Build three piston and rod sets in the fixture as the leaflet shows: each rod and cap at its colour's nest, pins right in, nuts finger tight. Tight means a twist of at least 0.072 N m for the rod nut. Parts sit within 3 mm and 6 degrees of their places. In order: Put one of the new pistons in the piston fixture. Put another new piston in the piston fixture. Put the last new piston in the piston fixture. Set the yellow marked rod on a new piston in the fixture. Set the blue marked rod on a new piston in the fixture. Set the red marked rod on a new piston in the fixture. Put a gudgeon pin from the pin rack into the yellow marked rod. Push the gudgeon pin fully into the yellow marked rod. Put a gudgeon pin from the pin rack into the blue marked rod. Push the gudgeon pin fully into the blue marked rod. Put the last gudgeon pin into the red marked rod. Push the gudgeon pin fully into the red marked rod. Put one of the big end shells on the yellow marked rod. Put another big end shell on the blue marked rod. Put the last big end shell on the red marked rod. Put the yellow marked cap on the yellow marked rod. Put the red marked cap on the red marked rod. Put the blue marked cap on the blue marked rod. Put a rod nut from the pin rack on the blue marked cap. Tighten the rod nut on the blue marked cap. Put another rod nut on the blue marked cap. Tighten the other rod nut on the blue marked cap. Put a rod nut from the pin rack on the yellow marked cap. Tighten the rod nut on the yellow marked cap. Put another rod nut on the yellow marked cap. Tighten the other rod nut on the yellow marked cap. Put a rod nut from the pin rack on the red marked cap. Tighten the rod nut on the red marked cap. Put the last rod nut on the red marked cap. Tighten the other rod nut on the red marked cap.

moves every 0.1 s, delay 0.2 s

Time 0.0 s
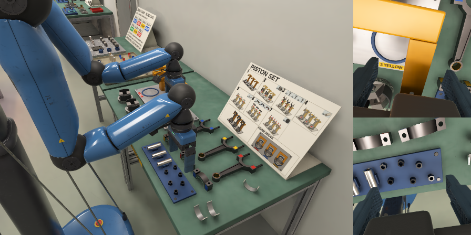C535 R503640390500600500545500411094e432606363 L496640478500600500545500411094e419598465

hold
L497500499
L493499497
L486499493501500499500
L478499490502499497500
L473500490503498496500
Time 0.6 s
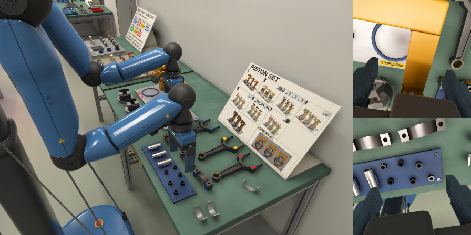C535 R503640390500600500545500411094e432606363 L495640478500600500545500411094e418599465

L471501491504497495500
L471503493505495493500
L474505496507494491500
L476506498508493490500
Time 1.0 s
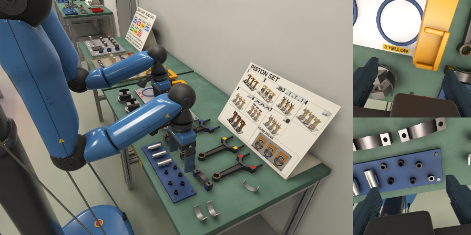C535 R503640390500600500545500411094e432606363 L483640473507600506549501413094e405603462

L477505499508492490500
L477505499508492490500
L477505499508492490500
L478506500508492490500
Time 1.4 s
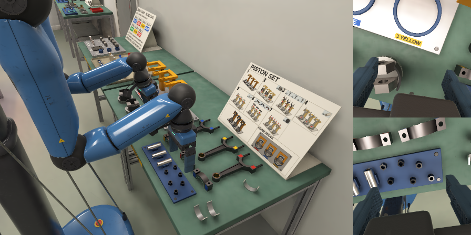C535 R503640390500600500545500411094e432606363 L472643472521596519559503419094e385606459

L478506499508493490500
L478505499509493489500
L478504500509492489500
L480504500507493490500
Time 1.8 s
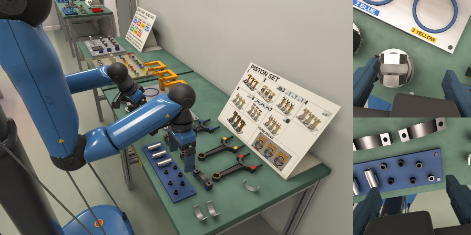C535 R503640390500600500545500411094e432606363 L462645472532589534568503427094e367605460

L482504500506494492500
L486503500505495494500
L491502499504497496500
L495501499502498498500
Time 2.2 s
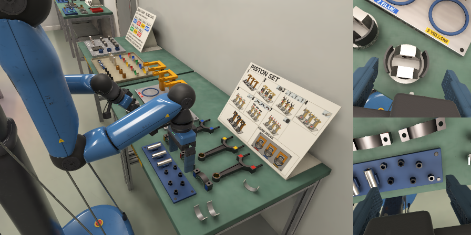C535 R503640390500600500545500411094e432606363 L454647472540579547576501435094e354602466

hold
hold
L500500500
L501502502
L502506503
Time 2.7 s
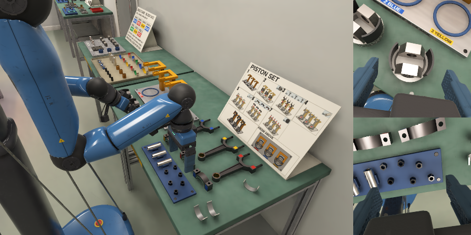C535 R503640390500600500545500411094e432606363 L452647472541577550577500437094e352601469

L505511505
L507515507
L508520510
L508522511
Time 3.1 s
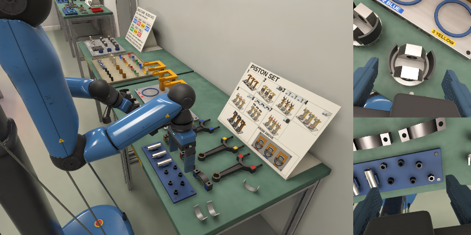C535 R503640390500600500545500411094e432606363 L454651474541577550577500437094e353601467

L507520510
L506517508500501500500
L504513506
L502507504
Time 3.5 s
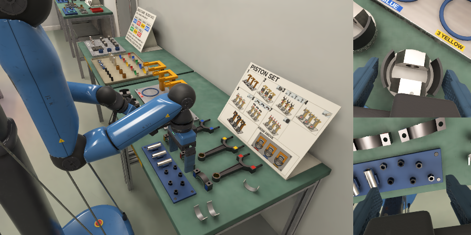C535 R503640390500600500545500411094e432606363 L457660478541577550577500437094e355602464

L501503502
hold
hold
hold
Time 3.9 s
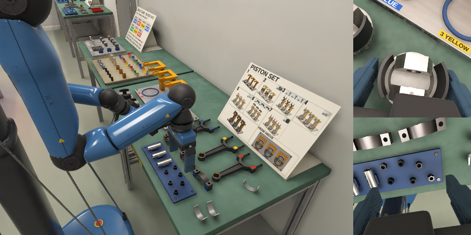C535 R503640390500600500545500411094e432606363 L458663480541577549577500436094e356603463

L500499499500500500462
hold
L500500500
hold
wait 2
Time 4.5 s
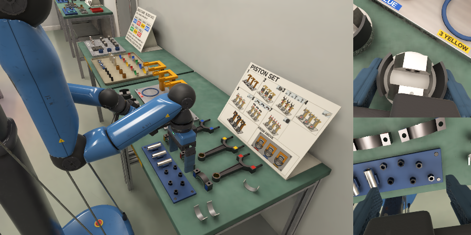C535 R503640390500600500545500411094e432606363 L458663479541577549577500436084e356603463

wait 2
L500496501
L502491501500502500500
L507484502500504499500
L513482503500505499500
L522483505500507500500
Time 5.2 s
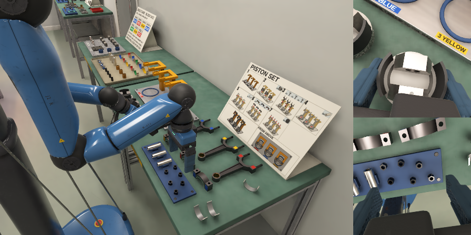C535 R503640390500600500545500411094e432606363 L459661480542577548576500434084e356603462

L530487506500509500500
L536493508501511499500
L540497510501511499500
L540498511500511500500
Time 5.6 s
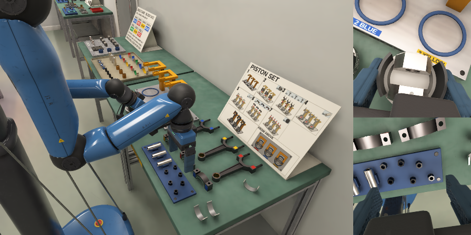C535 R503640390500600500545500411094e432606363 L469655482547577543567500426084e360604460

L538498511500511500500
L534500510500511500500
L529502508500509500500
L520504505500506500500
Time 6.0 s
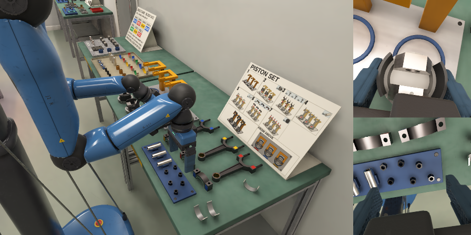C535 R503640390500600500545500411094e432606363 L487655487554577534554500416084e374606458

L512505503500504500500
L505505501
L501503499
L499501499
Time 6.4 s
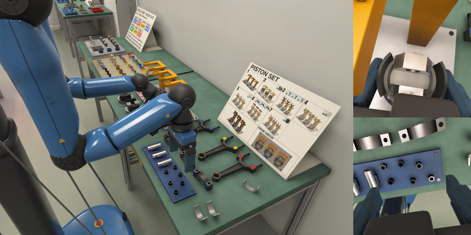C535 R503640390500600500545500411094e432606363 L495657490557577529546500411084e383606459

hold
hold
L499500498
L499501498
L499502498
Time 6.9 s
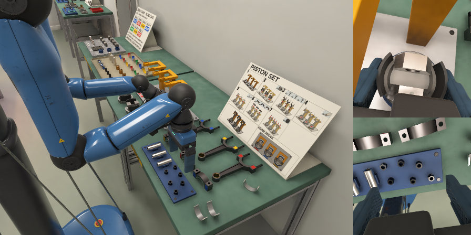C535 R503640390500600500545500411094e432606363 L495658490557577530546500411084e383606459

L500501499
L500501499
L500501500
L499501500
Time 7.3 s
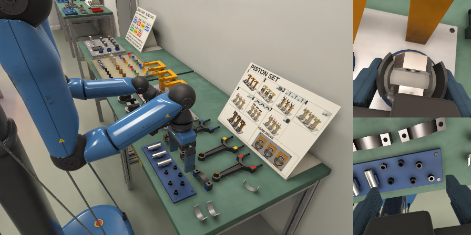C535 R503640390500600500545500411094e432606363 L495659489557577530546500411084e383606459

hold
L499502500
hold
hold
L499503500500500500514
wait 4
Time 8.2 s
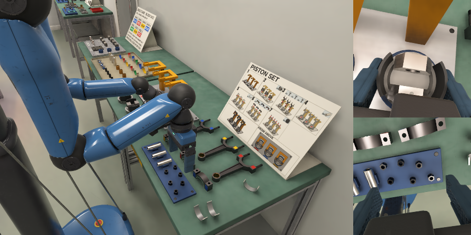C535 R503640390500600500545500411094e432606363 L495659489557576530546500411084e383606459

hold
L500499500
hold
hold
hold
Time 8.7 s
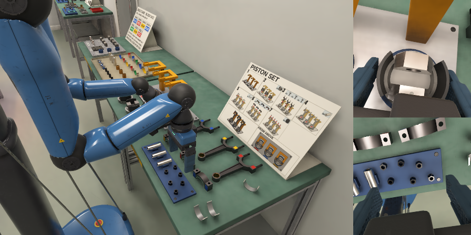C535 R503640390500600500545500411094e432606363 L495660489557577530546500411094e383606459

L498497498
L494494497
L490490494
L486487492
L481484492
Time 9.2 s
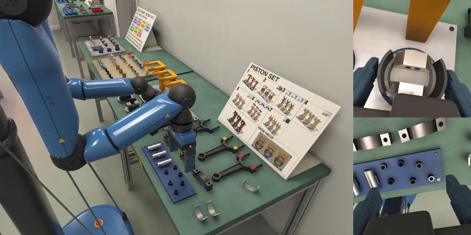C535 R503640390500600500545500411094e432606363 L494659488557577530546500411094e381606459

L477481494500501500500
L472482498
L468485503
L464488507500501500500
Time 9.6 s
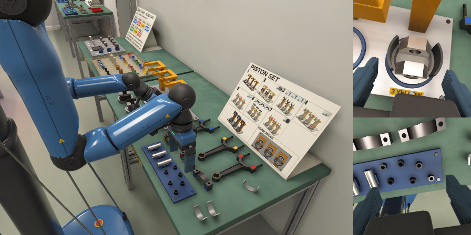C535 R503640390500600500545500411094e432606363 L486652485557577529545500411094e373606457

L461489510500502500500
L459491513
L458493515500501500500
L459496517500502500500
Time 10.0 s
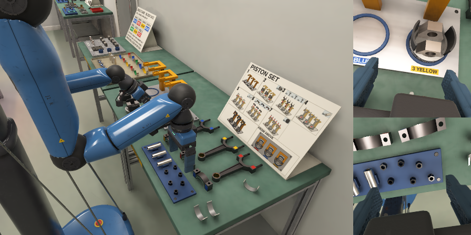C535 R503640390500600500545500411094e432606363 L470646488558577528544500410094e358603453

L461499519
L464504521500501500500
L472506518
L485505510
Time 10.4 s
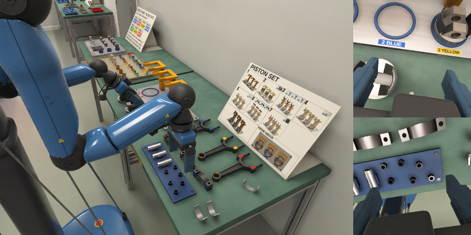C535 R503640390500600500545500411094e432606363 L452644495559577526541499409094e349598439

L496502503501500500500
L500500501
hold
L500500500500500500462
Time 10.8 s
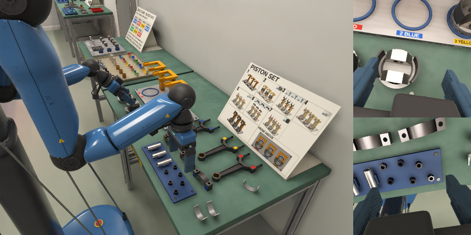C535 R503640390500600500545500411094e432606363 L444646500559576526541499409094e351596430

hold
hold
hold
hold
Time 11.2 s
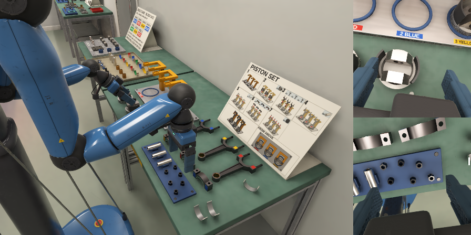C535 R503640390500600500545500411094e432606363 L444646500559576526541500409088e351596430

hold
hold
hold
R503501504501500499460
R508502510501500497460
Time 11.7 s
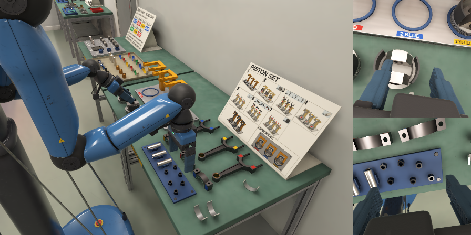C535 R503640390500600500545500411094e432606363 L444646500559576526541500409056e351596430

R514505518502499495460
R520508525504498493500
R526510531505498492460
R530511536506499491468
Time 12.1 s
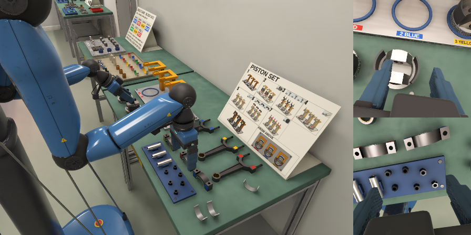C535 R506642395504600502546500411089e434606364 L444646500559576526541500409056e351596430

R531511537506499490500
R530510536506498489500
R527509533505498490500
R523508529504499492500
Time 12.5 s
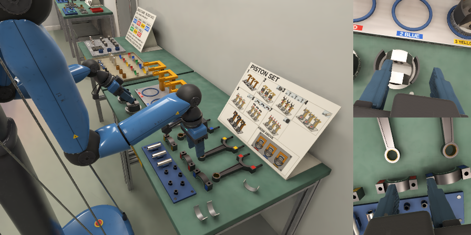C535 R519647409517598510548501412042e440606367 L444646500559576526541500409056e351596430

R517506521504499494500
R510504513503499496500
R504501506
R501500502 L499499500
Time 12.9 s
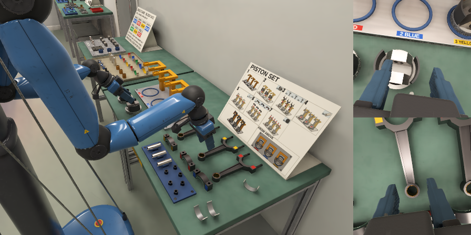C535 R529650422528595516550500413042e445605371 L444646500559576526541500409056e351596430

hold
hold
L501500500
R501500499 L502500500
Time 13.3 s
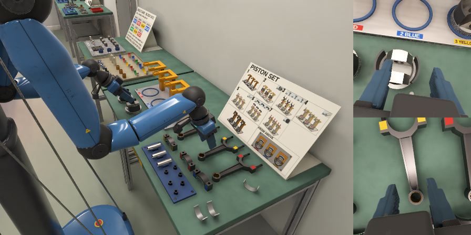C535 R530651424529594517550500413042e445605372 L444646500559576526541500409056e351596430

R503500498 L503500499 B498501502
R504500496500501500500 L505500498500501500500 B497502503
R505499495 L507500498 B496503504
R506499495500501499500 L509499498500501500500 B495503505
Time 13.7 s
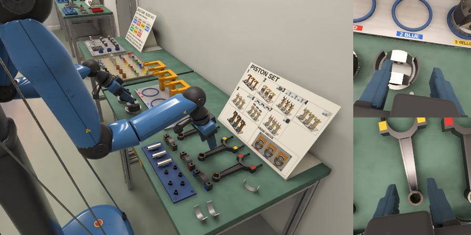C535 R530651424529594517550501414042e445605372 L444646500559576526541500409056e351597431

R508499494500502499500 L511500497 B493504506
R509499492 L513500496500502500500 B493504507
R511499491500501500500 L515499496 B492505508
R513500490500502500500 L517499496500502500500 B491506509
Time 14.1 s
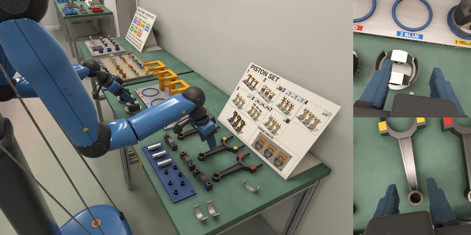C535 R530651423530594517550500413042e444605373 L445646500559576526541500409056e347598435

R514500489500502500500 L519500495500502500500 B489506510
R514499489500502500500 L519500495500502500500 B489506511
R514499488500502500500 L521500494500503500500 B488507511
R515499486500503500500 L522499493500503500500 B488508512
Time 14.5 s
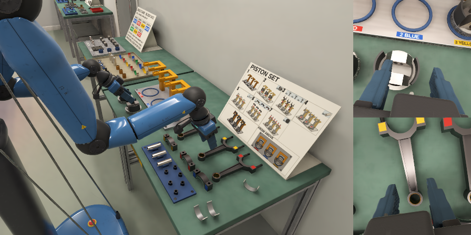C535 R530651423530594518550500413042e443604375 L445646500559577526541500409056e344600440

R517500486499503500500 L523499494500502500500 B487508512
R517500486499503500500 L524500494500502500500 B487508513
R518499486500503500500 L525500493499503500500 B486508513
R518500485500502500500 L525499493500503500500 B486508514
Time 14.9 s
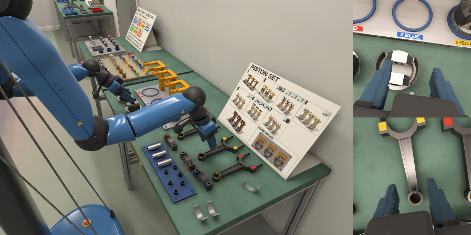C535 R530651423529594517550500413042e442603378 L445646500559576527541500409056e340603446

R518500485500503500500 L526499493500503500500 B486508514
R518499485500503499500 L526499492500503500500 B486509514
R519499485500503499500 L526500493500503500500 B485509513
R518499485500503500500 L525500494500503500500 B486508513
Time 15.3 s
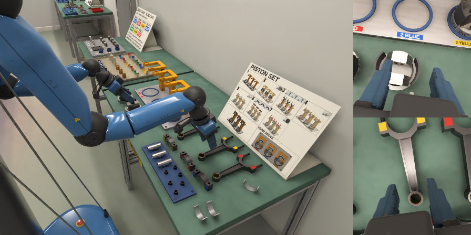C535 R530651424529594517550500413042e441602381 L445646500559577526541500409056e338605451

R517499486500502500500 L524500493500503500500 B486508514
R518500486500502500500 L524500492500503500500 B486508513
R517500486500503500500 L524499494 B487508512
R516499486500503500500 L523499494499502499500 B488507512
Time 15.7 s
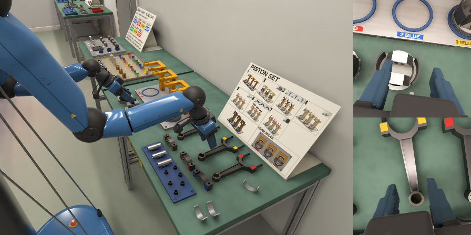C535 R530651424529594518550500414042e439600383 L445646500558577527541501409056e337606454

R516500487500502500500 L522500494499503500500 B488507512
R515500489500502500500 L520500495500503500500 B489507511
R513499489500502500500 L519499495 B490507510
R512500490499502500500 L517499495500502500500 B490506509
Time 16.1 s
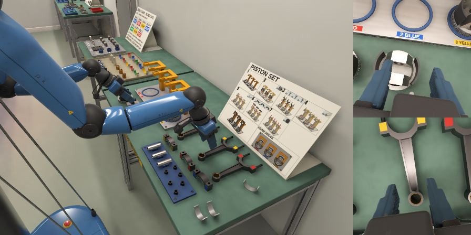C535 R530651424529594518550501414042e439598385 L445646500559577526541500409056e336606456

R511500491500502499500 L515500496500502500500 B491505508
R510499492 L513499496 B492504508
R508500493500501500500 L512500496500501500500 B494504507
R507500494 L510499497500502500500 B495503505
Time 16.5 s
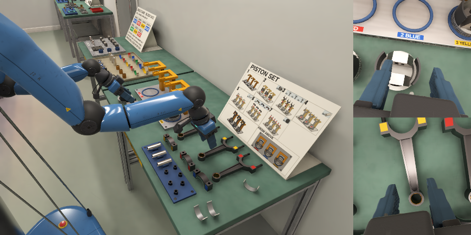C535 R530651424530594518550500413042e438596386 L445646500559576526541500409056e336606457

R506500496500501500500 L508500499 B496503504
R505500497500501500500 L506500499 B496502503
R502500498 L503499499 B498501502
L501500499
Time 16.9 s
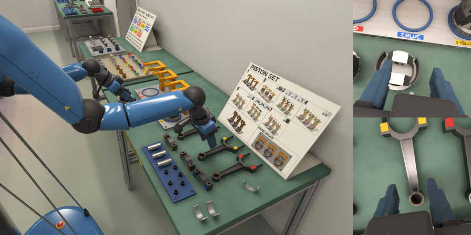C535 R530651424530594518550500414042e438595387 L445646501559577526541500409056e335606457

hold
L501500500
hold
hold
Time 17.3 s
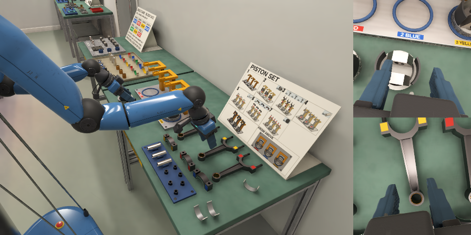C535 R530651424530594517550500413042e437595387 L445646500559576526541500409056e335606457

hold
hold
hold
R500499500 L500499500
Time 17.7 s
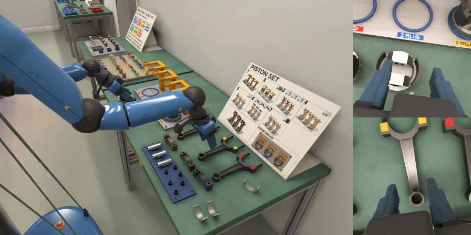C535 R530651424530594517550500414042e437595387 L445646500559576526541500409056e335606457

Re500505500 Le500505500
Re500509500 Le501509500
Re500510500 Le501510500
Re501510500 Le501510500
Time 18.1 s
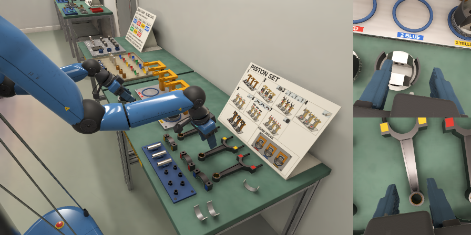C535 R530651424530594517550500414042e437596387 L445646500559577526541500409056e335606457

Re501512500 Le502512501
Re501513500 Le502514501
Re502515500 Le503515501
Re502516501 Le503517501
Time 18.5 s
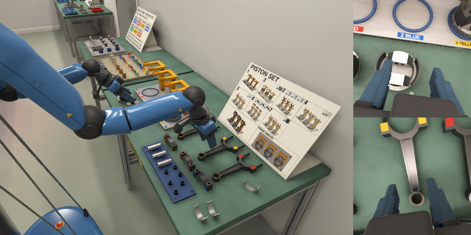C535 R530651424530594517550500414042e438601387 L445646500559577526541500409056e336611457

R500499500e503517501 L500499500e504518501
Re503517501 Le505518502
Re504517501 Le505519502
Re504518501 Le506519502
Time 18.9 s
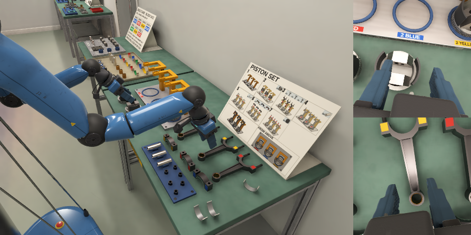C535 R530651424530594517550500414042e438608387 L445646500559577526541500409056e337619458

Re504518502 Le506519502
Re505517502 Le507519502
Re505517502 Le507519503
Re505517502 Le508519503
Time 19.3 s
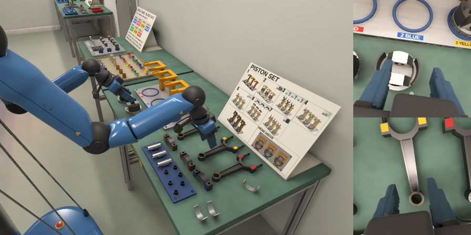C535 R530650424530594517550500414042e440615388 L445646500559576526541500409056e339627459

Re506517502 Le508519503
Re506516502 Le509519503
Re506516502 Le509518503
Re507515502 L500500500e510517503
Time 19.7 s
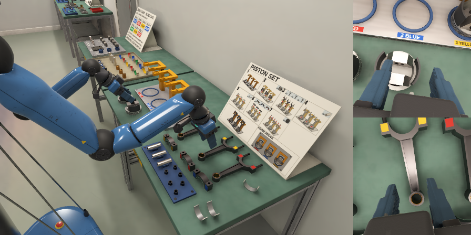C535 R530650424530594517550500414042e442623389 L445646500559576526541500409056e343635460

Re507515502 Le510517504
R500500500e507515502 Le510517504
Re507515502 Le511517504
Re508514503 L500500500e511517504
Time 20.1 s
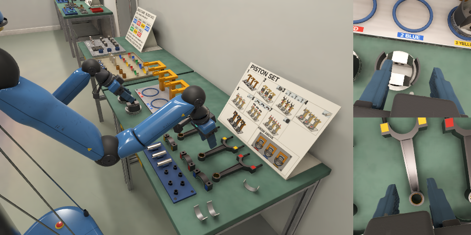C535 R530650424530594517550500413042e445630390 L445646500559576526541500409056e347643462

Re508514503 Le512516504
Re507512502 Le510513504
R500500500e505509502 L500500500e508510503
Re504507501 Le506508502
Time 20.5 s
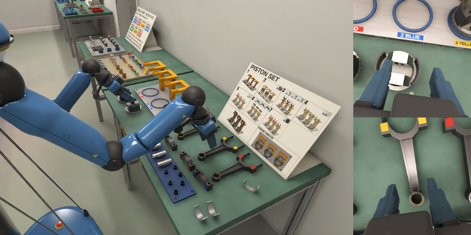C535 R530651424530594517550500413042e448636391 L445646500559576526541500409056e352651463

hold
Re502504501 Le504505501
hold
L500501500
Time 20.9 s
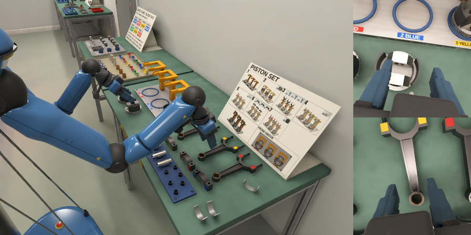C535 R530650424530594517550500414042e450639392 L445646500559576526541500409056e354654464

hold
hold
hold
L499501500500500500538
L498501501
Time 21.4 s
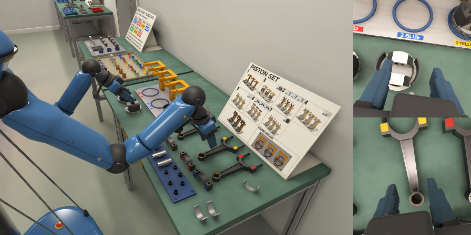C535 R530651424530594517550500414042e450640392 L445646500559577526541500409056e355655465

L498503503
L497505504
L495506505
L494506505500501500500
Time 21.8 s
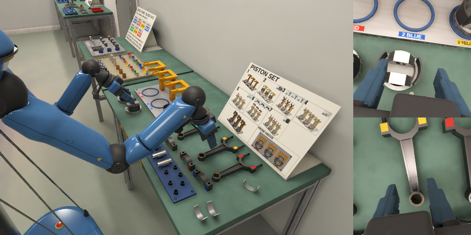C535 R530651424530594517550500414042e450640392 L444647501559576526541500409076e354655465

L495506506
L497507506
L500510506
L503514505
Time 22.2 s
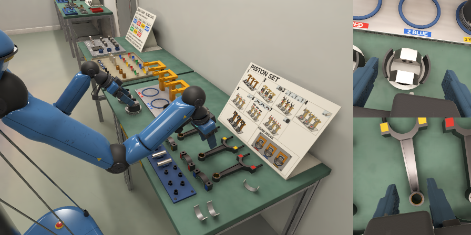C535 R530651424530594517550500414042e450640392 L442650504559576526540500408094e352656465

L506517505
L508518504499500500500
L508518504
L507515504
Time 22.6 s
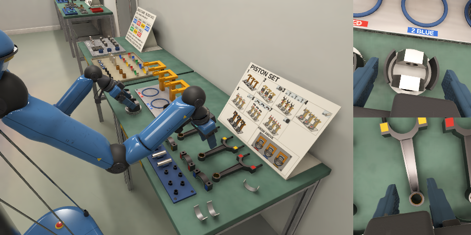C535 R530651424530594517550500414042e450640392 L444656506559577526540500408094e350657464

L505511503
L503506501
L501503500
hold
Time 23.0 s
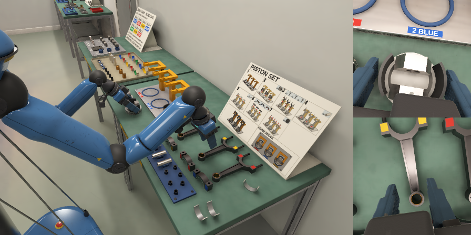C535 R530651424530594517550500414042e450640392 L447662508559577525540499408094e349657464

L500500500
hold
L500499500500500500462
hold
L500500500
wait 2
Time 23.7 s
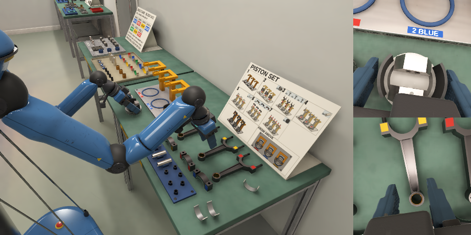C535 R530651424530594517550500414042e450640392 L447663508559577525540499408094e349657464

hold
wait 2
L500495500
L501490501
L505484503
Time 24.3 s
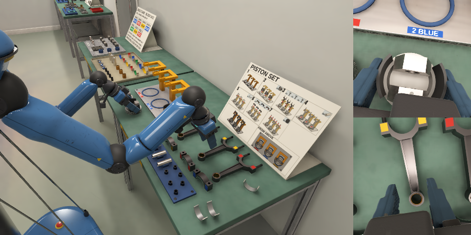C535 R530651424530594517550500414042e450640392 L447663508559577525540499408084e349657464

L510481504
L517482506501499500500
L524486508501498500500
L531492510500498499500
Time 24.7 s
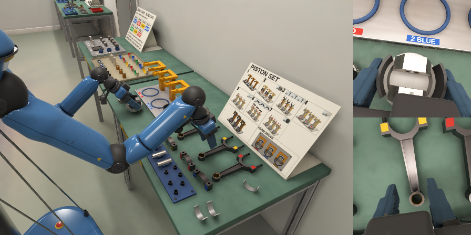C535 R530651424530594517550500414042e450640392 L449657509559577525540499408084e354655466

L535497512500498499500
L535498513
L534498513500498500500
L531500511
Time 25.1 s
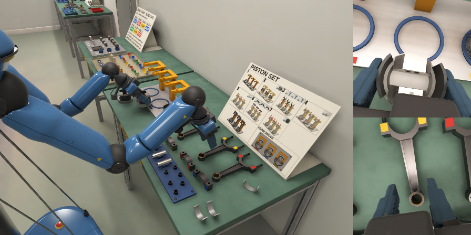C535 R530651424530594517550500413042e450640392 L463654513558577527543500410084e365650470

L526501509500499499500
L518503506500499499500
L511505503
L505505501
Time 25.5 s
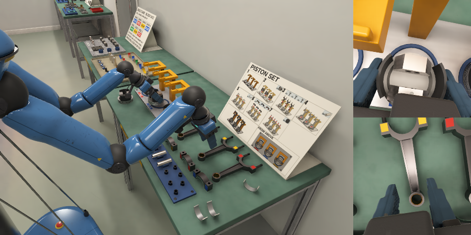C535 R530651424530594517550500414042e450640392 L477655519557577528545499411084e375643474

L501503500
hold
hold
L500499500
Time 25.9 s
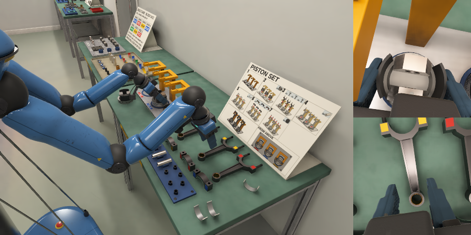C535 R530651424530594517550500414042e450640392 L480657520557577528545499411084e377641475

hold
hold
L499499499500499500500
L500499498500498501500
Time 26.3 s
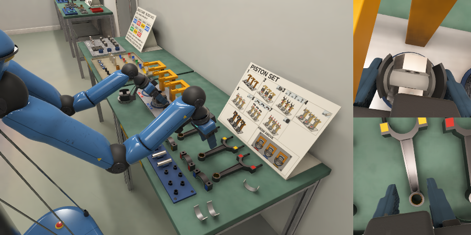C535 R530651424530594517550500414042e450640392 L480658520557577528545499411084e377641475

L500500498
L500501499
hold
L499501500
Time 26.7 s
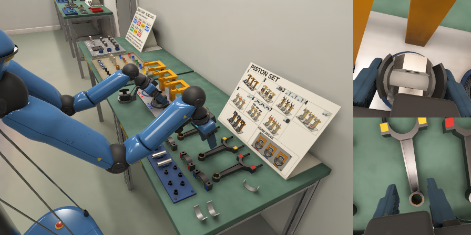C535 R530651424530594517550500414042e450640392 L480658519556577529547500412084e378641474

L500501500
L500501500
hold
L499500500
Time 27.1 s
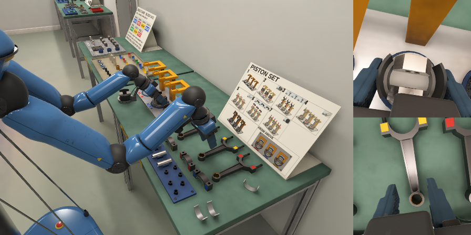C535 R530651424530594517550500414042e450640392 L480659519556577529547499412084e377641474

hold
hold
L500501500500500500514
hold
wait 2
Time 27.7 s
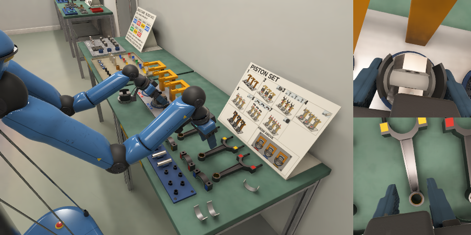C535 R530651424530594517550500414042e450640392 L480659519557577529547499412084e377641474

hold
hold
hold
hold
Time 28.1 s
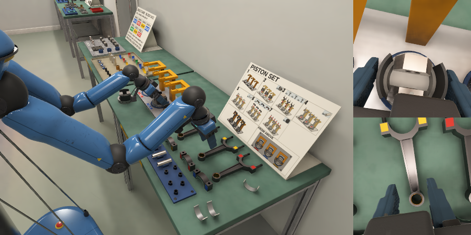C535 R530651424530594517550500414042e450640392 L480660519556577529547499412094e377641474

hold
L497497498
L494493497
L489489494
L484485493
L479482493500501500500
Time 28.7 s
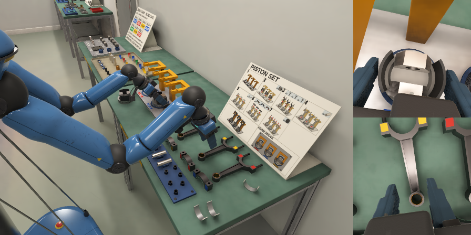C535 R530651424530594517550500414042e450640392 L478658519557577529547499412094e377642474

L475481495
L470482499500502500500
L466484504501504500500
L462487509501505500500
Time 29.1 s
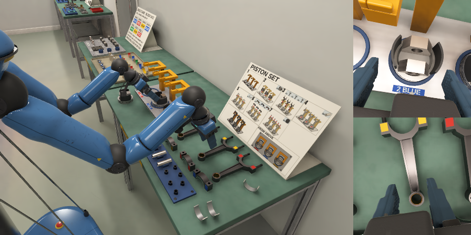C535 R530651424530594517550500414042e450640392 L469650516557577529546499411094e372645473

L458490512500506500500
L455492514500506501500
L455495515500506501500
L457500516500506500500
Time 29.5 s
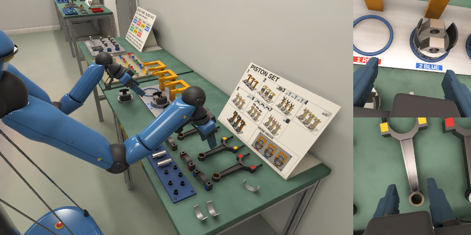C535 R530651424530594518550500414042e450640392 L451645520560577525538500408094e364649474

L460505517500505500500
L466510517500504500500
L474515515500503500500
L484518512500502500500
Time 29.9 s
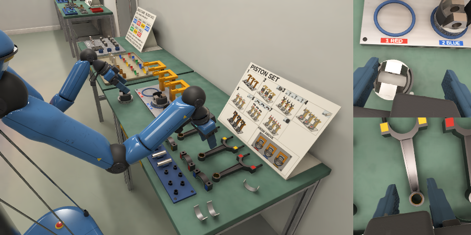C535 R530651424530594518550500414042e450640392 L433645527561576520530500405094e353653476

L494520508
L504520506
L510521504500500501500
L510519503
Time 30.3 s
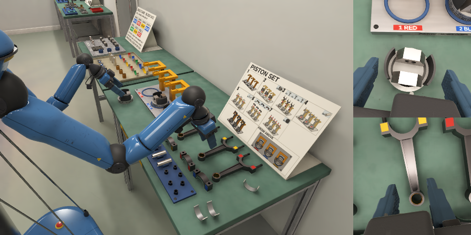C535 R530651424530594517550500414042e450640392 L428653531562576518528500404094e346656475

L508516503
L505511502
L503507501
L501503500
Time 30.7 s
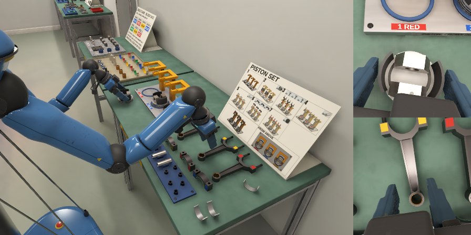C535 R530651424530594517550500414042e450640392 L432661533561577518528500404094e346656474

hold
hold
L500500500500500500462
hold
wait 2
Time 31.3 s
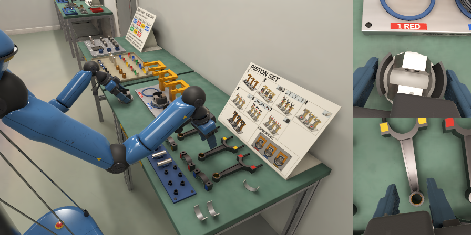C535 R530651424530594517550500414042e450640392 L432663533561577518528500404094e346656474

hold
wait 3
L500494500
L501489501
L505483503500499499500
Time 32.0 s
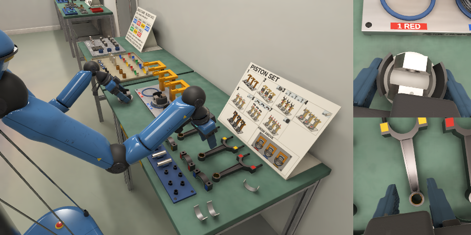C535 R530651424530594517550500414042e450640392 L432663533561577518528500404084e346656474

L510480505500497499500
L517482508501496500500
L524486511501495500500
L530491515500495500500
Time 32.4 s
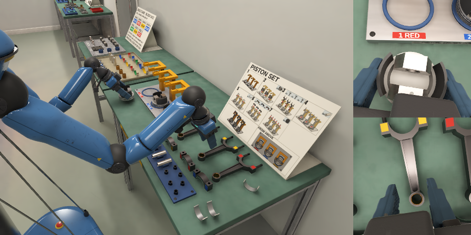C535 R530651424530594517550500414042e450640392 L435657534561577519530500405084e349654477

L533495517500494499500
L534498518500494499500
L533499517500494500500
L530499515500494500500
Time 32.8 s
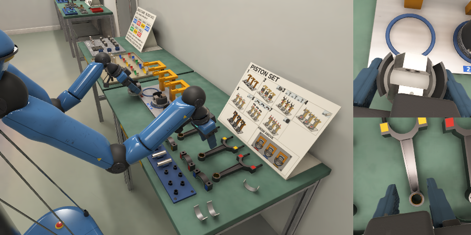C535 R530651424530594517550500413042e450640392 L447653541559577524537500407084e360649482

L526501513501495499500
L519504509501497499500
L511505506500498500500
L504505503
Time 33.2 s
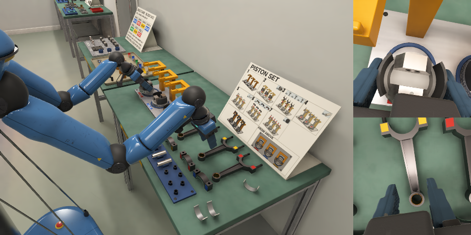C535 R530651424530594517550500414042e450640392 L461654548557577529545500411084e369642487

L501503501
L499501499
hold
hold
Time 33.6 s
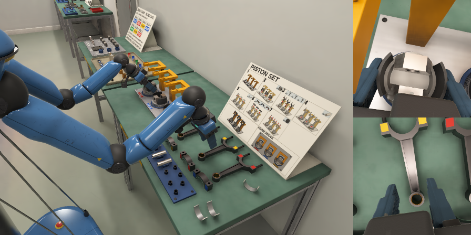C535 R530651424530594517550500414042e450640392 L464657549557577530547500411084e371640488

hold
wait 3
L499497499
hold
hold
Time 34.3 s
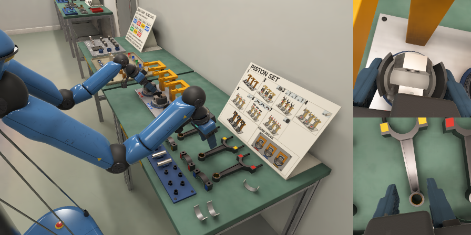C535 R530651424530594517550500414042e450640392 L464657549557577530546500411084e371641487

hold
L500500500
L500501500
L500502499
L500503499
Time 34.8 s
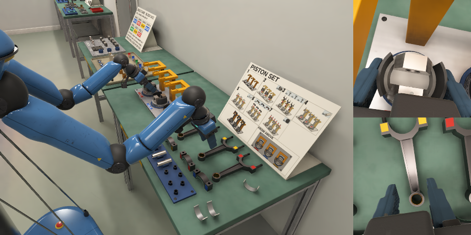C535 R530651424530594517550500414042e450640392 L464657549557577530547500411084e371641487

L500502499
L499501500
L499501499
L499501499
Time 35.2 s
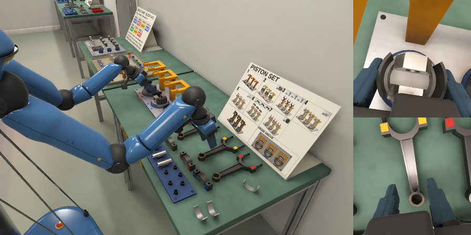C535 R530651424530594517550500414042e450640392 L464659549557577530546500411084e371641487

hold
hold
L499501500500500500514
hold
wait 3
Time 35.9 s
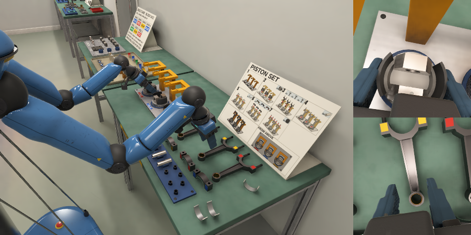C535 R530651424530594517550500413042e450640392 L464659549557577530547500412084e370641487

hold
L500499499
hold
hold
hold
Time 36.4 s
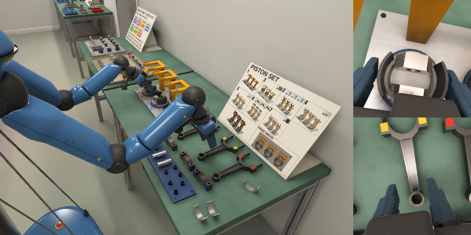C535 R530651424530594517550500414042e450640392 L464660549557577530547500412094e370641487

L497497499
L494493497
L489488494
L484483492
L481480492500501500500
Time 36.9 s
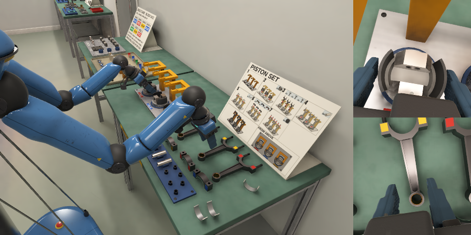C535 R530651424530594517550500414042e450640392 L463658548557577530547500411094e370642486

L478479493500502500500
L477478499500505499500
L478478506501508498500
L479480514501511497500
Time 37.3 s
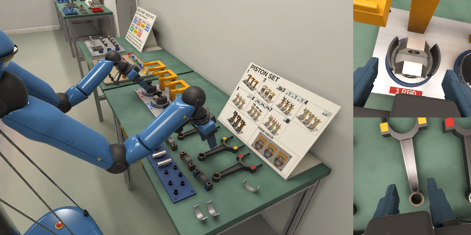C535 R530651424530594517550500414042e450640392 L455650545557577529545500411094e366644485

L479481520501513496500
L479481523501515496500
L480481522501516496500
L483482520500516496500
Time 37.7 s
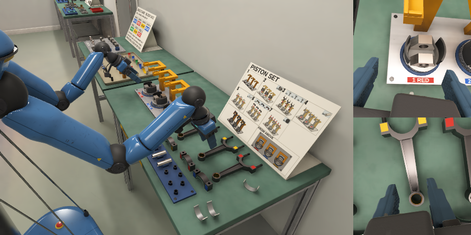C535 R530651424530594518550500414042e450640392 L445641550565573521531500405094e362644491

L488483519500515497500
L493485519500515497500
L496486518500516497500
L496486517500516497500
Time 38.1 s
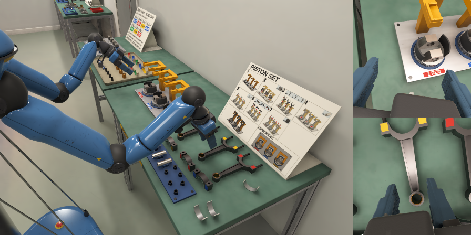C535 R530651424530594517550500414042e450640392 L438633559572569505507500400094e359638503

L495486517500515497500
L495487516500514497500
L497489513500512498500
L498492509500508499500
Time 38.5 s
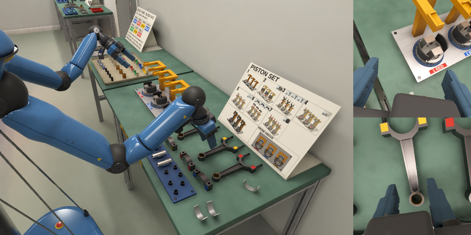C535 R530651424530594517550500414042e450640392 L436627567574566487483500401094e359628514

L498495506500505499500
L499497503
hold
hold
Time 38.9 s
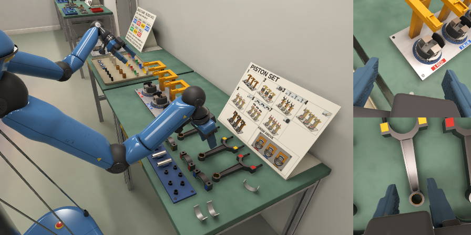C535 R530651424530594517550500414042e450640392 L435624572573564476469500405094e359620521

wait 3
L500500500
hold
L500500500
hold
hold
R502502501499500502500 L500500499500500500460
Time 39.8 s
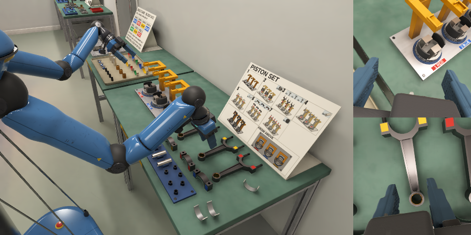C535 R530651424530594517550500414042e450640392 L435624572573564476469500405094e359620521

R505505503498500504500 L500500499500500500460
R511508506496500506500 L500500500500500500460
R515510508495500509500
R518513510493500511500 L500500500500500500460
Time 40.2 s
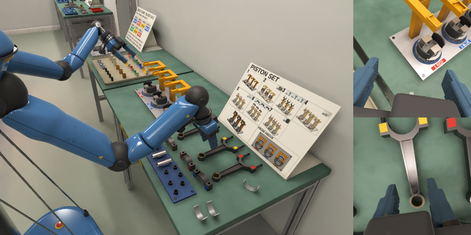C535 R532652425526595515550500413042e452639392 L435624572573564476469500405094e359620521

R520515510493500512500 L500499500500500500460
R516517509494500511500 L500499500500500500460
R511517507495500508500 L500499500500500500460
R506516504496500505500 L499500499500500500469
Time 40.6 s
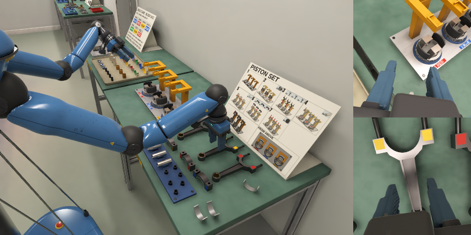C535 R540659429509599506550501413042e462626398 L435624572573564476469500405038e359620521

R503514502498500503500
R501510501499500502500
R500506500 L500499500
R500503500
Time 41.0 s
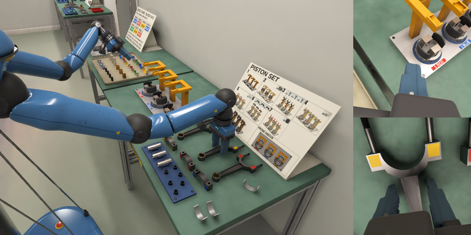C535 R542666431500600500550500414042e468617401 L435624572573564476469500405000e359620521

R500501500500500500500
hold
hold
R500500499500500500460
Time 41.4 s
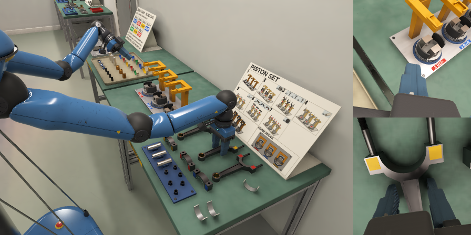C535 R543667431500600500550500414042e469616402 L435624572573564476469500405000e359620521

R500500499500500500460
R500500500500500500460
hold
R499499500
R499499500500500500469
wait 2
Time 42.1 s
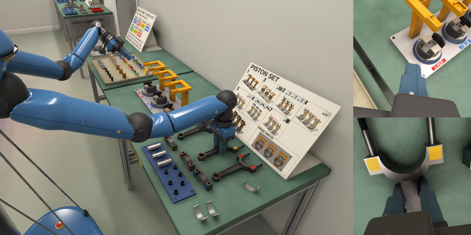C535 R543667431500600500550500414022e469616402 L435624572573564476469500405000e359620521

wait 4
R499499499
hold
hold
R500496500
R500492500501500499500
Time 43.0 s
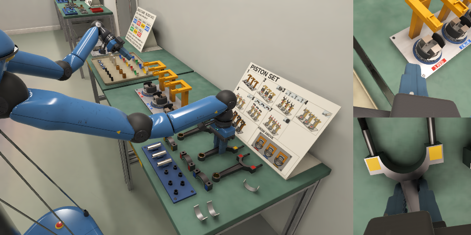C535 R543667431500600500550500414021e469616402 L435624572573564476469500405000e359620521

R500485501502500497500
R498480502502500495500
R495475504504500493500
R490476507505501491500
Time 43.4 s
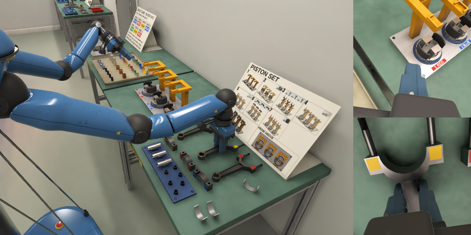C535 R543665431502600501550500414021e468617401 L436624572573564476469500405000e359620521

R484479510506501488500
R478482513507501486500
R476483514508501486500
R476483513509500486500
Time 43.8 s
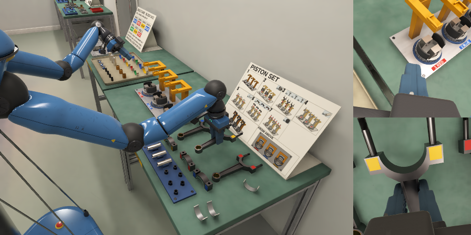C535 R539655434516598508549499413021e461627400 L435624572573564476469500405000e359620521

R476482513509500485500
R476482513508501485500
R476482514508501486500
R476482514508501486500
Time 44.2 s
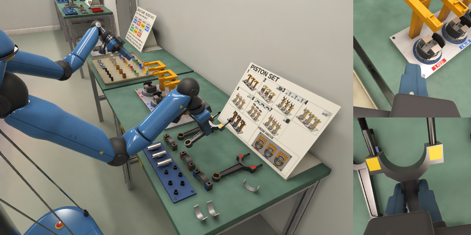C535 R528648440537591520549500413021e447640398 L435624572573564476469500405000e359620521

R476482515508501485500
R476483516509500485500
R476484516508500485500
R475486517508500485500
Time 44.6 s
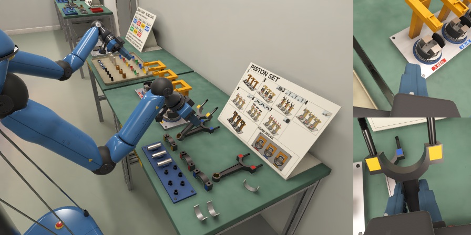C535 R518641447556577530547500412021e434649397 L435624572573564476469500405000e359620521

R475487518508500485500
R475487517508500485500
R476487517508500485500
R476488517508500485500
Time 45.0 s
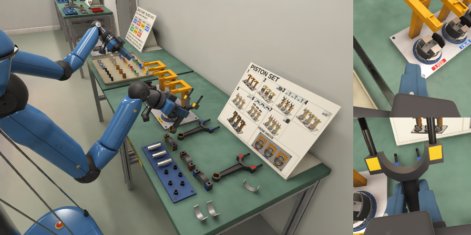C535 R507635454572558538547500412021e420655393 L435624572573564476469500405000e359620521

R475487517508500485500
R474487517508500485500
R476487517508501485500
R478489519507501486500
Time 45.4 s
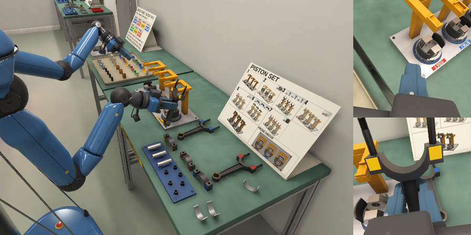C535 R496630462583536543546500411021e408659388 L435624572573564476469500405000e359620521

R481491523506500488500
R485493527505499489500
R491495529504499491500
R496498528503500494500
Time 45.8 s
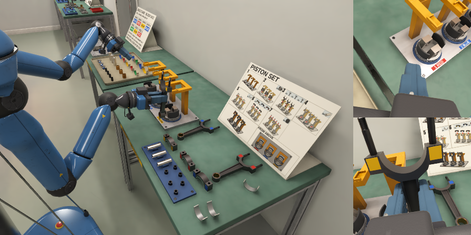C535 R487626471588513545545500411021e402660384 L435624572573564476469500405000e359620521

R502499522502500497500
R506500516501500498500
R507499509
R505500504
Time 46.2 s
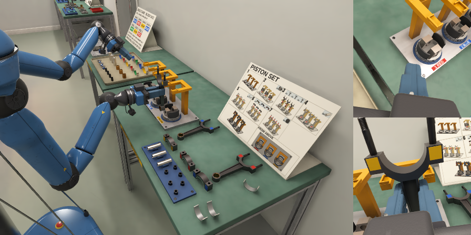C535 R485625482589503545545500411021e404659390 L435624572573564476469500405000e359620521

R502499501
hold
R500498499501500499500
hold
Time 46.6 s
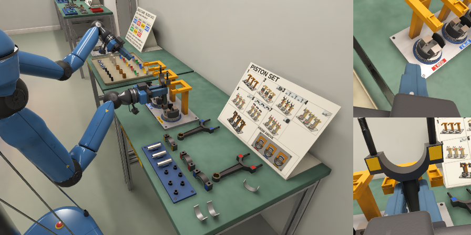C535 R487625485589502545545500411021e405658393 L435624572573564476469500405000e359620521

hold
R502499501
R504499503
R508499505
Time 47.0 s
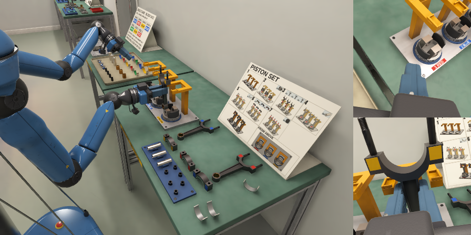C535 R487625485589501545545500411021e405658392 L435624572573564476469500405000e359620521

R511499507
R511499506
R509500504
R506500502
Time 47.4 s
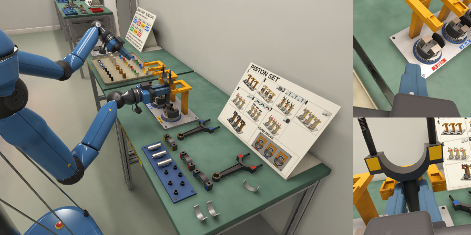C535 R491626488589501545545500411021e407657395 L435624572573564476469500405000e359620521

R503500501501500499500
hold
hold
hold
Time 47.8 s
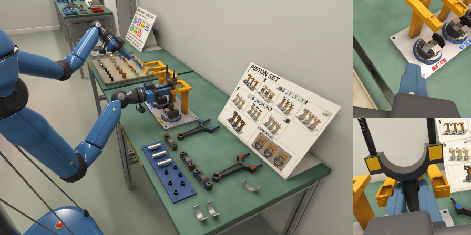C535 R494626489589500545545500411021e408657397 L435624572573564476469500405000e359620521

R500499499
R500500499
R500502499499500500500
R500504499
R500506499
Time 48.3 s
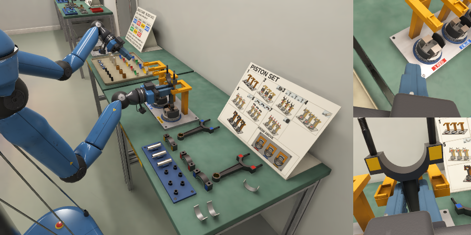C535 R494627489589500545545500411021e408657396 L435624572573564476469500405000e359620521

R499507499
R499508499
R499507499
R499505500
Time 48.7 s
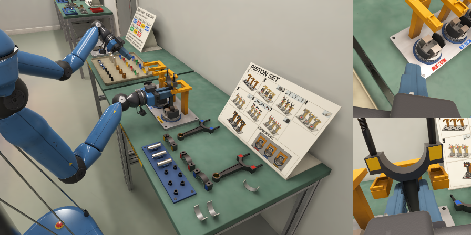C535 R494630489589501545545499411021e408657395 L435624572573564476469500405000e359620521

R499503500
hold
hold
hold
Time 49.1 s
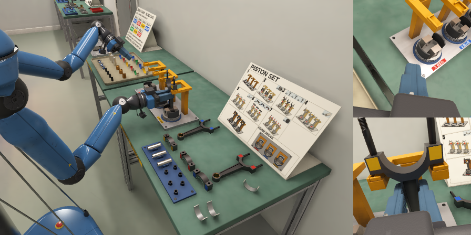C535 R494633489589501545545499411021e407657395 L435624572573564476469500405000e359620521

hold
R500499499
R500501499
R500502500
R499502500
R499503500
R500504500
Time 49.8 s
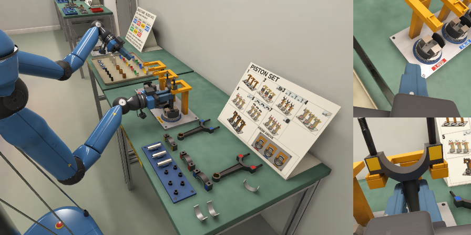C535 R495633489589500545545499411021e407657394 L435624572573564476469500405000e359620521

hold
hold
R500500500499500500521
hold
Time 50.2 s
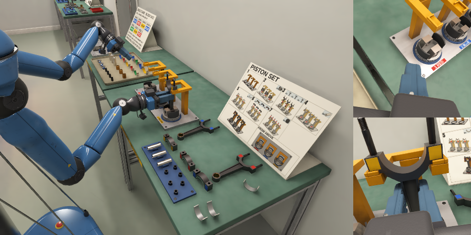C535 R494635489589500546546500411021e407658394 L435624572573564476469500405000e359620521

hold
hold
hold
hold
hold
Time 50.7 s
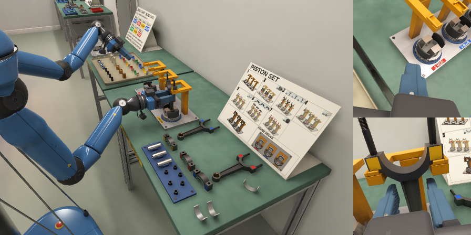C535 R494635489589501546546499411042e407658394 L435624572573564476469500405000e359620521

hold
R496500498
R492499495
R486499492
R482499489
R481500485499500502500
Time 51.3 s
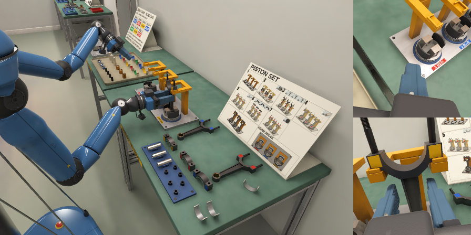C535 R493635488589501546546499411042e406658393 L435624572573564476469500405000e359620521

R485501482498500505500
R494502479496500508500
R502503476495500511500
R509505474494500513500
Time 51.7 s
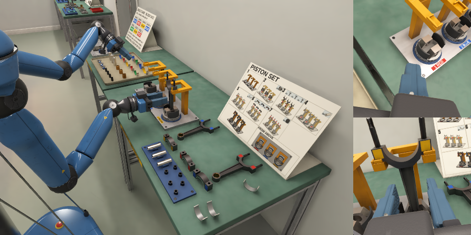C535 R485635482589505546546499411042e402660387 L435624572573564476469500405000e359620521

R512506474493499514500
R513506474492499515500
R514506475492500515500
R515506479492500515500
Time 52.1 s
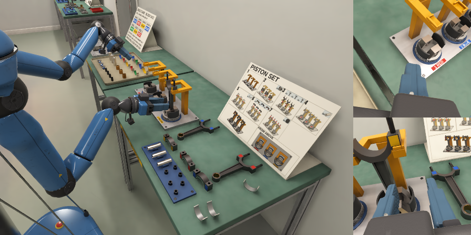C535 R488637471586525545546500411042e402660384 L435624572573564476469500405000e359620521

R516507484492499515500
R516508489492499515500
R517510493492500515500
R517510496492500515500
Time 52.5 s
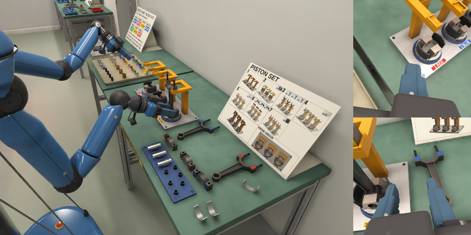C535 R495640462576549542548500412042e409659388 L435624572573564476469500405000e359620521

R517510498492499515500
R517510498491499515500
R517510498491499515500
R517509497492499515500
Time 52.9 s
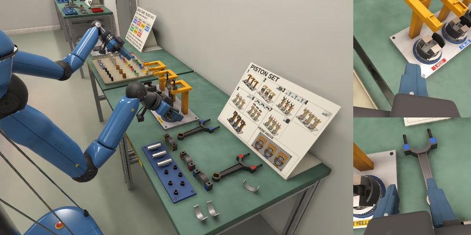C535 R502645460562570535549500413042e421654396 L435624572573564476469500405000e359620521

R517509497492499514500
R517510498492499514500
R517510499492499515500
R516511501492499515500
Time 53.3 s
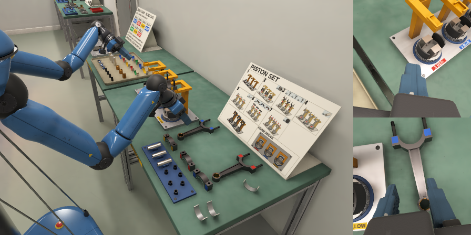C535 R510649458544586526550500414042e434646403 L435624572573564476469500405000e359620521

R515513504491499514500
R514515507491499514500
R513515509492499513500
R511516508493499512500
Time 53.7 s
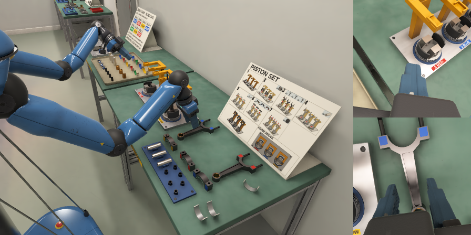C535 R517655459523596514552500414042e446636409 L435624572573564476469500405000e359620521

R508516505494499510500
R504515502496500507500
R501514501498500504500
R500510501499500502500
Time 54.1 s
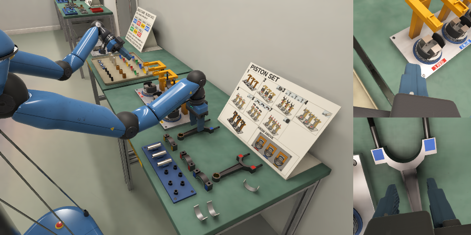C535 R522662463505600503553500415042e456622415 L435624572573564476469500405000e359620521

R500506500499500501500
R500502500
hold
hold
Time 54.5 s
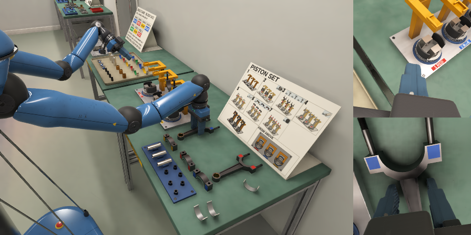C535 R522667463500600500553500415042e458619417 L435624572573564476469500405000e359620521

R499500500500500500460
R499500500500500500460
R500500500500500500460
hold
R500499500500500500467
hold
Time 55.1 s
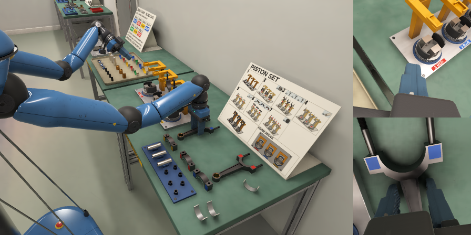C535 R522667463500600500553500415033e458619417 L435624572573564476469500405000e359620521

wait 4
R500496500
R501493500501500499500
R502486500502500497500
R501480499502500496500
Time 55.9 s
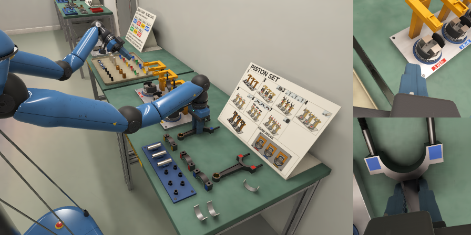C535 R522667463500600500553500415021e458619417 L435624572573564476469500405000e359620521

R499475498503500494500
R496475497505500491500
R494478495506501489500
R491480494507501488500
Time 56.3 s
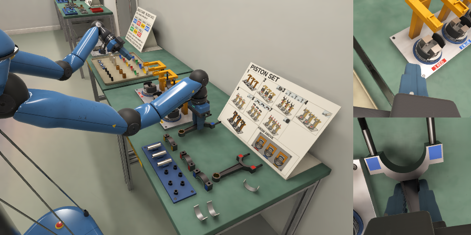C535 R523660463506600504553500415021e457622416 L436624572573564476469500405000e359620521

R489481494507501487500
R488481494508501487500
R488481494508501486500
R489481493508502486500
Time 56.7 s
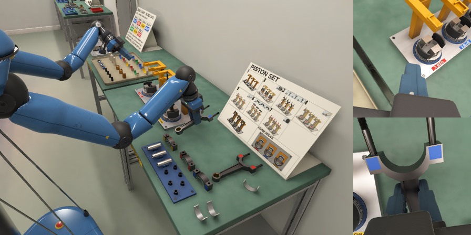C535 R520651460524596514552499414021e449633411 L435624572573564476469500405000e359620521

R489481493508502486500
R489482493508501486500
R488482494508501486500
R486481495509501486500
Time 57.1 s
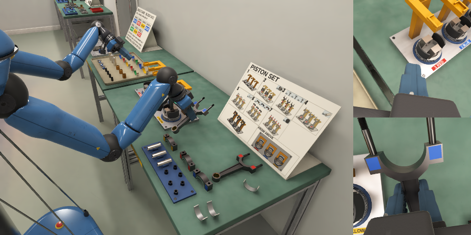C535 R515643458544586524549499413021e439643406 L435624572573564476469500405000e359620521

R485482498509501485500
R484485501508501485500
R482487505507501485500
R480488508508501485500
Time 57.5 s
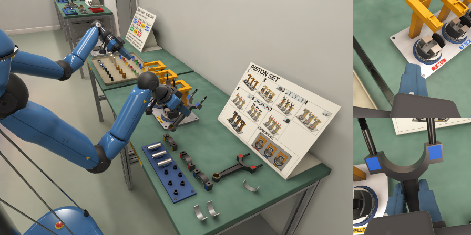C535 R509636456562571534548500412021e429650400 L435624572573564476469500405000e359620521

R479489509508501486500
R479489509508500486500
R479489510508500485500
R478490510507500485500
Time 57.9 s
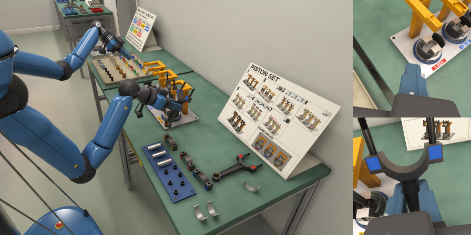C535 R501631459576551540546500411021e416656394 L435624572573564476469500405000e359620521

R478490509507500485500
R478490510508500486500
R477491515507500487500
R477492521505500489500
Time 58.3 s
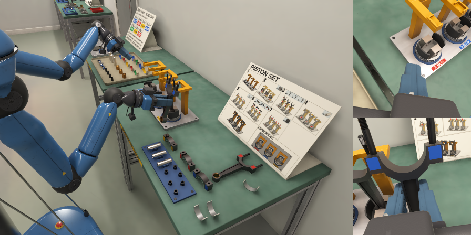C535 R491627463585528544546499411021e405659386 L435624572573564476469500405000e359620521

R478494529504500492500
R478496535503500494500
R478497540502500495500
R478497543502499496500
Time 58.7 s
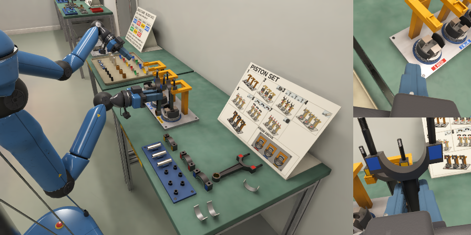C535 R482624472589510545546500411022e401660384 L435624572573564476469500405000e359620521

R479498544502499497500
R481499542502500497500
R485499541
R490500539501499499500
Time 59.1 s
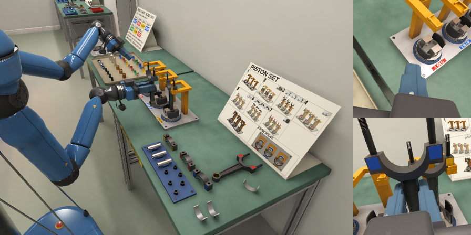C535 R472623491589503546546499411021e402658395 L435624572573564476469500405000e359620521

R497501533501499499500
R504502527
R510501521
R513500516
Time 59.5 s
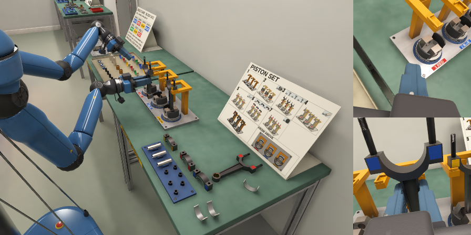C535 R468624508589501546546500411021e402653408 L435624572573564476469500405000e359620521

R515500512
R516501509
R515500506
R512500504
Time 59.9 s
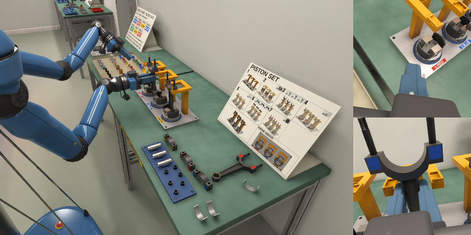C535 R473625516589500546546500411021e405650415 L435624572573564476469500405000e359620521

R507499502
R503499501
hold
hold
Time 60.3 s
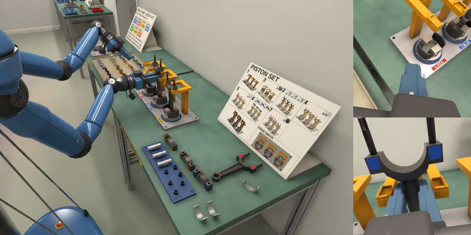C535 R479626519589501546546500411021e407648417 L435624572573564476469500405000e359620521

hold
R500500500
R500501500500501499500
R499503500
R499505500
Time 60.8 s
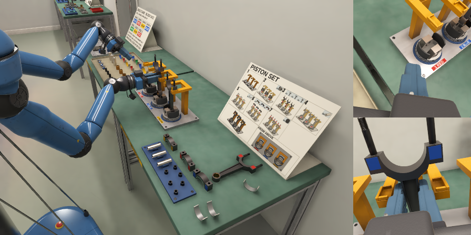C535 R479626519589501546546500411021e407648418 L435624572573564476469500405000e359620521

R499506500
R500507500500500500500
R500509500
R500509499
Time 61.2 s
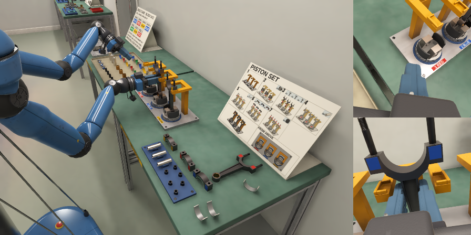C535 R479628519589500545545500411021e407648418 L435624572573564476469500405000e359620521

R499507499
R499506499
R499504499
R500504499
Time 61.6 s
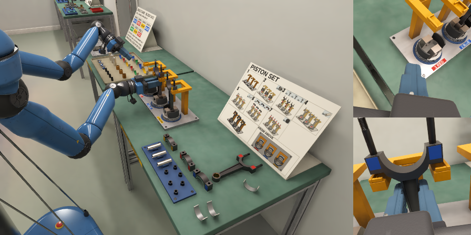C535 R479633519589501545545499411021e407648417 L435624572573564476469500405000e359620521

hold
R500505499
hold
hold
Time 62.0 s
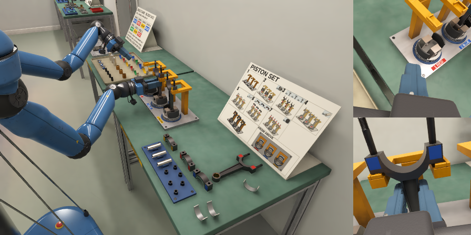C535 R479633519589499545545500411021e407648417 L435624572573564476469500405000e359620521

R500504499
R500502499
R500501499
R500500499
R500499498
hold
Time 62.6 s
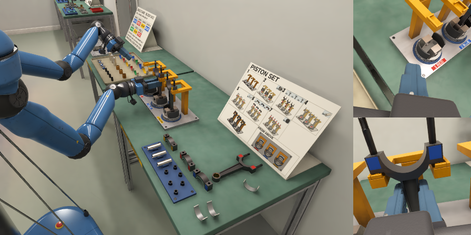C535 R479633519589500545545500411021e407649417 L435624572573564476469500405000e359620521

hold
R500498499
hold
hold
hold
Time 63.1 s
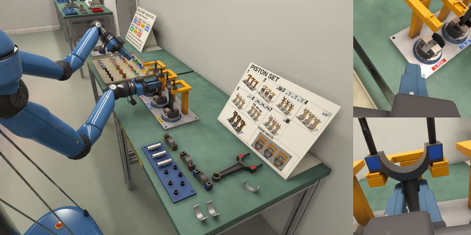C535 R479634519589501545545499411021e407649416 L435624572573564476469500405000e359620521

hold
R500497500
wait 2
R500498499
hold
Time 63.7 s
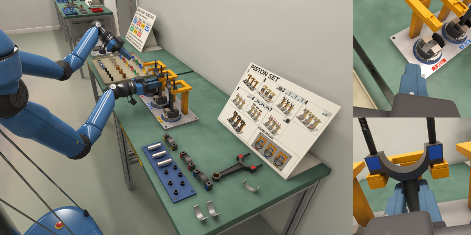C535 R479633519589501545545499411021e407649416 L435624572573564476469500405000e359620521

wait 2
R499499499
R499500499
R499501499
R499501499
R499502499
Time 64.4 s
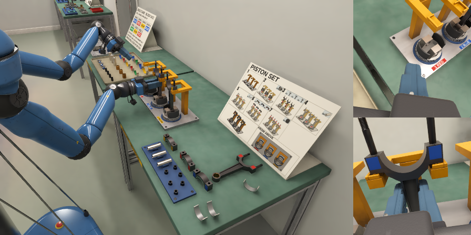C535 R479633519589500545545500411021e407649416 L435624572573564476469500405000e359620521

R499503500
hold
hold
hold
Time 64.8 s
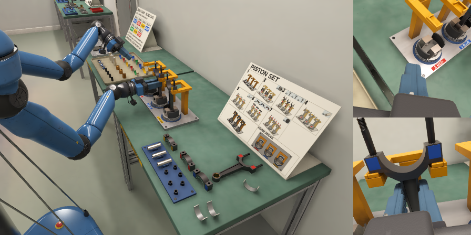C535 R479634518589500545545499411022e407649416 L435624572573564476469500405000e359620521

hold
R498501501
hold
R499500501
R499498501
hold
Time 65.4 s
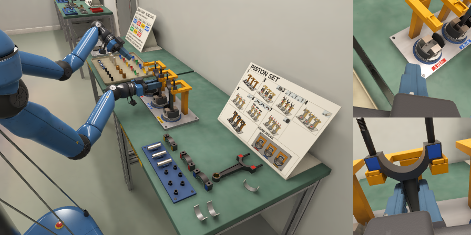C535 R479635519589500545545500411021e407649416 L435624572573564476469500405000e359620521

hold
hold
R499498500499500500521
hold
hold
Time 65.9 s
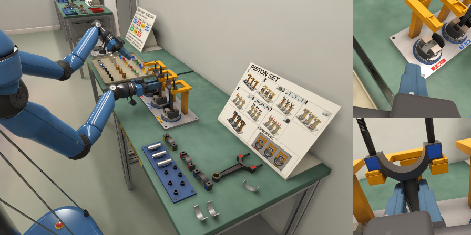C535 R479635519589500545545500411021e407649416 L435624572573564476469500405000e359620521

hold
hold
hold
R500501500
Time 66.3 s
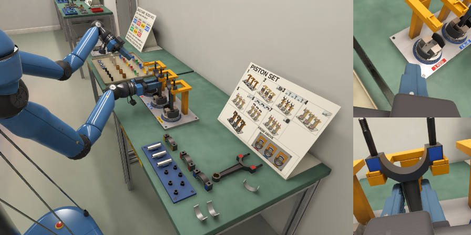C535 R479634519589501545545500411034e407649416 L435624572573564476469500405000e359620521

hold
hold
hold
hold
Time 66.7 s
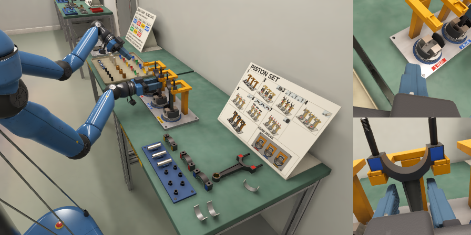C535 R478634519589501545545499411042e407649416 L435624572573564476469500405000e359620521

hold
hold
R501501499
hold
R500500500
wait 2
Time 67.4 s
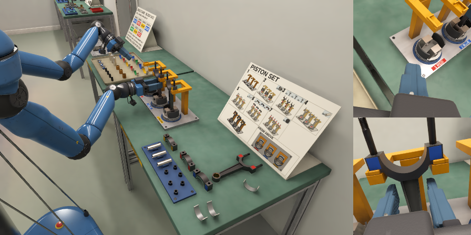C535 R479635519589501545545499411042e407649416 L435624572573564476469500405000e359620521

R497499498
R493499496
R488500493
R484500490
R481498486
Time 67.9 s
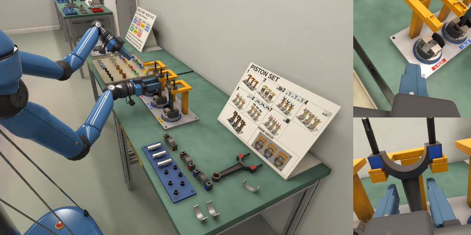C535 R477634518589501545545499411042e406649416 L435624572573564476469500405000e359620521

R481497482500500501500
R487496476499500503500
R495494470498500504500
R504493464497500506500
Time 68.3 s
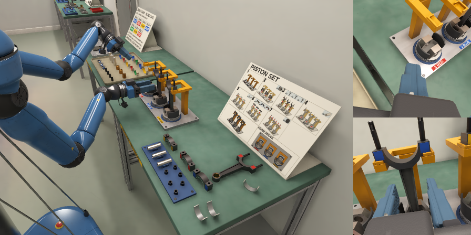C535 R469634511589502546546500411042e403653410 L435624572573564476469500405000e359620521

R510492461496500508500
R513493460496500509500
R515496461495500509500
R517498462494500511500
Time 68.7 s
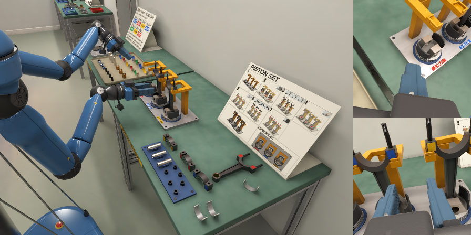C535 R471631495588514546546500411042e402657399 L435624572573564476469500405000e359620521

R519500463494501513500
R520502463493501513500
R521504463493500514500
R520504464493500514500
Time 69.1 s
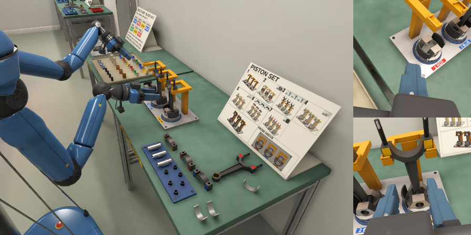C535 R479630478584533544546500411042e404658394 L435624572573564476469500405000e359620521

R519504464493500514500
R520504465493500514500
R522504466493500513500
R527505468493500513500
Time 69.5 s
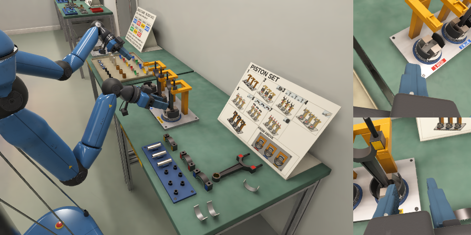C535 R487632462574554540547500412042e410657393 L435624572573564476469500405000e359620521

R530506470493500512500
R533507473493500512500
R534507475493500512500
R535506476494500511500
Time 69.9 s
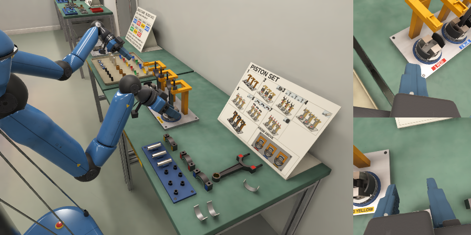C535 R499635449562571534548500412042e421654395 L435624572573564476469500405000e359620521

R536506476494500511500
R536506475494500511500
R536507475494500511500
R536508476494500511500
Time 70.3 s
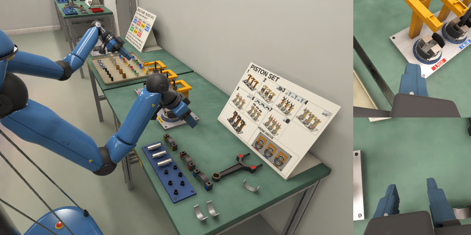C535 R515638438548584526548500412042e437648396 L435624572573564476469500405000e359620521

R536508476494500511500
R536507475494500511500
R534506475494500511500
R531508476494500510500
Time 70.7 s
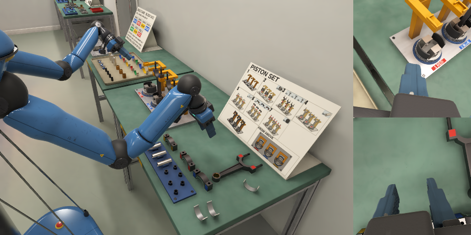C535 R532642428532593519548501412042e452638395 L435624572573564476469500405000e359620521

R528510477494500510500
R523515478494500509500
R519519478495500508500
R516522480495500508500
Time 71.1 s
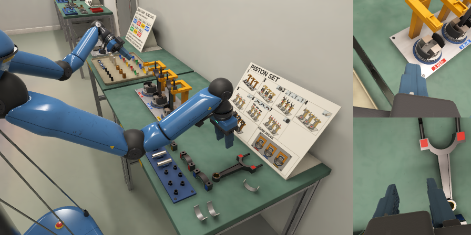C535 R545646417516598510548501413042e465625392 L435624572573564476469500405000e359620521

R514522481495500507500
R511521485496500506500
R509519488497500505500
R506517492
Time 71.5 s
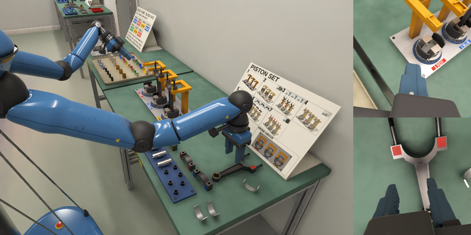C535 R552656408504600503549501413042e472616390 L435624572573564476469500405000e359620521

R503516495499500501500
R501515498
R500512500
R499508501
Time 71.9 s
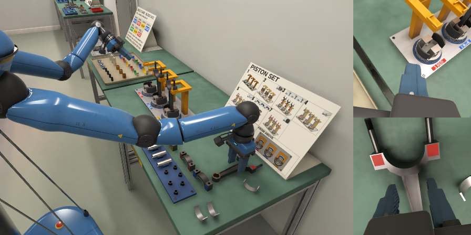C535 R554664405499600500549501413042e476610389 L435624572573564476469500405000e359620521

R500505501
hold
R500500500
hold
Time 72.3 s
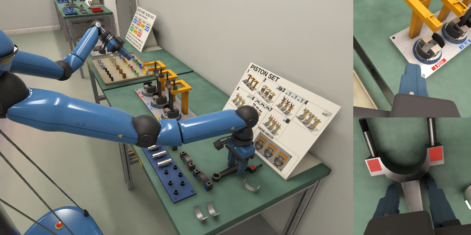C535 R554667405499600500549500413042e476610389 L435624572573564476469500405000e359620521

hold
R500500500500500500460
R499500500500500500460
R499499500500500500460
hold
R500500500500500500472
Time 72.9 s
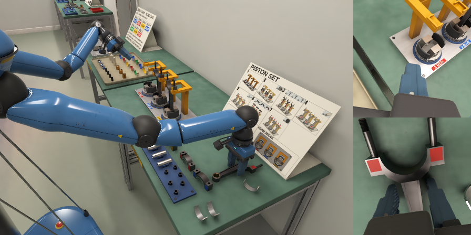C535 R554667405500600500549500413036e476610389 L435624572573564476469500405000e359620521

R500500500
hold
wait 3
R500497499501500499500
R501492499
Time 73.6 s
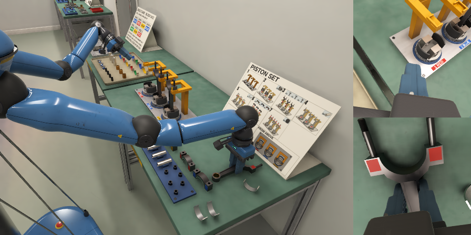C535 R554667405500600500549500413022e476610389 L435624572573564476469500405000e359620521

R501484499501500498500
R501477499501500496500
R498473499502500495500
R496472501503500494500
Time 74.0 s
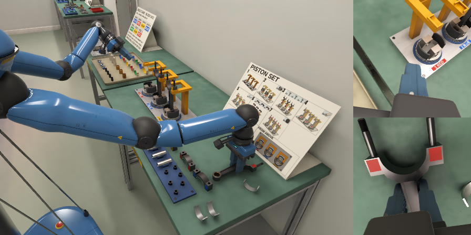C535 R554664405501600502549501413022e475611388 L436624572573564476469500405000e359620521

R492476505504500492500
R488480509506500490500
R483483511507500488500
R480484512507501487500
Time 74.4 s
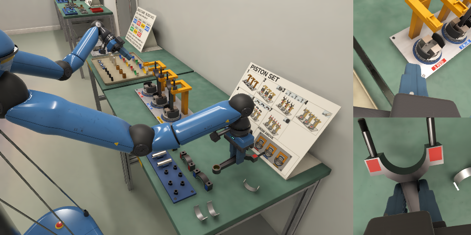C535 R553654406511599506549500413022e471619387 L435624572573564476469500405000e359620521

R478485513507501487500
R477485513507500487500
R477485513508500486500
R478484513508500486500
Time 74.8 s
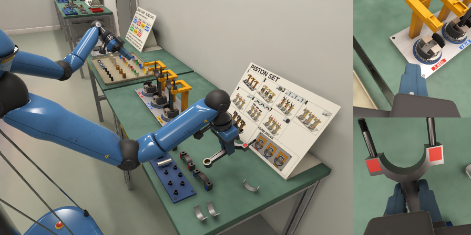C535 R544647411530594516548500412022e460633387 L435624572573564476469500405000e359620521

R477483513508500486500
R477482513508500486500
R476483514507501486500
R476485517507501486500
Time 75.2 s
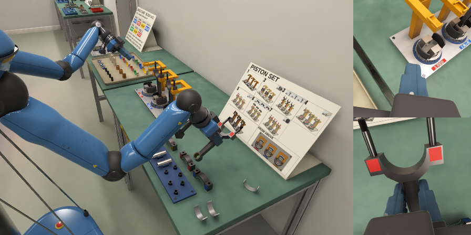C535 R534641417549583526548500412022e447644386 L435624572573564476469500405000e359620521

R475487522507500487500
R473488525507500487500
R472489529507500487500
R471490532507500487500
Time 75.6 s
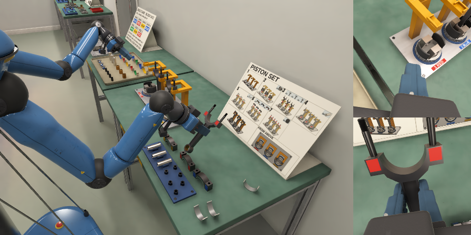C535 R524635425565568534547500412022e433652386 L435624572573564476469500405000e359620521

R471490532507500487500
R470490532507500487500
R469490532507500487500
R468490533507500487500
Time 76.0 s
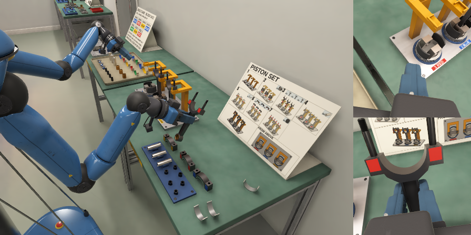C535 R512631438577550540546500411022e418657385 L435624572573564476469500405000e359620521

R468489532506500487500
R468489531506500488500
R469491532506500488500
R470493533506499489500
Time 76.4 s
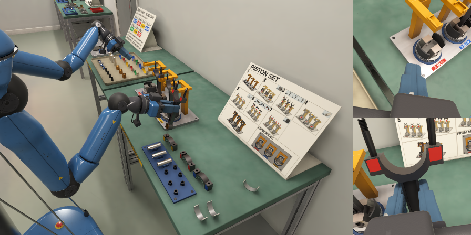C535 R498627452585530543545499411022e405660383 L435624572573564476469500405000e359620521

R471494535505499491500
R474495537503500494500
R477496539502500496500
R478498540502499497500
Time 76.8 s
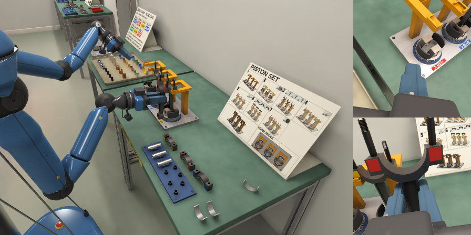C535 R485624467588513545545500411022e401660382 L435624572573564476469500405000e359620521

R479499540
R480500540501500498500
R480500540
R479499540501499498500
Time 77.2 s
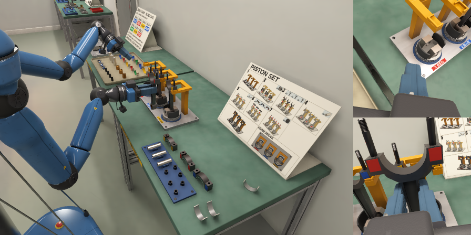C535 R475623485589508546546500411022e402659392 L435624572573564476469500405000e359620521

R479498540
R480498539501500498500
R479497539
R478497539501499498500
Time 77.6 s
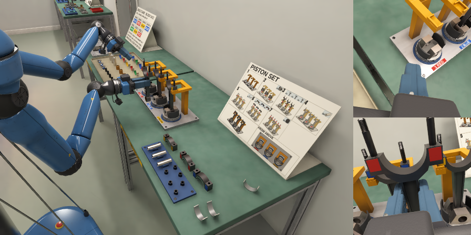C535 R466624503589505546546500411022e401655405 L435624572573564476469500405000e359620521

R479497539
R481498540500499499500
R485499540501499499500
R489500538
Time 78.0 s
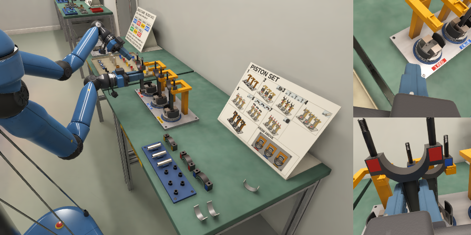C535 R457623520589502546546500411022e399648418 L435624572573564476469500405000e359620521

R496500534500500499500
R503500529
R510501522
R515501517
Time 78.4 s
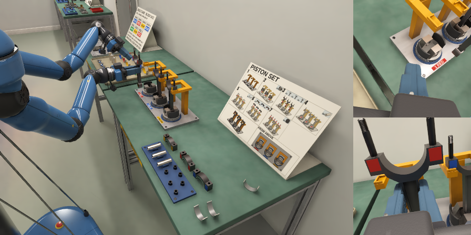C535 R452623537589500546546500411022e398639432 L435624572573564476469500405000e359620521

R518501513
R519501509
R516501507
R512500505
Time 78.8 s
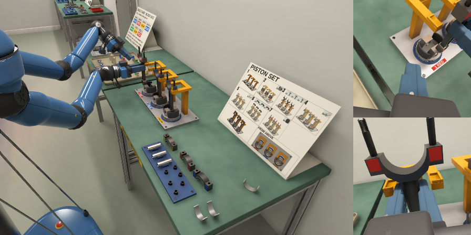C535 R458624546589500546546500411022e400631440 L435624572573564476469500405000e359620521

R508500503
hold
R501498499
hold
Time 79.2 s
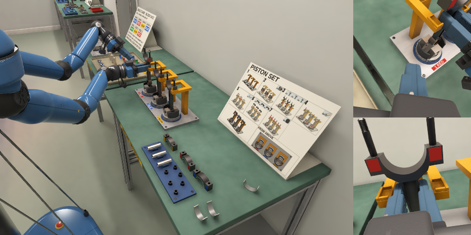C535 R464625549589501546546500411022e403627442 L435624572573564476469500405000e359620521

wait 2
R499499499
R499500500
R499501500
R499502499
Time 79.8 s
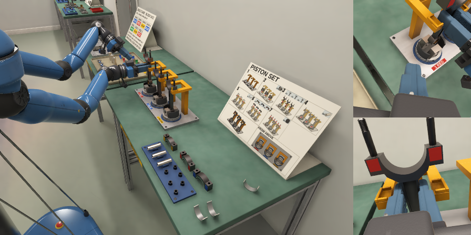C535 R464625549589501546546500411022e403627442 L435624572573564476469500405000e359620521

R499505499
R499507499
R499507499
R499507499
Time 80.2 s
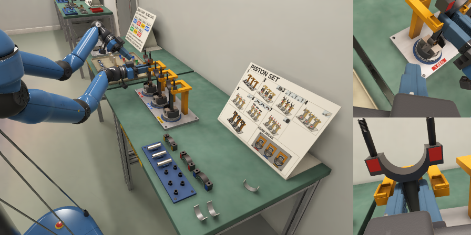C535 R464627549589501546546500411022e403627442 L435624572573564476469500405000e359620521

R499506499
R500505499
R500503499
R500501499
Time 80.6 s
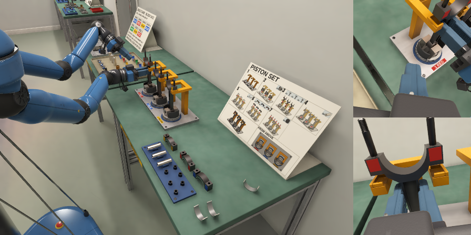C535 R464631549589501546546500411022e403628442 L435624572573564476469500405000e359620521

hold
hold
hold
hold
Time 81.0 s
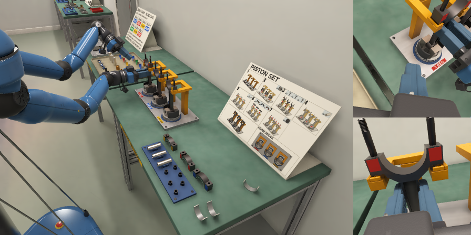C535 R464633549589501546546500411022e403628442 L435624572573564476469500405000e359620521

hold
hold
R499497499
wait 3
R499499500501500500500
hold
R500499500
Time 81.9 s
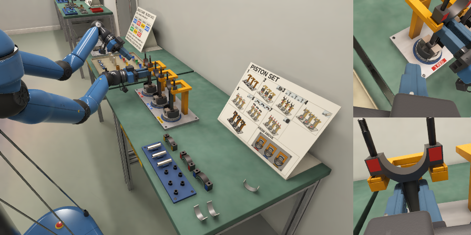C535 R464632549589501546546500411022e403628442 L435624572573564476469500405000e359620521

R500500499
R500501499
R500501500
R500502500
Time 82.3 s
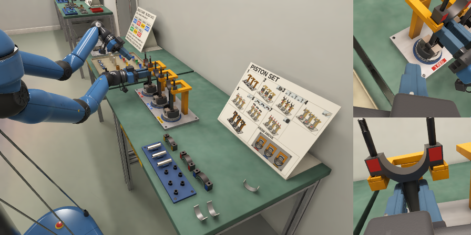C535 R464633549589501546546501411022e403627442 L435624572573564476469500405000e359620521

R500503500
hold
R500504500500500501500
hold
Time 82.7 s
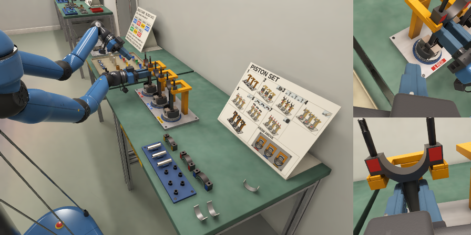C535 R464633549589500546546500411022e403627443 L435624572573564476469500405000e359620521

hold
R500503500
R500502500
R500501500
R501500501
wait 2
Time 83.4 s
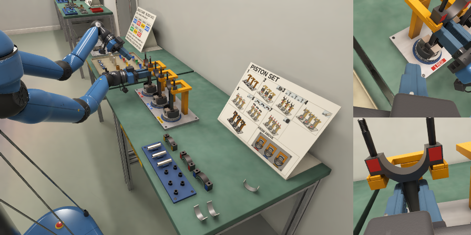C535 R464633549589500546546501411022e403627443 L435624572573564476469500405000e359620521

R500498500
R500499500
R500500500
hold
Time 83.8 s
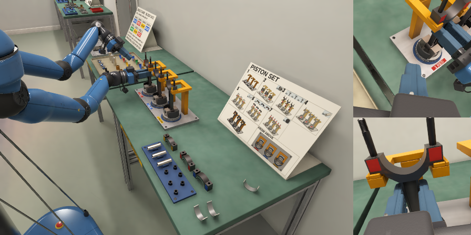C535 R464634549589501546546501411022e403627443 L435624572573564476469500405000e359620521

R500499500
hold
hold
R500499499
R500499498
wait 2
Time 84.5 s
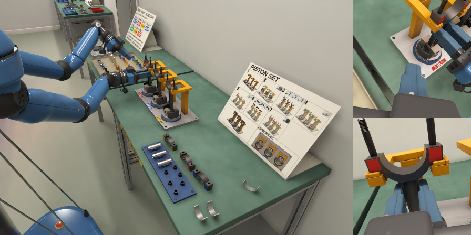C535 R464634549589501546546501411022e403627443 L435624572573564476469500405000e359620521

hold
R500500499500500500516
hold
hold
hold
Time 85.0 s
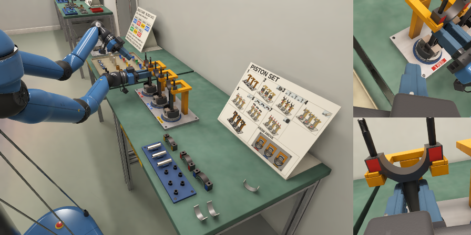C535 R464634549589501546546500411022e403627443 L435624572573564476469500405000e359620521

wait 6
R500500500
hold
R500500500
hold
hold
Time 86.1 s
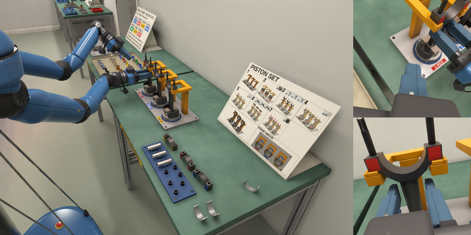C535 R464635549589501546546500411038e403627443 L435624572573564476469500405000e359620521

R497499498
R493499497
R488500494
R484499491
R482499487
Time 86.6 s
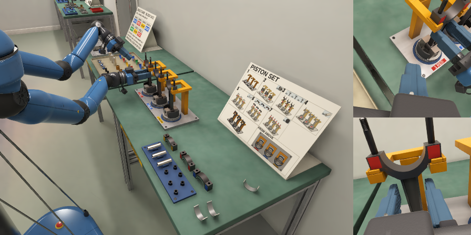C535 R462635548589501546546501411038e403628442 L435624572573564476469500405000e359620521

R482499483500500501500
R487499477499500503500
R494499470498501504500
R501499464497501505500
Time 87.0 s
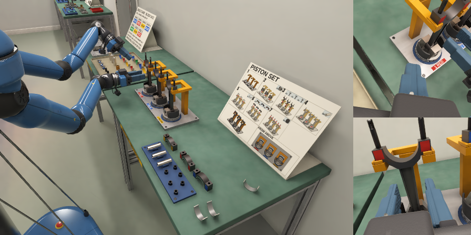C535 R454634542589503546546501411038e399635436 L435624572573564476469500405000e359620521

R506499460496500507500
R508500457495500508500
R508501455495501508500
R508503456495501509500
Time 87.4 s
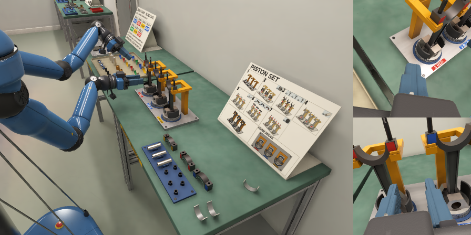C535 R455634526588514546546500411038e398645423 L435624572573564476469500405000e359620521

R508505456495501509500
R510507456495501510500
R511509456495501511500
R511509456494501511500
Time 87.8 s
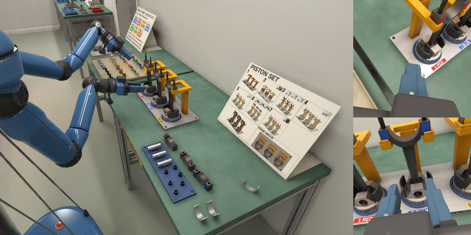C535 R458636506585529544546500411038e400653410 L435624572573564476469500405000e359620521

R510509457494501511500
R509509458494501511500
R509509458494500511500
R509509457494500511500
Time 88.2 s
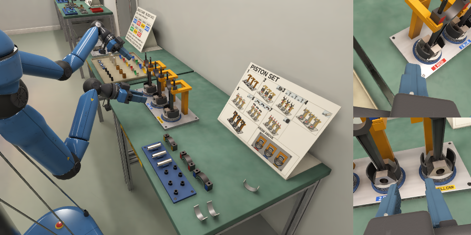C535 R462640487579546541546500411038e401657399 L435624572573564476469500405000e359620521

R510509456494501511500
R511508456494501511500
R510508457495501511500
R509507460495501510500
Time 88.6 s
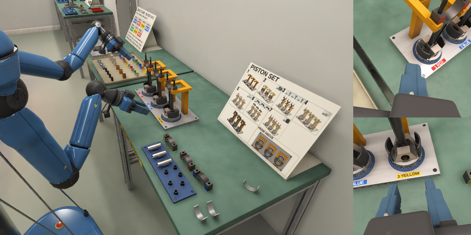C535 R466644468570562536546500411038e403659391 L435624572573564476469500405000e359620521

R508507462495500508500
R508508466496500506500
R507510469498501505500
R506511472498501504500
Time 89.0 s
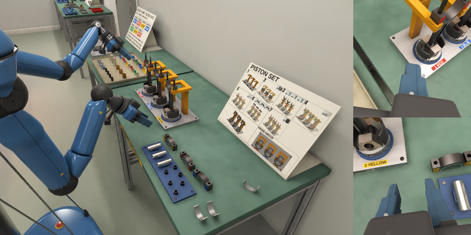C535 R470647451560573531546500411038e404660385 L435624572573564476469500405000e359620521

R505512474
R505512476499500502500
R505512478499500502500
R504511482
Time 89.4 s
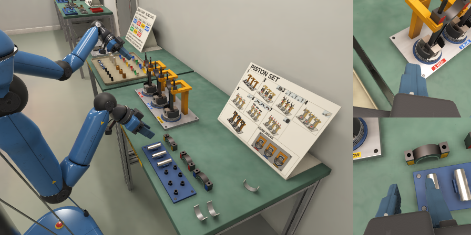C535 R473652439557577529546500411038e401661378 L435624572573564476469500405000e359620521

R503511486499500501500
R501512492
R500513496
R499512498
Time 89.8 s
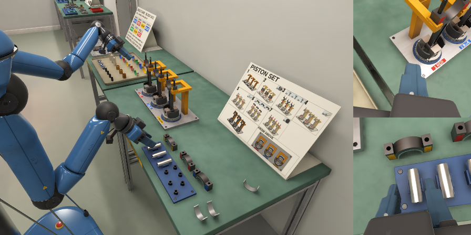C535 R475657432555579529546500411038e397661373 L435624572573564476469500405000e359620521

R499509499
R499507500
R500504500
hold
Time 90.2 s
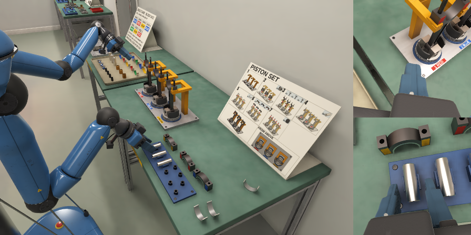C535 R474662431555579528546500411038e393661370 L435624572573564476469500405000e359620521

R500500500
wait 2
R500500500500500500463
hold
R499500500
hold
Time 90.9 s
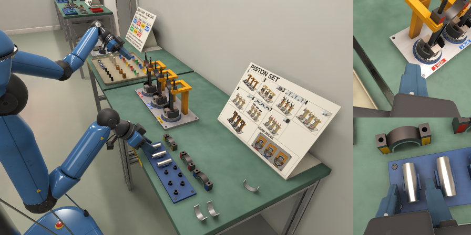C535 R474663431555579528546500411038e393661369 L435624572573564476469500405000e359620521

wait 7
R500500500500500500514
R500500500500500500505
hold
hold
hold
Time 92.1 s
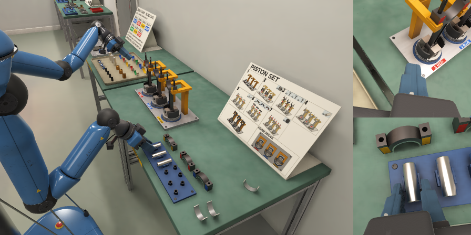C535 R474663431555579528546500411027e393661369 L435624572573564476469500405000e359620521

hold
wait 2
R499499500
R497499499
R497500498
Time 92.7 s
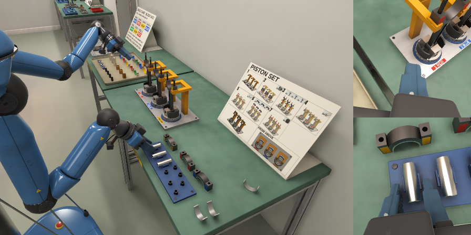C535 R474663431555579528546500411032e393661369 L435624572573564476469500405000e359620521

hold
hold
hold
R500500500500500500469
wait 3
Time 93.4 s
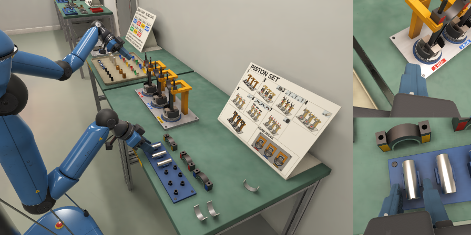C535 R473663431555579528546500411032e392661369 L435624572573564476469500405000e359620521

hold
hold
hold
hold
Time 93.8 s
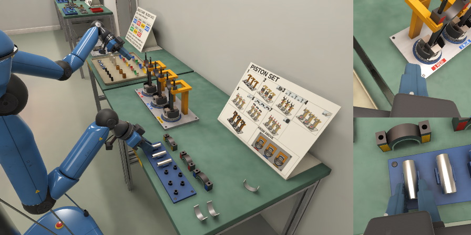C535 R473663431555579528546500411019e392661369 L435624572573564476469500405000e359620521

R500498500
R500495500
R499492500
R499489501
R499487504
R499486509
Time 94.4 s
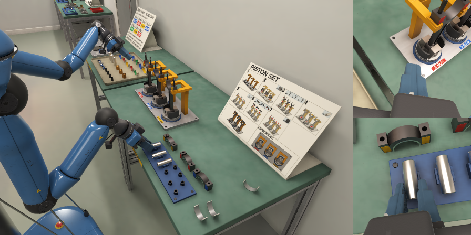C535 R473662431555579528546500411019e393661369 L435624572573564476469500405000e359620521

R498487517
R498489525
R497493533
R497496540
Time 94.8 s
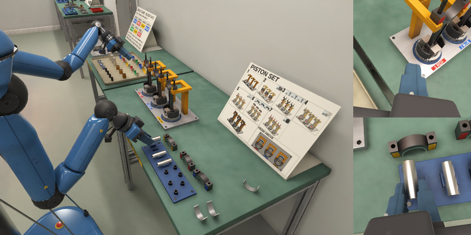C535 R473656435555579528546500411019e398661374 L435624572573564476469500405000e359620521

R498498542
R499500541
R501502541
R503504541
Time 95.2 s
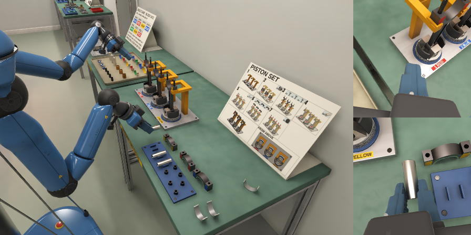C535 R472654451555579528546500411019e405660385 L435624572573564476469500405000e359620521

R504503537
R504502531
R504501524
R505501517
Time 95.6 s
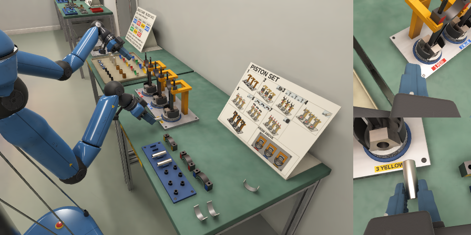C535 R473656469555579528545500411019e409657396 L435624572573564476469500405000e359620521

R505501512
R504500508
R503500505
R502500503
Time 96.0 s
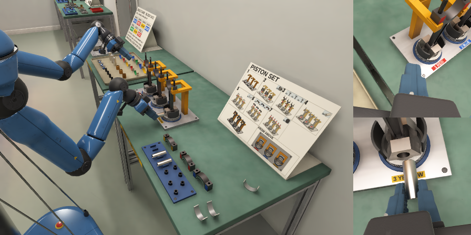C535 R475656478555579528546500411019e412654402 L435624572573564476469500405000e359620521

R501500502
hold
hold
hold
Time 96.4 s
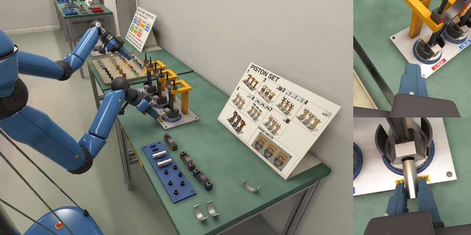C535 R476657479555579528546500411019e412654403 L435624572573564476469500405000e359620521

R499498500
R500497500
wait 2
R501499500
R502499500
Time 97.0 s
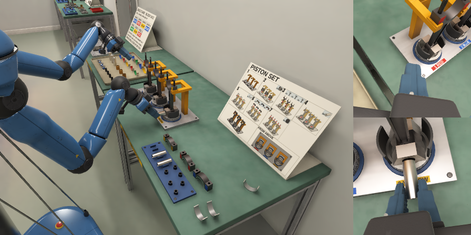C535 R476656480555579528546500411019e412654404 L435624572573564476469500405000e359620521

R502499501
R502499501
hold
R501499500
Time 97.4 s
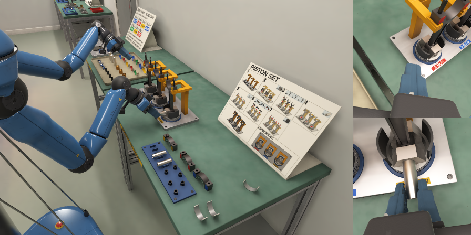C535 R477656480555579528546500411019e413653404 L435624572573564476469500405000e359620521

R501499500
hold
hold
R501500500
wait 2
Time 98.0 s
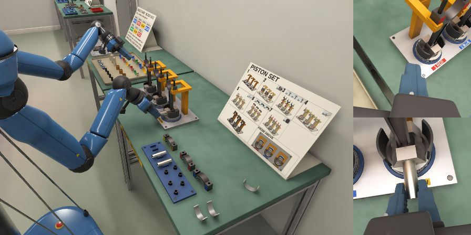C535 R477656480555579528546500411019e413653404 L435624572573564476469500405000e359620521

R500500500
hold
hold
hold
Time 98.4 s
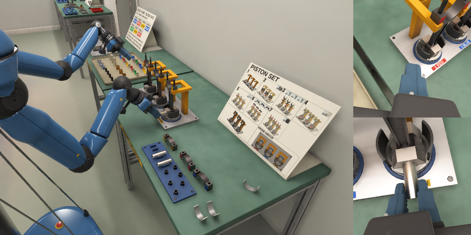C535 R478656480555579528546500411019e413653404 L435624572573564476469500405000e359620521

R500500500
hold
R501500500
R502500501
R503500501
R504500502
R504500502
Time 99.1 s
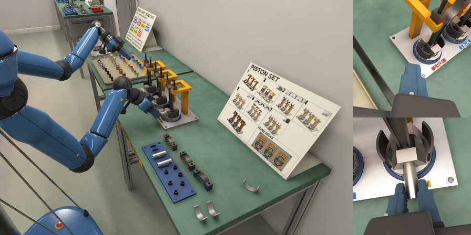C535 R478656481555578528546500411019e413653405 L435624572573564476469500405000e359620521

R503500502
R503500502
R503500502
R504500502
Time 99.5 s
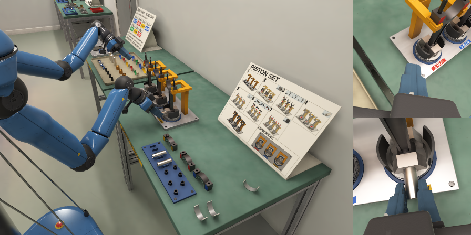C535 R480656481555578528546500411019e414653405 L435624572573564476469500405000e359620521

R504500502
R503500502
R503499501
R503499502
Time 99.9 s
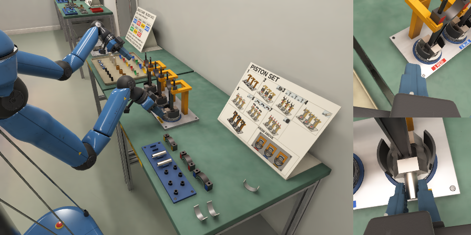C535 R481656482555579528546500411019e415652406 L435624572573564476469500405000e359620521

R503499502
R502500501
R501500501
hold
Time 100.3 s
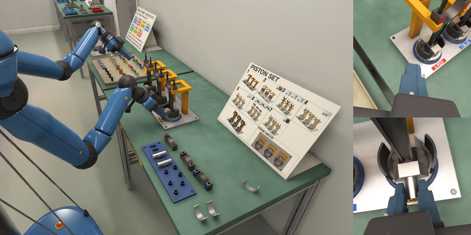C535 R483656483555579528546500411019e416652407 L435624572573564476469500405000e359620521

hold
R500500500500500500519
hold
hold
hold
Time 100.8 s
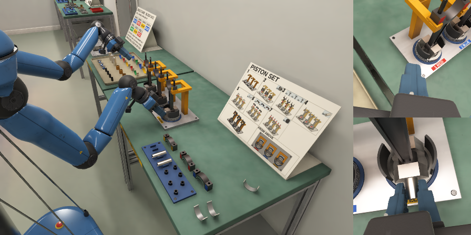C535 R483656483555578528545500411019e416651407 L435624572573564476469500405000e359620521

hold
hold
hold
hold
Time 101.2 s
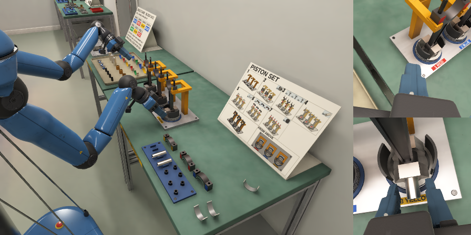C535 R483657483555578528546500411038e416651407 L435624572573564476469500405000e359620521

R497500499
R493500498
R490500497
R488500496
R488500496
R489501498
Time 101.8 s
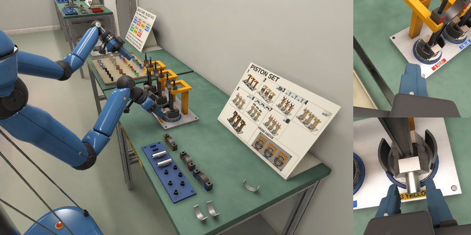C535 R480657482555578528546500411038e415652406 L435624572573564476469500405000e359620521

R492502502
R494502506
R495502509
R496501510
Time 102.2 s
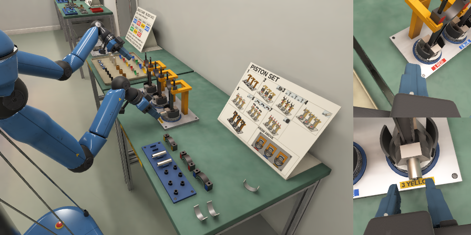C535 R476657482555578528545500411038e412653405 L435624572573564476469500405000e359620521

R499500507
R502500504
R505500502
R506499502
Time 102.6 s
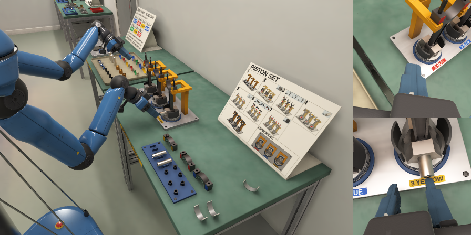C535 R474658486555578528546500411038e412652407 L435624572573564476469500405000e359620521

R507499503
R507500504
R507500504
R507500504
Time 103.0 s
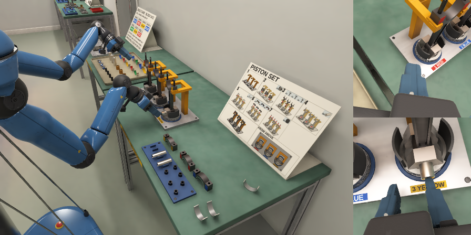C535 R477658487555579528546500411038e414652408 L435624572573564476469500405000e359620521

R507500503
R507500503
R505499502
R504498502
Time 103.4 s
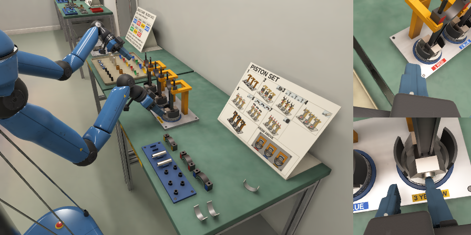C535 R480658489555579528546500411038e415650410 L435624572573564476469500405000e359620521

hold
R502500501
R501500501500500500500
hold
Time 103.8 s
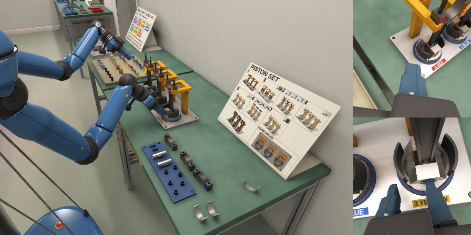C535 R482658489555579528545500411038e416650411 L435624572573564476469500405000e359620521

hold
R499499500
R497499498
R494498495
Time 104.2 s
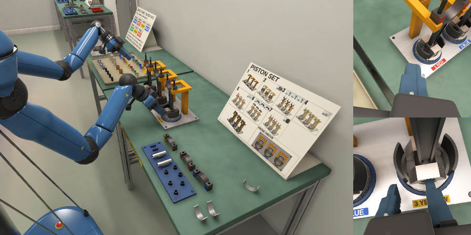C535 R482658489555579528545500411038e416650411 L435624572573564476469500405000e359620521

R491497492
R488494485
R485493478
R485492470
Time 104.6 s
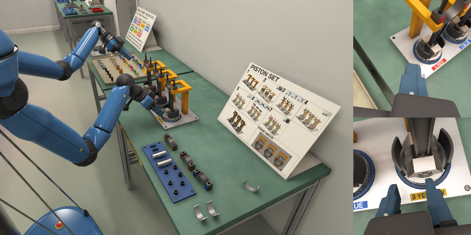C535 R479657487555579528545500411038e415651410 L435624572573564476469500405000e359620521

R487492464
R491494460
R494496458
R499498457
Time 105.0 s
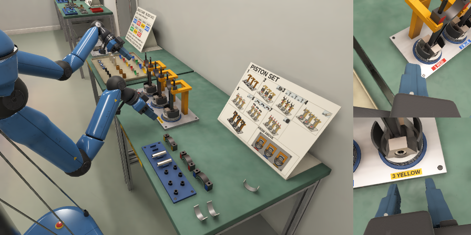C535 R473653473555578529546500411038e411655401 L435624572573564476469500405000e359620521

R504499457
R507500456
R508501456
R509502457
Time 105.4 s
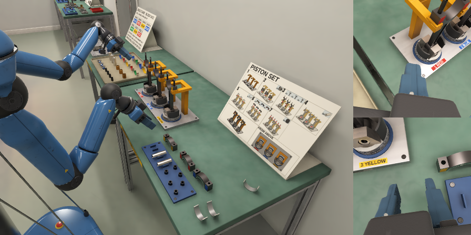C535 R473652454555579529546500411038e407659389 L435624572573564476469500405000e359620521

R509503458
R507503461
R505504465
R504506471
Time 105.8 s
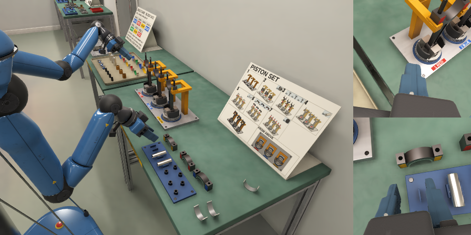C535 R477654435555579529546500411038e402660379 L435624572573564476469500405000e359620521

R504508476
R503509481
R502510486
R501510490
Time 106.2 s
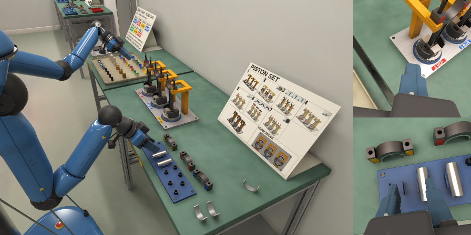C535 R479657423555579528546500411038e396661372 L435624572573564476469500405000e359620521

R500511494
R500509497
R500508499
R500505500
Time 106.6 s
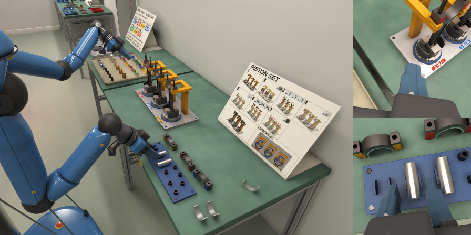C535 R479661420555579528546500411038e391661369 L435624572573564476469500405000e359620521

R500503500
hold
hold
hold
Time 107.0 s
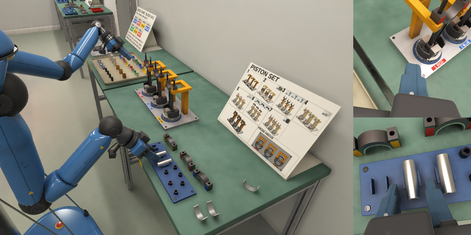C535 R479663420555579528546500411038e389661368 L435624572573564476469500405000e359620521

R500500500500500500462
hold
hold
hold
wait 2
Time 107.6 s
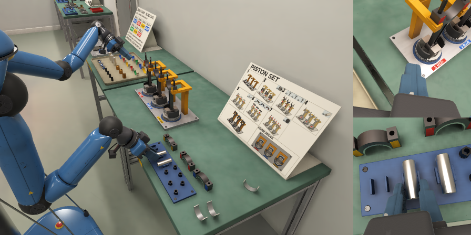C535 R479663420555579528545500411019e389661368 L435624572573564476469500405000e359620521

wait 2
R500498500
R499495500
R499491500
R500487501
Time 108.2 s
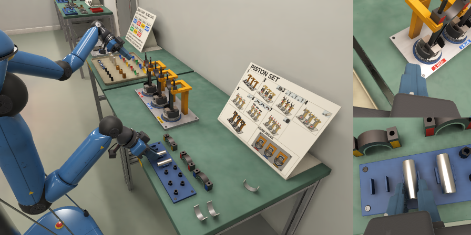C535 R479663420555579528545500411019e390661368 L435624572573564476469500405000e359620521

R499485505
R497486511
R495488521
R493491530
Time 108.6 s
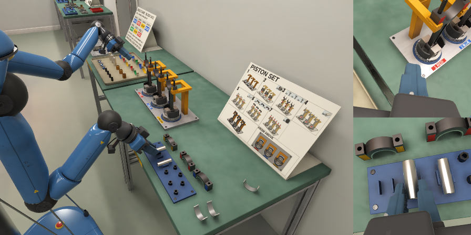C535 R479658421555579528545500411019e393661370 L435624572573564476469500405000e359620521

R492493538
R491494541
R488496542
R486498542
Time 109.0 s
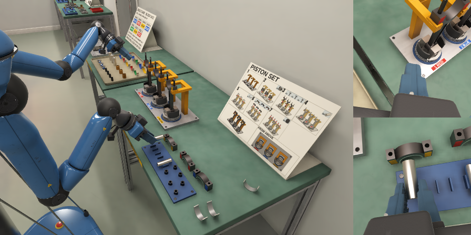C535 R476654435555579528545500411019e400661376 L435624572573564476469500405000e359620521

R485499542
R484500543
R483500543
R483500543
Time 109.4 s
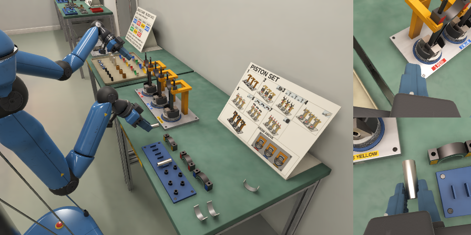C535 R469653454555579528545500411019e404660385 L435624572573564476469500405000e359620521

R484500543
R485500543
R486500543
R487501543
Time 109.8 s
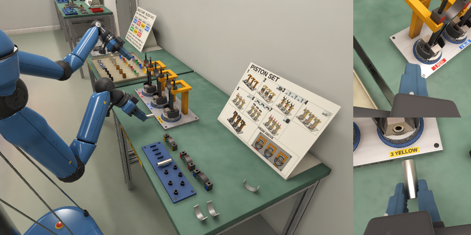C535 R462654473555579528545500411019e406657397 L435624572573564476469500405000e359620521

R489501541
R492502540
R495502537
R498503532
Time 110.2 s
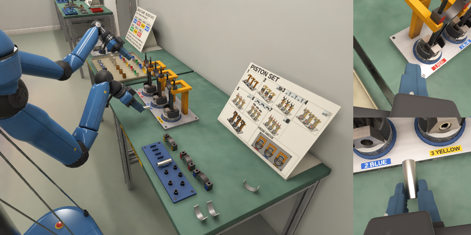C535 R457655492555579528545500411019e407652409 L435624572573564476469500405000e359620521

R501502526
R504501520
R506500513
R507500507
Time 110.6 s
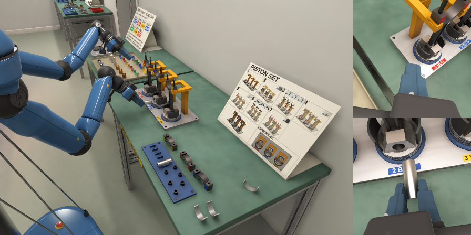C535 R457656505555579528545500411019e407647419 L435624572573564476469500405000e359620521

R506500505
R505500504
R504500502
R502499501
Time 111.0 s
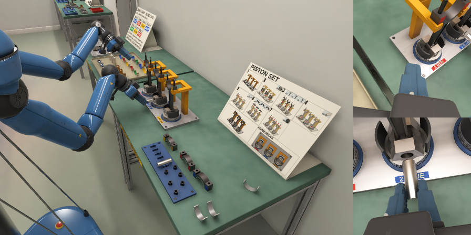C535 R459656509555579528545500411019e409645423 L435624572573564476469500405000e359620521

R501499501
R500499500
hold
hold
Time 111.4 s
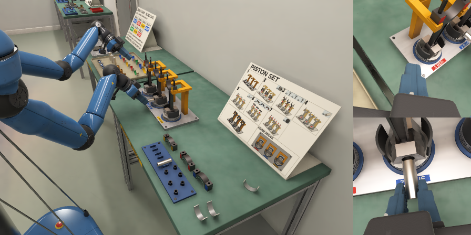C535 R460656510555579528545500411019e409644423 L435624572573564476469500405000e359620521

R501499500
hold
R502500501
R502500501
R502499501
R502499501
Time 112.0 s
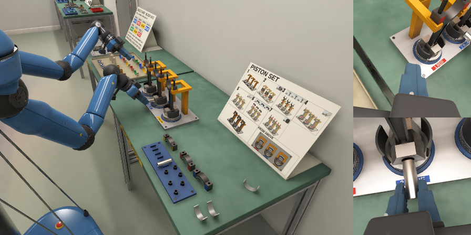C535 R461657510555579528546500411019e410644423 L435624572573564476469500405000e359620521

R502499501
R502499501
hold
hold
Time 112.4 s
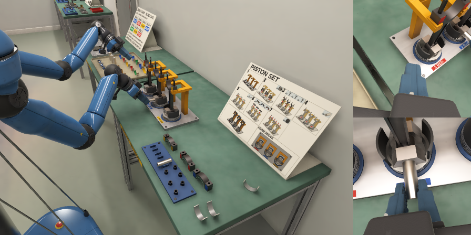C535 R462656510555579528545500411019e410643424 L435624572573564476469500405000e359620521

R500499499
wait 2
R500499500
hold
R501499501
R503499501
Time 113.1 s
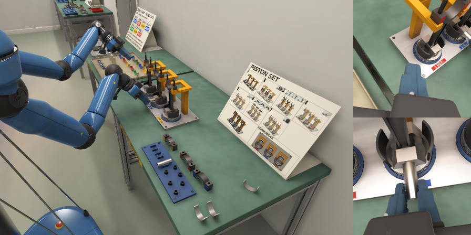C535 R462656511555579528546500411019e410643424 L435624572573564476469500405000e359620521

R504499502
R504499502
R505499502
R505499502
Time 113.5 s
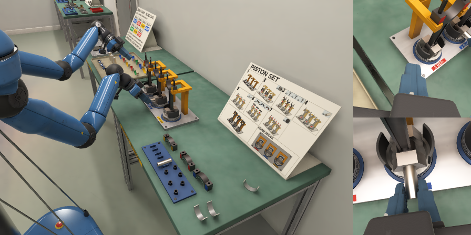C535 R464656511555579528545500411019e411643425 L435624572573564476469500405000e359620521

R505499502
R505499502
R504499502
R504499501
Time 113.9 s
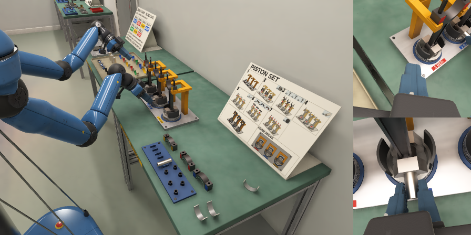C535 R466656512555579528546500411019e412642426 L435624572573564476469500405000e359620521

R503499501
R502499500
hold
hold
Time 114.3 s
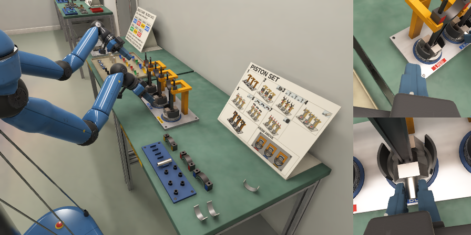C535 R468656513555579528546500411019e413641426 L435624572573564476469500405000e359620521

R501499499500500500519
hold
hold
hold
R499500500
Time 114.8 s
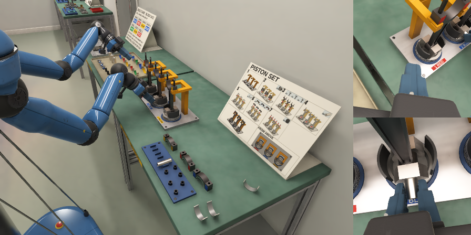C535 R468656513554579528546500411020e413641426 L435624572573564476469500405000e359620521

hold
hold
hold
R497499499
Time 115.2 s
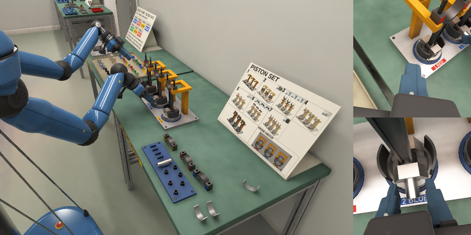C535 R468656513555579528546500411038e413641426 L435624572573564476469500405000e359620521

R493499497
R490499496
R489501496
R488501497
R488501499
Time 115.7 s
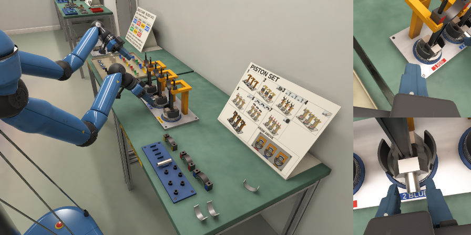C535 R465656512555579528546500411038e412642426 L435624572573564476469500405000e359620521

R491502502
R494502506
R495502509
R496501509
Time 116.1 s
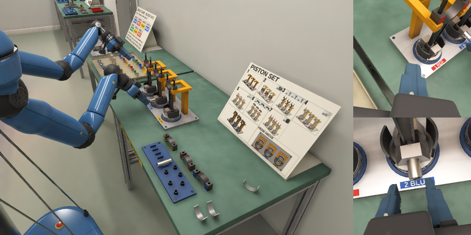C535 R461657512555579528546500411038e410643425 L435624572573564476469500405000e359620521

R499500507
R503499504
R505499502
R506500502
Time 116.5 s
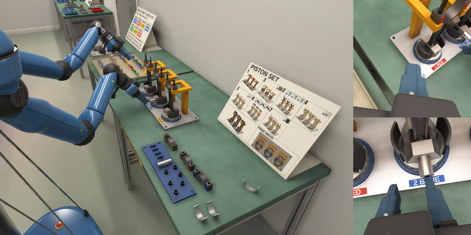C535 R459658516555579528546500411038e409641427 L435624572573564476469500405000e359620521

R507500503
R507500504
R507500504
R507500504
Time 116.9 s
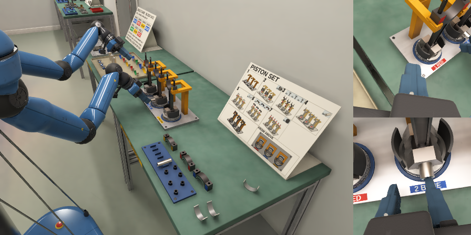C535 R462658517555579528546500411038e411640428 L435624572573564476469500405000e359620521

R507499504
R506499503
R505499503
R503500502
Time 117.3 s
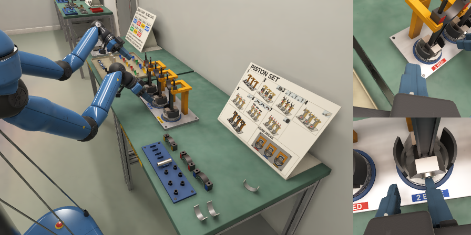C535 R465658519555579528546500411038e412638430 L435624572573564476469500405000e359620521

R502500501
R502499500
hold
hold
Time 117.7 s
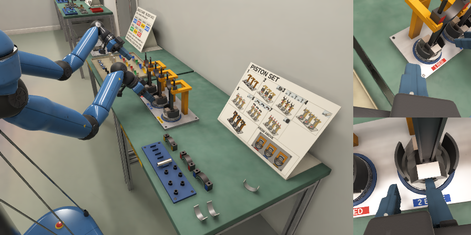C535 R466658520555579528546500411038e413638431 L435624572573564476469500405000e359620521

R501499500
R498499498
R495498495
R492498491
R490495482
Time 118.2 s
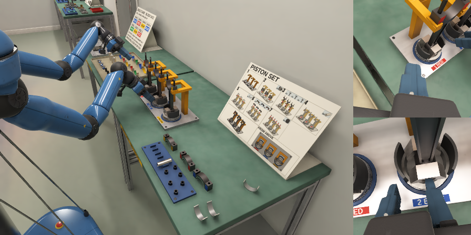C535 R466657519555579528545500411038e413638430 L435624572573564476469500405000e359620521

R489493473
R491492465
R495492459
R500493456
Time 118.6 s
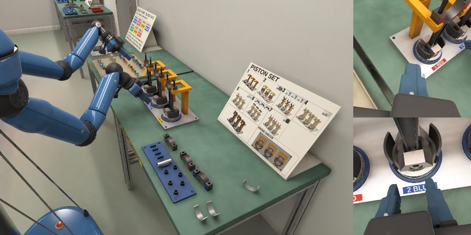C535 R462655512555579528546500411038e410643425 L435624572573564476469500405000e359620521

R503495455
R506497454
R510499454
R512500455
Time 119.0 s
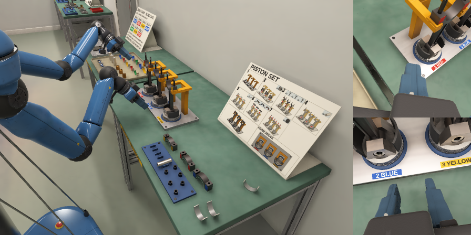C535 R461652493555579529546501411038e409650413 L435624572573564476469500405000e359620521

R513500456
R513501456
R513501456
R513501455
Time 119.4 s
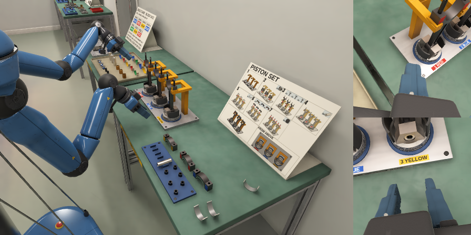C535 R466652474555579529546500411038e408656400 L435624572573564476469500405000e359620521

R514501455
R514501456
R514500457
R513500457
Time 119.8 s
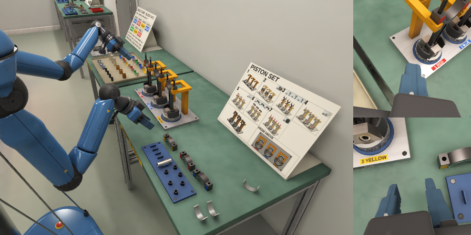C535 R472653454554579529546500411038e406659387 L435624572573564476469500405000e359620521

R513501457
R512501459
R510502461
R509503465
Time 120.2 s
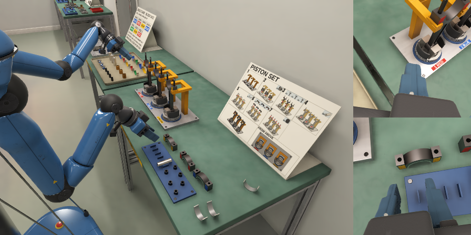C535 R478653435554579529546501411038e402661378 L435624572573564476469500405000e359620521

R509504469
R507506474
R506509477
R505509481
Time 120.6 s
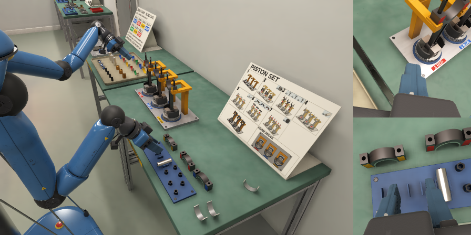C535 R482654419554579529546500411038e398661373 L435624572573564476469500405000e359620521

R504509484
R503509488
R501509492
R501509496
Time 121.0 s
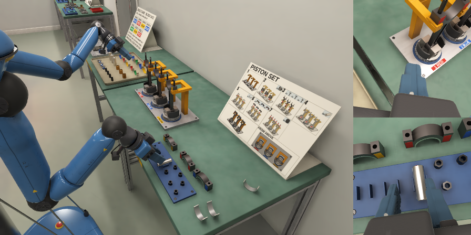C535 R484658411555579528546500411038e394661371 L435624572573564476469500405000e359620521

R500508499
R499506500
R499504500
hold
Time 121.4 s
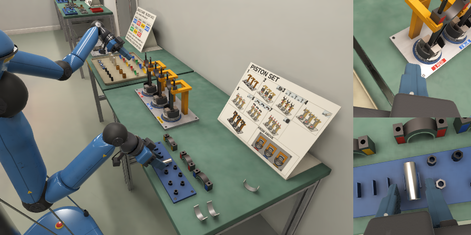C535 R485662409555579528546500411038e390661370 L435624572573564476469500405000e359620521

hold
hold
R500499500500500500462
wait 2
R501500499
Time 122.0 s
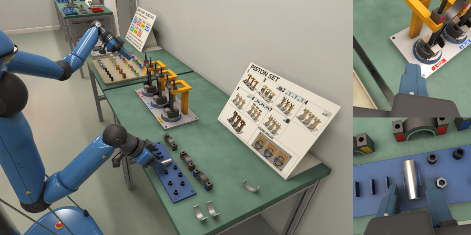C535 R485663409555579528546500411038e390661370 L435624572573564476469500405000e359620521

hold
R500500500
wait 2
R500498500
R500496499
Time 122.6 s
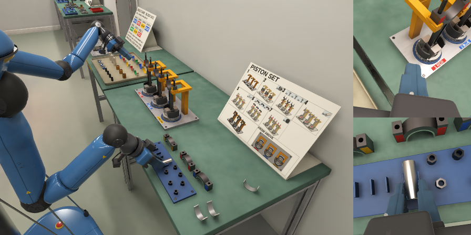C535 R485663408555579528546500411019e390661370 L435624572573564476469500405000e359620521

R500492499
R499489501
R499487505
R498486510
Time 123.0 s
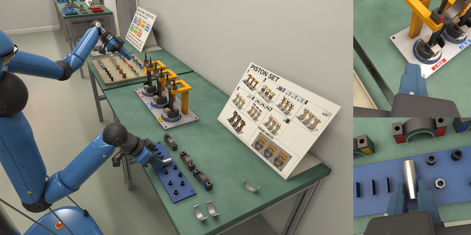C535 R485662408554579528546500411019e391661371 L435624572573564476469500405000e359620521

R496487520
R494489529
R491491535
R489494538
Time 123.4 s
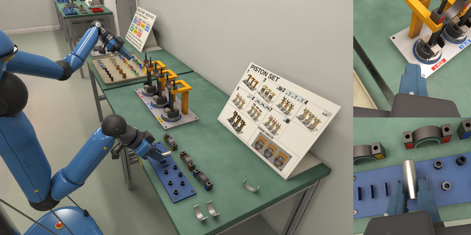C535 R484656413555579528546500411019e396661372 L435624572573564476469500405000e359620521

R487497540
R486499541
R484501541
R482501541
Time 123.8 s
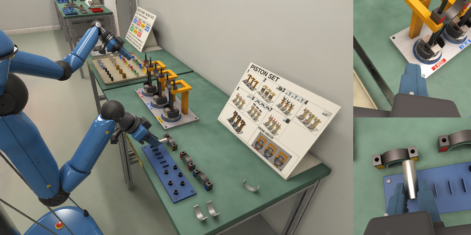C535 R479653430555579528545500411019e401661376 L435624572573564476469500405000e359620521

R482500541
R482499541
R482499541501500500500
R482499542
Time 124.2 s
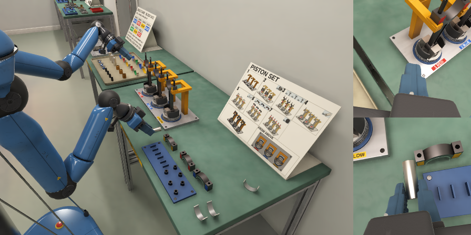C535 R472654448555579528545500411019e404660383 L435624572573564476469500405000e359620521

R482499542
R482500541
R482501541
R482500541
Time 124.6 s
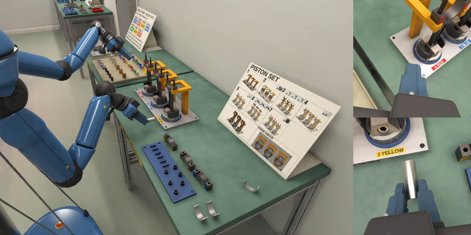C535 R464654466555579528545500411019e406658394 L435624572573564476469500405000e359620521

R481499541
R481499541
R482500541
R483501541
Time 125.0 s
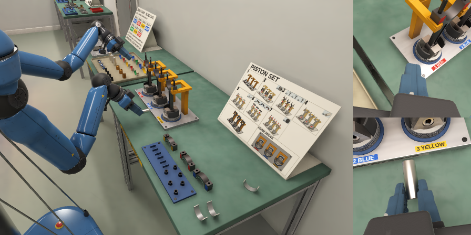C535 R456654485555579528545500411019e405654406 L435624572573564476469500405000e359620521

R483500541
R484499541
R484498541
R485498541
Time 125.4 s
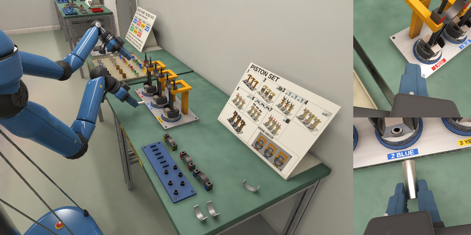C535 R448655503555579528545500411019e404648418 L435624572573564476469500405000e359620521

R488500540
R492502538
R496502535
R499502531
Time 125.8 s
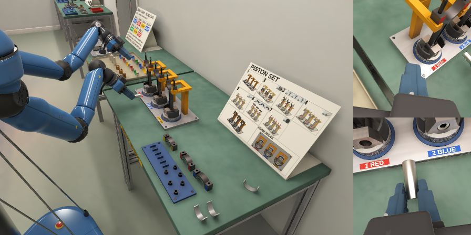C535 R442655521555579528545500411019e402639431 L435624572573564476469500405000e359620521

R503501525
R505501518
R506500511
R507499507
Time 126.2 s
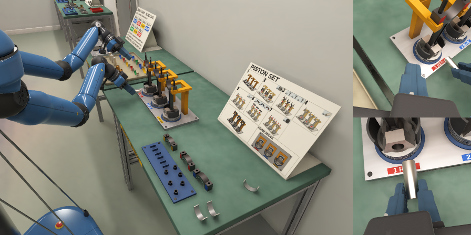C535 R441656535555579528545500411019e402629441 L435624572573564476469500405000e359620521

R507499505
R505500503
R503500502
R503499502
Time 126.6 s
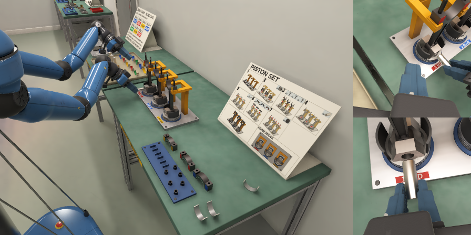C535 R444656539555579528545500411019e404625444 L435624572573564476469500405000e359620521

hold
hold
hold
hold
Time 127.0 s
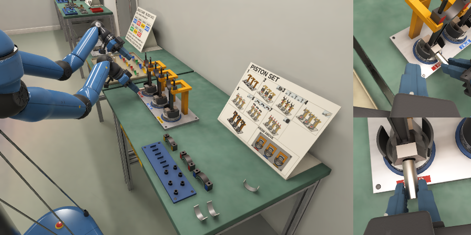C535 R445656540555579528545500411019e404624445 L435624572573564476469500405000e359620521

R501500499
R502500499
R502499500
hold
R501499500
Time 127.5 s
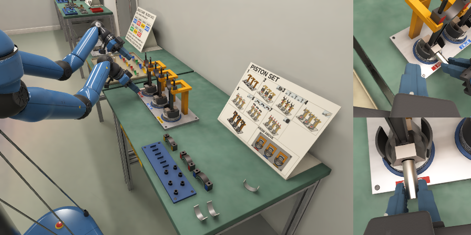C535 R446657540555579528545500411019e404624445 L435624572573564476469500405000e359620521

R502499500
R502499500
hold
R501500500
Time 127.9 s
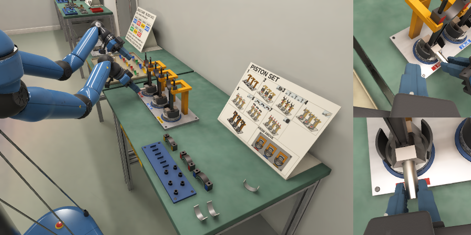C535 R447656540555579528545500411019e405624445 L435624572573564476469500405000e359620521

hold
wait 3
R502500500
R503500501
R504500502
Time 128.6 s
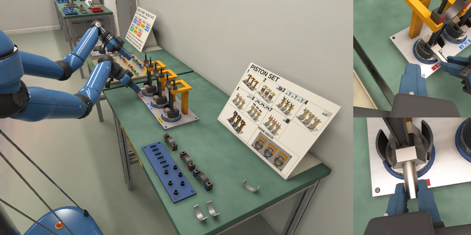C535 R447656540555579528545500411019e405623445 L435624572573564476469500405000e359620521

R505500502
R505500502
R505501502
R505500502
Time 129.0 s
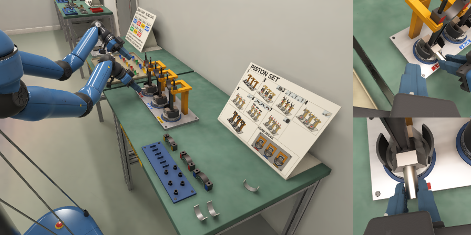C535 R449656541555579528545500411019e406622446 L435624572573564476469500405000e359620521

R506500502
R506500502
R505499502
R504499501
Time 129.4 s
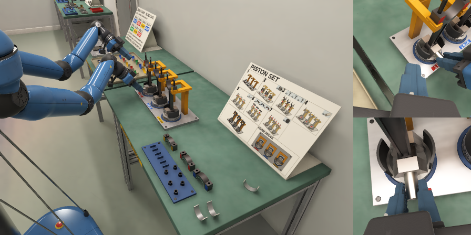C535 R451656542555579528546500411019e407620447 L435624572573564476469500405000e359620521

hold
hold
R501500499
hold
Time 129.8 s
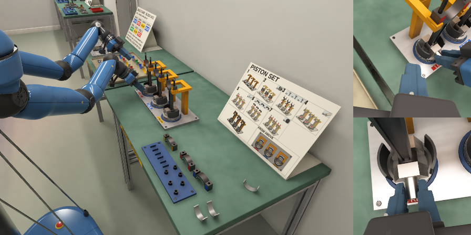C535 R452656543555579529546501411019e408619448 L435624572573564476469500405000e359620521

hold
R501500499499500500519
hold
R500500499500501500500
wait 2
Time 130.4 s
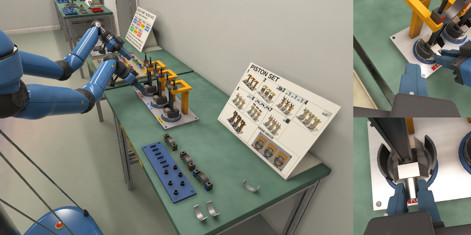C535 R452656543555579528546500411019e408619448 L435624572573564476469500405000e359620521

hold
hold
hold
hold
hold
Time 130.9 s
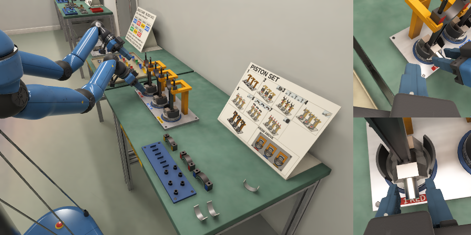C535 R452656543555579528545500411038e408619448 L435624572573564476469500405000e359620521

R497499499
R494499498
R490500496
R488501496
R488501497
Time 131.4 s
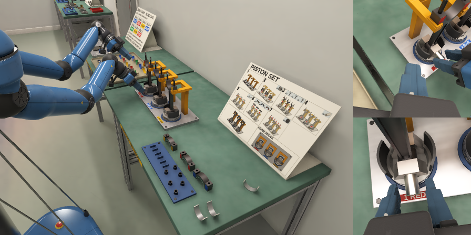C535 R451656542555579528545500411038e407620448 L435624572573564476469500405000e359620521

R489501499
R491502502
R493503506
R495502510
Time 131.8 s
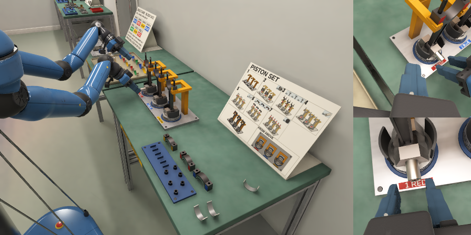C535 R446657542555579528545500411038e405622446 L435624572573564476469500405000e359620521

R496500511
R499500507
R502500503
R505499502
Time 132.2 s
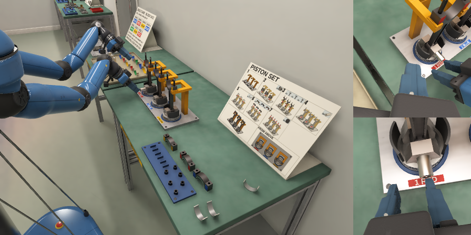C535 R444658546555579528545500411038e403617449 L435624572573564476469500405000e359620521

R506499502
R507500502
R507500503
R508500504
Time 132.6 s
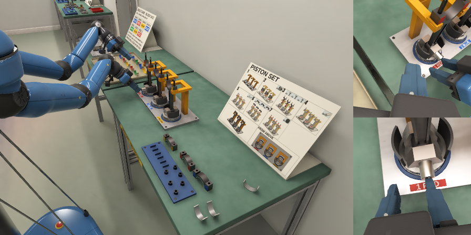C535 R446658547555579528545500411038e404615451 L435624572573564476469500405000e359620521

R508499504
R508499503
R507499503
R505500502
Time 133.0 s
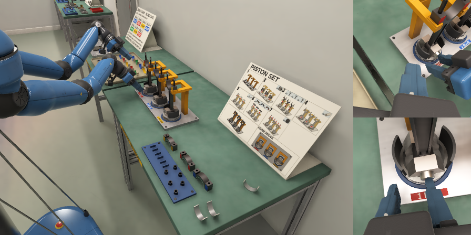C535 R449658548555579528545500411038e406612452 L435624572573564476469500405000e359620521

R503500502
R502500502
R502499501
hold
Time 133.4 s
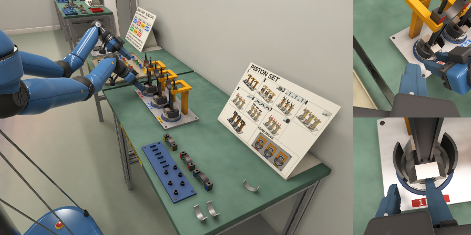C535 R451658549555579528545500411038e407609454 L435624572573564476469500405000e359620521

hold
hold
R500499499
R498499498
R495498497
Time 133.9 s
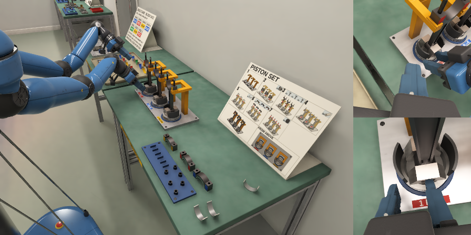C535 R451658549555579528545500411038e408608454 L435624572573564476469500405000e359620521

R492497494
R490496491
R489495489
R490494489
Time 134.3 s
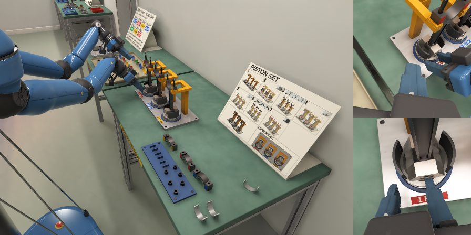C535 R450657548555579528545500411038e407612452 L435624572573564476469500405000e359620521

R492495490
R494496493
R495498495
hold
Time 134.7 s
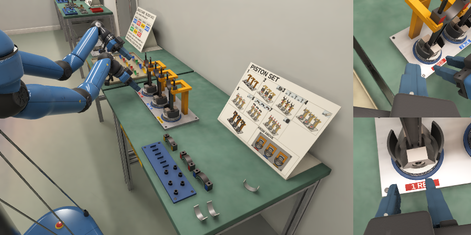C535 R445655544555579528545500411038e404619448 L435624572573564476469500405000e359620521

R499500499
hold
hold
R500499499
R500499498 L499500498 B501501500
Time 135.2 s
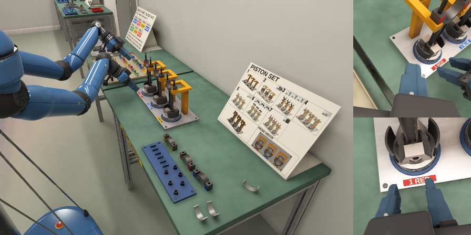C535 R444655542555579528545500411038e404621447 L435624572573564476469500405000e359620521

R499500496 L499500496 B503502500
R499500495 L499500494 B505503500
R499500494 L499500493 B506504500
R498500492 L498500492 B507506500
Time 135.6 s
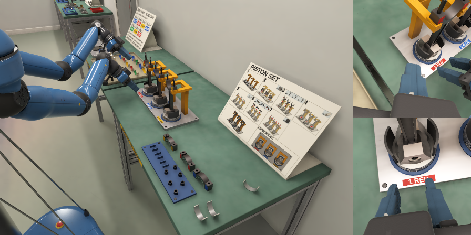C535 R444654542555579528545500411038e404622447 L435624572573564477469500405000e359620521

R497501489 L497500490 B508507500
R497500488 L497500488 B509507500
R497500488 L497500488 B510507500
R497499486 L498499486 B511508500
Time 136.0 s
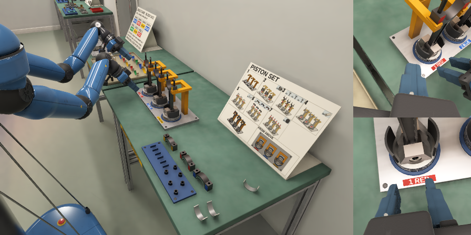C535 R444655542555579528545500411038e404626448 L435624572573564477469500405000e359624523

R497500485 L498500485 B512509500
R497501485 L497500485 B512509500
R497500485 L496500485 B512510500
R496499484 L496499484 B513510500
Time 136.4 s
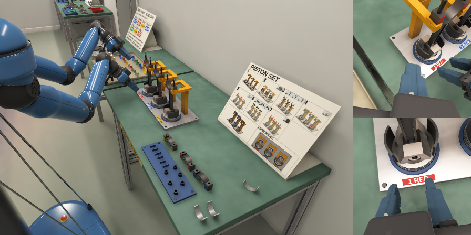C535 R444654542555579528545501411038e404631449 L435624572573564477469500405000e360628525

R496499484 L496499483 B513510500
R497500485 L497500484 B513509500
R498501485 L497500485 B512509500
R497500485 L497499485 B512509500
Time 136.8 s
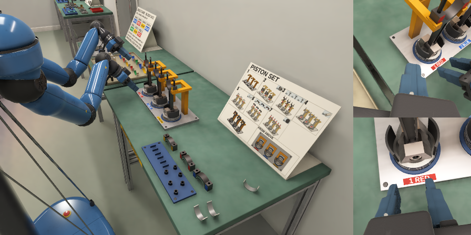C535 R444654542555579528545500411038e405637451 L435624572573564477469500405000e360632528

R497499486 L497500485 B511509500
R497499487 L496499487 B510508500
R497500488 L497500488 B509507500
R498500489 L498499489 B509506500
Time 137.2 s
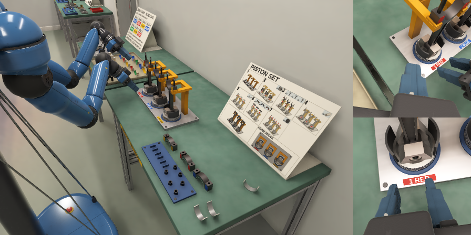C535 R444654542555579528545500411038e405641453 L435624572573564477469500405000e361636531

R499500490 L498499490 B508506500
R499500492 L499500492 B506505500
R498500494 L499500495 B504504500
R498499496 L498499496 B503502500
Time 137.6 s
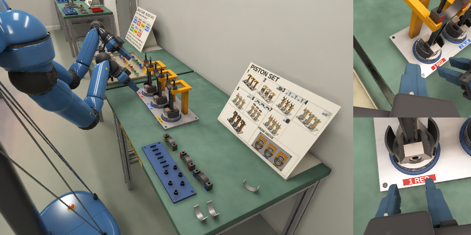C535 R444655542555579528545500411038e406643454 L435624572573564477469500405000e361638533

hold
hold
hold
L500500499
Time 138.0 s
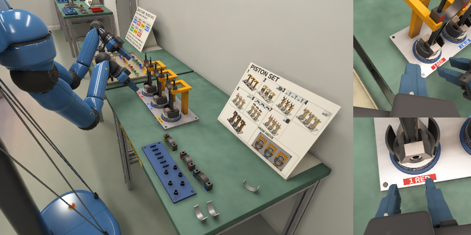C535 R444654542555579528545500411038e406644455 L435624572573564476469500405000e361639534

hold
hold
hold
hold
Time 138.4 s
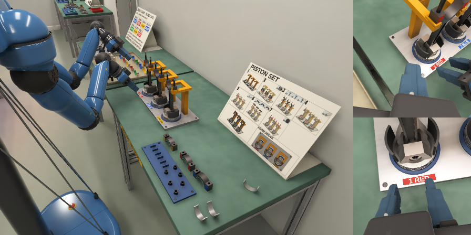C535 R444654542555579528545500411038e406644454 L435624571573564476469500405000e361639534

R502499495500500500490
R505499488
R511500479
R516500471
R521499464500500499500
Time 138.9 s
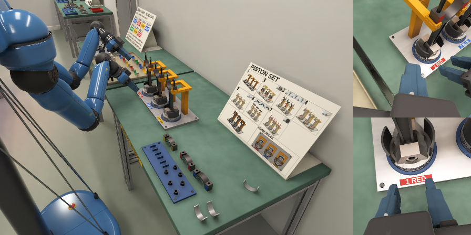C535 R445654540555579528545500411038e406645453 L435624571573564476469500405000e361639534

R524498459
R524499456500500499500
R523499456
R523499456500501499500
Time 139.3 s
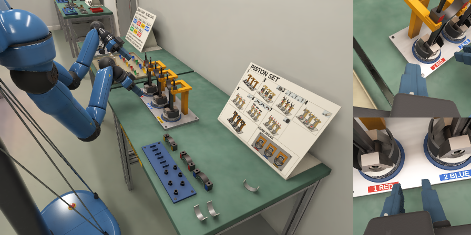C535 R453654525555578529546500411028e409651442 L435624571573564476469500405000e361639534

R524499456501501499500
R524498456
R523497456500500499500
R524497457
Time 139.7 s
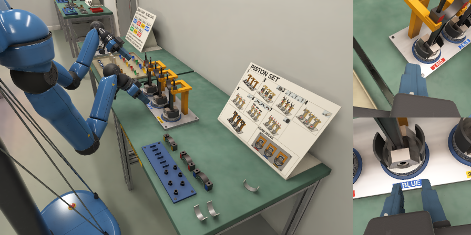C535 R464654505556577529545501411028e411657428 L435624571573564476469500405000e361639534

R526498458500501499500
R527499458500503500500
R528499458499504501500
R530499460499505501500
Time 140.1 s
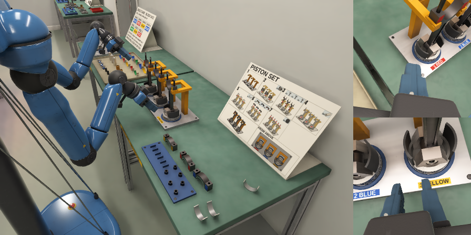C535 R475652486557577530545501411028e410659417 L435624571573564476469500405000e361639534

R532501461499506502500
R533501463498507502500
R533501464498507502500
R533501464499507503500
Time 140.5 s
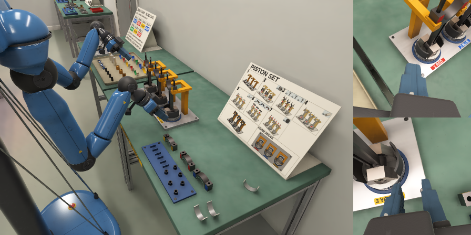C535 R488653468557578525539501408028e412660412 L435624571573564476469500405000e361639534

R533501463499507503500
R533500463499508503500
R533500463499508503500
R533501463499509504500
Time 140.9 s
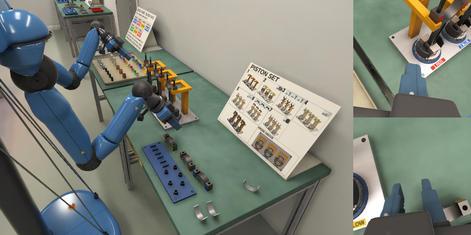C535 R502653452555581518530501404028e419659412 L435624571573564476469500405000e361639534

R532502464499511505500
R531501465499512507500
R530500465500513508500
R530500464500513508500
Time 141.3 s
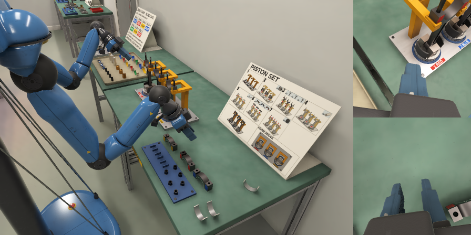C535 R517654436552585510516502401028e429656411 L435624571573564476469500405000e361639534

R530501464500513507500
R530501465499513507500
R529500466500513508500
R527500467500513508500
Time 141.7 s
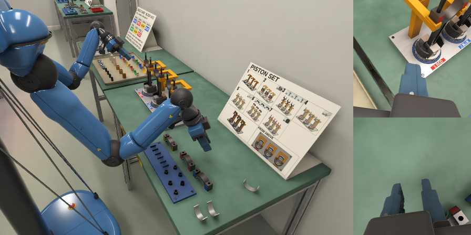C535 R531654421542591501496503400028e444650409 L435624571573564476469500405000e361639534

R524502468501513508500
R523503471502513508500
R522503475502512507500
R520503477503512507500
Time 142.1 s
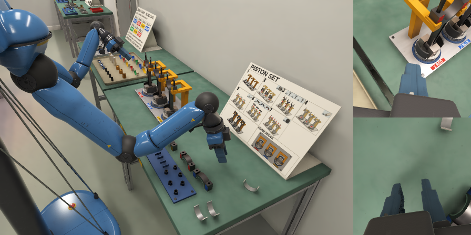C535 R543655406529595494476501403028e458642405 L435624571573564476469500405000e361639534

R519502479504512508500
R517502480504512508500
R516502480504512508500
R516503480503512507500
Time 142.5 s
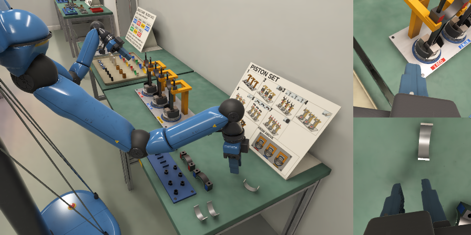C535 R552657395516599495458502409028e469631400 L435624571573564476469500405000e361639534

R515503481503510506500
R511505486503508505500
R508507490502506503500
R505510495501503501500
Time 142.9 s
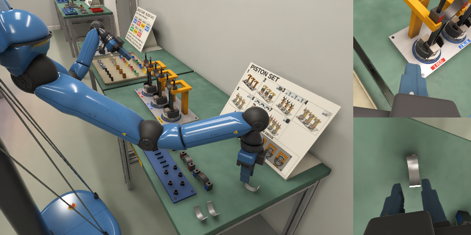C535 R559658387504600498443501418028e479617395 L435624571573564476469500405000e361639534

R502511498
R501510499500500500500
R501509499
R502506499
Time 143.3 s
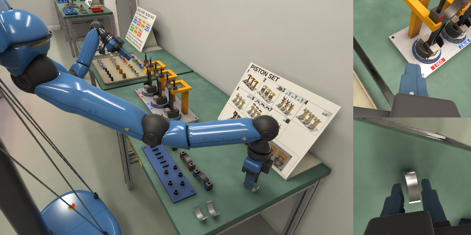C535 R562663384501600500438500421028e482612393 L435624571573564476469500405000e361639534

R501504499
R500502499
hold
hold
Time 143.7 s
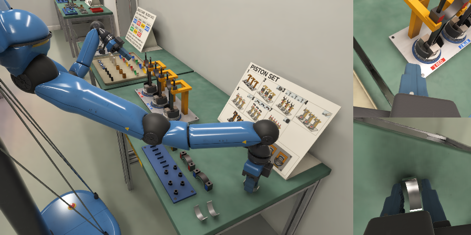C535 R562666384500600500438500421028e483611393 L435624571573564476469500405000e361639534

hold
R499501500
R499502501
R499503501
R500502501
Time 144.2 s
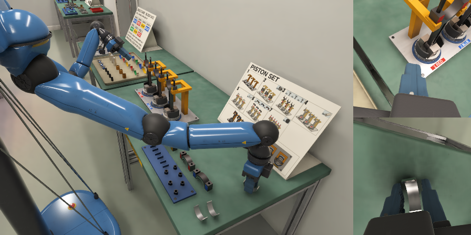C535 R562666384500600500438500421028e482611393 L435624571573564476469500405000e361639534

R500501500
hold
hold
R500499500500500500495
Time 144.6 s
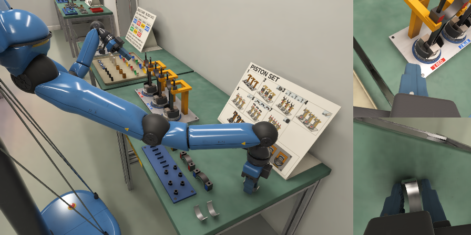C535 R562667384500600500438500421028e482611393 L435624571573564476469500405000e361639534

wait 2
R499500500500500500495
hold
R500500500500500500495
hold
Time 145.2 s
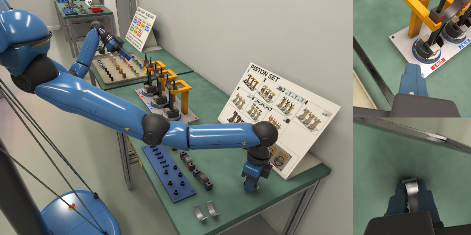C535 R562667384500600500438500421018e482611393 L435624571573564476469500405000e361639534

hold
hold
R500499500500500500495
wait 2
R499500500
hold
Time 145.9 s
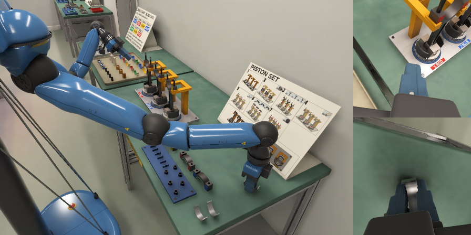C535 R562667384500600500438500421017e482611393 L435624571573564476469500405000e361639534

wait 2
R500498499
R500496499e500497500 Le499498498
R500494500e500494500 Le498497497
R500493500e500492500 Le498496496
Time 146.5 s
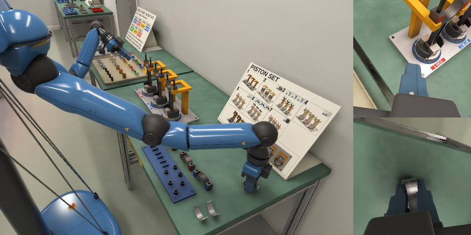C535 R562667384500600500438500421017e482611393 L435624571573564476469500405000e361639534

R500491500e500492500 L499501500e497495496
R500489500e500490500 Le497494495
R499488500e499488500 L500500500e497493494
R499486500e499487500 Le496491494
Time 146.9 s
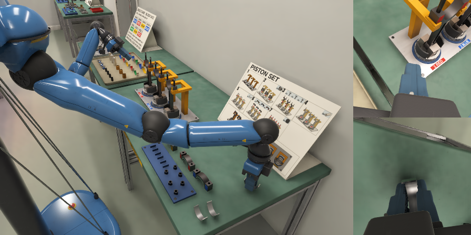C535 R562664384500600500438500421017e482608393 L435624571573564476469500405000e360637533

R500485500e500485500 Le496491493
R500484500e500484500 Le496490493
R500482500e500483500 Le496489493
R500481500e500482500 Le495488492
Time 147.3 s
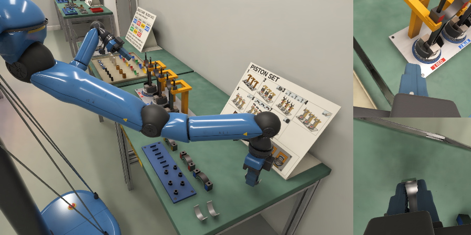C535 R562658384500600500438500421017e482602393 L435624571573564476469500405000e359634530

R500480500e500481500 Le495487492
R499480500e500481500 Le495486492
R499479500e500480500 Le495486492
R500478500e500480500 Le496485492
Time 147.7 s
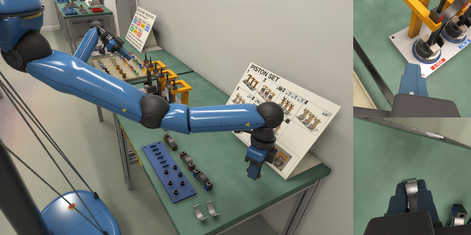C535 R562650384500600500438500421017e482594393 L435624571573564476469500405000e357628527

R500477500e500480500 Le496485493
R500477500e500480500 Le496485493
R500477500e500480500 Le496485493
R500479499e500480500 Le496485494
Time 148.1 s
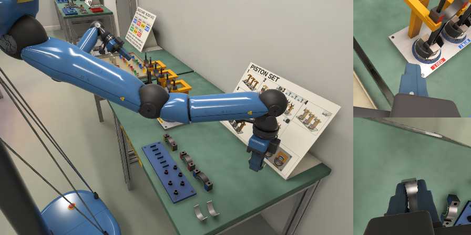C535 R562640384500600500438500421017e482586393 L435624571573564476469500405000e355622524

R499481499e500481500 Le497484494
R499481500e500481500 Le497483494
R500480500e500480500 Le497483494
R500480500e500480500 Le497483495
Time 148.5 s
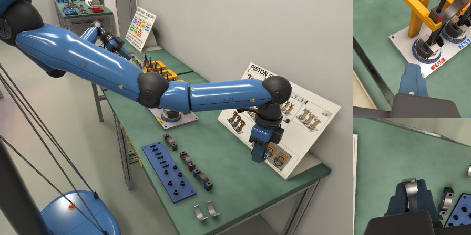C535 R562631384500600500438500421017e482577393 L435624571573564476469500405000e354615521

R500479500e500480500 Le497483495
R500480500e500481500 Le497483496
R500480500e500481500 Le498483496
R499481500e500481500 Le498482496
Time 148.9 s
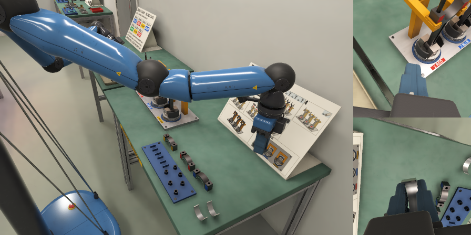C535 R562622384500600500438500421017e482568393 L435624571573564476469500405000e352607519

R499481500e499480500 Le498481497
R500483500e500480500 Le498481497
R500484500e500480500 Le498482497
R500485500e500483500 Le499483498
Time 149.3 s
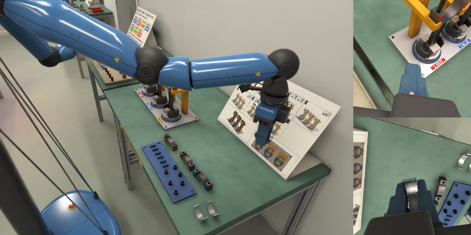C535 R562614384500600500438500421017e482559393 L435624571573564476469500405000e351600518

R500487500e500486500 Le499486499
R500488500e500489500 Le499489499
R500489500e500491500 Le500491499
R500491500e500492500 L500498500e500492499
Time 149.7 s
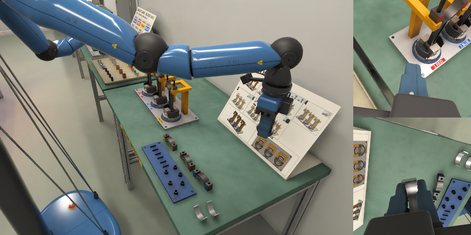C535 R562608384500600500438500421017e482552393 L435624571573564476469500405000e351592517

R500493500e500494500 Le500494500
R500494500e500496500
Re500498500
hold
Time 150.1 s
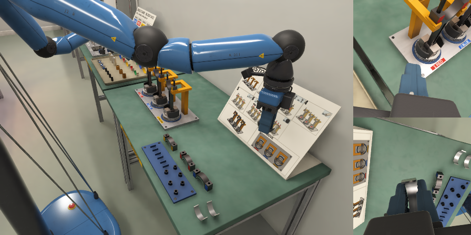C535 R562604384500600500438500421017e482548393 L435624571573564476469500405000e351589517

hold
R497500504500501499500
R493502509501502499500
R486506517501503499500
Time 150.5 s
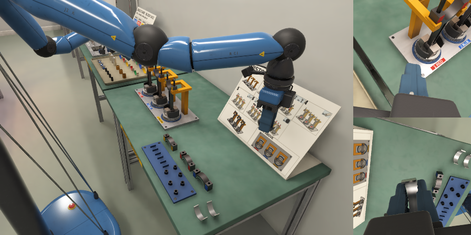C535 R562603384500600500438500421017e482548393 L435624571573564476469500405000e351588517

R480508525501504498500
R474511531502506497500
R471512535503507497500
R470514537503507497500
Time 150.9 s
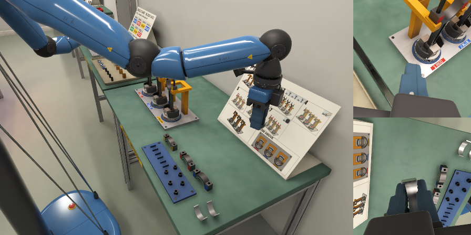C535 R557606391503600501435503424017e476559397 L435624571573564476469500405000e351588517

R470514537502506497500
R469514537502506497500
R469513537503507497500
R469512536503507497500
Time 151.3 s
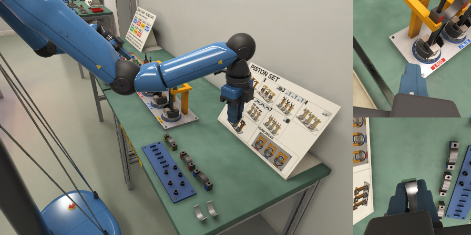C535 R544611407509600504428509431017e462575403 L435624571573564476469500405000e351588517

R468510536503506497500
R467507536503506497500
R467505535503505497500
R467506535503505497500
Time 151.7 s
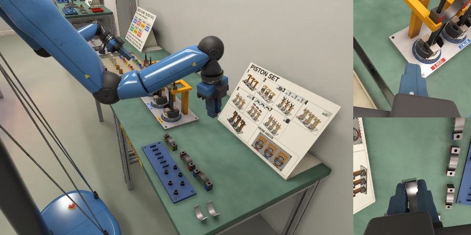C535 R530617423515599507422516439017e447585409 L435624571573564476469500405000e351588517

R467507535504506497500
R467506534504505497500
R466505534503505498500
R466504535503505498500
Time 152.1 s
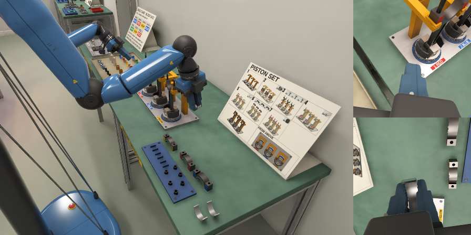C535 R515619439520597510418522447017e432592411 L435624571573564476469500405000e351588517

R467503536503504498500
R468502537502503499500
R469502537501502500500
R471501536500501501500
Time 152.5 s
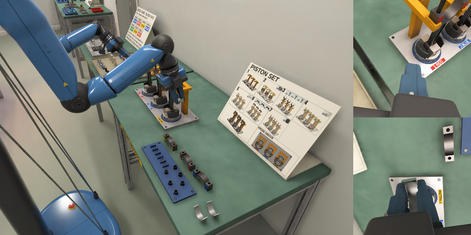C535 R500621454525596512415528455017e420595412 L435624571573564476469500405000e351588517

R474500535499500502500
R479499532499500504500
R485498528498500505500
R493498524497500506500
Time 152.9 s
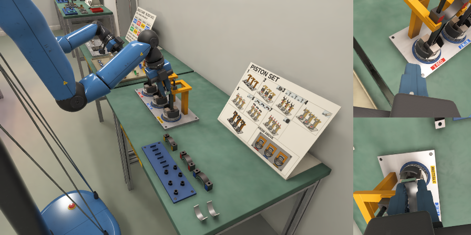C535 R487622470524596511414527456017e417595415 L435624571573564476469500405000e351588517

R499498519497500507500
R503499515497500507500
R506500512497500506500
R508500508498500506500
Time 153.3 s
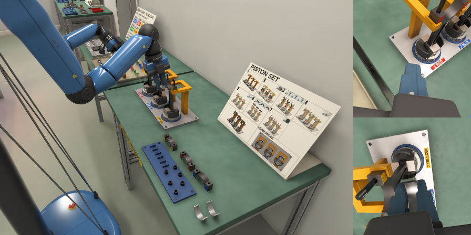C535 R484621481516598507412517455017e422592423 L435624571573564476469500405000e351588517

R509500506498500505500
R509500505498500504500
R508499504498500504500
R508499504499500503500
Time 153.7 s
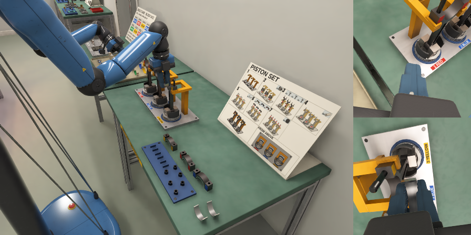C535 R487622485507600503411508455017e429589430 L435624571573564476469500405000e351588517

R508499504499500502500
R507500503
R505500502499500501500
R504499502
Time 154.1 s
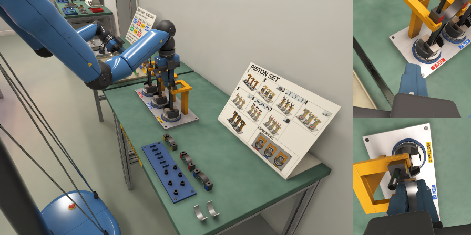C535 R490622487502600501411502455017e434585433 L435624571573564476469500405000e351588517

R503500501500500501500
R501500500
hold
hold
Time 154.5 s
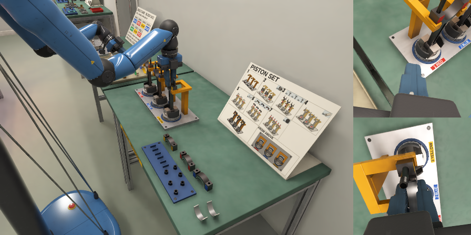C535 R492622488501600500411500455017e436584435 L435624571573564476469500405000e351588517

hold
R500501500
R501503500
R501504500
R500504500
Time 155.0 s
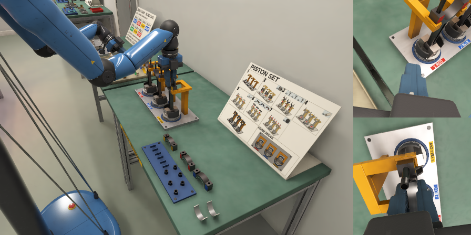C535 R493622488500600500411500455017e436584435 L435624571573564476469500405000e351588517

R500505500
R500504500
R500503500
R499502499
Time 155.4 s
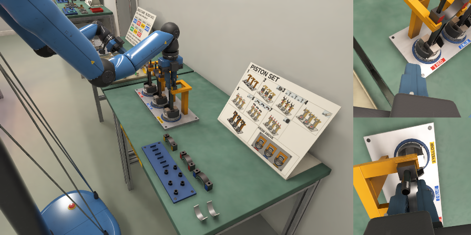C535 R493624488500600500411500455017e436584435 L435624571573564476469500405000e351588517

R499502499
R499503500
hold
hold
R500501500500500500515
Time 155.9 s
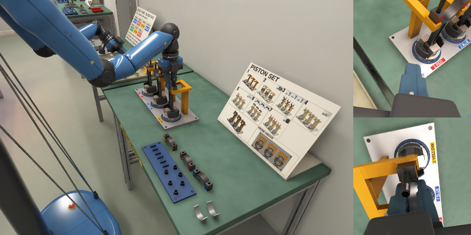C535 R493625488501600500411501455017e436584435 L435624571573564476469500405000e351588517

R500500500500500500511
L500500500
hold
hold
hold
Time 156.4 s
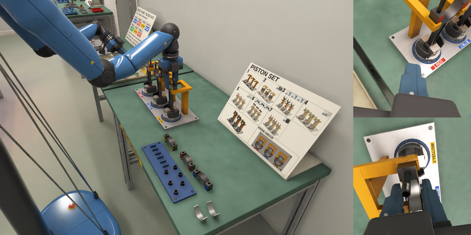C535 R493625488501600500411501455032e436584435 L435624571573564476469500405000e351588517

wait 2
R500498500
R500497500
R500495500
R499494499
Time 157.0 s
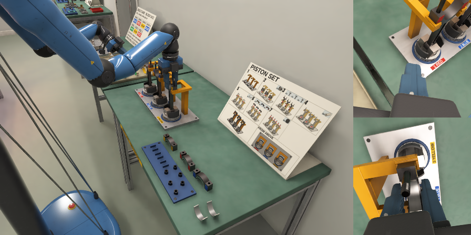C535 R493625488501600500411501455028e436584435 L435624571573564476469500405000e351588517

R497494498500500499500
R493495496500500498500
R489497494502500497500
R487499492503500495500
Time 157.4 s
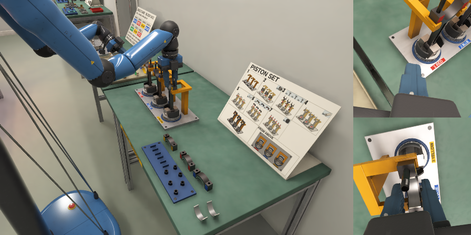C535 R492622488501600500411501455028e436584435 L435624571573564476469500405000e351588517

R487501487503500493500
R487503482504500492500
R490505475504500491500
R496508467504500491500
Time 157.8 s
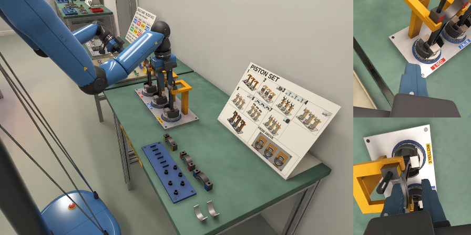C535 R487622484509600504411510455028e428589429 L435624571573564476469500405000e351588517

R503512460504500493500
R508514455503500495500
R511514455
R514514456
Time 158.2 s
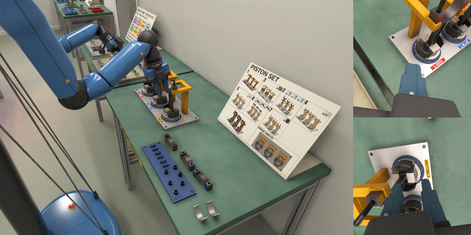C535 R485625470521597510413524456028e416595415 L435624571573564476469500405000e351588517

R516514456499500501500
R517515456498500502500
R517514455
R516514454499500502500
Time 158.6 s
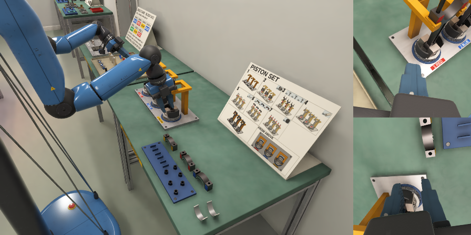C535 R491632451522597512414525456028e411597407 L435624571573564476469500405000e351588517

R516514454498501502500
R517514455498501502500
R518513455498501502500
R519512455498502503500
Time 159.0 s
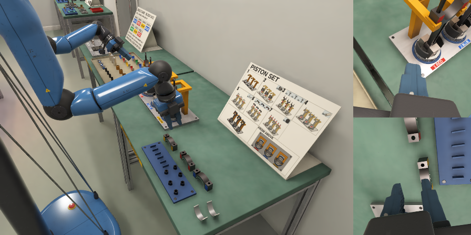C535 R499638431519598510413522456028e412597405 L435624571573564476469500405000e351588517

R519511454498503503500
R518510453498503503500
R517510454498502503500
R517511454498502504500
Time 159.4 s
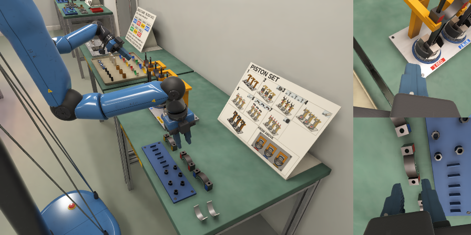C535 R507644411515599508411517458028e419596403 L435624571573564476469500405000e351588517

R518510454498503504500
R519509454498503503500
R519509456498503503500
R517509459498502503500
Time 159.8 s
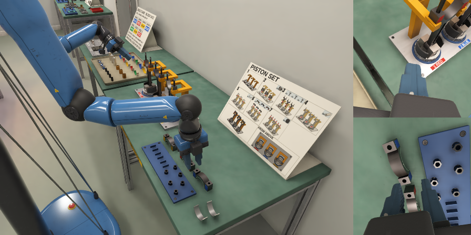C535 R514649390510599505409511461028e430593398 L435624571573564476469500405000e351588517

R515510463498502503500
R513511468498502503500
R512513474498501503500
R510515478498500502500
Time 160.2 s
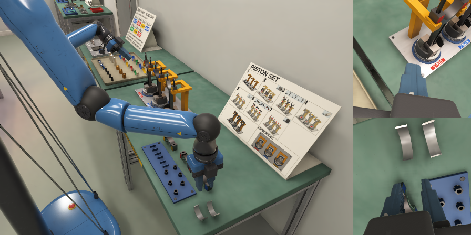C535 R522653372505600503407505464028e442587391 L435624571573564476469500405000e351588517

R507514484498500502500
R504513489
R502513494
R501512497
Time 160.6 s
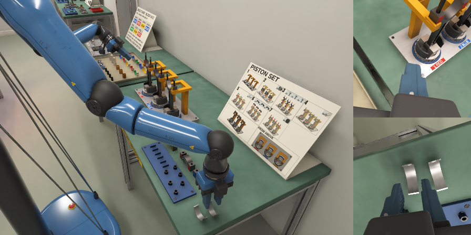C535 R526660362500600500406500465028e453580386 L435624571573564476469500405000e351588517

R501510499
R500508500
R500505500
R500504500
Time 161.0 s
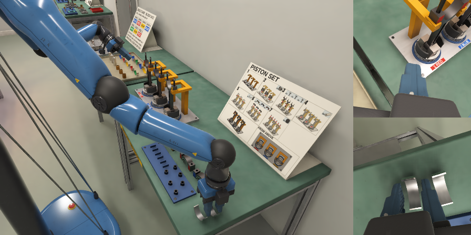C535 R527665360500600500406500465028e457577384 L435624571573564476469500405000e351588517

hold
hold
hold
R500500500500500500495
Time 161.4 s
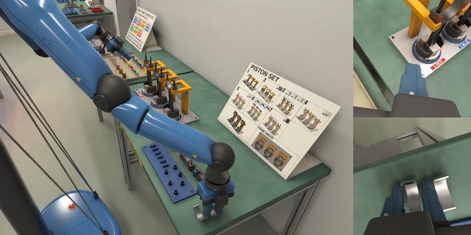C535 R527667360500600500406500465028e458576384 L435624571573564476469500405000e351588517

R500501501
hold
R500500500500500500495
hold
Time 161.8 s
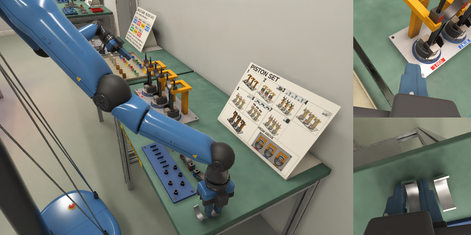C535 R527667361500600500406500465023e458575384 L435624571573564476469500405000e351588517

R500500500500500500495
hold
R500499500500500500495
hold
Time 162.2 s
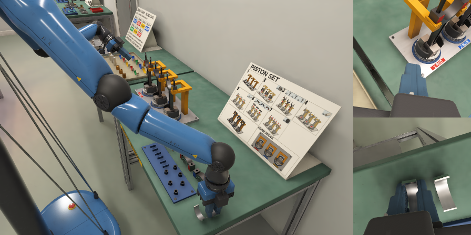C535 R527667361500600500406500465017e458575384 L435624571573564476469500405000e351588517

R500500500
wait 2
R500497500
R500494500
R500491500
R499487501
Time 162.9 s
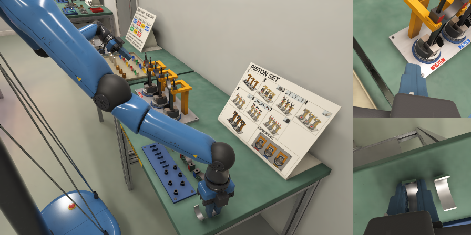C535 R527667361500600500406500465017e458576384 L435624571573564476469500405000e351588517

R498483505500499500500
R496481510501498499500
R491480520501497498500
R487480529501496497500
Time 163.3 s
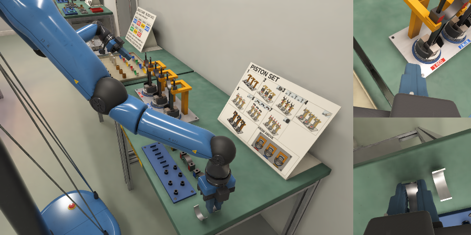C535 R527661362501600500407500464017e454579385 L435624571573564476469500405000e351588517

R484480536502495497500
R483481540502495497500
R483483544502496496500
R483484545502497496500
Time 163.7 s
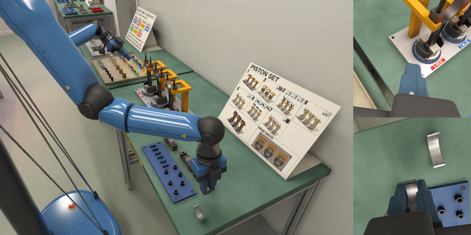C535 R522653373505600502409505459017e442587392 L435624571573564476469500405000e351588517

R482486545502498497500
R482487544503499497500
R483487545503500497500
R483486547502500496500
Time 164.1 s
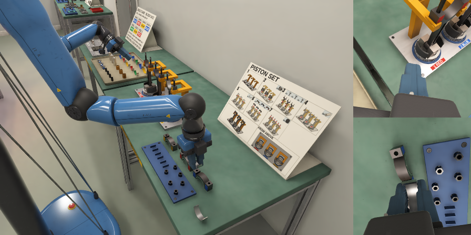C535 R515645392511599504411511455017e429593399 L435624571573564476469500405000e351588517

R482486547502500496500
R482486547503500497500
R482486547503500497500
R482488547502500497500
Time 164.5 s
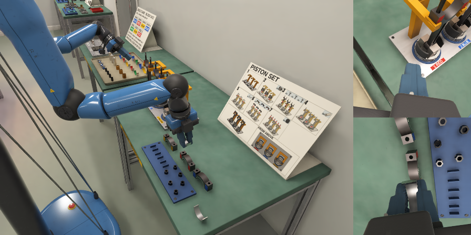C535 R507639412517598507412518455017e419596403 L435624571573564476469500405000e351588517

R481489546502500497500
R481489545502500498500
R481490545
R480491544501500499500
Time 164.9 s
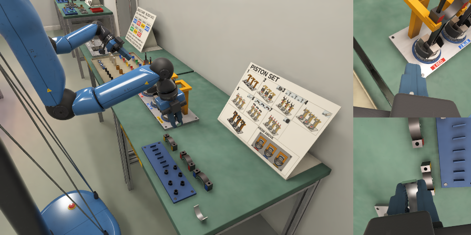C535 R499634433521597509413523456017e412597405 L435624571573564476469500405000e351588517

R480491544501500498500
R480492545
R481492546501499499500
R481492546
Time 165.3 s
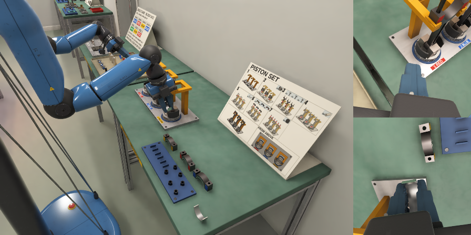C535 R490629453524597510414526457017e410597407 L435624571573564476469500405000e351588517

R480492546502500499500
R479492546
R479493546
R481493547
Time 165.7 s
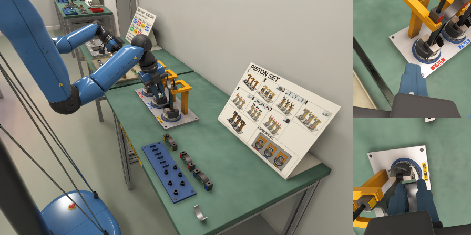C535 R481626473525596512414528457017e413596413 L435624571573564476469500405000e351588517

R483495546500500501500
R485496544499500502500
R488497540499499504500
R491498535498499505500
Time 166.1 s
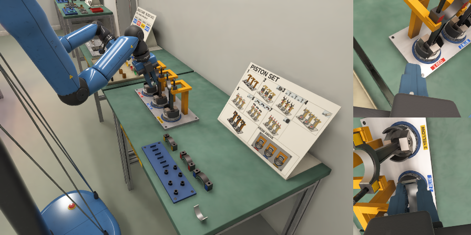C535 R473623493525596512414528457017e416594424 L435624571573564476469500405000e351588517

R495498528498500506500
R498497521497500506500
R502498516497500507500
R506499512497500507500
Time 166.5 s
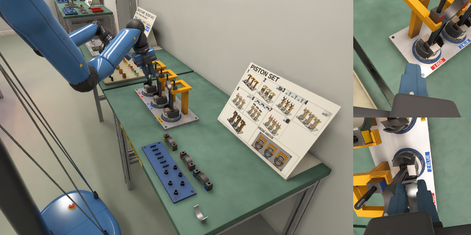C535 R469623509519598509413520456017e421588437 L435624571573564476469500405000e351588517

R508499508498500506500
R509499506498500505500
R509500504498500504500
R509499504498500504500
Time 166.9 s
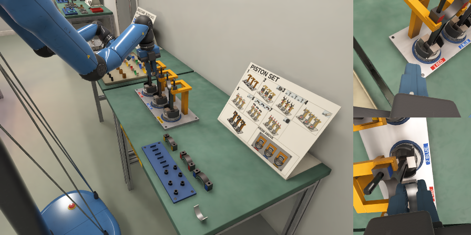C535 R471622515509600504411510455017e427583445 L435624571573564476469500405000e351588517

R507499504499500503500
R506499503499500502500
R506500502499500502500
R506500502
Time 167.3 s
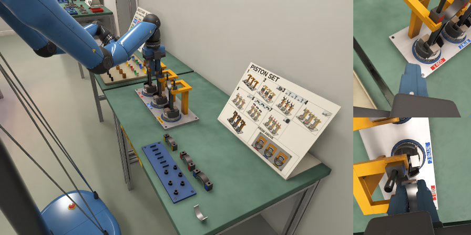C535 R474622517503600501411503455017e431578449 L435624571573564476469500405000e351588517

R505500502
R503500501500500501500
hold
R500500500
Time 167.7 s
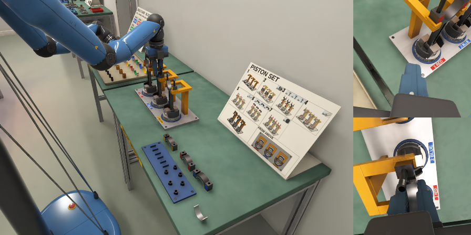C535 R477622518501600500411501455017e434576451 L435624571573564476469500405000e351588517

hold
hold
R500501501
R501502501
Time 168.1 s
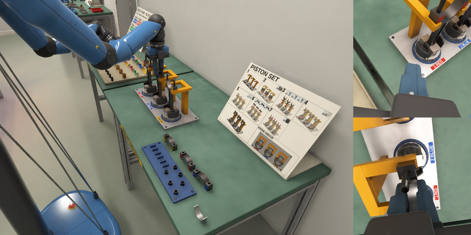C535 R477623518500600500411500455017e434575452 L435624571573564476469500405000e351588517

R501503500
R500503500
R500503500
R500503500
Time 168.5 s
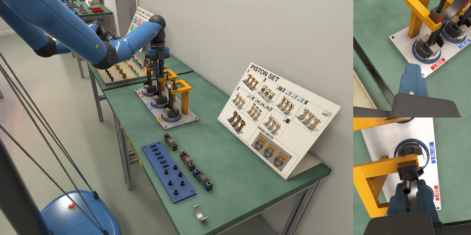C535 R478624518500600500411500455017e434575452 L435624571573564476469500405000e351588517

R500502499
hold
hold
R499501500499500500515
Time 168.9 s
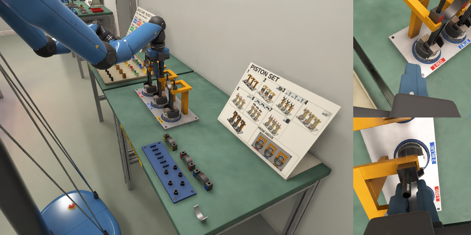C535 R478625518500600500411500455017e434575452 L435624571573564476469500405000e351588517

R499501500499500500511
R500501500500500500500
hold
hold
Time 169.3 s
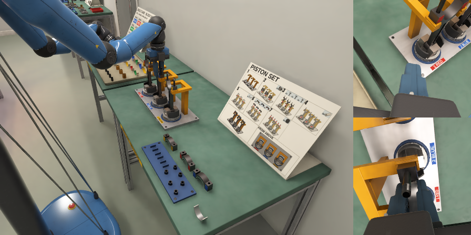C535 R478625518500600499411500455017e434575452 L435624571573564476469500405000e351588517

hold
hold
hold
R499498499
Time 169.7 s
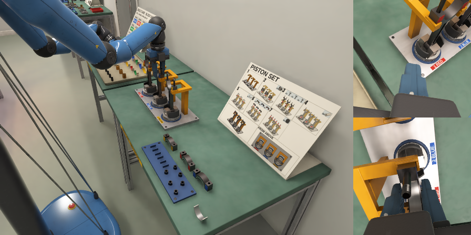C535 R478625518500600499411500455028e434575452 L435624571573564476469500405000e351588517

R499497500
R500496500
R500494500
R498493499500500499500
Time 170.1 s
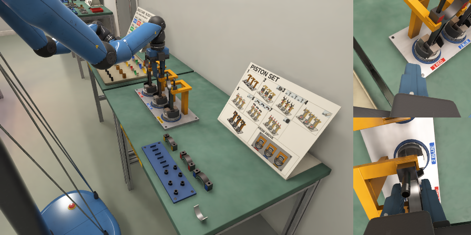C535 R478624518500600500411500455028e434575452 L435624571573564476469500405000e351588517

R495494497501500498500
R491496494502500497500
R487497492502500495500
R485499489503500493500
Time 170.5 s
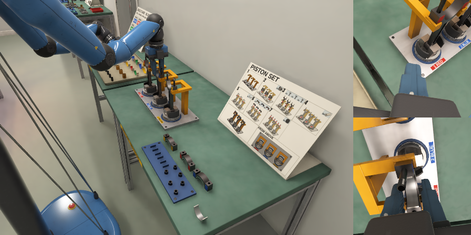C535 R476622517502600501411502455028e433576451 L435624571573564476469500405000e351588517

R485502485504500492500
R489505477504500491500
R496507468504500491500
R503509461504500493500
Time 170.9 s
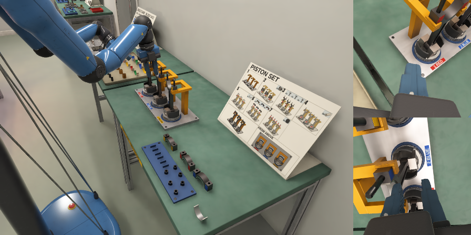C535 R470622512513599506412514455028e425584443 L435624571573564476469500405000e351588517

R508511456503500495500
R512511454502500497500
R515511454
R518510455
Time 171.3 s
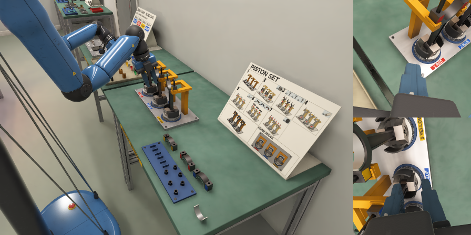C535 R472626494523597511414525456028e417593426 L435624571573564476469500405000e351588517

R520510455499500500500
R520510454
R519509454499500501500
R519508454
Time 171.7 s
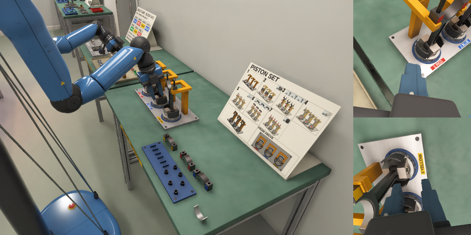C535 R480631474523597512414526456028e413596414 L435624571573564476469500405000e351588517

R521508455499500501500
R521508455
R520508454498500501500
R520508454
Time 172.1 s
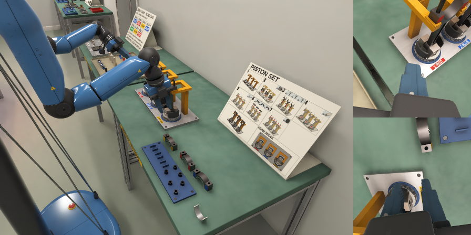C535 R489634454521597511414524456028e410597408 L435624571573564476469500405000e351588517

R520508454499501501500
R518508454499501501500
R516508455498500502500
R515509454498499502500
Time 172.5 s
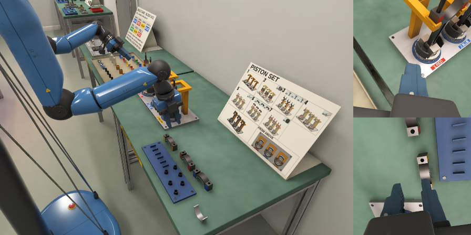C535 R498638433519598510413522456028e411597405 L435624571573564476469500405000e351588517

R514510453498499502500
R512511452498500503500
R512510452498500503500
R511509452497499503500
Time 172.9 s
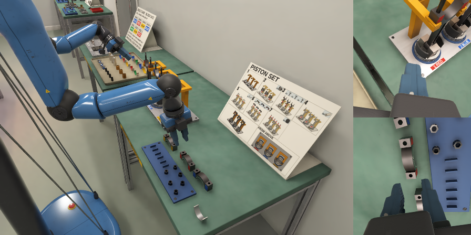C535 R504643413516598508413518455028e415596403 L435624571573564476469500405000e351588517

R509509452497499503500
R508510452497500503500
R509510452498500503500
R509510452498499503500
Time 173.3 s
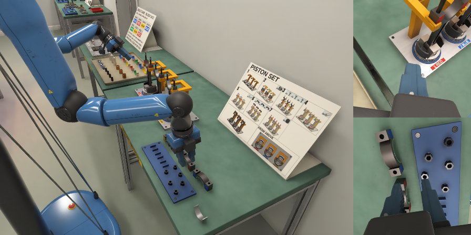C535 R508647392511599506412512453028e422595400 L435624571573564476469500405000e351588517

R509510454498499503500
R509511459497500503500
R509513464497500503500
R509515471498500503500
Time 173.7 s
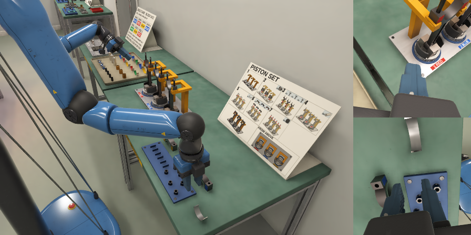C535 R512652371506600503412507452028e431592394 L435624571573564476469500405000e351588517

R509515478498500503500
R507515484
R505514490499500501500
R503513495
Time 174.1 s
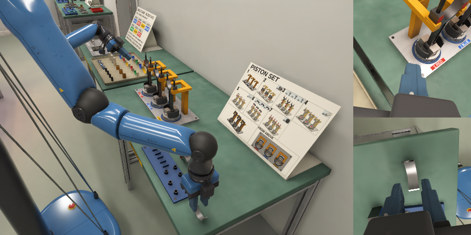C535 R516659359501600500412501452028e441587388 L435624571573564476469500405000e351588517

R501512498
R500511499
R500509499
R500506499
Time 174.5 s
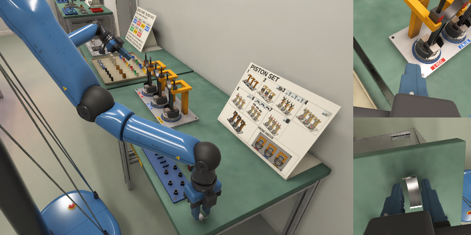C535 R517665357500600500412500452028e445584385 L435624571573564476469500405000e351588517

R501504500
R500502500
hold
hold
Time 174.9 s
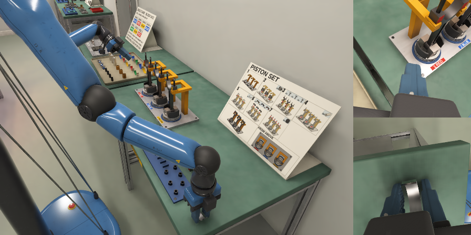C535 R518667357500600500412500452028e447584385 L435624571573564476469500405000e351588517

hold
R500499500500500500495
hold
R500500500
R500500500500500500495
R500500500500500500495
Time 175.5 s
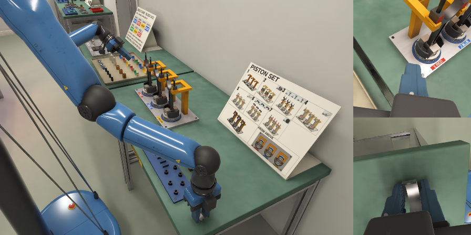C535 R518667357500600500412500452023e447584385 L435624571573564476469500405000e351588517

R500499500500500500495
R500499500500500500495
hold
R500500500500500500495
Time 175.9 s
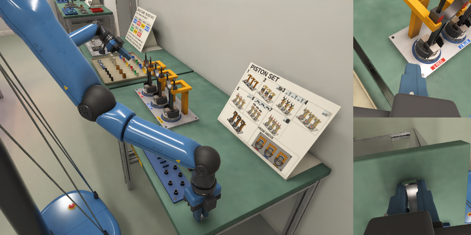C535 R518667357500600500412500452017e447584385 L435624571573564476469500405000e351588517

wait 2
R499497500
R499494500
R500490500
R500486501
R500483506
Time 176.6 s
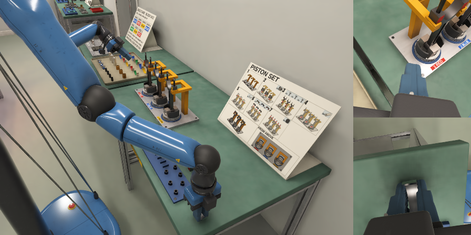C535 R518666357501600500412500452017e446584385 L435624571573564476469500405000e351588517

R500481512500500499500
R501480522501501498500
R501480532502501498500
R501480540502501497500
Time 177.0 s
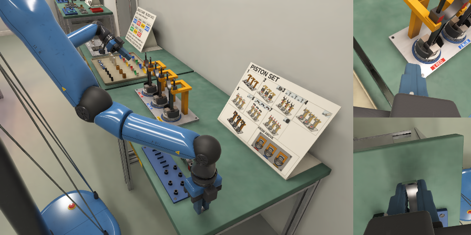C535 R518659360501600500412501452017e443586387 L435624571573564476469500405000e351588517

R499481546502502496500
R495483548503502496500
R491484547503501497500
R488485547502500497500
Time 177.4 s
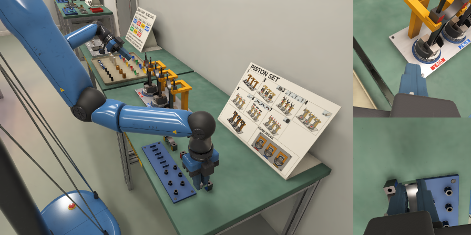C535 R518650377506600502411506454017e437590394 L435624571573564476469500405000e351588517

R485486547502500496500
R483487547503500496500
R483487546503500497500
R483486545502500497500
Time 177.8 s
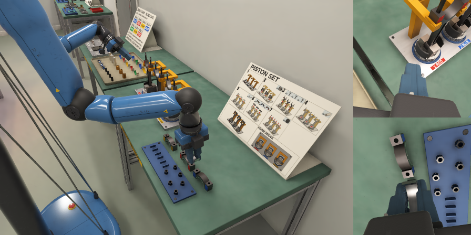C535 R513643397512599505412513455017e427594400 L435624571573564476469500405000e351588517

R482486544502500497500
R481487544502500497500
R481488544502500497500
R481489545502499497500
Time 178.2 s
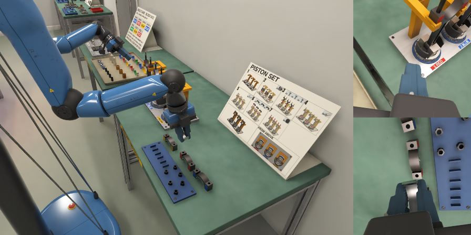C535 R505637417517598507412519456017e417596404 L435624571573564476469500405000e351588517

R481490545502499498500
R480493545502500499500
R479495544501500499500
R479495545501500499500
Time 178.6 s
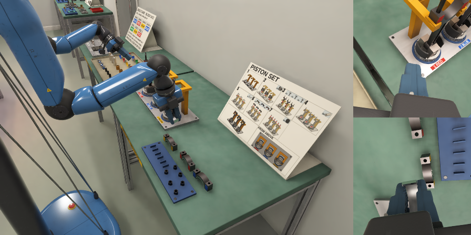C535 R497632437522597510414524456017e411597406 L435624571573564476469500405000e351588517

R479495546
R479495546
R479494546501500499500
R478494546
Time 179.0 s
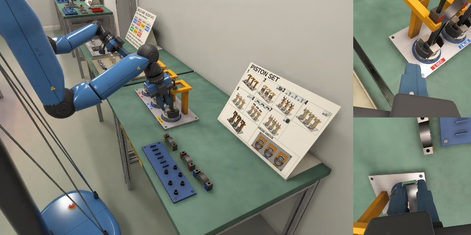C535 R487630457523597510414525456017e410597408 L435624571573564476469500405000e351588517

R479495546
R480495545501499500500
R480494544
R479495544501500499500
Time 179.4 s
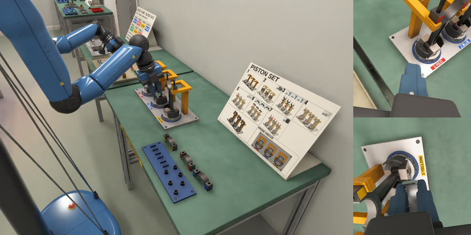C535 R478628477524596511414527457017e413596414 L435624571573564476469500405000e351588517

R479496545
R479496546
R479496546501500500500
R480495546
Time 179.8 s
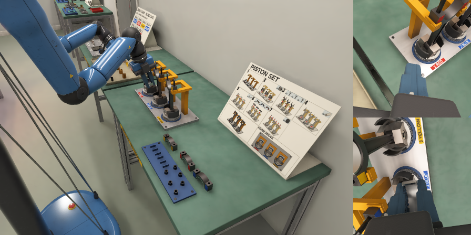C535 R469626497525596511414528457017e415593425 L435624571573564476469500405000e351588517

R482494546
R483495546500499501500
R485496546500499502500
R488496542499500504500
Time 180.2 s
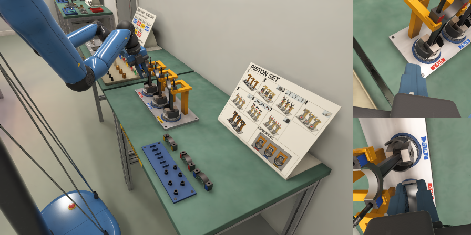C535 R460624518526596512414528457017e416588439 L435624571573564476469500405000e351588517

R492496536498500505500
R496497529498500506500
R499497521498500506500
R502497515497500506500
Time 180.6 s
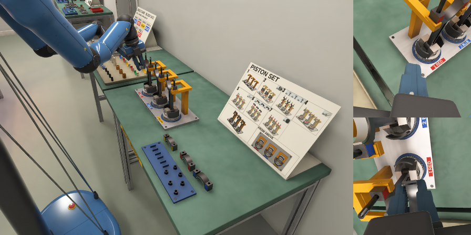C535 R454623536521597509413523456017e419578455 L435624571573564476469500405000e351588517

R505498511497500506500
R507499509498500506500
R508500507498500506500
R509499505498500505500
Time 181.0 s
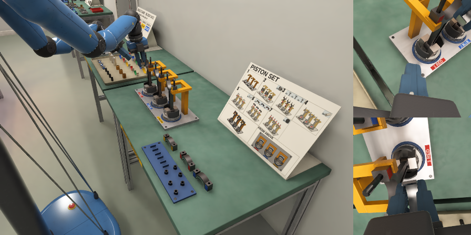C535 R455622544512599505412513455017e423568465 L435624571573564476469500405000e351588517

R509499504498500504500
R508500504498500503500
R507500504499500502500
R506499503500500502500
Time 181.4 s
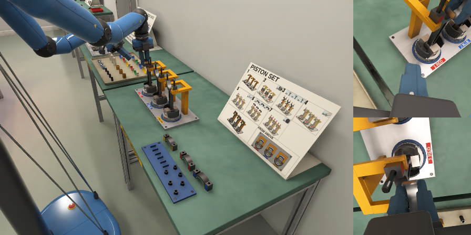C535 R459622546504600501411504455017e428560471 L435624571573564476469500405000e351588517

R506499502
R504499501499500501500
R502500500
hold
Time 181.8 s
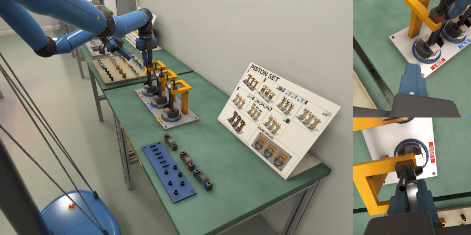C535 R462622548501600500411501455017e431553474 L435624571573564476469500405000e351588517

hold
R500499500
hold
hold
R500501500
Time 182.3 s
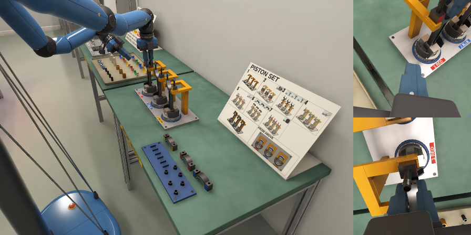C535 R463622548500600499411500455017e432551475 L435624571573564476469500405000e351588517

R499503500
R499504499
R499504499
R499503500
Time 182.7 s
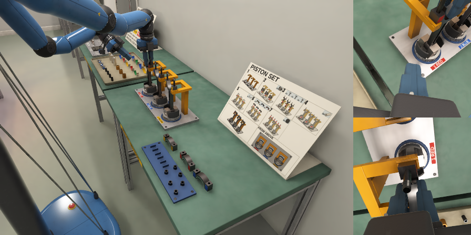C535 R462623548500600499411500455017e432551476 L435624571573564476469500405000e351588517

R500502500
R500502500
hold
hold
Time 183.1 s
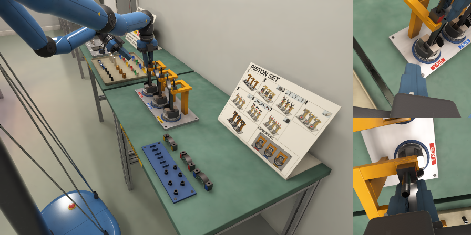C535 R462625548500600499411500455017e432550476 L435624571573564476469500405000e351588517

R500501500500500500515
R500501500500500500511
hold
hold
hold
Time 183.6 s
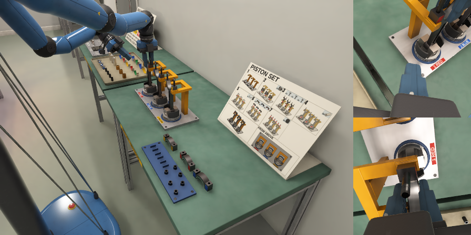C535 R462625548500600499411500455029e432550476 L435624571573564476469500405000e351588517

hold
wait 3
R500499500500500500540
R500497500500500500540
R499495500500500500540
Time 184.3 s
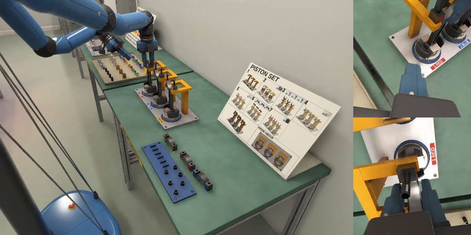C535 R462625548500600499411500455028e432550476 L435624571573564476469500405000e351588517

R498494499500500500540
R497493499500500500540
R496493498500500500533
R492494496501500498500
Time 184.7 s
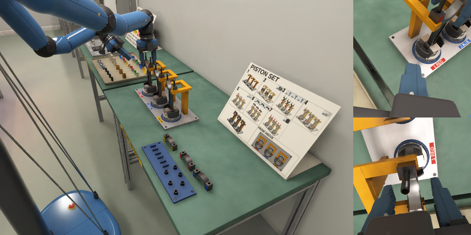C535 R462623548500600500411500455061e432551475 L435624571573564476469500405000e351588517

R488495493502500497500
R482496490502500496500
R478496488502500495500
R474498485502500495500
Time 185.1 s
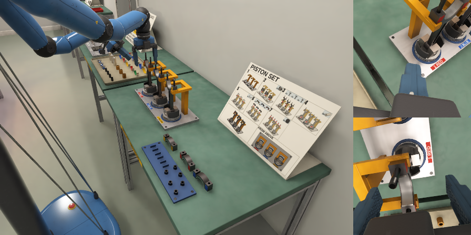C535 R459621547503600501411503455094e428560471 L435624571573564476469500405000e351588517

R474501482503499494500
R478503480503497493500
R485505477502495493500
R494507475500492494500
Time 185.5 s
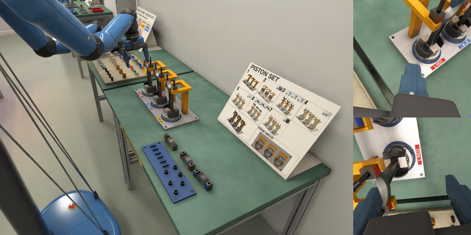C535 R448620540511599506412512455094e419573461 L435624571573564476469500405000e351588517

R502510473499489494500
R508510472499487494500
R511510471498486495500
R512510472498486495500
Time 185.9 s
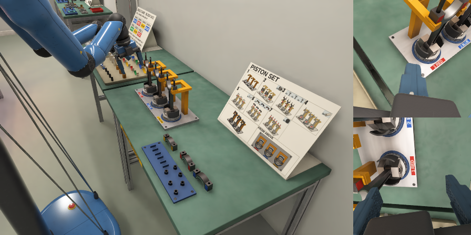C535 R445623530520598509419522445094e414583449 L435624571573564476469500405000e351588517

R513510472498486495500
R513509471498485495500
R513509471497485496500
R513509471497486496500
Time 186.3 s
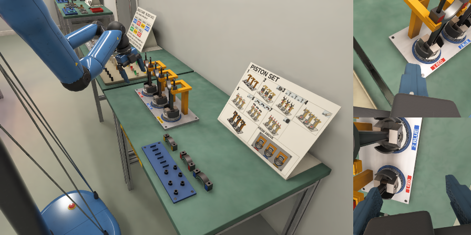C535 R450627517525596512435526428094e412590436 L435624571573564476469500405000e351588517

R514510471497486496500
R515509471496485497500
R516508471495485497500
R516508471496486497500
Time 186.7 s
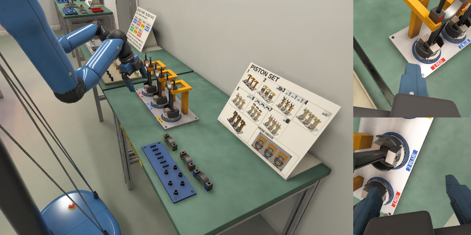C535 R456631504528595514455526415094e411594424 L435624571573564476469500405000e351588517

R516508471496486497500
R516509471495485497500
R516509471495485497500
R516509471496486497500
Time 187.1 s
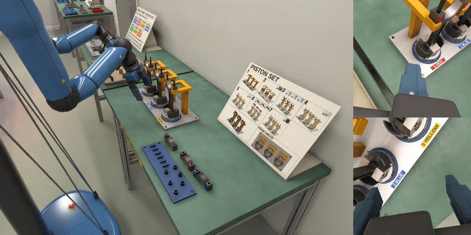C535 R463635492529595515476522405094e409596415 L435624571573564476469500405000e351588517

R516509470496486497500
R516508470496485496500
R516508471495485496500
R515508471495486497500
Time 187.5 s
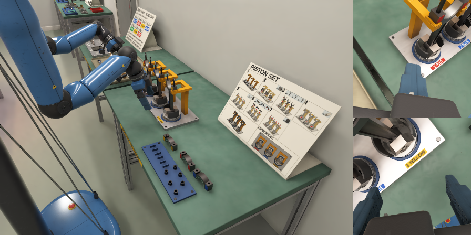C535 R470639479530594515499516401094e405597407 L435624571573564476469500405000e351588517

R515508472496487498500
R515509472497489498500
R515510471497490498500
R515510471497490498500
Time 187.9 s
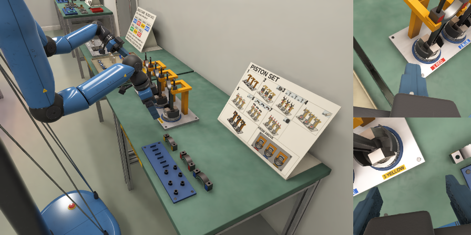C535 R477642466530594516521509403094e402597402 L435624571573564476469500405000e351588517

R515510471497491498500
R515510471497491498500
R514509472497491498500
R512510476498493499500
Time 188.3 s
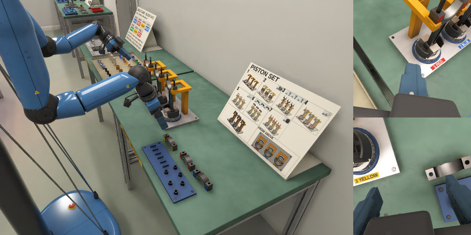C535 R484647453530594517536505407094e399597400 L435624571573564476469500405000e351588517

R510513481498494499500
R509514487498496499500
R507515492499498499500
R506516497
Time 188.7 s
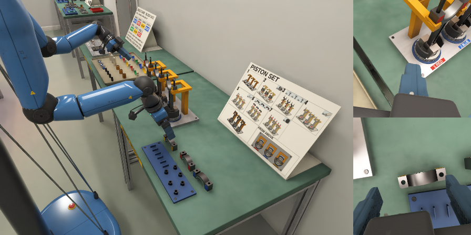C535 R490652443530594517547501412094e399597401 L435624571573564476469500405000e351588517

R503516499
R502514500
R501513500
R501512501
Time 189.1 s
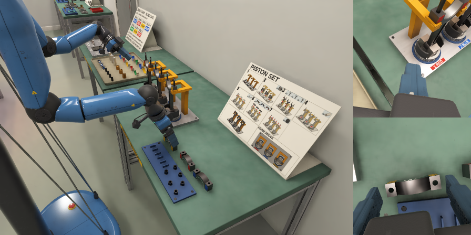C535 R492659441530594517549500413094e400597402 L435624571573564476469500405000e351588517

R501510501
R502506500500499500500
R501503500
hold
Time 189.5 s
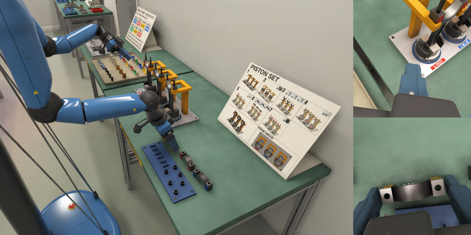C535 R493665441530594517549500413094e401597402 L435624571573564476469500405000e351588517

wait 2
R499500500500500500460
R499501500500500500460
R500501500500500500460
R500500500
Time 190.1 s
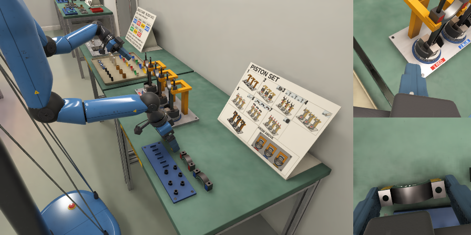C535 R493666441530594517549500413094e402597402 L435624571573564476469500405000e351588517

R500499500500500500460
R500499500500500500490
R500499500500500500490
R500499500500500500490
hold
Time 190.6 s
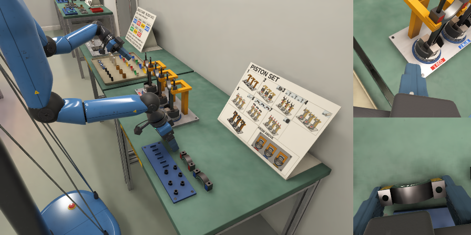C535 R493666441530594517549500413084e402597402 L435624571573564476469500405000e351588517

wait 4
R500497500
R499494500
R499489500
R499484500
R498478501500501499500
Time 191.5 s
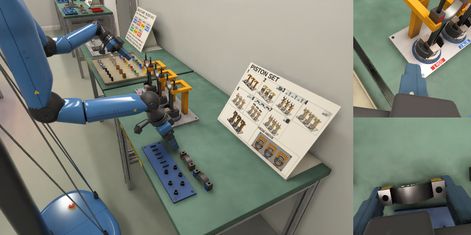C535 R493664441530594517549500413084e402597402 L435624571573564476469500405000e351588517

R497473504
R495469510501501498500
R493465515502501497500
R491461520502502497500
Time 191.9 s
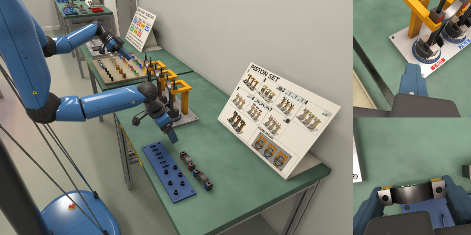C535 R492654442531593517548500413084e400597401 L435624571573564476469500405000e351588517

R490458523502502497500
R492458525502502497500
R494459526502501497500
R495460528502500497500
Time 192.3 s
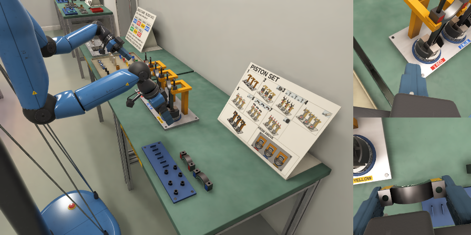C535 R488637451536591518546500411084e399597400 L435624571573564476469500405000e351588517

R495462530501500498500
R496462530501500498500
R497463530
R499467529
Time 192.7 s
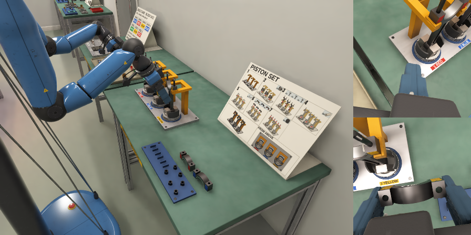C535 R486620464540590520545500411084e404597404 L435624571573564476469500405000e351588517

R502473529500500501500
R504483526499500502500
R507491524499500503500
R509495520499500504500
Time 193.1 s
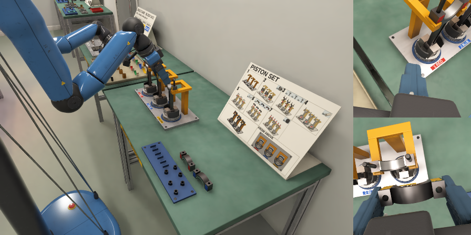C535 R486607477540590520545500411084e413596414 L435624571573564476469500405000e351588517

R510497516498500504500
R510499512498500503500
R509501509499500502500
R507501506500500502500
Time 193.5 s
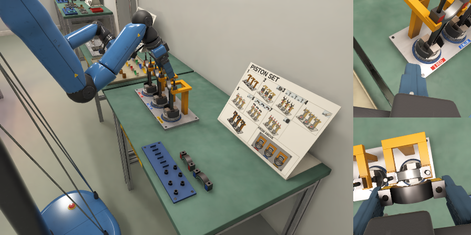C535 R490606485535592517545500411084e422592424 L435624571573564476469500405000e351588517

R505501503
R503500502
hold
hold
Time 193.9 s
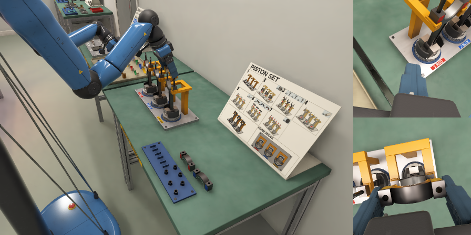C535 R493607488532593516545500411084e425591427 L435624571573564476469500405000e351588517

hold
R499499501499499500500
R499500502
hold
hold
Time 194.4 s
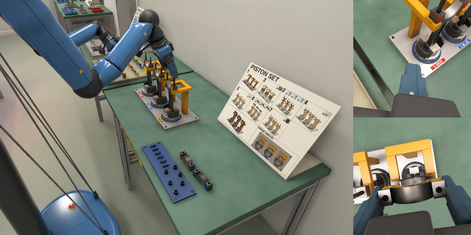C535 R493607488532593516546500411084e426590427 L435624571573564476469500405000e351588517

R500499500
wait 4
R499499499
hold
R500500499
R500501500
R499501500
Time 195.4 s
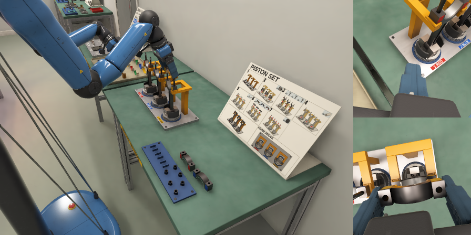C535 R493608488532593516546500411084e426590428 L435624571573564476469500405000e351588517

R499501500
R500501499
hold
R499500500
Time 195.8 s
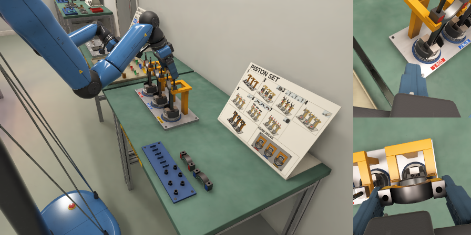C535 R493609488532593516546500411084e425590427 L435624571573564476469500405000e351588517

hold
hold
hold
R500501500500500501500
R500503500
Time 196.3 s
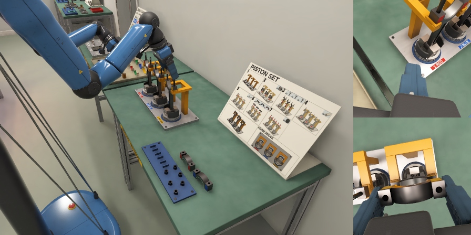C535 R493609488532593516546500411084e425591427 L435624571573564476469500405000e351588517

R499503500
R499504500
R499506499
R500506499
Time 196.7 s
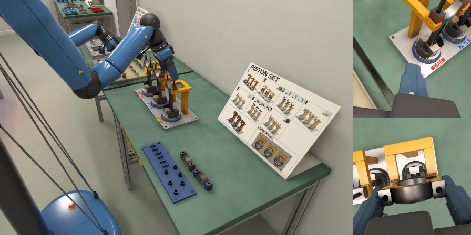C535 R493611488531594516546500411084e425591427 L435624571573564476469500405000e351588517

R500505500
R500502500
hold
hold
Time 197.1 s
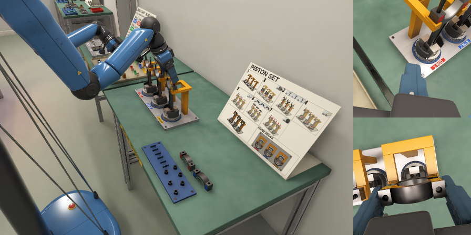C535 R493614488531594516546500411084e424591426 L435624571573564476469500405000e351588517

R500500500
R499501500
R500502499
R500503499
R500505499
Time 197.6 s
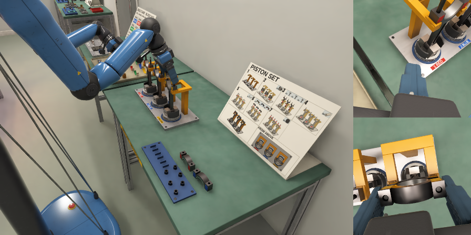C535 R493614488531594516546500411084e424591426 L435624571573564476469500405000e351588517

R500505500
R500504500
R500504499
R500503499
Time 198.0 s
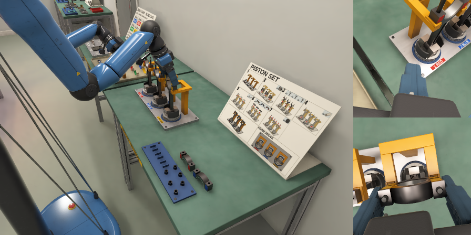C535 R493617488531594516546500411084e424592425 L435624571573564476469500405000e351588517

R500502500
hold
R500502500
hold
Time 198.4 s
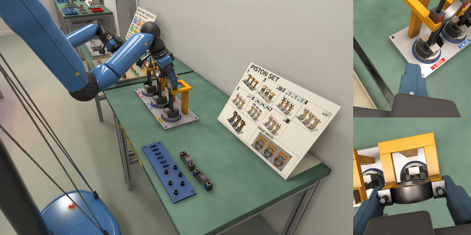C535 R493618488531594516546500411084e423592425 L435624571573564476469500405000e351588517

hold
R500502500500500500514
R500501499500500500509
R500500499
R500500500
hold
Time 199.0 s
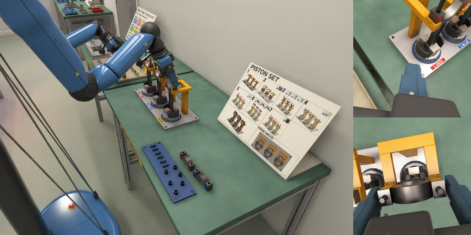C535 R493618488531594516546500411094e423592425 L435624571573564476469500405000e351588517

hold
hold
hold
R497499499
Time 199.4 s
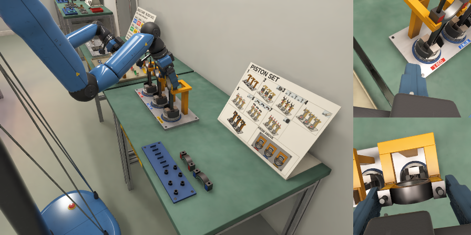C535 R493618488531594516546500411093e423592425 L435624571573564476469500405000e351588517

R494499497
R490499494
R486498492
R482499488
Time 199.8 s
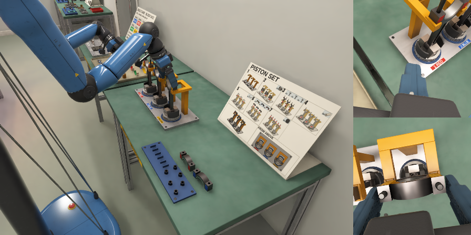C535 R491618487531594516546500411093e422592424 L435624571573564476469500405000e351588517

R482500484
R486504478500500499500
R491508472501500498500
R497513464501500498500
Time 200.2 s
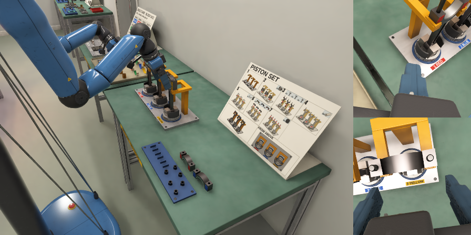C535 R484618481532593516546500411093e417594419 L435624571573564476469500405000e351588517

R503516458501500498500
R509518456
R513520457500501500500
R517521458499501501500
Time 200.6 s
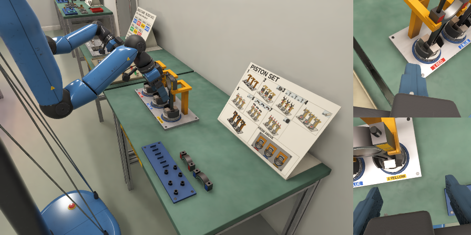C535 R484624465534592518546500411093e408597407 L435624571573564476469500405000e351588517

R519523459498501501500
R518523460499501501500
R517522459499501502500
R517520460
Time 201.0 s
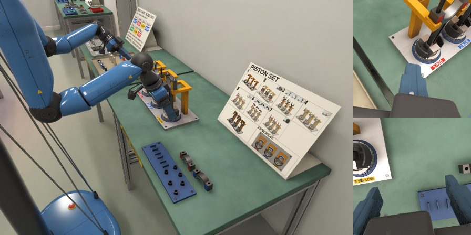C535 R491633447533593517545500411093e402597403 L435624571573564476469500405000e351588517

R517519463499501501500
R516518468
R516516472
R516515474
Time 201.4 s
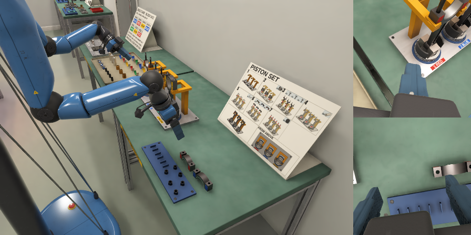C535 R499642430531594516544501410093e403597402 L435624571573564476469500405000e351588517

R515515475
R513515477
R512515481
R508516487
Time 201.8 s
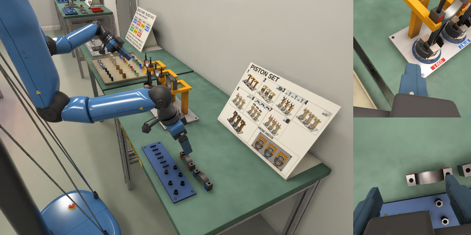C535 R505650419531594516544501410093e407597403 L435624571573564476469500405000e351588517

R505516493
R503515497
R502514500
R501514501
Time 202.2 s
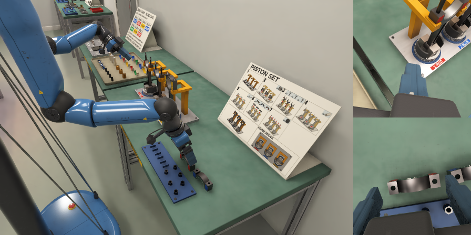C535 R509657414531594516544501410093e411597402 L435624571573564476469500405000e351588517

R501514501
R502512500
R502509500
R501506500
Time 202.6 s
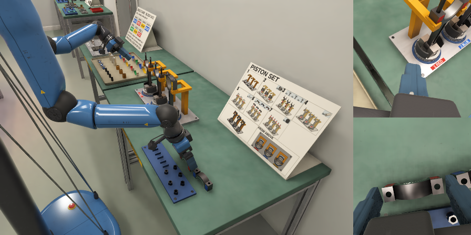C535 R509663414531594515544500410093e412597402 L435624571573564476469500405000e351588517

R500504501
hold
hold
hold
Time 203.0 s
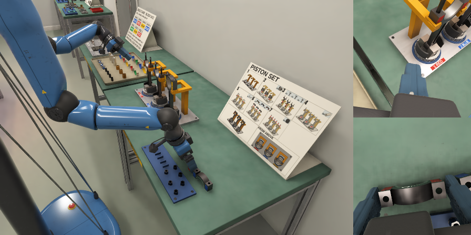C535 R510666414531594515544500410093e413597403 L435624571573564476469500405000e351588517

R499500499500500500460
R500500499500500500460
R500500500500500500460
hold
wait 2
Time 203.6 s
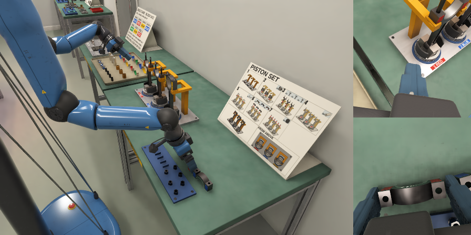C535 R510666414531594515544500410093e413597403 L435624571573564476469500405000e351588517

hold
R500500500500500500460
R500500500500500500490
R500500500500500500490
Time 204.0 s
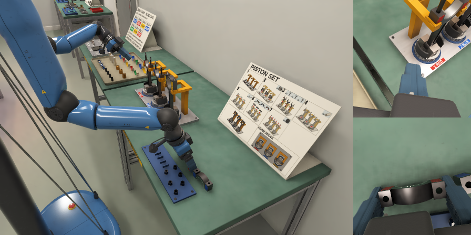C535 R510666414531594515544500410084e413597403 L435624571573564476469500405000e351588517

R500500500500500500490
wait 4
R500497500
R500494500
R501489500
R499484501
R496478505
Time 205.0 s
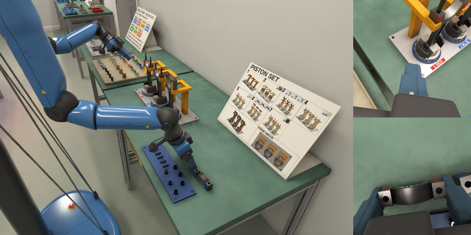C535 R510665414531594515544500410084e413597403 L435624571573564476469500405000e351588517

R493476510500500499500
R489475518500500498500
R484474526501499498500
R480473533502499498500
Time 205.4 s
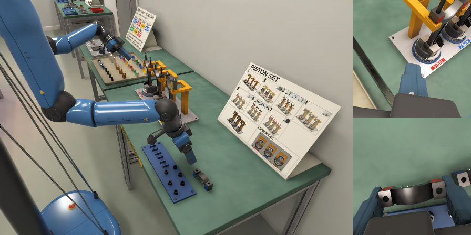C535 R509656416531594515544500410084e410597403 L435624571573564476469500405000e351588517

R477474538502499498500
R477475539501499498500
R478476538501499498500
R479477539502499498500
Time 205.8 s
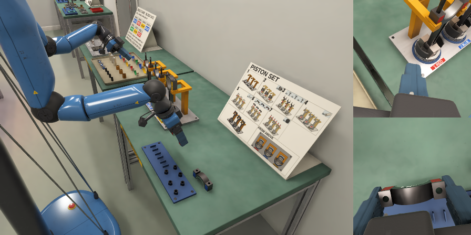C535 R500645430534592517544500410084e402597402 L435624571573564476469500405000e351588517

R479478540502499498500
R479480541
R480482542501500499500
R481484543
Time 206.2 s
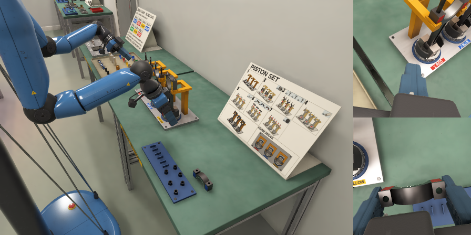C535 R491635447537591518545499411084e399597401 L435624571573564476469500405000e351588517

R480485544
R479484545
R478484545501499499500
R479485545
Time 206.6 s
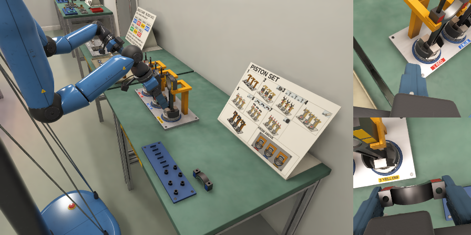C535 R482628466538590519545499411084e403597403 L435624571573564476469500405000e351588517

R479485545
R479484546501500500500
R479484545
R480483544
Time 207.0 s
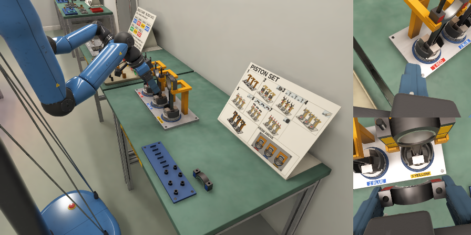C535 R473622486539590519545499411084e408597412 L435624571573564476469500405000e351588517

R480483544501500499500
R480484545
R481485544
R484486544
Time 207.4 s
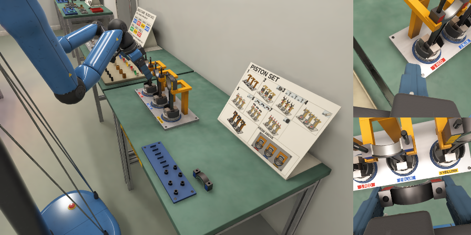C535 R464615506540589520545500411084e412594426 L435624571573564476469500405000e351588517

R487487544501500499500
R491487542
R495488539500499501500
R500490533499499503500
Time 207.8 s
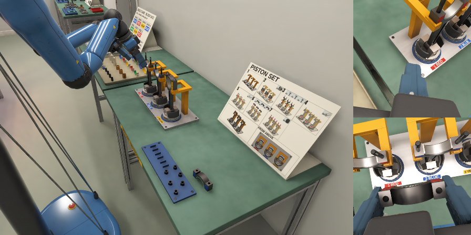C535 R457609525541589520545500411084e413587442 L435624571573564476469500405000e351588517

R505493527499500504500
R508496521499500504500
R510498516498500504500
R510499513498500503500
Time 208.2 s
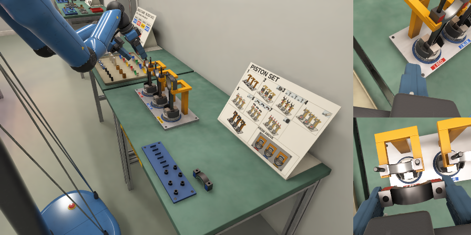C535 R456606541538591519545500411084e415578456 L435624571573564476469500405000e351588517

R510500510499500502500
R508501507500500502500
R506501505
R504499503
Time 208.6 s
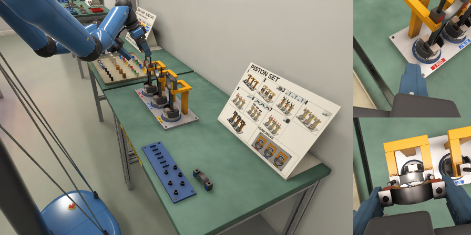C535 R461606547533593516545499411084e420572463 L435624571573564476469500405000e351588517

R501500501
hold
R500499499
hold
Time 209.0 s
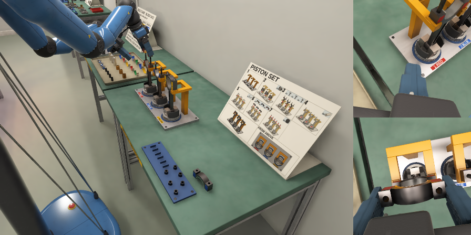C535 R463607549532593516545500411084e421570464 L435624571573564476469500405000e351588517

hold
R500500499499499501500
hold
hold
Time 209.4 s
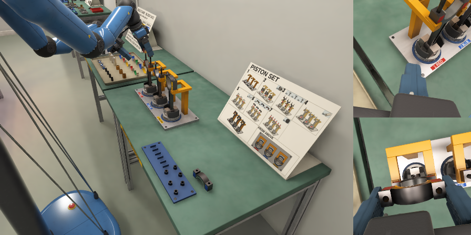C535 R463607549532593516545500411084e421570464 L435624571573564476469500405000e351588517

R499499500
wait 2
R500499500
R500500500
R500501500
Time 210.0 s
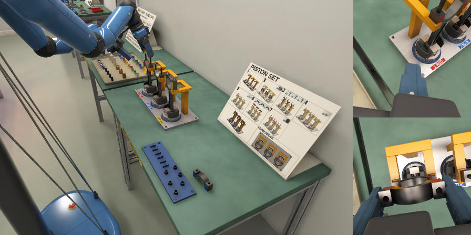C535 R463607549531594516546500411084e421570465 L435624571573564476469500405000e351588517

R500501500
R500501499
R500502500
R500502500
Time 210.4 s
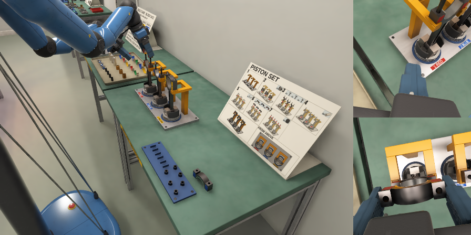C535 R463608549531594516546500411084e421569465 L435624571573564476469500405000e351588517

hold
hold
R499499500
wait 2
R500500500
R500501500
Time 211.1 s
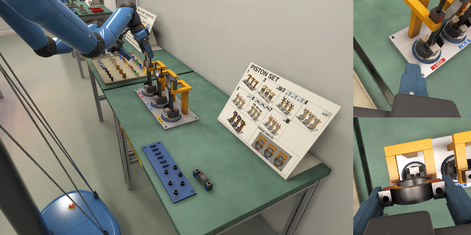C535 R463609549531594516546500411084e421570464 L435624571573564476469500405000e351588517

R500502500
R500503500
R500505500
R500506500
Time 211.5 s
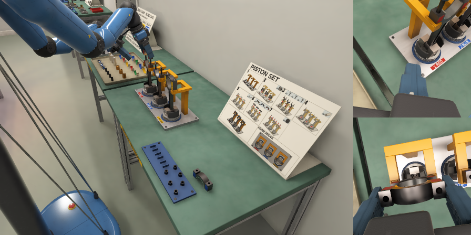C535 R463610549531594516546500411084e421570464 L435624571573564476469500405000e351588517

R500506500
R500505500501500500500
R500503500
hold
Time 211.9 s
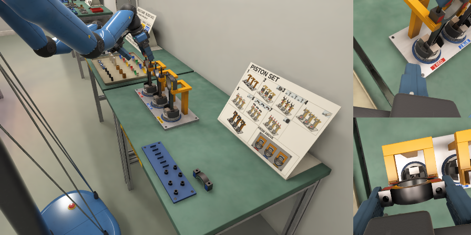C535 R463613549531594516546500411084e421570464 L435624571573564476469500405000e351588517

hold
R500499500
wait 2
R500500500
hold
R500502500
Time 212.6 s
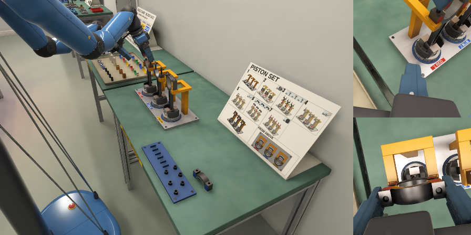C535 R463614549531594516546500411084e421571464 L435624571573564476469500405000e351588517

R500504500
R500505500
R500504500
R500504500
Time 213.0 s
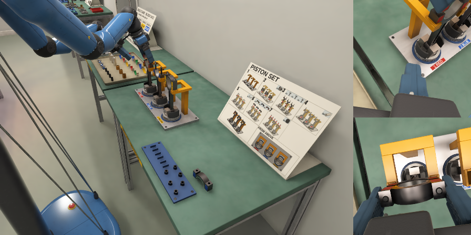C535 R463615549531594516546500411084e421571463 L435624571573564476469500405000e351588517

R500503500
R500502500
R500501500
hold
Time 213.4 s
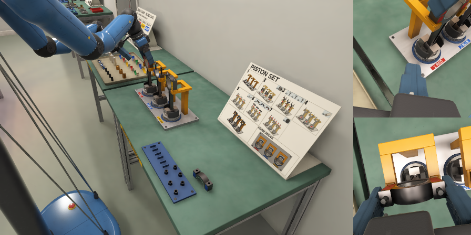C535 R463617549531594516546500411084e421571463 L435624571573564476469500405000e351588517

R501501500
hold
hold
R501501500500500500514
R501500500500500500509
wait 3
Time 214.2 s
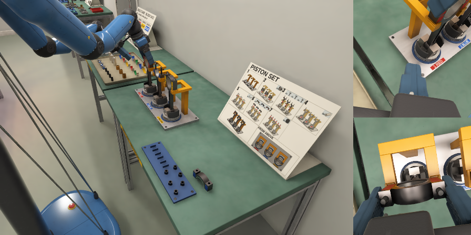C535 R463617549531594516546500411089e421571463 L435624571573564476469500405000e351588517

hold
hold
hold
hold
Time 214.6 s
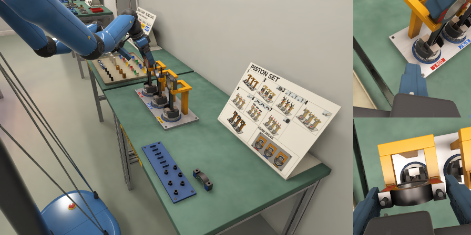C535 R463618549531594516546500411093e421571463 L435624571573564476469500405000e351588517

R497500499
R494499497
R489498495
R485498492
R482499488
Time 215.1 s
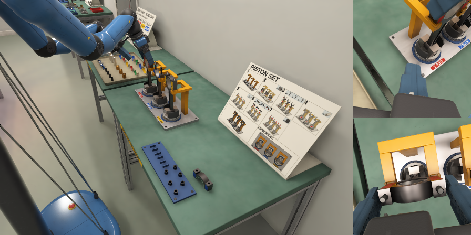C535 R462618548531594516546500411093e420572463 L435624571573564476469500405000e351588517

R481500484500500499500
R484503477500500498500
R489507470501500498500
R498511462501500498500
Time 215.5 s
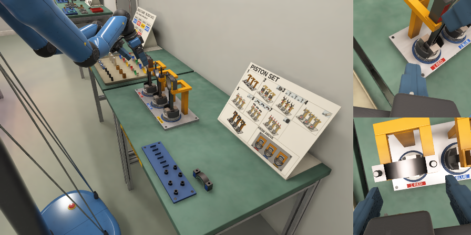C535 R455617543532593516546500411093e416577457 L435624571573564476469500405000e351588517

R506513456501500498500
R512512455
R516510455500499499500
R520508455
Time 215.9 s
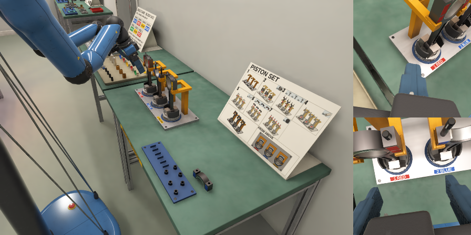C535 R453621527535592518546500411093e413587442 L435624571573564476469500405000e351588517

R522507456499499500500
R522507455499499501500
R522507453
R522507453
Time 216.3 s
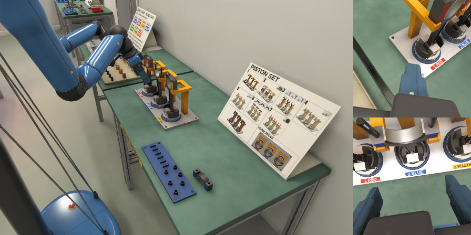C535 R461625508535592519547500412093e412594426 L435624571573564476469500405000e351588517

R521508453499499500500
R521508454
R522507456499499500500
R522507455
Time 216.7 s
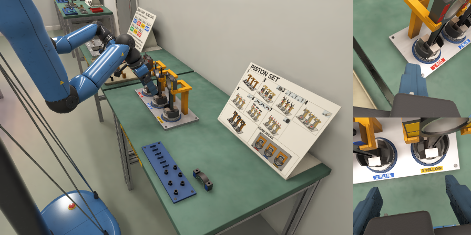C535 R471628487533592519548500413093e409596412 L435624571573564476469500405000e351588517

R522507453499499501500
R523507454
R523507455500499500500
R522507455
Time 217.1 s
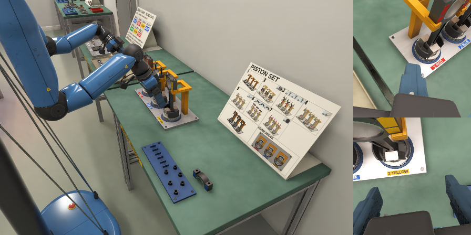C535 R481632467532593519550500413093e404597404 L435624571573564476469500405000e351588517

R522508455499499500500
R523508455
R524508456499499500500
R523508456
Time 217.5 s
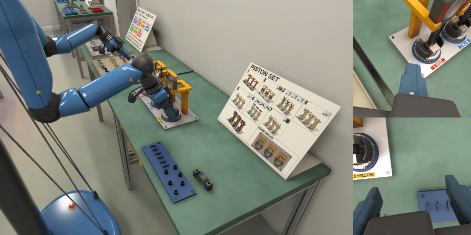C535 R491635447531593519552501414093e402597402 L435624571573564476469500405000e351588517

R522507455499499501500
R522507455
R522509456
R520510460499500500500
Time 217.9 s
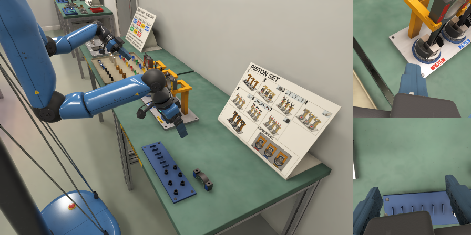C535 R501638427530593520553501415093e406597403 L435624571573564476469500405000e351588517

R518510463
R518512468499500500500
R517513471
R516514474
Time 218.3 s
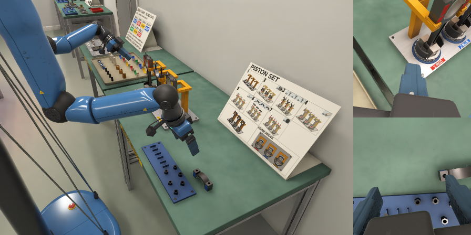C535 R510643409529594519554501416093e413597402 L435624571573564476469500405000e351588517

R515514475
R513514478
R511515482
R508516487
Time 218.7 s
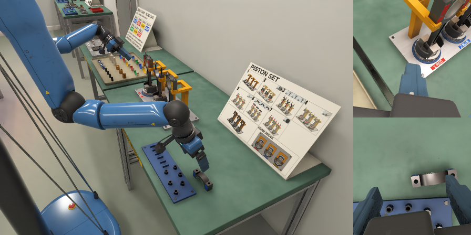C535 R517649397529594519554501416093e421595399 L435624571573564476469500405000e351588517

R506515492
R504515497
R503515500
R502514501
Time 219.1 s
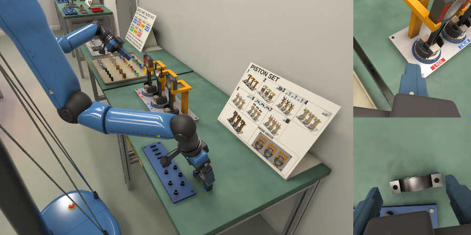C535 R521656391529594519554500416093e426594397 L435624571573564476469500405000e351588517

R501513501
R501512501
R501510500
R501506500
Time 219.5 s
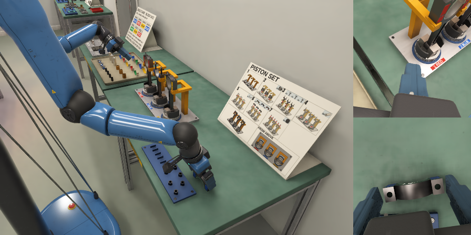C535 R522663391529594519554500416093e428593397 L435624571573564476469500405000e351588517

R500503500
R500501500
hold
hold
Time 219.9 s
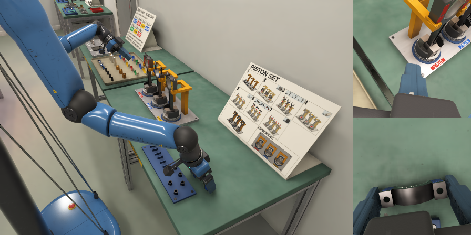C535 R522666392529594519554500416093e429593397 L435624571573564476469500405000e351588517

R500500500500500500460
R500500499500500500460
R500499499500500500460
hold
R500500500500500500460
R499500500500500500490
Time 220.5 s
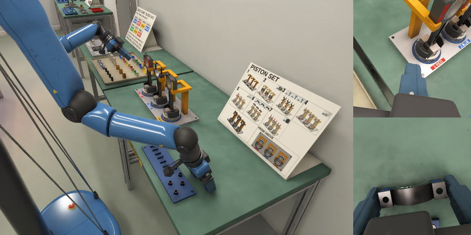C535 R523666391529594519554500416088e429593396 L435624571573564476469500405000e351588517

R499500500500500500490
R500500500500500500490
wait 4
R500497500
R500494500
R501488500
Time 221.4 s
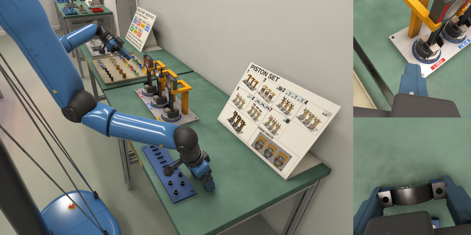C535 R522666391529594519554500416084e429593396 L435624571573564476469500405000e351588517

R500483500
R498479503
R495477507
R490476515501501499500
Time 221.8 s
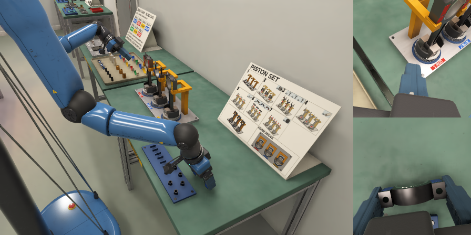C535 R523662391529594519554500416084e428593397 L435624571573564476469500405000e351588517

R486476524501502498500
R482476531501503498500
R478476535502503498500
R477476537502503498500
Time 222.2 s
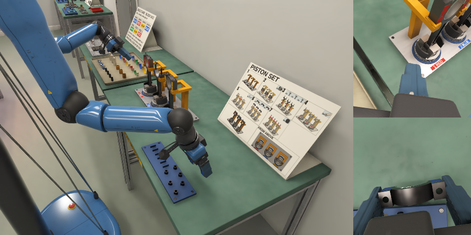C535 R519652398531593519552500415084e421595399 L435624571573564476469500405000e351588517

R477476538502503498500
R478476538502503498500
R479477538502502498500
R479479538501502498500
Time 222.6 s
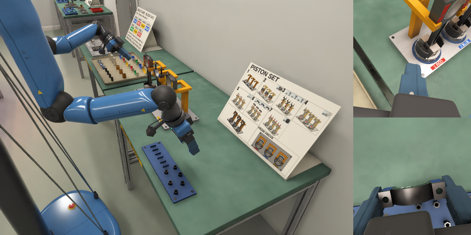C535 R509641414535592519548500412084e409597402 L435624571573564476469500405000e351588517

R479481539501501499500
R481482541
R481483543501500500500
R481483543501500499500
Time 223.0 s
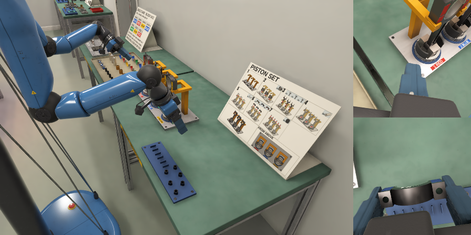C535 R500632431538591519545500411084e402597402 L435624571573564476469500405000e351588517

R481483542
R481484542
R481484543
R480484543501499499500
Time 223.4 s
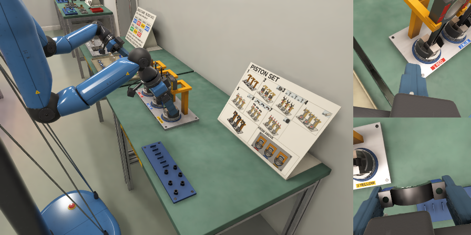C535 R491625449539590519545500411084e402597402 L435624571573564476469500405000e351588517

R480483543
R480484543
R481484543501500500500
R481485543
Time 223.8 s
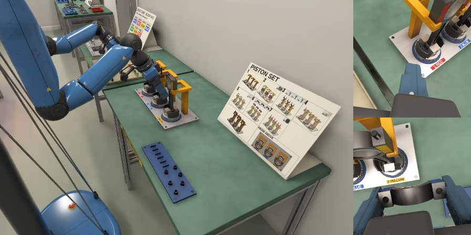C535 R482618468540590520545500411084e406597406 L435624571573564476469500405000e351588517

R481485544501500499500
R484485545
R488486545
R493488542
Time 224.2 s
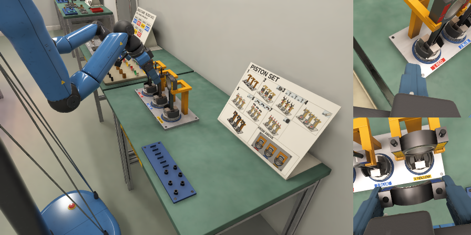C535 R474612487541589520545500411084e411596416 L435624571573564476469500405000e351588517

R497490537500500501500
R501492530499499503500
R506494525498499504500
R510496520499500504500
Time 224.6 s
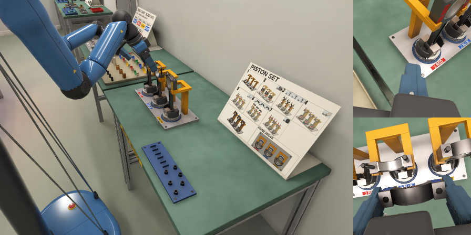C535 R471607506540589520544500410084e416592431 L435624571573564476469500405000e351588517

R511498516499500504500
R510499512499500503500
R509500509499500502500
R507501506499500502500
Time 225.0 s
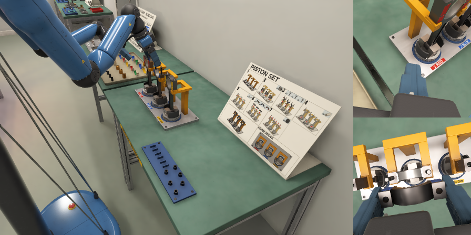C535 R474606516534592518545501411084e421586441 L435624571573564476469500405000e351588517

R505501504
R503501501
hold
R500499499
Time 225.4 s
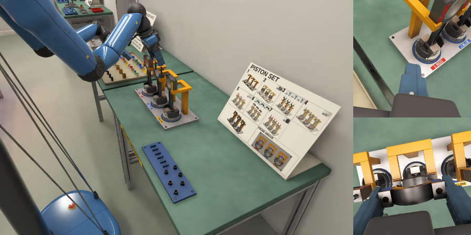C535 R478607519532594516545500411084e424584445 L435624571573564476469500405000e351588517

hold
hold
R500500499
R500502499500499500500
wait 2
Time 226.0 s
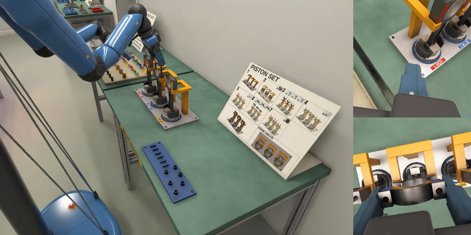C535 R478607519532593516545500411084e425584444 L435624571573564476469500405000e351588517

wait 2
R499499499
R499500499
R500501499
R500502499
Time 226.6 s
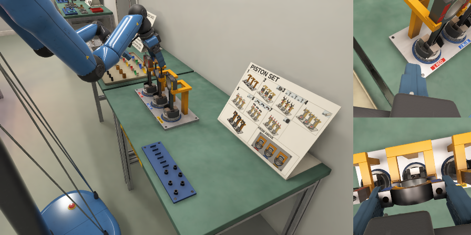C535 R478608519531593517546500411084e424584444 L435624571573564476469500405000e351588517

R500502499
hold
hold
R500499500
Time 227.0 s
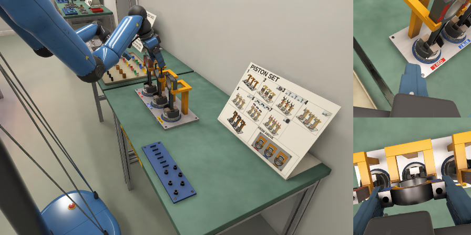C535 R478609518531593517546500411084e424584444 L435624571573564476469500405000e351588517

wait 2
R500500500
R500501500
R500502499
R500504499
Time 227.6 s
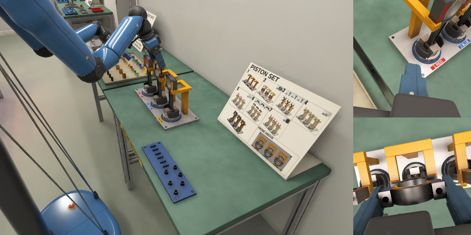C535 R478609518531593517546500411084e424584444 L435624571573564476469500405000e351588517

R500505499
R500506499
R500506499
R500506499
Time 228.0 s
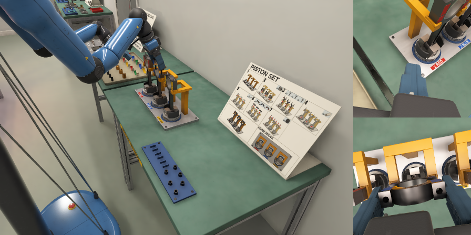C535 R478611518532593517546500411084e424585443 L435624571573564476469500405000e351588517

R500503499
hold
hold
R500499500
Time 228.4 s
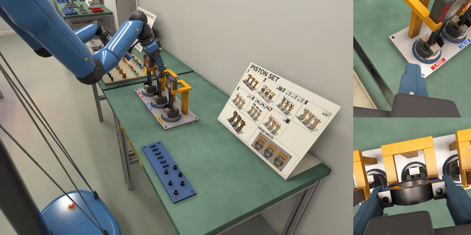C535 R478614518531593517546501411084e424585442 L435624571573564476469500405000e351588517

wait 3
R500500500
R500502500
R500503499
R500504499
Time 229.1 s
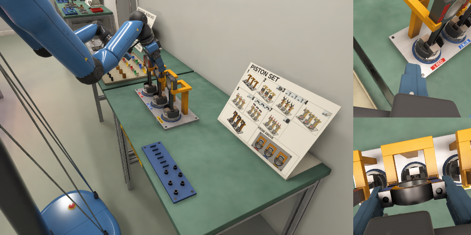C535 R478614518531593517546500411084e424585442 L435624571573564476469500405000e351588517

R500505499
R500505500
R500503500
R500502500
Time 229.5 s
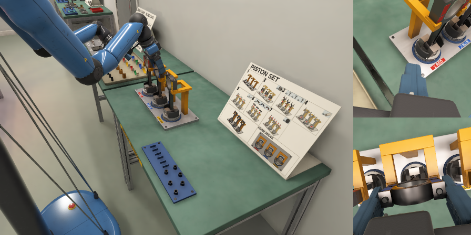C535 R478616518531593517546500411084e423585442 L435624571573564476469500405000e351588517

R500502500
hold
R500501500500500500500
hold
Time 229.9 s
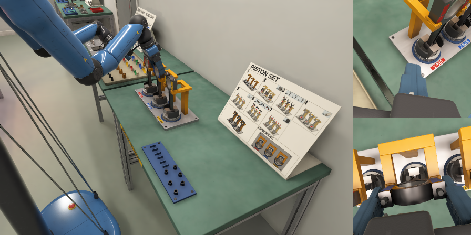C535 R478618518532593516546500411084e423586441 L435624571573564476469500405000e351588517

hold
R500501500500500500514
R500501499500500500509
hold
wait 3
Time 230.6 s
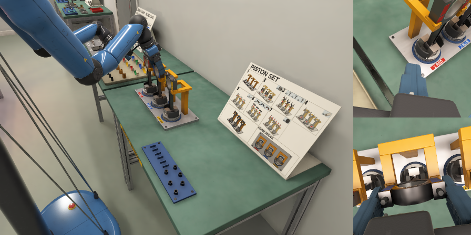C535 R478618518532593516546500411091e423586441 L435624571573564476469500405000e351588517

R500499500
hold
hold
hold
R497500499
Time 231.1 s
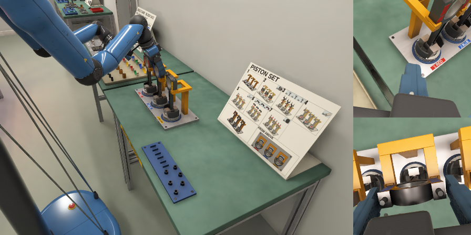C535 R478618518532593516546500411093e423586441 L435624571573564476469500405000e351588517

R494499497
R491499495
R488498493
R484498490
R481500488
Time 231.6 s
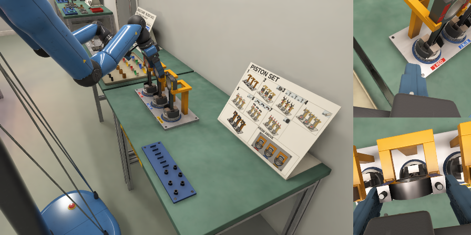C535 R476618517532593516546500411093e422587440 L435624571573564476469500405000e351588517

R484501486
R488503483
R492504482
R496505483
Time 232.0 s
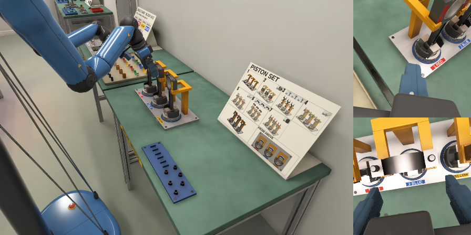C535 R469618512532593516546500411093e418590435 L435624571573564476469500405000e351588517

R499504487
R499503491
hold
R500501499
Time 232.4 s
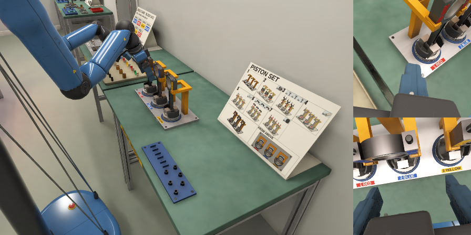C535 R467619505532593516546500411093e415592428 L435624571573564476469500405000e351588517

hold
hold
hold
R501499499 L501500500 B499501500
R503499499 L503500500 B498502500
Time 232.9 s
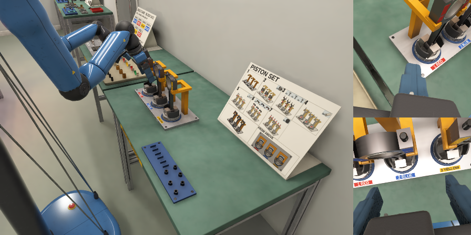C535 R467620504532593516546500411093e414593427 L435624571573564476469500405000e351588517

R504499500 L504499499 B497503500
R505500500 L505499499 B496504500
R507500499 L507499500 B495505500
R509499499 L509500500 B493507500
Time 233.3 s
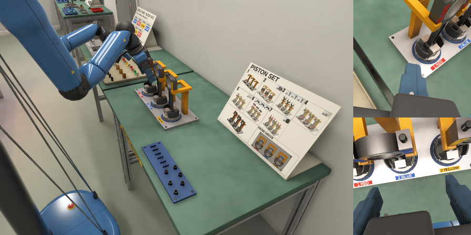C535 R467620504532593516546500411093e414593428 L435624571573564476469500405000e350588517

R511499499 L511500499 B492508500
R511500499 L511499499 B491508500
R512499500 L512499499 B491509500
R514499499 L514500499 B490510500
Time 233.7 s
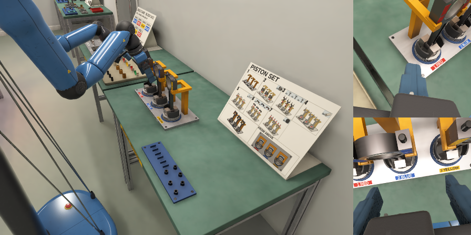C535 R467620504532594516546500411093e411592429 L435624571573564476469500405000e348587518

R515500499 L514499499 B490511500
R515500499 L515499500 B489511500
R515499499 L515500499 B489511499
R515499499 L515500499 B489511499
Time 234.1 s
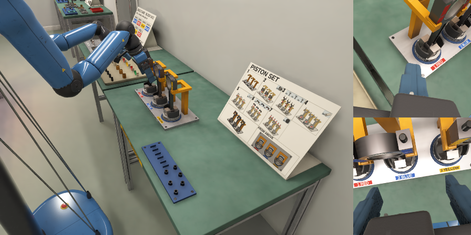C535 R467620504531594516546500411093e408591431 L435624571573564476469500405000e346585520

R516499498 L516499499 B489511500
R516500499 L516500498 B488511500
R515500499 L515499499 B489511500
R514500499 L514499499 B490511500
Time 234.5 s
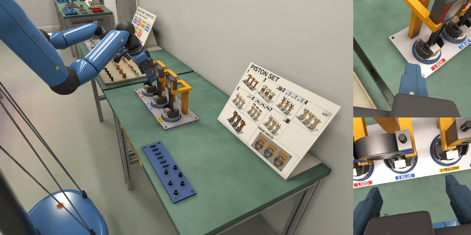C535 R467620504532594516546500411093e405590433 L435624571573564476469500405000e343583523

R513499500 L513499499 B490510500
R513499500 L512500500 B490509500
R512500499 L511500499 B492508500
R510500498 L511499499 B493508500
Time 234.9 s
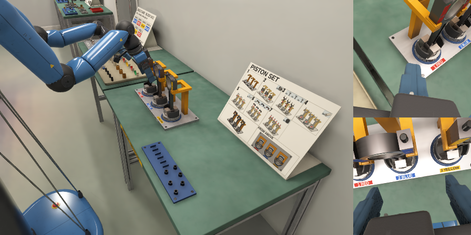C535 R467620504532593516545500411093e401588434 L435624571573564476469500405000e340580525

R509500498 L510500499 B494507500
R508499500 L507500500 B495505500
R506499500 L505499500 B496504500
R504500499 L504500499 B497503500
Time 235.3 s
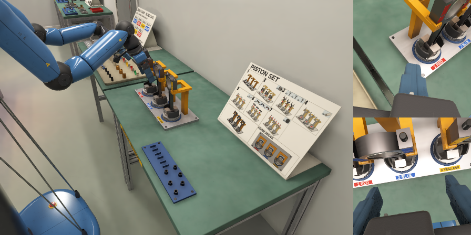C535 R467620504532593516545500411093e399587436 L435624572573564476469500405000e339578527

R502500499 L503500499 B498502500
hold
hold
hold
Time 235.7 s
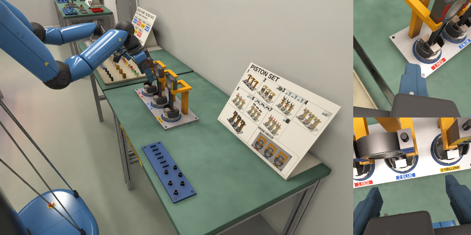C535 R466620504532593516545500411093e398587436 L435624572573564476469500405000e338577527

R501502495500500501460
R502504488499501502460
R505507477499501502460
R508511468498501503500
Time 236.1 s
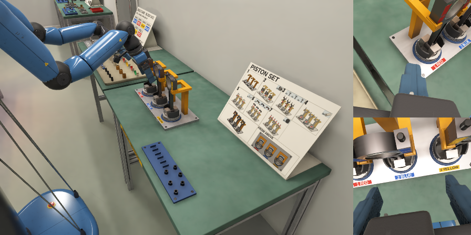C535 R467620503531594516545500411093e398587436 L435624572573564476469500405000e338577527

R512513459498502504460
R513514453498502504460
R513514451498501504467
R513515451498501505500
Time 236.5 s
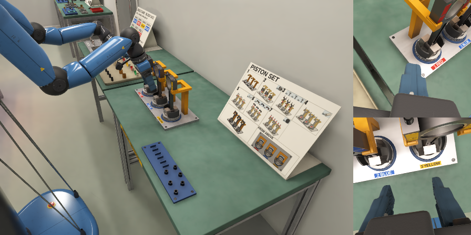C535 R471625488526596513543500410053e398589430 L435624572573564476469500405000e338577527

R514515453498502505500
R515516454497502504500
R516515454497502504500
R516514453498502504500
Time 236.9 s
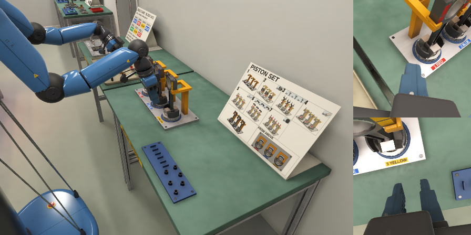C535 R477632466520598510541501409024e398591422 L435624572573564476469500405000e338577527

R516514453498502504500
R516515453497502505500
R516515452497502505500
R515515451498502504500
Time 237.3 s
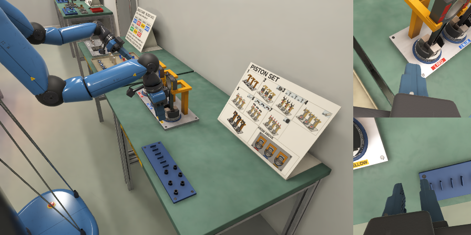C535 R484639446513599506539501408024e401591416 L435624572573564476469500405000e338577527

R516515453498502504500
R516516456498502504500
R514516460498501504500
R510516465498501503500
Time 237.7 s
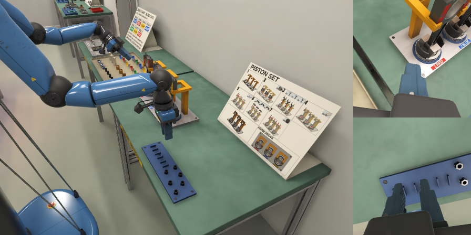C535 R492646425506600503536501407024e408589411 L435624572573564476469500405000e338577527

R509516472498501502500
R508516477499501502500
R506515483
R505515488
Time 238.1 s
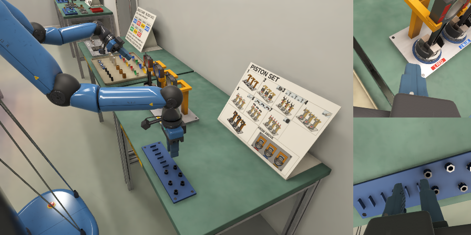C535 R496654411501600501535500406024e416585407 L435624572573564476469500405000e338577527

R504515493
R502513496
R500511497
R499509498
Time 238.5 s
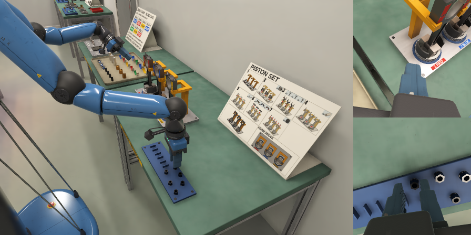C535 R498661406500600501534501406024e420582405 L435624572573564476469500405000e338577527

R499507499
R500504500
R500502500
hold
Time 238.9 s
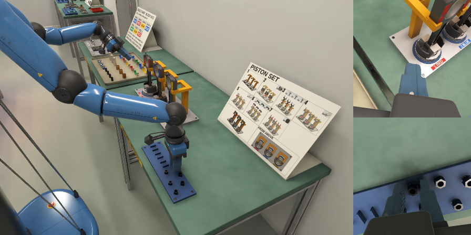C535 R498664405501600501534500406024e422582405 L435624572573564476469500405000e338577527

hold
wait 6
R500499500499499501500
hold
R499499500
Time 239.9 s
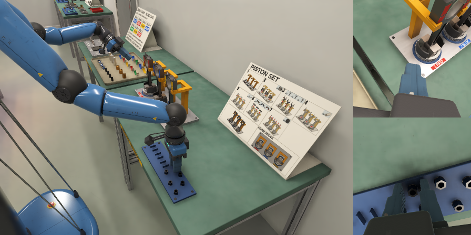C535 R498665405501600501534500406024e422581405 L435624572573564476469500405000e338577527

R499499499
hold
hold
R500500500500500500485
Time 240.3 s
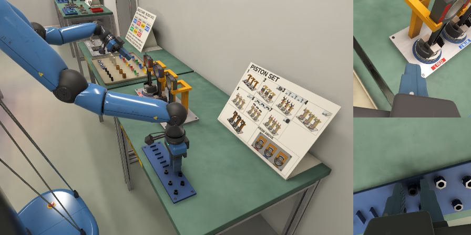C535 R498664405500600500535500406024e422581405 L435624572573564476469500405000e338577527

hold
hold
hold
hold
hold
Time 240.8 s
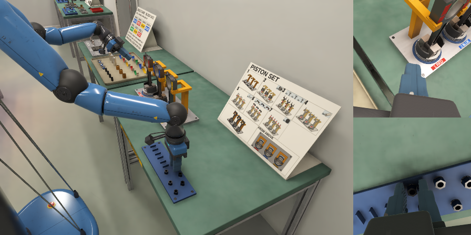C535 R498664405500600500535500406014e422581405 L435624572573564476469500405000e338577527

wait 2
R499497500
R499493500
R500488501500497500500
R500484501500493500500
R499481503500489500500
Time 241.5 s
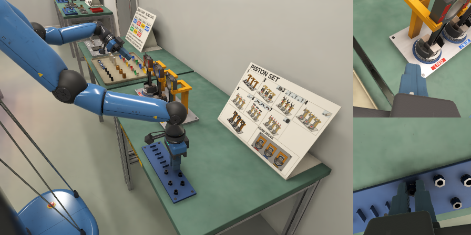C535 R498663405500600500535500406013e421582405 L435624572573564476469500405000e338577527

R497481507500487500500
R496483513500484500500
R495486518500482500500
R494488521500482500500
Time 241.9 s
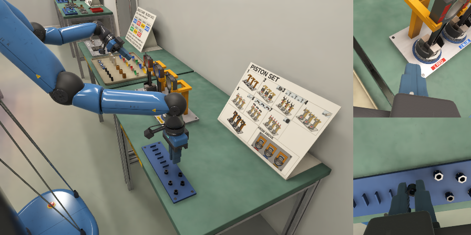C535 R498655407500600500549500413013e419583405 L435624572573564476469500405000e338577527

R493490523500482501500
R494491524500482501500
R494491524501482500500
R494490524501482500500
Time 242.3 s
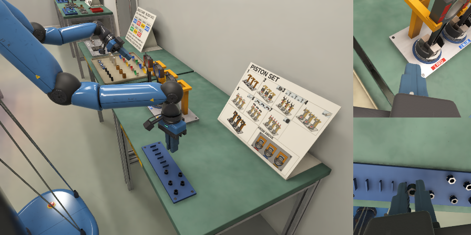C535 R495650416500600499571500429013e416585408 L435624572573564476469500405000e338577527

R494489523500482500500
R493489523500482500500
R493490523500482500500
R493490523500482500500
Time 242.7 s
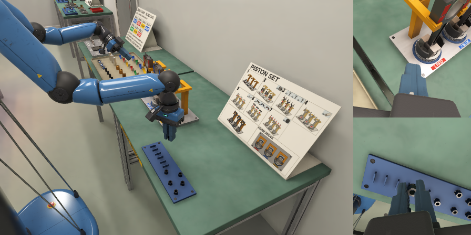C535 R493646426500600500587500451013e414586412 L435624572573564476469500405000e338577527

R493490524500482500500
R493489524501482500500
R493489524501482500500
R493489524500482500500
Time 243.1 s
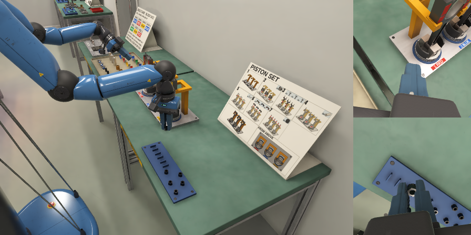C535 R489641437500600500597500477013e412586416 L435624572573564476469500405000e338577527

R493489524500482500500
R493489524500482501500
R493490523500482501500
R494490523500482500500
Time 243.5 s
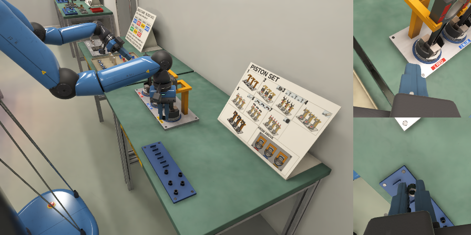C535 R486636447500600500600500505013e411586419 L435624572573564476469500405000e338577527

R494489523500482500500
R494489522501482500500
R494488523501482500500
R494488523500482500500
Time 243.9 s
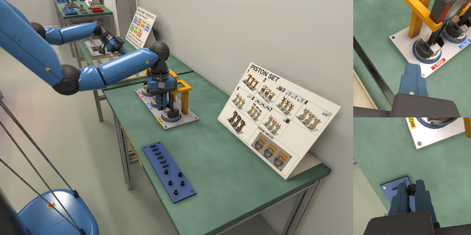C535 R484632458500600500595500532013e412585424 L435624572573564476469500405000e338577527

R493489523500482500500
R493490523500482500500
R494489523500482500500
R494489523500482501500
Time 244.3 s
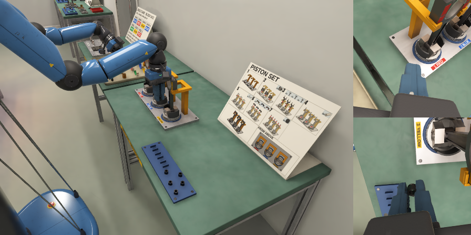C535 R481627468500600500582500557013e413583428 L435624572573564476469500405000e338577527

R494489524501482500500
R494489524501482500500
R494490524500482500500
R494489524500482500500
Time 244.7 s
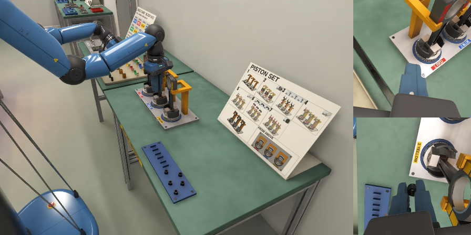C535 R478622478500600500563500578013e414581434 L435624572573564476469500405000e338577527

R494489523500482500500
R494488524501482499500
R494489523501482499500
R494489524500482500500
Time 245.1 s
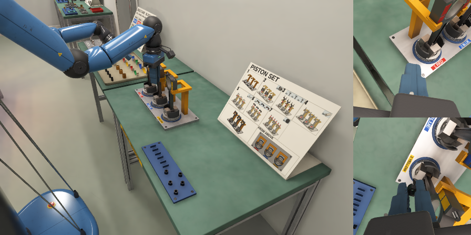C535 R476618489500600500539500592013e415577440 L435624572573564476469500405000e338577527

R494489524500482500500
R495489523500482500500
R495490522500482500500
R497491522500482500500
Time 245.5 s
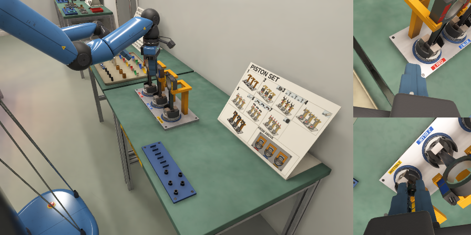C535 R473613499500600500512500599013e416573446 L435624572573564476469500405000e338577527

R498491523500482500500
R499491523500482501500
R499492523500482500500
R500494522500482500500
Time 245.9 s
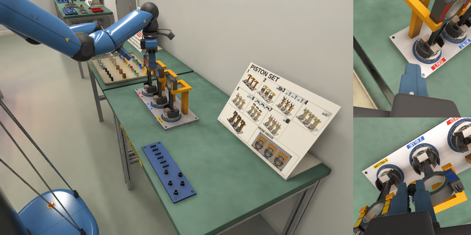C535 R472609509500600500484500599013e417567453 L435624572573564476469500405000e338577527

R501496520500483500500
R502497518501484500500
R503498515501485500500
R503500511500488500500
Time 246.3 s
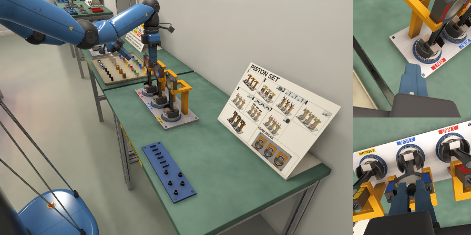C535 R472607519499600499458500591013e420559460 L435624572573564476469500405000e338577527

R503501508500492500500
R502502506
R501503504
hold
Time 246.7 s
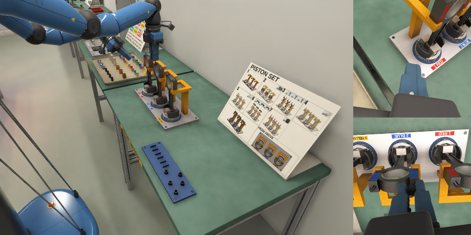C535 R473607525499600499442500582013e422552464 L435624572573564476469500405000e338577527

R501501500
hold
R500500500
hold
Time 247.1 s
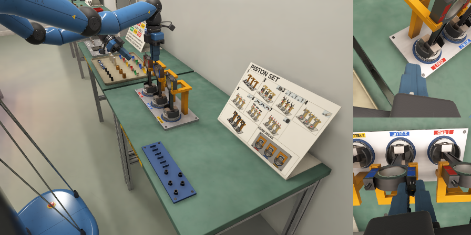C535 R474608526499600499442500581013e422550465 L435624572573564476469500405000e338577527

R499499500500499500500
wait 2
R500500499
R500500499500500499500
R500501499
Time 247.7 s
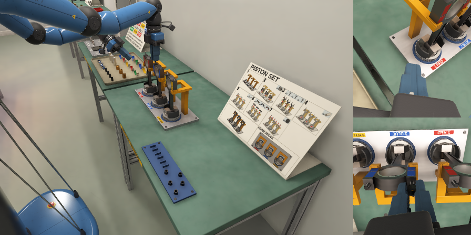C535 R473608526499600500441500581013e422550465 L435624572573564476469500405000e338577527

R500502500
hold
hold
hold
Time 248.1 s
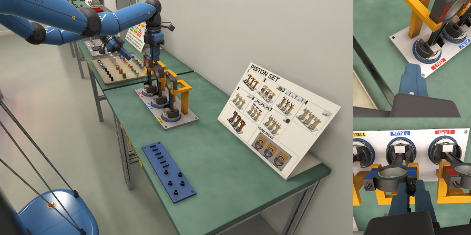C535 R474609525500600499441500581013e422551465 L435624572573564476469500405000e338577527

R499500500
R499501499
R499501499
R500502499
R500501500
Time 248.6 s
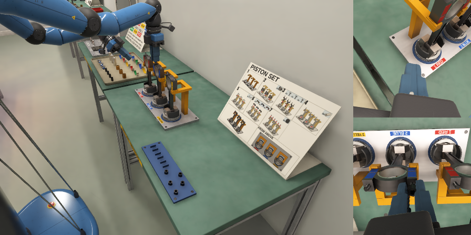C535 R473609525500600499441500581013e422551465 L435624572573564476469500405000e338577527

hold
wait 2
R500500500
R500501500
R500501500
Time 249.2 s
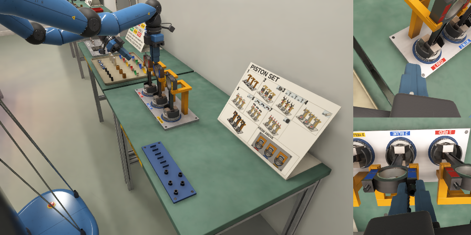C535 R474609526500600499441500581013e422551465 L435624572573564476469500405000e338577527

R500501500
hold
hold
R500502500
R500503499
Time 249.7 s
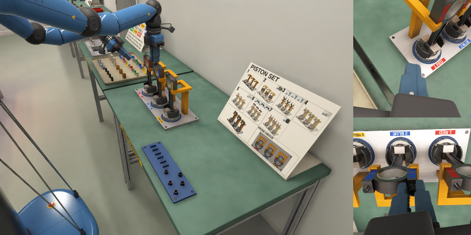C535 R474610526500600499441500581013e422551465 L435624572573564476469500405000e338577527

hold
hold
R500503500500511500500
R500503500500523500500
R500502500500536500500
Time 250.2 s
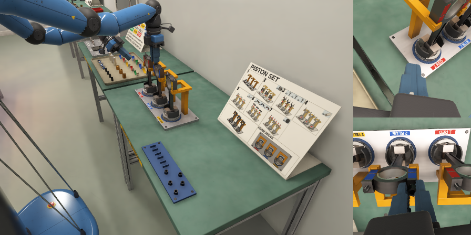C535 R474610526500600500443500582013e422551465 L435624572573564476469500405000e338577527

R500502500500546501500
R500502500500550501500
R500502500500551500500
R500502500500552500500
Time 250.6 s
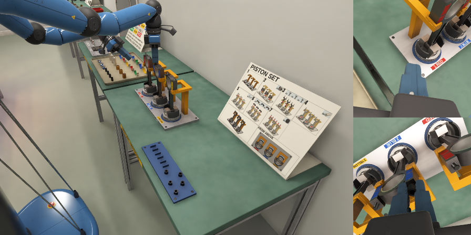C535 R473610526499600500497500600013e422551465 L435624572573564476469500405000e338577527

R501502500500552500500
R501502500500552500500
R501502500500552500500
R501502500500552500500
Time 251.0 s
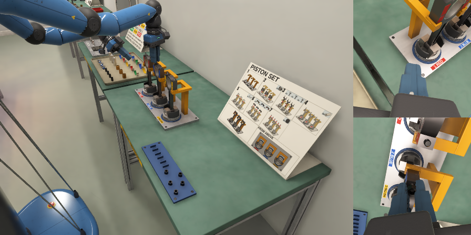C535 R473610526500600500568500573013e422551465 L435624572573564476469500405000e338577527

R501502500500552500500
R501502500500552500500
R501502500500552500500
R501502500500552500500
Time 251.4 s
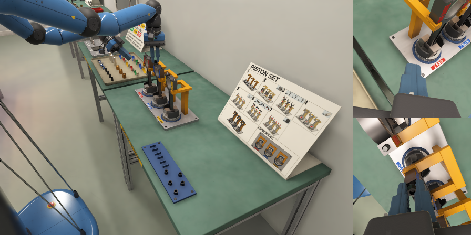C535 R474610526500600500600500504013e422551465 L435624572573564476469500405000e338577527

R501502500500550499500
R500502500500540499500
R500502500501529500500
R500502500501516500500
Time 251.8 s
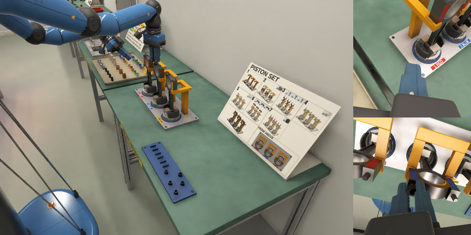C535 R474610526501600500576499435013e422551465 L435624572573564476469500405000e338577527

hold
hold
R500502499500511500500
R500502499500523500500
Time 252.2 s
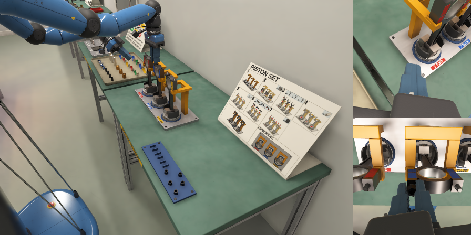C535 R474610526501600501562500422013e421552464 L435624572573564476469500405000e338577527

R500502499500535500500
R500502499500545500500
R500502499500550500500
R500502499500552500500
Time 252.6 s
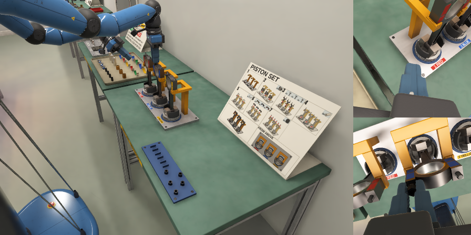C535 R474610526501600500526500403013e421552464 L435624572573564476469500405000e338577527

R500502499500552500500
R500502499500552500500
R500502500500552500500
R500502500501552500500
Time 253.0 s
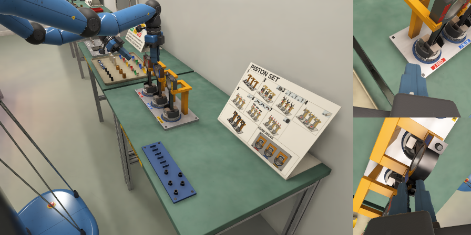C535 R474610526501600500451500413013e422551465 L435624572573564476469500405000e338577527

R500502500501552500500
R500501500500552500500
R500501500500551500500
R500501500500548500500
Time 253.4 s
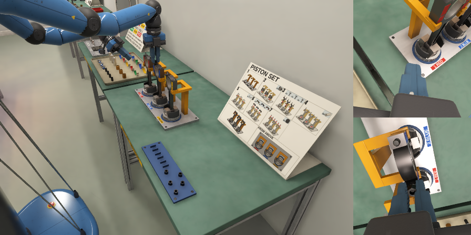C535 R474610526501600500404500473013e422551465 L435624571573564476469500405000e338577527

R500501500500539500500
R500501500500529500500
R500501500500516500500
hold
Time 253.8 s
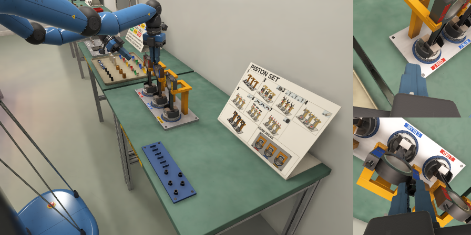C535 R474610525500600499407500537013e422550465 L435624572573564476469500405000e338577527

hold
R500501500500499500515
R500501500500499500508
hold
hold
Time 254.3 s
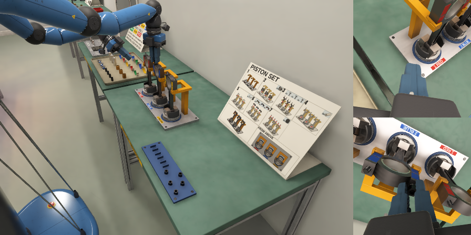C535 R474610525500600499411500545013e422550465 L435624572573564476469500405000e338577527

hold
R500499500
R500499500500498500500
R500499500500489500500
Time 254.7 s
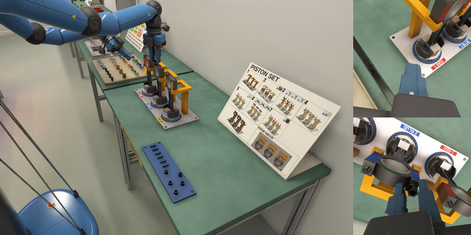C535 R474611526500600499410500545021e422550465 L435624572573564476469500405000e338577527

R500500500500478500500
R500500500500464500500
R500500500500453500500
R499500499500449500500
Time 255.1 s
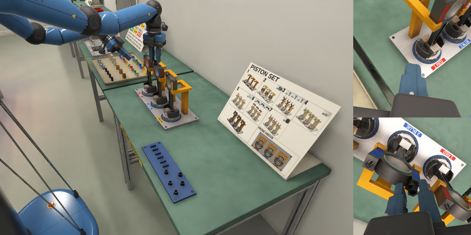C535 R474611526500600499404500529021e422550465 L435624572573564476469500405000e338577527

R499500499500447500500
R500499499500447500500
R500499499500447500500
R500500499500447500500
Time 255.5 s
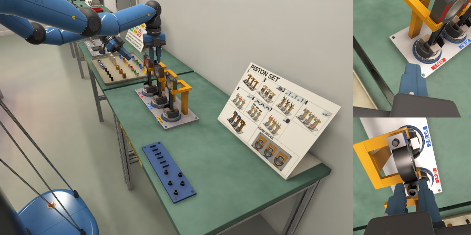C535 R474611526501600499411500455021e422551465 L435624572573564476469500405000e338577527

R500500500500447500500
R500500500500447500500
R500500500499447500500
R499500500499446500500
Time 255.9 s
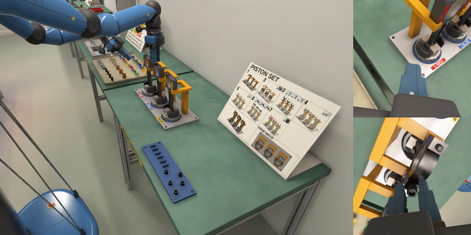C535 R474611526501600500470501404021e421552464 L435624572573564476469500405000e338577527

R499499501500446500500
R500499500500447500500
R500500500500447500500
R500500500500447500500
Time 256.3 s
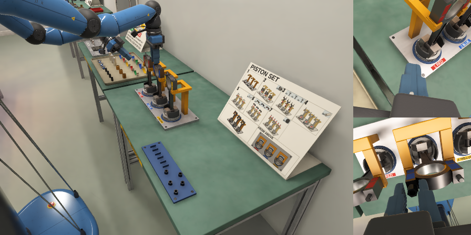C535 R474611526501600500549500413021e421552464 L435624572573564476469500405000e338577527

R500500500500447500500
R499499500499447500500
R499499500499447500500
R499499500500447500500
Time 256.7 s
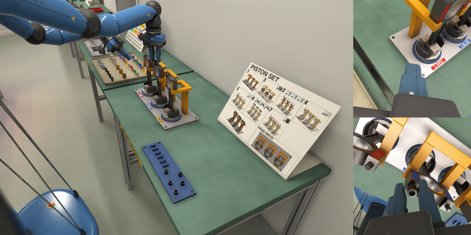C535 R474611526500600501597500475021e422552464 L435624572573564476469500405000e338577527

R500500500500447500500
R500500499500446500500
R500499500500446500500
R500500499500448500500
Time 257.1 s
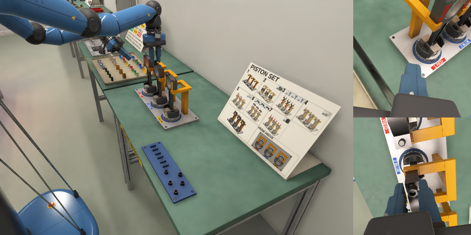C535 R473611526500600500585500553021e422551465 L435624572573564476469500405000e338577527

R500499499500450500500
R500500499500459500500
R500499500500471500500
R499499500500484500500
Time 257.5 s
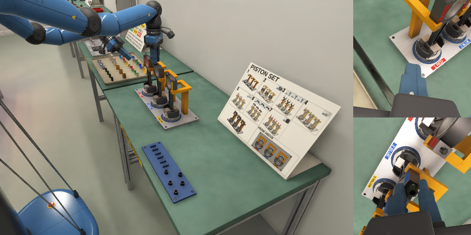C535 R474611525499600500522500598021e422551465 L435624572573564476469500405000e338577527

hold
R500500500
hold
hold
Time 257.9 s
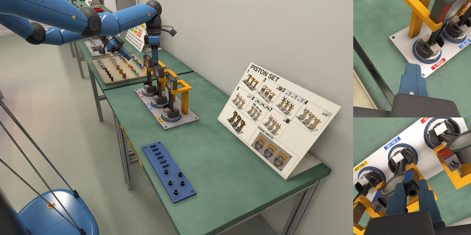C535 R474611526499600500493500600021e422551465 L435624572573564476469500405000e338577527

R500500500500500500489
hold
hold
hold
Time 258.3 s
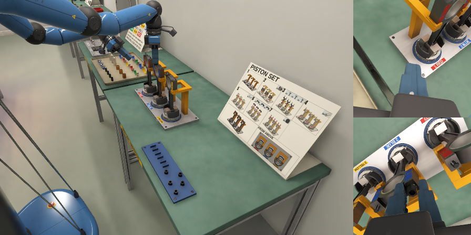C535 R474611526499600500494500600021e422550465 L435624572573564476469500405000e338577527

hold
hold
R499499500500502500500
R499499500500511500500
R499499499500523500500
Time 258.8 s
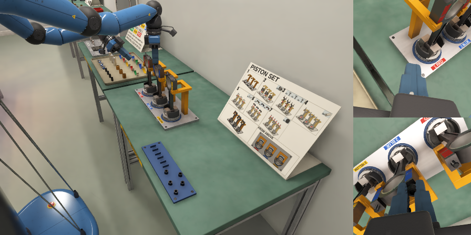C535 R474611526499600500494500600013e422550465 L435624572573564476469500405000e338577527

R499499499501536500500
R500499499500546500500
R500499500500551500500
R500499500500553500500
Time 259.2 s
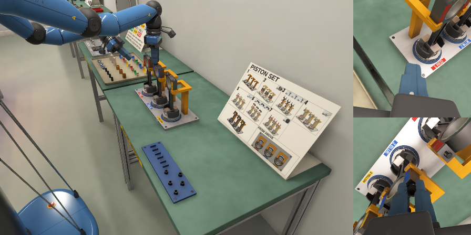C535 R474611526500600500527500596013e422551464 L435624572573564476469500405000e338577527

R500499500500553500500
R500499500500553500500
R500499500500554500500
R500499500500554500500
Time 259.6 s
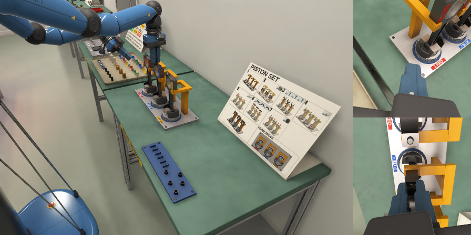C535 R474611526500600500587500549013e422551464 L435624572573564476469500405000e338577527

R500499500500553500500
R500499500500553499500
R500499500500553499500
R500499500501553500500
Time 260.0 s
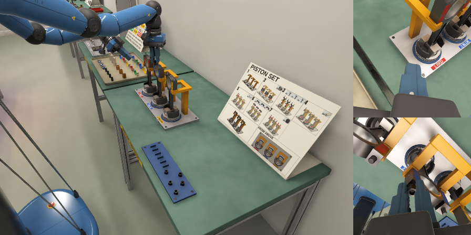C535 R474611526500600500595500470013e422551464 L435624572573564476469500405000e338577527

R500499500501553500500
R500500500500553500500
R500500500500553500500
R500500500500554500500
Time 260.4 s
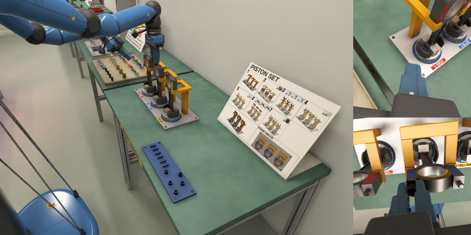C535 R474611526501600500544500410013e421552464 L435624572573564476469500405000e338577527

R500500499500554500500
R500500499500553500500
R500500499500553500500
R501500499500553500500
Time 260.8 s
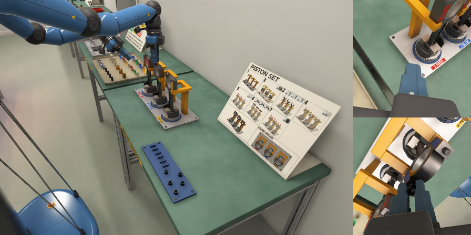C535 R474611526501600500465500406013e422551465 L435624572573564476469500405000e338577527

R500500499500553500500
R500499499500553499500
R500499499500553500500
R500499499500551500500
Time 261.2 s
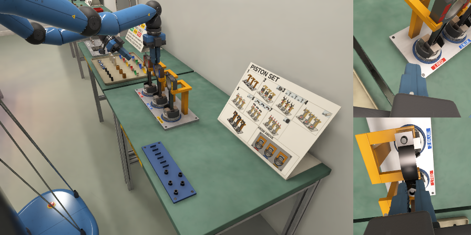C535 R474611526500600499408500460013e422550465 L435624572573564476469500405000e338577527

R500500499500541500500
R500500499500529500500
R500500499500516500500
hold
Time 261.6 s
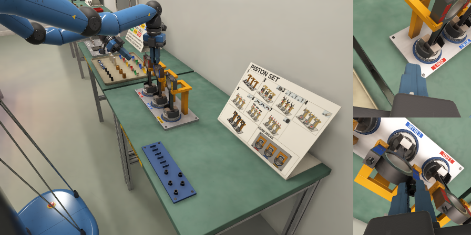C535 R474611526500600499405500532013e422550465 L435624572573564476469500405000e338577527

hold
R500500499500500500514
R500500499500500500508
hold
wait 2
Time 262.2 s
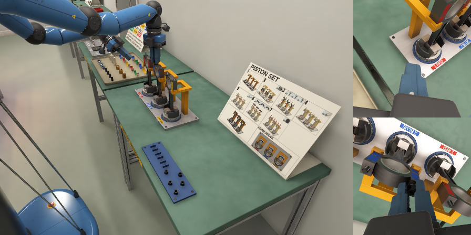C535 R474611526500600500411500545013e422550465 L435624572573564476469500405000e338577527

R500499500
R499499501500498500500
R499499501500489500500
R500499500500477500500
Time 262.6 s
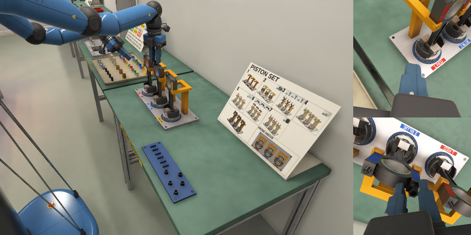C535 R474611525500600499411500545021e422550465 L435624572573564476469500405000e338577527

R500499500500464500500
R500500499500454500500
R500500499500449500500
R500500499500447500500
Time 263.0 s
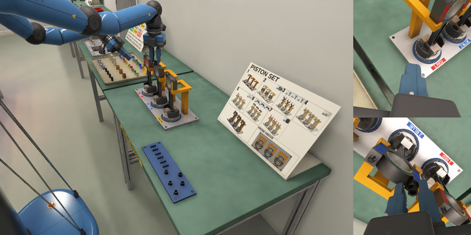C535 R474611526500600499401500513021e422550465 L435624572573564476469500405000e338577527

R500500500500446500500
R500500500500447500500
R500499500500447500500
R500499500500447500500
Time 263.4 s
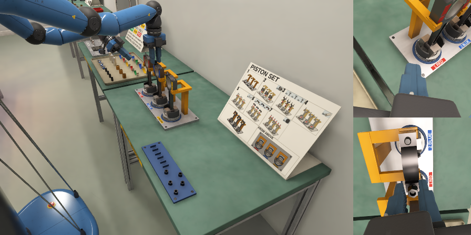C535 R474611526500600499421500438021e422550465 L435624572573564476469500405000e338577527

R500499500500447500500
R499500500500447500500
R499500500500447500500
R500500500500447500500
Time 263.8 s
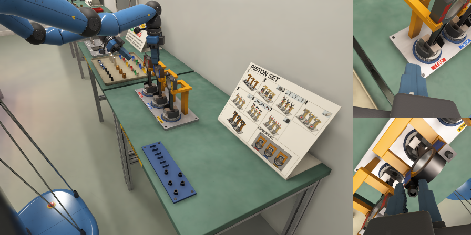C535 R474611526501600500490500400021e422551465 L435624572573564476469500405000e338577527

R500499500500446500500
R500499500500446500500
R500499500500447500500
R500499500500447500500
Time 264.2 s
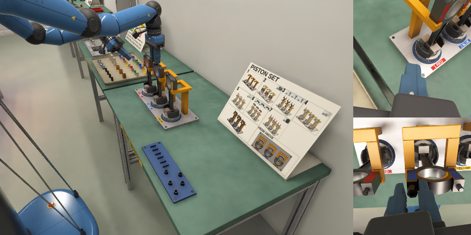C535 R474611526501600501566500425021e422551465 L435624572573564476469500405000e338577527

R499499499500447500500
R499500499500447499500
R500500499500447499500
R499500500499447500500
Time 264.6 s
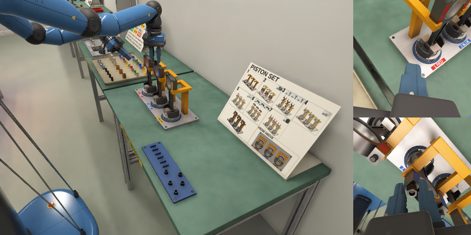C535 R474611526500600501600500495021e422551464 L435624572573564476469500405000e338577527

R499500500499447500500
R500499500500447500500
R500499499500447500500
R500499500500449500500
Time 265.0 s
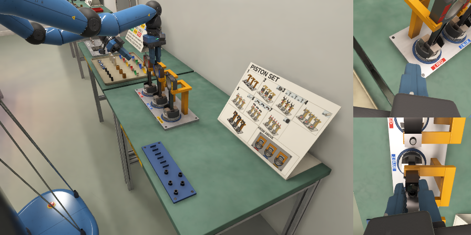C535 R474611526500600500572500569021e422551465 L435624572573564476469500405000e338577527

R499500500500459500500
R500500500500471500500
R500500500500484500500
hold
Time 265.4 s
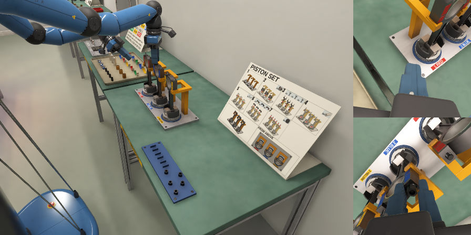C535 R474611526500600500508500600021e422551465 L435624572573564476469500405000e338577527

hold
R500500500500500500489
hold
hold
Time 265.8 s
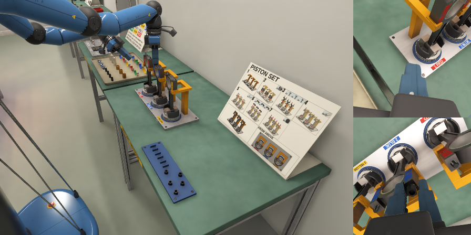C535 R474611526500600500494500600021e422550465 L435624572573564476469500405000e338577527

R499499499
hold
hold
R500499500500502500500
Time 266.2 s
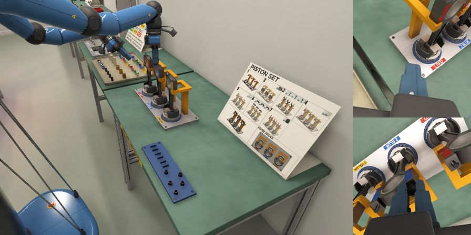C535 R474611526500600500494500600013e422550465 L435624572573564476469500405000e338577527

R500500500500511500497
R500500500500523500497
R500500500500536500497
R500500500500547500497
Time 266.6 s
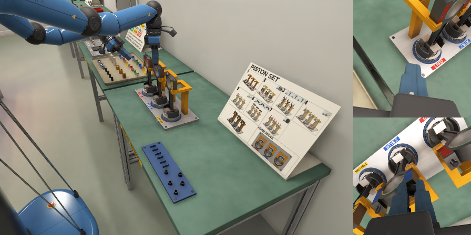C535 R474611526500600500501500600013e422550465 L435624572573564476469500405000e338577527

R500500500500552500500
R500499500500553500500
R500499501501553500500
R500499501501553500500
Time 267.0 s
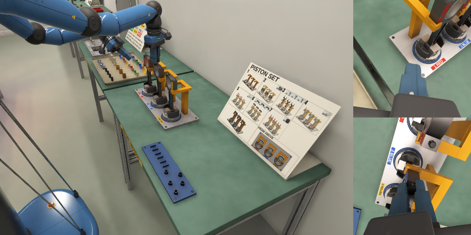C535 R474611526499600500562500579013e422551465 L435624572573564476469500405000e338577527

R500499501500553500500
R500500500500553500500
R501500500500553500500
R501499500500554500500
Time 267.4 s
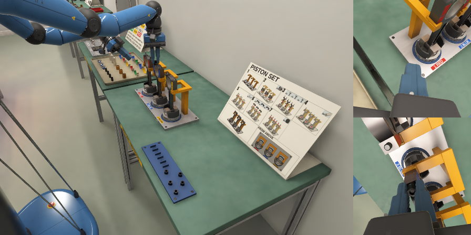C535 R474611526500600501599500510013e422551465 L435624572573564476469500405000e338577527

R501500500500554499500
R501500500500553499500
R501500500501553500500
R501500500501553500500
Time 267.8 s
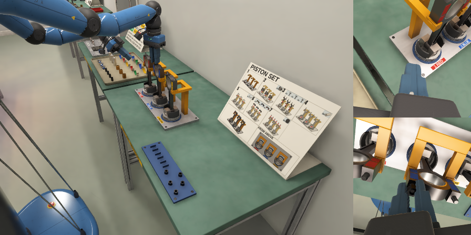C535 R474611526500600500576500435013e422551465 L435624572573564476469500405000e338577527

R501500500500553500500
R501500500500554500500
R501500499500554499500
R501500499500553499500
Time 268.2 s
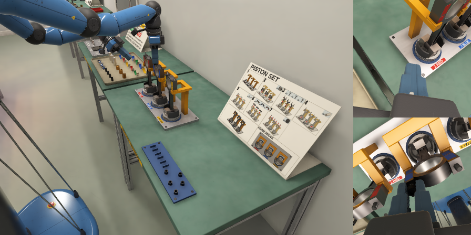C535 R473611526501600500505500400013e422551465 L435624572573564476469500405000e338577527

R501500499500553500500
R501500499500553500500
R501500499500554500500
R500500499500554500500
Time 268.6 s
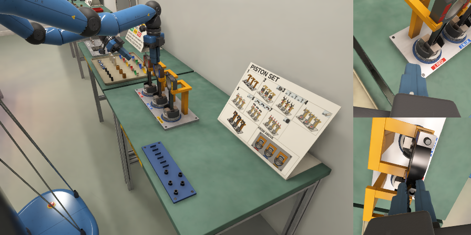C535 R474611526501600499431500427013e422550465 L435624572573564476469500405000e338577527

R500500499500552499500
R500500499500550499500
R500500499500541500500
R500500499500530500500
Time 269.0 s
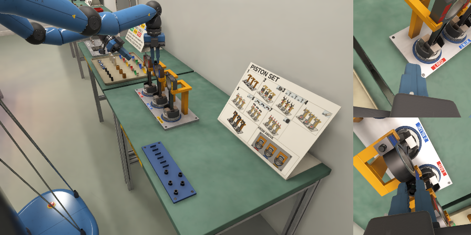C535 R474611526500600499400500499013e422550465 L435624572573564476469500405000e338577527

R500500499500516500500
hold
hold
R500500499500500500515
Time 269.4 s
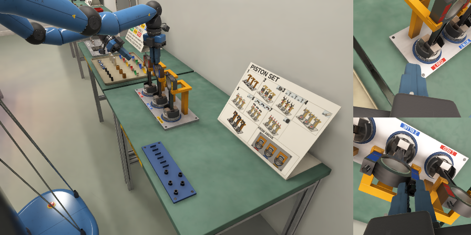C535 R474611526500600499410500544013e422550465 L435624572573564476469500405000e338577527

R500500499500500500508
hold
hold
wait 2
R499499500500498500500
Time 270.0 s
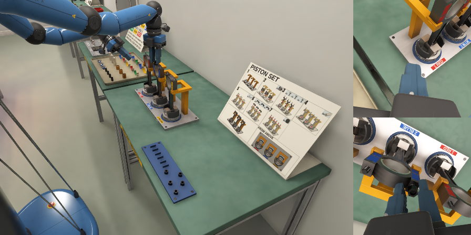C535 R474611526500600499411500545021e422550465 L435624572573564476469500405000e338577527

R499499500500489500500
R499500500500477500500
R500500500500464500500
R500499500500454500500
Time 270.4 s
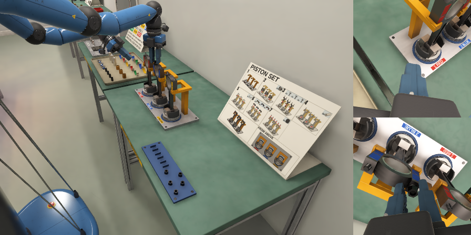C535 R474611526500600499406500534021e422550465 L435624572573564476469500405000e338577527

R501499500500449500500
R500500499500447500500
R500499500500446500500
R500499500500446500500
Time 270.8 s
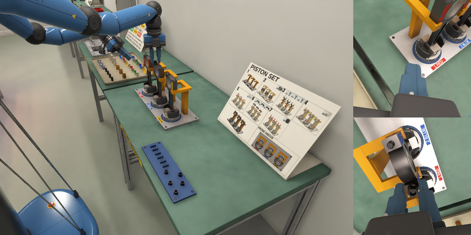C535 R474611526500600499406500465021e422550465 L435624572573564476469500405000e338577527

R500499500500447500500
R499499499500447500500
R499499500500447500500
R500500500500447500500
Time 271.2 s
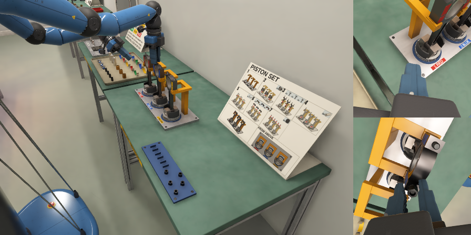C535 R474611526501600500461500408021e422551465 L435624572573564476469500405000e338577527

R500500500500447500500
R500499500500447500500
R500499500500446500500
R500499500500446500500
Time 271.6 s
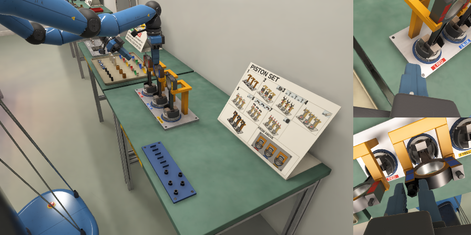C535 R474611526501600500540500408021e421551465 L435624572573564476469500405000e338577527

R499499500500447500500
R499500500500447500500
R500500500500447500500
R500500500500447499500
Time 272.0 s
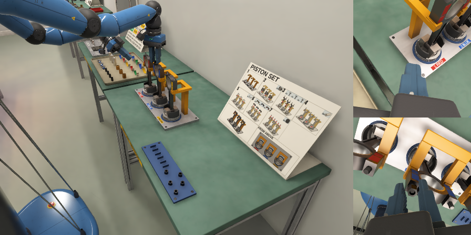C535 R474611526500600501594500466021e422552464 L435624572573564476469500405000e338577527

R500499500500447499500
R499500499499447500500
R500499499499447500500
R500499500500446500500
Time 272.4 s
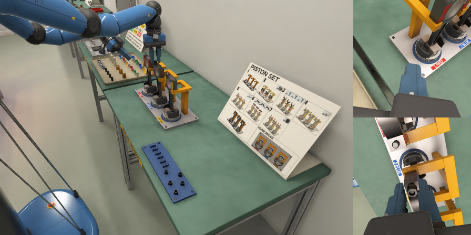C535 R474611526500600501590500544021e422552464 L435624572573564476469500405000e338577527

R500499500500447500500
R500500499500450500500
R500500499500459500500
R500500500500471500500
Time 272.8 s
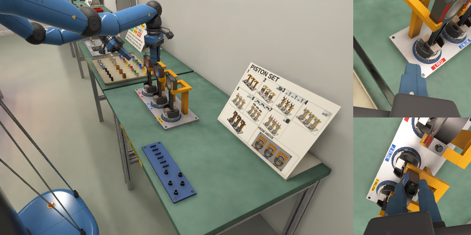C535 R474611526500600500531500595021e422550465 L435624572573564476469500405000e338577527

R500499500500484500500
hold
hold
R499500500500500500489
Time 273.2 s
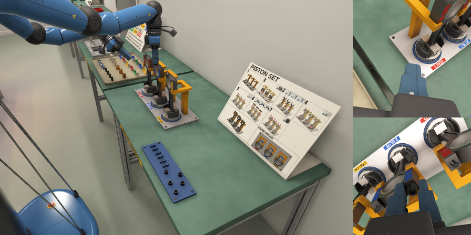C535 R474611526499600500494500600021e422550465 L435624572573564476469500405000e338577527

hold
hold
hold
hold
hold
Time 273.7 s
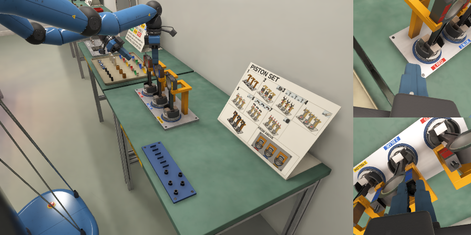C535 R474611526499600500494500600013e422550465 L435624572573564476469500405000e338577527

R500499499500502500497
R500499500500511500497
R500499500500523500497
R500499500500536499497
R500499500500547499497
R500499500501552500500
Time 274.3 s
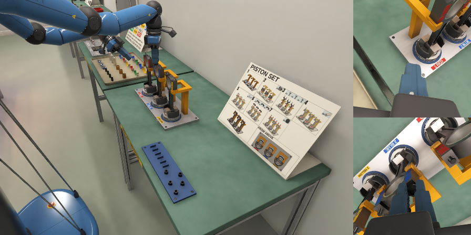C535 R474611526499600500511500599013e422550465 L435624572573564476469500405000e338577527

R500499500501553500500
R500499500500553500500
R500499500500553500500
R500499500500553500500
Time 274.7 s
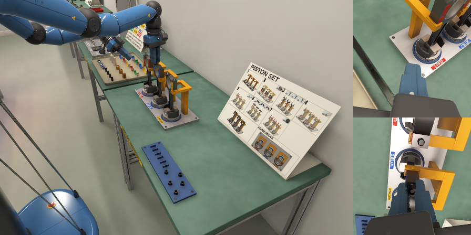C535 R474611526500600501576500565013e422551464 L435624572573564476469500405000e338577527

R501499500500553500500
R501499500500553500500
R501499500501554500500
R501499500501554499500
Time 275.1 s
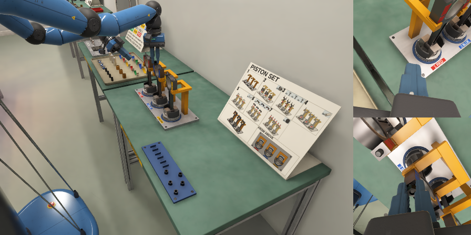C535 R474611526500600500599500490013e422551465 L435624572573564476469500405000e338577527

R501499500500553499500
R501499500500553500500
R500499500500553500500
R500499499500553500500
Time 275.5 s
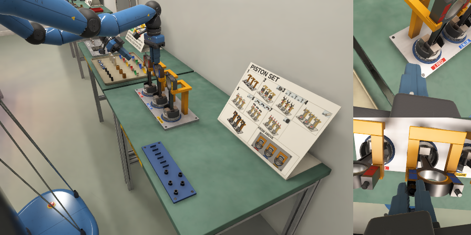C535 R474611526501600500561500421013e422551465 L435624572573564476469500405000e338577527

R500500499501553500500
R501500499500554500500
R501500499500554500500
R500500499500553499500
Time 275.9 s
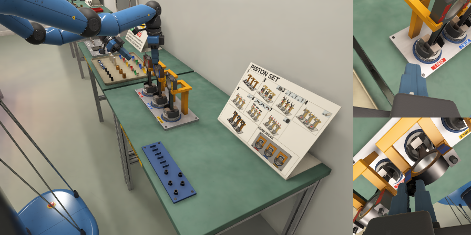C535 R474611526501600500485500401013e422551465 L435624572573564476469500405000e338577527

R500500500500553499500
R500500500500553500500
R500500500501553500500
R500500500501553500500
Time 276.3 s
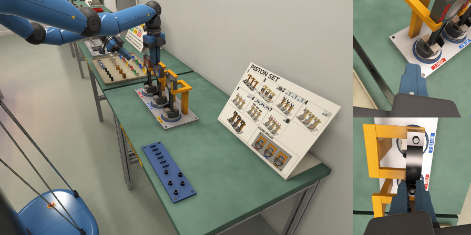C535 R474611526501600499418500443013e422550465 L435624572573564476469500405000e338577527

R500500500500551500500
R500500500500541500500
R500500500500529500500
R500500500500516500500
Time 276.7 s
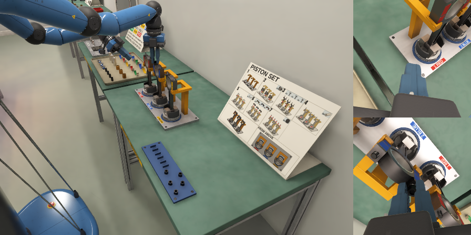C535 R474611526500600499402500519013e422550465 L435624572573564476469500405000e338577527

hold
R500500500500500500497
R500500500500500500497
R500500500500500500497
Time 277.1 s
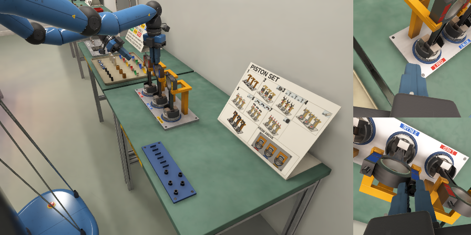C535 R474611526500600499411500545013e422550465 L435624572573564476469500405000e338577527

R500500500500500500497
R500500500500500500497
R500500500500500500497
R500500500500500500497
R500500500500500500497
R500500500500500500497
R500500500500500500508
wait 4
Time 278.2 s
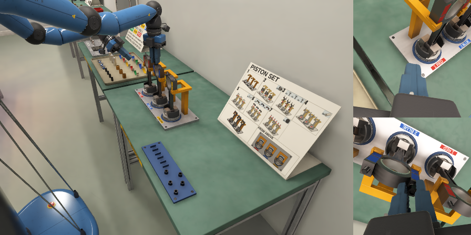C535 R474611526500600499411500545020e422550465 L435624572573564476469500405000e338577527

hold
R500500499500494500500
R500499499500483500500
R500499500500470500500
R500499500500458500500
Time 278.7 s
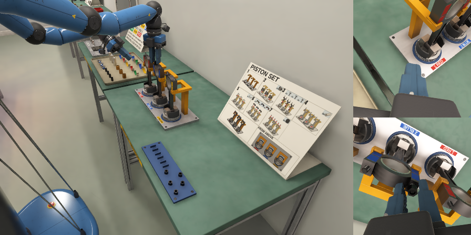C535 R474611526500600499409500542021e422550465 L435624572573564476469500405000e338577527

R500499500500451500500
R499500500500448500500
R499500500500447500500
R499499500500446500500
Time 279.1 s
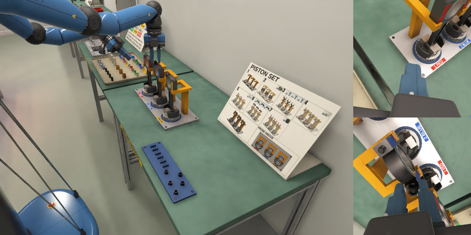C535 R474611526500600499401500484021e422550465 L435624572573564476469500405000e338577527

R500499500500446500500
R500499499500447500500
R500499499500447500500
R500500499500447500500
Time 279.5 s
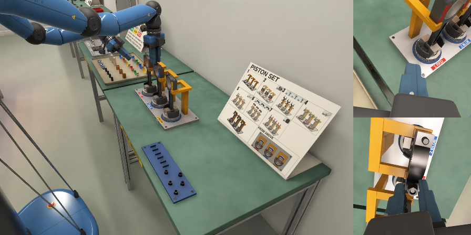C535 R474611526501600500444500417021e422551465 L435624572573564476469500405000e338577527

R500500500500447500500
R500500500500447500500
R500499500500447500500
R500499499500447500500
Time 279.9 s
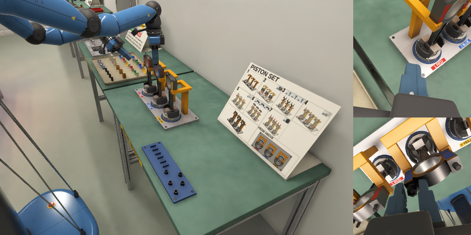C535 R474611526501600500521500402021e422551465 L435624572573564476469500405000e338577527

R500499499500447500500
R500500500500446499500
R499500500500446499500
R499500500499447500500
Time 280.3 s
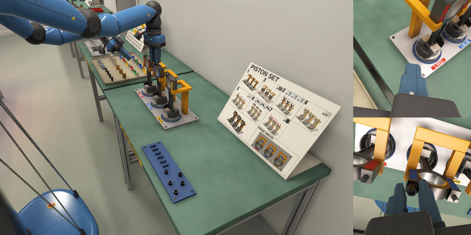C535 R474611526500600501585500447021e422552464 L435624572573564476469500405000e338577527

R499500500499447500500
R499499500500447500500
R500499500500447500500
R501499500500447500500
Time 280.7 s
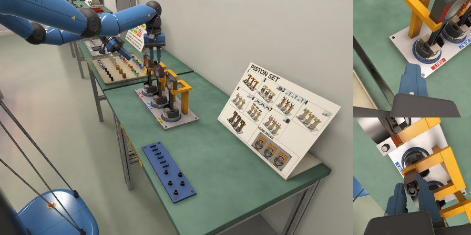C535 R474611526500600500597500526021e422551465 L435624572573564476469500405000e338577527

R500499500500447500500
R499500499500447500500
R499500499500454500500
R500500499500465500500
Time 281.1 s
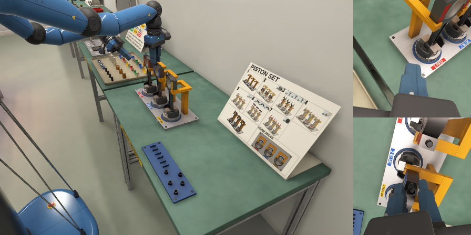C535 R474611526499600500548500587021e422551465 L435624572573564476469500405000e338577527

R500499500500477500500
hold
hold
hold
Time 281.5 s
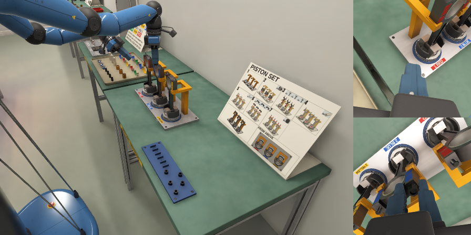C535 R474611526499600500496500600021e422550465 L435624572573564476469500405000e338577527

R499500499500500500489
hold
R500500500
hold
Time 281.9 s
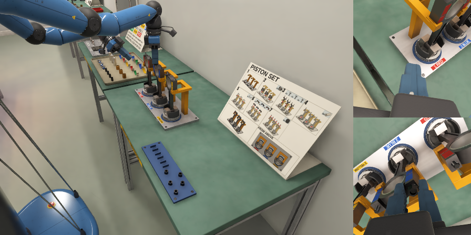C535 R473611525499600500494500600021e422551465 L435624572573564476469500405000e338577527

hold
hold
R500499500500506499497
R500499500500516499497
R500499500500529500500
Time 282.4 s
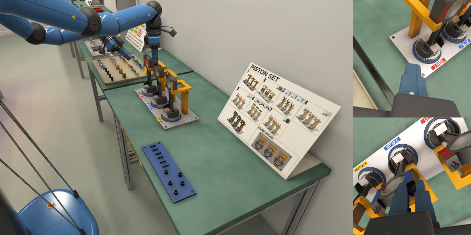C535 R473611526499600500494500600013e422550465 L435624572573564476469500405000e338577527

R500499500500542500500
R500500500500550500497
R500500500501553500497
R500500500501553500497
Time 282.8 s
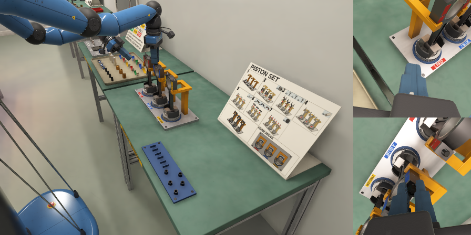C535 R473611526500600500535500594013e422551465 L435624572573564476469500405000e338577527

R500500499500553500500
R500500499500554500500
R500500499500553500500
R500499499500553500497
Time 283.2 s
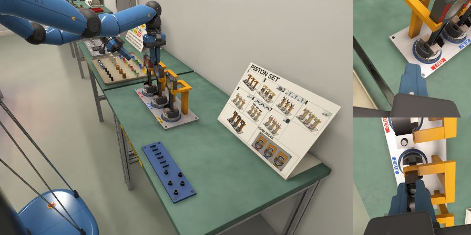C535 R474611526500600501592500539013e422552464 L435624572573564476469500405000e338577527

R500499499500553500497
R500499499500553500497
R500499499500554500497
R499499499500554500497
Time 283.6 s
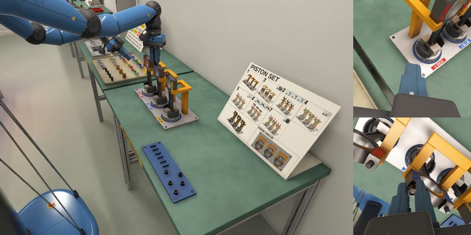C535 R474611526501600501592500461013e421552464 L435624572573564476469500405000e338577527

R499499500500553500497
R499499500501553500497
R500499500501553500497
R500499500500553500500
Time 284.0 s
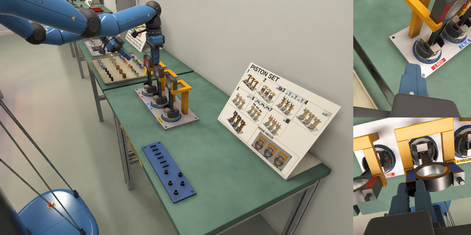C535 R474611526501600500535500406013e421551465 L435624572573564476469500405000e338577527

R500499500500553500500
R500499500500553500500
R500499500500554500500
R500499500501554500497
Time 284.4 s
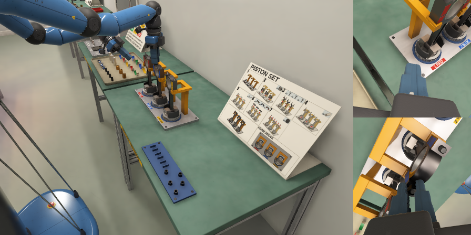C535 R474611526501600500456500410013e422551465 L435624572573564476469500405000e338577527

R500499500501553499497
R500499500500553500500
R500500500500552500500
R500500500500546500500
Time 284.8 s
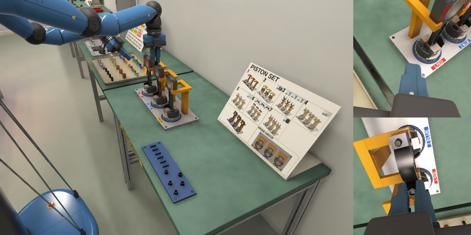C535 R474611526500600500405500470013e422551465 L435624572573564476469500405000e338577527

R500500500500536500500
R500499500500523500500
hold
R500499500500502500500
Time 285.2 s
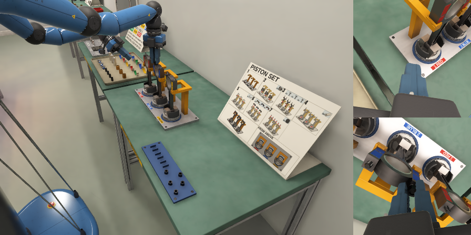C535 R474611525500600499407500537013e422550465 L435624572573564476469500405000e338577527

hold
hold
R500499500500500499514
R500499500500500499508
hold
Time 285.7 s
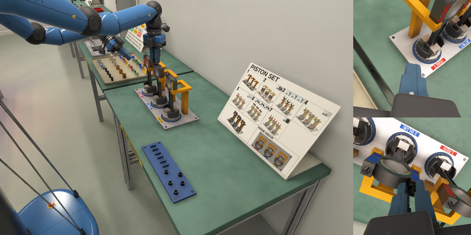C535 R474611525500600499411500545013e422550465 L435624572573564476469500405000e338577527

hold
hold
R500500500
R500501500500494500500
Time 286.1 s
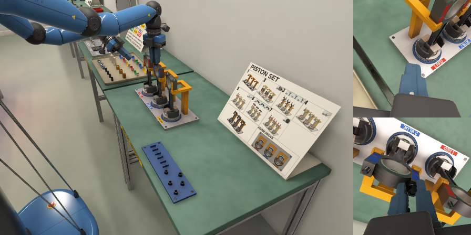C535 R474611526500600499411501545022e422550465 L435624572573564476469500405000e338577527

R500500500500483500500
R499500499500470500500
R499499499500458500500
R500499500500451500500
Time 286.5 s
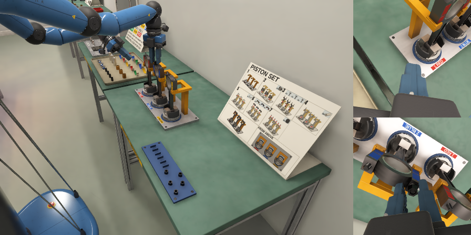C535 R474611526500600499406501534021e422550465 L435624572573564476469500405000e338577527

R500499500500448500500
R499500500499447500500
R499500500499447500500
R500499500500447500500
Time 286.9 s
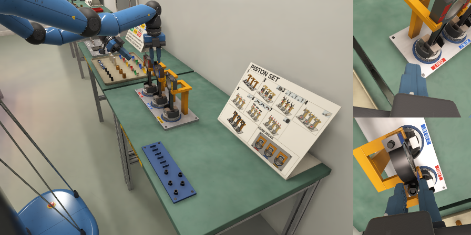C535 R474611526501600500406501465021e422551465 L435624572573564476469500405000e338577527

R500500500500446500500
R500500500500446500500
R500499500500447500500
R500499500499447500500
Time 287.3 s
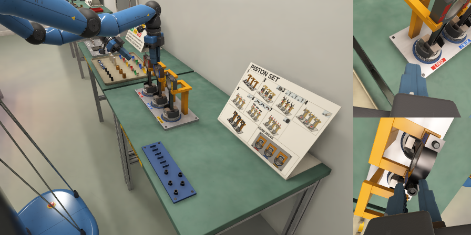C535 R474611526501600500461500408021e421551465 L435624572573564476469500405000e338577527

R499499500499447500500
R499499500500447500500
R500500499500447500500
R500500499500447500500
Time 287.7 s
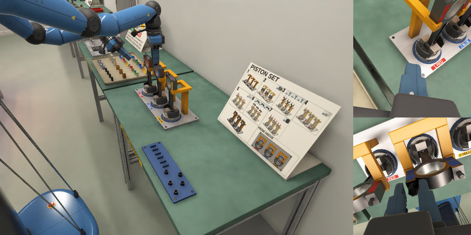C535 R474611526501600500540500408021e421551465 L435624572573564476469500405000e338577527

R500500499500447500500
R500500499499447500500
R500500500499447500500
R499499501500446500500
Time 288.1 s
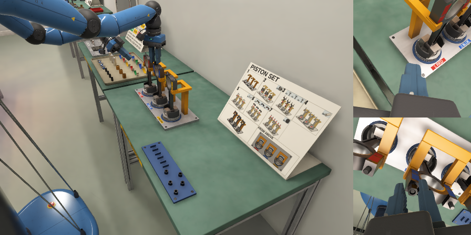C535 R474611526501600501594500466021e421552464 L435624572573564476469500405000e338577527

R500499500500447500500
R500500499500447500500
R500499500500447500500
R499499500500447500500
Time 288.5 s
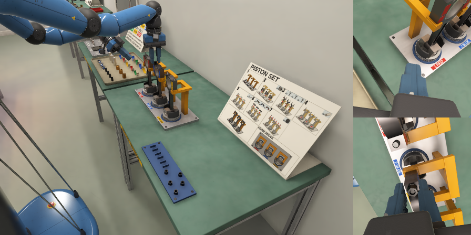C535 R474611526500600500590500544021e422551465 L435624572573564476469500405000e338577527

R499500500500447500500
R500500500500454500500
R500499500500465500500
R500499500500477500500
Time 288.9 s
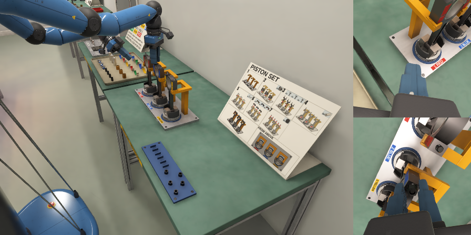C535 R474611526499600500530500595021e422551465 L435624572573564476469500405000e338577527

hold
R500500499500498499500
R499500499
hold
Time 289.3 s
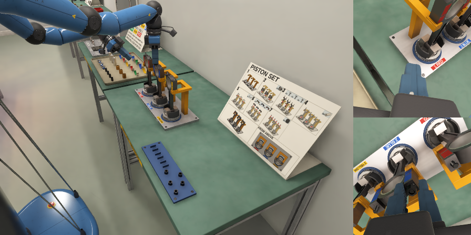C535 R474611526499600500494500600021e422550465 L435624572573564476469500405000e338577527

hold
R500499500500500500489
hold
hold
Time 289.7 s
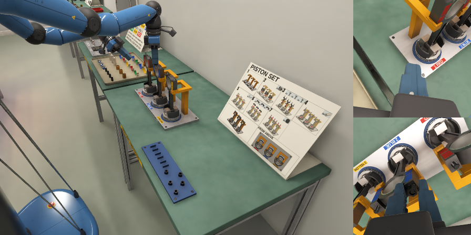C535 R473611526500600500494500600021e422551465 L435624572573564476469500405000e338577527

R500500500
hold
R500500500500500500497
R500500500500506500497
R500500500500516500497
R500500500501528500497
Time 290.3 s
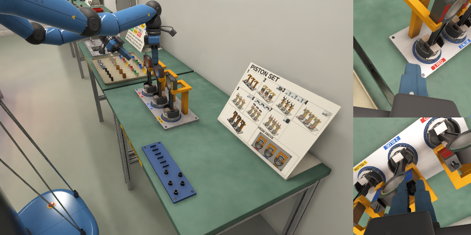C535 R474611526500600500494500600013e422551465 L435624572573564476469500405000e338577527

R500500500501540500506
R500501500500547500500
R500501500500550500500
R500501500500551500500
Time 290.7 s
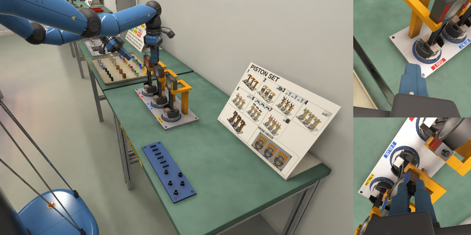C535 R474611526500600500534500594013e422551465 L435624572573564476469500405000e338577527

R500501500500551501500
R500501500501551500500
R500501500501551500500
R500501500500551500500
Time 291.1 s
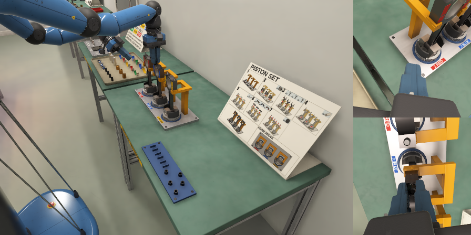C535 R474611526500600500590500544013e422551465 L435624572573564476469500405000e338577527

R500501500500551500500
R500500500500551500500
R500500500500550501500
R500500500501550500500
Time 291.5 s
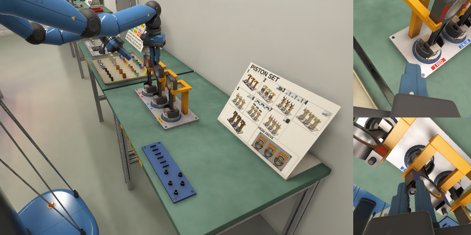C535 R474611526501600501595499469013e421551465 L435624572573564476469500405000e338577527

R500500500501551500500
R500500500500551500500
R500500500500551500500
R500500500501551500500
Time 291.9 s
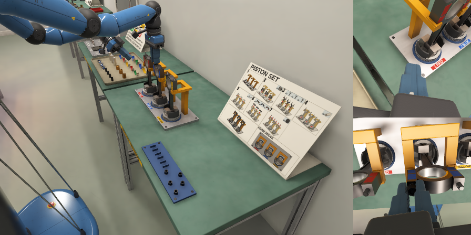C535 R474611526501600500546500411013e421551465 L435624572573564476469500405000e338577527

R500500500501550500500
R500500500500544500500
R500500500500534500500
R499500500500521500500
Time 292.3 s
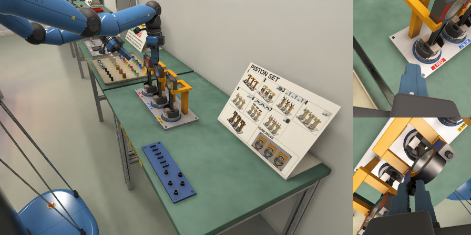C535 R474611526501600500472500404013e422551465 L435624572573564476469500405000e338577527

R500500500500509500500
hold
hold
R500500500500509500500
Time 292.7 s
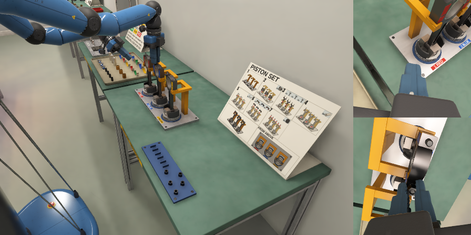C535 R474611526501600499441500420013e422550465 L435624572573564476469500405000e338577527

R500500500500519500500
R500500500500523500500
R500500500500523500500
R500500500500523500500
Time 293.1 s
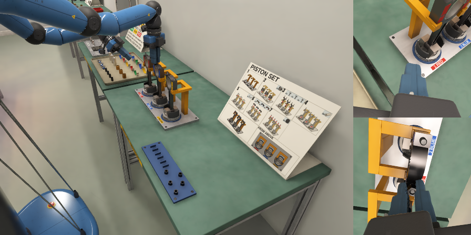C535 R474611526501600499430500429013e422550465 L435624572573564476469500405000e338577527

R500500500501523500500
R500500500501522500500
R500500500500521500500
R500500500500513500500
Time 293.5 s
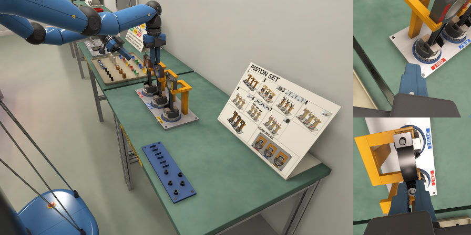C535 R474611526500600499409500458013e422550465 L435624572573564476469500405000e338577527

hold
hold
R500500500500510500500
R500500500500519500500
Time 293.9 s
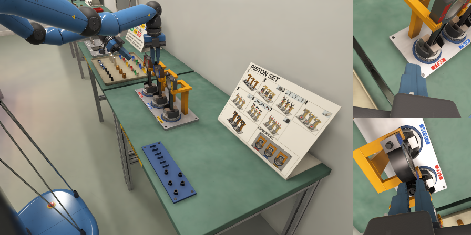C535 R474611526500600500403500477013e422550465 L435624572573564476469500405000e338577527

R500500500500522500500
R500500500500523500500
R500500500500523500500
R500500500500523499500
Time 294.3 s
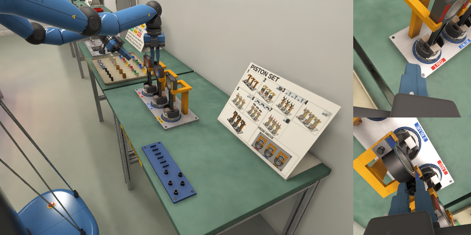C535 R474611526500600499400500499013e422550465 L435624572573564476469500405000e338577527

R500500500500523499500
R500500500500522500500
R500500500500514500500
hold
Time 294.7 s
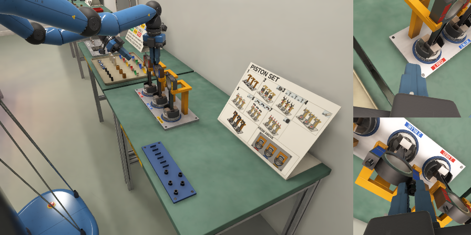C535 R474611526500600499406501533013e422550465 L435624572573564476469500405000e338577527

hold
R500500500500500500490
hold
hold
hold
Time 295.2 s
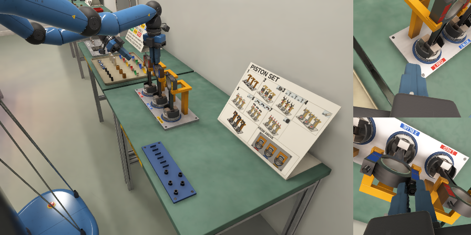C535 R474611526500600499410500545013e422550465 L435624572573564476469500405000e338577527

R500500500500501500500
R500500500500504500500
R500500500500508500500
hold
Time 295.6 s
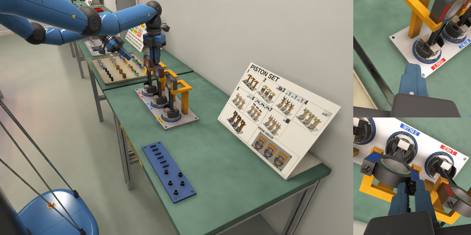C535 R474611526500600499411500545013e422550465 L435624572573564476469500405000e338577527

hold
R500500500500501500500
hold
R500500500500501500515
R500500500500501500511
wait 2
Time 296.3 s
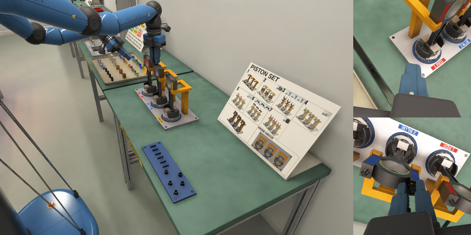C535 R474611526500600499414500551013e422550465 L435624572573564476469500405000e338577527

hold
hold
R499499500
R499497499
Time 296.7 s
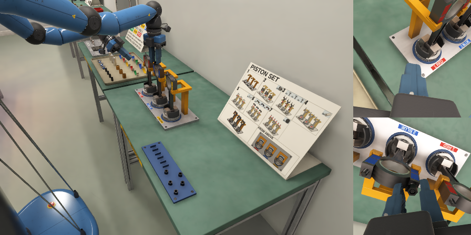C535 R474611526500600499414500551024e422550465 L435624572573564476469500405000e338577527

R499496499
R499493498
R498491497500499500500
R495492493500497500500
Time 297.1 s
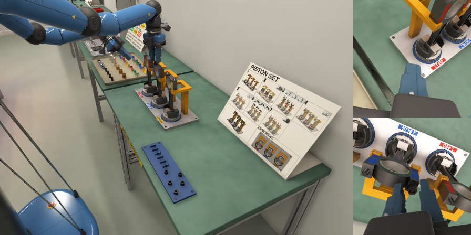C535 R474610526500600499414500551024e422550465 L435624572573564476469500405000e338577527

R492494487500494500500
R491499479500489500500
R491504474500486500500
R494509471500484500500
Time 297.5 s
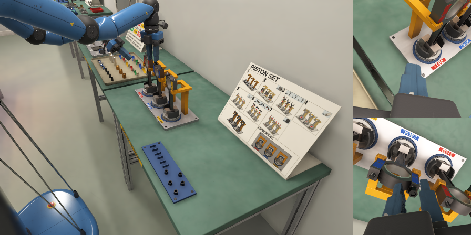C535 R471607522500600500411501545024e420556462 L435624572573564476469500405000e338577527

R498512469500482501500
R501514468499481501500
R503516468499481500500
R504516468500481500500
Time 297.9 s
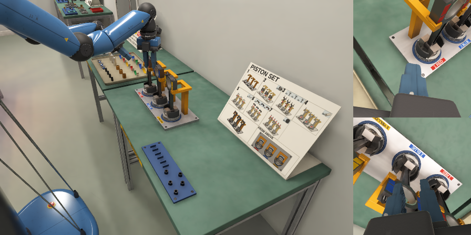C535 R469611509500600500402500521024e416568453 L435624572573564476469500405000e338577527

R505516467500481500500
R506515467500481500500
R507514467500482500500
R509513466500482500500
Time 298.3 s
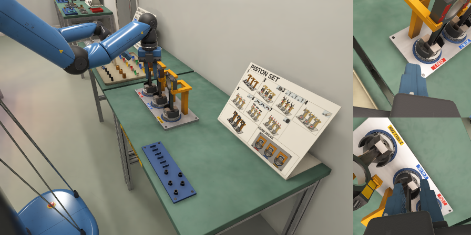C535 R471618494500600500400500492024e413576443 L435624572573564476469500405000e338577527

R510512466499481500500
R510513466499481500500
R509513467500481500500
R508513467500482500500
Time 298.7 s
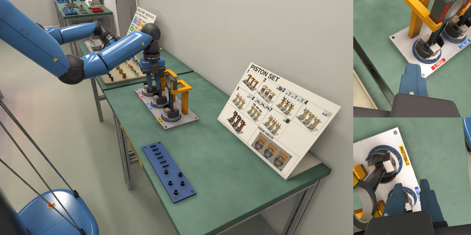C535 R475624480500600500407500464024e412581435 L435624572573564476469500405000e338577527

R508513467500482500500
R509513467500481500500
R509514467500481500500
R509514467499481500500
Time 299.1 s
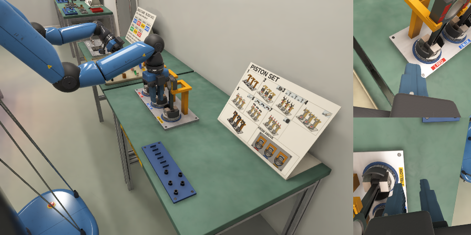C535 R479630465500600500421500439024e410585427 L435624572573564476469500405000e338577527

R507513467499481500500
R506511466500481500500
R505511466500482500500
R503511466500482500500
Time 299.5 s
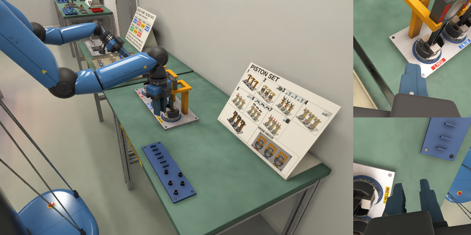C535 R483636450500600500442500419024e410587421 L435624572573564476469500405000e338577527

R502511465500481499500
R502511465500481499500
R502512466499481500500
R503511466499481500500
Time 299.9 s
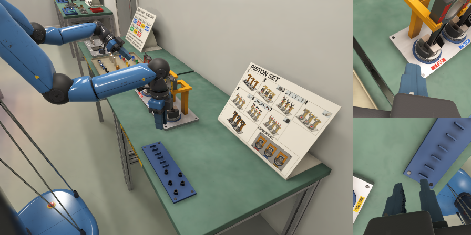C535 R484641435500600501467501406024e408589415 L435624572573564476469500405000e338577527

R504511466500482500500
R504511466500482500500
R504512467499481500500
R504513469499481500500
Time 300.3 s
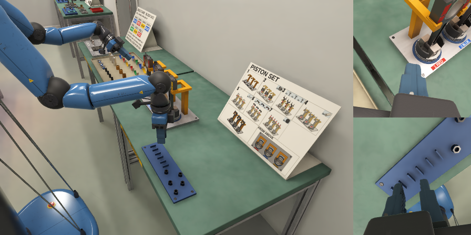C535 R486646420500600501495501400024e407590410 L435624572573564476469500405000e338577527

R505513472500482500500
R506514475500483500500
R505514479500485500500
R504514483500488499500
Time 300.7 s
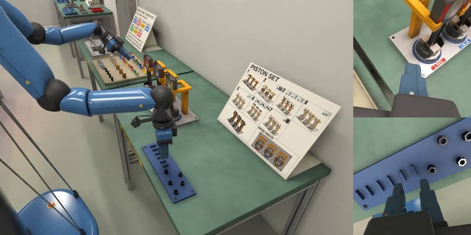C535 R488652407499600500523500403024e408589406 L435624572573564476469500405000e338577527

R503515487499491499500
R502514492
R501513496500499500500
R500511498
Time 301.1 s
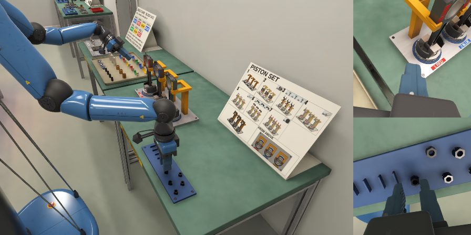C535 R490659400500600500539500408024e411588403 L435624572573564476469500405000e338577527

R500509499
R500507500
R500504500
hold
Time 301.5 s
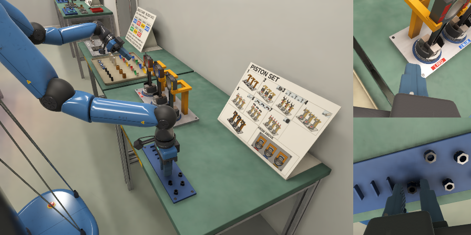C535 R490664399500600500539500408024e412587403 L435624572573564476469500405000e338577527

hold
R500499500500500500485
hold
hold
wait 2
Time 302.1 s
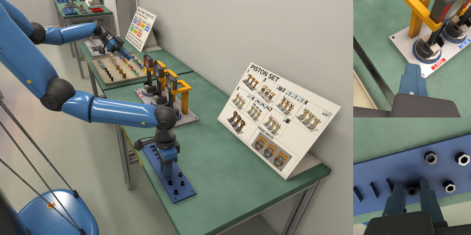C535 R490664399500600500539500408023e413587403 L435624572573564476469500405000e338577527

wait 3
R500497501
R500494501
R499489501500497500500
R499484501500493500500
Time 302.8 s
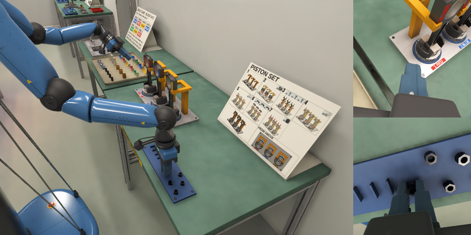C535 R490664399500600500539500408013e412587403 L435624572573564476469500405000e338577527

R500480504500489500500
R500480508500486500500
R500482513500484500500
R501484517500482500500
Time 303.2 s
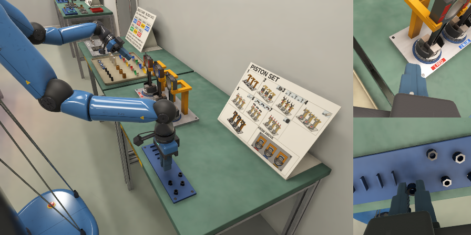C535 R490658400500600500548500412013e411588403 L435624572573564476469500405000e338577527

R501486520500481500500
R501487522500481500500
R501487524500481500500
R501486524500481500500
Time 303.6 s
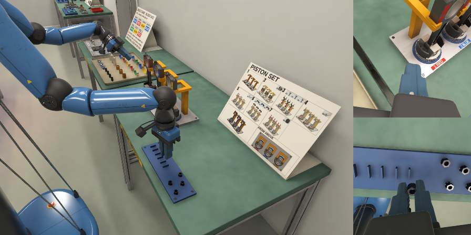C535 R490650407500600500569500428013e410588405 L435624572573564476469500405000e338577527

R501486524500481500500
R501487523501481501500
R501487523501481501500
R500487524500481500500
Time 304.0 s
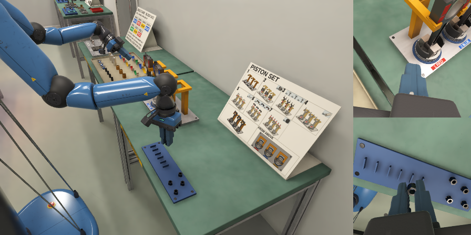C535 R491644418500600499587499451013e411588409 L435624572573564476469500405000e338577527

R500487524500481500500
R500487524500481500500
R501487524500482500500
R500487524500482500500
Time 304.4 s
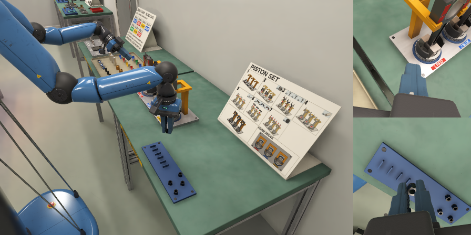C535 R491639429500600500598500479013e413586413 L435624572573564476469500405000e338577527

R499488524501481500500
R498488525501481500500
R496487524500481500500
R495488523500481500500
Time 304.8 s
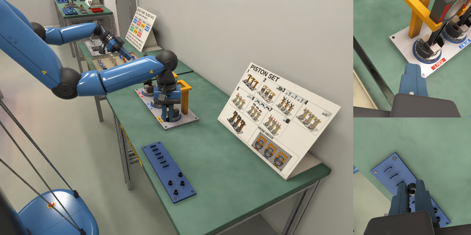C535 R491633439500600500600500507013e415585417 L435624572573564476469500405000e338577527

R494489524500481500500
R493489525500481500500
R493489525501482500500
R493489524501482499500
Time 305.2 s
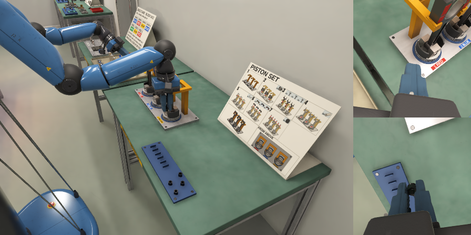C535 R489628450500600500593500536013e415583422 L435624572573564476469500405000e338577527

R494489524501481499500
R494489524501481498500
R494488523501481498500
R493488523501481497500
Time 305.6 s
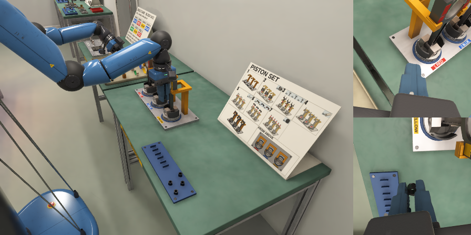C535 R486623461501600501579499561013e415582426 L435624572573564476469500405000e338577527

R494488523501481497500
R494489523501481498500
R494489523501481498500
R493490523500481498500
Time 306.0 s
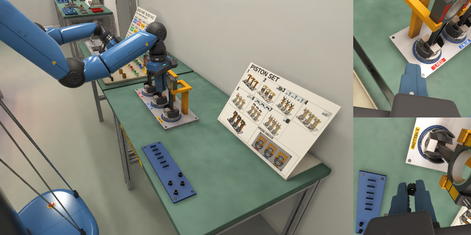C535 R483619471505600503558495581013e414582430 L435624572573564476469500405000e338577527

R493490524500482498500
R494490524500482498500
R496490524500481499500
R497491524499481500500
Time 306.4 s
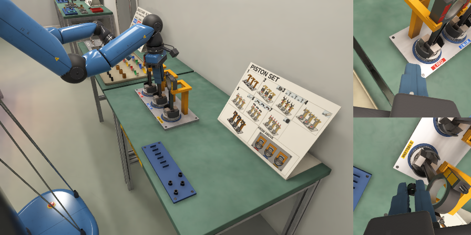C535 R481614482507600505532493594013e414580435 L435624572573564476469500405000e338577527

R499491524499481500500
R500491523498481500500
R500491523498481500500
R500492523498481501500
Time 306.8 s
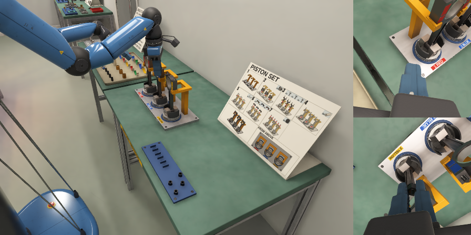C535 R479610492506600505504494600013e416575441 L435624572573564476469500405000e338577527

R501493521498481502500
R502495519498482502500
R503497516498483502500
R503499513498485501500
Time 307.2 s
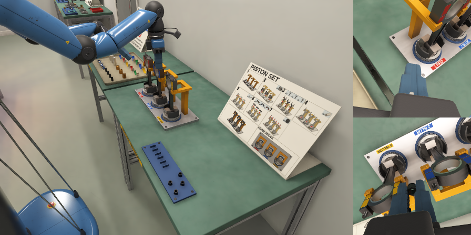C535 R480607502503600503475498597013e420568449 L435624572573564476469500405000e338577527

R503500511499488501500
R503501509499492501500
R502502506500496500500
R501503503
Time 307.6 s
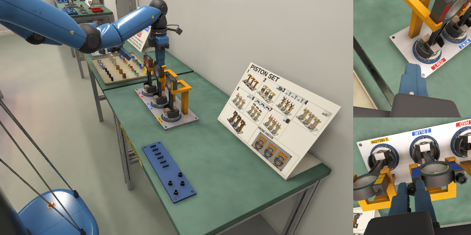C535 R481607509500600500453500588013e424561454 L435624572573564476469500405000e338577527

R500503501500500500500
hold
R500500500
hold
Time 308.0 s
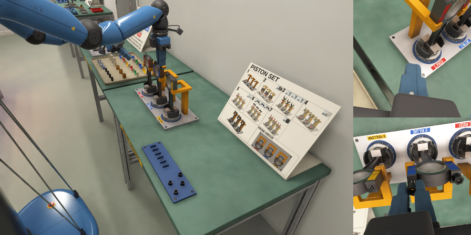C535 R482608510500600500450500587013e424559456 L435624572573564476469500405000e338577527

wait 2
R499500500
hold
R499501500
R499501499
R499502499
R500502499
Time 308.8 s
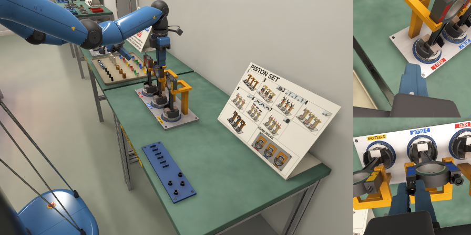C535 R481608511500600500450500587013e424559456 L435624572573564476469500405000e338577527

R500502500
hold
hold
hold
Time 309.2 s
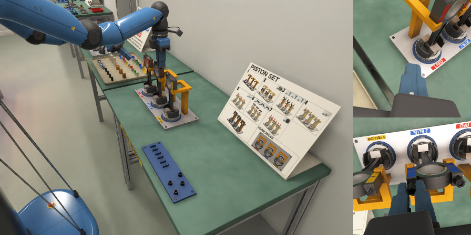C535 R481609511499600500450500587013e424559456 L435624572573564476469500405000e338577527

R499500499
R499501499
R499502500
R500503500
hold
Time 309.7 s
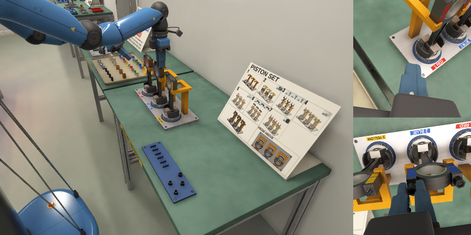C535 R481610510500600500450500587013e424559455 L435624572573564476469500405000e338577527

R499502499500501500500
R499502499500510500500
R499502500500522500500
R499502500500535501500
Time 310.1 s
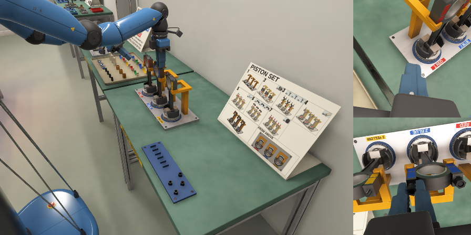C535 R481610510500600500452500588013e424559456 L435624572573564476469500405000e338577527

R499502500500545501500
R499502500500550500500
R499502500500551500500
R499502500500551501500
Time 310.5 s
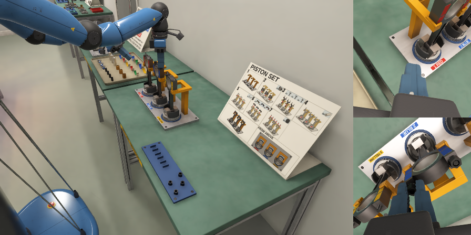C535 R481610510500600500507500600013e424559455 L435624571573564476469500405000e338577527

R499502500500552501500
R499502500500552500500
R499502500500552500500
R499502500500552501500
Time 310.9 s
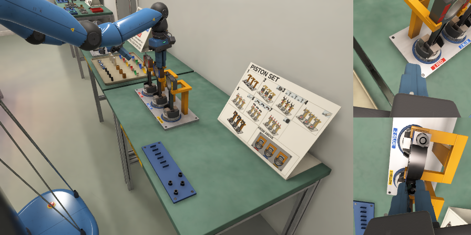C535 R481610510500600501575500566013e424559455 L435624572573564476469500405000e338577527

R499502500500551501500
R499501500500551500500
R499501500500552500500
R499501500500552500500
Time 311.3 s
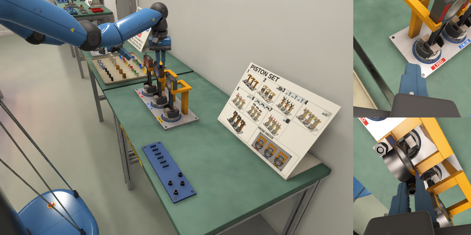C535 R481610510500600501600500495013e424560455 L435624572573564476469500405000e338577527

R499501500500552500500
R499501500501552500500
R499501500501551500500
R499501500500551501500
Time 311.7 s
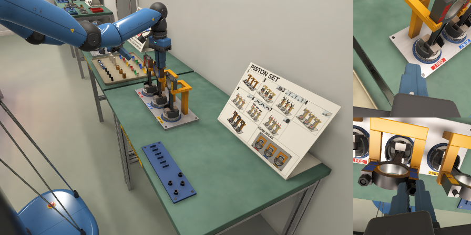C535 R481610510501600500567499426013e423560455 L435624572573564476469500405000e338577527

R499501500500552501500
R499501500500552500500
R499501500500551500500
R499501500500551500500
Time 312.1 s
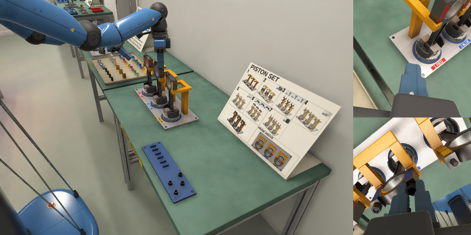C535 R481610511501600500496500400013e423560455 L435624572573564476469500405000e338577527

R499501500500551500500
R499501500500551500500
R499501500501551500500
R499501500501552500500
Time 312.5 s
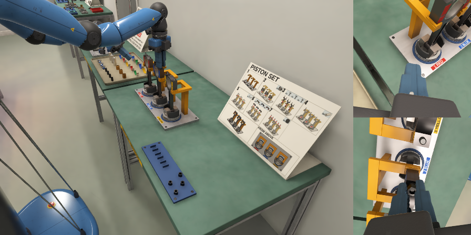C535 R481610511501600499427500431013e423559456 L435624572573564476469500405000e338577527

R499501500500551500500
R499501500500550501500
R499501500500548501500
R499501500500540500500
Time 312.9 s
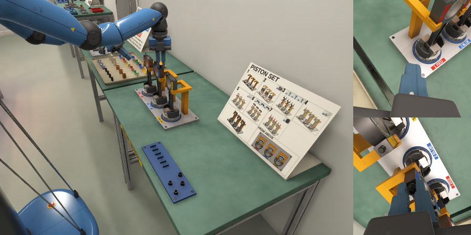C535 R481610511501600499400501502013e424559456 L435624572573564476469500405000e338577527

R499501499500529500500
R499501499500515500500
hold
hold
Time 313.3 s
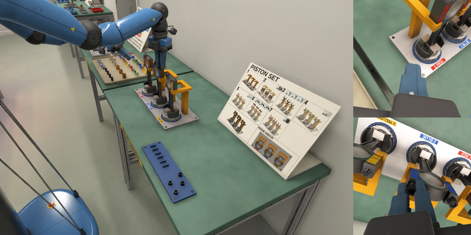C535 R481610511500600500415500552013e424559456 L435624572573564476469500405000e338577527

R499501500500500500514
R499501500500500500508
hold
hold
R500499500500498500500
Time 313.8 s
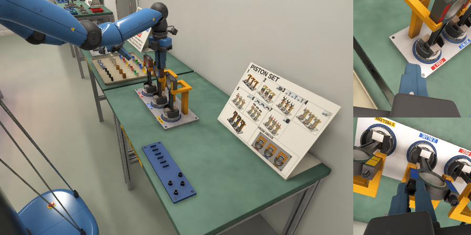C535 R481610511500600500416500554019e424559456 L435624572573564476469500405000e338577527

R500499499500489500500
R500500499500477500500
R500500499500463500500
R500499500500453500500
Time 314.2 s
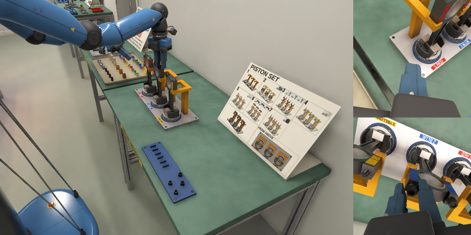C535 R481611511500600499412500548021e424559456 L435624572573564476469500405000e338577527

R500499500500449500500
R500499500500447500500
R500500500500447500500
R500500500500447500500
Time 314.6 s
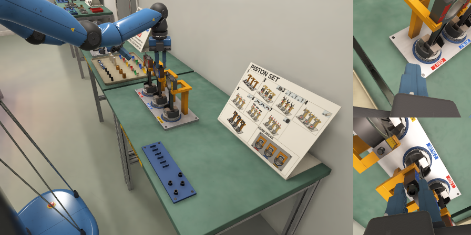C535 R481611510500600500401500484021e424560455 L435624572573564476469500405000e338577527

R499500500500447500500
R499500500500446500500
R500500500500446500500
R500499500500447500500
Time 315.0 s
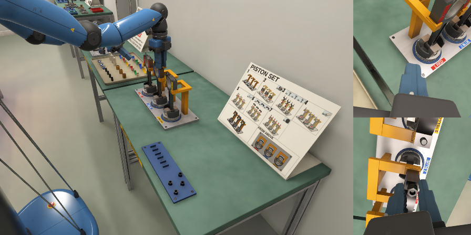C535 R481611511501600500443500418021e423560455 L435624572573564476469500405000e338577527

R500499499500447500500
R500500499500447500500
R500500500500447500500
R499499500500447499500
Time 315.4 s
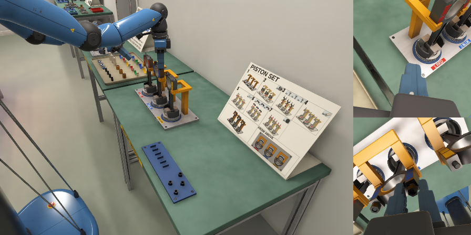C535 R481611511501600501521500402021e423560455 L435624572573564476469500405000e338577527

R499499500500447499500
R499500500499446500500
R500500500499446500500
R500500500500447500500
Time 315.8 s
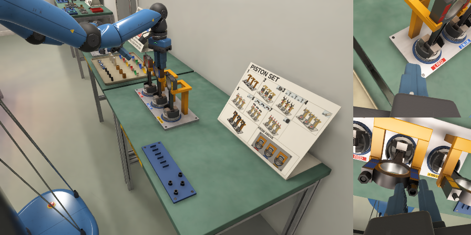C535 R481611511501600501585500447021e423561455 L435624572573564476469500405000e338577527

R500499500500447500500
R500499500500447500500
R500499500500447500500
R500500499500447500500
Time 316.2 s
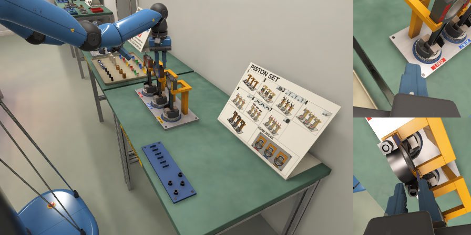C535 R481611511500600501597500525021e423560455 L435624572573564476469500405000e338577527

R499500499500447500500
R499500500500450500500
R500500500500459500500
R500500499500471500500
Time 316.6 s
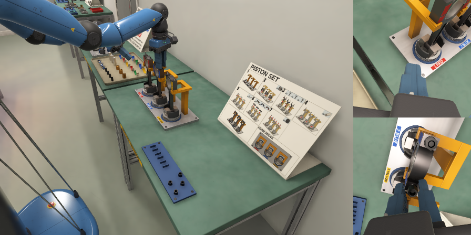C535 R481611510499600500548500588021e424560455 L435624572573564476469500405000e338577527

R500500499500484500500
hold
hold
hold
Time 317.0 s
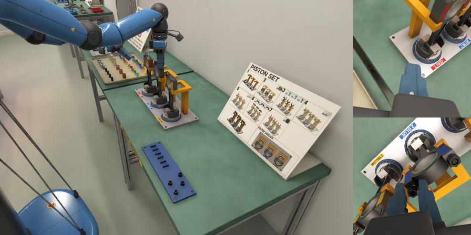C535 R481611510499600500504500600021e424559455 L435624572573564476469500405000e338577527

R500499500500500500489
hold
hold
hold
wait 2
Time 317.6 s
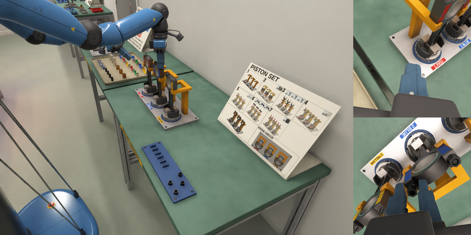C535 R481611511499600500504500600021e424559455 L435624572573564476469500405000e338577527

R499500500500506500500
R499500500500517500500
R499500500500530500500
R499500500500542500500
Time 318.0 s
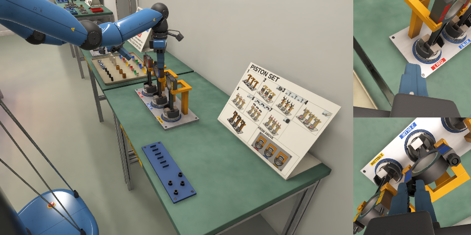C535 R481611510499600500507500600013e424559455 L435624572573564476469500405000e338577527

R499500500500549500500
R499500500500552500500
R500500500500553500500
R500500500500554500500
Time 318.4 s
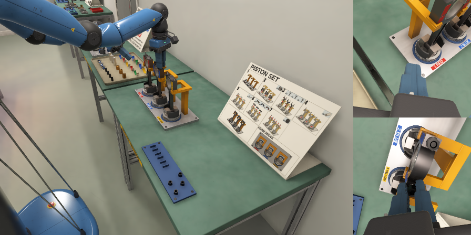C535 R481611510500600500561500579013e424560455 L435624572573564476469500405000e338577527

R500500499500554500500
R500500500500553500500
R499500500500553500500
R499500500500553500500
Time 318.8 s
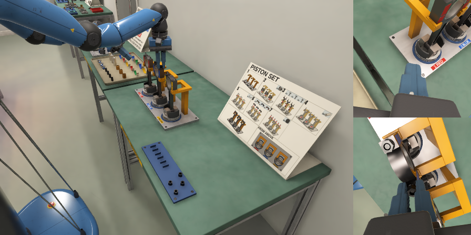C535 R481611511500600501600500510013e423560455 L435624572573564476469500405000e338577527

R499500500500553500500
R500500500500553500500
R499500500501553500500
R499500500501554500500
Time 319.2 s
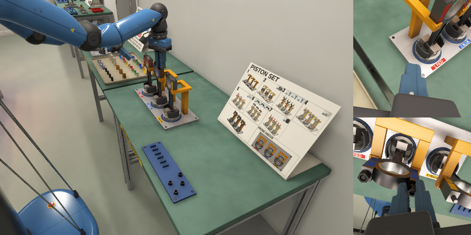C535 R481611511501600500576500435013e423560455 L435624572573564476469500405000e338577527

R499500499500553500500
R500500499500553500500
R500500500500553500500
R500500500500554500500
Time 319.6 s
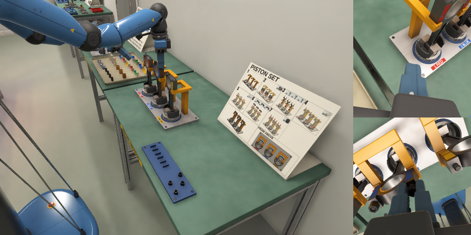C535 R481611511501600500505500400013e423560455 L435624572573564476469500405000e338577527

R499500500501554500500
R499500500501553500500
R499500500500553500500
R499500500500553500500
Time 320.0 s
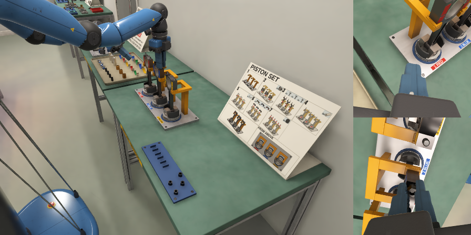C535 R481611511501600500431500428013e423560455 L435624572573564476469500405000e338577527

R499500500500553500500
R499500500500553500500
R499500500500546500500
R500500500500535500500
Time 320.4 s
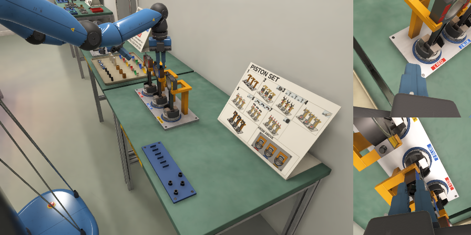C535 R481611510500600499400500500013e424559456 L435624572573564476469500405000e338577527

R500500500500523500500
hold
R500500500500502500500
hold
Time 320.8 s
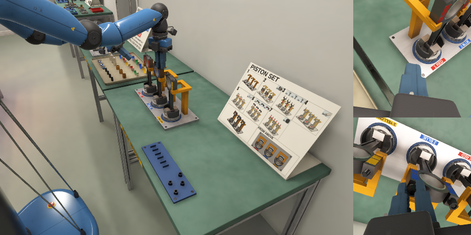C535 R481611510500600499415500552013e424559456 L435624572573564476469500405000e338577527

hold
R500500500500500500514
R500500500500500500508
hold
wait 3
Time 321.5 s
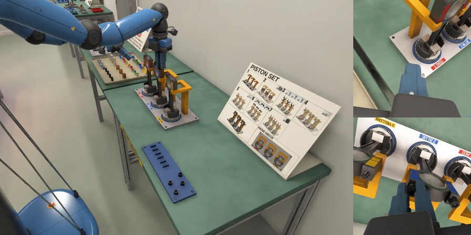C535 R481611510500600499416500554016e424559456 L435624572573564476469500405000e338577527

hold
hold
R499499499500494500500
R499500499500484500500
R500500500500471500500
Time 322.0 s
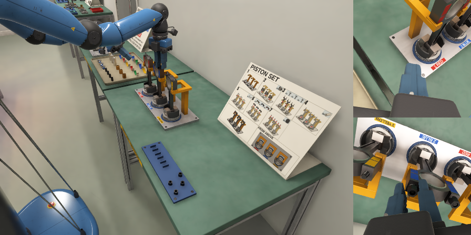C535 R481611511500600499416500554021e424559456 L435624572573564476469500405000e338577527

R500500500500458500500
R500499500500450500500
R499500500500447500500
R500500500500447500500
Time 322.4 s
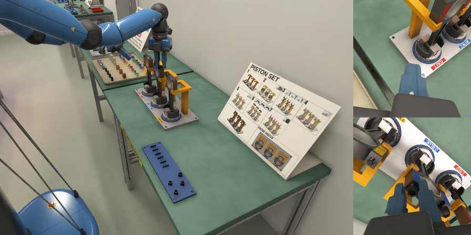C535 R481611510500600499401500514021e424559456 L435624572573564476469500405000e338577527

R500500500500447500500
R500499500500446500500
R499499500500447500500
R499499499500447500500
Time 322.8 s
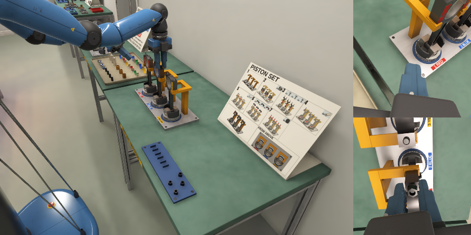C535 R481611511501600499421500438021e423559456 L435624572573564476469500405000e338577527

R500499499500447500500
R500499499500447500500
R500500500500447500500
R500500500500447500500
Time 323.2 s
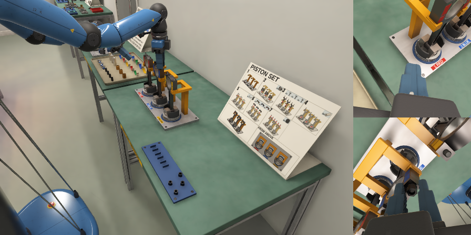C535 R481611510501600500490500400021e423560455 L435624572573564476469500405000e338577527

R500499500500446500500
R500499500500446500500
R500500500499447500500
R500500500500447500500
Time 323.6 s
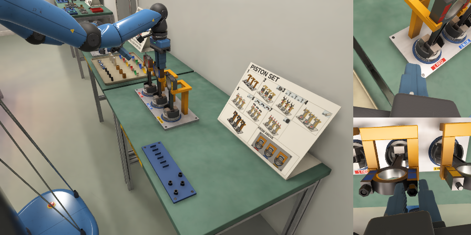C535 R481611510501600501565500424021e423560455 L435624572573564476469500405000e338577527

R499499500500447500500
R499499500500447499500
R500499500500447499500
R500500499500447500500
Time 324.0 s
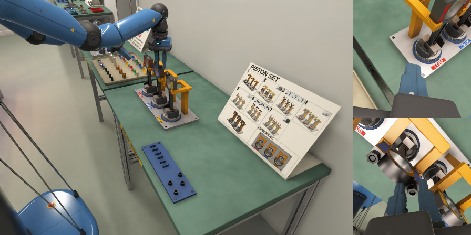C535 R481611511500600501600500495021e424560455 L435624572573564476469500405000e338577527

R500500500500446500500
R500500500500447500500
R500499500500448500500
R500500499500454500500
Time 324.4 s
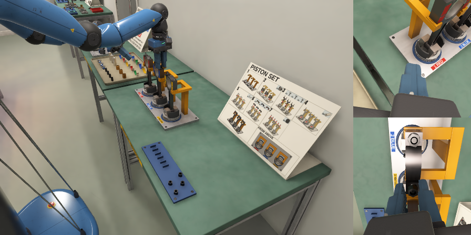C535 R481611510500600501572500569021e424560455 L435624572573564476469500405000e338577527

R500500500500464500500
R499500500500477500500
hold
R500500499500498500500
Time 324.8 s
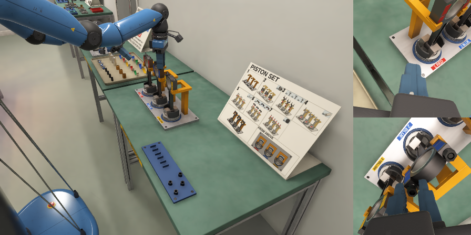C535 R481611511499600500513500599021e424559455 L435624572573564476469500405000e338577527

hold
hold
R499500500500500500489
hold
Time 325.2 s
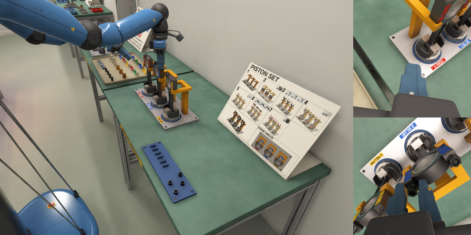C535 R481611511499600500504500600021e424559455 L435624572573564476469500405000e338577527

hold
R500499500
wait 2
R500499500500506499500
R500499500500517499497
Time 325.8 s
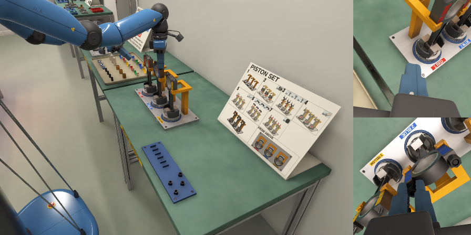C535 R481611511499600500504500600013e424559455 L435624572573564476469500405000e338577527

R500499500500530500497
R500499500500542500497
R500499500500549500497
R500499499500552500497
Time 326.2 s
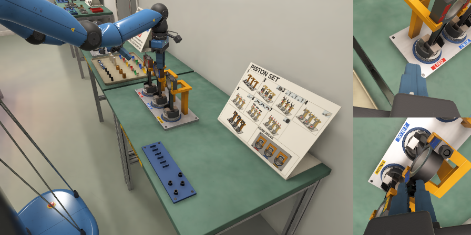C535 R481611511499600500537500593013e424560455 L435624572573564476469500405000e338577527

R500499499500553500497
R500499499500554500497
R500499499500554500497
R500499499500553500497
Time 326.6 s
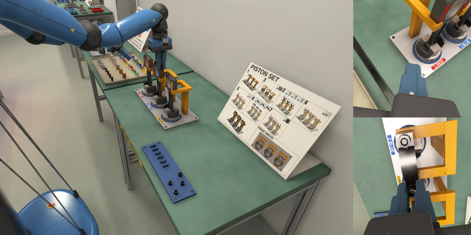C535 R481611511500600501592500539013e424560455 L435624572573564476469500405000e338577527

R500499499500553500497
R500499499500553500497
R500499499500553500497
R499499499500553500497
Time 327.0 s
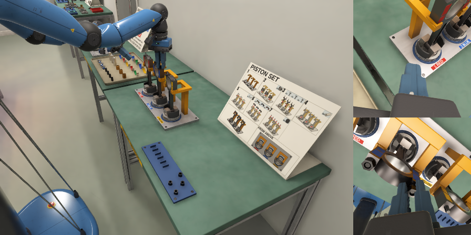C535 R481611511500600501592500460013e423560455 L435624572573564476469500405000e338577527

R499499499500553500500
R499499499500554500500
R499499500500554500497
R499499500500553500500
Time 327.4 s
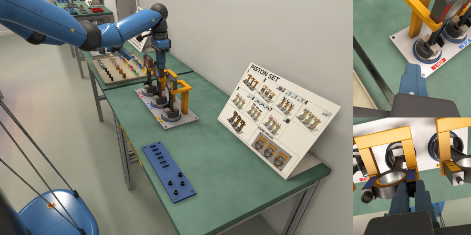C535 R481611511501600500535500406013e423560455 L435624572573564476469500405000e338577527

R499499500501553500500
R499498500500553500500
R499498500500553500500
R499499500500553500500
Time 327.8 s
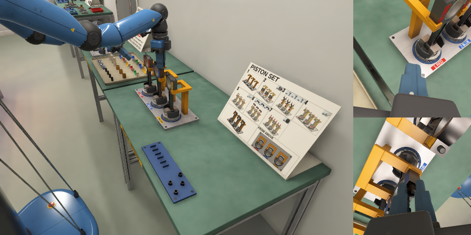C535 R481611510501600500456500410013e423560455 L435624572573564476469500405000e338577527

R499499500501554500500
R499499500500554500500
R500499501500553500500
R500499501500552500500
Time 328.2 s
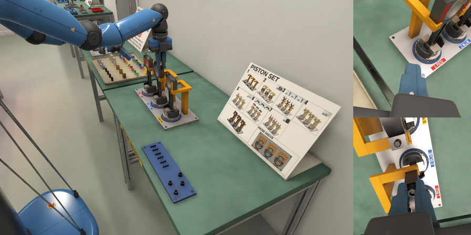C535 R481611510500600500404500470013e424559455 L435624572573564476469500405000e338577527

R500499500500546500500
R499499500500535499500
R499499500500522499500
R499499500500510500500
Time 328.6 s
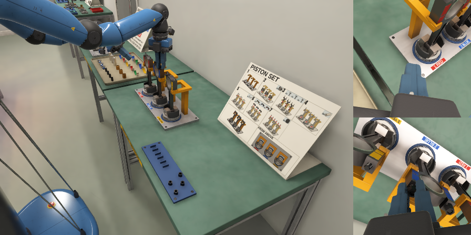C535 R481611510500600499409500541013e424559456 L435624572573564476469500405000e338577527

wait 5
R499498500
hold
hold
R499498500500500500515
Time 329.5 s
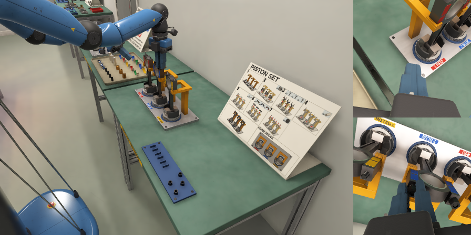C535 R481611510500600499416500554013e424559456 L435624572573564476469500405000e338577527

R499498500500500500508
hold
hold
R500500499500494500500
R500500499500484500500
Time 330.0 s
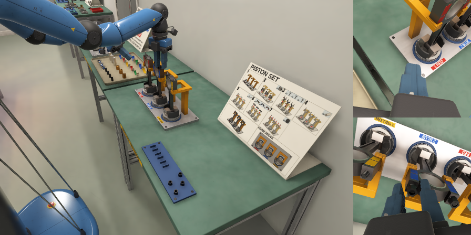C535 R481611511500600499416500554028e424559456 L435624572573564476469500405000e338577527

R500500499500471500500
R500500500500458500500
R500500500500450500500
R500499500500447500500
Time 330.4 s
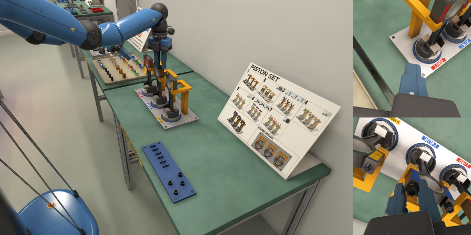C535 R481611510500600499405500531021e424559456 L435624572573564476469500405000e338577527

R500499500500447500500
R500500500500447500500
R500500499500447500500
R500500499500447500500
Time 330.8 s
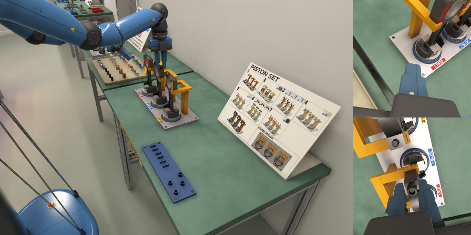C535 R481611511501600500410500455021e424559456 L435624572573564476469500405000e338577527

R500499499500447500500
R500499500500447500500
R500499500500447500500
R500499500500446500500
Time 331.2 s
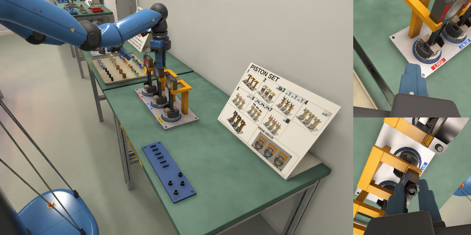C535 R481611510501600500470500404021e423560455 L435624572573564476469500405000e338577527

R499499500500447500500
R499499500500447500500
R500500500500447500500
R500500500500447499500
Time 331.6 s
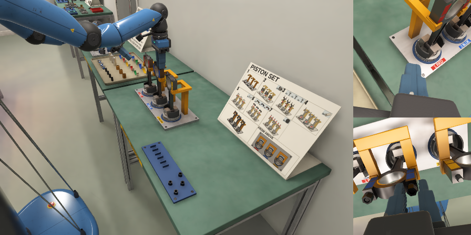C535 R481611511500600501549500413021e423560455 L435624572573564476469500405000e338577527

R500499499500447499500
R499499500499447500500
R500499500499446500500
R500499500500446500500
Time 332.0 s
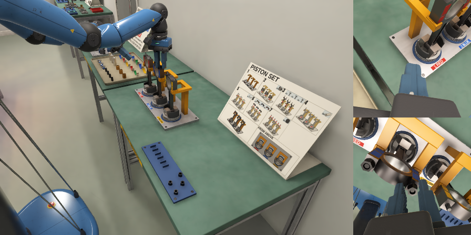C535 R481611510501600501597500475021e423560455 L435624572573564476469500405000e338577527

R500500499500447500500
R500500499500447500500
R499500500500447500500
R499500500500448500500
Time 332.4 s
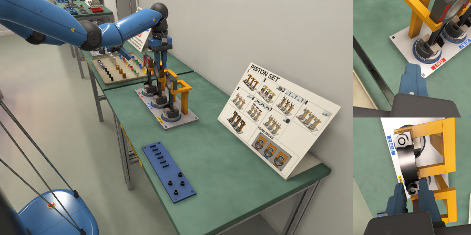C535 R481611510500600500585500553021e424560455 L435624572573564476469500405000e338577527

R499500500500454500500
R500499499500465500500
R500499499500477500500
hold
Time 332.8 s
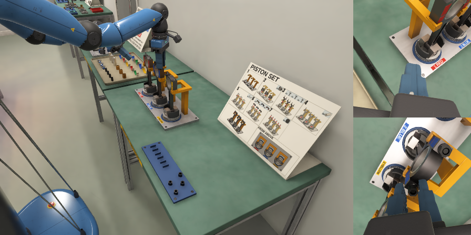C535 R481611510499600500524500597021e424559455 L435624572573564476469500405000e338577527

hold
hold
hold
hold
R500501500
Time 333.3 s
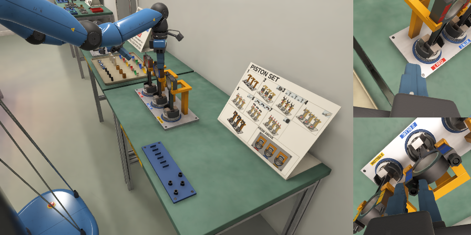C535 R481610510499600500504500600021e424559455 L435624572573564476469500405000e338577527

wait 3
R500499500500500500489
hold
hold
R499500499
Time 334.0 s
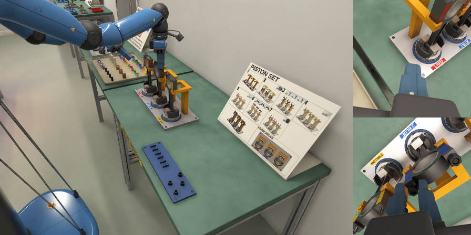C535 R481611510499600500504500600021e424559455 L435624572573564476469500405000e338577527

hold
hold
R499500499500505500497
R499500499500516500497
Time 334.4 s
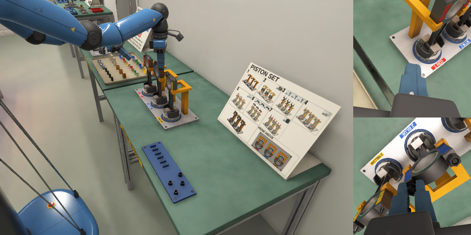C535 R481611510499600500504500600013e424559455 L435624572573564476469500405000e338577527

R499500499500529500497
R500500500500542500497
R500500500500550500497
R500500500500553500500
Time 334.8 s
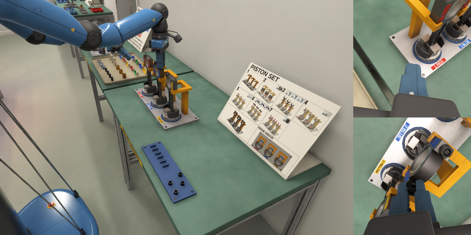C535 R481611510500600500536500593013e424560455 L435624572573564476469500405000e338577527

R499500500500553500500
R499500500500553500500
R500500500500553500497
R500500500500554500497
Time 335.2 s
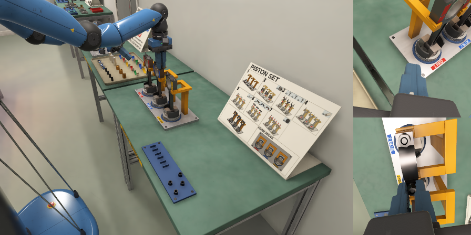C535 R481611510500600501592500539013e424560455 L435624572573564476469500405000e338577527

R500500500500554500500
R500500500501553500497
R500500500501553500497
R500500500500553500500
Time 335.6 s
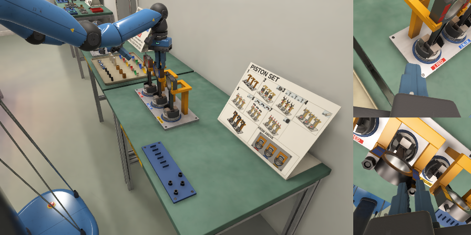C535 R481611510500600500592500460013e423560455 L435624572573564476469500405000e338577527

R500499499500553500500
R500499499500553500500
R500499500500553500500
R500499500500554500500
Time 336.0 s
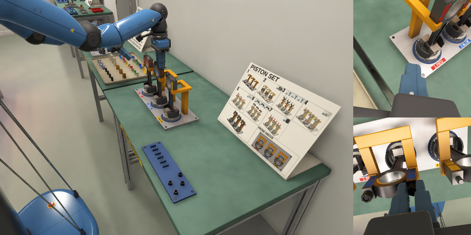C535 R481611511501600500535500406013e423560455 L435624572573564476469500405000e338577527

R500500500501554500500
R500500500500553500500
R500500499500553500500
R500500499500553500500
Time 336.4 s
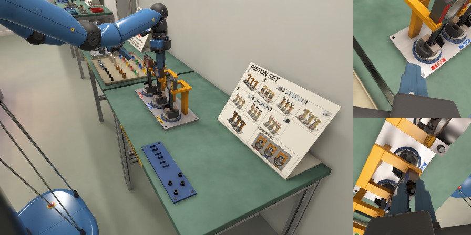C535 R481611511501600500456500410013e423560455 L435624572573564476469500405000e338577527

R500500499500553500500
R500500499500553500500
R500500499500553500500
R500500499500553500497
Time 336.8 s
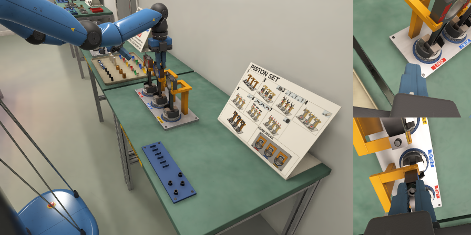C535 R481611511500600499405500470013e424559456 L435624572573564476469500405000e338577527

R500500500500546500497
R500500500500536500497
R499500500500523500497
R500500499500510500497
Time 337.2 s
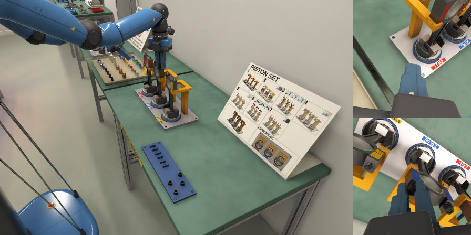C535 R481611510500600499409500541013e424559456 L435624572573564476469500405000e338577527

hold
hold
hold
hold
hold
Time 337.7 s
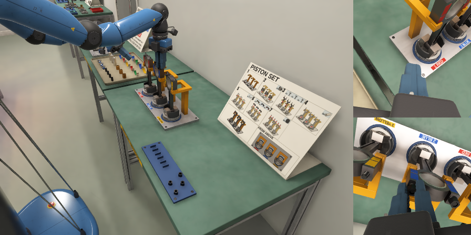C535 R481611510500600500416500554013e424559456 L435624572573564476469500405000e338577527

R499500500500499500514
R499500500500500500508
R500500500500500500500
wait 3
R499499500500498500500
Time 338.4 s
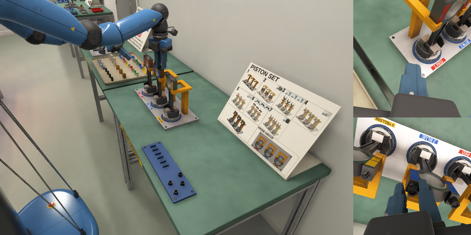C535 R481611510500600499416500554021e424559456 L435624572573564476469500405000e338577527

R499499500500489500500
R500499500500478500500
R500499499500464500500
R500499499500453500500
R500500500500448500500
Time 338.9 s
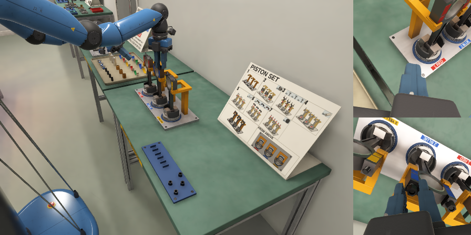C535 R481611511500600499408500538021e424559456 L435624572573564476469500405000e338577527

R500500500500447500500
R500500500500447500500
R500500500500447500500
R499500500500447500500
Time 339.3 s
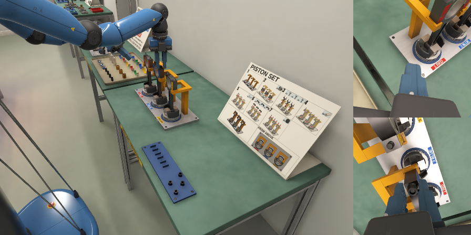C535 R481611511500600499406500465021e424559456 L435624572573564476469500405000e338577527

R499499500500447500500
R500499500500447500500
R500499500500447500500
R500500499500446500500
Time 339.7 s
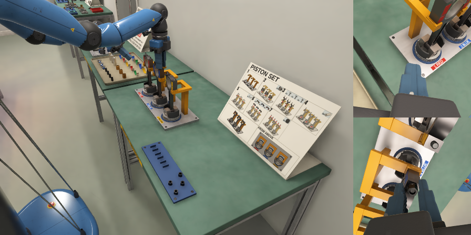C535 R481611511501600500461500408021e423560455 L435624572573564476469500405000e338577527

R500500500500446500500
R500499500500447500500
R500499500500447500500
R500500500500447500500
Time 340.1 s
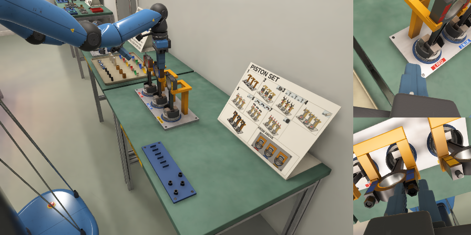C535 R481611511501600500540500408021e423560455 L435624572573564476469500405000e338577527

R500499500500447500500
R500499500500447500500
R500500500500447500500
R500500500500447499500
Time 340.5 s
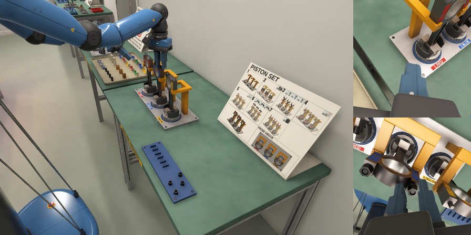C535 R481611511500600501594500466021e424560455 L435624572573564476469500405000e338577527

R500500500500446499500
R499500500500446500500
R500499500500447500500
R500500499500448500500
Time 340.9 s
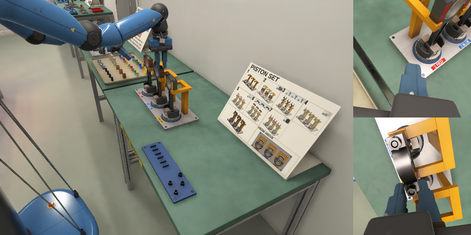C535 R481611511500600501590500544021e424560455 L435624572573564476469500405000e338577527

R499500499500450500500
R499500499500459500500
R500500500500471500500
R500500500500484500500
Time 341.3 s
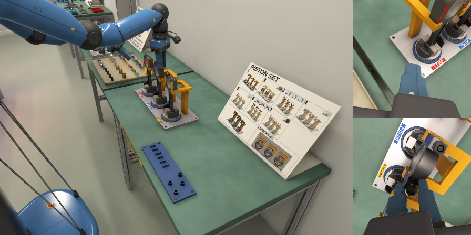C535 R481611511499600501531500595021e424559455 L435624572573564476469500405000e338577527

hold
hold
R499499500500500500489
hold
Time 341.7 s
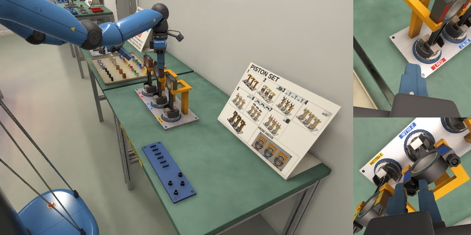C535 R481611511499600500504500600021e424559455 L435624572573564476469500405000e338577527

hold
R500500499
hold
hold
R500500500500502500497
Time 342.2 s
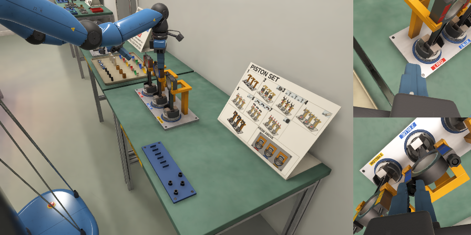C535 R481611511499600500504500600013e424559455 L435624572573564476469500405000e338577527

R500500500500511500497
R500500500500523500497
R500500500500536500497
R500500500500547500497
R500500500500552500500
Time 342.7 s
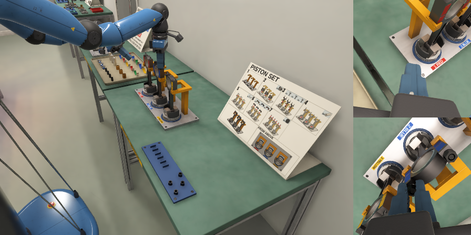C535 R481611511499600500521500598013e424559455 L435624572573564476469500405000e338577527

R500500500500553500500
R500500500500553500500
R500499500500553500500
R500500500500553500500
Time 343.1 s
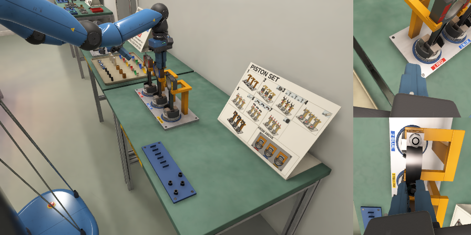C535 R481611511500600501582500557013e424559455 L435624572573564476469500405000e338577527

R500500500500553500500
R500500500500553500500
R500499499500553500500
R499499499500554500500
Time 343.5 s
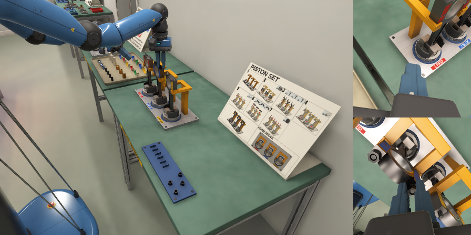C535 R481611511500600501598500480013e424560455 L435624572573564476469500405000e338577527

R499499499500554500500
R500499500500553500500
R500500500500553500500
R499500500500553500500
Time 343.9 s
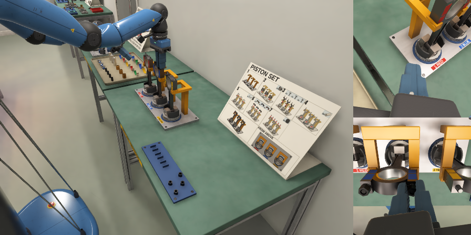C535 R481611511501600500552500415013e423560455 L435624572573564476469500405000e338577527

R499500500500553500500
R500500500500553500500
R500500500501553500500
R499500500501553500500
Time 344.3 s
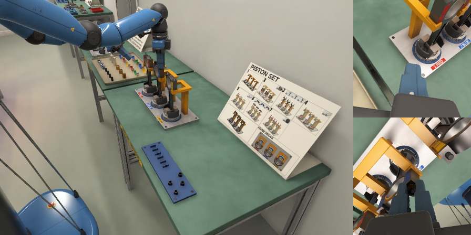C535 R481611511501600500475500403013e424559456 L435624572573564476469500405000e338577527

R499500500500554500500
R500500500500554500500
R500500501500553500500
R500500500500552500500
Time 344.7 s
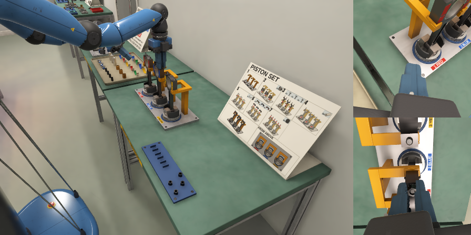C535 R481611510500600499412500452013e424559456 L435624572573564476469500405000e338577527

R500500500500550500497
R500500500500541500497
R500500500500530500497
R500500500500516500497
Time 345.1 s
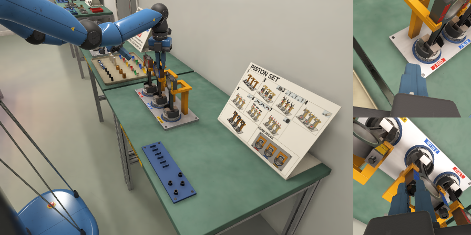C535 R481611510500600499404500528013e424559456 L435624572573564476469500405000e338577527

R500500500500505500497
R500500500500501500497
R500500500500500500497
R500500500500500500497
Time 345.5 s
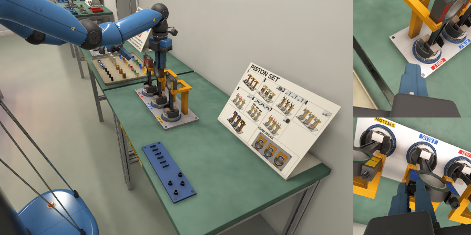C535 R481611510499600499416500554013e424559456 L435624572573564476469500405000e338577527

R500500500500500500497
R500500500500499500497
R500500500500499500497
R500500500500500500497
R500500500500500500508
hold
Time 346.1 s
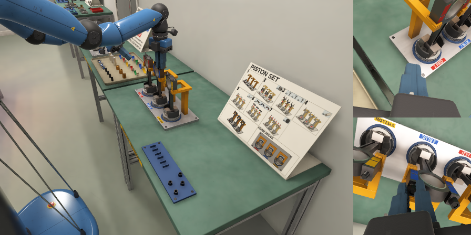C535 R481611510499600499415500553013e424559456 L435624572573564476469500405000e338577527

hold
hold
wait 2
R500499500500499500500
R500499500500489500500
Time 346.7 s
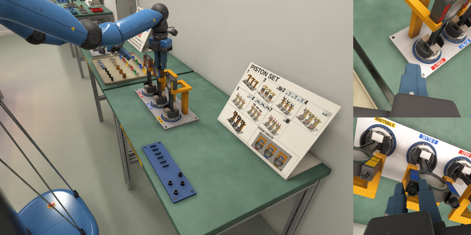C535 R481611510499600499415500553021e424559456 L435624572573564476469500405000e338577527

R500499500500477500500
R499499500500464500500
R499499500500454500500
R500500499500449500500
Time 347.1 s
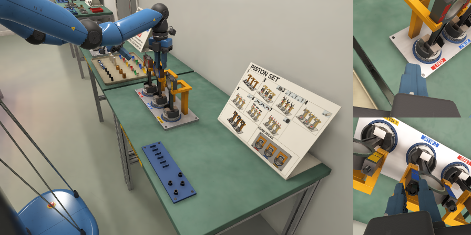C535 R481611511500600499407500538021e424559456 L435624572573564476469500405000e338577527

R500500499500447500500
R500500500500447500500
R500500500500447500500
R500499499500447500500
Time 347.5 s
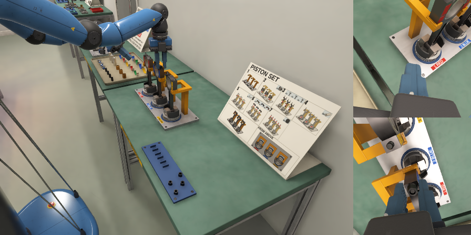C535 R481611511500600499406500465021e424559456 L435624572573564476469500405000e338577527

R500499499500446500500
R500500500500446500500
R500500500500447500500
R500499500500447500500
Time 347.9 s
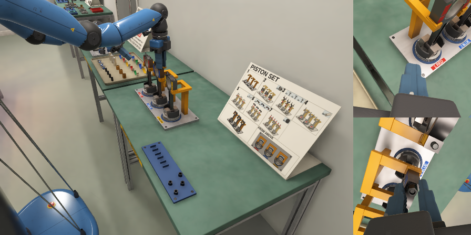C535 R481611511501600500461500408021e423560455 L435624572573564476469500405000e338577527

R499499500500447500500
R499499500500447500500
R499499500500447500500
R500499500500447500500
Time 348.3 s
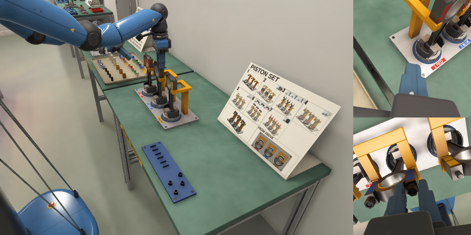C535 R481611511501600501540500408021e423560455 L435624572573564476469500405000e338577527

R500500500500447500500
R500500499500447500500
R500500499500446500500
R500499499500446499500
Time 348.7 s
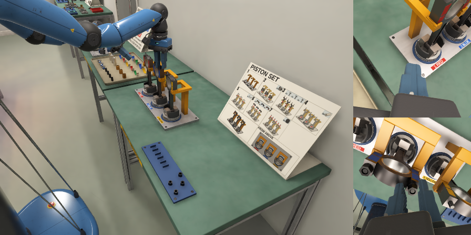C535 R481611511500600501594500465021e423560455 L435624572573564476469500405000e338577527

R500499500500447499500
R499500500499447500500
R499499500499447500500
R499499500500447500500
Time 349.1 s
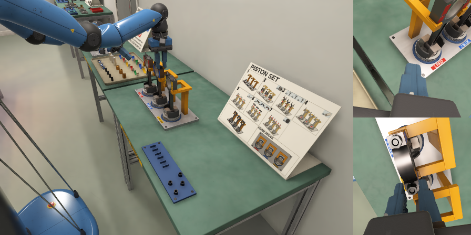C535 R481611510500600501590500544021e424560455 L435624572573564476469500405000e338577527

R500500500500449500500
R500501499500459500500
R500500499500471500500
R499500499500485500500
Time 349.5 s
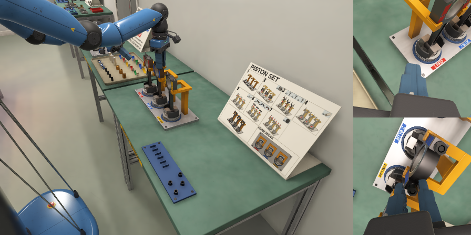C535 R481611511499600500531500595021e424559455 L435624572573564476469500405000e338577527

R499499500500495500500
R499500500
hold
R500500500500501500487
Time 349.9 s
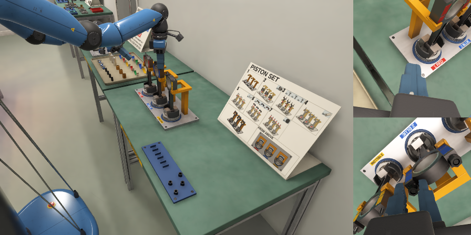C535 R481611510499600500504500600021e424559455 L435624572573564476469500405000e338577527

hold
hold
hold
hold
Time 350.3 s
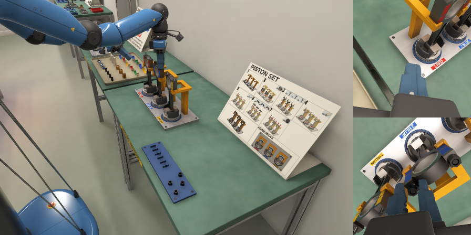C535 R481611510499600500504500600021e424559455 L435624572573564476469500405000e338577527

hold
R500499499500501500500
R500499499500510500495
R500499500500522500500
R500499500500534500500
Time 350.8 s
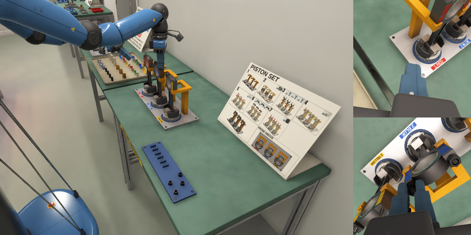C535 R481611510499600500507500600012e424559455 L435624572573564476469500405000e338577527

R500499500501544500500
R500499500500549500500
R500499499500551500500
R500499499500551500500
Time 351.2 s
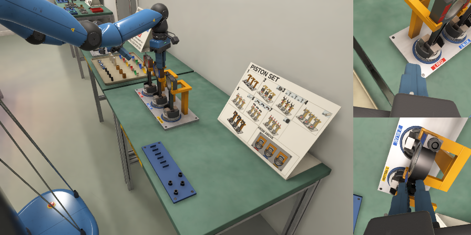C535 R481611511499600501559500581012e424560455 L435624572573564476469500405000e338577527

R500499499500550500500
R500499499500550500500
R500499499500551500500
R500499499500551500500
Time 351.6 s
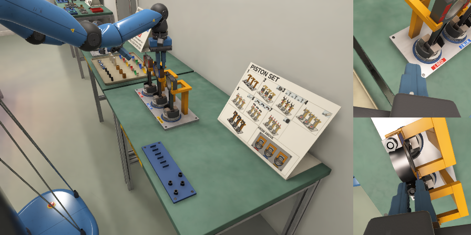C535 R481611511500600501599500517012e424560455 L435624572573564476469500405000e338577527

R500499499500551500500
R500499499500551500500
R500499499500551500500
R500499499500550500500
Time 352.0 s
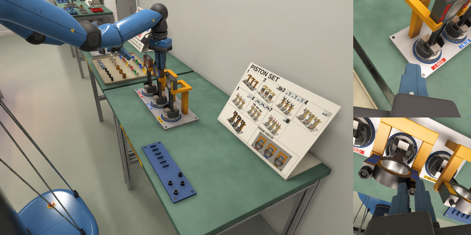C535 R481611511501600501582500443012e423560455 L435624572573564476469500405000e338577527

R500499499500550500500
R499499499500551500500
R499499499500551500500
R499499499500551500500
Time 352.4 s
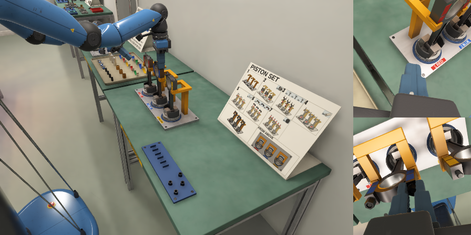C535 R481611511501600500519500402012e423560455 L435624572573564476469500405000e338577527

R499499500500551500500
R499499500500550500500
R499499500501550500500
R500499500501551500500
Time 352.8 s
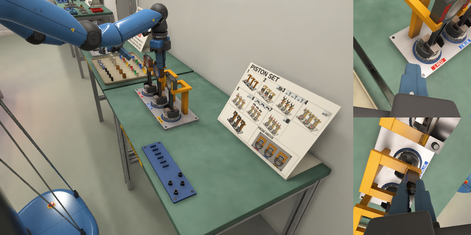C535 R481611510501600499445500416012e423560455 L435624572573564476469500405000e338577527

R500499500500551500500
R500499500500550500500
R500499500500548500500
R500499500500539500500
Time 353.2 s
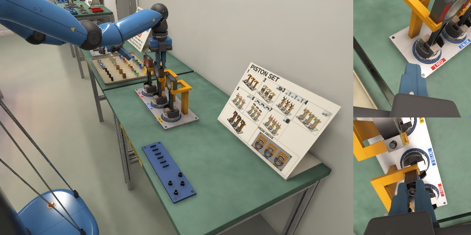C535 R481611510500600499402500478012e424559456 L435624572573564476469500405000e338577527

R500499500500530500500
R500499500500524500500
R500499500500520499500
R500499500500517499500
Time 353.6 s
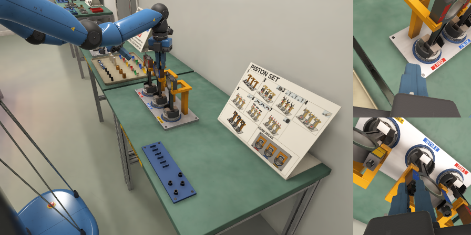C535 R481611510499600499405500532012e424559456 L435624572573564476469500405000e338577527

R500499500500514500500
R500499500500511500500
R500499500500508500500
R500499500500505499500
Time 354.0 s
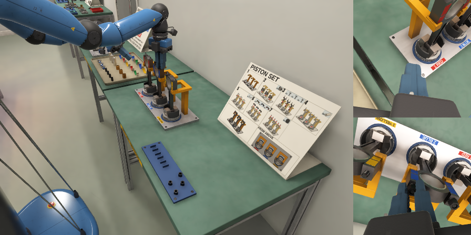C535 R481611510499600499415500553012e424559456 L435624572573564476469500405000e338577527

hold
hold
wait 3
R501498500
hold
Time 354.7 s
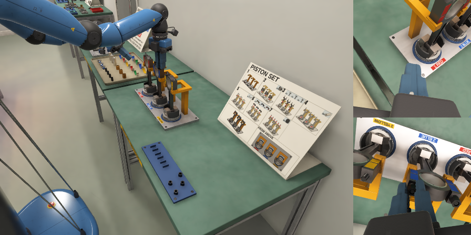C535 R481611510500600499418500558012e424559456 L435624572573564476469500405000e338577527

hold
R500498500500503500500
R500498500500505500500
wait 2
R500498500500501499515
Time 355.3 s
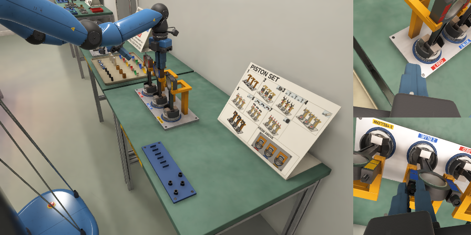C535 R481611510499600499420500560012e424559456 L435624572573564476469500405000e338577527

R500498500500501499512
hold
hold
hold
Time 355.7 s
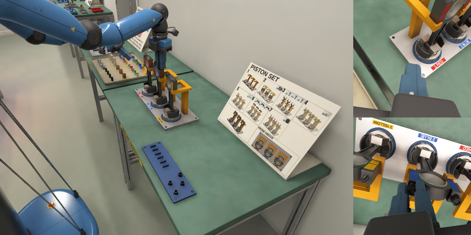C535 R481611510500600499420500561012e424559456 L435624572573564476469500405000e338577527

hold
hold
R500499500
R499497500501500500500
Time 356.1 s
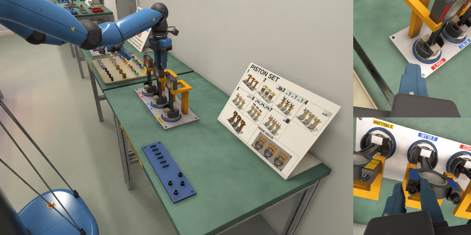C535 R481611511500600499421501561024e424559456 L435624572573564476469500405000e338577527

R499493499
R498491496501499499500
R496491492502497498500
R493494487502494498500
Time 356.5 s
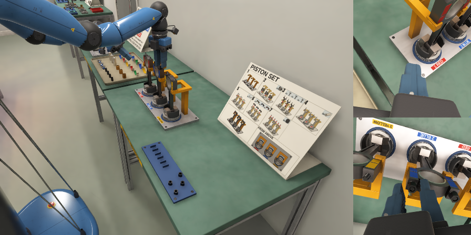C535 R481609510501600500421500561024e424560455 L435624572573564476469500405000e338577527

R491498482501489498500
R491502477501486498500
R494508472501484498500
R498512470500482498500
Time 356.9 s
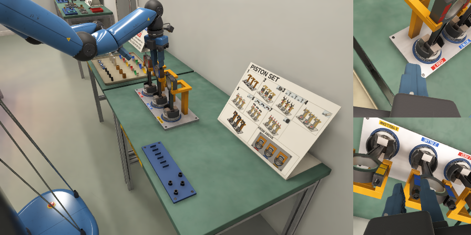C535 R478607504504600503414502550024e420567451 L435624572573564476469500405000e338577527

R501514470499481499500
R503515470498481499500
R505515470498481500500
R505514470498481500500
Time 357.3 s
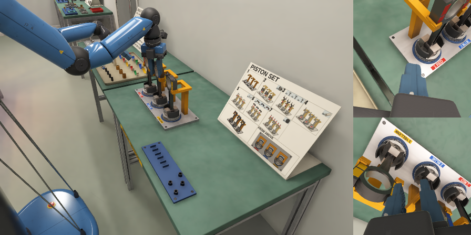C535 R477612491505600504403504525024e415576441 L435624572573564476469500405000e338577527

R505513470498481500500
R506514469497481501500
R507513470497481502500
R508512470498481502500
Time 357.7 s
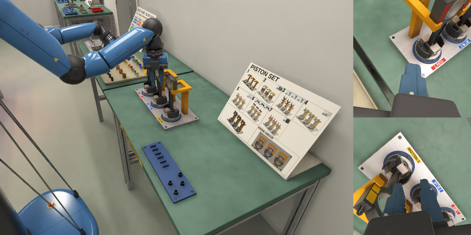C535 R480618478504600503400504496024e413581434 L435624572573564476469500405000e338577527

R509512470499481501500
R508512470499481501500
R507511470499481501500
R507511470499481501500
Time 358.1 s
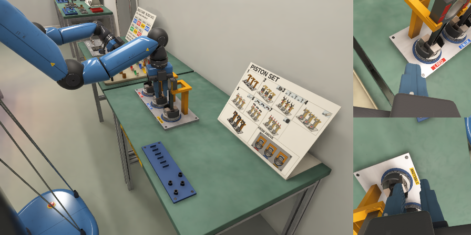C535 R484624464501600501406502467024e414583428 L435624572573564476469500405000e338577527

R508512470499482500500
R508512470499482500500
R507512470500481500500
R507512469500481500500
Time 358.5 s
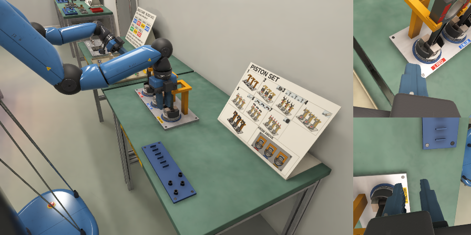C535 R487629451500600500419500442024e414584422 L435624572573564476469500405000e338577527

R506511469500481500500
R505511469500481500500
R502512468500481500500
R501512468500481499500
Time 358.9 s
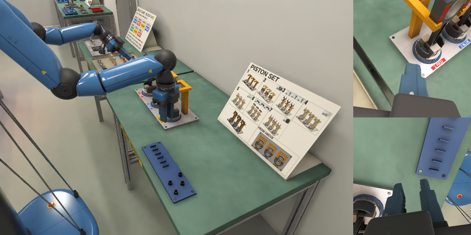C535 R490635438500600500439500421024e414585417 L435624572573564476469500405000e338577527

R501511468500481499500
R501510469499481500500
R500510469499481500500
R499509469500481500500
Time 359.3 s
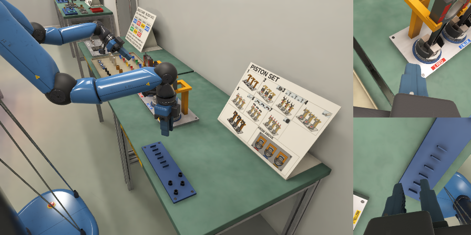C535 R491640424500600501464501407024e412587411 L435624572573564476469500405000e338577527

R499510468500481500500
R500511468500481500500
R501511469499481500500
R502511470499481500500
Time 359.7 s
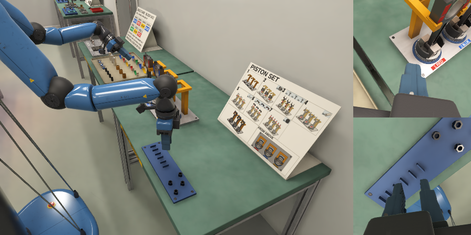C535 R491645410500600501493500400024e411588407 L435624572573564476469500405000e338577527

R503512472500481500500
R503514474500482500500
R503514476500483500500
R504514479500484499500
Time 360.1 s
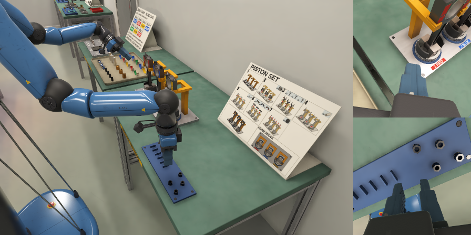C535 R492650397500600500522501402024e412587402 L435624572573564476469500405000e338577527

R505514484500488499500
R504515488499492500500
R502514492499496500500
R501513496
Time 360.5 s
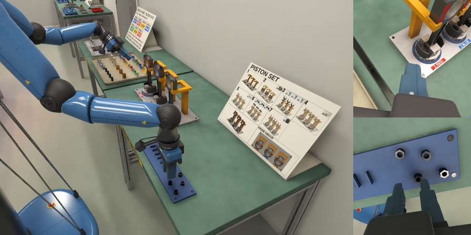C535 R494657389500600501542501409024e415586399 L435624572573564476469500405000e338577527

R500511499
R500509499
R500506499
R500504500
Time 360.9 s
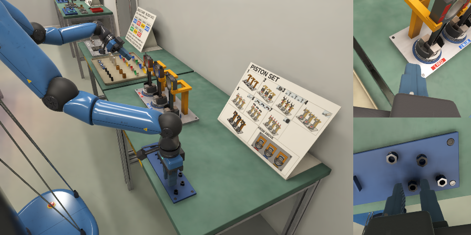C535 R494662387500600500543500410024e417584398 L435624572573564476469500405000e338577527

hold
hold
R500500500
hold
hold
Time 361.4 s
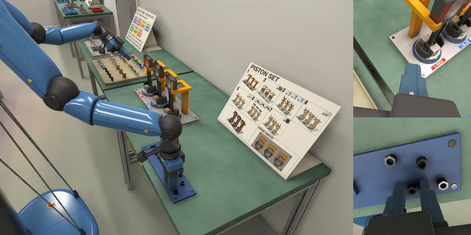C535 R494664387500600500543500410024e418584398 L435624572573564476469500405000e338577527

R500500500
hold
hold
R500500500
hold
hold
R500499500500500500485
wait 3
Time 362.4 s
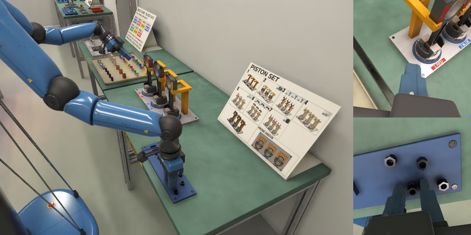C535 R494664387500600500543500410024e418583398 L435624572573564476469500405000e338577527

hold
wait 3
R499497500
R499494500500499500500
R500489499500497500500
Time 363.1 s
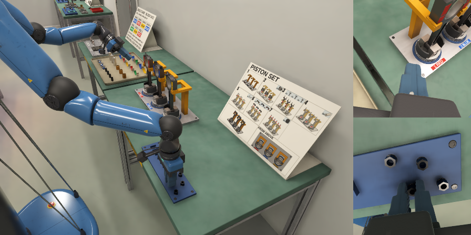C535 R494664387500600500543500410013e418583398 L435624572573564476469500405000e338577527

R500484500500494500500
R499481503500490500500
R499481508500486500500
R501482514500484500500
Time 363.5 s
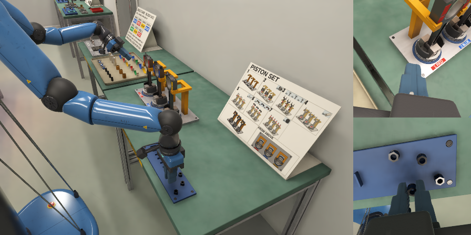C535 R494659387500600500549500413013e417584398 L435624572573564476469500405000e338577527

R501485518500482500500
R501487521500482501500
R501489523500482501500
R501489523501482500500
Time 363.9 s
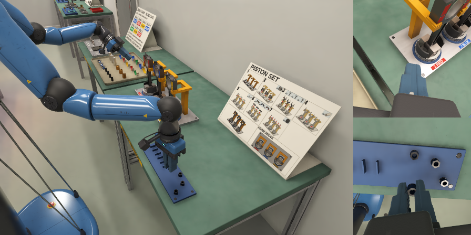C535 R494651394500600500570499428013e415586400 L435624572573564476469500405000e338577527

R500489523501482500500
R501489524500482500500
R501489524500482500500
R500488524500482500500
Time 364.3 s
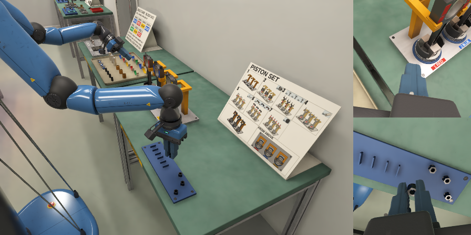C535 R495646404500600500587500450013e415586404 L435624572573564476469500405000e338577527

R500488524500482500500
R500488524500482500500
R500488524501482500500
R500488524501482500500
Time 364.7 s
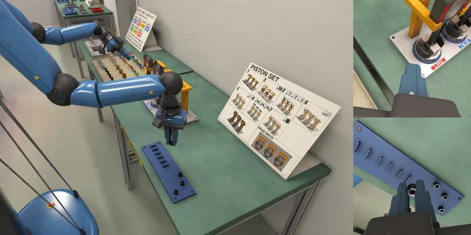C535 R495641415500600500597500476013e415585408 L435624572573564476469500405000e338577527

R501488524500482500500
R501489523500482500500
R501489523500482500500
R499489523500482500500
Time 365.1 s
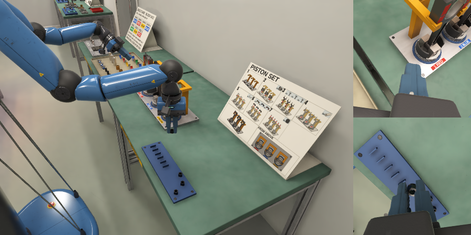C535 R495636425500600500600500504013e416585412 L435624572573564476469500405000e338577527

R498489524500482500500
R497487524501482500500
R496486523501482500500
R495486521500481500500
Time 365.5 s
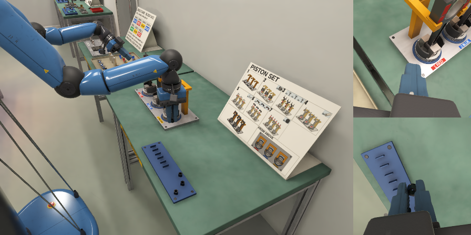C535 R495632436500600500595500531013e418583416 L435624572573564476469500405000e338577527

R494487521500482500500
R495488521500482499500
R495488522501482499500
R495488523501482498500
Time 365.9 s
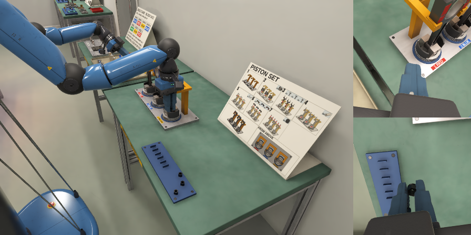C535 R493626445501600500583499556013e418582420 L435624572573564476469500405000e338577527

R495487524501482497500
R494487524501482496500
R495487523501482496500
R495487523501482497500
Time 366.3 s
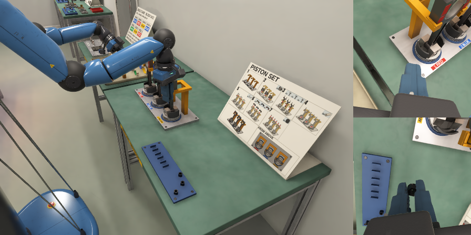C535 R491620456504600502564496577013e417582424 L435624572573564476469500405000e338577527

R495486523501482497500
R495487522500482497500
R495487521500482498500
R496488522500482498500
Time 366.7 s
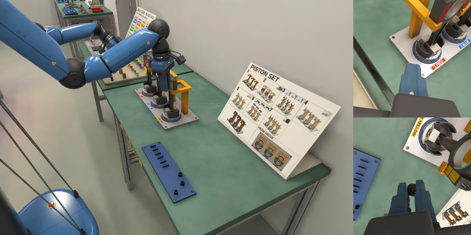C535 R488615466509600505540492592013e416582427 L435624572573564476469500405000e338577527

R497489523499482498500
R499491524499482499500
R500492524499482500500
R501492524498482500500
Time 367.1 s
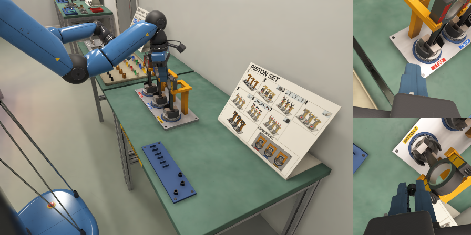C535 R487609476510599506513493599013e417579432 L435624572573564476469500405000e338577527

R502492523498482500500
R501494522498482501500
R501496519498482501500
R502497516498484502500
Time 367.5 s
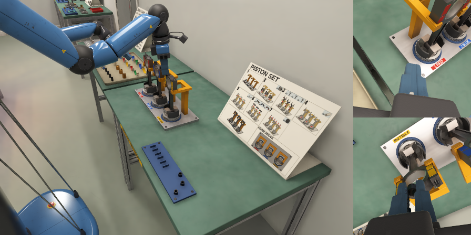C535 R487606486508600506485496599013e420574439 L435624572573564476469500405000e338577527

R502499514497486503500
R502501511497489503500
R502502508498492502500
R501502505498495502500
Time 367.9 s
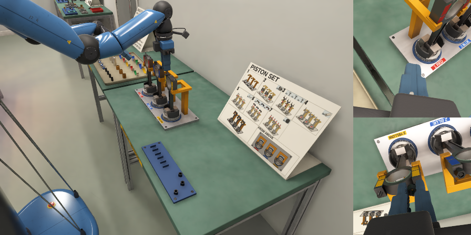C535 R488606493503600503462499593013e424568445 L435624572573564476469500405000e338577527

R500502503498498502500
R500502502
hold
hold
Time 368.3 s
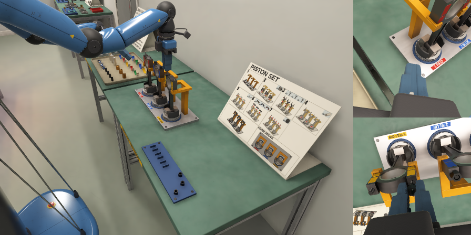C535 R489607496500600500457500590013e427563448 L435624572573564476469500405000e338577527

hold
R500500499
R500501499
R500502499
R499502500
R499503500
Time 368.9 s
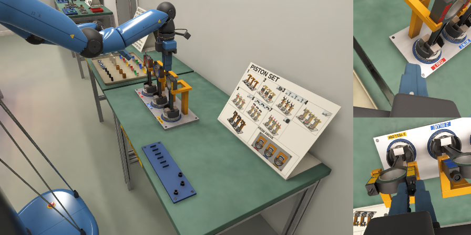C535 R489608496500600500457500590013e427563448 L435624572573564476469500405000e338577527

R500503500
R500502499
hold
hold
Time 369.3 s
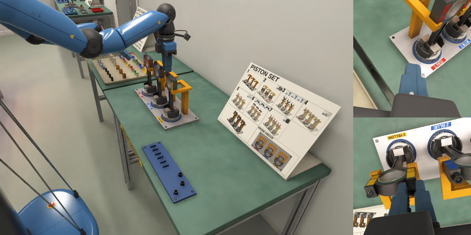C535 R489609496500600500457500590013e426563447 L435624572573564476469500405000e338577527

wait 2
R500500500
R500501500
R499502500
R499502500
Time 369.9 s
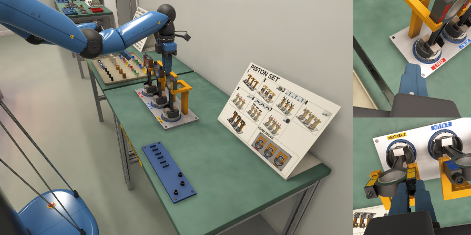C535 R489609495500600500457500590013e426564447 L435624572573564476469500405000e338577527

hold
R500502500500502500500
R500502500500511500500
R500501500500522500500
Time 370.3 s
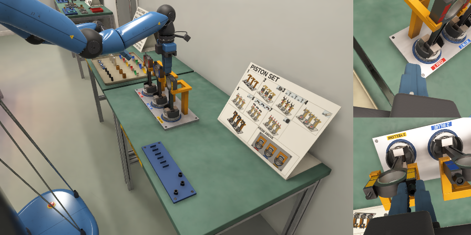C535 R489610495500600500457500590013e426564447 L435624572573564476469500405000e338577527

R500501500500535500500
R500501500500545500500
R500501500500550500500
R500501500500551500500
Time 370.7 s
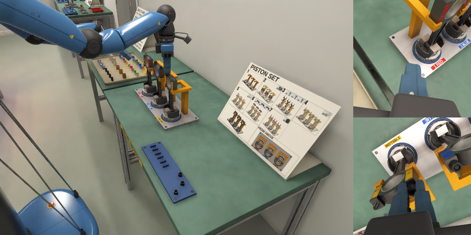C535 R489610496500600500496500600013e426564447 L435624572573564476469500405000e338577527

R500501500500551500500
R500501501500551500500
R500501501501551500500
R500501501501552500500
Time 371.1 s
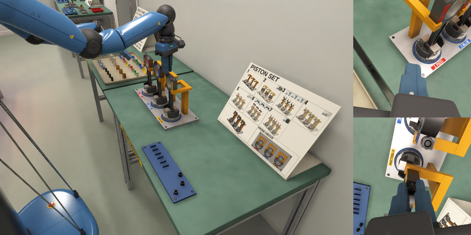C535 R489610496500600500567500574013e426564447 L435624572573564476469500405000e338577527

R500501500500552500500
R500501500500551500500
R500501500500551500500
R500501500500551500500
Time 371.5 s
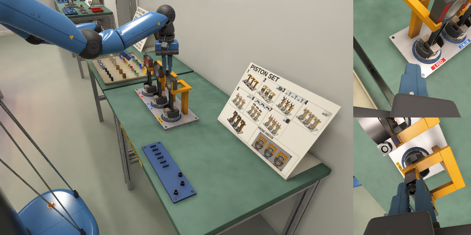C535 R489610496500600501600500505013e426564447 L435624572573564476469500405000e338577527

R500501500501551500500
R500501500501551500500
R500501500500552500500
R500501500500552501500
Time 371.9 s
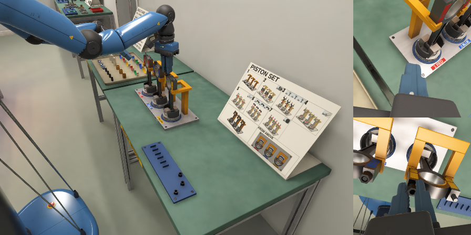C535 R489610496501600501575500434013e426564447 L435624572573564476469500405000e338577527

R500501500500552500500
R500501500500551500500
R500501500501551500500
R500501500501551500500
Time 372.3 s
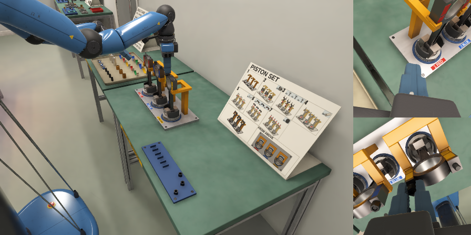C535 R489610496501600500505500400013e426564447 L435624572573564476469500405000e338577527

R500501500500552500500
R500501500500552500500
R500501500500551500500
R500501500500551500500
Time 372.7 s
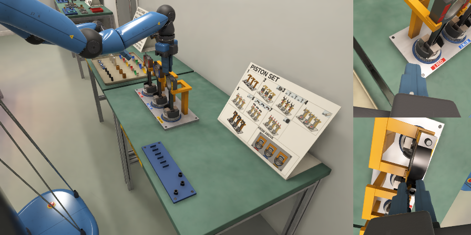C535 R489610496501600499434500425013e426564448 L435624572573564476469500405000e338577527

R500501500500551500500
R500501500501551500500
R500501500501551500500
R500501500500549500500
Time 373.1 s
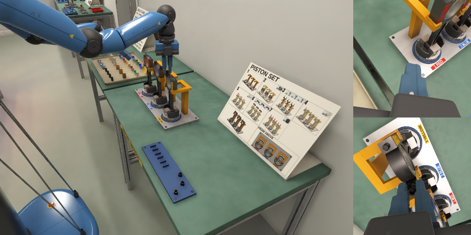C535 R489610495500600499400500493013e426563448 L435624572573564476469500405000e338577527

R500501500500540500500
R500501500500528500500
R500501500500515500500
hold
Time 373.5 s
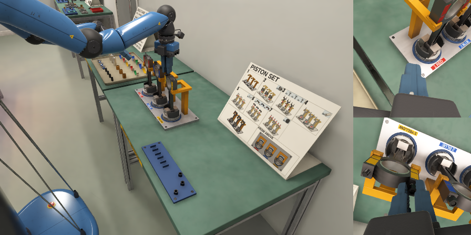C535 R489610495500600500417500555013e426564447 L435624572573564476469500405000e338577527

hold
R500501500500500500514
R500501500500500500508
hold
hold
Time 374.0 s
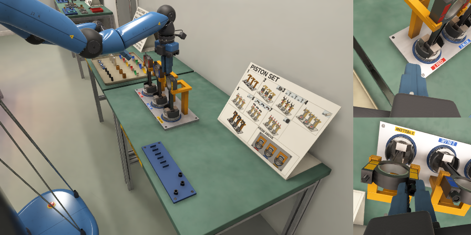C535 R489610495500600500422500563013e426564447 L435624572573564476469500405000e338577527

hold
hold
R500499500500498500500
R500499500500489500500
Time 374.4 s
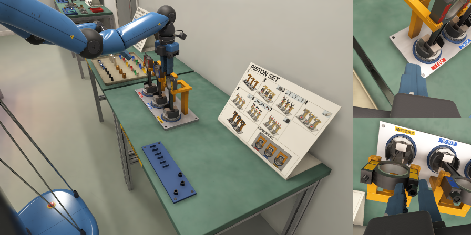C535 R489611496500600500422500563021e426564447 L435624572573564476469500405000e338577527

R500499499500477500500
R500499499500464500500
R500500500500453500500
R500500500500448500500
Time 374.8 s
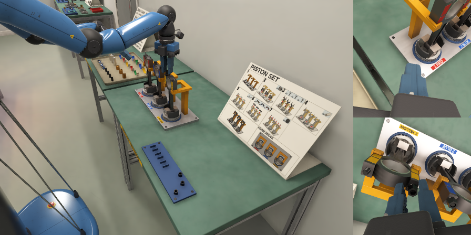C535 R489610495500600499409500542021e427563447 L435624572573564476469500405000e338577527

R500500500500447500500
R500500500500447500500
R499500500500447500500
R499499500500447500500
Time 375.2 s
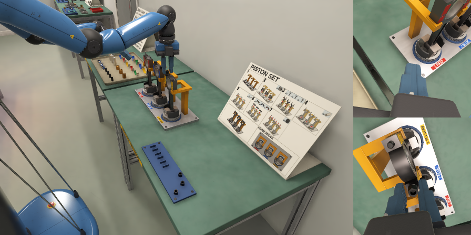C535 R489610496500600499406500465021e426564447 L435624572573564476469500405000e338577527

R500499500500447500500
R500499500500447500500
R500500500500447500500
R500500500500446500500
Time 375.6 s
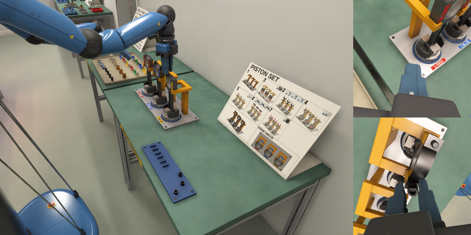C535 R489610496501600500460500408021e426564447 L435624572573564476469500405000e338577527

R500500500500447500500
R499499500500447500500
R499499500500447500500
R500500500500447500500
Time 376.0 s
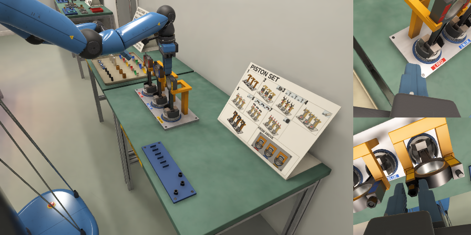C535 R489610496501600501539500408021e426564447 L435624572573564476469500405000e338577527

R500500500500447500500
R500500500500446500500
R499500500500446499500
R499499499500447499500
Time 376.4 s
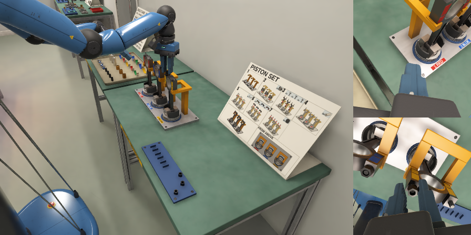C535 R489610496500600501594500465021e426564447 L435624572573564476469500405000e338577527

R499499499500447500500
R500499500500447500500
R500500500500447500500
R500500500500447500500
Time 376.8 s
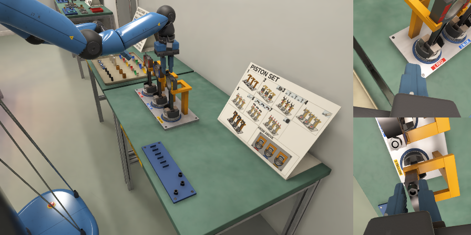C535 R489610496500600501590500544021e426564447 L435624572573564476469500405000e338577527

R500500500500450500500
R500500500500459499500
R499500499500470499500
R499500499500484500500
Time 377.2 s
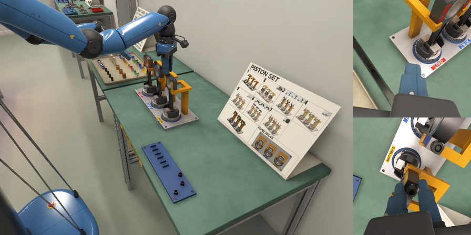C535 R489611496499600501535500594021e427564447 L435624572573564476469500405000e338577527

hold
R500499500
hold
R500499500500500500489
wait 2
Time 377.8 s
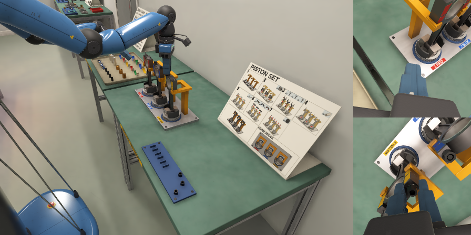C535 R489610496499600500515500599021e426564447 L435624572573564476469500405000e338577527

hold
hold
hold
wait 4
R500500500500502500500
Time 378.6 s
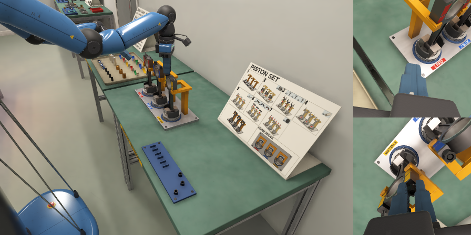C535 R489610496499600500515500599013e426564447 L435624572573564476469500405000e338577527

R500500500500511500497
R500500500500523500497
R500500500500536500497
R500500500500546500500
R500500500500551500500
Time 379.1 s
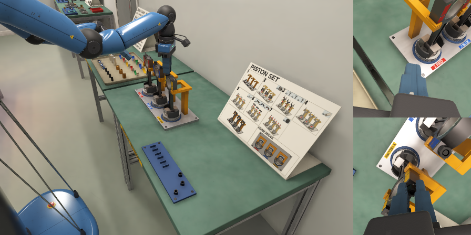C535 R489610496499600501532500595013e426564447 L435624572573564476469500405000e338577527

R500501500500553500500
R500500500500554500500
R500500500500553500500
R500500500500553500500
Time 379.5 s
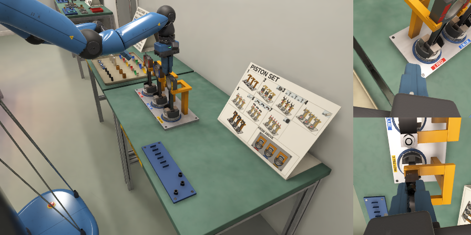C535 R489610496500600501588500548013e426564447 L435624572573564476469500405000e338577527

R500501500500553500500
R500500500500553500500
R500500500501554500500
R500500500501554500500
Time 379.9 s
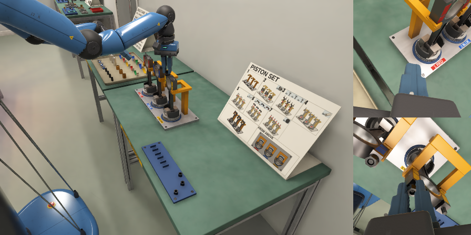C535 R489610496501600500595499469013e426564447 L435624572573564476469500405000e338577527

R499501500500553500500
R499501500500553500500
R500501500501553501500
R500501499501553501500
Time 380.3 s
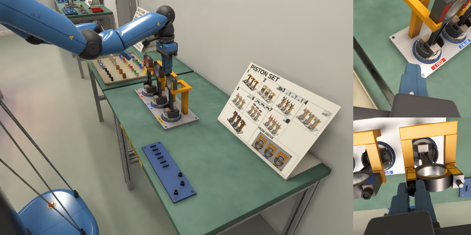C535 R489610496501600500543500410013e426564447 L435624572573564476469500405000e338577527

R500501499500554500500
R500501500500554500500
R499500500500553500500
R499501500500553500500
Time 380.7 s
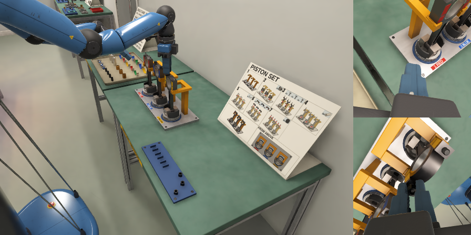C535 R489611496501600500464500407013e426564447 L435624572573564476469500405000e338577527

R499501500500553500497
R499501500500553500497
R499501500500553500497
R499500500500553500497
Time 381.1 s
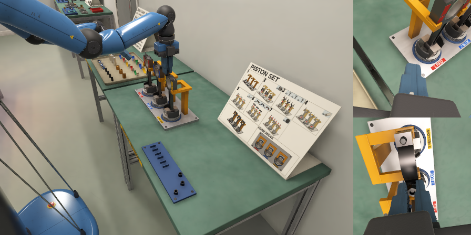C535 R489611496501600499408500461013e426564448 L435624572573564476469500405000e338577527

R499500500500551500497
R499500500501541500497
R500500500501529500497
R500500500500516500500
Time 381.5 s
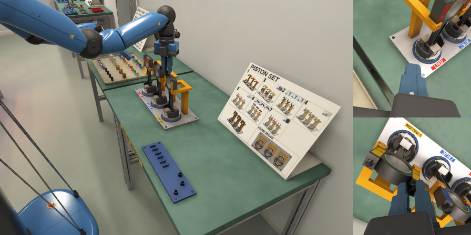C535 R489611496500600499408501539013e426564448 L435624572573564476469500405000e338577527

hold
hold
R499500500500500500515
R499500500500500500508
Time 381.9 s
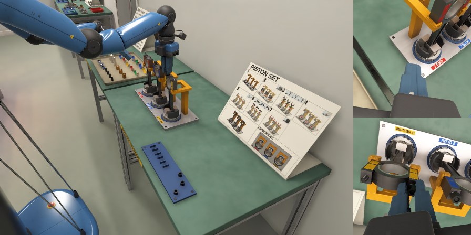C535 R489611496500600499422500563013e426564448 L435624572573564476469500405000e338577527

hold
hold
hold
hold
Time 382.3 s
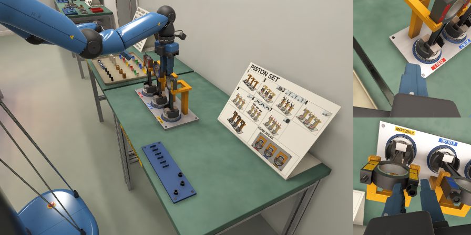C535 R489611496500600499422500563025e426564447 L435624572573564476469500405000e338577527

R500500500500498500500
R501500500500489500500
R501499500500477500500
R500499500500464500500
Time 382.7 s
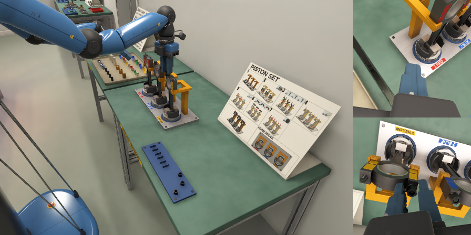C535 R489611496500600499420500560021e426564447 L435624572573564476469500405000e338577527

R500500500500454500500
R500500500500449500500
R500499500500447500500
R500499500500446500500
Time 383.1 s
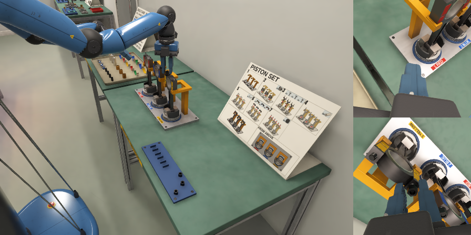C535 R489611496500600499400500506021e426564448 L435624572573564476469500405000e338577527

R500500499500447500500
R500500499500447500500
R499499500500447500500
R499499500500447500500
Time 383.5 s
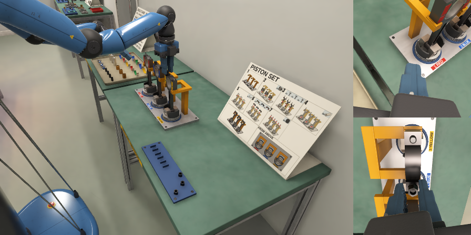C535 R489611496501600500427500432021e426564448 L435624572573564476469500405000e338577527

R500500500500447500500
R501500500500446500500
R500499500500446500500
R499499499500447500500
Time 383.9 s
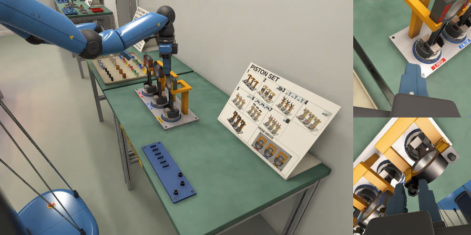C535 R489611496501600500499500400021e426564447 L435624572573564476469500405000e338577527

R499500499500447500500
R500500500500447500500
R500500500500447499500
R500500500500447499500
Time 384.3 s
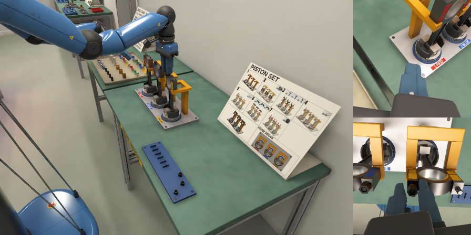C535 R489611496500600501572501431021e426564447 L435624572573564476469500405000e338577527

R499500500499447500500
R500499500499446500500
R500499500500446500500
R500500500500447500500
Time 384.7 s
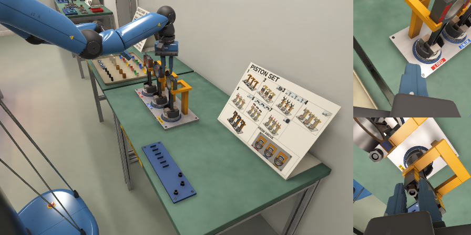C535 R489611496500600501600500504021e426564447 L435624572573564476469500405000e338577527

R500500500500447500500
R500500500500447500500
R500500500500450500500
R499500500500459500500
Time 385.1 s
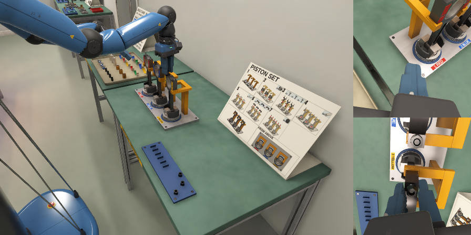C535 R489611496499600500566500575021e427564447 L435624572573564476469500405000e338577527

R499499500500470500500
R500499500500484500500
hold
hold
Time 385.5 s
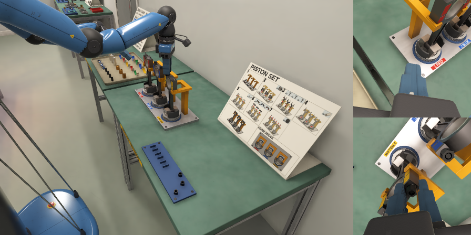C535 R489611496499600500516500599021e427563448 L435624572573564476469500405000e338577527

R499500500500501500489
hold
hold
hold
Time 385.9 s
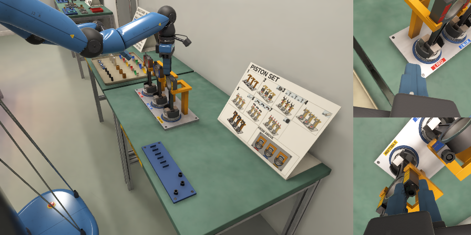C535 R489611496499600500515500599021e427563448 L435624572573564476469500405000e338577527

hold
hold
R500500500501501500497
R500499500501510500497
R500499500500523500506
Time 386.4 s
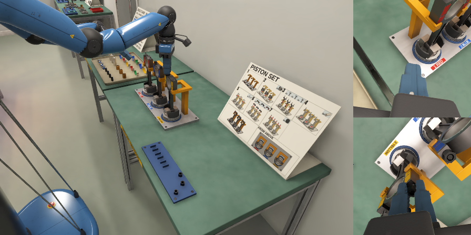C535 R489611496499600500515501599013e427563448 L435624571573564476469500405000e338577527

R500499500500536500500
R500499500500546500500
R500499500500552500500
R500499500500553500500
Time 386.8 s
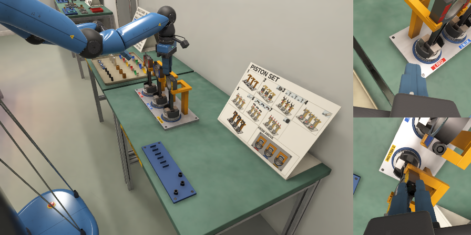C535 R489611496499600500546500589013e426564447 L435624572573564476469500405000e338577527

R500499500500553500500
R500499500500553500500
R500499499500553500500
R500499499500554500500
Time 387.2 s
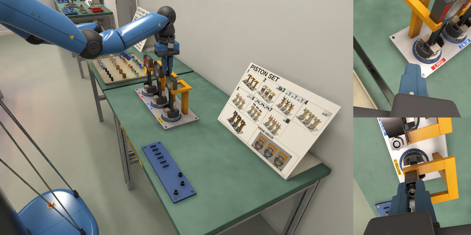C535 R489611496500600501596500529013e426564447 L435624572573564476469500405000e338577527

R500499499500554500500
R500499500500553500500
R500499500500553500500
R500499500500553500500
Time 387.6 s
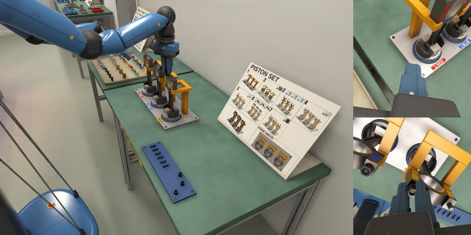C535 R489611496500600501587500450013e426564447 L435624572573564476469500405000e338577527

R500499500500553500500
R500499500500554500500
R500499500500554500500
R500499500500553500500
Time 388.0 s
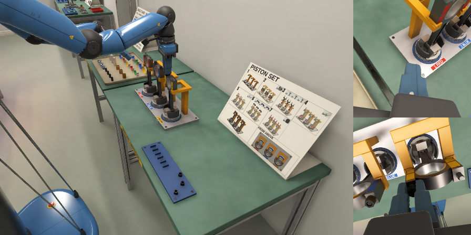C535 R489611496501600500525500403013e426564447 L435624572573564476469500405000e338577527

R500499500500553499500
R500499500500553499500
R500499500501553500500
R500499499501553500500
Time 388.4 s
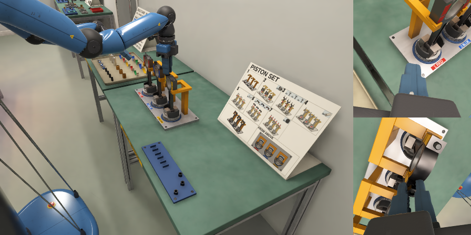C535 R489611496501600499446500416013e426564448 L435624572573564476469500405000e338577527

R500499500500554500500
R500499500500554500500
R500499500500552499500
R500499500500550499500
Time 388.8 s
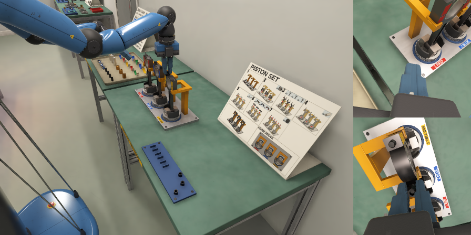C535 R489611496500600499402500481013e426563448 L435624572573564476469500405000e338577527

R500499500500541500500
R500499500500530500500
R500499500500516500500
hold
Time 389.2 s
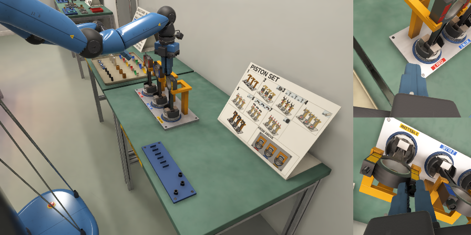C535 R489611496499600499414500551013e427563448 L435624572573564476469500405000e338577527

hold
R500499500500500499514
R500499500500500499508
hold
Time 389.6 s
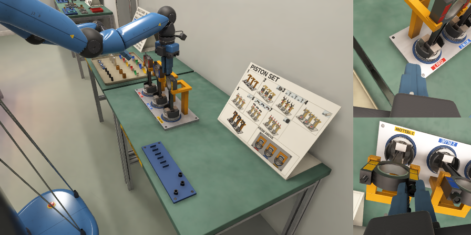C535 R489611496499600499422500562013e427563448 L435624572573564476469500405000e338577527

hold
hold
hold
R499500499500498500500
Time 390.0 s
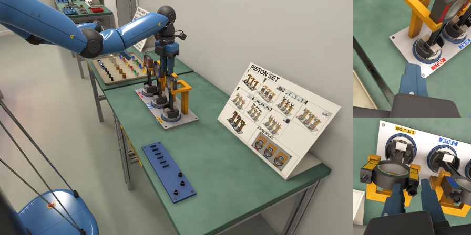C535 R489611496500600499422500562024e426563448 L435624572573564476469500405000e338577527

R499500499500489500500
R499500499500478500500
R500500499500464500500
R500499500500453500500
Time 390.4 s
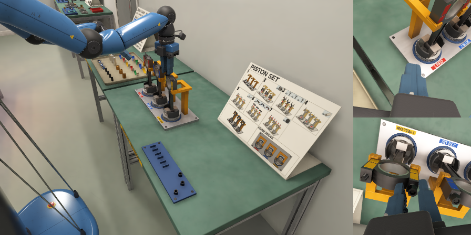C535 R489611496500600499418500557021e426564447 L435624572573564476469500405000e338577527

R500499500500448500500
R500499500500447500500
R499500500499447500500
R499500500499447500500
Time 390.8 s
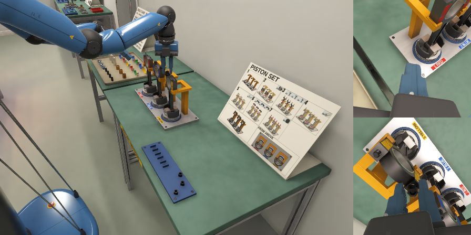C535 R489611496501600500400501495021e426564447 L435624572573564476469500405000e338577527

R500500500500447500500
R501500499500447500500
R500500499500447500500
R500499500500447500500
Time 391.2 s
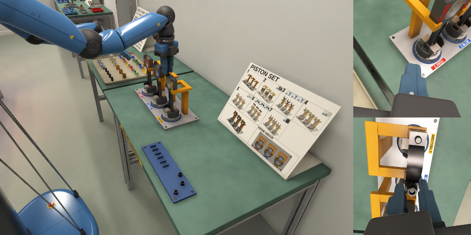C535 R489611496501600500435500424021e426564447 L435624572573564476469500405000e338577527

R500499500500447500500
R500499500500446500500
R500500500500446500500
R500499500500447500500
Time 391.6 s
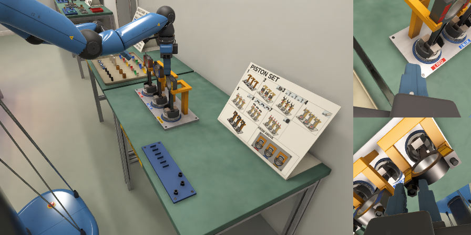C535 R489611496501600501509500400021e426564447 L435624572573564476469500405000e338577527

R499499500499447500500
R499499500499447500500
R499499500500447500500
R500500500500447500500
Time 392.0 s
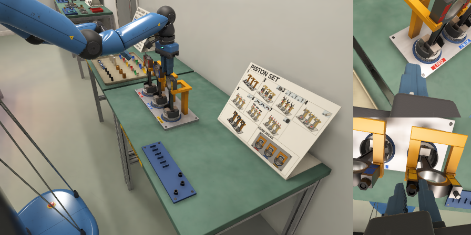C535 R489611496500600501579500439021e426564447 L435624572573564476469500405000e338577527

R500500500500447500500
R500499500500447500500
R500500499500447500500
R500500500500447500500
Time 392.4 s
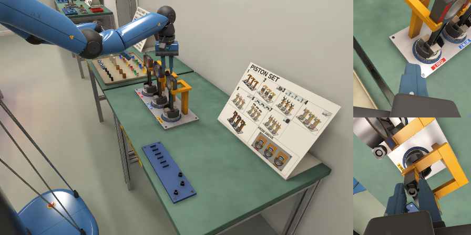C535 R489611496500600501599500515021e426564447 L435624572573564476469500405000e338577527

R499499500500447500500
R499499500500449500500
R499500500500459500500
R500499500500471500500
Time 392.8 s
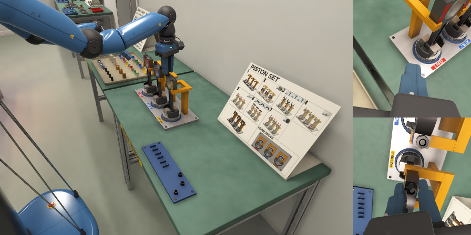C535 R489611496499600500558500581021e427563447 L435624572573564476469500405000e338577527

R500499499500484500500
hold
hold
hold
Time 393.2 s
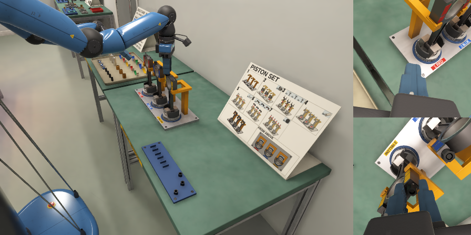C535 R489611496499600500515500599021e427563448 L435624572573564476469500405000e338577527

R500500500500500500489
hold
hold
R499499500
hold
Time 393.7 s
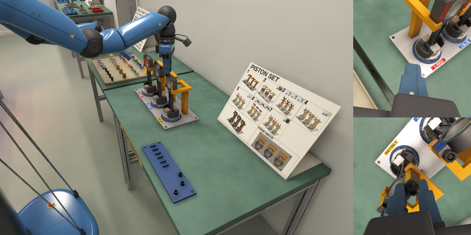C535 R489611496499600500515500599015e427563447 L435624572573564476469500405000e338577527

hold
R499499500501506500500
R499499500501517500500
R500499500500530500500
R500500500500542500500
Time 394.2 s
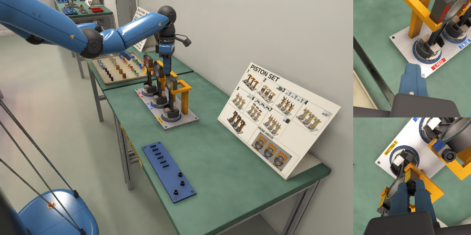C535 R489611496499600500518500598013e427564447 L435624572573564476469500405000e338577527

R500500500500549499500
R500500500500552500500
R500500500500553500500
R500500500500553500500
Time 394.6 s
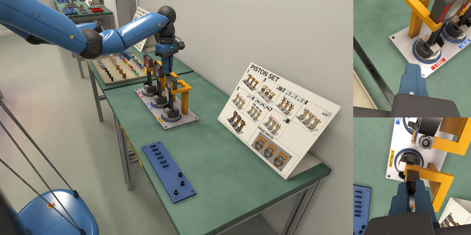C535 R489611496500600501570500572013e426564447 L435624572573564476469500405000e338577527

R500500500500553500500
R500500500500554500500
R500500500500554500500
R500500500500553500500
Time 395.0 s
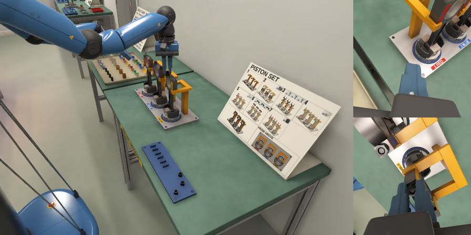C535 R489611496500600501600500499013e426564447 L435624572573564476469500405000e338577527

R500500500500553500500
R500500500500553500500
R501500500501553500500
R501500500501553500500
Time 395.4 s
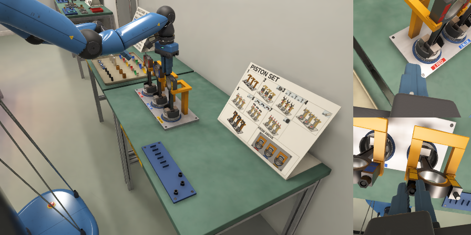C535 R489611496501600500568500427013e426564447 L435624572573564476469500405000e338577527

R500500500500554500500
R500500499500554500500
R501500499500553500500
R501500499500553500500
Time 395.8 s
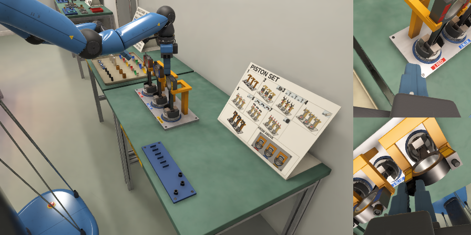C535 R489611496501600500494500400013e426564447 L435624572573564476469500405000e338577527

R500500499500554500500
R500500499500553500500
R500500499500553500500
R500500499500553500500
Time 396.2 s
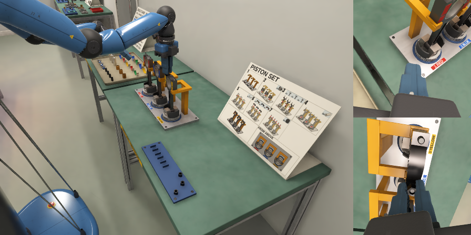C535 R489611496500600500423500436013e426564447 L435624572573564476469500405000e338577527

R500499499500553500500
R500499499500553500500
R500499499500546500500
R500499500500535500500
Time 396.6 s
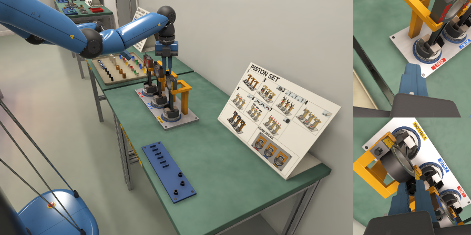C535 R489611496500600500401500511013e426564447 L435624572573564476469500405000e338577527

R500499500500523500500
R500499500500510500500
hold
hold
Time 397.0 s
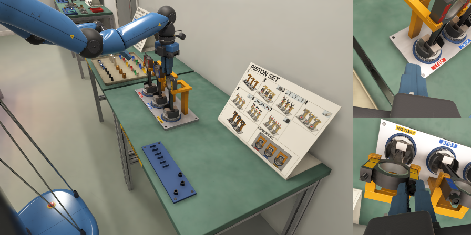C535 R489611496500600500421500561013e427563447 L435624572573564476469500405000e338577527

R499499499500500500515
R499499499500500500508
hold
hold
R500500500
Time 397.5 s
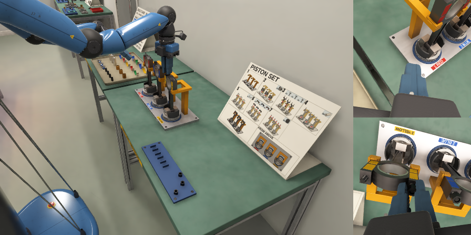C535 R489611496500600500422500563018e426564447 L435624572573564476469500405000e338577527

hold
R500500500500498500500
R500500500500489500500
R500500500500477500500
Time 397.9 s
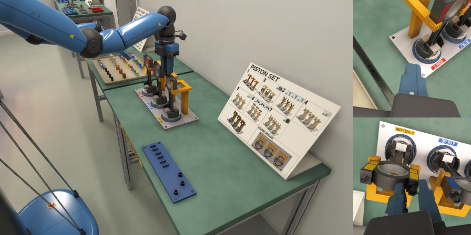C535 R489611496500600500422500563021e427563448 L435624572573564476469500405000e338577527

R500499500500464500500
R500499499500454500500
R500500500500449500500
R499500500500447500500
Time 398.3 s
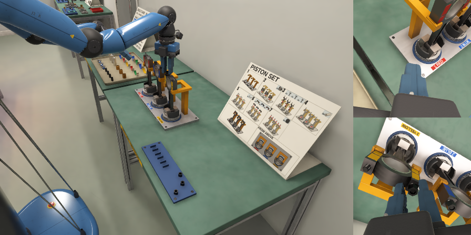C535 R489611496500600499406500533021e427563448 L435624572573564476469500405000e338577527

R499500500500446500500
R500500500500447500500
R500500500500447500500
R500499500500447500500
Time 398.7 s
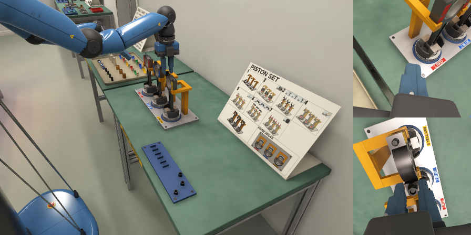C535 R489611496500600499410500456021e426564448 L435624572573564476469500405000e338577527

R500499500500446500500
R500499500500446500500
R500500499500447500500
R500500499500447500500
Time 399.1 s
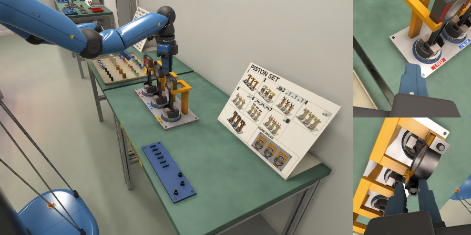C535 R489611496501600500470500405021e426564448 L435624572573564476469500405000e338577527

R499500499500447500500
R499500500500447500500
R499500500500447500500
R500499500500447500500
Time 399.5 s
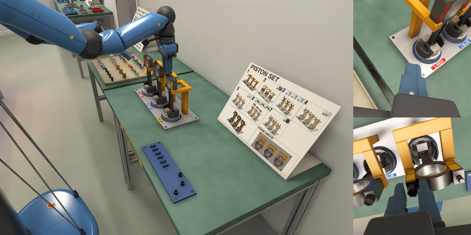C535 R489611496501600500548500412021e426564447 L435624572573564476469500405000e338577527

R500499500500447500500
R500499500500446500500
R500500500500446500500
R500500500500447500500
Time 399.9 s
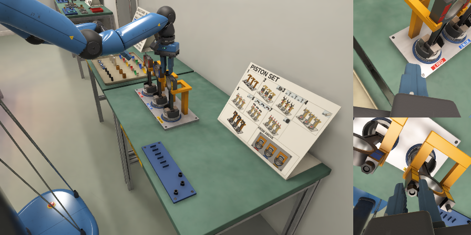C535 R489611496500600501597500474021e426564447 L435624572573564476469500405000e338577527

R500499499500447499500
R500499499500447499500
R499500500500448500500
R499500500500450500500
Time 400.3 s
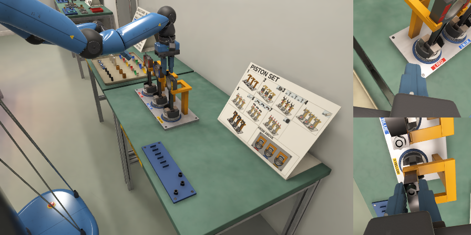C535 R489611496500600501585500553021e426564447 L435624572573564476469500405000e338577527

R500499500500459500500
R500499500500470500500
R500499500500484500500
hold
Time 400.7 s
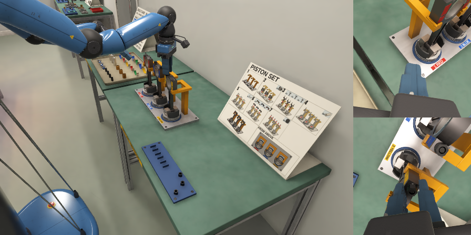C535 R489611496499600500529500596021e427564447 L435624572573564476469500405000e338577527

hold
R500500499500500500489
hold
hold
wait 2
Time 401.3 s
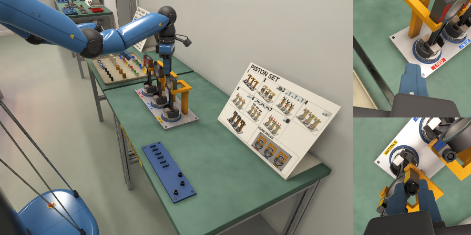C535 R489611496499600500515500599021e427563447 L435624572573564476469500405000e338577527

hold
R499499500500502500500
R499499500500511500497
R499499500500522500497
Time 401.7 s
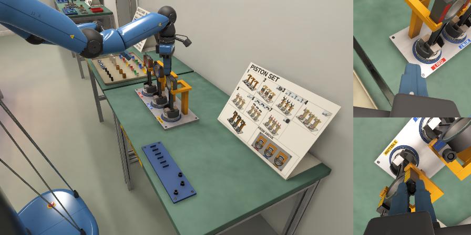C535 R489611496499600500515500599013e427563447 L435624572573564476469500405000e338577527

R499499500500536500497
R499499501500547500497
R499499501500552500497
R500499501500553500500
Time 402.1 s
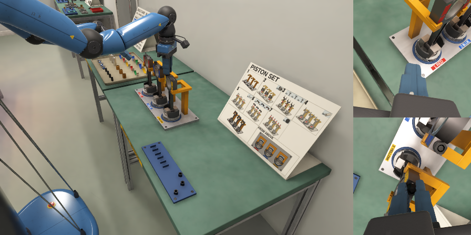C535 R489611495499600500546500589013e427564447 L435624572573564476469500405000e338577527

R500499501500553500500
R500499501500553500500
R500499501500553500500
R501499501500553500500
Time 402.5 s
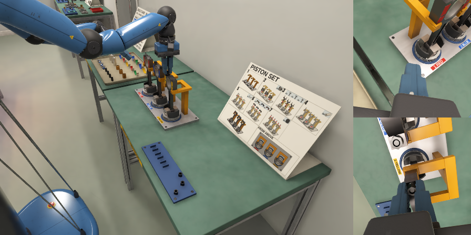C535 R489611495500600501596500529013e426564447 L435624571573564476469500405000e338577527

R501499501500554499500
R501499501500554499500
R501499501501553500500
R501499501501553500500
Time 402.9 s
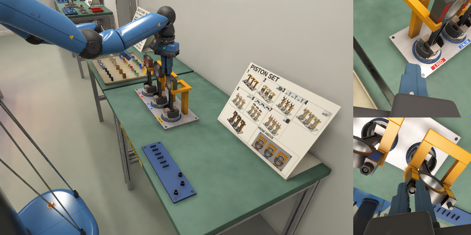C535 R489611496500600500587500451013e426564447 L435624572573564476469500405000e338577527

R501499501500553499500
R501499501500553499500
R501499500501554500500
R501499500501554500500
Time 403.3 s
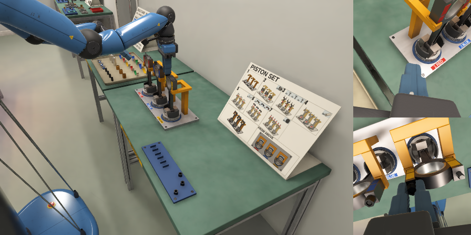C535 R489611496501600500524500403013e426564447 L435624572573564476469500405000e338577527

R501499500500553500500
R501499500500553499500
R501499499500553499500
R501499499500553500500
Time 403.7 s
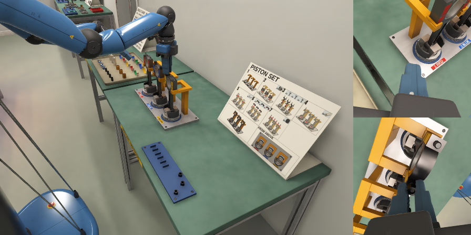C535 R489611496500600500446500416013e426564448 L435624572573564476469500405000e338577527

R501499499500554500497
R500499499500554500500
R500499499500553500497
R500499499500550500500
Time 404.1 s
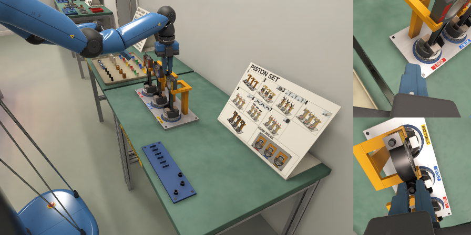C535 R489611496500600499402500481013e426563448 L435624572573564476469500405000e338577527

R500499499500541500500
R499499499500529500500
R499499499500516500500
hold
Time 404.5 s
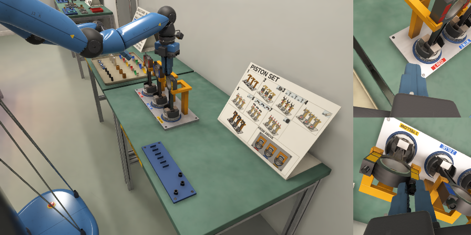C535 R489611496499600500414500551013e427563448 L435624572573564476469500405000e338577527

hold
R500499500500500500514
R500499500500500500508
hold
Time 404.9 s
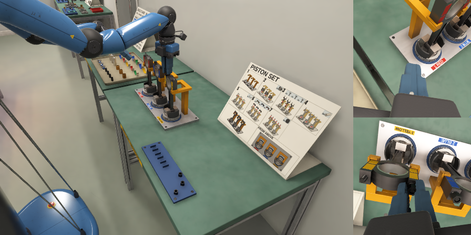C535 R489611496499600500422500563013e427563447 L435624572573564476469500405000e338577527

hold
R499499499500498500500
R499499499500489500500
R499500499500477500500
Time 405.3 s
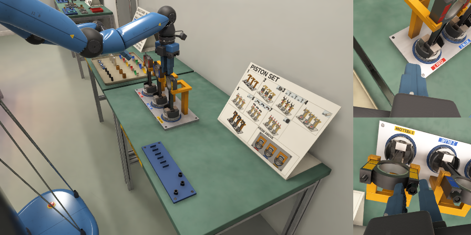C535 R489611496500600500422500563021e427563448 L435624572573564476469500405000e338577527

R500500500500464500500
R500500500500453500500
R500499500500448500500
R500500500500447500500
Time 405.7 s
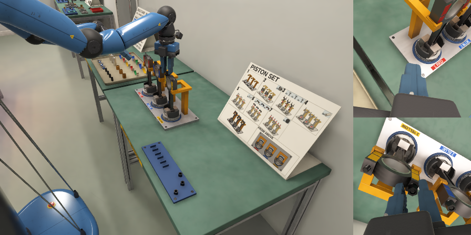C535 R489611496500600499406500534021e426563448 L435624572573564476469500405000e338577527

R500500500500447500500
R500500500500447500500
R499499499500447500500
R499499499500447500500
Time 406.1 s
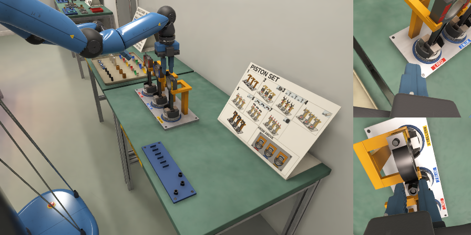C535 R489611496500600499410500456021e426563448 L435624572573564476469500405000e338577527

R500500500500447500500
R500500500500447500500
R500499500500447500500
R499500500500446500500
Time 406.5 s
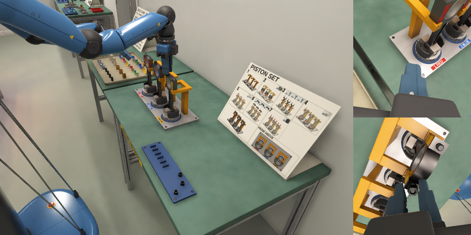C535 R489611496501600500470500405021e426564447 L435624572573564476469500405000e338577527

R499500500500447500500
R499500500500447500500
R500499500500447500500
R500499499500446500500
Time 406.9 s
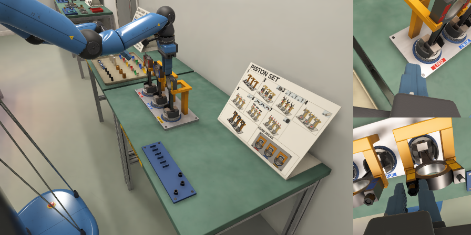C535 R489611496501600500548500412021e426564447 L435624572573564476469500405000e338577527

R500499499500447500500
R500500500500447500500
R500500500500447500500
R499500500500447500500
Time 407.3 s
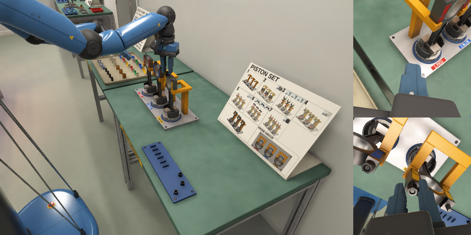C535 R489611496500600501597500474021e426564447 L435624572573564476469500405000e338577527

R499499500500447499500
R499499500500447499500
R499500500500447500500
R499500499500449500500
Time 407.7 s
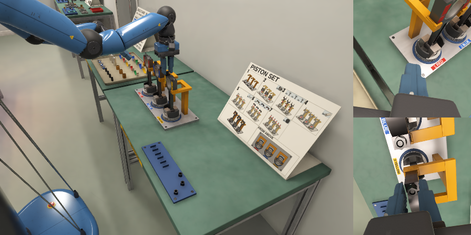C535 R489611496500600501585500552021e426564447 L435624572573564476469500405000e338577527

R500499499500459500500
R500500499500471500500
R500499500500485500500
R500500500500495500500
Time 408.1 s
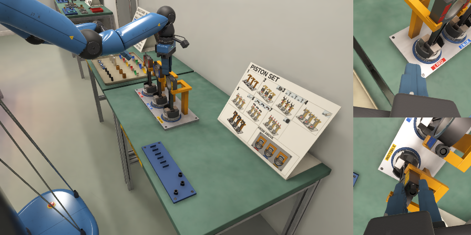C535 R489611496499600500529500596021e426564447 L435624572573564476469500405000e338577527

hold
hold
R500499500500500500487
hold
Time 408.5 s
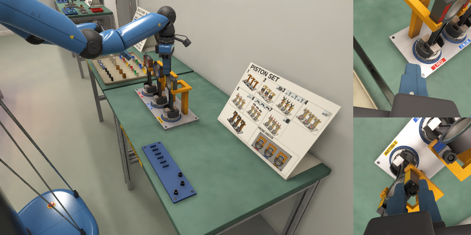C535 R489611496499600500515500599021e426564447 L435624572573564476469500405000e338577527

hold
hold
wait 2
R499500499500502500500
R499500500500511500495
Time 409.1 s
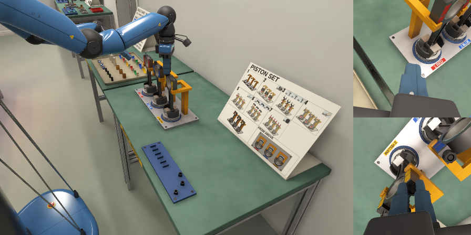C535 R489611496499600500515500599012e426564447 L435624572573564476469500405000e338577527

R500500500500522500500
R500500500500534500500
R500500500500544500500
R500500500500549500500
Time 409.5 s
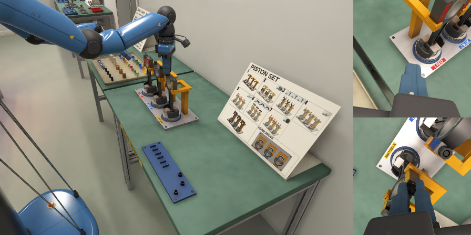C535 R489611496499600500531500595012e426564447 L435624572573564476469500405000e338577527

R500500500500550500500
R500500500500551500500
R500500500500551500500
R500500500500551500500
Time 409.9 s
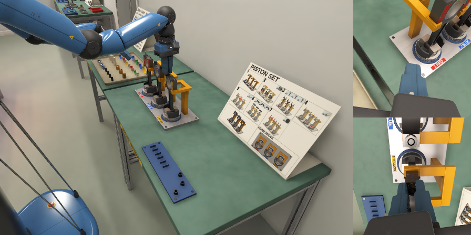C535 R489611496500600501586500552012e426564447 L435624572573564476469500405000e338577527

R500501500500551500500
R500501500500550500500
R500500500500550500500
R500500500500551500500
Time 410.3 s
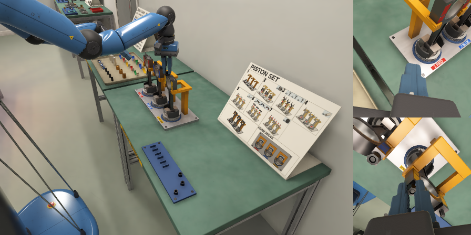C535 R489611496500600501597500477012e426564447 L435624572573564476469500405000e338577527

R500500500500551500500
R500500500501551500500
R500500500501550500500
R500500500500551500500
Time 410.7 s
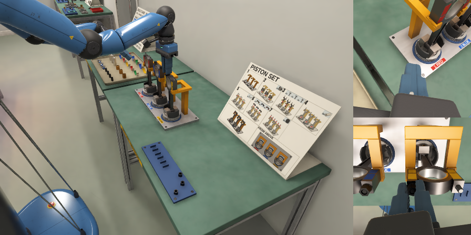C535 R489611496501600500553500415012e426564447 L435624572573564476469500405000e338577527

R500500500500551500500
R499500500501551500500
R499500499500551500500
R500500499500551500500
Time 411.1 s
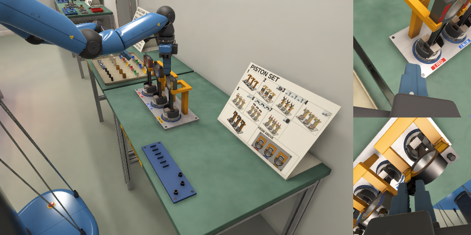C535 R489611496501600500479500402012e426564447 L435624572573564476469500405000e338577527

R500500500500550500500
R499500500500550500500
R499500500500551500500
R499500500500550500500
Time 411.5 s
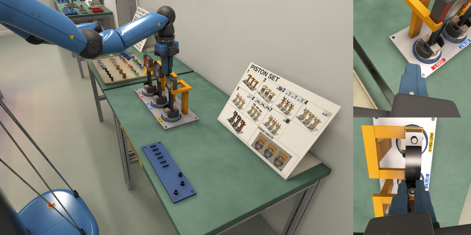C535 R489611496500600499417500444012e426564448 L435624572573564476469500405000e338577527

R500500500500548500500
R500500500500539500500
R500500500500530500500
R500500500500524500500
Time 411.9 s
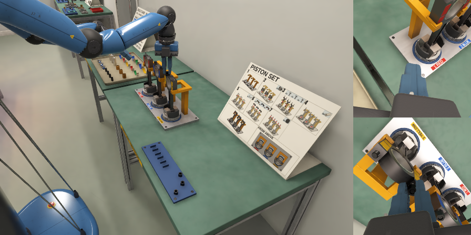C535 R489611496500600499401500516012e426563448 L435624572573564476469500405000e338577527

R500500500500520500500
R499500500500517500500
R499500500500515499500
R499500500500511500500
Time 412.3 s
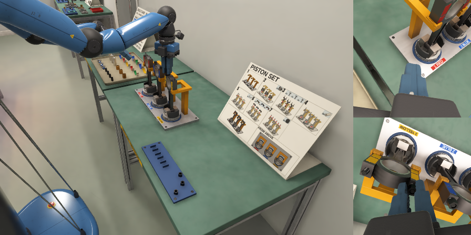C535 R489611496499600499414500551012e427563448 L435624572573564476469500405000e338577527

R499500500500508500500
hold
R499500500500502500500
hold
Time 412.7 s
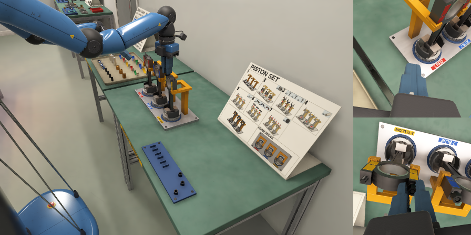C535 R489611496500600499424500565013e426563448 L435624572573564476469500405000e338577527

hold
R499500500500501500514
R499500500500501500512
hold
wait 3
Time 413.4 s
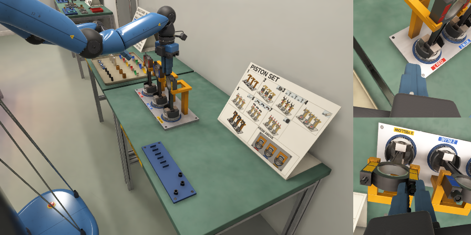C535 R489611496500600499425500566013e426564448 L435624572573564476469500405000e338577527

R500498500
R501497499501500499500
R501494499
R499492498502500498500
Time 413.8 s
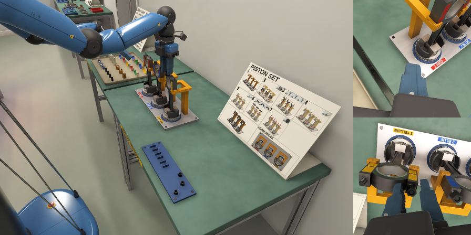C535 R489611496500600499425500567025e426564448 L435624572573564476469500405000e338577527

R497491496502498497500
R495492491502495496500
R493494485502491496500
R491498479502488496500
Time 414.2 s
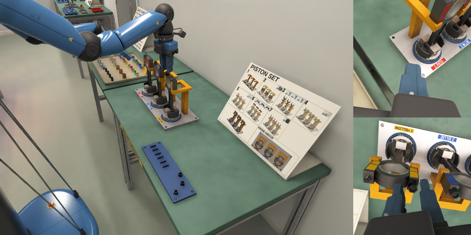C535 R488608495503600502425501566025e425566446 L435624572573564476469500405000e338577527

R493503476501485497500
R496508474499483498500
R499512474498481498500
R502514474498481499500
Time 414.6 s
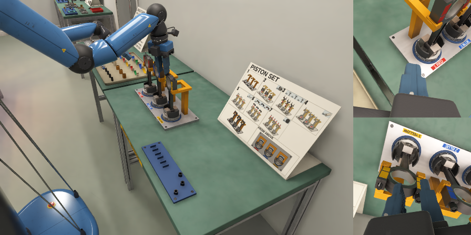C535 R485607487508599506414504551025e419575439 L435624572573564476469500405000e338577527

R503513474497481500500
R503513474497481500500
R503513474497482500500
R503513474497482501500
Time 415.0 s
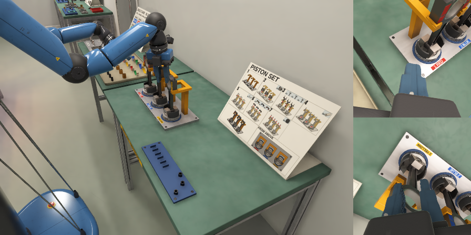C535 R486613475508600505403507525025e416580432 L435624572573564476469500405000e338577527

R503513474497481502500
R504513475497481503500
R505512476497481502500
R505513476498481502500
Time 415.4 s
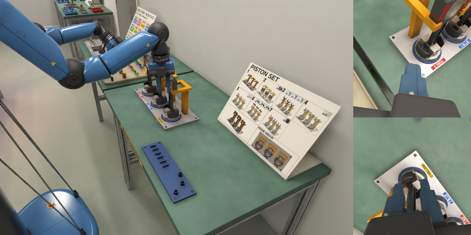C535 R487619464506600503400506496025e415582427 L435624572573564476469500405000e338577527

R505514475498481502500
R505514474499481502500
R504514473499481501500
R504514474499481501500
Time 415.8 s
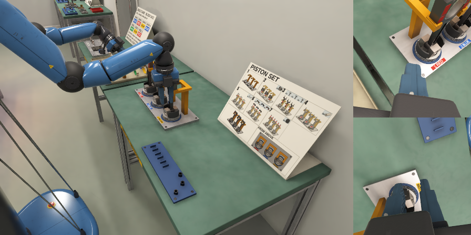C535 R490625453502600500406502467025e416583423 L435624572573564476469500405000e338577527

R505513474500481500500
R505512475500481500500
R505512475500481500500
R506513475500482500500
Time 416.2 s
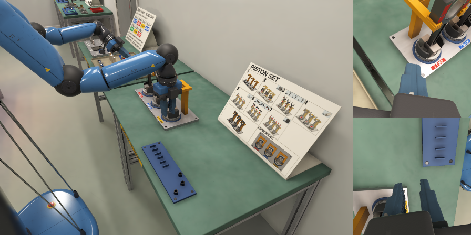C535 R492631441500600500419500441025e416584418 L435624572573564476469500405000e338577527

R506513474500482500500
R506512475499481500500
R505512475499481500500
R505512476500481500500
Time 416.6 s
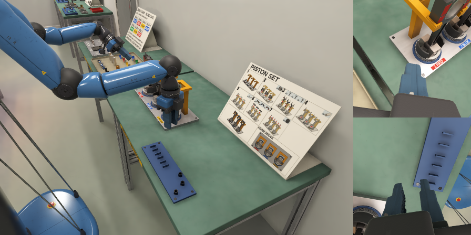C535 R494637430500600500439500421025e416584414 L435624572573564476469500405000e338577527

R505513476500481499500
R505514475500481499500
R505514474500481500500
R506513475500481500500
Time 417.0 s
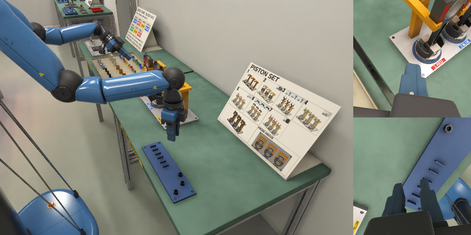C535 R497642420500600500464500407025e417584410 L435624572573564476469500405000e338577527

R507513476500481500500
R507514477500481500500
R506514478499482500500
R506514479499484499500
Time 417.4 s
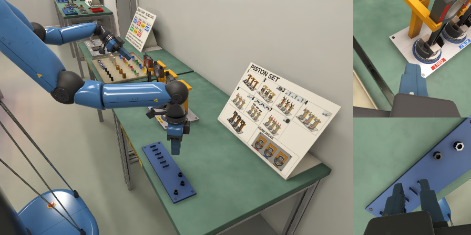C535 R499649409500600500493500400025e420583406 L435624572573564476469500405000e338577527

R505514482500487499500
R503515486500490500500
R502514491500493500500
R501514495
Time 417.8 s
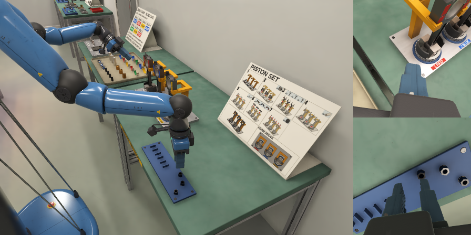C535 R502655400500600500518500402025e424580402 L435624572573564476469500405000e338577527

R502512498
R501510500
R500507500
R500504499
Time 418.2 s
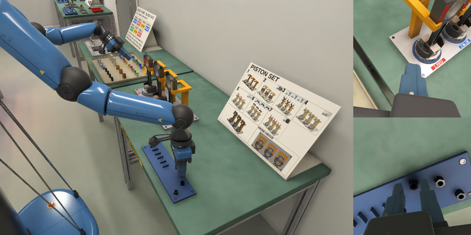C535 R503662397500600500524500403025e427577401 L435624572573564476469500405000e338577527

R500502499
hold
hold
hold
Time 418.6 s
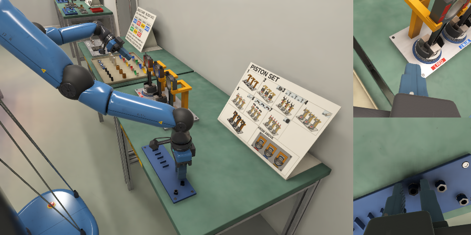C535 R503664397500600500524500403025e429576401 L435624572573564476469500405000e338577527

hold
R499500500
R499501500
hold
hold
R500499500500500500485
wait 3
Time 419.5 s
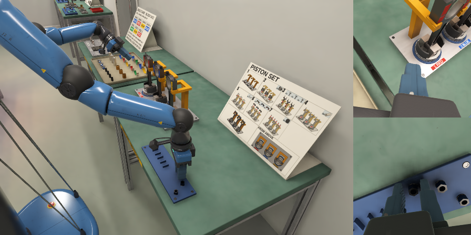C535 R503664397500600500524500403025e429576401 L435624572573564476469500405000e338577527

hold
hold
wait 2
R500497500
R500494500
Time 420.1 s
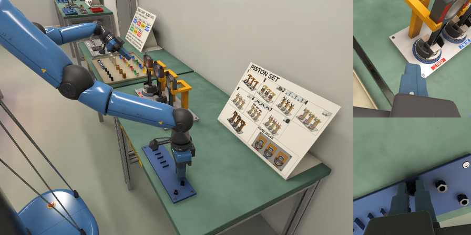C535 R503664397500600500524500403013e428576401 L435624572573564476469500405000e338577527

R500489499500497500500
R500485500500493500500
R500482501500489500500
R499482504500486500500
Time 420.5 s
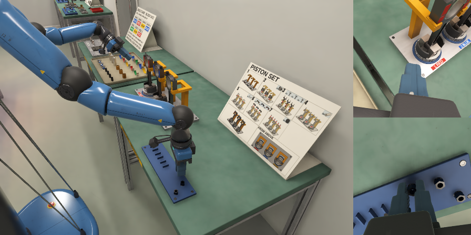C535 R503661397500600500527500404013e427577401 L435624572573564476469500405000e338577527

R499485508500484500500
R499488511500482500500
R498490513500481500500
R498491514500481500500
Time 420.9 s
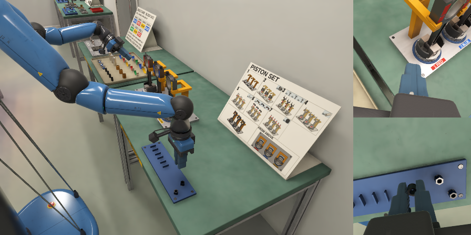C535 R503654399500600500547500412013e424580402 L435624572573564476469500405000e338577527

R498492515500481500500
R497493515500481500500
R497493514500482500500
R497493514500482500500
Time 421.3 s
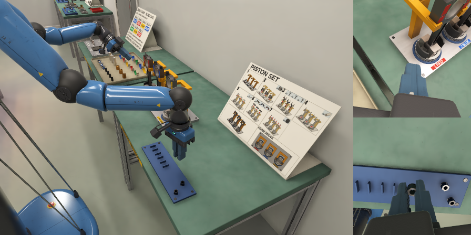C535 R502650405500600500571500429013e422581404 L435624572573564476469500405000e338577527

R498492515500481500500
R499492515500481501500
R499491516500481501500
R499490516501482500500
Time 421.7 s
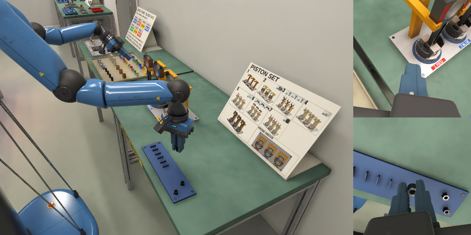C535 R501647412500600500588500452013e421582407 L435624572573564476469500405000e338577527

R498491514501482500500
R498492513500481500500
R499492514500481500500
R500492515500481500500
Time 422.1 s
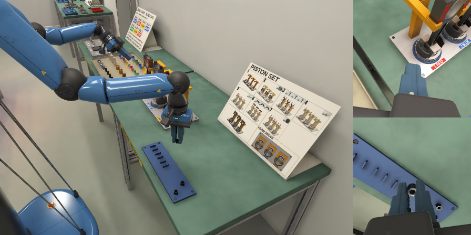C535 R500643418500600500598500479013e421582409 L435624572573564476469500405000e338577527

R500492515500481500500
R499492514500482500500
R498492515500482500500
R498491514500481500500
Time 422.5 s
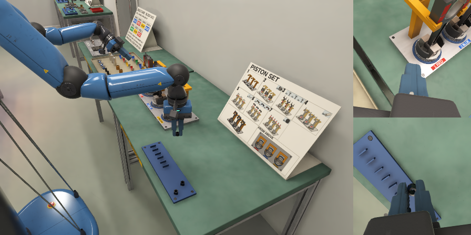C535 R500640425500600500600500508013e421582412 L435624572573564476469500405000e338577527

R499491514501481500500
R499492514501482500500
R499492514500482500500
R498492515500481500500
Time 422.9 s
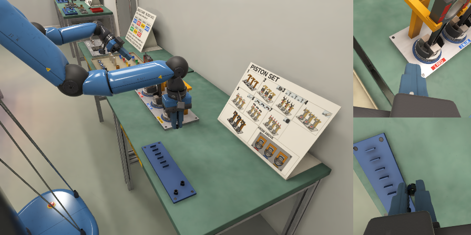C535 R499636431500600501593500536013e421581414 L435624572573564476469500405000e338577527

R498489517500481500500
R499485520500481500500
R500481523500481500500
R500477525500482500500
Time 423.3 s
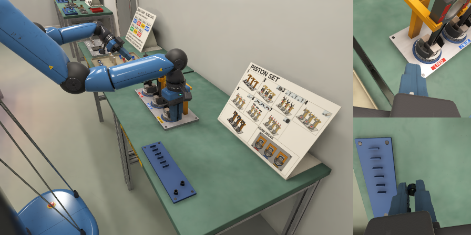C535 R499632438500600500579500561013e421580417 L435624572573564476469500405000e338577527

R500475527500482499500
R501474528501481499500
R502474528501481499500
R503474529501482498500
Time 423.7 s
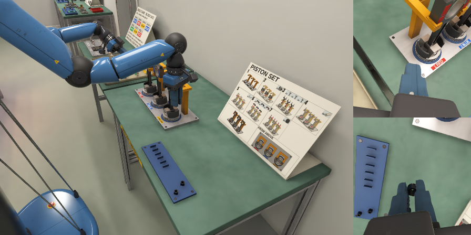C535 R499622450501600500558499581013e424578423 L435624572573564476469500405000e338577527

R501475528501482498500
R499477526500481498500
R499482524500481498500
R499487521500481499500
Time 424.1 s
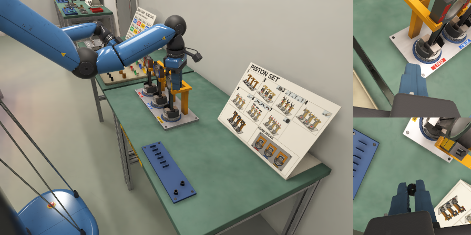C535 R500611462503600502533497594013e427573429 L435624572573564476469500405000e338577527

R499494518500481500500
R498498517500482500500
R496500516499482500500
R496499515499481500500
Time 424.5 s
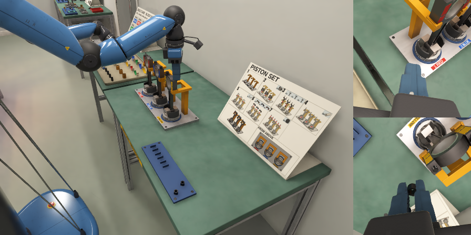C535 R499606471504600502504497600013e429570434 L435624572573564476469500405000e338577527

R496500513499483501500
R496501511499485502500
R496502508499488502500
R497502506499492501500
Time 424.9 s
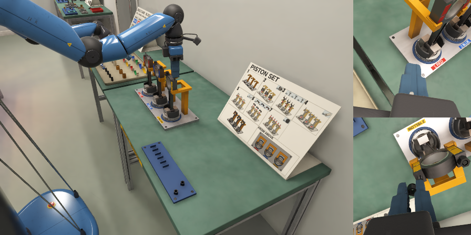C535 R498606478502600502478499597013e429567438 L435624572573564476469500405000e338577527

R498502504499496501500
R499502502
R499501501
R498501501
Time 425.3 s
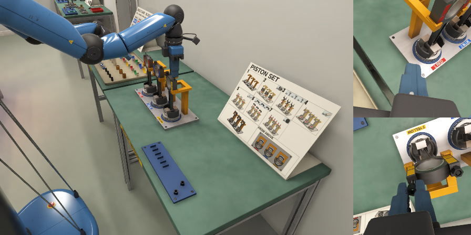C535 R497607480500600500467500595013e429566440 L435624572573564476469500405000e338577527

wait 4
R500500499
hold
R500501499
R500502500
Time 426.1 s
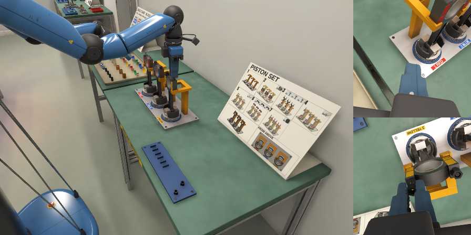C535 R496608480500600500468500595013e429566440 L435624572573564476469500405000e338577527

hold
R500500500
hold
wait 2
R500501499
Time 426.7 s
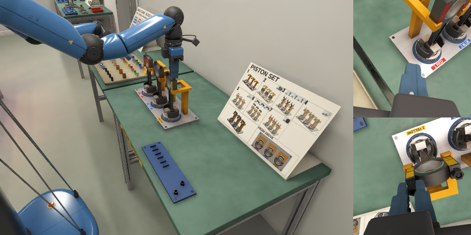C535 R496609480500600500468500595013e429566440 L435624572573564476469500405000e338577527

hold
R500502499
hold
hold
hold
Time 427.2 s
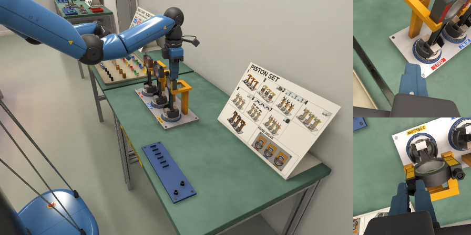C535 R496609480500600500468500595013e429566440 L435624572573564476469500405000e338577527

R500500500
R500501500
R500502500
hold
R500502500
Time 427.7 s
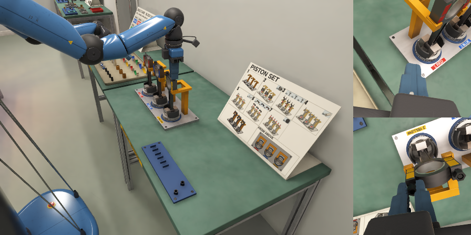C535 R496610480500600500468500595013e429566440 L435624572573564476469500405000e338577527

R500502500499501501500
R500502500500510501500
R500502500500522500500
R500502500500535500500
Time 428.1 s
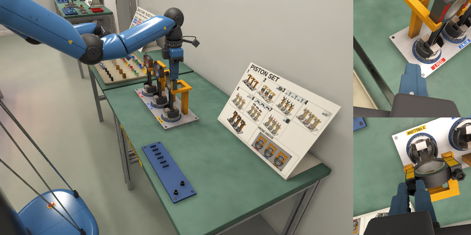C535 R496610480500600500468500595013e429566440 L435624572573564476469500405000e338577527

R500502500500545500500
R500502500500550500500
R500502500500552500500
R499502500500552500500
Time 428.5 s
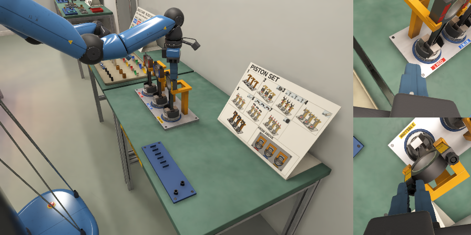C535 R496610480500600500516500599013e429566440 L435624572573564476469500405000e338577527

R499502500500552500500
R500502500500552501500
R500502500500552501500
R500502500500552500500
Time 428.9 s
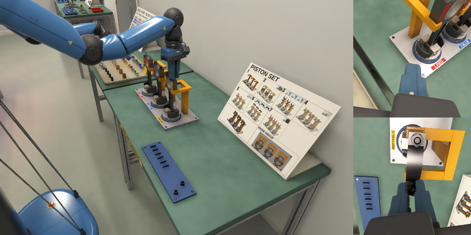C535 R496610480500600501581499559013e429566440 L435624572573564476469500405000e338577527

R500502500500552500500
R500502500500552500500
R500502500500552500500
R500502500501552500500
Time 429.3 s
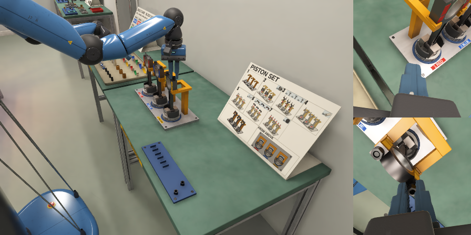C535 R496610480500600501599500485013e429566440 L435624572573564476469500405000e338577527

R500502500501552500500
R500502500500552500500
R500502500500552501500
R500502500500552500500
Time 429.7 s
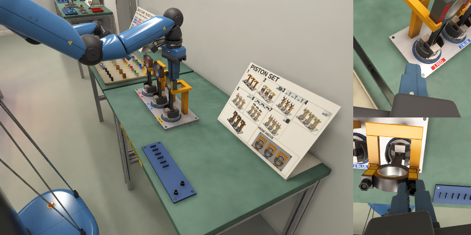C535 R497610480501600501559500419013e429566440 L435624572573564476469500405000e338577527

R500501500500552500500
R500501500501552500500
R500502500501552500500
R499502500500551500500
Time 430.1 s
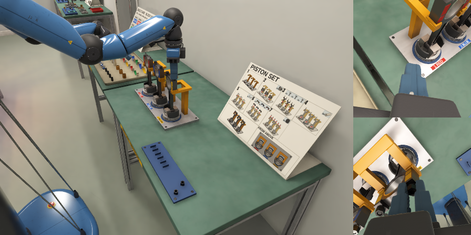C535 R497610480501600500485500401013e429566440 L435624572573564476469500405000e338577527

R499502500500551500500
R500502500500552500500
R500502500500552500500
R500502500500552500500
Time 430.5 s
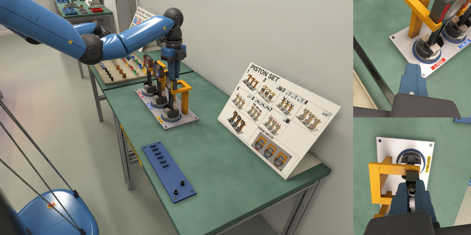C535 R497610480501600499420500440013e429566440 L435624572573564476469500405000e338577527

R499502500501551500500
R499502500501551500500
R500502501500549500500
R500502501500540501500
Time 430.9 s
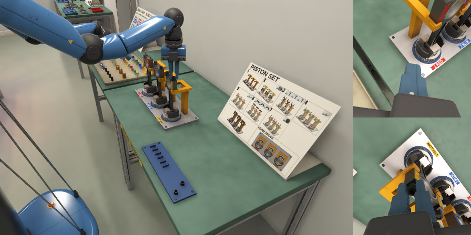C535 R497610480501600499401501514013e429566440 L435624572573564476469500405000e338577527

R500502500500529500500
R500502500500515500500
R500502500500505500500
hold
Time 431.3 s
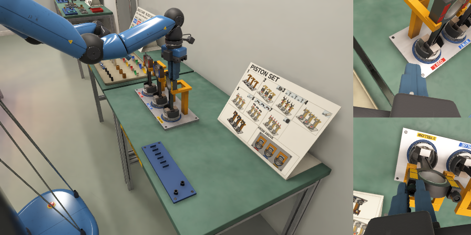C535 R496610480500600500426500568013e429566440 L435624571573564476469500405000e338577527

hold
R500502500500499500515
R500502500500499500508
hold
hold
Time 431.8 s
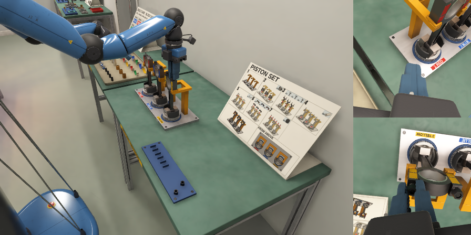C535 R496610480500600500429500571013e429566440 L435624572573564476469500405000e338577527

hold
hold
R499499500500498500500
R499499500500489500500
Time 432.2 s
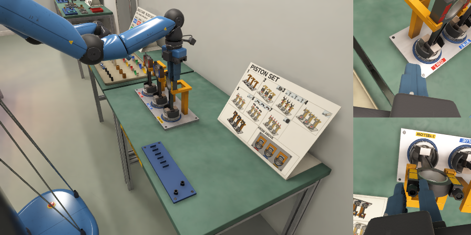C535 R497611480500600499429500570021e429566440 L435624572573564476469500405000e338577527

R500499500500478500500
R500500500500464500500
R500500500500453500500
R500500499500449500500
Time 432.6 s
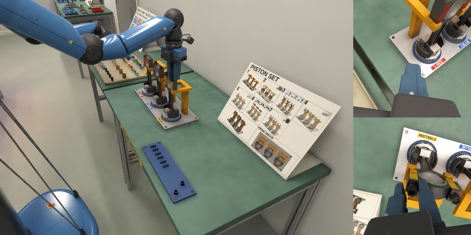C535 R496611480500600499418500557021e429566440 L435624572573564476469500405000e338577527

R500500499500448500500
R500499500500447500500
R500499500500446500500
R500499500500447500500
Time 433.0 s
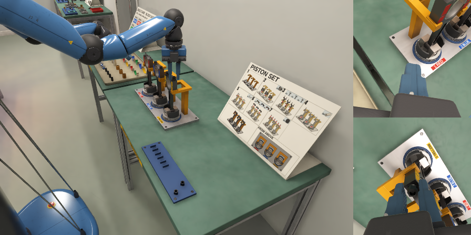C535 R497611480500600499401500486021e429566440 L435624572573564476469500405000e338577527

R500500500500447500500
R500500500500447500500
R500500500500447500500
R500500500500446500500
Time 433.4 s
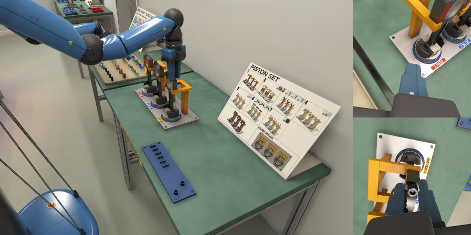C535 R497611480501600500442500419021e429566440 L435624572573564476469500405000e338577527

R499500500500446500500
R499500500500447500500
R500500500500447500500
R500499500500447499500
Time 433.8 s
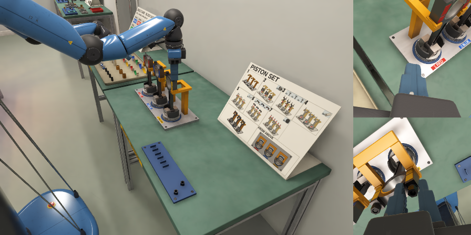C535 R497611481501600501519500402021e429566440 L435624572573564476469500405000e338577527

R500499500500447499500
R499500500499446500500
R500499500499446500500
R500499500500447500500
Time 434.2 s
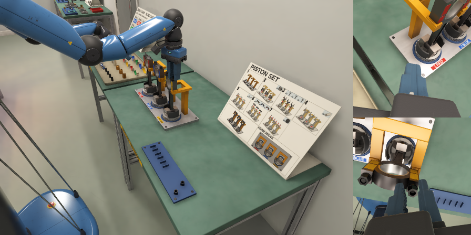C535 R496611481501600501584500446021e429567439 L435624572573564476469500405000e338577527

R500500499500447500500
R499500499500447500500
R499500500500447500500
R500500500500447500500
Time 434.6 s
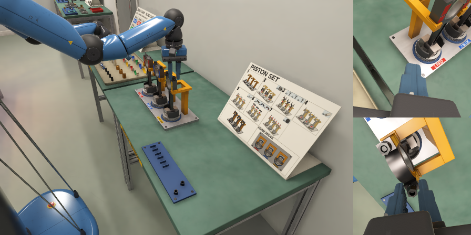C535 R497611481500600501597500524021e429566440 L435624572573564476469500405000e338577527

R500500500500450500500
R500500500500459500500
R500500500500470500500
R500499500500484500500
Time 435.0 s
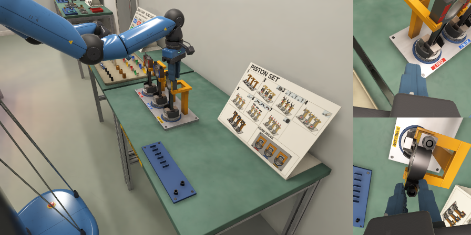C535 R496611480499600500551500586021e429566440 L435624572573564476469500405000e338577527

hold
hold
hold
R499500499500500499489
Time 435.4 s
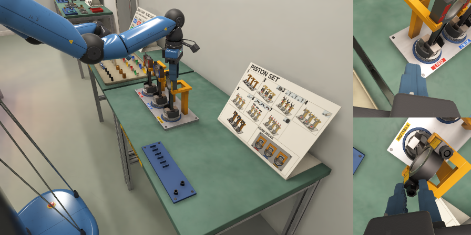C535 R497611481499600500525500597021e430566440 L435624572573564476469500405000e338577527

hold
hold
hold
hold
hold
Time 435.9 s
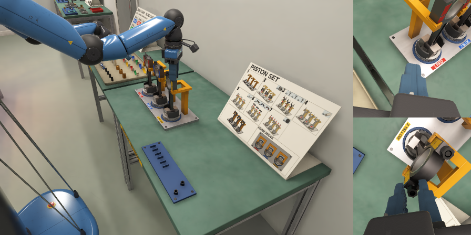C535 R496611480500600500525500597021e429566440 L435624572573564476469500405000e338577527

R500499500500506500500
R500499500500517500497
R500499500500530500497
R500499500501542500497
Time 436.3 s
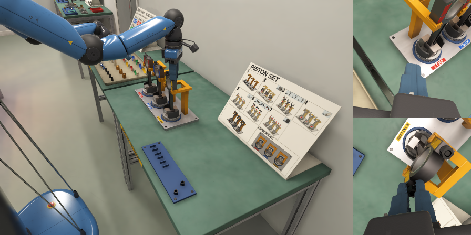C535 R496611480500600500529500596013e429566440 L435624572573564476469500405000e338577527

R500499500501549500500
R500499500500552500500
R500499500500553500500
R500499500500553500500
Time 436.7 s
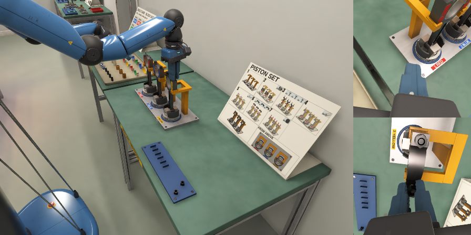C535 R496611480500600501577500564013e429567439 L435624572573564476469500405000e338577527

R500499500500553500500
R500499500500554500500
R500499500501554500500
R500499500501553500500
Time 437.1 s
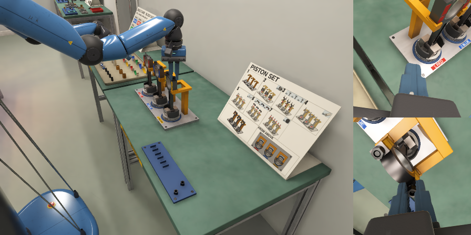C535 R496611480500600500599500488013e429566440 L435624572573564476469500405000e338577527

R500499500500553500500
R500500500500553500500
R500500500500553500500
R499500500500553500497
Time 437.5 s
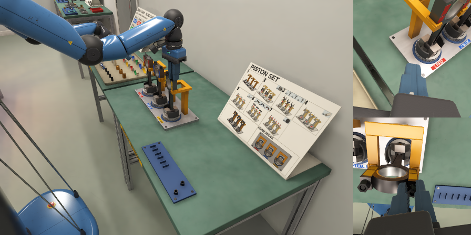C535 R497611480501600500560500420013e429566440 L435624572573564476469500405000e338577527

R499500500500553500497
R499500500501553500497
R499500500501553500497
R499500501500554500500
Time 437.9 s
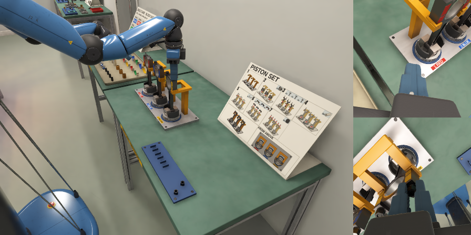C535 R497611480501600500483500401013e429566440 L435624572573564476469500405000e338577527

R499500501500554500500
R499500501500553500500
R500500500500553500500
R500499500500553500497
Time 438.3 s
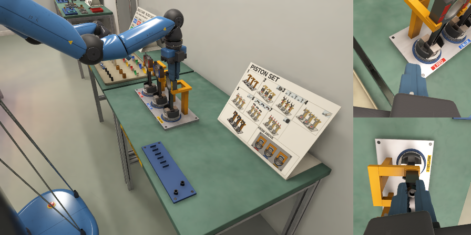C535 R497611480501600499417500445013e429566440 L435624571573564476469500405000e338577527

R500500500500553500497
R500500501500553500497
R500500501500546500497
R500500500500535500497
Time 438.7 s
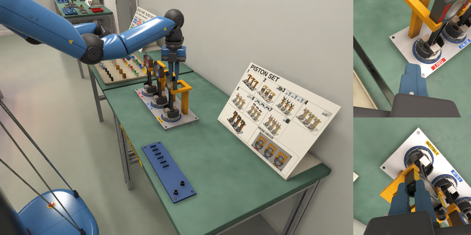C535 R496611480500600499402500521013e429566440 L435624572573564476469500405000e338577527

R500500500500523499497
hold
R500500500500502500500
hold
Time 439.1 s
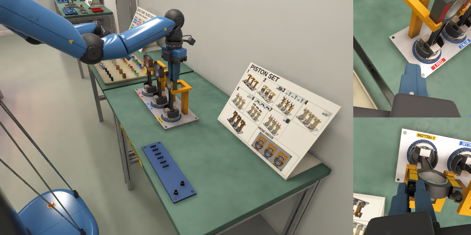C535 R496611480500600499428500569013e429566440 L435624572573564476469500405000e338577527

hold
R500500500500500500514
R500500500500500500508
hold
hold
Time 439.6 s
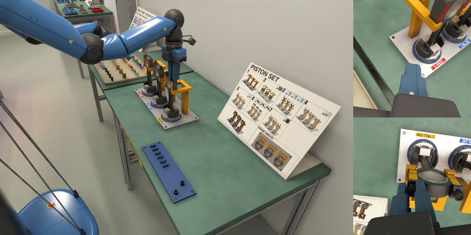C535 R496611480500600499429500571013e429566440 L435624572573564476469500405000e338577527

hold
hold
R499499500500494500500
R500499500500483500500
R500500500500471500500
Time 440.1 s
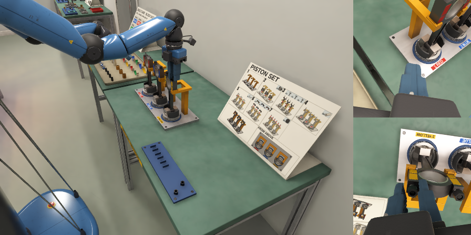C535 R497611480500600499429500571021e429566440 L435624572573564476469500405000e338577527

R500500500500458500500
R500500500500450500500
R500499500500448500500
R500499499500447500500
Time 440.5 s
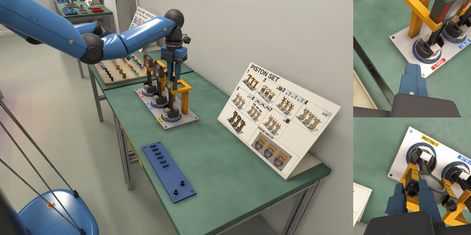C535 R497611481500600499406500535021e429566440 L435624572573564476469500405000e338577527

R500499499500447500500
R500500500500447500500
R500500500500447500500
R499499500500446500500
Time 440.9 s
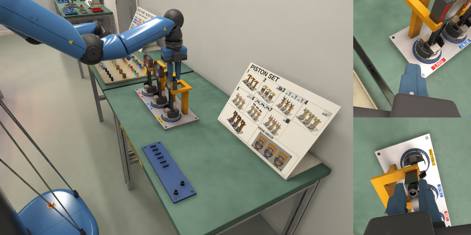C535 R497611480501600499410500457021e429566440 L435624572573564476469500405000e338577527

R500499500500446500500
R500500500500447500500
R500499500500447500500
R499499500500447500500
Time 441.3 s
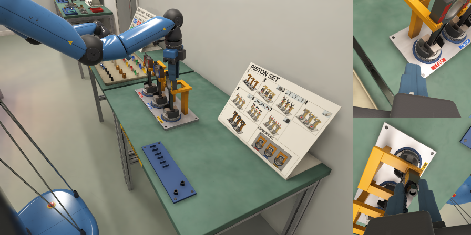C535 R497611481501600500469500405021e429567440 L435624572573564476469500405000e338577527

R500499500500447500500
R500500499499447500500
R500500499499447500500
R499500500500446500500
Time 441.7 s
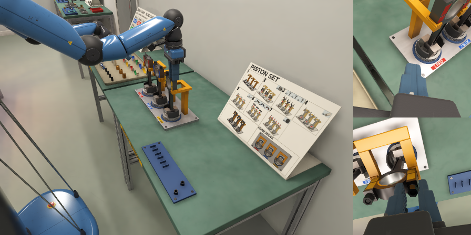C535 R497611481501600501547500412021e429567439 L435624572573564476469500405000e338577527

R500499500500446500500
R500500500500447500500
R500500500500447500500
R499500500500447500500
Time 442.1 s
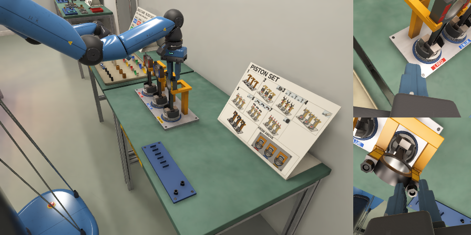C535 R497611481500600501597500474021e429566439 L435624572573564476469500405000e338577527

R499499499500447500500
R499499499500447500500
R500500500500448500500
R500500500500454500500
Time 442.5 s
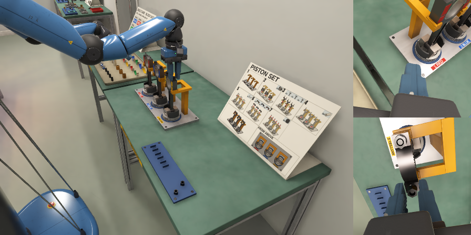C535 R496611480499600501586500552021e429566440 L435624572573564476469500405000e338577527

R500499500500464499500
R500499500500478499500
R499500500500491500500
hold
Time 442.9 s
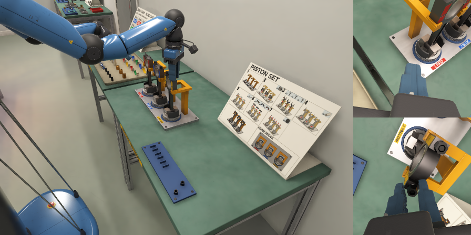C535 R497611480500600500534500594021e429566440 L435624572573564476469500405000e338577527

hold
R500500499500500500489
hold
hold
R500499500
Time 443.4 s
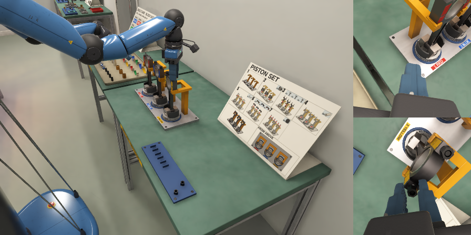C535 R496611480499600500526500597021e429566440 L435624572573564476469500405000e338577527

hold
hold
R500499500500502500497
R500499500500511500497
R500499500500522500497
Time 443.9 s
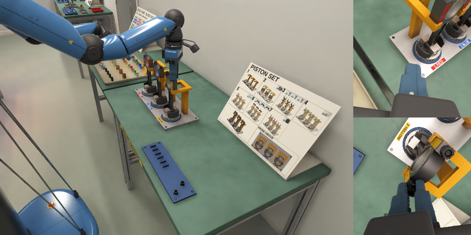C535 R496611480499600500526500597013e429566440 L435624572573564476469500405000e338577527

R500499500500536500497
R500499500500547500500
R500500500500551499500
R500500500500553499500
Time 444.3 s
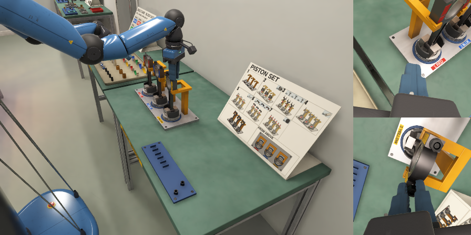C535 R496611480499600500556500583013e429566440 L435624572573564476469500405000e338577527

R500500500501554500500
R500500500501553500500
R500499500500553500500
R500499501500553500500
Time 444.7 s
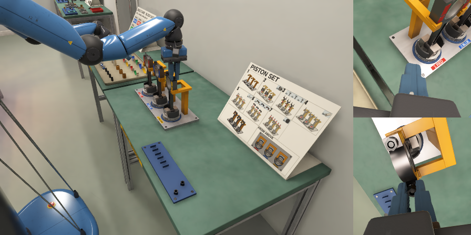C535 R496611480500600501598500518013e429566439 L435624572573564476469500405000e338577527

R500499501500553500500
R500499500500553500497
R500499500501554500497
R500499500501554500497
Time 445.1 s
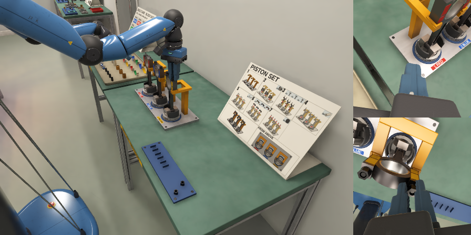C535 R497611481501600500581500442013e429567440 L435624572573564476469500405000e338577527

R500499500500553500500
R500499500500553500500
R500499500500553500500
R500499500500553500500
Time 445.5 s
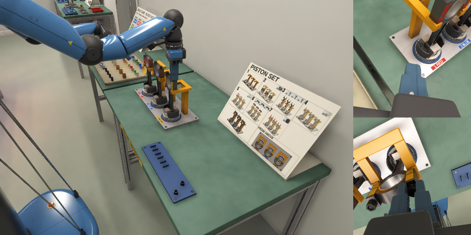C535 R497611481501600500513500401013e429566440 L435624572573564476469500405000e338577527

R500499500500553500500
R499499499501553499500
R499499499501554499497
R499499499500554500500
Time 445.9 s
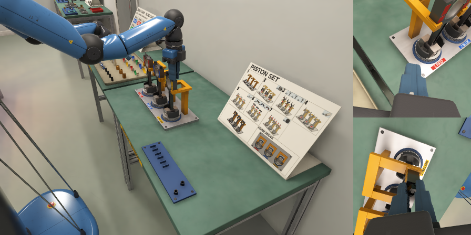C535 R497611481500600499438500422013e429566440 L435624572573564476469500405000e338577527

R499499500500553501500
R499499500500553500500
R499499500500553500500
R499499500500550500500
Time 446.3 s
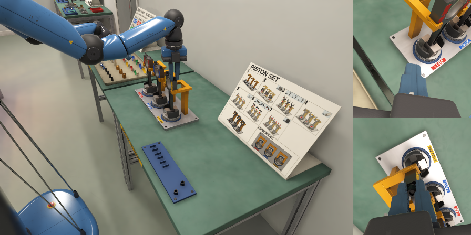C535 R497611481500600499400500491013e429566440 L435624572573564476469500405000e338577527

R499500500500541500500
R499500499500530500500
R499500499500516500500
hold
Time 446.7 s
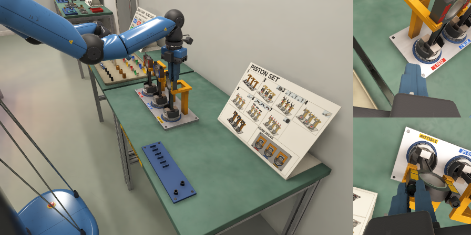C535 R497611480500600499420500560013e429566440 L435624572573564476469500405000e338577527

hold
R499500500500500500515
R499500500500500500508
hold
hold
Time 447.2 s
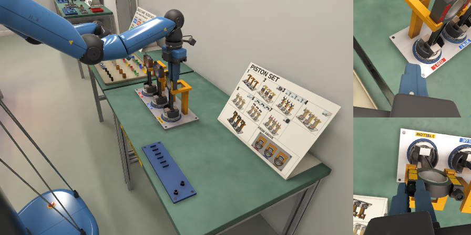C535 R497611480500600500429500571013e429566440 L435624572573564476469500405000e338577527

R500499500500498500500
R500499500500489500500
R500499499500477500500
R501499499500464500500
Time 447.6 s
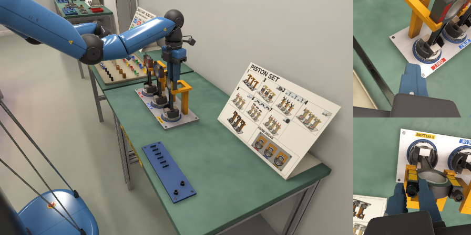C535 R496611480500600499427500568021e429566440 L435624572573564476469500405000e338577527

R501499500500454500500
R500499500500449500500
R499499500500447500500
R500500500500446500500
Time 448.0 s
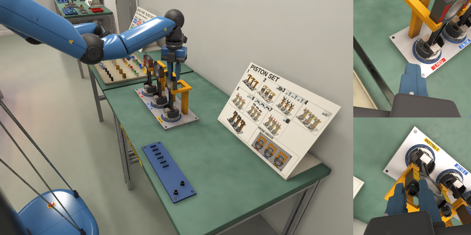C535 R497611480500600499401500516021e429566440 L435624572573564476469500405000e338577527

R500500500500446500500
R500499499500447500500
R500499499500447500500
R500500500500447500500
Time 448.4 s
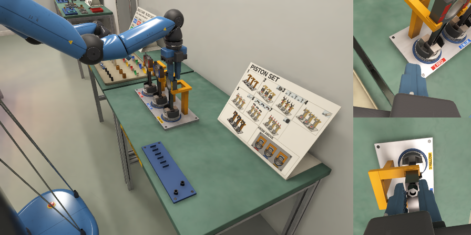C535 R497611481501600499420500440021e429566440 L435624572573564476469500405000e338577527

R500500500500447500500
R499500500500447500500
R499499500500447500500
R499499500500447500500
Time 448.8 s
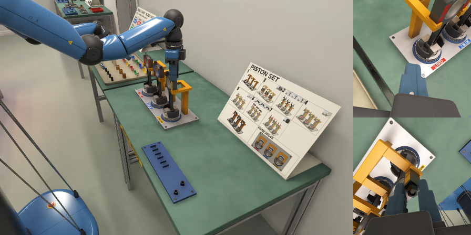C535 R497611480501600500489500401021e429566440 L435624572573564476469500405000e338577527

R500499500500447500500
R500499500500447500500
R500499500500446500500
R500500500500446500500
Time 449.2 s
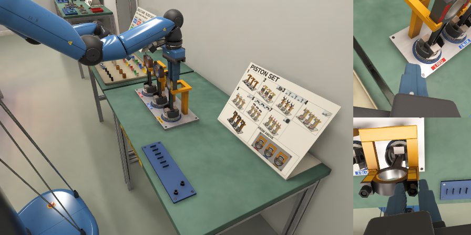C535 R496611481501600501564500423021e429567439 L435624572573564476469500405000e338577527

R500500500500447500500
R500499500500447499500
R500499500500447499500
R499500500500447500500
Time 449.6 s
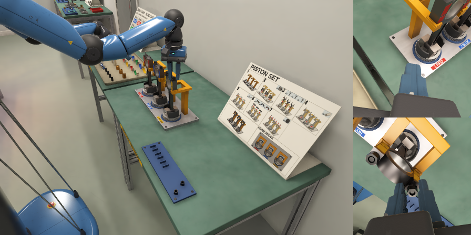C535 R497611481500600501600500494021e429566439 L435624572573564476469500405000e338577527

R499500500500447500500
R500500499500447500500
R500500500499449500500
R500499500500459499500
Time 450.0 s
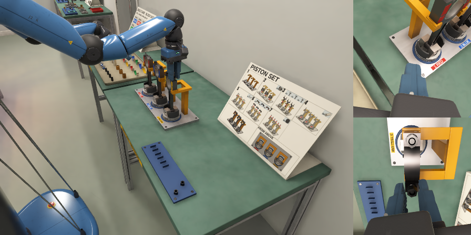C535 R496611481499600501574500568021e429566440 L435624572573564476469500405000e338577527

R499499500500471500500
R499500499500484500500
hold
hold
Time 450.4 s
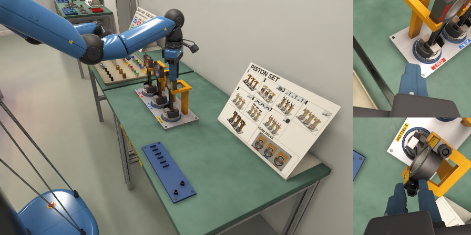C535 R496611481499600500527500596021e429566440 L435624572573564476469500405000e338577527

hold
R500500500500500500489
hold
hold
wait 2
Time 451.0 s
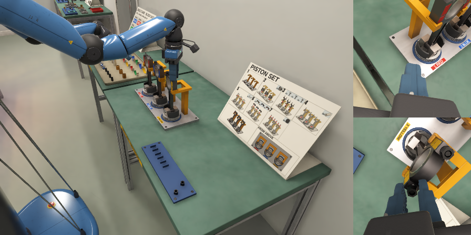C535 R496611481499600500525500597021e429566440 L435624572573564476469500405000e338577527

hold
R500499500500506500500
R500499500500517500497
R500499500500530500497
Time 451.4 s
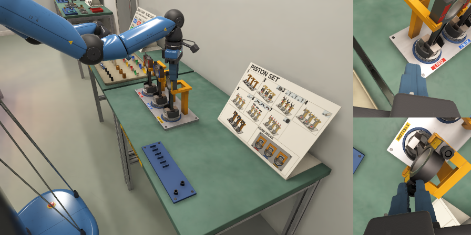C535 R496611480499600500527500596013e429566440 L435624572573564476469500405000e338577527

R500500500500542500497
R500499500500549500497
R499499500500552500500
R499499500500553500500
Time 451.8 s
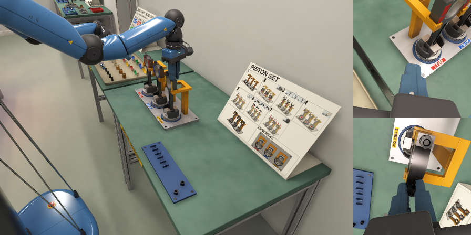C535 R496611481500600500570500571013e429566440 L435624572573564476469500405000e338577527

R499499500500553500500
R499499500500554500497
R499499500500554500497
R499499500500553500497
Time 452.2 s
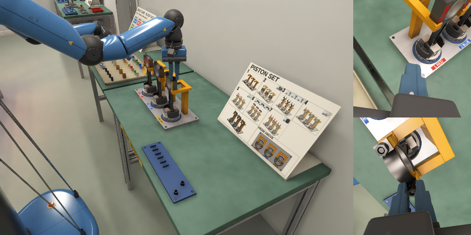C535 R496611481500600501600500498013e429567440 L435624572573564476469500405000e338577527

R500499500501553500497
R500499500501553500497
R500499500500553500500
R500499500500553500500
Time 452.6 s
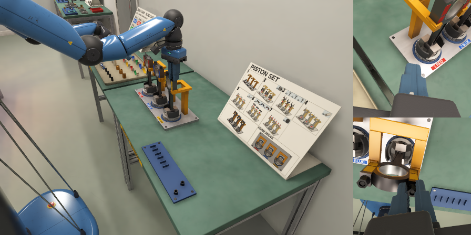C535 R496611481501600501568500426013e429567439 L435624572573564476469500405000e338577527

R500499500500554500500
R500499500500554500500
R500499500500553500500
R500499500500553500497
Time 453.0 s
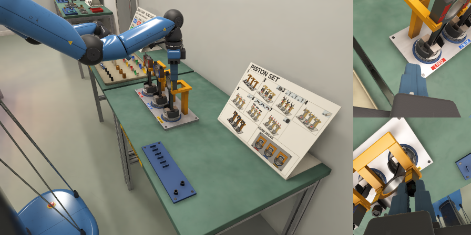C535 R497611481501600500493500400013e429566440 L435624572573564476469500405000e338577527

R499499500500553500497
R499499500500553499497
R499499500500553499500
R499499500501554500500
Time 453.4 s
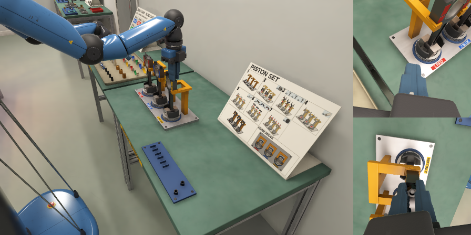C535 R497611480500600499423500436013e429566440 L435624572573564476469500405000e338577527

R499499500501554500500
R500499500500553500500
R500499500500552500500
R500499500500546500500
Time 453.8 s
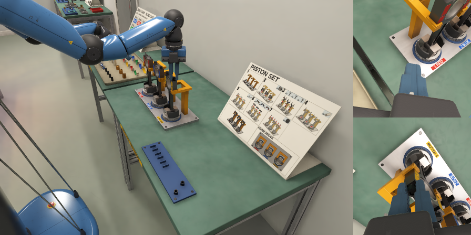C535 R497611480500600499401500512013e429566440 L435624572573564476469500405000e338577527

R500499500500536500500
R500499500500523500500
R500499500500509500497
R500499500500502500497
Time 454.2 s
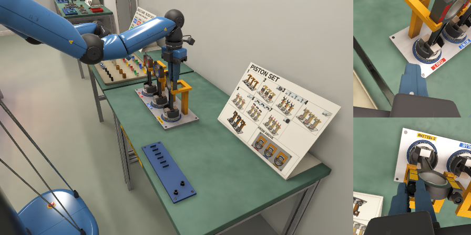C535 R497611480499600499426500567013e429566440 L435624572573564476469500405000e338577527

R500499500500500500497
R500499500500500500497
hold
R500499500500500499497
R500499500500500499497
hold
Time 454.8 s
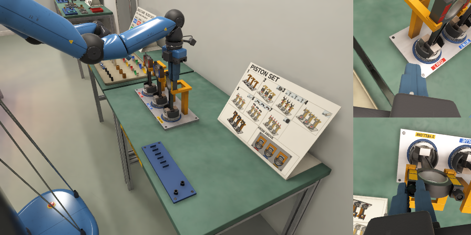C535 R497611480499600499429500571013e429566440 L435624572573564476469500405000e338577527

hold
hold
hold
R500498500
hold
hold
R500498499500500500514
R500498499500500500508
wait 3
R499499500
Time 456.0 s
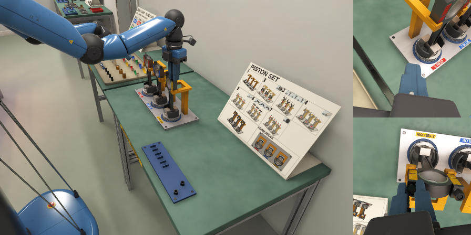C535 R497611480500600499429500571013e429566440 L435624572573564476469500405000e338577527

R499500500500494500500
R499500500500483500500
R500500500500470500500
R500500500500458500500
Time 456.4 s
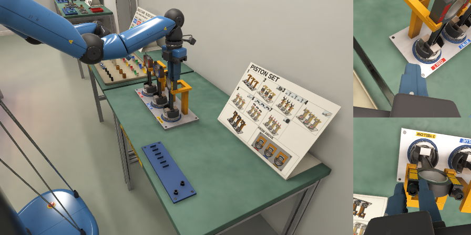C535 R497611480500600499427500568021e429566440 L435624572573564476469500405000e338577527

R499500500500451500500
R499500500500448500500
R500500499500447500500
R500500499500446500500
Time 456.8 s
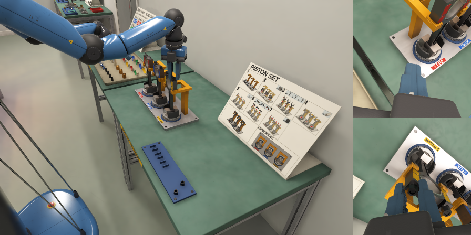C535 R497611481500600499401501516021e429566440 L435624572573564476469500405000e338577527

R500500500500447500500
R500499500500447500500
R500499500500447500500
R499500500499447500500
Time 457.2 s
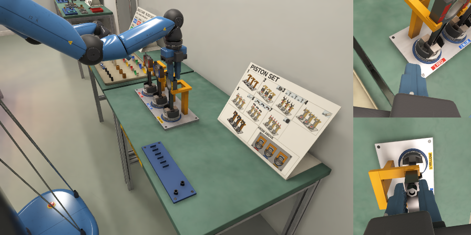C535 R497611480501600500420501440021e429566440 L435624572573564476469500405000e338577527

R499500500499447500500
R499500500500446500500
R500499500500446500500
R500499500500447500500
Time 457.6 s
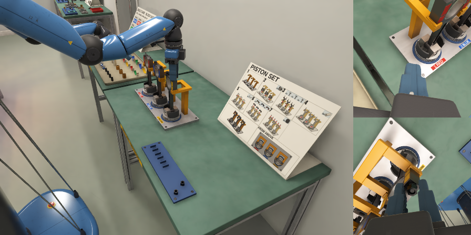C535 R496611481501600500488500401021e429567440 L435624572573564476469500405000e338577527

R500499500500447500500
R500500499500447500500
R500500499500447500500
R500499500500447500500
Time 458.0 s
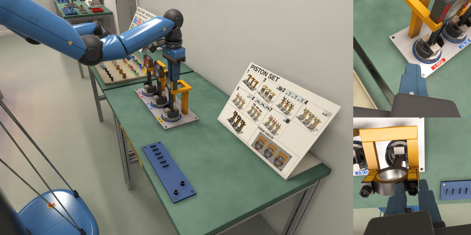C535 R496611481501600501564500423021e429567439 L435624572573564476469500405000e338577527

R500499500500447500500
R500500500500447500500
R500500499500446499500
R500500499500446499500
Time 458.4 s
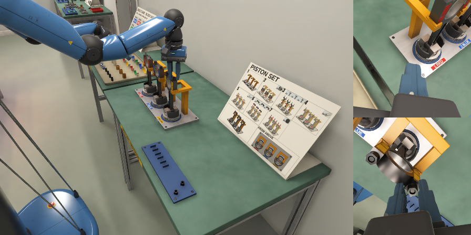C535 R497611481500600501600500493021e429566439 L435624572573564476469500405000e338577527

R499500499499447500500
R499500500499448500500
R500500501500454500500
R500499501500465500500
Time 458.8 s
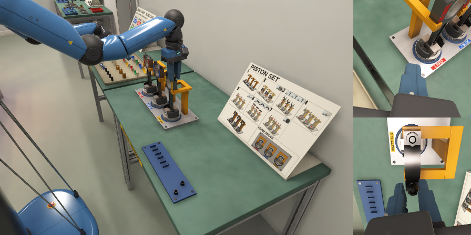C535 R497611480500600500573500568021e429566439 L435624572573564476469500405000e338577527

R500498500500478500500
R499499499500490500500
hold
hold
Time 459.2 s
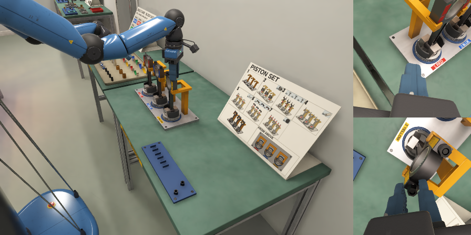C535 R497611481499600500528500596021e429566440 L435624572573564476469500405000e338577527

R500500500
R500500500500500500489
hold
hold
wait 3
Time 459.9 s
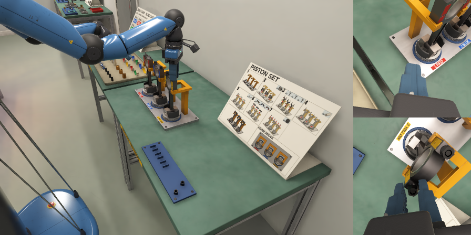C535 R497611480499600500525500597021e429566440 L435624572573564476469500405000e338577527

hold
hold
R500499500500506500500
R500499500501517500497
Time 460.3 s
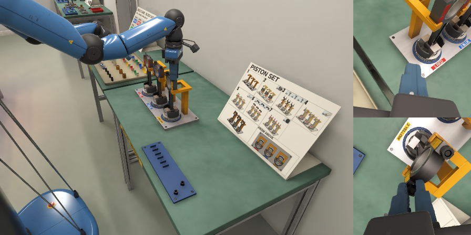C535 R497611480499600500525500597013e429566440 L435624572573564476469500405000e338577527

R500499500501530500497
R500499500500542500506
R500499500500549500500
R500499500500552500500
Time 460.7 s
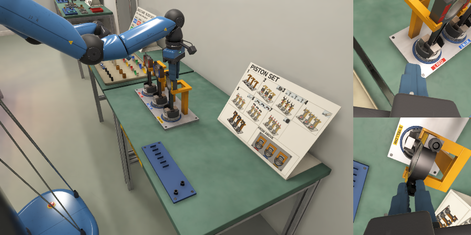C535 R497611480499600501556500583013e429566439 L435624572573564476469500405000e338577527

R500499500500553500500
R500499499500553500500
R500499499500553500500
R499499499500554500500
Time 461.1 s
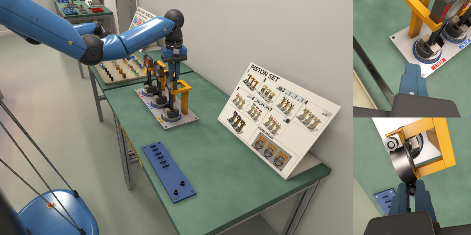C535 R497611480500600501598500518013e429566439 L435624572573564476469500405000e338577527

R499499500500554500500
R500499500500553500500
R500499500500553500500
R499499500500553500500
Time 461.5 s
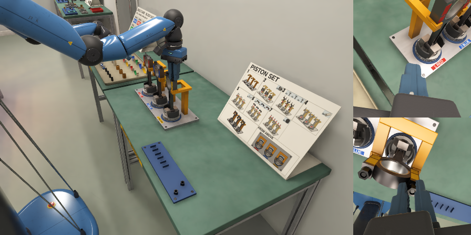C535 R497611480501600501581500441013e429567439 L435624572573564476469500405000e338577527

R499499500500554500500
R500499500500553500500
R500499500500553500500
R500499499500553500500
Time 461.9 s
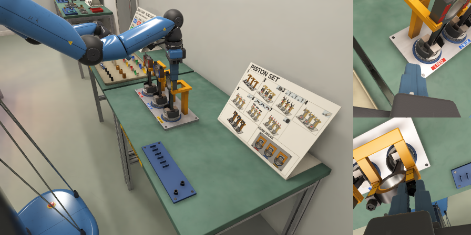C535 R497611480501600500513500401013e429567440 L435624572573564476469500405000e338577527

R500499499501553500500
R500499499500553500500
R500499500500554500500
R500499500500554499500
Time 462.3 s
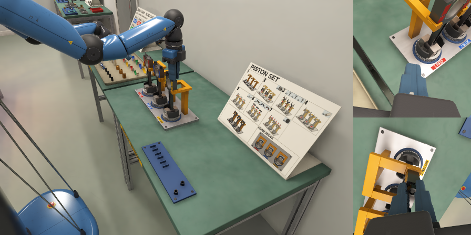C535 R497611480500600500438500422013e429566440 L435624572573564476469500405000e338577527

R499499500500553499500
R499499500500553500500
R499499500500553500500
R499499500500552500500
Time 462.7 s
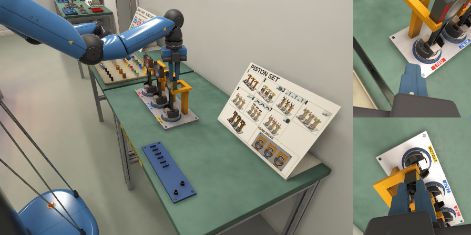C535 R497611480500600499400500492013e429566440 L435624572573564476469500405000e338577527

R499499500500546500500
R499499499500536500500
R499499500500523500500
hold
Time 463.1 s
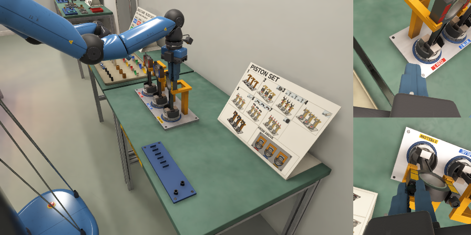C535 R497611480500600499420500560013e429566440 L435624572573564476469500405000e338577527

R499499500500502500500
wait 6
R499499500500500500514
R499499500500500500508
hold
hold
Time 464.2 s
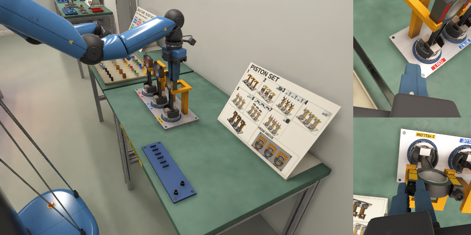C535 R497611480500600499429500571013e429566440 L435624572573564476469500405000e338577527

hold
hold
R500499499500494500500
R500499499500483500500
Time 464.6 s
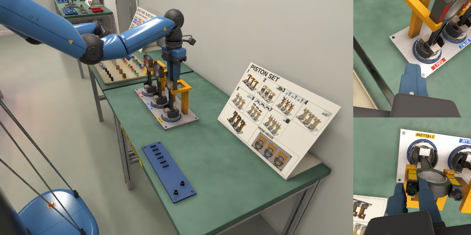C535 R496611480500600499429500571021e429566440 L435624572573564476469500405000e338577527

R500500500500471500500
R500500500500458500500
R500499500500450500500
R500499500500448500500
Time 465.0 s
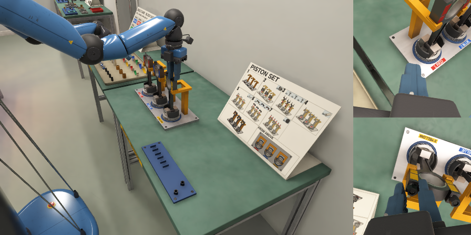C535 R496611480500600499414500551021e429566440 L435624572573564476469500405000e338577527

R500500500500447500500
R500500500500447500500
R500500500500447500500
R500500500500447500500
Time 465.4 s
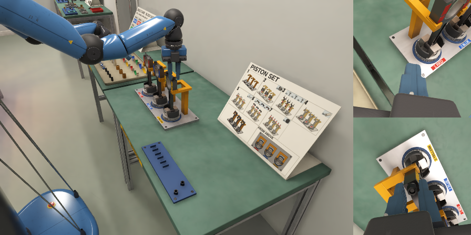C535 R496611480500600499403500476021e429566440 L435624572573564476469500405000e338577527

R499500500500446500500
R499499500500446500500
R500499500500447500500
R500499500500447500500
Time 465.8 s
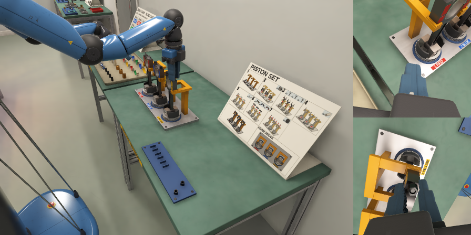C535 R496611481501600500451500413021e429566440 L435624572573564476469500405000e338577527

R500500499500447500500
R500500499500447500500
R500499500500447500500
R500499500500447500500
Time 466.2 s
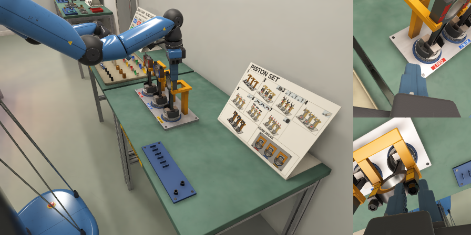C535 R496611481501600500529500404021e429567440 L435624572573564476469500405000e338577527

R499500500500447500500
R500499500500446500500
R500499500500447499500
R500499499500447499500
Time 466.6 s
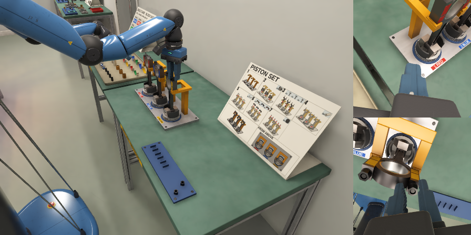C535 R496611481500600501589500455021e429567439 L435624572573564476469500405000e338577527

R500500499499447500500
R500499500499447500500
R499500500500447500500
R499500500500447500500
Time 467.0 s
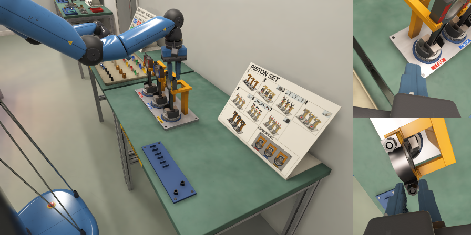C535 R496611480500600501594500533021e429566439 L435624572573564476469500405000e338577527

R499500500500454500500
R500500500500465500500
R500500500500477500500
hold
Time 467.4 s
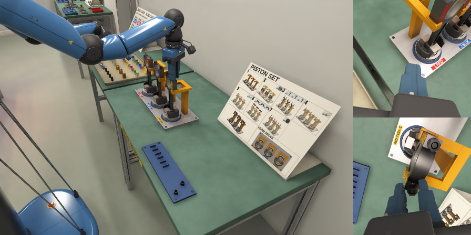C535 R496611480499600500545500589021e429566440 L435624572573564476469500405000e338577527

R500499500500498500500
hold
hold
hold
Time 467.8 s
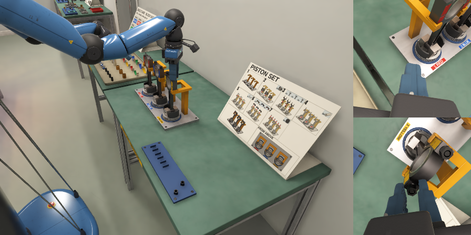C535 R496611481499600500526500597021e429566440 L435624572573564476469500405000e338577527

hold
R500500499
hold
hold
R500500500
hold
R500500500500500500487
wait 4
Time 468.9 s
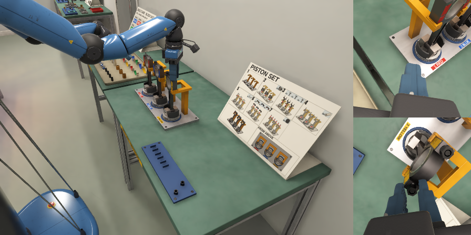C535 R497611480499600500526500597018e429566440 L435624572573564476469500405000e338577527

hold
R499499500500502500495
R499499500500510500500
R500499500500521500500
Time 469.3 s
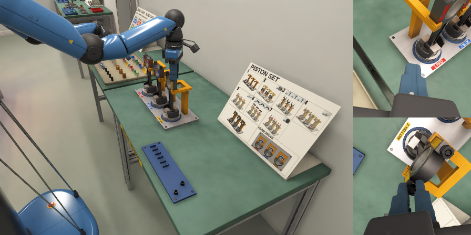C535 R497611480499600500526500597012e429566440 L435624572573564476469500405000e338577527

R500500500500535500500
R500500500500545500500
R500500500500549500500
R500500500500550500500
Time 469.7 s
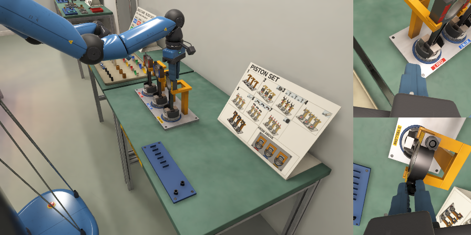C535 R497611480499600500562500578012e429566440 L435624572573564476469500405000e338577527

R500500500500550500500
R500500500500551500500
R500500500500551499500
R500500500500551499500
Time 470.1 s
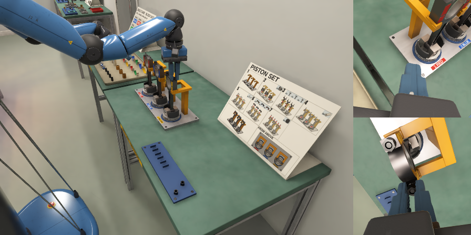C535 R496611480500600501599500514012e429566440 L435624572573564476469500405000e338577527

R501500500500551500500
R501500501500551500500
R501499501501551500500
R500499500501550500500
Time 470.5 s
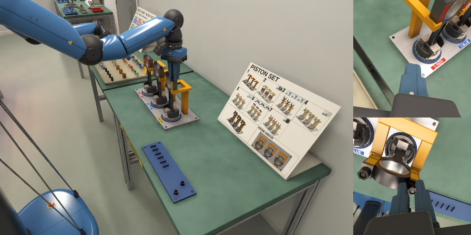C535 R497611480500600500581500441012e429566440 L435624572573564476469500405000e338577527

R500499500500550500500
R500499500500551500500
R500499500500551500500
R500499499500551499500
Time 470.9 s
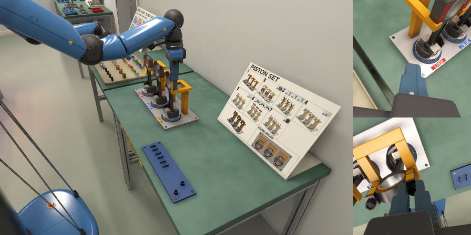C535 R497611481500600500517500401012e429566440 L435624572573564476469500405000e338577527

R500499499500550499500
R500499500500550500500
R500499500500551500500
R500499499500551500500
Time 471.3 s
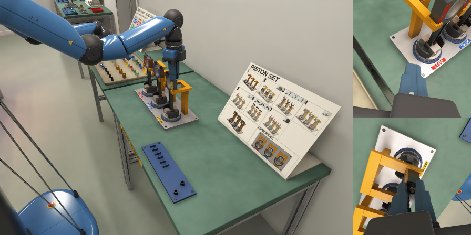C535 R497611481501600499443500418012e429566440 L435624572573564476469500405000e338577527

R500499499500551500500
R500499499500551499500
R500499499500550499500
R500499499500548500500
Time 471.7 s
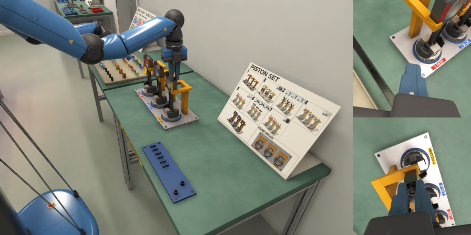C535 R497611481500600499402500481012e429566440 L435624572573564476469500405000e338577527

R500499499500539500500
R499499499500530500500
R499500499500524500500
R500500499500520500500
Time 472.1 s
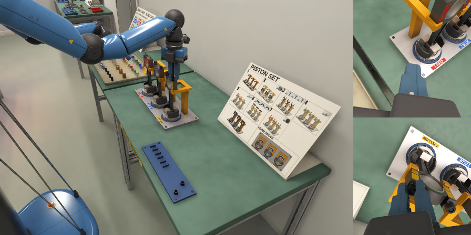C535 R497611480500600499410500544012e429566440 L435624572573564476469500405000e338577527

R500500500500517500500
R500500500500515499500
R500500500500511499500
R500500500500508500500
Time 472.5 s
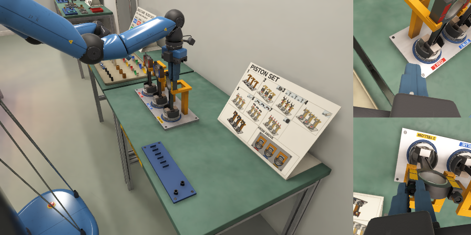C535 R497611480499600500426500567012e429566440 L435624572573564476469500405000e338577527

hold
hold
R500500500500501500515
R500500500500501500512
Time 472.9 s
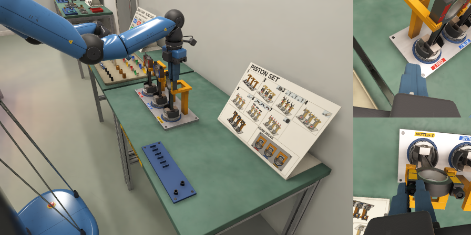C535 R497611480500600500432500574012e429566440 L435624572573564476469500405000e338577527

hold
hold
hold
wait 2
R500498500500500499500
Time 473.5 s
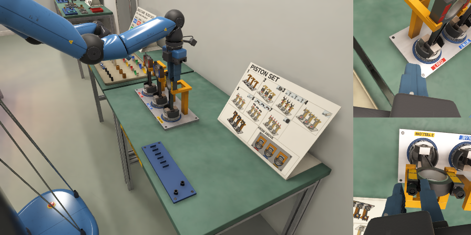C535 R497611480499600500433500574024e429566440 L435624572573564476469500405000e338577527

R500496499
R500493498501500498500
R500491496502499497500
R500491490502497497500
R501493484501494498500
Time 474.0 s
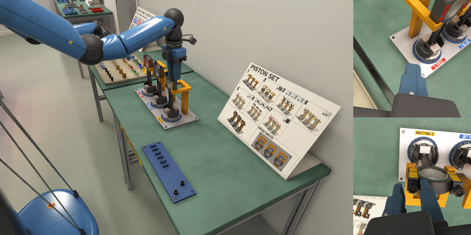C535 R497610480501600500433501574024e429567439 L435624572573564476469500405000e338577527

R502499477500490498500
R502503472500486498500
R501508472499484499500
R500510475498483500500
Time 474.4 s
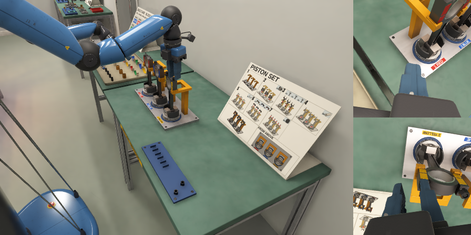C535 R497607474505600503426502568024e427571435 L435624572573564476469500405000e338577527

R500511478498482500500
R501512479498481500500
R501513480498481501500
R500513480498482502500
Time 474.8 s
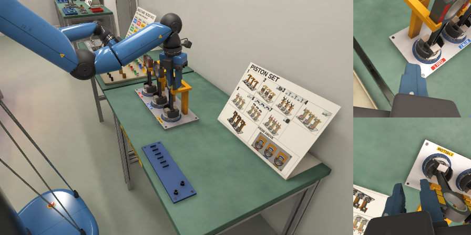C535 R498611462506600502412504546024e425575429 L435624572573564476469500405000e338577527

R499513480498482503500
R500513480499482503500
R500513480499482502500
R499513481499482501500
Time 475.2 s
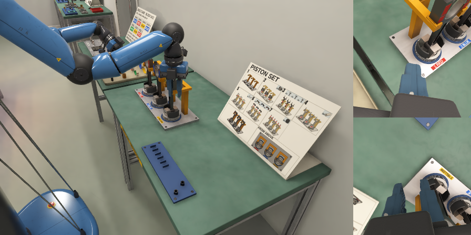C535 R498617454502600501402502519024e424577425 L435624572573564476469500405000e338577527

R499513482499482500500
R500514481500482500500
R500513480500482500500
R500513480500482500500
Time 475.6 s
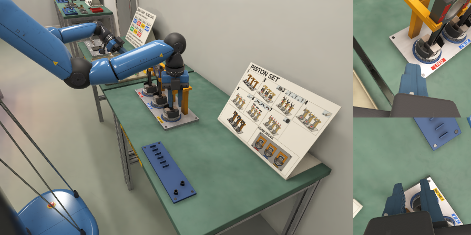C535 R498623445500600500400500492024e423579421 L435624572573564476469500405000e338577527

R500513480500482500500
R501511480500482500500
R500510479500482500500
R499509478500482500500
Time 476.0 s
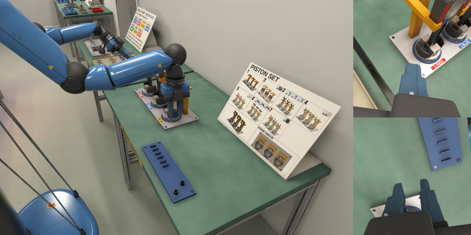C535 R498629436500600500406500465024e421581417 L435624572573564476469500405000e338577527

R498508478500481500500
R498507478500481500500
R498508478500482500500
R499509477500482500500
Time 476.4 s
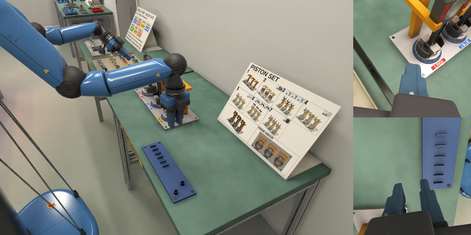C535 R498633427500600500420500440024e420582413 L435624572573564476469500405000e338577527

R499509477499482500500
R499508478499482500500
R498507478500482500500
R498508479500482500500
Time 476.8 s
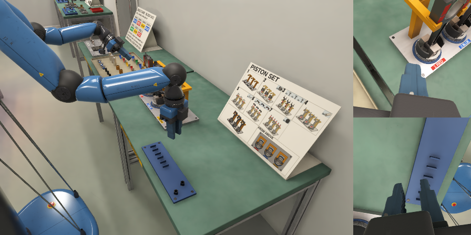C535 R497637417500600500440500420024e418584409 L435624572573564476469500405000e338577527

R498508478500482500500
R498509478500482500500
R498509478500482500500
R499509479500482500500
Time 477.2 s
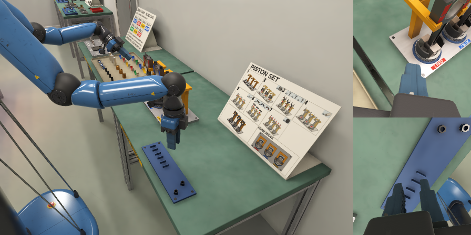C535 R497641408500600500464500407024e417584405 L435624572573564476469500405000e338577527

R499508479500482500500
R498508478500481500500
R498509478500481499500
R500510477499482499500
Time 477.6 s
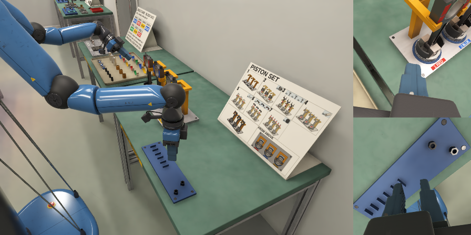C535 R496645398499600500491500400024e417585402 L435624572573564476469500405000e338577527

R501511477499482500500
R503512478500482500500
R504514479500484500500
R505514481500486500500
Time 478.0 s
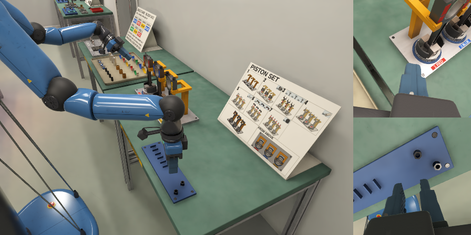C535 R496650388500600500520500402024e417584398 L435624572573564476469500405000e338577527

R504514485500488500500
R503514489500492500500
R502514493499496500500
R502513497
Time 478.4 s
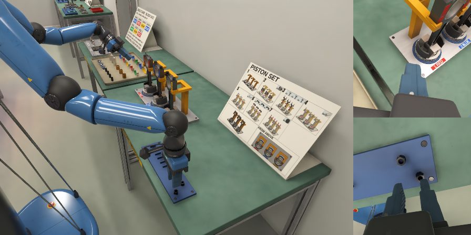C535 R498656380500600500541501409024e421581394 L435624572573564476469500405000e338577527

R501511499
R500509499
R500506499500500499500
R500504499
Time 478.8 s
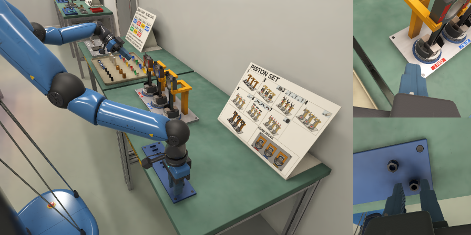C535 R499662378499600500544500410024e425579393 L435624572573564476469500405000e338577527

R499502500
hold
hold
hold
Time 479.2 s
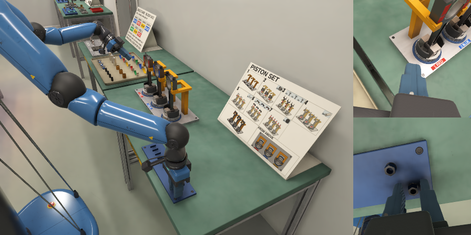C535 R499664378500600500545500410024e425578393 L435624572573564476469500405000e338577527

R500500500500500500485
hold
hold
hold
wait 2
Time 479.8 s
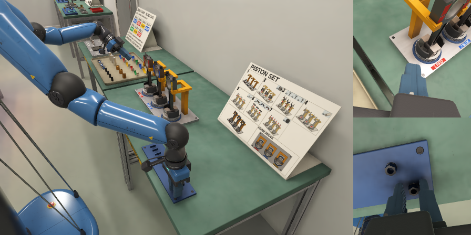C535 R499664378500600500544500410015e425578393 L435624572573564476469500405000e338577527

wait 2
R500497499
R500493499
R500488500500497500500
R500485501500494500500
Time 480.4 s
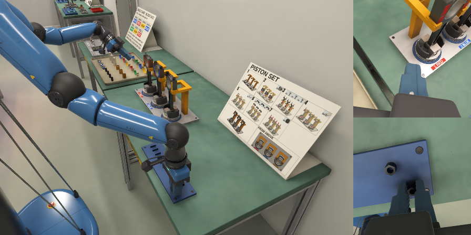C535 R499664378500600500544500410013e425578393 L435624572573564476469500405000e338577527

R498483504500490500500
R496482509500487500500
R495485515500485500500
R493488521500483501500
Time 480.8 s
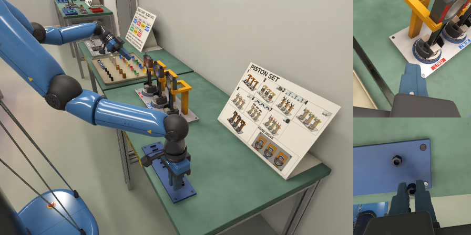C535 R498657379500600500555499416013e422581394 L435624572573564476469500405000e338577527

R492490525501483501500
R491492528501483500500
R490492529500482500500
R490492529500482500500
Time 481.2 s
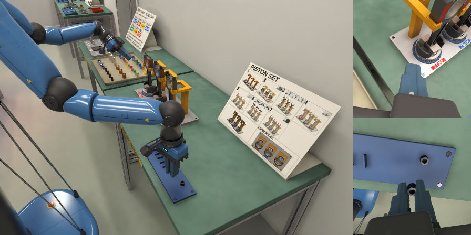C535 R495652388500600500574500432013e417584398 L435624572573564476469500405000e338577527

R490492529500483500500
R490492530501483500500
R490492530501483500500
R490492529500483500500
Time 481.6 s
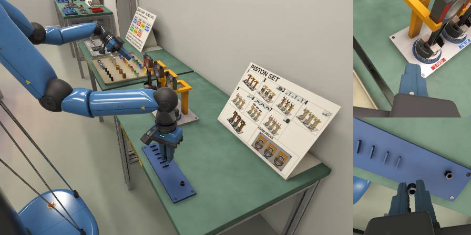C535 R491648401500600500589500455013e411588403 L435624572573564476469500405000e338577527

R490493529500482501500
R491493529500482500500
R490494528501483500500
R490494528501483500500
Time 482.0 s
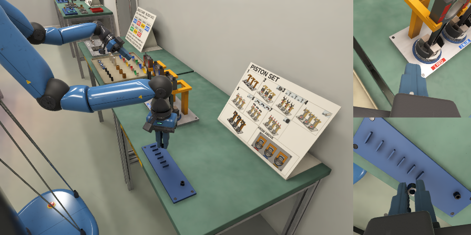C535 R487645414500600500598500480013e407589407 L435624572573564476469500405000e338577527

R492494525500484500500
R493495521500486500500
R495497515501489501500
R497498510500493501500
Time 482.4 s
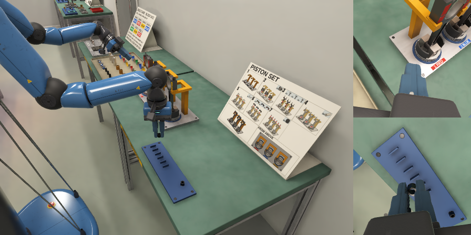C535 R483642426500600500600500505013e404590410 L435624572573564476469500405000e338577527

R499499505500496500500
hold
hold
hold
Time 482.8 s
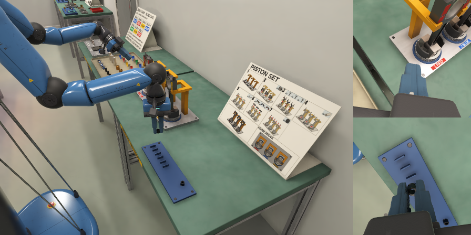C535 R482642430500600501599500515013e404590412 L435624572573564476469500405000e338577527

hold
L499499498 B501501500
L498500496 B504502500
L497500494 B506502500
L496500493 B508503500
L496500491 B511504500
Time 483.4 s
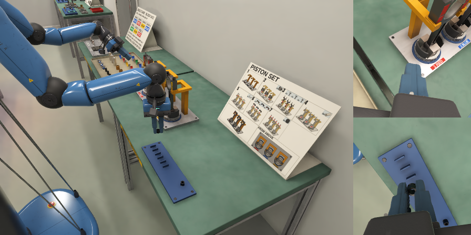C535 R482642430500600501599500515013e404590413 L435624571573564476469500405000e338578527

L495501489 B513505500
L494501488 B513505500
L493500487 B513506500
L493499487 B513506500
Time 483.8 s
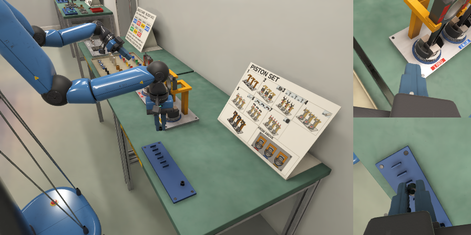C535 R484642435500600501599500515013e407590417 L435624571573564476469500405000e337581528

L493499487 B513506500
L494500488 B512505500
L496500490 B510504500
L497500492 B508503500
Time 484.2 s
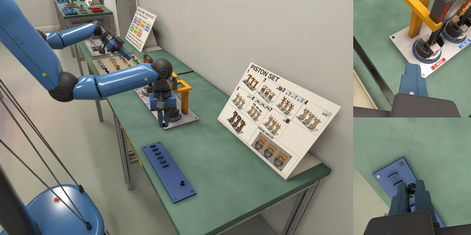C535 R487642440500600501599500515013e409590423 L435624572573564476469500405000e336585528

L497499493 B506502500
B504501500
hold
L499498499
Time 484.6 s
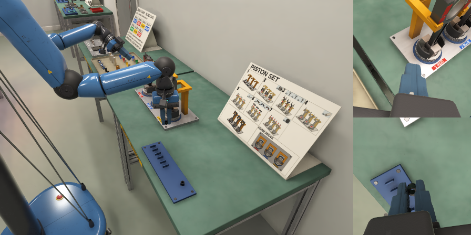C535 R489642444500600501599500515013e411590426 L435624572573564476469500405000e336587529

L499499499
hold
hold
R499497503500497499500
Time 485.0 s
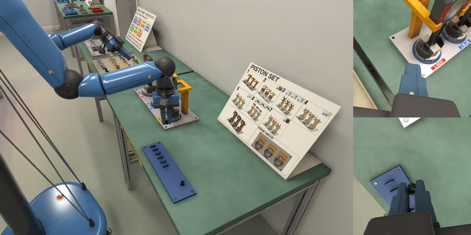C535 R489642444500600501599500515013e411590426 L435624571573564476469500405000e336588529

R497492507500493498500
R494486513501490497500
R491481519501487496500
R489476524501484495500
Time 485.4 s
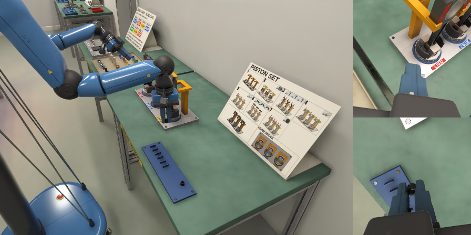C535 R488640446501600501598499520013e410591427 L435624572573564476469500405000e336588529

R488474527501483495500
R488475530501483496500
R488477532501482496500
R488482534501482497500
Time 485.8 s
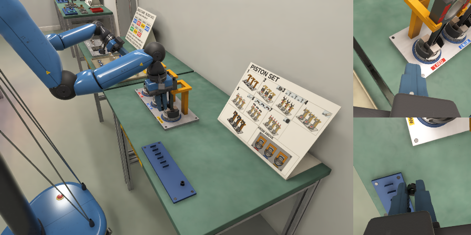C535 R484630456508600503591491541013e406592429 L435624571573564476469500405000e336587529

R487488537501482497500
R486491538500482498500
R485494539500482499500
R485494539500483499500
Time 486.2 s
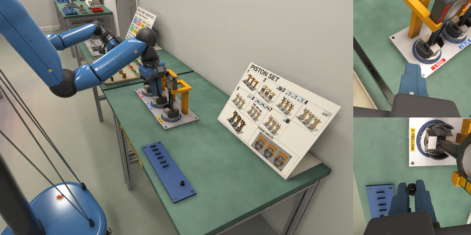C535 R478622471512599507575486564013e404592433 L435624572573564476469500405000e336587529

R486494539500483499500
R485493539500482499500
R484493540499482499500
R484494540499482499500
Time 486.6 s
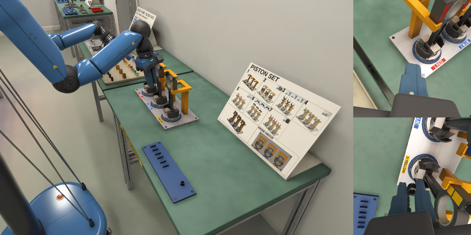C535 R472620488512599509555486582013e405591439 L435624572573564476469500405000e336587529

R485493540500482499500
R485493539499483500500
R485493539499483500500
R485493539499482500500
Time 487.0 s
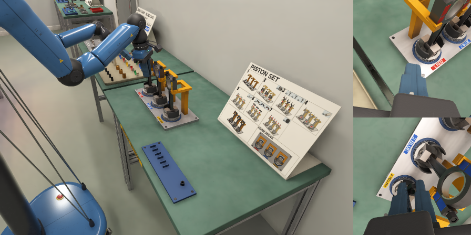C535 R465617506511599511530486594013e406588447 L435624572573564476469500405000e336588529

R485493539498482500500
R487492537498482500500
R489492534498482500500
R493492528497483500500
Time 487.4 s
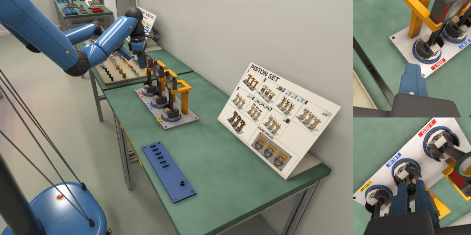C535 R459614523508599510504489599013e408583457 L435624572573564476469500405000e336588529

R497492524497483501500
R500492523496482502500
R502492522496482502500
R502491522496482501500
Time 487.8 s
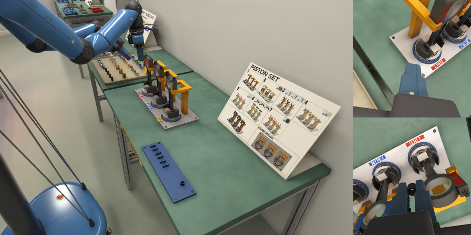C535 R455611536505600507477494597013e410576468 L435624572573564476469500405000e336588529

R502492521497482501500
R502493519497483501500
R502495518498483501500
R503497516499484500500
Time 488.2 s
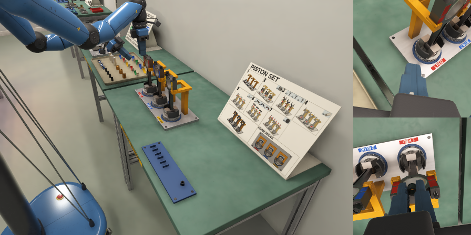C535 R456608546501600502451499587013e415565478 L435624572573564476469500405000e336588529

R503499513500486500500
R503500511501489500500
R503501509501492500500
R501502505500496500500
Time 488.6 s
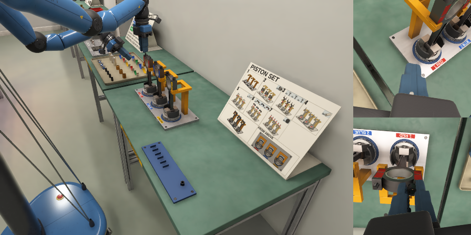C535 R457606553500600499432500573013e417555485 L435624572573564476469500405000e336588529

R500502503
R500502502
hold
hold
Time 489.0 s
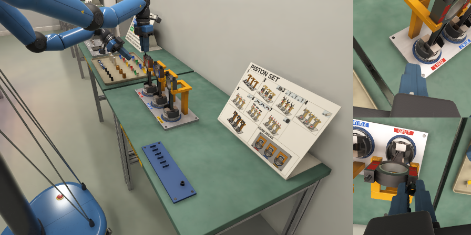C535 R458607556500600499426500568013e418551487 L435624572573564476469500405000e336588529

hold
R501500499
R501501499
R501501499
R501502499
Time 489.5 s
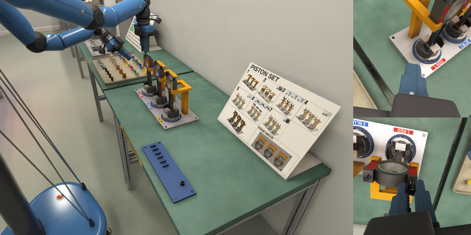C535 R459608556500600499427500568013e418551487 L435624572573564476469500405000e336587529

R500502500
R500502500
hold
hold
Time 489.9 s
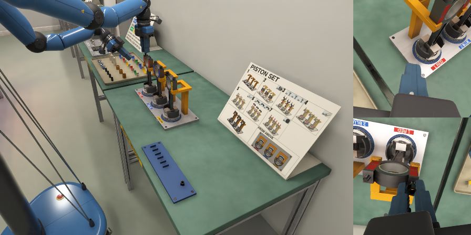C535 R459609556500600499427500568013e418550487 L435624572573564476469500405000e336587529

hold
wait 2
R500501500
R500502500
R500502500
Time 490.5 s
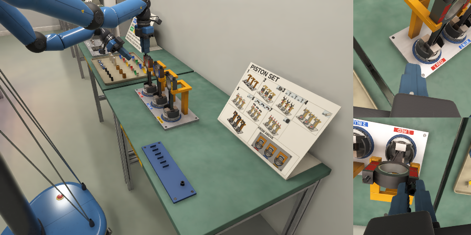C535 R459609556499600499427500568013e418550487 L435624572573564476469500405000e336587529

R500502500
hold
R501501500500501500500
R501501500500510500500
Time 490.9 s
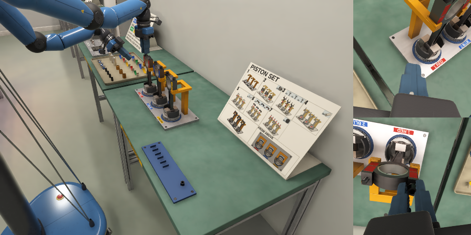C535 R459610556500600499427500568013e418551487 L435624572573564476469500405000e336587529

R501501499500522500500
R501501499500535500500
R501501500500545500500
R501501500500550500500
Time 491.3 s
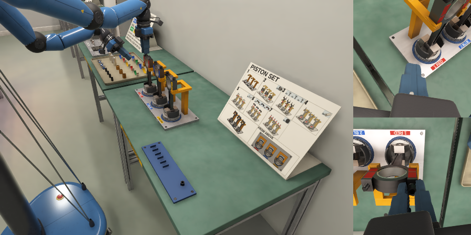C535 R459610556499600500444500583013e418551487 L435624572573564476469500405000e336587529

R501501500500551500500
R501501500500551500500
R501501500500551500500
R501501500500551500500
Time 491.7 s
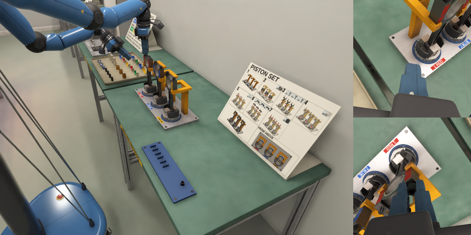C535 R459610556499600500516500599013e418551487 L435624571573564476469500405000e336587529

R501501500500551500500
R501501500500552500500
R501501500500552499500
R501501500500551499500
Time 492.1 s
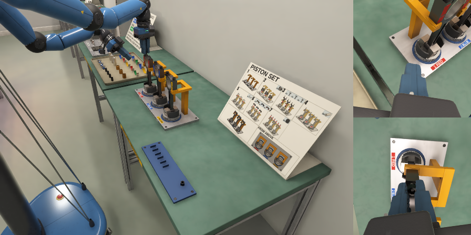C535 R458610556499600501581500559013e418551487 L435624571573564476469500405000e336587529

R501501500500551500500
R501501500500551500500
R501502500500552500500
R501502500501552500500
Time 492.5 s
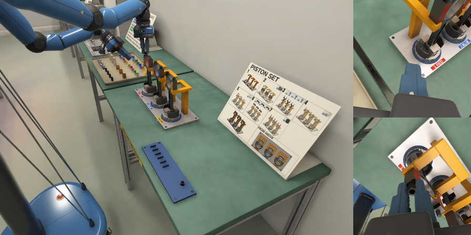C535 R458610556500600500599500485013e418552487 L435624571573564476469500405000e336587529

R501502500501551500500
R501502500500551500500
R501502500500551500500
R500501500500551500500
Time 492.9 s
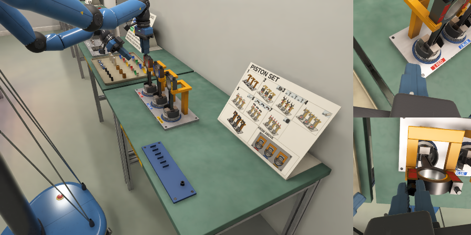C535 R458610556501600501560500420013e418552487 L435624571573564476469500405000e336587529

R501501500500552500500
R500501500500552500500
R500501500500551500500
R500501500500551500500
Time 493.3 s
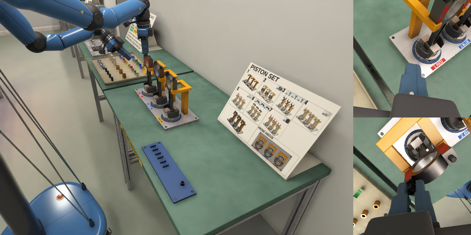C535 R458610556501600500485500401013e418551487 L435624571573564476469500405000e336588529

R500501500500551500500
R501501500500551500500
R501501500501551500500
R501501500501551500500
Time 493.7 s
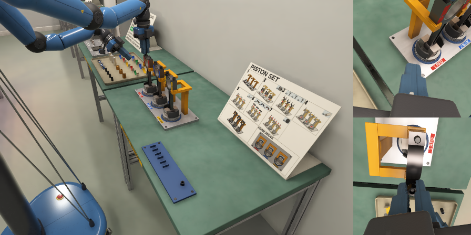C535 R458610556501600499420500440013e418551487 L435624571573564476469500405000e336587529

R500501500500549500500
R500501500500540500500
R500501500500528500500
R500501500500515500500
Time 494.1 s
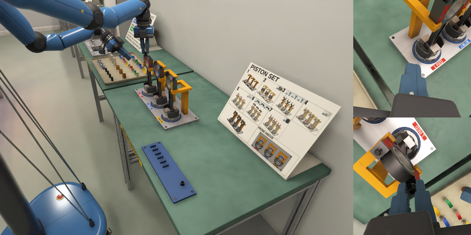C535 R459610556500600499400500510013e418551487 L435624572573564476469500405000e336587529

hold
hold
R500501500500500500515
R500501500500500500508
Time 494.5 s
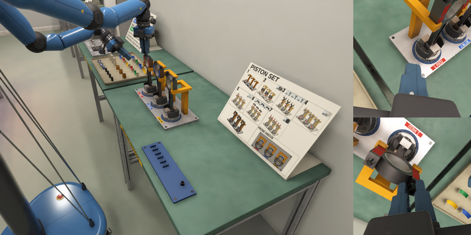C535 R459610556500600500404500529013e418551487 L435624571573564476469500405000e336587529

hold
hold
R500500500500497500500
R500499500500488500500
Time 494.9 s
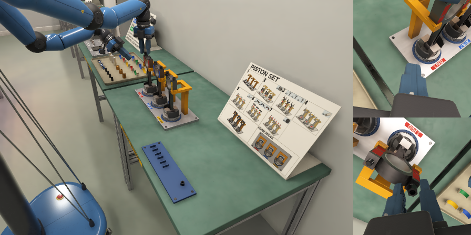C535 R459611556500600499404500529028e418551487 L435624572573564476469500405000e336588529

R500499500500477500500
R500499500500464500500
R500500500500454500500
R500500500500449500500
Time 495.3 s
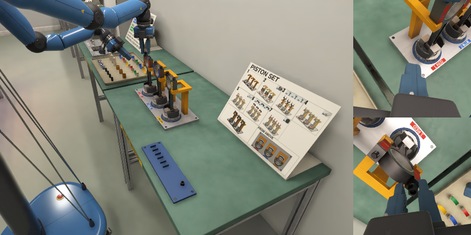C535 R459611556500600499400500504021e418551487 L435624572573564476469500405000e336588529

R500500500500447500500
R500500499500446500500
R500499499500447500500
R500499499500447500500
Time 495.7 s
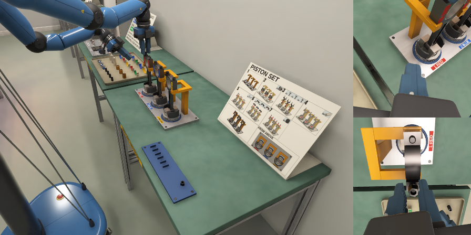C535 R459611556501600500426500433021e418551487 L435624572573564476469500405000e336587529

R500499500500447500500
R500500500500447500500
R499500500500446500500
R499500500500446500500
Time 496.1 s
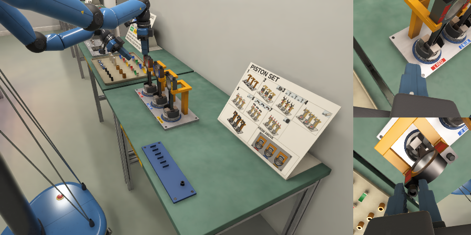C535 R459610556501600500497500400021e418551487 L435624572573564476469500405000e336587529

R500500500500447500500
R500500500500447500500
R499500500500447500500
R499500500500447500500
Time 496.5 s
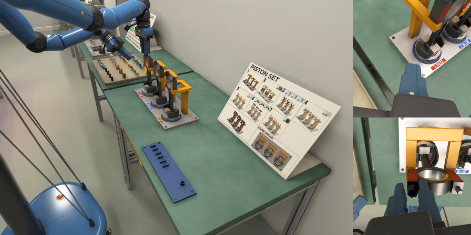C535 R459611556500600501571500429021e418552487 L435624572573564476469500405000e336587529

R500500499500447499500
R500499500500447499500
R500499500499447500500
R500499500500446500500
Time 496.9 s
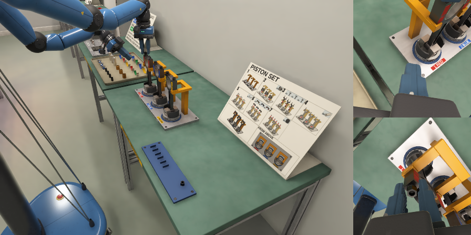C535 R459611556500600501600500502021e418552486 L435624572573564476469500405000e336587529

R500500500500446500500
R500500500500447500500
R500500500500447500500
R500500499500447500500
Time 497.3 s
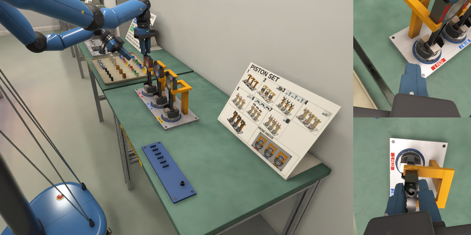C535 R459611556499600500567500574021e418551487 L435624572573564476469500405000e336588529

R500499499500450500500
R500499500500459500500
R500500500500471500500
R499500500500484500500
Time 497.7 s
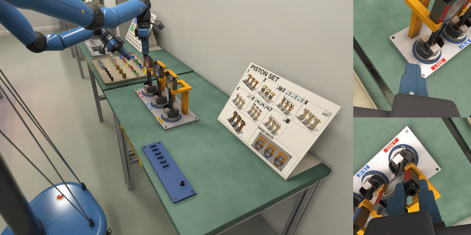C535 R459611556499600500497500600021e418551487 L435624572573564476469500405000e336587529

hold
hold
hold
R500500499500500500489
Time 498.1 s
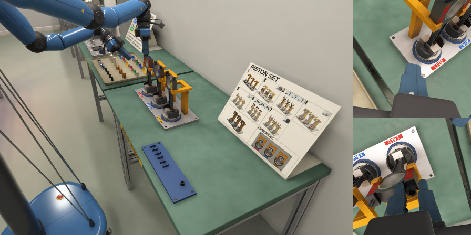C535 R459611556499600500476500597021e418550487 L435624572573564476469500405000e336587529

hold
hold
R500499500
hold
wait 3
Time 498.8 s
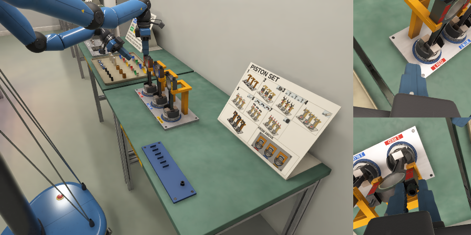C535 R459611556499600499476500597013e418550487 L435624572573564476469500405000e336587529

R500500500500506499497
R499499500500517499497
R499499500501530500506
R499499500501542500500
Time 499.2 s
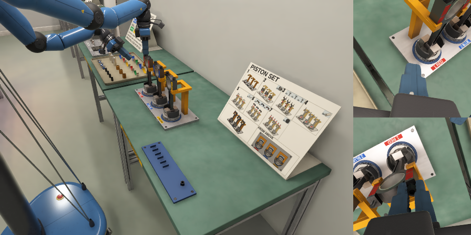C535 R459611556500600500483500599013e418551487 L435624572573564476469500405000e336587529

R499499501500549500500
R499499501500552500500
R500499501500553500500
R500499501500554500500
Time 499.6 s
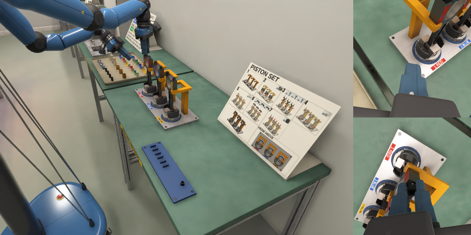C535 R459611556500600500547500588013e418552487 L435624571573564476469500405000e336587529

R500499501501554500500
R500499501501553500500
R500499501501553500500
R500499501500553500500
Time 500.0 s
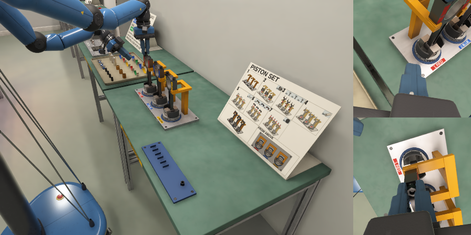C535 R458611556500600500596500527013e418552487 L435624571573564476469500405000e336587529

R501499501500553500500
R501500501501553500500
R501500501501554499500
R501500501500554499500
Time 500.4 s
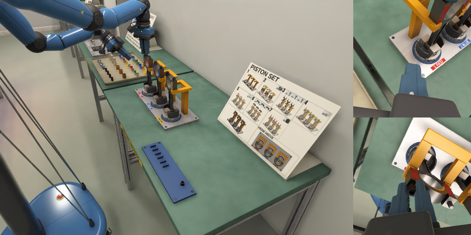C535 R458611556500600500586500449013e418552487 L435624571573564476469500405000e336587529

R502500501500553500500
R502500500501553500500
R502500500501553499500
R502500500500553500500
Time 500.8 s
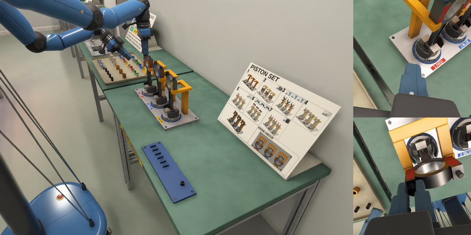C535 R458611556500600500522500403013e418551487 L435624571573564476469500405000e336587529

R502500500500554500500
R501500499500554499500
R501500499500553499500
R501500499500553500500
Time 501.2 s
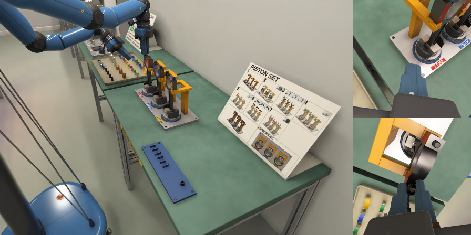C535 R458611556500600499445500417013e418551487 L435624572573564476469500405000e336587529

R501500499500553500500
R501500499500553500500
R501500499500546500500
R501500499500535500500
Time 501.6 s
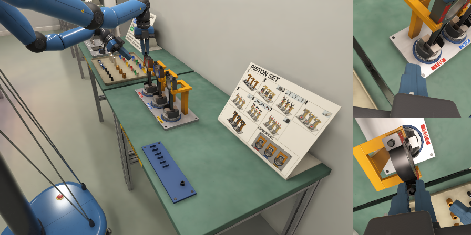C535 R458611556500600499402500482013e418550487 L435624572573564476469500405000e336587529

R501499499500523500500
hold
hold
R500499499500500499500
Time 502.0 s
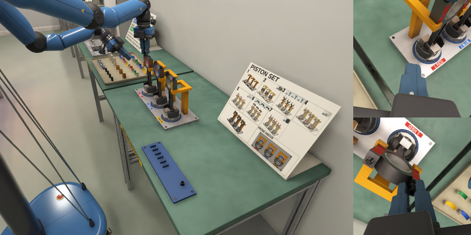C535 R459611556500600499404500528013e418550487 L435624572573564476469500405000e336588529

hold
hold
R500499499500500500514
R500499499500500500508
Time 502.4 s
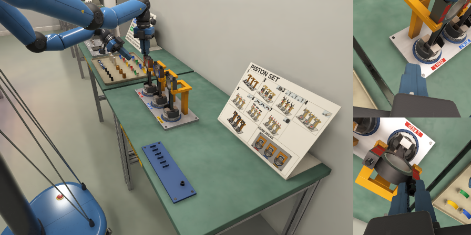C535 R459611556500600499404500529013e418551487 L435624572573564476469500405000e336588529

hold
hold
hold
hold
R500500500500494500500
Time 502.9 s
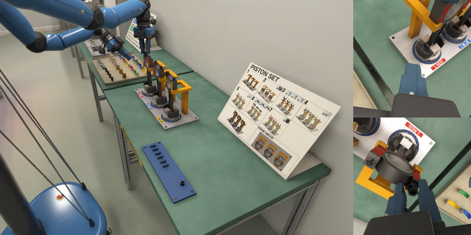C535 R459611556500600499404500529021e418551487 L435624571573564476469500405000e336587529

R500500500500483500500
R500500500500470500500
R499500500500458500500
R499500500500451500500
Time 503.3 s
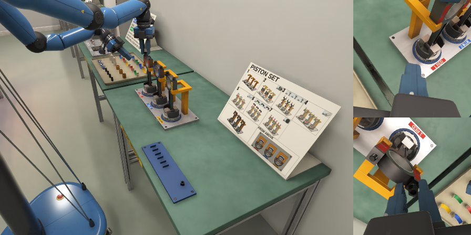C535 R459611556500600499401500511021e418551487 L435624572573564476469500405000e336587529

R500500500500448500500
R500499500500447500500
R500499500500446500500
R500500500500447500500
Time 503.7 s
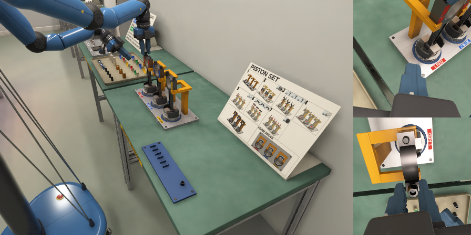C535 R459611556501600500419500441021e418551487 L435624572573564476469500405000e336587529

R500500499500447500500
R499499499500447500500
R499499500500447500500
R499500500500447500500
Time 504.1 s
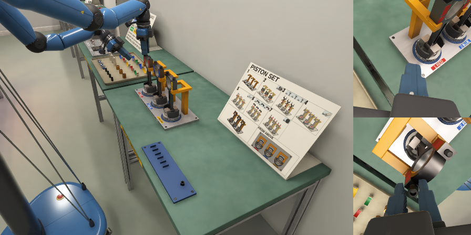C535 R459611556501600500488500401021e418552487 L435624572573564476469500405000e336587529

R500500500500446500500
R500500500499446500500
R500499500500447500500
R500499500500447500500
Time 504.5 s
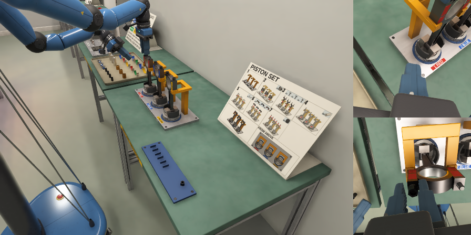C535 R458611556500600501564500423021e418552487 L435624572573564476469500405000e336587529

R500500499500447499500
R499500499500447499500
R499500499500447500500
R500499500500447500500
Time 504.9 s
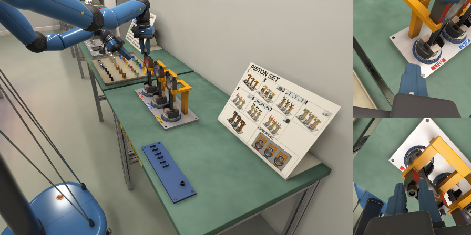C535 R458611556500600501600500493021e418552487 L435624572573564476469500405000e336587529

R500499500500447500500
R500500500500447500500
R500500500500447500500
R500499500500447500500
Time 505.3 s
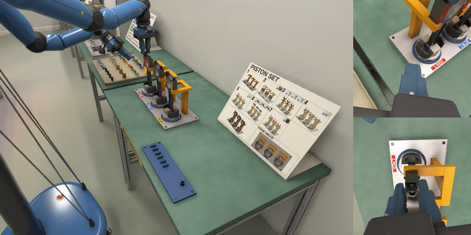C535 R458611556499600501574500567021e418552486 L435624572573564476469500405000e336587529

R500499500500447499500
R500499500500453499500
R499500500500465500500
R499500500500478500500
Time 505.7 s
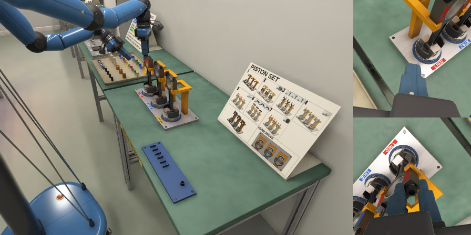C535 R459611556500600500504500600021e418551487 L435624572573564476469500405000e336587529

R500500499500490500500
hold
R500499500
hold
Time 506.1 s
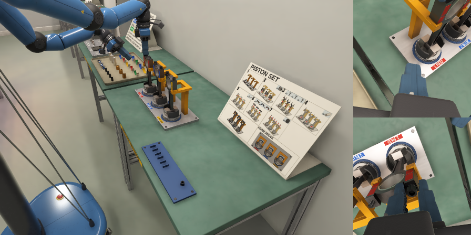C535 R458611556499600500476500597021e418551487 L435624572573564476469500405000e336587529

R500499500500500500489
hold
hold
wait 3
R499500500500506500500
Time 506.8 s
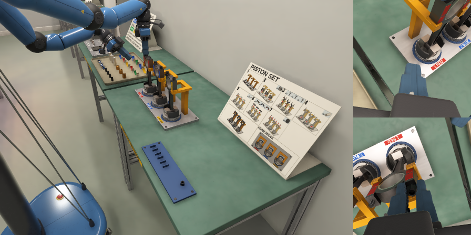C535 R459611556499600500476500597013e418551487 L435624572573564476469500405000e336587529

R499500500500517500500
R500500500500530500500
R500500500500542500500
R500500500500549500500
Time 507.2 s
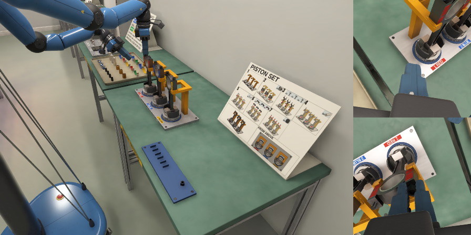C535 R459611556499600500488500599013e418551487 L435624572573564476469500405000e336587529

R500500500500552500500
R500500501500553500500
R500500501500554500500
R500500501501554500500
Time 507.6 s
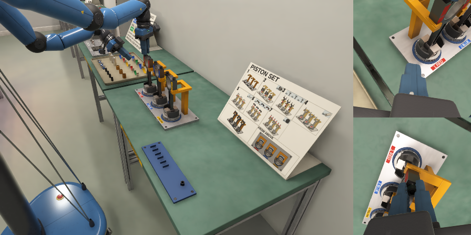C535 R458611556500600500555500583013e418551487 L435624571573564476469500405000e336587529

R500500501501553500500
R500500501500553500500
R501500501500553500500
R501500501500553500500
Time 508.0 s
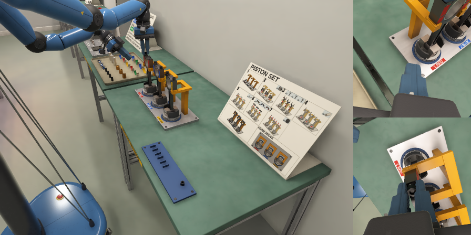C535 R458611556500600501599500517013e418552487 L435624571573564476469500405000e336588529

R501500500500553500500
R501500500501553500500
R501500500501554499500
R501500500500554500500
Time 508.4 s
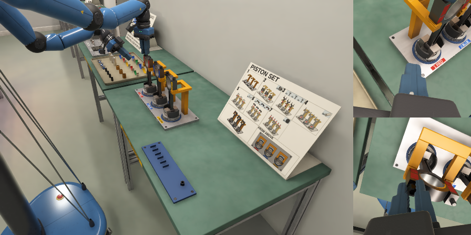C535 R458611556500600500581500441013e418551487 L435624571573564476469500405000e336587529

R500500500500553500500
R501500500500553500500
R501500500500553500500
R501500500500554500500
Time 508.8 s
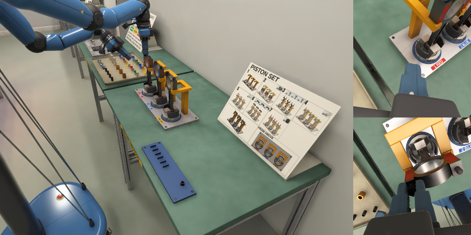C535 R458611556501600500512500401013e418551487 L435624572573564476469500405000e336587529

R501500500500554499500
R501500499501553499500
R500500499501553500500
R501500499500553500500
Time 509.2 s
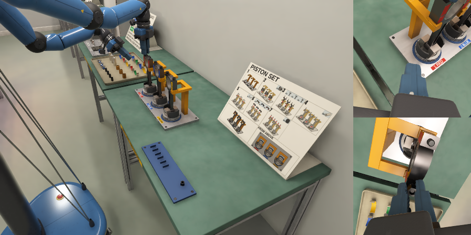C535 R458611556501600499436500423013e418550487 L435624572573564476469500405000e336587529

R501500499500553500500
R500500499500546500500
R500500499500535500500
R500500499500522500500
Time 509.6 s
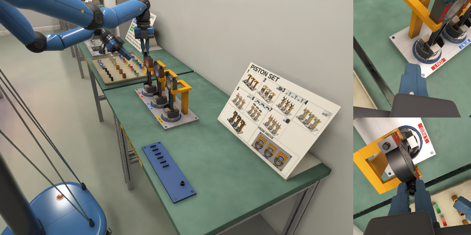C535 R458611556500600500400500492013e418551487 L435624572573564476469500405000e336587529

R500500499500510500500
hold
hold
R500500499500500500514
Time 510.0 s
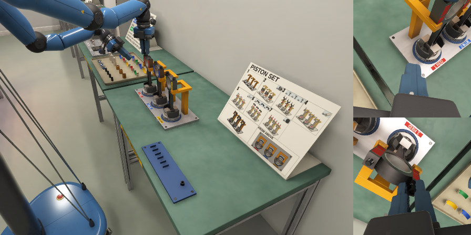C535 R459611556500600500404500528013e418551487 L435624572573564476469500405000e336587529

R500500499500500500508
hold
hold
R500499500500498500500
R500499501500489500500
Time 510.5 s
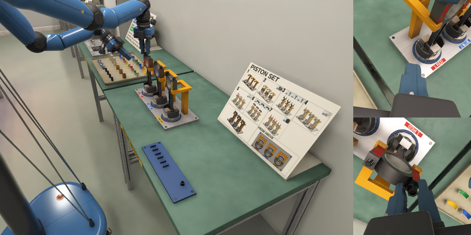C535 R459611556500600500404500529025e418551487 L435624572573564476469500405000e336587529

R500499501500477500500
R499500500500464500500
R499500500500454500500
R500499500500448500500
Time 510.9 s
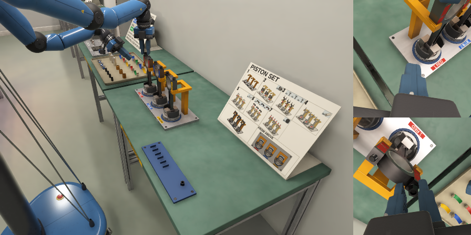C535 R459611556500600499401500511021e418551487 L435624572573564476469500405000e336587529

R500499500500447500500
R500499499500447500500
R499500499500447500500
R500500500500447500500
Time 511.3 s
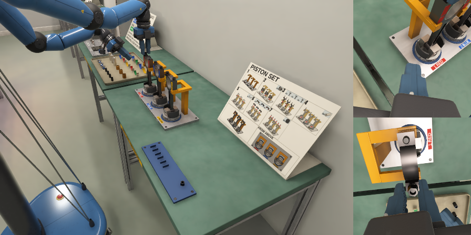C535 R459611556500600499419500441021e418551487 L435624572573564476469500405000e336587529

R500499500500446500500
R500499500500446500500
R500500500500447500500
R500500500500447500500
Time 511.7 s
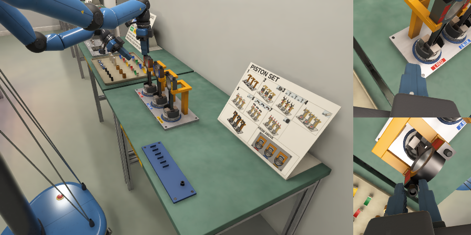C535 R458611556501600500488500401021e418551487 L435624572573564476469500405000e336587529

R500499500500447500500
R500499500500447500500
R500499499500447500500
R499500499500447500500
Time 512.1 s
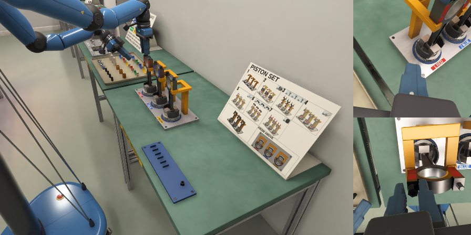C535 R459611556500600501563500423021e418552487 L435624572573564476469500405000e336587529

R499500499500447500500
R499500500500447500500
R499500500500447500500
R500500500500446499500
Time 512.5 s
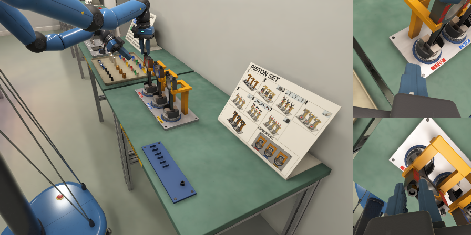C535 R458611556500600501600500492021e418552487 L435624572573564476469500405000e336587529

R500499500500446499500
R500499500500447500500
R500500499500447500500
R500500499500447500500
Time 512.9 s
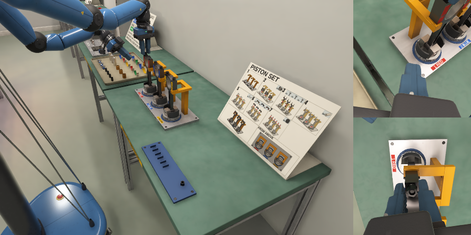C535 R458611556500600501574500567021e418552487 L435624572573564476469500405000e336587529

R499500500500450500500
R500499500500459500500
R500499500500470500500
R500499499500484500500
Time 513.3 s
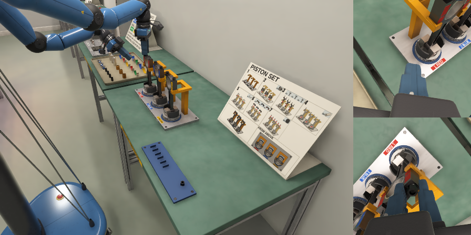C535 R458611556499600500505500600021e418551487 L435624572573564476469500405000e336587529

hold
R500500500
hold
hold
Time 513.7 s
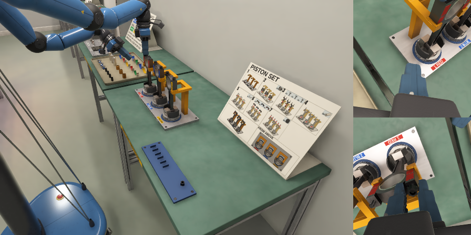C535 R458611556499600500476500597021e418551487 L435624572573564476469500405000e336587529

R500500500500500500489
hold
hold
hold
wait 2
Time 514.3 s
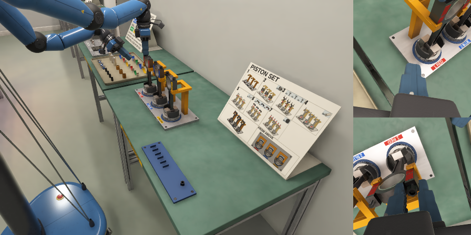C535 R459611556499600500477500597017e418551487 L435624572573564476469500405000e336587529

R500499499500502500500
R500499499500511500497
R499499499500523500497
R499499500500536499497
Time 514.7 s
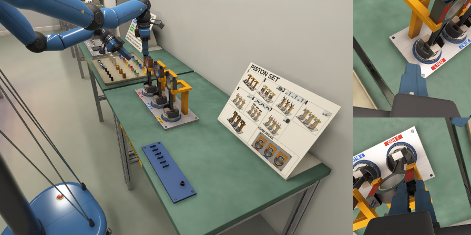C535 R459611556499600500480500598013e418551487 L435624572573564476469500405000e336588529

R499499500500547500497
R500499500500552500500
R500499500500552500500
R500499500500553500500
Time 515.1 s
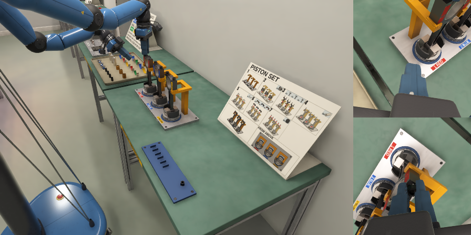C535 R458611556499600500538500592013e418552487 L435624571573564476469500405000e336588529

R500499500500553500500
R500499500500553500500
R500499500500554500500
R500499500500554500500
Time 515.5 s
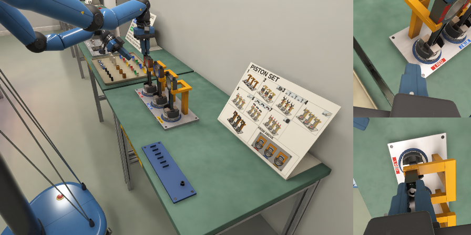C535 R458611556500600500593500537013e418552487 L435624572573564476469500405000e336587529

R500499500500553500500
R500499500500553500497
R501499500501553500497
R501499500501553499497
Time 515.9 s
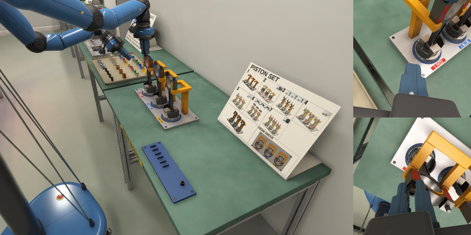C535 R458611556500600500591500458013e418552487 L435624572573564476469500405000e336587529

R501499500500554500500
R501499500500554500500
R501499500500553500500
R501499500500553500500
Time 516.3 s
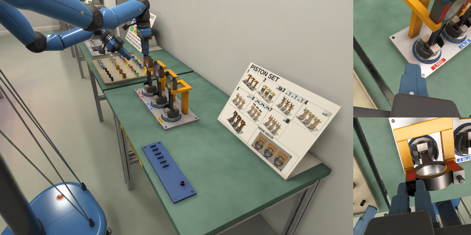C535 R458611556500600500532500405013e418552487 L435624572573564476469500405000e336587529

R501499500500553500500
R500499500500553499500
R500499500501553499500
R500499500501553500500
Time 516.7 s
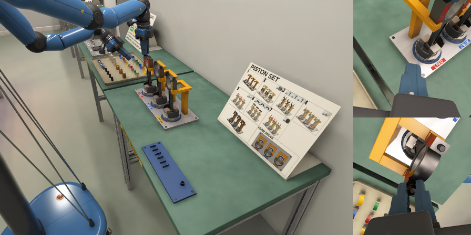C535 R458611556500600499453499411013e418551487 L435624572573564476469500405000e336587529

R500499500500554500500
R500499500500553500500
R500499500500550500500
R500499499500541500500
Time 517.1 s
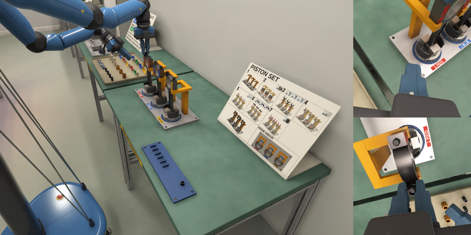C535 R458611556500600499404500473013e418551487 L435624572573564476469500405000e336587529

R500499499500530500500
R500499499500516500500
hold
R500499499500500500497
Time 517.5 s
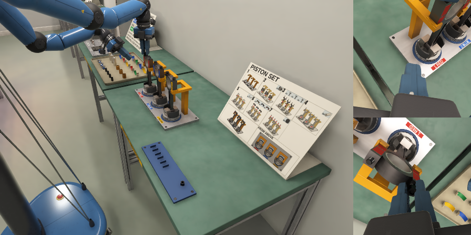C535 R459611556500600499404500527013e418551487 L435624572573564476469500405000e336588529

R500499499500500500497
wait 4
R500499500500500500515
R500499500500500500508
hold
hold
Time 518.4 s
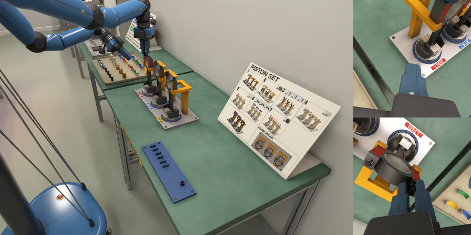C535 R459611556500600499404500529013e418551487 L435624572573564476469500405000e336587529

hold
hold
hold
hold
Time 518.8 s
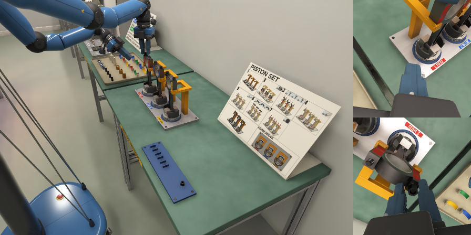C535 R459611556500600499404500529021e418550487 L435624572573564476469500405000e336587529

R499500499500494500500
R499499499500483500500
R500499500500471500500
R500500500500458500500
R500500500500450500500
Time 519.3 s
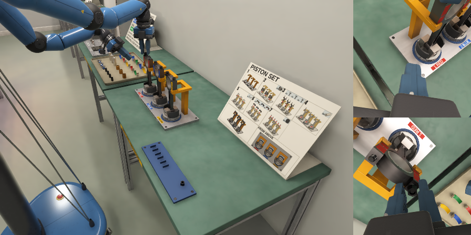C535 R458611556500600499401500511021e418551487 L435624572573564476469500405000e336587529

R500499500500448500500
R500499500500447500500
R500500499500447500500
R500500499500447500500
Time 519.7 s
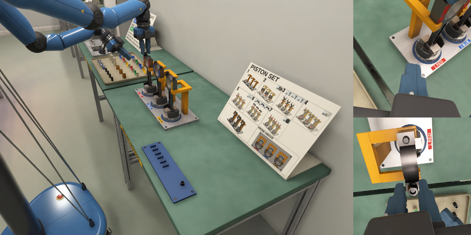C535 R459611556500600499420500441021e418551487 L435624572573564476469500405000e336587529

R500499499500447500500
R500500500500447500500
R500500500500446500500
R500500500500446500500
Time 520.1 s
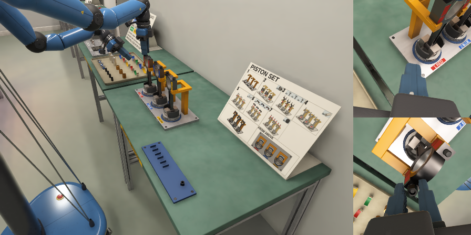C535 R459611556501600500487500401021e418552487 L435624572573564476469500405000e336587529

R499499500500447500500
R499499500500447500500
R500500499500447500500
R500500499500447500500
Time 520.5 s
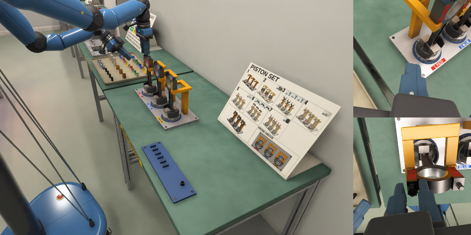C535 R458611556501600501563500423021e418552487 L435624572573564476469500405000e336587529

R500499500500447500500
R500499500500447500500
R500500500500446499500
R499500500500447499500
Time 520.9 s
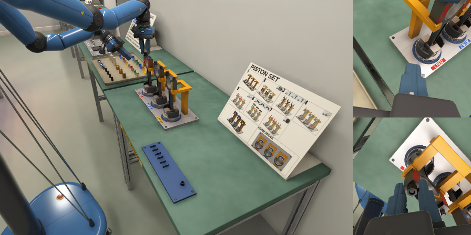C535 R459611556500600501600500492021e418552486 L435624572573564476469500405000e336587529

R499499500500447500500
R500499500500447500500
R500499499500447500500
R500500499500447500500
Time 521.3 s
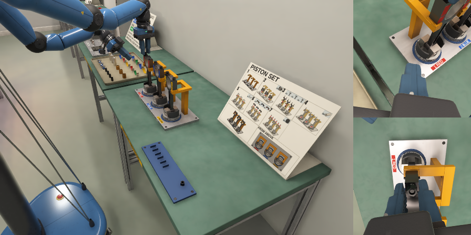C535 R458611556499600501574500567021e418552487 L435624572573564476469500405000e336587529

R500500500500447499500
R500500500500454499500
R499499500500464500500
R500499500500477500500
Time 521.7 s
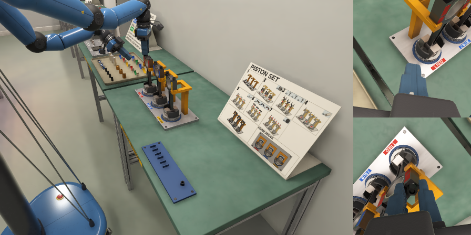C535 R459611556500600500504500600021e418551487 L435624572573564476469500405000e336587529

hold
R500500500500498500500
hold
hold
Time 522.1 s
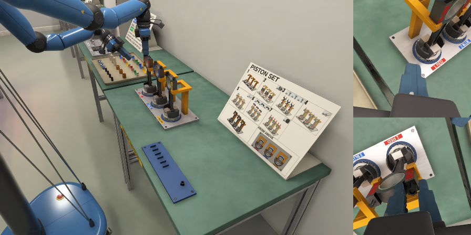C535 R459611556499600500476500597021e418551487 L435624572573564476469500405000e336587529

R499499500500501500489
hold
R500500499500500500500
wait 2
R500499500
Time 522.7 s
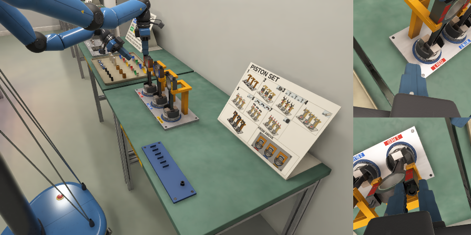C535 R458611556499600500477500597021e418551487 L435624572573564476469500405000e336587529

hold
hold
hold
hold
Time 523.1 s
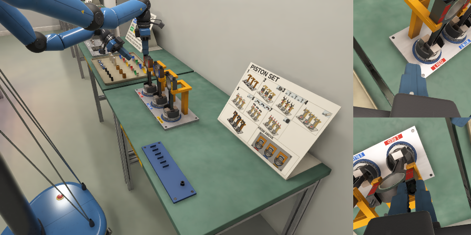C535 R459611556499600500477500597013e418551487 L435624572573564476469500405000e336587529

R499500500500506500497
R500500500500516500497
R500500500500529500497
R500500500500542500497
R499500501500550500500
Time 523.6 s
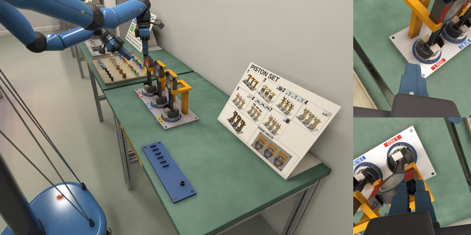C535 R459611556499600500488500599013e418551487 L435624571573564476469500405000e336587529

R499500501500553500497
R499500501500553500497
R500500501500553500500
R500500501500553500500
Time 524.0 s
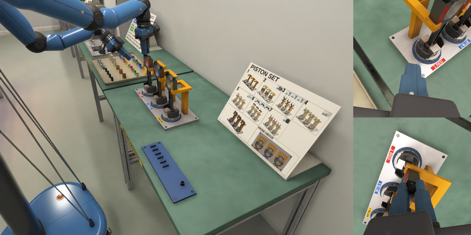C535 R459611556500600500556500583013e418551487 L435624571573564476469500405000e336587529

R500500501501553500500
R500500501501553500500
R500500501500554500500
R500500501500554500500
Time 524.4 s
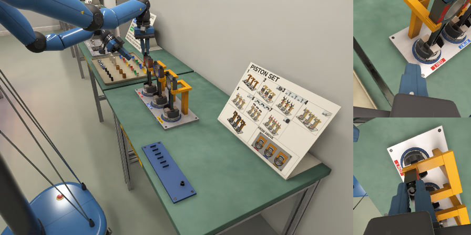C535 R458611556500600501598500517013e418552487 L435624571573564476469500405000e336587529

R500500501500553500500
R501500501500553500500
R501500501501553500497
R501500501501553499497
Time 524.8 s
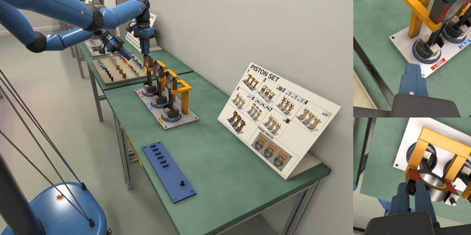C535 R458611556500600500580500440013e418552487 L435624571573564476469500405000e336587529

R501500501500553499500
R501500501500553500500
R501500500501554500500
R501500500501554500500
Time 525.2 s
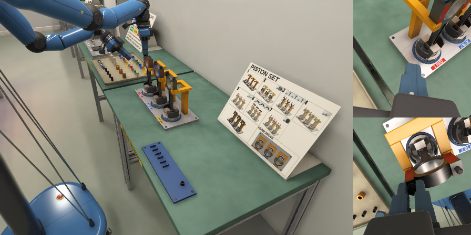C535 R458611556501600500512500401013e418551487 L435624571573564476469500405000e336587529

R500500500500553500500
R500500500500553500500
R500500500500553500500
R500500499500553500497
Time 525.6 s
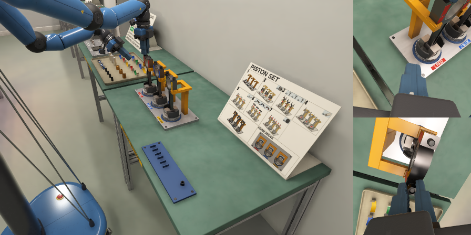C535 R458611556500600499436500423013e418551487 L435624572573564476469500405000e336587529

R500500499500552500500
R500500500500546500500
R500500500500536500500
R500500499500523500500
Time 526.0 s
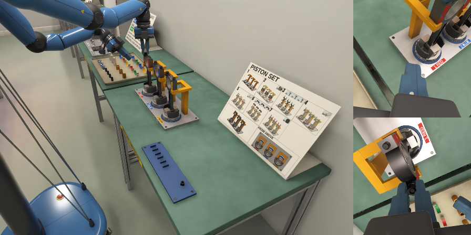C535 R458611556500600499400500492013e418551487 L435624572573564476469500405000e336587529

hold
R500500499500502500500
hold
hold
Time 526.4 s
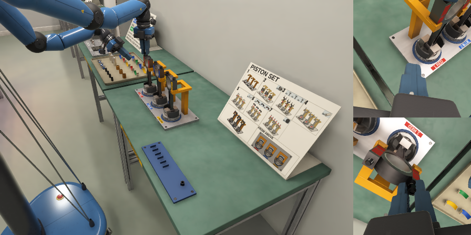C535 R459611556500600499404500528013e418551487 L435624572573564476469500405000e336587529

hold
hold
R500500500500500500514
R500500500500500500508
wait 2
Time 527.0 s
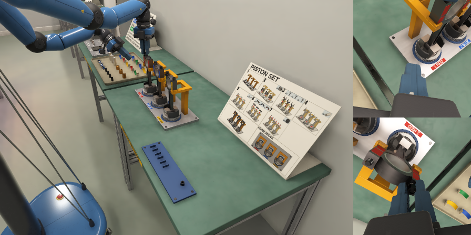C535 R459611556500600499404500529013e418551487 L435624572573564476469500405000e336587529

hold
hold
R500499499500494500500
R500499499500483500500
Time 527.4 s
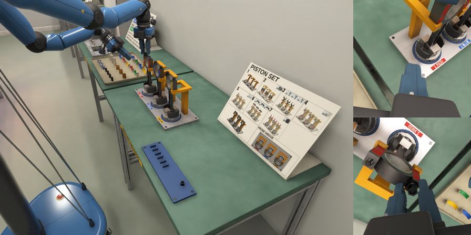C535 R459611556500600499404500529021e418551487 L435624572573564476469500405000e336588529

R500499500500471500500
R500499500500458500500
R499499500500450500500
R499500500500448500500
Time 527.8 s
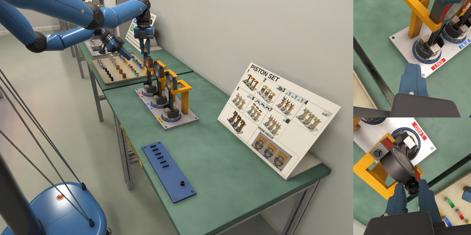C535 R459611556500600499400500496021e418551487 L435624572573564476469500405000e336587529

R499500500500447500500
R500500499500447500500
R500500499500446500500
R500500499500447500500
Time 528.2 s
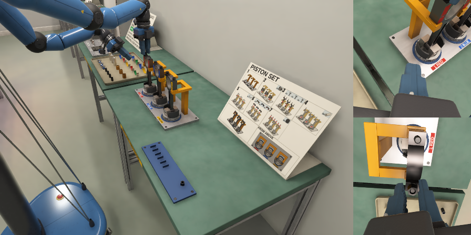C535 R458611556501600500433500426021e418551487 L435624572573564476469500405000e336587529

R500500500500447500500
R500499500500447500500
R500499500500446500500
R499500500500446500500
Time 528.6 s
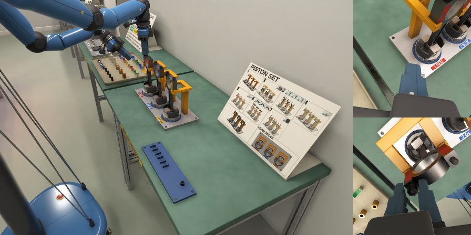C535 R458611556501600500507500400021e418552487 L435624572573564476469500405000e336587529

R499500500500447500500
R500500500500447500500
R500500499500447500500
R500500500500447500500
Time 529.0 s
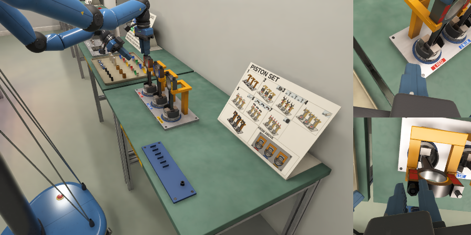C535 R458611556500600501578500437021e418552487 L435624572573564476469500405000e336587529

R500500500500447499500
R500499500500447499500
R499499500500447500500
R499499500500447500500
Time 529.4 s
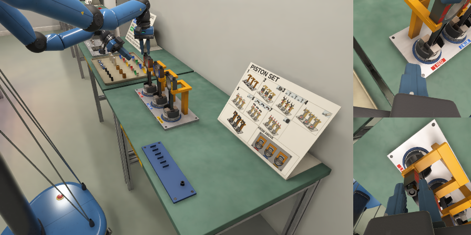C535 R459611556500600501599500512021e418552487 L435624572573564476469500405000e336587529

R500500499500446500500
R500500499500446500500
R500499500500447500500
R500499500500448499500
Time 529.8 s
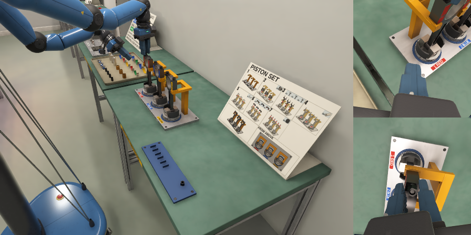C535 R458611556499600501559500581021e418552487 L435624572573564476469500405000e336587529

R500499500500454499500
R500499500500464500500
R500499500500477500500
hold
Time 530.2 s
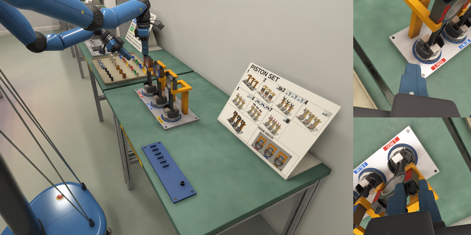C535 R458611556500600500491500600021e418551487 L435624572573564476469500405000e336587529

R500500500500498500500
hold
hold
R499499500500501500487
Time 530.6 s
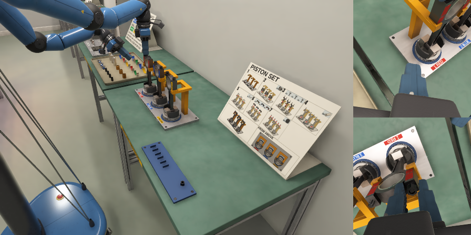C535 R459611556499600500476500597021e418551487 L435624572573564476469500405000e336587529

hold
R500500499500500500500
hold
hold
hold
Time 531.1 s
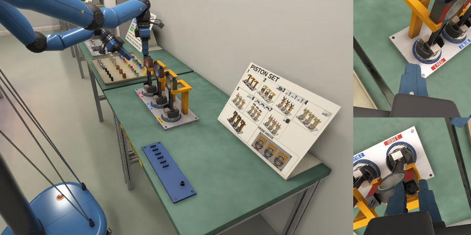C535 R458611556499600500477500597021e418551487 L435624572573564476469500405000e336587529

R500500500500506500500
R499500500500515500495
R499500500500528500500
R499500500500540500500
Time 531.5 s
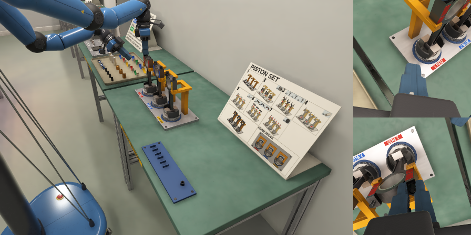C535 R459611556499600500480500598012e418551487 L435624572573564476469500405000e336587529

R499500500500547500500
R499500500500550500500
R499500501500551500500
R499500501500551500500
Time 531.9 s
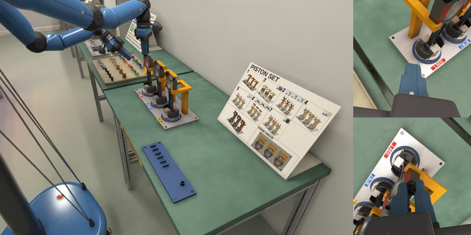C535 R458611556500600500535500594012e418552487 L435624571573564476469500405000e336587529

R500500500500550500500
R500500500500550500500
R500500500500551500500
R500500501501551500500
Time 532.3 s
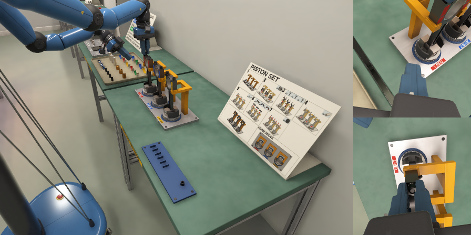C535 R458611556500600500590500543012e418552487 L435624571573564476469500405000e336587529

R500500501501551500500
R500500501500551500500
R501500501500551500500
R500500501501551500500
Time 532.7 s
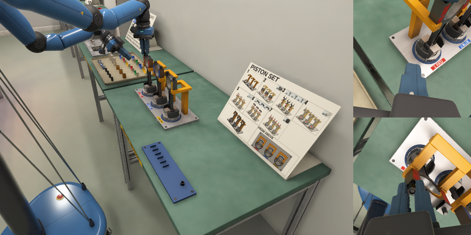C535 R458611556500600501595500467012e418552487 L435624571573564476469500405000e336587529

R501500501501551500500
R501500501500550500500
R501500500500550500500
R501500500501551500500
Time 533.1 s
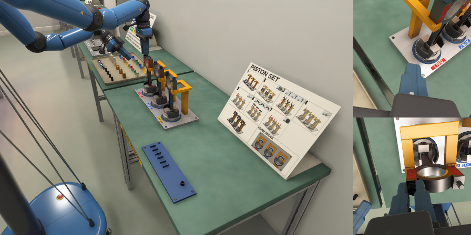C535 R458611556501600500545500411012e418552487 L435624571573564476469500405000e336587529

R501500500500551500500
R501500500500551500500
R500500500500551499500
R500500500500551499500
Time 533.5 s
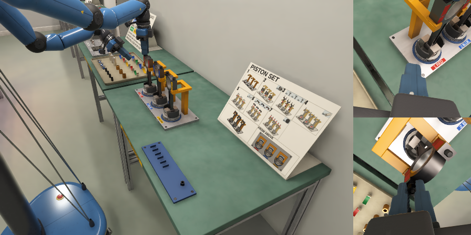C535 R458611556500600500470500405012e418551487 L435624572573564476469500405000e336587529

R500500500500550500500
R500500500500550500500
R500500500500544500500
R500500500500534500500
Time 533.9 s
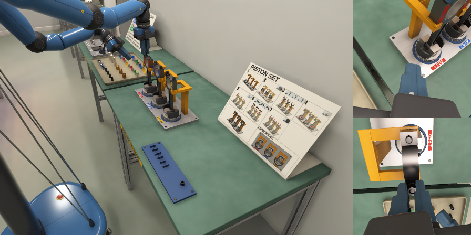C535 R458611556500600499412500452012e418551487 L435624572573564476469500405000e336587529

R500500500500526500500
R500500500500522500500
R500500500500519499500
R500500500500516499500
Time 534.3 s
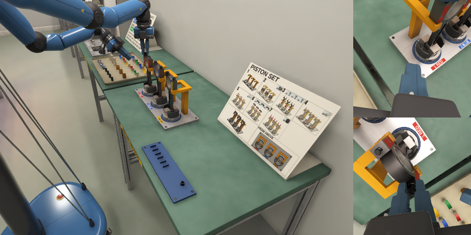C535 R458611556500600499400500505012e418550488 L435624572573564476469500405000e336587529

R500500500500512500500
R500500499500509500500
R500500499500506500500
R500500499500504500500
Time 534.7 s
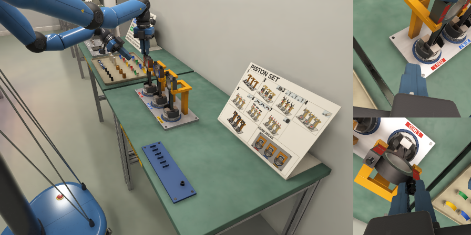C535 R458611556500600499404500528012e418550488 L435624572573564476469500405000e336587529

hold
hold
R500500500500500500514
R500500500500500500512
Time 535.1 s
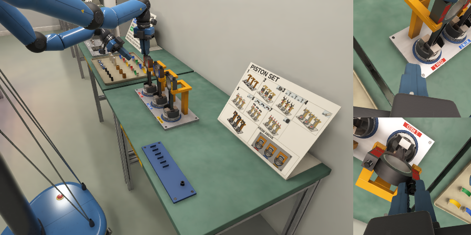C535 R458611556500600499406500533012e418550487 L435624572573564476469500405000e336587529

hold
hold
hold
hold
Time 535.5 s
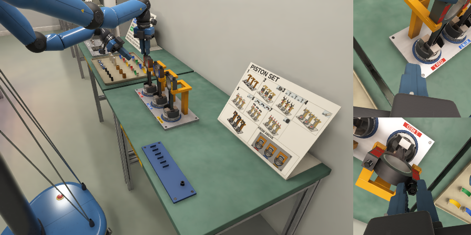C535 R459611556500600499406500533024e418550488 L435624572573564476469500405000e336587529

hold
R499497499
R499495499
R499493498
R498491497501500500500
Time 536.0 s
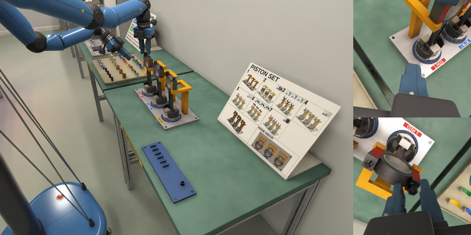C535 R459611556500600499406500533024e418551487 L435624572573564476469500405000e336587529

R496492493502497499500
R493494487502494498500
R492498478503490497500
R492503470504487497500
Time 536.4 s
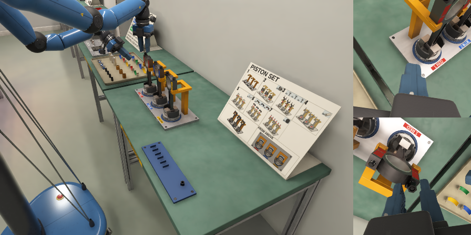C535 R458608554501600501405500532024e417555485 L435624572573564476469500405000e336587529

R496507462504485496500
R501510457504483495500
R506512453502482495500
R511512452501483496500
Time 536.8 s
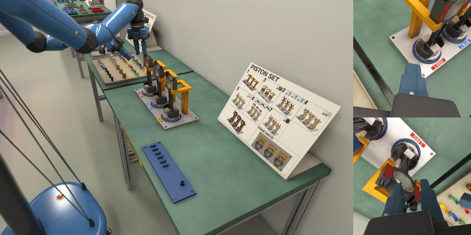C535 R455608542505600507401504514024e411572473 L435624572573564476469500405000e336587529

R514511451499483496500
R515510451498483496500
R516509451497483496500
R516508451497483496500
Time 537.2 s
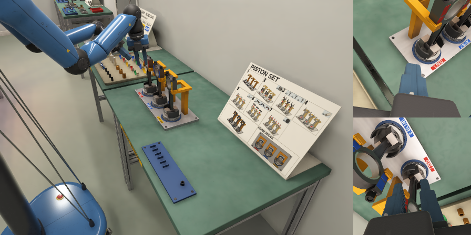C535 R459613521510599512401511488024e407584456 L435624571573564476469500405000e336587529

R517507452497483497500
R518507453496483497500
R518508452496483497500
R517510452495483497500
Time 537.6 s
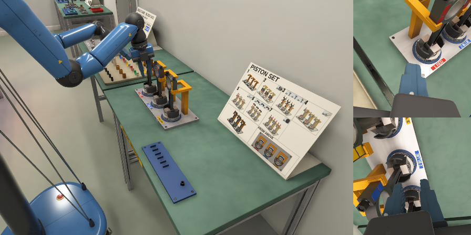C535 R466617500512599511409516462024e405590444 L435624572573564476469500405000e336587529

R517510452495483498500
R518509453495483498500
R518509453495483499500
R517511453495483500500
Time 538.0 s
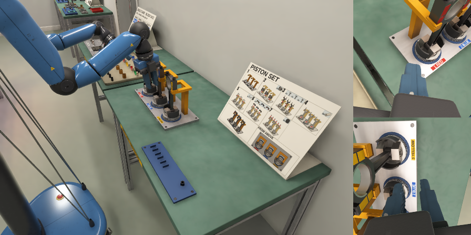C535 R474621479513599508422516439024e403592435 L435624572573564476469500405000e336587529

R516514453495483501500
R515516454495483502500
R515517454495482503500
R515516455495482504500
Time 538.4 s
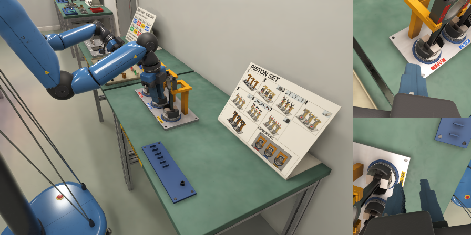C535 R482626458512599505441511420024e404593429 L435624572573564476469500405000e336587529

R514516455496483504500
R513516454497483504500
R513517454498482503500
R514517454499482503500
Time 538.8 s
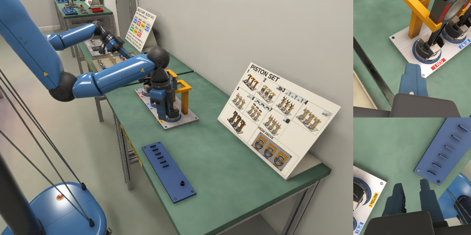C535 R488633438505600501464503407024e408592424 L435624572573564476469500405000e336587529

R515516454499483502500
R515516455499483500500
R514518457499483500500
R513518459500482500500
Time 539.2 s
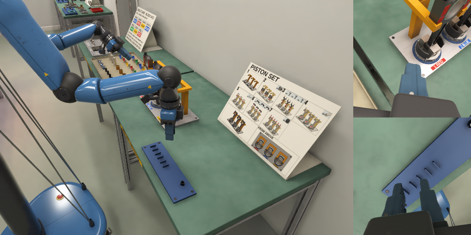C535 R495641418500600500490500401024e415589418 L435624572573564476469500405000e336587529

R512518462500482500500
R510517466499483499500
R509515472499484499500
R507515478500486499500
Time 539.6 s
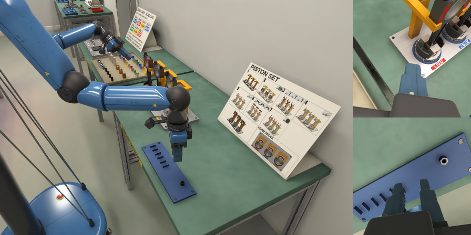C535 R500649400499600501517501401024e422585412 L435624572573564476469500405000e336587529

R505515483500489500500
R503515488499492500500
R503514493
R501514496
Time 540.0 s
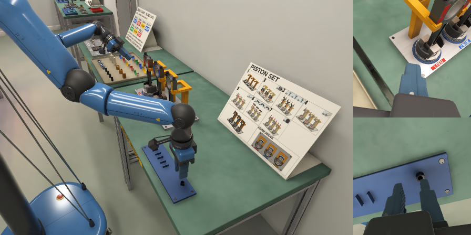C535 R503656389499600501537501407024e427582407 L435624571573564476469500405000e336588529

R501511498
R500509500
R500506500
R500504499
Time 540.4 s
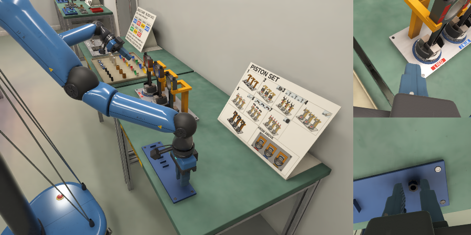C535 R504663387500600500540500409024e431579406 L435624572573564476469500405000e336587529

hold
hold
hold
hold
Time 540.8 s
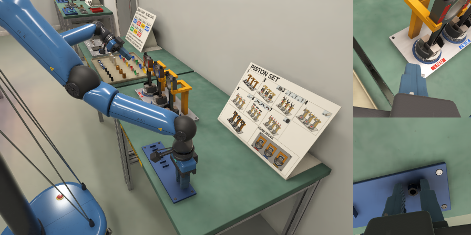C535 R504665387500600500540500408024e432578405 L435624572573564476469500405000e336587529

R500500500500500500485
hold
hold
hold
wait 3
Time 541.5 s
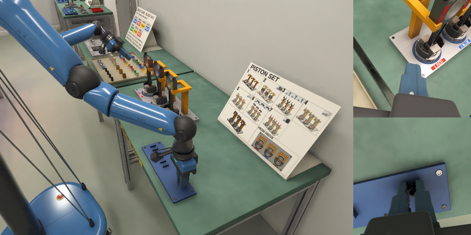C535 R504665387500600500540500408013e432578405 L435624572573564476469500405000e336587529

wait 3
R500496500
R500493501500499500500
R500488501500497500500
R500484501500494500500
R498481505501489500500
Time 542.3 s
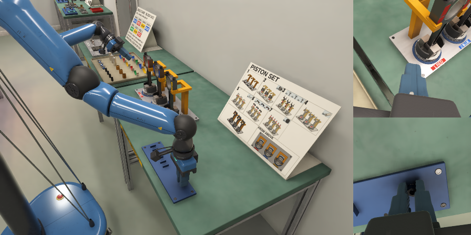C535 R504663387500600500541500409013e431579405 L435624571573564476469500405000e336587529

R496480511501486500500
R494481517500484500500
R492484524500482500500
R491486529500482500500
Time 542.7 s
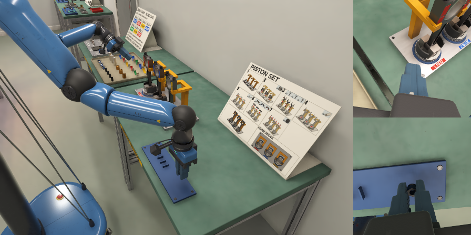C535 R504655389500600500554500416013e427582407 L435624571573564476469500405000e336587529

R490486531500482501500
R489487531500481501500
R489488530500481500500
R490488530500482500500
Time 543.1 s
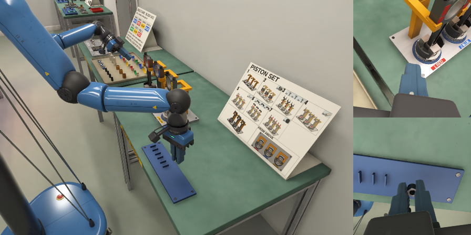C535 R500649401500600500575500434013e421586413 L435624572573564476469500405000e336587529

R490487530501482500500
R490487531501482500500
R490487533500482500500
R490487532500482500500
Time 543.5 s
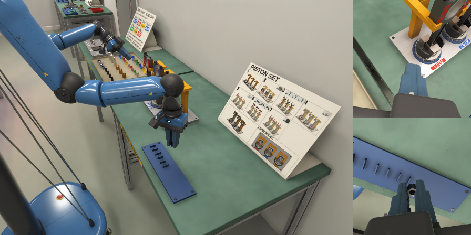C535 R495643414500600500590500457013e415589417 L435624572573564476469500405000e336587529

R491487531500481500500
R491487531501481499500
R490488531501482498500
R489487531500482497500
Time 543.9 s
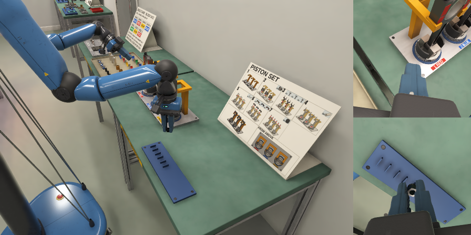C535 R491637429501600500599499485013e412591422 L435624572573564476469500405000e336587529

R489486532500482497500
R490487531501482496500
R492487530501481496500
R492487531501481496500
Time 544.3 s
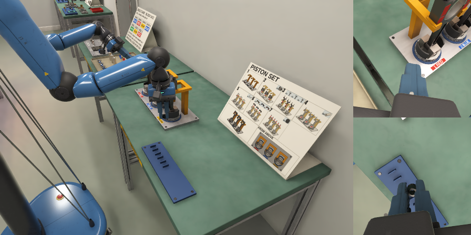C535 R487631442505600501599495512013e408592425 L435624571573564476469500405000e336587529

R492488532501482496500
R491489532500482497500
R490490532500482497500
R489490532500482497500
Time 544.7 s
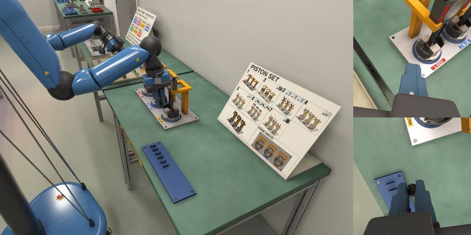C535 R483626456511599504591488540013e405593428 L435624572573564476469500405000e336587529

R489491533500482498500
R489491534500482498500
R489493534500481498500
R489494533500481499500
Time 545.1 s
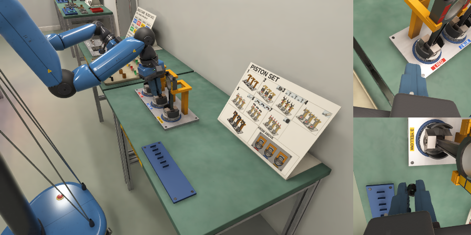C535 R478622471514599507576485563013e404592432 L435624572573564476469500405000e336587529

R488494533500482499500
R488493533499482498500
R489492534499482498500
R489492534499482499500
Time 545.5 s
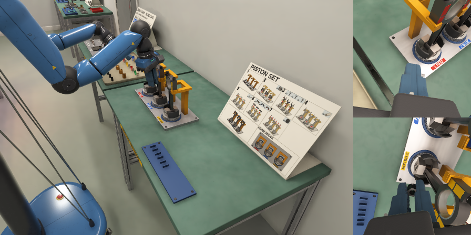C535 R473619485514599510555484582013e404591437 L435624572573564476469500405000e336587529

R489493533499482499500
R489493532499482499500
R489492532499482499500
R490492531499482499500
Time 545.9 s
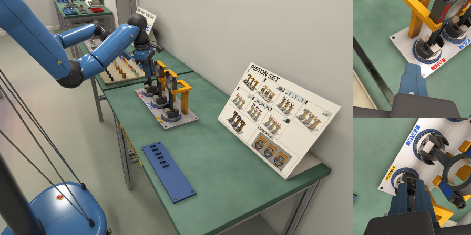C535 R468616500513598511530485594013e406589444 L435624572573564476469500405000e336587529

R491492530499482499500
R494492528499481499500
R497492526498481499500
R500492524498482499500
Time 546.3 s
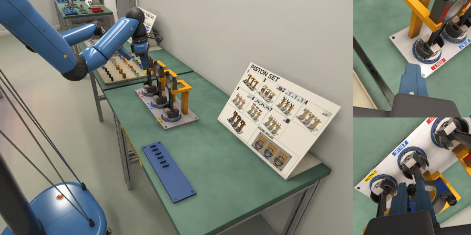C535 R464613514511599513502487599013e408585452 L435624572573564476469500405000e336588529

R501491523497482499500
R502491523497482499500
R503492523497482499500
R502493521497482500500
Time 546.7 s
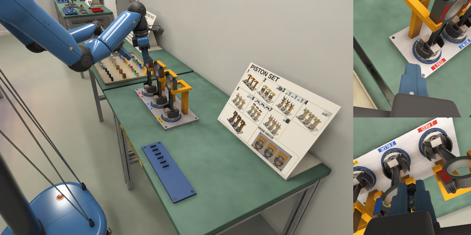C535 R464609525509599512474491596013e411580460 L435624572573564476469500405000e336588529

R502495519496482501500
R502497516495483502500
R502498514495485502500
R502500511496489502500
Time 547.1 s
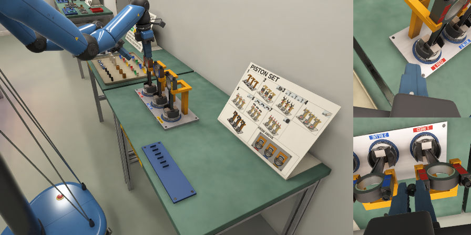C535 R465607535506600508448496586013e415572469 L435624572573564476469500405000e336588529

R502502508497492502500
R501503505497496502500
R500502503498499502500
R500502501499500501500
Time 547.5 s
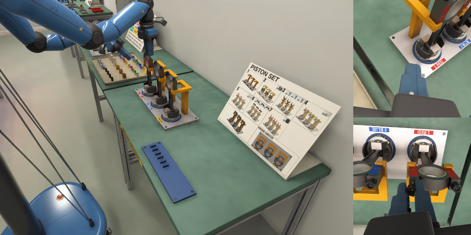C535 R466607540502600502434500575013e419565475 L435624572573564476469500405000e336588529

R501501501
hold
hold
hold
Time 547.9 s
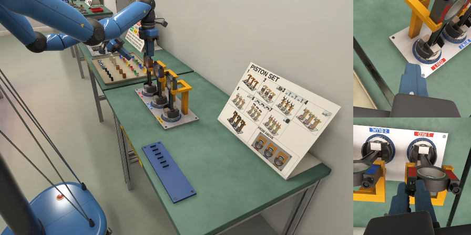C535 R466608541500600500433500574013e420562477 L435624572573564476469500405000e336588529

R500500499
hold
R501501499
R501502499
R500502500
R499502500
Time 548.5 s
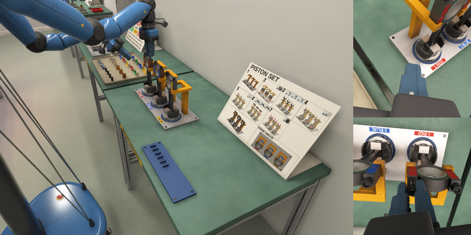C535 R466608541500600500433500574013e420562477 L435624572573564476469500405000e336587529

hold
R500501499
hold
hold
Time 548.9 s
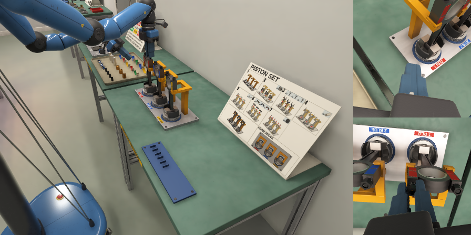C535 R466609541500600500433500574013e420562477 L435624572573564476469500405000e336587529

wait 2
R500500500
R500501500
R500502500
R500503500
R500502499
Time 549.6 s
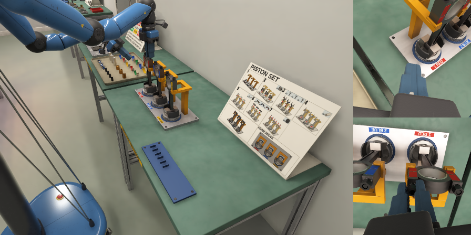C535 R466610541500600500433500574013e420562477 L435624572573564476469500405000e336587529

R500501499500502500500
R500501499500511500500
R500501499500522500500
R500501499500535500500
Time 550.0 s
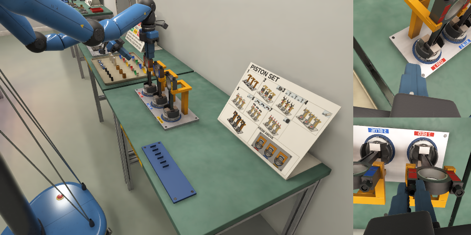C535 R466610541500600500436500576013e420563477 L435624572573564476469500405000e336587529

R500501499500545500500
R500501499500549500500
R500501499500551500500
R500501499500552501500
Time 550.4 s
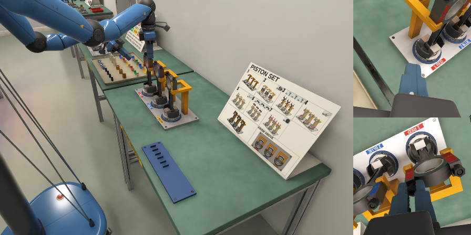C535 R466610541500600500486500599013e420563476 L435624572573564476469500405000e336587529

R500501499500552501500
R500501499500552500500
R500501499500551500500
R500501499500551500500
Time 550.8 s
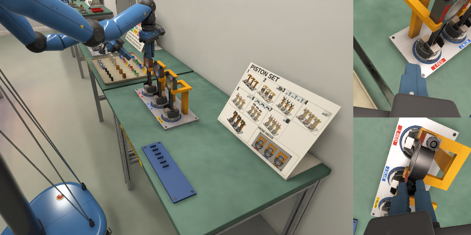C535 R466610541499600501560500580013e420563476 L435624572573564476469500405000e336587529

R500501499500552500500
R500500499500552500500
R500500499500551500500
R500500499500551500500
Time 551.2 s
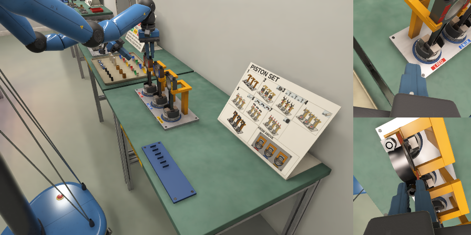C535 R466610541500600501599500514013e419564476 L435624572573564476469500405000e336587529

R499500499500552500500
R499500499500552500500
R499501500500551501500
R499501500500551501500
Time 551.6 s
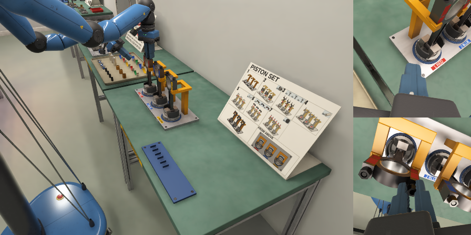C535 R466610541501600501580499440013e419564476 L435624572573564476469500405000e336587529

R499501500500551500500
R500501500500551500500
R500501500500552500500
R500501500501552500500
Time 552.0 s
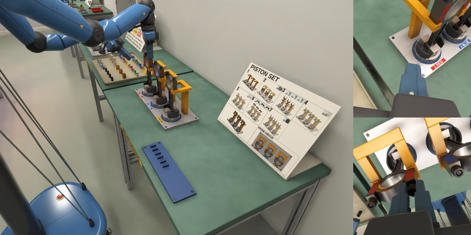C535 R466610541501600500515500401013e419563476 L435624571573564476469500405000e336587529

R500501500501551500500
R499501500500551500500
R499501500500552500500
R499500500500551500500
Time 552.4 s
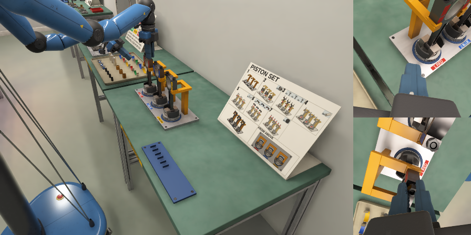C535 R466610541501600500441500419013e419563476 L435624571573564476469500405000e336587529

R499500500500551500500
R499500500500551500500
R499500500501549500500
R500500500501540500500
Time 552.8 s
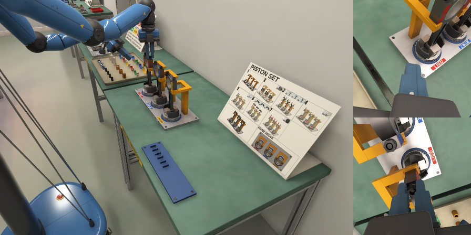C535 R466610541501600499401500484013e419563477 L435624572573564476469500405000e336588529

R500500500500528500500
R500500500500515500500
hold
hold
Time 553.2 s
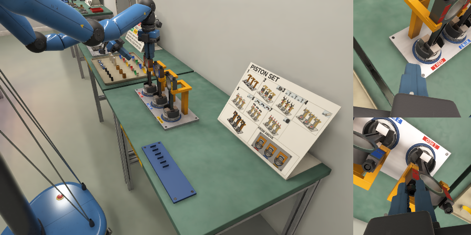C535 R466610541500600499407500536013e420563477 L435624572573564476469500405000e336587529

R500500500500500500515
R500500500500500500508
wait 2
R500500500500498500500
R500500500500489500500
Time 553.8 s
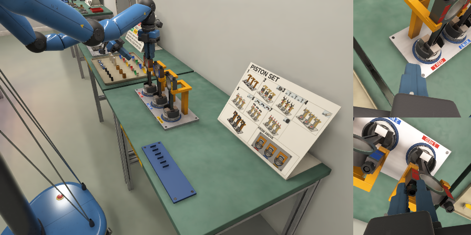C535 R466611541500600499407500538022e420563477 L435624572573564476469500405000e336588529

R500499500500477500500
R500499499500464500500
R500499499500454500500
R500500500500449500500
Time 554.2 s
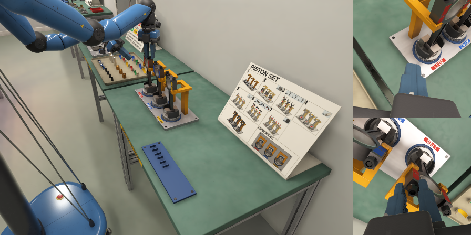C535 R466611541500600499402500521021e420563477 L435624572573564476469500405000e336587529

R500500500500447500500
R500499500500446500500
R500499500500447500500
R500500500500447500500
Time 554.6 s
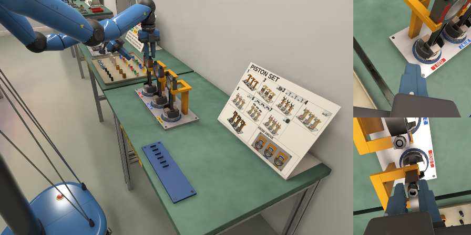C535 R466611541501600500414500449021e419563477 L435624572573564476469500405000e336587529

R499500500500447500500
R499500499500447500500
R499500499500446500500
R500499500500446500500
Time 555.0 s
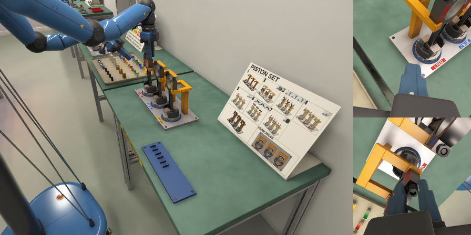C535 R466611541501600500478500403021e419563476 L435624572573564476469500405000e336587529

R500499500500447500500
R500500500500447500500
R500500500500447500500
R500500500500447499500
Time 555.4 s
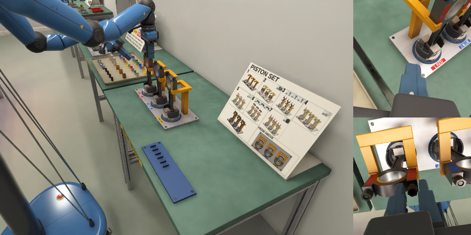C535 R466610541500600501556500417021e419563476 L435624572573564476469500405000e336587529

R500500500500447499500
R499500500500447500500
R500499500500447500500
R500499499500447500500
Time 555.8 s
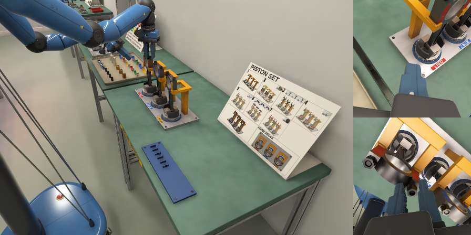C535 R466611541500600501598500483021e419564476 L435624572573564476469500405000e336587529

R500500500499446500500
R500500500500447499500
R499499500500447500500
R499499499500447500500
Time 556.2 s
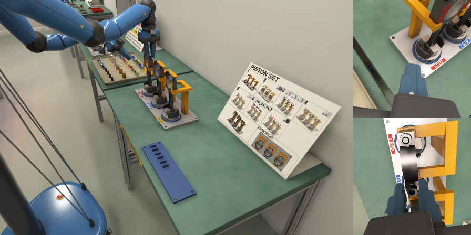C535 R466611541499600500580500560021e420563476 L435624572573564476469500405000e336587529

R500499499500450500500
R500500499500459500500
R500500500500470500500
R500500500500484500500
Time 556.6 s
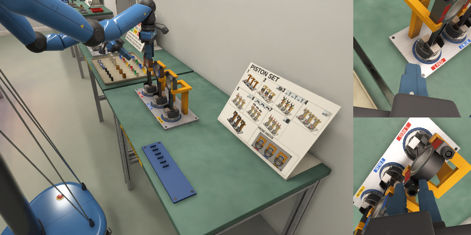C535 R466611540499600500514500599021e420563476 L435624572573564476469500405000e336587529

hold
hold
R499499500500500500489
hold
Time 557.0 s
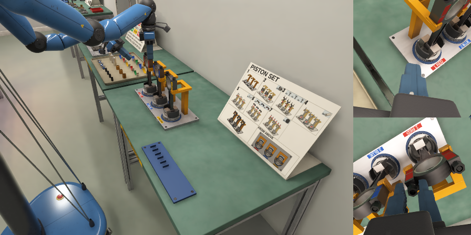C535 R466611540499600500486500599021e420563476 L435624572573564476469500405000e336587529

hold
hold
R500500500500502500500
R500500500500511500500
R500500500500523500497
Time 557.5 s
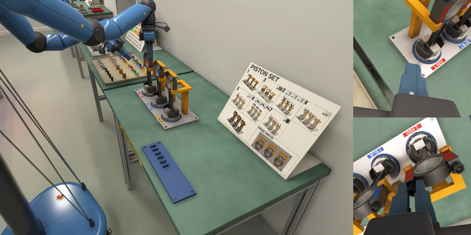C535 R466610540499600500486500599013e420563477 L435624572573564476469500405000e336587529

R500500500500536500497
R500500500500547500497
R500500500500552499497
R500500500500553499500
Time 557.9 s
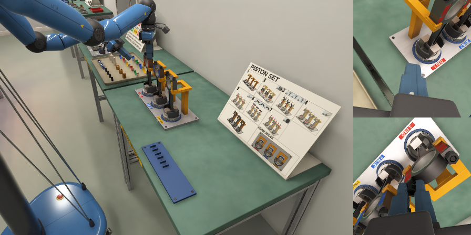C535 R466610541499600500519500598013e420563476 L435624572573564476469500405000e336587529

R500500500500553500500
R500500500500553500500
R500500500500553500500
R500500500501553500500
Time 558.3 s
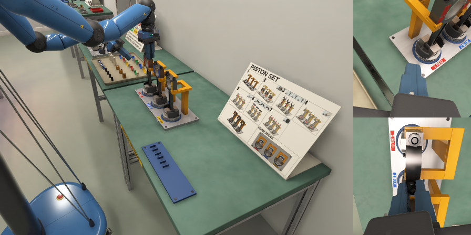C535 R466611541500600500584500555013e419563476 L435624572573564476469500405000e336587529

R500500500501553500500
R500500500500554500500
R500500500500554500500
R500500500500553500500
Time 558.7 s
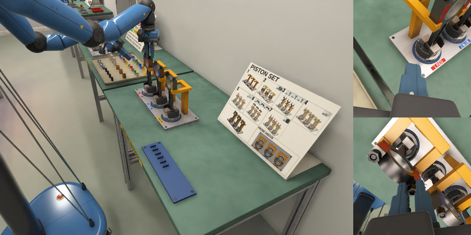C535 R466611541500600501597500478013e419564476 L435624572573564476469500405000e336587529

R499500500500553500500
R499500499500553500500
R499500499501553500500
R499500500500554500500
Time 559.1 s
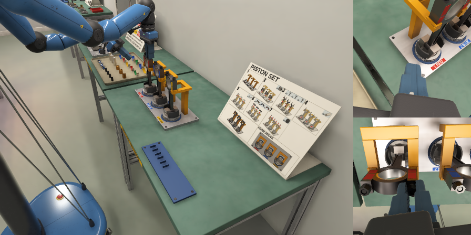C535 R466611541501600500551500414013e419563476 L435624572573564476469500405000e336587529

R500500500500553500500
R500500500500553500500
R500500500501553500500
R500500500501554500500
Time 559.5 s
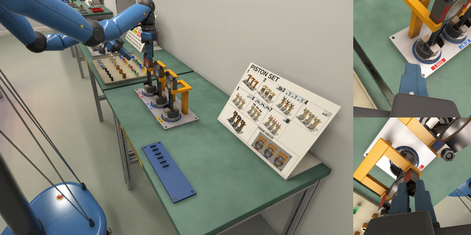C535 R466611541501600500473500404013e419563477 L435624571573564476469500405000e336587529

R500500500500554500500
R500500500500553500500
R499500500500552500500
R500500500500550500497
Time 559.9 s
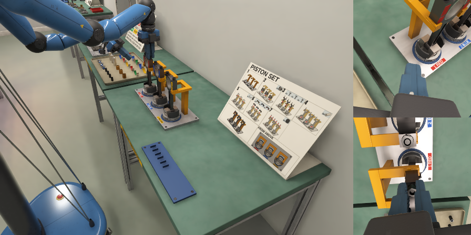C535 R466611541500600499411500454013e419563477 L435624572573564476469500405000e336587529

R500500500500541500497
R500500500500530500497
R500500500500516500497
R500500500500505500497
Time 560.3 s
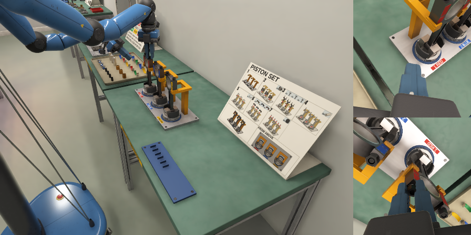C535 R466611540500600499403500524013e420563477 L435624572573564476469500405000e336587529

R500500500500501500497
R500500500500500500497
R500500500500499500497
R500500500500499500497
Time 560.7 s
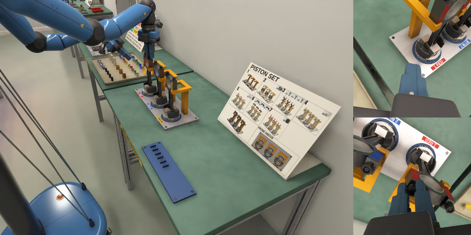C535 R466611540500600499408500538013e420562477 L435624572573564476469500405000e336587529

R500500500500500500497
R500500500500500500497
R500500500500500500497
R500500500500500500508
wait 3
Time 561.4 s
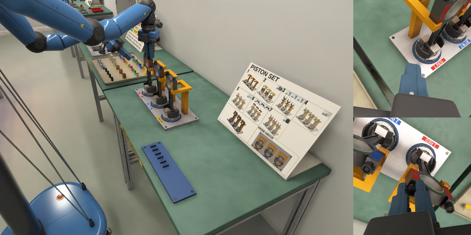C535 R466611540500600499407500538013e420562477 L435624572573564476469500405000e336587529

R500499500500498500500
R500499500500489500500
R500499499500478500500
R499500499500464500500
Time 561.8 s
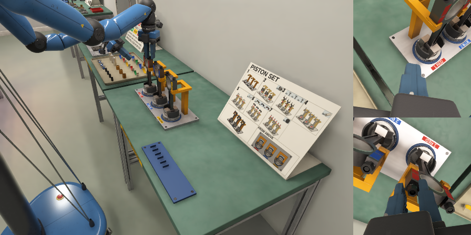C535 R466611541500600499407500537021e420562477 L435624572573564476469500405000e336588529

R499500500500453500500
R500500500500449500500
R500499500500447500500
R500499500500447500500
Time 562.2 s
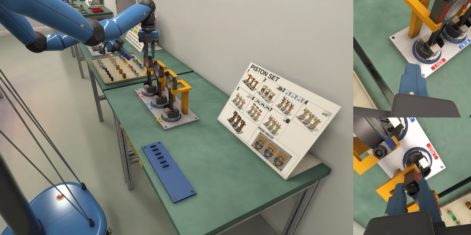C535 R466611540500600499401500486021e419563477 L435624572573564476469500405000e336587529

R500500500500447500500
R500500500500447500500
R500500499500447500500
R500500499500447500500
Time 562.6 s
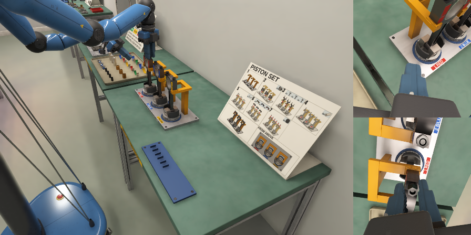C535 R466611541501600499441500419021e419563477 L435624572573564476469500405000e336587529

R500500499500447500500
R500499500500447500500
R500500500500446500500
R500500500500446500500
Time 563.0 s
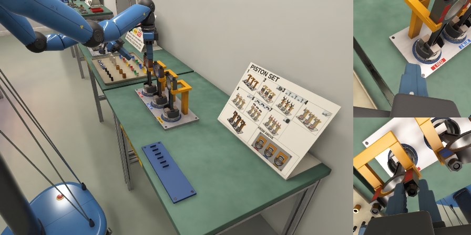C535 R466611541501600500518500402021e419564476 L435624572573564476469500405000e336587529

R499500500499447500500
R499499500499447500500
R499499500500447500500
R500499500500447500500
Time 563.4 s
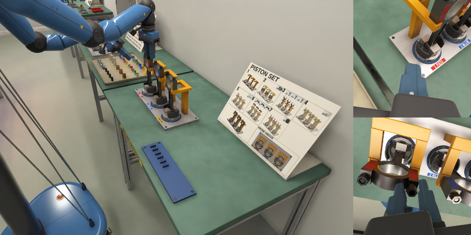C535 R466611541501600501584500445021e419564476 L435624572573564476469500405000e336587529

R500500500500447500500
R500500500500447500500
R500500500500447500500
R500499500500446500500
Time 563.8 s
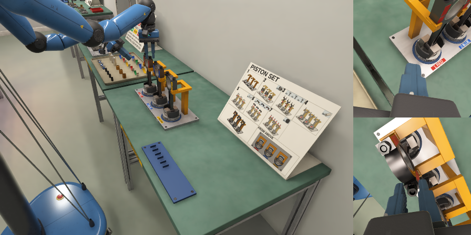C535 R466611541500600501597500523021e419563476 L435624572573564476469500405000e336587529

R499499500500446500500
R499499500500448500500
R500499500500450500500
R500499499500459500500
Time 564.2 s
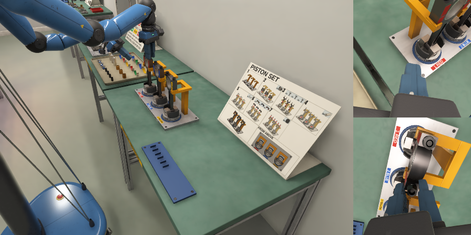C535 R466611541499600500550500586021e420563476 L435624572573564476469500405000e336587529

R500500499500471500500
R500500499500484500500
hold
hold
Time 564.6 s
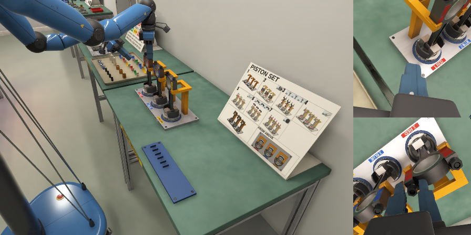C535 R466611540499600500491500600021e420563477 L435624572573564476469500405000e336587529

hold
R500500500500500500489
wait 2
R499499500
hold
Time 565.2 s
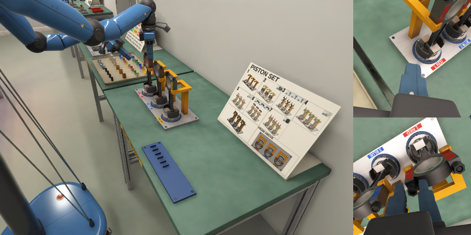C535 R466611540499600499486500599021e420563477 L435624572573564476469500405000e336587529

hold
R499499500501506500500
R500499500501517500497
R500499500500529500497
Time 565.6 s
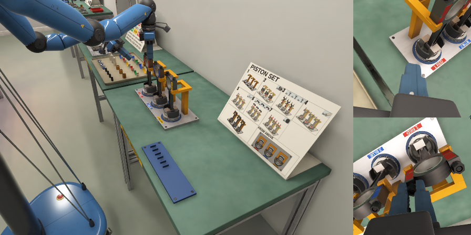C535 R466611540499600499486500599013e420563477 L435624572573564476469500405000e336588529

R500500500500542500497
R500500500500550500497
R500500500500552500497
R500500500500553500497
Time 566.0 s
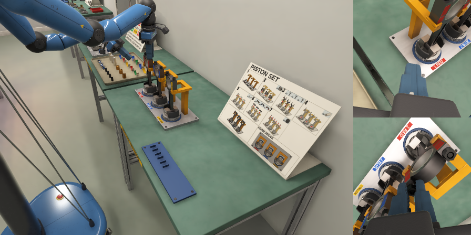C535 R466611540499600500529500596013e420563476 L435624572573564476469500405000e336587529

R500500500500554500497
R500500500500553500500
R500500500500553500497
R500500500500553500500
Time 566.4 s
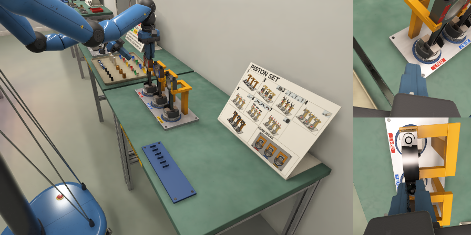C535 R466611540500600501589500546013e419563476 L435624572573564476469500405000e336587529

R500500500500553500500
R500500500500554500500
R500500500500554500500
R500500500500553500500
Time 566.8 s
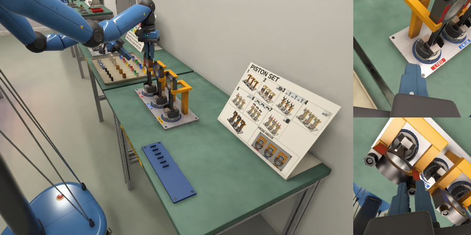C535 R466611540500600501595500468013e419564476 L435624572573564476469500405000e336587529

R500500500500553500500
R500500500500553500497
R500500500500553500497
R500500499500553500497
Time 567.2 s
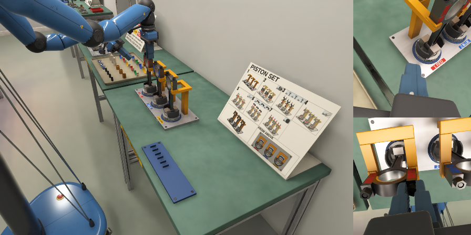C535 R466611541501600500542500409013e419563476 L435624572573564476469500405000e336587529

R500500499501553500497
R500500500500554500497
R500499500500554500500
R500499500500553500500
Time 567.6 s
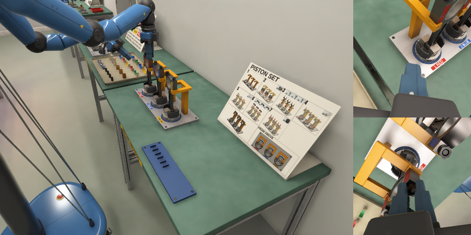C535 R466611541501600500463500407013e419563476 L435624572573564476469500405000e336587529

R500500500500553500500
R500500500500553500500
R500500500500552499500
R500500500500546499500
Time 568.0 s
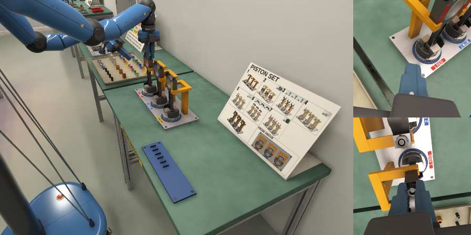C535 R466611541500600499407500463013e420563477 L435624572573564476469500405000e336587529

R500500499500536500500
R500500499500523500500
R500500499500510500500
hold
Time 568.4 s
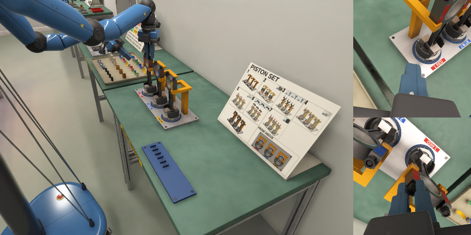C535 R466611541500600499405500530013e420563477 L435624572573564476469500405000e336587529

hold
R500500499500499500514
R500500499500499500508
R500500499500500500500
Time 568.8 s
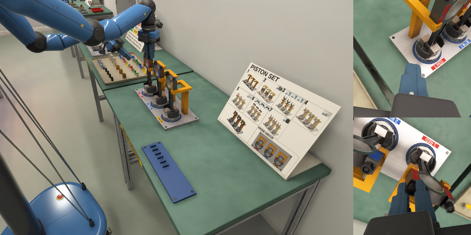C535 R466611541500600499408500538013e420563477 L435624572573564476469500405000e336587529

hold
hold
hold
R500499500500498500500
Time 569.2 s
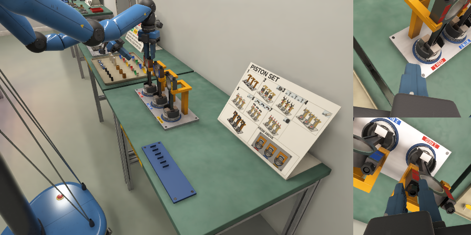C535 R466611540500600499407500538021e420563477 L435624572573564476469500405000e336587529

R499499501500489500500
R499499501500477500500
R500500500500464500500
R500500500500454500500
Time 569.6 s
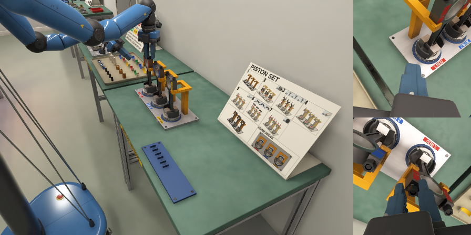C535 R466611540500600499404500527021e420563477 L435624572573564476469500405000e336587529

R500499499500449500500
R500499499500447500500
R500500499500447500500
R500500500500447500500
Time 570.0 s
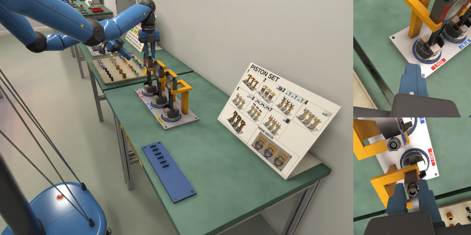C535 R466611540500600499409500458021e419563477 L435624572573564476469500405000e336587529

R500500501500446500500
R500499501500446500500
R499499500500447500500
R499499499500447500500
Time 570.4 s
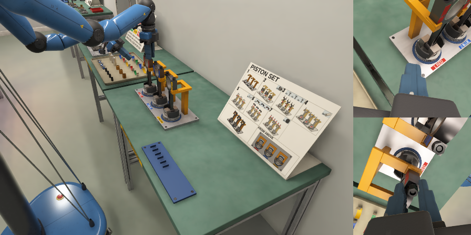C535 R466611541501600500468500405021e419563476 L435624572573564476469500405000e336587529

R500500499500447500500
R500500500500447500500
R500500500500447500500
R500500500500447500500
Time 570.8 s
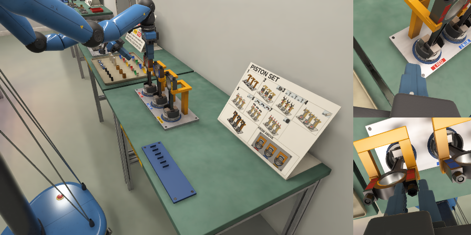C535 R466611541501600501547500412021e419564476 L435624572573564476469500405000e336587529

R500500500500447500500
R500499500500447500500
R500499500500446500500
R499500499500447499500
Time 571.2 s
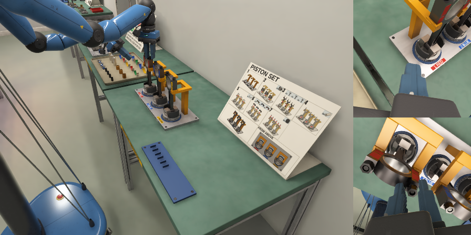C535 R466611541500600501596500473021e419564476 L435624572573564476469500405000e336587529

R499500499500447499500
R499499500500447500500
R500499500500446500500
R500499500500446500500
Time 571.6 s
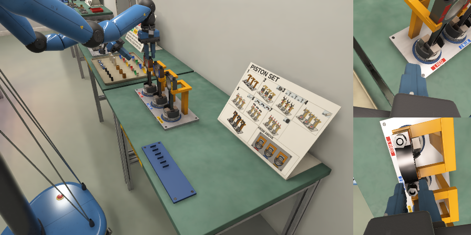C535 R466611540500600501586500551021e419564476 L435624572573564476469500405000e336588529

R500500500500448500500
R500500500500450499500
R500500499500459499500
R499499499500471500500
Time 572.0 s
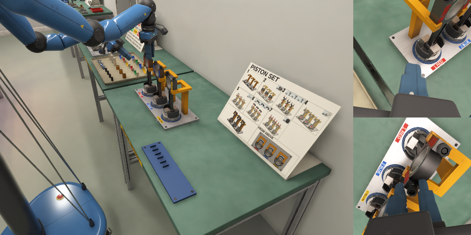C535 R466611541499600500523500597021e420563476 L435624572573564476469500405000e336587529

R500499499500484500500
hold
R500500500
hold
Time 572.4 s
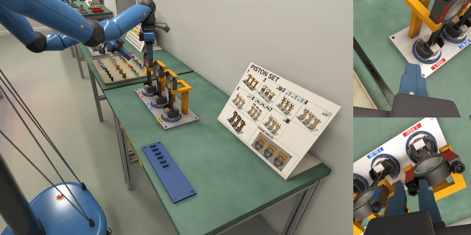C535 R466611540500600500486500599021e420563476 L435624572573564476469500405000e336587529

R499500500500500500489
hold
hold
hold
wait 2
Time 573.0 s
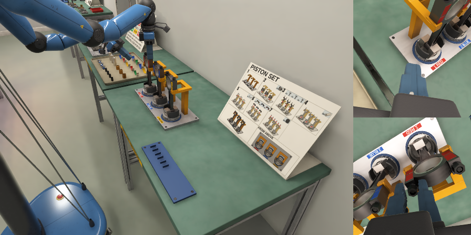C535 R466611540500600500486500599013e419563476 L435624572573564476469500405000e336587529

R500499500500502500500
R500499500500511500497
R500500500500523500497
R500499500500536500497
R500499500500546500497
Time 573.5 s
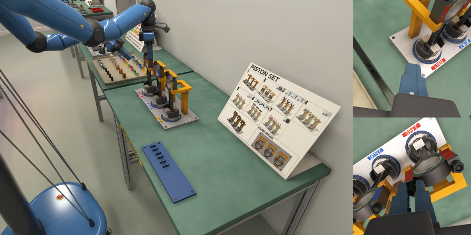C535 R466611540500600500493500600013e420563476 L435624572573564476469500405000e336588529

R500499500500551500500
R500499499500553500497
R500499499500554500497
R500499499500554500497
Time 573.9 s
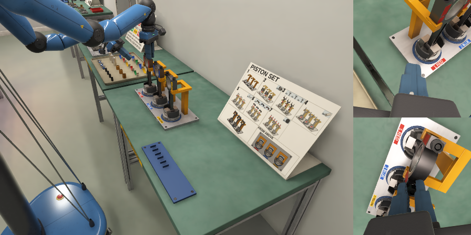C535 R466611540499600500555500584013e419563476 L435624572573564476469500405000e336588529

R500499500500553500497
R500500500500553500497
R500500500500553500497
R500500499500553500500
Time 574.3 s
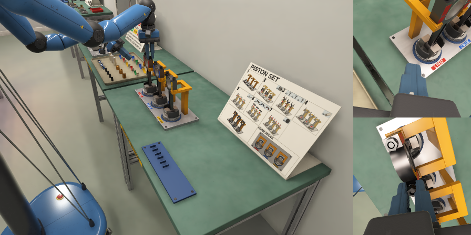C535 R466611541500600501598500517013e419563476 L435624572573564476469500405000e336587529

R500500499500554500500
R500500499500553500500
R500500499500553500497
R500500499500553500497
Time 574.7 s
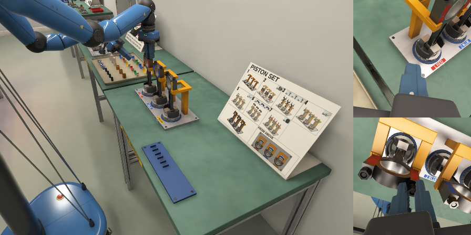C535 R466611541500600500580500440013e419563476 L435624572573564476469500405000e336587529

R499500500500553500500
R499500500500554500500
R499500499500554500500
R500500499500553500497
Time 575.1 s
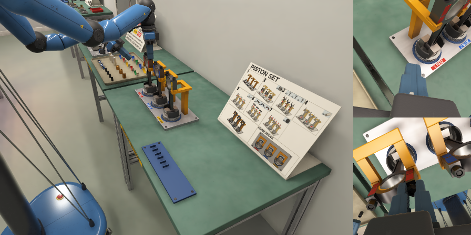C535 R466611541501600500513500401013e419563476 L435624572573564476469500405000e336587529

R499500500500553500500
R499500500500553500500
R499500500500553500500
R499500500500553500500
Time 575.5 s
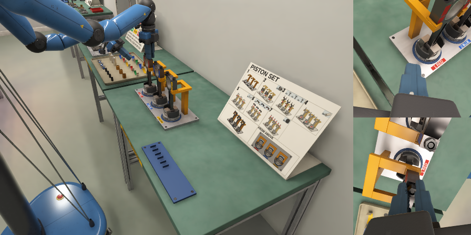C535 R466611540500600500437500423013e419563476 L435624572573564476469500405000e336587529

R499500500500553500500
R499500500500551500500
R500500500500541500500
R500500500500529500500
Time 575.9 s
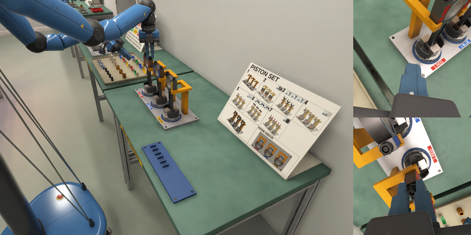C535 R466611540500600499400500492013e419563477 L435624571573564476469500405000e336587529

R500500500500516500500
hold
hold
R500500500500500500508
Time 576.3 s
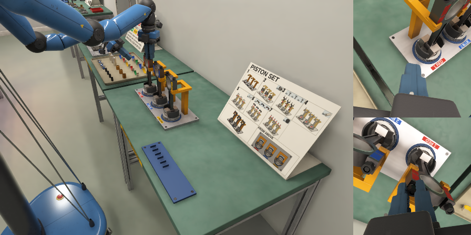C535 R466611540500600499407500537013e420563477 L435624572573564476469500405000e336587529

hold
hold
hold
hold
hold
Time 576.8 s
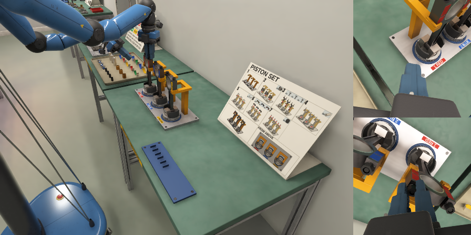C535 R466611540500600499408500538019e420563477 L435624572573564476469500405000e336587529

R500499500500498500500
R500499500500489500500
R499499500500477500500
R499499500500464500500
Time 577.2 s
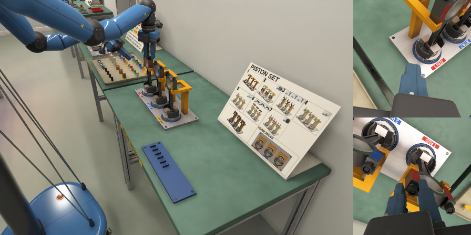C535 R466611540500600499406500535021e420563477 L435624572573564476469500405000e336587529

R500499500500453500500
R500499500500448500500
R500500500500447500500
R500500499500447500500
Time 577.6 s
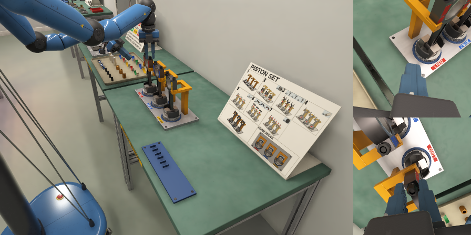C535 R466611541500600499403500477021e420563477 L435624572573564476469500405000e336587529

R500500499500447500500
R500500500500447500500
R500499500500447500500
R500499500500447500500
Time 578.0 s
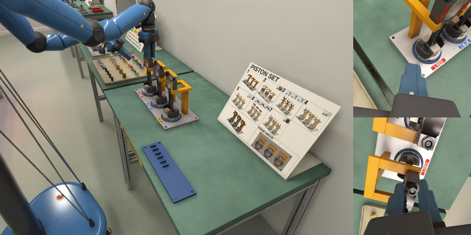C535 R466611541501600500450500414021e419563477 L435624572573564476469500405000e336587529

R500500500500447500500
R500500500500446500500
R500500500500447500500
R500500499500447500500
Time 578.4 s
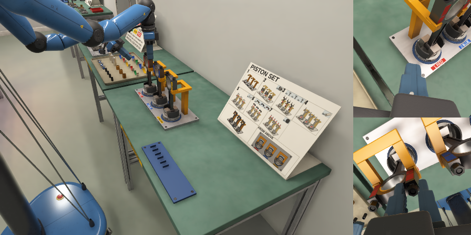C535 R466611541501600500528500404021e419563476 L435624572573564476469500405000e336587529

R500500499500447500500
R500499500500447500500
R499499500500446500500
R499499499500446500500
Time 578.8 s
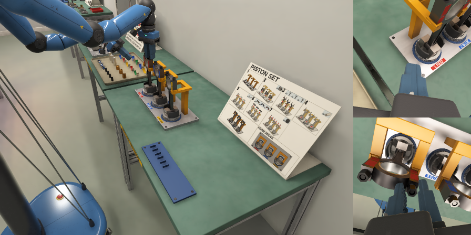C535 R466611541500600501589500454021e419564476 L435624572573564476469500405000e336587529

R499500499500447500500
R499500500500447499500
R500499500500447499500
R500499500500447500500
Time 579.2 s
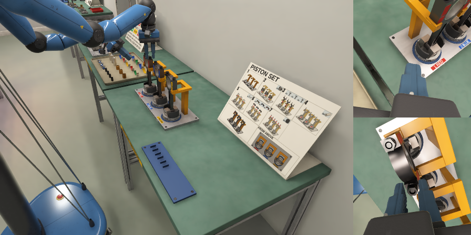C535 R466611540499600501595500533021e419564476 L435624572573564476469500405000e336587529

R500500500500447500500
R499500500500447500500
R499500500500450500500
R500499500500459500500
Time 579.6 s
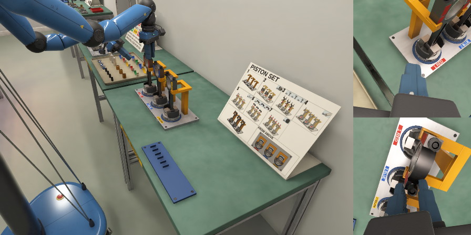C535 R466611540499600501542500591021e420563476 L435624572573564476469500405000e336587529

R500499499500470499500
R500499499500484499500
hold
hold
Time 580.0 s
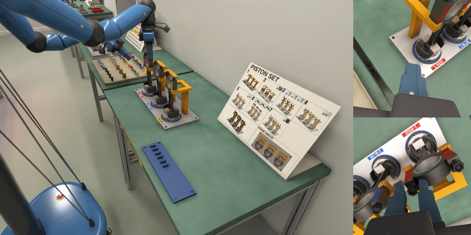C535 R466611540500600500488500599021e420563476 L435624572573564476469500405000e336587529

hold
R500500500500500500489
hold
hold
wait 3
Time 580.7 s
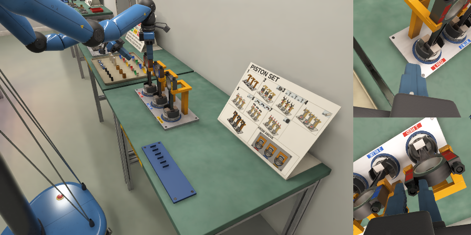C535 R466611540500600500486500599018e419563476 L435624572573564476469500405000e336587529

R500500500500506500500
R500500500500517500497
R500500500500530500497
R500500500500542500497
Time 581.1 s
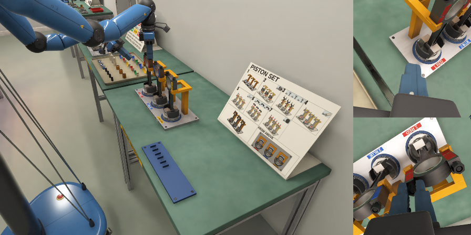C535 R466611540500600500490500599013e419563476 L435624572573564476469500405000e336587529

R500500500500549500497
R500500500500552500497
R500500500500553500506
R500500500501554500500
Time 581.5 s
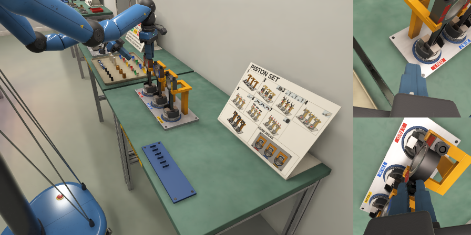C535 R466611540500600500546500589013e419563476 L435624572573564476469500405000e336587529

R500499499501554500500
R500499499500553500500
R500500500500553500500
R500500500500553500500
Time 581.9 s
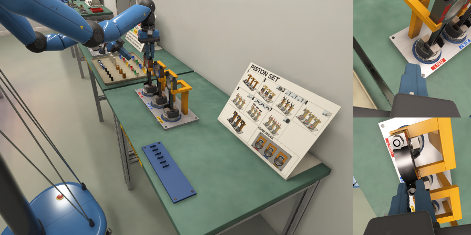C535 R466611541500600501596499527013e419564476 L435624572573564476469500405000e336588529

R500500500500554500500
R500500500500554500500
R500500500500553500500
R499500500501553500500
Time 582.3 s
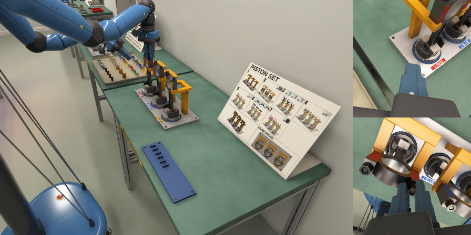C535 R466611541501600500586500449013e419563476 L435624571573564476469500405000e336587529

R499500500501553500500
R499500500500553500500
R499500500500553500500
R499500500501553500500
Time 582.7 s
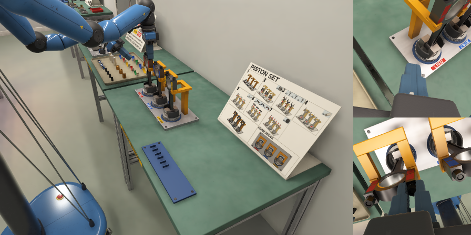C535 R466611541501600500523500403013e419564476 L435624572573564476469500405000e336587529

R499500500501554500500
R499500500500554500500
R500500500500553501500
R500500500501553500500
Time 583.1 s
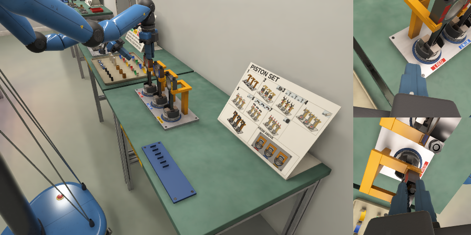C535 R466611540501600500445500417013e419563476 L435624571573564476469500405000e336587529

R500499500500553500500
R500499500500553500500
R500499500500546500500
R500499500500535500500
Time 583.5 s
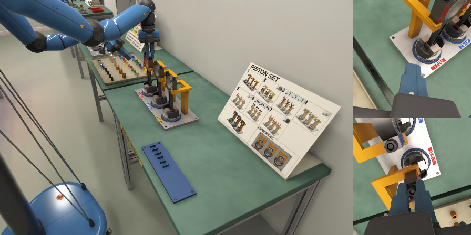C535 R466611540500600499402500482013e420563477 L435624572573564476469500405000e336588529

R500499500500523500500
hold
hold
hold
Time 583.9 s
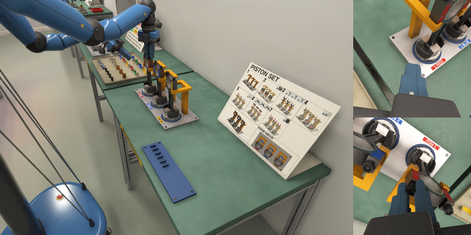C535 R466611540500600499407500536013e420563477 L435624572573564476469500405000e336588529

hold
R500499500500500500514
R500499500500500500508
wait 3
R499500500
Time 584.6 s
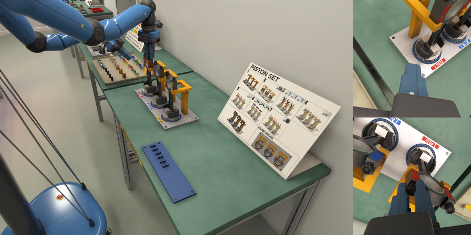C535 R466611540499600499407500538016e420562477 L435624572573564476469500405000e336587529

R499500500500498500500
R500500500500489500500
R500500499500478500500
R500500499500464500500
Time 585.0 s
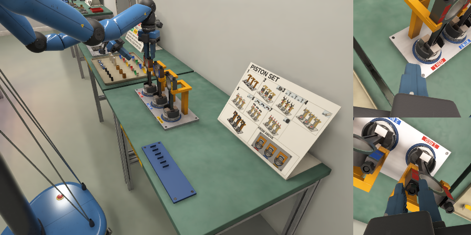C535 R466611541500600499407500536021e420562477 L435624572573564476469500405000e336587529

R500500500500454500500
R500500500500449500500
R499499500500447500500
R499499500500447500500
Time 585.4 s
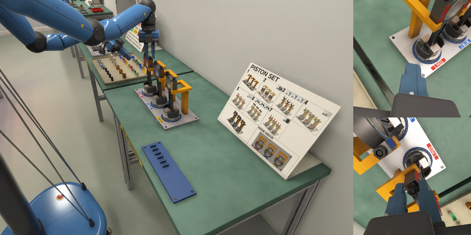C535 R466611541500600499401500487021e420562477 L435624572573564476469500405000e336587529

R500500500500447500500
R500500499500447500500
R500500499500447500500
R500500499500446500500
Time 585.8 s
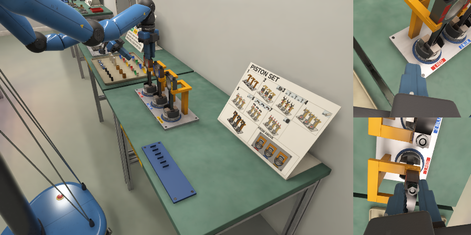C535 R466611541501600499441500419021e419563477 L435624572573564476469500405000e336587529

R500500500500446500500
R500499500500447500500
R500499500500447500500
R500500500500447500500
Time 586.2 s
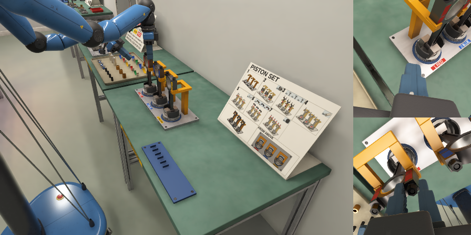C535 R466611541501600500518500402021e419564476 L435624572573564476469500405000e336587529

R500500500500447500500
R500499500499447500500
R500499500499447500500
R499499500500446500500
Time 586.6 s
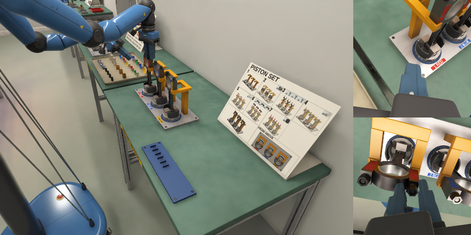C535 R466611541501600501584500445021e419564476 L435624572573564476469500405000e336587529

R499500500500446500500
R500500499500447500500
R500499500500447500500
R499499500500447500500
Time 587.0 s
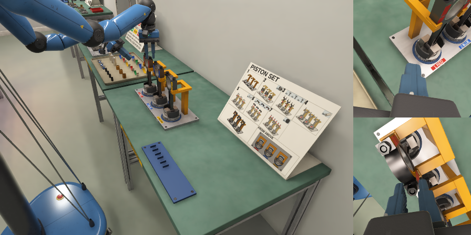C535 R466611541500600501597500523021e419563476 L435624572573564476469500405000e336587529

R499499500500447500500
R499499500500447500500
R500499500500449500500
R500500499500459500500
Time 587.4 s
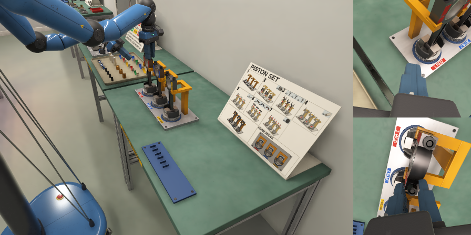C535 R466611541499600500551500586021e420563476 L435624572573564476469500405000e336587529

R500500499500471500500
R500500500500485500500
R500499500501495500500
hold
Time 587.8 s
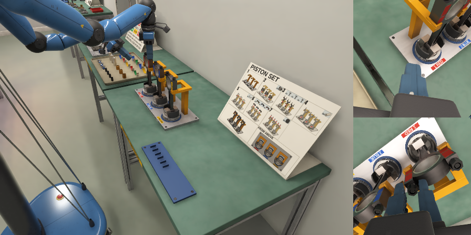C535 R466611540499600500491500600021e420563476 L435624572573564476469500405000e336587529

hold
R500500500500500500487
hold
hold
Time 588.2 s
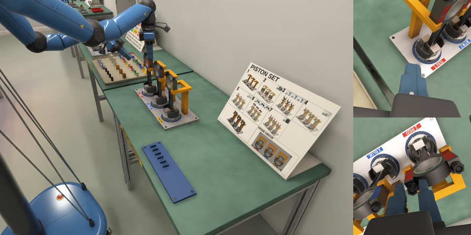C535 R466611540499600500486499599021e420563476 L435624572573564476469500405000e336587529

hold
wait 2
R500499500500502500495
R500500500500511500500
R500500500500522500500
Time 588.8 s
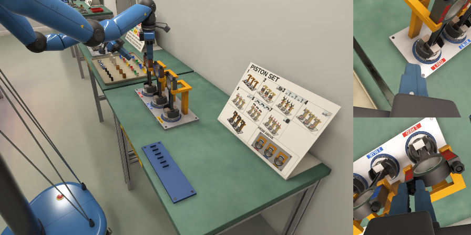C535 R466611540499600500486500599012e420563476 L435624572573564476469500405000e336587529

R500500500500534500500
R500500500500544500500
R500500500500549500500
R500500500500550500500
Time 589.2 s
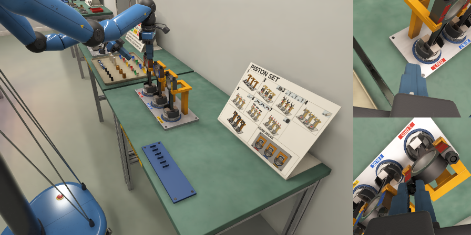C535 R466611540499600501518500598012e420563476 L435624571573564476469500405000e336587529

R500500500500551500500
R500500500500551500500
R500500500500551500500
R500500500500551500500
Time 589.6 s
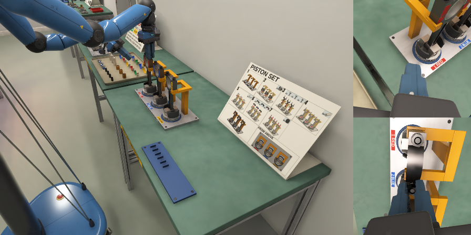C535 R466611541500600501581500559012e419564476 L435624572573564476469500405000e336587529

R501500500500550500500
R501500500500550500500
R501500500500551500500
R500500500501551500500
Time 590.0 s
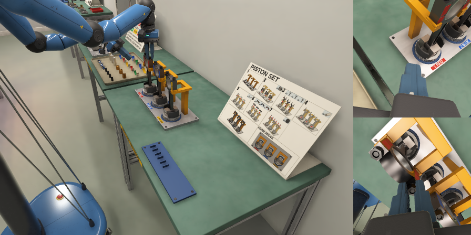C535 R466611541501600501599500486012e419563476 L435624572573564476469500405000e336587529

R500500500501551500500
R500500500500551500500
R500500500500551500500
R500500500501551500500
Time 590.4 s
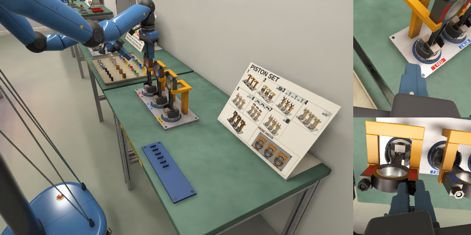C535 R466611541501600501561500421012e419564476 L435624572573564476469500405000e336587529

R500500500501551500500
R500500500500550500500
R500500500500550500500
R500500500500551500500
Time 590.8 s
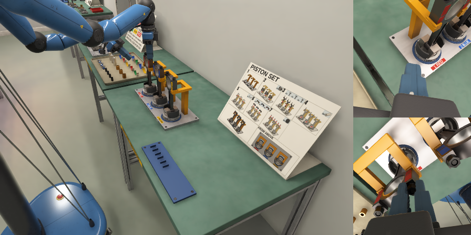C535 R466611541501600500489500401012e419563476 L435624572573564476469500405000e336587529

R500500500500551500500
R500500500501551500500
R500500500501550500500
R499500500500548500500
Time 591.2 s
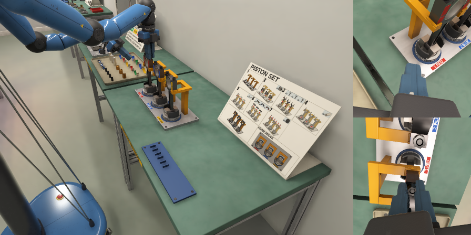C535 R466611541500600499423500437012e419563477 L435624572573564476469500405000e336587529

R499500500500539500500
R499500500500529500500
R500500500500524500500
R500500500500521500500
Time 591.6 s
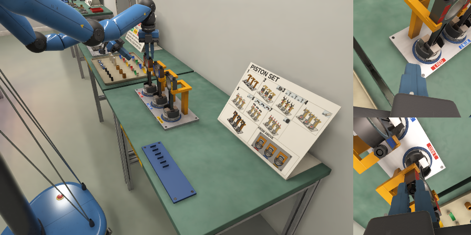C535 R466611541500600499400500500012e420563477 L435624572573564476469500405000e336587529

R500500500500517500500
R500500500500514500500
R500500500500511500500
R500500500500508500500
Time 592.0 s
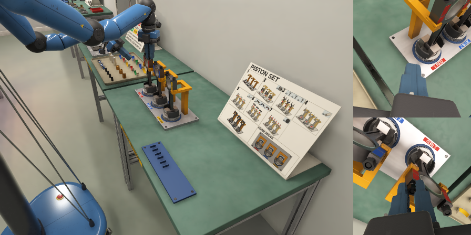C535 R466611541500600499405500531012e420563477 L435624572573564476469500405000e336587529

R500500500500505500500
hold
hold
R499500500500501500515
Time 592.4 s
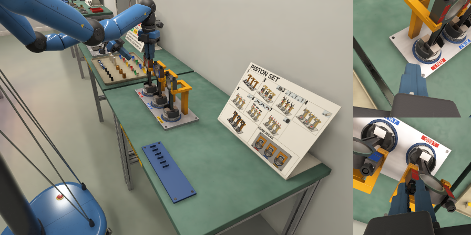C535 R466611541499600499409500542012e420562477 L435624572573564476469500405000e336587529

R499500500500501500512
hold
hold
R500499500
hold
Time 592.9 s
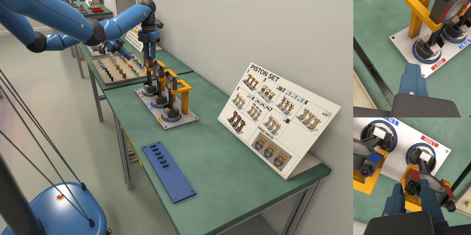C535 R466611541499600499410500543028e420563477 L435624572573564476469500405000e336587529

hold
R500498500
R500497500501500499500
R500494500502500498500
R498492498502499498500
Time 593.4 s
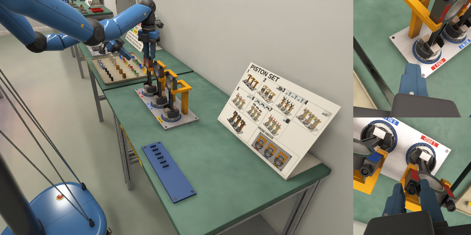C535 R466611541499600499410500543024e420562477 L435624572573564476469500405000e336587529

R495491497504497497500
R491493495505494496500
R487496491505491496500
R484499488504489496500
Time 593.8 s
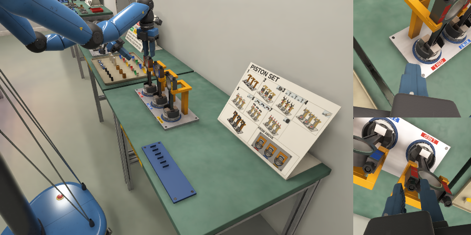C535 R465608540503600504409501541024e418566474 L435624572573564476469500405000e336587529

R482501486503487496500
R481503486502485496500
R483504488501486497500
R486504490500488498500
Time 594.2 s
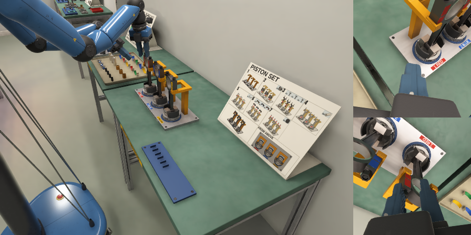C535 R459607535508599511404505526024e411576467 L435624572573564476469500405000e336587529

R490503493500491498500
R494501495500494499500
R497500498500497500500
hold
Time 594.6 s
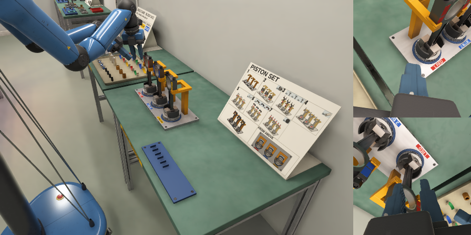C535 R452608531510598514401509508024e406582461 L435624572573564476469500405000e336587529

R500500500
hold
R500500499500499499540 L499499500500500500540
R499500499502497498540 L499499500500500500540
R498500498502494497540 L497498500500500500540
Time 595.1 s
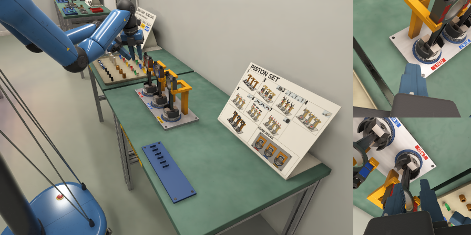C535 R452608531510598515401509505024e405582461 L435624572573564476469500405000e336587529

R498502496501491497540 L495495499500500500540
R497503494499488497540 L493493499500500500540
R497505491497486496540 L490492499500500500540
R496506490496485496531 L487492498500500500540
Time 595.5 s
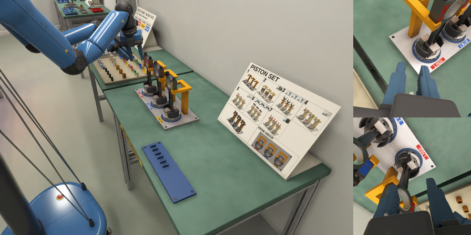C535 R451609530512598517401513497049e404584458 L434623572573564476469500405027e335588529

R496506490496485496500 L486490499500500500538
R496505490495485496500 L486489499
R496505490494485495500 L486489498
R496506489494485495500 L487489498
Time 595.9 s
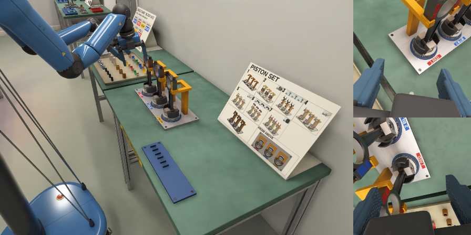C535 R450611526514598515405518474094e401586455 L429619571573564476469500405085e332590527

R496506489493485495500 L487490499
R497505490493485495500 L487490499
R497505490493485495500 L487490499
R496505489493485495500 L488491500
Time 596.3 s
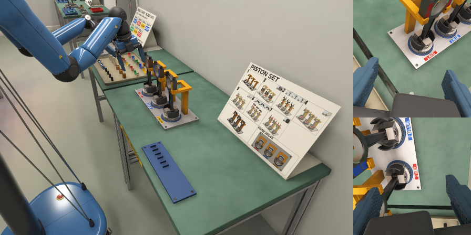C535 R448614521519598510416521451094e399588453 L423614571573564476469500405094e328591525

R496504489493485494500 L490492500
R496504489492485494500 L492493499
R497505490492485494500 L495495499
R498506491492485495500 L497497500
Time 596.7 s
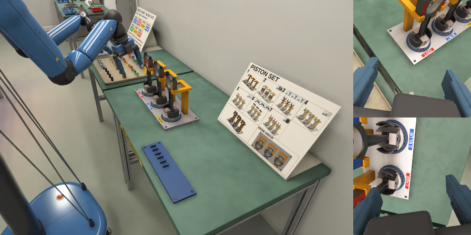C535 R447616517525597505431521431094e395590450 L418610570573564476469500405094e326592524

R499507491492485495500 L498498500
R500507491492485496500
R499508490491485496500
R499508491492485496500
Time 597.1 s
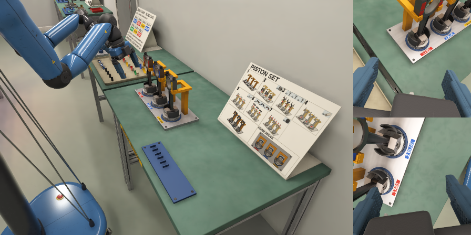C535 R446619512533595500451517414094e392592446 L416609570573564476469500405094e325592524

R498507491493484496500
R499506491493484496500
R499507491495484496500
R500507492496484495500
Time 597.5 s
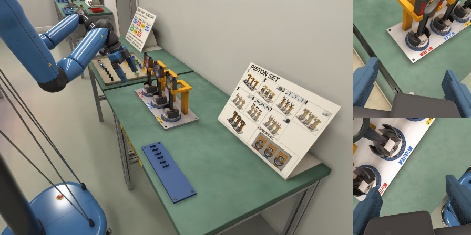C535 R445622508539592497474508404094e389593442 L416609570573564476469500405094e325592524

R500508493497484494500
R499507494499484493500
R499507493500484493500
R499507493500484494500
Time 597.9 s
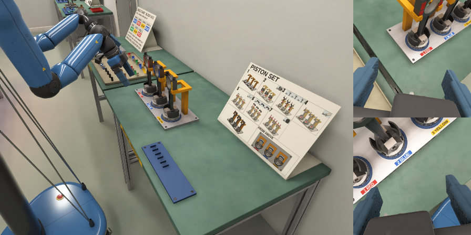C535 R445625505546589501499502400094e385596435 L416609570573564476469500405094e325592524

R499507493501484494500
R499507494501484493500
R499506495501485494500
R498505496501487495500
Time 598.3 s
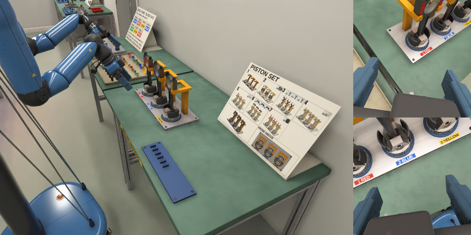C535 R445629502552584514524501403094e380597424 L416609570573564476469500405094e325592524

R499503497501490496500
R500502499501493497500
R500501500501496498500
hold
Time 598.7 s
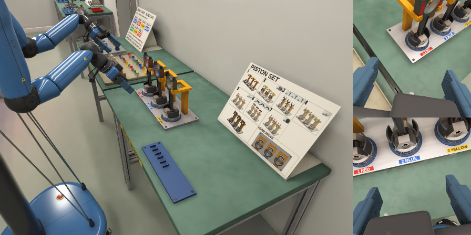C535 R444631500555579526542500409094e376597415 L416609570573564476469500405094e325592524

hold
hold
hold
hold
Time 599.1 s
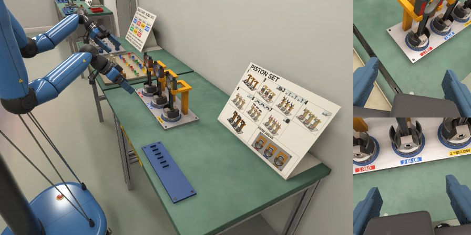C535 R444631500555578528546500411094e375597414 L416609570573564476469500405094e325592524

hold
hold
hold
hold
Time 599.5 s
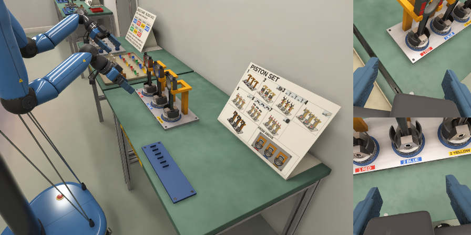C535 R444631500555578528546500411094e375597414 L416609570573564476469500405094e325592524

hold
hold
hold
hold
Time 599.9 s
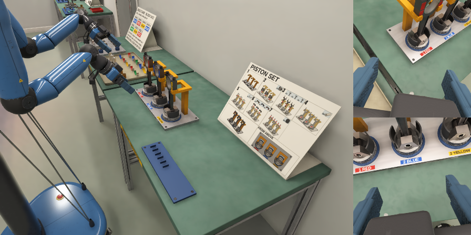C535 R444631500555578528546500411094e375597414 L416609570573564476469500405094e325592524

done
